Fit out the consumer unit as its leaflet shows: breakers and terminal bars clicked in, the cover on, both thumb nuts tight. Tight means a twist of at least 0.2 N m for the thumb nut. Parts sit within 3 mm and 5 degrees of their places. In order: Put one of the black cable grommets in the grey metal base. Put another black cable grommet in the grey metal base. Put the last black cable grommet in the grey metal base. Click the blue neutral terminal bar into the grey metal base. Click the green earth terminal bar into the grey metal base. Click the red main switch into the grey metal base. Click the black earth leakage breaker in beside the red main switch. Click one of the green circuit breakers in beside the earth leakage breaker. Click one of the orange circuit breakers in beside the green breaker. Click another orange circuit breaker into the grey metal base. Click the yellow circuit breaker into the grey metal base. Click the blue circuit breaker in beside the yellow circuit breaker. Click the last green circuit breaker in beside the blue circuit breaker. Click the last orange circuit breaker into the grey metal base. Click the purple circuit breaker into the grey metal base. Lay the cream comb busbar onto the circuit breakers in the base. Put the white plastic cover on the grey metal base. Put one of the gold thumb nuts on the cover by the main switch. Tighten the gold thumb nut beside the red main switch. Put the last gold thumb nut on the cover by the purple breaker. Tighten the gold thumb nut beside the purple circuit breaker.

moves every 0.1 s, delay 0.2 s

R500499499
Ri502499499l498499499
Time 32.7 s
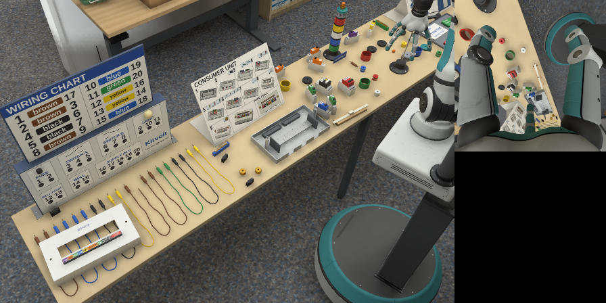C551 R688800641500600500439500421158t500410647i585472647m553573647r447573647l415472647e681687553

Ri510497495l490497495
Ri519494489l481494489
Ri518494489l482494489
Ri516495489l484495489
Ri512496491l488496491
hold
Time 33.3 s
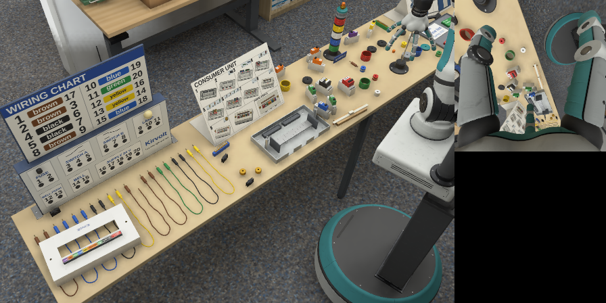C551 R688800641500600500439500421158t500410647i603466637m553573647r447573647l397466637e681687553

hold
R499500499
R494501497500502500500
R486502494500504501500
R477503492501506501500
R470505490501507502500
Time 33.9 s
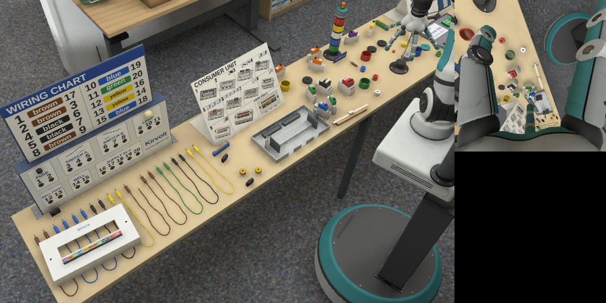C551 R687801641500600500438500422158t500410647i613463629m553573647r447573647l387463629e680687553

R465506489501508502500
R462506490501510502500
R461506489500510503500
R462506488500510503500
R463506488501510502500
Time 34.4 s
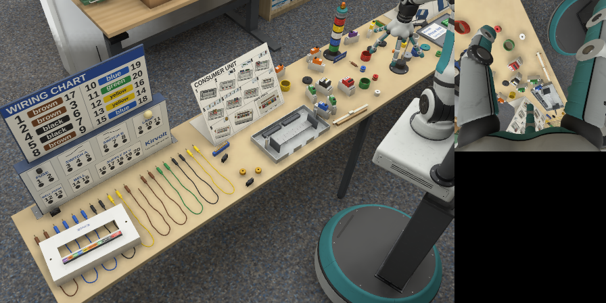C551 R670804636497600501427499432158t500410647i613463629m553573647r447573647l387463629e676686550

R463506487501509502500
R462508487501509503500
R461510487501510503500
R461509488500510503500
R462507489500509503500
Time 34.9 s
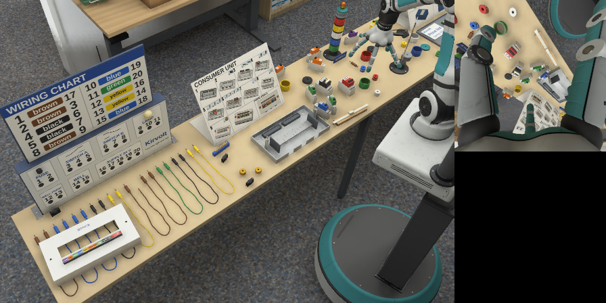C551 R649808629494600504416497446158t500410647i613463629m553573647r447573647l387463629e672685547

R462507489501509503500
R462507488501510503500
R464506489500509503500
R467505491500508502500
R475503492501506502500
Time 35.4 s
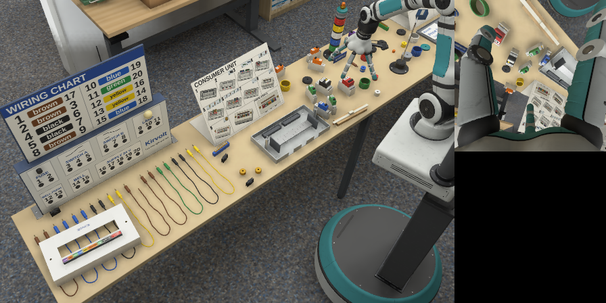C551 R627812623491599506407493463158t500410647i613463629m553573647r447573647l387463629e666686548

R484502494501504502500
R493500496
hold
hold
hold
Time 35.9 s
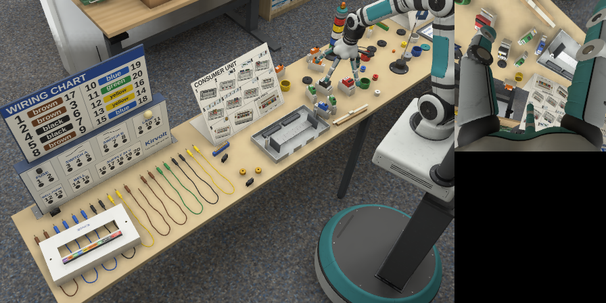C551 R614815620489599508404491473158t500410647i613463629m553573647r447573647l387463629e662687548

hold
hold
R502499500
hold
R502499499
hold
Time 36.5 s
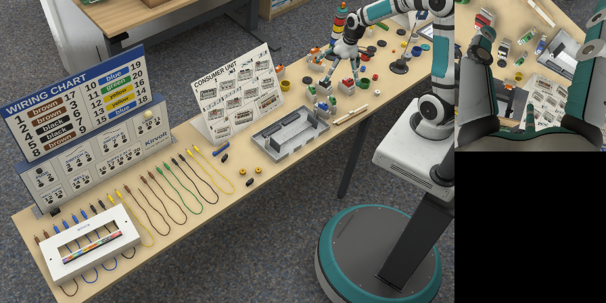C551 R615814620488599508404491473158t500410647i613463629m553573647r447573647l387463629e662687548

hold
R494500498500502500500
R485502496500505501500
R475504492500507502500
R468505489501508502500
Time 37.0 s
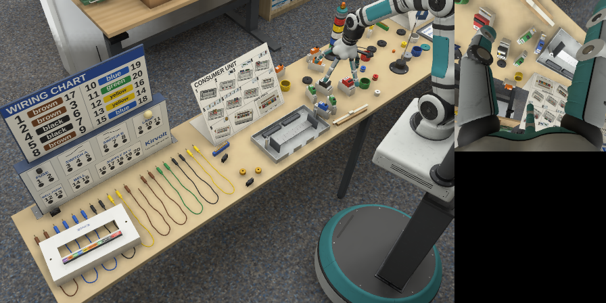C551 R613815619489599508404491475158t500410647i613463629m553573647r447573647l387463629e661687548

R464506488501509502500
R461506487501510503500
R460508487501510503500
R459508488501510503500
R458508488500511503500
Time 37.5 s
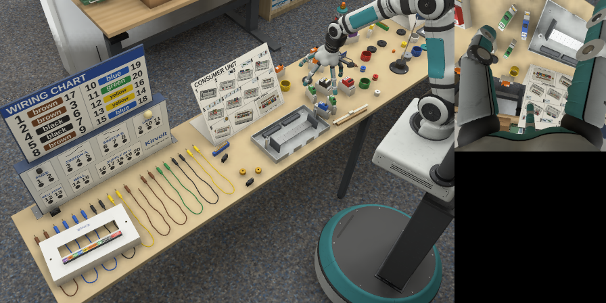C551 R593818613487598512401488492158t500410647i613463629m553573647r447573647l387463629e654689549

R458507488500511503500
R459507488501510503500
R460506489501510503500
R462506489501510503500
R466507490501509502500
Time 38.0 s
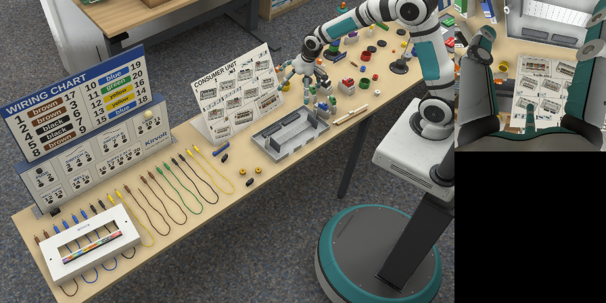C551 R570823607485598516402484511158t500410647i613463629m553573647r447573647l387463629e641694550

R474506492500506502500
R482504494500504502500
R492501497
R499499499500501501500
hold
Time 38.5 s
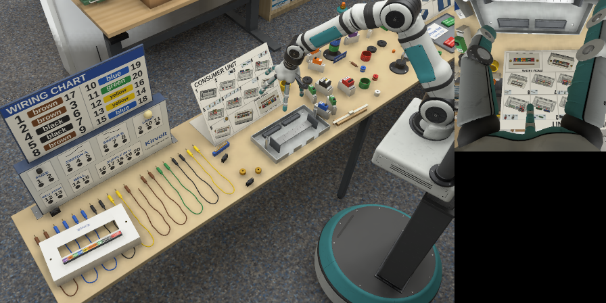C551 R554826602485597519405481524158t500410647i613463629m553573647r447573647l387463629e631700550

hold
R496499496
R488499490
R480499484
R474499479
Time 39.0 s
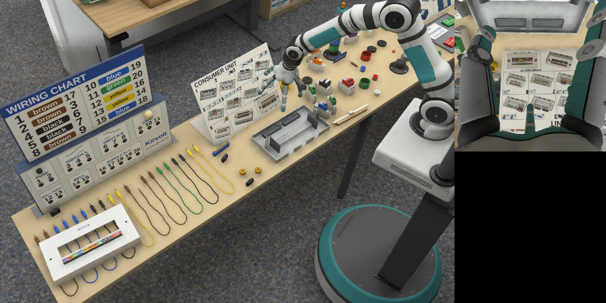C551 R552826601484597519405480524158t500410647i613463629m553573647r447573647l387463629e630700549

R471499476
R469498474
R468499474
R468498475500499500500
R470498478
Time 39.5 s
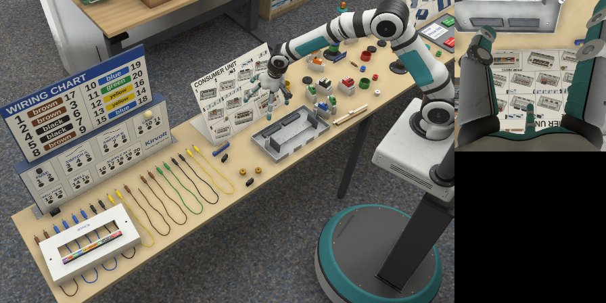C551 R536826588485597519405480524158t500410647i613463629m553573647r447573647l387463629e623704545

R473499480
R480499484
R487498488
R494498494
hold
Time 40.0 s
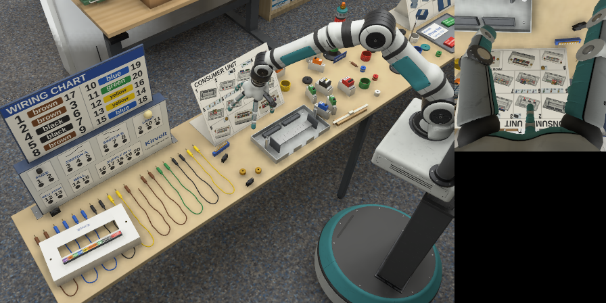C551 R522826577485597519405481524158t500410647i613463629m553573647r447573647l387463629e615711541

hold
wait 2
R498502497499501500500t500502500m499499500r501499500
R495507493498502500500t500505500m497496500r503496500
R492512488497503499500t500508500m495493500r505493500
R491515484497504498500t500510500m494492500r506492500
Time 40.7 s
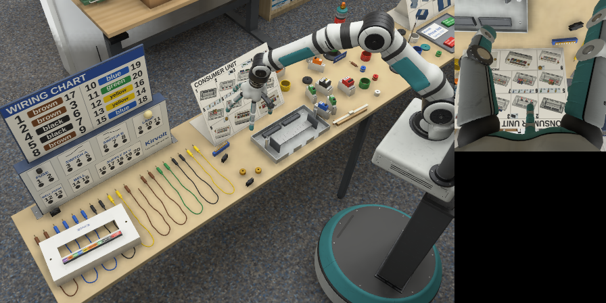C551 R520826576485597518405481524158t500411647i613463629m553572647r447572647l387463629e613712540

R489518482496505498500t500510500m494492500r506492500
R487520480496505498500t500508500m494492500r506492500
R486521479496505498500t500506500m494491500r506491500
R485521479496505498500t500505500m494491500r506491500
R485521480495505498500t500506500m494491500r506491500
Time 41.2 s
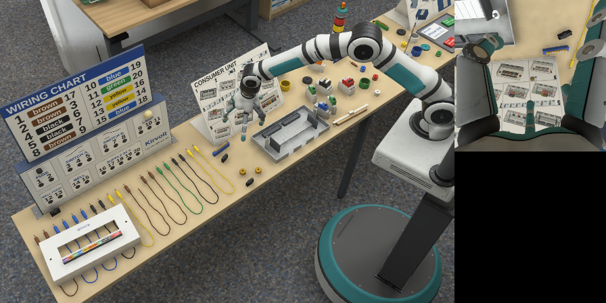C551 R514836567490599513407486533134t500425647i613463629m544561647r456561647l387463629e606721538

R485520480495505498500t500507500m493491500r507491500
R486520481496505498500t500507500m493491500r507491500
R487519481496505498500t500508500m493491500r507491500
R487518481496505498500t500508500m493491500r507491500
R488517483496504499500t500508500m493491500r507491500
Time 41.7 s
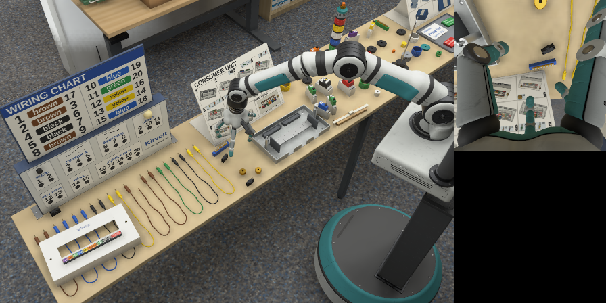C551 R505848555496600506410494543106t500434647i613463629m535547647r465547647l387463629e597737536

R491513486497503499500t500508500m497496500r503496500
R494508491498502499500t500509500m497495500r503495500
R498503496t500510500
Rm499499500r501499500
Rt500507498i499500501m495494498r505494498l501500501
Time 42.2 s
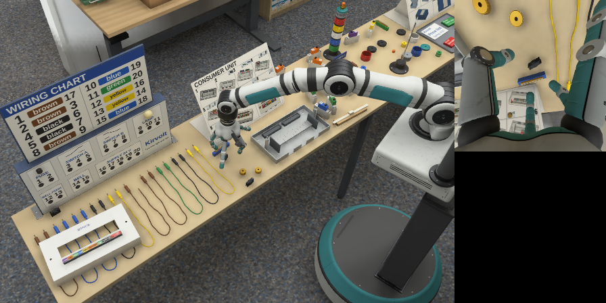C551 R499856547500600500413500549081t500447647i613463629m527538647r473538647l387463629e592753533

Rt500502500i500501500m499499500r501499500l500501500
Rt500502500i500500499m499499500r501499500l500500499
Rt500501501m501502501r499502501
Ri503499497m501501500r499501500l497499497
Rt500501500
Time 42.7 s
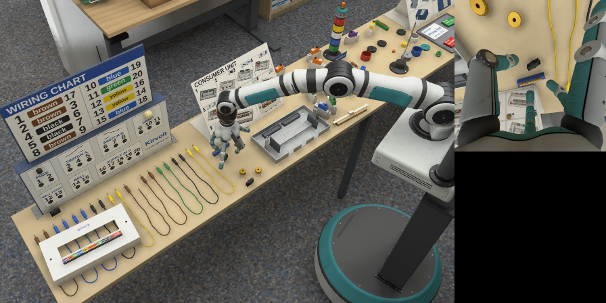C551 R498857547500600500413500549069t500455647i611464631m524534647r476534647l389464631e592753533

Ri504499496l496499496
Ri503499497l497499497
hold
Ri503499497l497499497
R502499501t500504500i502499498m498497500r502497500l498499498
R501502501t500507500m496494500r504494500
R500505501t500510500m494492500r506492500
R499507502500501500500t500511500m493491500r507491500
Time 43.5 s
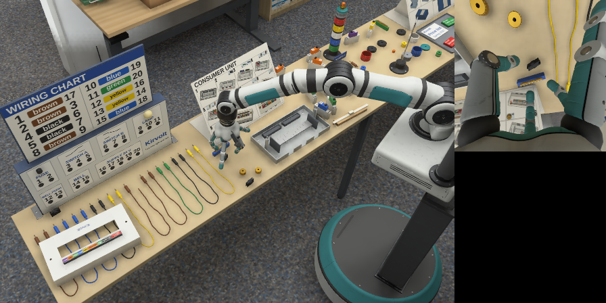C551 R498857547500600500413500549066t500459647i612464630m524533647r476533647l388464630e592753533

R499508502t500511500m493490500r507490500
R499510502t500511500m493490500r507490500
R498510502t500509500
R498511503t500507497i499500500m496495497r504495497l501500500
R498510502t500501500i501500499m499499500r501499500l499500499
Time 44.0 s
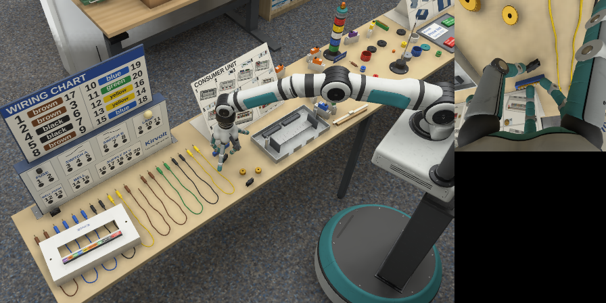C551 R497862548500600500414500550034t500476647i612463630m515520647r485520647l388463630e591759534

R499509501500501500500t500502500i501500499m498497500r502497500l499500499
R499508501t500507497i501500499m496495498r504495498l499500499
R500506501t500500501i502499498m500499500r500499500l498499497
R501503501t500501500m499499500r501499500
Rt500506497i501500499m496495497r504495497l499500499
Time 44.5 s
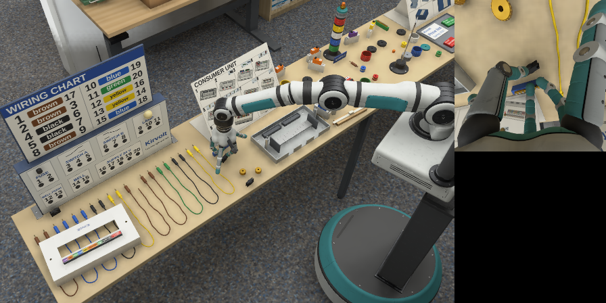C551 R495868549500600500414500551019t500483645i610464632m510515645r490515645l390464632e590769534

Rt500499501i503499497m500501501r500501501l496499496
Rm501501501r499501501l498499498
Rl495498496
Rl498499498
Ri503499497l496499496
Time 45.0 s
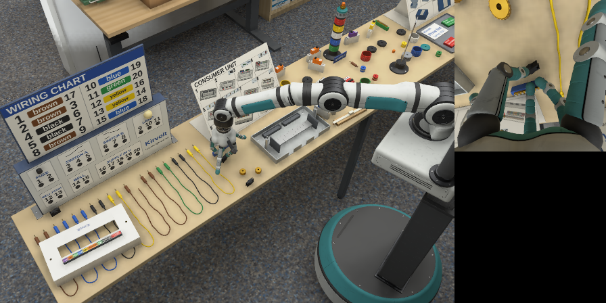C551 R495869549500600500414500551020t500482646i610464631m510515646r490515646l392465633e590771534

hold
hold
hold
R502499500
R502501500
R502503499
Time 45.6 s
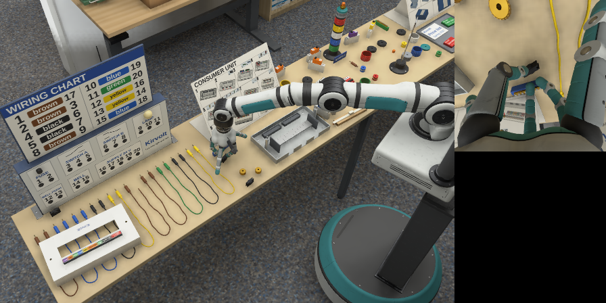C551 R495869549500600500414500551021t500481647i612464630m511515646r489515646l388463629e590771534

R502504499
R502504499
R502504500
R502503499
R502504499
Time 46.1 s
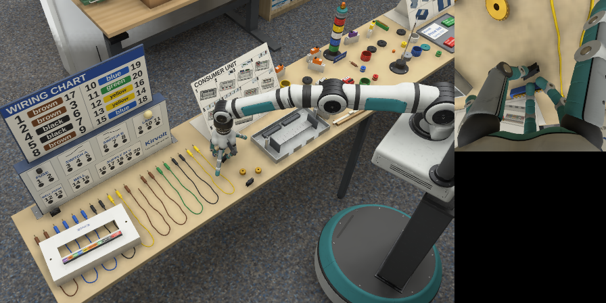C551 R495871549500600500414500551021t500481647i612464630m511515646r489515646l387463629e591774534

R502504499
R503503500
R502502500
R502501500
hold
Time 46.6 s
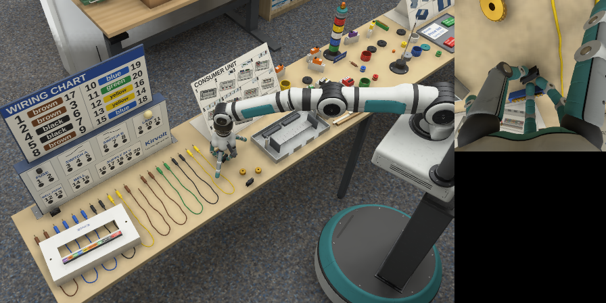C551 R495874548500600500414500551021t500481647i612464630m511515646r489515646l387463629e591777534

R502498500500499501500
hold
R503498500
hold
hold
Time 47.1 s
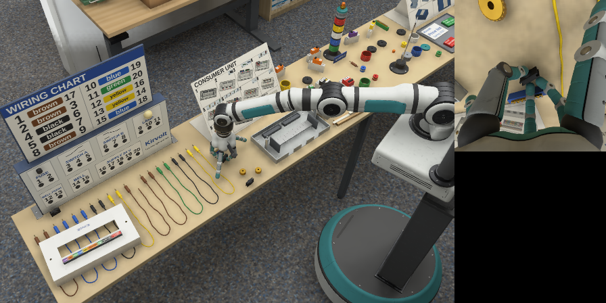C551 R495874548499600500413499550021t500481647i612464630m511515646r489515646l387463629e591777534

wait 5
Rt500504499i501500499m498498500r502498500
Rt500506499m497497500r503497500
Rt500505500m497496500r503496500
Rm499498500r503496500
Rt500504498m498496498r502497498l500500501
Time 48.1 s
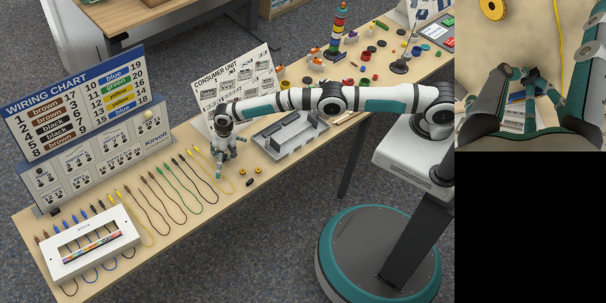C551 R495874548499600500413500550017t500484646i611464631m510514647r490514646l387463629e591776534

Rt500514491i499500500m493490493r507490493l504501504
Rt500522484i497501503m488484487r511485487l506502505
Rt500523484i494502505m488483487r512483487l507502506
Ri495502504m488482487r511482487l507502506
R503494500t500519488i495502504m490484489r509484489l505502504
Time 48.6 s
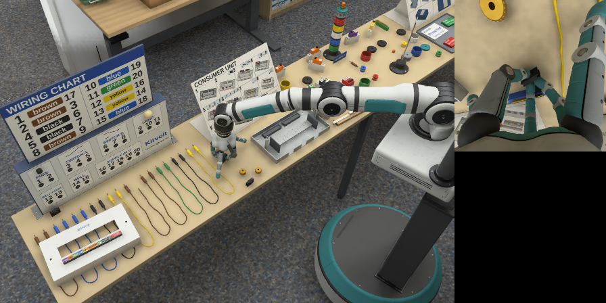C551 R495874548499600500413500550013t500486646i608465634m508512646r492512646l390464632e591776534

R502488500t500515491i495502504m492487492r506487492
R503481500i495501503l503501502
R505475500i498500502
R509470501500502500500t500517490m491486491r507486491
R516471502500504500500t500516490i497501502m492487491r507487492l502501501
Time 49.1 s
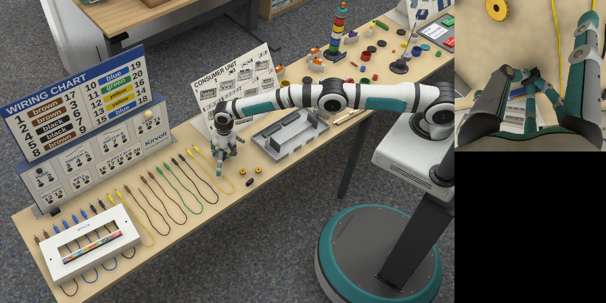C551 R495870548499600500413499550012t500486646i600468640m508512646r492512646l399467639e590770534

R523473504500505500500l502501501
R529476505500506499500l503501502
R533479505500507499500t500518488m491486490r508486490l504501502
R535484505500507500500t500517489m492487491r507486491
R536488504500506500500
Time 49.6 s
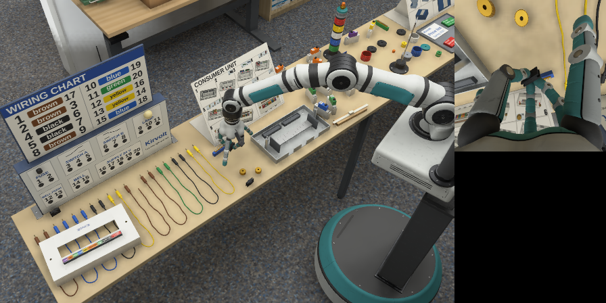C551 R505856550499600500417499556012t500486646i596469642m508512646r492512646l403469641e594745535

R538492502499505499500l503501501
R538496501499505499500t500516490m493487492r506487492l503501501
R538498502500505499500l503501501
R538498503500505500500l503501501
R538499503500505500500
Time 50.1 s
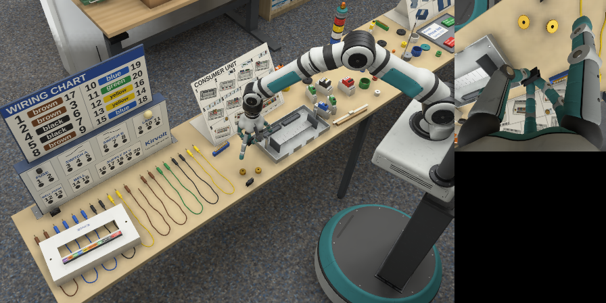C551 R524851551499600500424500566012t500486646i596469643m508512646r492512646l408470644e603724536

R538499503500505499500
R538499502500505499500
R538498502500505500500
R539499501500504500500
R538500501500504500500
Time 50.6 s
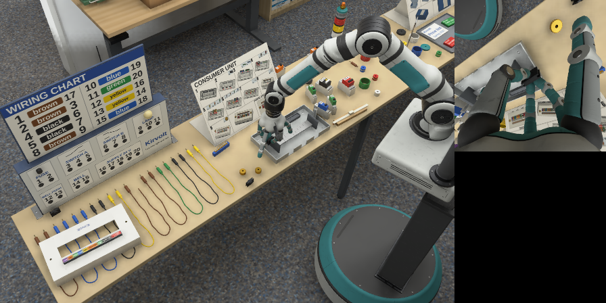C551 R545851553500600500431500573012t500486646i596469643m508512646r492512646l411471645e612713537

R537503502500505500500
R532507505500504499500
R524512507500503499500
R515514507
R508513507
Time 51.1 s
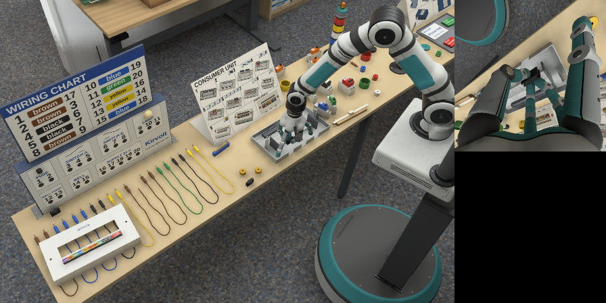C551 R564853554500600500437500578012t500486646i596469643m508512646r492512646l411471645e619705538

R504509506
hold
hold
hold
hold
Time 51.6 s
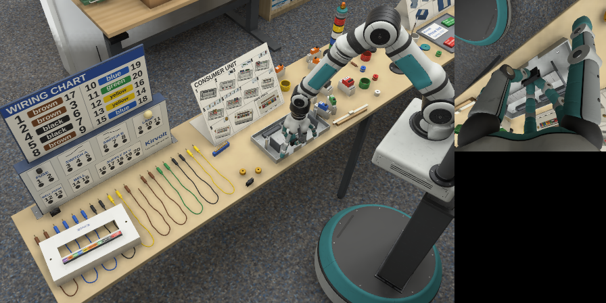C551 R568859557500600500438500579012t500486646i596469643m508512646r492512646l411471645e617708541

hold
R500500500
hold
Rr505487492
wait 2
R501501500
R500503500
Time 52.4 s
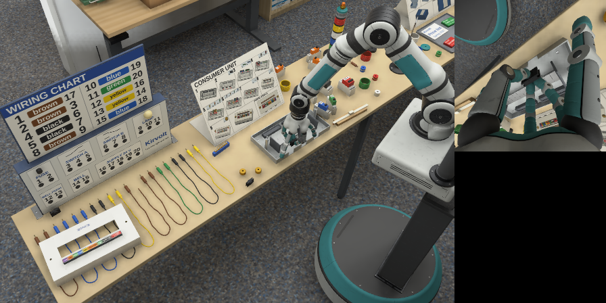C551 R568859557500600500438500579012t500486646i596469643m508512646r492512646l411471645e617708541

R499505500
R499507499501501501500
R500508498
R500509498
R500509499
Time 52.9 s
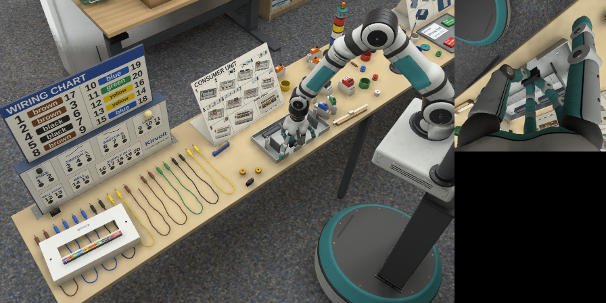C551 R567861557500600501439499579012t500486646i596469643m508512646r492512646l411471645e615710541

R500508499501501500500m494486491
R500505499
R500504499
hold
hold
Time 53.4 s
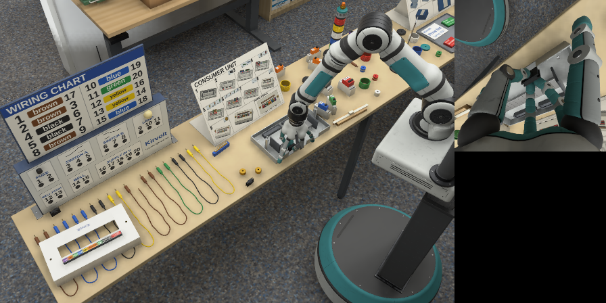C551 R566866556500600502440498580012t500486646i596469643m508512646r492512646l411471645e612713541

hold
R502499499
hold
R501500499r504487493
R501501499
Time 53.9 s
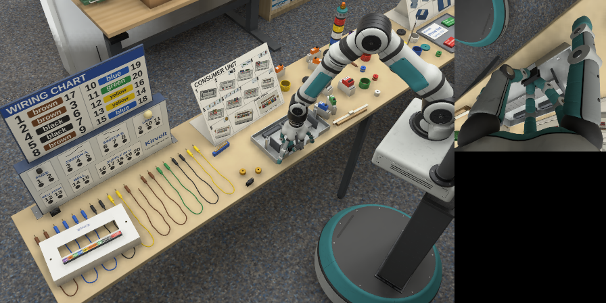C551 R566867556500600502440498580012t500486646i596469643m508512646r492512646l411471645e612714541

R501501500
R501501500
hold
R501500500
R501501500m494487492
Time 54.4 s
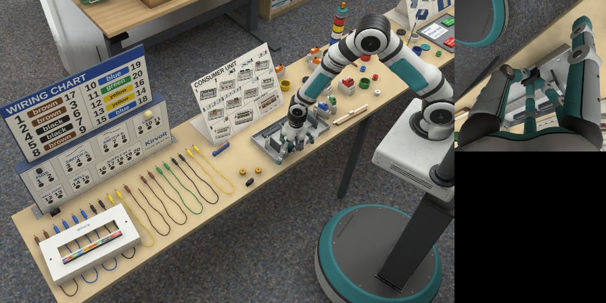C551 R566868556500600502440498580012t500486646i596469643m508512646r492511646l411471645e612714541

R501502500
Rt500518488m493485491r506485491
R501499500t500521486m492483489r508483489
Rt500523485m491482488r509482488
hold
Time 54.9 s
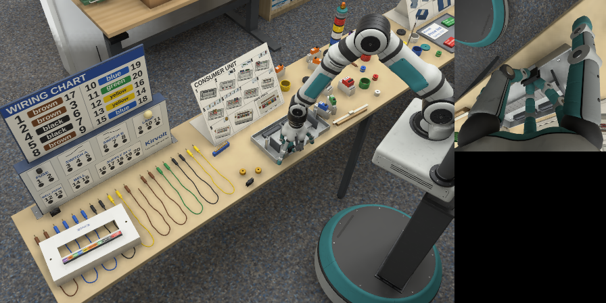C551 R566868556499600502440498580012t500486646i596469643m508512646r492511646l411471645e611715541

hold
hold
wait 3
R502499500
hold
R502500501t500519487m493484490r506485491
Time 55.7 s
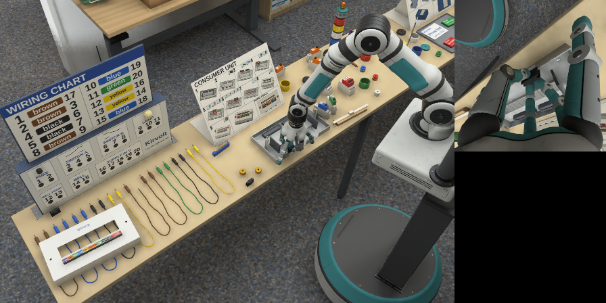C551 R566868556500600502440498580011t500486646i596469643m508512646r492511646l411471645e611714541

Rt500516490m495487492r504487493
hold
R502501500r506489493
hold
R501501500t500518488m494485491r507488492
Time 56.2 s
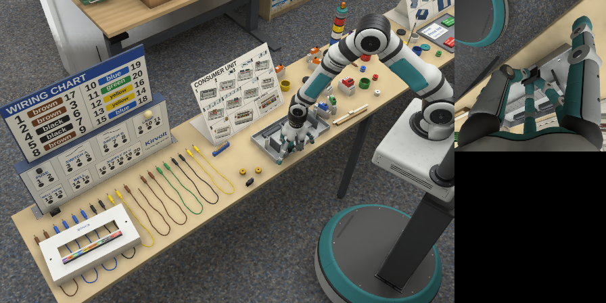C551 R566868556499600502440498580012t500486646i596469643m508512646r491510646l411471645e612714541

R501502500t500520486m492483489r508486490
R501502500t500522485m491482488r510484489
R501503500t500522485
hold
R501499500r510484488
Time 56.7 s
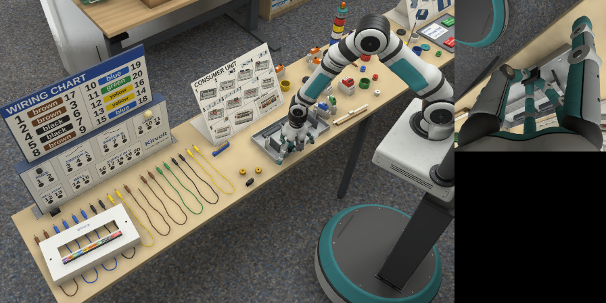C551 R567868556499600502440498580011t500487645i596469643m508512646r491510646l411471645e611715541

hold
hold
hold
hold
hold
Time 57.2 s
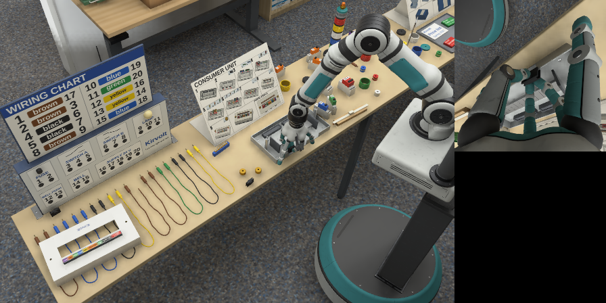C551 R567868556500600502440498580011t500487645i596469643m508512646r491510646l411471645e611715541

hold
Rm492481488r511485489
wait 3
R501499500
R501497499
R501497499501500499500
R501498500503501497500t500517489m493485491r507489492l501500501
R501498500503501496500t500516491m493487492r504489494
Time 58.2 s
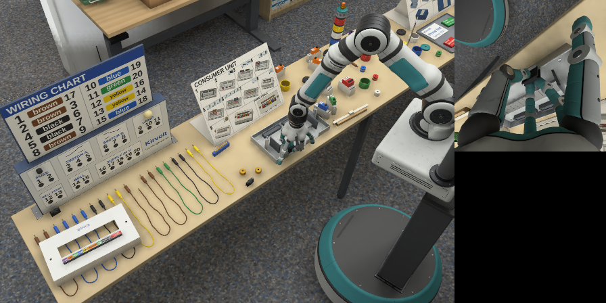C551 R567868556500600502440498580011t500487645i596469643m509511646r493511645l411471645e612714541

R500498499503501496500m492487492
R501499499504501496500t500516490l499500500
R501499500504501496500
hold
hold
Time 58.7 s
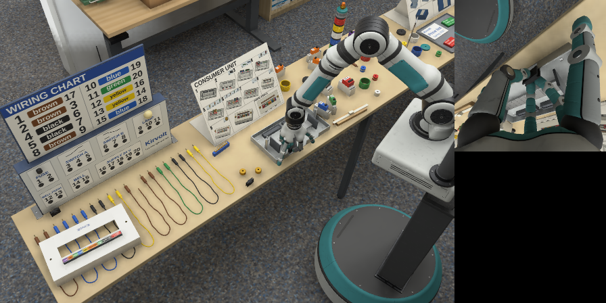C551 R567867555507599508441498581012t500486646i596469643m510511646r493511646l412471646e610715539

hold
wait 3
Rm491487491
hold
R501499500500501500500
R501499500500504500500
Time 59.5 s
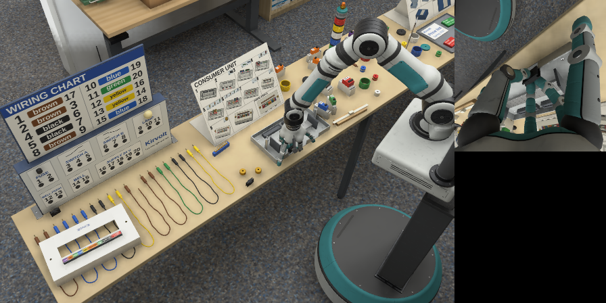C551 R567867556509599509441497581012t500486646i596469643m509511646r493511646l410471645e609716538

R501499500500505501500
R501499501501506501500
R501498501501506500500
R501499500500506500500
R501499500500505500500
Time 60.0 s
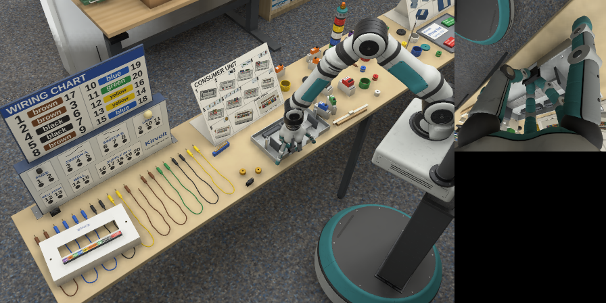C551 R567867556509599509448496586012t500486646i596469643m509512646r493511646l410471645e609716538

R501499501
hold
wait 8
R502499500t501516490m491487491r503489494
Rt501516490
Rt501516490
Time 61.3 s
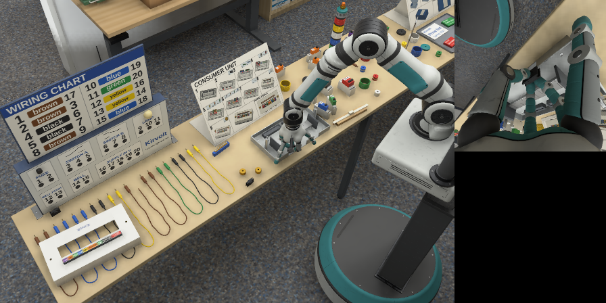C551 R567867556510599509453497588012t500486646i596469643m509512646r493511646l410471645e609716538

R501500500t501516490r504489494
R502501500t501516490
Rt501516490
R501501501t501517489m491486490r505489493
Rt501519487m490484488r507487491
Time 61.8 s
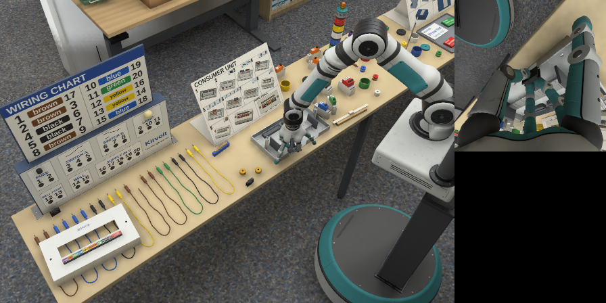C551 R567868556510599509453497588012t500486646i596469643m509512646r492511646l410471645e609716538

R501501500t501521485m488483487r508485490
R501502500t501522484m488482486
Rt501522485
R501499500t502522485
Rt502522485
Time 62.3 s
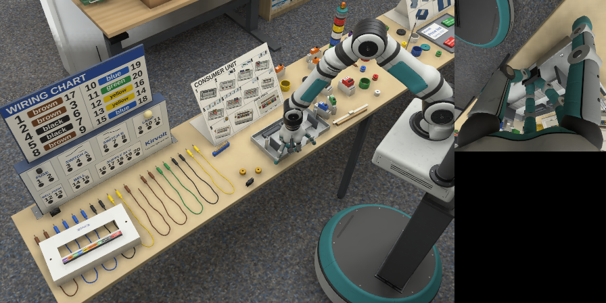C551 R566868556510599509453497588011t500487645i596469643m508512646r492511645l410471645e609717538

Rt502522485r509485490
Rt502522485
Rt502522485
Rt502521485
Rt502519488m490483488r507487492l501500500
R502499501t502515491m492486491r505490494
Rt502515491
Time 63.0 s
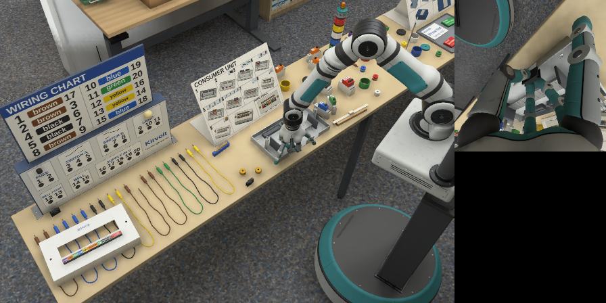C551 R566868556510599509453497588011t500487645i596469643m508512646r492511646l410471645e609717538

Rt502516491
R501499500t502516490
Rt502516490
Rt502516490
R502498500500499501500t502516490
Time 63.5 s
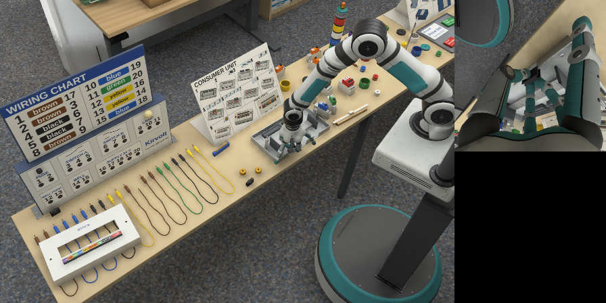C551 R567868556510599509453497588012t500486646i596469643m508512646r492511646l411471645e609717538

R501498500500497501500t502516490
R501499501500496500500t502516490
R501499501500496500500t502516490
R501499501500497500500t502516490
R501499501500498500500t502516490
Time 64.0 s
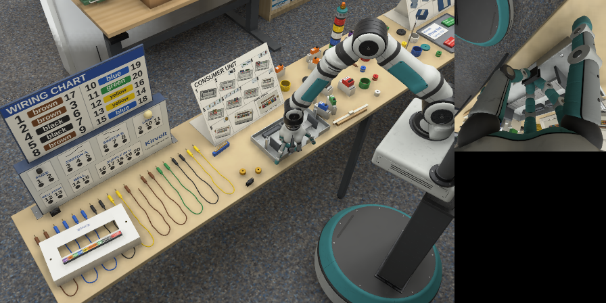C551 R567868556509599509450496586012t500486646i596469643m508512646r492511646l411471645e609716538

Rt502516490
R502500500t502516490
Rt502516490
R502500500t502516490
Rt502516490
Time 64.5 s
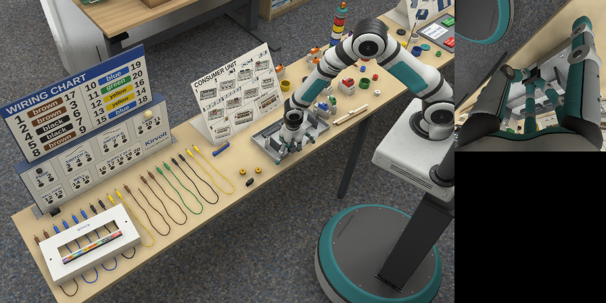C551 R567868556509599510447496585012t500486646i596469643m508512646r492511646l411471645e609716538

R502500500t502516490
Rt502518488m491484489r506488493
R502501501t502520486m490482487r508487491
Rt502522484m489481485r509485489
R501501500t502522485r509485490
R501499500t502522485
Rt502522485m489481486
Rt502522485
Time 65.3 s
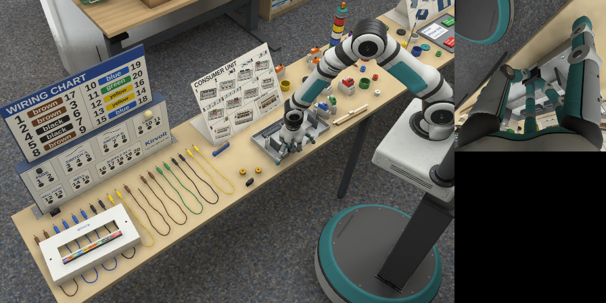C551 R567868556509599509447497585011t500487645i596469643m508512646r493511645l411471645e609717538

Rt502522485
Rt502522485
Rt502522485
Rt502517489i499500500m492485489r505489493l501500500
Rt502515490m493486490r505490494
Rt502515490l499500500
Rt502516490i498501501m492486491l499500500
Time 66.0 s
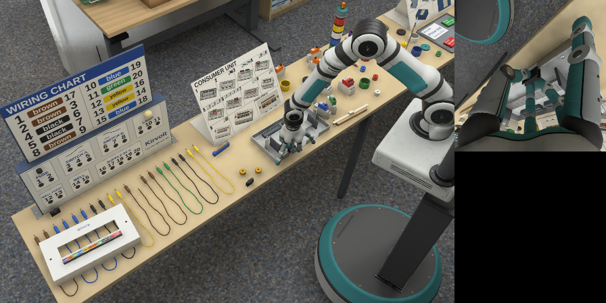C551 R567868556509599509447497585011t500487645i595469643m508512646r493511646l412471645e609717538

Rt502516490i497501501r505491494
Rt502516490
R502500500t502516490i497501501
Rt502516490i497501501
R502501500t502516490
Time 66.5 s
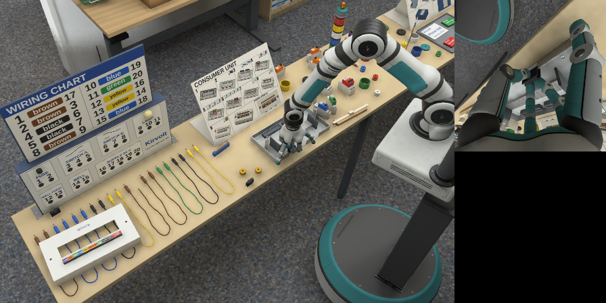C551 R567868556509599510447496585011t500486645i592470644m508512646r492511646l411471645e609717538

Rt502516490
R501501500t502516490
Rt502516490
R501501501t502516490
R501501501t502516490
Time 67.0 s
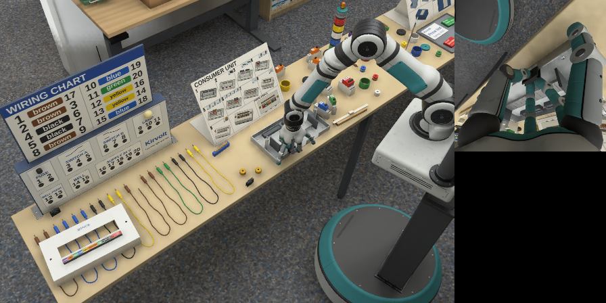C551 R567869556509599510447496585011t500486645i589471645m508512646r493511646l411471645e609717538

Rt502516490
R501501501t502518488m491484489r506489493
Rt502516490m492486491r504491495
R501501501t502518488m491484489r505489493
Rt502520486m490482487r507488492
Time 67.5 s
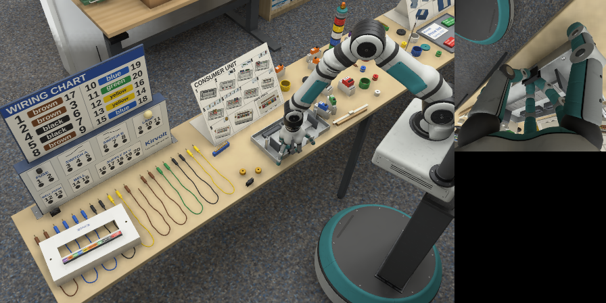C551 R567870556509599509447497585011t500486645i589471645m508512646r493511646l411471645e608718539

R501501501t502522485m489481486r508486491
R501501500t502522485
R501501500t502522485
R501501501t502521486r507487492
Rt502517490m492485490r505491495
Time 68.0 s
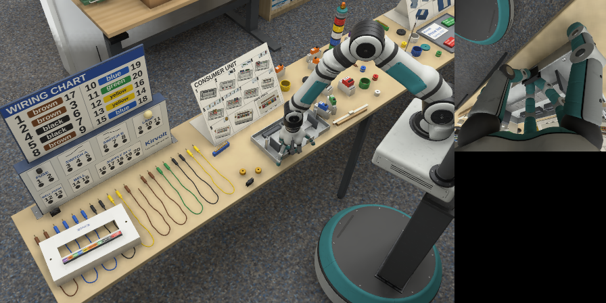C551 R567871556509599509447497585011t500487645i589471645m508512646r492511645l411471645e608718539

R501500500t502519488m491483488r506489493
Rt502521485m490482486r507487491
Rt502522485
Rt502516490m493486491r504492495l501500500
Rt502516490
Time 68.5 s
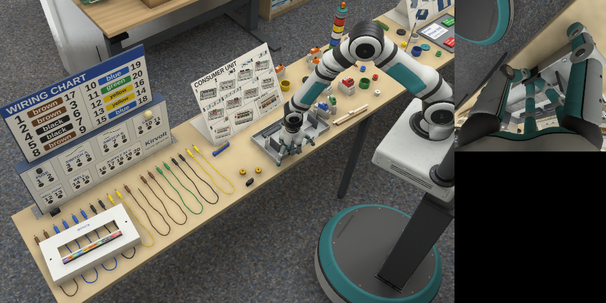C551 R567871556509599510447497585011t500486645i589471645m508511646r492510646l411471645e607719539

Rt502516490
Rt502516490l499500500
Rt502516490
Rt502516490
Rt502516490
R501500501t502516490
R502501501499500501500t502516490
R502501501t502517489m493485490r505491495
R501501501499500501500t502519487m491483488r506489493
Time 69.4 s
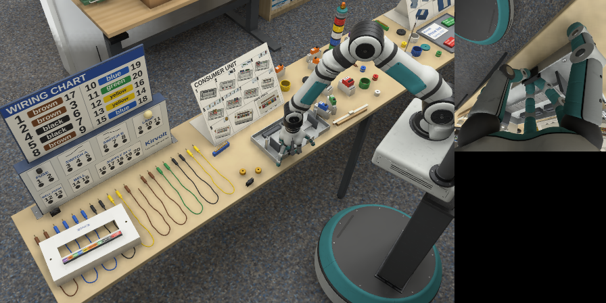C551 R567872556509599510447496585011t500486645i589471645m508512646r492511646l411471645e607719539

R501501501499500502500t502521486m490481487r507488492
R501501501t502523484m489480486r508487491
R501501501499500501500t502523484
R501502501t502523484
R501502501499499501500t502522485
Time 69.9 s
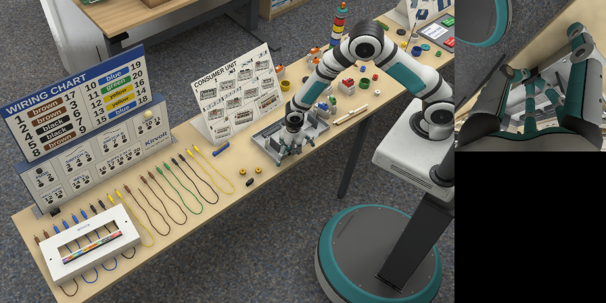C551 R567872556506599508447497585011t500486645i589471645m508511646r492510645l411471645e608719540

Rt502522485
R501501501499500501500t502522485
R501501501t502523485
R501502501t502523485
Rt502523484r507488492
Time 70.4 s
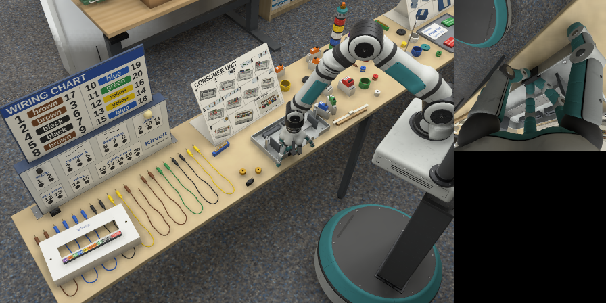C551 R567873556505600506447498585011t500486645i589471645m508511646r492510645l411471645e607719540

R501502501t502523484m490481486
R501503501t502523484
R501504501t502523484
Rt502523484
Rt502523484
Rt502523484r507489493
Rt502523484
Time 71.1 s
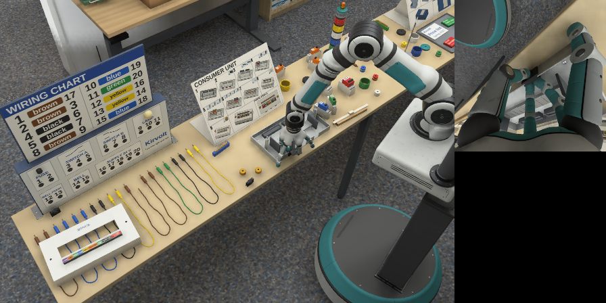C551 R567874556505600506447498585010t500486646i589471645m508511645r492510645l411471645e607720541

Rt502523484
Rt502523484
Rt502523484
Rt502523484
Rt502523484
Rt502523484
Rt501517489m493486491r505492495
R501503501t500505498m498496498r502498499
R501502501t500499500m500501500r500501500
R502501501
Rt500500499m501501500r499501500
R502500500t500500499
R501499500t500499499i502500499m502502500r498502500l498499499
hold
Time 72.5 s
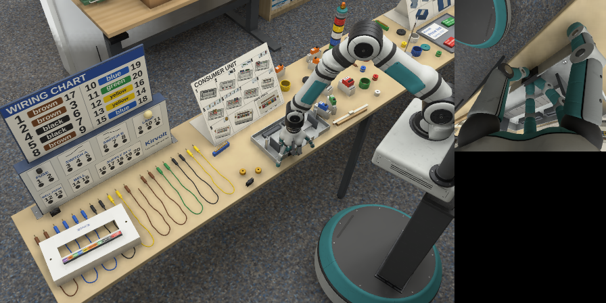C551 R567874556505600506447498585015t500483646i589471645m508513646r491512645l411471645e607720541

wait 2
R502498500
R502492500
R501485499i505498498l495499497
R502477499499498501500t500499501i511496494m501501501r499501501l487496492
R502470500498496502500i513495492r499502501l487496492
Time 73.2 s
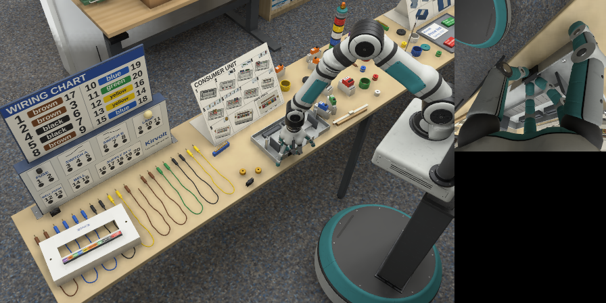C551 R567872556505600506447498585018t500482645i591471644m510514646r490513645l409470645e608719540

R501466500496494503500t500499501i513496491l487496491
R500467497496493503500i511496492l489496492
R492476490497493502500t500499500i509497493l491497493
R483486483498494501500
R476494478499495500500
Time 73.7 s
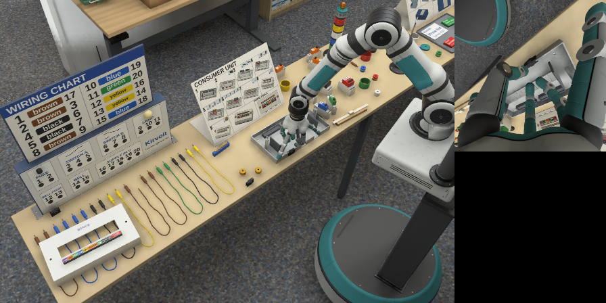C551 R566856555500600501439499579021t500481646i609464633m511515647r489515646l391465633e617707539

R473498476500496500500i501500499
R473499474500497500500l499500499
R473499474500497501500
R473500474500496501500i502499498
R474500474499496500500l498499498
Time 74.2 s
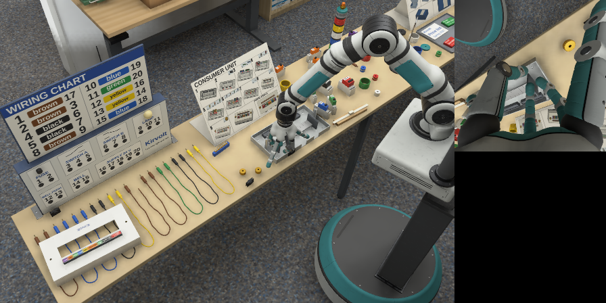C551 R552854542500600500433500574022t500480646i611464631m511515647r489515646l388464630e614709532

R474499474499496500500i502499498
R475499474500496501500
R475499474500496501500l499500499
R474499474500496500500
R474501476500496500500
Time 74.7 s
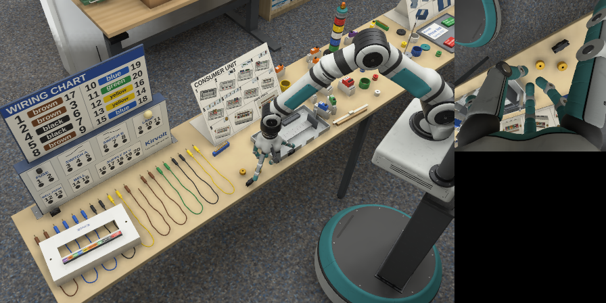C551 R537854527500600500427500569022t500480646i613463629m511515647r489515646l387463629e607716525

R477505480499496501500
R483513486499496501500
R488519493500497501500
R493519496500498501500l498499498
R497514498500498501500
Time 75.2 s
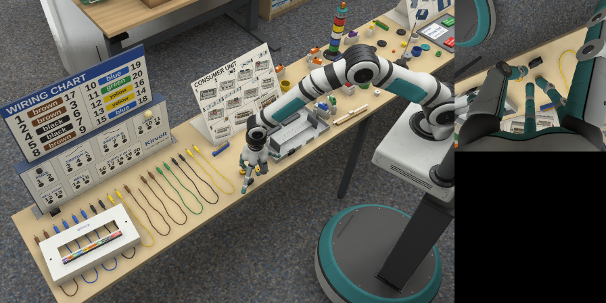C551 R524858517500600500422500563022t500480646i613463629m511515647r489515646l389464631e601726519

R500507499
R500501500
hold
hold
hold
hold
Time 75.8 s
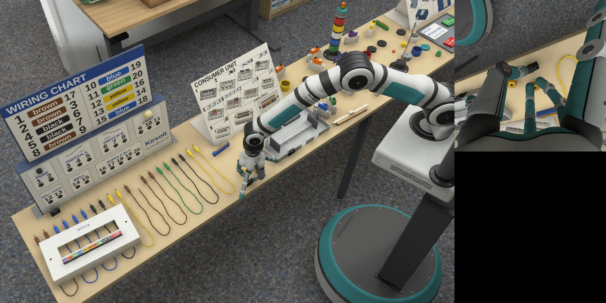C551 R522864516499600500421499561022t500480646i613463629m511515647r489515646l387463629e598732518

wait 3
R501501500500501500500
R500503501
R500505502500502500500
R499507502499503500500
R499508502499503500500
R500509502500503500500
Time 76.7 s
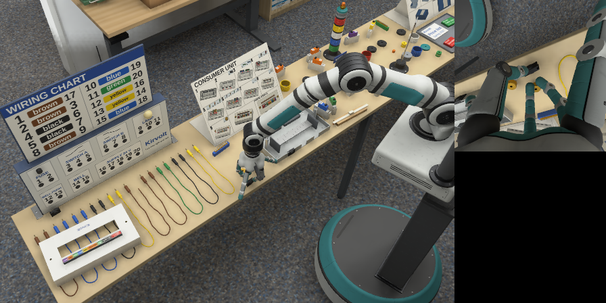C551 R522866516500600500423500563022t500480646i613463629m511515647r489515646l387463629e597733518

R500510502500503500500
R500509501
R501509501
R501507500
R501505500
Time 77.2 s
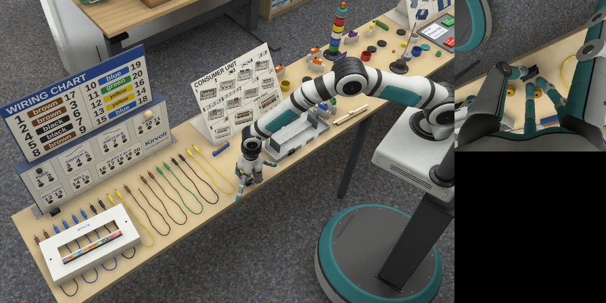C551 R521872517500600499426501567022t500480646i613463629m511515647r489515646l387463629e595738519

R501504500
hold
hold
hold
hold
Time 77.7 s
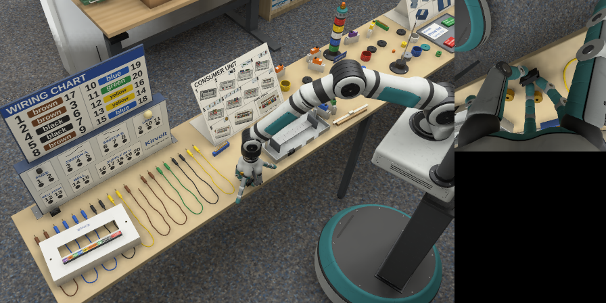C551 R521875517500600499425500567022t500480646i613463629m511515647r489515646l387463629e594740519

Rt500501500m499498500r501500500
Rt500504500m497496500r503497500
hold
Rt500504500m497496500r502497500
Rt500499500m500499499r502496500
Rt500504497m497496497r502497498l501500501
Rt500514492i497501503m493489492r507491493l503501503
Rt500523486i494502505m489484488r511486488l506502505
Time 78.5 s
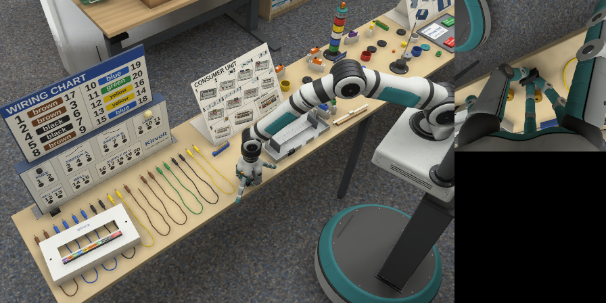C551 R521874517500600499425500567016t500483647i613463629m509512647r491513647l387463629e594740519

Rt500523485i493503507m488483487r511484488l508503507
Ri494502505m489482487
Ri494502505l506502505
Ri494502505r509484489l506502505
Ri494502504l506502504
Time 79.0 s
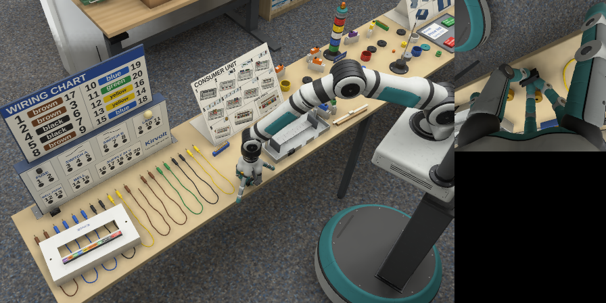C551 R521875517500600499425500567011t500485645i606466635m507512646r493511645l394466635e594740519

R501498501l503501502
R501492501
R501484500i496501502
R502476501i495502503m490482488
R504473503
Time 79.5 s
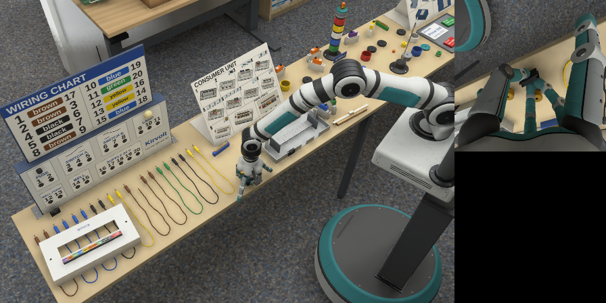C551 R521873517500600499425500567011t500485645i599468640m507511646r493511645l403469642e595739519

R512477509500501500500i495502503
R521485515
R527493520500501500500m491481487
R529497522500502500500
R530499524
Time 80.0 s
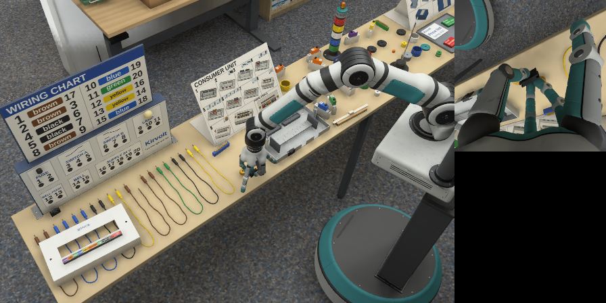C551 R525862521500600499426500567011t500485645i592470644m507511646r493511645l403469642e599728521

R530498525500502500500
R530499525
R530500524501502500500
R530500524
R530499524500502500500
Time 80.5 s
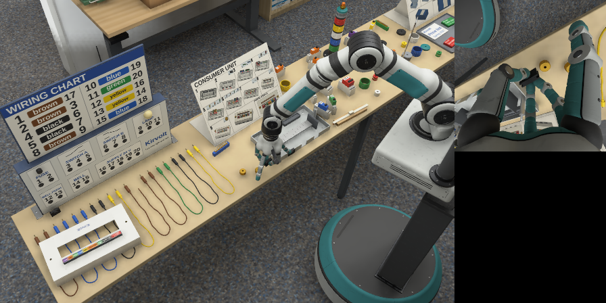C551 R541862534499600499428500570011t500485645i592471645m507511646r493511645l403469642e605719528

R531499525
R532498525500501500500m492481487r508484489l497499498
R532498524500502500500
R531498524
R530498525501502499500
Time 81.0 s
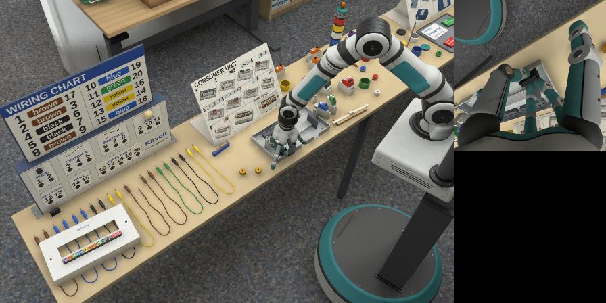C551 R557862548499600499430500572011t500485645i592471645m507511646r493511645l403469642e611713536

R530498525
R531499525500502500500
R530498524500502500500
R530498524500502500500
R531498525
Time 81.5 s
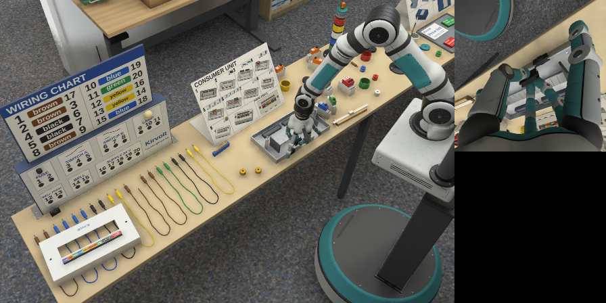C551 R574862561499600500433500574011t500485645i592471645m507511646r493511645l402468641e618708544

R531499525501502500500
R530500524
R525503520500501500500
R519507515500501500500m492480487r507483489
R512511508
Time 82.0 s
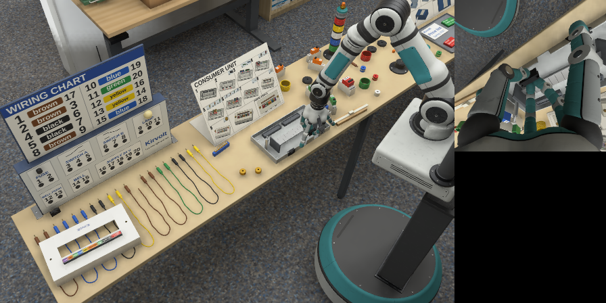C551 R590861575499600500435499576011t500485645i592471645m507511646r493511645l402468641e626705553

R505512503
R502507500
hold
hold
hold
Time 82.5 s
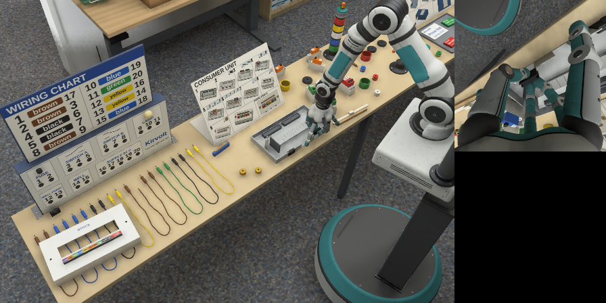C551 R595866579499600500436499577011t500485645i592471645m507511646r493511645l402468641e626708558

hold
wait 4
R501500501499500501500m493480487r507483489
R501501502498499502500
R502502502497498502500
R502501501497498502500
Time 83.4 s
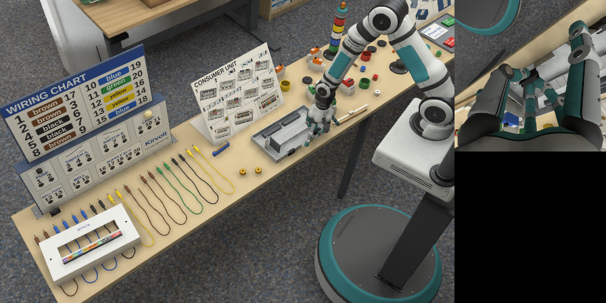C551 R595866579498600499436499577011t500485645i592471645m507511646r493511645l402468641e626708558

R502501501497498502500
R502501501498498501500
R501501500499499501500
hold
R501499500
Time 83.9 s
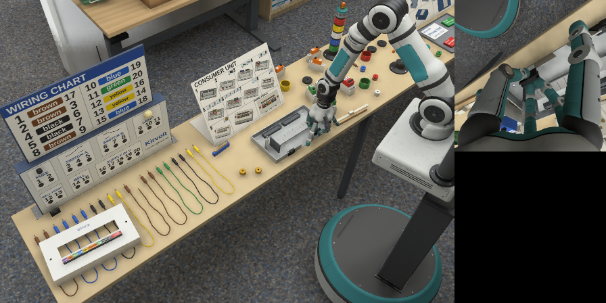C551 R595868579496600494433501574011t500485645i592471645m507511646r493510645l402468641e626710561

hold
hold
hold
Rm494480487r506483490
hold
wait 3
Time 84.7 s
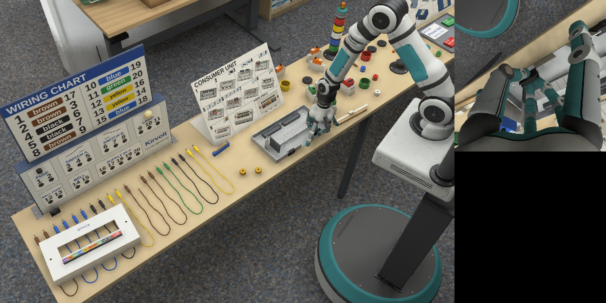C551 R595868579495600494433501574011t500485645i592471645m508510646r493510645l402468641e627710561

R502500500
hold
R502501499
hold
R502501500
R502502500
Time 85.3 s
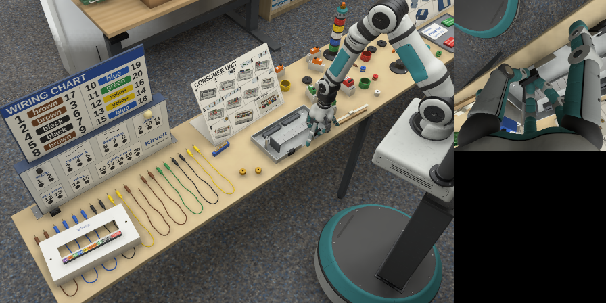C551 R595868579495600494433501574011t500485645i592471645m508510646r493510645l402468641e626710561

hold
R502502499
hold
R502503500t501522485r504483489
hold
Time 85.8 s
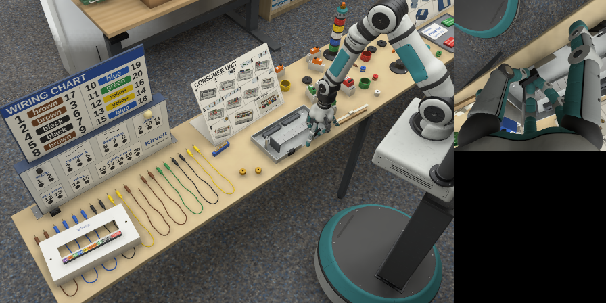C551 R596868579495600494433501574011t500485645i592471645m508510646r493510645l402468641e626710561

R502504500
R502505500t501522485r504484491
R501499500
hold
hold
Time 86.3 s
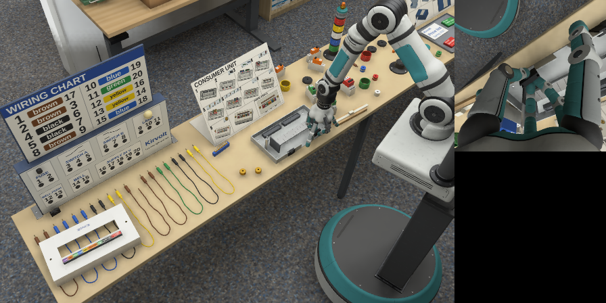C551 R595868579495600494433501574010t500485645i592471645m508510646r494510644l402468641e626710562

R502500500
hold
hold
hold
hold
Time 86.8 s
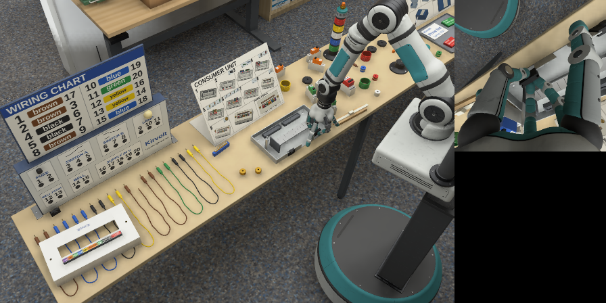C551 R595868579495600494433501574011t500485645i592471645m508510646r493510645l402468641e626710561

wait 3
Rt501522485r503484490
Rt501522485r503484491
R502499500t501522485m493481487
Rt501522485
R501499499t501523485
Rt501523485
Rt501523485
R501499499t501523485
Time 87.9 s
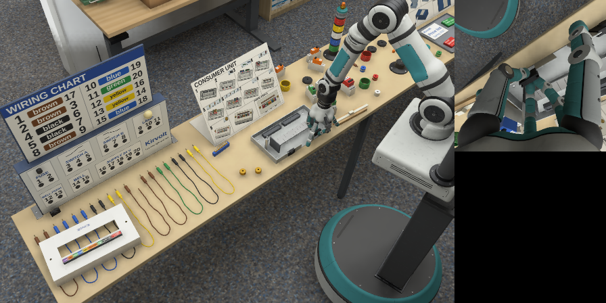C551 R596868579495600494433501574011t500485645i592471645m508510646r493510645l402468641e627710561

R501500499t501523485
Rt501523485
R501501500t501523485
Rt501523485
R501501500t501523485
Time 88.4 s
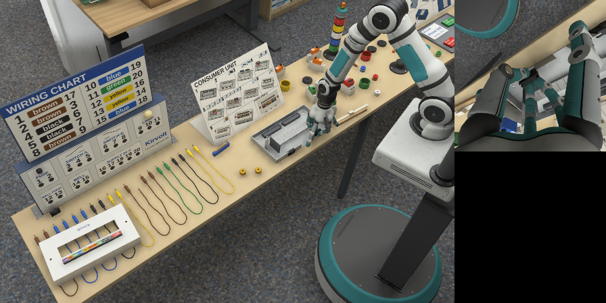C551 R596868579495600494433501574011t500485646i592471645m508510646r493510645l402468641e626710561

R501502500t501523485m493481488
Rt501523485
R501502500t501523485
Rt501523484
R502503500t501523484
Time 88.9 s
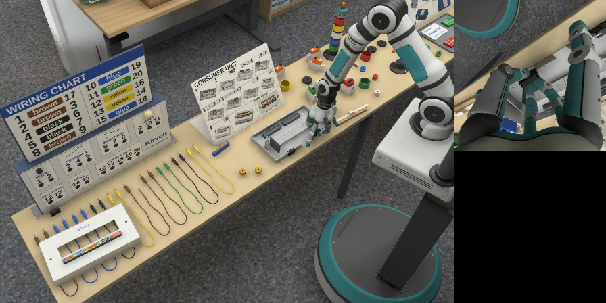C551 R595868579495600494433501574011t500485646i592471645m507510646r493510645l402468641e626710561

R502503500t501523484
R502504500t501523485
Rt501523485
R503504500t501523485r503485492
R503505500t502523485
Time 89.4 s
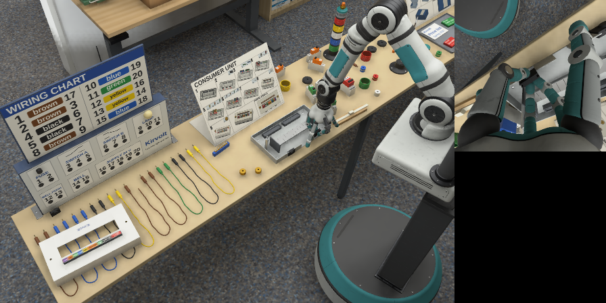C551 R595869579495600494433501574010t500485645i592471645m508510646r493510645l402468641e626710561

R502506501t502523484
R501499501t502523484m493480487
R502498501t502523485r502485492
Rt502523484
Rt502523484r503485491
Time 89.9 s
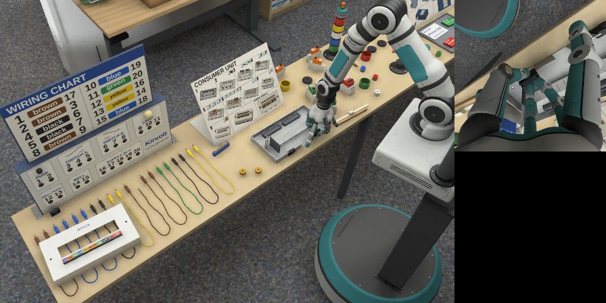C551 R595868579495600494433501574011t500485645i592471645m508510646r492510645l402468641e626710561

Rt502523484
Rt502523484
Rt502523484
R502500500t502523484
Rt502523485
Rt502523485
R502501500t502523485
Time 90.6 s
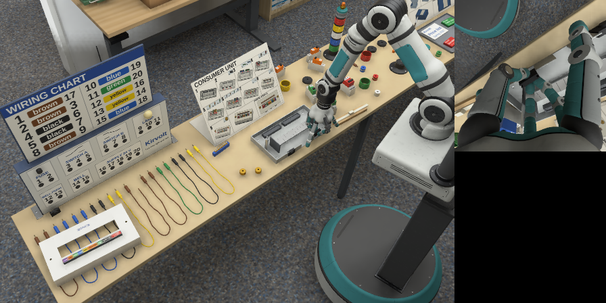C551 R595868579495600494433501574011t500485645i592471645m508510646r492510645l402468641e626710561

Rt502523485
R502499500t502523485
R502498499t502523485m493481487
R502498499t502523484r504485492
R501498500499499501500t502523484r505485491
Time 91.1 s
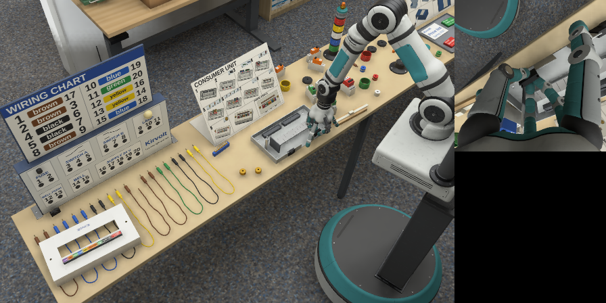C551 R595868579495600494433501574011t500485645i592471645m508510646r492510645l402468641e626710561

R501498500498499502500t502523484m493482488
R501498500498500503500t502523484r506485491
R501498500497500503500t502523484
R501499501497500503500t502523484
R501499501497500504500t502523484
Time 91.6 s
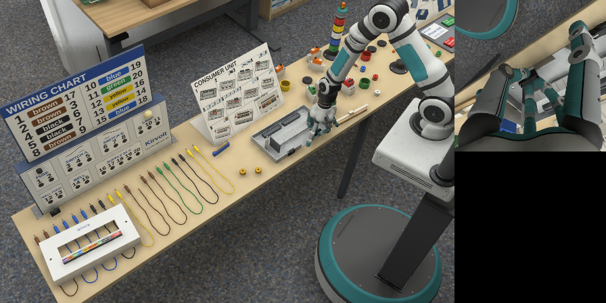C551 R595868578493599492433501574011t500485645i592471645m508509645r491510645l402468641e627710562

R501499500497500504500t502523484
Rt502523484m492483488r507485490
Rt502523484
R501499500t502523484
Rt502523484
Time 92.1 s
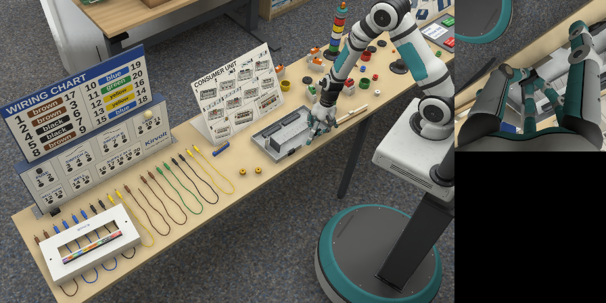C551 R595868579487598487433501574011t500485645i592471645m508509645r491510645l402468641e629710564

Rt502523484
Rt502523484
Rt502523484
Rt502523484r508485490
Rt502523484
Rt502523484
R501499500500498500500t502523484
R501499501500497500500t502523485
R501500501500496500500t502523485
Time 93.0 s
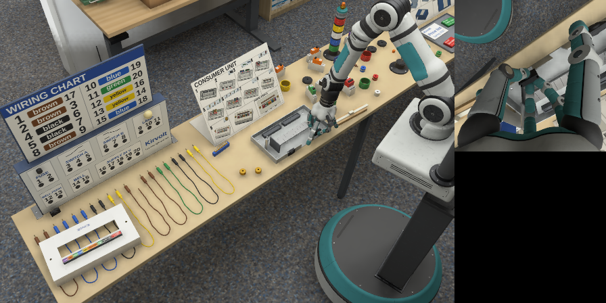C551 R595867579487598487432501574011t500485645i592471645m508509645r491510645l402468641e629710564

R501500500500496501500t501523485
R501499500t502523484
R501499500500499500500t502523484
Rt502523484
Rt501523484r509485489
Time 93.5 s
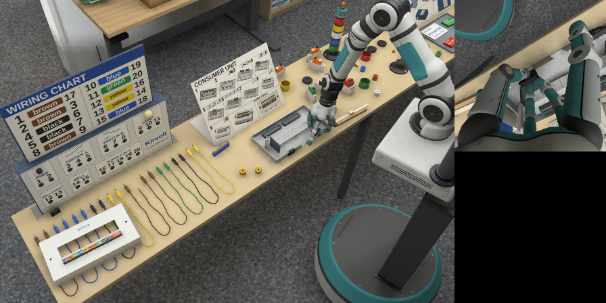C551 R595868579487598486428500570011t500485645i592471645m508509645r492510645l402468641e629710565

Rt501523484
Rt502523484
Rt502523485m491484489
Rt502523485
Rt502523484
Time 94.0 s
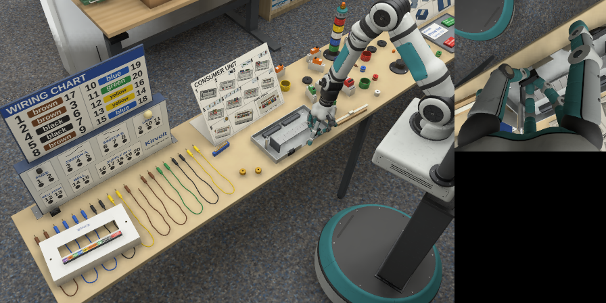C551 R595868579488598486428501569011t500485645i592471645m508510645r492510645l402468641e629710565

Rt502522484
Rt502522484
R501498499t502522484
Rt502522485
Rt502522485
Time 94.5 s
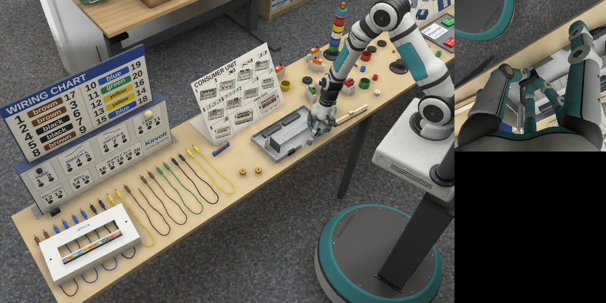C551 R595868579488598486428501569011t500486645i592471645m507510646r492511645l402468641e629710565

R501500500t502522485
R501501500t502522485
Rt502522485r509485489
R501500501t502522485
R501500501t502522485
R501501500t502522485
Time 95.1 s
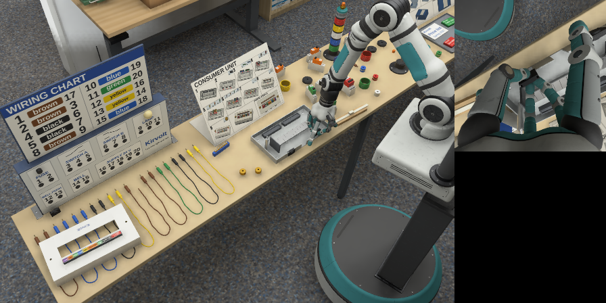C551 R595868579488598486428501569011t500486645i592471645m507510646r492511645l402468641e629710565

Rt502522485r510485489
Rt502522485
R501501500t502522485m490483488
R501502499t502522485
R501502500t502521485
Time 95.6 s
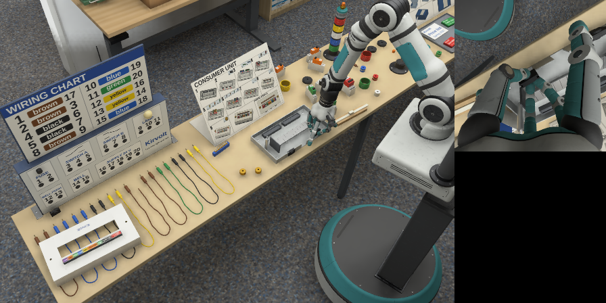C551 R595868579488598486428501569011t500486645i592471645m508510646r492511645l402468641e629710565

R501502500t502521486r509484489
R501503500t502521486
R501503500t502521486
R501503500t502521486
R502504500t502521486m489483487
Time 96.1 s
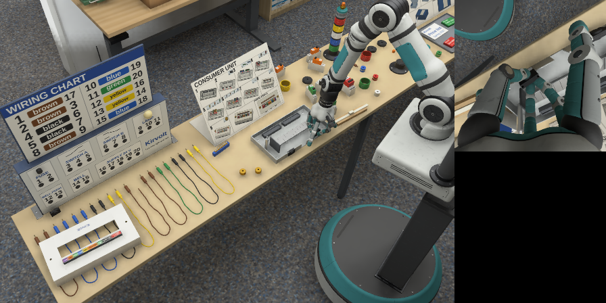C551 R595869579488598486428501569011t500486645i592471645m508510646r493511645l402468641e628711565

R502504500t502521486
R502504501t502521486
R502504501t502521486
R501499500t502521486r507484490
R502499501t502521486
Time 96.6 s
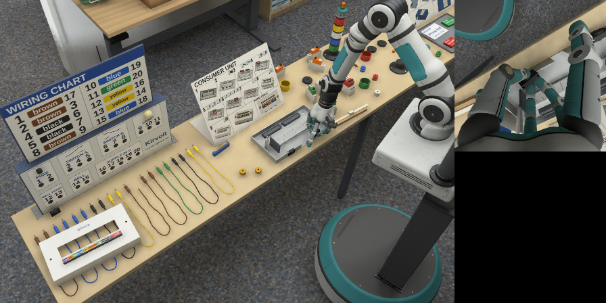C551 R595870578488598486428501569010t500486645i592471645m508510646r494511645l402468641e627712565

R502500501t502521486
Rt502521486
Rt502521486
Rt502521486
Rt502521486
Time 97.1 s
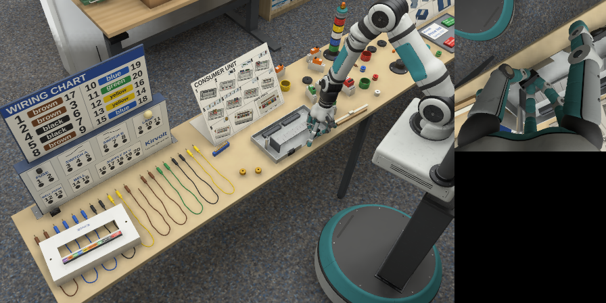C551 R595869578488598486428501569011t500486645i592471645m508511646r493511645l402468641e628711565

Rt502521486
Rt502521486m488483486r507483489
Rt502521486
Rt502520486
R501499500t502521486
Rt502521486
Rt502521486m489483487
Rt502521486
R501499500t502521486
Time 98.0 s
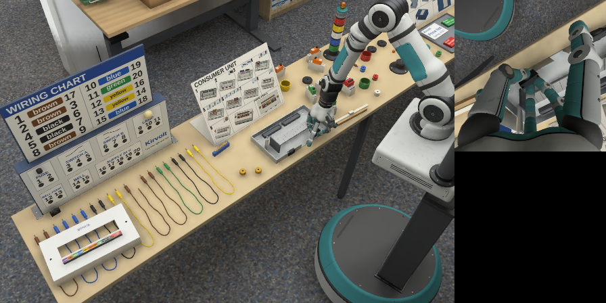C551 R595869578488598486428501569010t500486645i592471645m507510646r493511645l402468641e628711565

Rt502520486
Rt502521486
Rt502521486
Rt502519488m490484488r507485490
R502500501t501509495m495493495r503493496l499500500
R502501501t500499500m500500501r500500501
R502501501m500501500r499500500
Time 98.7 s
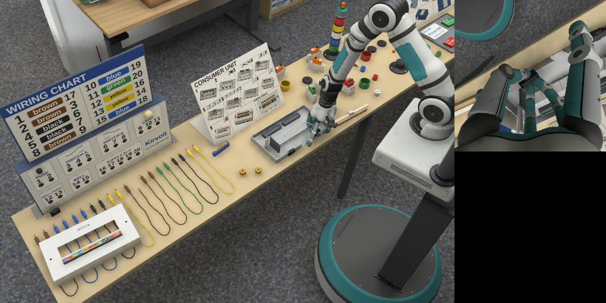C551 R595869578488598486428501569010t500486645i592471645m507510646r492511645l402468641e628711565

R502501501r499500500
Rt500500499m500500499r499500499l501500501
Rt500499499m501501499r498502499
Rt500498499l501500501
hold
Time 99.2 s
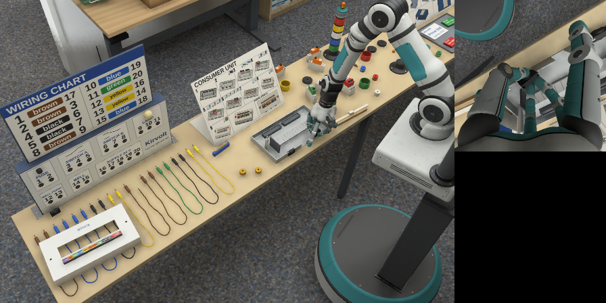C551 R595869579488598486428501569014t500484645i592471645m508512647r492512646l401468641e628711565

Rt500499500i501500499m501501500l499500499
Rt500499501i510497494m502503500r499501501l493498495
Rt500499502i513496492m503503501l491497493
Ri514495491r498502502l492497494
Rt500499501i511496491l490497492
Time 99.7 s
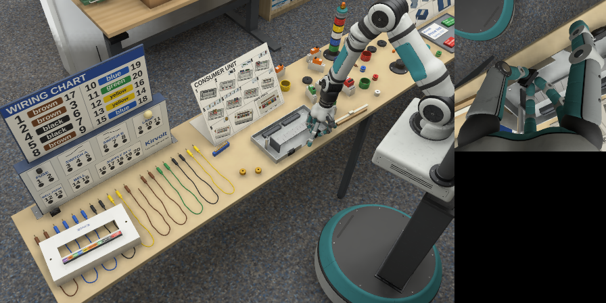C551 R595869579488598486428501569019t500482645i593470643m509514646r490514645l403469642e628711565

Ri508497493
hold
Ri507498494l496499496
Rl497499497
R501499499501501499500i504499496l497499497
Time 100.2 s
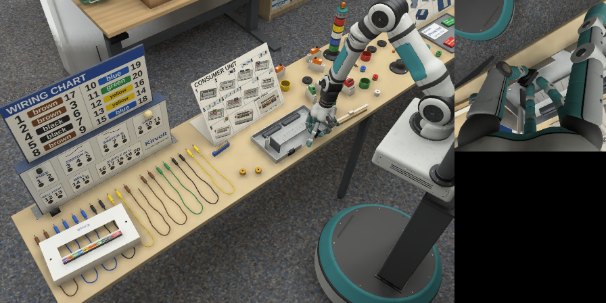C551 R595869579488598486428501569023t500480646i607465634m511516647r488516647l390465632e628711565

R501499499502501498500i503499497
R500499499504502496500
R500499499506503494500i502499498l497499497
R500499499507503493500i503499497
R500499499507504493500
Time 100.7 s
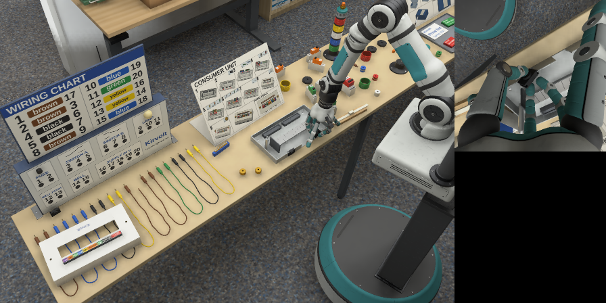C551 R595869579491599490429501571023t500480646i611464631m512516647r488516647l389464631e627711564

R500498499507504492500i502499498
R501498499507504492500
R501499500507504492500
R501499500507504493500
R500499500506503494500
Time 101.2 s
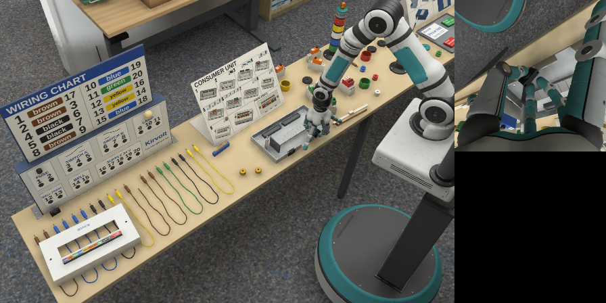C551 R595869578505600503434501575023t500480646i612463630m512516647r488516647l389464631e622711557

R501499500505502496500
R501499500503501498500
hold
hold
hold
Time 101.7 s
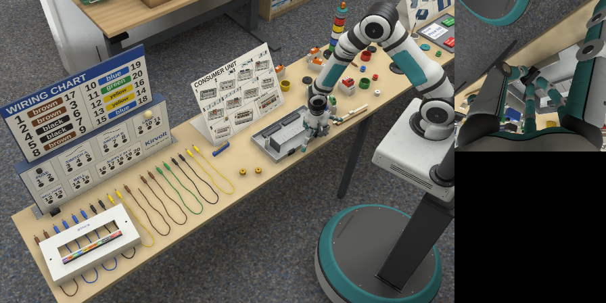C551 R595869579515598512438500578023t500480646i613463629m512516647r488516647l389464631e619712553

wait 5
R502500499501500498500t500498500m501502500r499502500
R502501499503501496500
R502502499503501496500
R502502499503500496500m501501500
R502501499503500496500
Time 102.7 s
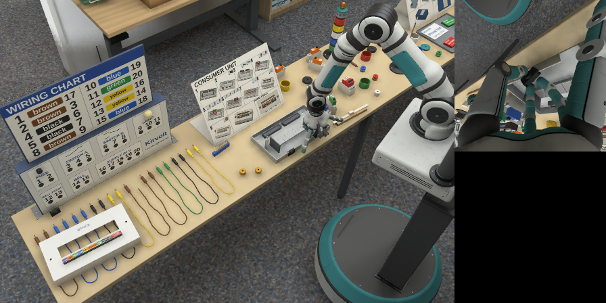C551 R595869578518597514438500579026t500479646i613463629m512517647r488517647l389464631e617713552

R502501499503501496500
hold
R501500499501500499500
R501499500
hold
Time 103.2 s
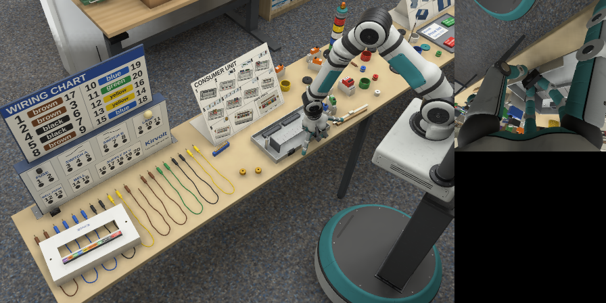C551 R596870578524595519439500579028t500478646i613463629m513518647r487518647l389464631e614716551

Rt500508501i504499496m496495500r503495500l496498496
Rt500514497
Rt500515495i504499495m496495500r503495500l496498496
Rt500518491m497495500r504495500l496499495
Rt500517492i502499497
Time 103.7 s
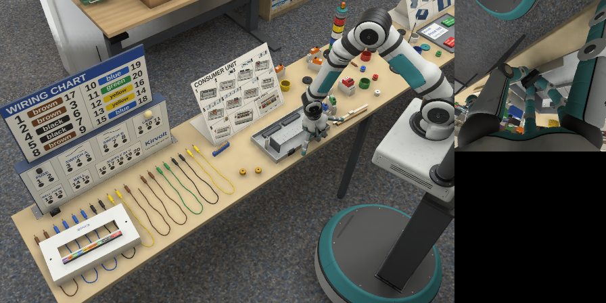C551 R596870578525595519439500579019t500485647i615463627m511515647r489515647l387463629e614716551

Ri504499495m497494500r502494500l497499496
Rt500514492i504499495m497493499r501490498l496499495
Rm496492498l496499495
Rr503489496
Rt500512492r505491496
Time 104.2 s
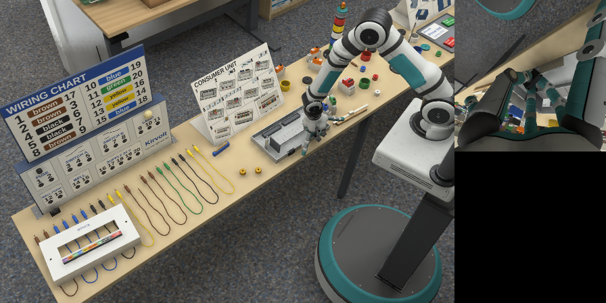C551 R596870578525595519439500579017t500492646i615463627m512517651r489517651l386463628e614715550

hold
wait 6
R501499500
R501498500
R501497500
R501496500500500501500
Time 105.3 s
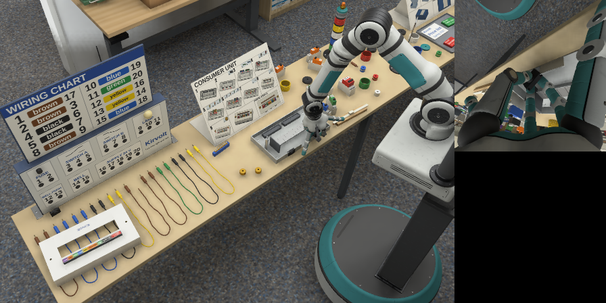C551 R596870578525595519439500579016t500492645i615463627m512517651r489517651l386463628e614715550

R502496501499500504500
R502497501497500508500
R503498500496500510500
R503497500496501510500
R503497500497501510500
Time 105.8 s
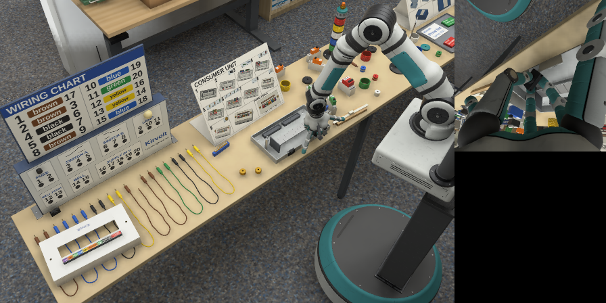C551 R596869578517597517439497579017t500493644i615463627m512518652r489517651l386463628e617713551

R503498500497500511500
R503498500496500511500
R503498500496501510500
R503499499497500509500
R503499500498500507500
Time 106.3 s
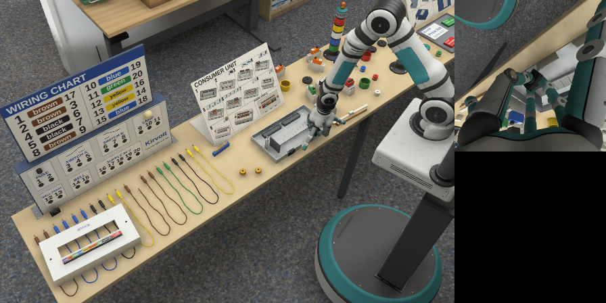C551 R597868578498599510441491580017t500494644i615463627m512518652r489517651l386463628e623709555

R502499501498500504500
R501499500499500503500
R501499500
hold
hold
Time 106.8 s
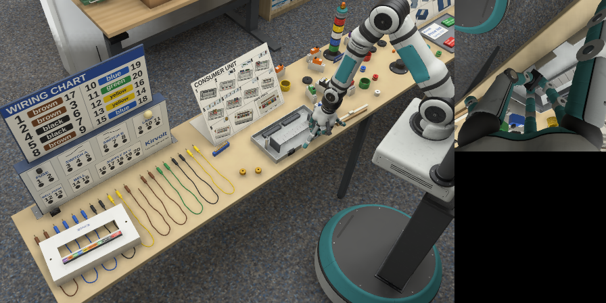C551 R597868578489599508442487580017t500494644i615463627m512518652r488517651l386463628e626707557

hold
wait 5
R501493501
R499485502
R495479501
R490477499
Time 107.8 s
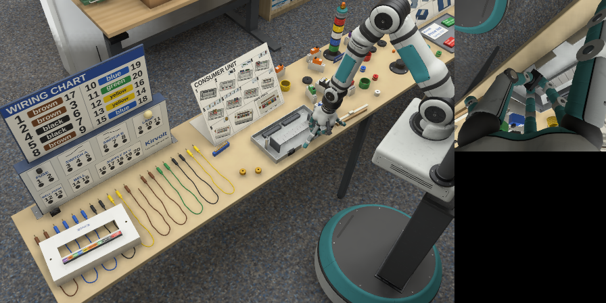C551 R597867578489599507442487580017t500494644i615463627m512518652r488517651l386463628e627707557

R481480497
R473484495
R468486493
R466486491
R466486490
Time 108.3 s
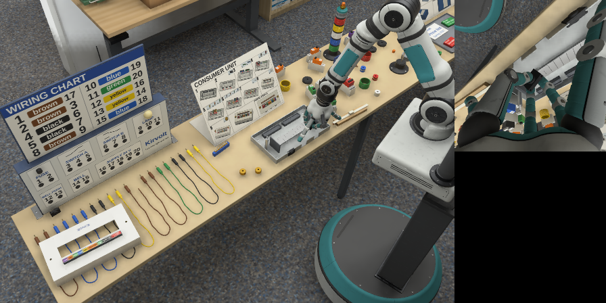C551 R588856577488599507442487580017t500494644i615463627m512518652r488517651l386463628e630701551

R466488491500499501500
R466492490501498502500
R467496488502498502500
R466499487503498502500
R465499487503498502500
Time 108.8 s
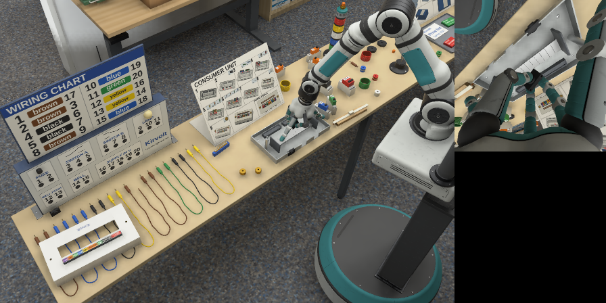C551 R569850572488599508441486580017t500494644i615463627m512518652r488517651l386463628e626702545

R466499486503497502500
R467499485503497503500
R467499485503498503500
R467499486503498502500
R468499486503497502500
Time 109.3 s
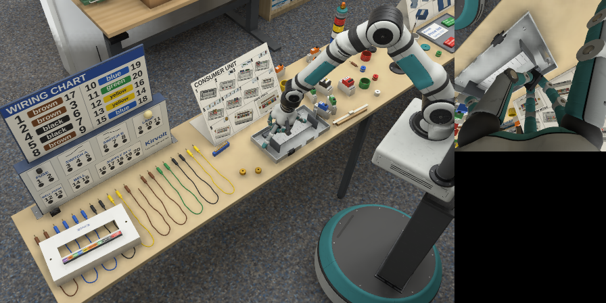C551 R549850564484598513438480576017t500494644i615463627m512518652r488517651l386463628e618707539

R468499486502497502500
R467499486502497503500
R466498486503498503500
R467498485503498502500
R467499486503497502500
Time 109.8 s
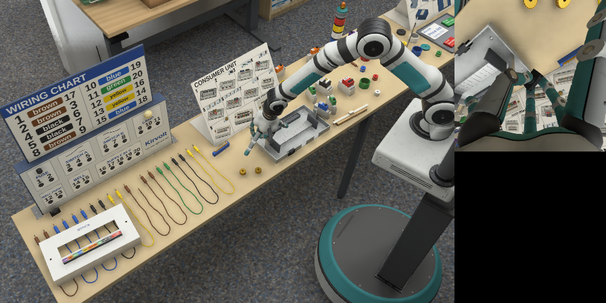C551 R530850556480596517435474572017t500494644i615463627m512518652r488517651l386463628e610714533

R467501487503497503500
R468503486503497503500
R471511489
R474519491
R478525494
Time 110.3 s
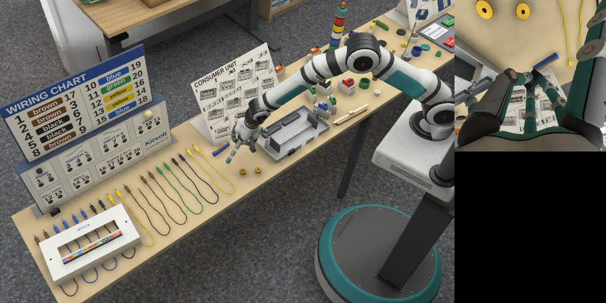C551 R511851549476595522433467567017t500494644i615463627m512518652r488517651l386463628e602724528

R480527495
R485528496
R490526497
R495521498
R500515499
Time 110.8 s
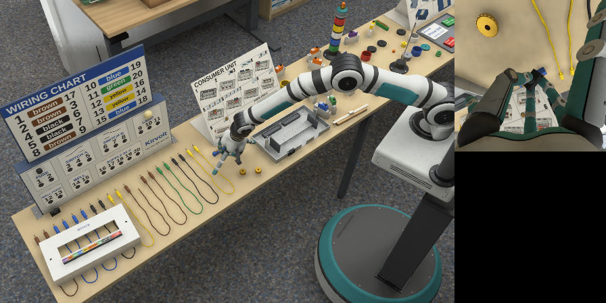C551 R498865545476594522433467566016t500494644i615463627m512518652r488517651l386463628e594742526

R502507500
hold
hold
hold
R501499500
hold
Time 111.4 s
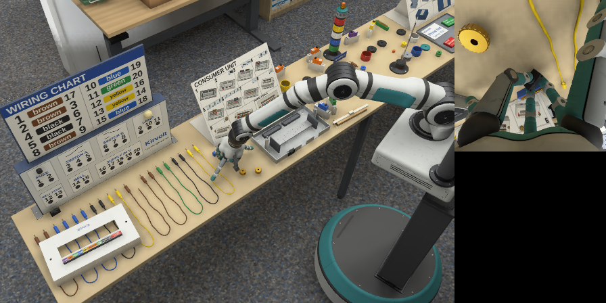C551 R497873544475594522433467566016t500494644i615463627m512518652r488517651l386463628e592749526

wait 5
R501499500
R501500500
R501501501
R502501501
R502500500
R501500500
R501501500
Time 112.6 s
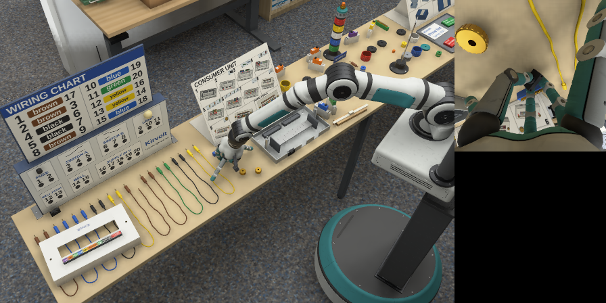C551 R497873545475594522433467566016t500494644i615463627m512518652r488517651l386463628e592749526

hold
R502501500
hold
R501498500
hold
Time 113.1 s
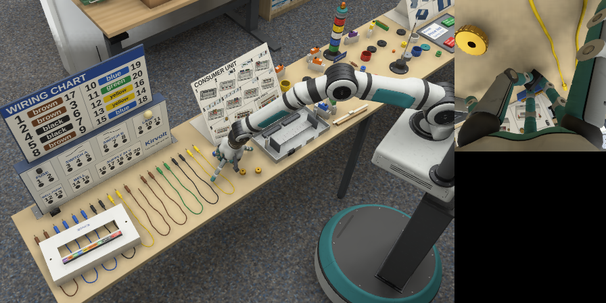C551 R497874545475594522433467566016t500494644i615463627m512519652r488517651l386463628e592750526

hold
hold
hold
hold
R502499500
R502500501
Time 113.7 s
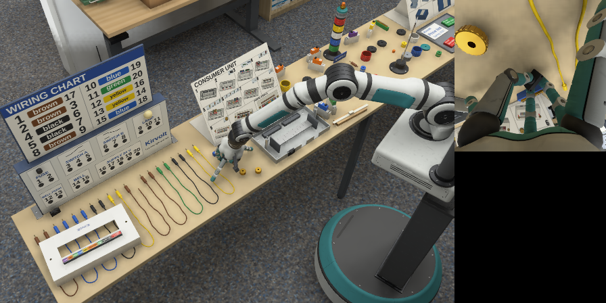C551 R497874545475594522433467566016t500494643i615463627m512519652r488517652l386463628e592750526

R502500501
R503501502
R503501502
R502502502
R502501501
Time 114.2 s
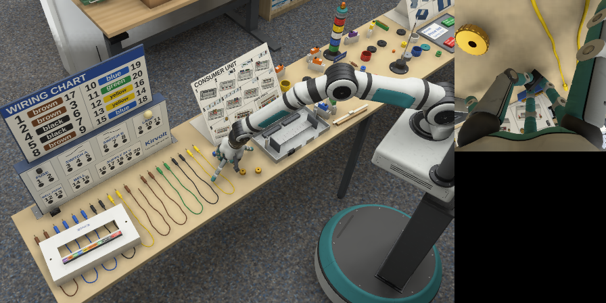C551 R497874545475594522433467566016t500495643i615463627m512519652r488518652l386463628e592750526

R502502501
R502502501
R503502501
R503502502
hold
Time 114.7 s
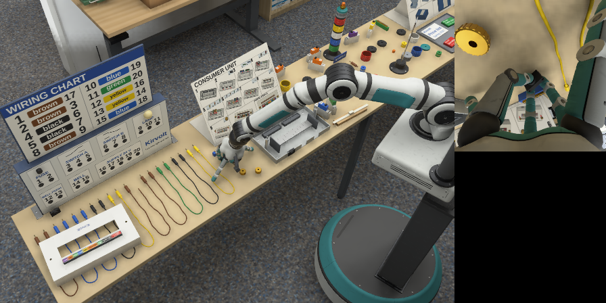C551 R498875545475594522433467566016t500496643i615463627m513519652r488518652l386463628e592750527

Rm494490496
Rt500507496
hold
hold
hold
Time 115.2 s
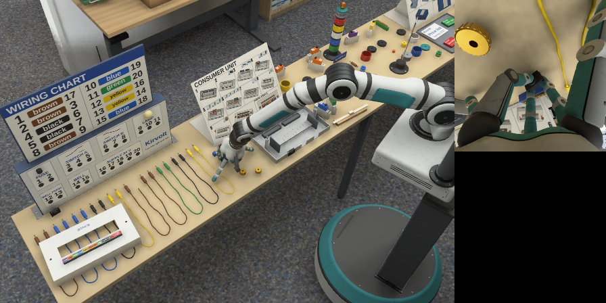C551 R498876546474594522433467566016t500496642i615463627m513519652r488518652l386463628e592750527

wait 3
Rt500506496m494491496r505490496
Rt500503498i502499498m497496498r502496498l498499498
Rt500499500i501500500m501500500r500500499l499500500
Rr499500500
Rt500499500m501500500r499500500
Rt500499500m500501500r499500500
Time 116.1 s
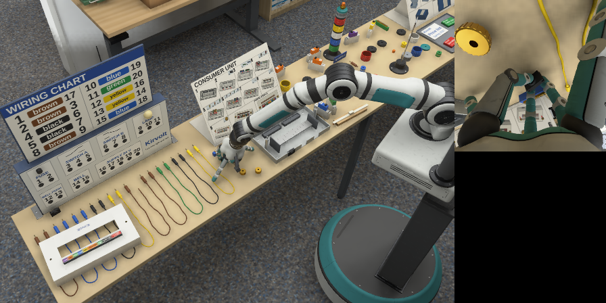C551 R498876546475594522433467566018t500496643i615463627m514520653r488519652l385463627e592750527

Rt500498500m501502499r499501499
Rt500493501i500500501m502503498r497504498l500500501
Rt500486503i498500502m502501497r498502497l501500502
Rt500484503m502501496r498502497
Rt500484502m502502496r498502497
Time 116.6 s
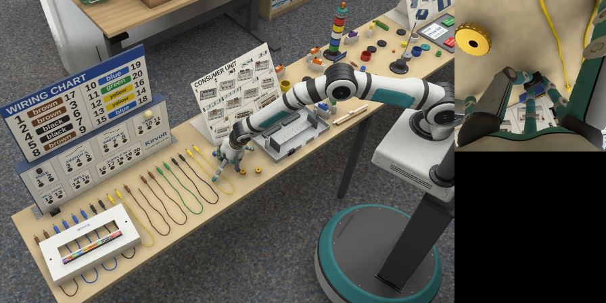C551 R498876546475594522433467566023t500492643i615463626m515521652r486521651l385463627e592750527

Rt500485503m501501498r498501498
Rt500485503m500501499r499500499
Rt500486504i503499497
Rt500486505
Rt500487505
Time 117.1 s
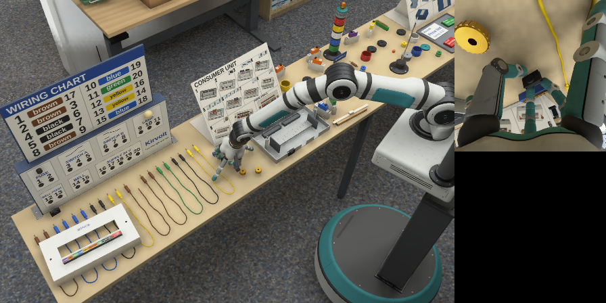C551 R498875546475594522433467566036t500477644i611464631m516522647r484523647l387463629e592750527

Rt500486505
R503503499
Rt500486506
Rt500485506
hold
hold
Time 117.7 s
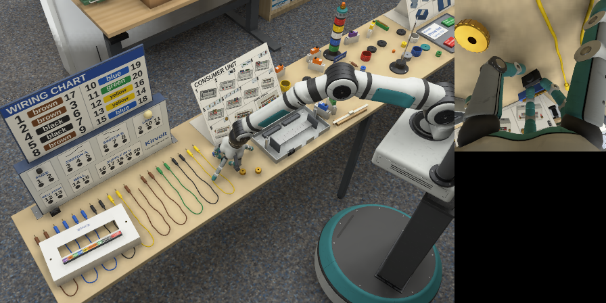C551 R497875546475594522433467566038t500474645i612464630m516522647r484522647l387463629e592750527

Rt500485506
Rt500484506
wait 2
Rt500483505
R503505500499500499500
R502505500498500497500
R502504501497501495500t500484504
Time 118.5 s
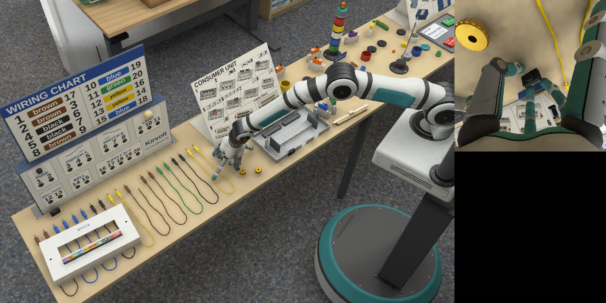C551 R497874546475594522433467566038t500473646i612464630m516522647r484522647l387463629e592750527

R502503501495500494500
R502503502494500494500
R502502503494500493500t500489503
R501501503494500493500t500491502
R500500503493500493500t500495501
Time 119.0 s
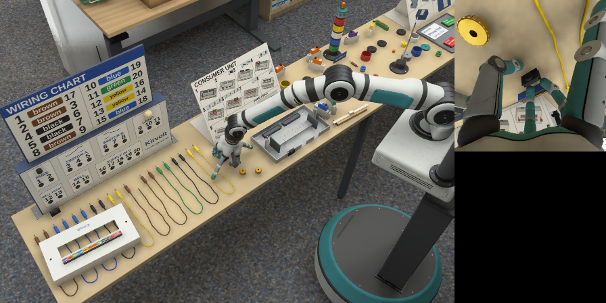C551 R497874546483597515430478568042t500467648i612464630m516522647r484522647l387463629e591755529

R499499503494500493500t500499500
R499498503495500494500t500506499
R500497502495500496500t500511498
R501497502497500497500t500511498
Rt500507498
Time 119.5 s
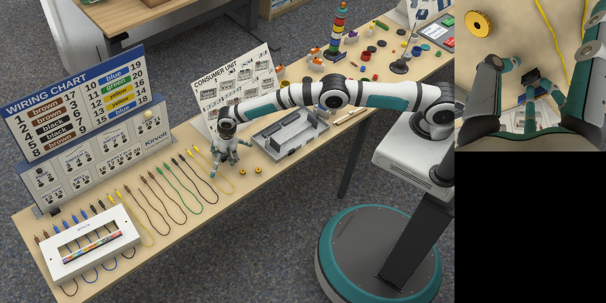C551 R496874548497600504429495570046t500462649i612464630m516522647r484522647l387463629e590768533

hold
R502499500499500500500
hold
hold
hold
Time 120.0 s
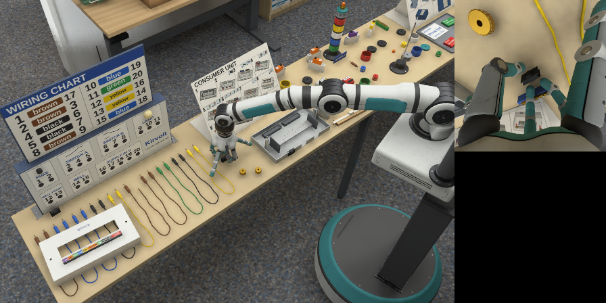C551 R496874548500600501429500570039t500473647i612464630m516522647r484522647l387463629e590773534

R502498500
hold
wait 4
R502499500t500503500i501500499m498497500r502497500
R501500500t500505500m497495500r503495500
Rt500505500r503495500
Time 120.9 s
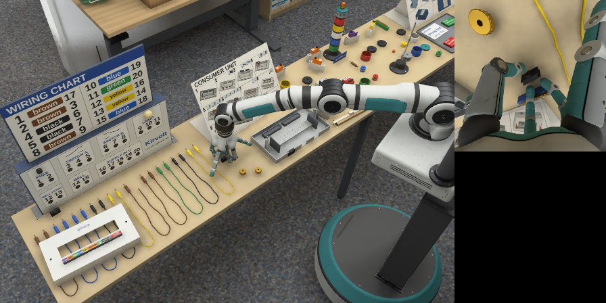C551 R496874548500600500429500570039t500473647i612464630m516522647r484522647l387463629e590773534

R502500500t500501499m499499499r501499499
R502500500t500506497i501499499m496495497r504495497l502500502
Rt500502500i502499498m499498500r502498500l500500501
Rt500502499m499498499r502498499l501500501
Rt500507497i499500501m496494497r504494497l503501502
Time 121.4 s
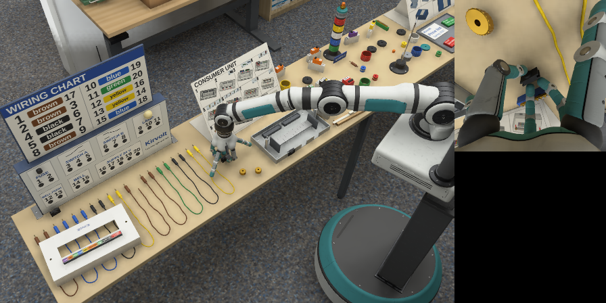C551 R496875548500600500429500570025t500480645i611464631m512517645r488516646l387463629e591775534

Rt500514492i495502504m492489493r508489493l506502505
Rt500512494i492503507m493491495r506491495l507502506
R503498500t500505498m497496498r503496498l506502505
Rt500502499i494502505m499498499r501498499l504501503
Rt500501499i494502505m499498499r501498499l503501502
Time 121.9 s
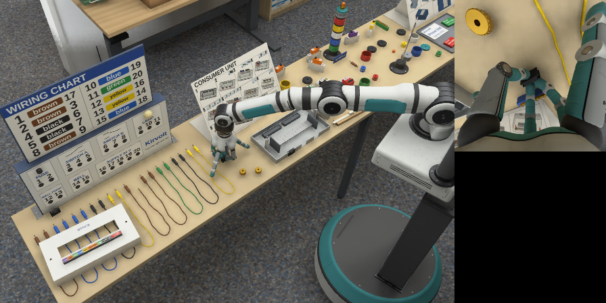C551 R496875548500600500429500570014t500485643i606466635m509512644r491512644l396466637e591775534

Rt500502499
Rt500501500m499499500r501499500
Rl502501501
Rt500507496i503499498m496495497r504495497l501500501
Rt500515491m492489492r508489492
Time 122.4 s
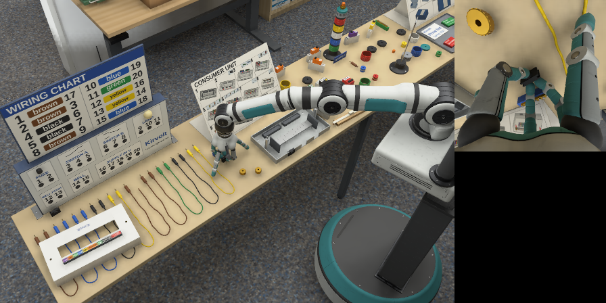C551 R496875548500600500429500570015t500484644i599468641m509513644r491512644l400467640e590774534

Rt500518489i502499498m490486490r509486490l502501501
Rr509486490l499500499
Ri499500500m491486490l499500499
Ri496501503l502501501
Ri494502504l504501502
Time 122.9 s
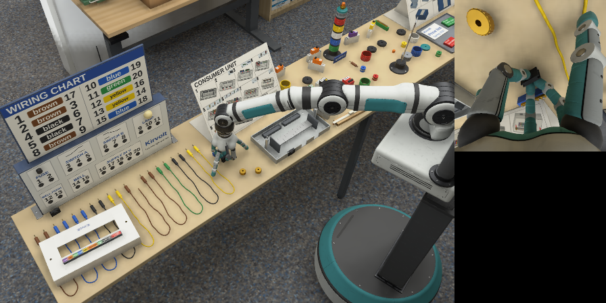C551 R496875548500600500429500570012t500486643i600467639m508512644r492512644l402468641e590774534

Ri495502503l505501503
Ri500501500l504501502
Ri500500499l504501502
Ri498500501
Rl503501501
R503495500i496501502
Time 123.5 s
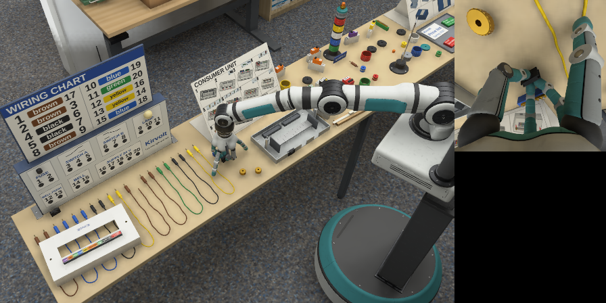C551 R496875548500600500429500570012t500486643i595469642m508512644r492512644l407470644e590774534

R506489501i498501501l502501501
R510481501
R516474500i498501500
R522472499
R528475498500501500500
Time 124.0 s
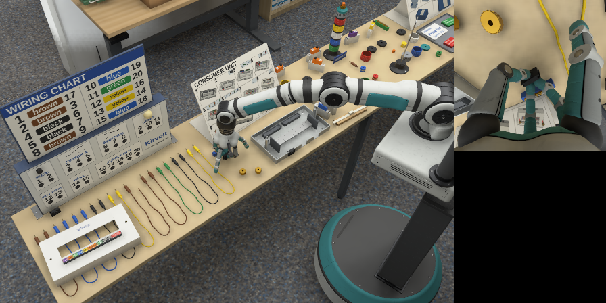C551 R499869548500600500429500570012t500486643i592470644m508512644r492512644l410471645e590766534

R533481497500502500500
R538486496500503499500
R542490495500503499500
R543492494500503500500
R544493494500503500500
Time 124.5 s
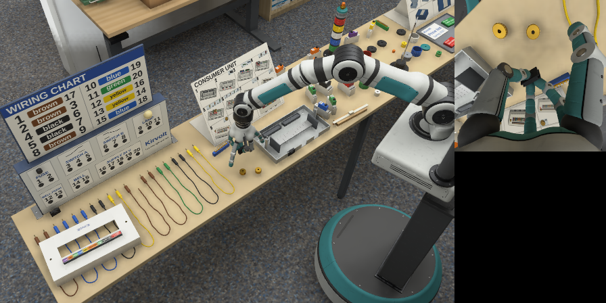C551 R516859547500600501431499572012t500486643i590471644m508512644r492511644l410471645e596737534

R544494494500503499500
R543495496500503499500
R542495499499503499500
R541496504500503499500
R540499510501502500500
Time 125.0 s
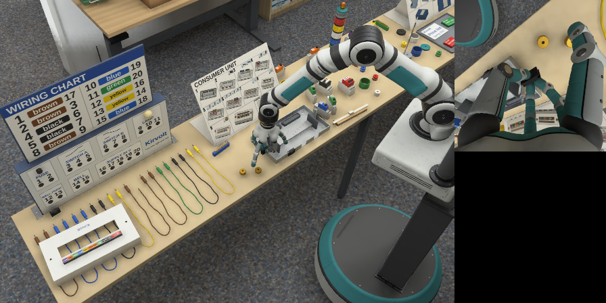C551 R539856544499600501435499576012t500486643i590471644m508512644r492511644l410471645e606719532

R538501515502501500500
R537503521502501499500
R536503524503501499500
R535503525503501500500
R534503524503501500500
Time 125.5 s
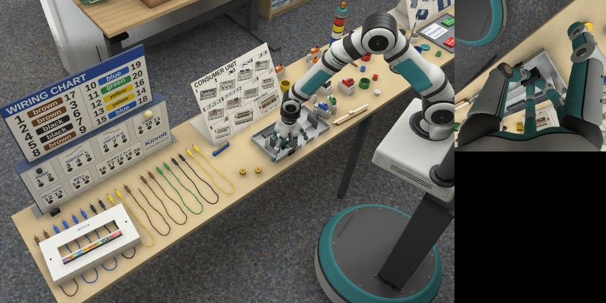C551 R560857552500600503438498578012t500486643i590471644m508512644r492511644l410471645e614710536

R534505524
R532508522502501500500
R528510519503501500500
R520512513
R510514506
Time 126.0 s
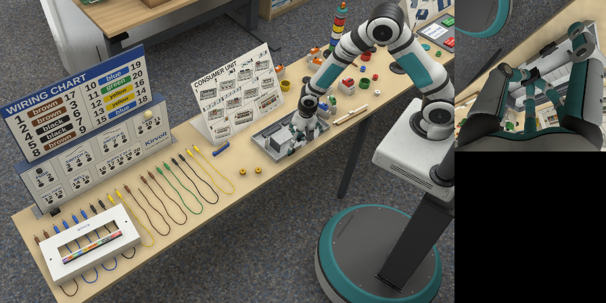C551 R577861565500600508439494579011t500487643i590471644m508512644r492511644l410471645e620706543

R504512503
R501505501
R501500500i499500501m491485489r508486490
hold
hold
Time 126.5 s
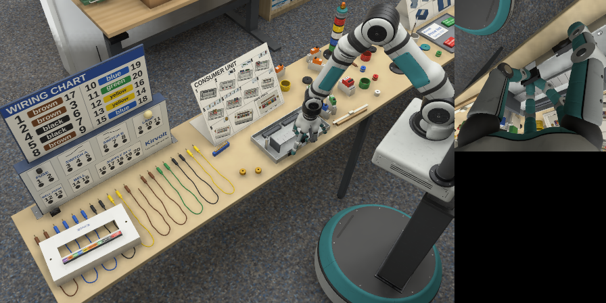C551 R581866568500600509439493579011t500487643i590471644m508512644r492511644l410471645e618710547

hold
hold
R500500500
Rr508488492
hold
hold
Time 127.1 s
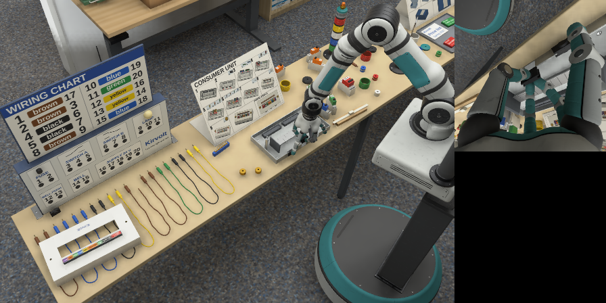C551 R581866568500600509439493579011t500486643i589471645m509511644r492510643l410471645e618710547

hold
hold
hold
hold
Rm491487491r508487491
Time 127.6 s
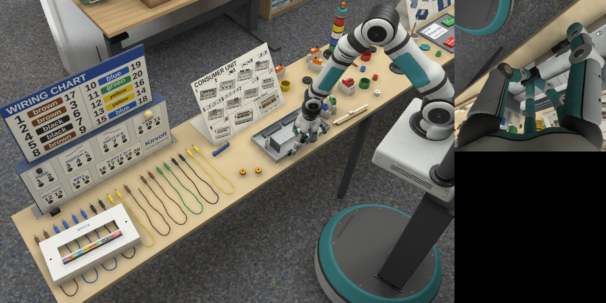C551 R581866568500600509439493579010t500486643i589471645m508510643r492510644l410471645e618710547

hold
hold
R502500500501501499500
hold
R502500500501502499500
R502500500
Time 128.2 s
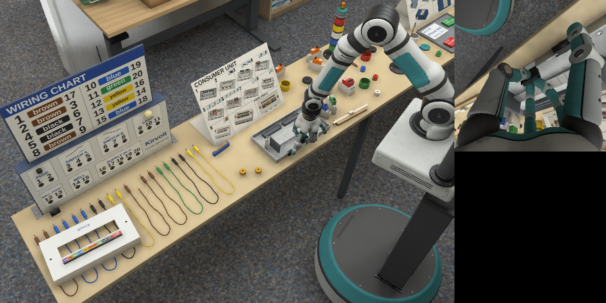C551 R581866568501600509439493579010t500486643i589471645m508510644r492510644l410471645e617710546

R502500500501502500500
R502500500
hold
hold
hold
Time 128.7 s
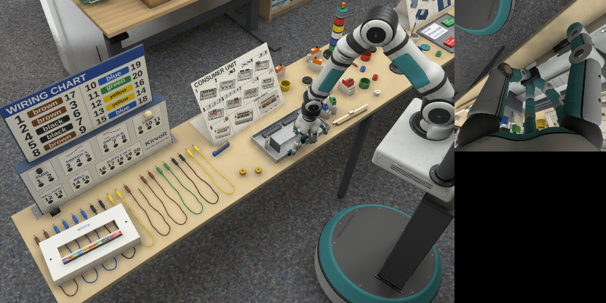C551 R581867568502599511442492581010t500486643i589471645m508510644r492510644l410471645e617710546

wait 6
R500499501
R500500501
hold
hold
R501500500
hold
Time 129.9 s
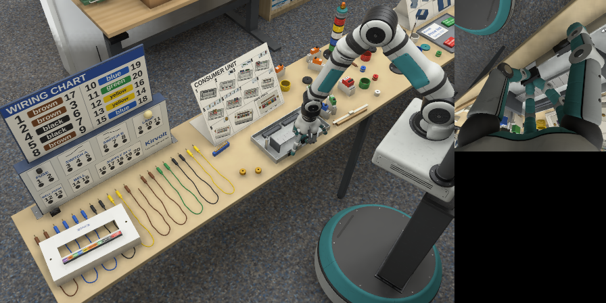C551 R581867568502599511442492581010t500486643i589471645m508510644r492510644l410471645e616711546

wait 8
R501500501
hold
R501500500
R501500499m492488491r508487490
R500500499
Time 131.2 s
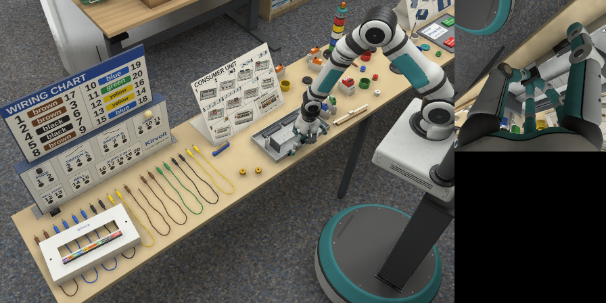C551 R581868568502599511442492581010t500486643i589471645m508510644r492510644l410471645e616711546

hold
R500499500
R500499500
hold
hold
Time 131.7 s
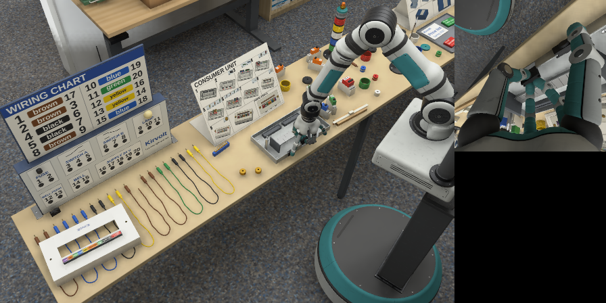C551 R581868568502599511442492581010t500486643i589471645m508510644r492510644l410471645e616711546

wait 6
R501500500
R501501500
hold
R502502500
R502503501499500501500
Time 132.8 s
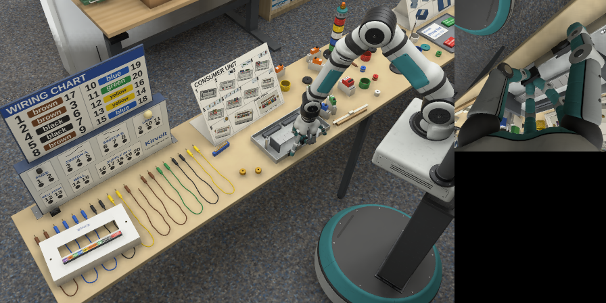C551 R580868567502599511442492581010t500486643i589471645m508510644r493510644l410471645e616712546

R503504501498500502500
R503504501498500502500
R501499501500500500500
hold
hold
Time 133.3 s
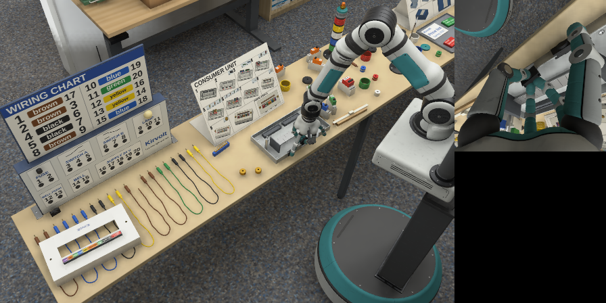C551 R580868567500600509442492581010t500486643i589471645m508510644r494510643l410471645e616712547

Rr506487491
hold
hold
R502499500
R503498501499501501500
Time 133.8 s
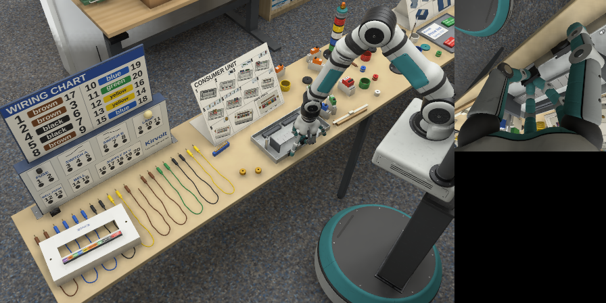C551 R580868567501600510442493581010t500486643i589471645m508510644r493510643l410471645e616712547

R503498501498501502500
R503499500498500502500
R503500500499500502500
R504500500499500502500
Rr505487491
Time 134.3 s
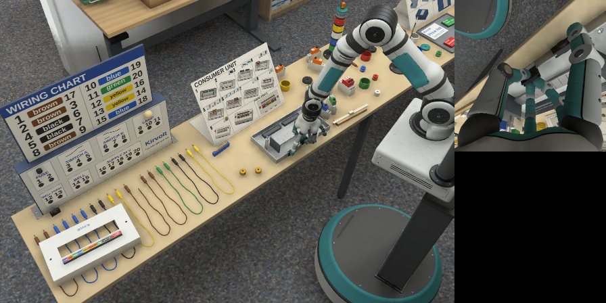C551 R581868568498600508442493581009t500486643i589471645m508510643r493510643l410471645e617711548

hold
hold
hold
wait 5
R503501499
R504502499499500500500
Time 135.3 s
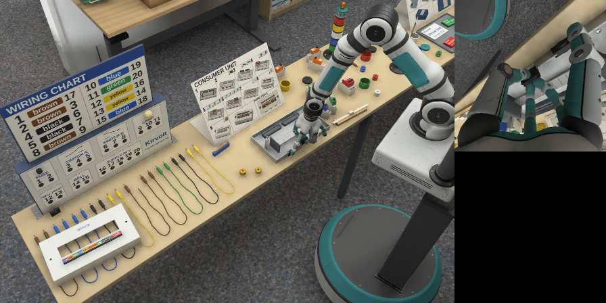C551 R581868568496600507443492582009t500486643i589471645m508510643r493510643l410471645e617711548

R504503499
R504503500
R504503500
R504503499t500517489r504486492
R504503499
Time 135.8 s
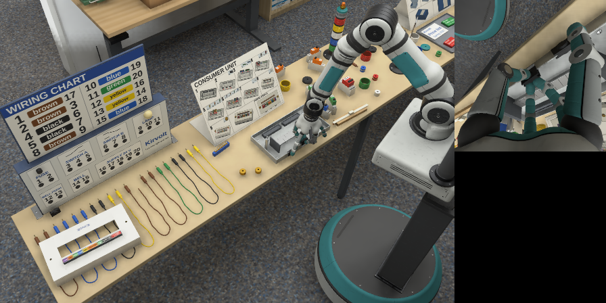C551 R581869567496600506443493582009t500486643i589471645m508510643r493510643l410471645e617711549

R504504499
R504504499
R504504499
R504505498
R504505498
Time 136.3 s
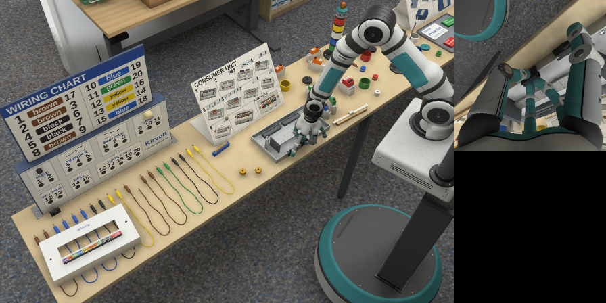C551 R581870567496600506442493581010t500486644i589471645m508510643r493510644l410471645e616712549

R504504499
R504504499
R504504499
R503503499t500517488m493488492
R504503499
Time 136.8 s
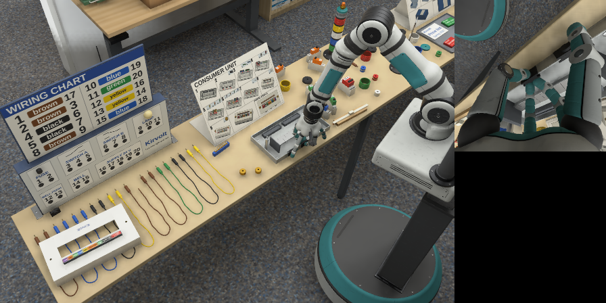C551 R581872567496600506443492582010t500486644i589471645m508510643r493509643l410471645e615714549

R504504499
R503504499
R503504499
hold
hold
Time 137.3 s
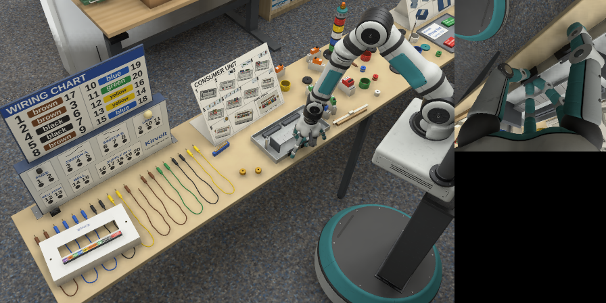C551 R581873567496600506443492581010t500486644i589471645m508510643r492509643l410471645e615714550

R503503499500500499500t500511493m496493496r503492495
R504502499t500502499m499499499r501499499
R504501499t500499500m500501500r500501500
R504501500r499500500
Rt500499499m500501500r499500500
Rm501501500r499501500
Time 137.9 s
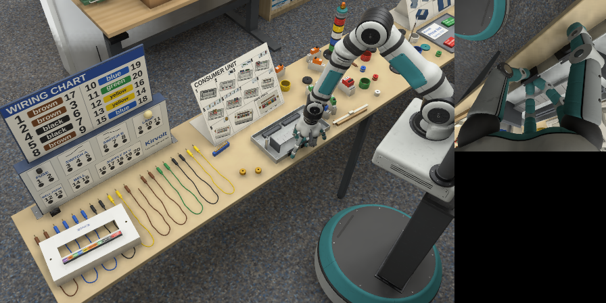C551 R581873567496600507442492581012t500484644i589471645m508511643r492510644l410471645e615714550

Rt500497499m502503500r497503500
Rt500491501i511497494m506508502r492509501l489497494
Rt500491502i516495491m507511503r491512502l487496492
R502498499t500494503i516495490m506510504r494509503l487496492
R501493499t500497502i512496491m502505502r498504502l488496491
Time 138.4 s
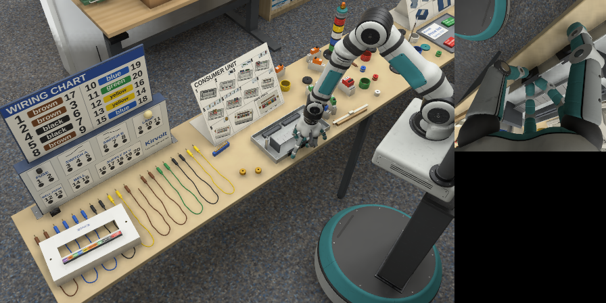C551 R582874567496600506442493581021t500480644i591470644m511514643r490514644l409470644e615715550

R501487500499499500500i509497492m500501501l490496492
R501479501498498499500i507498494l492497493
R501473501497498498500l495498495
R500471500497498498500l497499497
R500472499497498498500
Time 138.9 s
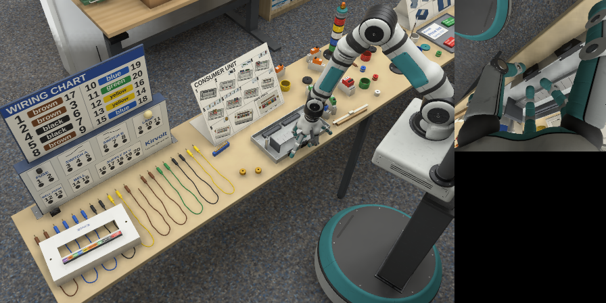C551 R582868567497600505441494581038t500473647i610464631m516522647r484522646l391464632e618711549

R500477500l499500500
R500484500498499499500
R501492500
hold
hold
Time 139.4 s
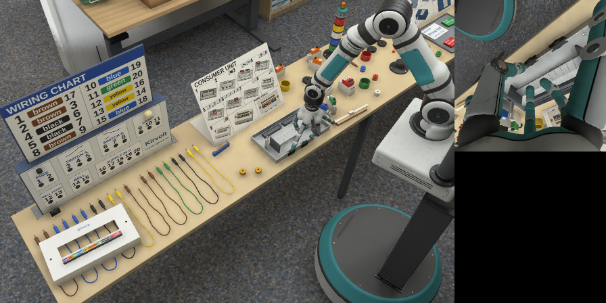C551 R582855567500600500439500579038t500473647i612464630m516522647r484522646l387463629e625703546

hold
R501499500
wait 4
B501502500
B502506500
B503511500
B504517500
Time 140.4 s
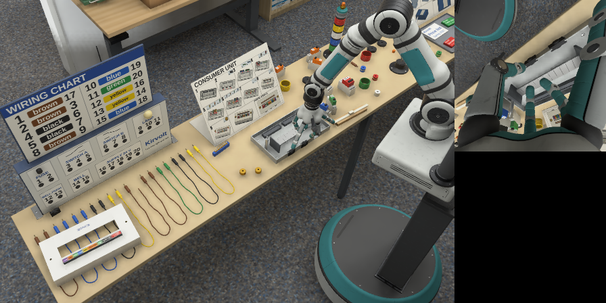C551 R582855567500600500439500579038t500473647i612464630m516522647r484522646l387463629e625703546

B506522500
B507526500
B508530500
B509534500
B511539500
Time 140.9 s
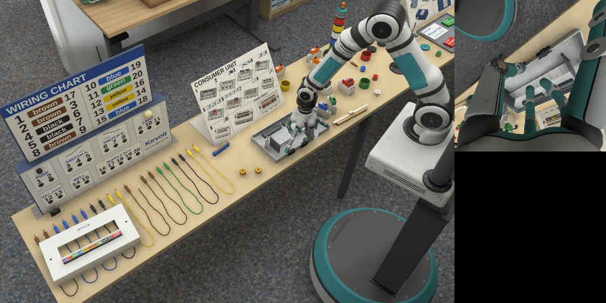C551 R573855561500600500439500579038t500473647i612464630m516522647r484522646l387463629e617703540

B512543500
B513547500
B513551500
B514554500
B515557500
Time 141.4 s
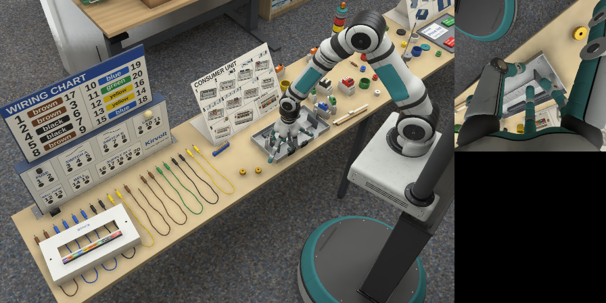C551 R555855547500600500439500579038t500473647i612464630m516522647r484522646l387463629e599703526

B516560500
B517562500
B518564500
B518566500
B518568500
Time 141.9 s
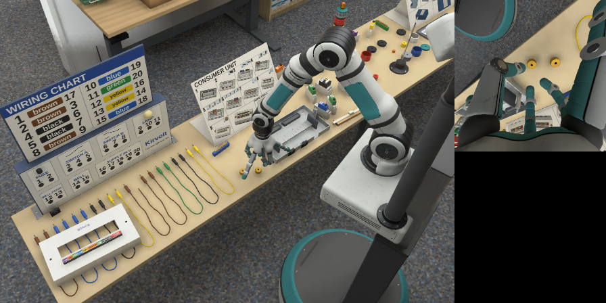C551 R529855527500600500439500579038t500473647i612464630m516522647r484522646l387463629e572703506

B519570500
B519571500
B519571500
B519571501
B519571501
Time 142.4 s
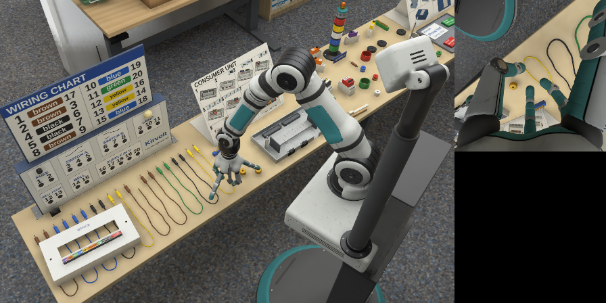C551 R497855503500600500439500579038t500473647i612464630m516522647r484522646l387463629e541703482

B519571500
B519571500
B519569500
B519568500
B518566500
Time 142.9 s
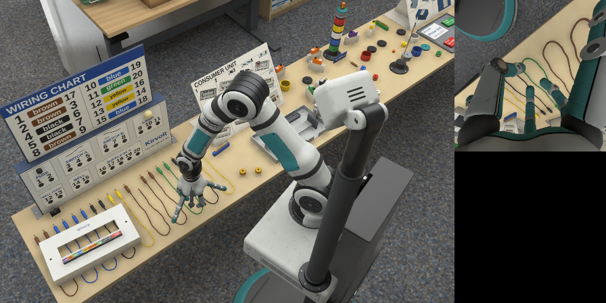C551 R465855479500600500438500579038t500473647i612464630m516522647r484522646l387463629e509703458

B517564500
B516561500
B516559500
B515556500
B514553500
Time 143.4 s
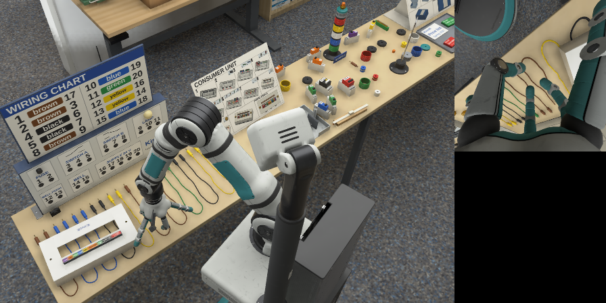C551 R435855456500600500438500579038t500473647i612464630m516522647r484522646l387463629e479703435

B514549500
B513545500
B511542500
B510538500
B509533500
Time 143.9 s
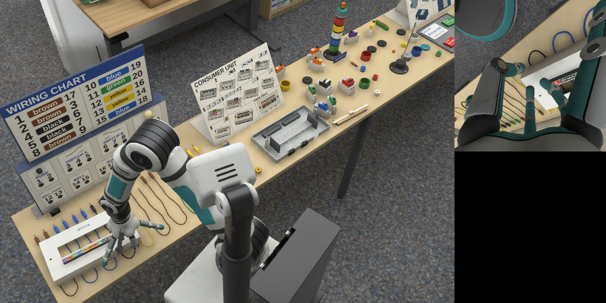C551 R412855438500600500438500579038t500473647i612464630m516522647r484522646l387463629e456703418

B508529500
B507524500
B505519500
B504515500
B503510500
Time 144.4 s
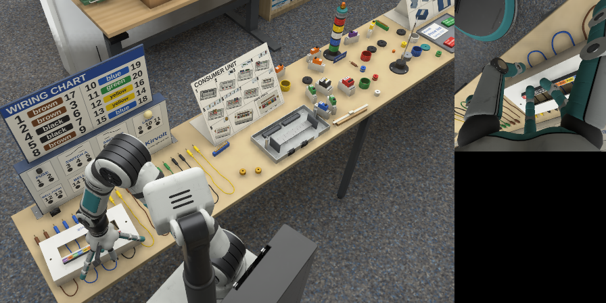C551 R397855427500600500438500579038t500473647i612464630m516522647r484522646l387463629e441703407

B501505500
hold
hold
hold
hold
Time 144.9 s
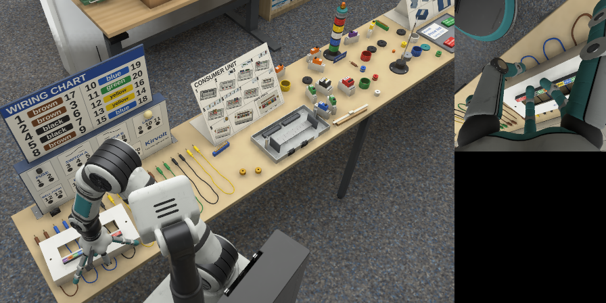C551 R393855424500600500438500579038t500473647i612464630m516522647r484522646l387463629e437703404

hold
hold
hold
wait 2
R496498505501500501500
R489497510503500502500
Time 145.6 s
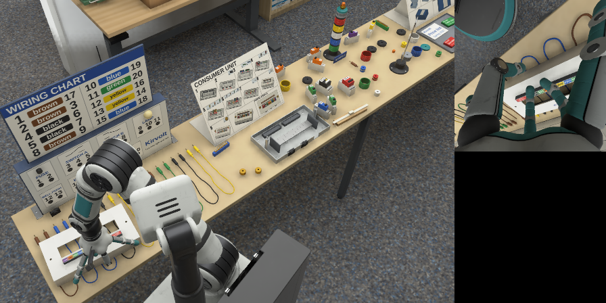C551 R393855424500600500438500579038t500473647i612464630m516522647r484522646l387463629e437703404

R483497516504500503500
R478497520505499504500
R474496524506499506500
R472495525507500506500
R472496525507500506500
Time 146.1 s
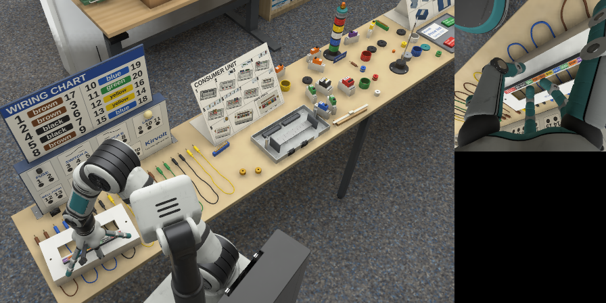C551 R384854432495600506438492578038t500473647i612464630m516522647r484522646l387463629e436704405

R472496526507499506500
R472497526507500505500
R473499526506500505500
R472502526505500504500
R472503526505500504500
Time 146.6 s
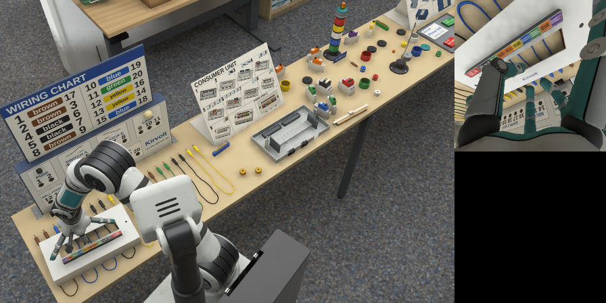C551 R368852447485597519439476576038t500473647i612464630m516522647r484522646l387463629e432709408

R472506526505500504500
R472507527504500504500
R472506528504500504500
R473505527505500504500
R474504525505500504500
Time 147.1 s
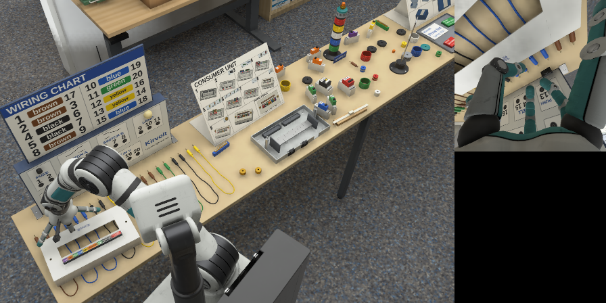C551 R351856462479594526441466574038t500473647i612464630m516522647r484522646l387463629e425719413

R477504522504500503500
R482503518503500503500
R488502512
R494500506
R499500502501499501500
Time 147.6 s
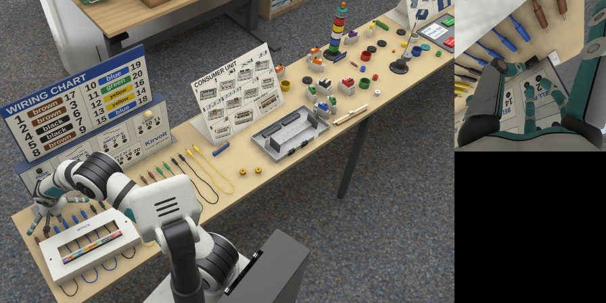C551 R338859474474591532443459571038t500473647i612464630m516522647r484522646l387463629e420731417

hold
hold
Rt500492500i501500499m500499500l496499496
hold
Rl496499496
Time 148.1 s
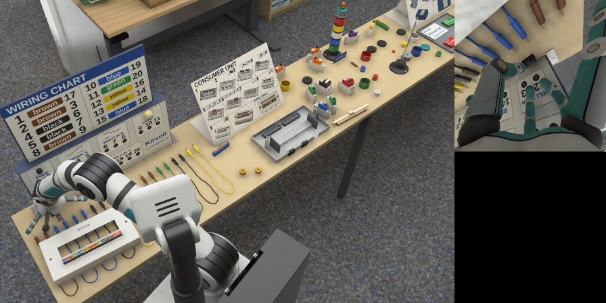C551 R337859475473591533443457570038t500473647i612464629m516522647r484522646l387463629e419733418

Ri499500500l497499497
Ri499500500
Ri499500500
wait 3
Rt500504500i502499499m498498500r502498500l504501504
R500501502499500499500t500507500m497496500r503497500
R499503503t500510500
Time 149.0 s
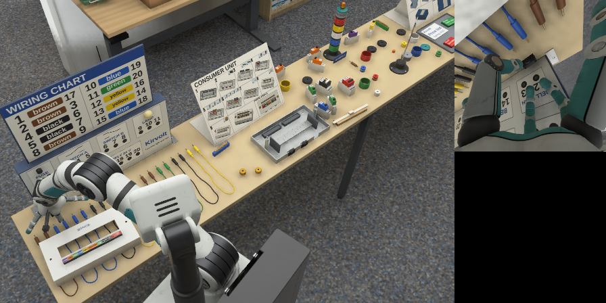C551 R337859475473590533443457570042t500465647i611464630m516521646r484522646l383462625e419733418

R499504503499500499500t500510500r502497500
R500504502t500506498i498501502m496495498r503495498l501500500
R500504503499500500500t500501500i500500501m499499500r500499500l499500499
R500504503498500500500t500502500r500499500
R500504503498500499500t500506498i498501502m498497498r502497499l498499498
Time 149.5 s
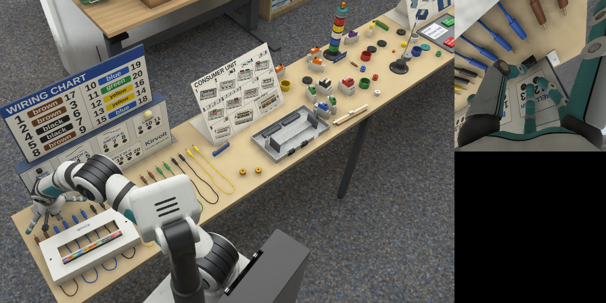C551 R336861476475591532442460571026t500478646i612464629m512516646r488517646l390464632e418736419

R500503503t500500501i499500500m501501501r500500501l497499497
R500503502499500499500t500501500m499499500r501499500
R499503503t500498501i504499496m502502501r499502501l496499496
R499504503i502499498
R499504503499500500500
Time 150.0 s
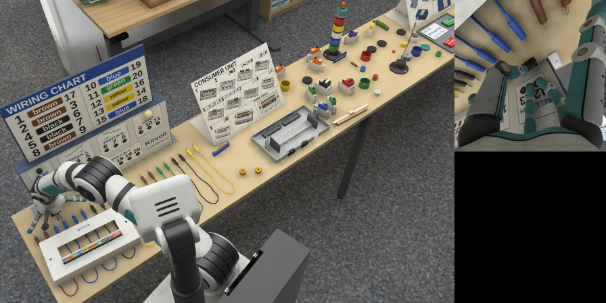C551 R335864477476593529442463572024t500479646i609465633m511516646r488516646l390464632e418739420

R499504503i502499498
R500504503499500499500i504499496
R499504503
R501497501500500500500
R501495500
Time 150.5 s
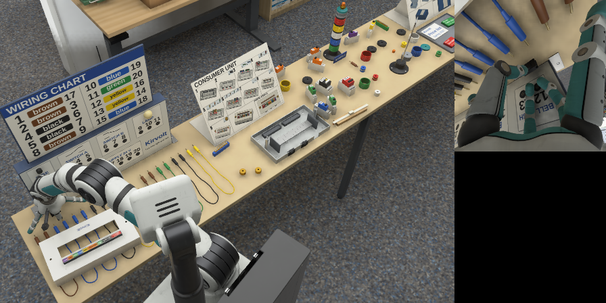C551 R334867478478593528442464573025t500479646i609464633m513516646r487515646l390464632e417743421

Rr500503501
hold
Rr500503501
hold
R500498501
hold
Rr501503501
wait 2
R500499501500499501500r501503500
R500500501501499501500m499501501
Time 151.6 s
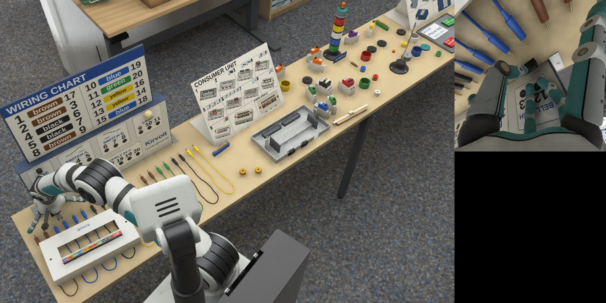C551 R334866478477593528442464573026t500479646i609465633m513516646r487517647l390464632e417743421

R500501502503499502500
R500502502504499503500
R500503502504499503500
R500504502504500504500
R501503503505500504500m500500499
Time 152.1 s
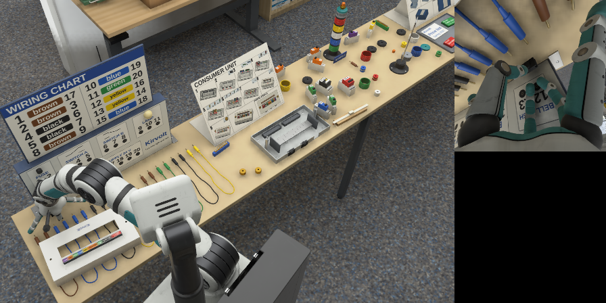C551 R334867479474591533443458570025t500479646i609465633m512517647r488516646l390464632e417742421

R501503503504499504500r499505501
R500503502503499503500m501501500
R500502502502500502500m501502500r498507502
Rm501503501
Rr497508503
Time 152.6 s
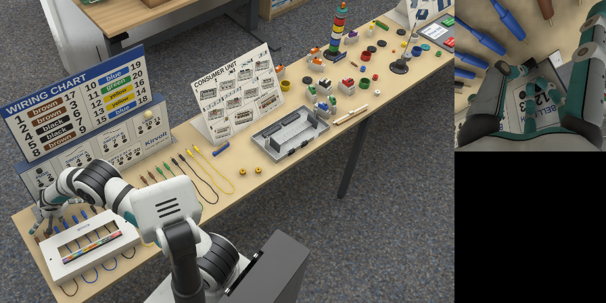C551 R334869480468586539445449567023t500479646i609465633m512515646r490514645l390464632e417742420

Rr497509504
Rm501504501r496509504
Rt500503501i505498496m500500499r498502500l496498496
Rm500499500r498503499
Ri504499496r497505499l496498496
R501500501i503499497m501502502l496499496
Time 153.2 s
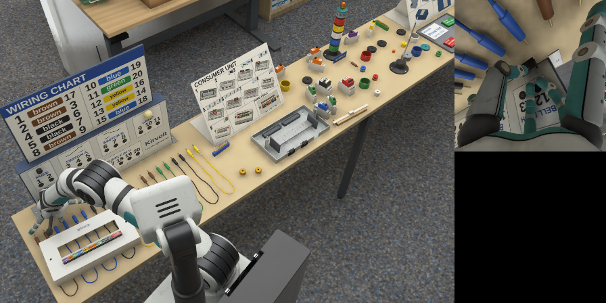C551 R334869480468586540446448566022t500479646i610464632m512515645r489515645l389464631e416742420

Ri501500499m501503502r496510503l496499495
Rm501504502r495512505
Ri500500499m501505501r497512505l497499497
hold
hold
hold
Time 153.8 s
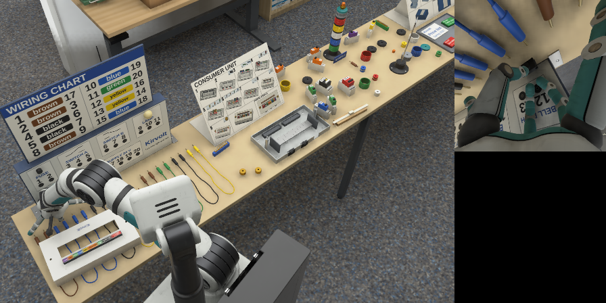C551 R334869480468586540446448566021t500482647i613463628m512515646r489514643l385463627e416742420

R501499501
R502500500
R502502500
R502503500
R501504500i499500500m499495499r497499502
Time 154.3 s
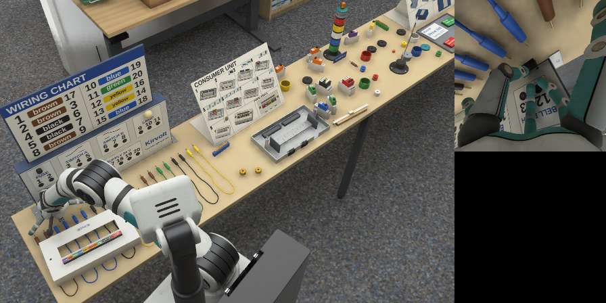C551 R334869480468586540446448566023t500482647i612464629m513517646r490516644l383462624e416742420

R501504501m498492498r497496502
Ri501500500m498493498r498495501
Rm499499499
Rm500503501r501500500
Rm501504501r502503500
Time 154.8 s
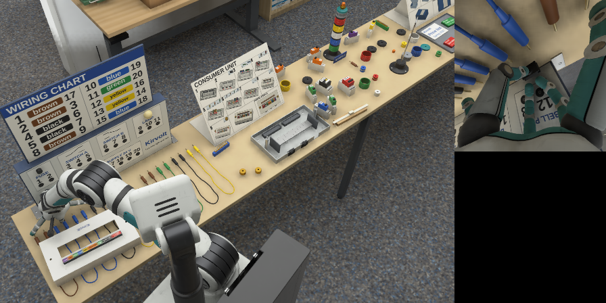C551 R334871480468586540446449566020t500482647i610464630m511512645r486514646l383462624e416744420

Ri499500500m501503502r502503501
Rm501502501
Rr500501501
Rr500501500
R501500500r500501500
hold
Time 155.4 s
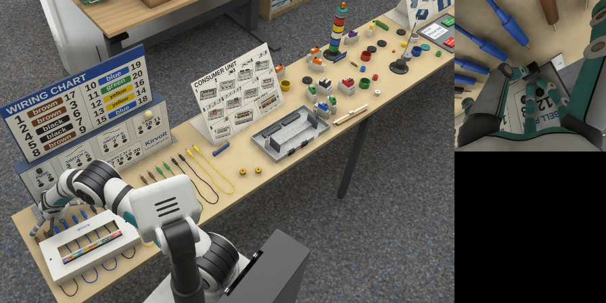C551 R334871480468586540446449566022t500482647i611464630m512516646r488516646l383462624e416743420

R501501500
Rr500502501
R502501500r499503501
R502501500r499503502
R501502500r499504502
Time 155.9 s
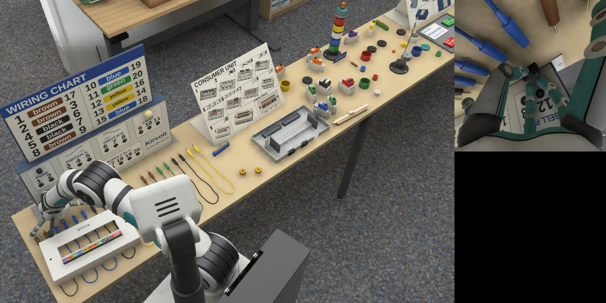C551 R334872480468586540446449566022t500482647i611464630m512516646r488516646l383462624e416744420

hold
R502498500
Rr500502500
R501498501
Rr500501498
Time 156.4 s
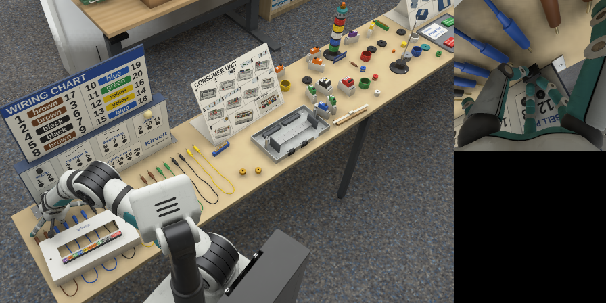C551 R334872480468586540446449567023t500482647i611464630m512516646r488517647l383462624e416744420

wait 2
Rr499504502
Rr500504503
Rr501503502
Rr501502502
Rr501503502
Rr500503502
R501500500r500504501
Rr499504501
R501501500500500500500r499505500
Rr498505500
R502501500
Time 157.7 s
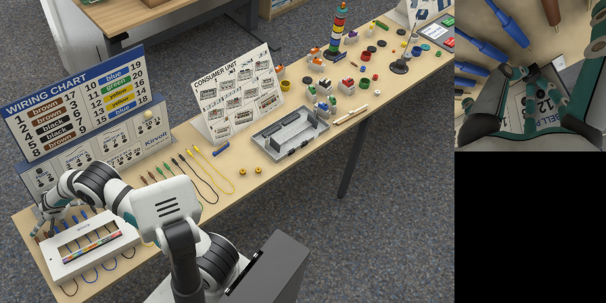C551 R334872480467586540446449567022t500482647i611464630m512516646r489516647l383462624e416744420

Rr498506500
Rr497506502
Rr497506503
Rr498504503
Rr499502502
Rt500511498m498499500r501498501
Rr503495500
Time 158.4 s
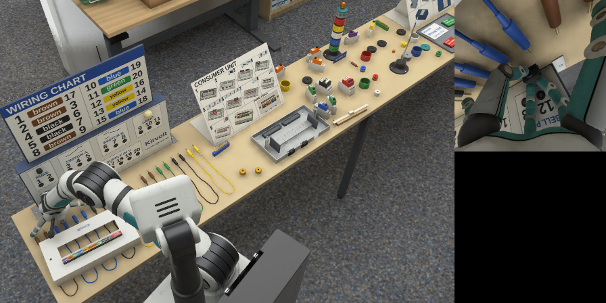C551 R334873480468586540446448566023t500482647i611464630m512516646r488517646l383462624e416745420

Rt500511498m499499500r504495500
Rt500506498
Rt500508497
Rt500509496r501496498
Rt500509496r498498498
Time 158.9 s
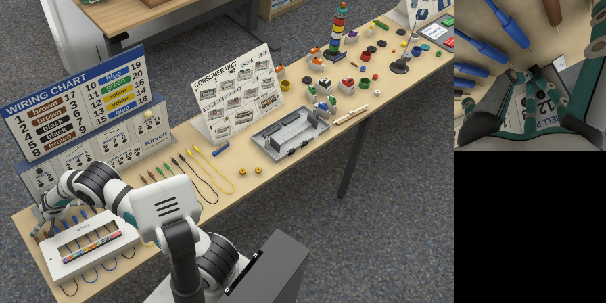C551 R334873480468586540446449567013t500493646i611464630m511515646r491514648l383462624e416745421

Rt500506497m499498500r495500499
Rt500502499m499496499r493500499
Rt500498501m499493498r493499499
hold
Rt500497501m500498499r504499500
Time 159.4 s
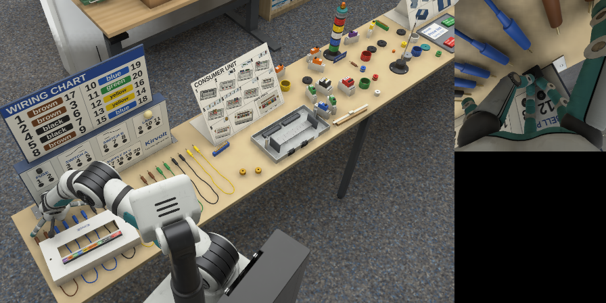C551 R334873480468586540446449566012t500499643i611464630m511517648r488516647l383462624e416745420

Rt500496500m499498498r510500500
Rt500495500r508499500
R502500499t500495501m498499498r508498499
Rr505497499
R503501498t500501501m499501500r502497499
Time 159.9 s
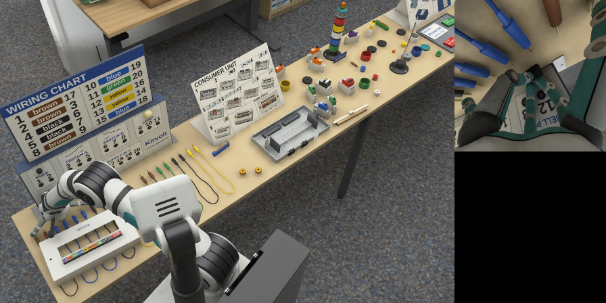C551 R334873480468586540446449567012t500494644i611464630m511514646r491516647l383462624e416745420

R502501498t500503499m501501501r497497498
R500500497t500504499m502501502r491498499
R498500495t500504499r488499500
R498500495t500506498m502500502r488500500
R498501495t500506498m503499502r491500501
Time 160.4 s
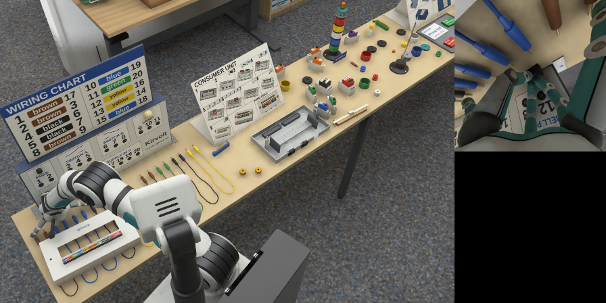C551 R334873479467586540446449567012t500493645i611464630m510515646r492515646l383462624e416744420

R497501496m503497501r497499501
R497501496t500500501m503495500r506498501
R498501495
R499501495
R500502497
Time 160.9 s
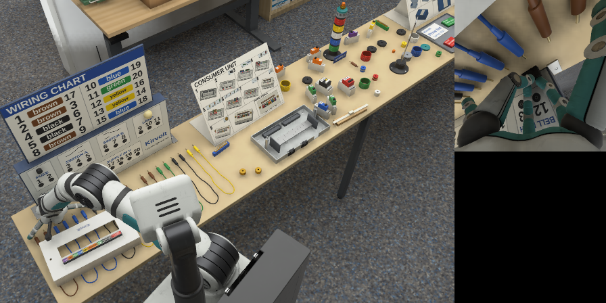C551 R332873477467586540446448566012t500500643i611464630m511516648r482515647l383462624e415745419

hold
hold
hold
hold
hold
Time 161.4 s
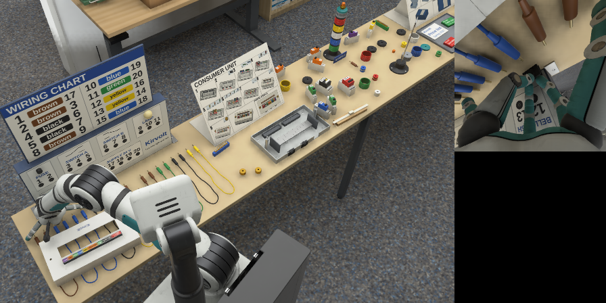C551 R331873476467586540446448566012t500499644i611464630m513514648r486515648l383462624e414745418

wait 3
R501502499
R499501498
R498501496t500497500m498501498r504499498
R496501494t500494500m498503499r507499497
R495501494t500493499m498505499r509500497
R495500494t500493500m497504498r510499496
R496499494t500500501m498501498r507498496
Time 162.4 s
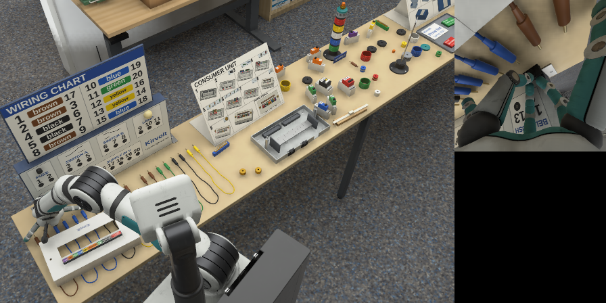C551 R329873474468586540446449567013t500495644i611464630m511516647r489516647l383462624e414746417

R496499494t500503501m500498499r502497498
R496499495m501497501r496498501
R503498501t500503500m501497501r494500503
Rt500503500m501496501r492501504
Rt500502499m501495500r490501503
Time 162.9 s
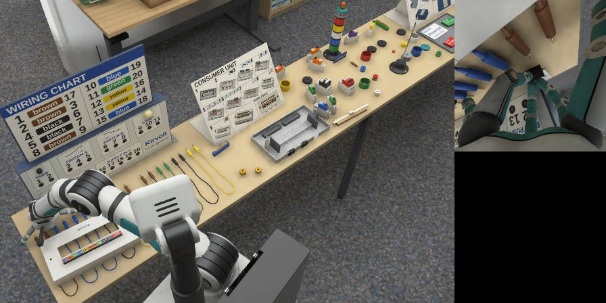C551 R327873471468586540446449567011t500494645i611464630m510517646r494514645l383462624e412747415

Rt500501499m501494499r489502503
R501500500m500494499r492502502
Rm500494498r499501501
Rt500499500m499495497r506500498
Rt500498501m499497497r507499498
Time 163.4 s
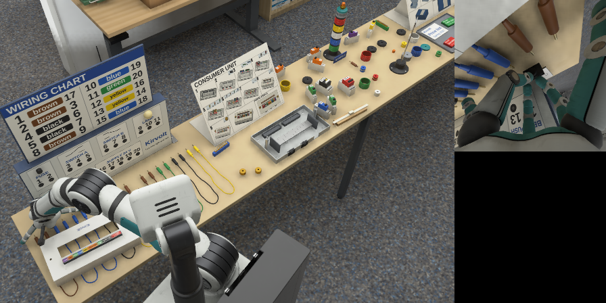C551 R327873472467586540446448567015t500495644i611464630m511514647r481516649l383462624e413746416

Rm499498498r506499498
Rt500498502m499499498
Rm498500498
R501501500
R500501499t500501499m500500501
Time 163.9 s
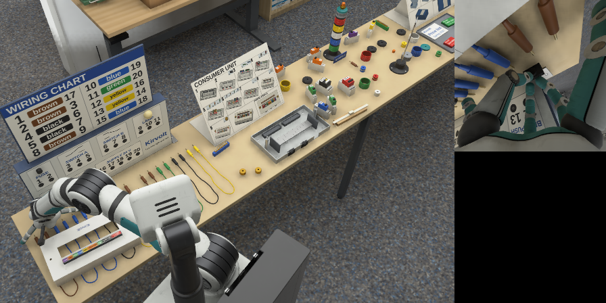C551 R328873472467586540446449567012t500495645i611464630m511514646r489515647l383462624e413746416

R500501498t500502499m500499502
R499500498t500502498m499496501r501498499
R498500497t500501499m500496501r501497499
R497500496t500499500m502496500r501496499
R497501496t500497501m504496499r500498499
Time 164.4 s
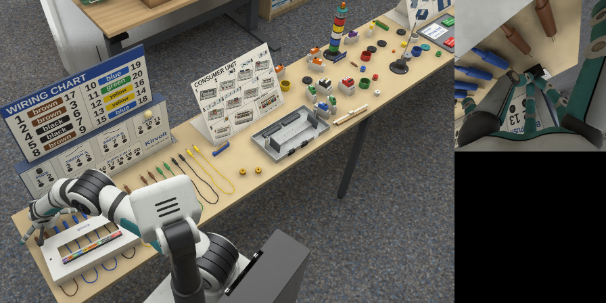C551 R327873472467586540446448567010t500496644i611464630m509515647r489515647l383462624e413747416

R497501496
R497501495
R497502495
R497502496t500501501m500503501r499503502
R497501496t500502501m501505500r498504502
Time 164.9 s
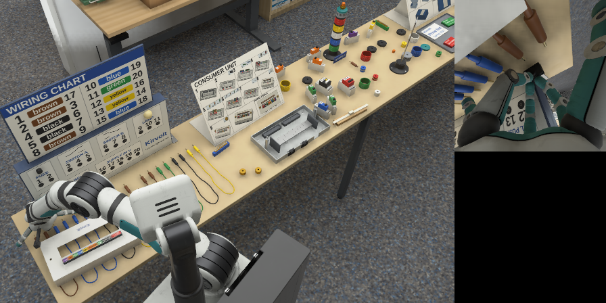C551 R324873469467586540446448566009t500495644i611464630m511513646r490513646l383462624e412748414

R497501496t500503501m501506501r498505503
R497501496t500501501r498504502
R497500496t500498501m502501500r499501501
R496500496t500498500m501496500r501497499
R496499496m500494499r503493497
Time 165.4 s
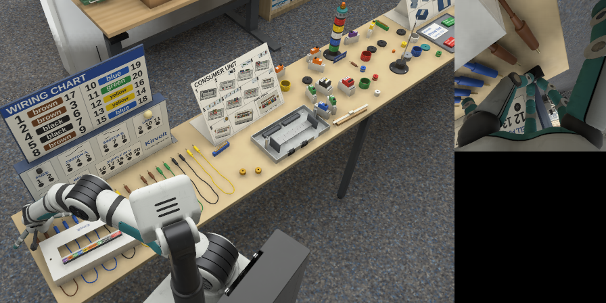C551 R322873468468586540446449566015t500497645i611464630m511519647r487519649l383462624e411749413

R497499496t500500499r505489495
R498500497m498495499r506489494
R499500498m497495499r507490494
Rt500501498m495496498r507492494
Rt500500499m495497498r507495495
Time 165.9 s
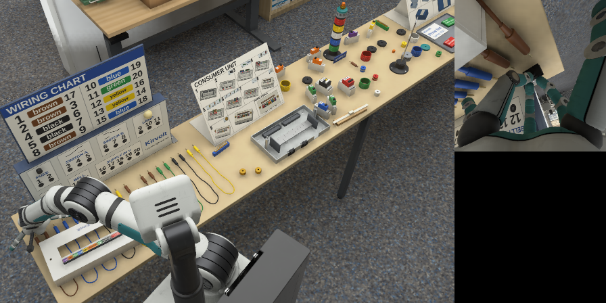C551 R319873466467586540446448566011t500495645i611464630m512514647r489513646l383462624e410750412

Rt500499500m495497497r507498497
R502501500t500499501m497498497r506502498
hold
Rt500502500m505501501r492505504
Rt500503500m507501502r493503504
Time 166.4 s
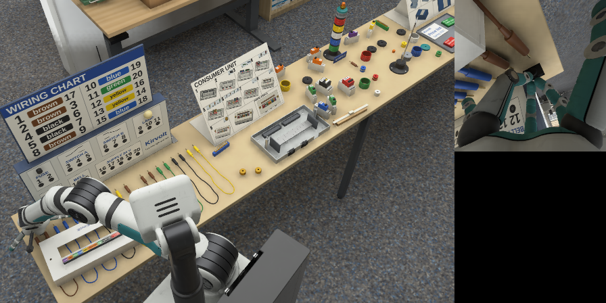C551 R319873465467586540446449566008t500495644i611464630m508515646r494513644l383462624e410750412

Rt500503500m509500502r495502502
Rt500501501m508499502r497500501
Rm504499501r499499500
R501499500t500499500m499499500l500500499
R502497500m497500499r501501500
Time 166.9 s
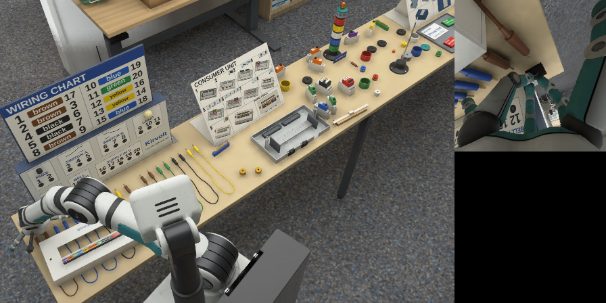C551 R319873466467586540446448566014t500497645i611464630m515516648r488516647l383462624e410750412

R502496500t500499499m497501499
R501495500t500498500m499501499r500502500l498499498
Rt500490501i501500500m502504500r498503500l499500499
Rt500484502m504506500r496506500l500501500
Rt500483501m506508500r494508499l502501502
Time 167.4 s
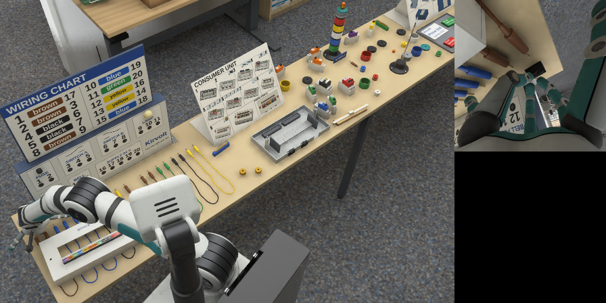C551 R319872465468586540446449567015t500495645i611464630m512517647r488517647l385462627e410749412

Rt500487501
Ri501500500r497503500
Rt500496500m500501500r499500500l501500501
R501498501499501499500t500498500m499499500r501499500
R501498501497501498500m498498500r502498500
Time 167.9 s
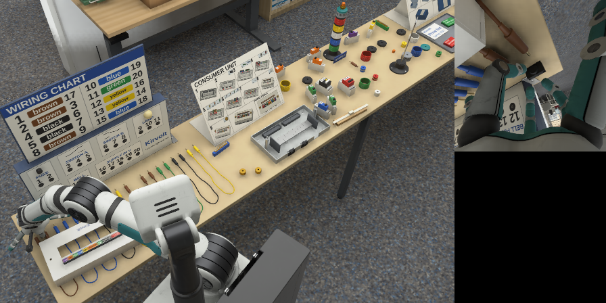C551 R319872465468586540446449567041t500475647i613464629m518525647r482524646l386463628e410749411

R499497502495502496500m498497500r502498500
R498497503493502495500m498497500
R497497503491503494500
R497496503491503494500r501499500
R502499500502499502500
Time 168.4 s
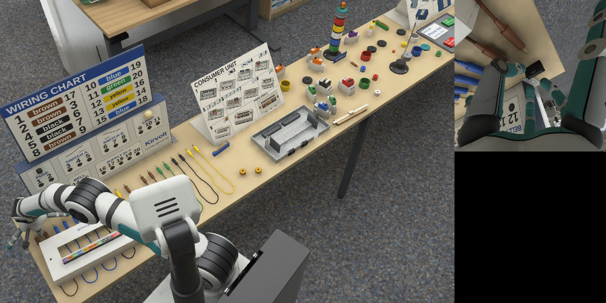C551 R319871466475591533445458572037t500474646i613464629m516522647r484521646l387463629e410752413

Rr501504501
hold
hold
hold
hold
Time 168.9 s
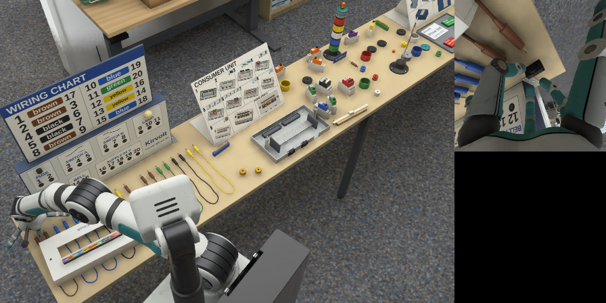C551 R319871466475591533445458572036t500474646i613464629m515521647r485521647l387463629e410753413

hold
hold
Rr500499500
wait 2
Rt500501500m499498500r501499500
R500499500499500499500m499499499r501499499
R499498499t500507497i498500502m496494497r504495497l503501503
R498498499498500499500t500502500i500499500m499498500r501498500l501500500
R497498499497500498500t500504498i499500501m498497499r502497499l501500501
R497499500496500497500t500507496i497501503m496494497r504494497l504501503
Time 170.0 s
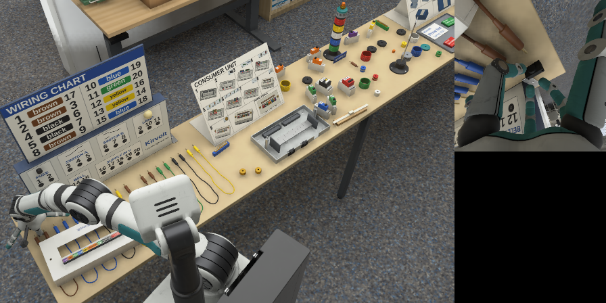C551 R318871466476591532445460573031t500476646i613464629m514519646r486519646l387463629e410754413

R497499501495500496500t500499501i500500499m501501501r499501501l499500499
R497499502494500496500t500501500i499500500m499499500r501499500l501501501
R498500502494501495500t500504499i497501502m498497499r502497499l505502504
R499502502494501495500t500497501i503499497m501502501r499502501l498499498
R500503502494501496500t500496503i507498493m502503502r498503502
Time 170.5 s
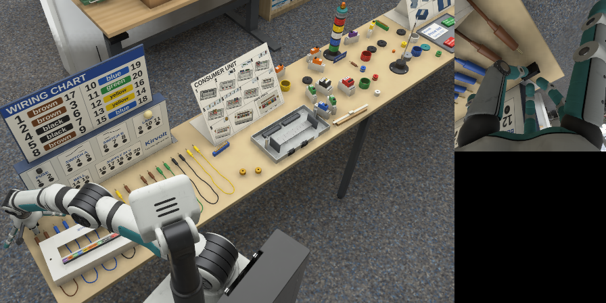C551 R316871466481595525443469576024t500480645i610464632m512516645r488516645l389464631e409761414

R501503501496500498500
R502502501
R501501500i504499496
R502502500
hold
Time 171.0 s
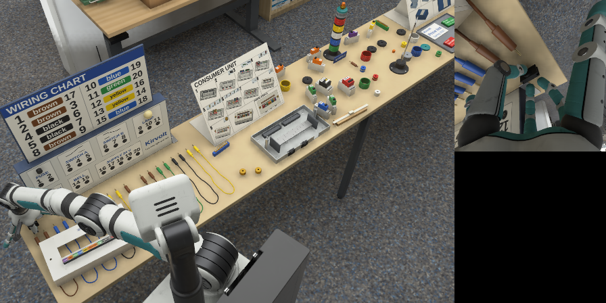C551 R315873467488598517442479579028t500477647i610464632m513518647r487518647l388463629e410775416

hold
hold
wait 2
R502498499
hold
hold
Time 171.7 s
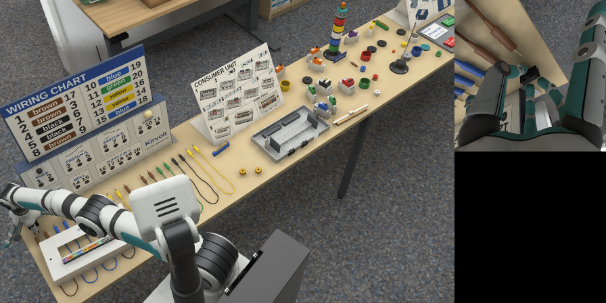C551 R315874467488598517442479579029t500477647i610464632m513518647r487518647l388463629e410776416

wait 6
R502499500
R502500500
R502501500
hold
hold
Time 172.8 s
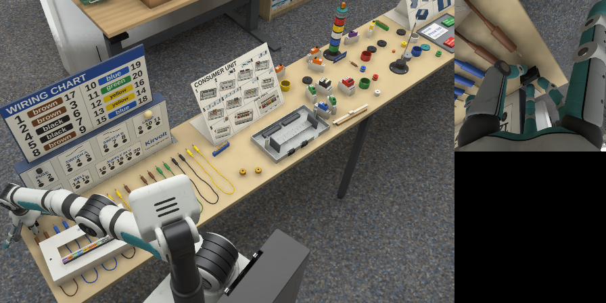C551 R315874466488598517442479579029t500477647i610464632m513518647r487518647l388463629e410776416

R503499500
hold
hold
Rt500503500i503499497m499498500r501499500
Rt500506500m497496500r503496500
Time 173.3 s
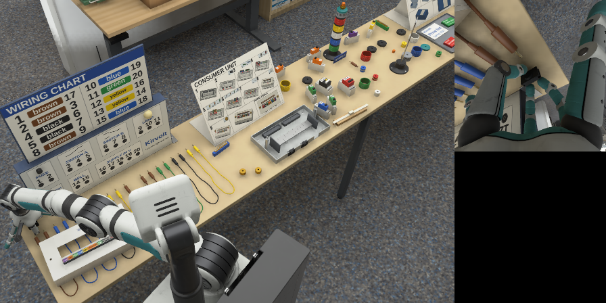C551 R315875467488598517442479579029t500477647i610464632m513518647r487518647l388463629e410776416

hold
Rt500506500m497496500r503496500
Rt500506500m497496500r503495500
Rt500506500m497495500r503496500
Rt500500499m500499499
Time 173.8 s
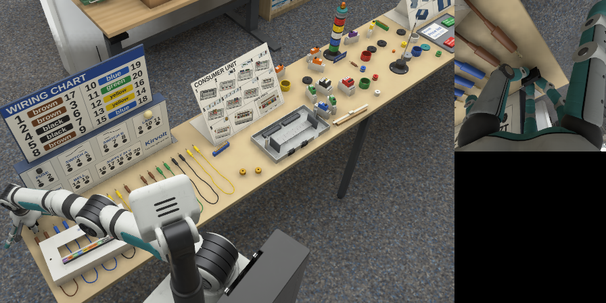C551 R315875467488598517442479579018t500484647i610464632m510514647r490514647l388463629e410776416

Rt500511493i502499498m494492494r505493495l502501502
Rt500520487i499500501m489485489r510487489l505502504
Rt500523485i496501503m488484488r511485488l506502505
Rt500518489i494502505m491487492r507488492l506502505
Ri494502505m492488492l506502505
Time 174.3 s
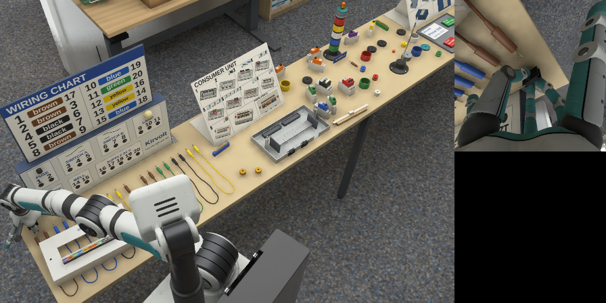C551 R315875467488598517442479579012t500486647i609465633m508512646r493512646l391464632e410777416

Ri494502505r506487492l506502505
Rl506502504
Rl506502504
Rm493487492r506487492l507502504
R502498499l507502504
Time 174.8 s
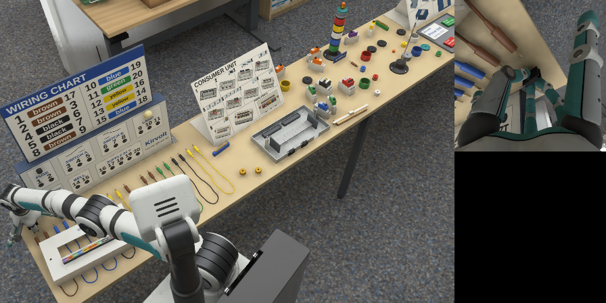C551 R315875467488598517442479579012t500486647i601467639m508512646r493512646l399467639e410776416

R503491498l507502504
R505483497r505487492l506502503
R510476492
R515474486
R520471482t500519488m493486491r506486491l502501501
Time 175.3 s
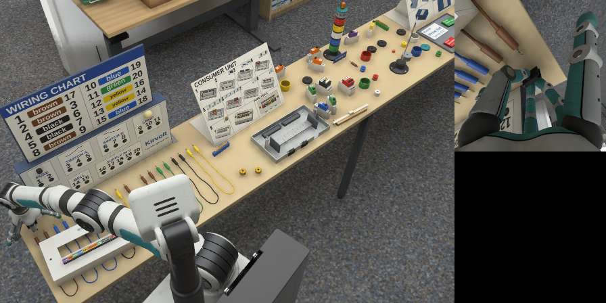C551 R316870466487598517442479579012t500486647i600467640m508512646r493512646l409470644e409770416

R526471480t500518489m493487492r505487492
R532473482499501499500t500519488m493486491r506486491
R538478486t500521486m492484489r507484490
R542484492498501498500t500523484m491483488r508483488
R546489498497501498500t500524484m490482488r508482488
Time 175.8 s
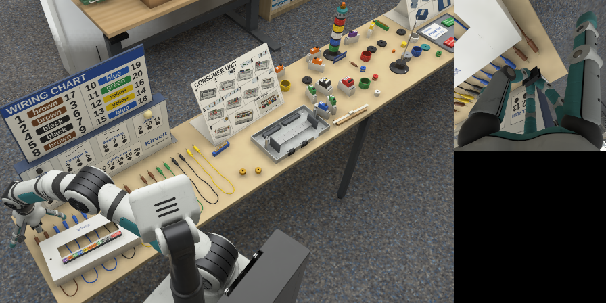C551 R330856456487598517442479579012t500487647i600467640m508512646r493511646l411471645e414739412

R549491501497502498500t500524483
R549491500497502498500t500521486m492484490r506484490
R549491501498501498500t500519488m494486492r505486492
R548492503498501498500t500518489m495487492r504487493
R548495507498501498500
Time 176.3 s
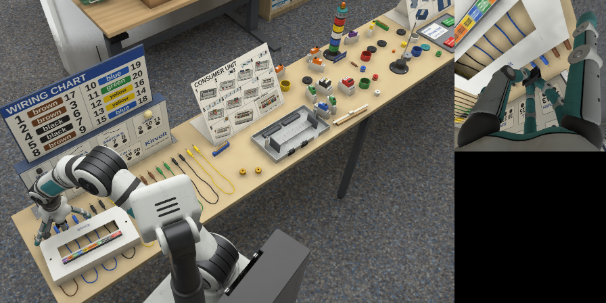C551 R355850455490599513444484581011t500487646i600467640m508512646r492511645l411471645e425719412

R549497511t500519488m494486491r505486492
R549498515499501499500t500518489m495487493r504487493
R547499516
R546499517499501499500
R546498518
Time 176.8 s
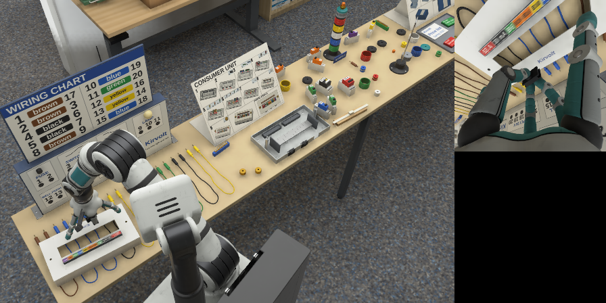C551 R381849460492599511445487582011t500486647i600467640m508512646r492511646l411471645e437708415

R547498518500501499500
R547499518
R546500518499501499500
R547501518m495486492
R547500519
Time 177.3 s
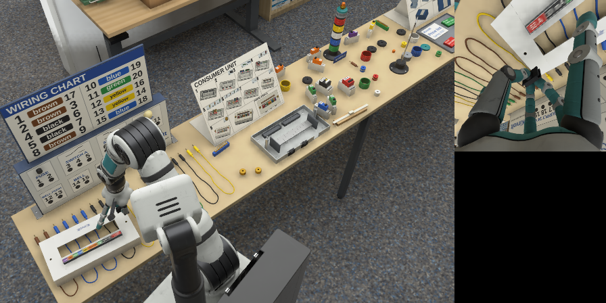C551 R406848470493599510446488583011t500486647i600467640m508512646r492511646l411471645e449703421

R548500518500501500500
R548500517t500520487m494484490r505485491
R548500517500501499500t500518489m496486492r503486493
R546499518t500520487m494485491r504485491
R544499518499501499500t500519488m495486492r504486492
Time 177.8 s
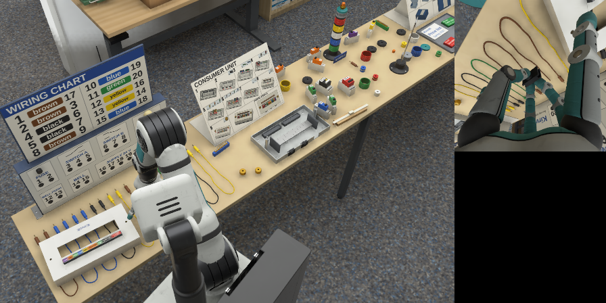C551 R432849480493599509447489584011t500486647i600467640m508511646r492511646l411471645e462701427

R544499518t500522486m494484490r505484491
R545499518t500520487m495485491r504486492
R544499517500501499500
R541499516t500518489m496486493r503487493
R534499513t500519488m496485492r504486492
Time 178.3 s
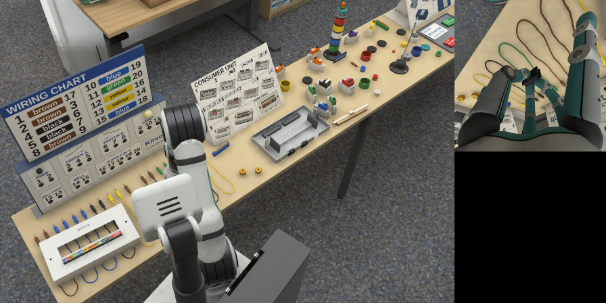C551 R457849490494600508448490585011t500486647i600467640m508511646r492511646l411471645e474701432

R525499509500500499500m496486493r503487493
R515499505m496486492
hold
hold
hold
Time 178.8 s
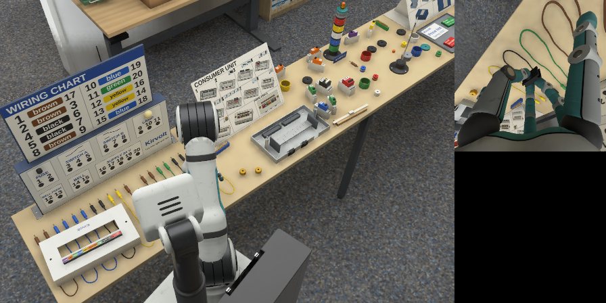C551 R471849496495600507448491585011t500486647i600467640m508511646r492511646l411471645e482702435

hold
hold
R499499499
hold
hold
hold
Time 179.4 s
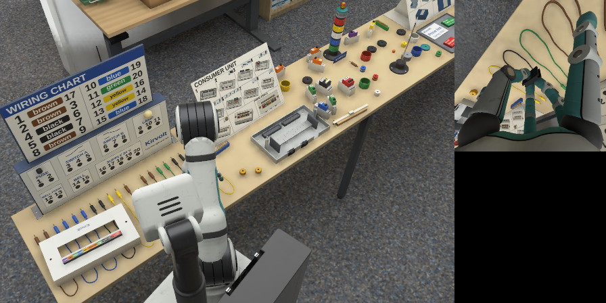C551 R470849496495600507448491585011t500486647i600467640m508511646r492511646l411471645e482702435

B500499500
B498495500
B496490500
B494484500
B493479500
B491475500
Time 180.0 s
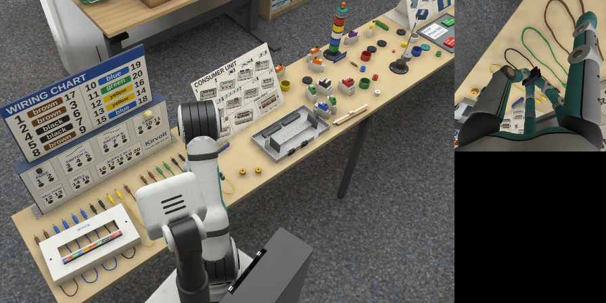C551 R472849497495600508448491585011t500486647i600467640m508511646r492511646l411471645e483702436

B490471500
B488466500
Rm497485492r502487493 B486462500
B485458500
B484455500
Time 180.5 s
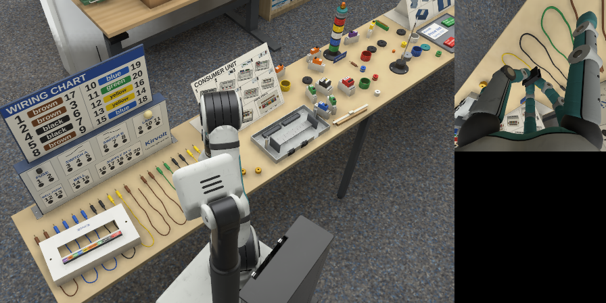C551 R487849507495600508448491585011t500486647i600467640m508511646r492511646l411471645e496702445

B483452500
B482450499
B481447499
B481445500
B481444500
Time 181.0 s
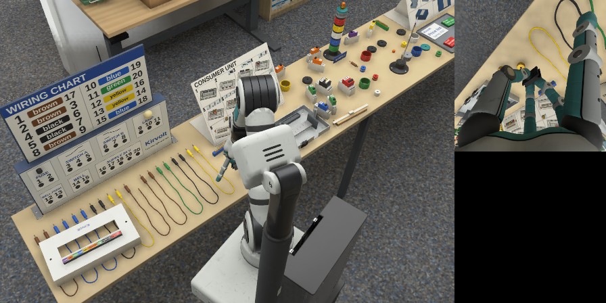C551 R510849522495600508448491585011t500486647i600467640m508511646r492511646l411471645e519702459

B480443500
B479442500
B479442500
B480443500
B480444500
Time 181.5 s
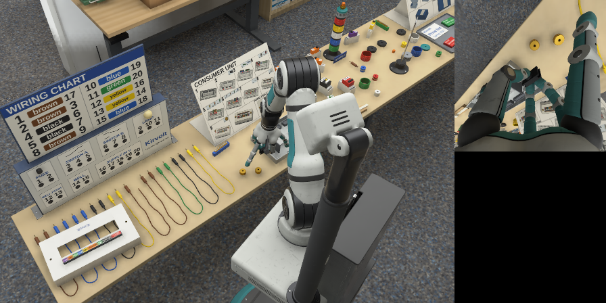C551 R538849540495600508448491585011t500486647i600467640m508511646r492511646l411471645e547702477

B480445500
B481446500
B482449499
B483452499
R500499498 B484454500
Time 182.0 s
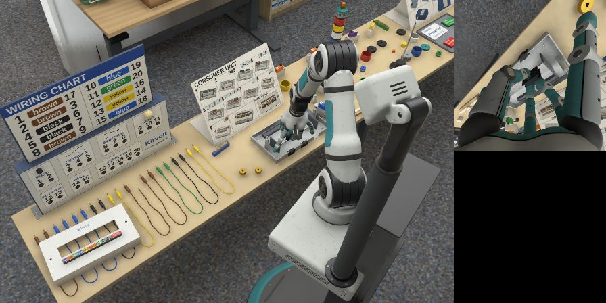C551 R566849557495600507448491585011t500486647i600467640m508511646r492511646l411471645e574702495

B485457500
B486462500
B488466500
B489470500
B491474500
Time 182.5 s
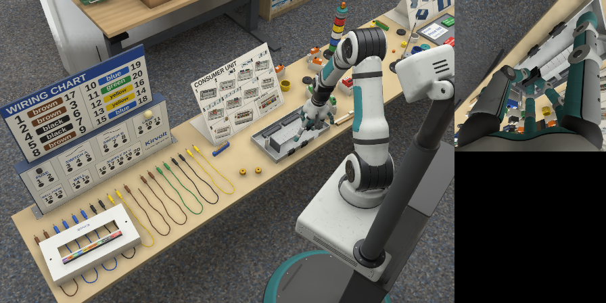C551 R587849571495600507449491585011t500486647i600467640m508511646r492511646l411471645e596702509

Rm498485492r501487494 B493479500
B494484500
B496489500
B498493500
hold
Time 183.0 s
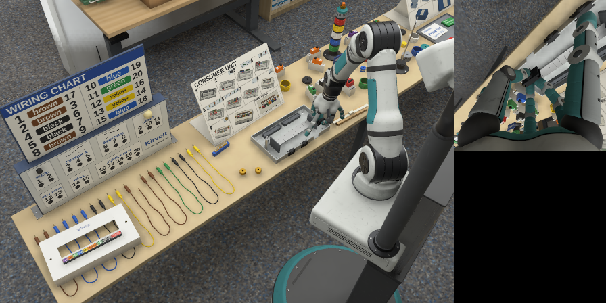C551 R598849577495600507449491585011t500486647i600467640m508511646r492511646l411471645e608702516

hold
hold
hold
hold
hold
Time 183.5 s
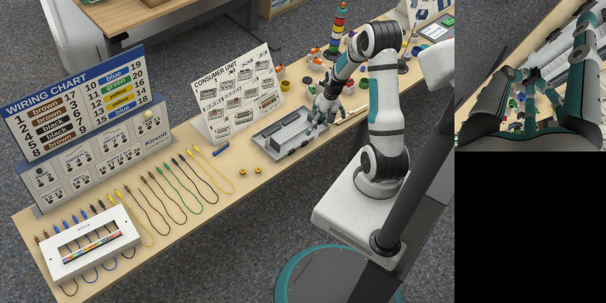C551 R598849578495600508449491585011t500486647i600467640m508511646r492511646l411471645e610702517

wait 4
R499503499501500499500
R498508500501501498500
R498513500502501497500
R498518501502502496500
R497521500502503494500
R496522500503502494500
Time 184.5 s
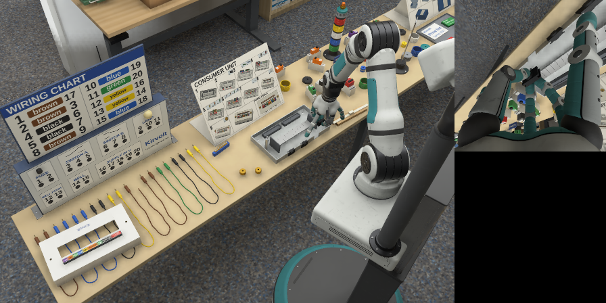C551 R598852578498600509449491586011t500486647i600467640m508511646r492511646l411471645e608704519

R497520499t500521486m498484491
R499518499
R500514500501500500500
R501510499
R501505499
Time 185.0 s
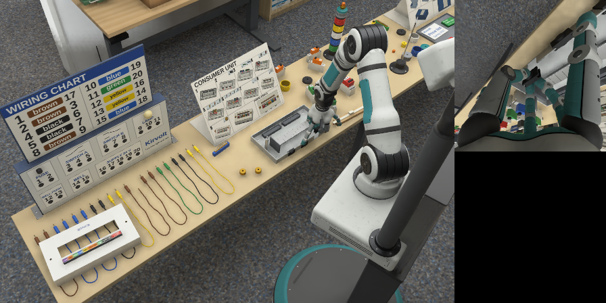C551 R596864579505599512451492587011t500486647i600467640m509511646r492511646l411471645e603711526

hold
hold
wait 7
R501500499
R501501499
hold
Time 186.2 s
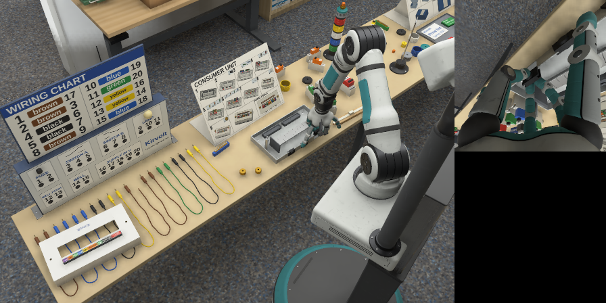C551 R596867579505599513451492587011t500486647i600467640m509511646r492511646l411471645e603713528

R500500499
R500500499
hold
R499499499
hold
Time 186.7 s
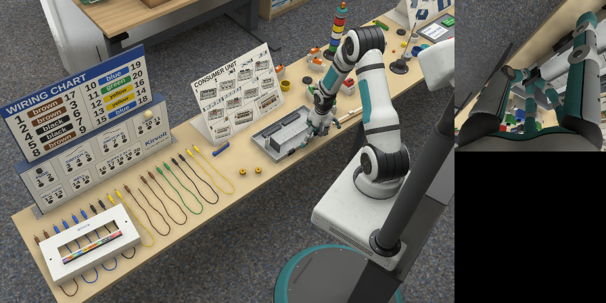C551 R597868579505599513451492587011t500486647i600467640m509511646r492511646l411471645e603714528

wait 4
Rm498485492
hold
hold
R501500499
hold
R501500499
R501500500499500501500
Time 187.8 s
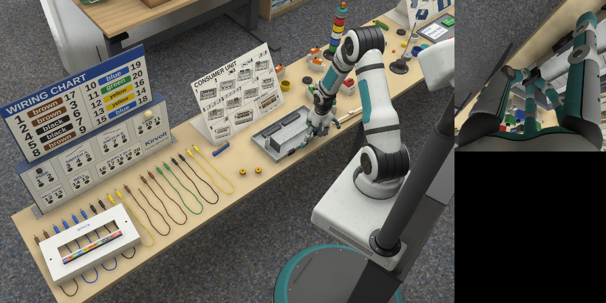C551 R596868579505599513451492587011t500486647i600467640m509511646r492511646l411471645e603714528

R501501500498500502500
R501501500
R501501500499500502500
R501501500499500503500
R501501499499500502500
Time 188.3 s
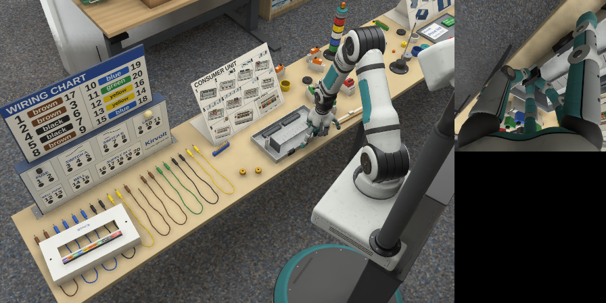C551 R596869579503599511451492587011t500487647i600467640m509511646r492511646l411471645e603715529

R501502499
R501503499
R501502499
R501502499
R501502499
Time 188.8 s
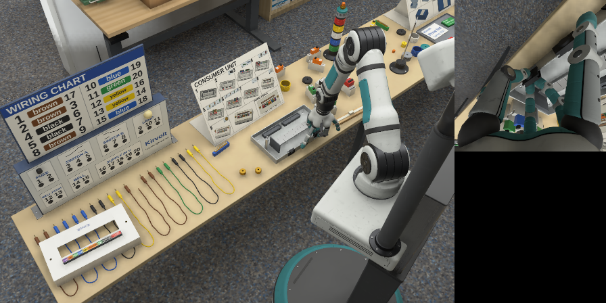C551 R597870579501600509451492587011t500487646i600467640m509511646r492511646l411471645e604716530

R500502499
R500502499t500522485m497484492r502486493
R501502499
R501501499
hold
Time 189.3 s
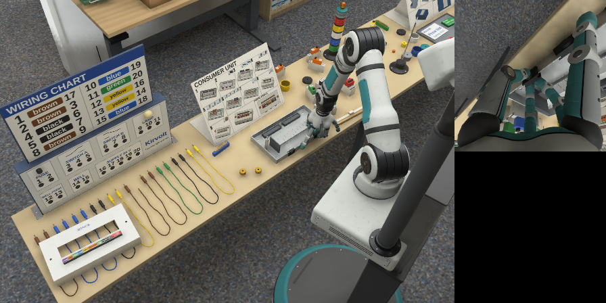C551 R597872579501600509451492587011t500487646i600467640m509511646r492511646l411471645e604717531

Rt500523484m496483491r503485492
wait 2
R500501499
R500502499
R501503499
R501503499
R501502499
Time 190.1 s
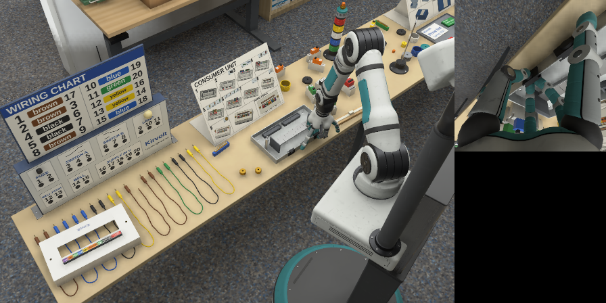C551 R597873579501600509451492587011t500487646i600467640m509511646r492511646l411471645e604718531

R501501499t500525482m495482489r504484491
R500502499499501500500t500526481m494481488r504483490
R500503499
hold
R501503500
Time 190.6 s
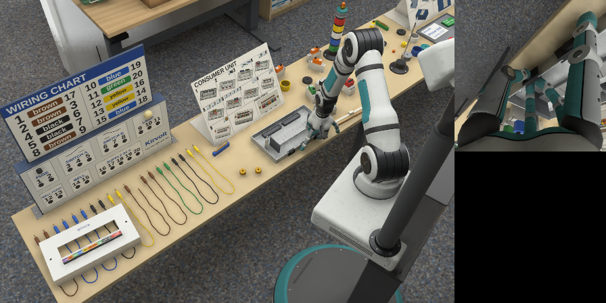C551 R597874579501600510452492587011t500487646i600467640m509511646r492510646l411471645e604719532

R501504500
hold
R501499500500500500500
hold
R500500500499500500500
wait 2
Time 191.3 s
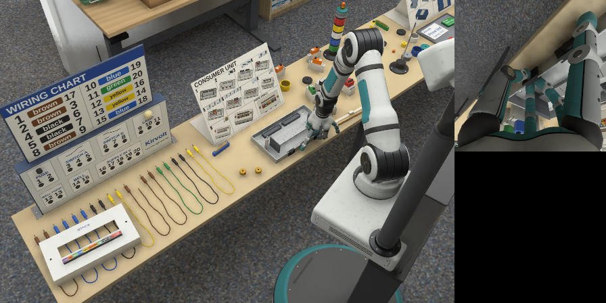C551 R597874579501599510452492587010t500487646i600467640m509511646r492510645l411471645e604719532

hold
Rt500520486m494487492r505489493
Rt500507496m499495498r501496498
R501500500499499500500t500499500m501500500r499500500
Rr499500500
Rm501500500r499501500
R500500500499500500500t500500499m501500500
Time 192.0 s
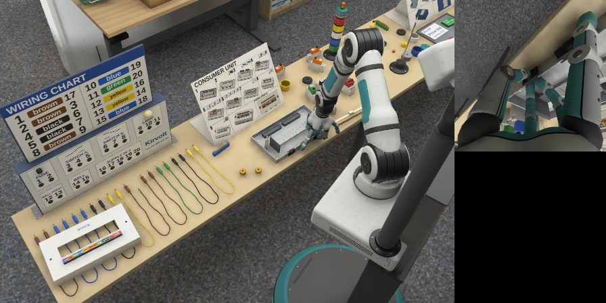C551 R597874579501600510452492587012t500485647i600467640m509512646r492511646l411471645e604719532

Rt500497499m502502499r497503499
Rt500496499m502503499r496504499
Rt500497500m502503499r495504500
Rm502501499r495504500
Rm501500500
hold
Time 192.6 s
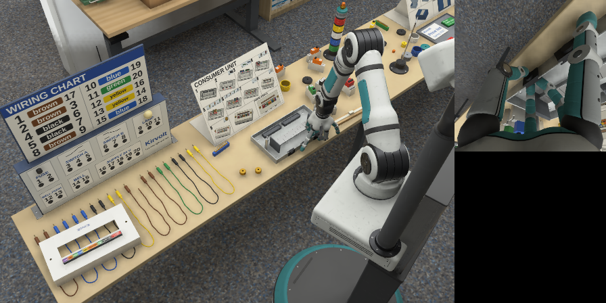C551 R597874578501599510452492587020t500481646i600467640m511516646r491513645l411471645e604719532

Rr495503500
Rm499499500
Rr495503501
hold
R501497504r495503501
R501495504m500499500
R501491503m500498500
R501487503m500499500
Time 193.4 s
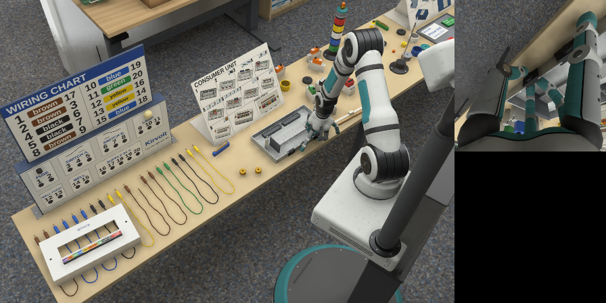C551 R597874578501599510452492587022t500481646i600467640m512516646r490514645l411471645e604718532

R501484502r495503502
R500483500m499500500
R500488499r500501501
Ri506498496r503499500l489496494
Ri509497493m500501501l484495491
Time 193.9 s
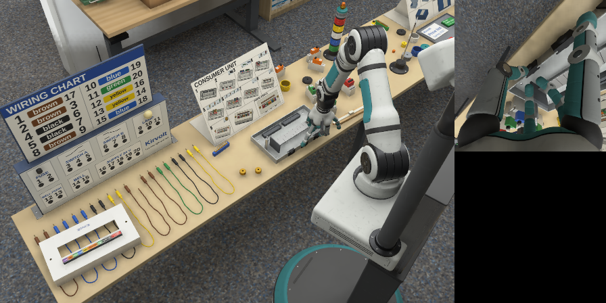C551 R597867579501600509452492587024t500481646i600467640m511515646r485517646l411471645e605714529

Rt500499501i509497493l484495490
R500498499t500497500i507498494m502503500r500501500l487496490
R497491499499499500500t500494500m503504500r498504500l491497492
R492483499497498501500i504499496m503504500l493498494
R484478498494496501500t500497500
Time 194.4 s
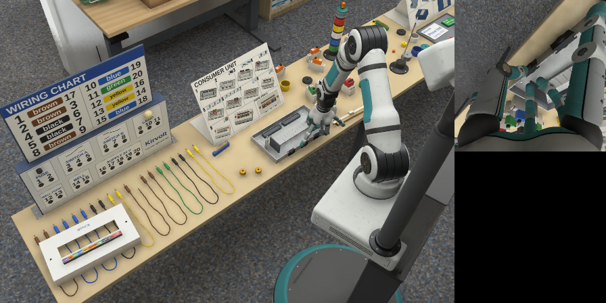C551 R596866579501600509452493587025t500479647i608465633m512517646r488516646l393465634e605713528

R477477497493495501500
R468480495496496500500i502499498
R462485493499496500500
R456490491500496500500i505498496
R454494491500497500500i504499496
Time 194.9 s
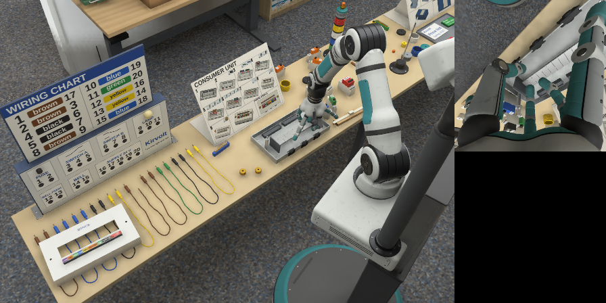C551 R584855577500600501445499584033t500475646i608465634m514520647r486520646l387464629e601709523

R453494491500497501500
R453494491500497501500i502499498
R453493492500497501500
R453493492500496501500
R453494491500496500500
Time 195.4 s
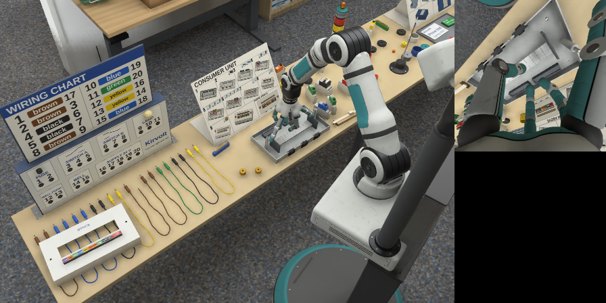C551 R558852573500600501440499580033t500475646i612463630m514520647r486520646l387464629e589708518

R453495491500497500500
R453497491500497501500
R453500491500497502500
R453504491501497502500
R452507490502498502500
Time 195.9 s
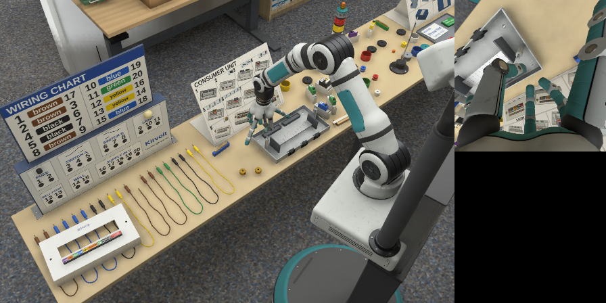C551 R531850568500600501435499576033t500475646i613463629m514520647r486520646l387464629e576712514

R452508489502498502500
R454509489502497503500
R457512490502497503500
R461514492502498502500
R469519495501498502500
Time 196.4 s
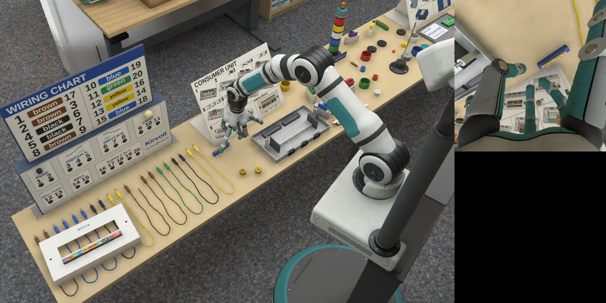C551 R505855562497600504432495573033t500475646i613463629m514520647r486520646l387464629e563721511

R479523498
R490523501
R498518502
R501509501
hold
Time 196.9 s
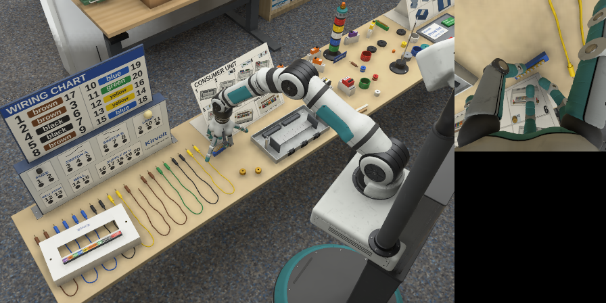C551 R492866561495600505430493571033t500475646i613463629m514520647r486520646l387464629e554734511

R501499500
hold
hold
hold
R502498501
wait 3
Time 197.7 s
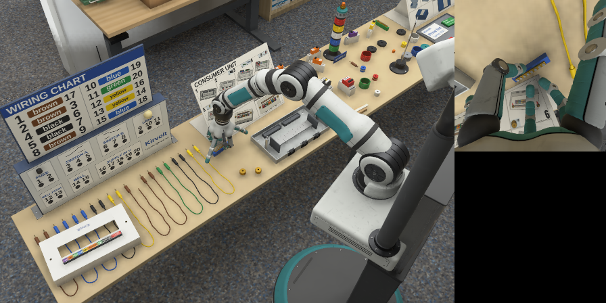C551 R492868561495600505430493571033t500475646i613463629m514520647r486520646l387464629e554736512

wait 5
R501500500
R501503500
R501504500
R501505500
R501505500
R501505500
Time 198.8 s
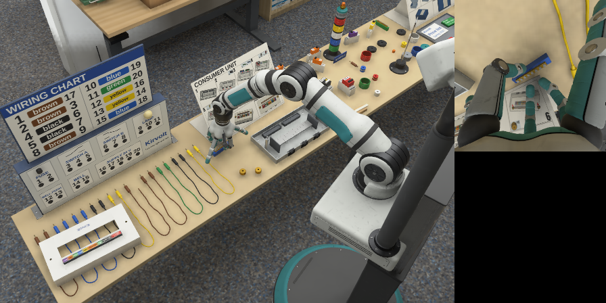C551 R492869561495600505430493571033t500475646i613463629m514520647r486520646l387464629e554736512

R501504500
R501504500
R501505501
R501505500
R501505500
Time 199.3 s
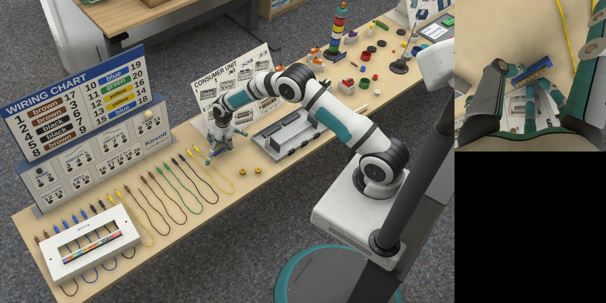C551 R492872561495600505430493571033t500475646i613463629m514520647r486520646l387464629e553739512

R500504500
R500503500
Rr499502501
hold
Rr499503501
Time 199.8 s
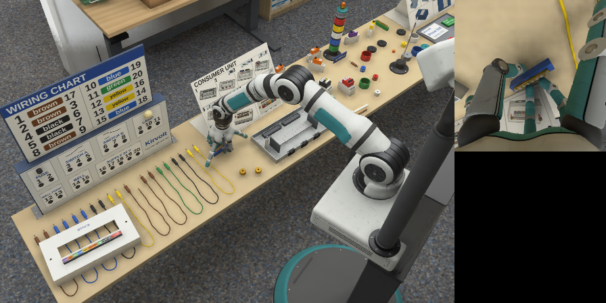C551 R492875561495600505430493571033t500475646i613463629m514520647r486518646l387464629e552741513

hold
Rt500503500m498497500r502499501
Rt500506500m496494500r504496500
Rt500509500m494492500r506493500
Rt500511500m493491500r507491500
Rt500505500m496495500r503496500
Rt500505500m497496500r503496500
Rt500506496i499501501m496494496r504495496l501500501
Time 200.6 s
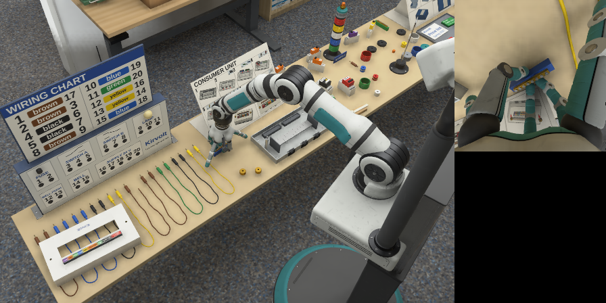C551 R491875561495600505430493571017t500484647i613463629m509513647r490513647l387464629e552741513

Rt500513492i495502504m493490492r507490492l504501504
Rt500515490i494502505m492488491r508488491l506502505
Rt500514491i494502505m493490492r506490493l506502505
R501499500t500517489i494502505m492487491r508488492l506502505
Rt500518488i494502505m491486490r508486491l506502505
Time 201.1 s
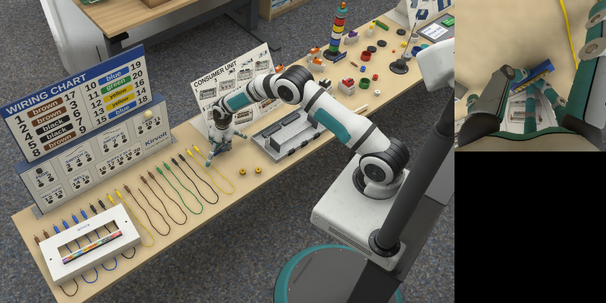C551 R491875561495600505430493571011t500486646i609465633m507511646r493511646l390465632e552741513

Rt500519488i494502504m491485490r509486490l506502504
Rt500520487i494502504r509485490l506502504
Ri494502504l507502504
Ri493502504l507502504
Ri493502504l507502504
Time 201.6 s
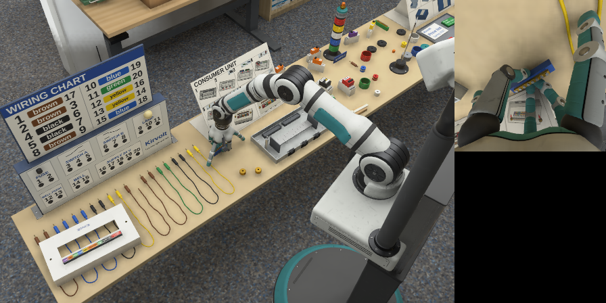C551 R491875561495600505430493571010t500486646i600467639m507511646r493511646l400468639e552741513

Rt500519488m492485490r508485491l507502504
R502496500i496502502
R503490499
R505482499
R510474499
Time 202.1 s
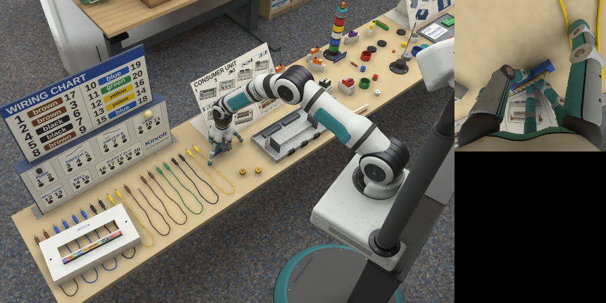C551 R492875561495600505430493571010t500486646i592470644m507510646r493511646l409470644e552741513

R515469501t500518489i499500501m493486491r507486491l501500500
R520467503
R524470505
R527476509500501499500
R531483513499502499500
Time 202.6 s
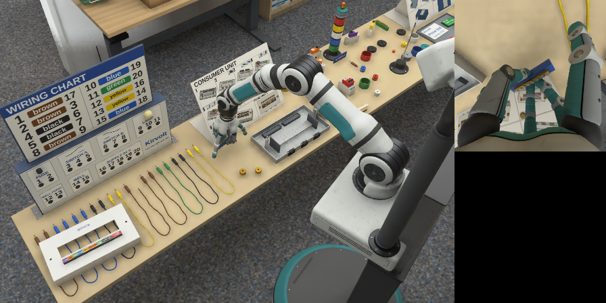C551 R498861562495600505430492571010t500486646i590471645m507510646r493510646l411471645e558728511

R535490515499503499500i501500499m494486491r506486491
R538495516499504499500
R538496518498505499500
R538497518498504499500t500518489i499500500m494487492r505487492
R537499518499504499500
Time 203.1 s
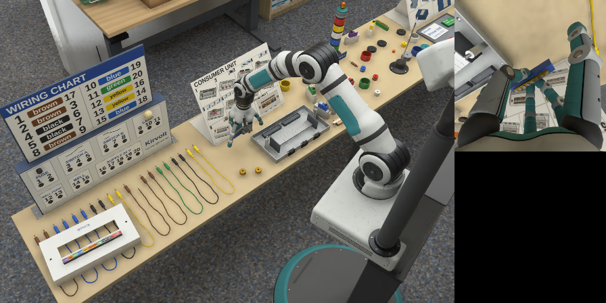C551 R515853569496600505433494574010t500486646i590471645m507510646r493510646l411471645e568719513

R536502517499504499500
R535506517499503499500
R533511517
R531516517
R527519516
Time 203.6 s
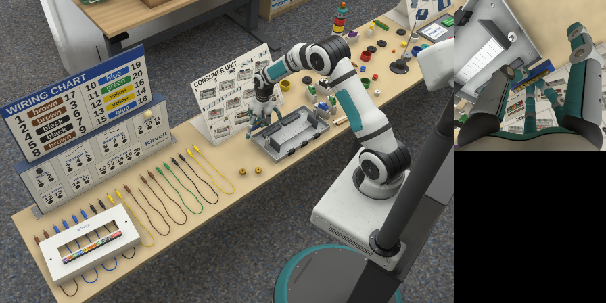C551 R535854579497600502439497579010t500486646i589471645m507510646r493510646l411471645e577718520

R522522512
R514521508
R507519503
R502514500
R500506499m495486492r504486492
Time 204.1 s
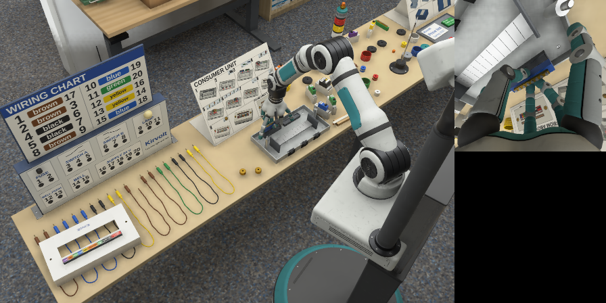C551 R547865586498600501439497579010t500486646i589471645m507510646r493510646l411471645e581725528

hold
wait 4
R500499499m496487493
hold
hold
hold
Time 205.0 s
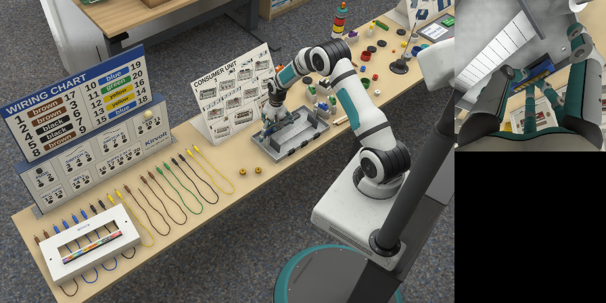C551 R548869586498600502439497579010t500486646i589471645m507510646r493510646l411471645e580727529

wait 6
R500500500m497487493r503486493
R500501500
R500502499
hold
R501501499
R501501499
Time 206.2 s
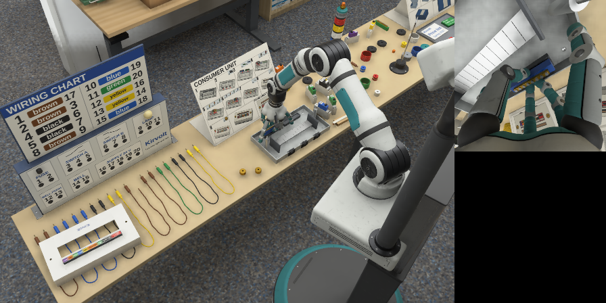C551 R547870586498600502439497579010t500486646i589471645m507510646r492510646l411471645e580728529

R501501500
hold
R501501499
R501502499
R501499499
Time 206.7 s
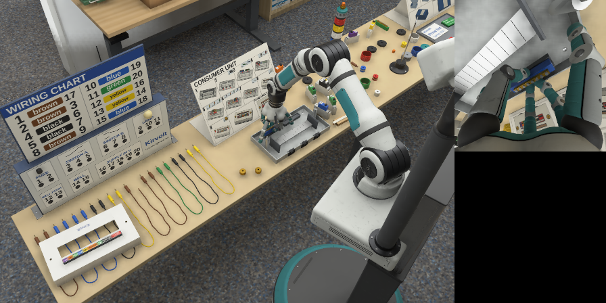C551 R548871587498600502439497579010t500486646i589471645m507510646r492510646l411471645e580729530

hold
hold
hold
Rm498487493r503486492
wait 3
R500500499
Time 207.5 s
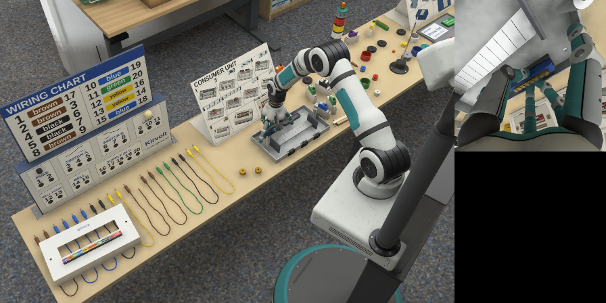C551 R548871587498600502439497579010t500486646i589471645m507510646r492510646l411471645e580729530

hold
R501500499
R501500499
R500501499
R500501499
R500501499
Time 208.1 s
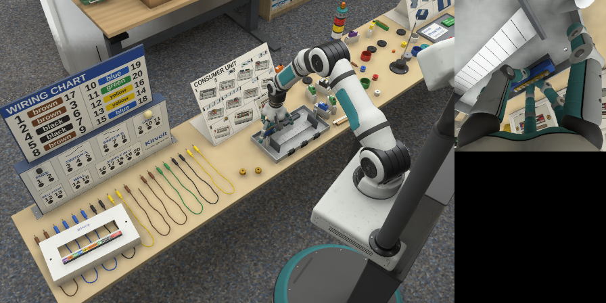C551 R548871587498600502439497579010t500486646i589471645m507510646r492510646l411471645e580729530

R500502499
R501502499
R501503498t500519488m499487494
hold
R501499499
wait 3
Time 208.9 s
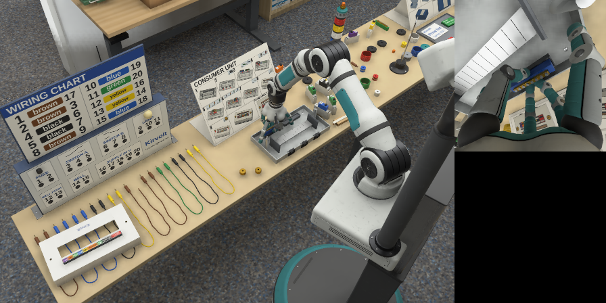C551 R548872587498600502439497579010t500486646i589471645m507510646r492510646l411471645e580729530

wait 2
Rt500517490m491488491r509488491
R501502498
R501503499
R500504499
hold
R501505499
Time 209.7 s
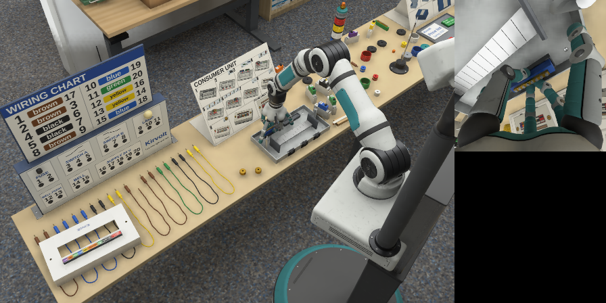C551 R548872587498600502439497579010t500486646i589471645m507510646r493510646l411471645e580729530

hold
hold
Rt500518488m491488491
hold
R501504498
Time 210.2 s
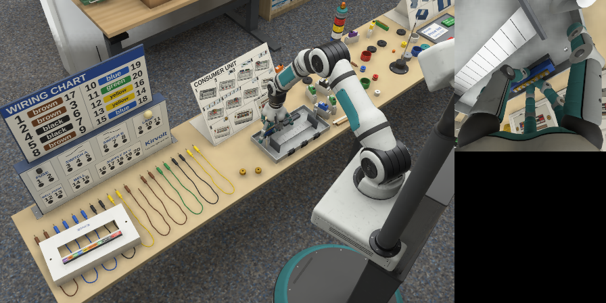C551 R548872587497600502439497579009t500486647i589471645m506510646r493510645l411471645e580730530

hold
R501504499500500500500t500520488m491486490r510487490
Rr510486490
Rt500520487m490486490
hold
hold
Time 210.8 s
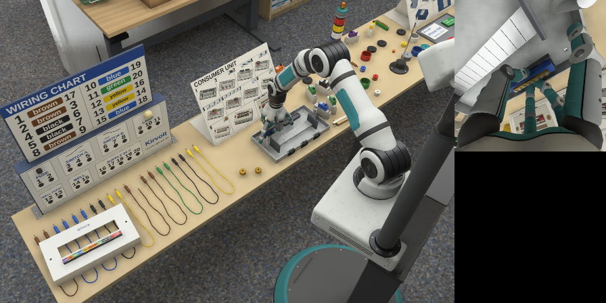C551 R548872587497600503439496579009t500486646i589471645m506509645r493510645l411471645e580729530

R501505499
R501506499
R501508498
hold
R501509498
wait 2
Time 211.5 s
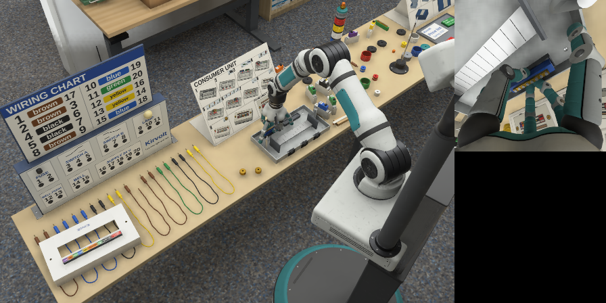C551 R548872587497600503439496579009t500485646i589471645m506509645r493509645l411471645e580729530

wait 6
R501510498
hold
hold
R501503499
R501505498
hold
R501504498
hold
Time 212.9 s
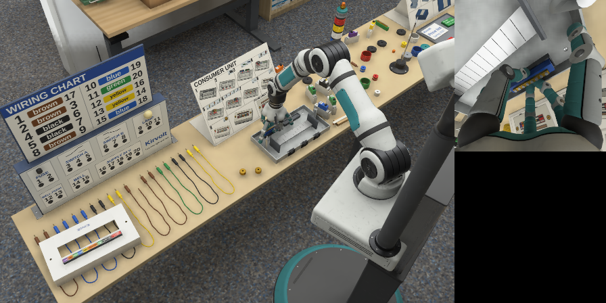C551 R548872587497600503439496579009t500485646i589471645m506509645r493509645l411471645e580729530

hold
R502504498t500511494m495493495r505493495
Rt500501500m500499500r500499500
R502503497t500499500m500501500r499500500
Rm501501500r499501500
R502502497t500500499
Rt500499499m501501500r499501500
R502500498t500498499m502502500r498502500
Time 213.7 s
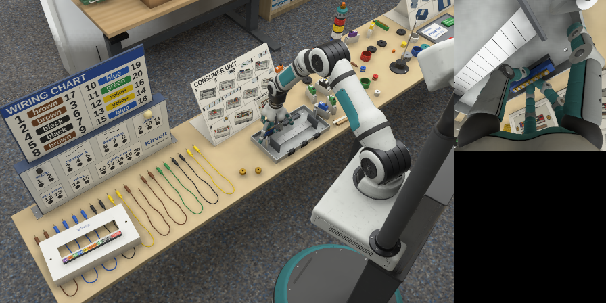C551 R548872587497600503439496579012t500483647i589471645m506510645r492510645l411471645e580729530

R502498499t500498500
R501496499t500499500m502501500r498501500
R501493500t500501500m502500500
R500491500t500501500
R500490501r499499500
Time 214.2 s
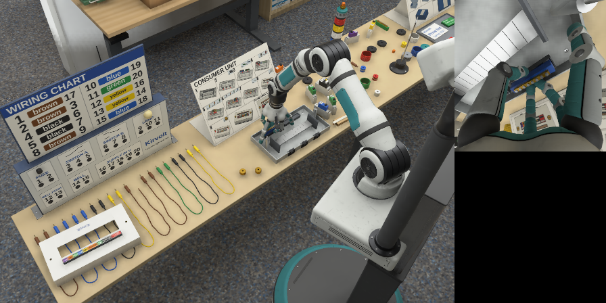C551 R548871586497600502439497579017t500482646i589471645m508514646r491514646l411471645e580728529

Rm499499500r500499500
R500498500i506498497m500501500r500500501l494498497
Rt500499501i513496493m501501501r500501501l486495492
Ri513496492m502502501l484495491
R501499499i513496492r500501500l485495490
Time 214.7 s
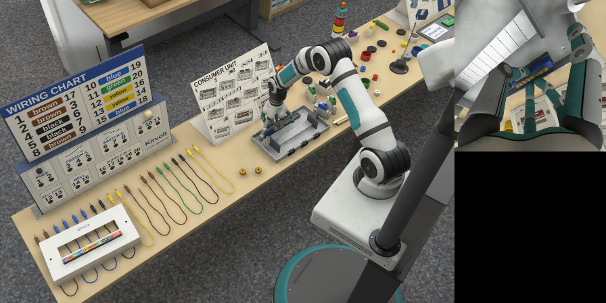C551 R548868587497600502439497579017t500483646i590471645m509513646r490513646l410471645e581726529

Ri511496491r499501500l489497491
Ri510497492l494498495
Rl496499496
Ri502499498
Ri502499498l496499496
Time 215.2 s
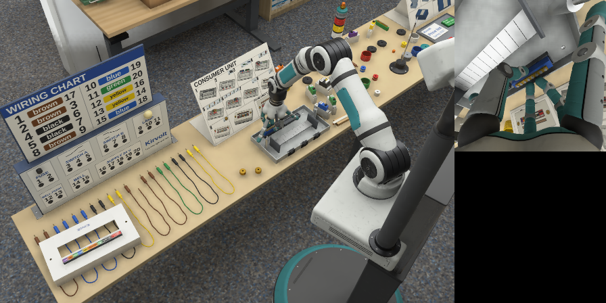C551 R548868587498600502439497579020t500482647i608465633m511515646r489514646l391464633e581726528

R500497500i503499497l497499498
R500494500
R500493500l497499497
R501493499
hold
hold
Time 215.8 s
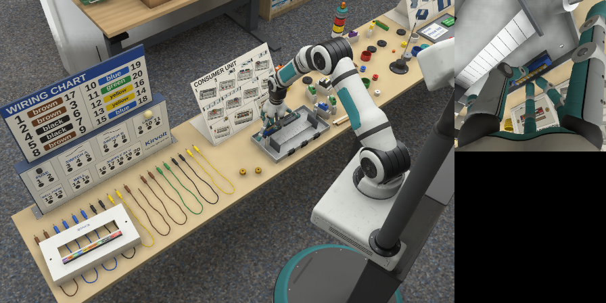C551 R548866587498600502439497579020t500482647i608465633m511515647r489515646l388464630e581725528

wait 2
Rt500502500i504499496m499499500r501499500
Rt500506500m497496500r503496500
hold
Rt500506500m497496500r503496500
Rt500506500m497496500r503496500
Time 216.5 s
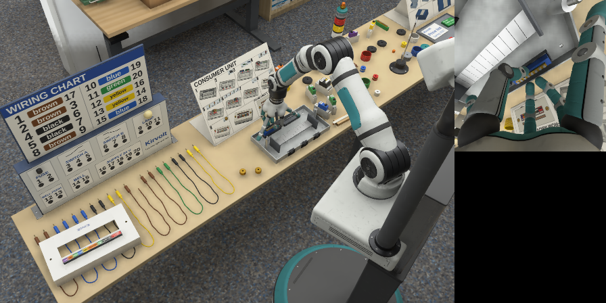C551 R548866587498600502439497579018t500484647i609465633m510514647r490514647l387463629e581725528

Rt500506500m497496500r503496500
Rt500506500m497495500r504496500
Rt500505499m496494501r504495500
Rm495494501r505494501
Rt500507496m494494495r505494496l501500501
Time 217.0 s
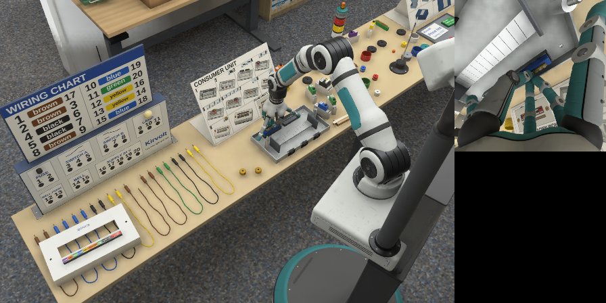C551 R548866587498600502439497579003t500493647i609465633m507508648r493508647l387463629e581725528

R500500499t500515491i501499499m490489489r510489490l505502504
R500501499t500521485i498500501m486484484r514484484l506502505
Rt500524482i496501503m484481482r516481482l506502505
Ri495502504l506502505
Ri497501503l506502505
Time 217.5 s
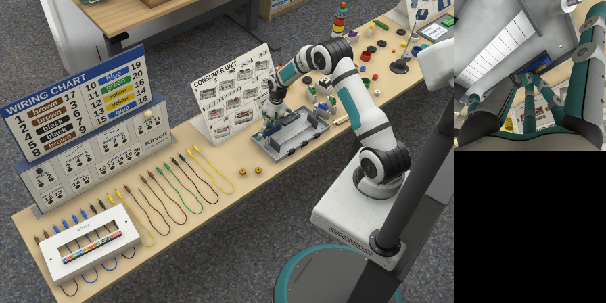C551 R548866587498600502439497579000t500497646i608465634m506506648r494506648l391465633e581725528

Ri499501501l506502504
R501500500i499500500l506502504
R501501500l506502504
R501501499i498500501l507502504
R501502499i495502503l507502504
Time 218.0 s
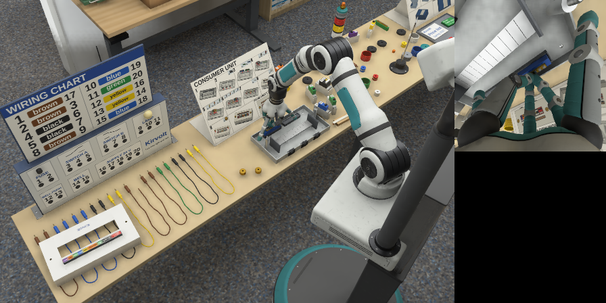C551 R548866587498600502439497579000t500498645i601467640m506506648r494506648l400468639e581725528

R501502500i494502503
R501502500l504502502
R501504500i496501502l503501501
Ri495502502l503501501
R501505500
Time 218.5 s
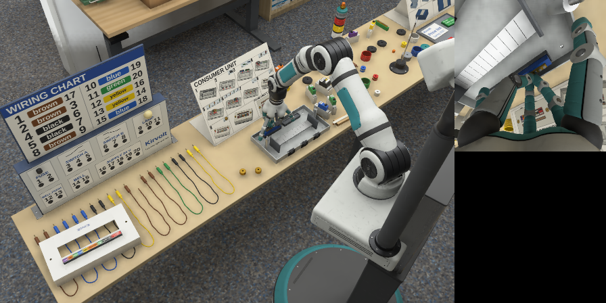C551 R548867587497600502439497579000t500498645i594469643m506506648r494506648l408470644e581726528

R501507500
hold
R500508500
R500509500
R500510500
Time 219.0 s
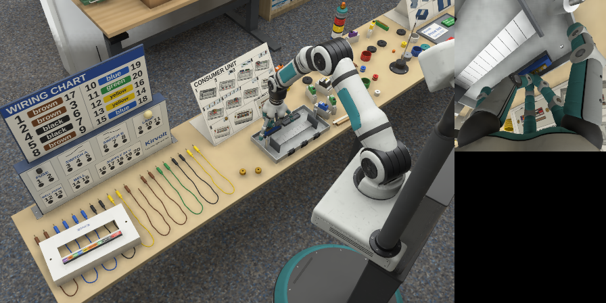C551 R548867587497600502439497579000t500498645i589471645m506506648r494506648l411471645e581726528

R500511500
R500512500
R500513500
R500500501t500522484
hold
Rt500522483
R501501499
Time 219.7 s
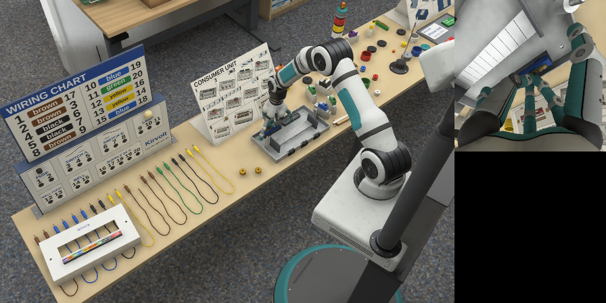C551 R548866587498600502439497579000t500498645i589471645m506506648r494506648l411471645e581726528

hold
hold
R501499499
R501496499
R501492499
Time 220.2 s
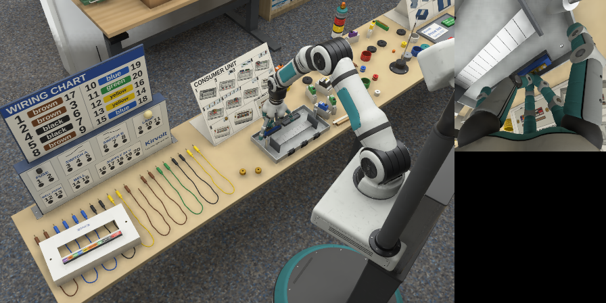C551 R548867587498600502439497579000t500499645i589471645m506506648r494506648l411471645e581726528

R501490499
R501493499
hold
hold
R502491500t500521484i501500500m485481483r515481483
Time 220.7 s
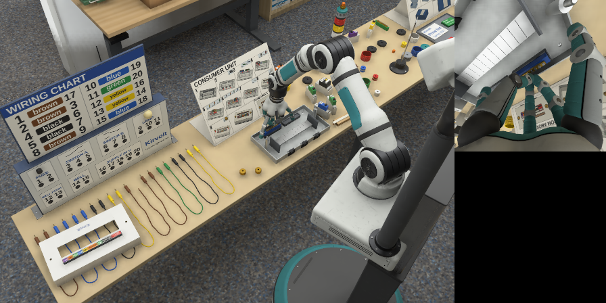C551 R548864587497600502439497579000t500499645i589471645m506506648r494506648l411471645e581723527

R504482501499500499500t500511490i507498497m490488488r510488488l494498497
R508475503t500493499i513496493m501504498r499504498l487496492
R513472505499499499500t500483502i515495490m507512499r495509498l482494489
R520472509499499499500t500482502i513496491m508513500r494511499
R526475514499500499500t500484503i511496491r493511501l490497492
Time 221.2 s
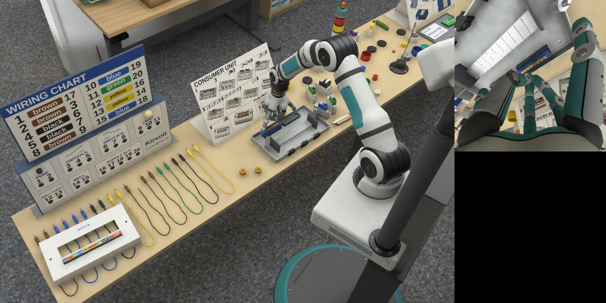C551 R550856588498600501439498579001t500495644i597469641m507507646r493507646l403469641e583720525

R531481518l493498494
R535485522t500496500i505498496m501502500
R537488523
R537488522i502499499
R536489520i501500499
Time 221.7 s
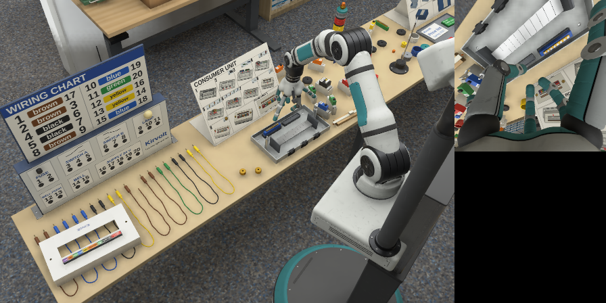C551 R566845597499600500439499579031t500476647i611464630m514519647r486519647l388464630e592714525

R533490518
R526491514
R518493509
R509496504
hold
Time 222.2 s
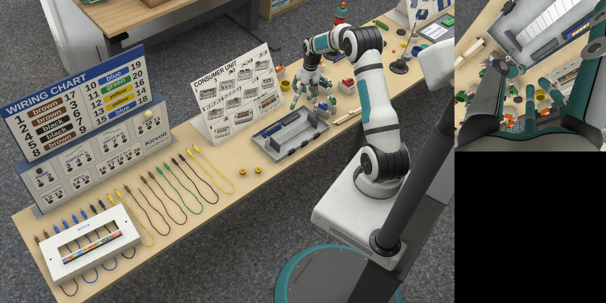C551 R583840607499600500439499579032t500476646i612464629m514519646r486520647l388464629e602715528

R500499499
hold
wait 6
B500498500
B499494500
B499488500
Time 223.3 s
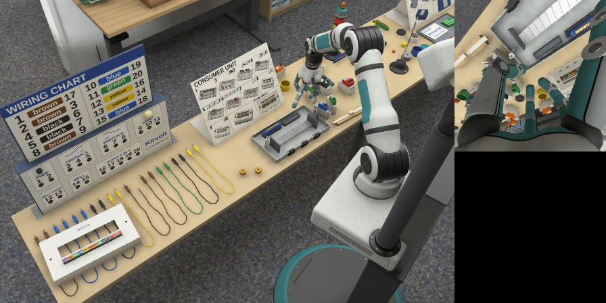C551 R584839608500600500439500579032t500476646i613464629m514519646r486520647l388464629e603715529

B499483500
B498478500
B497473500
B497469500
B497465500
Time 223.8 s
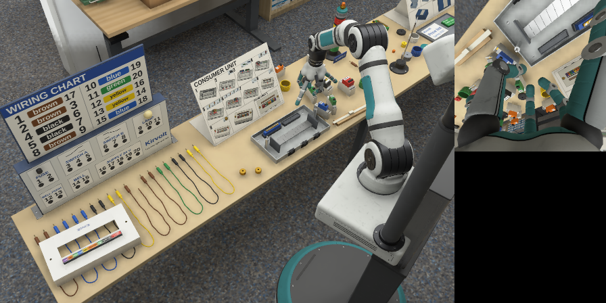C551 R589839613500600500439500579032t500476646i613464629m514519646r486520647l388464629e607715534

B497460500
B497456500
B496453500
B495449500
B495446500
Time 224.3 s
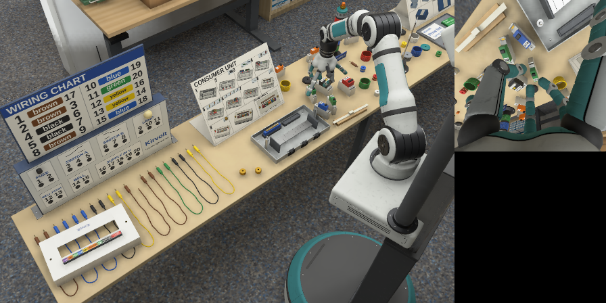C551 R603839628500600500439500579032t500476646i613464629m514519646r486520647l388464629e621715549

B495443500
B495440500
B495438500
B495436500
B494435500
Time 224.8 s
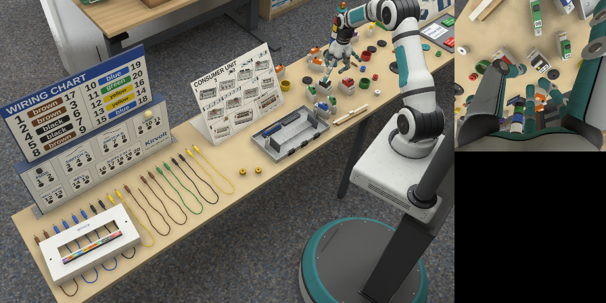C551 R624839651500600500439500579032t500476646i613464629m514519646r486520647l388464629e642715571

B494434500
B494433500
B494432500
B494432500
B495433500
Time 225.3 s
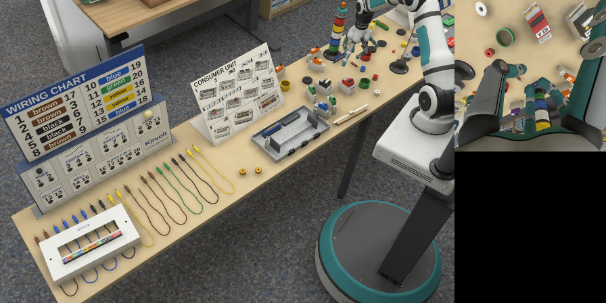C551 R648839677500600500439500579032t500476646i613464629m514519646r486520647l388464629e667715598

B495434500
B494435500
B494436500
B495438500
B495440500
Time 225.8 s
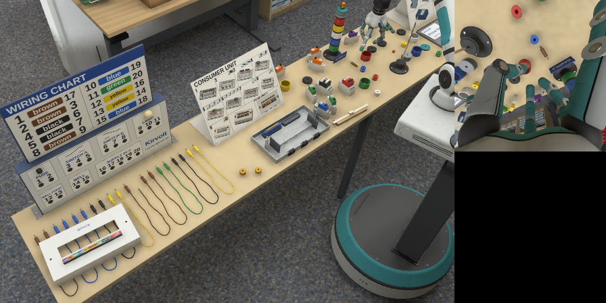C551 R673839705500600500439500579032t500476646i613464629m514519646r486520647l388464629e692715625

B495443500
B495446500
B496449500
B496452500
B496456500
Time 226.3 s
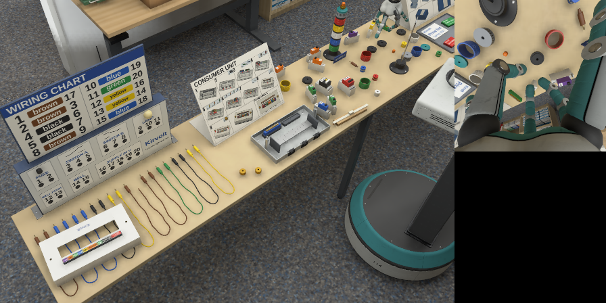C551 R696839728500600500439500579032t500476646i613464629m514519646r486520647l388464629e714715649

B497461500
B497465500
B497469500
B498474500
B498479500
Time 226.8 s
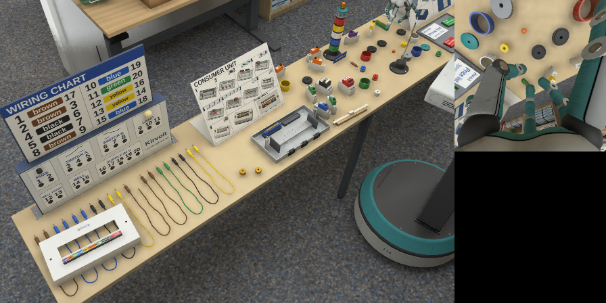C551 R711839746500600500439500579032t500476646i613464629m514519646r486520647l388464629e730715666

B498483500
B499488500
B500493500
hold
hold
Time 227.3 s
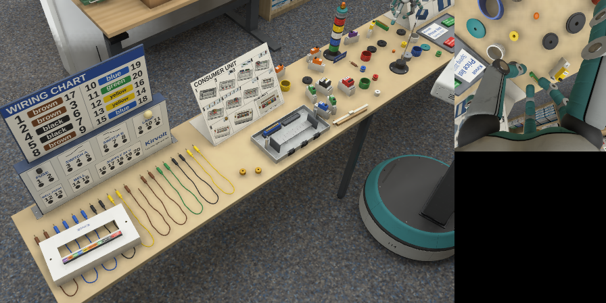C551 R719839754499600500439500579032t500476646i613464629m514519646r486520647l388464629e737715674

hold
hold
hold
hold
hold
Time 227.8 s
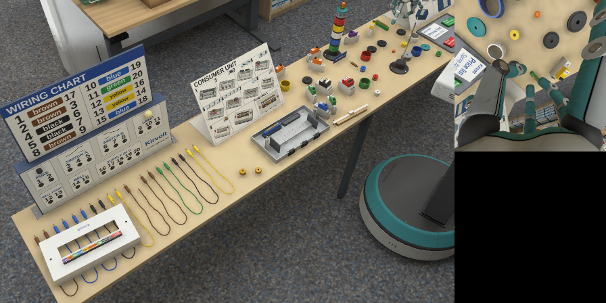C551 R719839754500600500439500579032t500476646i613464629m514519646r486520647l388464629e738715675

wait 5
R500499501500503500500r501499500
R499499503500506500500t500503499i498500502m498497499r502497499l501500501
R499500505500510500500t500501500i500499500m500499500r501499500l500500499
R498500507500513500500t500502499i500500501m499498499r501498499l501500500
R498500508500516500500t500499501i501500499m500501501r500501501l499500499
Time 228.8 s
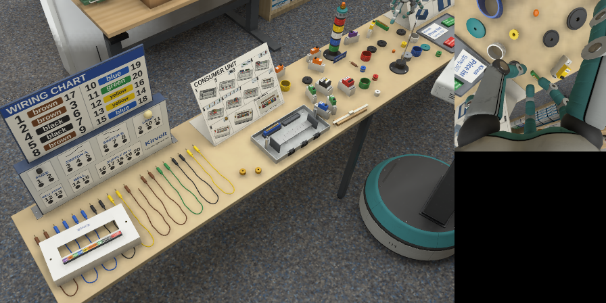C551 R719839755500600500442500582030t500477646i612464629m514519646r486519647l388464630e737716675

R498500509500517500500
R498501509500517500500i501500499
R498500510501517500500i502499498
R498500510501517500500
R498500509500517500500i503499497
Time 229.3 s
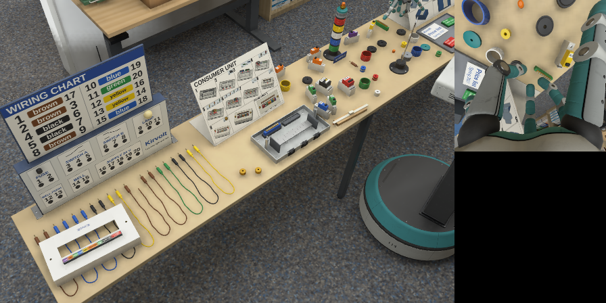C551 R718840760500600500469500595030t500477647i610464632m513519647r487519647l387464629e737720678

R498500509500517500500
R498501510500517500500
R498500510501516500500
R498501509501516500500
R497501509500517500500
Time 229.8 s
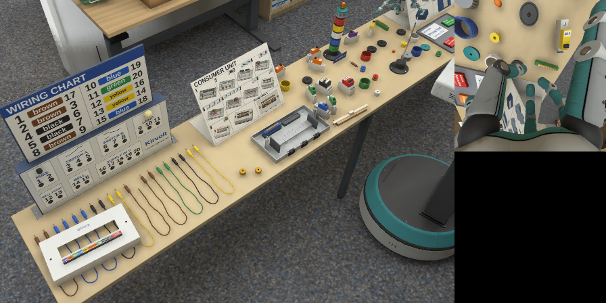C551 R717841766500600500501500600030t500477647i611464631m513519647r487519647l387464629e736725681

R497503509500517500500
R498505510500517500500
R498507509500517500500
R498508509501517500500
R497509509501517500500
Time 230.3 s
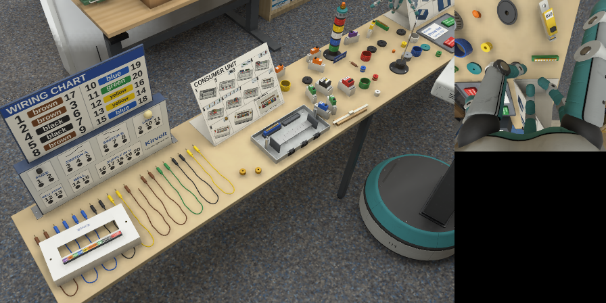C551 R715843772500600500533500594030t500477647i611464631m513519647r487519647l387464629e735732684

R497511509500517500500
R497511509500517500500
R497512508501516500500
R498513507501516500500
R498517506501514500500
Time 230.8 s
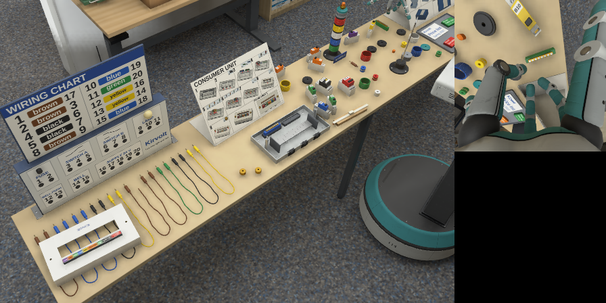C551 R713849778501600499562500578030t500477647i611464631m513519647r487519647l387464629e734742688

R498521506501510500500
R499525504500505501500
R500525502
R500520500501500500500
R500514498
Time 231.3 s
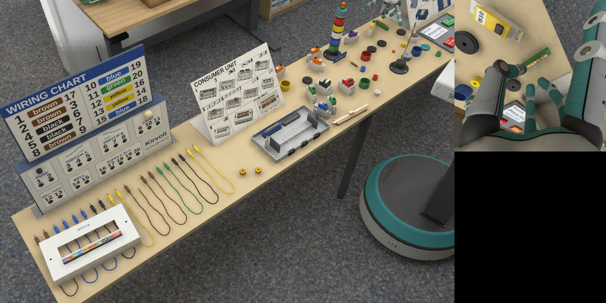C551 R712860781500600499578500563030t500477647i611464631m513519647r487519647l387464629e733754691

R500507498
hold
hold
hold
hold
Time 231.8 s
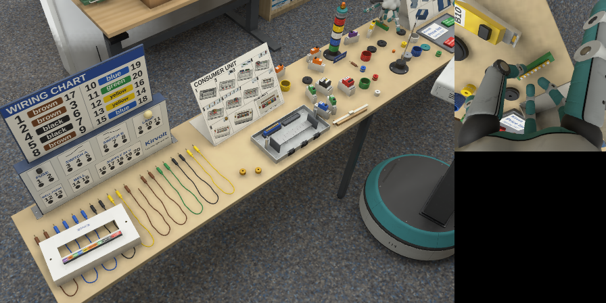C551 R712867782500600500578500563030t500477647i611464631m513519647r487519647l387464629e733760692

hold
R500498498
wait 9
R500501499
R501503498500501500500
R501504498
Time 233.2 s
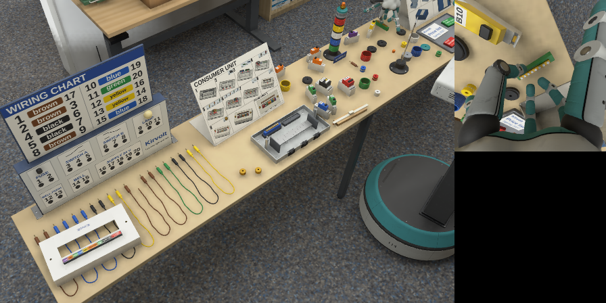C551 R712867782500600500578500563030t500477647i611464631m513519647r487519647l387464629e733759692

R501504499
R501505499
R501505498
R500504498
R500504499
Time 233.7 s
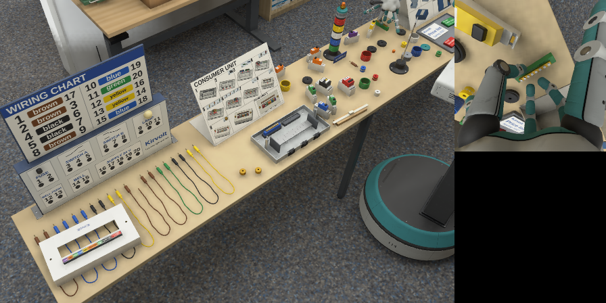C551 R713870782500600500578500562030t500477647i611464631m513519647r487519647l387464629e733762692

R500504499500501500500
R500504499
R500505499
R501505499
R501503499
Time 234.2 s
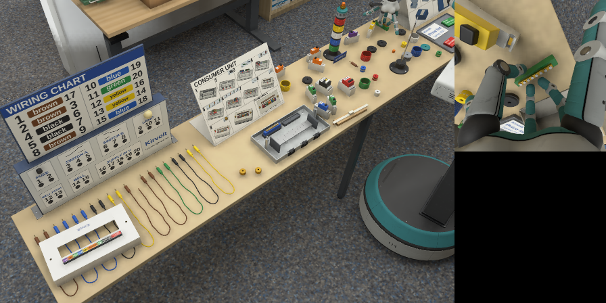C551 R712873782500600500579500562030t500477647i611464631m513519647r487519647l387464629e733764693

R501502499
hold
hold
R500499498
hold
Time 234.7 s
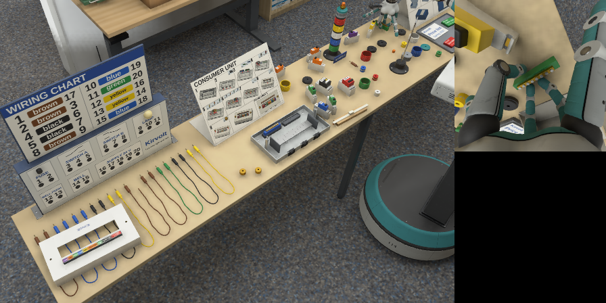C551 R713875782500600500579500562030t500477647i611464631m513519647r487519647l387464629e733767693

Rt500503500i502500498m498497500r502497500
Rt500506500m496494500r504494500
Rt500509500m494492500r504493500
Rt500506500i502499498m496495499r504494499
Rt500506500m496495499r504494499
Rt500505497i502499498m497495497r504495497l501500501
Rt500513492i499500501m493489493r507490493l504501504
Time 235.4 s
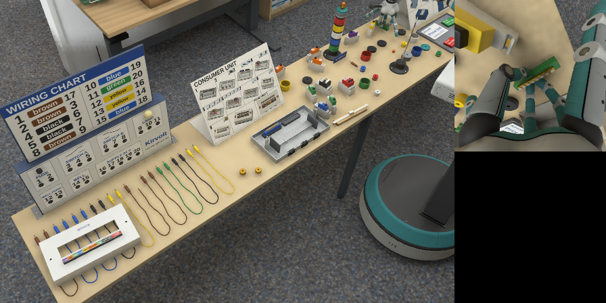C551 R713875782500600500579500562015t500484647i611465631m509513647r491513647l387464629e733767693

Rt500518487i495501504m490486489r510486489l506502505
Rt500516489i493502506m492488491r508488491l506502505
Rt500517489i493502506m491486491r508487491l506502505
Rt500519488i494502505m491485490r509486490l506502505
Rt500520487i495502504m490484489r510485489l506502504
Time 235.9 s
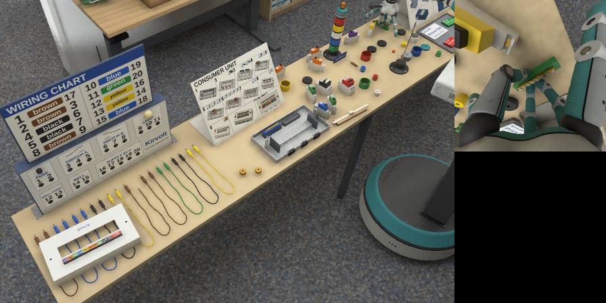C551 R713875782500600500579500562010t500486646i607465634m507511646r493511646l393465634e733767693

Rl506502504
Rm491484489r509485489l507502504
Ri499500501l507502504
Rl507502504
Rl507502504
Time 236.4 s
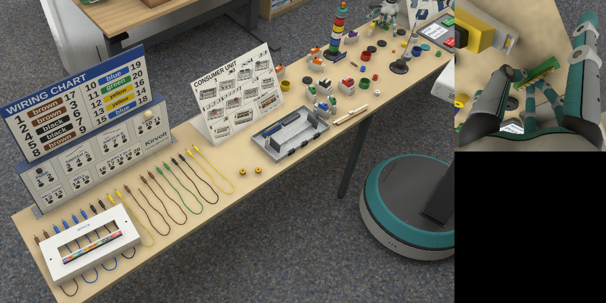C551 R713875782500600500579500562010t500486646i601467639m507510646r493511646l401468640e733767693

hold
R500496499
R501488498
R502478497
R502467496500499500500
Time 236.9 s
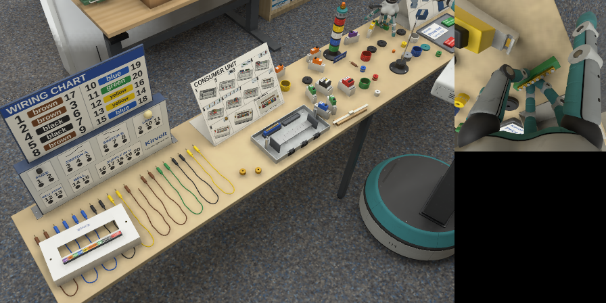C551 R713875782500600500579500562010t500486646i600467640m507510646r493510646l410471645e733766693

R502459492500497500500
R502455485500493500500i499500500m492484489r508484490l501500500
R503456479500489500500
R503464477500487500500i498501501
R502474476499485500500i496502503
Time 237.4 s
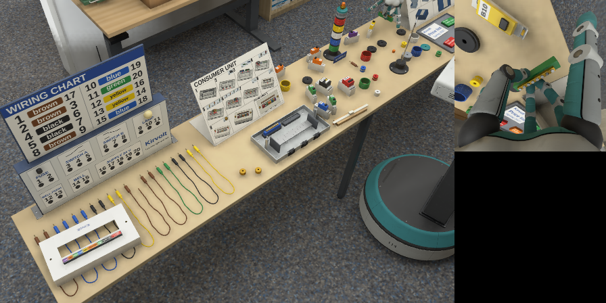C551 R714857778500600500575500566010t500486646i599467640m507510646r493510646l410471645e734747690

R500484477499483500500i495502503
R499490478500482500500
R499493479500483500500t500519488i499500500r507485490
R499495479499483500500i499500500m493484490
R499495479499482500500i498501501
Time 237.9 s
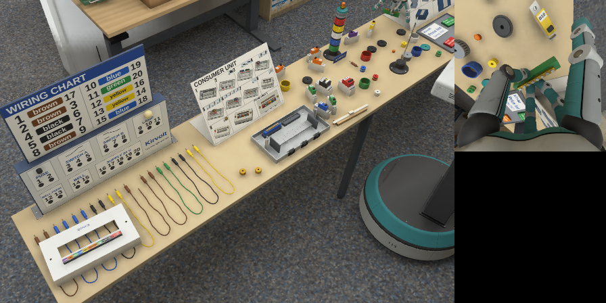C551 R714845766500600501552499585010t500486646i594470643m507510646r493510646l411471645e735727682

R499495479500482500500
R499495480500482500500i497501501
R499495479499483500500
R499496479499483500500
R498496478500482500500i499500501
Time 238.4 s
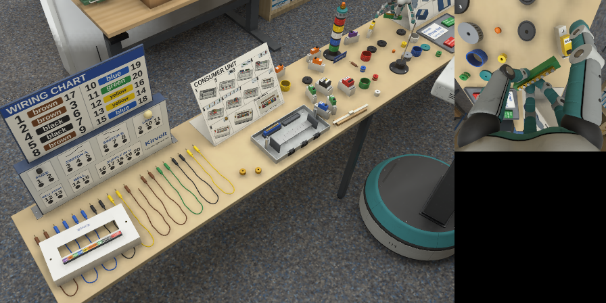C551 R714843755500600500521500598010t500486646i591470644m507510646r493510646l411471645e735718676

R494496476500483500500
R488496473500484500500
R479497470500486501500
R472498466500488501500
R466498463500489501500
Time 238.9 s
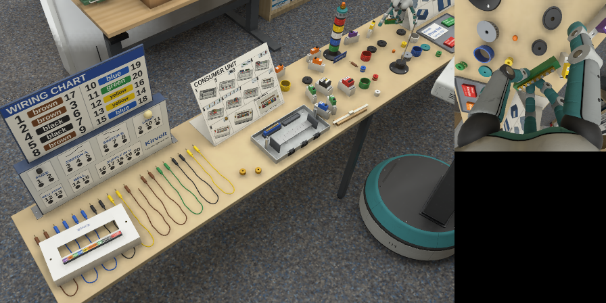C551 R710841743500600500488500599010t500486646i590471645m507510646r493510646l411471645e733711670

R463498461500489501500
R464499461501489501500i500500499m494484490r506485490
R465499462501489501500
R465500463500489501500
R465501463500489501500
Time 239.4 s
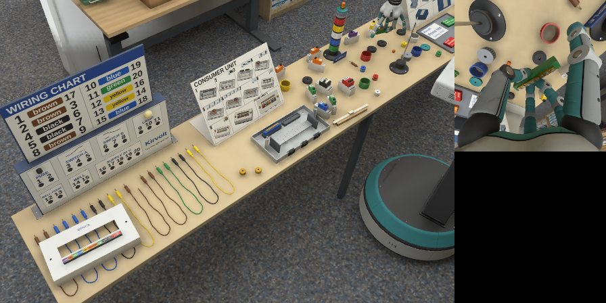C551 R692841723498600501467498594010t500486646i589471645m507510646r493510646l411471645e725704660

R466501461500489501500
R465499461500489501500
R464498461500489501500
R462498461500489501500
R463498462500493501500
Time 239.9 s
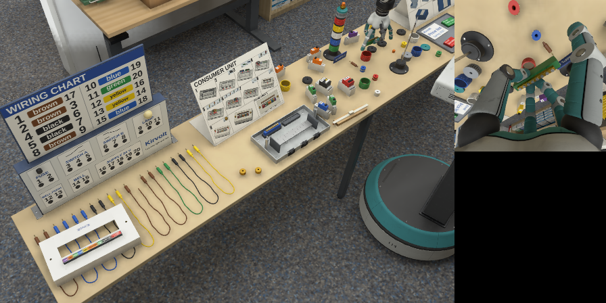C551 R672842702497600502447497585009t500486646i589471645m507510646r493510646l411471645e717701650

R464499462i500500501r505484491
R465500463
R464502463
R464502463
R464502462
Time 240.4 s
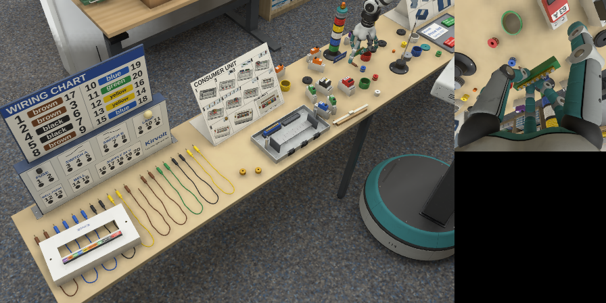C551 R651841681497600502439496579009t500486646i590471645m507510646r493510646l411471645e707701640

R464502463m495484491
R463502464
R463501464
R463500463
R464500463i500500499m496485491r504485491
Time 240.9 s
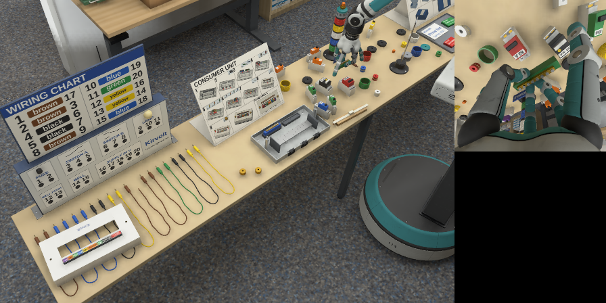C551 R631843660497600502439496579009t500486646i589471645m507510646r493510646l411471645e696706631

R464501463
R464501463t501519488
R465501463
R467500466
R470500470
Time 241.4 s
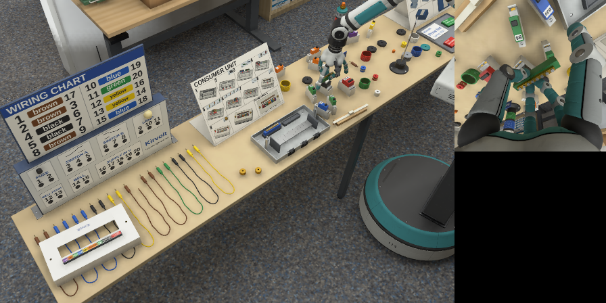C551 R610844640497600502439497579009t500486646i589471645m507510646r493510646l411471645e686713622

R477500477
R485499484
R493498493
hold
R502499500
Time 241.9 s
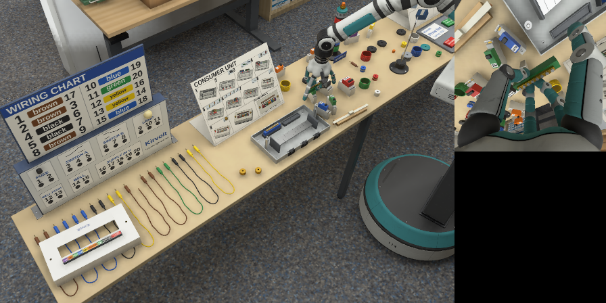C551 R595845625497600502439497579009t500486646i589471645m507510646r493510646l411471645e679721615

R502499500500499501500
hold
hold
hold
hold
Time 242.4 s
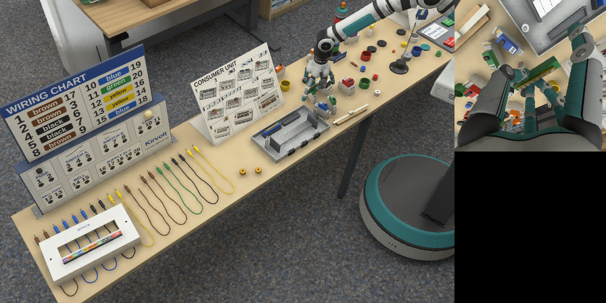C551 R594845624496600502438496579009t500486646i589471645m507510646r493510646l411471645e679721614

R502499501
R502499502i500500501m497485491r503485491
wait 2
R502499500
hold
B501504500
B503516500
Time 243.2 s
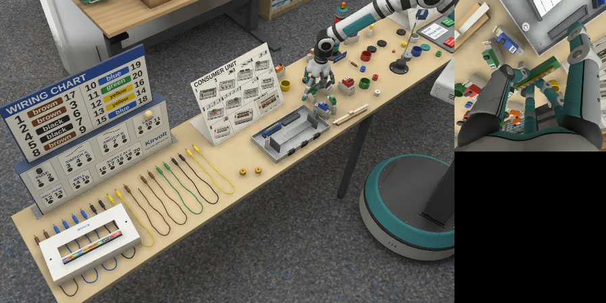C551 R594845625496600502438496579009t500486646i590471645m507509646r493509646l411471645e679721615

Rt501520487i500500499m497484491 B506532500
B508544500
B509549500
B509546500
B507536500
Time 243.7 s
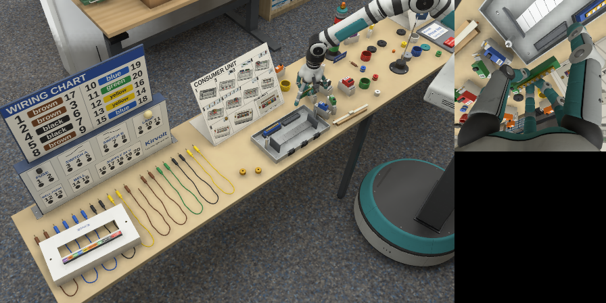C551 R583845615496600502438496579009t500486646i589471645m507509646r493509646l411471645e670722606

B504521500
hold
hold
hold
hold
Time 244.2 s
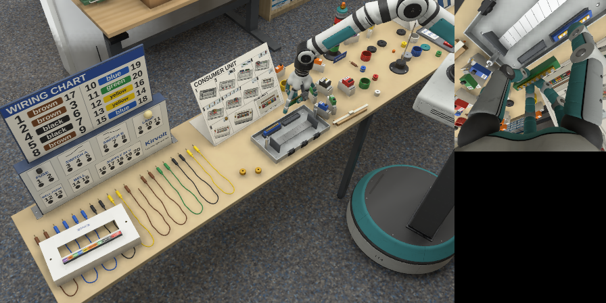C551 R573845606496600502438496579009t500486646i589471645m507509646r493509646l411471645e658721596

hold
hold
hold
hold
R501503500
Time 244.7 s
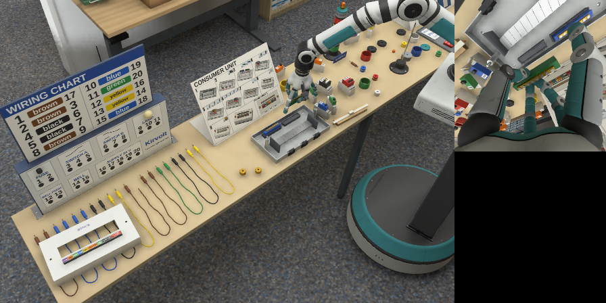C551 R573845606496600502438496579009t500486646i589471645m507509646r493509646l411471645e658721596

R501508500
R501514500
R501517500500500499500
R500521500
R499523501501501500500
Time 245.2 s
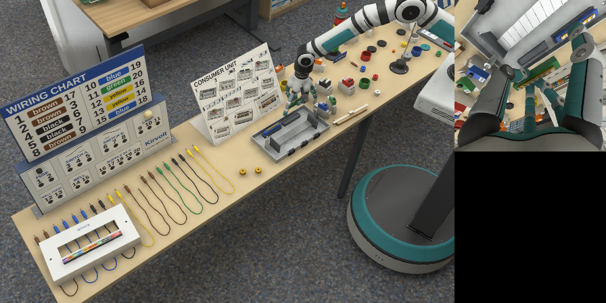C551 R573850606496600502438496579009t500486646i589471645m507509646r493509646l411471645e656724596

R500523501501501500500
R500522500
R501521500500500500500t501521486i500500501m498484491r502485492
R501519500
R501514500
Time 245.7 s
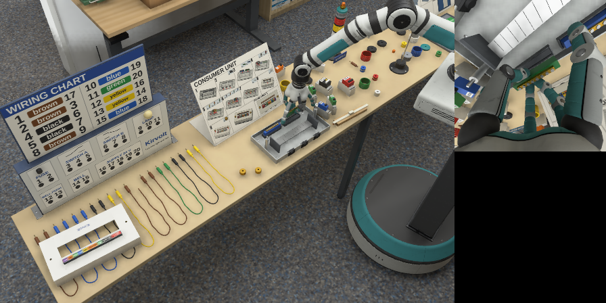C551 R572863606498600503439496579009t500486646i589471645m507509646r493509646l411471645e651733596

R501509500
R501504500
hold
hold
hold
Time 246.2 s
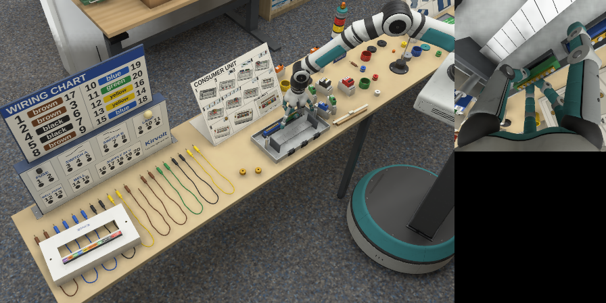C551 R572869606497600503439496579009t500486646i589471645m507509646r493509646l411471645e649738596

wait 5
R502500500
R502502500
R501502500
R501502500
R502503500
hold
R503503500
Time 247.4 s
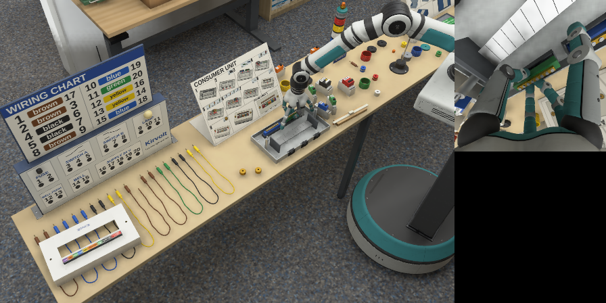C551 R572870606498600503439496579009t500486646i589471645m507509646r493509646l410470644e649739596

hold
R501498500500500500500
R502498500t501521486i500500499m498485492r501486493
hold
hold
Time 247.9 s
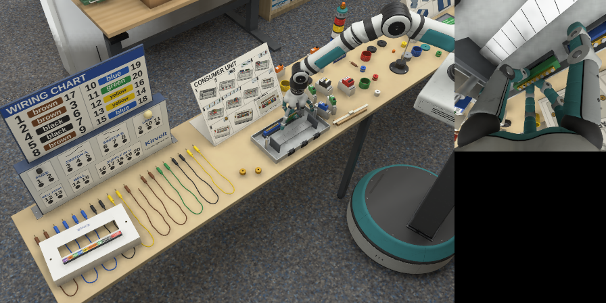C551 R572870606499600503439497579009t500486646i589471645m507509646r493509646l410471644e649740596

hold
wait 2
R502500500
R501501500500500500500
R501501500501500499500
R501502500501500499500
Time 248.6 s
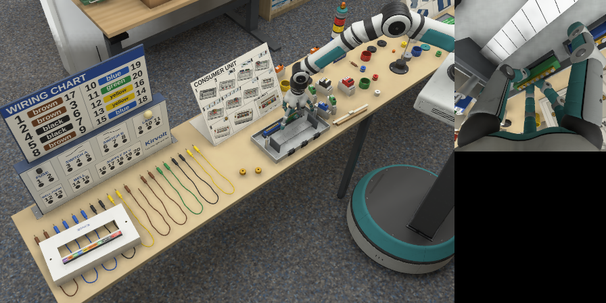C551 R572870606499600503439497579009t500486646i589471645m507509646r492510646l410471644e649739596

R501502500501500499500
R501501500
R500501500501500500500
R501502500501500500500
R501502500501500500500
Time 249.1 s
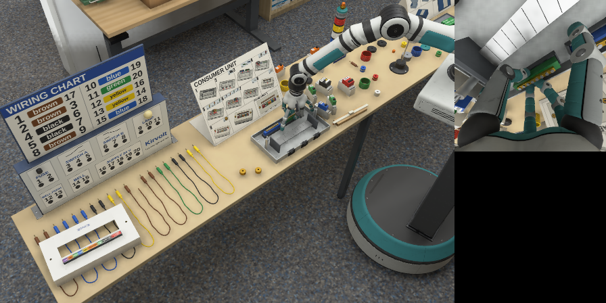C551 R572871606502600505439497579009t500486646i589471645m507509646r492510646l410471644e648741596

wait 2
R501501499t501516490m499489495r503491495
Rt500506497m500496498r500496498l501500500
R501500498t500499500m501500500r499500500l501500500
R501499498m501500500l500499500
R500498498t500499500m501500500r500500499l500500501
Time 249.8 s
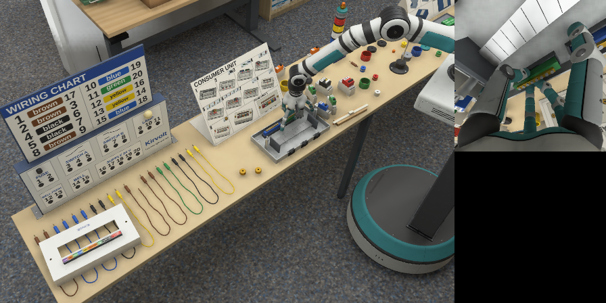C551 R572872606503600507439496579010t500486646i589471645m507510646r492510646l410470644e648742595

R500496498m502501500r500500499
R499493498499500501500t500498499i502500499m504502500r499501499l499500500
R499491497498500502500l499500499
R499489498498500502500r499501500
R499489500498500502500
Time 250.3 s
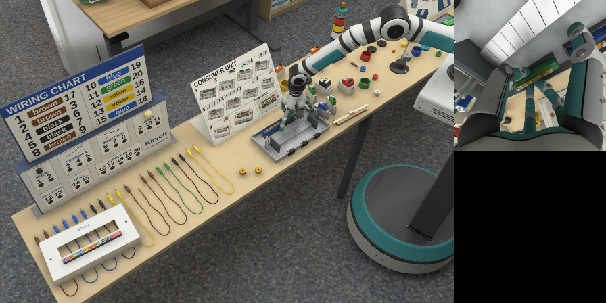C551 R571870605502600506439496579015t500483646i590471644m508512646r491512646l409470645e648741595

R500490501498500503500t500501500
R501493501t500501501i509497495m500501500r500501500l490497494
R501495501499500501500i512496493l485495490
Rt500500501i516494490l485495490
Rr500501500l488496491
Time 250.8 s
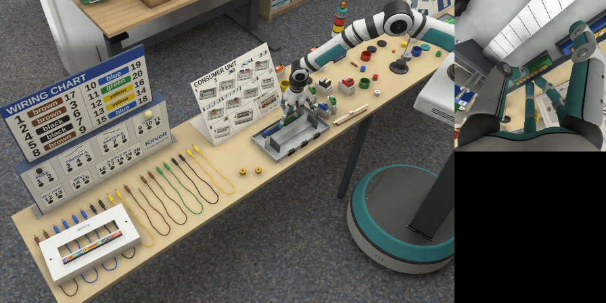C551 R571866604498600503439496579017t500483646i593470643m510513646r490513646l407469643e649737595

Ri509497493m501501501l492498494
Rt500502500i506498495m500500501r501500501l494498496
Rt500505500m498497501r502497501
Rt500505500m497496500
Rt500505500m496495500r503495500
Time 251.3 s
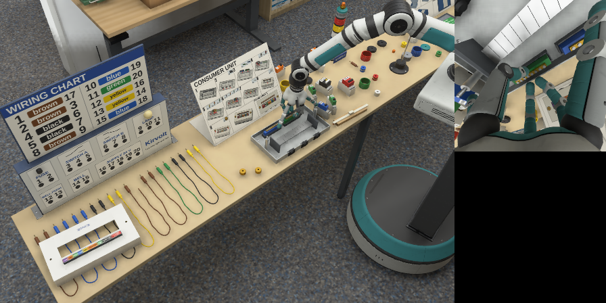C551 R570866605498600503439497579019t500483647i610464631m510514647r490514646l388464630e650737596

Rt500505499m496495499r504495499
Rt500505500m496495500r504495500
Rt500505500m496495500r504495500
Rt500504500m495494501r505494501
Rt500503498m495495499r505494499
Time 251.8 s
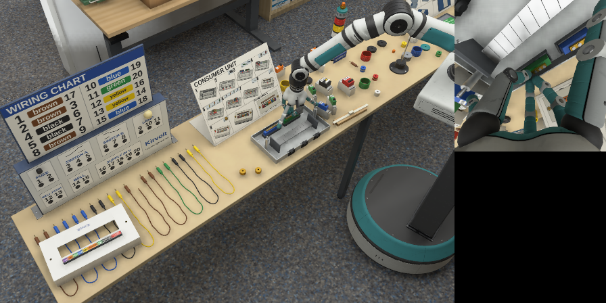C551 R571866605498600503439497579005t500491646i613463629m507508647r493509647l388463630e650737596

R501499500t500511493i498501502m491490492r509490492l501501501
R501500500t500519487i495502504m486483486r514483486l504501504
Rt500524483i493502506m483480482r517480482l507502506
Ri494502505r517481483l507502506
Ri494502505l507502505
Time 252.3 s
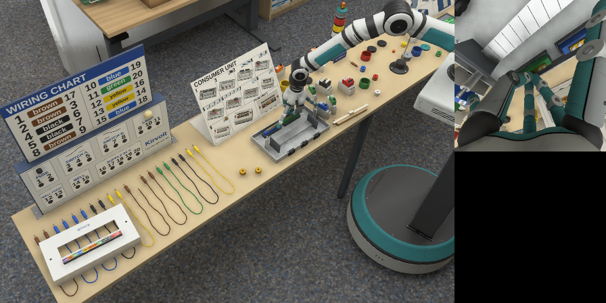C551 R570866605498600503439497579000t500495646i611464631m506504648r494504648l390464632e649737596

Ri494502505l505502504
Ri494502504l504501503
R501500500i494502504l504502503
R501501500i497501502l502501501
R501501501i495502503
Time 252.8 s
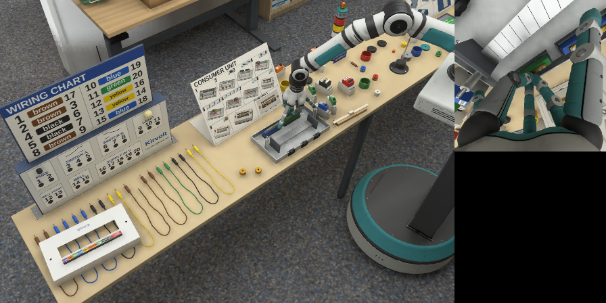C551 R570866605498600503439497579000t500496645i602467639m506504648r494504649l398467639e649737596

R501502501l501500500
Ri497501502l504501502
R502502500i497501501l505502503
R502503500l505502503
R502504500l505501502
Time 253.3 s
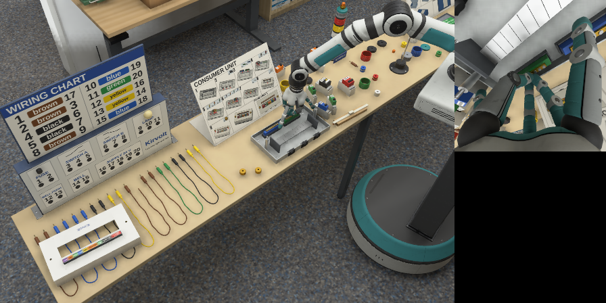C551 R570867605498600503439497579000t500496645i595469643m506504648r494504649l402468641e649738596

R502505500i497501501
R502506500i496501502l503501501
R502507500l502501501
R502508500
R502509500
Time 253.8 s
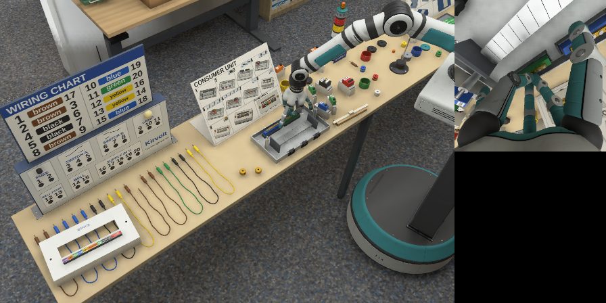C551 R570867605498600503439497579000t500497645i590471645m506504649r494504649l410470644e649738596

R502510500
R502511500
R502512500
R502513500
R502514501500500500500
R500500501
R501500501
hold
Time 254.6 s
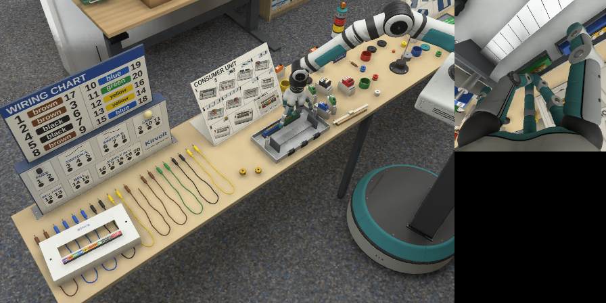C551 R570867605498600503439496579000t500497645i589471645m506505649r494505649l411471645e649739596

Rt500519486m484482484r516482484
Rt500515490i502499499m486485488r514485488l499500499
Rt500511493i504499498m489488491r511488491l496499498
Rt500507496i507498496m491491494r509491494l493498497
R503495500t500503499i509497495m494494496r507494496l491497495
R503487500i510497494l491497495
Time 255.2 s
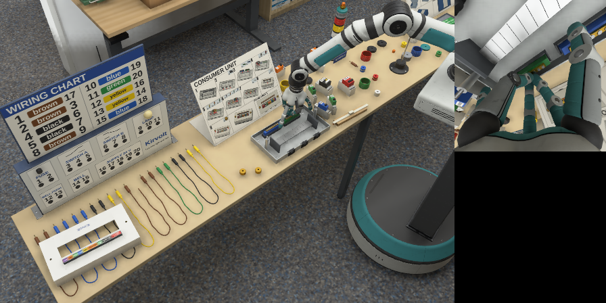C551 R570867605498600503439497579000t500497645i590471645m506505649r494505649l410471644e649738596

R505477502i509497495l492497495
R510471505t500506496i506498496m492493495r508493495l494498496
R517471511t500507496m492492495r508492495l497499498
R525475519t500508495m491491494r509491494l499500499
R532481525t500509495i499500500l501500500
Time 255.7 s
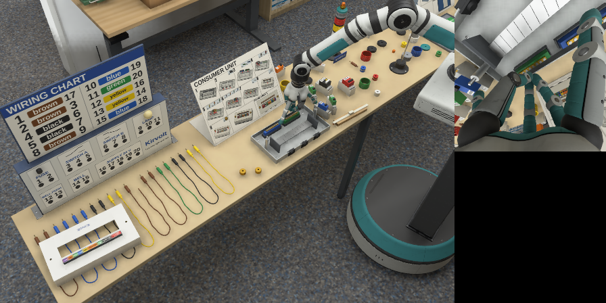C551 R572858606498600503439496579000t500495646i603467637m506505649r494505650l397467638e652731596

R536486528t500510494i499500501m490490493r510490493
R538491529i498501501m490490492r510490492l501500501
R539493529t500511493i498501501m489489492r511489492l501501501
R540495530500501499500t500512492i498501502m489488491r511489491l502501502
R540497530499501499500t500513492i498500501m488488491r512488491l503501502
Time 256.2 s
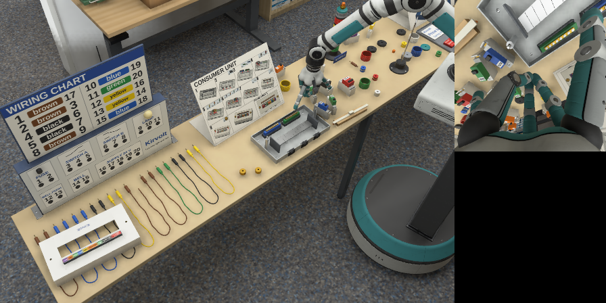C551 R589849619497600502439496579000t500495646i603467637m506504650r494504650l398467637e663716602

R540500530499501499500t500513491i498501502m488487490r512487490
R541501530t500514490i497501501m487486489r513487489l502501501
R540500529500501499500t500515490i498501501r513486489l502501501
R539499528t500515490i498501501m486485488r514485488l502501501
R539501528500501499500t500516489i498500501l503501502
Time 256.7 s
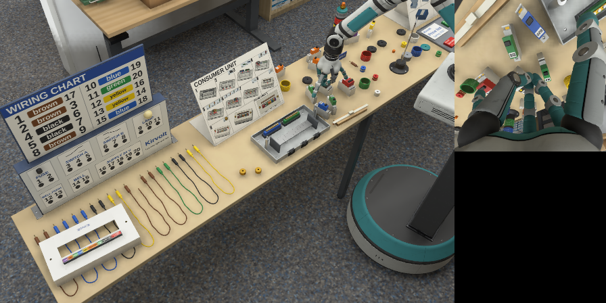C551 R610849635498600501440498580000t500496646i599468640m506504650r494504650l401468640e673707611

R539502529499502499500t500517489i498501502m485484487r515484487
R537504529t500517488i497501502m485483486r515483486l503501502
R533506527t500518487
R527507522t500519486i497501501m484482485r516482485l503501501
R520507516i497501501m484481484r516482484
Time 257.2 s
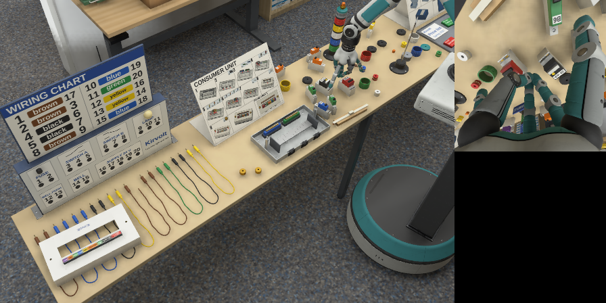C551 R631850651499600500442500581000t500496646i596469642m506504650r494504650l404469642e681704620

R513505509t500520485m483481483r517481483l502500501
Ri498500501m483480483r517480483l502500501
R502500500t500521484i498500501m482480482r518480482
Rl503501501
R501499500i498501501l502501501
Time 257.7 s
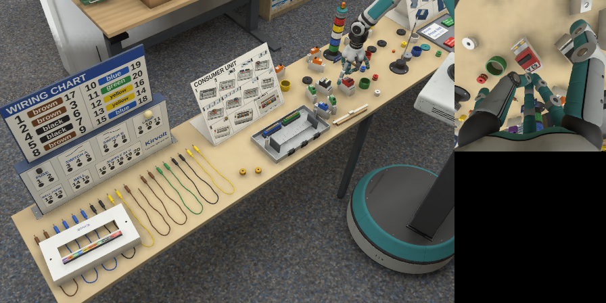C551 R640853659500600500442500581000t500497645i592470643m506504649r494504649l407470643e684705625

Rt500521484i498501501l502501501
Rt500504495i509497494m497500498r503500498l490497494
Rt500492500i512496493m502506501r499506501l488496493
Ri513496492m502506501r498506501l487496492
Rt500491500i512496492m502506501r498506501l489496492
Rt500491500i510497492m502506501r497506501l491497493
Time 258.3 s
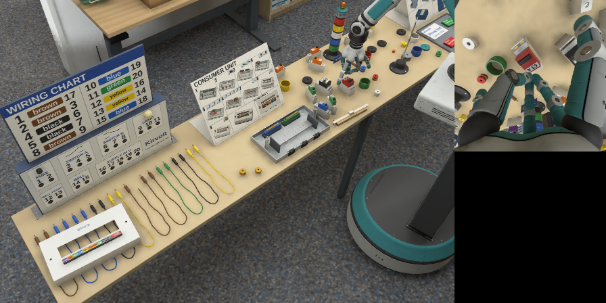C551 R640853659500600500442500581002t500493644i599468639m507507650r493507650l401468639e684705625

Rt500491500i508497493m503505501r497505501l492497493
Rt500489500m503505500r497505500
Rt500488501m504505500r497505500
Rt500486502i501500499m504505500r497505500
Rt500484502m504505500r496505500l499500499
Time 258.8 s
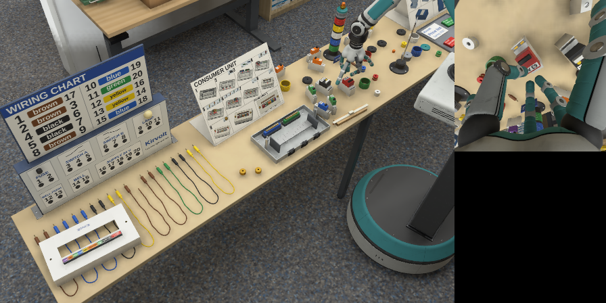C551 R640853659500600500442500581022t500478644i611464630m510514651r489514651l390464630e684705625

Rt500484502m504505500r496505500
Rt500484501r497504500
Rt500483500m501502499r499502499
Rm500500498r500500498
Rm499499498r501499498
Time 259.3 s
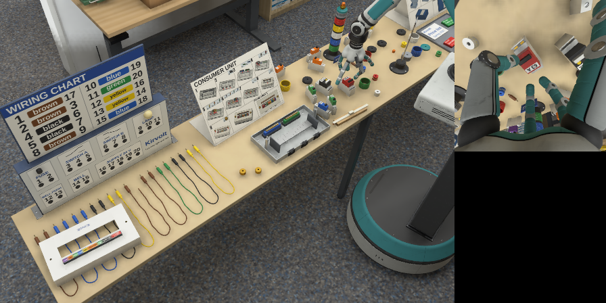C551 R640853659500600500442500581049t500454647i612464629m516521650r485521650l389464630e684705625

Rm498498498r502498498
Rm498498498r502498498
hold
R501500500
R501502500
R500505500
R499508500500499500500
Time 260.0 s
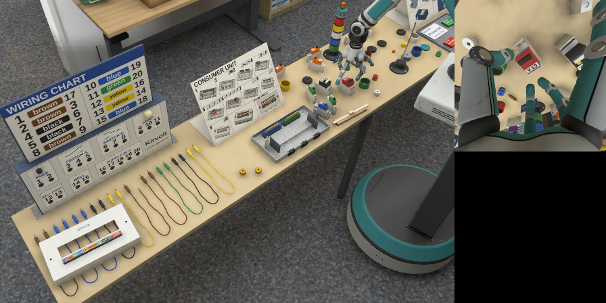C551 R640853659500600500442500581051t500445647i612464629m513518647r487518647l389464630e684705625

R499510500
R499512501500499500500
R499513501
R499512501
R500512500
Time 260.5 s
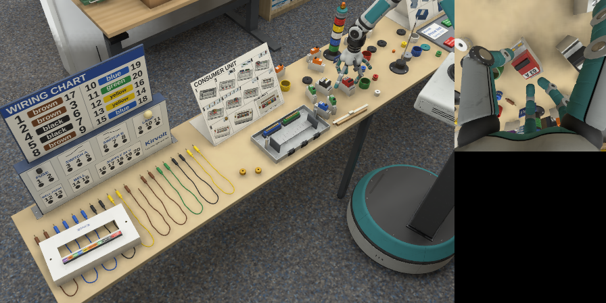C551 R639859659500600500441500581051t500445647i612464629m513518647r487518647l389464630e681708627

R501509500
R501506500
R501502500
hold
hold
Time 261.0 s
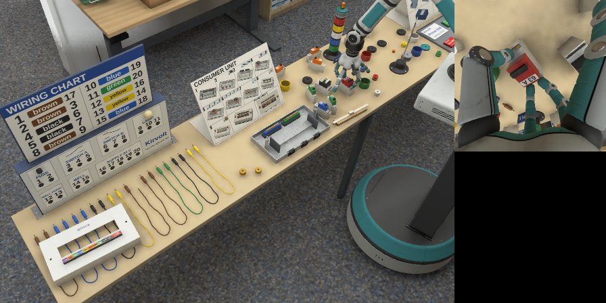C551 R639864659500600500441500581051t500445647i612464629m513518647r487518647l389464630e678712629

Rt500515501m497495500r503495500
Rt500507504m493490495r507490495
Rt500508504m493490494r507490494
Rt500508503m493490493r507490493
R501500500t500509502m493490492r507490492
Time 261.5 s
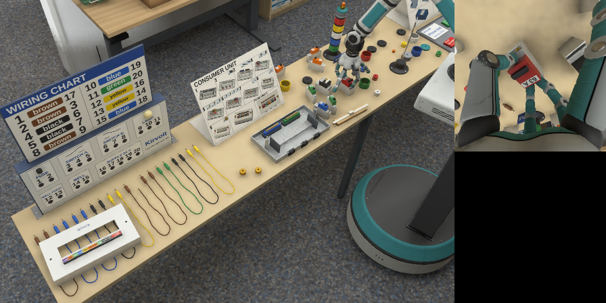C551 R639864659500600500441500581036t500453649i612464629m509513645r491513645l389464630e678712629

Rt500511501m493490492r507490492
Rt500514500
Rt500516499m494492494r506492494
Rr505492494
hold
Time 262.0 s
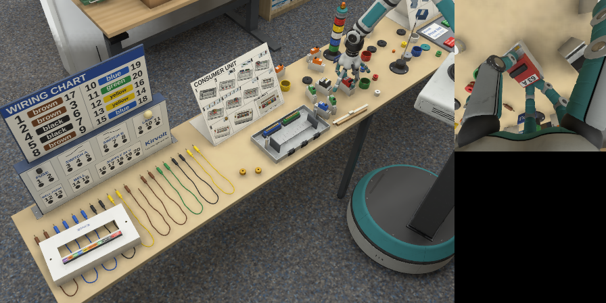C551 R639864659501600499441501581030t500453654i612464629m507509642r493509642l389464630e678712629

hold
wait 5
R501500501
R501498501
R501495500
R501493500
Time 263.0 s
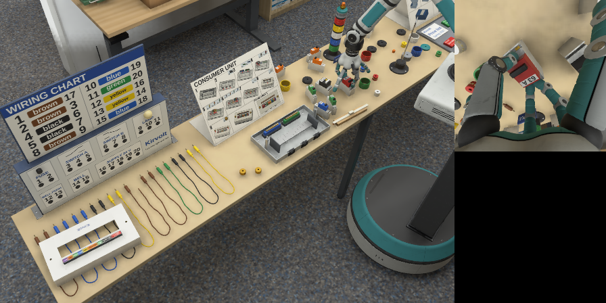C551 R639864659501600499441502581030t500453654i612464629m507509642r493509642l389464630e678713629

R501490500
R501488500
R502487500
R501488500
R501493500
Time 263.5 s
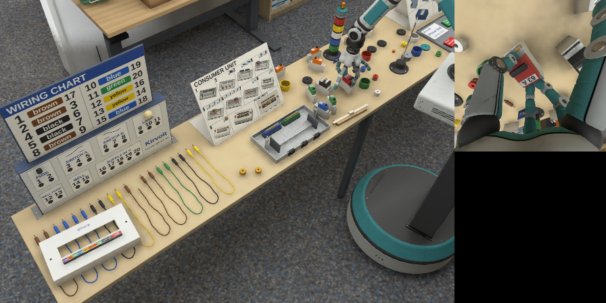C551 R639860659500600500441500581030t500454654i612464629m507509642r493509642l389464630e680710628

R501497500
hold
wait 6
R501491501
R500483501
R500474499
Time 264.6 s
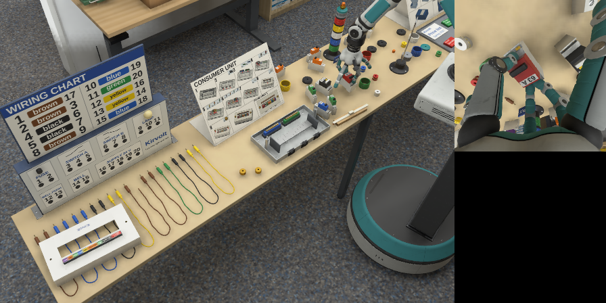C551 R639857659500600500441500581030t500454654i612464629m507509642r493509642l389464630e681708626

R499469497
R493469492
R485475485
R477483479
R472489475
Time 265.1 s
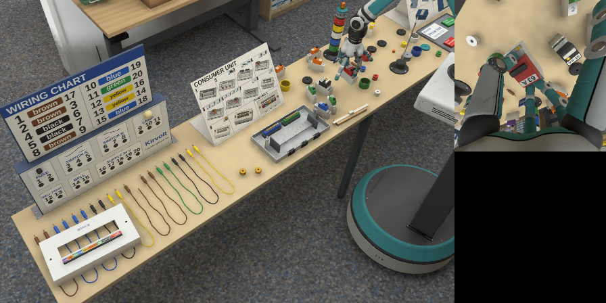C551 R637844658500600500441500581030t500454654i612464629m506509642r493509642l389464630e687700621

R471493473
R471495472499499500500
R472497471
R472499470499500500500
R472500469499500499500
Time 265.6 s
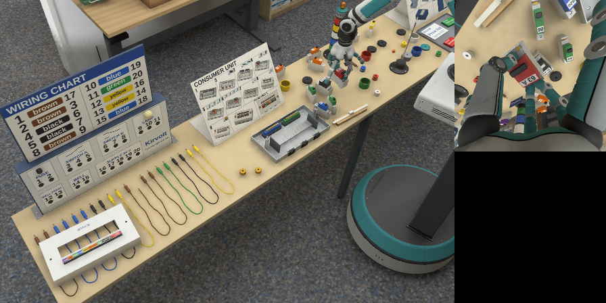C551 R622839644500600500440500580030t500454654i612464629m506509642r493509642l389464630e682700613

R471499469
R470498470499499500500
R470498470498499500500
R471499471
R471499472499499500500
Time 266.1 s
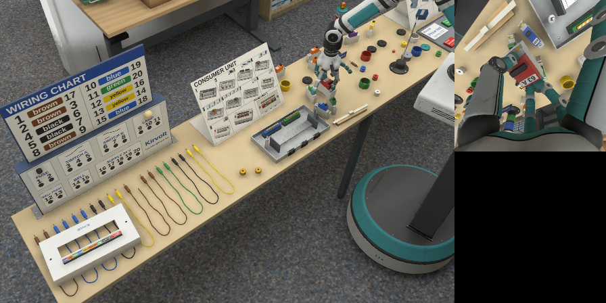C551 R605839627502600499440502580030t500454654i612464629m506509642r493509642l389464630e674705606

R472499470
R472499469
R472498469498499500500
R472497470
R472497470
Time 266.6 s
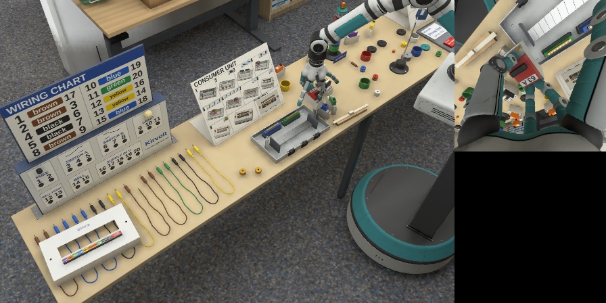C551 R588840610503600498439503579030t500454654i612464629m506509642r493509642l389464630e665712599

R472498470499500500500
R472499470
R472500470499499500500
R472499469
R472498469499499500500
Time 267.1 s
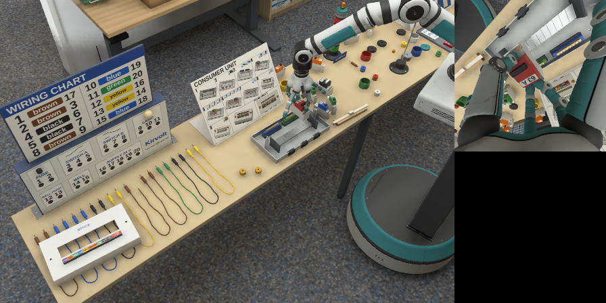C551 R572839593504600496439506579029t500454654i612464629m506509642r493509642l389464630e656723591

R471501472
R471506475499500500500
R475512479
R480516483499500501500
R489516490
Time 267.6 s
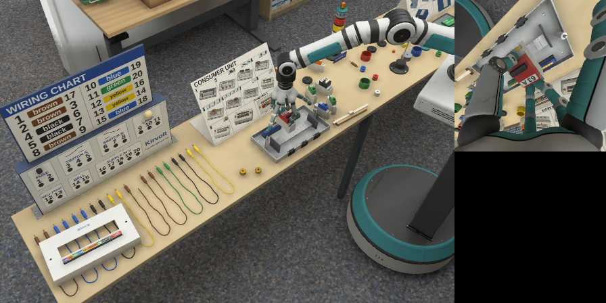C551 R556841577505600495438507578029t500454654i612464629m506509642r493509642l389464630e648741584

R497514496
R501507500
hold
hold
hold
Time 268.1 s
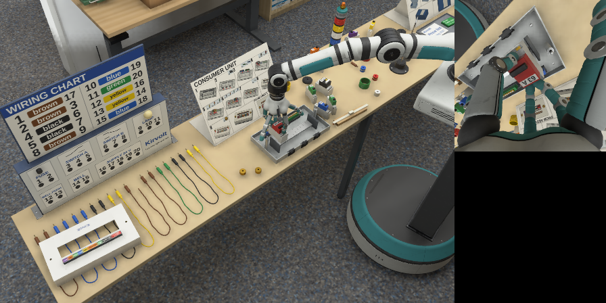C551 R549850572505600494437508578029t500454654i612464629m506509642r493509642l389464630e644756582

hold
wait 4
R502501500
R502504499
R503508499
R503510500
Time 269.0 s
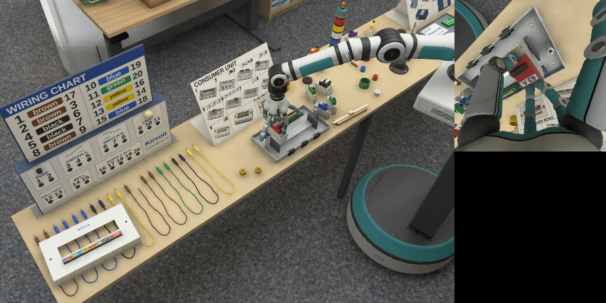C551 R549850572505600494437507578029t500454654i612464629m506509642r493509642l389464630e644756582

R503512500
R502511500
R501509500
R501506500
R502504500
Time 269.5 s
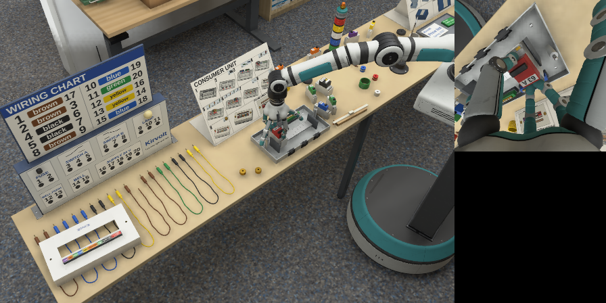C551 R550857572505600494437507578029t500454654i612464629m506509642r493509642l389464630e644761582

R502501500
hold
hold
R502498500
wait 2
R502499501
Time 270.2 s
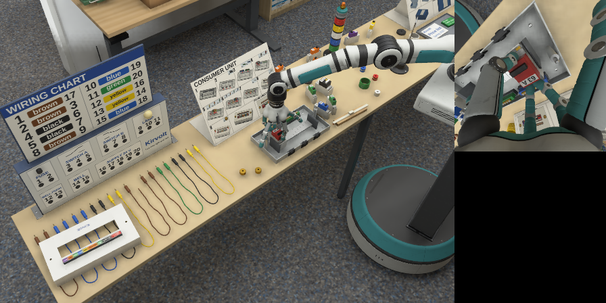C551 R549859572505600494437507578029t500454654i612464629m506509642r493509642l389464630e643763582

R502500501
R503501500
R502501500
R502500500
R502500501
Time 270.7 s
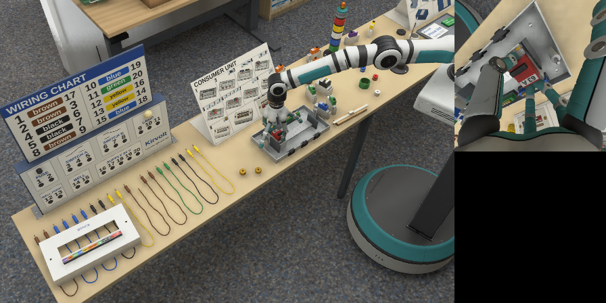C551 R549860572505600494437507578029t500454654i612464629m506509642r493509642l389464630e643764582

R502500500
R502502500
R503502500
R503503500
hold
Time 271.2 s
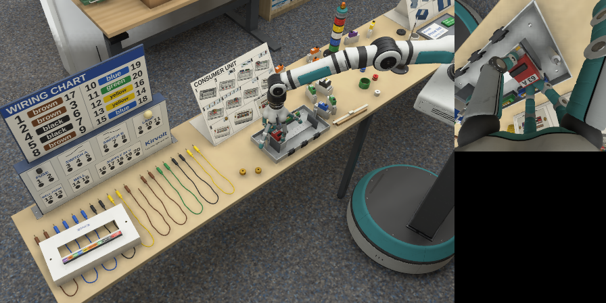C551 R549861572505600494437507578029t500454654i612464629m506509642r493509642l389464630e643766582

R502498500
R503498500
hold
hold
hold
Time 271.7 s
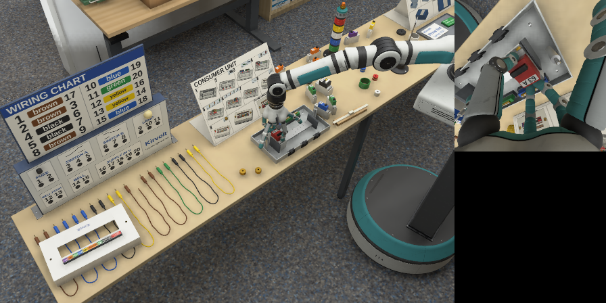C551 R549861572505600494438508578030t500454654i612464629m506510642r494510642l389464630e643766582

hold
hold
R503498499
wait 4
R503499500
R502500500
R502501500
R502502500
R503503499
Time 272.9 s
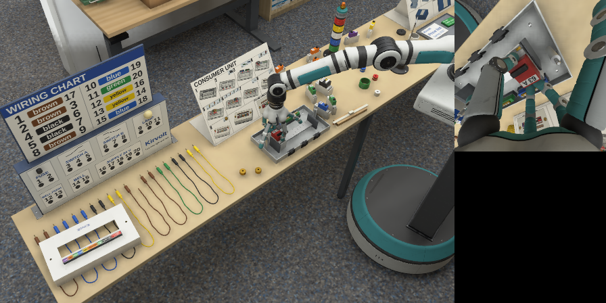C551 R549861572505600494438508578030t500455654i612464629m506510642r493510642l389464630e643766582

R503504499
R503505499
R503506500
R503507500
hold
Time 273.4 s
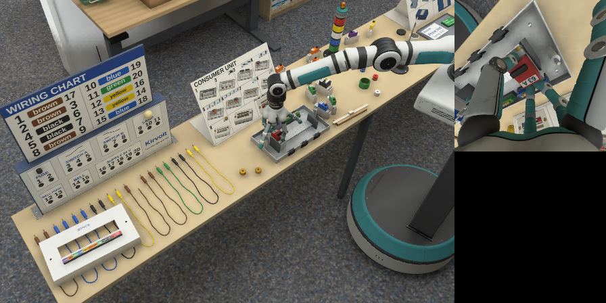C551 R549861572505600494437508578030t500455654i612464629m506510642r493510642l389464630e643767582

hold
hold
R503507499
hold
hold
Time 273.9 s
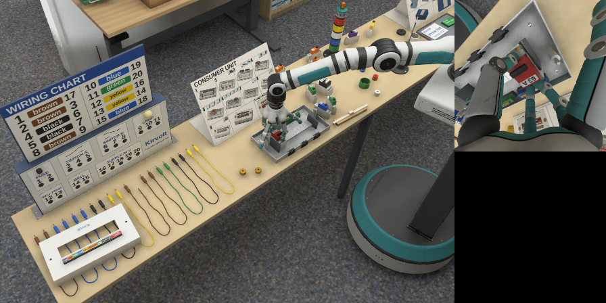C551 R549862572505600493438508578029t500454654i612464629m506509642r493509642l389464630e643768582

hold
R503506499
R503504499
R503503499
R503502499
R503501499
R503500499
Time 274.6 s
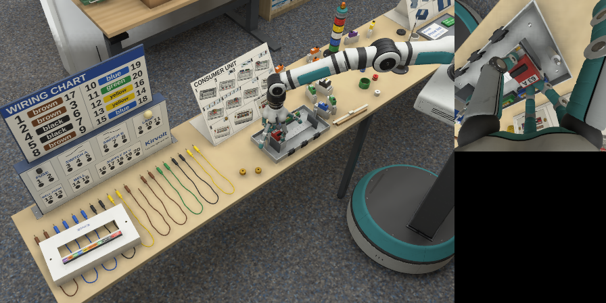C551 R549861572505600493438508578030t500454654i612464629m506509642r493509642l389464630e643767582

hold
hold
hold
hold
hold
R503498500
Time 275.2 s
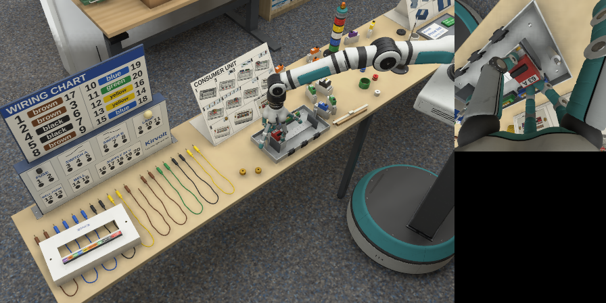C551 R549861572505600494438508578030t500455654i612464629m506510642r493510642l389464630e643766582

R503497500
R503496500
R502494500
hold
hold
hold
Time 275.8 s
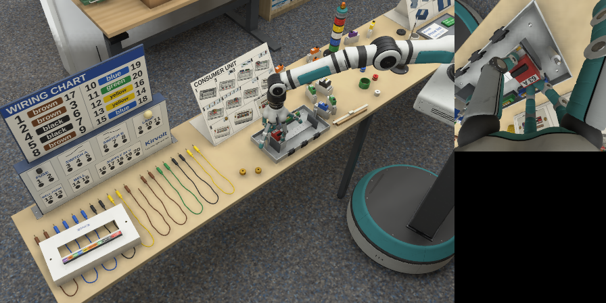C551 R549861572505600494438508578030t500455654i612464629m506510643r494510642l389464630e643765582

hold
hold
Rt500485498m504505500r496505500
Rt500492497
Rt500492497
R504501500t500493496m504505500r496506500
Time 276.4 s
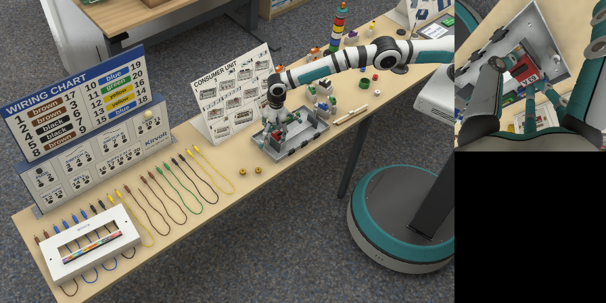C551 R549860572504600494437507578035t500450653i612464629m507511642r492511642l389464630e643765582

Rt500493496m505506503r496506503
R502500500t500497496m503504503r497503503
Rt500502498m501501503r500500503
Rm500500502r500499502
Rt500503499m500499501
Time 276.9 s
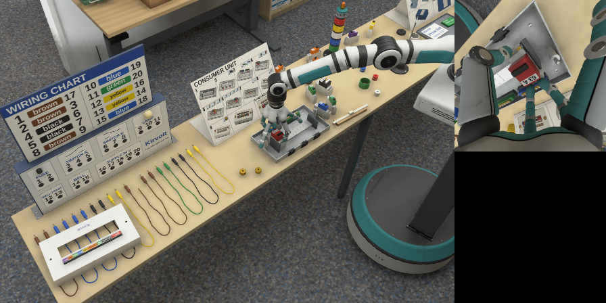C551 R549860572505600494437507578054t500441647i612464629m513519645r487519645l389464630e643764582

Rr500500501
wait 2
R502490500
R503481500
R506473503
R510470507
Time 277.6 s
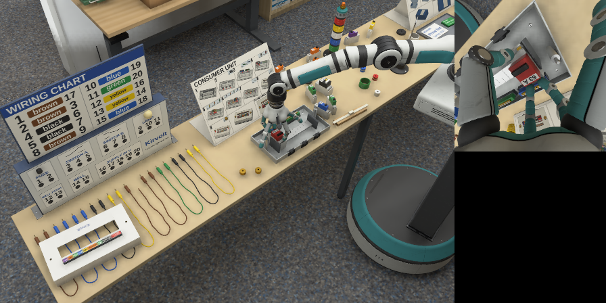C551 R549859572505600494437507578050t500445646i612464629m513518646r487518647l389464630e643763582

R517474516
R526483524
R530491530500499500500
R530496534
R528500537500498499500
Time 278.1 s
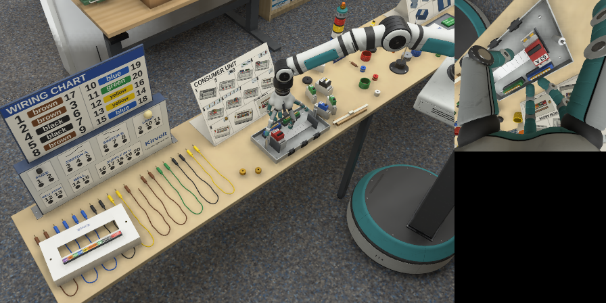C551 R556847578504600494437507578050t500445646i612464629m513518646r487518647l389464630e647742585

R526501538500497499500
R526500539500497499500
R528499540500497499500
R528499539500497499500
R527499538500497499500
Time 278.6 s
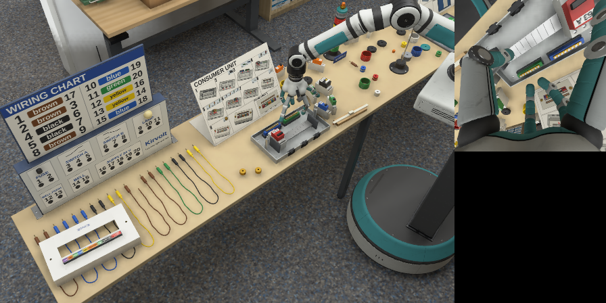C551 R571847598505600494434508575050t500445646i612464629m513518646r487518647l389464630e653728595

R527499538500497500500
R527500539500497500500
R527500539500497499500
R527500539500497499500
R526500539500497500500
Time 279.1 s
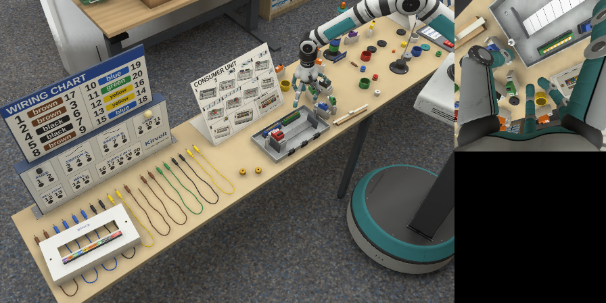C551 R585847620506600494430509571050t500445646i612464629m513518646r487518647l389464630e660721605

R527501539500497500500
R527503537500498499500
R527505536500498499500
R526508534
R523508532
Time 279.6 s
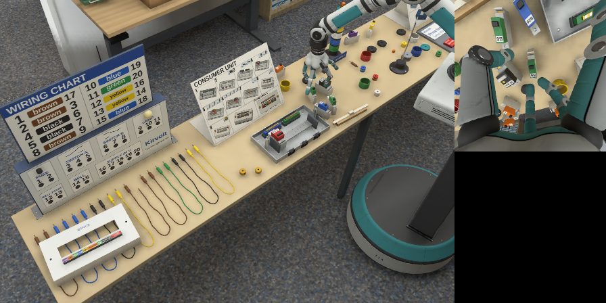C551 R599848641507600493426510567050t500445646i612464629m513518646r487518647l389464630e665718616

R518507525
R512504517
R507501508
hold
R501499500
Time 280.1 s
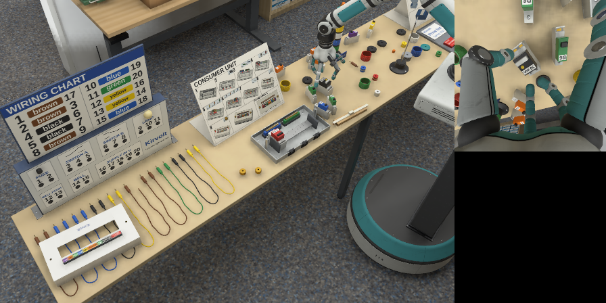C551 R610852656508599493425510566050t500445646i612464629m513518646r487518647l389464630e669719624

hold
hold
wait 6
R501502500
R501505500
R502508500
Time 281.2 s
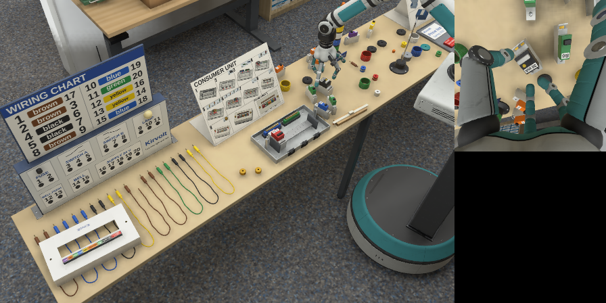C551 R610852657508599493426510566050t500445646i612464629m513518646r487518647l389464630e669719624

R502511500
R501514500499501501500
R501514500
R502513500500500500500
R501511500
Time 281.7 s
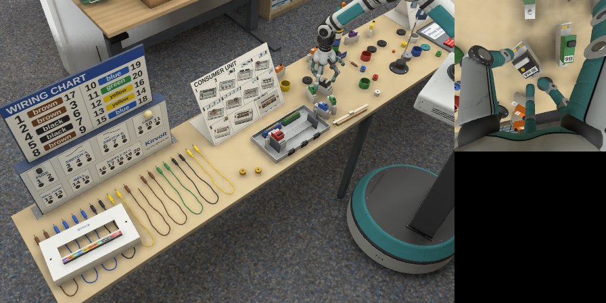C551 R610858657507599493426510566050t500445646i612464629m513518646r487518647l389464630e667722625

R501509500
R501506501
hold
R502500500
hold
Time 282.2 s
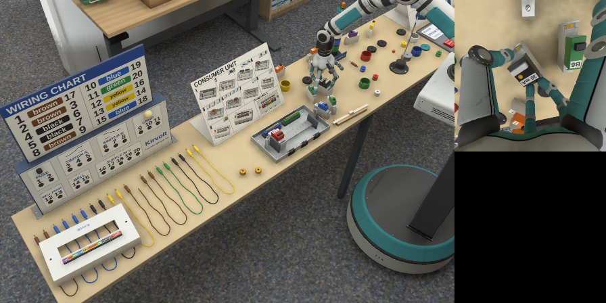C551 R610864657508599493426510566050t500445646i612464629m513518646r487518647l389464630e665726627

hold
Rt500511500m496495500r504495500
Rt500508504m494492497r506491496
Rt500507504m494491496r507490495
Rt500507504m493491495r507490494
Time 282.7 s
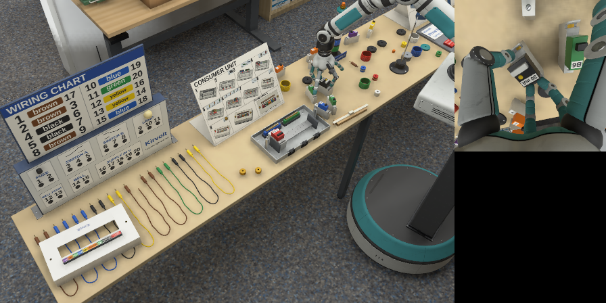C551 R610864657507599493426510566044t500450647i612464629m512516646r488516647l389464630e665726627

Rt500508503m494492495r506491494
Rt500509503m494491495r507491494
Rt500513501m493491494r507491493
hold
Rm494493494
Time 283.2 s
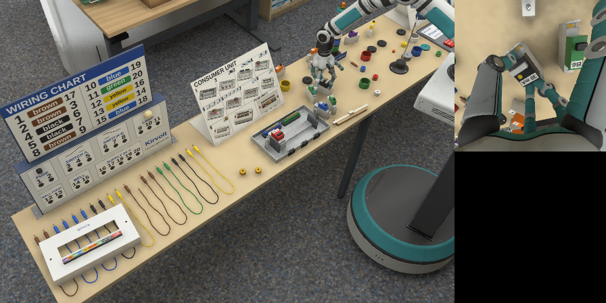C551 R610864657508599493426511566030t500452654i612464629m507508643r493508643l389464630e665726627

Rt500513498r506492494
hold
hold
R501492501
R501483501
R501471501
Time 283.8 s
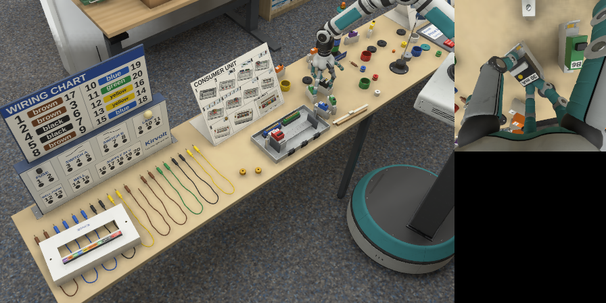C551 R610864657508599492426511566030t500453654i612464629m507509643r494509643l389464630e665726627

R501463500
R500459498
R497462494
R490473484499501500500
R484486474499502499500
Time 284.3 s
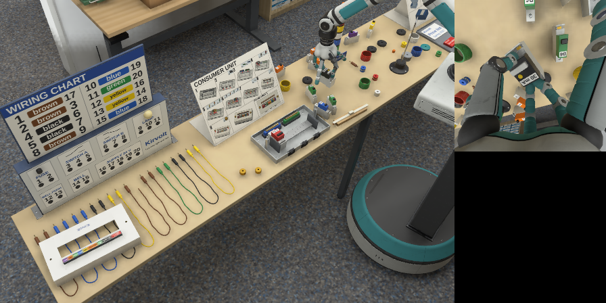C551 R610847656507600493426510566030t500453654i612464629m507509643r494509643l389464630e670717624

R480492467499503499500
R479494463499503499500
R479495462499503499500
R478496462499502500500
R478496462499502500500
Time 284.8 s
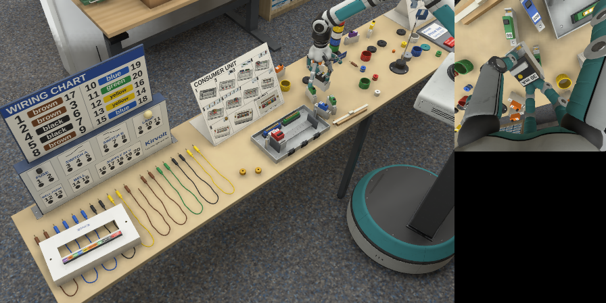C551 R600841640508599492429512570030t500453654i612464629m507509643r494509643l389464630e668714615

R479497462499503500500
R478497463499503500500
R479497464499503499500
R479497464498503499500
R479497463498502500500
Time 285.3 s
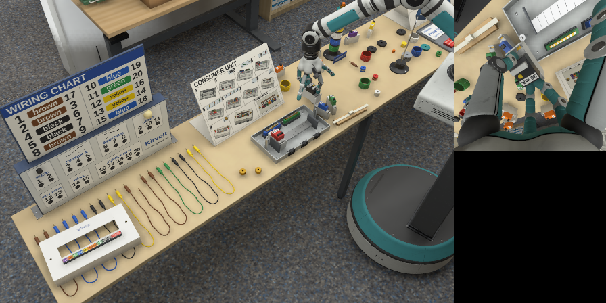C551 R587840619509599490433513573030t500453654i612464629m507509643r494509643l389464630e662717606

R478497462499502500500
R478498462499503500500
R477498462499503500500
R477498463499502500500
R476502465499502500500
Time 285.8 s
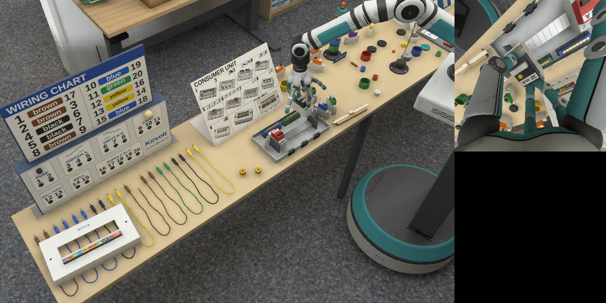C551 R574840598510599488437515576030t500453654i612464629m506509643r494509643l389464630e656724597

R475508469
R476514475
R479518481
R487518488
R494515493
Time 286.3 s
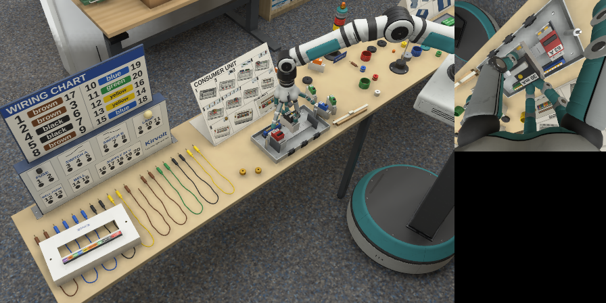C551 R560845581510599487439516577029t500453654i612464629m506509643r494509643l389464630e648739589

R498507497
hold
hold
R502498501
hold
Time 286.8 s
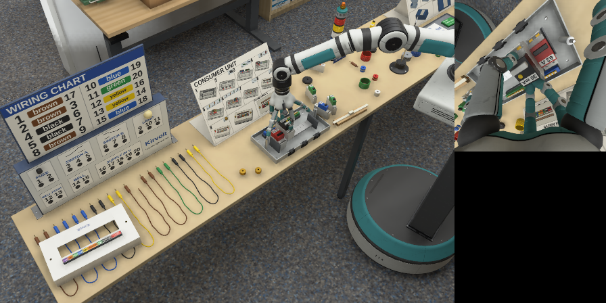C551 R557850578510599487439516577029t500453654i612464629m506509643r494509643l389464630e645749587

hold
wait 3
R501500500
R501502500
R502505500501500501500
R502507500502500502500
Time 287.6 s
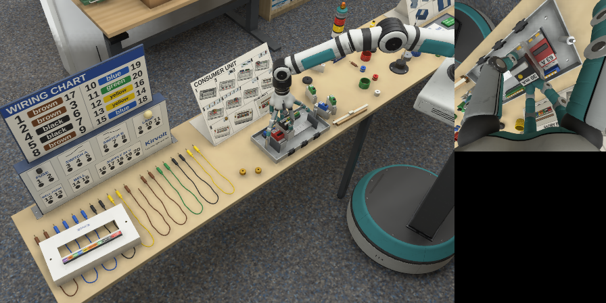C551 R557851578510599487439516577029t500453654i612464629m506509643r494509643l389464630e645749587

R501508499
R501509499501501501500
R501509499
R501508499
R501506500
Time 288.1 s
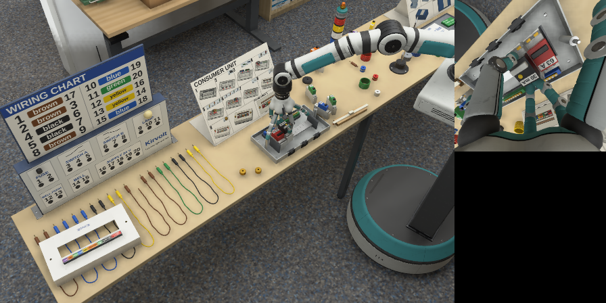C551 R557856578508599490439513578029t500453654i612464629m506509643r494509643l389464630e645751586

R501503500
R501501500
hold
hold
hold
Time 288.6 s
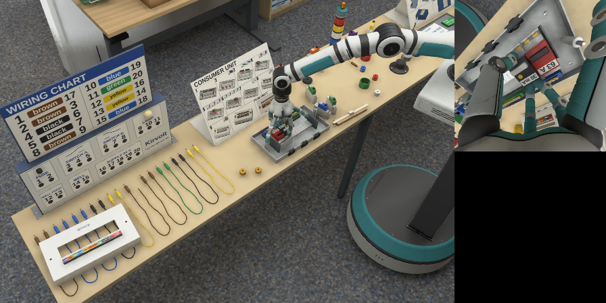C551 R556860578508599490439513578029t500453654i612464629m506509643r494509643l389464630e644754586

hold
R502500500
R502501500
R502502500
R501501500
R501501500
R501502500
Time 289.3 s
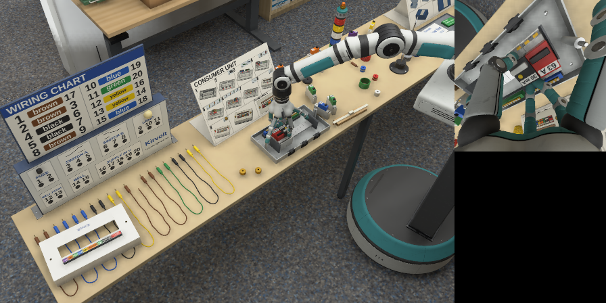C551 R556861578508599490439513578029t500453654i612464629m506509643r494509643l389464630e644754586

R501504500
R502505500
R502506500
R501498500
hold
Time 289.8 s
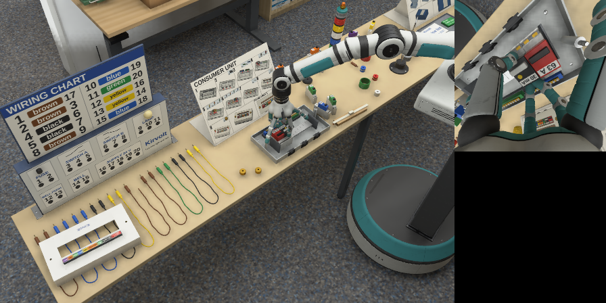C551 R556861578508599489439513578029t500453654i612464629m506508643r494508643l389464630e644756586

hold
hold
hold
hold
R502497499
R502496499
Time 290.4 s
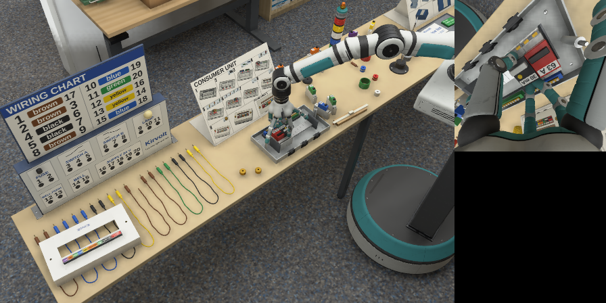C551 R556861578508599489439513578029t500453654i612464629m506508643r494508643l389464630e644755586

R502495500
R502494500
hold
hold
hold
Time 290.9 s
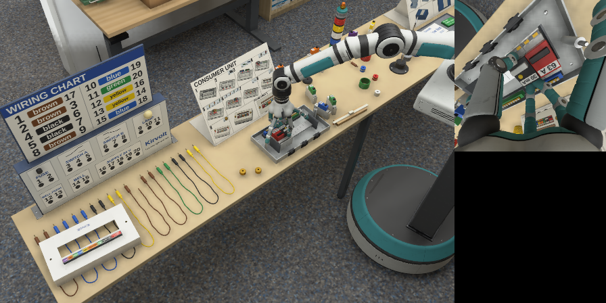C551 R556861578508599490439513578030t500454654i612464629m506509643r494509643l389464630e644754586

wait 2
Rt500486498m504505500r496505500
Rt500492497
Rt500492497
Rt500493496m505506501r496506501
Rt500494496m503504503r497505503
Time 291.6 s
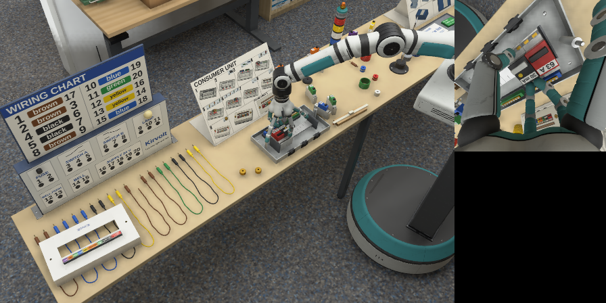C551 R556859578507599490439513578041t500446652i612464629m509513643r491513643l389464630e644753586

Rt500498497r498503503
Rt500502498m500500502r499500502
Rt500504499r500499501
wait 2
Rm500500501
hold
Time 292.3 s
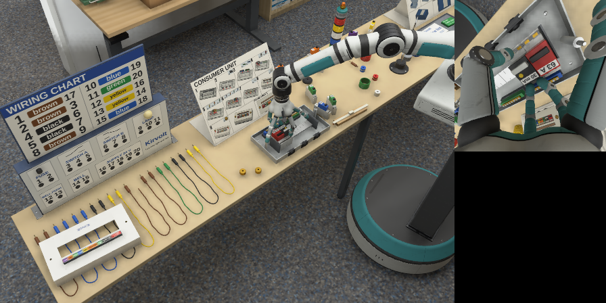C551 R556860578508599489439513578049t500444647i612464629m512517647r488517647l389464630e644754586

R502498500
R501491500
R502481501
R505473504
R509470509
R518476519
R527486529
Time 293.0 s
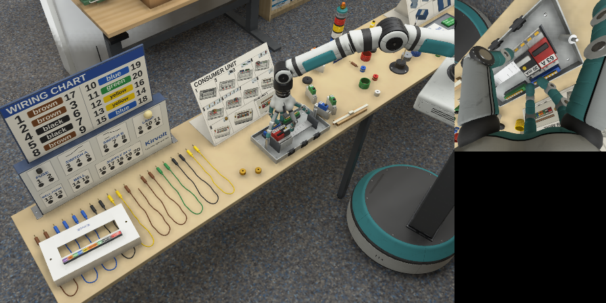C551 R557852579507599489439513578049t500444647i612464629m512517647r488517647l389464630e646748586

R529493537500503500500
R527497542501506500500
R525500544501508500500
R524501545501508500500
R522500545501508500500
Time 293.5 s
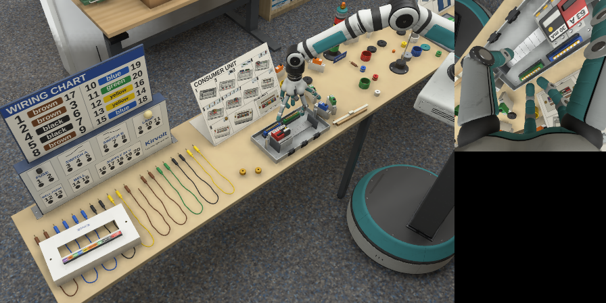C551 R570847597506599490444512582049t500444647i612464629m512517647r488517647l389464630e652731594

R521500544501508500500
R522501544501508500500
R522502544501508500500
R523503544501507500500
R523504543501505500500
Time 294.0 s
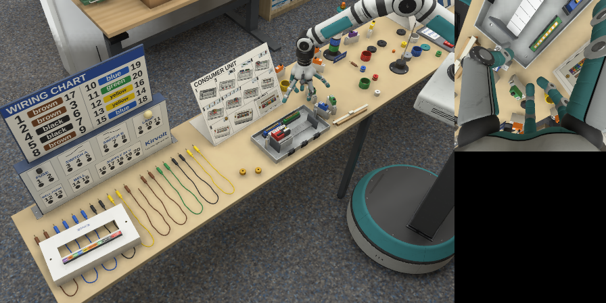C551 R582848622504599490457511590049t500444647i612464629m512517647r488517647l389464630e658724606

R523506539501503500500
R522508534
R518507526
R513504519
R507501510
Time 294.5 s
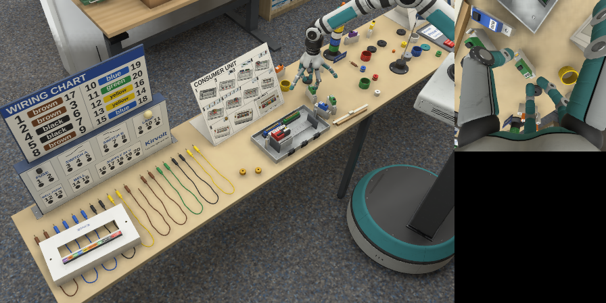C551 R593852643503599490464510593049t500444647i612464629m512517647r488517647l389464630e662723617

R503500503
hold
hold
hold
hold
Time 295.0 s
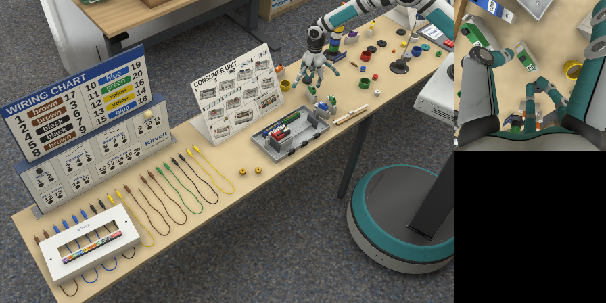C551 R596853647504600491463510593049t500444647i612464629m512517647r488517647l389464630e663723620

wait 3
R501501500
R501504500
R501507500500501500500
R501510499
R501512499
R501512500
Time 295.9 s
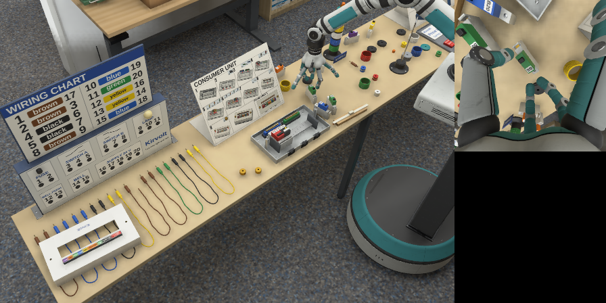C551 R595855647504600491464510593049t500444647i612464629m512517647r488517647l389464630e663724620

R502512500
R502511500
R501508500500500500500
R501506500
hold
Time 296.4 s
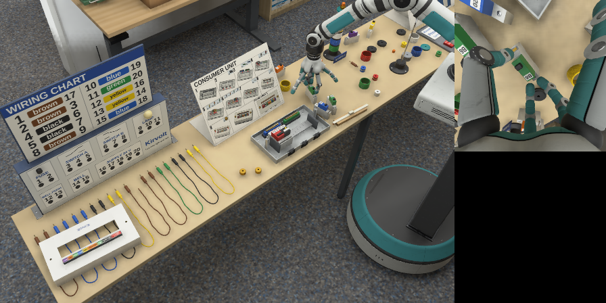C551 R595862646504599491464510593049t500444647i612464629m512517647r488517647l389464630e660729621

hold
hold
hold
Rt500512500m496495500r504495500
Rt500510503m493490494r507491495
Rt500510503m492490494r507490495
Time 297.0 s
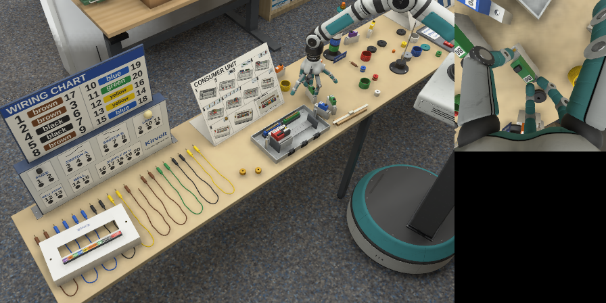C551 R595864646504599491464510593048t500445647i612464629m512517647r488517647l389464630e660730621

Rt500510503m492490493r507490493
Rt500512501m493490492r507490492
Rt500515500m493490492r507490492
Rt500516499
Rt500516498r507492494
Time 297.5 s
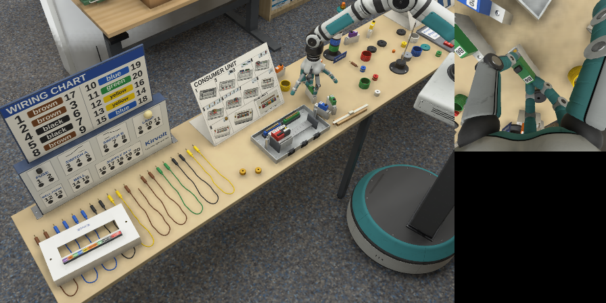C551 R595863646504599490464511593030t500453652i612464629m506509643r493509643l389464630e660730621

Rm494491493
Rr506492494
hold
hold
R501493500
R502483500
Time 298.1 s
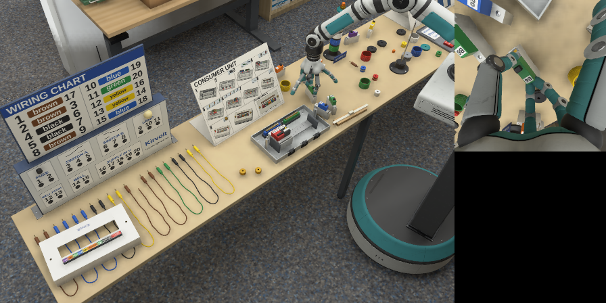C551 R595863646504599490464511593030t500454653i612464629m507509643r493509643l389464630e660730621

R501471500
R500463499
R500460497
R500463494
R496474483499498500500
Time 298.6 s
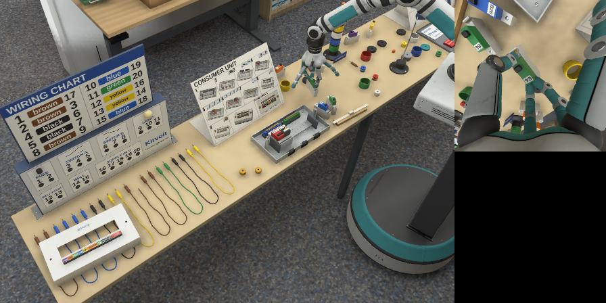C551 R595850646504600491464510593030t500454653i612464629m506509643r493509643l389464630e663723620

R490485472499495499500
R486492464499494499500
R485496461499494499500
R485497460499494500500
R485497460499494500500
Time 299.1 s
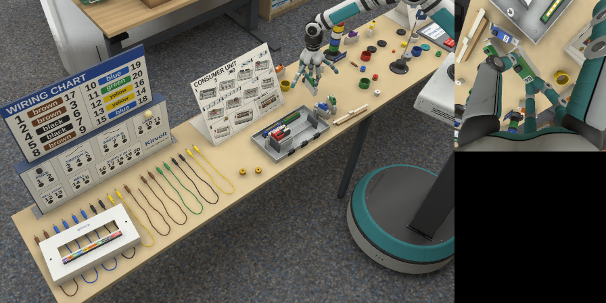C551 R590840632505599490458511590030t500454653i612464629m506509643r493509643l389464630e665717612

R486497460499494500500
R486498460498494500500
R485497460498494500500
R484498459499494500500
R484498459499494500500
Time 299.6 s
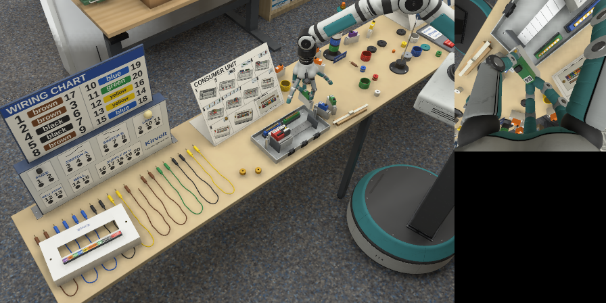C551 R581840610507599489448513584030t500454653i612464629m506509643r493509643l389464630e660719602

R483499461499494500500
R480504465499496500500
R477510470499498500500
R478516477
R480519483
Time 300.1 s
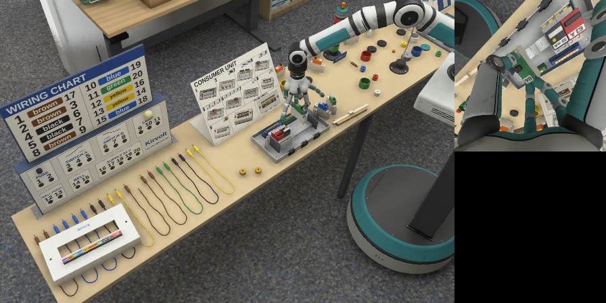C551 R570841589509599489440514579030t500454653i612464629m506509643r493509643l389464630e654726592

R486518489
R494514495
R498506498
hold
hold
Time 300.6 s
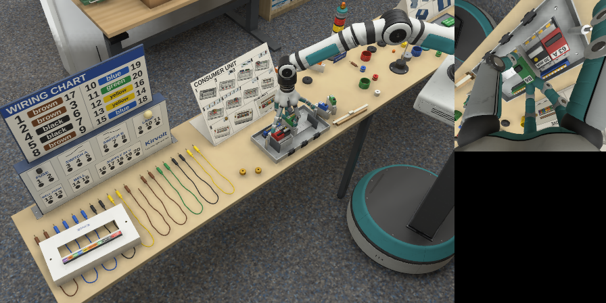C551 R562851582510599488440515579030t500454653i612464629m506509643r494509643l389464630e648741589

hold
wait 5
R502500500
R502502501499499500500
R502505501
R501507501499500500500
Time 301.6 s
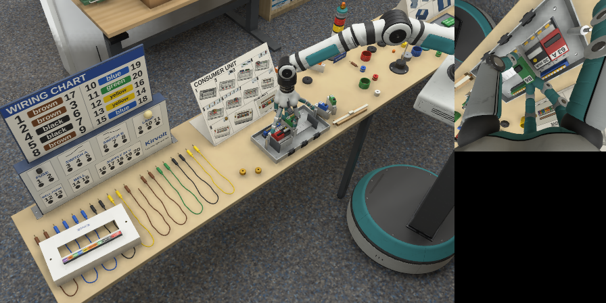C551 R562851582509599488440515578030t500454653i612464629m506509643r494509643l389464630e647742588

R501508500499500500500
R501508500499500500500
R501508500
R501507500
R501504500
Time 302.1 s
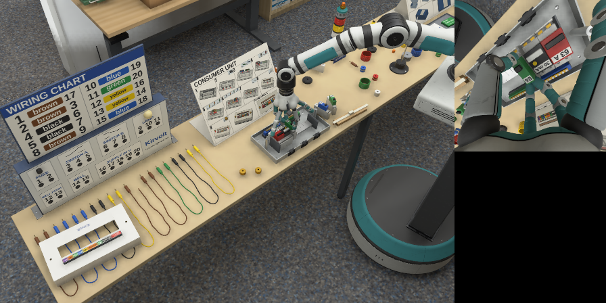C551 R562856582510599487439517578030t500454653i612464629m506509643r494509643l389464630e646745589

R502503499
hold
hold
hold
R501499501
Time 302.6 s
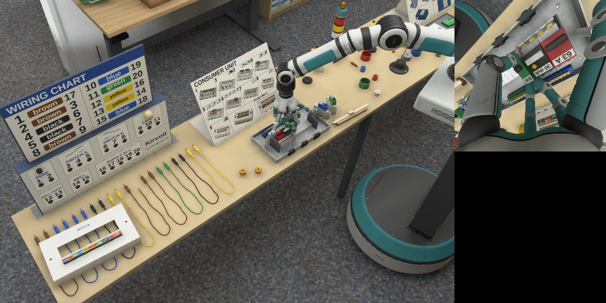C551 R562859582510599486439517578030t500454653i612464629m506509643r493509643l389464630e646747589

R501500501
R501502500
R502502500
R502502500
R502501500
R502502500
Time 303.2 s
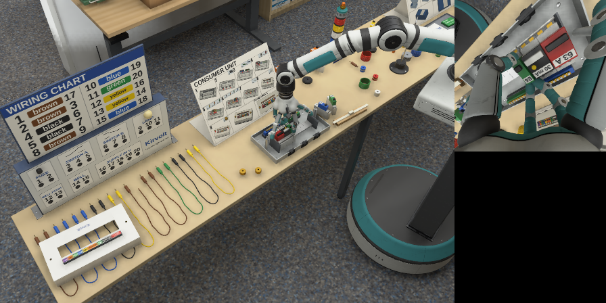C551 R562860582510599486439517578030t500454653i612464629m506509643r493509643l389464630e645748589

R501503500
R501504500
R502505500
R503506500
R502498500
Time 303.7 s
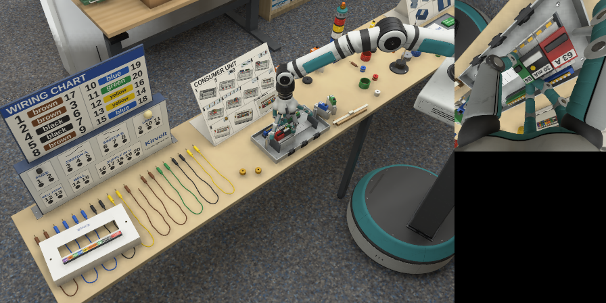C551 R561861582509599486439517578029t500454653i612464629m506509643r493509643l389464630e645750589

hold
R502499500
hold
hold
hold
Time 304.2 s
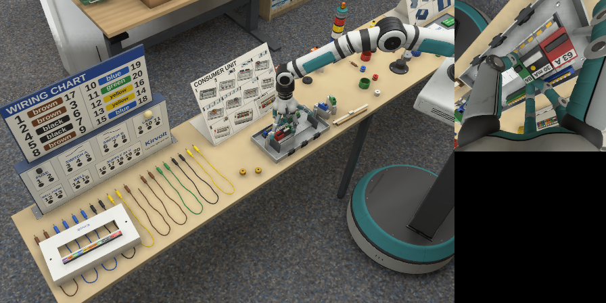C551 R561861582510599486440517578030t500454653i612464629m506509643r494509643l389464630e645750589

R502498500
R502496500
R502495500
R502494500
hold
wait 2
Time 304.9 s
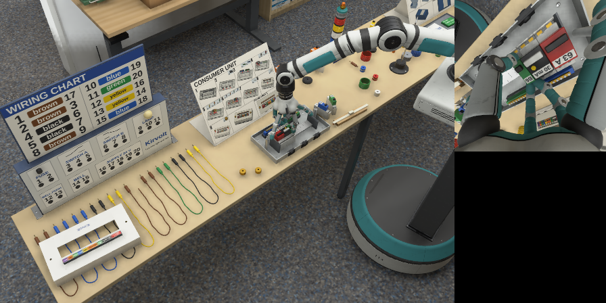C551 R562860582510599487440516578030t500455653i612464629m507510644r494510643l389464630e645749589

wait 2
Rt500485498m504505500r496505500
Rt500487498
Rt500488498
Rt500489497m504506501r496506501
Rt500495496m503504502r497504502
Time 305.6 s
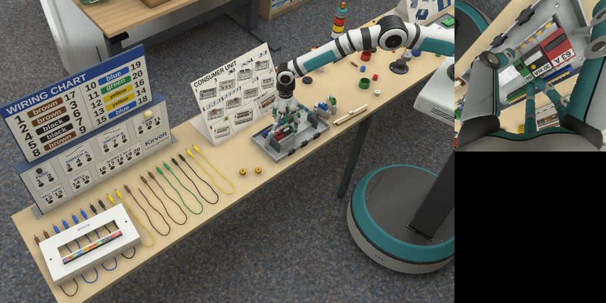C551 R561859582509599487439516578043t500444651i612464629m509513643r491513643l389464630e646748589

Rt500501497m502502503r498502503
Rt500506498m500500502
Rr500499501
Rt500504499
hold
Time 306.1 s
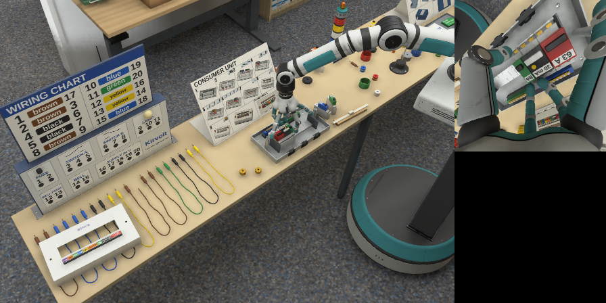C551 R562859582510599486439517578051t500442647i612464629m512517646r488518646l389464630e646748589

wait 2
R502490500
R502481500
R504474502500501500500
R507473505500504500500
R512480511500509500500
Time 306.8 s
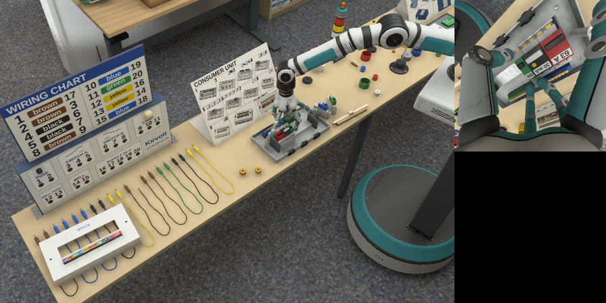C551 R562856582509599486439517578048t500445646i612464629m512517646r488517646l389464630e646745589

R514489516501513500500
R515494519501515500500
R515496519501516500500
R515497519501516500500
R514498519501515500500
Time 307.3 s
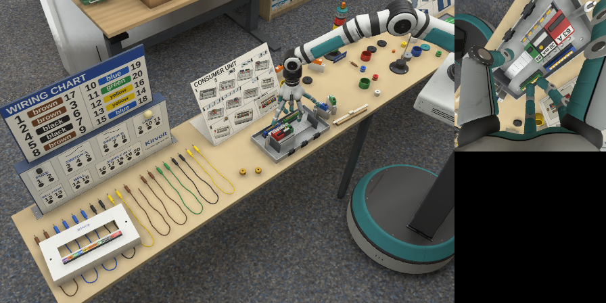C551 R567847588507599486455516588048t500445646i612464629m512517646r488517646l389464630e651733592

R514498520500515500500
R514498521500515500500
R513498521501515500500
R513499520501515500500
R514499520500515500500
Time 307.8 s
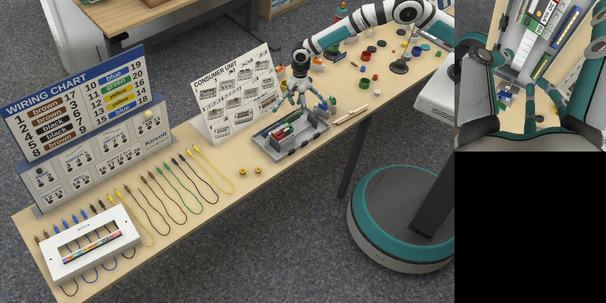C551 R574847599502599485483515597048t500445646i612464629m512517646r488517646l389464630e655725598

R514497520500516500500
R514497520500516500500
R514498520501515500500
R513499520501515500500
R512499520500515500500
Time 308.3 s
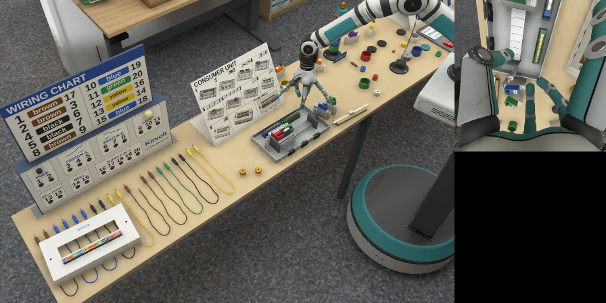C551 R581846610498599486512515598048t500445646i612464629m512517646r488517646l389464630e660720603

R512499521500515500500
R512499522501515500500
R512499522501515499500
R512499522500515499500
R512500523500516500500
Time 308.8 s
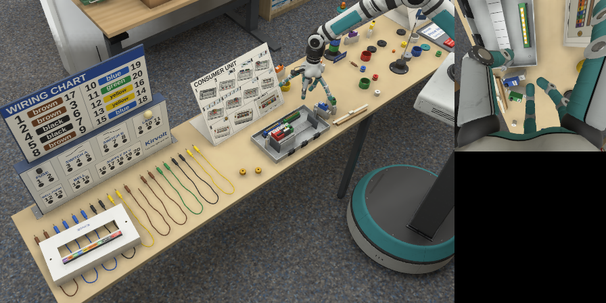C551 R587846622494599488540514591048t500445646i612464629m512517646r488517646l389464630e664716608

R512500523500516500500
R512500523501515500500
R511499522501515500500
R511498522500515500500
R511498523500515500500
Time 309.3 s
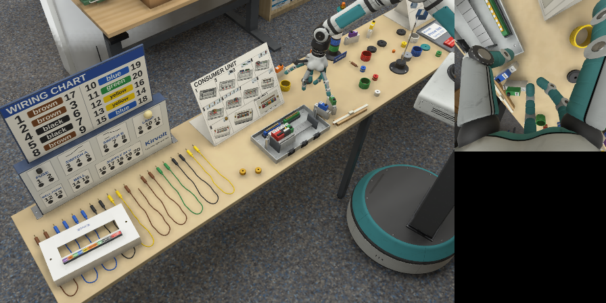C551 R592847634491599490565513575048t500445646i612464629m512517646r488517646l389464630e667714613

R511499523501515500500
R511500522501515500500
R512500521500516500500
R512500522500516499500
R510499521501515499500
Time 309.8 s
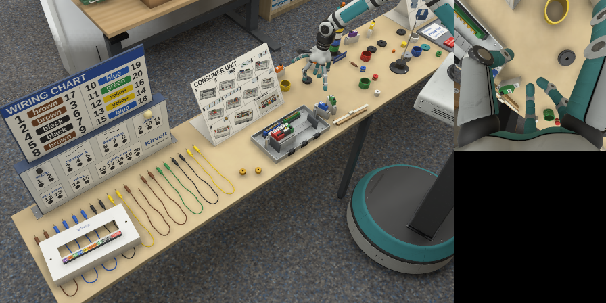C551 R598847647489599493584513553048t500445646i612464629m512517646r488517646l389464630e670713618

R509499519501515500500
R508499518500515500500
R509500518500515500500
R509501518500515500500
R508500517500516499500
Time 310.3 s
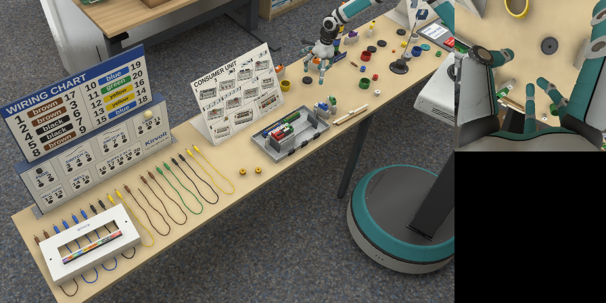C551 R602847658489599497596512526048t500445646i612464629m512517646r488517646l389464630e673713623

R508500518500516499500
R508500518500515500500
R508499518501515500500
R508499518501515500500
R508500518500515500500
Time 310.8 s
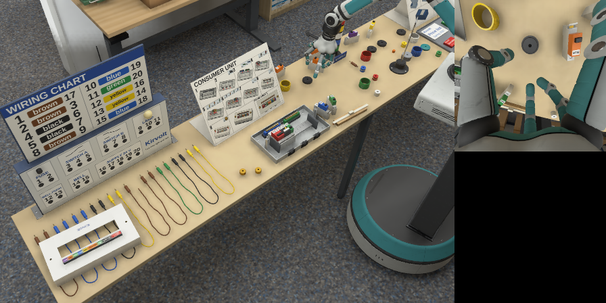C551 R606848668489599500599511496048t500445646i612464629m512517646r488517646l389464630e674714627

R509500518500515500500
R508501518500515500500
R508501519500515500500
R509505523500511499500
R510508526500505499500
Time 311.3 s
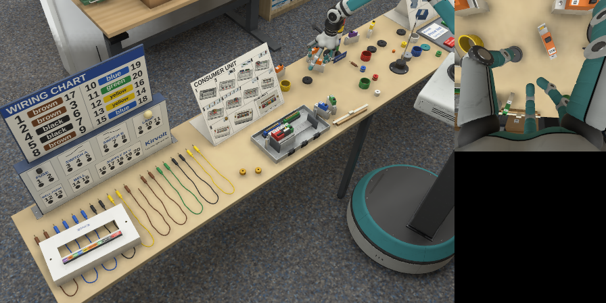C551 R610848678490599503594511468048t500445646i612464629m512517646r488517646l389464630e676716631

R509509525
R506507519501500501500
R504504510
hold
hold
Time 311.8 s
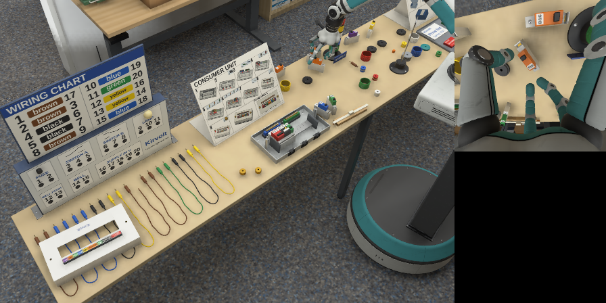C551 R614852690491599504590510458048t500445646i612464629m512517646r488517646l389464630e676721637

hold
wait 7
R501501499
R500505499
R500509498
R501511498500501500500
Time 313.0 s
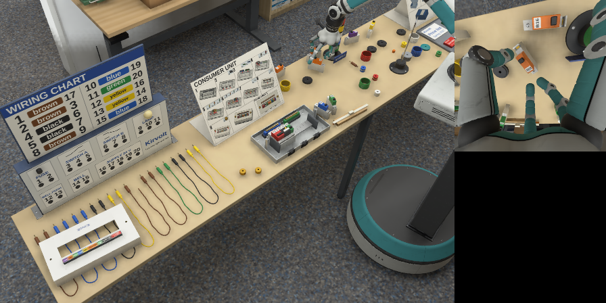C551 R614853691490599505590511458048t500445646i612464629m512517646r488517646l389464630e676721638

R501512498
R501512499
R501513499
R501512500
R501508500
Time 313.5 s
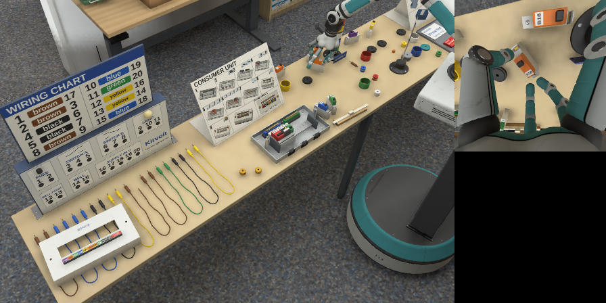C551 R614859690491599505590510457048t500445646i612464629m512517646r488517646l389464630e674725639

R501505500
R501502500500500500500
hold
hold
Rt500514501m496494499r504495500
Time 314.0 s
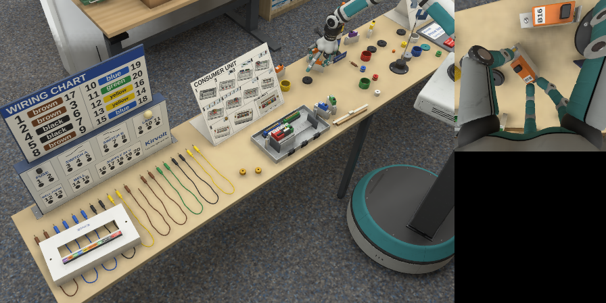C551 R614864690491599505590510457048t500445646i612464629m512517646r488517646l389464630e673728640

Rt500510503m494491496r506491496
Rt500510503m494491495r507491495
Rt500510502m493490494r507490493
Rt500512502m493490493r507490493
Rt500514500m493490492r507490492
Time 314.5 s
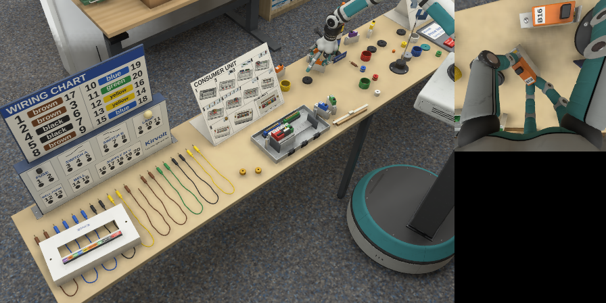C551 R614864690491599505590510457033t500453649i612464629m508511644r492511645l389464630e673728640

Rt500515499
hold
Rr506492494
Rm494491493
hold
hold
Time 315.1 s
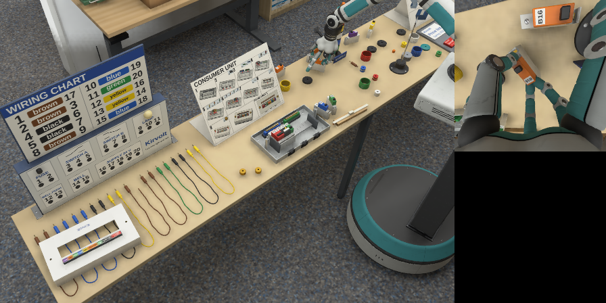C551 R614864690490599505590511457030t500454652i612464629m507510643r493509643l389464630e673728640

R501493499
R501484499
R501472499
R501465497500499500500
R499467492500495500500
R497474487500490501500
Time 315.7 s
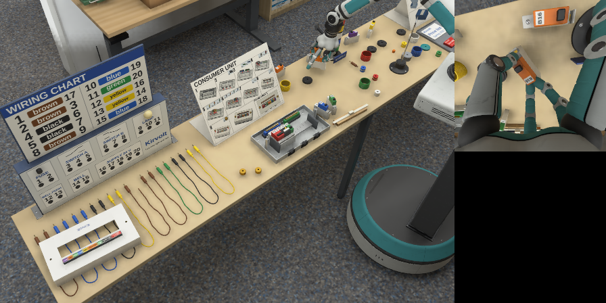C551 R614857690491599505590510457030t500454653i612464629m507510643r493510643l389464630e675724638

R496482481500486501500
R494487477500484501500
R494489475500483502500
R494489476500483502500
R494489477500483502500
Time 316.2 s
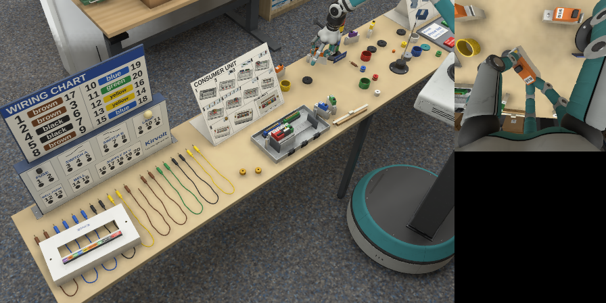C551 R612845682489599503596512476030t500454653i612464629m507510643r493510643l389464630e678714632

R494490476500483502500
R494492477500483501500
R494495477500483501500
R495497478500483501500
R495498479500482500500
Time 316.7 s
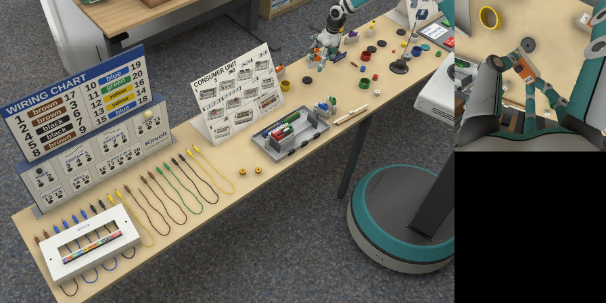C551 R608840668485599499598515509030t500454653i612464629m507510643r493510643l389464630e679709625

R495499479499483500500
R495499480499483500500
R495498480500483500500
R494498480500483500500
R494498478499483500500
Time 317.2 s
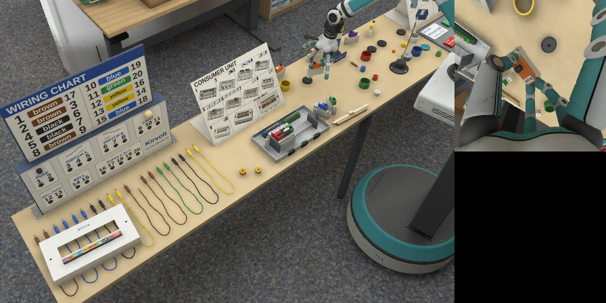C551 R604840656486599494590515541030t500454653i612464629m507510643r493510643l389464630e677708621

R494499479499483501500
R494499479500483501500
R495498479500483500500
R495498479500483500500
R496499480499483500500
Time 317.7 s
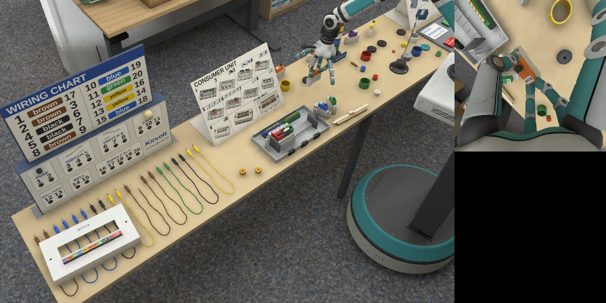C551 R600840644488599490572515568030t500454653i612464629m507510643r493510643l389464630e674708617

R495499479499483500500
R494499479500483501500
R494499479500482501500
R494498480500483500500
R492498480500483500500
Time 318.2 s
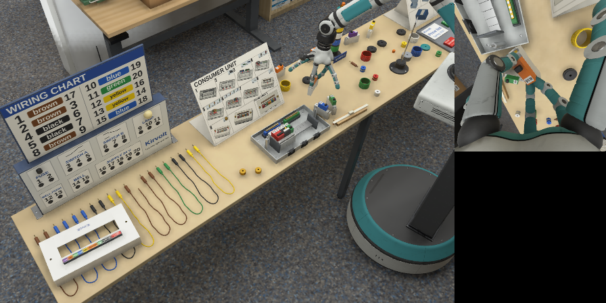C551 R596840633492599487546515587030t500454653i612464629m507510643r493510643l389464630e672709612

R491499479499483500500
R491499479499483500500
R490498480500483500500
R489498480500483501500
R489498479499483501500
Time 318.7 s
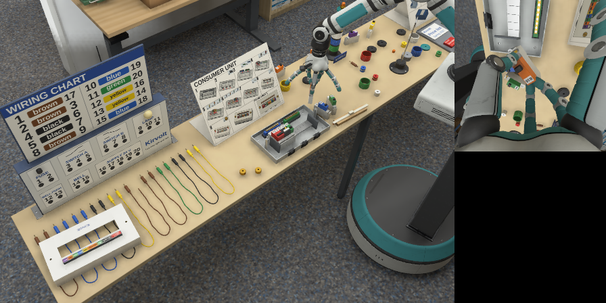C551 R592840621497599485515516598030t500454653i612464629m507510643r493510643l389464630e668711608

R490499480500483500500
R490499480500483500500
R490498480500483500500
R491498480500483500500
R491498480499483501500
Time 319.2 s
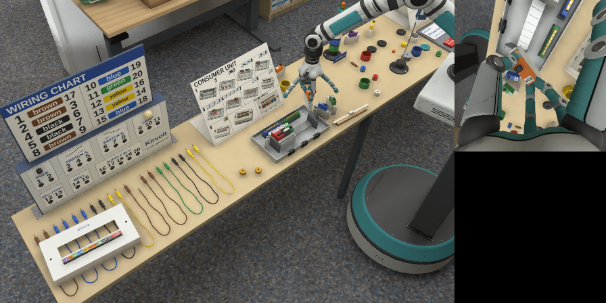C551 R585840610502599485482515597030t500454653i612464629m507510643r494510643l389464630e663715602

R492498480499483501500
R491499480500483500500
R490500480500484500500
R485505479500487500500
R481509479500492500500
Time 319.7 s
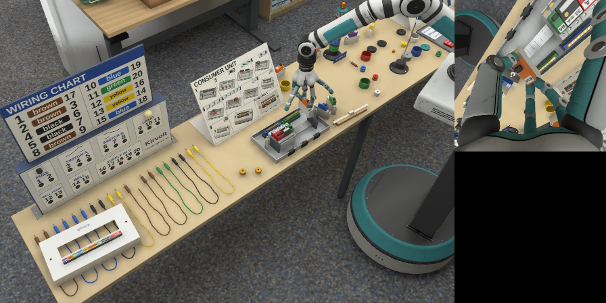C551 R580839598507599486452515586030t500454653i612464629m507510643r494510643l389464630e659719597

R478516480500496500500
R478520483
R485520488
R493515494
R499508497
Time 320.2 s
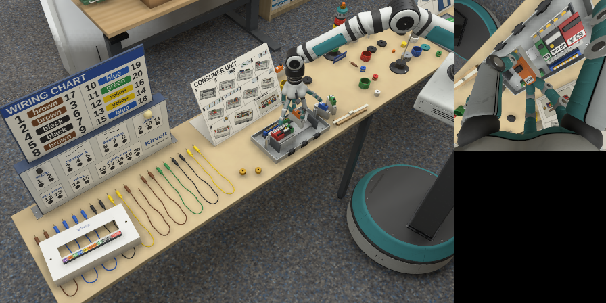C551 R569847587510599488440516578030t500454653i612464629m507510643r494510643l389464630e651733591

hold
hold
hold
hold
hold
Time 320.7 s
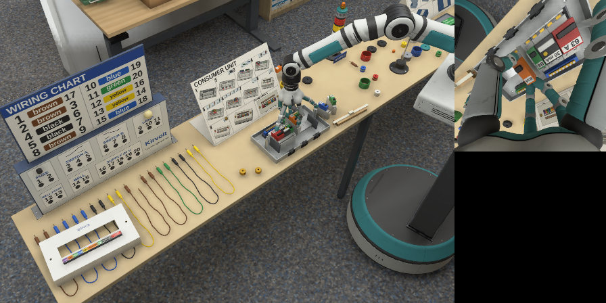C551 R566852586509599487440515579030t500454653i612464629m507510643r494510643l389464630e649737590

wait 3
R501500500499500500500
R501502499
R500504499498500501500
R499506499497500501500
R500508499
R500508499498500500500
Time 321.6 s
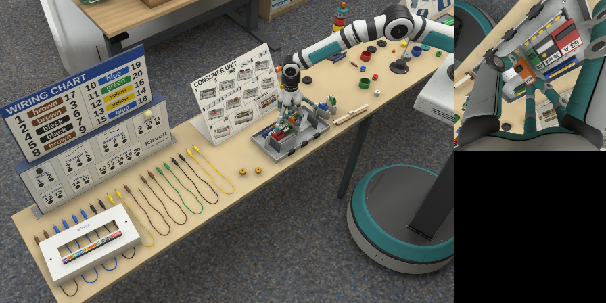C551 R566853585508599485440517578030t500454653i612464629m507510643r494510643l389464630e649738591

R500507499
R501506500
R501505499
R501503499
hold
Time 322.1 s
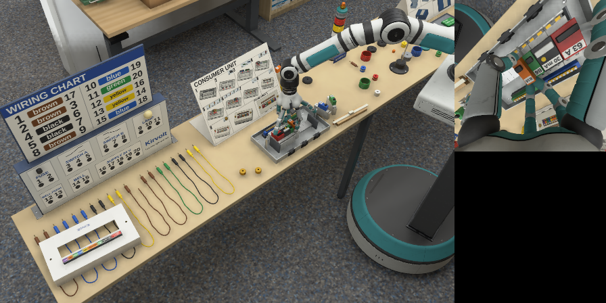C551 R565858584509598483440519578030t500454653i612464629m507510643r494510643l389464630e647743591

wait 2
R501499500
R501501500
R502502500
R502502500
R501502500
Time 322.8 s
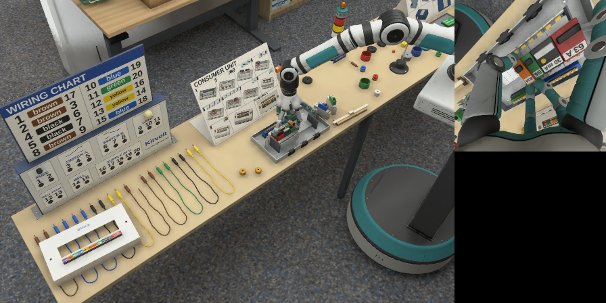C551 R565860584509598483440519578030t500454653i612464629m506510643r494510643l389464630e647744591

R501502500
R502503499
R502503499
R502504499
R501505499
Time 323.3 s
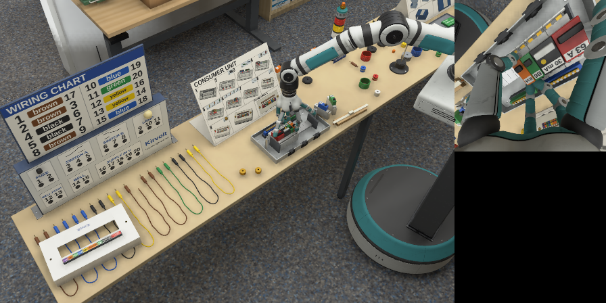C551 R565861584508598483440519578030t500454653i612464629m506510643r493509643l389464630e647745591

R501499500
R502498499
hold
hold
hold
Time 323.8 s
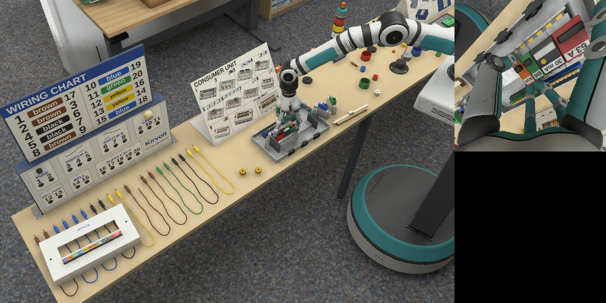C551 R565861584509598483440519578030t500454653i612464629m506510643r493509643l389464630e646745591

hold
R501497499
R502496499
R501495499
R501494499
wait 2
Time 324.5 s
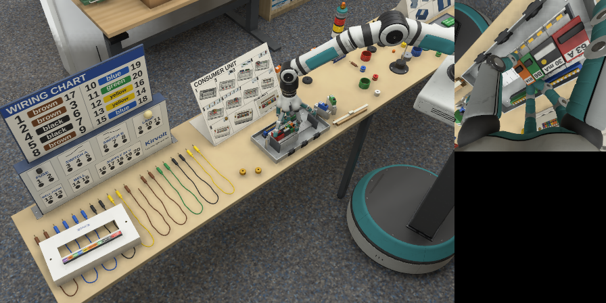C551 R565861584509598483440519578030t500455653i612464629m506511643r493510643l389464630e647745591

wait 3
Rt500485498m504505500r496505500
Rt500487498
Rt500488498r496505500
Rt500486497m504505500r496505500
Rt500493497m503504502r497504502
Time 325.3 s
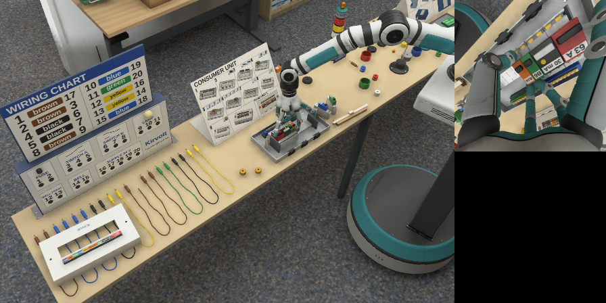C551 R565860584508598483440518578041t500446651i612464629m508513643r491513643l389464630e647744591

Rt500500497m502502502r498501502
Rt500507498m500499502r500499502
R502499500t500507499m500498502r501498502
hold
hold
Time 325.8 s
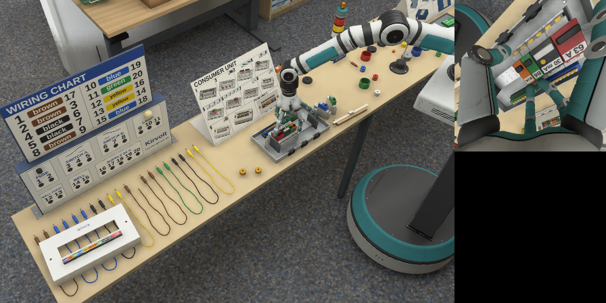C551 R565860584509598483440519578053t500440647i612464629m512518645r487518645l389464630e647744591

Rt500501499
hold
R501497500t500501500
R502490501
R502482502
R504474504501499500500
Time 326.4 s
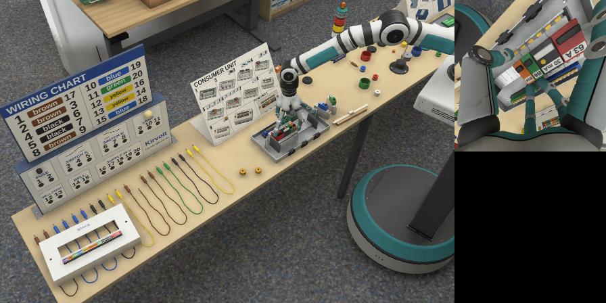C551 R565859584509598483440519578048t500445647i612464629m512516646r488516647l389464630e647744591

R508471508501497500500
R515476517502492500500
R521486526503488500500
R523493530502486500500
R523496531501485500500
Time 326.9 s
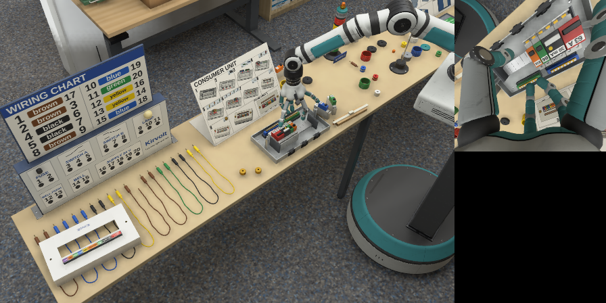C551 R570847590509599486433517573047t500445647i612464629m512516646r488516647l389464630e651734592

R521497533500485500500
R520498534500485501500
R521498535500485501500
R521498534500486501500
R520499534500486501500
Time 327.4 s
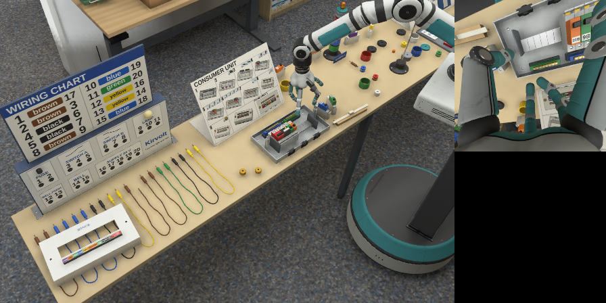C551 R581846608511599490415515551047t500445647i612464629m512516646r488516647l389464630e656725600

R521500535500485500500
R520499535500485500500
R519498536500486501500
R516498538499486501500
R514499539499485501500
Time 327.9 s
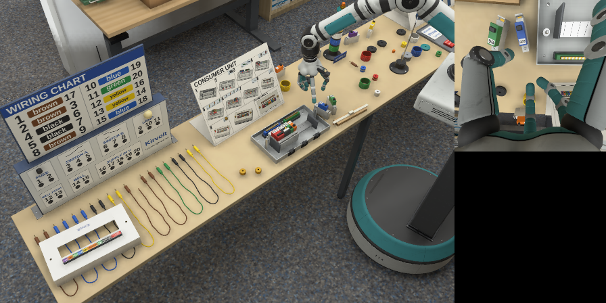C551 R591846627512599493404514525047t500445647i612464629m512516646r488516647l389464630e660721608

R513499541500485501500
R512499542500485501500
R511499543499485500500
R510500543499486500500
R509501543500486501500
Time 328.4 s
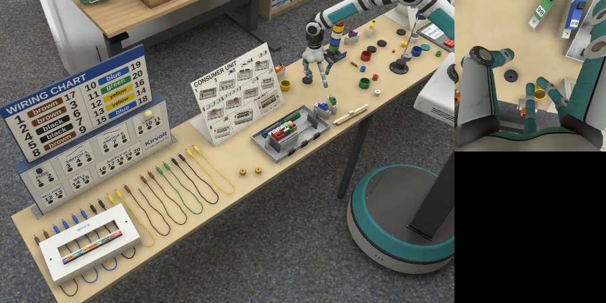C551 R598846650512599494401512497047t500445647i612464629m512516646r488516647l389464630e664721618

R509500543500485501500
R508499544500486501500
R506498545499487501500
R505500545499487500500
R504503546500488500500
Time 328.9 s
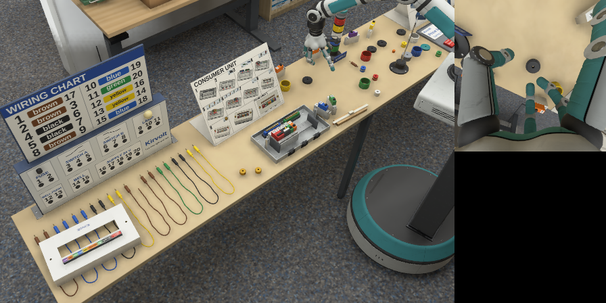C551 R602846674513599496405511470047t500445647i612464629m512516646r488516647l389464630e666727629

R504505546500489501500
R504505545500490501500
R505507543500493500500
R504510540500497500500
R503509531
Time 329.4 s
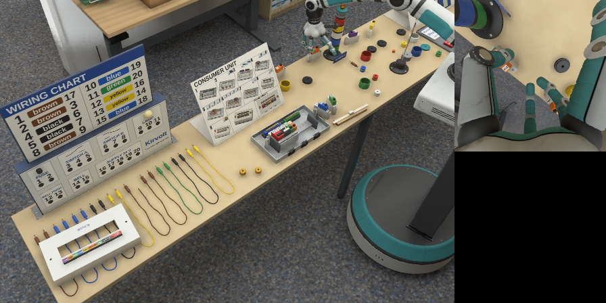C551 R604849699513599497414510450047t500445647i612464629m512516646r488516647l389464630e667741641

R502506520
R502502509
R502500503
hold
hold
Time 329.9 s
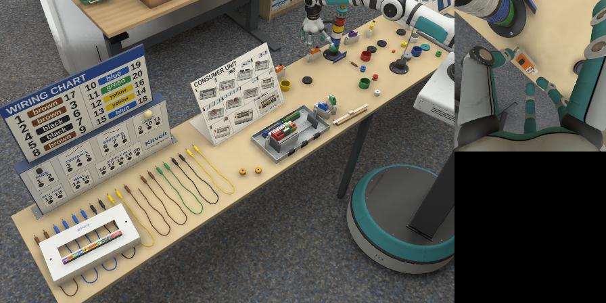C551 R604853711513599497415510449047t500445647i612464629m512516646r488516647l389464630e667758647

hold
R501499499
hold
R500499499
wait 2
R502499499
hold
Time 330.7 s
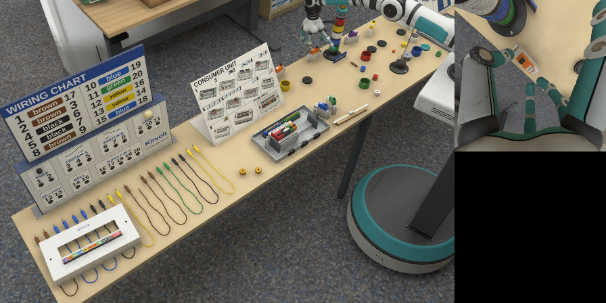C551 R604853711513599497414510449047t500445647i612464629m512516646r488516647l389464630e667758647

hold
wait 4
R501501500500499500500
R501504499500498500500
R501507499501497500500
R501510499501497500500
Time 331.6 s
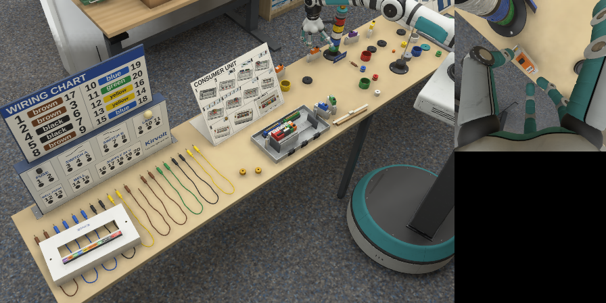C551 R604853711513599497415510449047t500445647i612464629m512516646r488516647l389464630e667758647

R501512499500497500500
R501513500
R501513500500499501500
R501511500
R502508499
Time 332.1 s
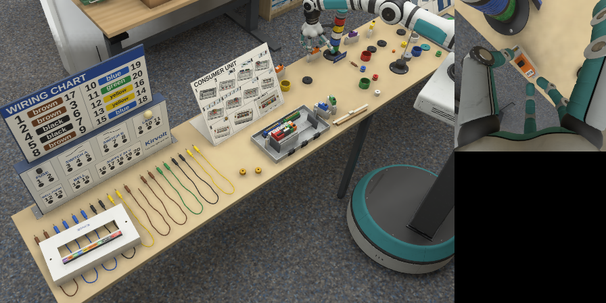C551 R604859711514599498417510444047t500445647i612464629m512516646r488516647l389464630e666763647

R502505499
R501502500
R501500500
hold
hold
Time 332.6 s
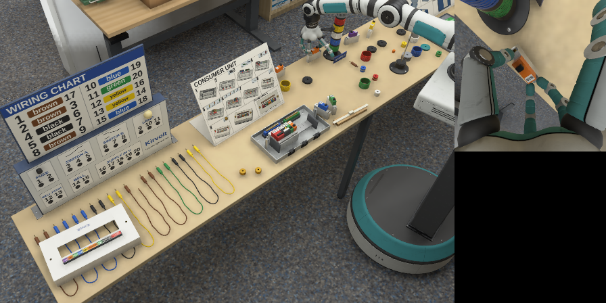C551 R604864711513599498418510444047t500445647i612464629m512516646r488516647l389464630e666766647

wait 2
R502499499
hold
R502498500
R502498500
hold
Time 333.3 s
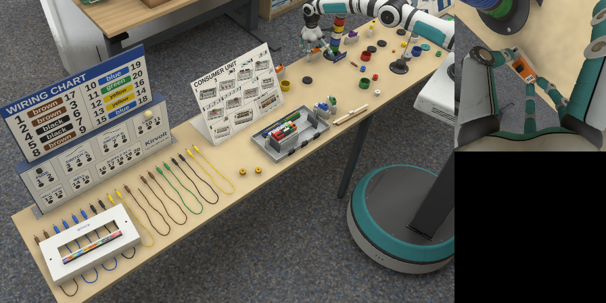C551 R604864711513599499418510444047t500445647i612464629m512516646r488516647l389464630e666766647

Rt500511500m496495500r504495500
Rt500511502m493491495r507490494
Rt500511503m493490495r507490494
Rt500510502m493490493r507490493
Rt500511501m493490492r507490492
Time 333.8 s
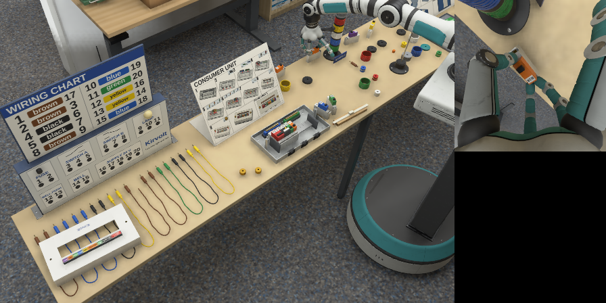C551 R604864711513599498418510444033t500453648i612464629m508511645r492511645l389464630e667766648

Rt500515500m493490492r507490492
R501500499500500500500t500516499
Rm494492494r506492494
hold
hold
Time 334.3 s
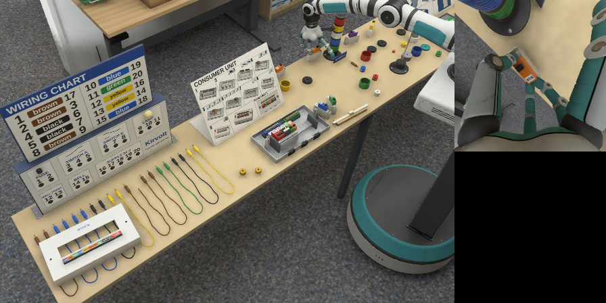C551 R604863712514599499418511444030t500453652i612464629m507509643r493509643l389464630e666766647

R501492499
R501483498
R501472498
R501465496
R500466486500503499500
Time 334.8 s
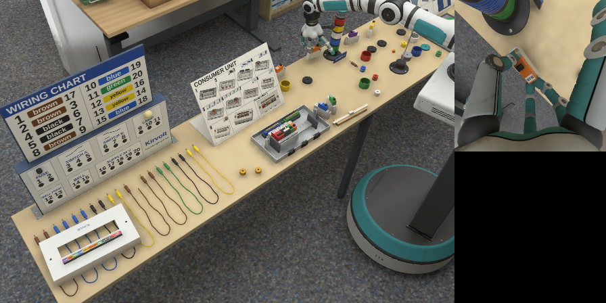C551 R604859711513599499418510444030t500454652i612464629m507510643r493509643l389464630e666762647

R499472473500506498500
R498478463500507498500
R499481459501508498500
R498484458501509497500
R497486458500510497500
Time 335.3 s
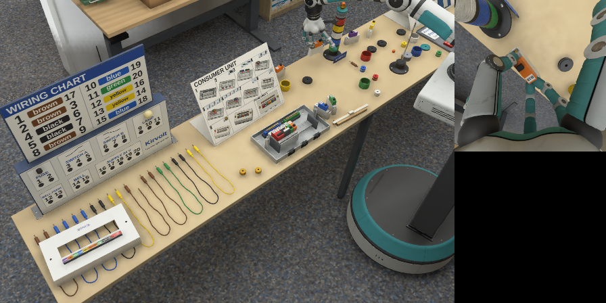C551 R603844698515599498413512452030t500454652i612464629m507510643r493509643l389464630e667743642

R496491459500512498500
R496494460499515499500
R497497460499517500500
R497497460500517500500
R496498459500516500500
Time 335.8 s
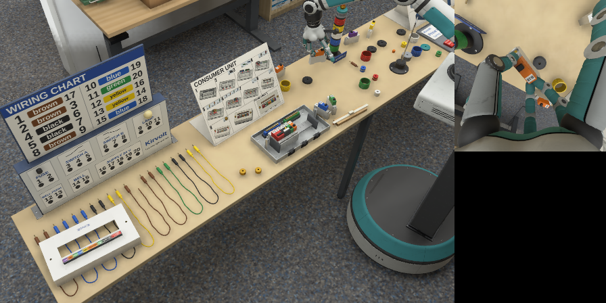C551 R601839676518598495405516474030t500454652i612464629m507510643r493509643l389464630e665730631

R496499459499516500500
R495499460499517500500
R495498459499517500500
R496498459499517500500
R497498459500517500500
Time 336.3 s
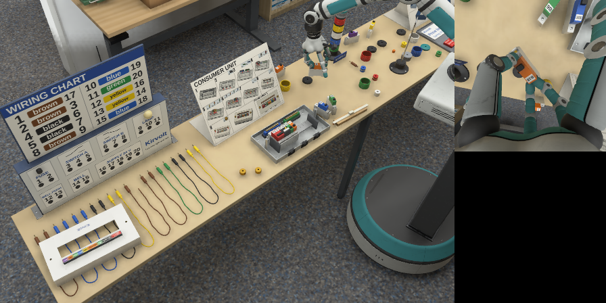C551 R598839653515598490401516506030t500454652i612464629m507510643r493509643l389464630e665722622

R495498460500516500500
R493499461499516501500
R490499463499516501500
R488499464500517500500
R487499464500517500500
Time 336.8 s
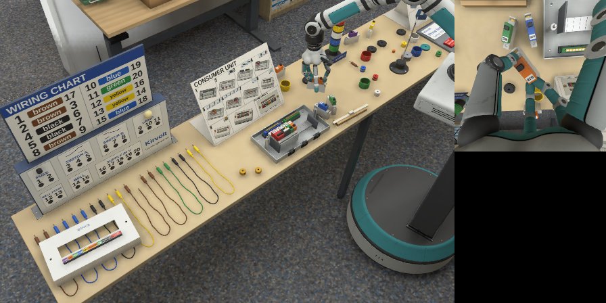C551 R594839630511598486408515536030t500454652i612464629m507510643r493509643l389464630e665717613

R487498465499516500500
R488498464499516500500
R488499464500517500500
R487499464500517501500
R486500466499516501500
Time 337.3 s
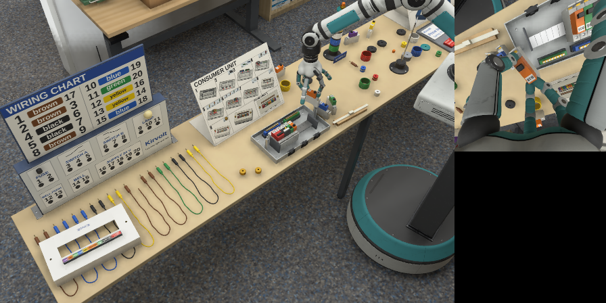C551 R586839610506598483424516563030t500454652i612464629m507510643r493509643l389464630e662716604

R482505468499512500500
R479510471499507500500
R478516476
R481519482500501501500
R487518489
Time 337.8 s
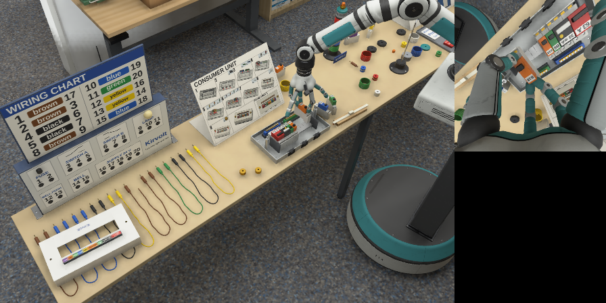C551 R575843592502598482440516579030t500454652i612464629m507510643r493509643l389464630e658721596

R493514494
R498508498
hold
hold
hold
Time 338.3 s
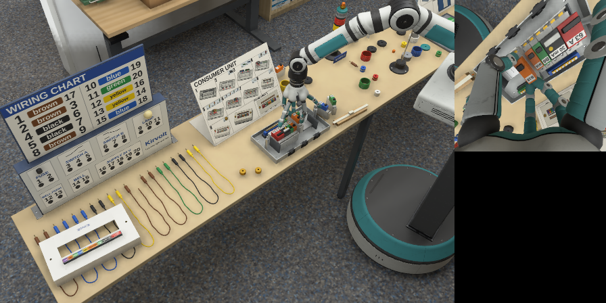C551 R570851588502598482441516579030t500454652i612464629m507510643r493509643l389464630e652730593

hold
hold
R501498501
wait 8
R501500500
R501502501499499500500
R502504501498499500500
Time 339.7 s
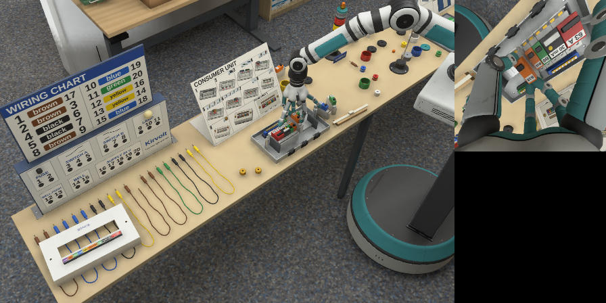C551 R570851588502598482441516579030t500454652i612464629m507510643r493509643l389464630e652730594

R502506501497500500500
R502508500
R502509500498499500500
R501508499
R500507500
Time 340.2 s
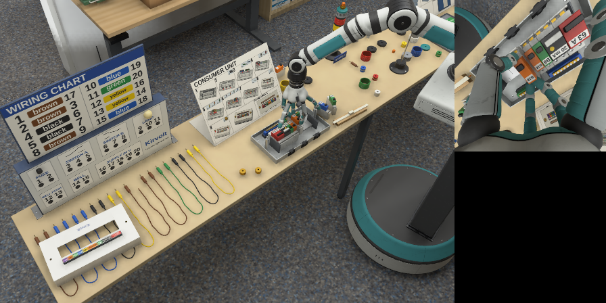C551 R570855588502598479440518578030t500454652i612464629m507510643r493509643l389464630e651733595

R500505500
R501503500
hold
hold
R501499500
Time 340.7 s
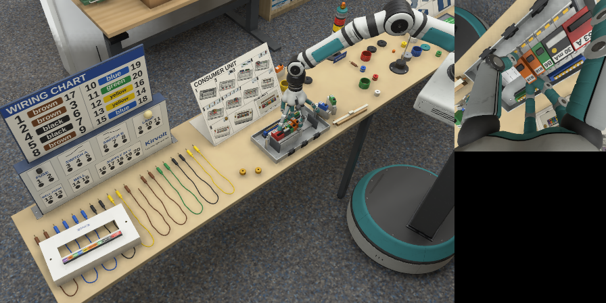C551 R569859588502597478439519577030t500454652i612464629m507510643r493509643l389464630e650736595

hold
hold
R502500500
R501501501
R501502501
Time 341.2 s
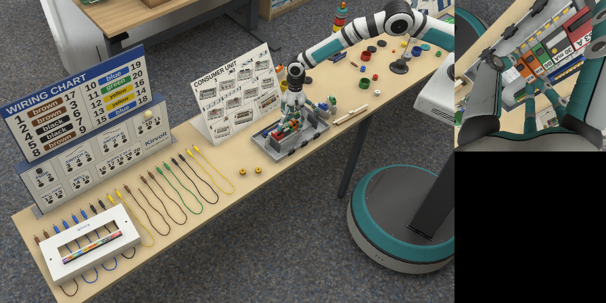C551 R569859588502597478439519577030t500454652i612464629m507510643r493509643l389464630e650736595

R501501500
R501501500
R501501500
R501502501
R502504500
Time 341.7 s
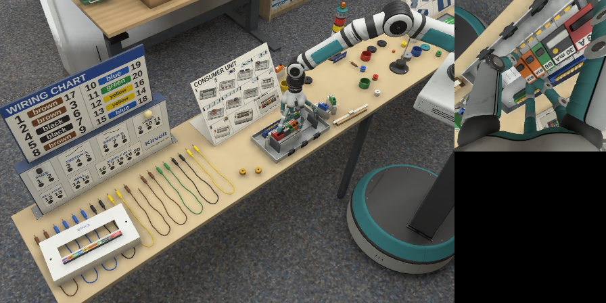C551 R569861588502597478439519577030t500454652i612464629m507509643r493509643l389464630e649738595

R502504500
R502505501
R502506501
R502498501
hold
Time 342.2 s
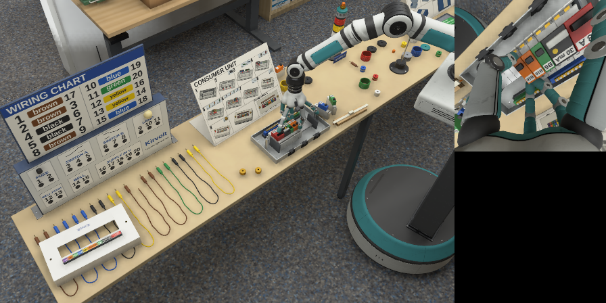C551 R569861588502597477440519577029t500453653i612464629m507508643r494508642l389464630e649738595

hold
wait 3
R502498501
R502496502
R502495501
R502494501
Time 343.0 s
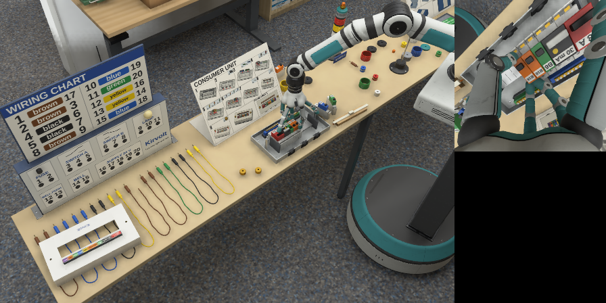C551 R569861588502597477440519577029t500453653i612464629m507509643r494508643l389464630e649738595

hold
hold
hold
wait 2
Rt500485498m504505500r496505500
Rt500486498
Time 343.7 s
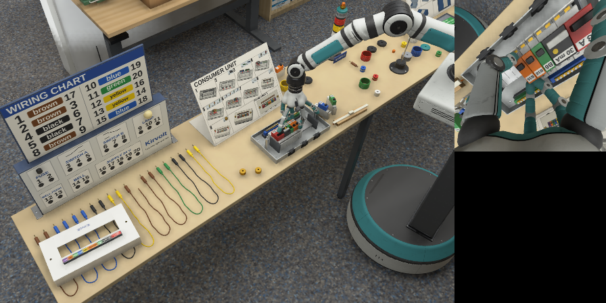C551 R569861588502598478440519578030t500454653i612464629m507510643r494509643l389464630e649737595

Rt500486498
R501499500500500500500t500489496m504505500r496505500
R501500500t500498497m503505502r497505502
Rt500504497m502503503r498503503
Rt500507499m500500502r500501502
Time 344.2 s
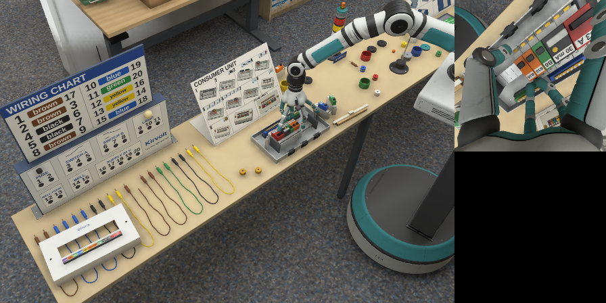C551 R569860588502598478440519577050t500437649i612464629m511515643r489514643l389464630e650737595

Rt500505499m500499502r500500502
Rt500503499m499499501
hold
Rt500501500
hold
R501497500
R502490500
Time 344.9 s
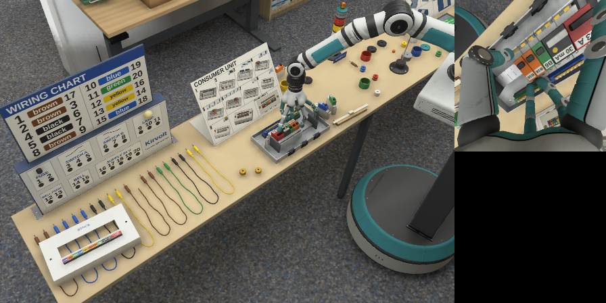C551 R569860588502598478440519577048t500445647i612464629m512517647r488517646l389464630e650737595

R503481500
R506473503
R511470509
R519476520500500501500
R527485531501499501500
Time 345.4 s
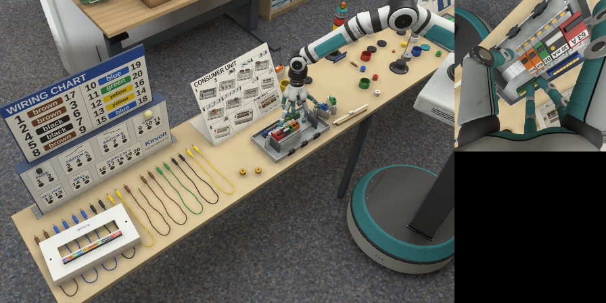C551 R571851589502598478440519577048t500445647i612464629m512517647r488517646l389464630e652731595

R531492538501498500500
R531495540500496500500
R531497541500494500500
R530497542501494500500
R530497542501495500500
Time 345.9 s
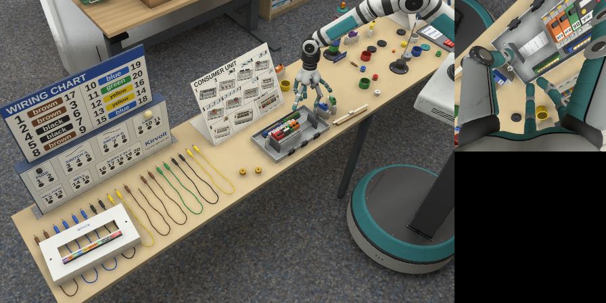C551 R585845608501598478436517575048t500445647i612464629m512517647r488517646l389464630e660719603

R530498542500495499500
R531498541500494499500
R531499541501494500500
R531499540501494500500
R531499540501494500500
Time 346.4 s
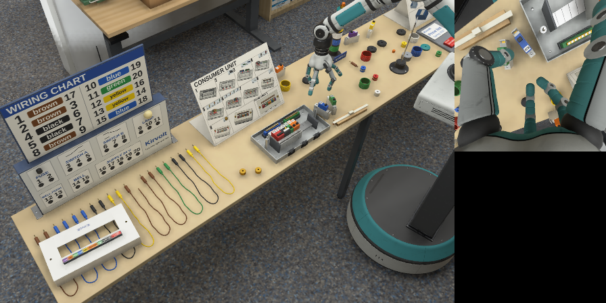C551 R602845631504598479428517567048t500445647i612464629m512516647r488517646l389464630e667714614

R532500539501495500500
R534500537500494500500
R536500537500493500500
R538500537501493499500
R539500534501493499500
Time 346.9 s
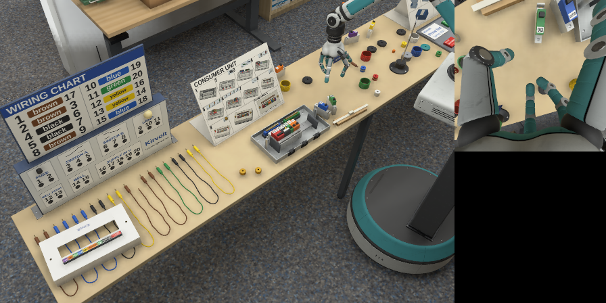C551 R619845652505598480421516559048t500445647i612464629m512517647r488517646l389464630e675712624

R539499532501493500500
R539499533501493500500
R538499533501493500500
R538499534500493500500
R538499534500493500500
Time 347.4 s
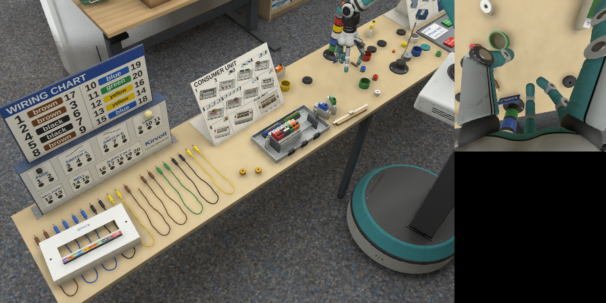C551 R640845671508598482413516547048t500445647i612464629m512516647r488517646l389464630e684710633

R537499534501493499500
R536499533501493499500
R532499532501490500500
R528499530501488500500
R523499529501486500500
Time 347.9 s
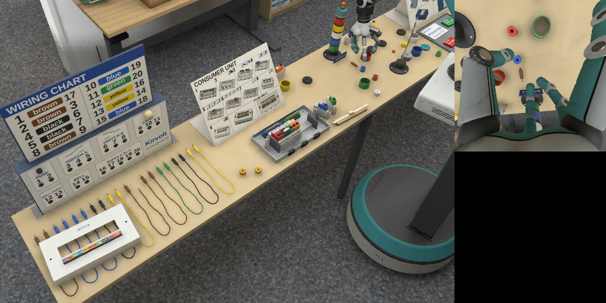C551 R660845690510598483408515535048t500445647i612464629m512516647r488517646l389464630e693710641

R520498528501485500500
R518498527501485500500
R519499526501484500500
R519500527500484501500
R519499529501485501500
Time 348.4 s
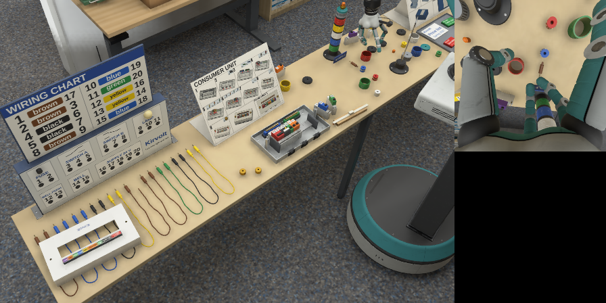C551 R671845706513598487401514508048t500445647i612464629m512516647r488517646l389464630e698713648

R518500528501485500500
R517500526501485500500
R513500523501485501500
R510500521501484501500
R507501519500484500500
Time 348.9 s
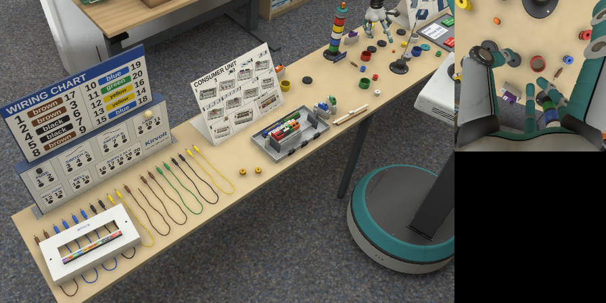C551 R681845722515599492403513479048t500445647i612464629m512516647r488517646l389464630e702718654

R506501518500485500500
R506501518501485501500
R506501518501485501500
R505501518500485500500
R505501518500484500500
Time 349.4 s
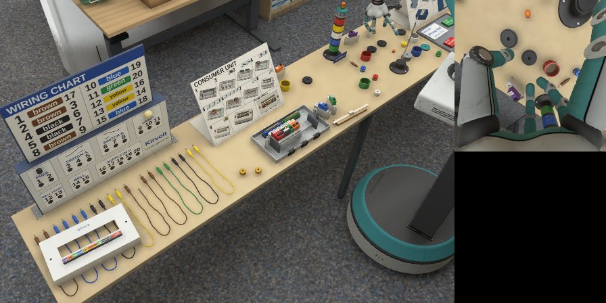C551 R684846733515599497414512451048t500445647i612464629m512516647r488517646l389464630e704723658

R505501518500484501500
R505501518501485501500
R504501518501485501500
R504500518500485501500
R505501519500485501500
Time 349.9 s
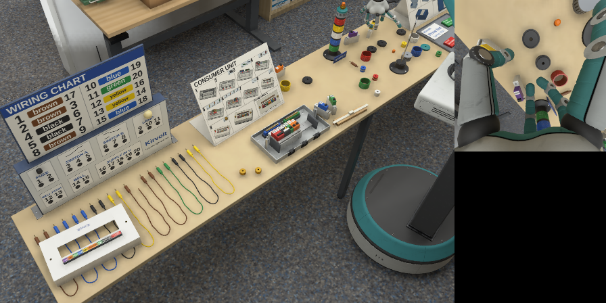C551 R687847744515599501432511428048t500445647i612464629m512516647r488517646l389464630e706729662

R505503521501485501500
R504506525501489500500
R504508528500495500500
R504509525500498500500
R504508518
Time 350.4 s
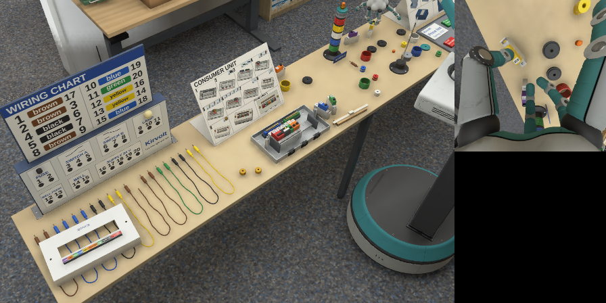C551 R689850756513599504451510413048t500445647i612464629m512516647r488517646l389464630e707738667

R503503509
hold
hold
hold
hold
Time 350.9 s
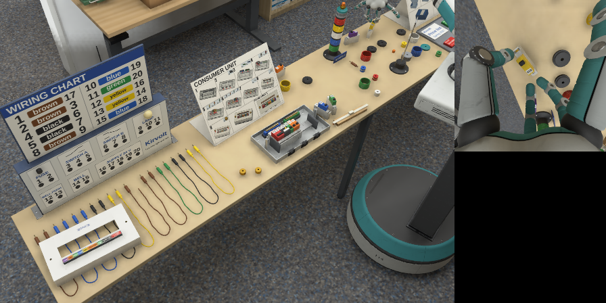C551 R690852764513599504452510413048t500445647i612464629m512516647r488517646l389464630e708750671

hold
R499499498
R499499497
R499499498
hold
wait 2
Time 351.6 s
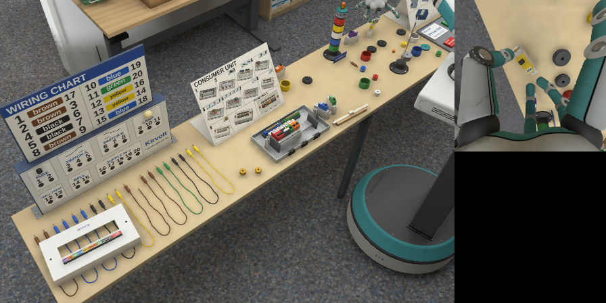C551 R690853763513599504452510413048t500445647i612464629m512516647r488517646l389464630e708749670

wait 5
R500501498
R500504498
R499508498
R499510498
R499512498501499501500
R499512498
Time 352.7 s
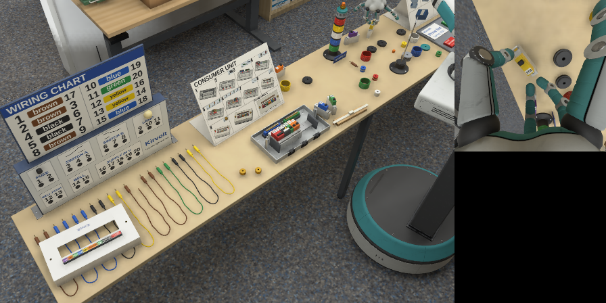C551 R689856763513599504452510413048t500445647i612464629m512516647r488517646l389464630e707751671

R500512497
R500512498
R500509498
R500505499
hold
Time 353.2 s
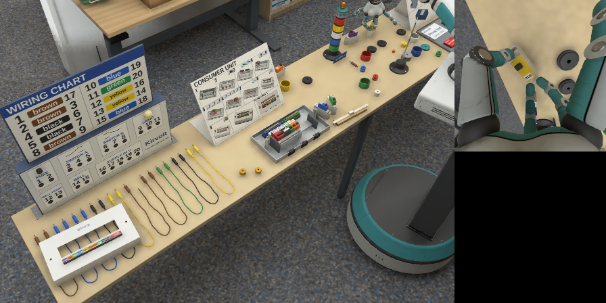C551 R689863763512599505453510412048t500445647i612464629m512516647r488517646l389464630e707755671

R501500498
hold
hold
Rt500511500m497495500r503495500
Rt500511503m493490495r506491496
Rt500511503m493490494r507490495
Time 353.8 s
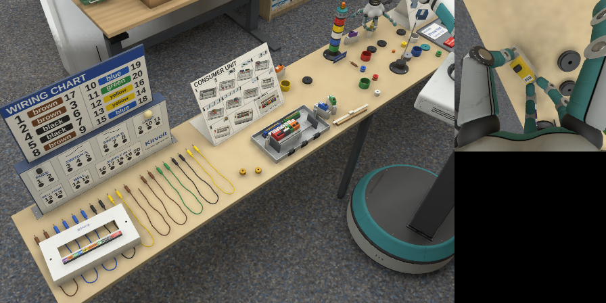C551 R689864762512599505453510412048t500445647i612464629m512516647r488517646l389464630e707756672

Rt500511502m492490493r507490493
Rt500513501m493490493r507490493
Rt500516499m493490492r507490492
hold
Rr507491493
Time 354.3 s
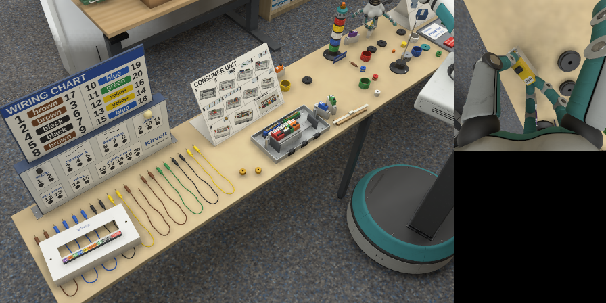C551 R689864763512599505453511412031t500454651i612464629m506510644r493510644l389464630e707756672

Rm494490493
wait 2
R500492499
R500482499499500500500
R500470499
R500462496500501500500
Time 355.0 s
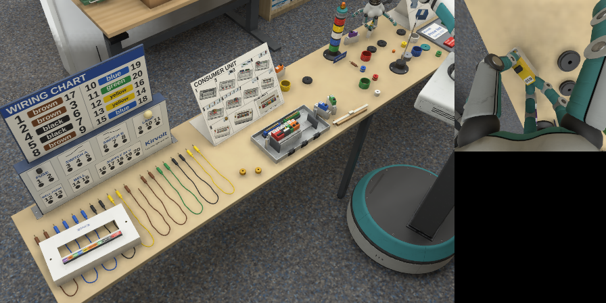C551 R689863762513599505453511412030t500454652i612464629m507509643r493510643l389464630e707755671

R500461487501504499500
R500464477501508499500
R500471469501512498500
R499478465501514498500
R497487467501516498500
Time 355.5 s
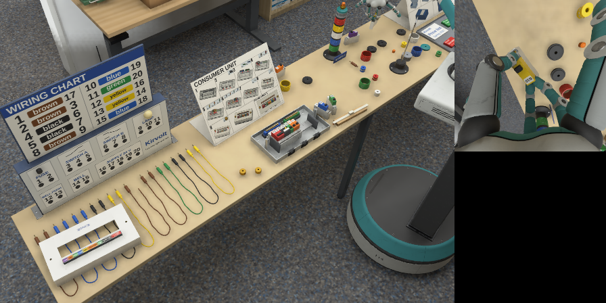C551 R689845758514599505448512416030t500454652i612464629m507509643r493510643l389464630e707737667

R496493471500517499500
R495497474499517500500
R494498475499517500500
R494498474500518500500
R494498474500518500500
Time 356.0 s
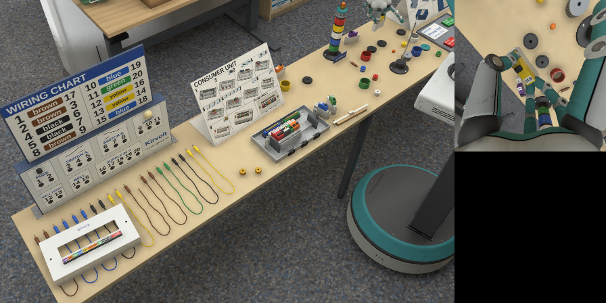C551 R687839741517599502425514435030t500454652i612464629m507509643r493510643l389464630e706723658

R494498474500517500500
R494500474499517500500
R493499474499518500500
R491499473500518500500
R487499473500517500500
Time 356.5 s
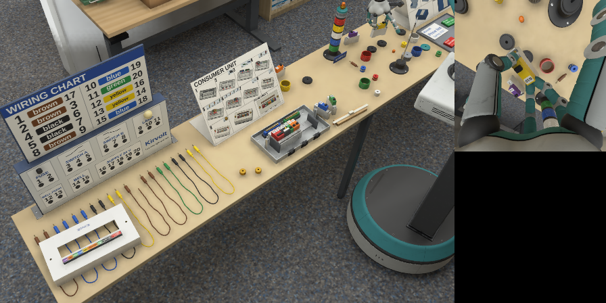C551 R684839727517599496408514464030t500454652i612464629m507509643r493510643l389464630e705717653

R484499471499517500500
R483499471500517500500
R482500470500517500500
R482499470500517500500
R482499470499517500500
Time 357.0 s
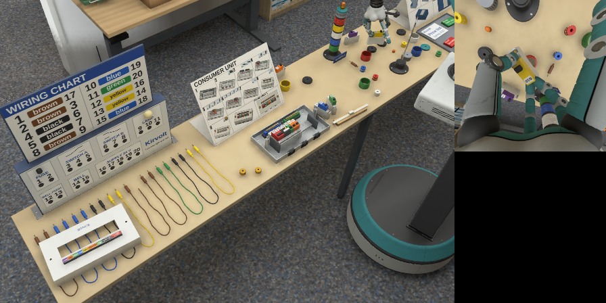C551 R676839712515599491401514497030t500454652i612464629m507509643r493510643l389464630e702712648

R482499470499518501500
R482499471500517501500
R480498470500516500500
R477498468499514500500
R473498467499511500500
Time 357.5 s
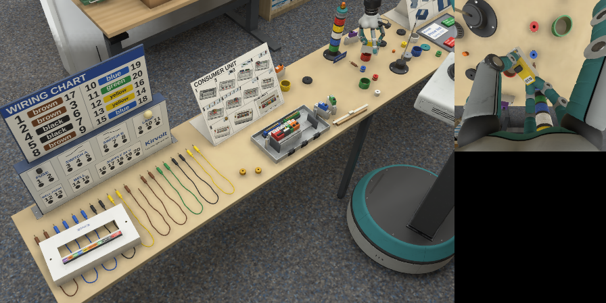C551 R666840695511599487405514529030t500454652i612464629m507509643r493510643l389464630e698707641

R470498467500509500500
R469498466500508501500
R468498466500508501500
R467498467499508500500
R467499467499508500500
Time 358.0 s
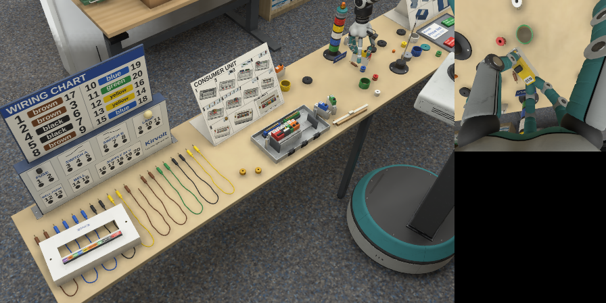C551 R650839677508599485414514549030t500454652i612464629m507509643r493510643l389464630e692704633

R468500466500508501500
R468500466500508501500
R468500466499508500500
R468499465499508500500
R468499466500508501500
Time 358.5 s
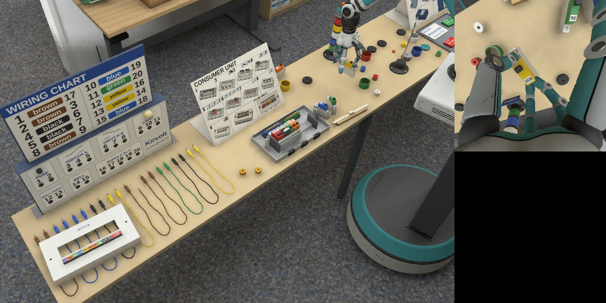C551 R631839659505599484422514562030t500454652i612464629m507509643r493510643l389464630e684704625

R469498466500507501500
R470499465499505501500
R471499464499503501500
R472499464500502500500
R472500464500502500500
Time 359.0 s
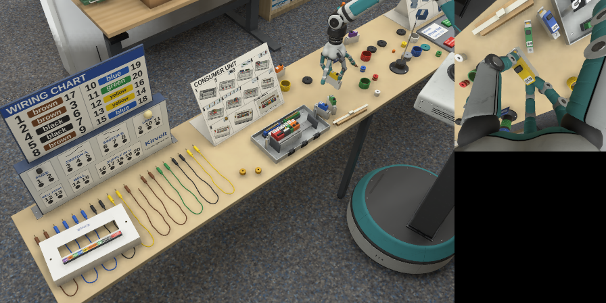C551 R613839639503599483431514571030t500454652i612464629m507509643r493510643l389464630e676706616

R472500464500502501500
R472499464499502501500
R472498464499502501500
R471498464500502501500
R472498463500502500500
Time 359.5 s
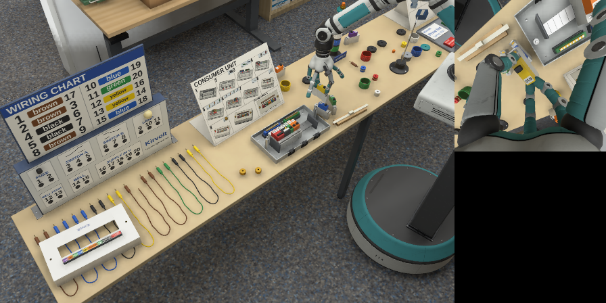C551 R597840619502599483435514574030t500454652i612464629m507509643r493510643l389464630e669710607

R472498463499502500500
R473500465499502501500
R475504468500502501500
R479513475
R485522483
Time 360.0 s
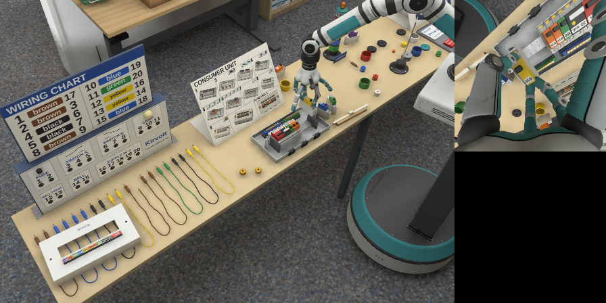C551 R581840599502599483437514577030t500454652i612464629m507509643r493510643l389464630e661717598

R492523491
R496518497
R499509500
hold
R502498500
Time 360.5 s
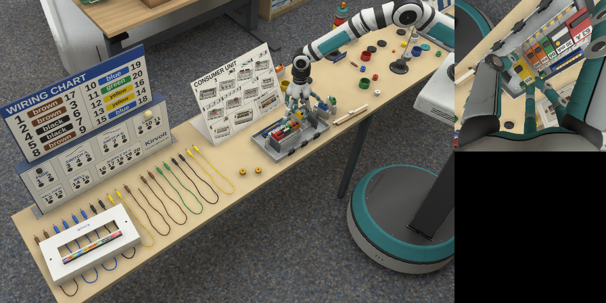C551 R573850590501599483438514577030t500454652i612464629m507509643r493510643l389464630e654727594

hold
hold
hold
R502498501
hold
R502498501
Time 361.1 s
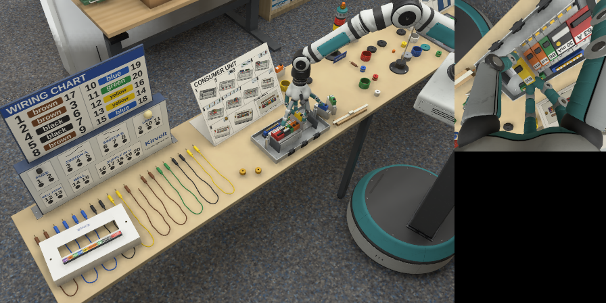C551 R573851590501599483438514577030t500454652i612464629m507509643r493510643l389464630e654728594

hold
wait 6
R502500500
R501502500499500499500
R501505500
R501507500498501499500
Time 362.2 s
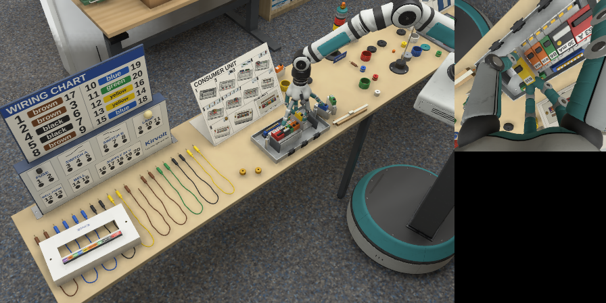C551 R573852591501599483438514577030t500454652i612464629m507509643r493510643l389464630e654728594

R501509499
R501509499499500499500
R500509499
R500508500
R500505500
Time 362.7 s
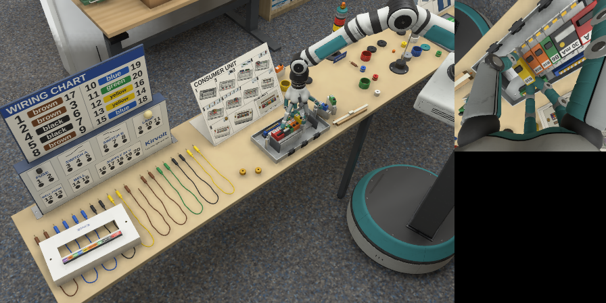C551 R573857590503598481439517577030t500454652i612464629m507509643r493510643l389464630e652732595

R501503500
hold
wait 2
R502499500
R502501500
R501502500
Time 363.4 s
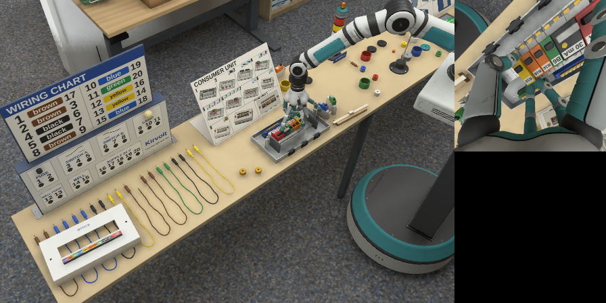C551 R572859590503598481439517577030t500454652i612464629m507509643r493510643l389464630e650735595

R501502500
R501501500
R502501500
R502502501
R502503501
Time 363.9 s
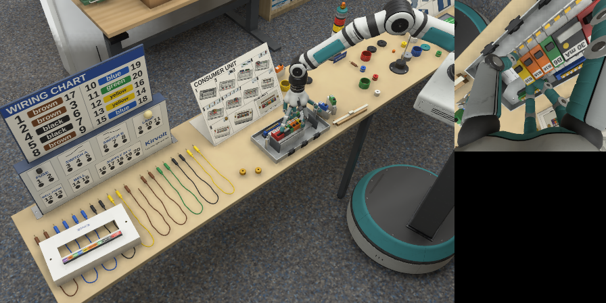C551 R572861590503598481439517577030t500454652i612464629m507509643r493510643l389464630e650736595

R502504500
R502505500
R503506500
R502498500
R502498500
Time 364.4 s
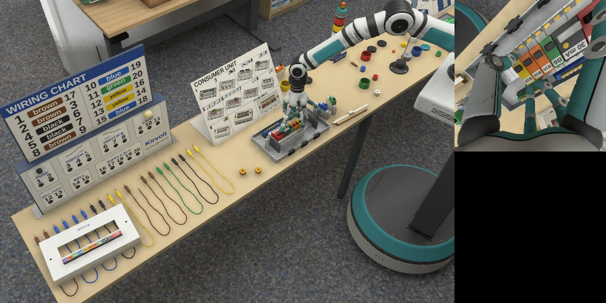C551 R572861590503598480439518577030t500453652i612464629m507509643r493509643l389464630e650736595

hold
hold
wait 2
R502497500
R502496500
R502494500
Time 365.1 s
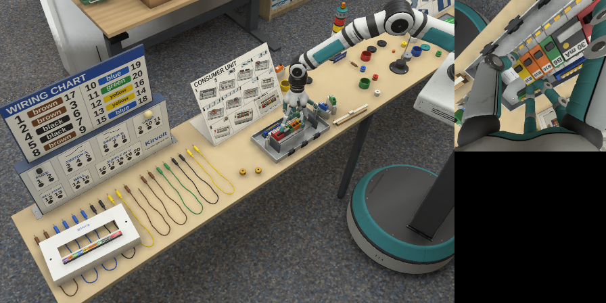C551 R572861590503598481439518577030t500454652i612464629m507509643r493509643l389464630e650736595

R502493501
hold
hold
hold
R501494501
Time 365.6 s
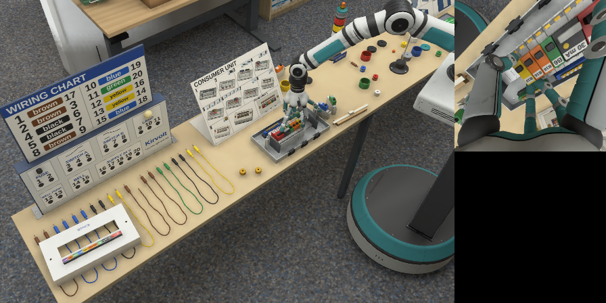C551 R572861590503598481439517578030t500455652i612464629m507510644r494510644l389464630e650735595

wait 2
Rt500484499m504505500r496505500
hold
Rt500485498
R501499500t500488497m504505500r496505500
Rt500498497m503504502r497504502
Rt500504497m501502502r498502502
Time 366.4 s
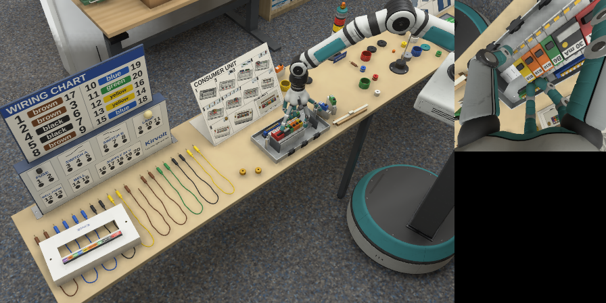C551 R572859590503598481439517577048t500439651i612464629m511514644r490515644l389464630e651734595

Rt500507498r499500502
Rt500506498m499499501r500499501
Rt500503499r500499501
hold
Rt500501500
hold
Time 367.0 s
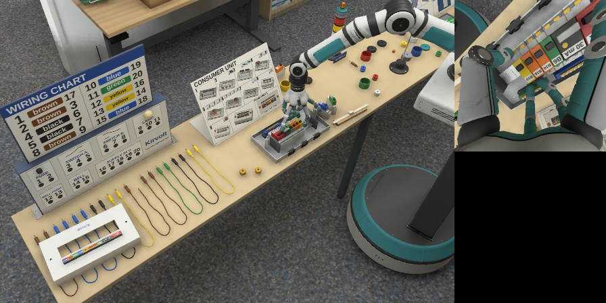C551 R572860590503598481439517577049t500444647i612464629m512517646r488517646l389464630e650735595

R502498500
R502492499
R502485499
R504479501
R507476504
R512479510
R518484516
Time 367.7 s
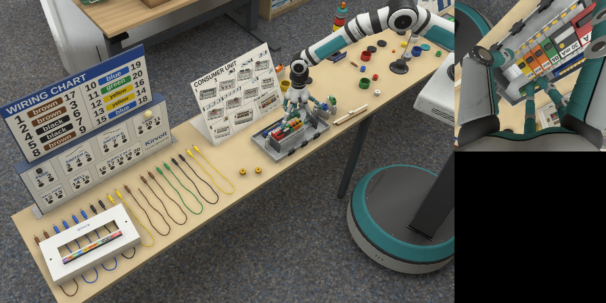C551 R573854590503598481439517577048t500445647i612464629m512517646r488517646l389464630e652731595

R524490521500499500500
R528494524501497500500
R531497525502494501500
R531499526503492502500
R530502525503492502500
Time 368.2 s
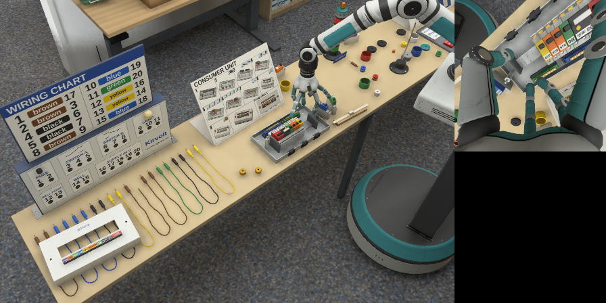C551 R583847599503598481437517576048t500445647i612464629m512517646r488517646l389464630e659720599

R529504524503492502500
R526507523502494501500
R523509521501497500500
R518509517501499500500
R512506511
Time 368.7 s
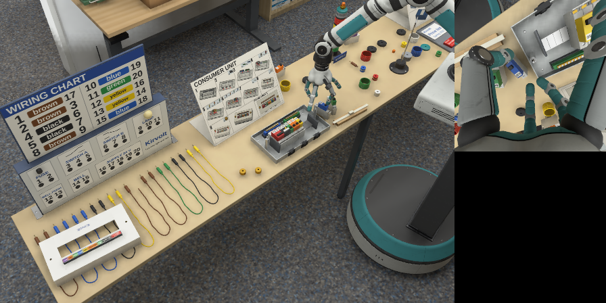C551 R598849613502599486427511567048t500445647i612464629m512517646r488517646l389464630e665713605

R507503505
hold
hold
hold
hold
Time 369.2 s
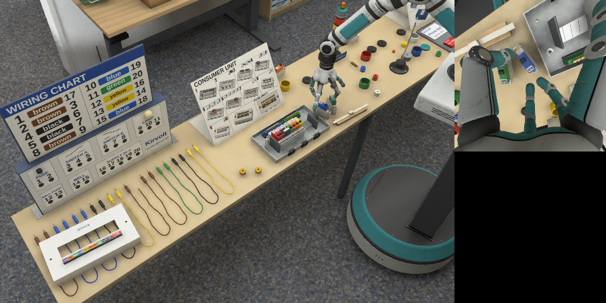C551 R604853618502599487426510567048t500445647i612464629m512517646r488517646l389464630e666713607

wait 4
R501501500
R500504500
R499508500
R499510500
R499512500
R500513500
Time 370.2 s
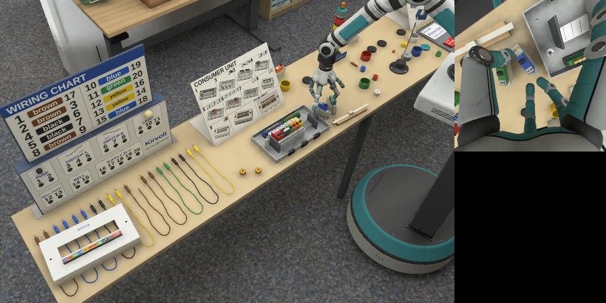C551 R603855618502599487426511567048t500445647i612464629m512517646r488517646l389464630e665715608

R501512500
R501511500
R501508501
R501506501
hold
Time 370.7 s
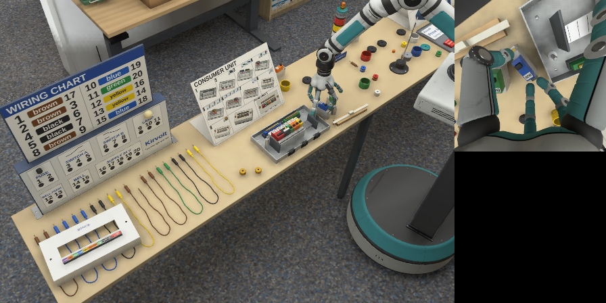C551 R602862618502599487426511567048t500445647i612464629m512517646r488517646l389464630e661719608

hold
hold
Rt500514501m496494499r504495500
Rt500511503m494491495r507491495
Rt500510503m493491495r507490495
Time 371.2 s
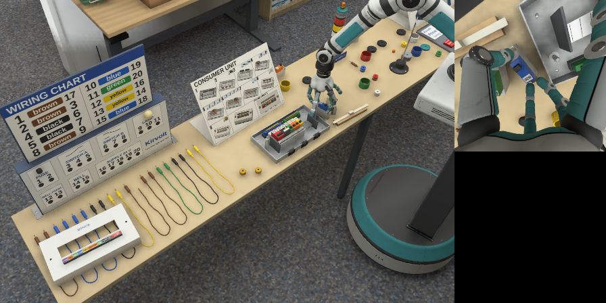C551 R602864618502599487426510567048t500445647i612464629m512516646r488517647l389464630e661721609

Rt500510502m493490493r507490493
Rt500512501m493490492r507490492
Rt500515499m493490492r507490492
Rt500515499
Rr506491494
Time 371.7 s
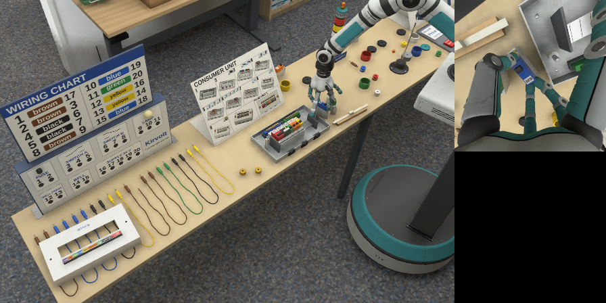C551 R602864618502599486426511567030t500454652i612464629m507509643r493509643l389464630e661721609

Rm494491493
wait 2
R502494500
R502487500
R502478500
R502471500
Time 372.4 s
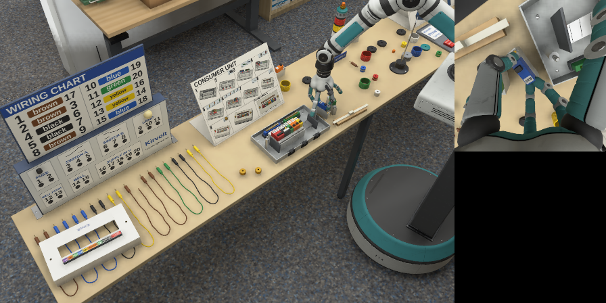C551 R603863618503599486426511567030t500454653i612464629m507510643r493510643l389464630e661720609

R501466500
R501465500
R500465500
R498467499
R494474495
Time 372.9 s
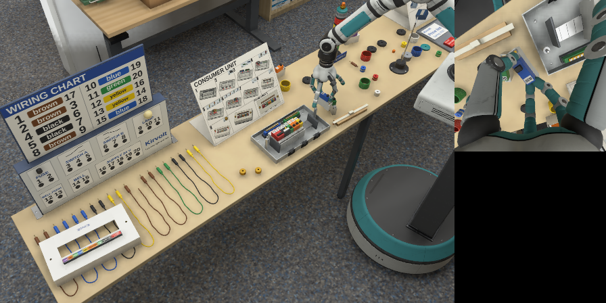C551 R603848618502599487426510567030t500454653i612464629m507510643r493510643l389464630e668710607

R489483489499502500500
R484493483499504499500
R480499479499505499500
R478501476498505499500
R476501476498505499500
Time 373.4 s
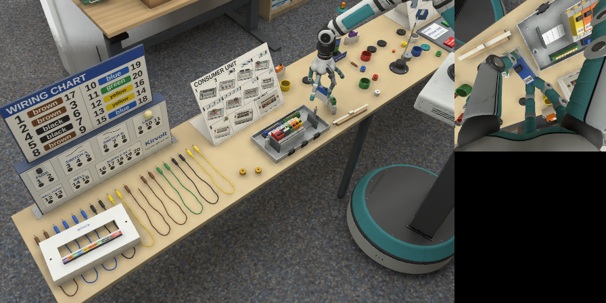C551 R598836613502599486428511569030t500454653i612464629m507510643r493510643l389464630e671707603

R476502476499505499500
R477504477499505500500
R479508479499505500500
R482513482499504500500
R487519488
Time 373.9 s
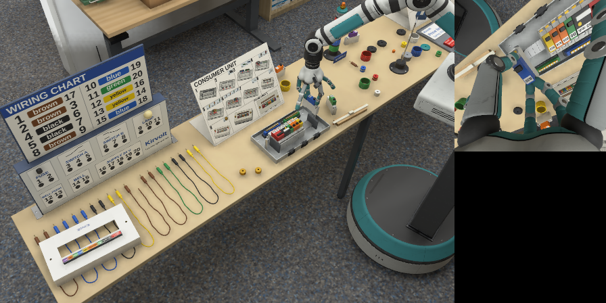C551 R584838600503599484436514575030t500454653i612464629m507510643r493510643l389464630e663714598

R492522492
R496520496
R499514498
R500506499
hold
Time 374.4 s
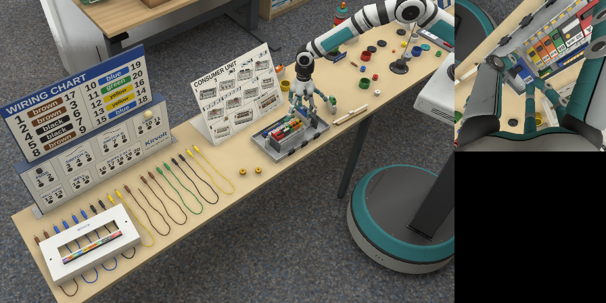C551 R577849594503599483438515577030t500454653i612464629m507510643r493510643l389464630e656724596

hold
hold
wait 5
R501501500499500500500
R501503500
R501505500499500499500
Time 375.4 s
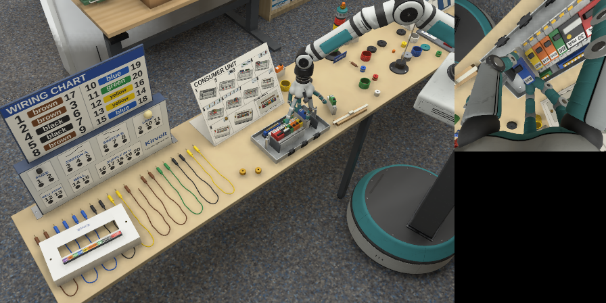C551 R577851593502598483438515577030t500454653i612464629m507510643r493510643l389464630e655726596

R500507500499500499500
R500509500498500499500
R500508500
R501508500
R500507499
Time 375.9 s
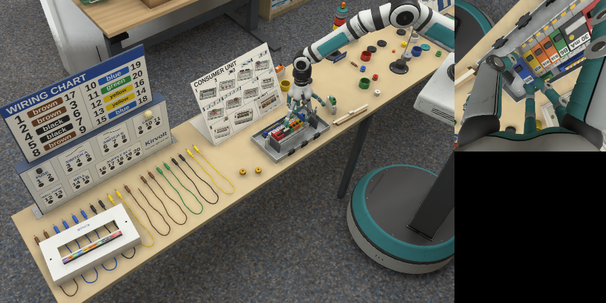C551 R576856593504598480439518577030t500454653i612464629m507510643r493510643l389464630e653729597

R500506499
R501504500
hold
hold
hold
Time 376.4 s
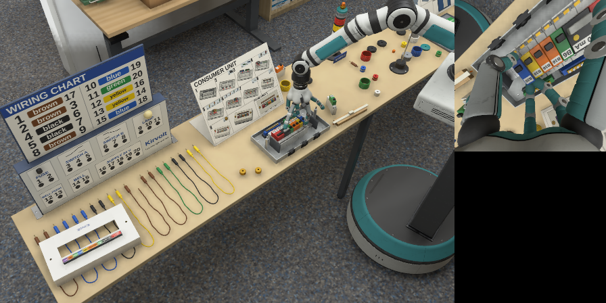C551 R576859593504598480439518577030t500454653i612464629m507510643r493510643l389464630e651733597

R501499500
R501501500
R501502500
R501501500
R502501500
R502502500
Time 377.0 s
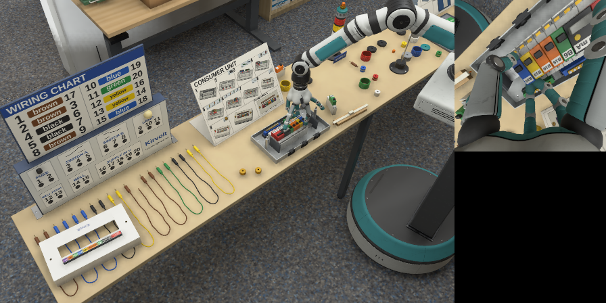C551 R576860593504598480439518577030t500454653i612464629m507510643r493510643l389464630e651733597

R501503500
R501505500
R502505500
R501499500
hold
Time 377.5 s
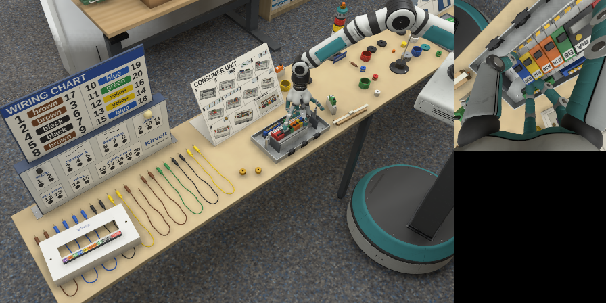C551 R575861593504598480439518577030t500453653i612464629m507509642r493509643l389464630e651734597

R501499500
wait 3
R501498500
R501496500
R501495500
R501495500
hold
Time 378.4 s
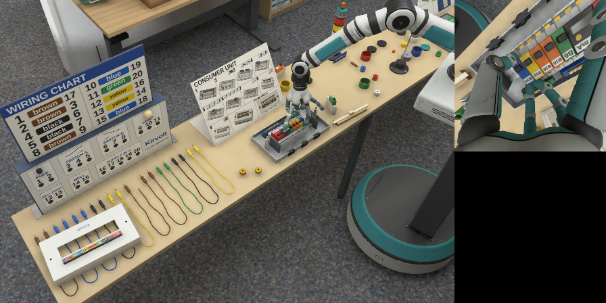C551 R576861593504598480439518577030t500454653i612464629m507509643r493509644l389464630e651734597

hold
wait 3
Rt500485498m504505500r496505500
Rt500488498
R501496500t500489497m504505500
Rt500490496m504506501r496506501
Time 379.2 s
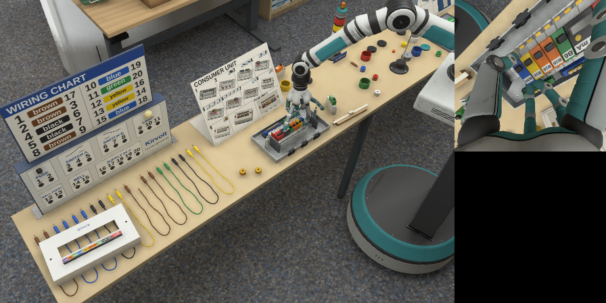C551 R575861593504598480439518577032t500453653i612464629m507510642r493510644l389464630e651733597

Rt500497497m503504503r497504502
Rt500501498m502502503r499502503
Rt500505499m500499502r500500502
Rt500505499m500499502
hold
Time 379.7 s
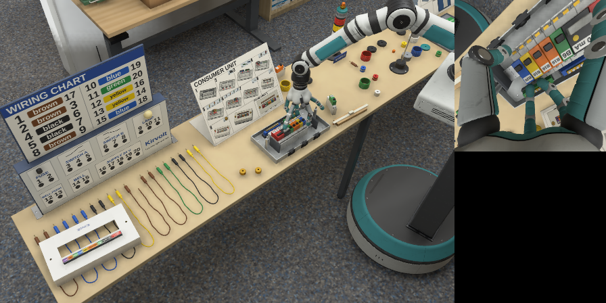C551 R575860593504598480439518577053t500440648i612464629m512517645r487517645l389464630e651733597

hold
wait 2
R502492501
R502484501
R505476503
R510474506
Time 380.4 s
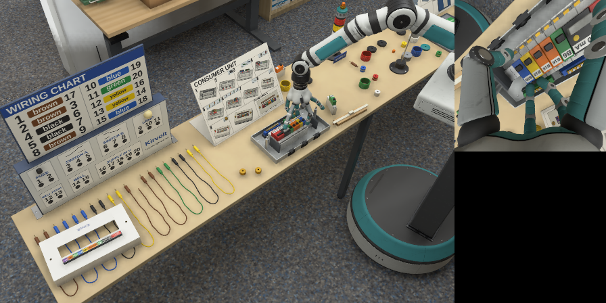C551 R575859593504598480439518577049t500444647i612464629m512517647r488517646l389464630e652732597

R516477513501503500500
R522484520501506500500
R528491524501508501500
R532496527502510501500
R534498527502511500500
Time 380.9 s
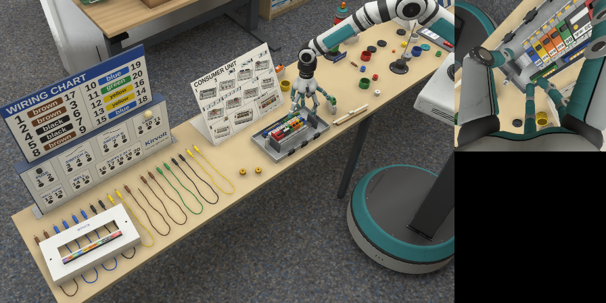C551 R582848598503598481442517580048t500444647i612464629m512517647r488517646l389464630e658721599

R533500526502511500500
R533501526502511501500
R533501527502512501500
R533500527502512500500
R532502525502511500500
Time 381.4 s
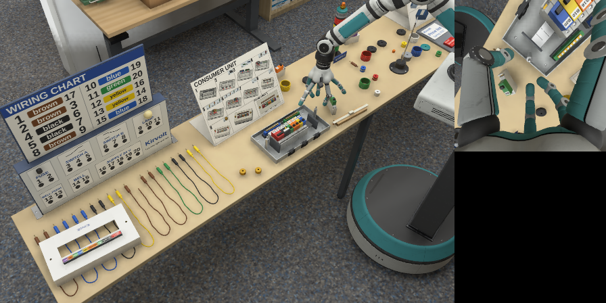C551 R599848613497599484459514590048t500444647i612464629m512517647r488517646l389464630e668711605

R530506523502508500500
R527509520501504500500
R521509516501502500500
R514507511
R507504505
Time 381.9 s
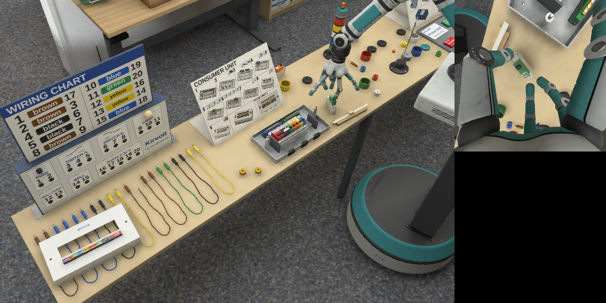C551 R615850626494599487475511596048t500444647i612464629m512517647r488517646l389464630e674706611

hold
R501499501
hold
hold
hold
hold
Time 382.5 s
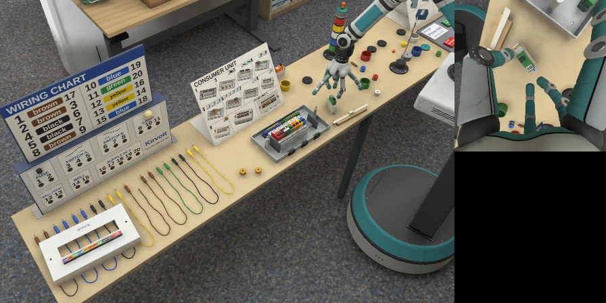C551 R618853630494599488476510597048t500444647i612464629m512517647r488517646l389464630e675706613

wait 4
R501501499
R501504499
R501508499
R500511500
R500513500500501501500
R500514500
R501512500
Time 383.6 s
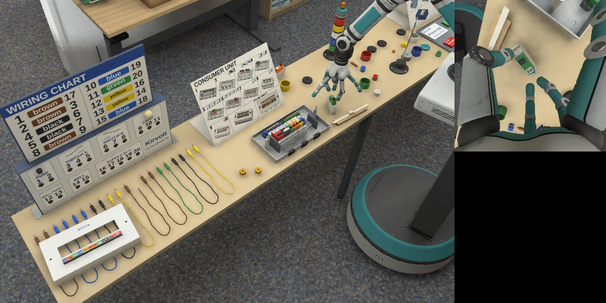C551 R618856629494599488476510597048t500444647i612464629m512517647r488517646l389464630e673709614

R502511500
R501508500
R501506501500500500500
hold
hold
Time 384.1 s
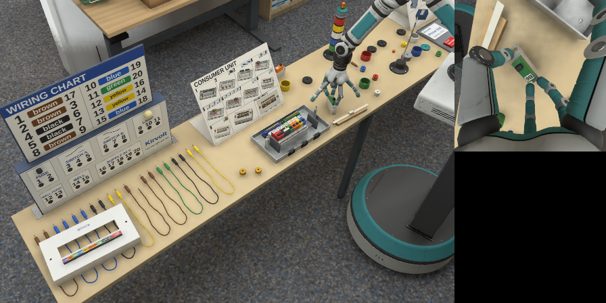C551 R618863629493599488477510597048t500444647i612464629m512517647r488517646l389464630e669713616

hold
hold
Rt500515501m495494499r504494499
Rt500511503m493490495r506491496
Rt500512502m493490494r507491495
Rt500512502m492490493r507491494
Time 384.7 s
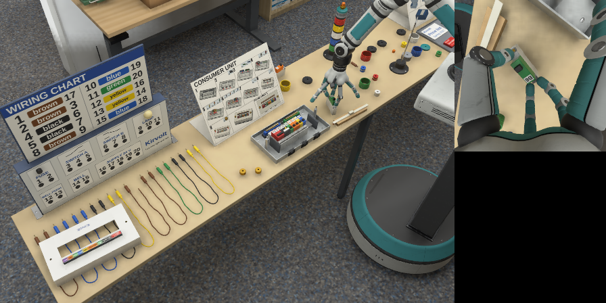C551 R618864629494599488477510597045t500447647i612464629m512516647r488516646l389464630e669714616

Rt500514500m493490492r508490492
Rt500516499
hold
hold
hold
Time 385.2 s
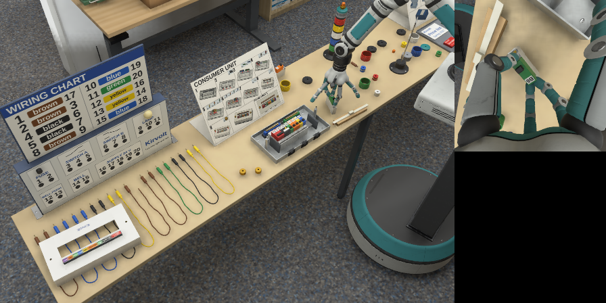C551 R618864629494599488477511597031t500455652i612464629m507510644r493510644l389464630e669714616

R502494500
R502485499
R501475500
R501467500
R502462500
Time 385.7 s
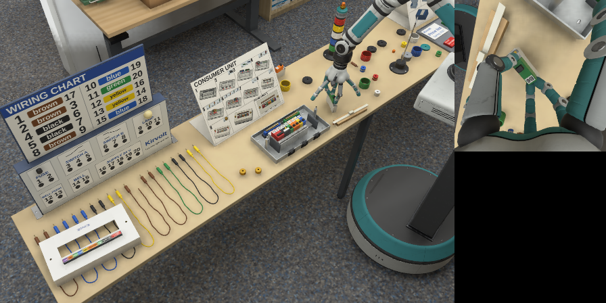C551 R618860629494599488477510597031t500455652i612464629m507510644r493510643l389464630e670712615

R501461499
R496465496499499500500
R491473491499497500500
R483484484500494500500
R476493478499491500500
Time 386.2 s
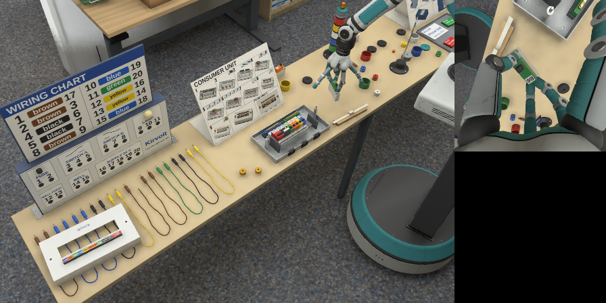C551 R617841628493599488476510596030t500455652i612464629m507510644r493510643l389464630e680701610

R473498475499489499500
R471500474499489500500
R471500473499490500500
R471500473499490500500
R471501474499489500500
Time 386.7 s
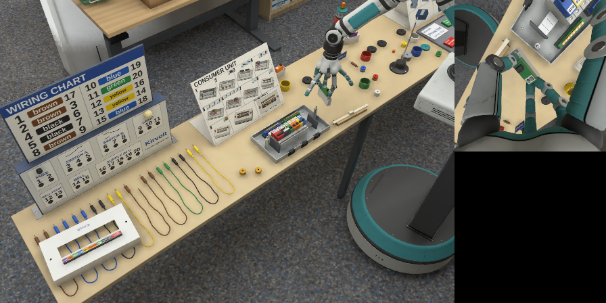C551 R602839615497599486459512590030t500455652i612464629m507510644r493510643l389464630e675704605

R471502475498490501500
R473505476498491501500
R476509478499491500500
R481517484
R487523489
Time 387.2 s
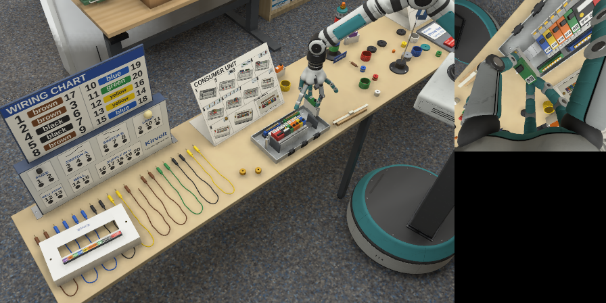C551 R586841601500599484443514581030t500455652i612464629m507510644r493510643l389464630e665712599

R493521494
R497514497
R501506499
R502501500
hold
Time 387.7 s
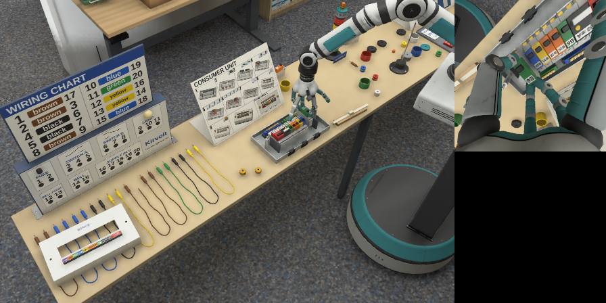C551 R580851596501599483441514579030t500455652i612464629m507510644r493510643l389464630e657722597

hold
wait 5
R501500501499500501500
R501502501498500501500
R501505501497500500500
R501507500496500500500
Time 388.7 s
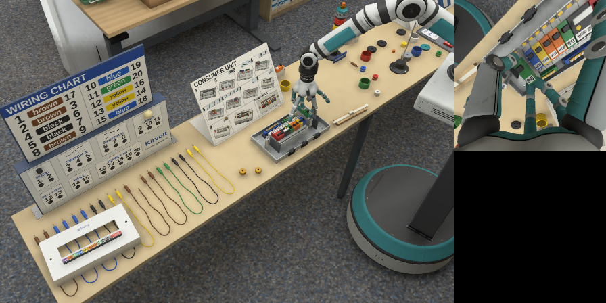C551 R580852596500598483440514579030t500455652i612464629m507510644r493510643l389464630e657723597

R501509500496500500500
R501509500497501500500
R500508500
R500507499
R501505499
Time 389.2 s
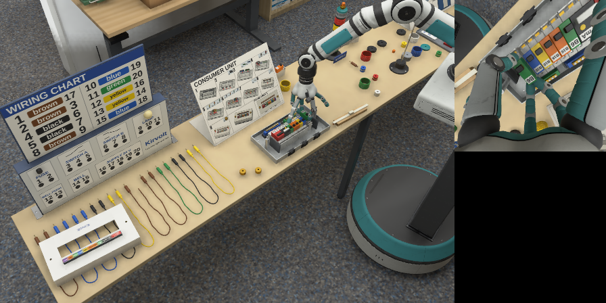C551 R580857596500597477441519579030t500455652i612464629m507510644r493510643l389464630e655726599

R501503500
R501501500
hold
hold
hold
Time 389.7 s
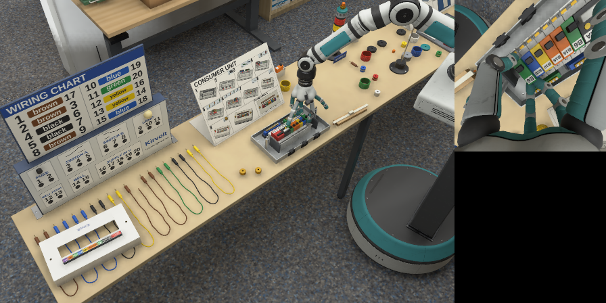C551 R580860596500597477441519579030t500455652i612464629m507510644r493510643l389464630e654729599

R502499500
R502500500
R502501500
R502502501
R502502501
R501502500
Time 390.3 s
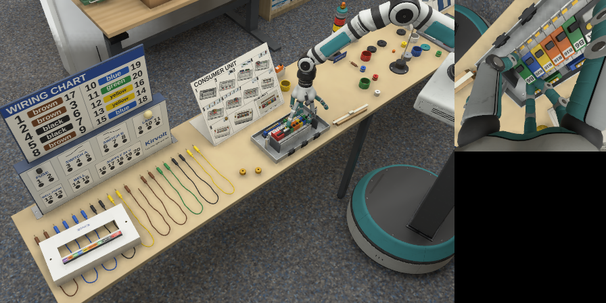C551 R580860596500597477441519579030t500455652i612464629m507510644r493510643l389464630e654729599

R501501499
R502503500
R502504500
R502505500
R502506500
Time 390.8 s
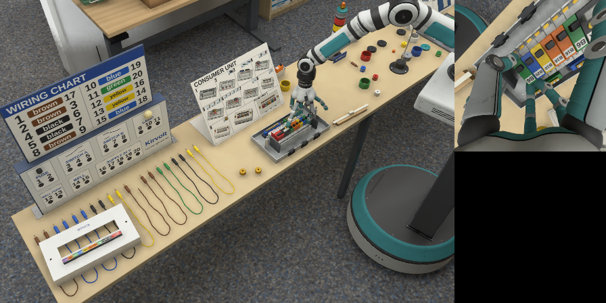C551 R580861596500597477441519579030t500455652i612464629m507510643r494510643l389464630e653730599

R502498500
hold
hold
hold
hold
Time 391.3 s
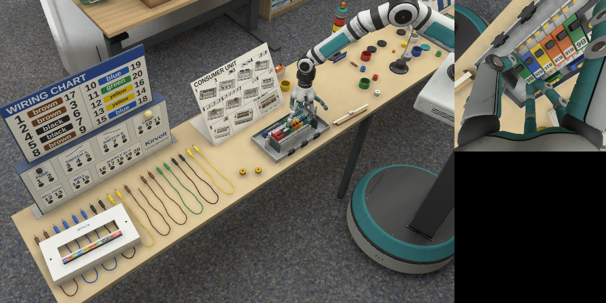C551 R580861596500597477441519579030t500454652i612464629m507510643r494510643l389464630e653730600

hold
R502498500
R501497500
R501496500
R501495500
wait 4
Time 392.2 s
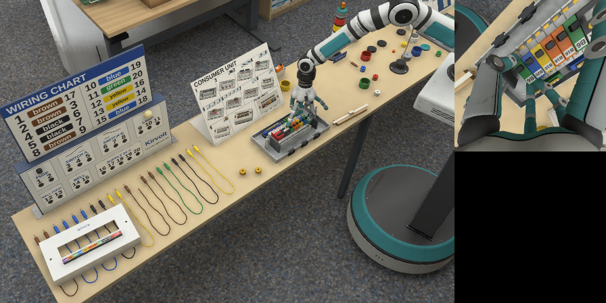C551 R580861596500597477441519579030t500455652i612464629m507511644r493510643l389464630e653729599

hold
Rt500484499m504505500r496505500
hold
Rt500485498
Rt500488497m504505500r496505500
Rt500498497m503503502r497504502
Rt500504497m502502503r498502503
Rt500507498m500499502r500499502
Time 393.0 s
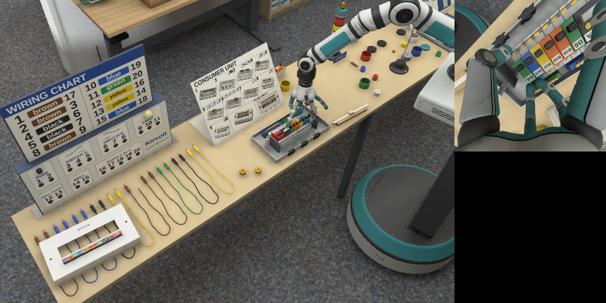C551 R580860596500597477441519579050t500438650i612464629m510515643r490515643l389464630e654729599

Rt500505499m500499502r501499502
Rt500503499
hold
hold
hold
R501491500
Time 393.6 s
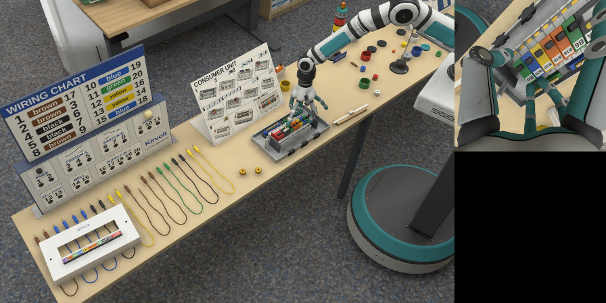C551 R580860596500597477441519579049t500444647i612464629m512517647r488517647l389464630e653729599

R501482500
R503473502
R506469505500499500500
R510475512501493501500
R513484519502486502500
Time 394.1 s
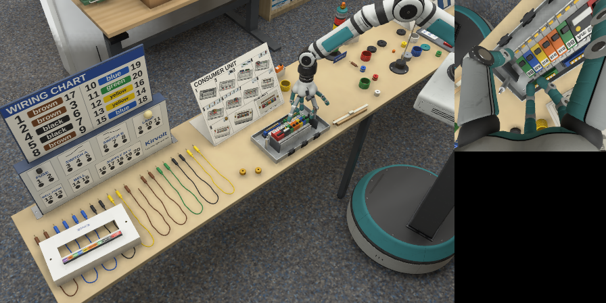C551 R580852596500597477441519578048t500445647i612464629m512517647r488517647l389464630e656725599

R514492523502484501500
R512495524501483501500
R509497522501483501500
R506498521501484501500
R504499520501484501500
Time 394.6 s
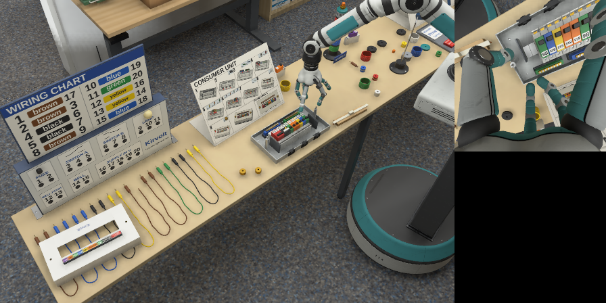C551 R586846607503598480422515560048t500445647i612464629m512517647r488517647l389464630e661719603

R503500521501483501500
R503500521501483501500
R503499521501484501500
R503498521502484501500
R504498520502483501500
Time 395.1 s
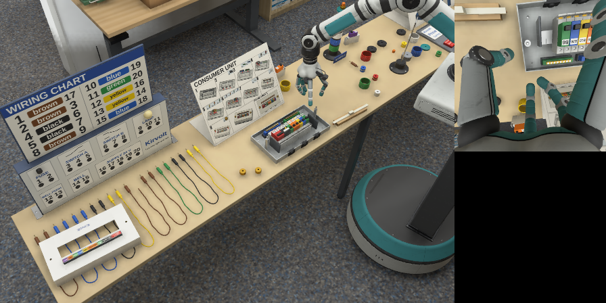C551 R588846619507598483406513533048t500445647i612464629m512517647r488517647l389464630e660721607

R503499520501483501500
R503499521501484501500
R503500520501484501500
R502499520501484501500
R500499520501484501500
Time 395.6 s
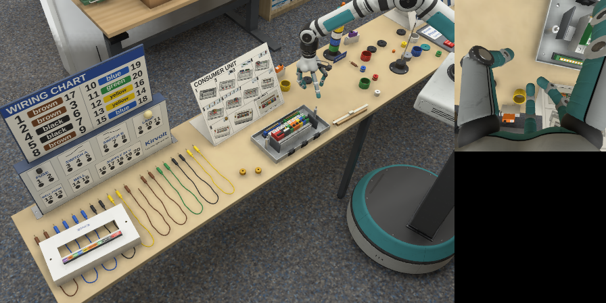C551 R589846630510599488401510502048t500445647i612464629m512517647r488517647l389464630e660723611

R498500520500484502500
R497500520500483502500
R496499520500483501500
R495498519501484501500
R494499519501484502500
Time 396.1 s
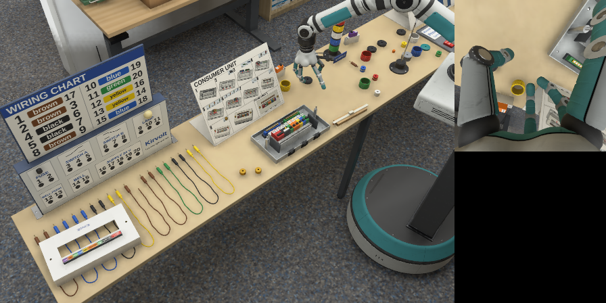C551 R587846642511599491405508470048t500445647i612464629m512517647r488517647l389464630e659726616

R495498520500484502500
R496499520500484501500
R496499519500484502500
R496499516500486502500
R497498513500489501500
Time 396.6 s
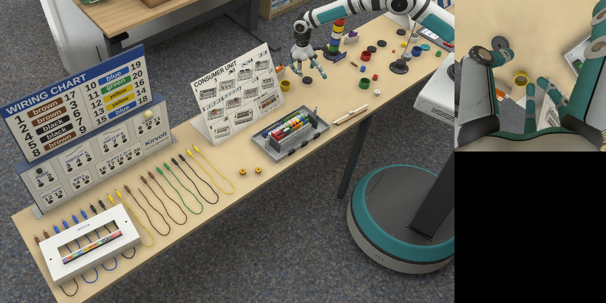C551 R584846652511599495418506443048t500445647i612464629m512517647r488517647l389464630e658732620

R499498509500493501500
R500499505501497501500
R501499502501499500500
hold
hold
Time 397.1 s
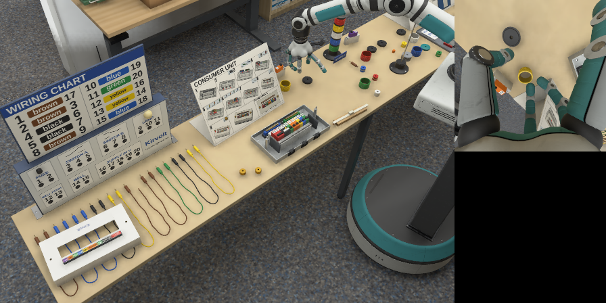C551 R582846658510599497428505431048t500445647i612464629m512517647r488517647l389464630e658735622

hold
R503498501 B500501500
R504498501 B501502500
R505499502 B501504500
R505500503 B501505500
R506499504 B502506500
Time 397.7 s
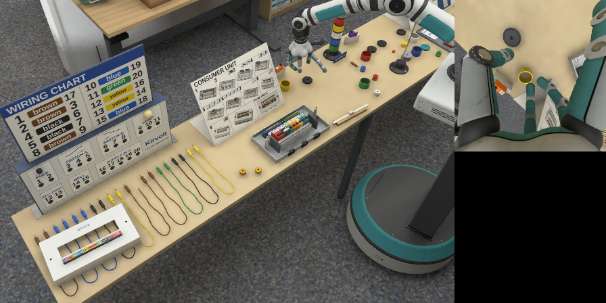C551 R582846658510599497428505431048t500445647i612464629m512517647r488517647l389464630e657734622

R507498504 B502507500
R508499505 B502508500
R510499505 B503509500
R510498506 B503510500
R510499507 B503511499
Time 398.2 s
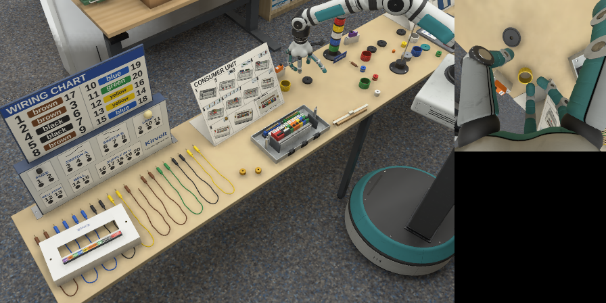C551 R582846658510599497428505431048t500445647i612464629m512517647r488517647l389464630e656733621

R512499507 B504512499
R512499508 B504513500
R512499508 B504513500
R513498509 B504514500
R514498510 B504514500
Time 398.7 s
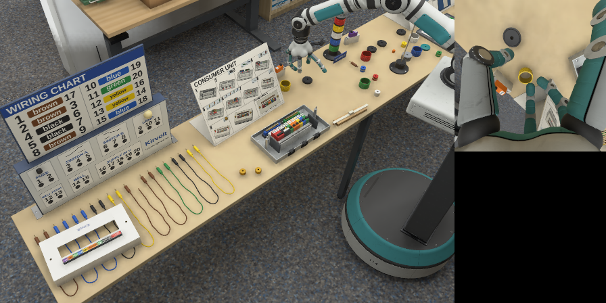C551 R582846658510599497428505431048t500445647i612464629m512517647r488517647l389464630e653730619

R514500509 B504515500
R515499509 B504516500
R515499509 B505516499
R515499509 B505516499
R515499510 B505516500
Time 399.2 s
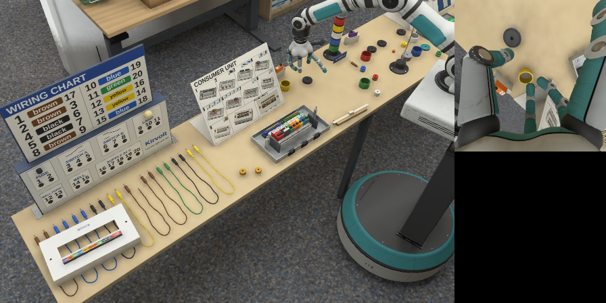C551 R583846658510599497428505431048t500445647i612464629m512517647r488517647l389464630e650727616

R515498510 B504516500
R515498510 B504516500
R515499510 B505516500
R514500510 B505516500
R513500509 B504515499
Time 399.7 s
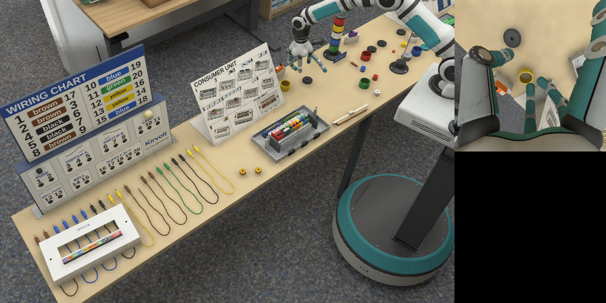C551 R583846658510599497428505431048t500445647i612464629m512517647r488517647l389464630e646724614

R514498508 B504515499
R515498509 B504514500
R513499509 B504514500
R513500508 B504513500
R512499508 B504513500
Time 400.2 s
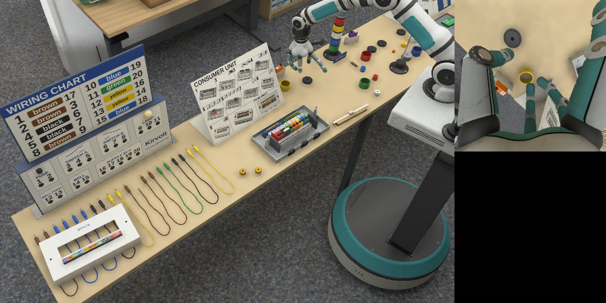C551 R583846658510599497427505431048t500445647i612464629m512517647r488517647l389464630e642722611

R511499507 B503512500
R510499506 B503511500
R510499506 B503510500
R509499506 B503509500
R508499505 B502508499
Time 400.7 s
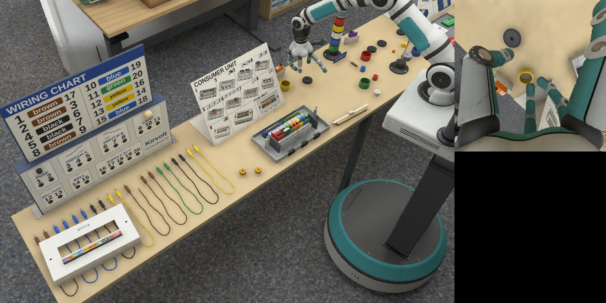C551 R583846658510599497427505431048t500445647i612464629m512517647r488517647l389464630e639721609

R507498504 B502506499
R506498503 B502505500
R505499503 B501505500
R504500502 B501504500
hold
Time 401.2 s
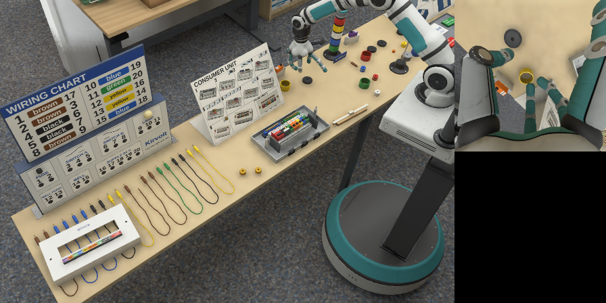C551 R583846659510599497427505431048t500445647i612464629m512517647r488517647l389464630e637720608

R502499501
hold
hold
hold
hold
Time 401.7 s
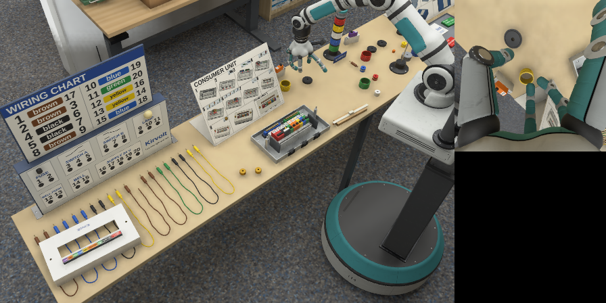C551 R583846659510599497427505431048t500445647i612464629m512517647r488517647l389464630e637720608

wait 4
R497500503
R492500507
R485500511500499500500
R480501515
R477502516500499500500
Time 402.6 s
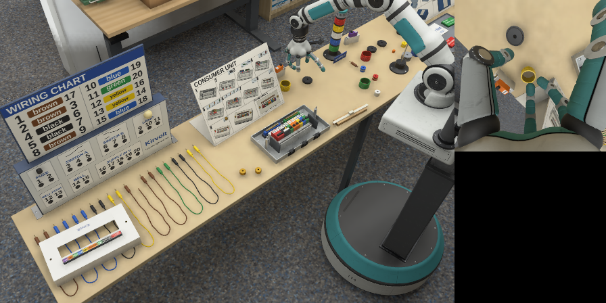C551 R580846661510599497427505431048t500445647i612464629m512517647r488517647l389464630e636722608

R475502516500499501500
R475503517500499501500
R476504517501499501500
R477507515
R479509512
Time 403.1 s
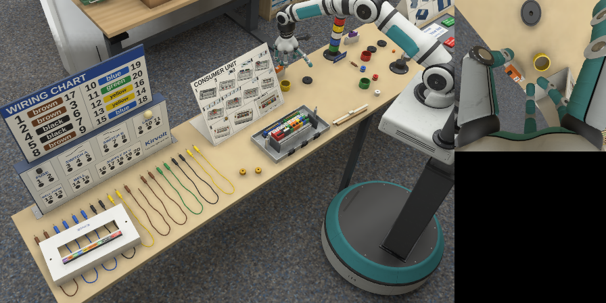C551 R567848670510599497429505430048t500445647i612464629m512517647r488517647l389464630e630736613

R484509508
R489506506
hold
R500500500500500500500
hold
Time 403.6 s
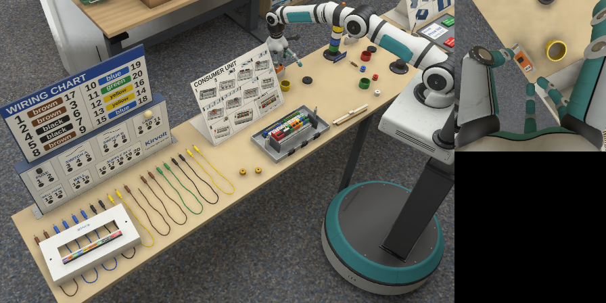C551 R557852675510599497429505430048t500445647i612464629m512517647r488517647l389464630e625754615

hold
hold
hold
hold
R502499500
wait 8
R501502500
R501505500
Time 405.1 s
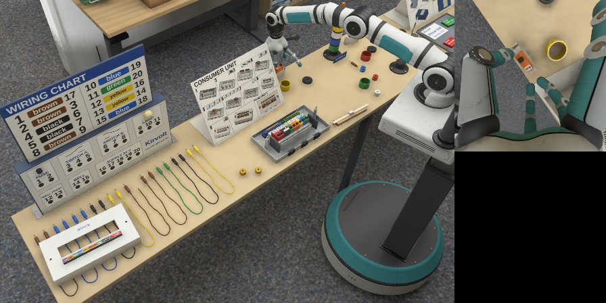C551 R557852675510599497429505430048t500445647i612464629m512517647r488517647l389464630e625755615

R502508500
R502510500500501501500
R502513500
R502514500
R501514500
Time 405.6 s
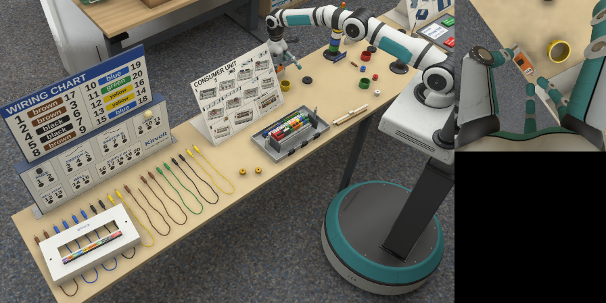C551 R557857675509600497429505430048t500445647i612464629m512517647r488517647l389464630e624758615

R501512500
R501510500
R501505500
R502503500
hold
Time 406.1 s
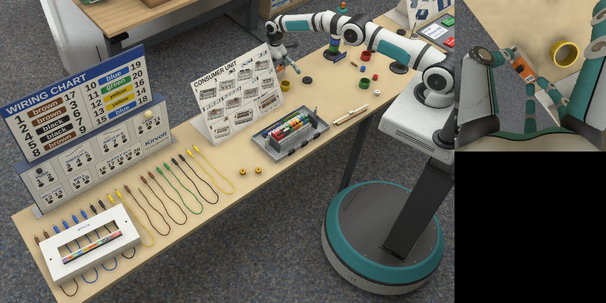C551 R557864676509600497429505430048t500445647i612464629m512517647r488517647l389464630e624764616

hold
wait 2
Rt500512500m496495500r503495500
Rt500511503m493490495r506490495
Rt500511503m492490494r507490494
Rt500510502m492490493r507490493
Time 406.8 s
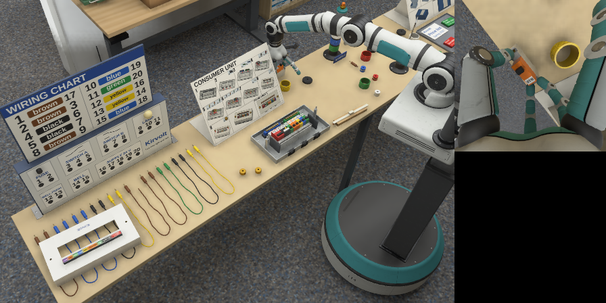C551 R557865676509600497429505430046t500447647i612464629m512516647r489516647l389464630e624765616

Rt500513501m493490492r507490492
Rt500515499m493490492r507490492
Rt500515499
Rr507491493
Rm494491494
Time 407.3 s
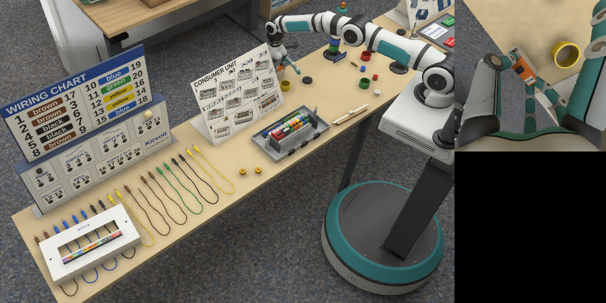C551 R557864676510600498429505430030t500454652i612464629m507509643r493509643l389464630e624765616

Rr506492494
hold
hold
R501493499
R502484499
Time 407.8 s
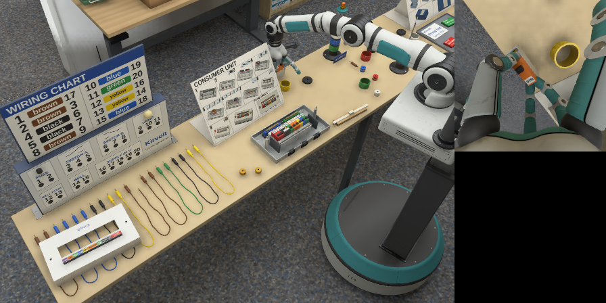C551 R557864676510599498429506430030t500454652i612464629m507509644r493509643l389464630e624765616

R509475497500501500500
R518471494
R526470491501501499500
R532472489502502497500
R535473487502502497500
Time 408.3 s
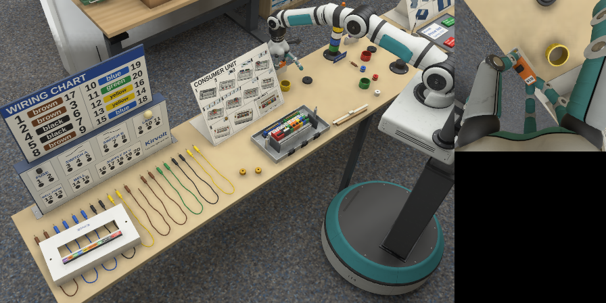C551 R560855674510599498428506431030t500454652i612464629m507509644r493509643l389464630e626752615

R534475485501503497500
R530479484501506497500
R524485483501508498500
R517491481500512499500
R512496479499515499500
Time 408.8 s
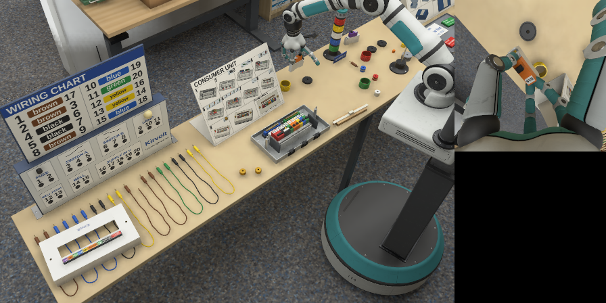C551 R577842667514599501424511436030t500454652i612464629m507509644r493509643l389464630e634726610

R510498479499517499500
R509499479500517500500
R509499479500517500500
R509499479499516500500
R508499479500516500500
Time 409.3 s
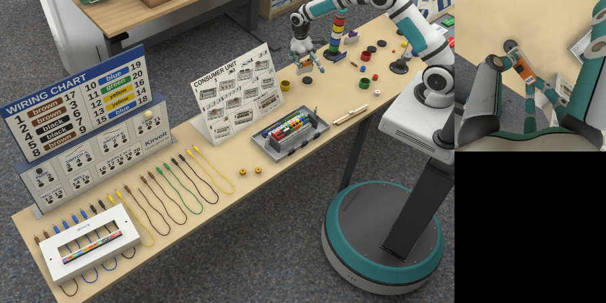C551 R584840656514599497409512459030t500454652i612464629m507509644r493509643l389464630e638717605

R509500479500517500500
R509499479499517500500
R509498479499516500500
R509498479500516500500
R510499479500517500500
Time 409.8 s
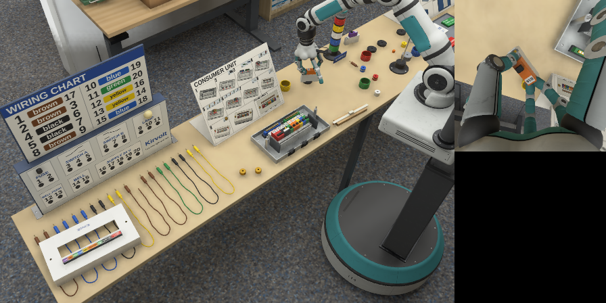C551 R588840644512599492401512490030t500454652i612464629m507509644r493509643l389464630e640711601

R508499479499517500500
R505499479499516500500
R503499477500516500500
R500498475500516500500
R498498474499517500500
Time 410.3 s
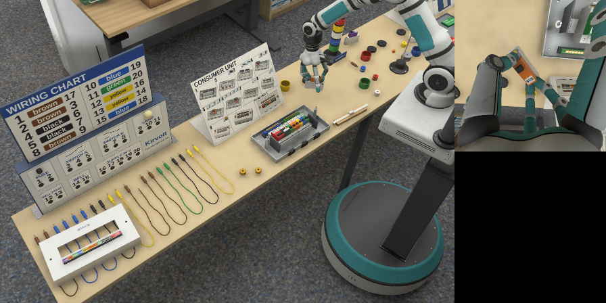C551 R592840632509599488403512521030t500454652i612464629m507509644r493509643l389464630e643705596

R497499474500517500500
R497499474500516500500
R498499473499516500500
R497498473499516500500
R496499474500516500500
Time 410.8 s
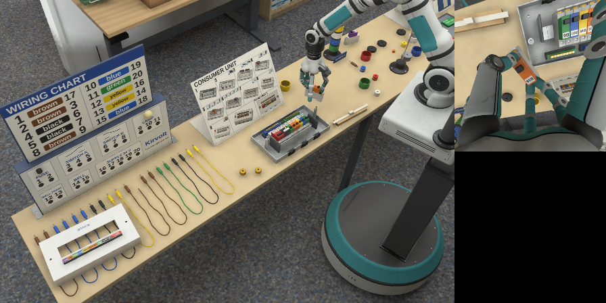C551 R590840618506599487415512551030t500454652i612464629m507509644r493509643l389464630e644702590

R496501475500517500500
R495503477499516500500
R494511481499510501500
R493520487500504501500
R495521492
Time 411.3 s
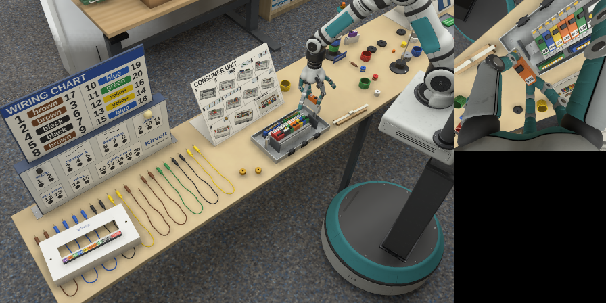C551 R587841604501599485435512575030t500454652i612464629m507509644r493509643l389464630e643700584

R497517496
R500509499
R501502500
hold
hold
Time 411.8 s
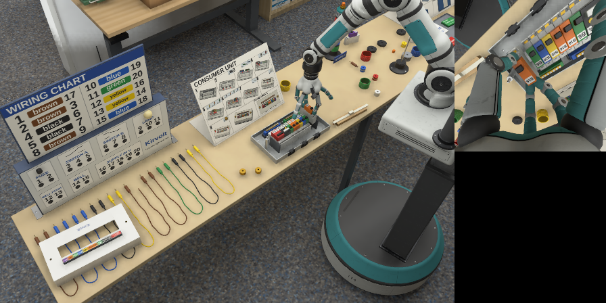C551 R584851600500599485437512577030t500454652i612464629m507509644r493509643l389464630e637705585

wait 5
R501500500499500500500
R501502499
R501505499498500499500
R500506499498500499500
R499508499498500500500
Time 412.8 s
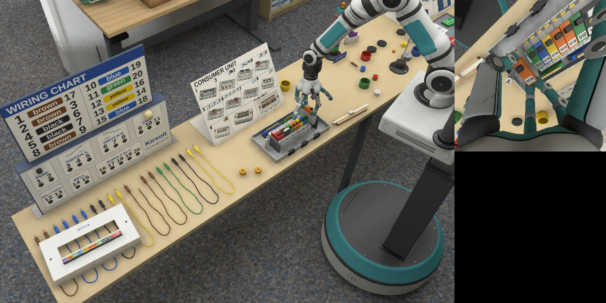C551 R584852599500599484438513577030t500454652i612464629m507509644r493509643l389464630e636705585

R499509499497501500500
R500508499
R501508499499500500500
R500508499
R500507499
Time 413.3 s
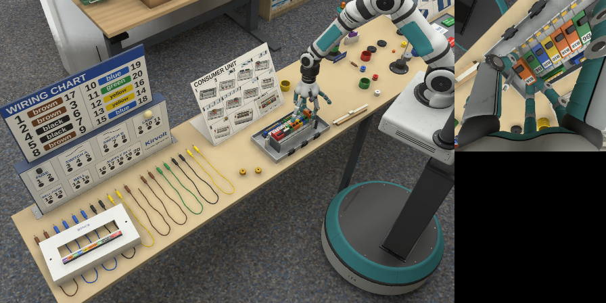C551 R583857599501598480438517577030t500454652i612464629m507509644r493509643l389464630e633709587

R501506499
R501504499
hold
hold
hold
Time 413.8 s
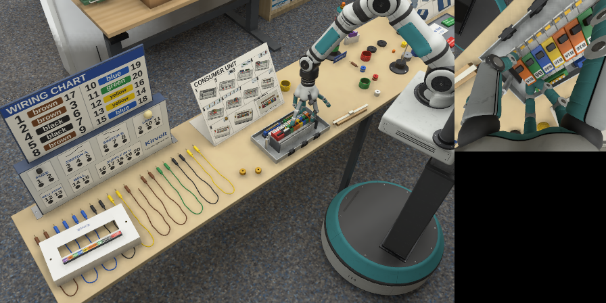C551 R583861598501598480438517577030t500454652i612464629m506509643r493509643l389464630e631712588

R501501500
R501502500
R501503500
R501504500
R501505500
R502506500
R501498500
hold
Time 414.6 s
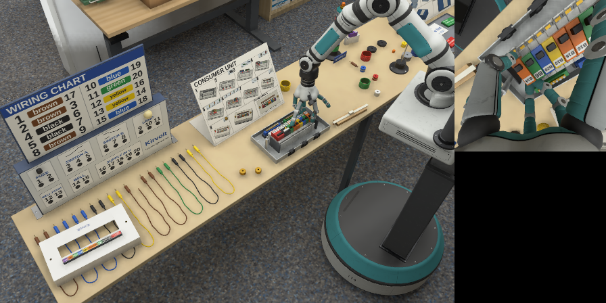C551 R583861598502598479438517577029t500452653i612464629m506508642r494507641l389464630e630713588

hold
hold
Rr506492494
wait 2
R501499500499500500500
R501499500498500499500
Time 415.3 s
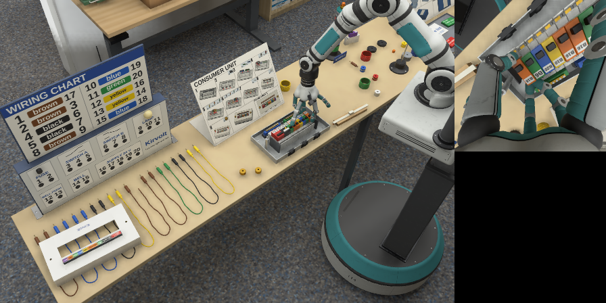C551 R583861598501598480438517577029t500453653i612464629m506509643r493508642l389464630e630713588

R501499500498500499500
R501500500498500499500
R501501500
R502502500
R502503500
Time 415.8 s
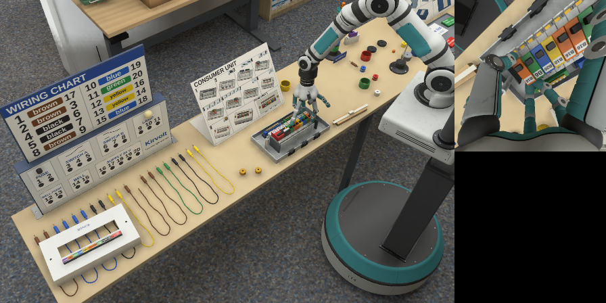C551 R583861598503597477438520576029t500453653i612464629m506509643r493508642l389464630e630713589

R502504499
R502503499
R502504499
R502505499
R502506498
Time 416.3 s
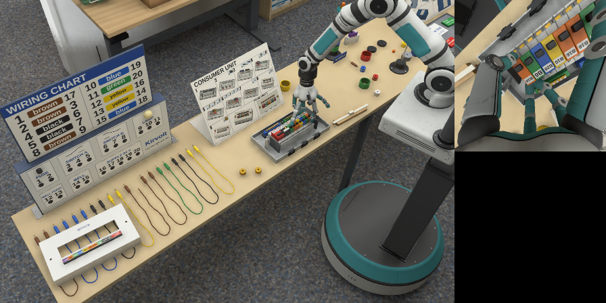C551 R583862599503597477438520576029t500453653i612464629m506509643r493508642l389464630e629714590

R502507498
R502499499
hold
hold
Rm495491494r506492494
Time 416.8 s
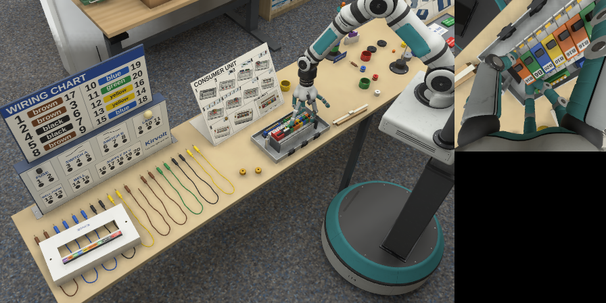C551 R583862599503597477438520576029t500453653i612464629m506508643r493507642l389464630e629715590

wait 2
R502498498
R502497498
hold
R501496499
hold
R501496499
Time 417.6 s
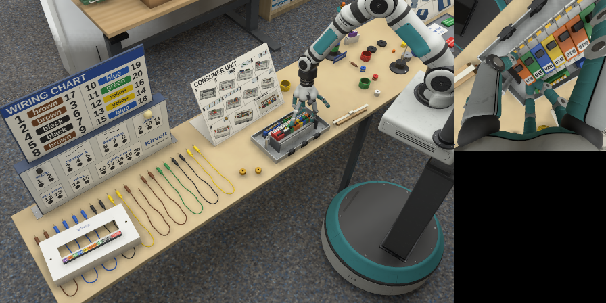C551 R583862599503597477438520576029t500454653i612464629m505509644r493509642l389464630e630714589

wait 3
Rt500485498m504505500r496505500
Rt500487498
Rt500488497
Rt500484497m504505500r496505500
Rt500495498m505505501r496506502
Rt500502498m503503502r498504503
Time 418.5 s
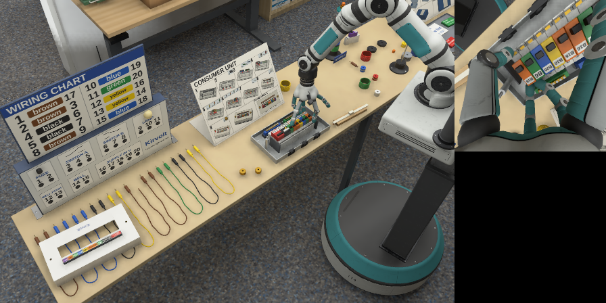C551 R583861598503597477438520576044t500442651i612464629m509514643r490513642l389464630e630714589

Rt500509498m501501502r501500502
Rt500507499m500499502r502498502
Rt500504499r503497501
Rr504495500
Rr504496500
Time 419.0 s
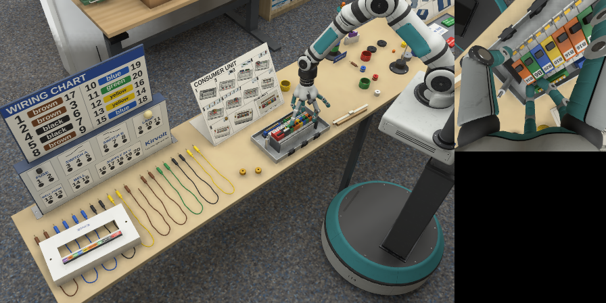C551 R583861598503597477438520576051t500442647i612464629m512517646r487517645l389464630e630714589

Rr504497500
R502499499r503500500
R502492499r503502500
R502482500r502504499
R505472504r499503499
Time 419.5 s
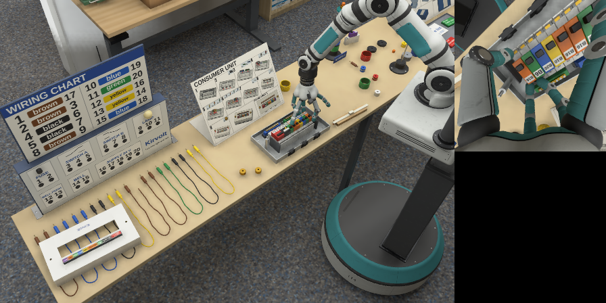C551 R583861598503597477439520576047t500444647i612464629m512517646r490514647l389464630e630713589

R509468509r497501500
R518473518500503500500t500501500
R524482526501506500500
R527490528501510500500
R527495526501514500500
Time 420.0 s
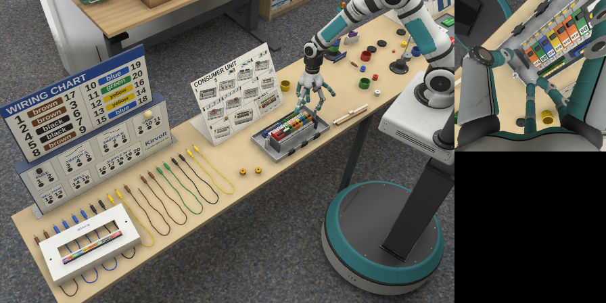C551 R588847604502597477441519578048t500444647i612464629m512517646r489517646l389464630e639705588

R525498524500515499500
R524499523501515499500
R523500522501515499500
R524499522501515499500
R524498522501515500500
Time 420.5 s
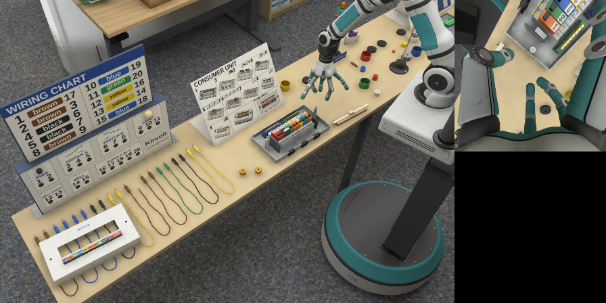C551 R602845618497598479463519591048t500445647i612464629m512517646r488517646l389464630e648701594

R524499522501516500500
R524499522501516499500
R523499522501515499500
R524499522501515499500
R525500521501515499500
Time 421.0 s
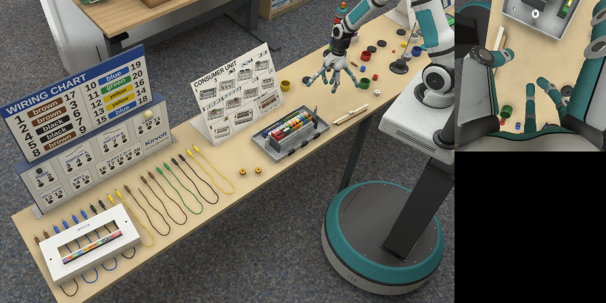C551 R614845630492598482492518598048t500445647i612464629m512517646r488517646l389464630e656699599

R524500521501515499500
R524500522501515500500
R524500523501515500500
R524500522501515499500
R523500521501515499500
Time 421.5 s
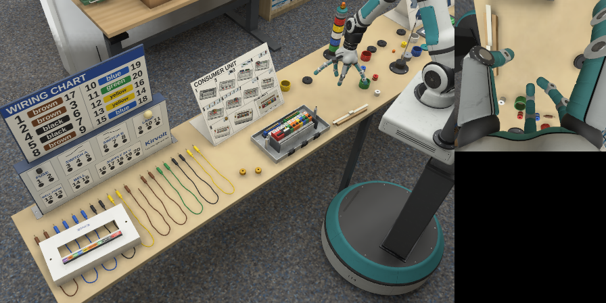C551 R627845643487598486521517596048t500445647i612464629m512517646r488517646l389464630e663698604

R523500521501515499500
R524500521501516499500
R524500521501516499500
R523499521501515499500
R522498522501515499500
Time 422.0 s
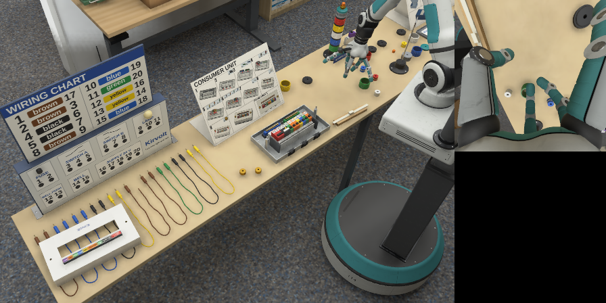C551 R639846655485598491548515586048t500445647i612464629m512517646r488517646l389464630e670699608

R522498523501515500500
R523499522501515500500
R523499522501515499500
R524500521501515499500
R524500521501515499500
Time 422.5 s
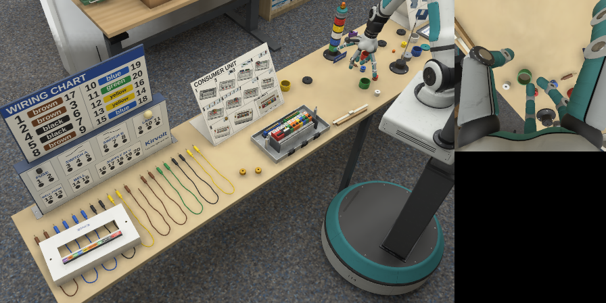C551 R652845668484599496571514569048t500445647i612464629m512517646r488517646l389464630e677700613

R524500521501515499500
R523499521501515499500
R523499522501515499500
R525499526501513499500
R526498532501511500500
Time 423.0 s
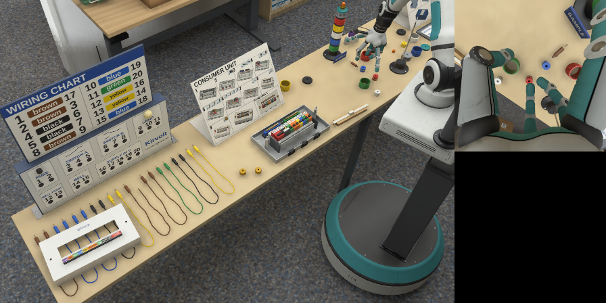C551 R664846680485599502588512546048t500445647i612464629m512517646r488517646l389464630e683703617

R527498538501510500500
R527498542500509499500
R527499542500508499500
R526499542501507499500
R519500541501507500500
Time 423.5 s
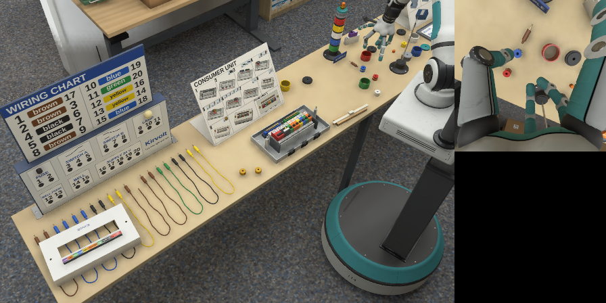C551 R679845701487599505596512527048t500445647i612464629m512517646r488517646l389464630e689710625

R509501541500505500500
R495503541500503499500
R483504542
R477505543
R476505543
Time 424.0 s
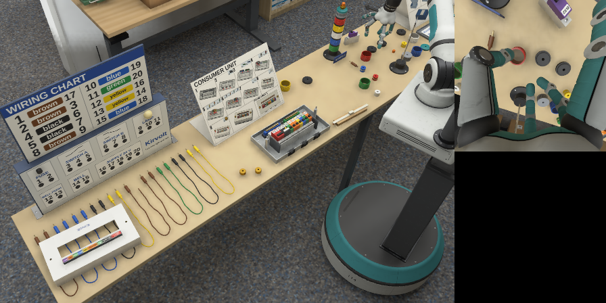C551 R683847725488599505598511518048t500445647i612464629m512517646r488517646l389464630e692725636

R475506538
R476508530
R479509520
R485507512
R492503505
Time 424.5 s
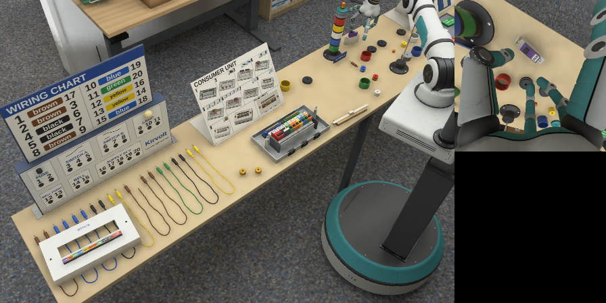C551 R670851745488599505598510518048t500445647i612464629m512517646r488517646l389464630e686751645

hold
hold
hold
hold
hold
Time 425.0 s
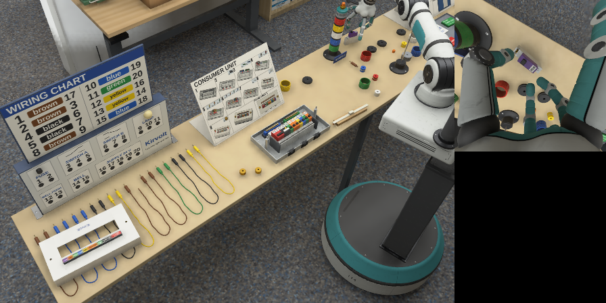C551 R667853747488599506598511518048t500445647i612464629m512517646r488517646l389464630e684760647

hold
R499498498
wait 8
R501501499501497500500
R501504500501494500500
R501507501500491501500
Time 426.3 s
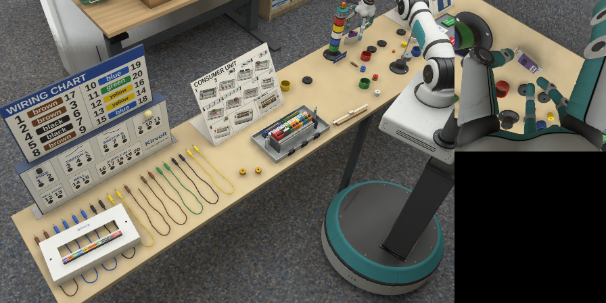C551 R667853747488599506598511518048t500445647i612464629m512517646r488517646l389464630e684759647

R502509502500489501500
R502511502501489500500
R502512502501490500500
R501513500500493500500
R501513498
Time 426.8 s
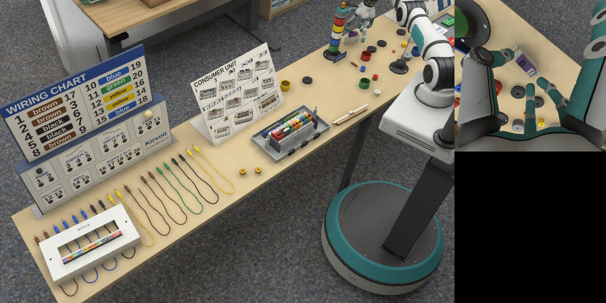C551 R667858749487599505593511534048t500445647i612464629m512517646r488517646l389464630e684769647

R500509498
R500504498e500503499
R500502497e500497499
Re500498499
hold
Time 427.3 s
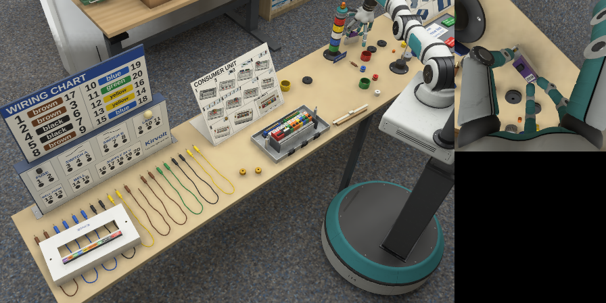C551 R668864749486599504591511540048t500445647i612464629m512517646r488517646l389464630e685783646

hold
hold
Rt500511500m496495500r503495500
Rt500511503m494491496r506491496
Rt500511503m493491495r507490495
Rt500510502m493490493r507490493
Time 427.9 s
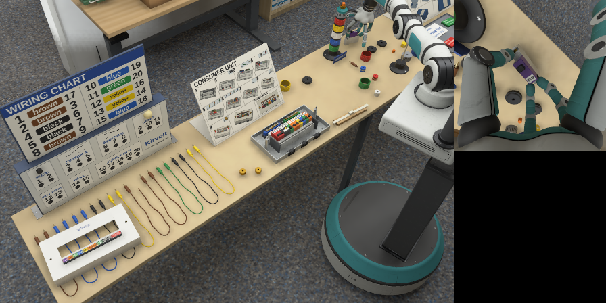C551 R668864749486599504591511540046t500447647i612464629m512516646r489516647l389464630e685782646

Rt500513501m493490493r507490493
Rt500516499m493490492r507490492
hold
hold
Rr507491493
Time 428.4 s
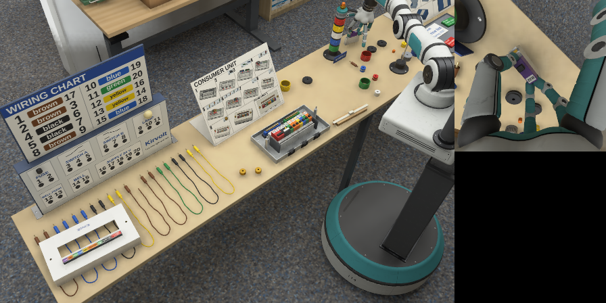C551 R668864749486599504591511540030t500454652i612464629m507510644r493509643l389464630e685782646

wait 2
R501491500
R501481500
R501470499
R502465495
R506469489
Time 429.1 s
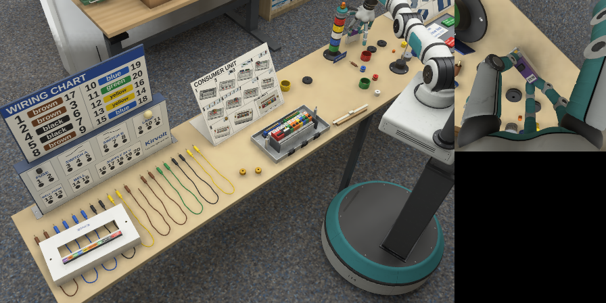C551 R668861749486599504591511539030t500455652i612464629m507510643r494509643l389464630e685779647

R510477483
R514482478500500501500
R519486472
R523488466500501501500
R524488461500500502500
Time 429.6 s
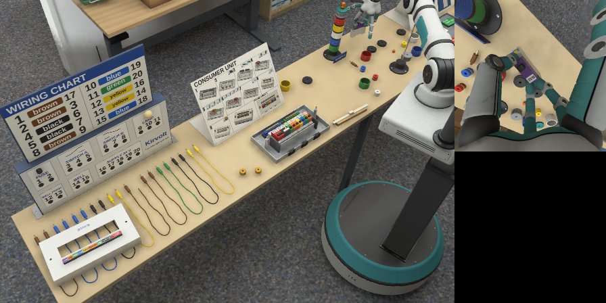C551 R672847743486599504591511540030t500455652i612464629m507510643r494509643l389464630e687749645

R524488459499500502500
R521489458
R516490459499499501500
R503492459499497501500
R491495460499495500500
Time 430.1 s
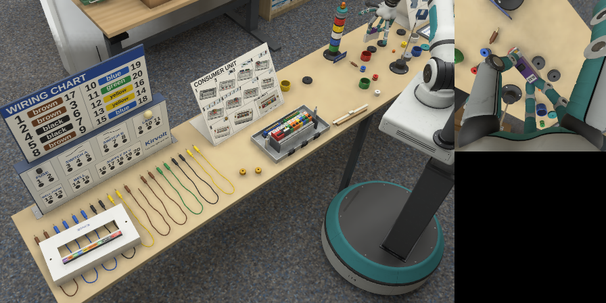C551 R684841723483598505591514539030t500455652i612464629m507510643r494509643l389464630e693724635

R481497460499494500500
R477498460500494500500
R476499461500494500500
R476499461499494500500
R476498461499493500500
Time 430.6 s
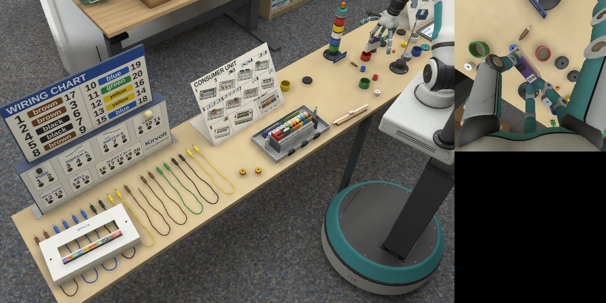C551 R679839701482598503587514547030t500455652i612464629m507510643r494509643l389464630e691709624

R476497463500492501500
R476497468500488501500
R476498472499484500500
R476500475499483500500
R476501476500483500500
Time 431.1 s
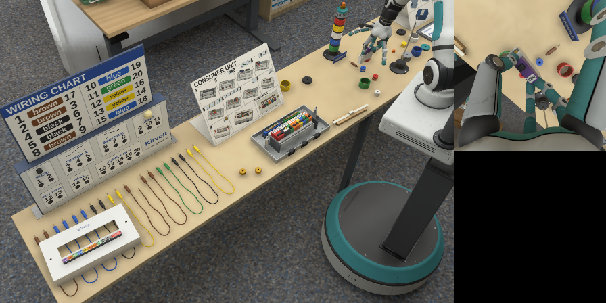C551 R666839682482598500578514560030t500455652i612464629m507510643r494509643l389464630e685701614

R476500475500483500500
R476499475499483501500
R476498476499483501500
R476498477500482500500
R476498476500482500500
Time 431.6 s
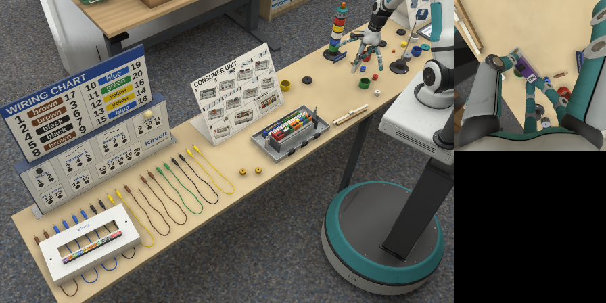C551 R652840668483598494555515582030t500455652i612464629m507510643r494509643l389464630e679699610

R477499475500483501500
R477498475500483501500
R477498474499483500500
R476499474499483500500
R476500475500483501500
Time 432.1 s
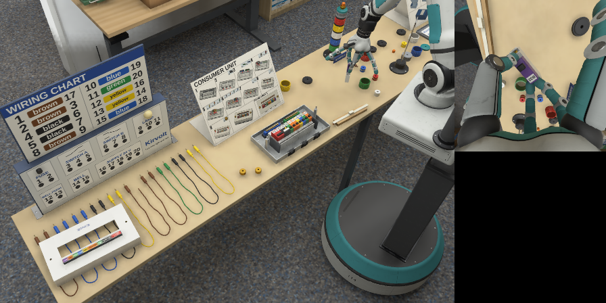C551 R639839655486598489525514596029t500455652i612464629m507510643r494509643l389464630e672697605

R477499475500483501500
R477499475500483500500
R476499475500483500500
R476499475499483500500
R476499475499483501500
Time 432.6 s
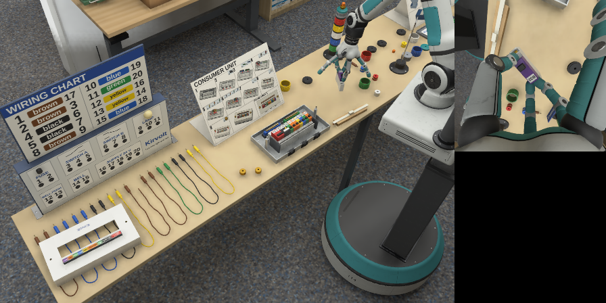C551 R625839641491598485492514599029t500455652i612464629m507510643r494509643l389464630e665696599

R475499474500484501500
R473499472500486500500
R472499470499487500500
R471499468499488501500
R470500467500489501500
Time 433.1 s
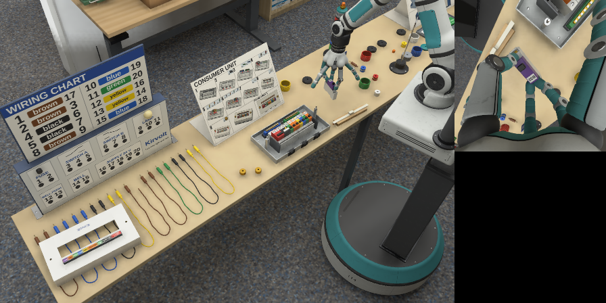C551 R611839626496598483462514592029t500455652i612464629m507510643r494509643l389464630e657696594

R470500467500489500500
R472502468499489500500
R476509474499492501500
R482516481499496501500
R490517489
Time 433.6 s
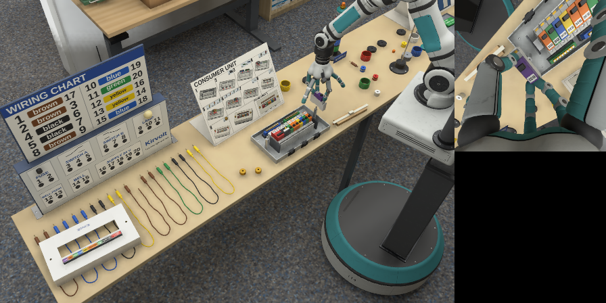C551 R594840608501598482443515581029t500455652i612464629m507510643r494509643l389464630e648698586

R496514495
R500508499
hold
hold
hold
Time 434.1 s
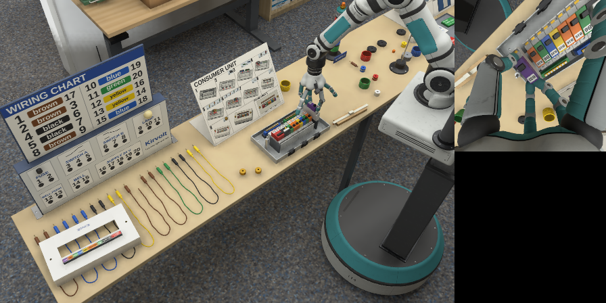C551 R588848602501598482440515579029t500455652i612464629m507510643r494509643l389464630e640703586

hold
hold
R502499501
hold
hold
R502499500
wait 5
R501499500
R500500500498501501500
R499501500497501502500
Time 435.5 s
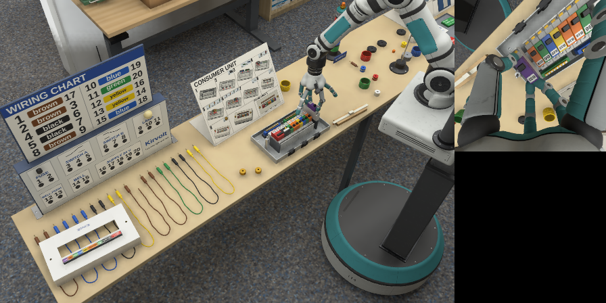C551 R589848603501598481440515579029t500455652i612464629m507510643r494509643l389464630e640703587

R499502501497501502500
R500502501498501501500
R501502500499501501500
R501502500
R501503500
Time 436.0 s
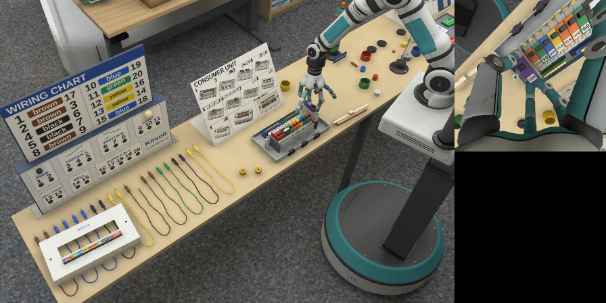C551 R588850602498597478441517579029t500455652i612464629m507510643r494509643l389464630e640705588

R501503501
R501503501
R501502500
R501502500
R501503500
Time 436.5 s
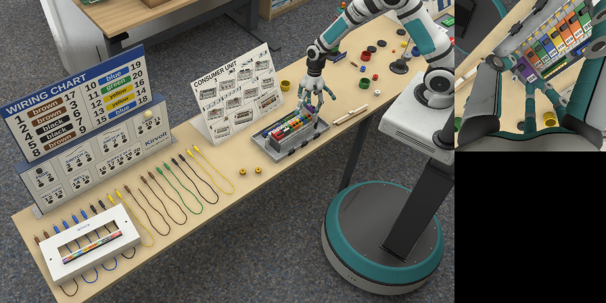C551 R588852603498597477442517579029t500455652i612464629m507510643r494509643l389464630e638706589

R501504500
R501505500
R502505500
R502504500
R502504501
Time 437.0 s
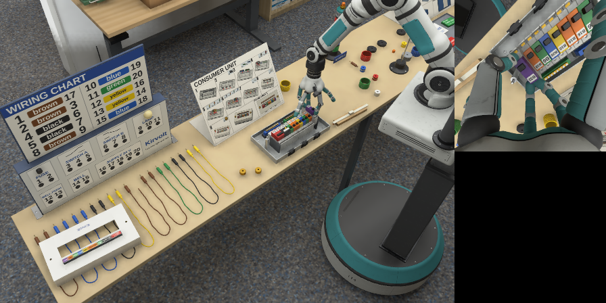C551 R587854603498597477442517579029t500455652i612464629m507510643r494509643l389464630e637707590

R501504501
R501505500
R502505500
R502504500
R501503501
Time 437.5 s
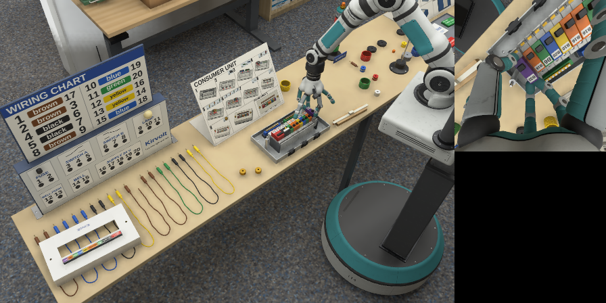C551 R588858603498597477442517579029t500455652i612464629m507510643r494509643l389464630e635709591

hold
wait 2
R502499500
R502499499
R502500498
R502501498
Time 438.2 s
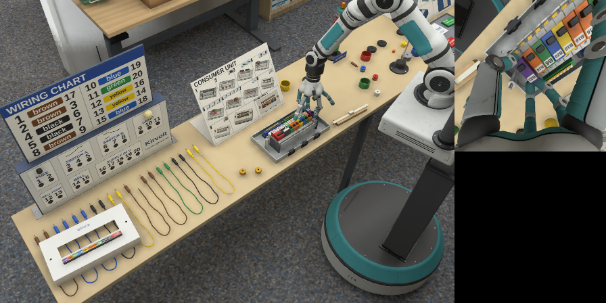C551 R588859603498597477442517579029t500455652i612464629m508510643r494508643l389464630e635711591

R502501499
R502502500
R501503500
R501503500
R501502500
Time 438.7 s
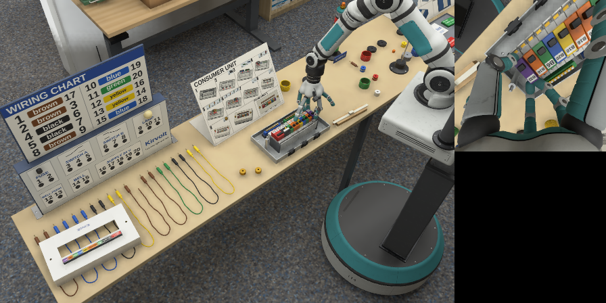C551 R588861602498597477442517579029t500455652i612464629m507510643r494508643l389464630e634711591

R502504500
R502504500
R502505500
R502506500
R502498500
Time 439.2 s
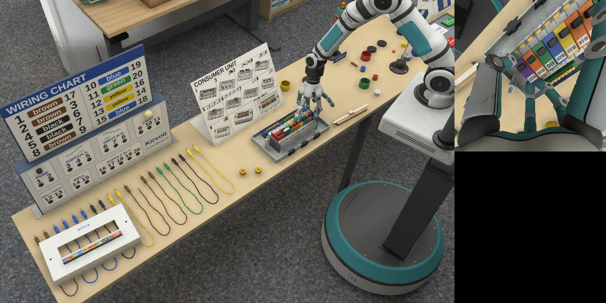C551 R588861602498597477442517579029t500455652i612464629m508510643r494508642l389464630e633712592

hold
hold
hold
hold
hold
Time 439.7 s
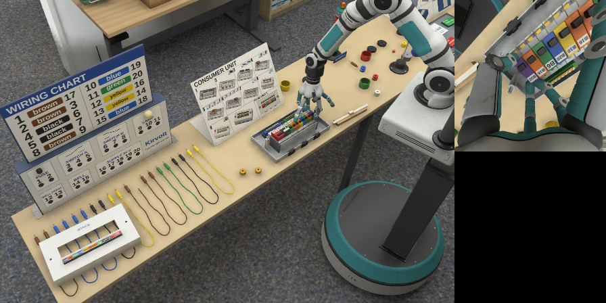C551 R588861602498597477442517580028t500455652i612464629m507510643r494507642l389464630e634712592

R502498500
R502497500
R502495500
hold
R501495501
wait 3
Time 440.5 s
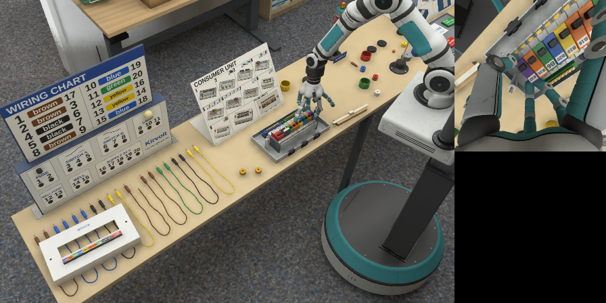C551 R588861602497597478442517580028t500456652i612464629m507511644r494507642l389464630e634711591

hold
Rt500484499m504505500r496505500
hold
Rt500484498
Rt500488497m504505500r497506500
Rt500498496m505506501r496508502
Rt500504497m505506503r495509504
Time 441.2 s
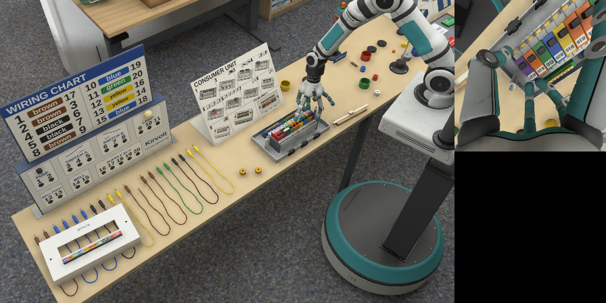C551 R588860602497597478442517579046t500440651i612464629m510515643r490511642l389464630e634711591

Rt500507498r497506504
Rt500505499
hold
Rt500502500r500500501
Rt500501500
hold
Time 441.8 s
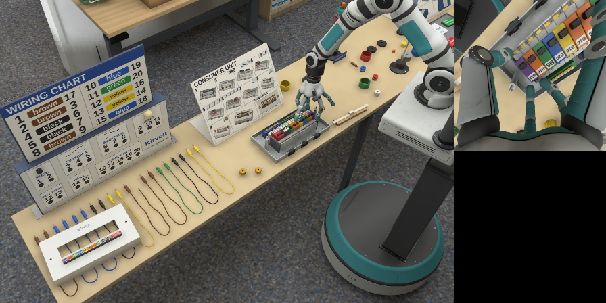C551 R588860602498597477442517579055t500444647i612464629m515522646r486520647l389464630e634711591

R502498500
R502492500
R502485500
R505477501500499500500
R510474504501496500500
R519479509502490500500
R527487512503486500500
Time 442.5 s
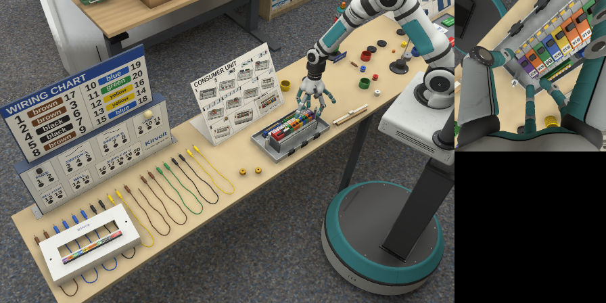C551 R589854602498597477441517579055t500444647i612464629m515522646r486520647l389464630e638707590

R527493511504484500500
R524498507504483501500
R522501504503482501500
R520502503502483501500
R519503502503483502500
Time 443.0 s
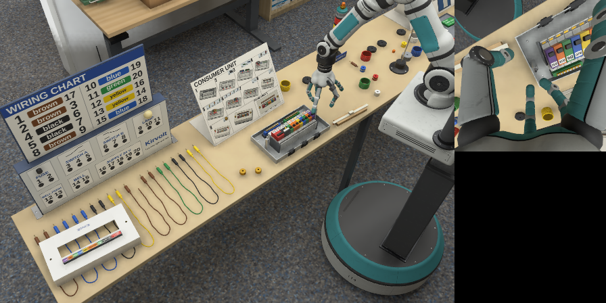C551 R601848607502599483423512562055t500444647i612464629m515522646r486520647l389464630e646700588

R520503501503483502500
R520502502503483501500
R520502502503483501500
R519502502502483502500
R520502502503483502500
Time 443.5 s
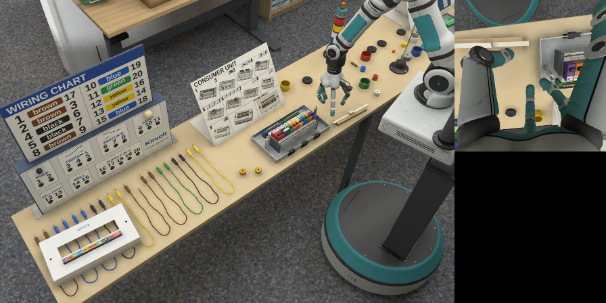C551 R611850609503599489406507534055t500444647i612464629m515522646r486520647l389464630e649698588

R520501501503483502500
R520501501503483502500
R520501501503484501500
R520501501503483501500
R521503502502483502500
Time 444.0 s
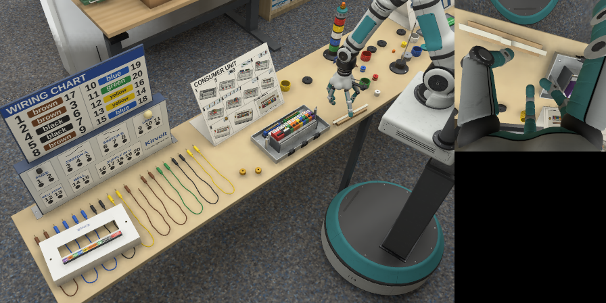C551 R622851610502600495400502502055t500444647i612464629m515522646r486520647l389464630e653696588

R522505502502484502500
R522512504502490501500
R522518506
R519518506
R513513505500500500500
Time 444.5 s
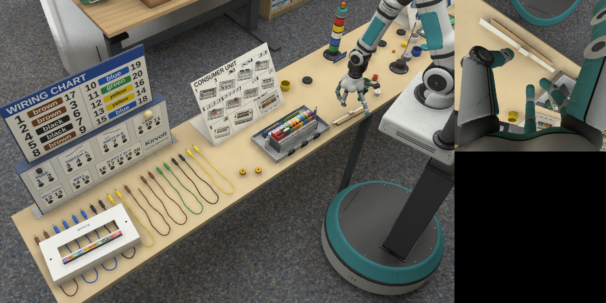C551 R632855611500600500404500474055t500444647i612464629m515522646r486520647l389464630e656695590

R507506502
hold
hold
R501500500
Rt500512500r496505499
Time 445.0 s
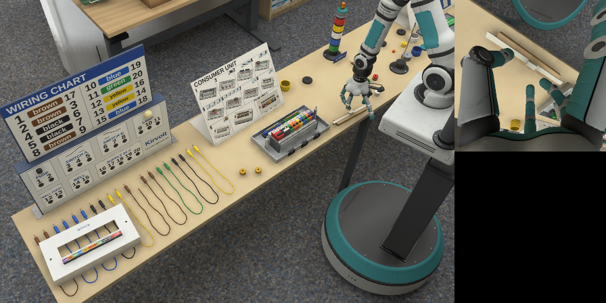C551 R638861613500600499404500473055t500444647i612464629m515522646r486520647l389464630e655699597

Rt500514502r495507501
Rt500513502r492511504
Rt500514500r492511503
Rt500516498r492512503
Rt500513498r491512502
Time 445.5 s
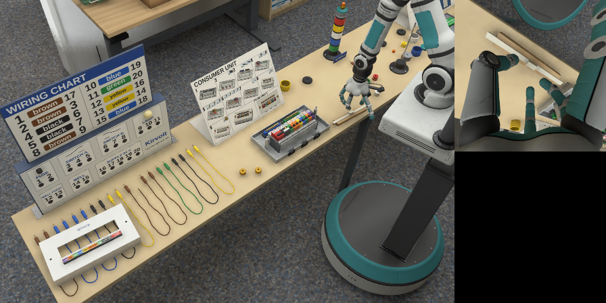C551 R638861613500600500404500473052t500457649i612464629m515522646r481526648l389464630e654699597

Rr491512502
Rr491512501
Rr491512500
Rr491512499
Rr491512498
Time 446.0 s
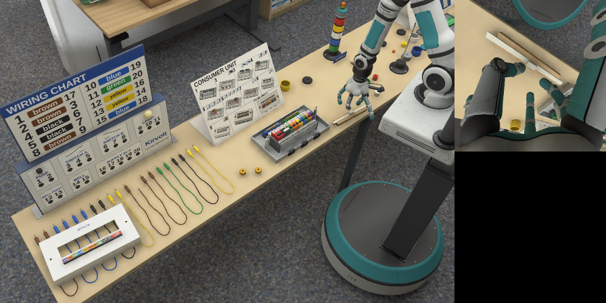C551 R638861613500600500404500473056t500473647i612464629m515522646r468544652l389464630e654699597

Rr491512498
Rr491512497
Rr491512496
Rr492512495
Rr492512495
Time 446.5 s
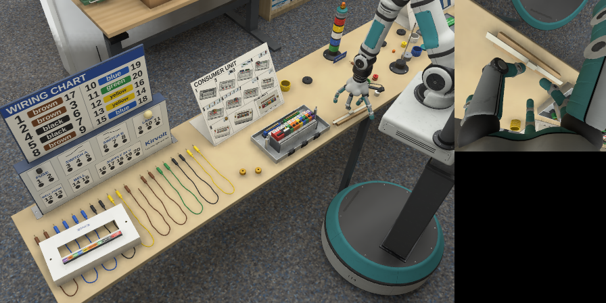C551 R638861613500600500404500473070t500473647i612464629m515522646r455562650l389464630e654699597

Rr492512494
Rr492511493
Rr492511493
R501501500r492511492
R501503500r492510491
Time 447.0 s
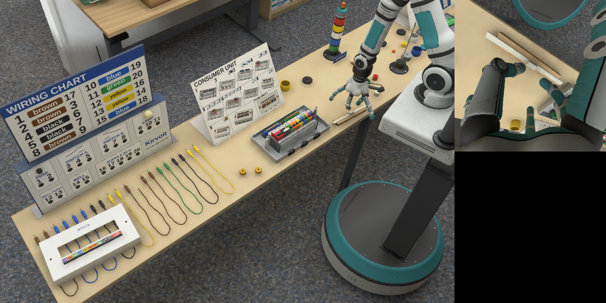C551 R638861613500600500404500473084t500473647i612464629m515522646r443579642l389464630e654699597

R501506501r493509492
R501509500
R501510500
R501510499501499501500
R502510499
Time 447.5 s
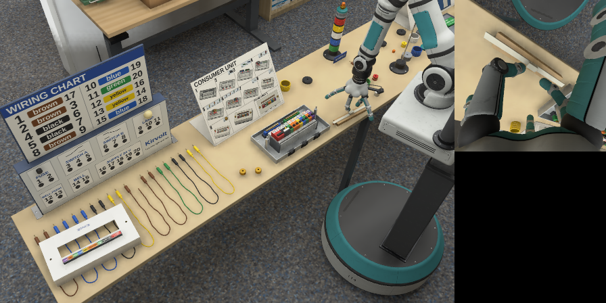C551 R638864613500600499404500473097t500473647i612464629m515522646r432594630l389464630e652701599

R502510500500500500500
R501507501
R501504500
R501502500
hold
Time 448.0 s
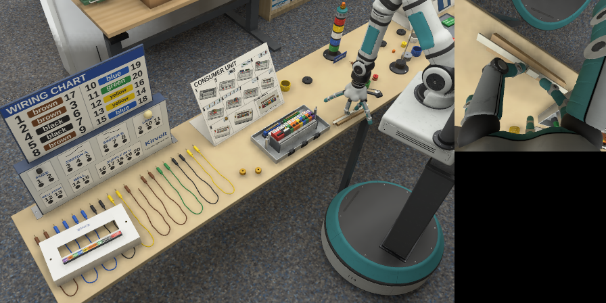C551 R638869613500600500404500473098t500473647i612464629m515522646r431595630l389464630e649706603

hold
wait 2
R502501500
hold
R501501500
R501501500
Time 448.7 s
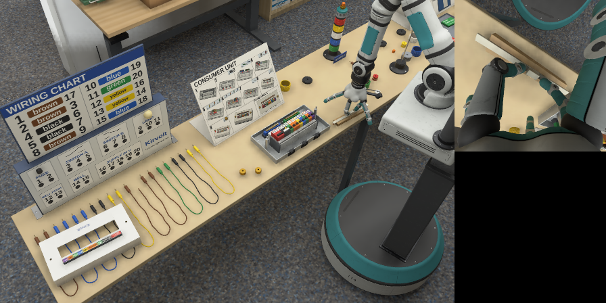C551 R638870613500600500404500473098t500473647i612464629m515522646r431595630l389464630e648707603

R501501500
hold
R501501500
hold
R501499500
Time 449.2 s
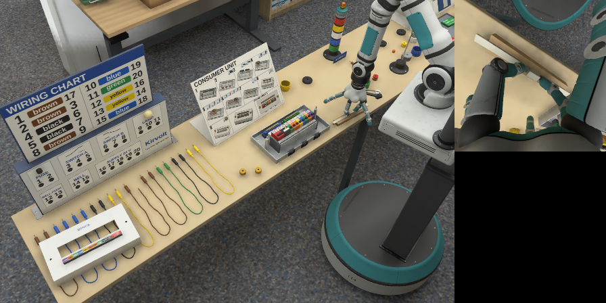C551 R638871613500600500404500473098t500473647i612464629m515522646r431595630l389464630e648707604

hold
hold
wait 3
Rt500506500m497495500
Rt500509501
Rt500510501m497495501
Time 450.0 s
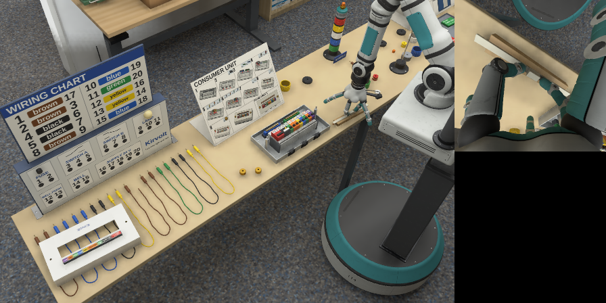C551 R638871614500600500404500473097t500474647i612464629m515522646r431595630l389464630e648707604

R500500499t500511499m496495500
Rt500511498m496495500
Rt500511498m497495500
Rt500511498m498494500
Rt500511497
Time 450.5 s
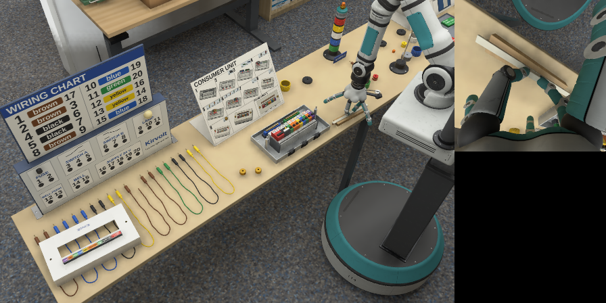C551 R638871613500600500404500473087t500485648i612464629m512518648r431595630l389464630e648707604

Rt500515494m500492500
Rt500520490m501492500
hold
Rt500512492m496491497
Rt500512492m497489497
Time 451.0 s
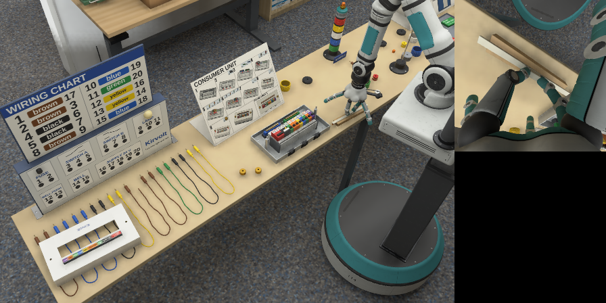C551 R638870613500600500404500473086t500487650i612464629m512519651r431595630l389464630e648707603

R501502500t500514490
R501500501t500520486
R501498501t500525483
R500496500t500523483
R500495500
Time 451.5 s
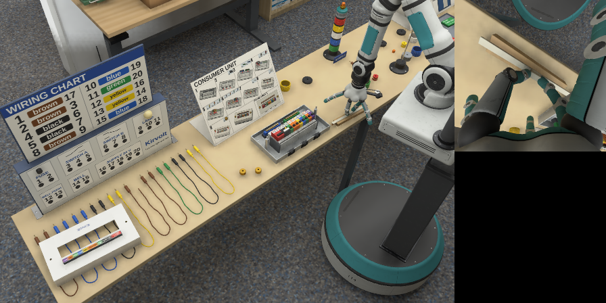C551 R638870613500600500404500473083t500493645i612464629m512521652r431595630l389464630e649706603

R501493500t500492507
R502492500t500488511
R501501500t500488510
Rt500495504
hold
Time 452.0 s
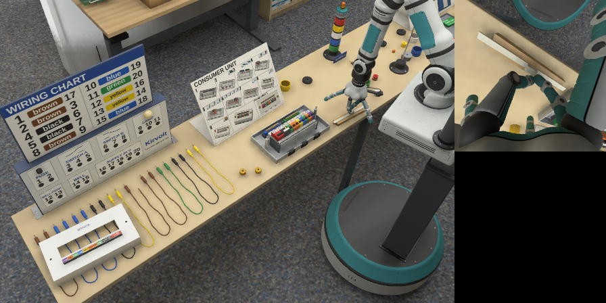C551 R638867613500600500404500473072t500499642i612464629m510509648r431595630l389464630e650704601

Rt500499501
hold
Rt500492500m502506500
hold
Rt500492500m502506501
Rt500491500m503506500
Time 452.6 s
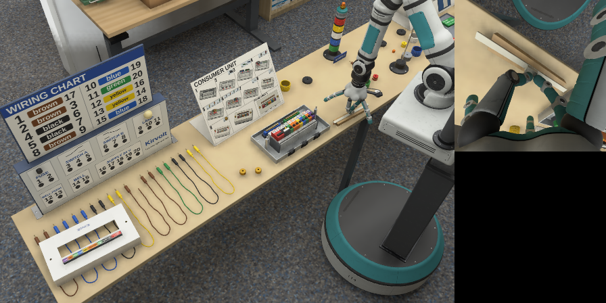C551 R638868613500600500404500473077t500492645i612464629m510511648r431595630l389464630e650705602

Rt500489501m503505500
Rt500487502m503505500
Rm504505500
Rm503504499
Rm501502499
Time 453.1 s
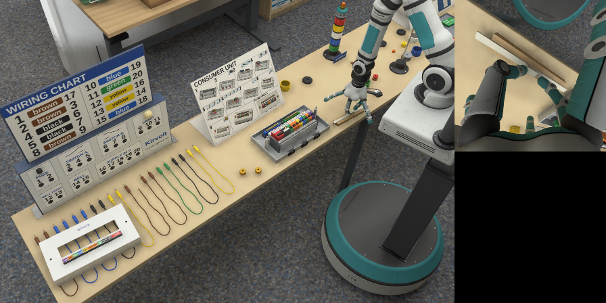C551 R638868613500600500404500473093t500476646i612464629m514519648r431595630l389464630e649705602

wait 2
R501500500
R501501499
R500503499
R500504499
R500504499
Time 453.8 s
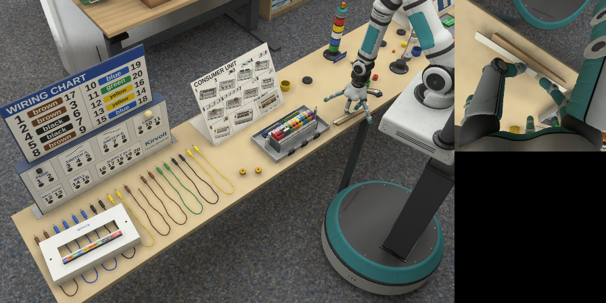C551 R638869613500600500404500473097t500473647i612464629m515521647r431595630l389464630e649705602

R501503500
hold
R501501500
R501501499
R501501499
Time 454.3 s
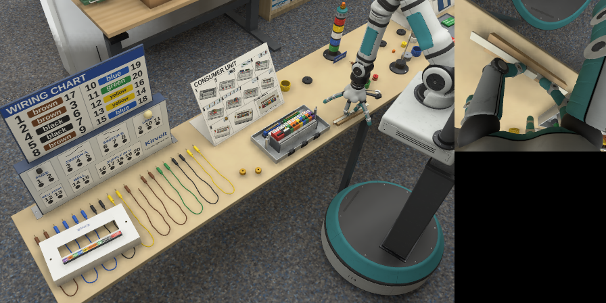C551 R638871613500600500404500473097t500473647i612464629m515521647r431595630l389464630e648707603

R501502500m501501500
R501499500m502501500
hold
hold
hold
Rm499500500
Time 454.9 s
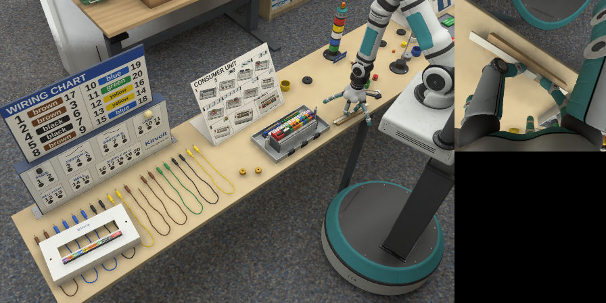C551 R638871613500600500404500473098t500473647i612464629m516522647r431595630l389464630e648707603

hold
Rt500510500m496495501
hold
Rt500510500m497495500
R501500500t500511499m497495500
Rt500512498m497495500
Rt500513496
Rt500511493m496494499
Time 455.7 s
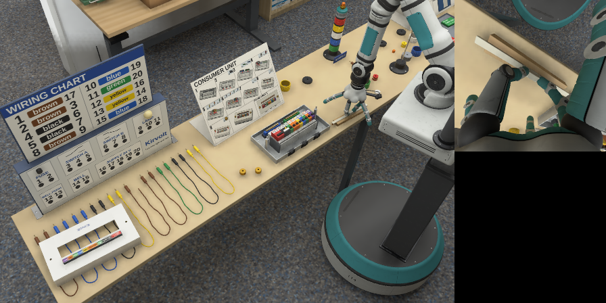C551 R638871613500600500404500473088t500484648i612464629m513518648r431595630l389464630e648707603

Rt500507493m496491497
Rt500500496m495489496
hold
hold
Rt500503500m497495497
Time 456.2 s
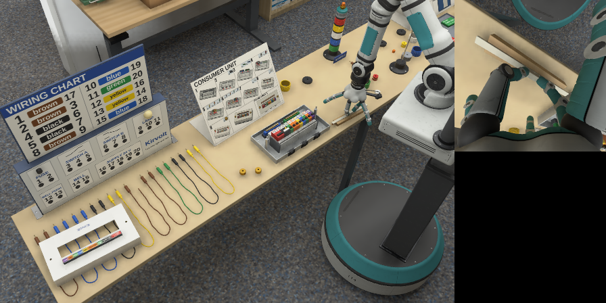C551 R638870613500600500404500473087t500482647i612464629m512516649r431595630l389464630e648707603

Rt500506500m496496497
Rt500509499m496496496
Rt500510498m495494496
Rt500511496m493491495
Rt500510494m493489494
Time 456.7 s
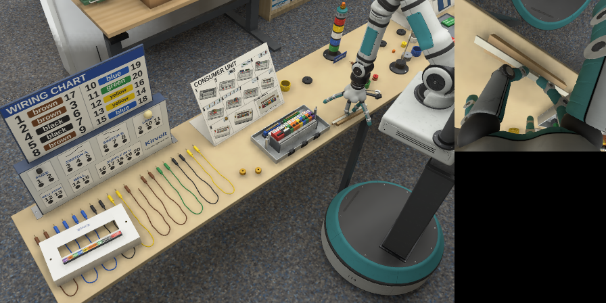C551 R638871613500600500404500473087t500483648i612464629m511517648r431595630l389464630e648707603

hold
Rt500499498m498494498
R500500500t500498497m497490496
R500499500m497489496
R501497500t500502496m496489495
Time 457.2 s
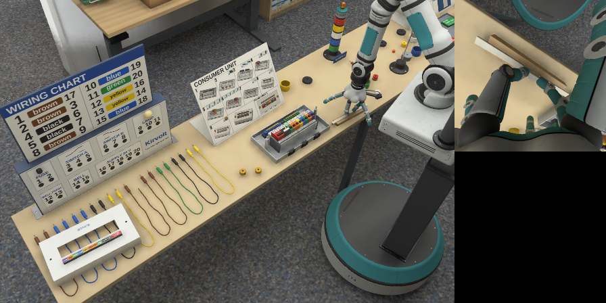C551 R638871613500600500404500473087t500483647i612464629m511517648r431595630l389464630e648707603

R502496500t500506497m495489495
R502496500t500511497m494490494
R501495501
R501494501
R501493500t500504500m498499499
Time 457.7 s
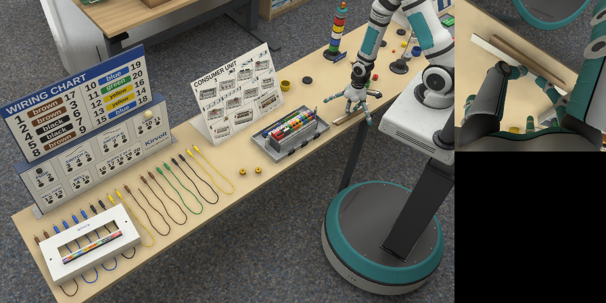C551 R638869613500600500404500473087t500480647i612464629m511514647r431595630l389464630e648706603

R501493499t500506499m497497498
R501493499t500508499m496495497
R501492500t500510497m495491495
R501490500t500510495m495488494
R501490500t500510493m496486494
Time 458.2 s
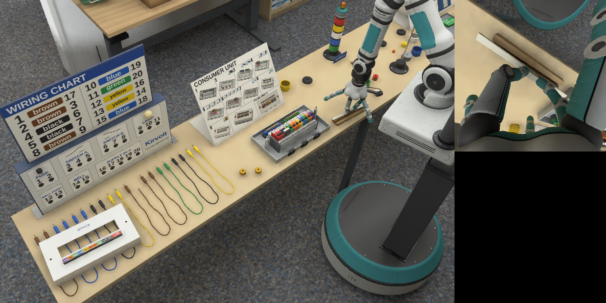C551 R638866613500600500404500473087t500483648i612464629m510517648r431595630l389464630e651703601

R501490500
R500492500
R500493500
hold
hold
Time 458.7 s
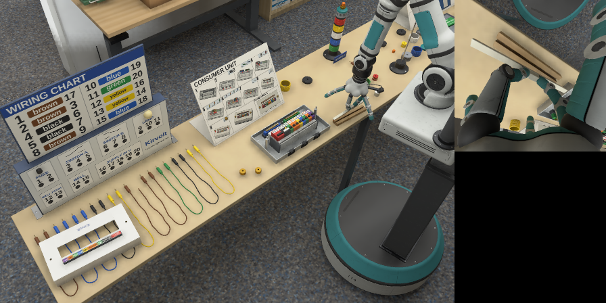C551 R638861613500600500404500473086t500485646i612464629m512518649r431595630l389464630e654700597

hold
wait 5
R499496498
R496493496500500501500
R491490493499499502500
R488489491
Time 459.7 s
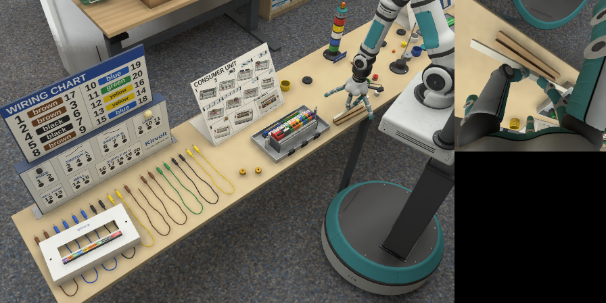C551 R637860613500600500404500473086t500485646i612464629m512518649r431595630l389464630e654699596

R485488490499499502500
R483489489499499502500
R482491488498499502500
R481493488498499502500
R481495488499499502500
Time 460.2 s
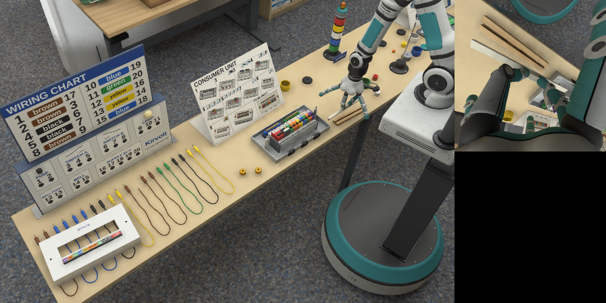C551 R629855607497600498404496471086t500485646i612464629m512518649r431595630l389464630e655695589

R480496488499499502500
R479497488
R479498487499499502500
R480499487499499502500
R481498488499499502500
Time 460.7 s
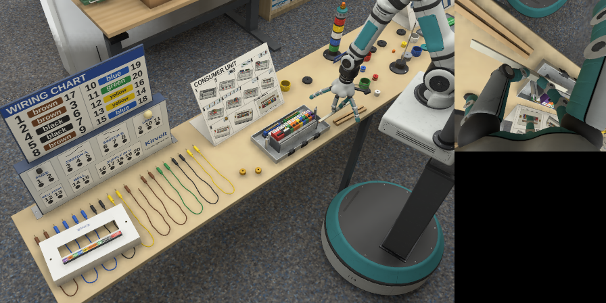C551 R617853600494600497405493470086t500485646i612464629m512518649r431595630l389464630e652695584

R480498488499499502500
R480498487498499502500
R479498487
R479498488
R479498487500500501500
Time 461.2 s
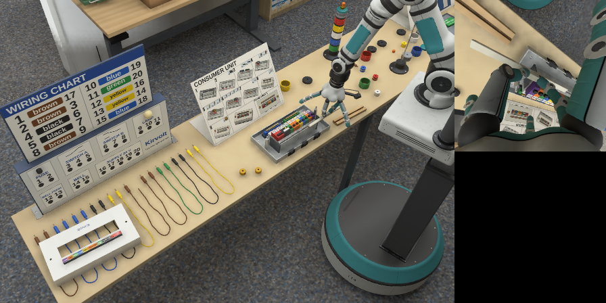C551 R605853593491599494406490468086t500485646i612464629m512518649r431595630l389464630e647696580

R480499486
R480500487
R479501488
R479501488
R480501488
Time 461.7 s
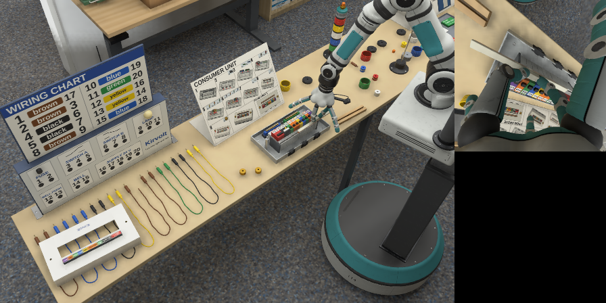C551 R593853586491599495406490468086t500485646i612464629m512518649r431595630l389464630e642699576

R481501488
R480501488
R481503489
R484504490
R488504493
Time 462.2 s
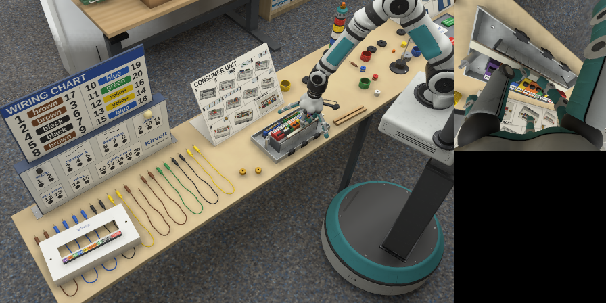C551 R581854579491599495406490468086t500485646i612464629m512518649r431595630l389464630e636702572

R492503496
R496501499
hold
hold
hold
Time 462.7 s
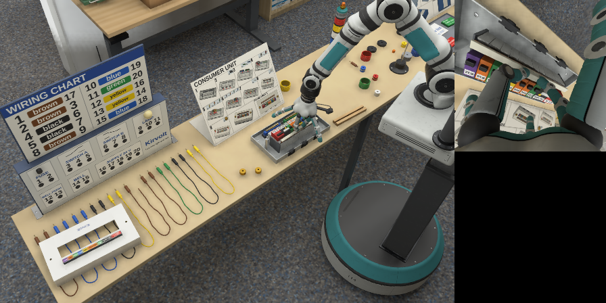C551 R576857576491599494406490468086t500485646i612464629m512518649r431595630l389464630e632706570

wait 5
R501500500
R500501500
R499501500
R499501500
hold
R501500500
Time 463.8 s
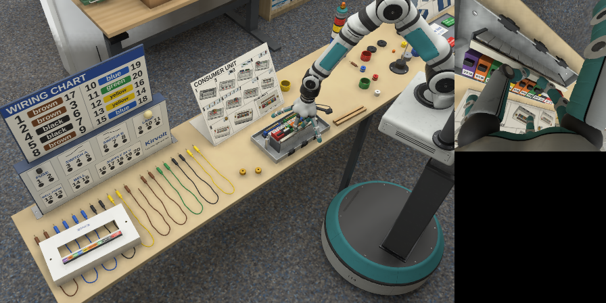C551 R575857576491599494406489468086t500485646i612464629m512518649r431595630l389464630e631706570

hold
R501499501
hold
hold
hold
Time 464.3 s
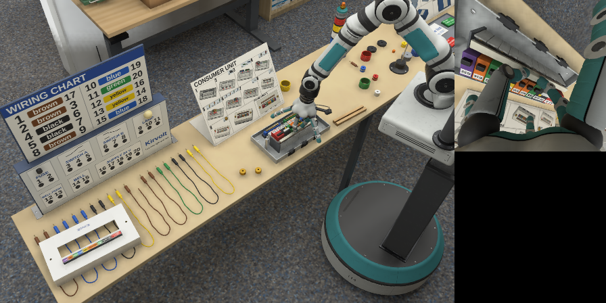C551 R575858577491599494406489468086t500485646i612464629m512518649r431595630l389464630e631707571

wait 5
R502499499
hold
R502500500
hold
R501501500
R501501500
R501501500
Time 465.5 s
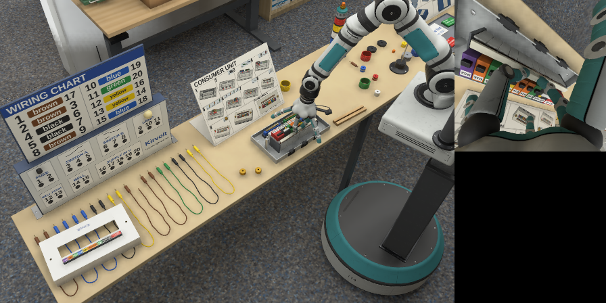C551 R575858576491599494406489468086t500485646i612464629m512518649r431595630l389464630e630707571

hold
R502500500
R502500500
R501500500
R501500500
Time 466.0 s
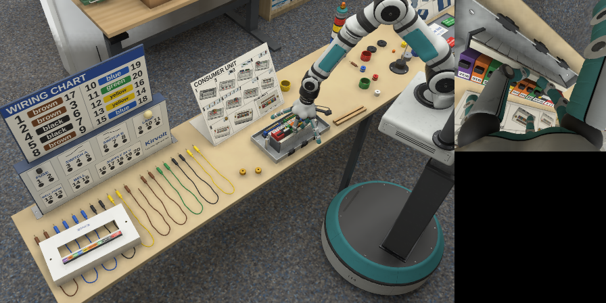C551 R575859576491599494406489468086t500485646i612464629m512518649r431595630l389464630e630708571

R501500500
R501500500
R501500500
R501501500
hold
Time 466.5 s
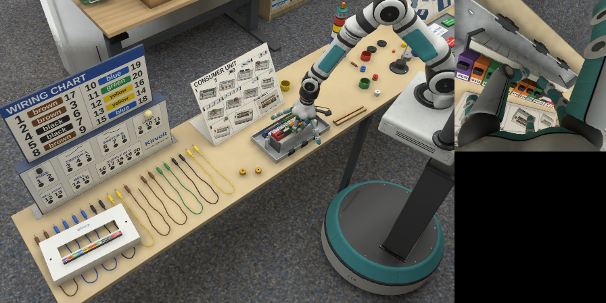C551 R575860576491599494406489468086t500485646i612464629m512518649r431595630l389464630e629708571

R501499500t500498501m497494497
Rt500497502m495491495
Rt500496502m494489494
Rm494488494
Rm494488494
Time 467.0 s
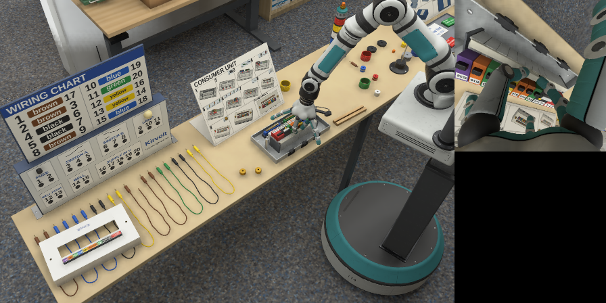C551 R575860576491599494406489468087t500484647i612464629m512517649r431595630l389464630e629708571

Rt500499501m494488494
hold
R503501501
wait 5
R502502500
R502503500
hold
R502504500t500503498m498498498
Rt500505497m497496497
R502505501t500507497m495494496
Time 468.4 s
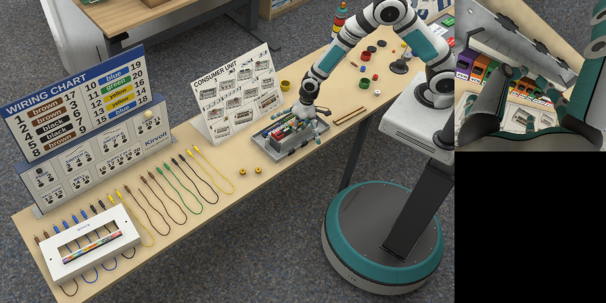C551 R575860576491599495406489468087t500481648i612464629m511515648r431595630l389464630e629708571

Rt500508497m494491495
R501505500t500508498m494489494
Rm495488494
R500499500
hold
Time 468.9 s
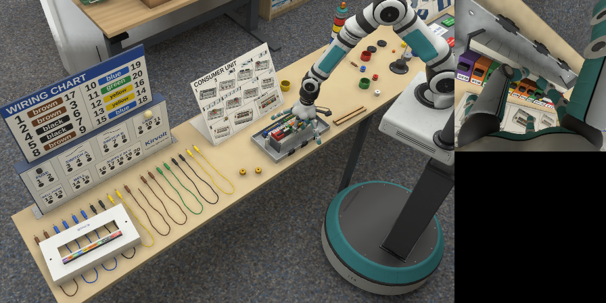C551 R575860576491599495406490468086t500485646i612464629m511518648r431595630l389464630e629709571

Rt500499499m498494498
Rm496491497
Rt500499498m497490496
Rm497489496
Rt500503499m496488495
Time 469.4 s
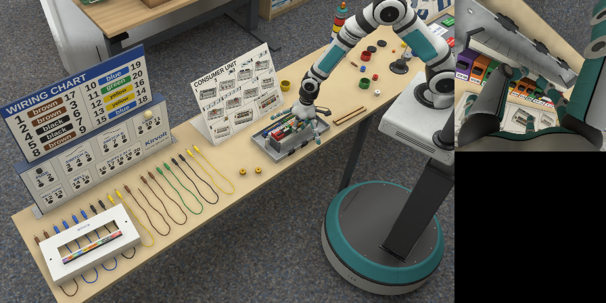C551 R574860576491599494406489468087t500482647i612464629m511516648r431595630l389464630e629708571

R502500500t500506499m495488494
hold
Rt500504500m498498499
Rt500506499m496497497
Rt500508498m495495496
R500501499t500508497
R499501499t500508496m494490494
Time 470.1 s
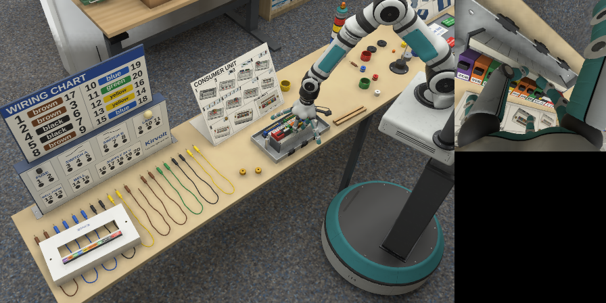C551 R575860576491599495406490468087t500483648i612464629m511517648r431595630l389464630e629708571

Rt500507495m495487494
R499501500
hold
R500502500
hold
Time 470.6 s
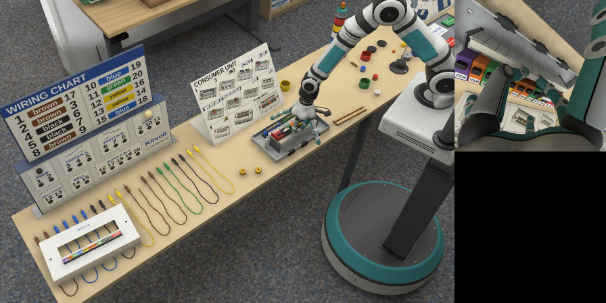C551 R574860576491599494406490468086t500484646i612464629m511517648r431595630l389464630e629709571

R500503500
hold
R500504500t500500501m498495499
R501505500m497492497
R501506500t500500502m496489496
Rt500500503m496487494
R500507500t500499503m496486494
R500509499t500498503m497486494
hold
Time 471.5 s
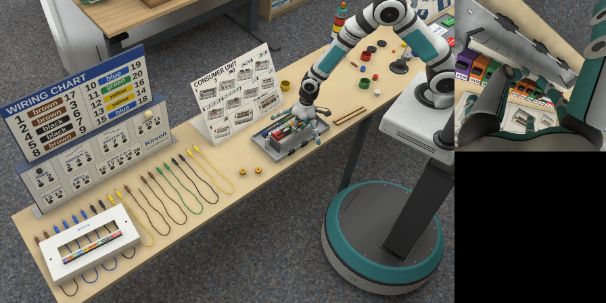C551 R575860576491599495406490468086t500485647i612464629m511517649r431595630l389464630e629709571

R500511499
hold
R500500500500500500500
hold
R501501500499500501500t500501497m497496497
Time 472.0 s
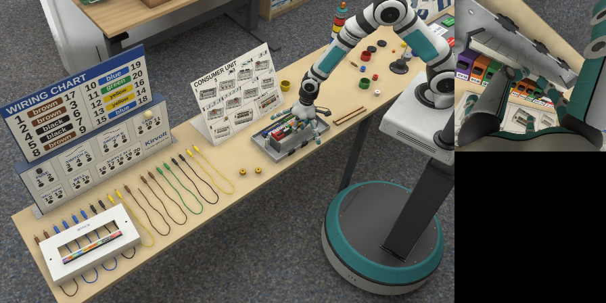C551 R575860576491600495406490468086t500485648i612464629m512517649r431595630l389464630e629709570

Rt500498497m494496496
R502502500t500497498m493496496
Rt500501496m491494495
Rt500506496m491493495
R502500500499500501500t500510495m493492495
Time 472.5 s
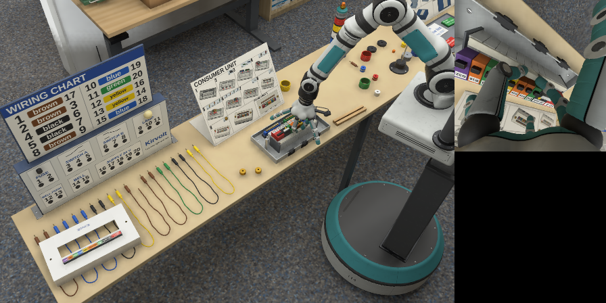C551 R574860576491599495406490468088t500479647i612464629m510515647r431595630l389464630e629708570

hold
Rt500505502m503498501
Rt500509500m505497501
Rt500498501m505504500
R500501500t500492499m504505500
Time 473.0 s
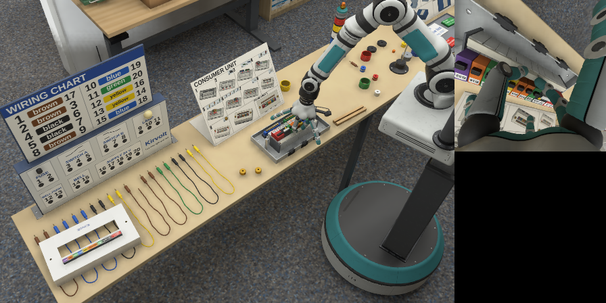C551 R575860576490599494406489468087t500481647i612464629m509515647r431595630l389464630e629708571

Rm503505500
Rt500492498m502506499
Rt500492497m502506499
Rt500492497m503505499
Rt500489500m504505500
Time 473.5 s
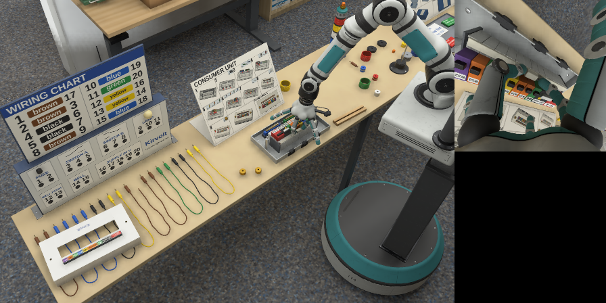C551 R574860576491599494406489469096t500475645i612464629m513522647r431595630l389464630e629708571

Rt500494502m505504500
Rt500497503
Rt500500503m503501500
Rt500501503
Rt500501503
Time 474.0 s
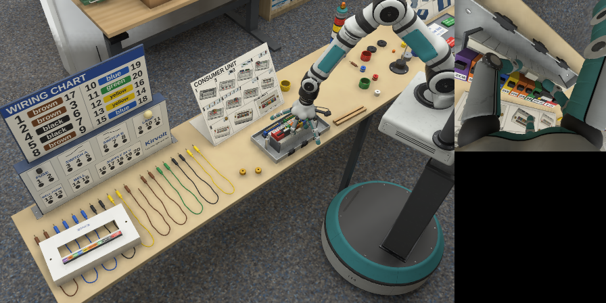C551 R574860576491599494406489469108t500466645i612464629m519528646r431595630l389464630e629708571

hold
R500501500t500499501
R500498500t500497500
R500492500t500496498
R501485500
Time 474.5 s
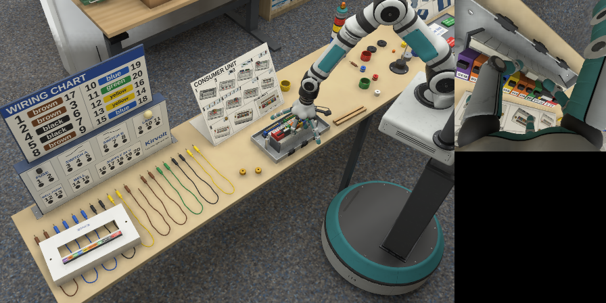C551 R574859576491599494406490469107t500467648i612464629m520528646r431595630l389464630e629708571

R502480499500500501500t500500499
R502479496501503500500
R501480493501506498500
R500481491501508497500t500501500
R500481489501508497500
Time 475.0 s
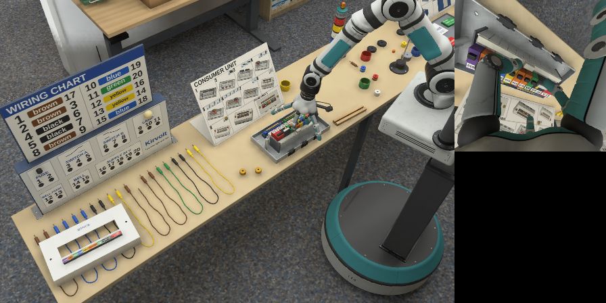C551 R574851575491599495405490472109t500465647i612464629m520528646r431595630l389464630e634703569

R501482489502509497500
R502482489502509497500
R502484489501509497500
R502485489501508497500
R502488492501506497500
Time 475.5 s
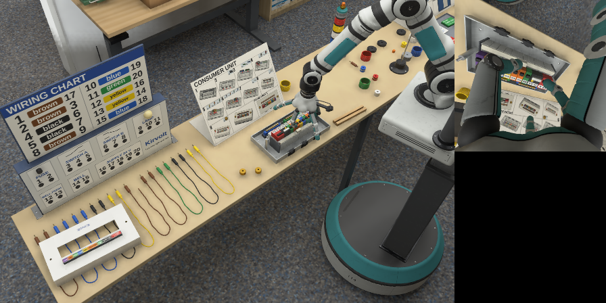C551 R574841569496600499401496487108t500465646i612464629m520528646r431595630l389464630e639699564

R502491494500504498500
hold
hold
hold
hold
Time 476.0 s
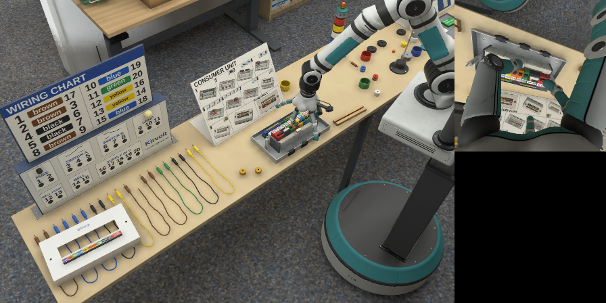C551 R575837566500600500400500496108t500465646i612464629m520528646r431595630l389464630e642697562

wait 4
Rt500492500m506507500r502498502
Rr507490509
Rm506508500r508490509
Rm506508500r508489508
Rm506509500r508489508
Rr508489507
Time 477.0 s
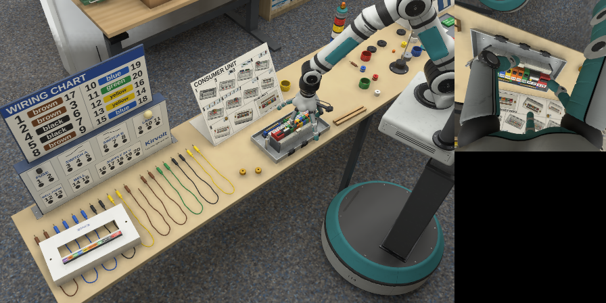C551 R575837566500600500400500496113t500458647i612464629m526535646r437587637l389464630e642697562

Rr508488506
Rr508488506
Rr508488505
Rr509488504
Rr508490503
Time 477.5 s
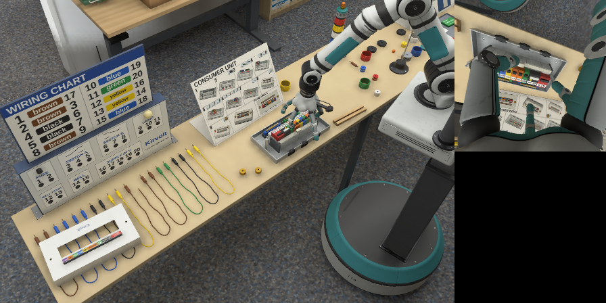C551 R575837566500600500400500496105t500457646i612464629m531543646r449570647l389464630e642697562

Rr506492502
Rr505493501
B500502500
Rr503496499 B501507500
R501499499r502497499 B502512500
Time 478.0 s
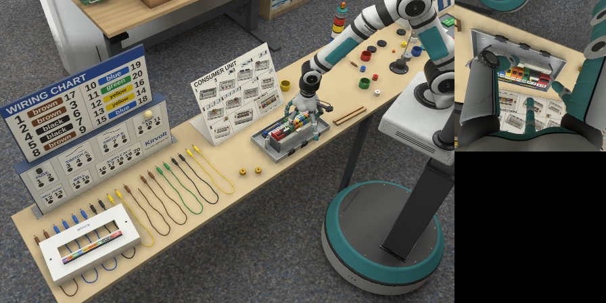C551 R575837566500600500400500496094t500457647i612464629m531543646r459556651l389464630e642697562

Rr502497499 B503516500
Rr503496499 B504521500
Rr503496499 B505526500
Rr503496499 B506530500
Rr503496499 B506534501
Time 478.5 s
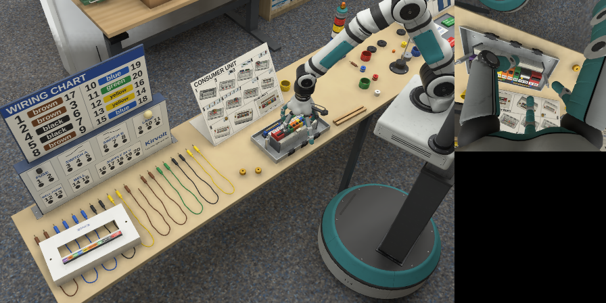C551 R568837560500600500400500496089t500457647i612464629m531543646r463551649l389464630e636697557

Rr503496499 B507539501
Rr503496498 B508543500
Rr503496498 B508546500
B509550501
B510554501
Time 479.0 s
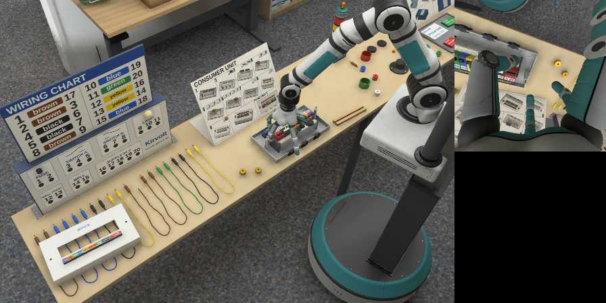C551 R552837545500600500400500496084t500457647i612464629m531543646r468544647l389464630e621697544

B510557500
B510559500
B511562501
B512564501
B512566501
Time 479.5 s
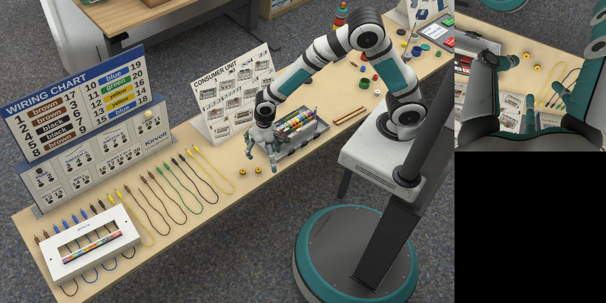C551 R529837524500600500400500495083t500457647i612464629m531543646r469543646l389464630e598697523

B512568501
B513570500
B513571500
B513572501
B513573501
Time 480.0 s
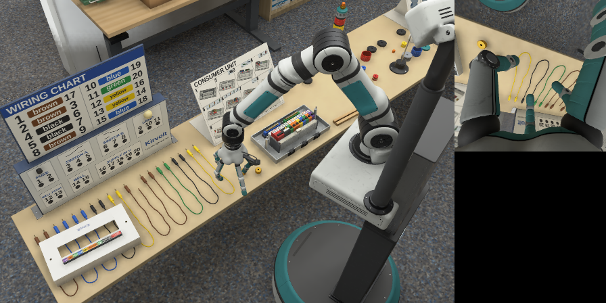C551 R501837499500600500400500495083t500457647i612464629m531543646r469543646l389464630e570697498

B513573501
B513573501
B513572501
B513571500
B513570500
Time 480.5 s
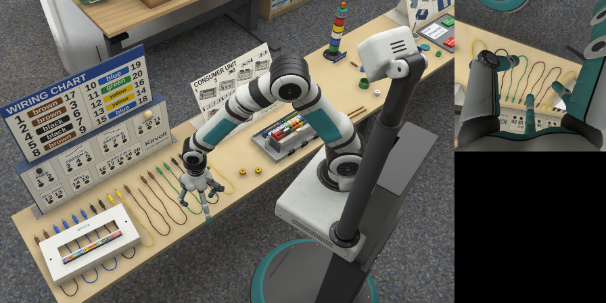C551 R470837471500600500400500495083t500457647i612464629m531543646r469543646l389464630e540697471

B513569501
B512568501
B512566501
B511563501
B511560501
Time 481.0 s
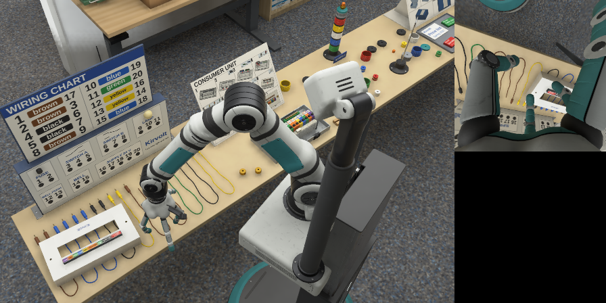C551 R441837445500600500400500494083t500457647i612464629m531543646r469543646l389464630e511697444

B510558500
B510555500
B509552500
B509548501
B508544501
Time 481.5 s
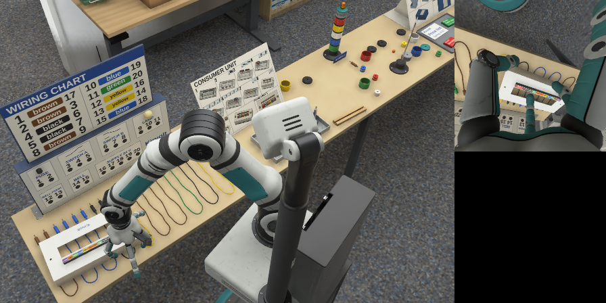C551 R417837423500600500400500494083t500457647i612464629m531543646r469543646l389464630e486697422

B507540500
B507537500
B506532500
B505528500
B504523500
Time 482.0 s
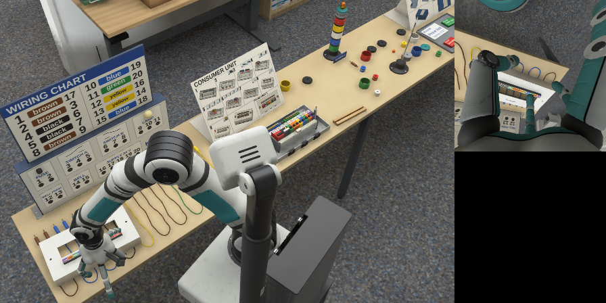C551 R400837407500600500400500494083t500457647i612464629m531543646r469543646l389464630e469697405

B503519501
B503514501
B502509500
hold
hold
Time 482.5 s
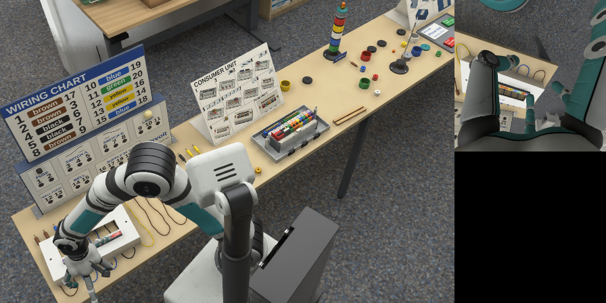C551 R392837399500600500400500494083t500457647i612464629m531543646r469543646l389464630e460697397

R501499502500497500500
R500501503500494500500
R499502505501490499500
R499502507501486499500
R499502508501484499500
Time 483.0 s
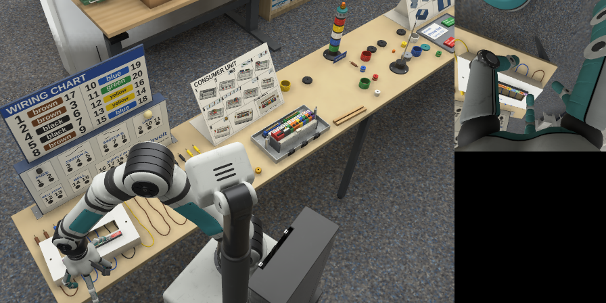C551 R392837400500600500401500488083t500457647i612464629m531543646r469543646l389464630e458697397

R500502509501483498500
R499502509501483498500
R498501508501483499500
R499501509501483499500
R499502509502483499500
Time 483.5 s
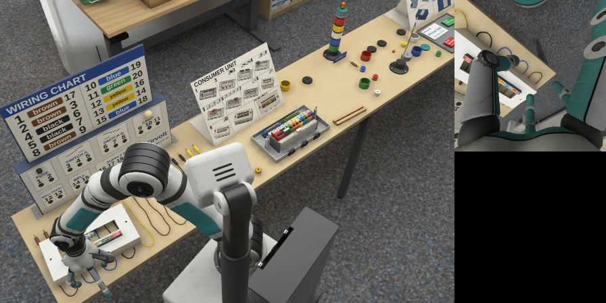C551 R390839405503600502409504458083t500457647i612464629m531543646r469543646l389464630e456699398

R499503509502482499500
R499503509501482499500
R499502509501483498500
R499502508501483498500
R499502509501483499500
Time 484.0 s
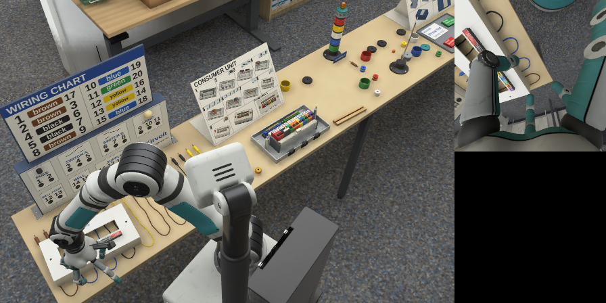C551 R389841410504600506429507430083t500457647i612464629m531543646r469543646l389464630e453701400

R498502509501483499500
R498502509501483499500
R499502509502483499500
R500503510502483499500
R500505510502483500500
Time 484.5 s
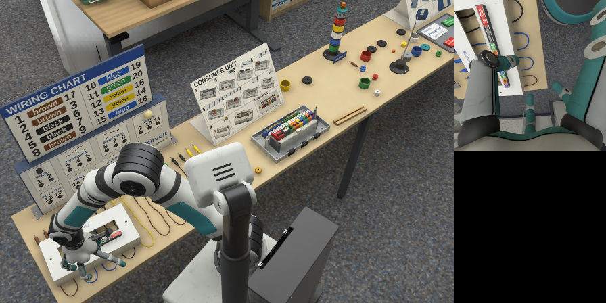C551 R387842415504599509456510411083t500457647i612464629m531543646r469543646l389464630e451703401

R499507510502483500500
R499507511502483500500
R499508512502483500500
R500508512502483501500
R500508511502483501500
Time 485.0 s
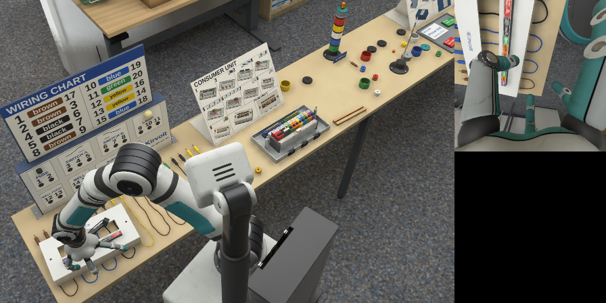C551 R386846421502599514487514402083t500457647i612464629m531543646r469543646l389464630e449705403

R499508511502483500500
R498508511502483500500
R499507511502483501500
R500507510502483501500
R499508510502483500500
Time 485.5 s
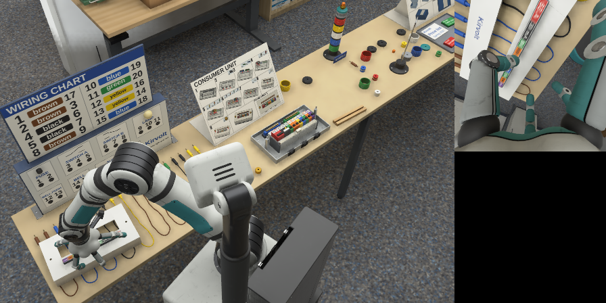C551 R385851427496599517520517403083t500457647i612464629m531543646r469543646l389464630e447707405

R499508510502484500500
R499506510501485501500
R500504508501488501500
R500503505501492500500
hold
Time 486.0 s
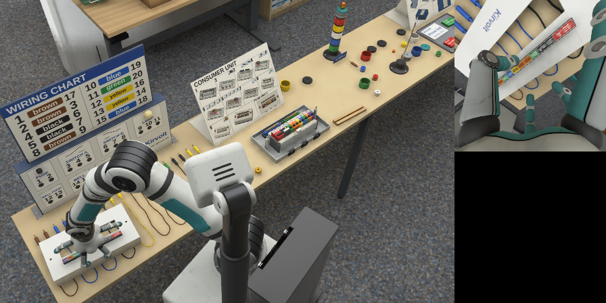C551 R384856432490598517548520414083t500457647i612464629m531543646r469543646l389464630e446709409

R501499501
hold
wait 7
R501500500
R501501500
R501502499
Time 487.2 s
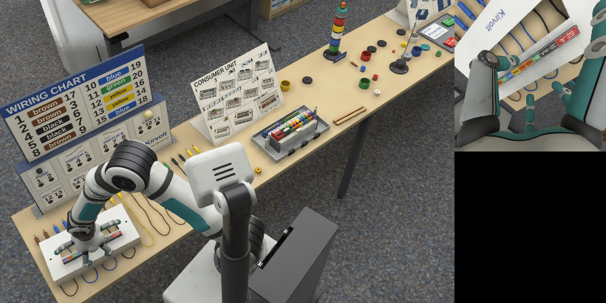C551 R383856433490598518552520417083t500457647i612464629m531543646r469543646l389464630e445710409

R501503499
R501504499
R501504499500500501500
R501504499
R501504499
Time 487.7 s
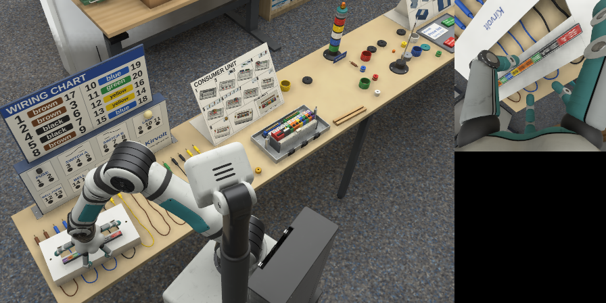C551 R383858433490598518552520417083t500457647i612464629m531543646r469543646l389464630e444711409

R501504500
R501504500
R501504500
R501504499
R501505499500499501500
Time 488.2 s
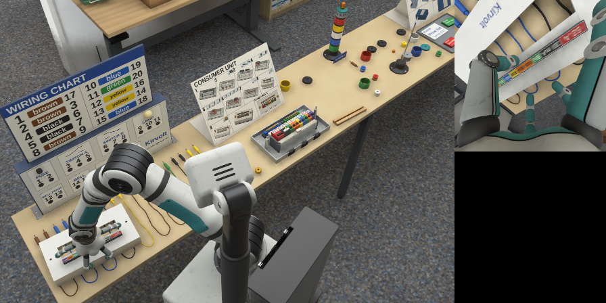C551 R383861432489598518552521417083t500457647i612464629m531543646r469543646l389464630e443713409

R501504499
R502504500500500500500
R502504500
R502505500
R501504500
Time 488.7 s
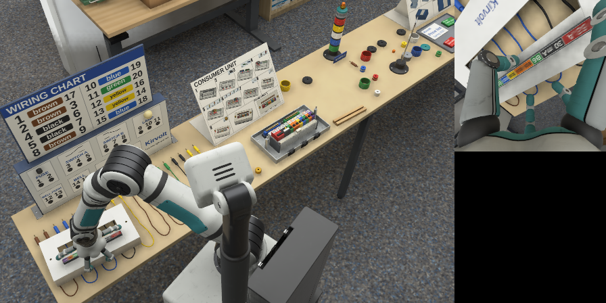C551 R383864432489598518552521417083t500457647i612464629m531543646r469543646l389464630e441715410

R501502500
R501501500
hold
hold
hold
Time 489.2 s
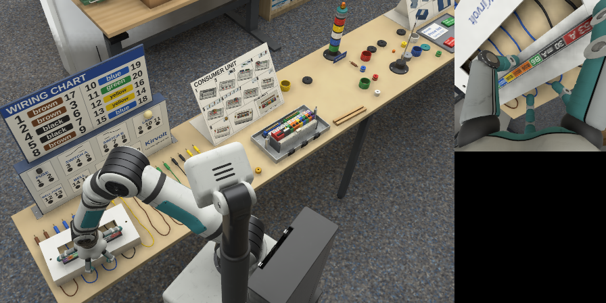C551 R383866432489598518552521417083t500457647i612464629m531543646r469543646l389464630e440716410

hold
hold
hold
hold
R501499500
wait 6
R502500501
hold
R502500501
hold
hold
Rm495493501r505493501
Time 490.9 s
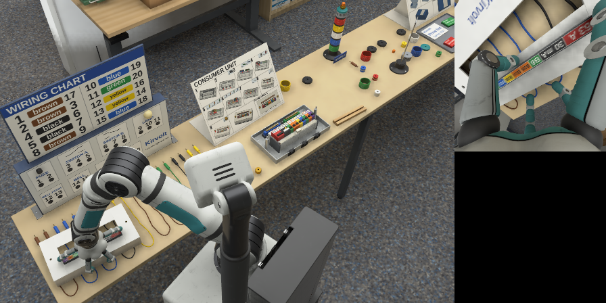C551 R383867432489598518552521417083t500457646i612464629m531543646r469543646l389464630e440717410

Rt500511500m497495502r503495502
Rt500508503m497495502r503495502
R502500500500500500500m497495502r503495502
Rm496494502r504495502
Rm495494501r505494501
Rm494492500r506493500
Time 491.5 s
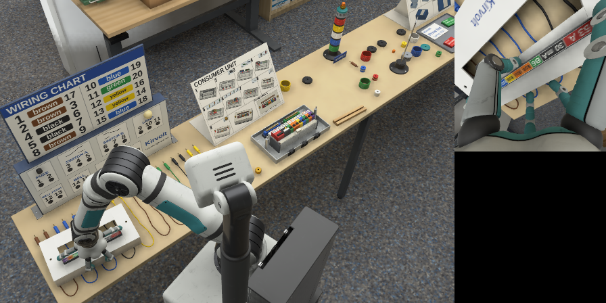C551 R383866432488598518552522417071t500462649i612464629m527537649r473537648l389464630e440716410

Rm493491499r506492499
Rm493491498r507491498
R502503500m494491497r506491498
Rr504493498
Rm497493498r503494498
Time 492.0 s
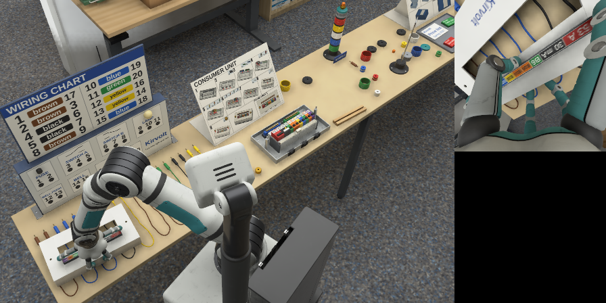C551 R383866432488597519552522418060t500461650i612464629m522530650r478530650l389464630e440716410

Rm498494499r501495499
Rm499494499
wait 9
R501502501
R501501501
R501500500
hold
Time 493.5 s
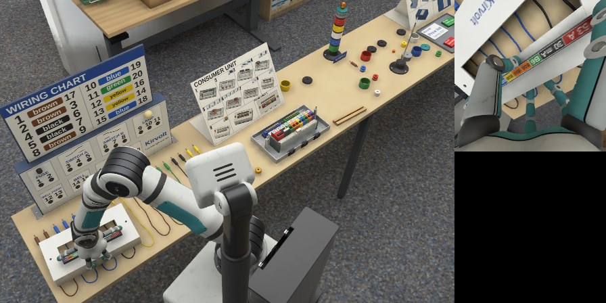C551 R383866432488598519552522418058t500460650i612464629m521529650r479529650l389464630e440716410

hold
Rt500518496m496494500r504494500
hold
hold
Rm496491499r503491499
Rt500515496
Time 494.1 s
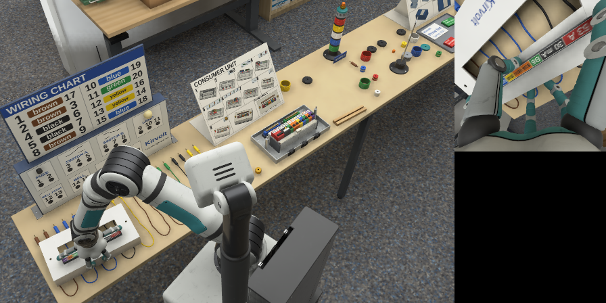C551 R383865432488598518552522417058t500463651i612464629m520530651r480530651l389464630e440716410

Rm497491498r503491498
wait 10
R502501500
R502500500
R502499500
R502497500
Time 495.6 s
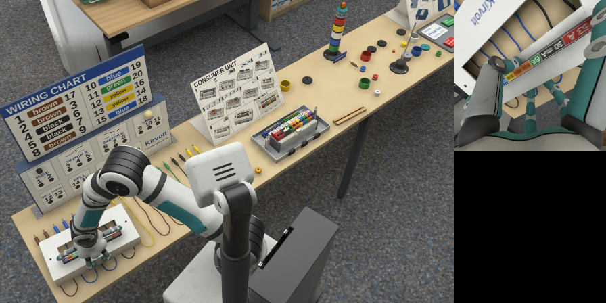C551 R383865432489598518552521417057t500462651i612464629m520530652r480530652l389464630e440716410

R502495500
R501494500
R500493500
R500492500
R501492500
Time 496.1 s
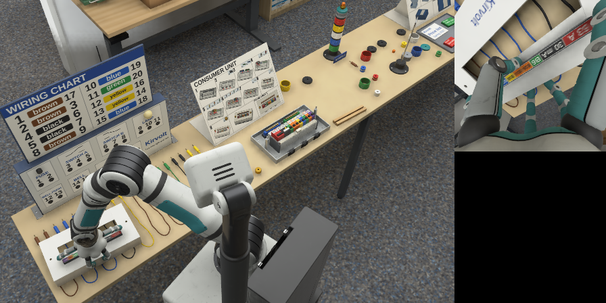C551 R383864432489598517552521417057t500463651i612464629m520531652r480531652l389464630e441715410

R502490500
R502489501
R501489501
R501489501
R502489500
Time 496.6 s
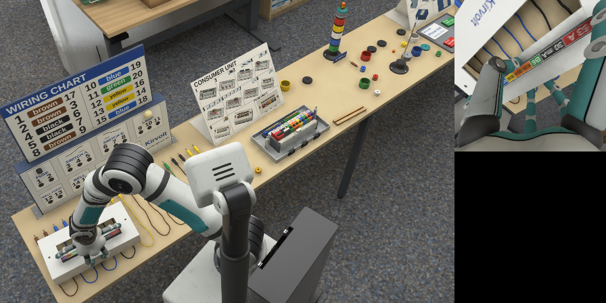C551 R383860432489598517552521417057t500463651i612464629m520531652r480531652l389464630e443712409

R502491500
R501493500501500501500
hold
R501497500
hold
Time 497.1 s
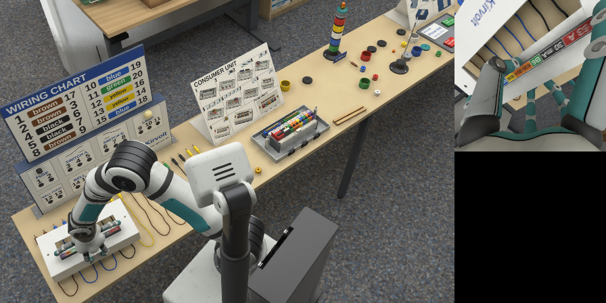C551 R383856432489598518552521417057t500463651i612464629m520531652r480531652l389464630e445710409

hold
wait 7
R503495501501503500500
R505491503501506500500
R507486504500509501500
R509483504500513501500
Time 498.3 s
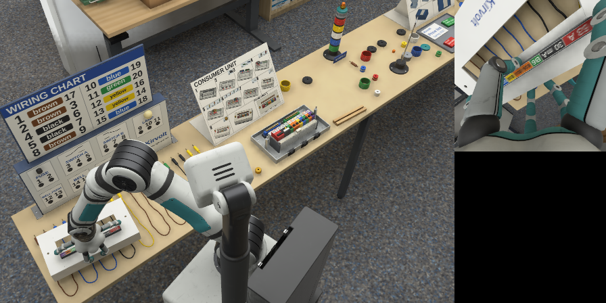C551 R384855433489598519550521416057t500463651i612464629m520531652r480531652l389464630e446709409

R510482505500515500500
R512483507501516500500
R513485509501516500500
R513487510500516500500
R514489511500516500500
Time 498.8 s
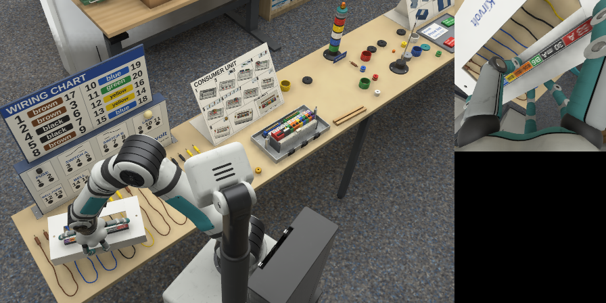C551 R389847436494598521526522406057t500463651i612464629m520531652r480531652l389464630e451704408

R514491513501516500500
R514494514501516500500
R514495514500516500500
R514495514500516500500
R514494514501516500500
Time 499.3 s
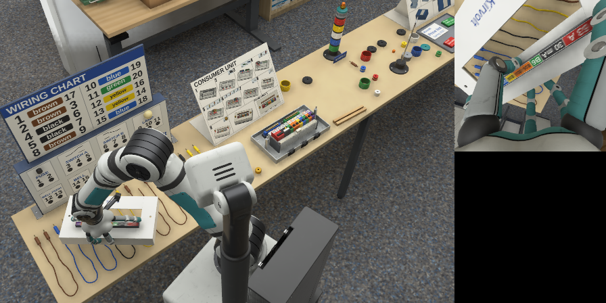C551 R396843442500598521496521402057t500463651i612464629m520531652r480531652l389464630e455701411

R514494514501516500500
R514494514500516500500
R514495514500516500500
R514495514501516499500
R514495514501516499500
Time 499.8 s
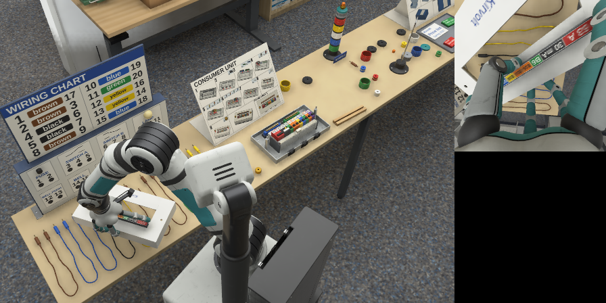C551 R403841450507598519466520408057t500463651i612464629m520531652r480531652l389464630e458700414

R513495514501516500500
R513495514500516500500
R513495514500516499500
R514495515501516499500
R515495515501515500500
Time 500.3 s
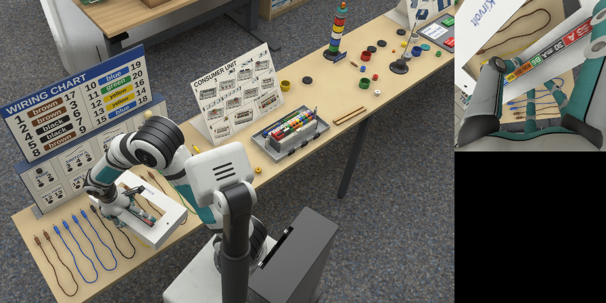C551 R410839458513598516440520423057t500463651i612464629m520531652r480531652l389464630e461699418

R515495515500516500500
R514496514500516500500
R514496514501516499500
R516496515501516499500
R516498515500516500500
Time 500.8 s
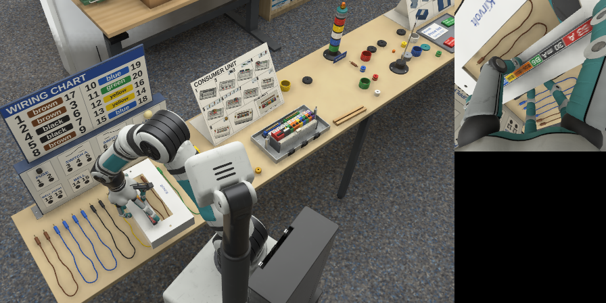C551 R418838466517598512419520445057t500463651i612464629m520531652r480531652l389464630e463699423

R516499515500516500500
R516499516500516499500
R517498516500516499500
R517498515501516500500
R517499515501516500500
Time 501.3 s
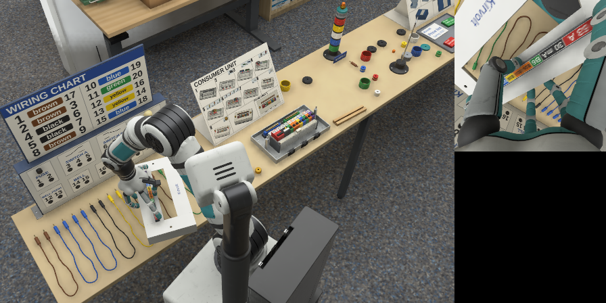C551 R426838474520598505406521472057t500463651i612464629m520531652r480531652l389464630e466700428

R517499515500516499500
R517498516500516499500
R516498516500516500500
R515498515500516500500
R516498515500516499500
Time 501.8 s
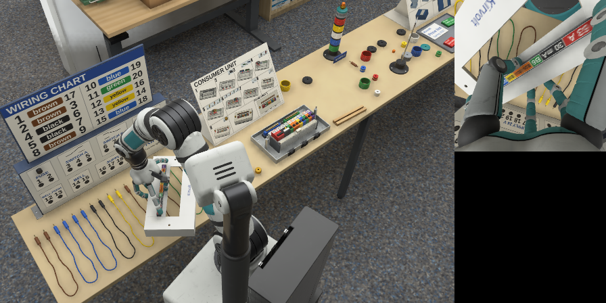C551 R435838482521598499402521502057t500463651i612464629m520531652r480531652l389464630e470701433

R516499514500516499500
R516499514500516500500
R517498515500516500500
R517498515500516499500
R517498514500516499500
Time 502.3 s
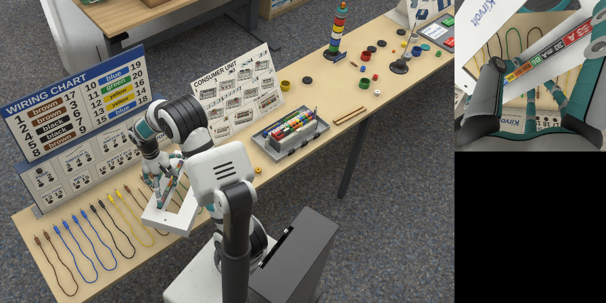C551 R443838491519598493407520532057t500463651i612464629m520531652r480531652l389464630e473702439

R516498514500516500500
R517498514500515500500
R517499514500515499500
R516499515500516499500
R515499515500515500500
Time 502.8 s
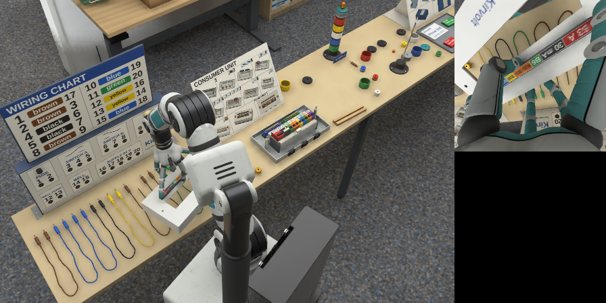C551 R452837499516598487421520558057t500463651i612464629m520531652r480531652l389464630e478703444

R514498513500513500500
R511498510500511500500
R508499506500508499500
R504499503
hold
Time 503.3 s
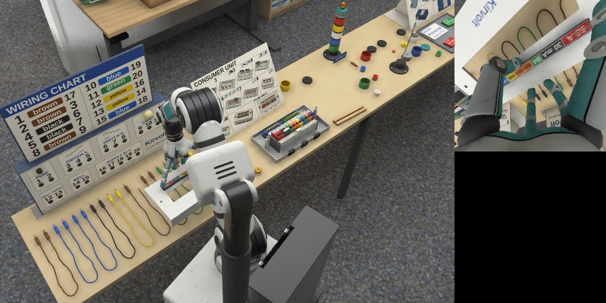C551 R458838506512598484438520576057t500464651i612464629m519531652r481531652l389464630e482705449

R500498499500500500500
hold
hold
R501502500
R501506500
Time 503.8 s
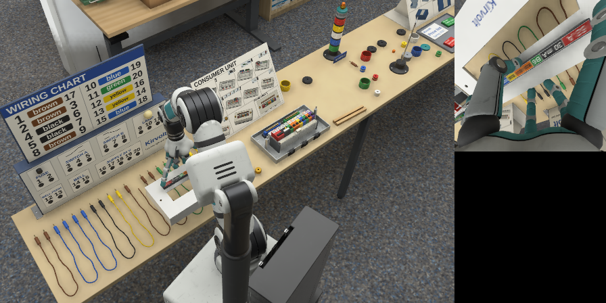C551 R459838506512598484440520577057t500464651i612464629m519531652r481531652l389464630e483706450

R501511499499500500500
R501515499
R501519499
R501521499
R500523499
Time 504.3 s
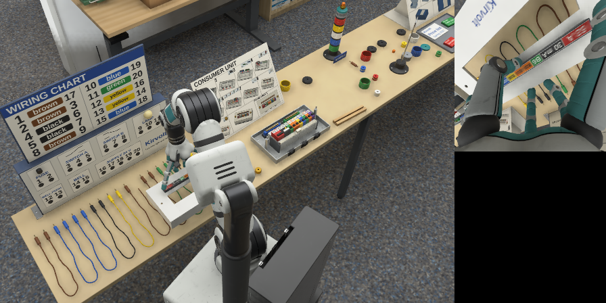C551 R459844506512598484440520577057t500464651i612464629m519531652r481531652l389464630e482708452

R500522499
R500520499
R500517500
R500513500
R501509499
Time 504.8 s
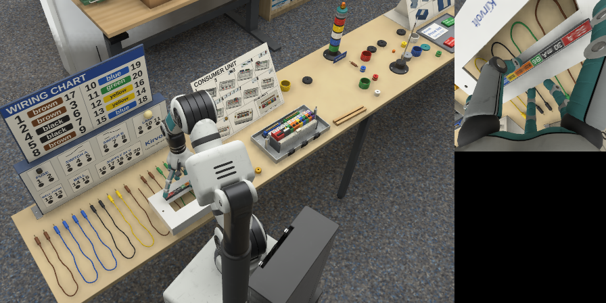C551 R459857506512598483440520577057t500464651i612464629m519531652r481531652l389464630e479716458

R501506498
R500504499
R500503499
R500503499
R501502499
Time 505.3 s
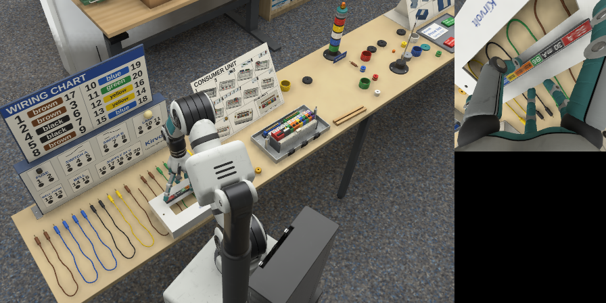C551 R459862506512598484440520577057t500464651i612464629m519531652r481531652l389464630e478719460

R501502499
R501502499
R501502499
hold
hold
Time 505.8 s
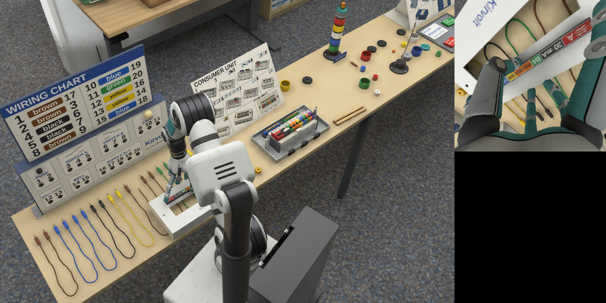C551 R459863506512598484440520577057t500463651i612464629m519531651r481531651l389464630e478720461

hold
Rt500488498m506508500r494508500
Rt500491497
Rt500492496
R501500500t500492498m503505499r497505499
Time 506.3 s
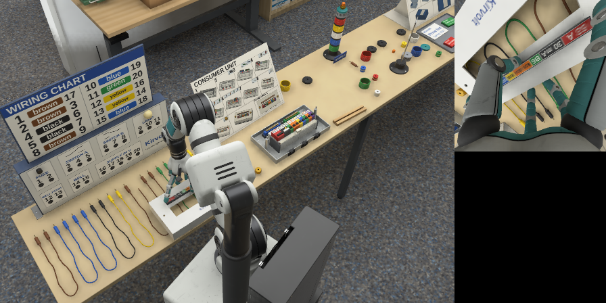C551 R459864506512598484440520577063t500459650i612464629m521532651r479532651l389464630e478721461

Rt500500499m503502498r497502498
Rt500504500m504503498r496502498
R500499499t500507500m503502498r496501498
Rt500505500m502500498r498500498
Rm500499498
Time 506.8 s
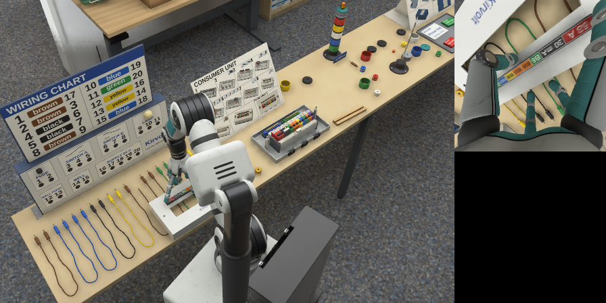C551 R459864506512598483440521577078t500455647i612464629m527539650r473539650l389464630e477721461

Rt500502499m499498498r501499498
Rt500503499
Rt500504499
Rt500505499
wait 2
R500499499t500501500
Rt500499500
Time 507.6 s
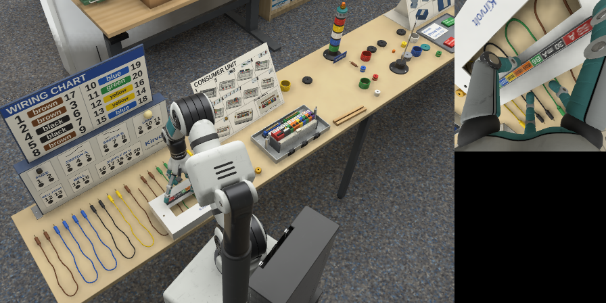C551 R459864506512598483440521577072t500461646i612464629m527538647r473538647l389464630e477721461

Rt500498501
Rt500497501
hold
Rt500499500
R500500500t500501499
R500501500499500499500m501500500
R500501500498500498500
R501501500498500498500
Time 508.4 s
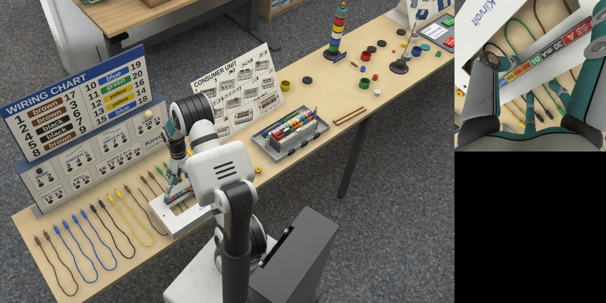C551 R459864506512598483440521577074t500458647i612464629m527538647r473538647l389464630e477721461

R501502499498500498500t500501500
R500502499498500498500
R500501499498500498500
R500501500498500498500
hold
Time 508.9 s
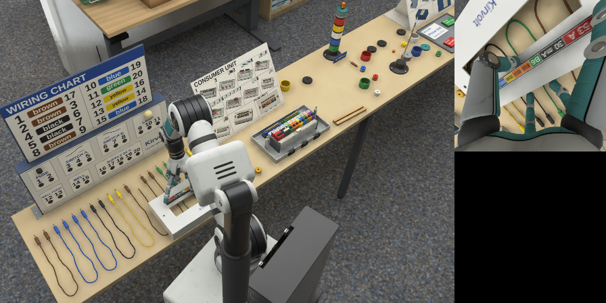C551 R459866506516596479441527576074t500459647i612464629m528537647r473538647l389464630e476724463

R501500499499500499500
Rt500501500
hold
R500499500
hold
Rm496496502r503495502
Rt500512500
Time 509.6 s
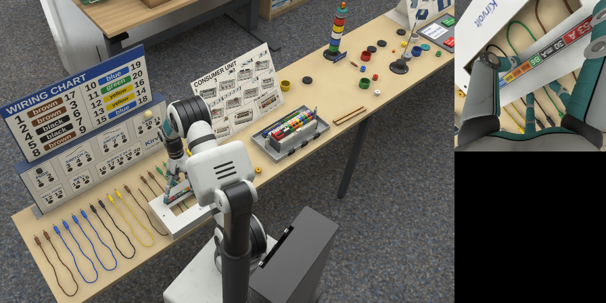C551 R459866506518596477442529576073t500459647i612464629m528537647r473538647l389464630e475726464

Rt500508503m496495502r503495502
Rm497495502r504495502
Rm497495501
Rm498494502r503495502
Rm498494501r503494501
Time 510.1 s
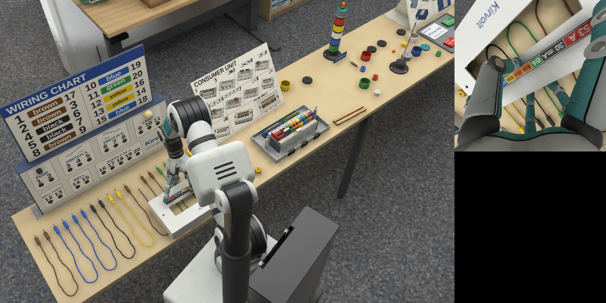C551 R458866506518596477442529576065t500463650i612464629m524534650r476534650l389464630e475726464

Rm499494501r502494501
Rm499493501r502494501
Rr502494501
hold
hold
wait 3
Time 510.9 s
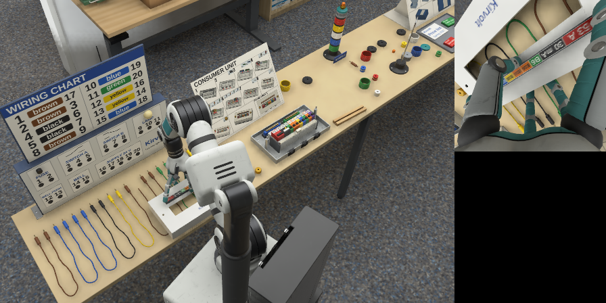C551 R458865507518596478441528576063t500462651i612464629m524533653r476533654l389464630e475726463

hold
hold
hold
R503501497
hold
R502500497
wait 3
Rt500513500m491488497r507489497
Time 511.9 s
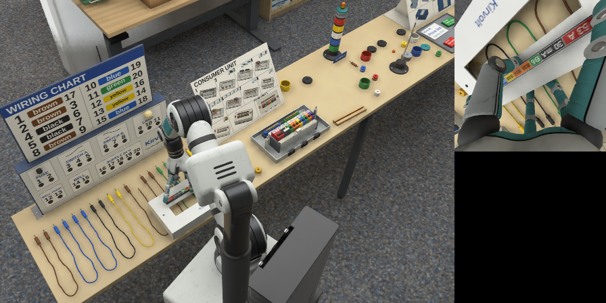C551 R458865506518596478441529576063t500462651i612464629m524532653r477533654l389464630e475725463

Rr508488497
hold
Rm493489497
Rm494489497r506489497
Rm495489497
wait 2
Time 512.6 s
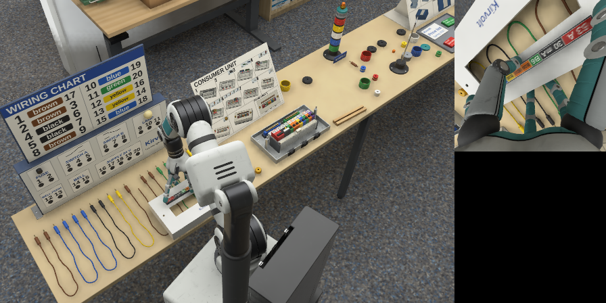C551 R458865506518596477442529576061t500462654i612464629m522532653r478532654l389464630e475725463

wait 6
R501499499
R501497499
R501494499
R501490499
R501485500
R500481500
R499475500
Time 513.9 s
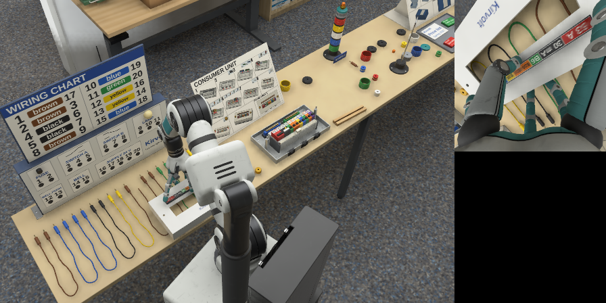C551 R459863506518596477442529576061t500462654i612464629m522532653r478532654l389464630e476724462

R499472500
R500470500
R501470500
R501471500
R501475500
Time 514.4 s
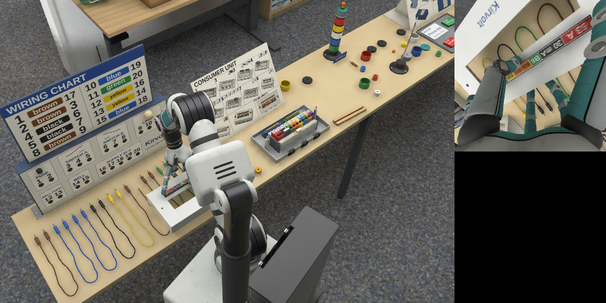C551 R458850506518596478441529576061t500462654i612464629m522532653r478532654l389464630e478716458

R501480499
R501484499
R501489499
R501494499
R501497499
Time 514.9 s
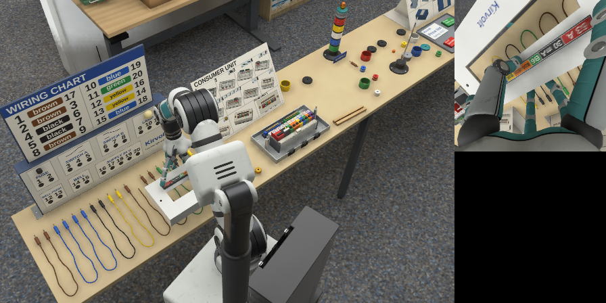C551 R458838506518596478441529576061t500462654i612464629m522532653r478532654l389464630e480710453

hold
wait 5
R501499498
hold
hold
hold
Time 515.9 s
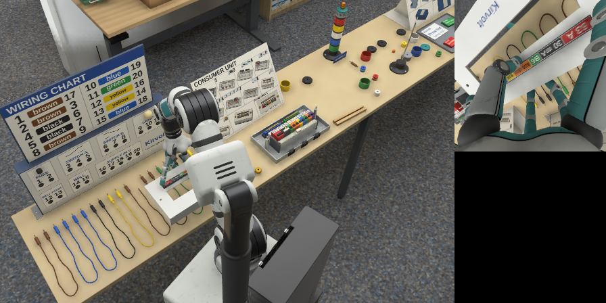C551 R459837506518596477442529576061t500462654i612464629m522532653r478532654l389464630e481709452

B500499500
B499495500
B497488500
R502498501499500500500 B496480500
B495473500
R502499501 B494467499
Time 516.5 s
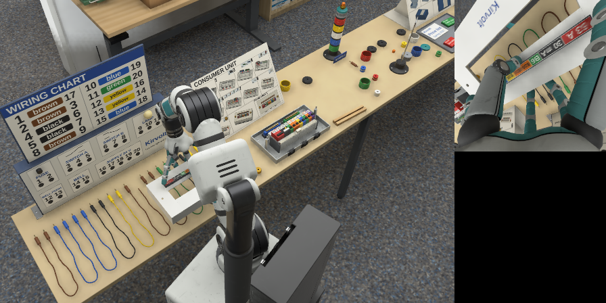C551 R461837508518596478442529576061t500462654i612464629m522532653r478532654l389464630e483709454

B493462499
B492457500
B491453500
B490448499
B489444499
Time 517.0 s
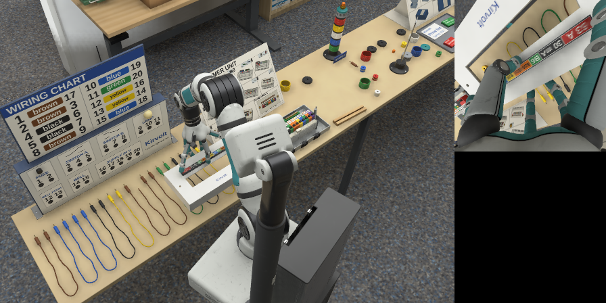C551 R477837522518596477442529576061t500462654i612464629m522532653r478532654l389464630e497709467

B488441500
B488439500
B488437499
B488436499
B488436499
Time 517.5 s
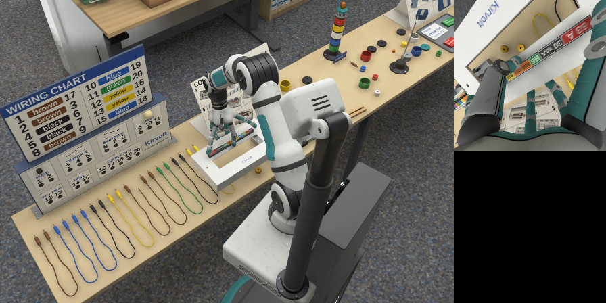C551 R502837544518596477442529576061t500462654i612464629m522532653r478532654l389464630e521709488

B488437499
B488438500
B488440500
B488442499
B489445499
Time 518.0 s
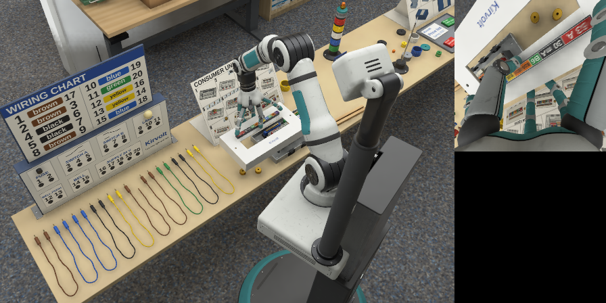C551 R528837568518596477442529576061t500462654i612464629m522532653r478532654l389464630e547709512

B490450500
B491454500
B492459499
B494465499
B495471500
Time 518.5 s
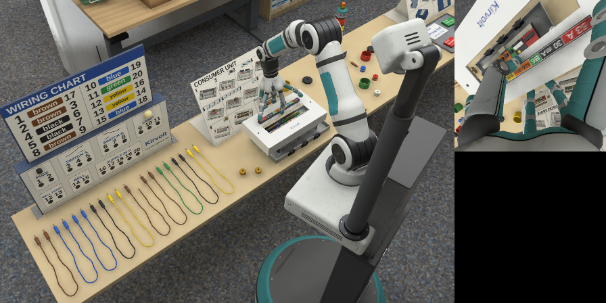C551 R550837587518596477442529576061t500462654i612464629m522532653r478532654l389464630e570709531

B496477500
B497483500
B498490500
B499496500
hold
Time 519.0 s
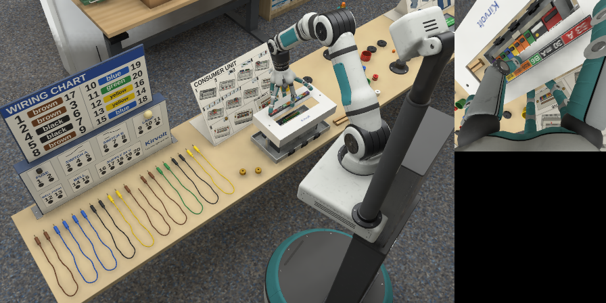C551 R560837596518596477442529576061t500462654i612464629m522532653r478532654l389464630e581709542

hold
hold
hold
R500500500
R499503499
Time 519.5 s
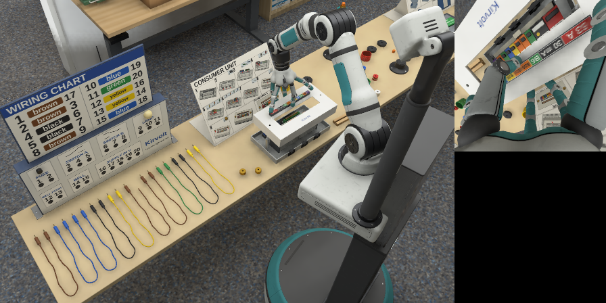C551 R561837596518596477442529576061t500462654i612464629m522532653r478532653l389464630e582709542

R498506499499500499500
R498507499498499499500
R498508500
R498509499
R498509499
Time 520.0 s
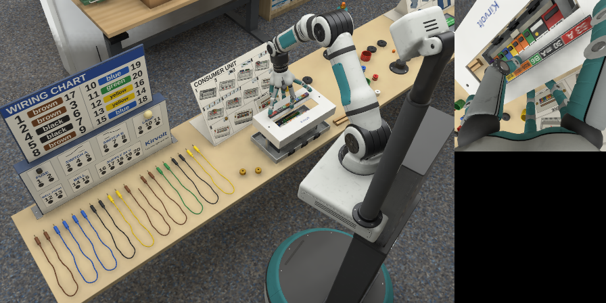C551 R560841596519595476442531575061t500462654i612464629m522532653r478532653l389464630e581711544

R499509499
R500510499499500500500
R501510499
R501510500
R501510500
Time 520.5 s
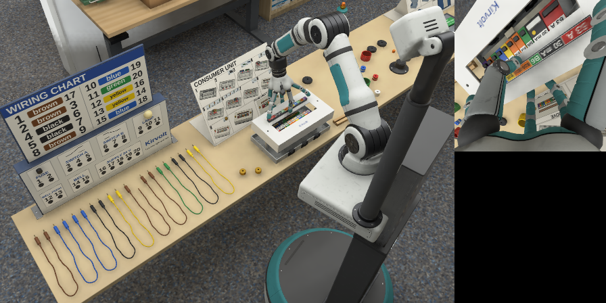C551 R559847596519595475442531575061t500462654i612464629m522532653r478532653l389464630e579715546

R500509500
R500508499
R500506499
R501503499
hold
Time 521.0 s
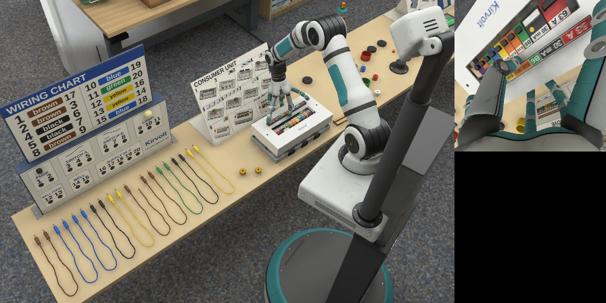C551 R559853596518595475442531575061t500462654i612464629m522532653r478532653l389464630e578719549

R501499499
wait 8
R500499499
R500501499
R500501500
R500501500
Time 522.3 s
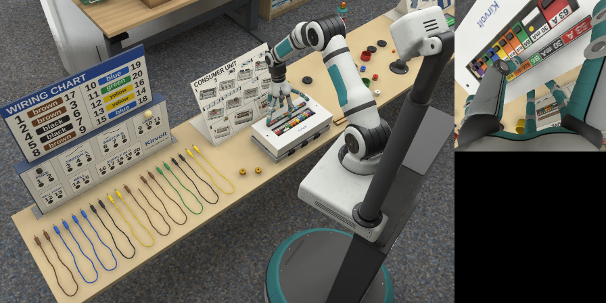C551 R559854596518595475442531575061t500462654i612464629m522532653r478532653l389464630e578719549

R501501499
R501501499
hold
R501500500
R501501500
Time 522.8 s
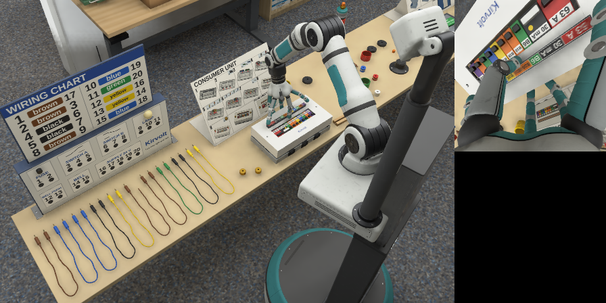C551 R559856596518595475442531575061t500462654i612464629m522532653r479532653l389464630e578721550

R500501499
R500500499
R500501499
R501501500
R501501500
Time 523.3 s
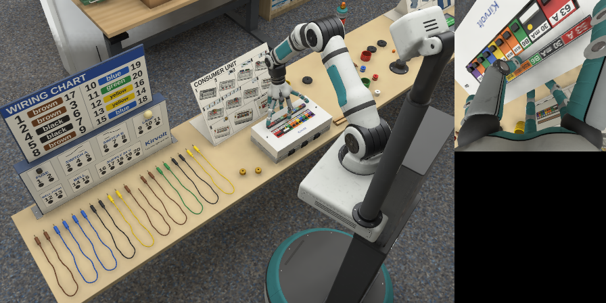C551 R559857596518595475442531575061t500462654i612464629m522532653r479532653l389464630e577721551

R501501499
R500501499
R500501499
R501501499
R501500499
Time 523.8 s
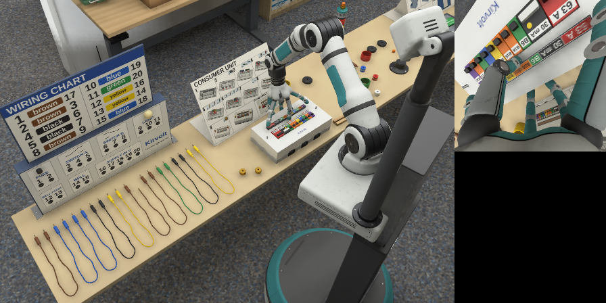C551 R559858596518595475442531575061t500462654i612464629m522532653r479532653l389464630e577722551

R501498499
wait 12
R501500500
hold
R501500499
R501501499
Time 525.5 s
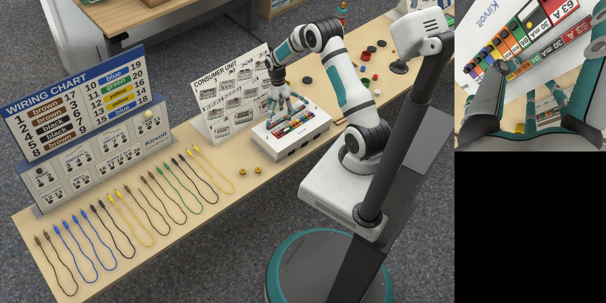C551 R559859596519595475442531575060t500462654i612464629m522532653r479532653l389464630e577723551

R501502499
R501503499
R501498500
R501498499
hold
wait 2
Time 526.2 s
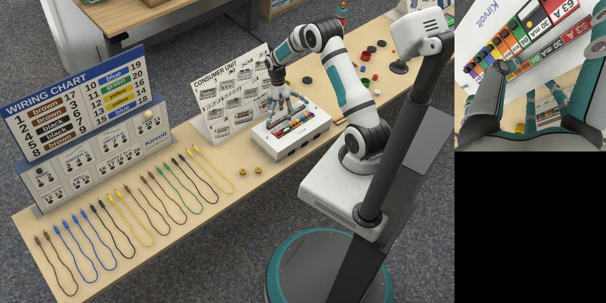C551 R559859596519595475442531575060t500462654i612464629m522531653r479532653l389464630e577723552

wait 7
Rt500492497m505506499r495506499
Rm504505499r496504499
Rt500492497r495504499
R500500499t500492497m504505499r496505499
Rt500492497m504506499r496506499
Rt500499497m504505498r497505498
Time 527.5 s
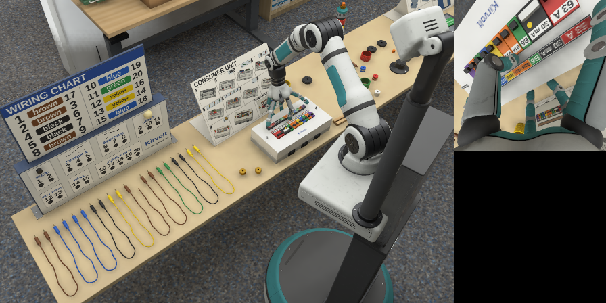C551 R559859596519595475442531575073t500455651i612464629m525536652r475536652l389464630e577723551

Rt500505499m504504498r496504498
R501499499t500507499m504504498r496504498
R501499499501500500500t500506500m503504498r496504498
Rt500504499m502503498r498503498
Rm500501498r499501498
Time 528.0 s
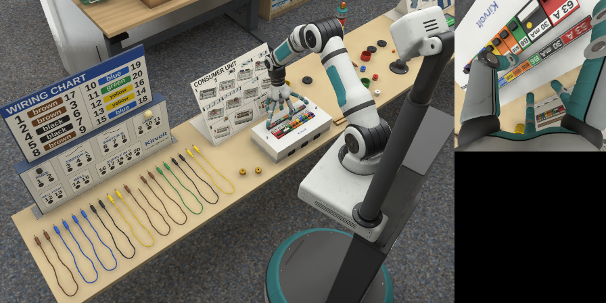C551 R559859596519595475442531575083t500456647i612464629m531542649r469542650l389464630e577723552

Rm499499498r501499498
hold
Rt500502499
R501499500
Rt500503500
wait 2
R500499500t500501500
hold
Rt500499499
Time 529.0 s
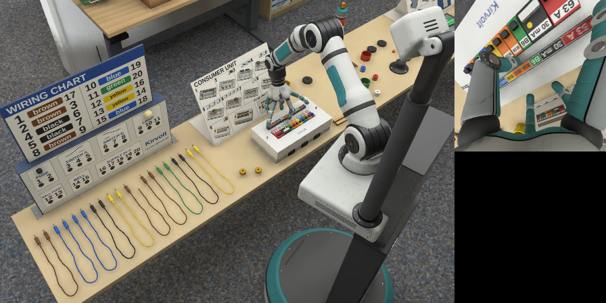C551 R559859596519595475442531575081t500460647i612464629m531543647r469543647l389464630e577723551

hold
R501496499t500499499
R501493499
R501489499
R500485498500500501500t500500501
R499484495501497503500t500501501
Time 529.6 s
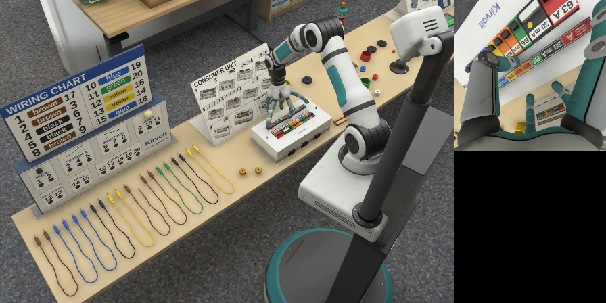C551 R559858596519595475442531575082t500459646i612464629m531543647r469543647l389464630e577722551

R498487490504494505500
R497489487506491506500
R496490485507490507500
R495490485507489507500
R496490485507489507500
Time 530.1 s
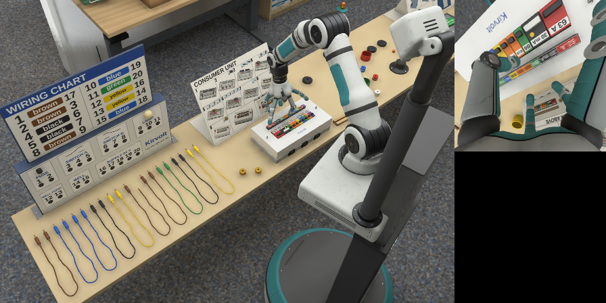C551 R558851593514597482434523571081t500459647i612464629m531543647r469543647l389464630e579713545

R496491485507490507500
R497493486506491507500
R497494489505492505500
R498495492503495504500
R499497496501497502500
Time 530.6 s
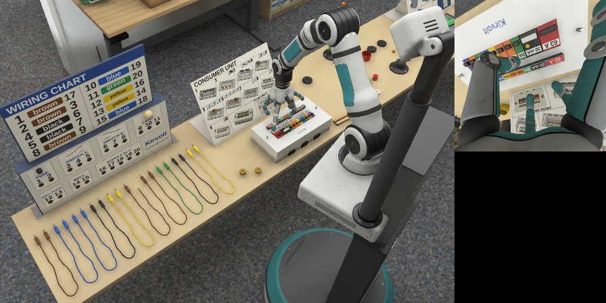C551 R555846586503600497419505559081t500459647i612464629m531543647r469543647l389464630e582702534

R501499499501499501500
hold
R501499499
hold
Rt500495501i498501502m503503501r497503501l502501502
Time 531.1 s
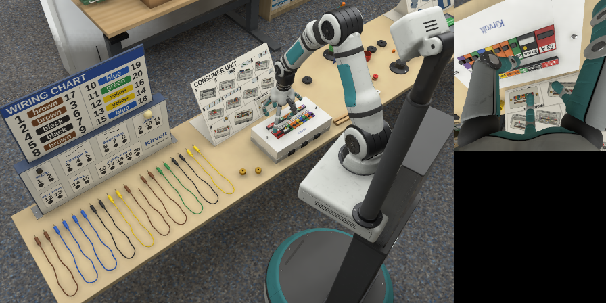C551 R554845584500600500416500554081t500459647i612464629m531543647r469543647l389464630e583700532

Rt500482504i490503508m509512503r491512503l509503508
Rt500467503i481506514m515521502r485521502l518506513
Rt500460499i478507514m516522500r484522500l522507514
Rt500469496i482506510m514519497r486519497l518506510
hold
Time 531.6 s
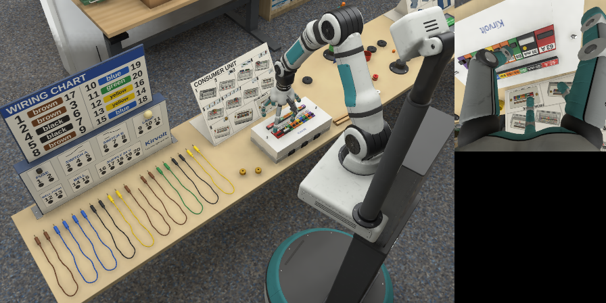C551 R554845584500600500416500554122t500435651i600468639m542558650r458558650l400468639e583700532

Rt500493498
Rt500498499
Rt500498500i499500501l501500501
Rt500503500i497501501m499499500l503501501
R500499497500498500500t500508500i494502501m497496500r502497500l506502501
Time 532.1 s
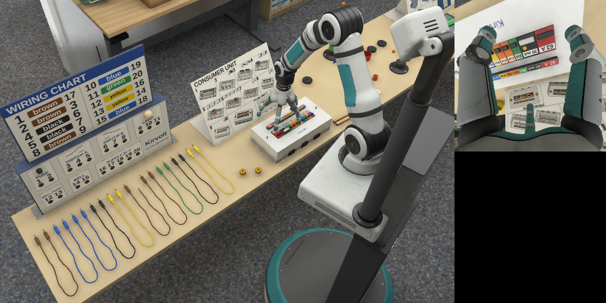C551 R554845584500600500416500554158t500411647i586472646m553572647r447572647l414472646e583700532

R498500493500496500500t500511500i491503500m495494500r505494500l509503500
R495500488500493500500t500510500i490503500m494492500r506492500l509503500
R493500483500491500500t500508500i490503500m494492500r506491500l510503500
R493500480500489500500t500506500i490503500m494492500r506491500l510503500
R493501480500487500500t500504500i490503500m494491500r506492500l510503500
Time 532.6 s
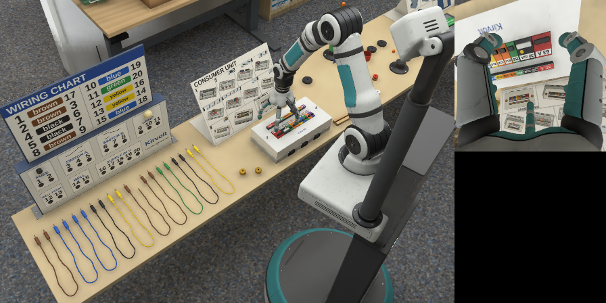C551 R552846580500600500412500547142t500422647i575476647m547564647r453565647l425476647e583699530

R492501479499487500500t500505500i490504500m494491500r506492500l510503500
R491501479499487500500t500506500i489504500m494491500r506492500l510503500
R491502479500487500500t500507500i489504500m493491500r506492500l510503500
R492501479500487501500t500508500i489503500m493491500r506491500l510504500
R492500478500488501500t500508500i489503500m493491500r507491500l511504500
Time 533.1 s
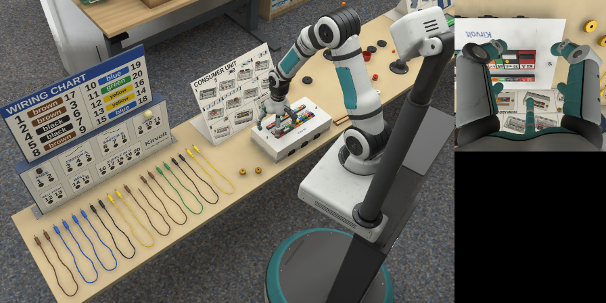C551 R547847569500600500403500525116t500431647i560481647m538551647r462552647l440480647e580698526

R492500478500488500500t500508500i489503500m493491500r507491500l511504500
R492501477500487500500t500508500i489504500m493491500r507491500l511503500
R492501478500487500500t500508500i489504500m493490500r507491500l511503500
R492501478499487500500t500509500i489504500m493490500r507490500l511504500
R492502478499487500500t500510500i488504500m493490500r507490500l512504500
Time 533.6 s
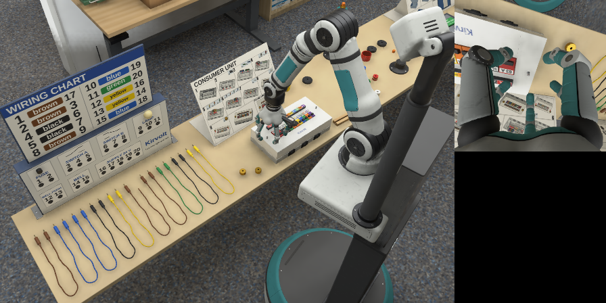C551 R542847557500600500400500501086t500444647i544486647m528538647r471540647l455485647e577696520

R493503479500487500500t500511500i489504500m493490500r507490500l512504500
R494504480500487501500t500511499i494502499m497495499r504495499l506502499
R493505482500488501500t500512499i495501499m497495499r504495499l506502499
R493507483500489500500t500512500r503496500
R493509483499489500500t500501499i497501499m498498499r502497499l503501499
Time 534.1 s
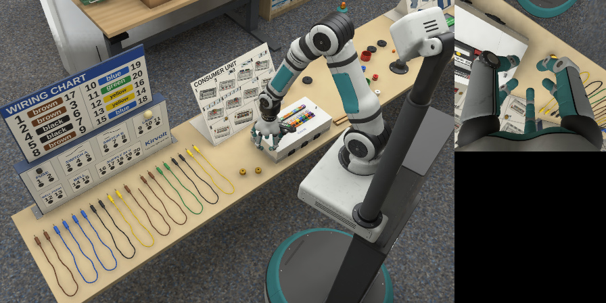C551 R538849545500600500403500476055t500459647i529491647m519526647r480527647l470490647e573696516

R492511483499489500500t500507497i487504495m492489495r508488495l513504495
R493513485500489500500t500502500i500500501m500500501r501499500l500500501
R494514487500489501500r499501501l498499501
R495515488500490501500t500501502
R496516489500492500500t500503499i496502498m497496498r503496498l504501498
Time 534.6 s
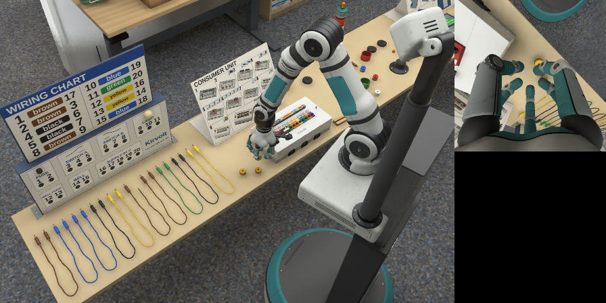C551 R533856536501600500410501456037t500469645i523492645m515520645r485520645l477493645e566699514

R498517492500495500500t500502500i501500500m500501500r499501500l499500500
R499517495
R500513497m502503501
R501509499
R502505500
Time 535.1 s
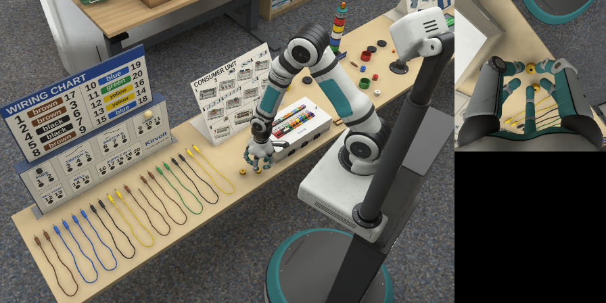C551 R531865532501600500415501447040t500471646i526492646m516523646r484522646l474492646e558705515

hold
hold
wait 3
R502500501
hold
hold
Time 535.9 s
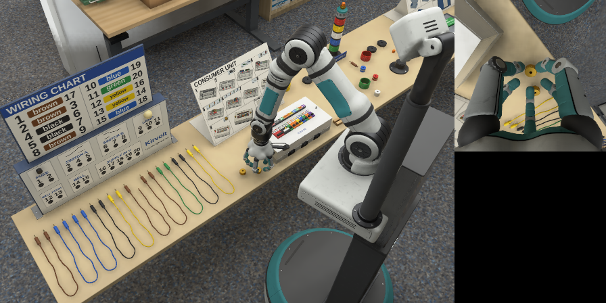C551 R531867532500600500415500447042t500471646i527491647m517524647r483523646l473491646e556707516

R501499500
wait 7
R501500500
R500502500
R499504500
R499504499500499501500
R500504499
R501504499
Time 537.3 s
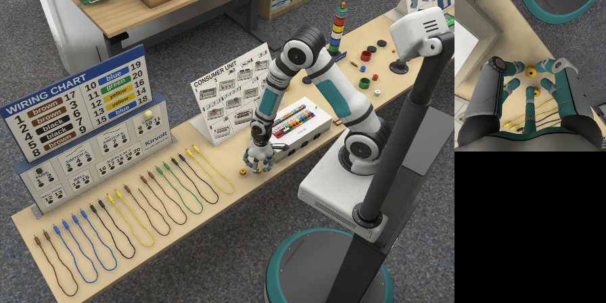C551 R531868532501600500415500447042t500471646i527491647m517524647r483523646l473491646e555708517

R500505500
R500505500
R500504500
R500504500
R501505500
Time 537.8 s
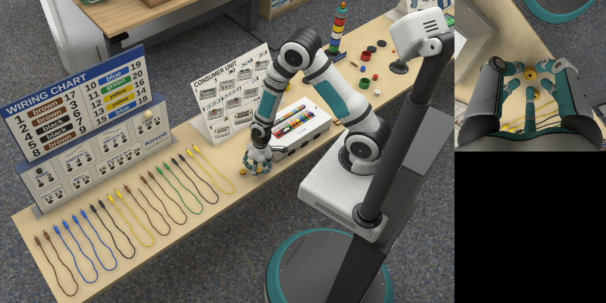C551 R530871531500600500416500446042t500471646i527491647m517524647r483523646l473491646e553710518

R501505500
R501504500
R501503500
R502502501
hold
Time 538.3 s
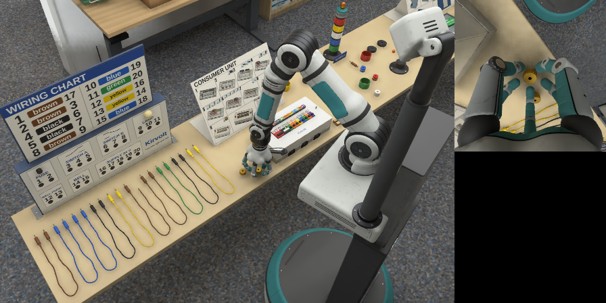C551 R530874531500600500416500446042t500471646i527491647m517524647r483523646l473491646e552713519

hold
R501499500
hold
Rt500503500i497501500m499498500r501499501l501500501
Rt500505500i495501500m497496500r502497501l504501501
Rt500505500
Rt500505500i495502500m497496500r503495500l505502500
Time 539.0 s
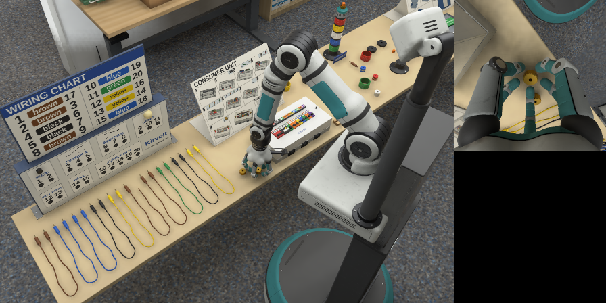C551 R530875531500600500416500446040t500472647i526492647m516523647r483523647l473491647e551713519

Rt500505500i495502500m497496500r504495500l506502500
Rt500505500i495502500m497496500r504495500l506502500
Rt500505500i495502500m497496500r504495500l506502500
Rt500505500i494502500m497496500r504495500l506502500
Rt500500499i499500499m497495499r501499499l502500499
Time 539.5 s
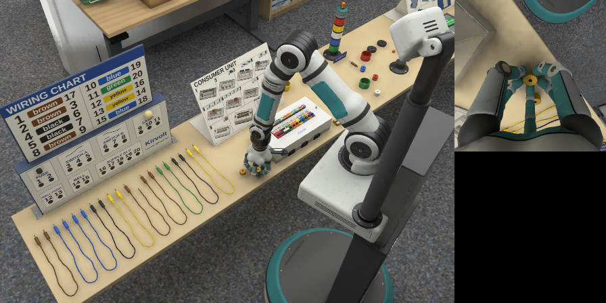C551 R530875531500600500416500446025t500480647i519494647m512517647r488517647l481494647e551713519

Rt500504498i493502496m496495497r505494496l507502496
Rt500509494i486504491m492489492r509488491l514504491
Rt500514492i480506488m489485488r512484488l519507488
R501499500m490486489r511484489
Rt500513494m490486490r511485490
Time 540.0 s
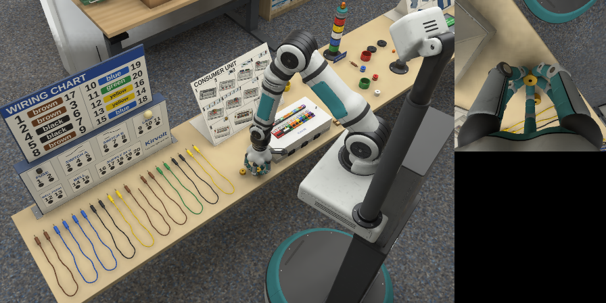C551 R530875531500600500416500446020t500482646i518495647m511515646r489515647l483494647e551713519

hold
hold
hold
hold
R501495500500497500500
R501490500500494500500
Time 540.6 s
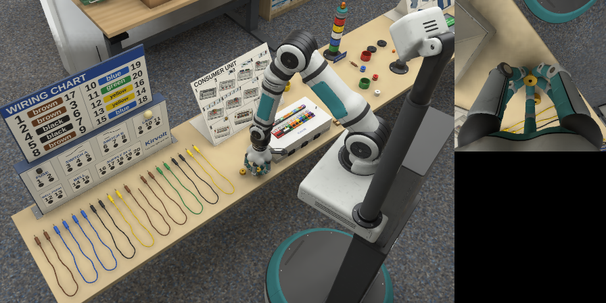C551 R530875531500600500416500446020t500482646i518495646m511514646r489515646l483494646e551713519

R502485501500491500500
R502481501500488500500
R501477502500486500500
R501476503500485500500
R502477503500484500500t500513493i481504490l517506490
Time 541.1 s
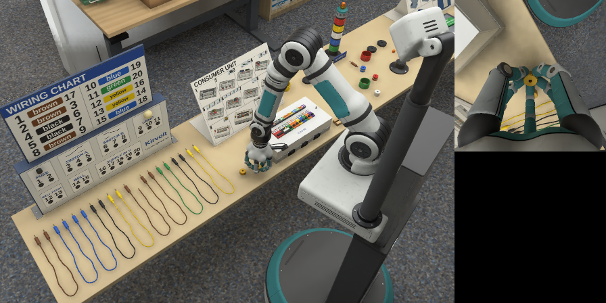C551 R530869532500600500424500435020t500482646i518495646m511514646r489515646l483494646e555709517

R502479504499484500500
R503480506500484500500
R504481508500484500500
R504483509500484500500
R505486511500484500500
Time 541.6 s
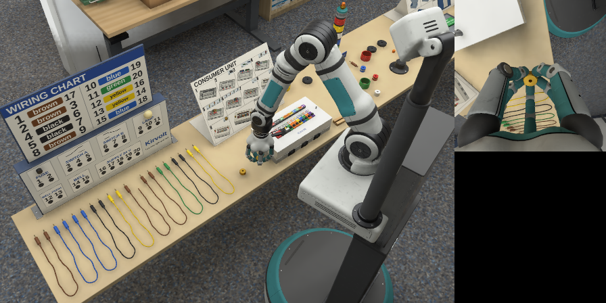C551 R531857534500600500446500416020t500482646i517495647m511514646r489515646l483494646e563700513

R505487512500484500500
R505487513500484500500
R505489514500484500500
R506491515500484500500
R506492517500484500500
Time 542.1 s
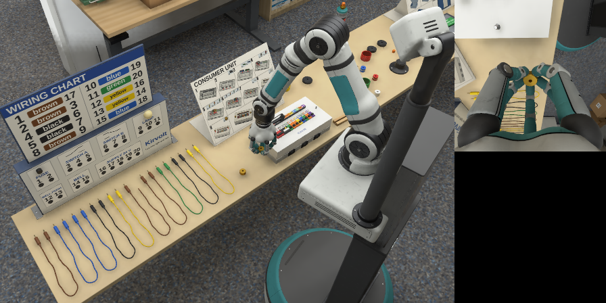C551 R533850540500600500475500403020t500482646i517495647m511514646r489515646l483494646e570696513

R507493518500483500500
R508495518501484500500
R508497519501484500500
R508499520500484500500
R508500520500484500500t500513492i481504488m490487491
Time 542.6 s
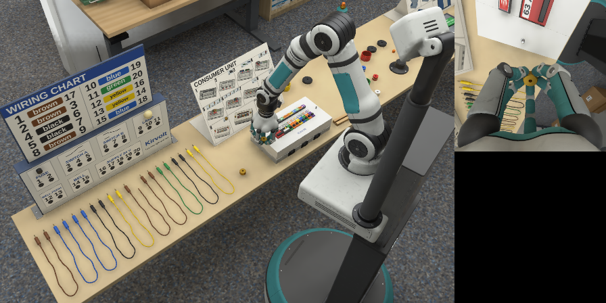C551 R536846549500600500506500400020t500482646i517495647m511514646r489515646l483494646e574695515

R508500519500485500500
R507499518501486500500
R506500514501489500500
R504500509500493500500
R502499504500497500500
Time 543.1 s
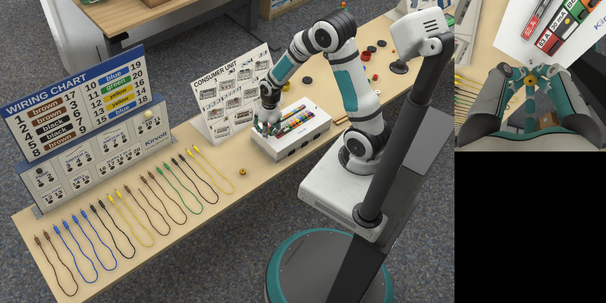C551 R539846560500600500535500406020t500482646i517495646m511515646r489515646l483494646e576697521

R501499501
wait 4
Ri481503489
hold
hold
R501501499
R501503498
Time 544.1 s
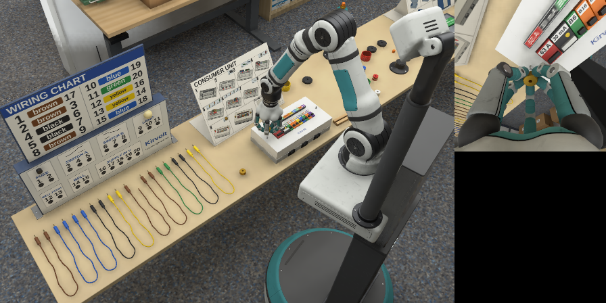C551 R540846562500600500541500409020t500482646i517495646m511515646r489515646l483494646e576697522

R501505497
R501506497
R501507498
R502506499
R501504500
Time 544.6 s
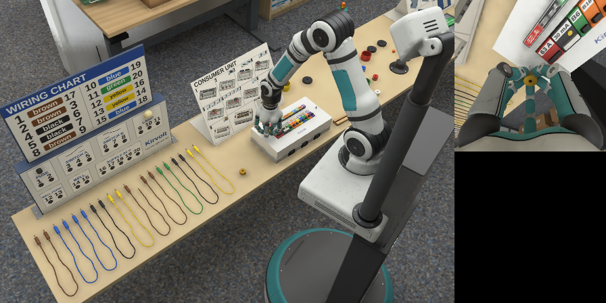C551 R540849561500600500541500409020t500482646i517495646m511515646r489515646l483494646e575698523

R501503500
hold
hold
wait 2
R501501500
hold
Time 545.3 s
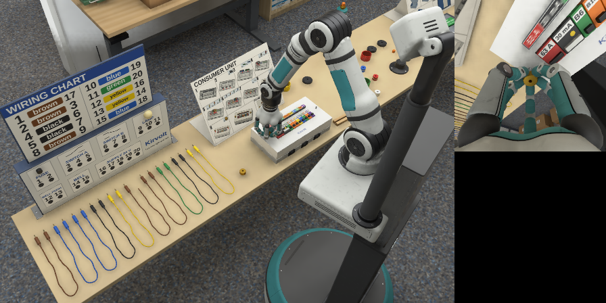C551 R540851561500600500541500409020t500482646i517495646m511515646r489515646l483494646e574700524

R501501500
R501501499
R501502499
R501502499
R501501500
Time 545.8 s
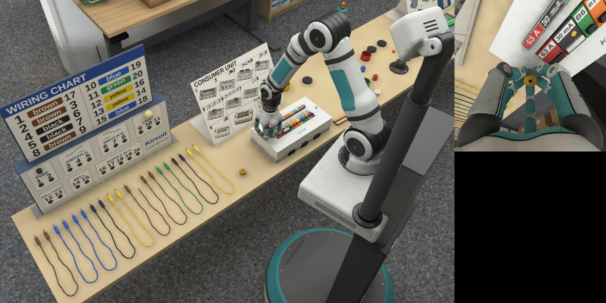C551 R540852561500600500541500409020t500482646i517495646m511515646r489515646l483494646e573700525

R501501500
R502502500
R501499500
hold
hold
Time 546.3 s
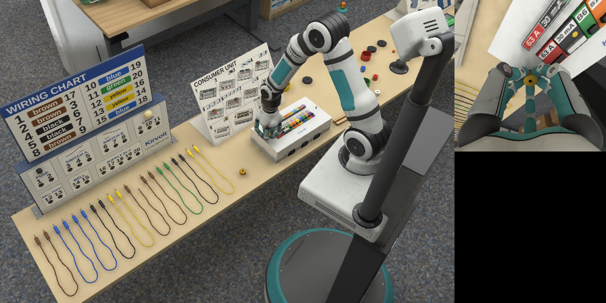C551 R540853561500600500541500409020t500482646i517495646m511515646r489515646l483494646e573701525

hold
hold
hold
hold
R502499500
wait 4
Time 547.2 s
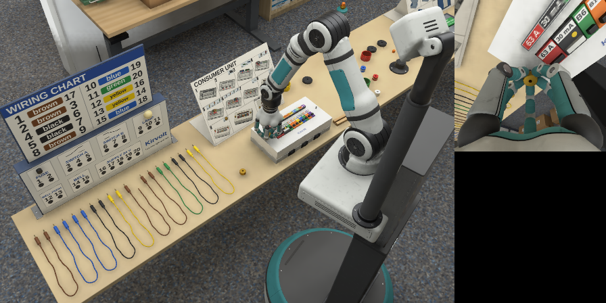C551 R540853561500600500541500409020t500482646i517495646m511515646r489515646l483494646e573701525

R501500500
hold
R501501500
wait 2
R501500500
R501501500
hold
R501501500
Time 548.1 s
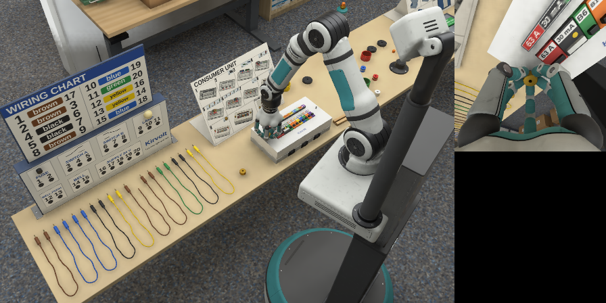C551 R540854561500600500541500409020t500482646i517495646m511515646r489515646l483494646e572701526

hold
R501501500
R501501500
Ri481503490r510485490
hold
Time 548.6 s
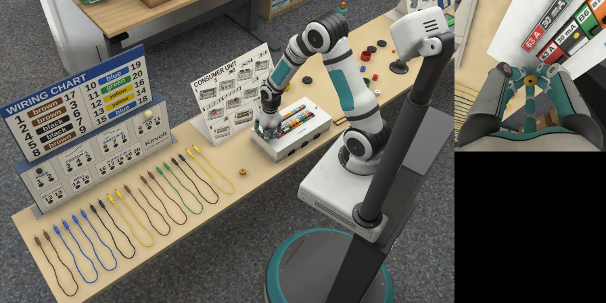C551 R540855561500600500541500409020t500482646i517495646m511515646r489515646l483494646e572702526

hold
Ri482502491m491487492r510486491l516505491
R501500500t500511494i484502491m492489493r509487492l515504492
R501501500t500510495i485501492m492490494r508488493l513504493
Rm493491494r507489493
R501501500500501500500t500509495i486501493r507490494l512504494
R501501500500509500500i487501493l511504494
R501501500500518500500t500509496i487501494m494492495
R501500500500526500500l511503495
R501500500500533500500i488501494r506491495
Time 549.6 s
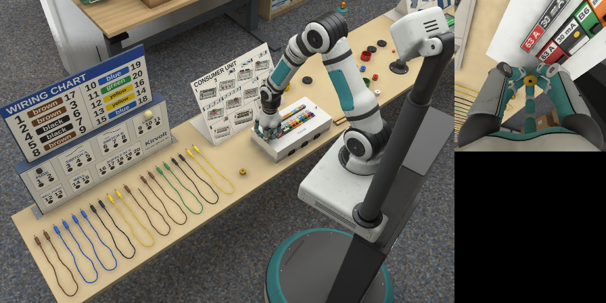C551 R540855561500600500535500406020t500482646i517494646m511515646r489515647l483495647e572702526

R501501500500536500500
R501500500500536500500
R501500499500536500500l511502495
R501501499500536500500
R502500500500536500500
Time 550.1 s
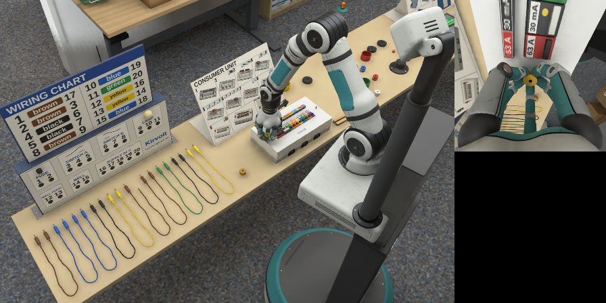C551 R540855561500600500477500403021t500482646i517494647m511515646r489515647l483495647e572702526

R502500500500536500500
R501501499500536500500
R501500499500536500500
R501500499500535500500
R501501499500535500500
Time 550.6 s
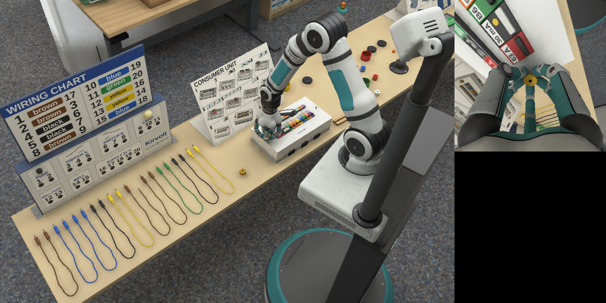C551 R540855561500600500421500439021t500482646i517494647m511515646r489515647l483494647e572702526

R501501500500536501500i488502494m493493496r505491495
R501500500500536501500
R501500499500535500500
R501501499500535500500
R501500500500535500500
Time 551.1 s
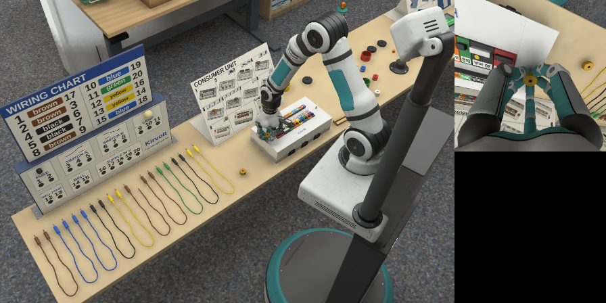C551 R540855561500600500400500502021t500482646i517494647m511515646r489515647l483494647e572702526

R501500500499536500500
R501501499500536500500
R501500499500535500500
R501500500500535501500
R501500500500536501500
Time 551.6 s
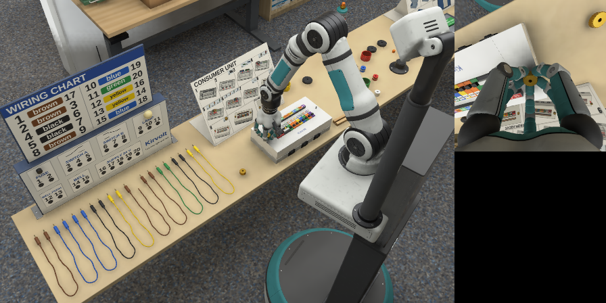C551 R540855561500600500423500564021t500482646i517494646m511515646r489515647l483494647e572702526

R501500500500535500500
R501500500500535500500
R501500500500535500500
R501500500500536500500m494492495r507492495l511503494
R501500500500536500500
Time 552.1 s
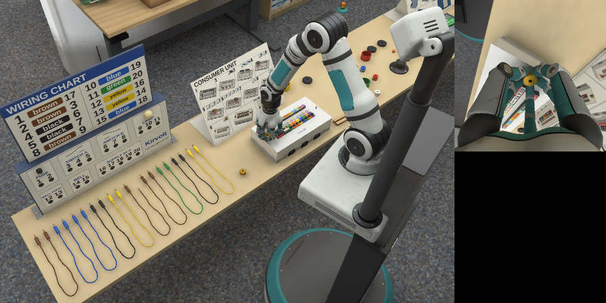C551 R540855561500600500480500598021t500482646i517494646m511515647r488515647l483494647e572702526

R501501500500535500500
R501500500500535500500
R501500500500535500500
R501500500501536500500
R501500500501536500500
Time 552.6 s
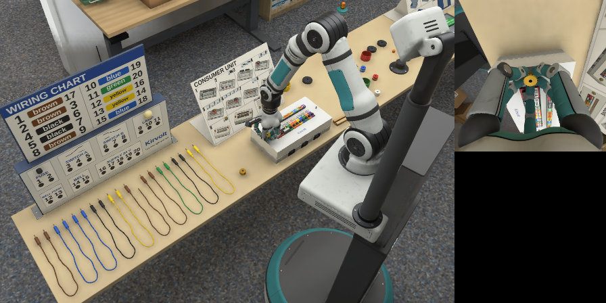C551 R540855561501600500545500589021t500482646i517494647m511515647r489515647l483494647e572702526

R501500500500535501500
R501500500500535501500
R501500500500535500500i489503495r506491495
R501501500500535500500
R501500500500536500500
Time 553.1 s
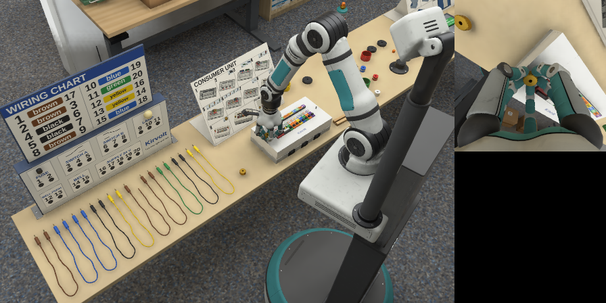C551 R540855561500600500591500541021t500482646i517494646m511515647r489515647l483494647e572702526

R501500500500536500500
R501500500500535500500
R501500500500531500500
R501501500500525500500
R501501500500517500500
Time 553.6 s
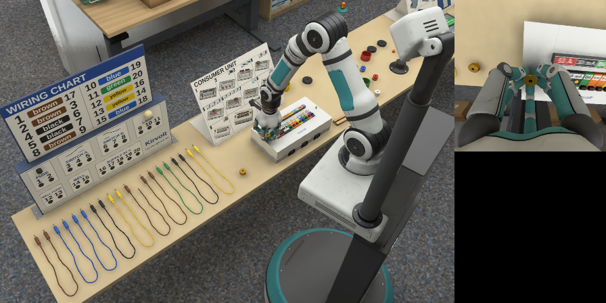C551 R540855561500600500597500475021t500482646i518494647m511515647r489515647l483494647e572702526

hold
hold
R501500500500500500500
hold
hold
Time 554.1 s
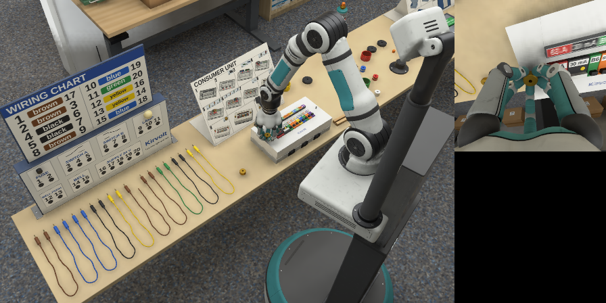C551 R540855561500600500587500451021t500482646i518494647m511515647r489515647l483494647e572702527

R501499500500500500500t500504498i494501498m496496498r503496498l505501498
Rt500499500i499500500m500499500r500499500l501500500
Ri501500500m500501500r500501500l499500500
Rm500501500r500501500
Rt500500499i501500499m500501499r499501499l499500499
Rt500499499m501501499
Rt500496500i504498500m502503500r498503500l496499500
Rt500496500m502503500l497499500
Rt500498500i503499500m501502500l497499500
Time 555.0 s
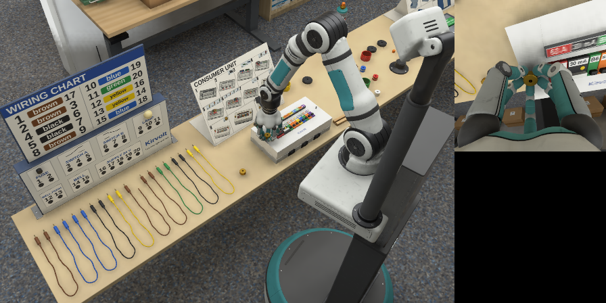C551 R540855561501600500587499450025t500480646i520494647m512517647r488517647l481494647e572702526

Ri501500500
R501500500500494500500
R501500499500484500500
R501500499500472501500r500500499
R501499500500460501500
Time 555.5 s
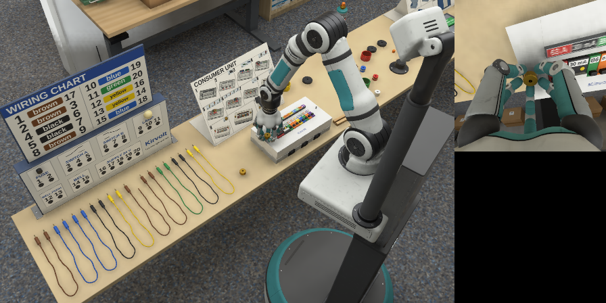C551 R540855561501600500588499453031t500477646i523493647m514519646r486519647l478493647e572702527

R502499500500453500500i499500500
R502499500500450500500
R501499500500450500500
R501499500500451500500
R501500500500451500500
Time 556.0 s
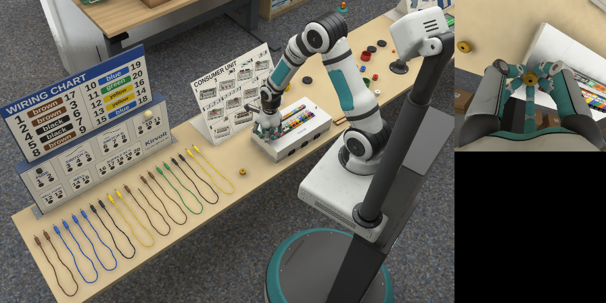C551 R540855561500600500596500526031t500477646i522493647m514519646r486519646l478493647e572702526

R501500500500451500500
R501499500500451500500
R501499500500450500500
R501499500500450500500
R501499499500451500500
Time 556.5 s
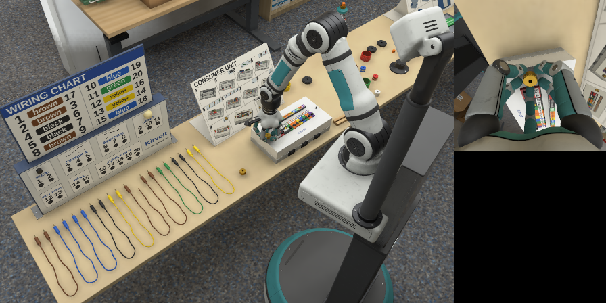C551 R540855561500600501536499593031t500477646i522493647m514519646r486519646l478493647e572702526

R501499499499451500500
R501500500499450500500
R501500500500451500500
R501499500500451500500
R501499500500450500500
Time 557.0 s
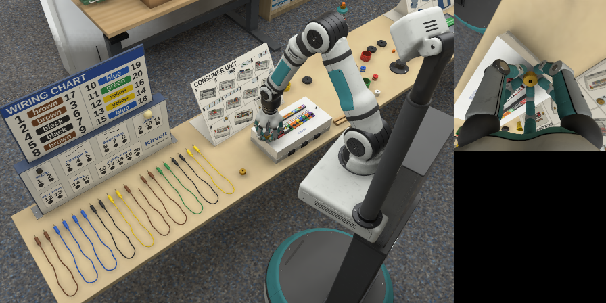C551 R540855561500600500445500584031t500477646i522493647m514519646r486519646l478493647e572702527

R501499500500450501500
R501499500500451500500
R501499500500451500500
R501499500500451500500
R501499500500451500500
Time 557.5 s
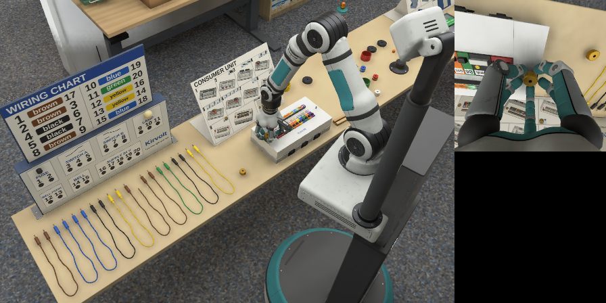C551 R540855561500600500400500505031t500477646i522493647m514519646r486519646l478493647e572702527

R501499499500450500500
R501499499500450500500
R501499500500451500500
R501500500500451500500
R501500500500451501500
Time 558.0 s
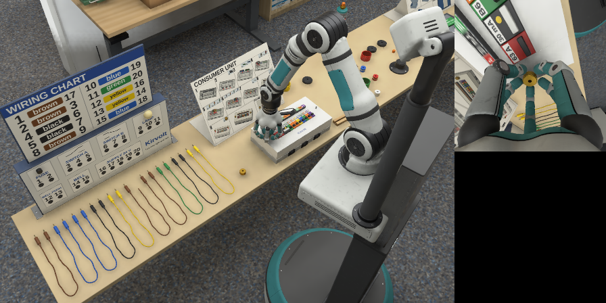C551 R540855561500600500437500422031t500477646i522493647m514519646r486519646l478493647e572702526

R500499500500451501500
R501499500500456500500
R501500500500466500500
R501500499500479500500
R501499500500491500500
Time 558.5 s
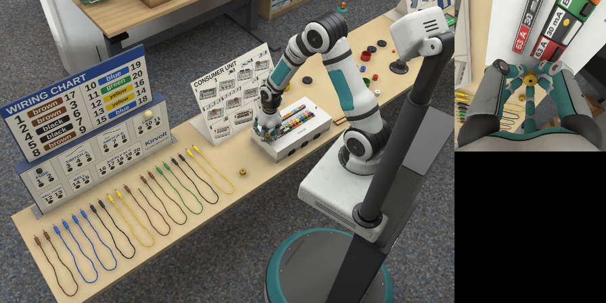C551 R540855561500600500522500403031t500477646i522493647m514519646r486519646l478493647e572702527

hold
R501499500
hold
Rt500503500i496501500m498497500r502498500l504501500
Rt500504500i495502500m497496500r502497500l505501500
Ri495502500r502497500l505502500
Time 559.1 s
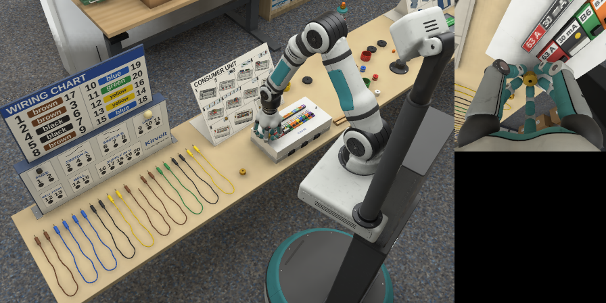C551 R540855561501600500541499409031t500477646i522493647m514519646r486519646l478493647e572702527

Rt500504500i494502499m497496500r503496500l505502499
Rt500499500i499500499m500499500l501500500
Rr503496500
Rt500503498i494502497m497495497r502497498l506502497
Rt500507497i489504495m494492495r505493495l510504495
Rr504495496l509503496
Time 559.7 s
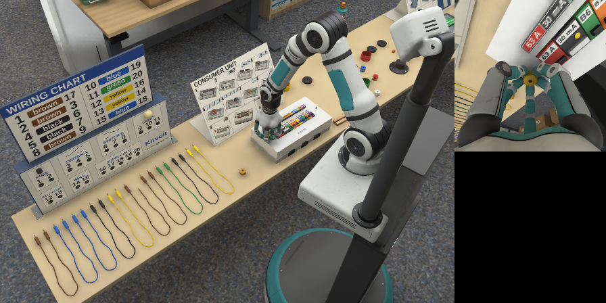C551 R540855561501600500541499409024t500479647i519494647m512516647r489515647l481494647e572702526

Ri490503496
Rt500505498
R501499500500504500500r504494496
R501500500500512500500
R501501500500521500500
R501501499500530500500
R501501499500534500500t500506497i489504494m494492495r505493496l511502494
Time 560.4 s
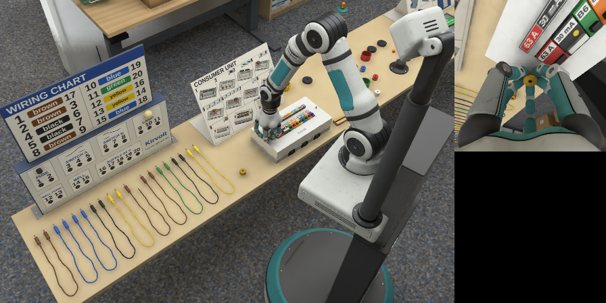C551 R540855561501600500533499406021t500481646i517494647m511515646r489515646l482495647e572702527

R501501500500535500500i488505494m493492495r506493496l512503494
R501501500500536500500t500507497i488505493r506492495
R501500499500536500500
R501500499500536500500
R501501499500536500500m493491495
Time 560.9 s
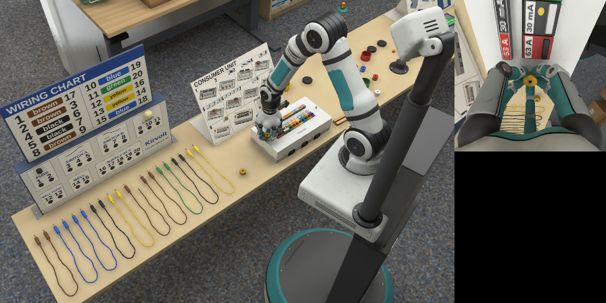C551 R540856561500600500472500404021t500481646i517495647m511515646r489515646l483495647e571702527

R501501500500536500500
R501500500500536500500
R501500499500535500500
R501501499500535500500
R501501500500536500500
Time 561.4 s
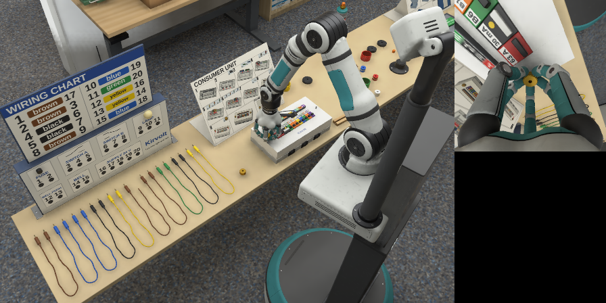C551 R540856561500600500418500443021t500481646i517495647m511515646r489515646l482495647e571702527

R501500500500536500500
R501500500500536500500m492492495r506493496
R501501500500535501500
R501501500500535501500
R501500500500536500500
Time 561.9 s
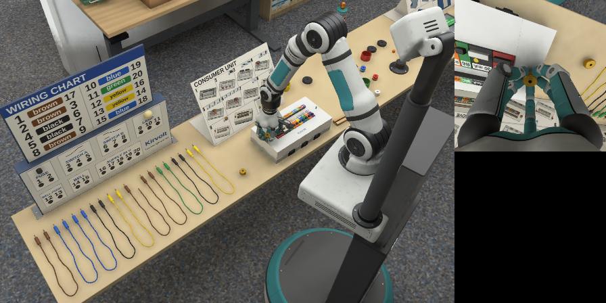C551 R540856561500600500400500507021t500481646i517495647m511515646r489515646l482495647e571702527

R501500500500536500500
R501501500500535500500
R501500500500535500500
R501500500500535500500
R501501500500536500500
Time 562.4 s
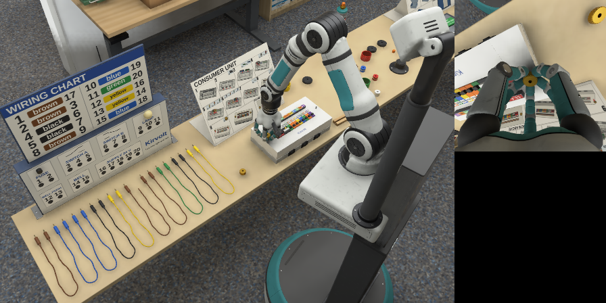C551 R540856561500600500427500568021t500481646i517495647m511515647r489515646l482495647e572702527

R501500500500536500500
R501500500500535500500
R501501500500535500500
R502501500500535500500
R502500500500535500500
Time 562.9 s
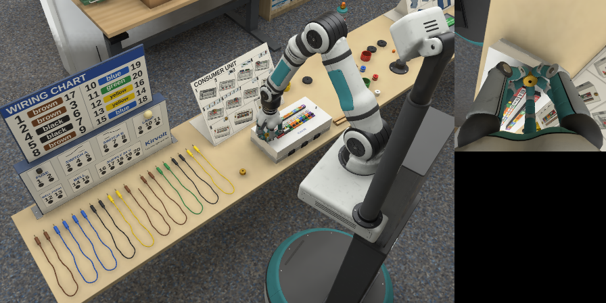C551 R540856561500600500485500599021t500481646i517495647m510515647r489515646l482495647e571702527

R501500499500536500500
R501500499500536500500
R502501500500535500500
R502501500500535500500
R502500499500536500500
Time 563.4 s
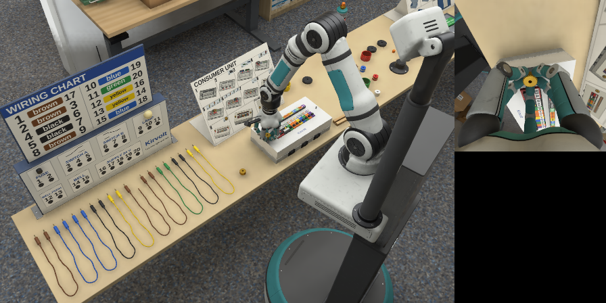C551 R540856561500600500551500586021t500482646i517495647m511515647r489515646l482495647e571702527

R502500499500536500500
R501501499500535500500
R501501499500535500500
R502500499500535500500
R502500499500535500500
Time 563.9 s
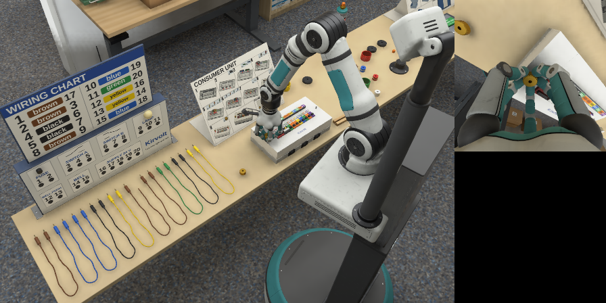C551 R540856561500600500593500536021t500482646i517495647m511515647r489515646l482495647e571702527

R501501499500536500500
R501501499500535500500
R501500499500529500500
R501501499500522500500
R501501499500513500500t499507496i488505493m491492494r506494496
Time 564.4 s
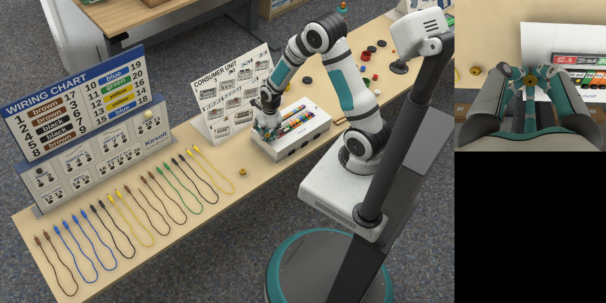C551 R540856561500600500595500470021t500482646i517495647m511515647r489515646l482495647e571702527

hold
hold
R501499499
hold
R501499499
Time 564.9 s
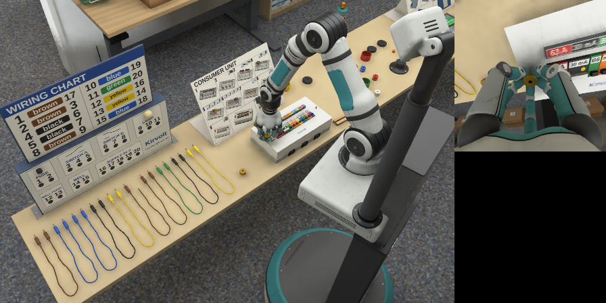C551 R540856561500600500587500450021t500482646i517495647m510516647r489515646l482495647e571703527

R501498499
hold
R501497499
hold
Rt499507497m492491494r506493496l513503493
hold
R501497499
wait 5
R501499500500500500500
hold
hold
hold
Rt499504498i493503496m495494496r504496497l507502496
Rt500501500i499501500m499499500r501499500l501500500
Rt500499500i501500500m500501500r500501500l499500500
Rm500501500r500501500
Rt500499499i501500499m500501499r500501499l499500499
Rm501501499r499501499
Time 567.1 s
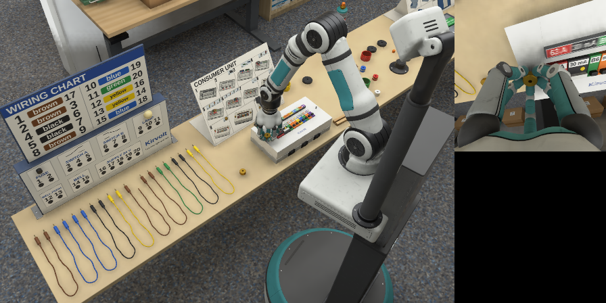C551 R540855561500600500587499450024t500480647i519495647m511516647r488516647l481494647e572702527

Rt500497500i503499500m502503500r498503500l497499500
Rm502502500r498502500
Ri503499500
Rl499499500
R501499500500496500500i501499500
R501498500500486500500
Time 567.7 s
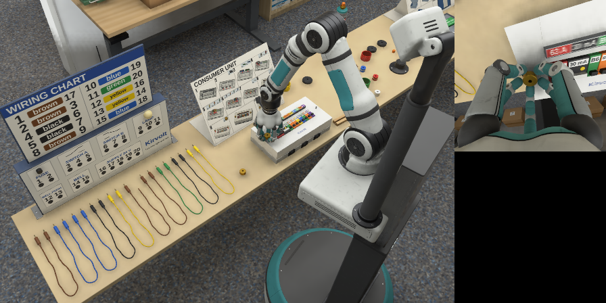C551 R540855561501600500587499450030t500477646i522494647m513519647r486519646l478494647e572702527

R501498500500474500500
R501499500500462500500
R501499500500454501500
R501499500500451501500
R501500500500451500500
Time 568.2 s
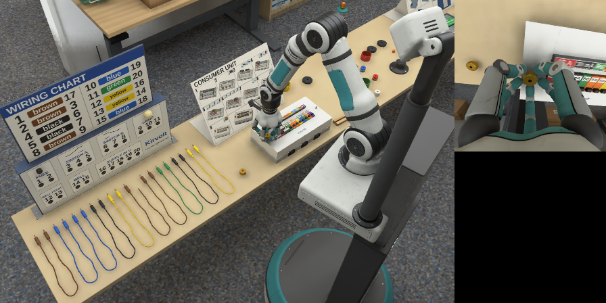C551 R540855562501600500600499494030t500477646i522493647m513519647r486519646l478493647e572702526

R501500499500451500500
R501499499500451500500
R501499500500450500500
R501499500500450500500
R501499500500451500500
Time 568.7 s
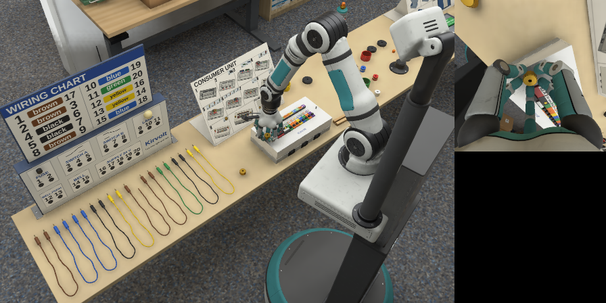C551 R540855561500600500564500577030t500477646i522493647m513519647r486519646l478493647e572702526

R501499500500451500500
R501499500500451500500
R501499500500451500500
R501499500500450500500
R501500500500450500500
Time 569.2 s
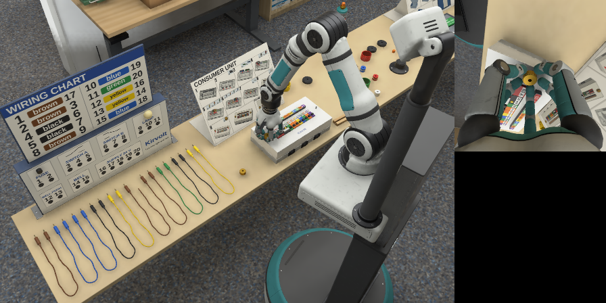C551 R540855562500600501475499597030t500477646i522493647m513519647r486519646l478493647e572702526

R501500499500451500500
R501499499500451500500
R501499500500451500500
R501500500500450500500
R501500500500450500500
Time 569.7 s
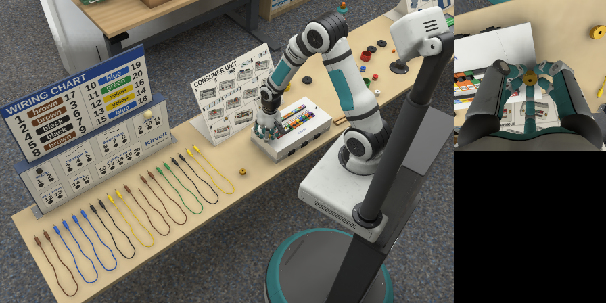C551 R540855561499600500407499537030t500477646i522493647m513519647r486519646l478493647e572702526

R501499500500451500500
R501499500500451500500
R501499500500450500500
R501499499500450500500
R501499499500451500500
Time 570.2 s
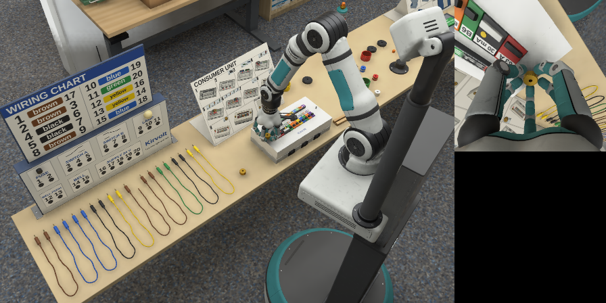C551 R540855561500600500416499446030t500477646i522493647m513519647r486519646l478493647e572702527

R501499500500451500500
R500499500500451500500
R501499500500451500500
R501499500500454501500
R501499500500464501500
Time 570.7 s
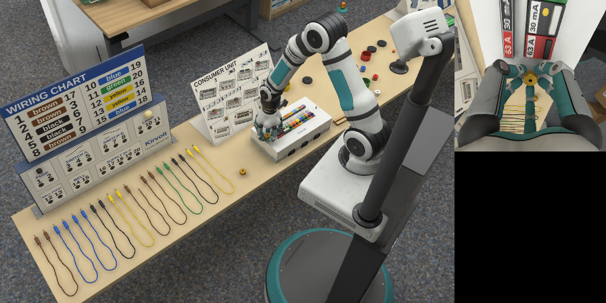C551 R540855561501600499494499400030t500477646i522493647m513519647r486519646l478493647e572702527

R502500500500476500500
R502500500500489500500
R501499500
hold
hold
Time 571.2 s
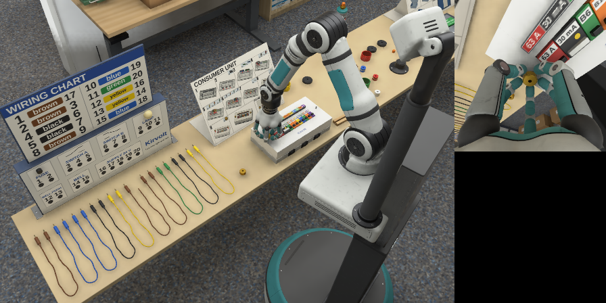C551 R540855561500600499541499409030t500477646i522493647m513519647r486519646l478493647e572702527

Rt500502500i497501500m499497500r502498500l503501500
Rt500505500i495501500m497496500r503497500l506502500
Rm497496500r503497500
Rt500505500i495502500m497496500r503496500l506502500
Rt500499500i495502500m500499500r503496500l501500499
Rt500502499i496501498m497496498r502497498l506502497
Rt500506497i492502495m494492495r504494495l510503494
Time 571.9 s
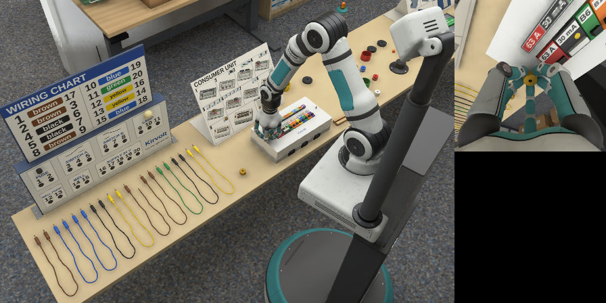C551 R540855561500600499540499408023t500481647i518494647m512516647r488516647l481494648e572702527

Rt500507496i491503494m493491494r505493494l512504494
Rr505493496
Rt500505498i493503496m495494496r504495497l509502496
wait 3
R501499500500503500500
R501500500500510500500
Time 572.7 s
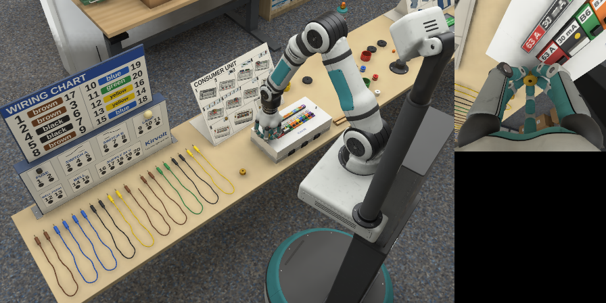C551 R540855561500600499540499408021t500482646i517494647m511515647r489515646l482494647e572702527

R501501500500519500500
R501501500500528500500
R501501500500533500500t500505497i492503496m494492495r504493496l511502495
R501501500500535500500t500506497i491503495m494491495r505492496l512503494
R501501500500536500500t500507496i490503494m493490494r505491495
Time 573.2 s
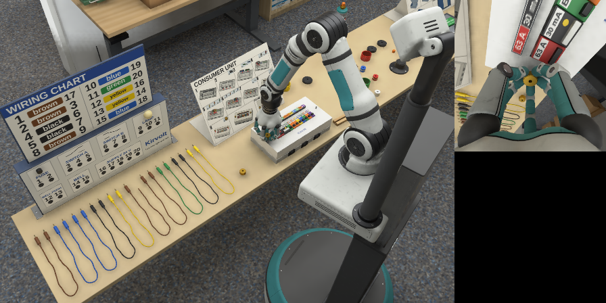C551 R540855561500600499508499400021t500482646i517494646m511515647r489516646l482495647e572702527

R501500500500536500500l512503494
R501500500500536500500i490504495
R501501500500536500500l512502494
R501500500500536500500
R501500500500535500500
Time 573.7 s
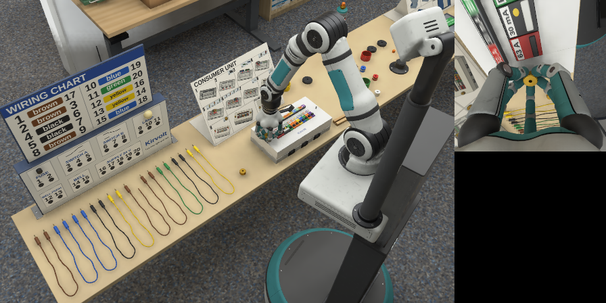C551 R540856561500600499444499417021t500482646i517494646m511515647r490515646l482495647e572702527

R501501500500535500500
R501501500500536500500
R501500500500536500500
R501500500500535500500
R501501500500535500500
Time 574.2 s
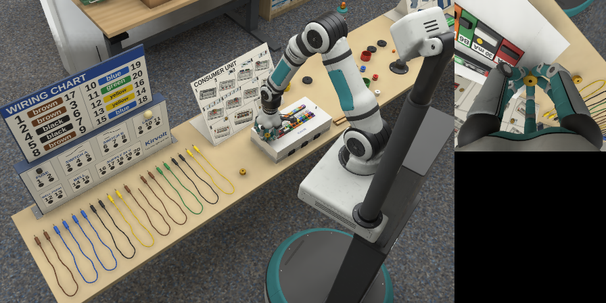C551 R540856561500600500404500471021t500482646i517494646m511515647r490515646l483495647e572702527

R501500500500535500500
R501500500500535500500
R501501500500535500500
R501500500500536500500
R501500500500536500500t500507497i490505494m492492494r504492496l512502494
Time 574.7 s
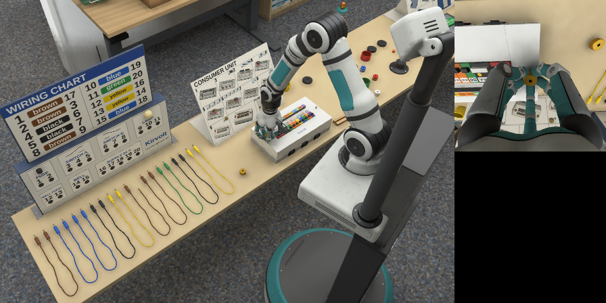C551 R540856561500600500407500537021t500482646i517494646m511515646r490515646l483495647e572702527

R501501500500535500500
R501501500500535500500
R501500500500536500500
R501500500500536501500
R501500500500535501500
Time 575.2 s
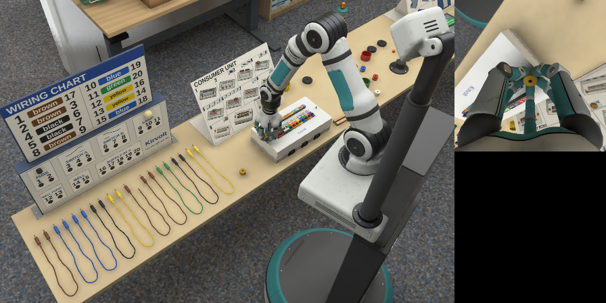C551 R540856561500600500451500587021t500482646i517494646m511515646r489515646l483494647e571702527

R501500500500535500500
R501501500500535500500
R501500500500535500500
R501500500500536500500
R501501500500536500500
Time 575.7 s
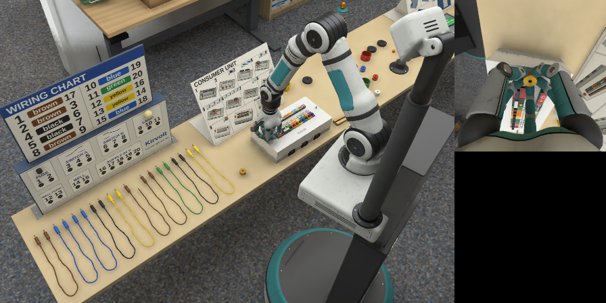C551 R540856561500600500516500599021t500482646i517494646m510515646r489515646l482494647e571702527

R501500500501535500500
R501500500501535500500i490504495m494491495r505493496
R501501500500535501500
R501500500500536501500
R501500500500536500500
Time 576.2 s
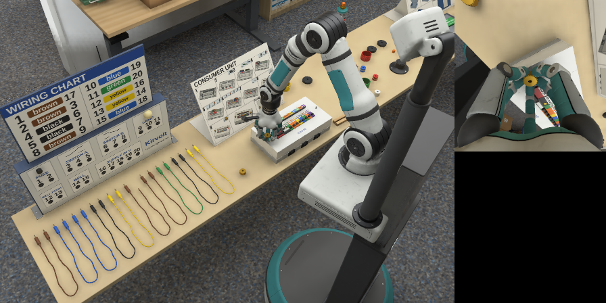C551 R540856561501600500574499567021t500482646i517494646m511515646r489515646l482494647e571702527

R501501500500535500500
R501500500500535500500
R501500500500536500500
R501501500500536500500
R501500500501535500500
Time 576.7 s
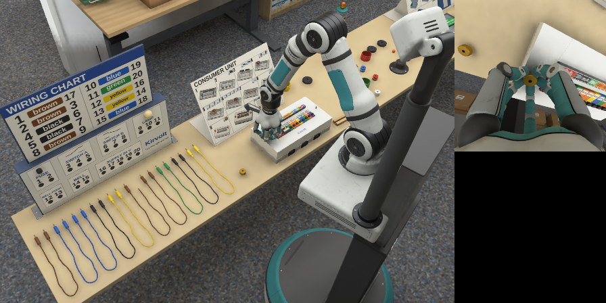C551 R540856561500600500600500506021t500482646i517494646m511515646r489515646l482494647e571702527

R501500500501530500500
R501500500500524500500
R501500500500515500500
hold
hold
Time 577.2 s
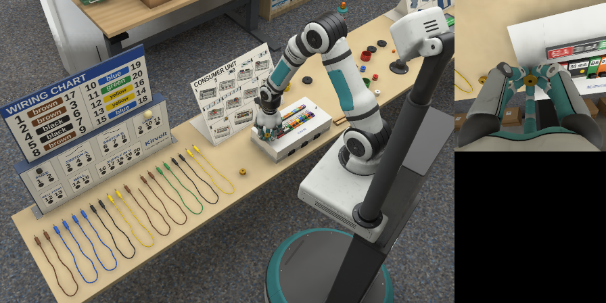C551 R540856561501600500588499452021t500482646i517494646m511515646r489515646l482494647e571702527

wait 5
R501499500500500500500i491503495m494491495l512503494
Rt500503498i496502498m497496498r502497498l506501497
Rt500500499i500501500m499500500r500500501l501500500
Rt500499500i501500500m500501500r499500500l499500500
Rm500501500r499500500l499500500
Rt500499500i501500499m501501499r500501499l499499499
Rt500498500i501499500r499501500l499499500
Rt500497500i503499500m502502500r498503500l497498500
Rl498499500
Rr499501500l498499500
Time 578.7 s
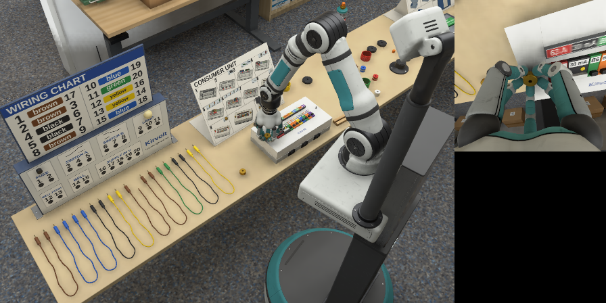C551 R540856561501600500587499450026t500479646i519494646m512517646r488517646l480494647e571702527

Rt500499500
R501499500500493500500i501500500
R501499499500483500500
R501499500500470501500
R502500500500459501500
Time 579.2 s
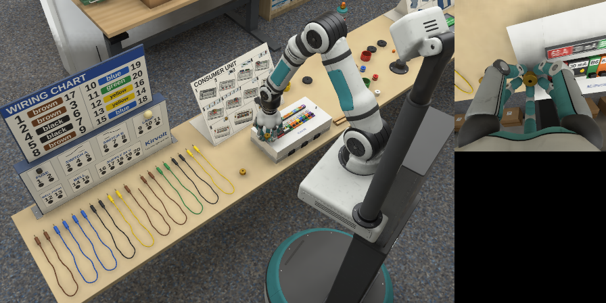C551 R540856561501600500590499457030t500477646i522493646m513519647r486519646l478492647e571702527

R502499500500453500500
R501499500500451500500
R501499500500450500500
R501499500500450500500
R501499499500451500500
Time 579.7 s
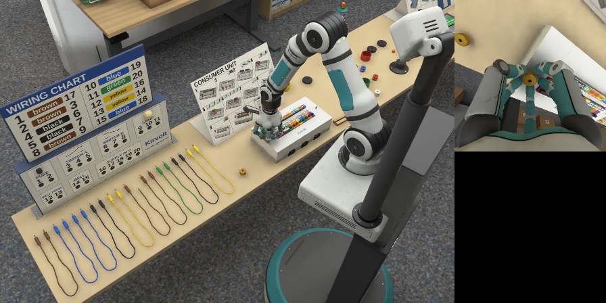C551 R540856562500600500593500537030t500477646i522493646m514519647r486519646l478492647e572702527

R501500499500451500500
R501500500500451500500
R501499500500451500500
R501499500500450500500
R501499500500450500500
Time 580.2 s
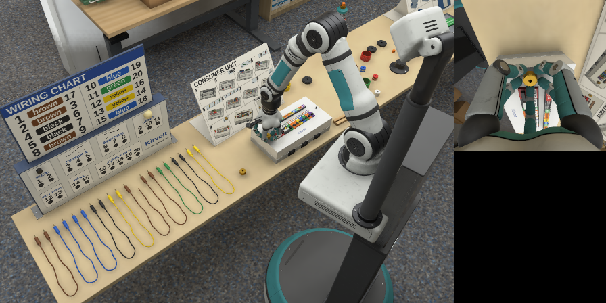C551 R540856562500600501525499597030t500477646i522493646m514519647r486519646l478492647e572702527

R501499500500451500500
R501499500500451500500
R501499500500451500500
R501500500500451500500
R501500500500450500500
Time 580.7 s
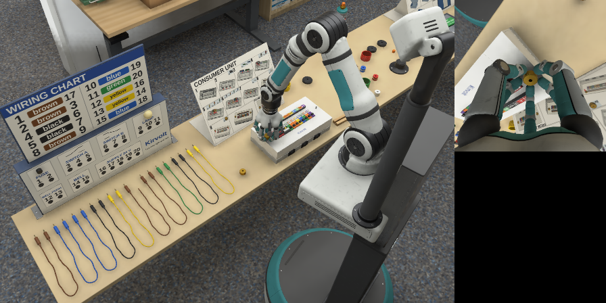C551 R540855562500600500437499577030t500477646i522493646m514519647r486519646l478492647e572702527

R501500499500450500500
R501499499500451500500
R501499499500451500500
R501499500500450500500
R501499500500450500500
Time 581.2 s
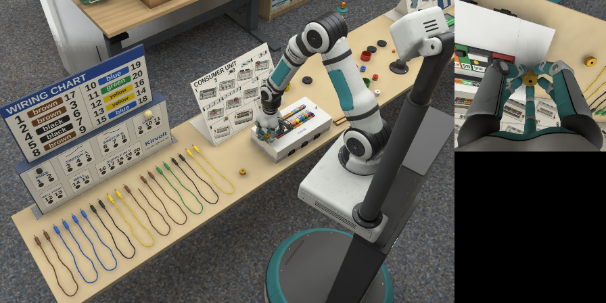C551 R540856561500600500400500494030t500477646i522493646m514519647r486519646l478492647e572702527

R501499500500451500500
R501499500500451500500
R501499500500451500500
R501499500500451500500
R501499500500450501500
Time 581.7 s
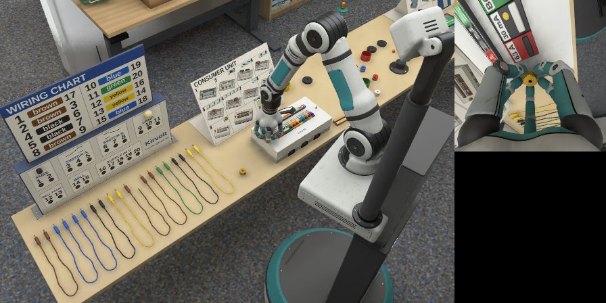C551 R540856561500600499446500416030t500477646i522493646m514519647r486519646l478492647e572702527

R501499500500450501500
R501499500501457500500
R501500500501468500500
R501500499500481500500
R501500499499492500500
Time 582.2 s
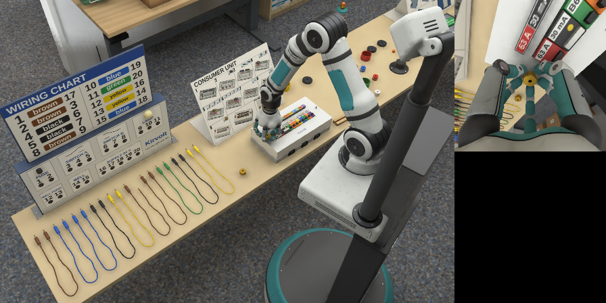C551 R540855561500600500530500404030t500477646i522493646m514519647r486519646l478492647e572702527

R501499500
hold
Rl501501499
Rt500503500i497501500m498497500r502497500l505502499
Rt500504500i496501500m497496500l505502500
Rt500504500i496501500m497496500r503496500
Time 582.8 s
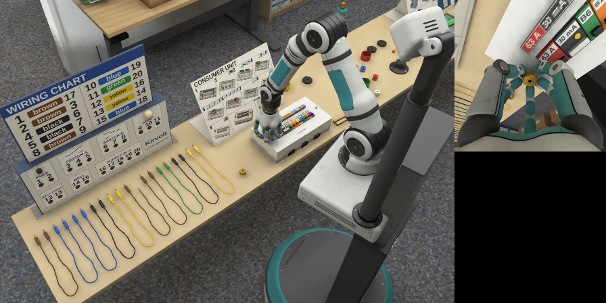C551 R540856561500600499541499409030t500477646i522493646m514519647r486519646l478493647e572702527

Rt500504500i496501500m497496500r503496500l499500500
Ri495502500m500499499r501500500l499500499
Rt500501499i498501499m498497498r501498499l504501498
Rt500504497i494502496m495494496r504494496l509503496
Rt500506496i492503494m493491494r507491494l512504495
Rt500505497i494502496m495493496r505493495l509503496
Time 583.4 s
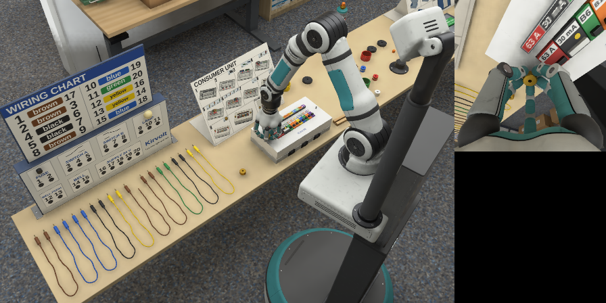C551 R540856561500600499541499409023t500481647i518494647m511516647r488516647l481494647e572702527

Rt500505498i494502497r505493496l508503497
hold
Ri493503497
Rm495493496
R501500500501505500500l509504495
R501500500501513500500
R501501500500522500500i492503496m495492496r505492496
R501501500500530500500t500506497m494492495l510503495
R502500500500535500500i491504495m493491495r505491495
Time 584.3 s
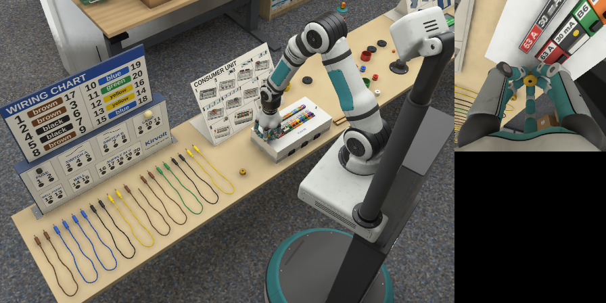C551 R540856561500600500532500405021t500482646i518494646m511515646r490516646l482494647e571702527

R502501500500536500500i490504495r505490495l511503495
R501501500500536500500
R501500500500535500500t500506497i491504495
R501500500500535500500
R502501500500536500500
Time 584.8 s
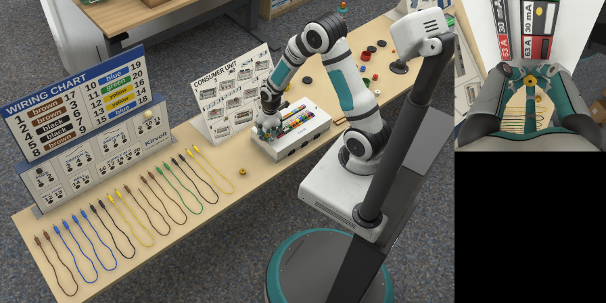C551 R540856561500600500470500405021t500482646i517494646m511514647r490515646l482494646e571702527

R502501500500536500500
R501500500500536500500
R501500500500535500500
R502501500500535500500
R502501500500536500500
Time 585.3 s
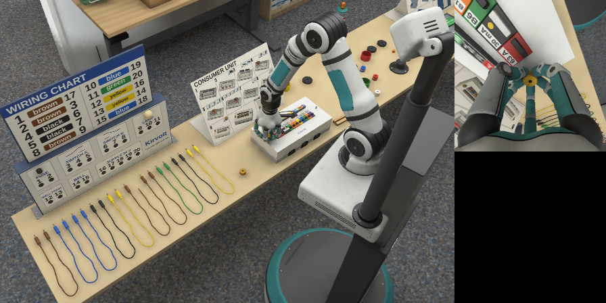C551 R540856561500600500417500444021t500482646i518494646m511515647r490515646l483494647e571703527

R501500500500536500500
R501500500500536500500
R502501500500535500500
R502501500500535501500i491505495
R502501500500536500500
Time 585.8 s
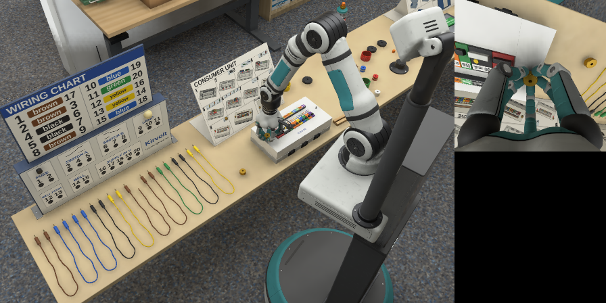C551 R540856561500600500400500509020t500482646i518494646m511514647r490515646l483494647e571703527

R501500500500536500500
R501500500500535500500
R502501500500535500500
R502501500500535500500
R502500500500536500500
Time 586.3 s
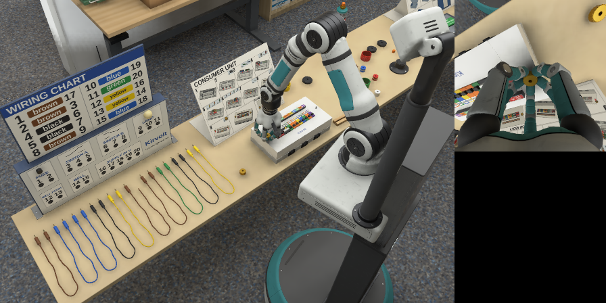C551 R540856561500600500428500569020t500482646i518494646m511514647r490515646l483494647e571702527

R502501500500536500500
R501501500500535500500
R501500500500535500500
R502500500500535501500t501506497m492492494r504491495l511504494
R502501500500535501500
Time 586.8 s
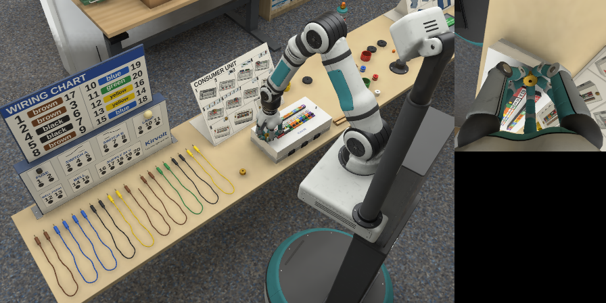C551 R540856561500600500487500599020t500482646i518494646m511514647r490515646l483494647e571703527

R502501500500536500500
R501500500500536500500
R501500500500535500500
R502501500500535500500
R502501500500535500500
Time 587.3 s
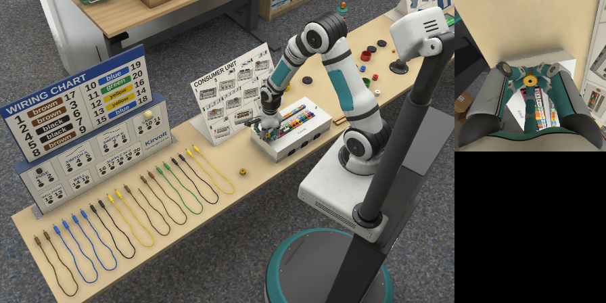C551 R540856561500600501552500585020t500482646i518494646m511514646r490515646l483494647e571702527

R502500500500536500500
R501500500500536500500
R501501500500535500500
R502501500500535500500
R502500500500535500500t501506497m493492495l511506494
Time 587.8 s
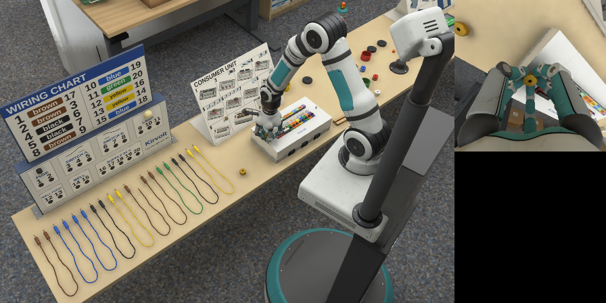C551 R540856561500600500594499534020t500481646i518494646m511514646r489515646l483494647e571703527

R501500500500535500500
R501501500500535500500
R502501500500529500500
R502500500500521500500
R501500500500512500500
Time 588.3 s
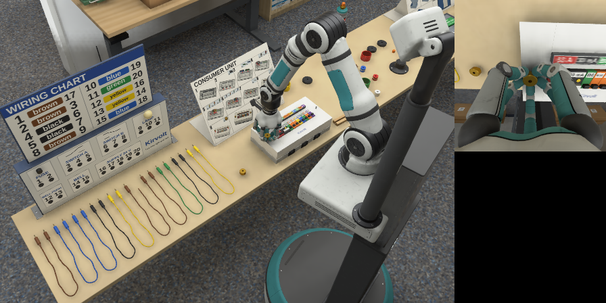C551 R540856561501600500595499469020t500482646i518494646m511514646r489515646l482494647e571703527

hold
hold
R501499500500500500500t501505498i493503497m495494497r503493497l509504496
Rt500502499i497501499m498498499r501498499l503501499
Rt500499500i501500500m500500499r500501500l499500500
Rm500501500
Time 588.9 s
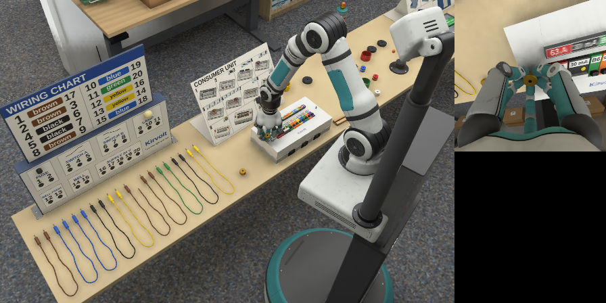C551 R540856561501600499586499449022t500481646i518494646m511515647r489516647l482494647e571703527

Rt500499500m500501500r499500500
Rt500499500i501500500m501501500r499500500l499500500
Rt500497500i503499500m502502500r498502500l498499500
Rr498502499l498499499
Rt500499500i501500500m501501500
Ri501500500m501502500r499501500l498500500
R501499500500498500500t500499500
R501499500501489500500
R502499500501478500500
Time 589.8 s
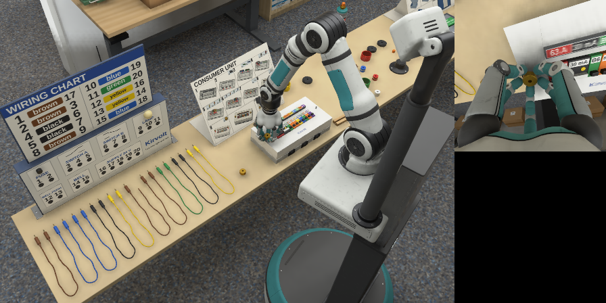C551 R540856561501600499586499450029t500478646i521493646m513518647r487518646l479493646e571703527

R502500499500465500500
R501500499499456500500
R501499500500452500500
R501499500500451501500
R501499499500450500500
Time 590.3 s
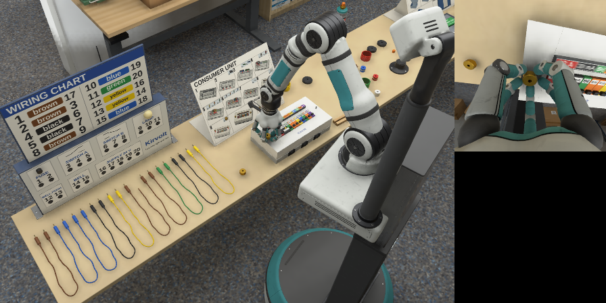C551 R540856561501600500600499498031t500476646i522493646m514519647r486519646l478493647e571703527

R501499500500450500500
R501499500500451500500
R501500500500451500500
R501500500499450500500
R501499500499450500500
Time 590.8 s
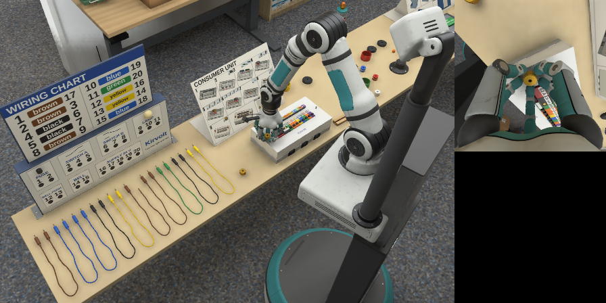C551 R540856561500600501561499579031t500476646i522493646m514519647r486519646l478493647e571702527

R501499500500451500500
R501499499500451500500
R501499499500451500500
R501499500500451500500
R501499500500450500500
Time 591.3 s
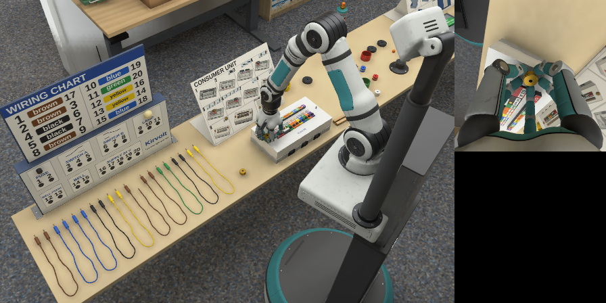C551 R540856561500600500471500596031t500476646i522493646m514519647r486519646l478493647e571703527

R501499500500450500500
R501500500500451500500
R501500500500451500500
R501499500500451500500
R501499500500451500500
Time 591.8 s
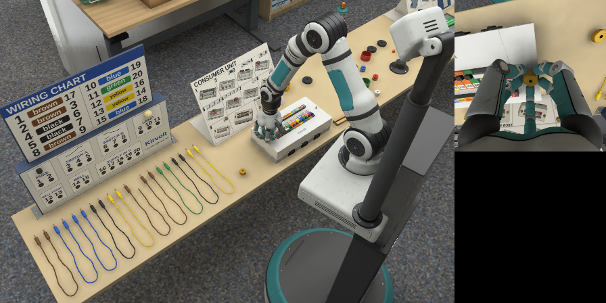C551 R540856561500600500406500533031t500476646i522493646m514519647r486519646l478493647e571703527

R501499500500450500500
R501499500500450500500
R501499500500451500500
R501499499500451500500
R501500499500451500500
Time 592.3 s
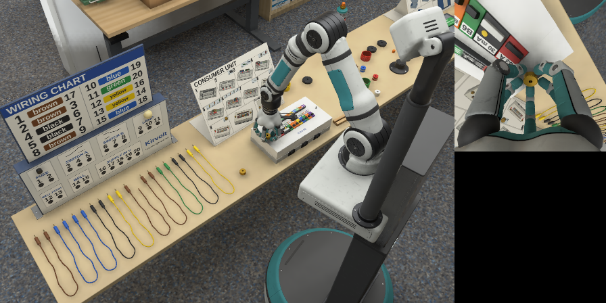C551 R540856561500600500418500443031t500476646i522493646m514519647r486519646l478493647e571703527

R501500500500451500500
R501499500500450500500
R501499500500452500500
R501499500500461500500
R501499500500472500500
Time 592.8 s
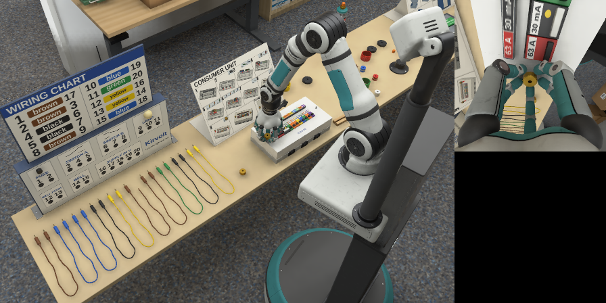C551 R540856561500600500497500400031t500476646i522493646m514519647r486519646l478493647e571703527

R501499500500485500500
hold
hold
Rt500501500i499500500m499498500r501499500l502500500
Rt500504500i496501500m497496500r503496500l505501500
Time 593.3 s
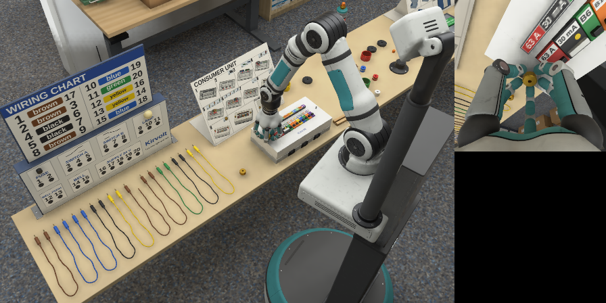C551 R540856561501600500541500409031t500476646i522493646m514519647r486519646l478493647e571703527

Rm497496500
Rt500504500i496501500m497495500r503496500l505502500
Rt500504500i495501500m497495500r500499500l501500500
Rt500499500i495501500m499499499r500500499l500500499
Rt500502499i496501498m497496497r503495498l506502497
Rt500505497i493502496m495493495r506492496l511504495
hold
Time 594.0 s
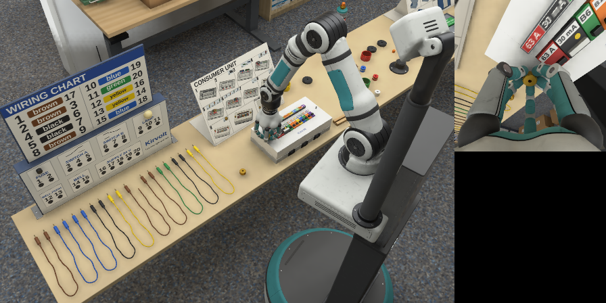C551 R541856561501600500540500409023t500480647i517494648m511515647r488517647l480494647e571702527

Ri494502496
Rr504493496l509503496
Rm495494496
hold
R501499500500501501500
R501500500500508501500
R501500500500517500500
R501501500500526500500
R501501500500532500500
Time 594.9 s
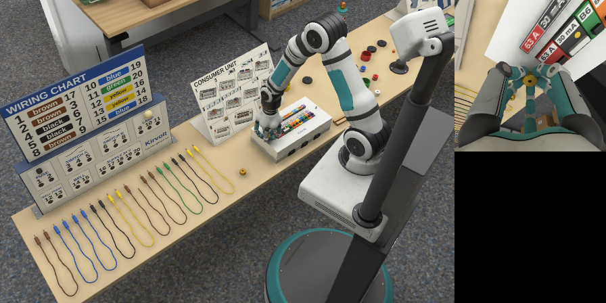C551 R540856561500600500536500407021t500481646i517494646m511514647r489516647l482494647e571703527

R501501500500535500500t500505497i492503496m494494496r504492496l509503495
R501501500500536500500t500506497i491503495m493493495r504491495l511504494
R501500500500536500500t500507497i490503495m492492495r505490495
R501500500500535500500
R501500500500535500500
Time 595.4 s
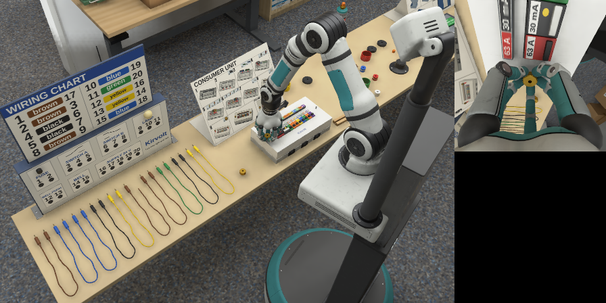C551 R540856561500600500478500402021t500481646i517495646m511514646r489516646l482494647e571703527

R501501500500536500500
R501501500500536500500
R501500500500535500500
R501500500500535500500
R502501500500536500500
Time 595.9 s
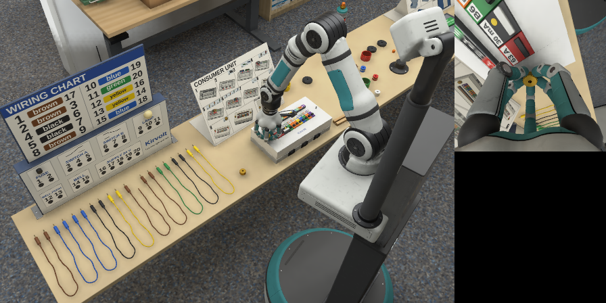C551 R540856561500600500422500438021t500481646i517495646m511514647r489516646l482494647e571703527

R502501500500536500500
R502500500500536500500
R502500500500536500500
R502501500500535500500
R502501500500535500500
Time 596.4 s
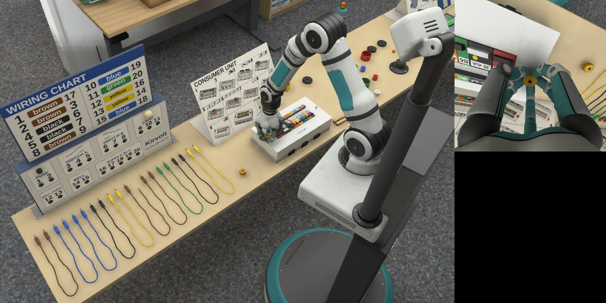C551 R540856561500600500400500501021t500482646i517495646m511514647r489516647l482494647e571703527

R502500500500536500500
R502501500500536500500
R502501500500535500500
R502500500500535500500r504489495l511503495
R502501500500536501500
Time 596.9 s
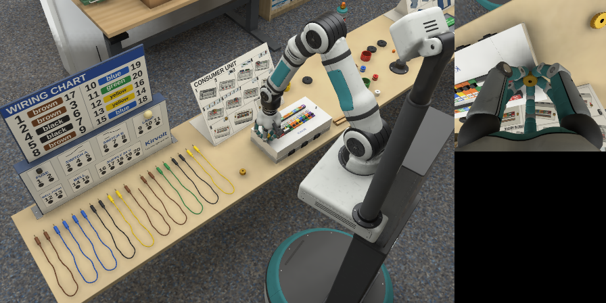C551 R540856561500600501422500563021t500481646i517495646m511514647r490515646l482494647e571703527

R502501500500536501500
R502501500499535500500
R502501500499535500500
R502500500500536500500
R502501499500536500500
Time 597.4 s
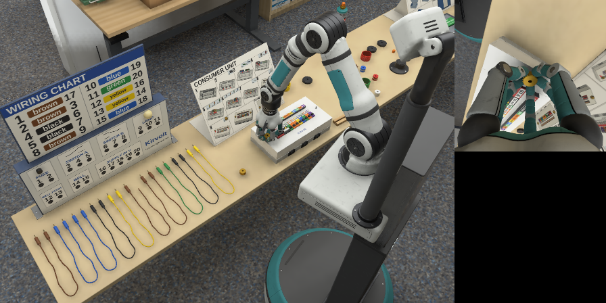C551 R540856561500600500478500598021t500481646i517494646m511514647r489515647l482494647e571703527

R502501499500536500500i490505494m490494494
R502501500500536500500t500507496i491507494l512500494
R502500500500536500500
R502500499500533500500i492508495m488496495r502489495l513498494
R502501499500524500500
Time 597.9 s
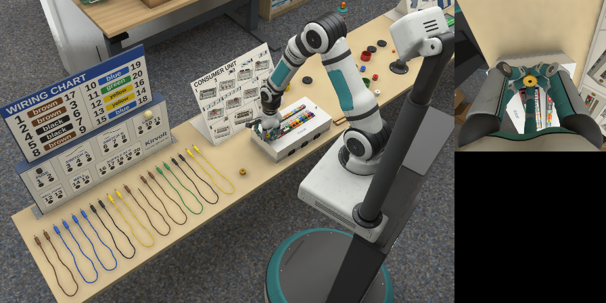C551 R540856562500600500544500590020t500481646i516492646m513512646r490515646l482497647e571703527

R501499500500488500500i493510496m486497495l513495495
Ri493511496l514494495
hold
hold
hold
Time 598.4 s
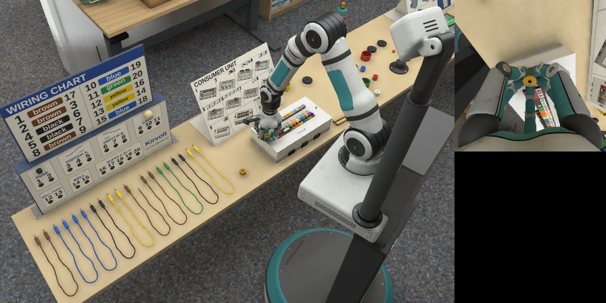C551 R540856562500600501557499582020t500481646i516493646m512513646r489514647l482495647e571703527

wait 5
Rt500508496i490508493m486495493r506489493l517497492
Rt500513493i484510489m483490489r510484489l522499487
Rm482490489l523499487
Ri484510489
Rl523498488
hold
hold
R502499500500503500500
R502499500500505500500
R501499500500506500500
R501499500500506500500m481491489r510484489l523497487
R501499500500506501500
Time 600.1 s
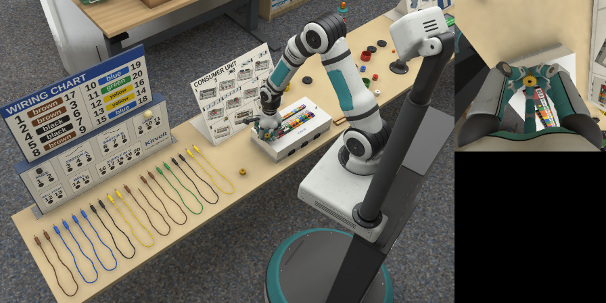C551 R540856562500600500559499581019t500482646i516494646m511513646r489514646l482495647e571703527

R501499500500506501500
R501499500500505500500
R501499500500504500500
R501499500500499500500i484511489m480492489l524496487
hold
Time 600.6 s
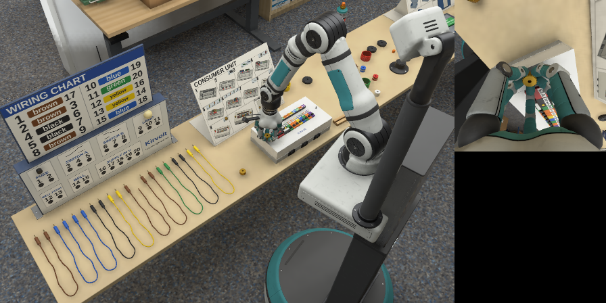C551 R540856562500600500566500575019t500482646i516494646m511513646r490514646l482495647e571703527

hold
hold
Rm490487491l523496487
hold
Ri484512488m493485491r509484489
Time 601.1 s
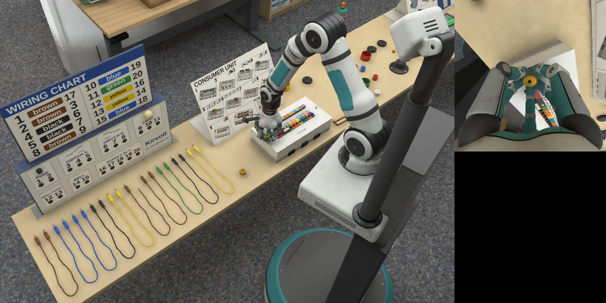C551 R540856562500600500565500576019t500481646i517494646m505516646r490514646l482494647e571703527

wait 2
Rt500513493m493485491r508484490
hold
R500499500500503501500m495484491
R500499500500504501500
R501499500500505500500
R500499500500505500500i484513488m495483491r507484490
R500499500500505500500
R500499500501504500500
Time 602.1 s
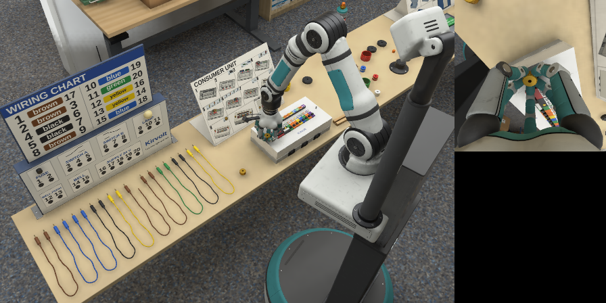C551 R540856562500600500568500573019t500481646i517493646m507515646r490514646l483494646e571703527

R500499500501503500500m495483491
R500499500500503500500
Ri484515488m496483491r505483491
R500499500500502501500
R500499500500503501500
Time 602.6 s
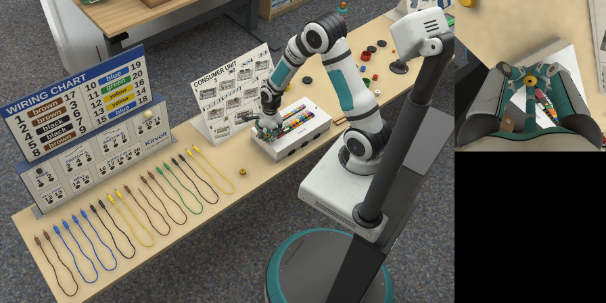C551 R540856562500600500572500569019t500481646i517493646m508515646r491514646l483495646e571703527

hold
R500499500500502500500t500514492m496481490l518506489
R500499500500502500500r504482490l517508490
R500499501500502500500
R500499501500502500500m497480490l517508490
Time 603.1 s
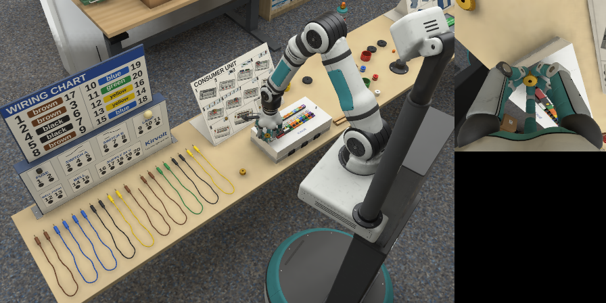C551 R540856561500600500574500567019t500482646i517493646m509515646r491514646l486488646e571703527

R500499501500502500500i484516488r504481490l517509490
R500499501500503500500
R500499501501504501500m497480490r503481490l517510490
R500500501501504501500
R500500501500504500500m497480489l517511489
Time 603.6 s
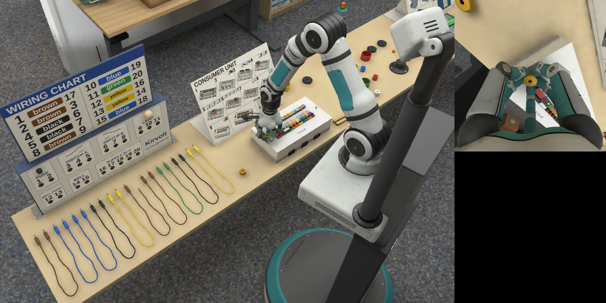C551 R540856561501600500576500565019t500482646i517493646m510514646r491515646l485490646e571703527

R500499501500505500500
R500499501500505501500
R501499501500505501500
R501499501500505500500t500513493m494480489r502479489l516510489
R500499501500504500500
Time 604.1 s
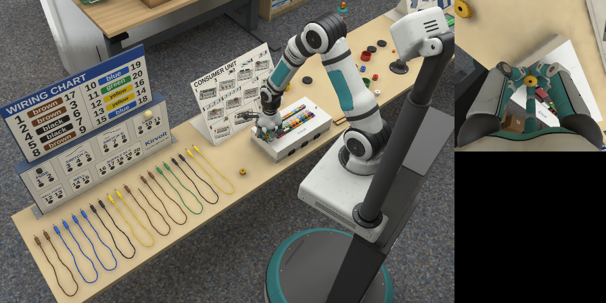C551 R540856561500600500580500560020t500482645i517493646m512513647r491515646l485492646e571703527

R500499501500504500500
R501499501500505501500i483517487m492481489l516510489
R500499501501505501500i482509488m492482489l516511489
R500499501501505500500
R500499501500505500500i481507488m491483489
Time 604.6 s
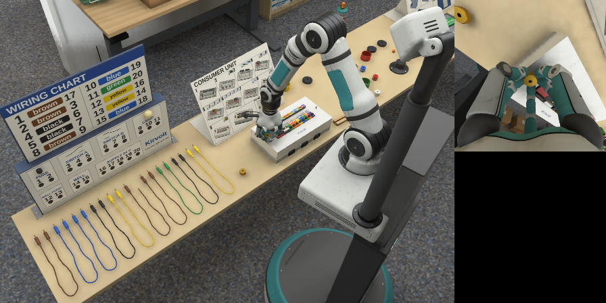C551 R540856561500600500584500554020t500482646i518499646m513512647r491515646l484493646e571703527

R500499501500504500500
Ri481506488m489484489r508484490
hold
R501499501500501501500i480506488m488484489r511486490
hold
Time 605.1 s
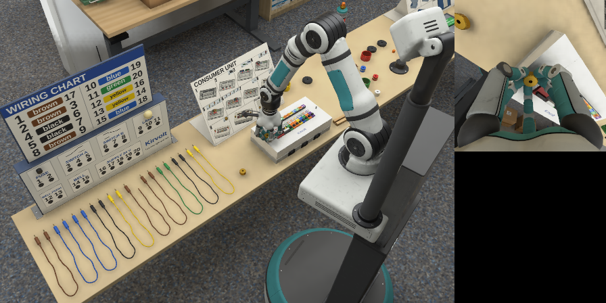C551 R540856561501600500588499548020t500482646i518498646m514512647r486511646l484494646e571703527

Ri480505488m488485489r512487490
hold
Ri480504488m487485489r513487490
hold
Ri480503488m486485489r514488490l516508490
hold
Rt500510495i484502492m489489492r511491493l513506493
Rt500503499i494501498m496496498r504497498l504502498
Rt500499500i501500500m501500500r499500500l499500500
hold
Rt500499499i501500499m501501499r500500499
Rr500501499l500500499
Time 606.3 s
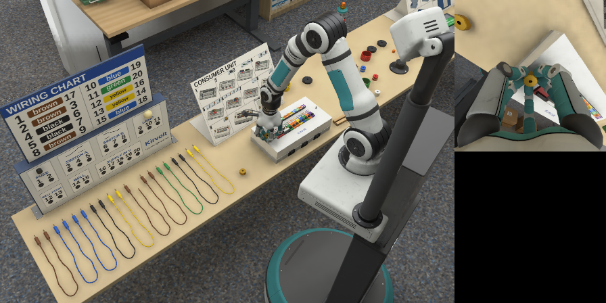C551 R540856561500600500588500548022t500481646i519497646m513514647r486513647l482494647e571703527

R501500500t500499500i502500500m501502500l499500500
Rt500499500m501501500r500501500l499500499
Ri501500500r500501500
hold
Rt500501500
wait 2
Rt500501501i498497501m495499500r504500501l502501501
Rt500503501i496498501m494498500r505499501l503501501
Rt500504501m495497500l504501501
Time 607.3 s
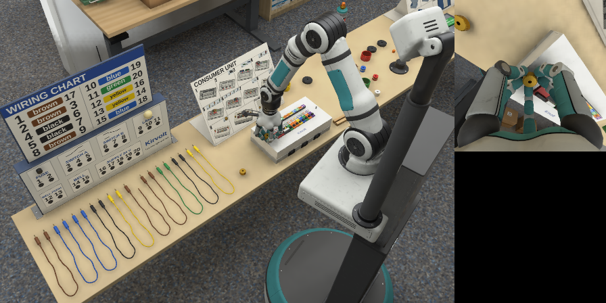C551 R540856562500600500588500548026t500480646i521497646m515515647r485515646l480493646e571703527

Rt500499500i495501500m499500500r502500500l501500500
Rt500502499i498500500m497498499r503498499l503501499
Rt500511494i487504492m490488491r510487491l515505491
Rt500520489i476508483m483478482r517478482l526509483
R502500500500501500500t500525484i469510475m479472474r522472474l533511475
R502499500500502500500i470509477m479473476
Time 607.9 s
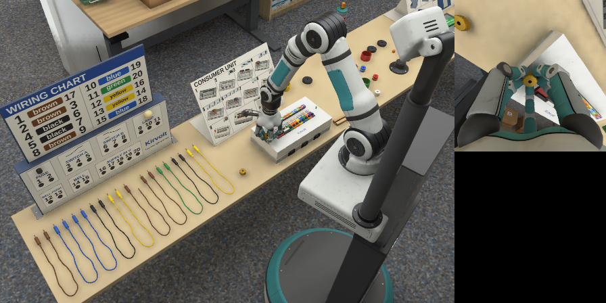C551 R540856561500600500588500548021t500481647i517495647m512514647r488515647l482494647e571703527

R502498500500503500500m479474476r521473476l532510476
R501498499500503500500
R501499499500503500500i471510478r521474476
R501498499500504500500
R501498500500504500500
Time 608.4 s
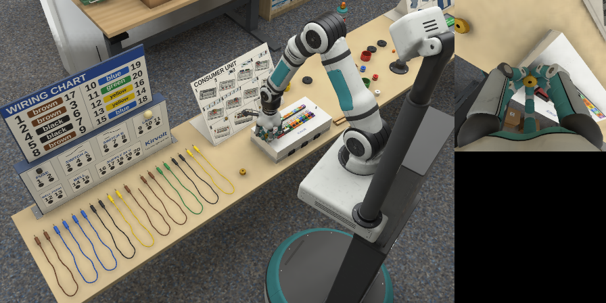C551 R540857562500600500590500544019t500483646i516495646m512513646r488514646l483495646e571703527

R501499500500503500500m477476476r520473476l532507476
R501498500501503500500
R501498500501503500500
R501498500500503500500
R501498500500504500500i471512477r519472476l533506476
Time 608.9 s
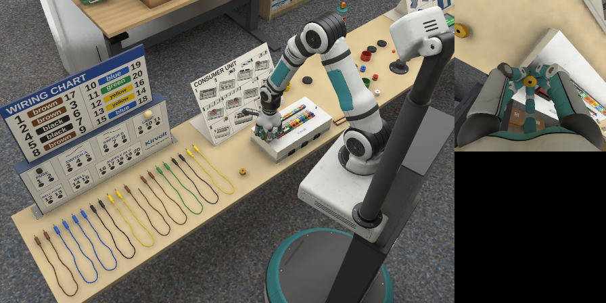C551 R540857561500600500592500538019t500483646i516494646m512512646r489514646l483496646e571703527

R501498500500504500500
R501498499500503501500i471513477m475477476r518472476l533505476
R501498499500503501500
R501498500500503500500
Ri472514477m474478476r517471476l533503476
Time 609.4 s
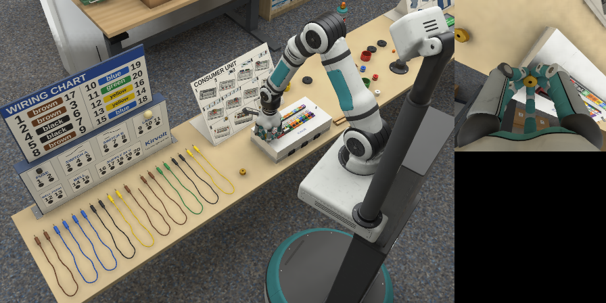C551 R540857561500600500594500533019t500483646i516494646m513512646r490515646l483496646e571703527

R501499499500502500500
hold
R501498499500502500500
Ri472515477m473479476l534502476
R501499500500502500500
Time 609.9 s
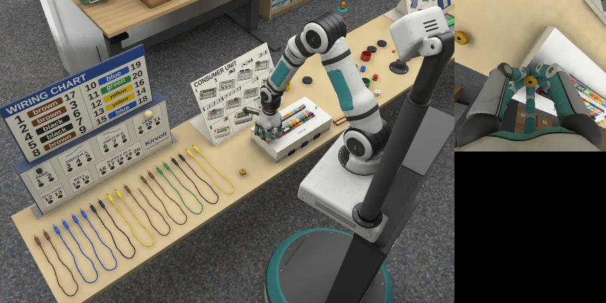C551 R540857561500600500595500531019t500483646i515494646m513512646r490515646l483496646e571703527

R501499500500500500500
Ri472516477m472479476r516470476l534500476
hold
hold
hold
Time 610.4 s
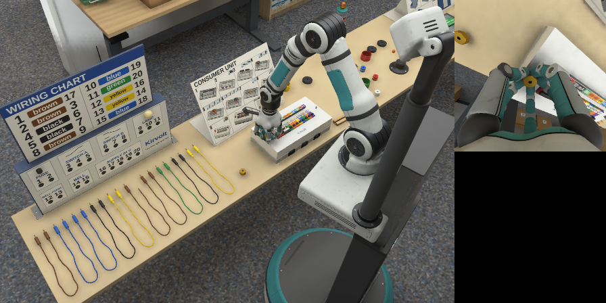C551 R540857561500600500595500531019t500483646i515494646m512512646r490515646l483496646e571703527

hold
Ri473517477m472480476r516470476
hold
hold
hold
R501499499t500516491i480509487m481483485r512479486l523503486
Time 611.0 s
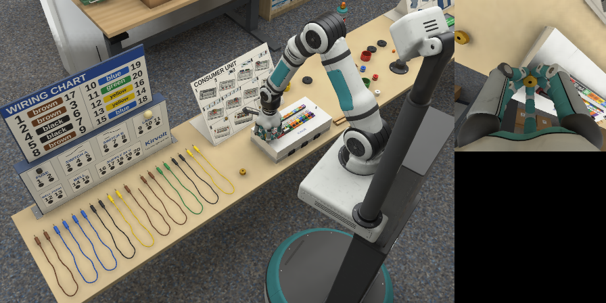C551 R540857561500600500595500531019t500483646i516495646m512513646r489514646l483495646e571703527

Rt500504498i495503497m495496497r503495497l506500497
Rt500499500i501500500m500501500r499500500l500499500
Rr499500500l500499500
Rt500499500m499501500r499500500l500499500
Ri500501499m499501499l500499499
Rt500497499i503500499m501503499r498502499l497498499
Rt500494499i506499500m502506499r497504499l495497499
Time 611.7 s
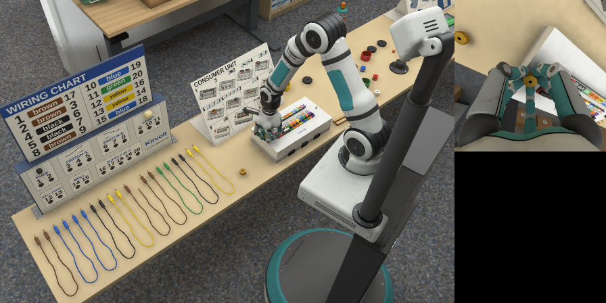C551 R540856561500600500595500530024t500481647i518493646m514514647r488517647l481495647e571703527

Rt500495500i507499500m501507500r497504499
Ri504499501m500504500l497499501
hold
R501497500
R501494500
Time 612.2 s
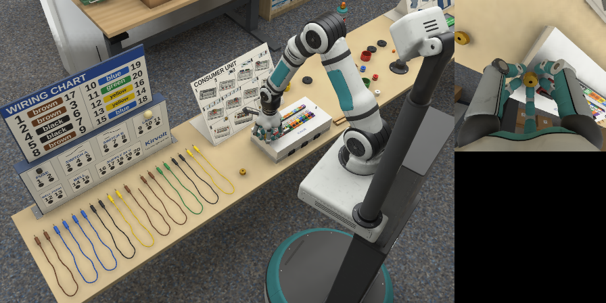C551 R540857561500600500595500530034t500475646i524492646m515520646r485520646l476492646e571703527

R501491500r501500500
R501488500
R501487500
R502488500
R502493500
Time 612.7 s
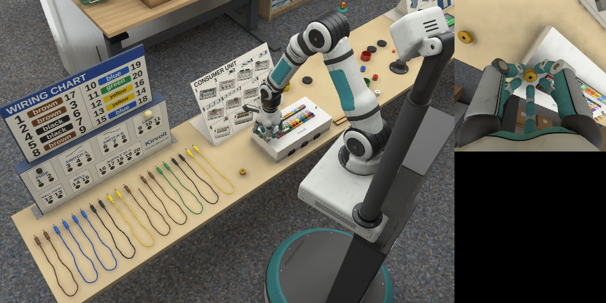C551 R540852561500600500595500530034t500475646i524492647m515520646r485521646l476492647e573701525

hold
hold
R499499498500497500500t500497500i502499500m502502500r498502500l498499500
R498498496500493500500t500496500i503499500m502503500r497503500l497499500
R496497494500489500500
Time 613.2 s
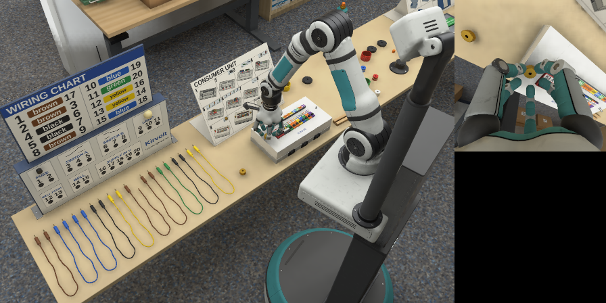C551 R540850561500600500595500530034t500475646i524492647m515520646r486521646l476492647e574699524

R494496493500487501500i502499500l498499500
R493496491500485501500
R494497491500483500500
R494497490500482500500
R493496490500482500500
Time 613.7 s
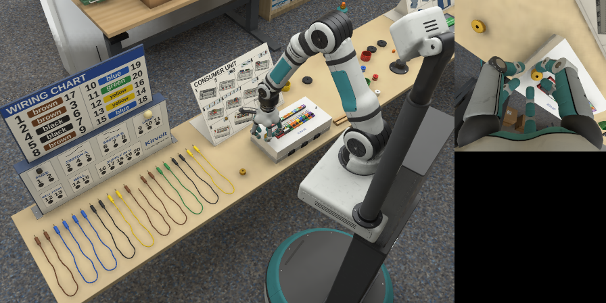C551 R537849558500600500585500552042t500471646i527491647m517523646r483523646l473491647e574698521

R493496491500483500500
R493496491500483500500
R493496491499482500500
R492497491499482500500
R492499491500483501500
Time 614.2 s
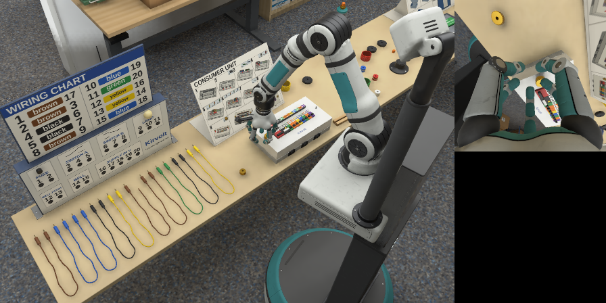C551 R533847552500600500563499578042t500471646i527491647m517523646r483524646l473491647e572697518

R492500490500483501500
R492501489500483500500
R492502489500483500500
R492504489500482500500
R493505489500482500500
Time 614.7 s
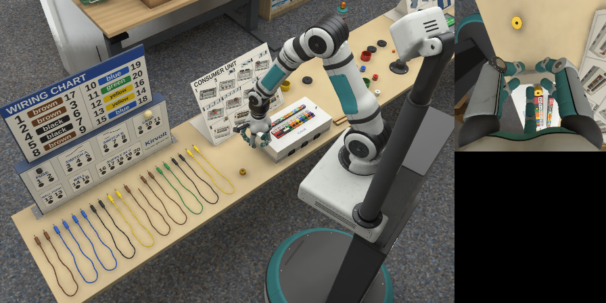C551 R528847547500600500534500594042t500471646i527491647m517523646r483524646l473491647e570697515

R493505489500483501500
R492505489499483501500
R492505489499482500500
R491504489500482500500
R492504489500483500500
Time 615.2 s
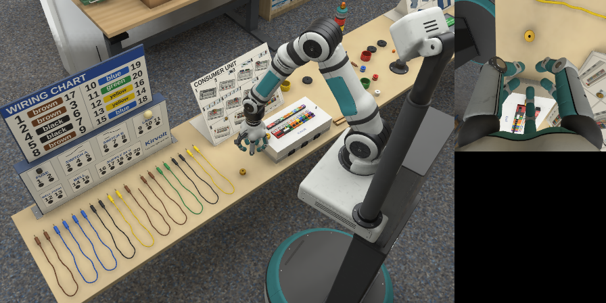C551 R523850541500600500501500600042t500471646i527491647m517523646r483524646l473491647e566699513

R493505490500483500500
R493507491500483501500
R493508491500483501500
R494510492500483500500
R495512493500482500500
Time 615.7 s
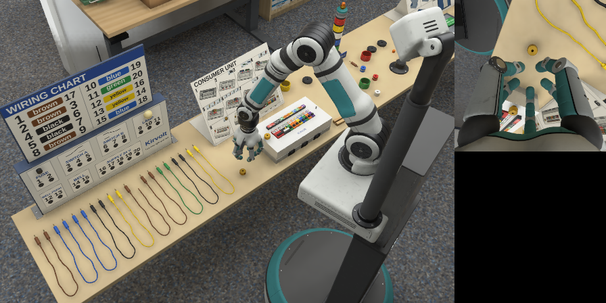C551 R518854535500600500468500595042t500471646i527491647m517523646r483524646l473491647e561701512

R496514494500482500500
R498516494499483500500
R498516495499484501500
R498515496500485501500
R499511497500488500500
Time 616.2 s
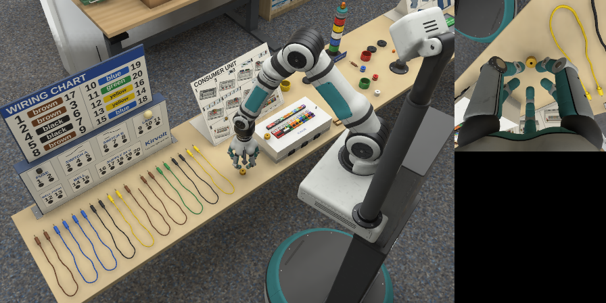C551 R515862531500600499438501579042t500471646i527491647m517523646r483524646l473491647e554707512

R499507498500492500500
R500503500
hold
hold
hold
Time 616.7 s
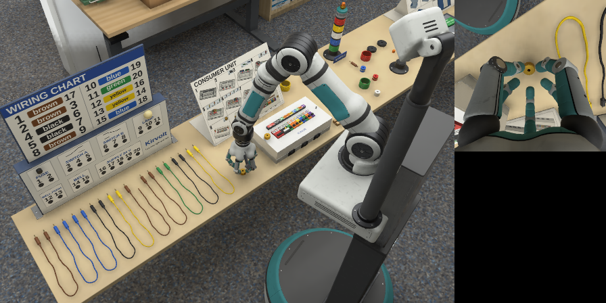C551 R514867530500600500427500568042t500471646i527491647m517523646r483524646l473491647e550711513

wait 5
R502500500
R502501500
R502503500
R502504500
R503504499500499500500
R503504499
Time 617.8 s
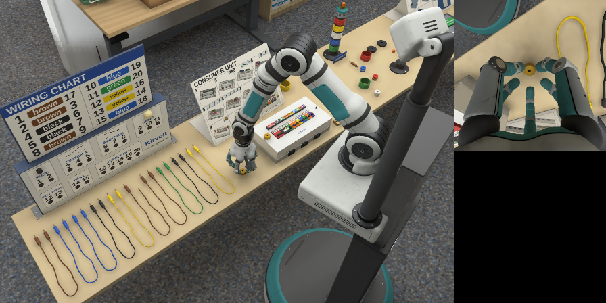C551 R514868530500600500427500568042t500471646i527491647m517523646r483524646l473491647e550711513

R502505499
R501505500
R501504500501500501500
R502504500
R503505500500500500500
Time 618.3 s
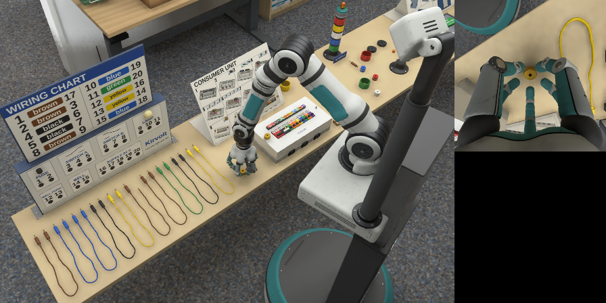C551 R514871530500600500426500568042t500471646i527491647m517523646r483524646l473491647e548713514

R502505501
R501505501
R501504500
R501503499
R501502499
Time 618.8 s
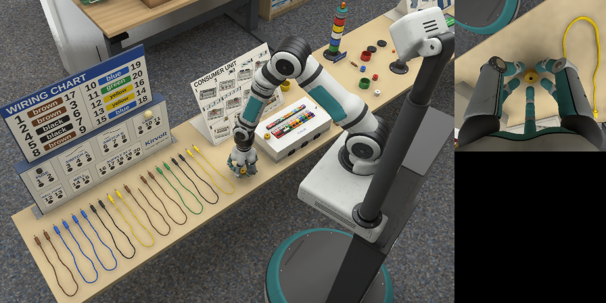C551 R515874530500600500426500568042t500471646i527491647m517523646r483524646l473491647e547715514

R501501500
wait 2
Rr500501500l501500500
Rt500504500i496501500m498498500r502498500l504501500
Rt500505500i495502500m498497500r502497500l505502500
Rm498497500l505502500
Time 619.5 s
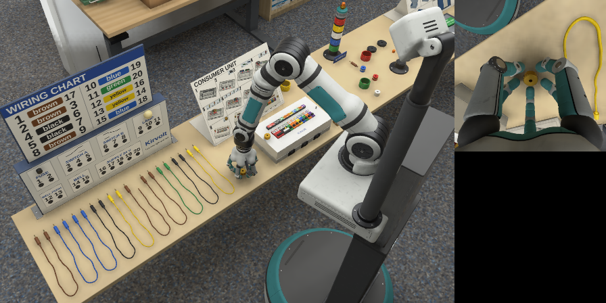C551 R515875530500600500426500568042t500471646i527491647m517523646r483524646l473491647e546717515

Rt500505500i495502500m498496500r502497500l505502500
Rt500505500i495502500m498497500r502497500l505502500
Rt500505500i495502500m497497500r502497500l506502499
Rt500505500i495502499m497497500r502497500l506502499
Rt500505500i494502499m497496500r502497500l505502499
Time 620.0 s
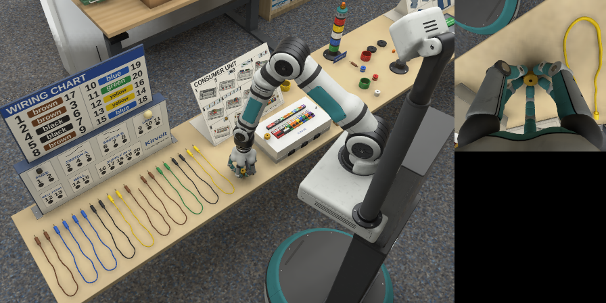C551 R515875530500600500426500568029t500479647i520494647m514519646r486520646l480494647e546717515

Rt500505500i499500500m498496500r503497500l500499500
Rt500499500m501500500r503497501l500499500
Rt500502498i496501498m499497498r501499499l504501498
Rt500507496i490503495m495493495r504494496l510503495
Rt500512495i484504492m491488493r507490493l515505492
Rt500512494i483505491m490487492r508488492l516506491
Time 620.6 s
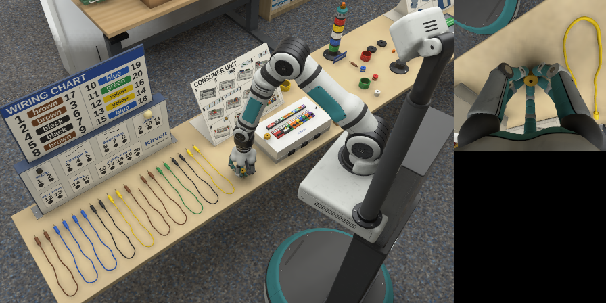C551 R515875530500600500426500568023t500482647i519495647m512517647r488517647l482494647e546716515

Rm491486492
Rt500509495i487504493m493488493r507490493l513505493
Rt500507496i489503494m494490494r506492495l511504494
R502495501500499500500
R502489502500496500500
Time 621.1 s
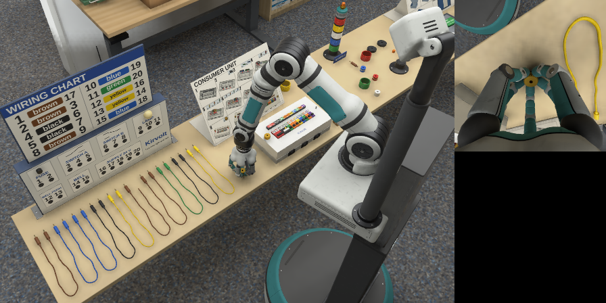C551 R515875530500600500426500568021t500484646i517495647m511516646r488516646l484495646e546717515

R502480503500493500500
R503472504500490501500
R505468505500488501500
R508468507500487500500
R511470511500486499500
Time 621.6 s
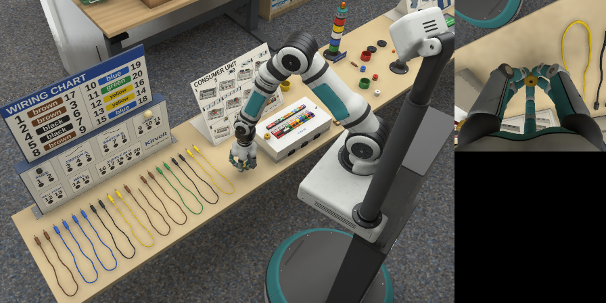C551 R515866531499600500418499558021t500484646i517495647m511516646r488516646l484495646e551710513

R514473513500485500500
R516477516500484500500t500509496i487505493m493488494r506490494l512505494
R519479517500483499500t500510495i486505492m493487493r507489493l513506493
R521481519500482500500t500511494i484506491m492486492r508487492l515506491
R523483520500483500500
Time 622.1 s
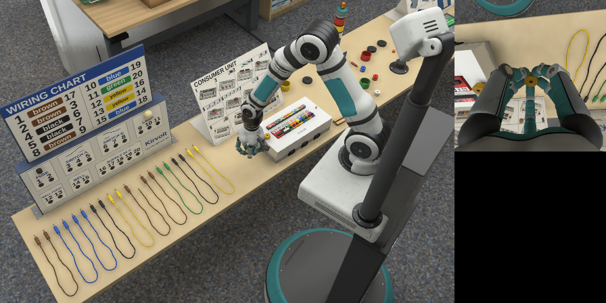C551 R522851538499600500405499532021t500484646i517495647m511516646r488516646l483495647e563700512

R524486521500483500500
R524489520500483499500t500510495
R524492520500483499500
R524495521500483500500
R525497522500483500500
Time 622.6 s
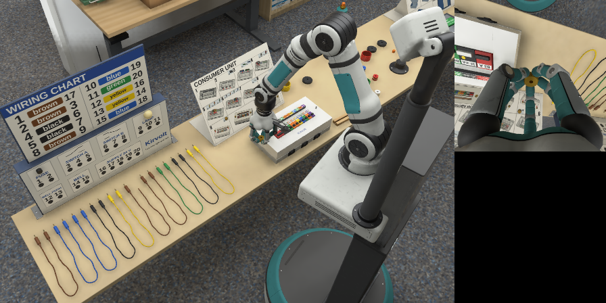C551 R534844549500600499400500500021t500484646i517495647m511516646r488516646l484495646e574694514

R525498522501482500500
R525498522501482500500
R525499522500483500500
R525500522500483499500
R525500522501483499500
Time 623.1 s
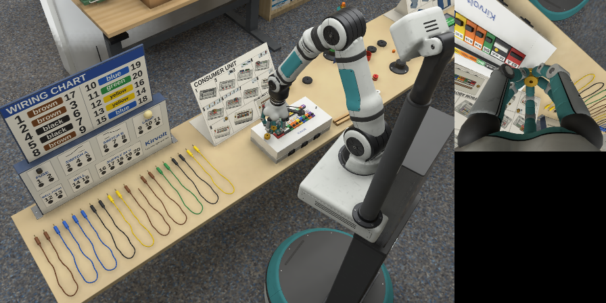C551 R547842561499600499406499467021t500484646i517495647m511516646r488516646l484495646e581693519

R525499522501483500500
R525498522500483500500
R524499522500483500500
R524500522501483500500
R525500521501483500500
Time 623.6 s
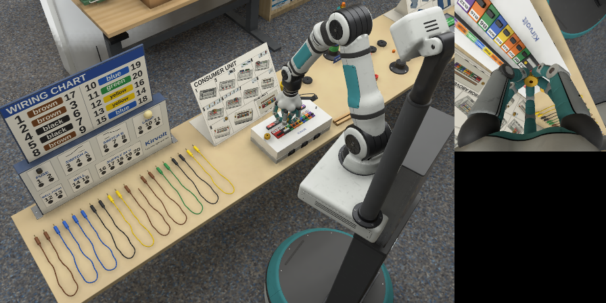C551 R561842574500600499421499438021t500484646i517495647m511516646r488516646l484495646e587694525

R525500521500483499500
R525500521500483499500
R525500522501482500500
R526500522501483500500
R526501523500484500500i485506491m491486491r509488492l514506492
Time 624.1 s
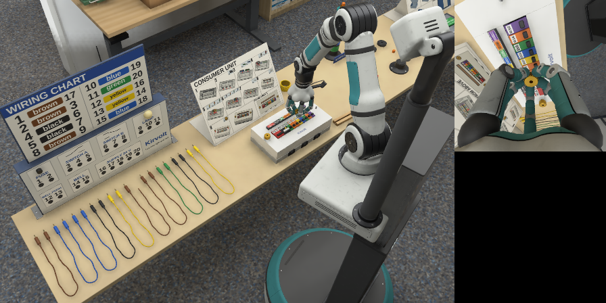C551 R574843586500600499446499416021t500484646i517495647m511516646r488516646l484495646e593697531

R526502523500485500500
R527503523501486500500
R526503522501487500500
R525503521500488499500t500508496i487506493m492488493r508490494l512506494
R521503517500490499500t500507496i489505493m493489494r507491494l510505494
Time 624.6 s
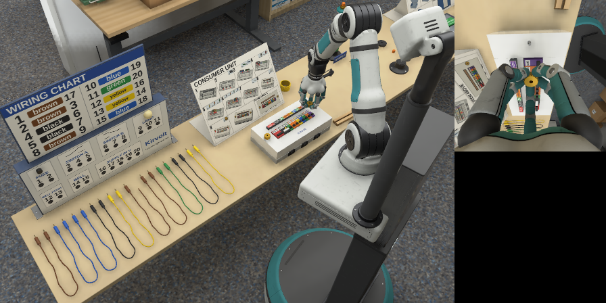C551 R588845599500600499473499404021t500484646i517495647m511516646r488516646l484495646e599700538

R515502512501493500500t500507497i489505495r506491495l510505495
R509500507501496500500i489505494
hold
hold
hold
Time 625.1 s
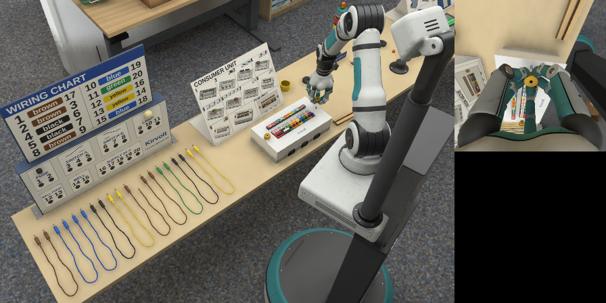C551 R597846607500600499487499401021t500484647i517495647m511516647r488516646l483495647e603704543

hold
hold
R499498498
hold
hold
hold
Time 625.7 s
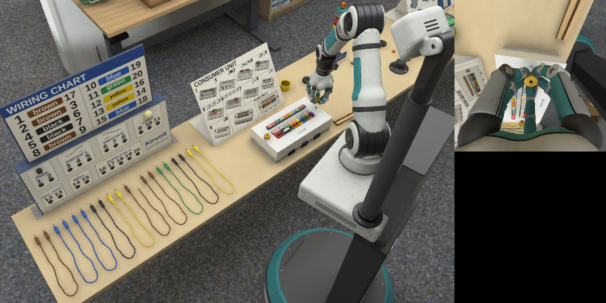C551 R596846606500600500486500401021t500484647i517495647m511516647r488516646l483495647e603704543

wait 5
R501501498
R501504498
R501506498
R501507498
R500507498
R500507499
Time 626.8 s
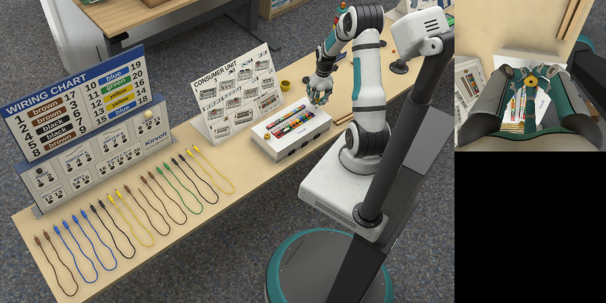C551 R596848606500600499486500401021t500484647i517495647m511516647r488516646l483495647e603705544

R500505499
R501502499
R501500498
hold
R500499499
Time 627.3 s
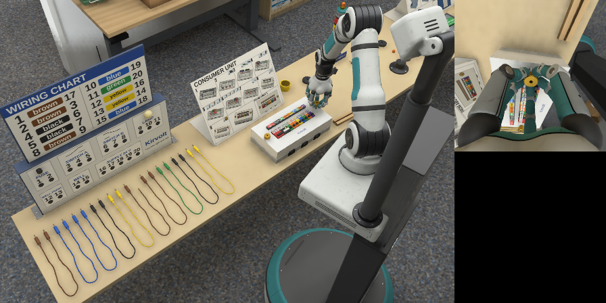C551 R596851606500600499486499401021t500484647i517495647m511516647r488516646l483495647e603707546

hold
hold
R501500499
R501501499
R500501498
R500501498
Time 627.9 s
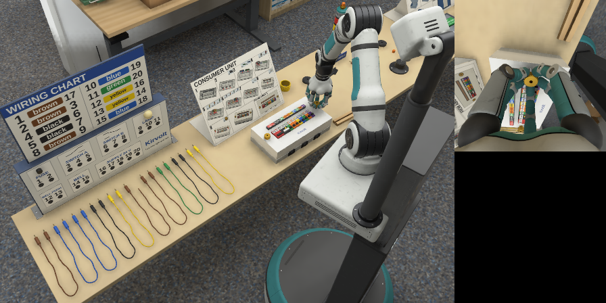C551 R596852606500600500486500401021t500484647i517495647m511516647r488516646l483495647e603707546

R501501498
R501502499
R501502499
R500499499t500508495i488506493m492488493r507490493l512506493
Rt500509495i487506493r508489493
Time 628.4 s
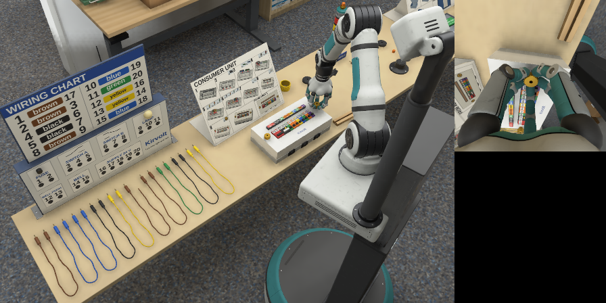C551 R596853605500600500486500401021t500484647i517495647m511517647r488517646l483496647e603707546

hold
R501499499
hold
hold
Rt500506497i489505494m493489494r507491495l510505495
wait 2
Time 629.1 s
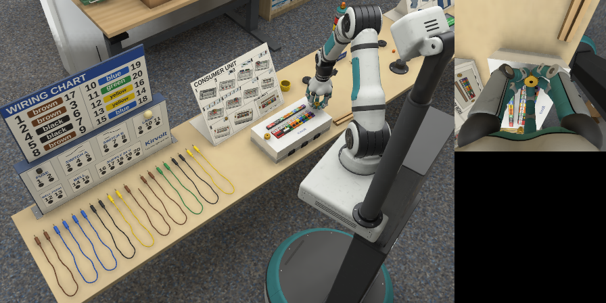C551 R596853605500600500486500401021t500485646i517496647m511517647r488517646l483496647e603707546

Rl510505494
hold
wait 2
R500500500
R500501500
R500501501t500507496m493488493r507490493l511505494
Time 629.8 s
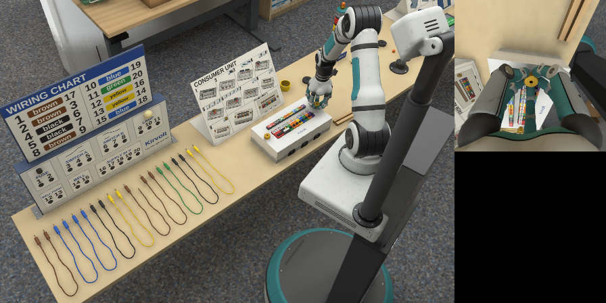C551 R596853605500600500486500401022t500484646i517496647m511517647r488517646l483496647e603707546

R500500500i488505493r508489493
Rt500508496i487506492m492487492l512506493
R500500499
hold
R500500499
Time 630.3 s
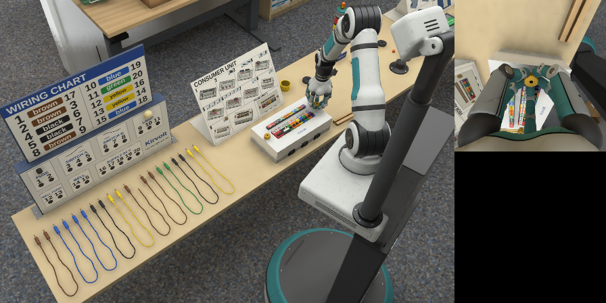C551 R596853606500600499486500401021t500484646i517496647m512517647r488517646l483496647e603708547

R500501499
hold
R500501499
hold
hold
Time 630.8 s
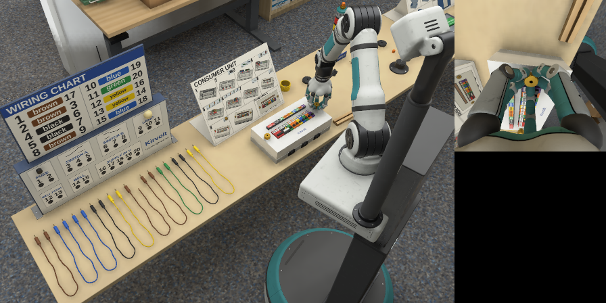C551 R596854606500600499486500401021t500484646i517496647m511517647r488517646l483496647e603708547

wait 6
Rt500507497i488506494m492489494r507490494l511505494
Rt500506497i489505494r506490494
R500500499i490505494m493490494r506491495l510505495
R500501499
hold
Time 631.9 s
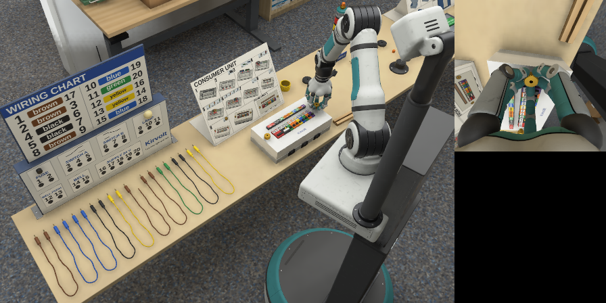C551 R596854606500600500486500401021t500484647i517496647m511517647r488517646l484496647e603709548

R500500499i489505494r506490494l510505494
R500500498500502500500
R500501498500510500500
R500501498500519500500
R501501498500527500500
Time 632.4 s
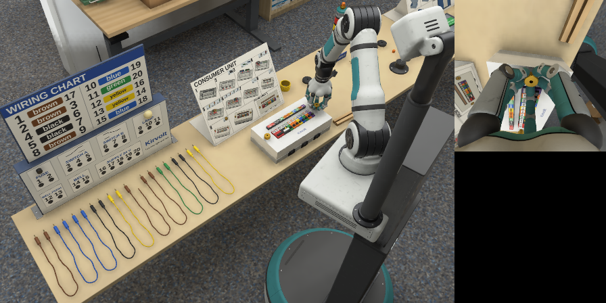C551 R597855606500600500485500401021t500484647i518496647m512517647r488516646l484496647e603709548

R501501498500533500500
R500500498500536500500
R500500498500536500500
R500501498500536500500
R500501498500536501500
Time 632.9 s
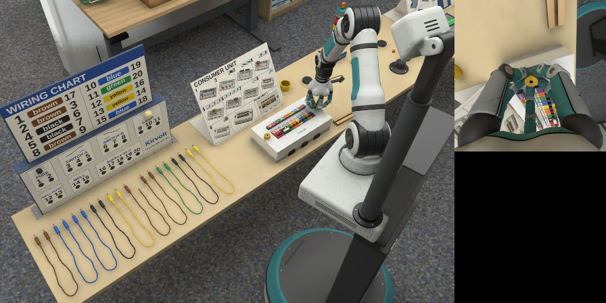C551 R597855606500600500438500421021t500484647i518495647m512516647r488516646l484496647e603709548

R500500498500536501500
R500500498500536500500
R500501498500536500500
R500501498500536500500i489506494m492491494r506491495l510504495
R500500498500536500500
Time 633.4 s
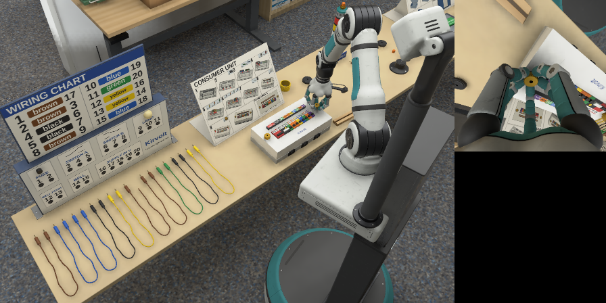C551 R597855606500600500403500477021t500484647i517495647m512516646r488516646l483496647e603709548

R499500498500536500500
R499500498500536500500
R499501498500536500500
R499500498500536501500
R499500498500536501500
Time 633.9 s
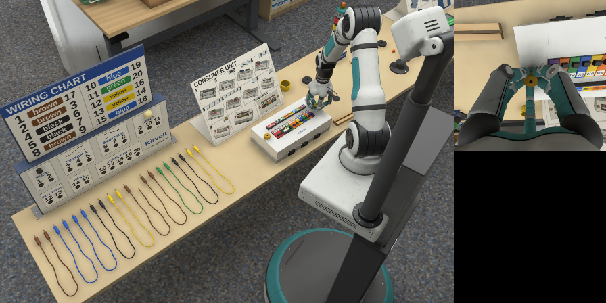C551 R597855605500600500410500543021t500484647i517495647m511516646r488516646l483495647e603709548

R499501498500536500500
R499500498500536500500
R499500498500536500500
R499501499500536500500r508492495l511505494
R499500499500536500500
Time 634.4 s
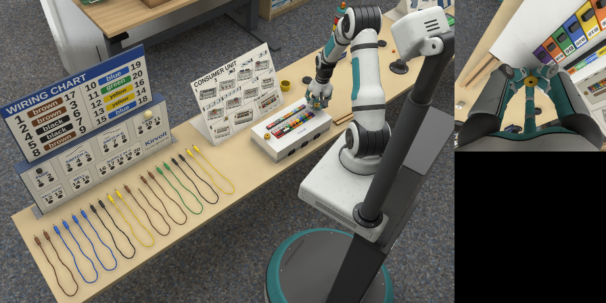C551 R597855605500600500456500590021t500484647i517496647m511517646r487516646l483495647e603708547

R499500499500536500500
R499500499500536500500
R499500499500536501500
R499501499501536501500
R499500499500536500500i490504494m494489494r507491494l511505494
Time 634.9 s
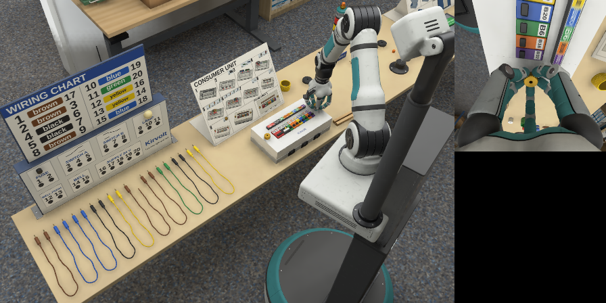C551 R596855605500600500523500597022t500484646i517496647m511517646r488517646l483496647e603708547

R499500499500535500500
R499500500500535500500
R499500500500536500500
R499501500500536500500
R499500500500536500500
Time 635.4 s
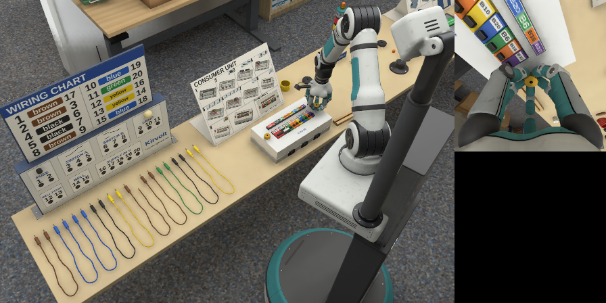C551 R596855605500600500578500562022t500484646i517495646m512517646r488517646l483496647e603709547

R500500500500535500500
R500500500501535500500
R500500500501536500500
R500501500500536500500
R500500500500535500500i490506495m492490494l511503494
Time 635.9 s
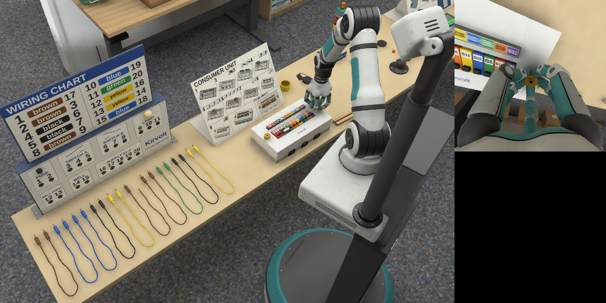C551 R596855605501600500600499499022t500484646i517495646m512516646r488517646l483496647e602709548

R500500500500535500500
R500500499500535500500
R500501499500535500500
R501501499500531500500
R501500499500525500500
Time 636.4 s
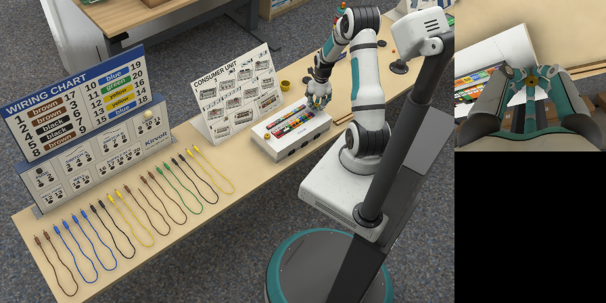C551 R596855606501600500577499437022t500484646i518496647m512517647r489517646l484496646e602709548

R500500499500516500500
hold
hold
hold
hold
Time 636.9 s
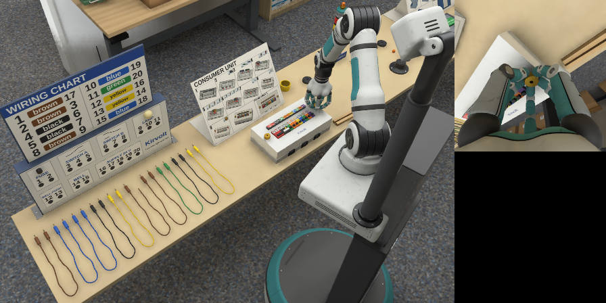C551 R596855606501600499548499412022t500484646i518496647m512517647r489517646l484496646e603709548

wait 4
Rt500503498i494503497m495495497r503495497l505502497
Rt500501500i499500500m500499500r500499500l501500500
Rt500499500i501500500m500501500r500501500l499500500
Ri501500500r500501500
Rt500499500m500501500r499501500l499500500
Rt500499500i501500500m501501500
Rt500495500i504499500m503503500r497503500l496499500
Rt500496500i505499499m503503499
Rm501502500r499501500
Rt500498500i501499500m499500500l498498500
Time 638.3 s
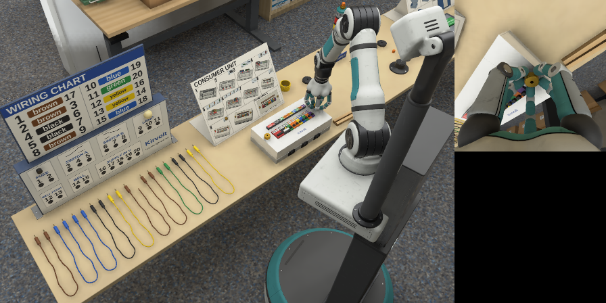C551 R596856606501600499548499412030t500480647i521494647m514520647r486520646l481495647e602709548

R501499498500496500500t500498500m499498500
R502499497500489500500i499499500m499498500r501499500
R502498497501477500500
R501498498501462500500
R500499499500453500500i499500500
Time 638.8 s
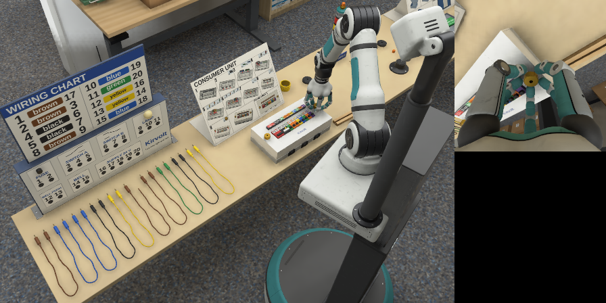C551 R596856605501600499558499419032t500477647i523493647m514520647r486520646l478493647e603709548

R500499500500450500500
R500499500500450500500
R501499499500450500500
R501499499500450500500
R501499499500451500500
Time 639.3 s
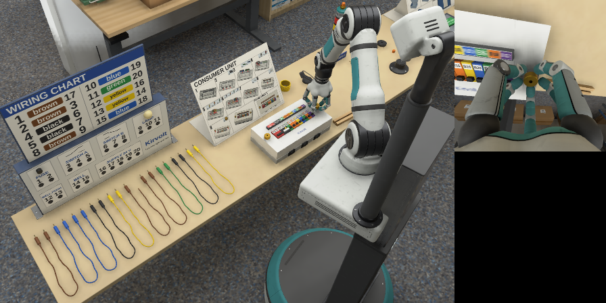C551 R596855605501600500600499495031t500477647i522493647m514519647r486520646l478493647e603709548

R500499499500451500500
R500499499500450500500
R500499499500450500500
R501499499500450500500
R501499499500450500500
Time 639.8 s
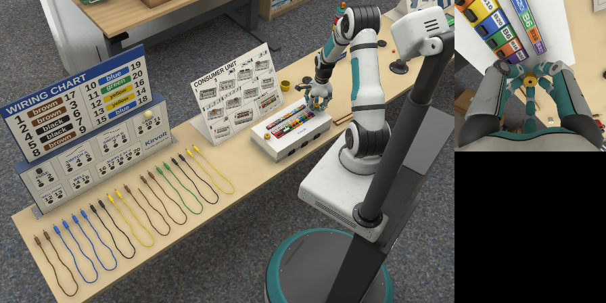C551 R596855605500600501562499578031t500477647i522493647m514519647r486520646l478493647e603709548

R501499499500451500500
R500499499500451500500
R500499499500450500500
R501500499500450500500
R501500499500450500500
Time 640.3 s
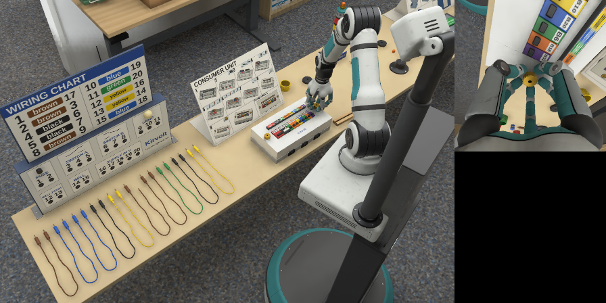C551 R596855605500600501473499596031t500477647i522493647m514519647r486520646l478493647e603709548

R500499499500450500500
R500499499500450500500
R500499499500450500500
R500499499500451500500
R500499499500451500500
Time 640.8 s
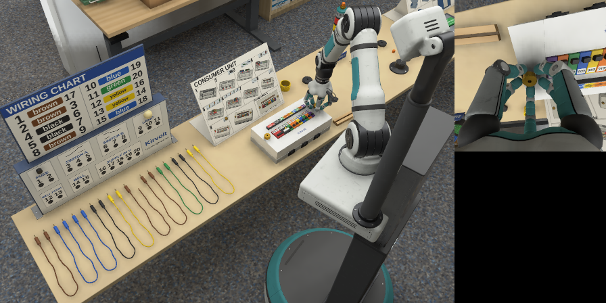C551 R596856605499600500406499534031t500477647i522493647m514519647r486520646l478493647e603709548

R500499499501450500500
R501499499501450500500
R501499499500450500500
R501499499500450500500
R500499499500451500500
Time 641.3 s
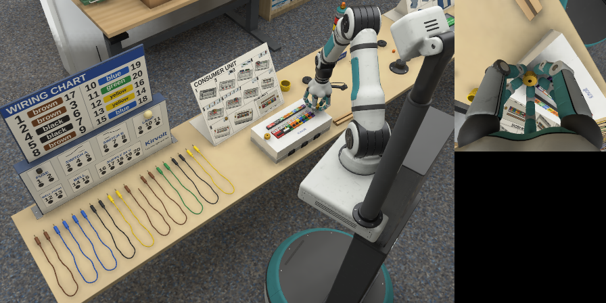C551 R596855605500600500417499444031t500477647i522493647m514519647r486520646l478493647e603709548

R500499499500456500500
R500499499500465500500
R501499499500478500500
R501499499501490500500
hold
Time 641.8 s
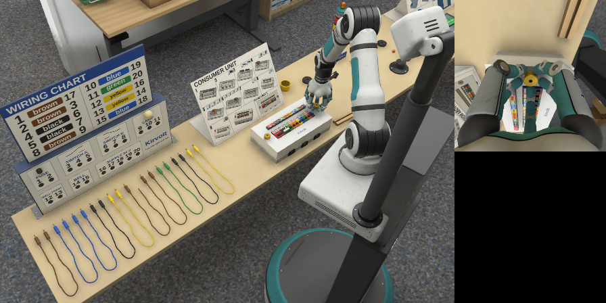C551 R596855605500600499482499402031t500477647i522493647m514519647r486520646l478493647e603709548

hold
hold
Rt500504500i496501500m498497500r501498501l503501500
Rt500505500i495501500m497496500r502496501l505501500
Rt500505500i495501500m497495500r502496500
Rt500505500i494502500m497495500r503495500l505502500
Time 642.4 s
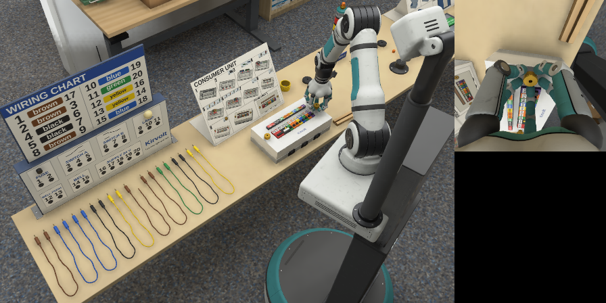C551 R596855605500600500487500401029t500479647i521493647m513518647r487519647l479493647e603709548

Rt500500499i499500500m499499500r503495500l505502500
Rt500503499i497501498m498497498r501498499l502501499
Rt500506497i492502496m495493496r504495496l507502496
Rt500509496i488504494m493490494r506492494l510503494
Rt500507496i490503495m494492495r505494495l508503495
hold
Rt500506497r505494496l507502496
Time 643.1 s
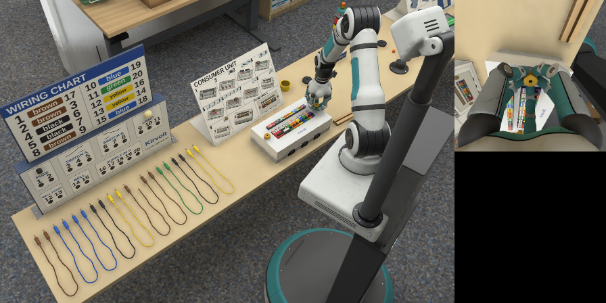C551 R596856605500600500487500401021t500482647i518495647m511515647r489515646l483494647e603709548

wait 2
R500499498500505500500
R500500498500513500500
R500500499500521500500
R500501499500529500500t500507497i490503495l509502496
R500501498500534501500t500508496i488503494m493491495r506493496l511503495
R500501498500535501500t500509496m493491494r506492495l511503494
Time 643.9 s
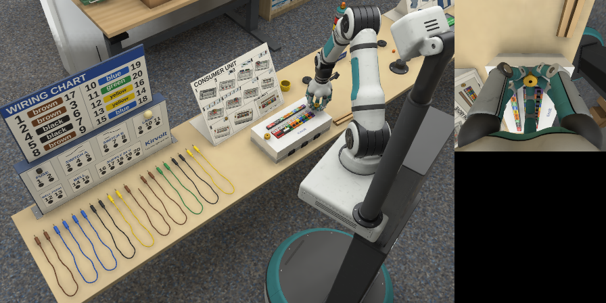C551 R596856605501600500469500405021t500482647i518494647m511515647r489515646l483494646e603709548

R500501498500536500500i488504494
R500500498500536500500
R500500498500536500500
R500501498499536500500
R500501498499535500500
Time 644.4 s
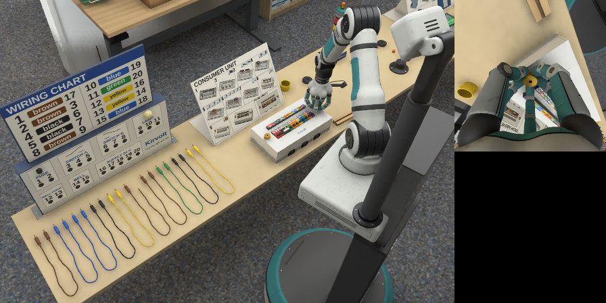C551 R596856605500600500417500444021t500482647i518494647m511515647r489515646l483494646e603709548

R500501498500535500500
R500500498500536500500
R500500498500536501500
R500501498500535501500
R500501498500535500500
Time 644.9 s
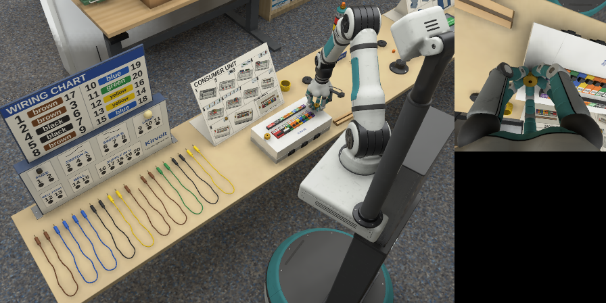C551 R597856605500600499400500509021t500482647i517494647m511515646r489515646l483494646e603709548

R500501499500536500500
R499501499500536500500
R500500499500536500500i488503494m493491495r507493496l511502495
R500501499500535500500
R500501499501535500500
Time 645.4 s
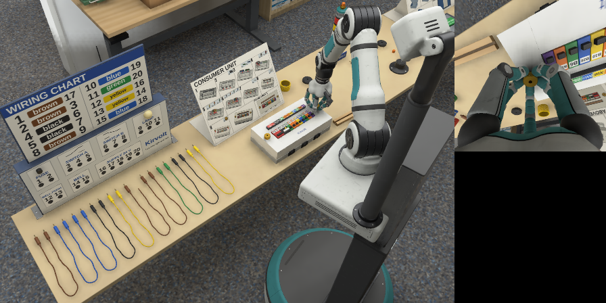C551 R597856605500600500428500569021t500482647i517494647m511515646r489515646l483494646e603709548

R500500499501536500500
R499501499500536500500
R500501499500535500500
R500500499500535500500
R500500499500536501500
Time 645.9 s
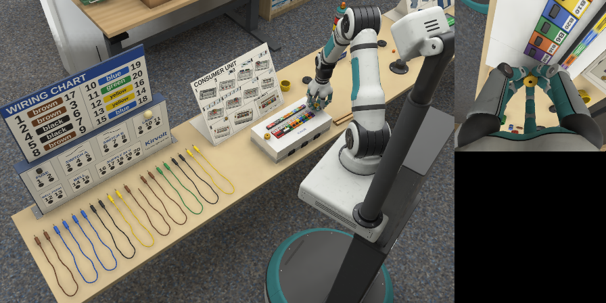C551 R596856605500600500487500599021t500482647i517494647m511515647r489515647l483494647e603709548

R500501499500536501500
R500501499500535500500
R500500499500535500500
R500500499500536500500
R500501499500536500500
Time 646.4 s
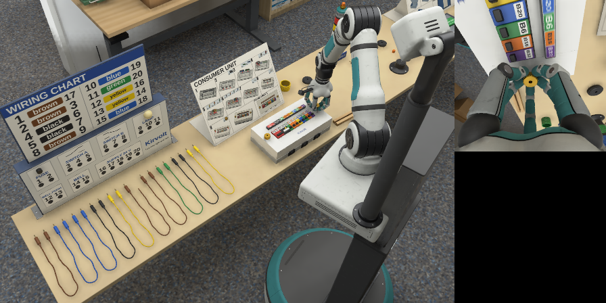C551 R596856605500600500551500586021t500482647i517494647m511515647r489515647l483494647e603709548

R500501499500535500500
R500500499500535500500
R500500499500536500500
R500501499500536500500r507492495l512501494
R500501499500535500500
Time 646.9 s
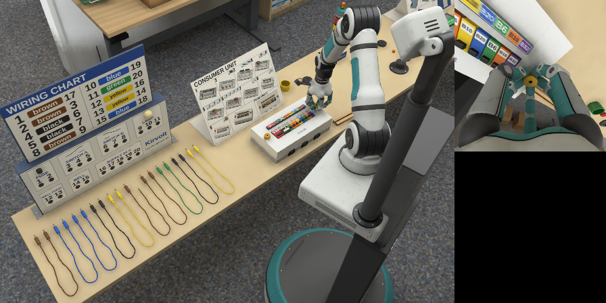C551 R596856605500600500594500535021t500482647i517494647m511515647r489515647l483494647e603709548

R500500499500535500500
R500500499500535500500
R500501499500535500500
R500501499500536500500
R500500499500536500500
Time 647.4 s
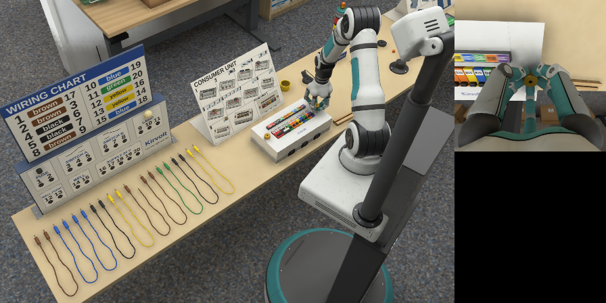C551 R596856605500600500595500468021t500482647i517494647m511515647r489515647l483494647e603709548

R500500499500535500500
R500501499500529500500
R500501498500522500500
R500500498500512500500
R500501499500504500500
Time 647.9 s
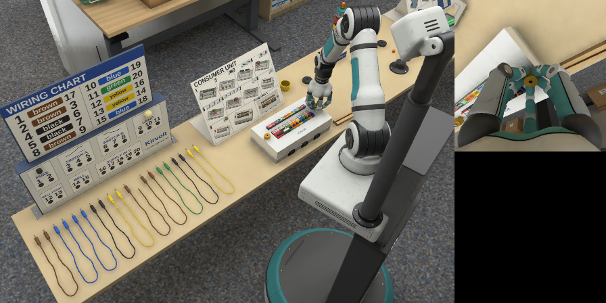C551 R596856605500600500557499418021t500482647i517494647m511515647r489515647l483494646e603709548

hold
hold
R500499499500500500500t500505498i493502497m496495497r504496497l506501497
Rt500501500i499500500m500499500r500499500l501500500
Rt500499500i501500500m500501500r500501500l499500500
Rm500501500r500501500
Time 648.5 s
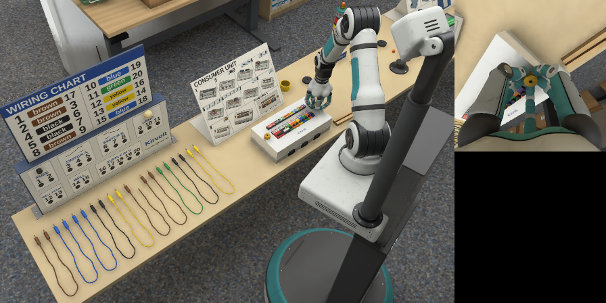C551 R596856605501600499547499412022t500482647i518494647m512515647r489515647l483494647e603709548

Rt500499499i500500499m500501499r499501499l499499499
Rt500499499i501500499
Rt500496500i504498500m502503500r497503500l496498500
Rt500496500i504498500m503504500
Rm502503500r499502500
Rt500499500i501500500m500501500l499500500
R501499499500496500500
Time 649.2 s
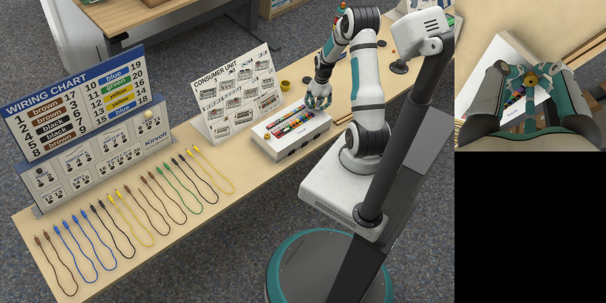C551 R596856605500600499547499412031t500477647i523493647m514519647r486519647l479492646e603709548

R501498499500489500500i499500500m499499500
R501498499500478500500l499501500
R500498499500463500500
R500499499500453500500
R500499499500451500500
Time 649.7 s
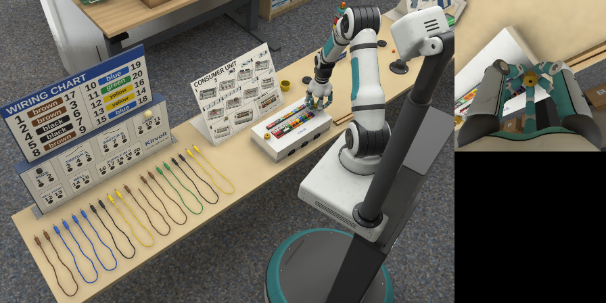C551 R596856605501600499568499427031t500476647i523492647m514519647r486519646l478493646e603709548

R501499499500450501500
R501499499500450501500
R501499499501451500500
R500499499501450500500
R500499498500450500500
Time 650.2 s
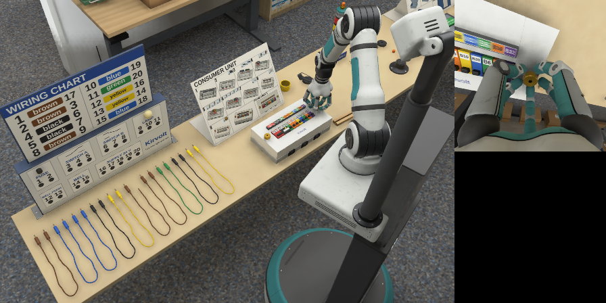C551 R596856605500600500599500512031t500476647i522492647m514519647r486519646l477493647e603709548

R500499498500450500500
R501499499500450500500
R501499499500451500500
R500499499500451500500
R500499499500450500500
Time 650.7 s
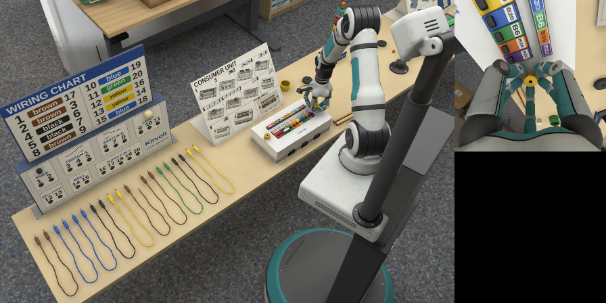C551 R596856605500600501548499588031t500476647i522492647m514519647r486519646l477493647e603709548

R500499499500450500500
R501499499500450500500
R501499499500450500500
R500499499500450500500
R500499499500451500500
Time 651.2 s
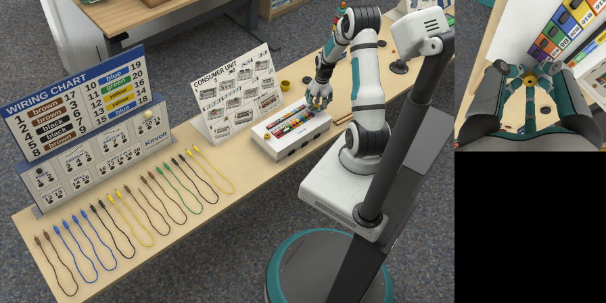C551 R596856605499600500457499590031t500476647i522492647m514519647r486519646l477493647e603709548

R500499499500451500500
R501499500500450500500
R501499500500450500500
R500499499501450500500
R500499498501450500500
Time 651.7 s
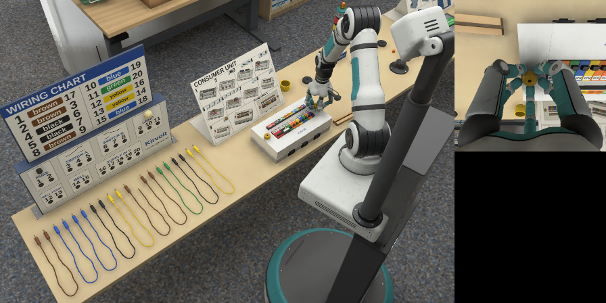C551 R596855605499600499402499518031t500476647i522492647m514519647r486519646l477493647e603709548

R500499499500450500500
R500499499500451500500
R501500499500451500500
R501499499500450500500
R500499499500454500500
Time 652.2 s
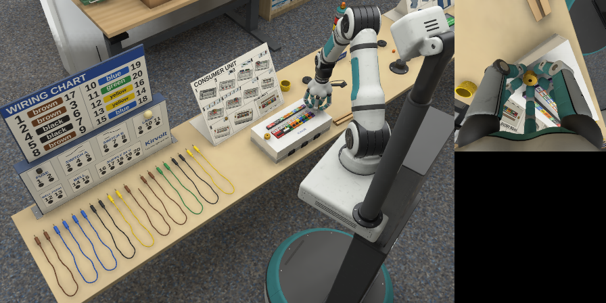C551 R596856605500600499428499431031t500476647i522492647m514519647r486519646l477493647e603709548

R500499499500464500500
R501499499500477500500
R501499499501489500500
hold
hold
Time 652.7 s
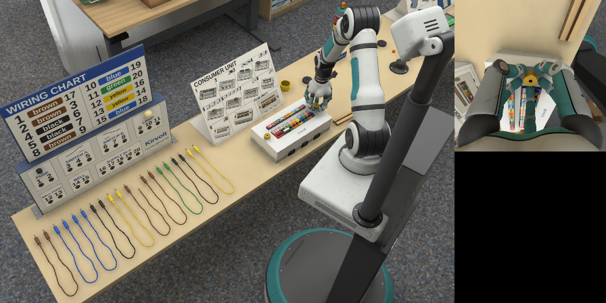C551 R596856605501600499486499401031t500476647i522492647m514519647r486519646l477493647e603709548

Rt500502500i498501500m499498500l501500500
Rt500505500i494502500m497496500r502497501l505501500
Rt500505500m497495500
Rt500506500i494502499m496495500r503496500l505501500
Rt500501499i498501499m499499499r504495499l505502500
Rt500500499r504495499l501500500
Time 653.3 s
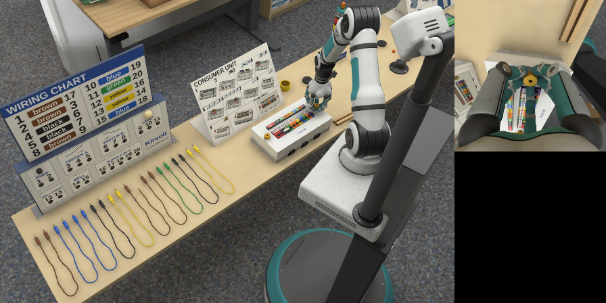C551 R596856605501600500487500401024t500480647i519494648m512516647r488517647l481494647e603709548

Rt500504498i495502497m496495497r502497498l504501498
Rt500508497i490503495m493490495r504494496l508502495
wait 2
R500499499500501500500m494492496
R500499499500508500500r505494496
R500500499500516500500
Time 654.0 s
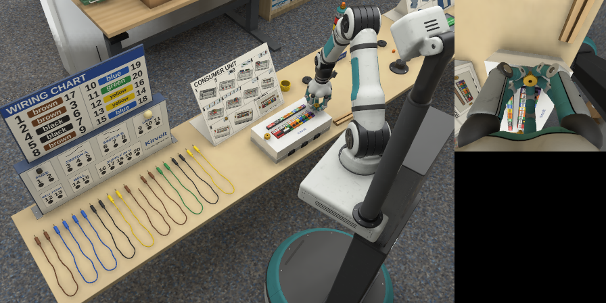C551 R596856605501600500486500401021t500481647i518494647m511515647r489515647l482494646e603709548

R500501499500525500500
R500501499500532500500t500508497i490504495m494491495r505493496l509502496
R500501499500535501500t500508496i489505494m493490494r505492495l510502495
R500501499500535501500t500509496i488505494m492489494r506491495l511502495
R500501499500536500500
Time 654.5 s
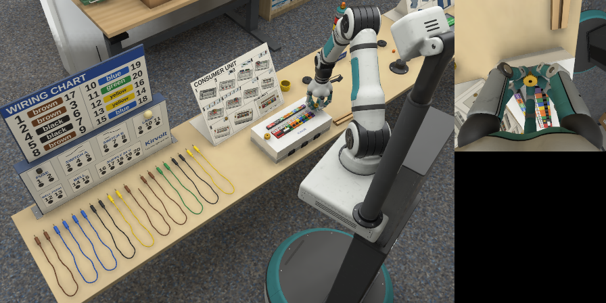C551 R596856605500600499447500415021t500481647i518494647m511515647r490515646l483495646e603709548

R500501499500536500500
R500500499500536500500m492490493
R500501499500536500500r505491495
R500501499500536500500
R500500499500536500500
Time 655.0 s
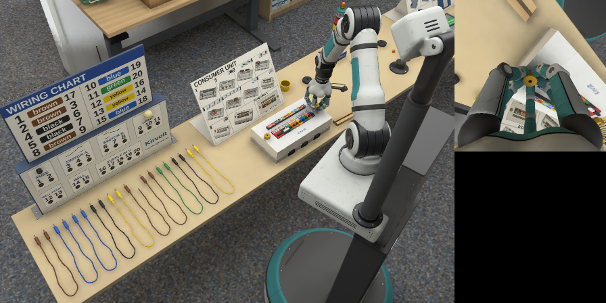C551 R596856605500600499405500467020t500481647i517494647m511515647r490515647l483495647e603709548

R500501499500535500500
R500501499500535500500
R500500499500536500500
R500500499500536500500m493490494l512501494
R500501499500535500500
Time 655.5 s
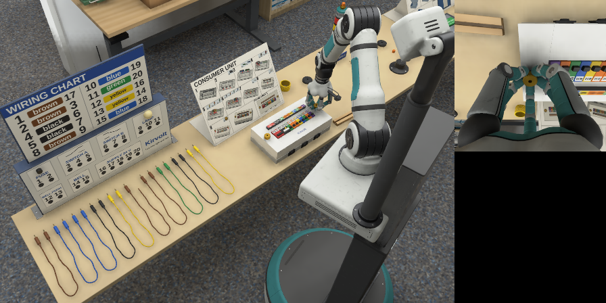C551 R596856605500600500406500533020t500481647i517494647m511515647r489515647l482494647e603709548

R500501499500535500500
R500500499500536500500
R500501499501536501500
R500501499501535501500
R500500499500535500500
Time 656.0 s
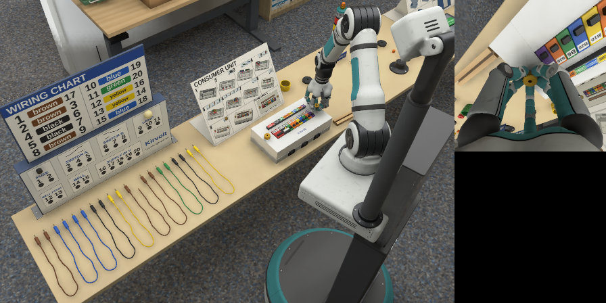C551 R596856605500600500448500585020t500481647i517494647m511514647r489514647l483494647e603709548

R500500499500536500500
R500501499500536500500
R500501499500535500500r507492494
R500500499500535500500
R500500499500536500500
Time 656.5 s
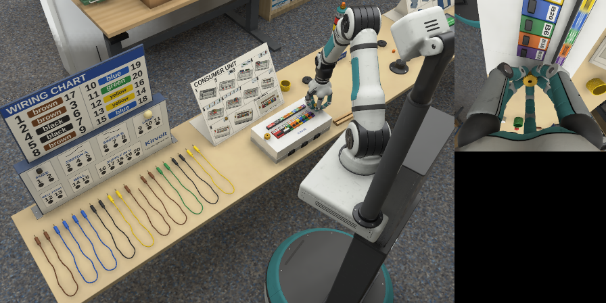C551 R596856605500600501513499599020t500481647i517494647m511515647r489514647l482494647e603709548

R500501499500536500500
R500501499500535500500
R500500499500535500500
R500500499501535500500
R500501499501535500500
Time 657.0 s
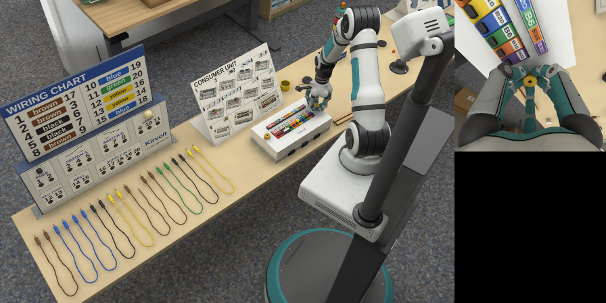C551 R596856605500600500572500570021t500482647i517494647m511515647r489515646l482494647e603709548

R500501499500535500500
R500500499500536500500
R500500499500536500500
R500501499500535500500
R500501499500535500500
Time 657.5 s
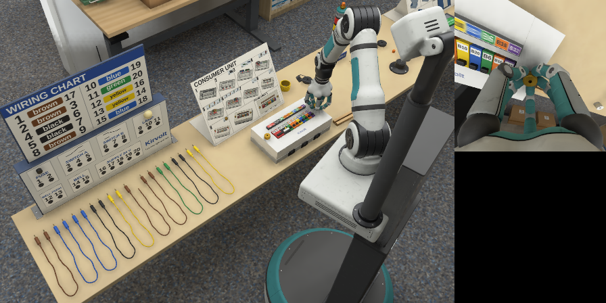C551 R597856605501600500600499509021t500482647i517494647m511515647r489515646l483494647e603709548

R500500499500535500500
R500500499500536500500
R500501499500536500500
R500501499500535500500
R500500499500533500500
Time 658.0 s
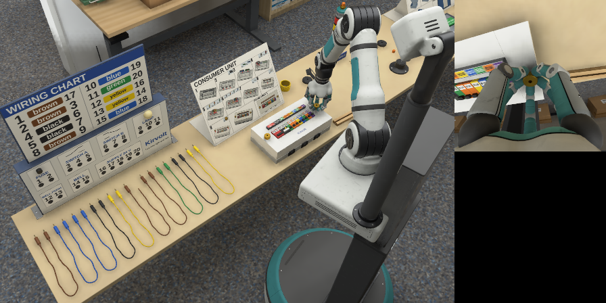C551 R597856605500600500583499445021t500482647i517494647m511515647r489515646l483494647e603709548

R500500499500527500500
R500501499500518500500t500509495m492491495
R500500499500509500500
hold
hold
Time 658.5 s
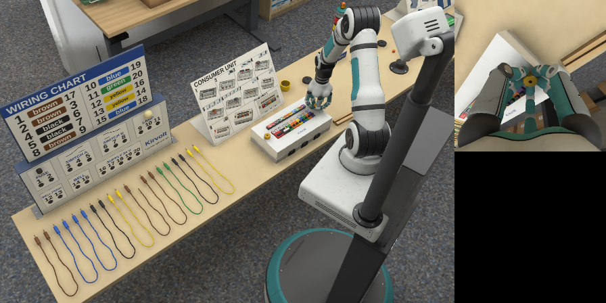C551 R597856605500600500548499412021t500482647i517494647m511515647r489515646l483494646e603709548

R500499499500500500500t500508496i491503495m494491495r506493495l511501494
Rt500503498i496501498m497496498r502497498l505500498
Rt500499500i501500500m500501500r499500500l499500500
hold
Rm500501500r500501500
Rt500499500i501500500m500501500r500501500l499499500
Rt500498500i502499500m501502500r499502500l498499500
Rt500495500i504499500m503503500r497503500l496498500
Rt500497500r498502500l497499500
Rm502502499
Rm500500499
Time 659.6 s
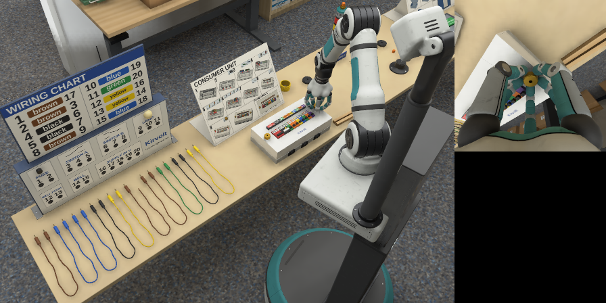C551 R596856605500600499547499412028t500478647i520493647m513518648r488518647l480493647e603709548

R501499499500493500500
R500499499500485500500
R500500499500472500500
R500500499501458500500
R500500499501451500500
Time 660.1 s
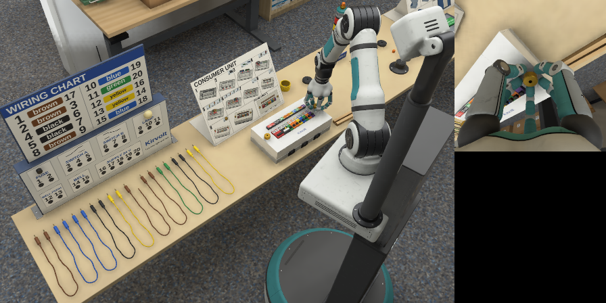C551 R596856605501600499556499417031t500476647i523493647m514519647r486519647l478493647e603709548

R501499499500450500500
R501499499500450500500
R501499499500451500500
R500499498500451500500
R500499499500450500500
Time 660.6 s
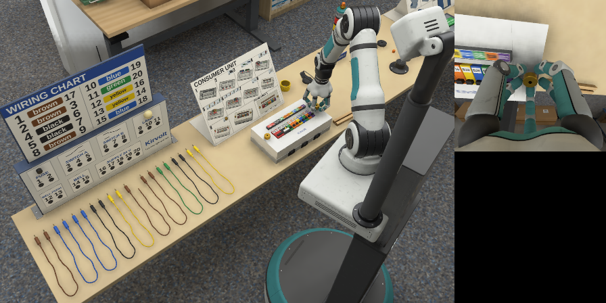C551 R596856606501600500600499491031t500476647i523493647m514519647r486519647l478493647e603709548

R501499499500450500500
R501499499500450500500
R500499499500450500500
R500499499500451500500
R500499499500451500500
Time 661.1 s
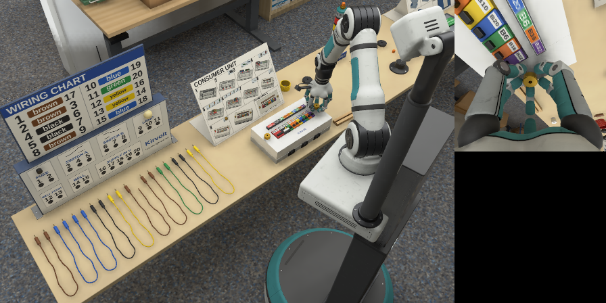C551 R596856605500600501565499576031t500476647i523493647m514519647r486519647l478493647e603709548

R501499499500450500500
R501499499500450500500
R500499499500450500500
R500499499500450500500
R501499499500450500500
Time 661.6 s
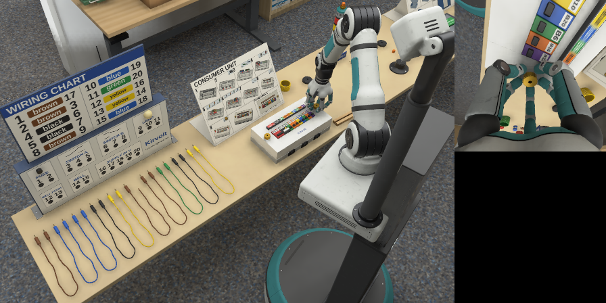C551 R596856605500600501477499597031t500476647i523493647m514519647r486519647l478493647e603709548

R501499499500450500500
R501499499500451500500
R500499499500451500500
R500499499500450500500
R500499499500450500500
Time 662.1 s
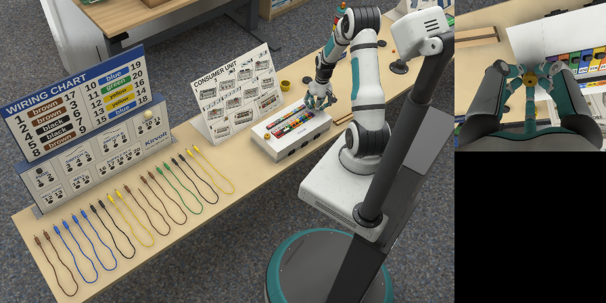C551 R596856605499600500408499538031t500476647i523493647m514519647r486519647l478493647e603709548

R500499499501450500500
R501499499501450500500
R501499498500450500500
R501499498500451500500
R500499499500451500500
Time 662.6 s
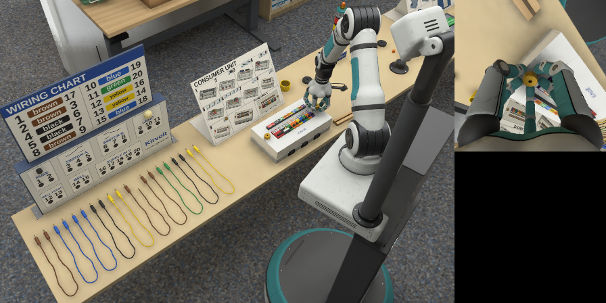C551 R596856605500600500415500447031t500476647i523493647m514519647r486519647l478493647e603709548

R500499499500458500500
R500499499500469500500
R500499499500482500500
hold
R501499499
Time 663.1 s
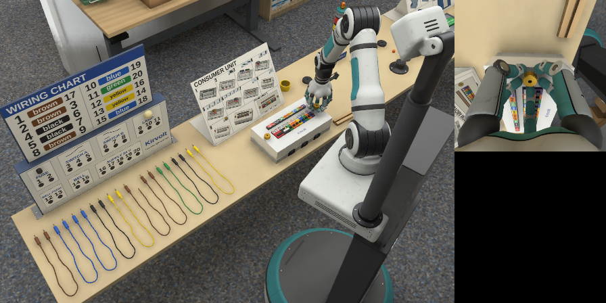C551 R596856605500600499480499402031t500476647i523493647m514519647r486519647l478493647e603709548

hold
Rt500502500i497501500m499499500r501499500l501500500
Rt500506500i494502500m497496500r503496500l505501500
Rm497495500l505502500
Rt500506500i493502499m496495500r503496500l505502500
Rt500501499i498500499m496495500r503495500l506502500
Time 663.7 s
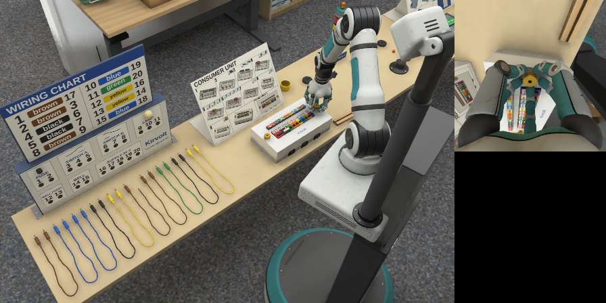C551 R597856605500600499486499401028t500478647i521494647m513518647r487518647l479493647e603709548

Rt500504498i495501497m498497498r502497498l504501498
Rt500507496i491503495m495493495r504494495l508502495
Rt500509496i488504494m494492494r506492494l510503493
Rt500507496i490503495m495493495r504494496l508503495
Rt500507497i491503496
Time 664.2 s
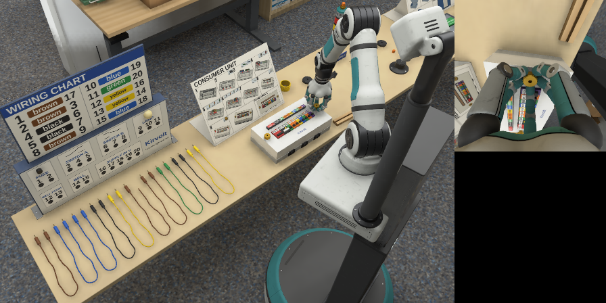C551 R597856605500600499486499401021t500481647i518494647m511515647r489515646l482494647e603709548

R500499499501506500500m496493496
R500500499501515500500l508502496
R500500499500524500500
R500501499500531500500
R500501499500535500500t500508496i489504494m494492495r505492495l510502495
R500500498500536501500i488505494m494491495r505491495l511502495
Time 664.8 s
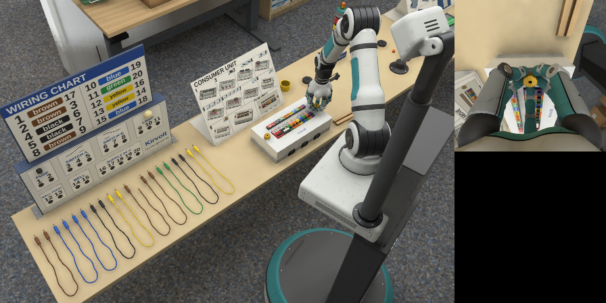C551 R597856605500600500465500406021t500482647i518494647m511515647r490515646l482495646e603709548

R500501499500535501500t500509495m493491494
R500501499500535500500t500509496
R500500499500536500500
R500500499500536500500
R500501499500535500500
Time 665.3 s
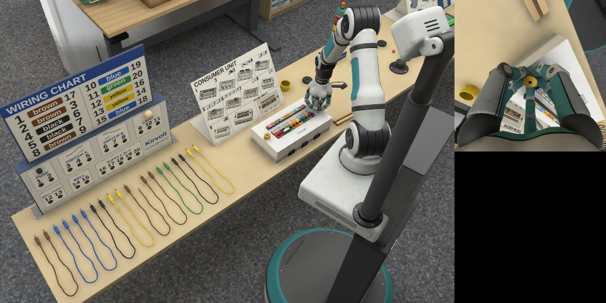C551 R597856605500600500415500448020t500482647i517494647m511515646r489515646l482494646e603710549

R500500499500535500500
R500500499500536500500
R500501499500536500500m495490495l512503494
R500501499500535500500
R500500499500535501500
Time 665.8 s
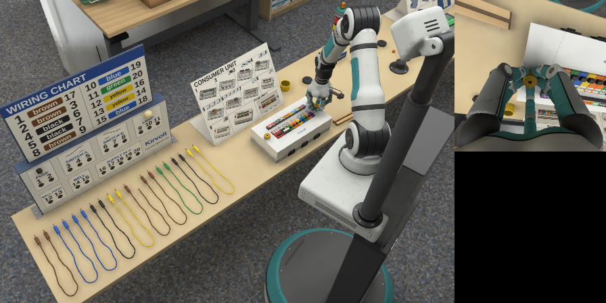C551 R596856605500600500401500513020t500482647i517495647m510515646r489515646l482494647e603710548

R500500499500535501500
R500501499500535500500
R500501499500536500500
R500500499500536500500
R500500499500535500500
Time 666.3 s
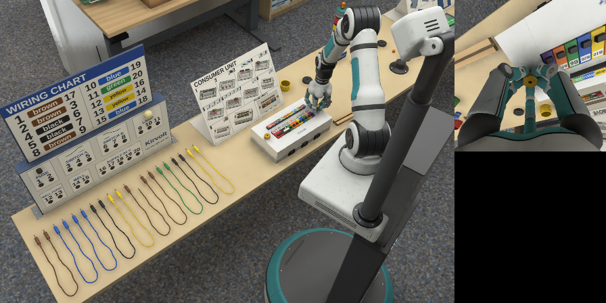C551 R596857605500600500430500572020t500482647i517494647m511515647r489515646l482494647e603710549

R500501499500535500500
R500500499500535500500
R500500499500535500500
R500501499501536500500
R500501498501536500500
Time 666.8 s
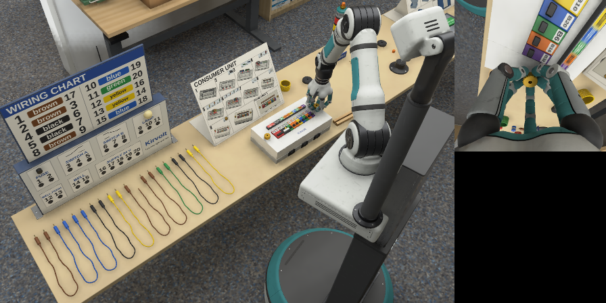C551 R596856605500600500491500600020t500482647i517494647m511515647r489515646l482494647e603710548

R500500499500535500500
R500500499500535500500
R500501499500535500500
R500500499500535500500
R500500499500536500500
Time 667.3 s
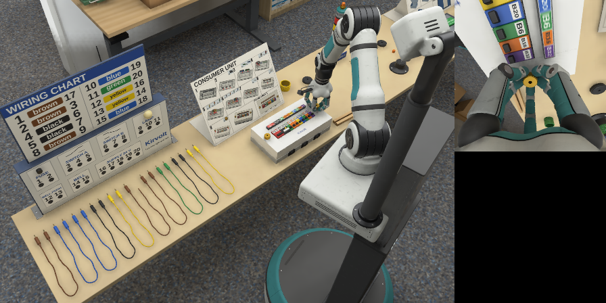C551 R596857605500600501555499583020t500482647i517495647m511515647r489515646l482495647e603709548

R500501499500536500500
R500501499500535500500
R500500498500535500500
R500500498500536500500i489505494m494490494l512501494
R500501499500536500500
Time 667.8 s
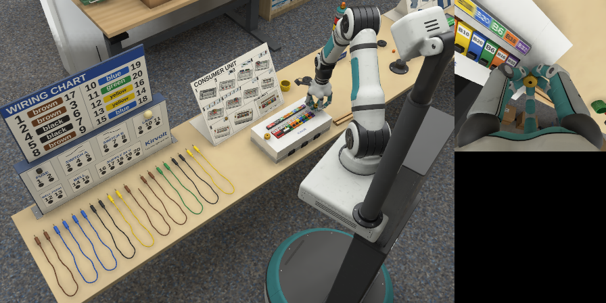C551 R596857605500600500595499531020t500482647i517495647m511515647r489515646l482495647e603710549

R500501499500535500500
R500500498500535500500
R500500498500535500500
R500501499500535500500
R500500498500535500500
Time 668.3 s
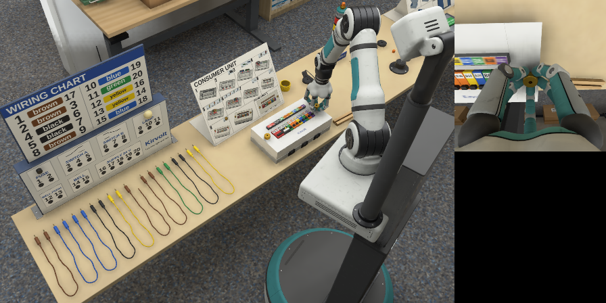C551 R596857605500600500593500464020t500482647i517495647m511515647r490515646l483494646e603710548

R500500498500534500500
R500501498500528500500t500509495r504490495l511503495
R500501498500519500500
R500500498500509500500
R500500498500503500500
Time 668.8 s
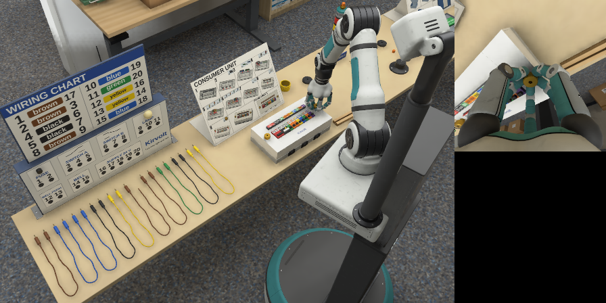C551 R596857605500600500555500416020t500482647i518495647m511515647r489515646l483494646e603710548

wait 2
R500499499500500500500t500506497i492503496m496493496r503494497l507502496
Rt500501499i498501499m499498499r501499499l502500499
Rt500499500i501500500m500501500r500501500l499500500
Rr499500500
Rt500499500i501500500m500501500r499500500l499500500
Rm501501500r499501500l499499500
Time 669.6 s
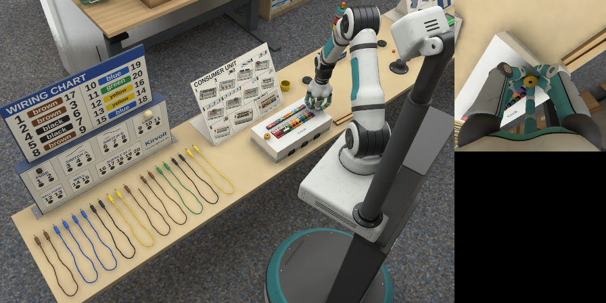C551 R596857605501600500547500411023t500481647i519494648m512516647r489516646l481494647e603709548

Rt500496500i503499500m502503500r497503500l496498500
Ri504499500
Rr499502500
Ri502499500l499500500
R501499499500497500500i500500499
R501499499500490500500
R501499498500480500500m500500499
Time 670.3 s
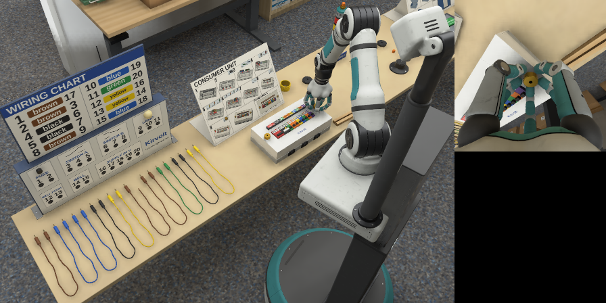C551 R596857605501600500547500412031t500476647i523493648m514519647r486519646l477492647e603710548

R501498498500466500500
R500498499500455500500
R500499499500451500500
R500500499500450500500
R501499499500450500500
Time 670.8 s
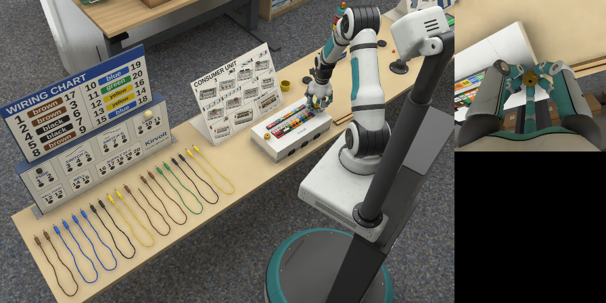C551 R597856605501600500583499445031t500476647i522493647m514519646r487519646l477492647e603709548

R501499499500450500500
R501499499500451500500
R500499499500451500500
R500499499500450500500
R500499500500450500500
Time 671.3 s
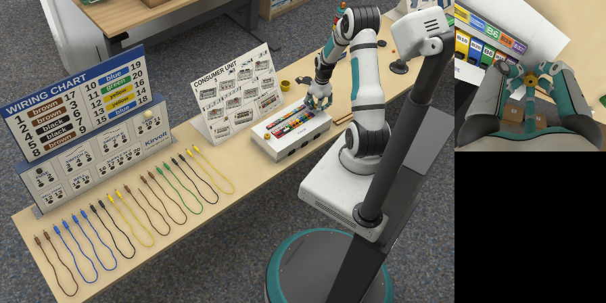C551 R597856605501600500594499535031t500476647i522493647m514519646r487519646l477492647e603709548

R500499500500450500500
R500499499500450500500
R501499498500451500500
R501499499500451500500
R500499499500450500500
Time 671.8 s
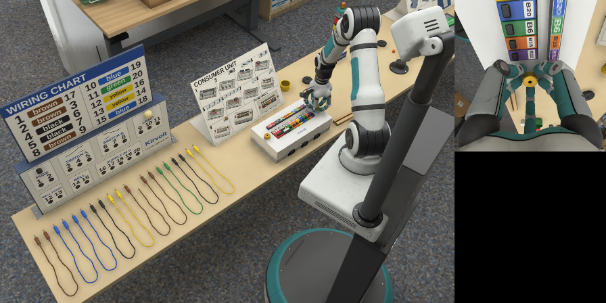C551 R596856605500600501525499597031t500476647i522493647m514519646r487519646l477492647e603709548

R500499499500450500500
R500499499500450500500
R501499499500450500500
R501500499500450500500
R500500499500451500500
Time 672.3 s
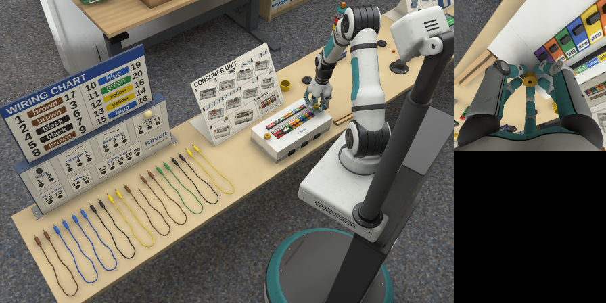C551 R596856605499600500437499577031t500476647i522493647m514519646r487519646l477492647e603709548

R500499499500451500500
R500499499500450500500
R500499499500450500500
R500499499500450500500
R501498499501450500500
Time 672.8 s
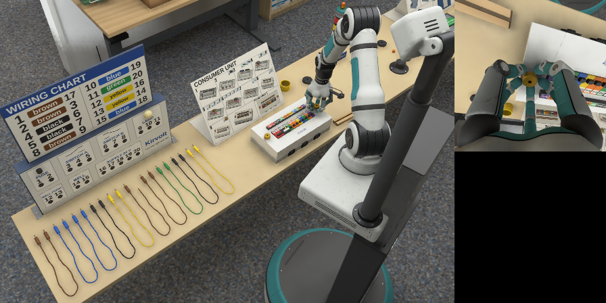C551 R596857605499600499400499494031t500476647i522493647m514519646r487519646l477492647e603710549

R501499499501450500500
R500499498500451500500
R500499499500454500500
R501499499500462500500
R501499499500473500500
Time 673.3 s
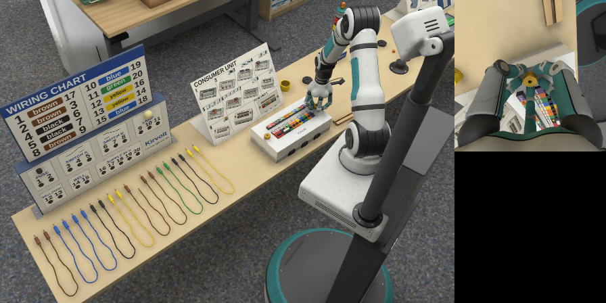C551 R596857605500600499447499415031t500476647i522493647m514519646r487519646l477492647e603710548

R500499499500487500500
R500499499
hold
hold
Rt500504499i498500500m499499500r501498500l503501499
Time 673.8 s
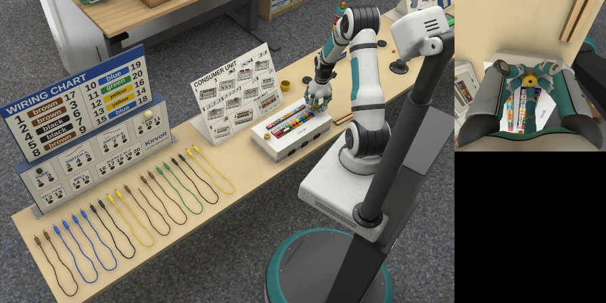C551 R596856605500600499486499401031t500476647i522493647m514519646r487519646l477492647e603710549

Rt500506499i495501500m498497500r502496500l505502499
Rt500506500l505502500
Rt500501500i495502500m498496500r503496500l504501500
Rt500499500i499500500m498496500r503496500l504501500
Rm498496500r500500499l500500499
Rt500503499i496501498m499499499r501498499l502501499
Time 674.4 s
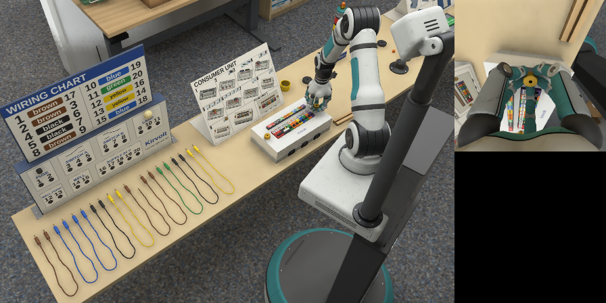C551 R596856605500600499486499401023t500480647i519494648m512516647r489515647l482494647e603710548

Rt500507497i491503495m497496497r504495496l507503496
Rt500509496i488504494m495494495r506492495l510504495
Rt500506497i491503496m496495497r505494497l508503496
Ri491503496
R500499498500502500500r504493496l508502496
R500500498500509500500t500506497
R501500499500518500500i490503495m496494496l509503496
R501501499500527500500t500507497i489504495m495493496r505492496
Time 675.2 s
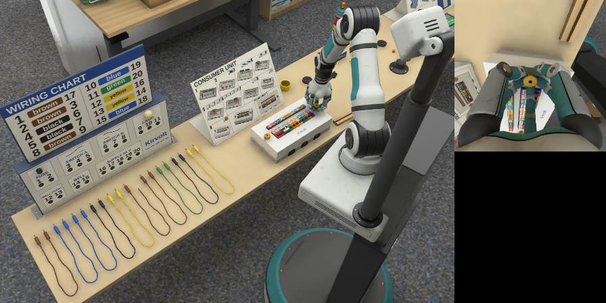C551 R596857605500600499484499401021t500481646i518494647m511515646r490515646l482494646e603710549

R500501498500533500500t500508496i488504494m494493495r506491495l511503495
R500500498500536500500
R500500498500536500500r505491495
R501500498500536500500m495493496
R501501498500536500500
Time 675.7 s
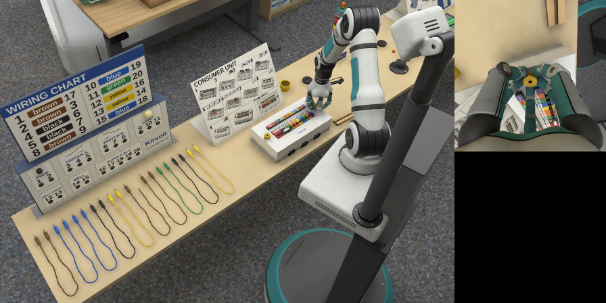C551 R596857605500600499438499422020t500481646i518494647m511514646r490514646l483494646e603710549

R500501498500535500500
R500500498500535500500
R501500498500536500500
R501501498500536500500
R500501498500536500500
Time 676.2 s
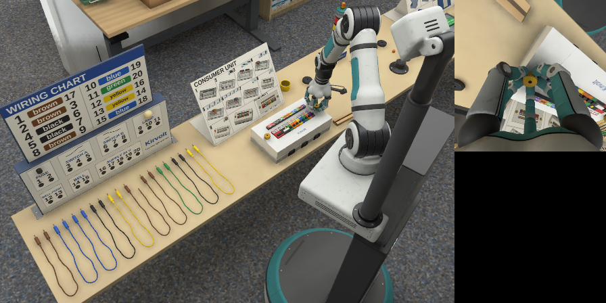C551 R596857605500600500403500477020t500481646i518494647m511515646r490514646l483494646e603710549

R500500498500536500500
R500500498500535500500
R500501498500535500500
R500501498500536501500
R500500498500536501500
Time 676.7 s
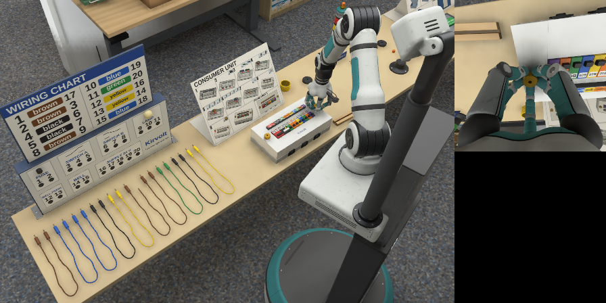C551 R596857605500600500410500544020t500481646i518494647m511515646r489515646l482494647e603710548

R500500498499535500500
R500501498499535500500
R500501498500536500500
R500500498500536500500
R500501498500535500500i489503495r505490495l511504494
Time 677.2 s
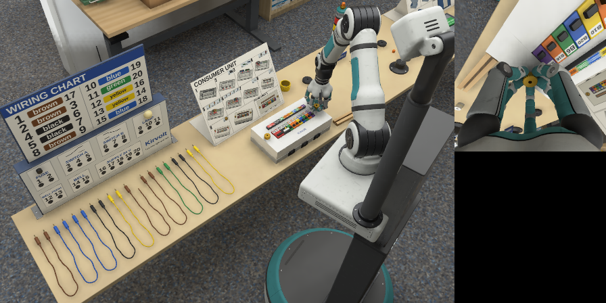C551 R596857605500600500457500590020t500481646i518495647m510515646r489515646l482494647e603710549

R500501498500535500500
R500500498500536500500
R500500498500536500500
R500501498500536500500
R500501498500535500500
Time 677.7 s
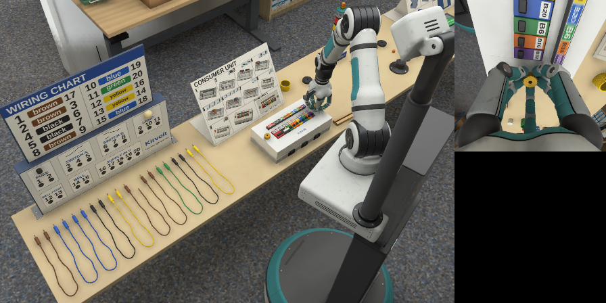C551 R597857605500600500523500597020t500482646i518495647m511515646r489515646l482495646e603710549

R500500498500535500500
R500500498500536500500i489504494l512501494
R500501499500536500500
R500501499500536500500t500507497i489506494m491494495r502488494l512499494
R500500499500531500500
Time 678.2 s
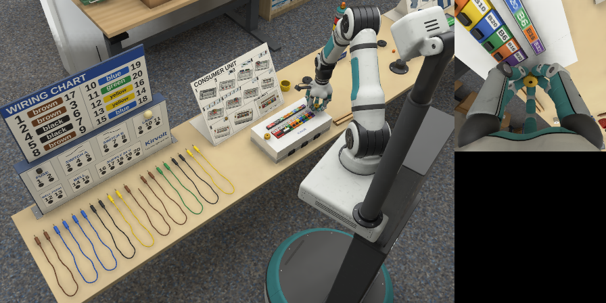C551 R597857605501600500579499562021t500482646i518493647m513514646r491516646l483497646e603710548

R500500499500522500500i492510495m489497496r502487495l513495495
R500499499500500500500
Ri493511495m487498496r501487495l513493495
hold
hold
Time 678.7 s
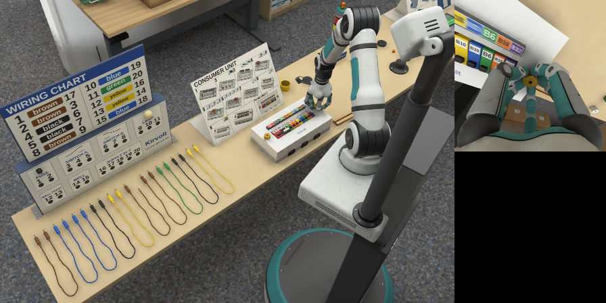C551 R597857605501600500597499526021t500482646i516492646m514513646r491516647l482498646e603710549

hold
hold
Rt500513493i484512489m482491489r507481488l521496488
Rt500520488i474515481m477482481r514473479l531499480
Rt500523485i471516477m475480477r516470475l534500476
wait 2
Rm475481479l534499476
hold
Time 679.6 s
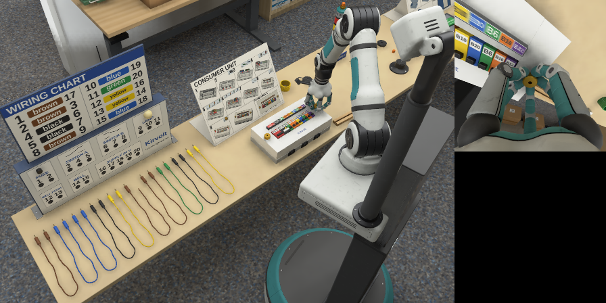C551 R596857606501600500596499529019t500483646i516494646m512513645r490514646l483496646e603710549

Rm474482479
hold
hold
R501499498500502500500
R501499498500504500500
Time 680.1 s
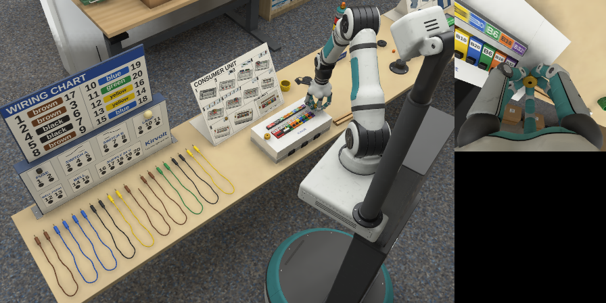C551 R596857606501600500596499529019t500483646i516495646m511513645r489514646l483496646e603710549

R500499498500505500500l535499476
R500499498500504500500i473516479m474482479l535498476
R500499498500504500500
R500499498501504500500
R501499498501504500500
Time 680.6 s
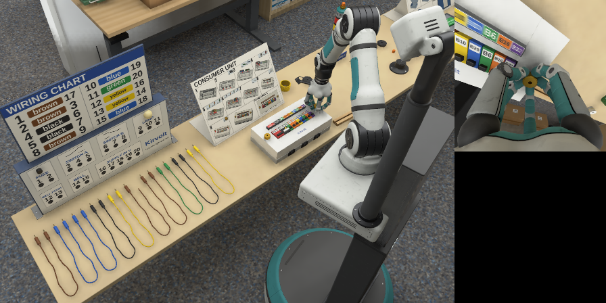C551 R596857606501600500597499524019t500483646i516495646m511513645r489514646l483495646e603710549

R501499498500504500500
R500499498500504500500t500522486m473483478r518472475
R500499498500503500500
hold
R501499498500502500500
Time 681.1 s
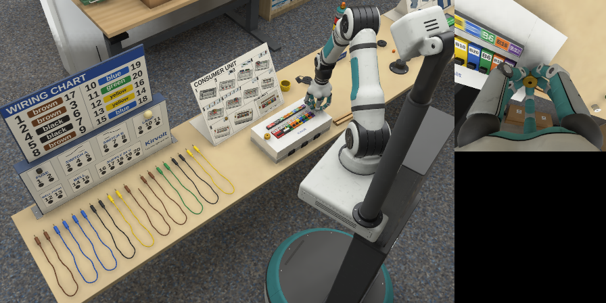C551 R596857606501600500598499519019t500483646i516495646m511514645r489514646l483495646e603710549

R501499498500503500500
hold
R501499498500502500500
R500499499500500500500
hold
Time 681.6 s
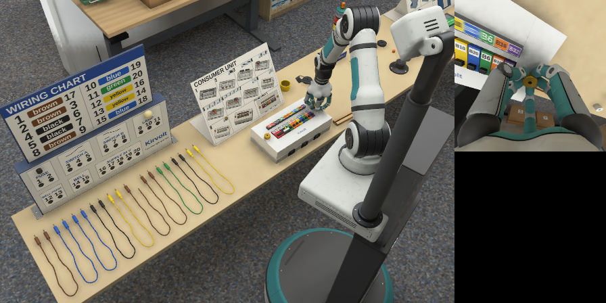C551 R597857606501600500598499518019t500483646i516495646m510514645r489514646l483494646e603710549

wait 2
Ri474514479l535500475
Rt500520488i475511482m477481480r517474478l532504477
Rt500509495i488507493m490491493r508487492l516501492
Rt500499500i500501500m499500500r500499500l500499500
Ri501500500m499501500r499500500l500499500
Rm499501500l500499500
Rt500500499i501501499m499501499r500500499l500499499
Rt500499499i501500499m500502499r499501499l499498499
Rt500497499i503500499m500503499r498502499l498498499
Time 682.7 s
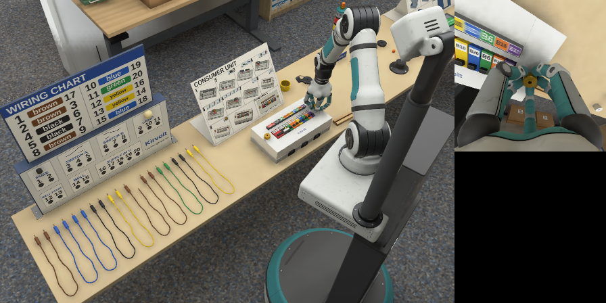C551 R596857606501600500598499518023t500481646i518494646m512515646r488516647l480495647e603710549

Rt500497500m500503500
Rt500499500i502500500m500502500r499501500
Rt500499501i502499501
Rm501500501r500501501l499500501
R501498499m501500501
R501495499
R500492498
R500488498m500501500
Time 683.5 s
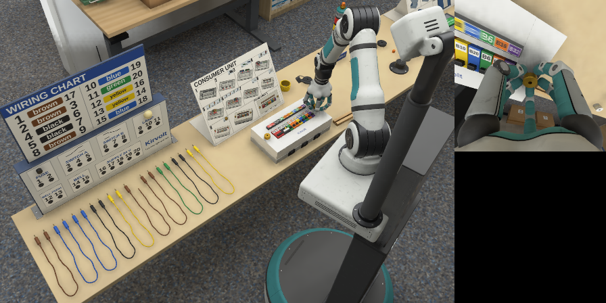C551 R596857606501600500598499518030t500477646i521493646m513518646r486518647l478493647e603710549

R500483499t500499500
R500479500i501500500
R499478499
R499484499
R500493499
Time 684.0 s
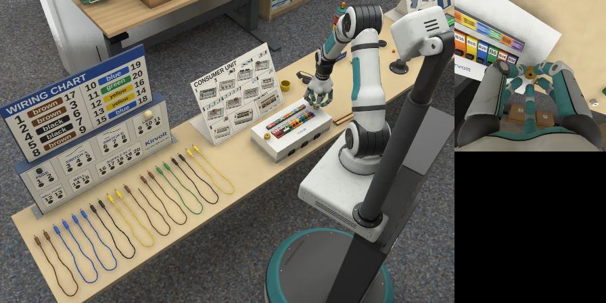C551 R596850605501600500598499518031t500477646i522493646m513519646r486519647l478493647e603705544

hold
hold
R501499499500497500500t500499500i501499500m501501500r500501499l499500499
R501498498500493500500t500496500i504498500m503504500r498504499l496498499
R501498497500489500500t500492500i508497500m505506500r495507500l492497500
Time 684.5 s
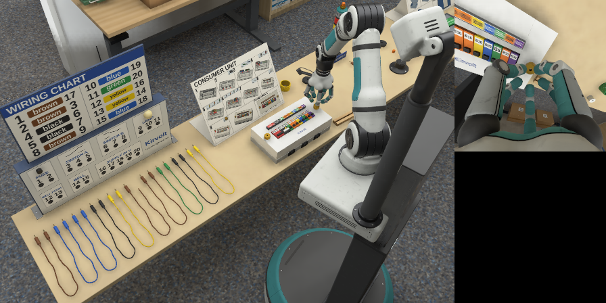C551 R596846605501600500598499518031t500476646i522493646m513519646r486519647l478493647e603703542

R500497497500486500500t500490500i510497500m506508500r494509500l490497500
R500497497500484500500t500489500i511497500m507509500r493510500l489497500
R500496497500483500500t500489500i511496500m507510500r493510500l489496500
R500496497500482500500t500489500i512496500m507510500r493510500l488496500
R500496497500482500500t500489500i512496500m507510500r493510500l488496500
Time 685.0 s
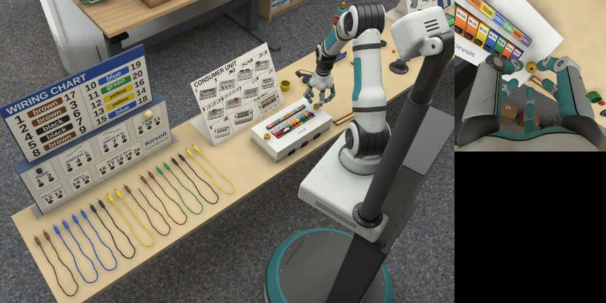C551 R596845605501600500592499539051t500466646i532490646m519527646r480527646l468490646e603703541

R500496497500482500500t500489500i512496500m507510500r493510500l488496500
R500496497500482500500t500489500i511496500m507510500r493510500l489496500
R500497497500482500500t500489500i511497500m507510500r493510500l489496500
R499497497500482501500t500489500i511497500m507510500r493509500l489496500
R499496497500482501500t500488500i512497500m507510500r493509500l488497500
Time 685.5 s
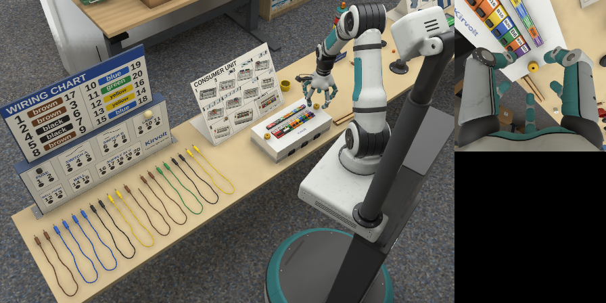C551 R596843604501600500574499568086t500448647i549484646m530541646r470542646l451484646e603701540

R500496497500483500500t500488500i512496500m507509500r493509500l488497500
R500496498500483500500t500489500i511496500m507509500r493510500l488497500
R500496498500482500500t500489500i511496500m507509500r493510500l489496500
R500496497500482500500t500491500i509497500m506508500r494508500l492497500
R500496497500482500500l495498500
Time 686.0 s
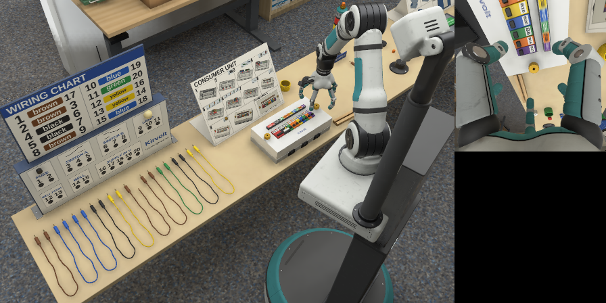C551 R595842603500600500547500589122t500430647i566479647m540556646r460555647l434479646e603700538

R500496497501482500500i502499500m502502500
R500497497501482500500
R500497496500483500500
R500496496500483500500
R500496497500482500500
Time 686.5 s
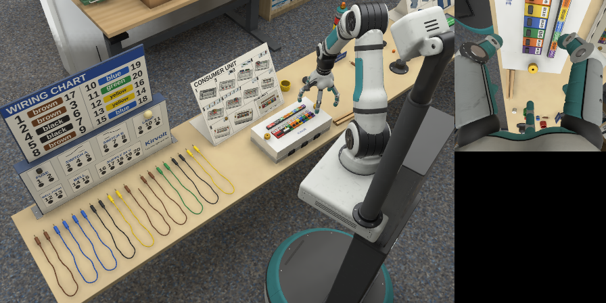C551 R595840601500600501513499599140t500422647i574476647m546563647r454563647l426476647e603699536

R500497497500482500500
R500497497500482500500
R500496498500482500500
R500496498500483500500
R500496497500483500500
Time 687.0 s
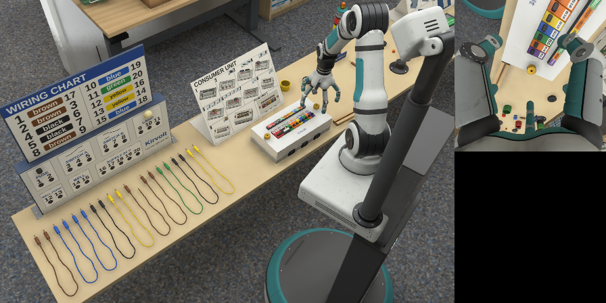C551 R595839600500600501479499598140t500421647i574476647m546563647r454563647l426476647e603698535

R500496497500482500500
R500497497500482500500
R500497497500482500500
R500496497500482500500
R499496497500483500500
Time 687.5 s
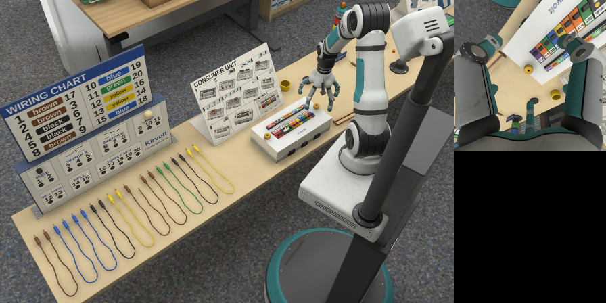C551 R595837599500600501447499585140t500421647i574476647m546563647r454563647l426476647e603696533

R499496497500483500500
R500496497500482500500
R500496497500482500500
R500496497500482500500
R500496497500482500500
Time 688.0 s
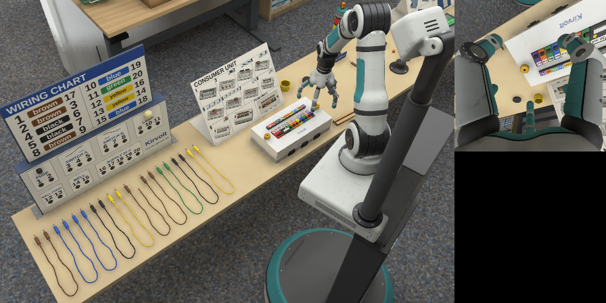C551 R594835598499600501422499562140t500421647i574476647m546563647r454563647l426476647e603695531

R500497497500483500500
R500497497500483500500
R500496497500482500500
R499496497500482500500
R499497496500482500500
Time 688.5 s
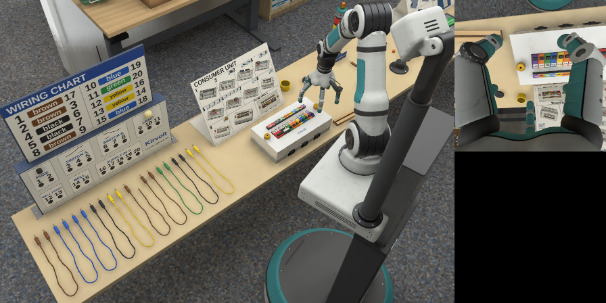C551 R594834597499600501405499532140t500421647i574476647m546563647r454563647l426476647e604694530

R500497496500482500500
R500497495500482500500
R499496494500482500500
R498495493500483500500
R498495492500483500500
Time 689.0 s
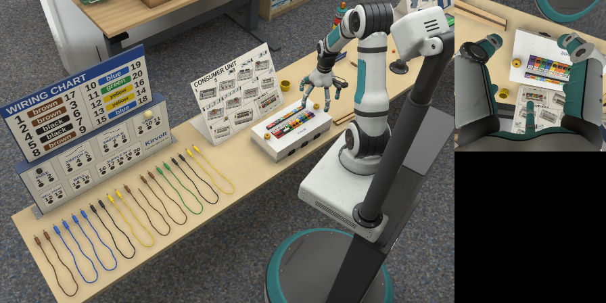C551 R593832595499600500400499498140t500421647i574476647m546563647r454563647l426476647e604693528

R498496490500482500500
R497496490500482500500
R497495490500482500500
R498496490500482500500
R498496490500483500500
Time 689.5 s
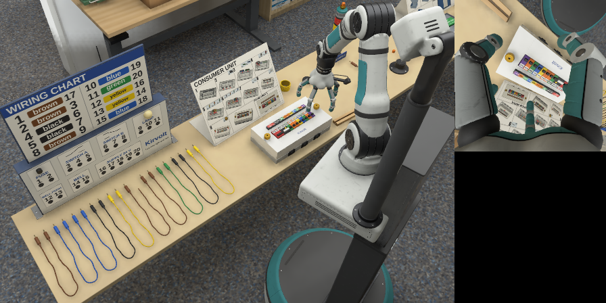C551 R592830591499600500407499464140t500421647i574476647m546563647r454563647l426476647e603691524

R499496489500483500500
R499496490500482500500
R498496491500482501500
R497496490500482501500
R498497490500482500500
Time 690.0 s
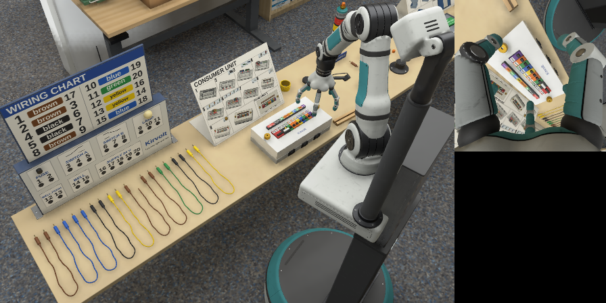C551 R591828585500600500424500435140t500421647i574476647m546563647r454563647l426476647e603689519

R498497490500482500500
R497496490500482500500
R497495490500483500500
R498496489500483500500
R498496489500482500500
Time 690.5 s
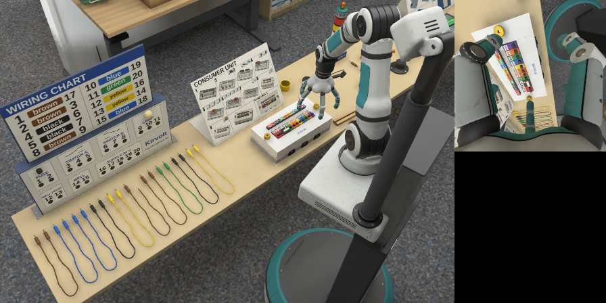C551 R589827580499600500451499413140t500421647i574476647m546563647r454563647l426476647e603687515

R497496490499482500500
R497496490499482500500
R498496490500482500500
R498496490500482500500
R498495489500483500500
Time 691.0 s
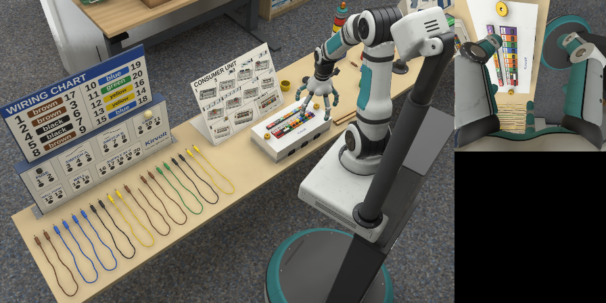C551 R587825574500600499483499401140t500421647i574476647m546563647r454563647l426476647e604685510

R498496490500484500500
R497497492500487499500
R496497493501489497500
R497498495501493498500
R499499498
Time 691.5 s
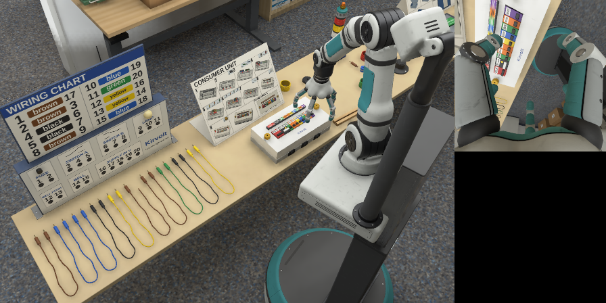C551 R586823569501600499514499401140t500421647i574476647m546563647r454563647l426476647e604684505

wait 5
R501500500
hold
hold
hold
R498499496500495498500
R497499496501494498500
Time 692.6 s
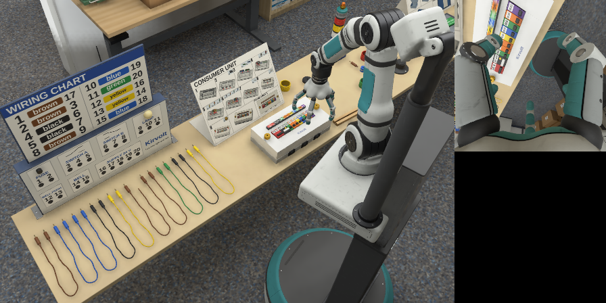C551 R585822568503600500520500402140t500421647i574476647m546563647r454563647l426476647e604684504

hold
R501499499
hold
hold
hold
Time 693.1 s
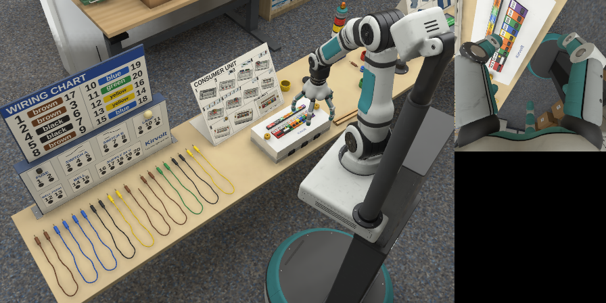C551 R584822567504600501526500403140t500421647i574476647m546563647r454563647l426476647e604683502

hold
hold
hold
hold
hold
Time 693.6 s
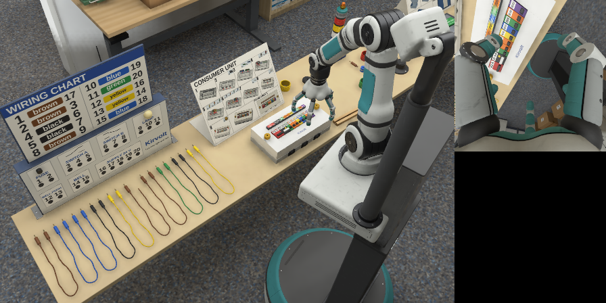C551 R584822567504600501526500403140t500421647i574476647m546563647r454563647l426476647e604683502

hold
hold
hold
hold
hold
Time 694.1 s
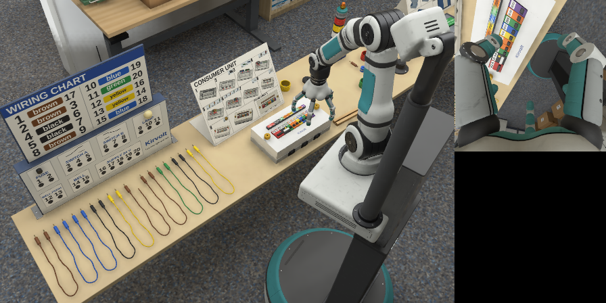C551 R584822567504600501526500403140t500421647i574476647m546563647r454563647l426476647e604683502

done
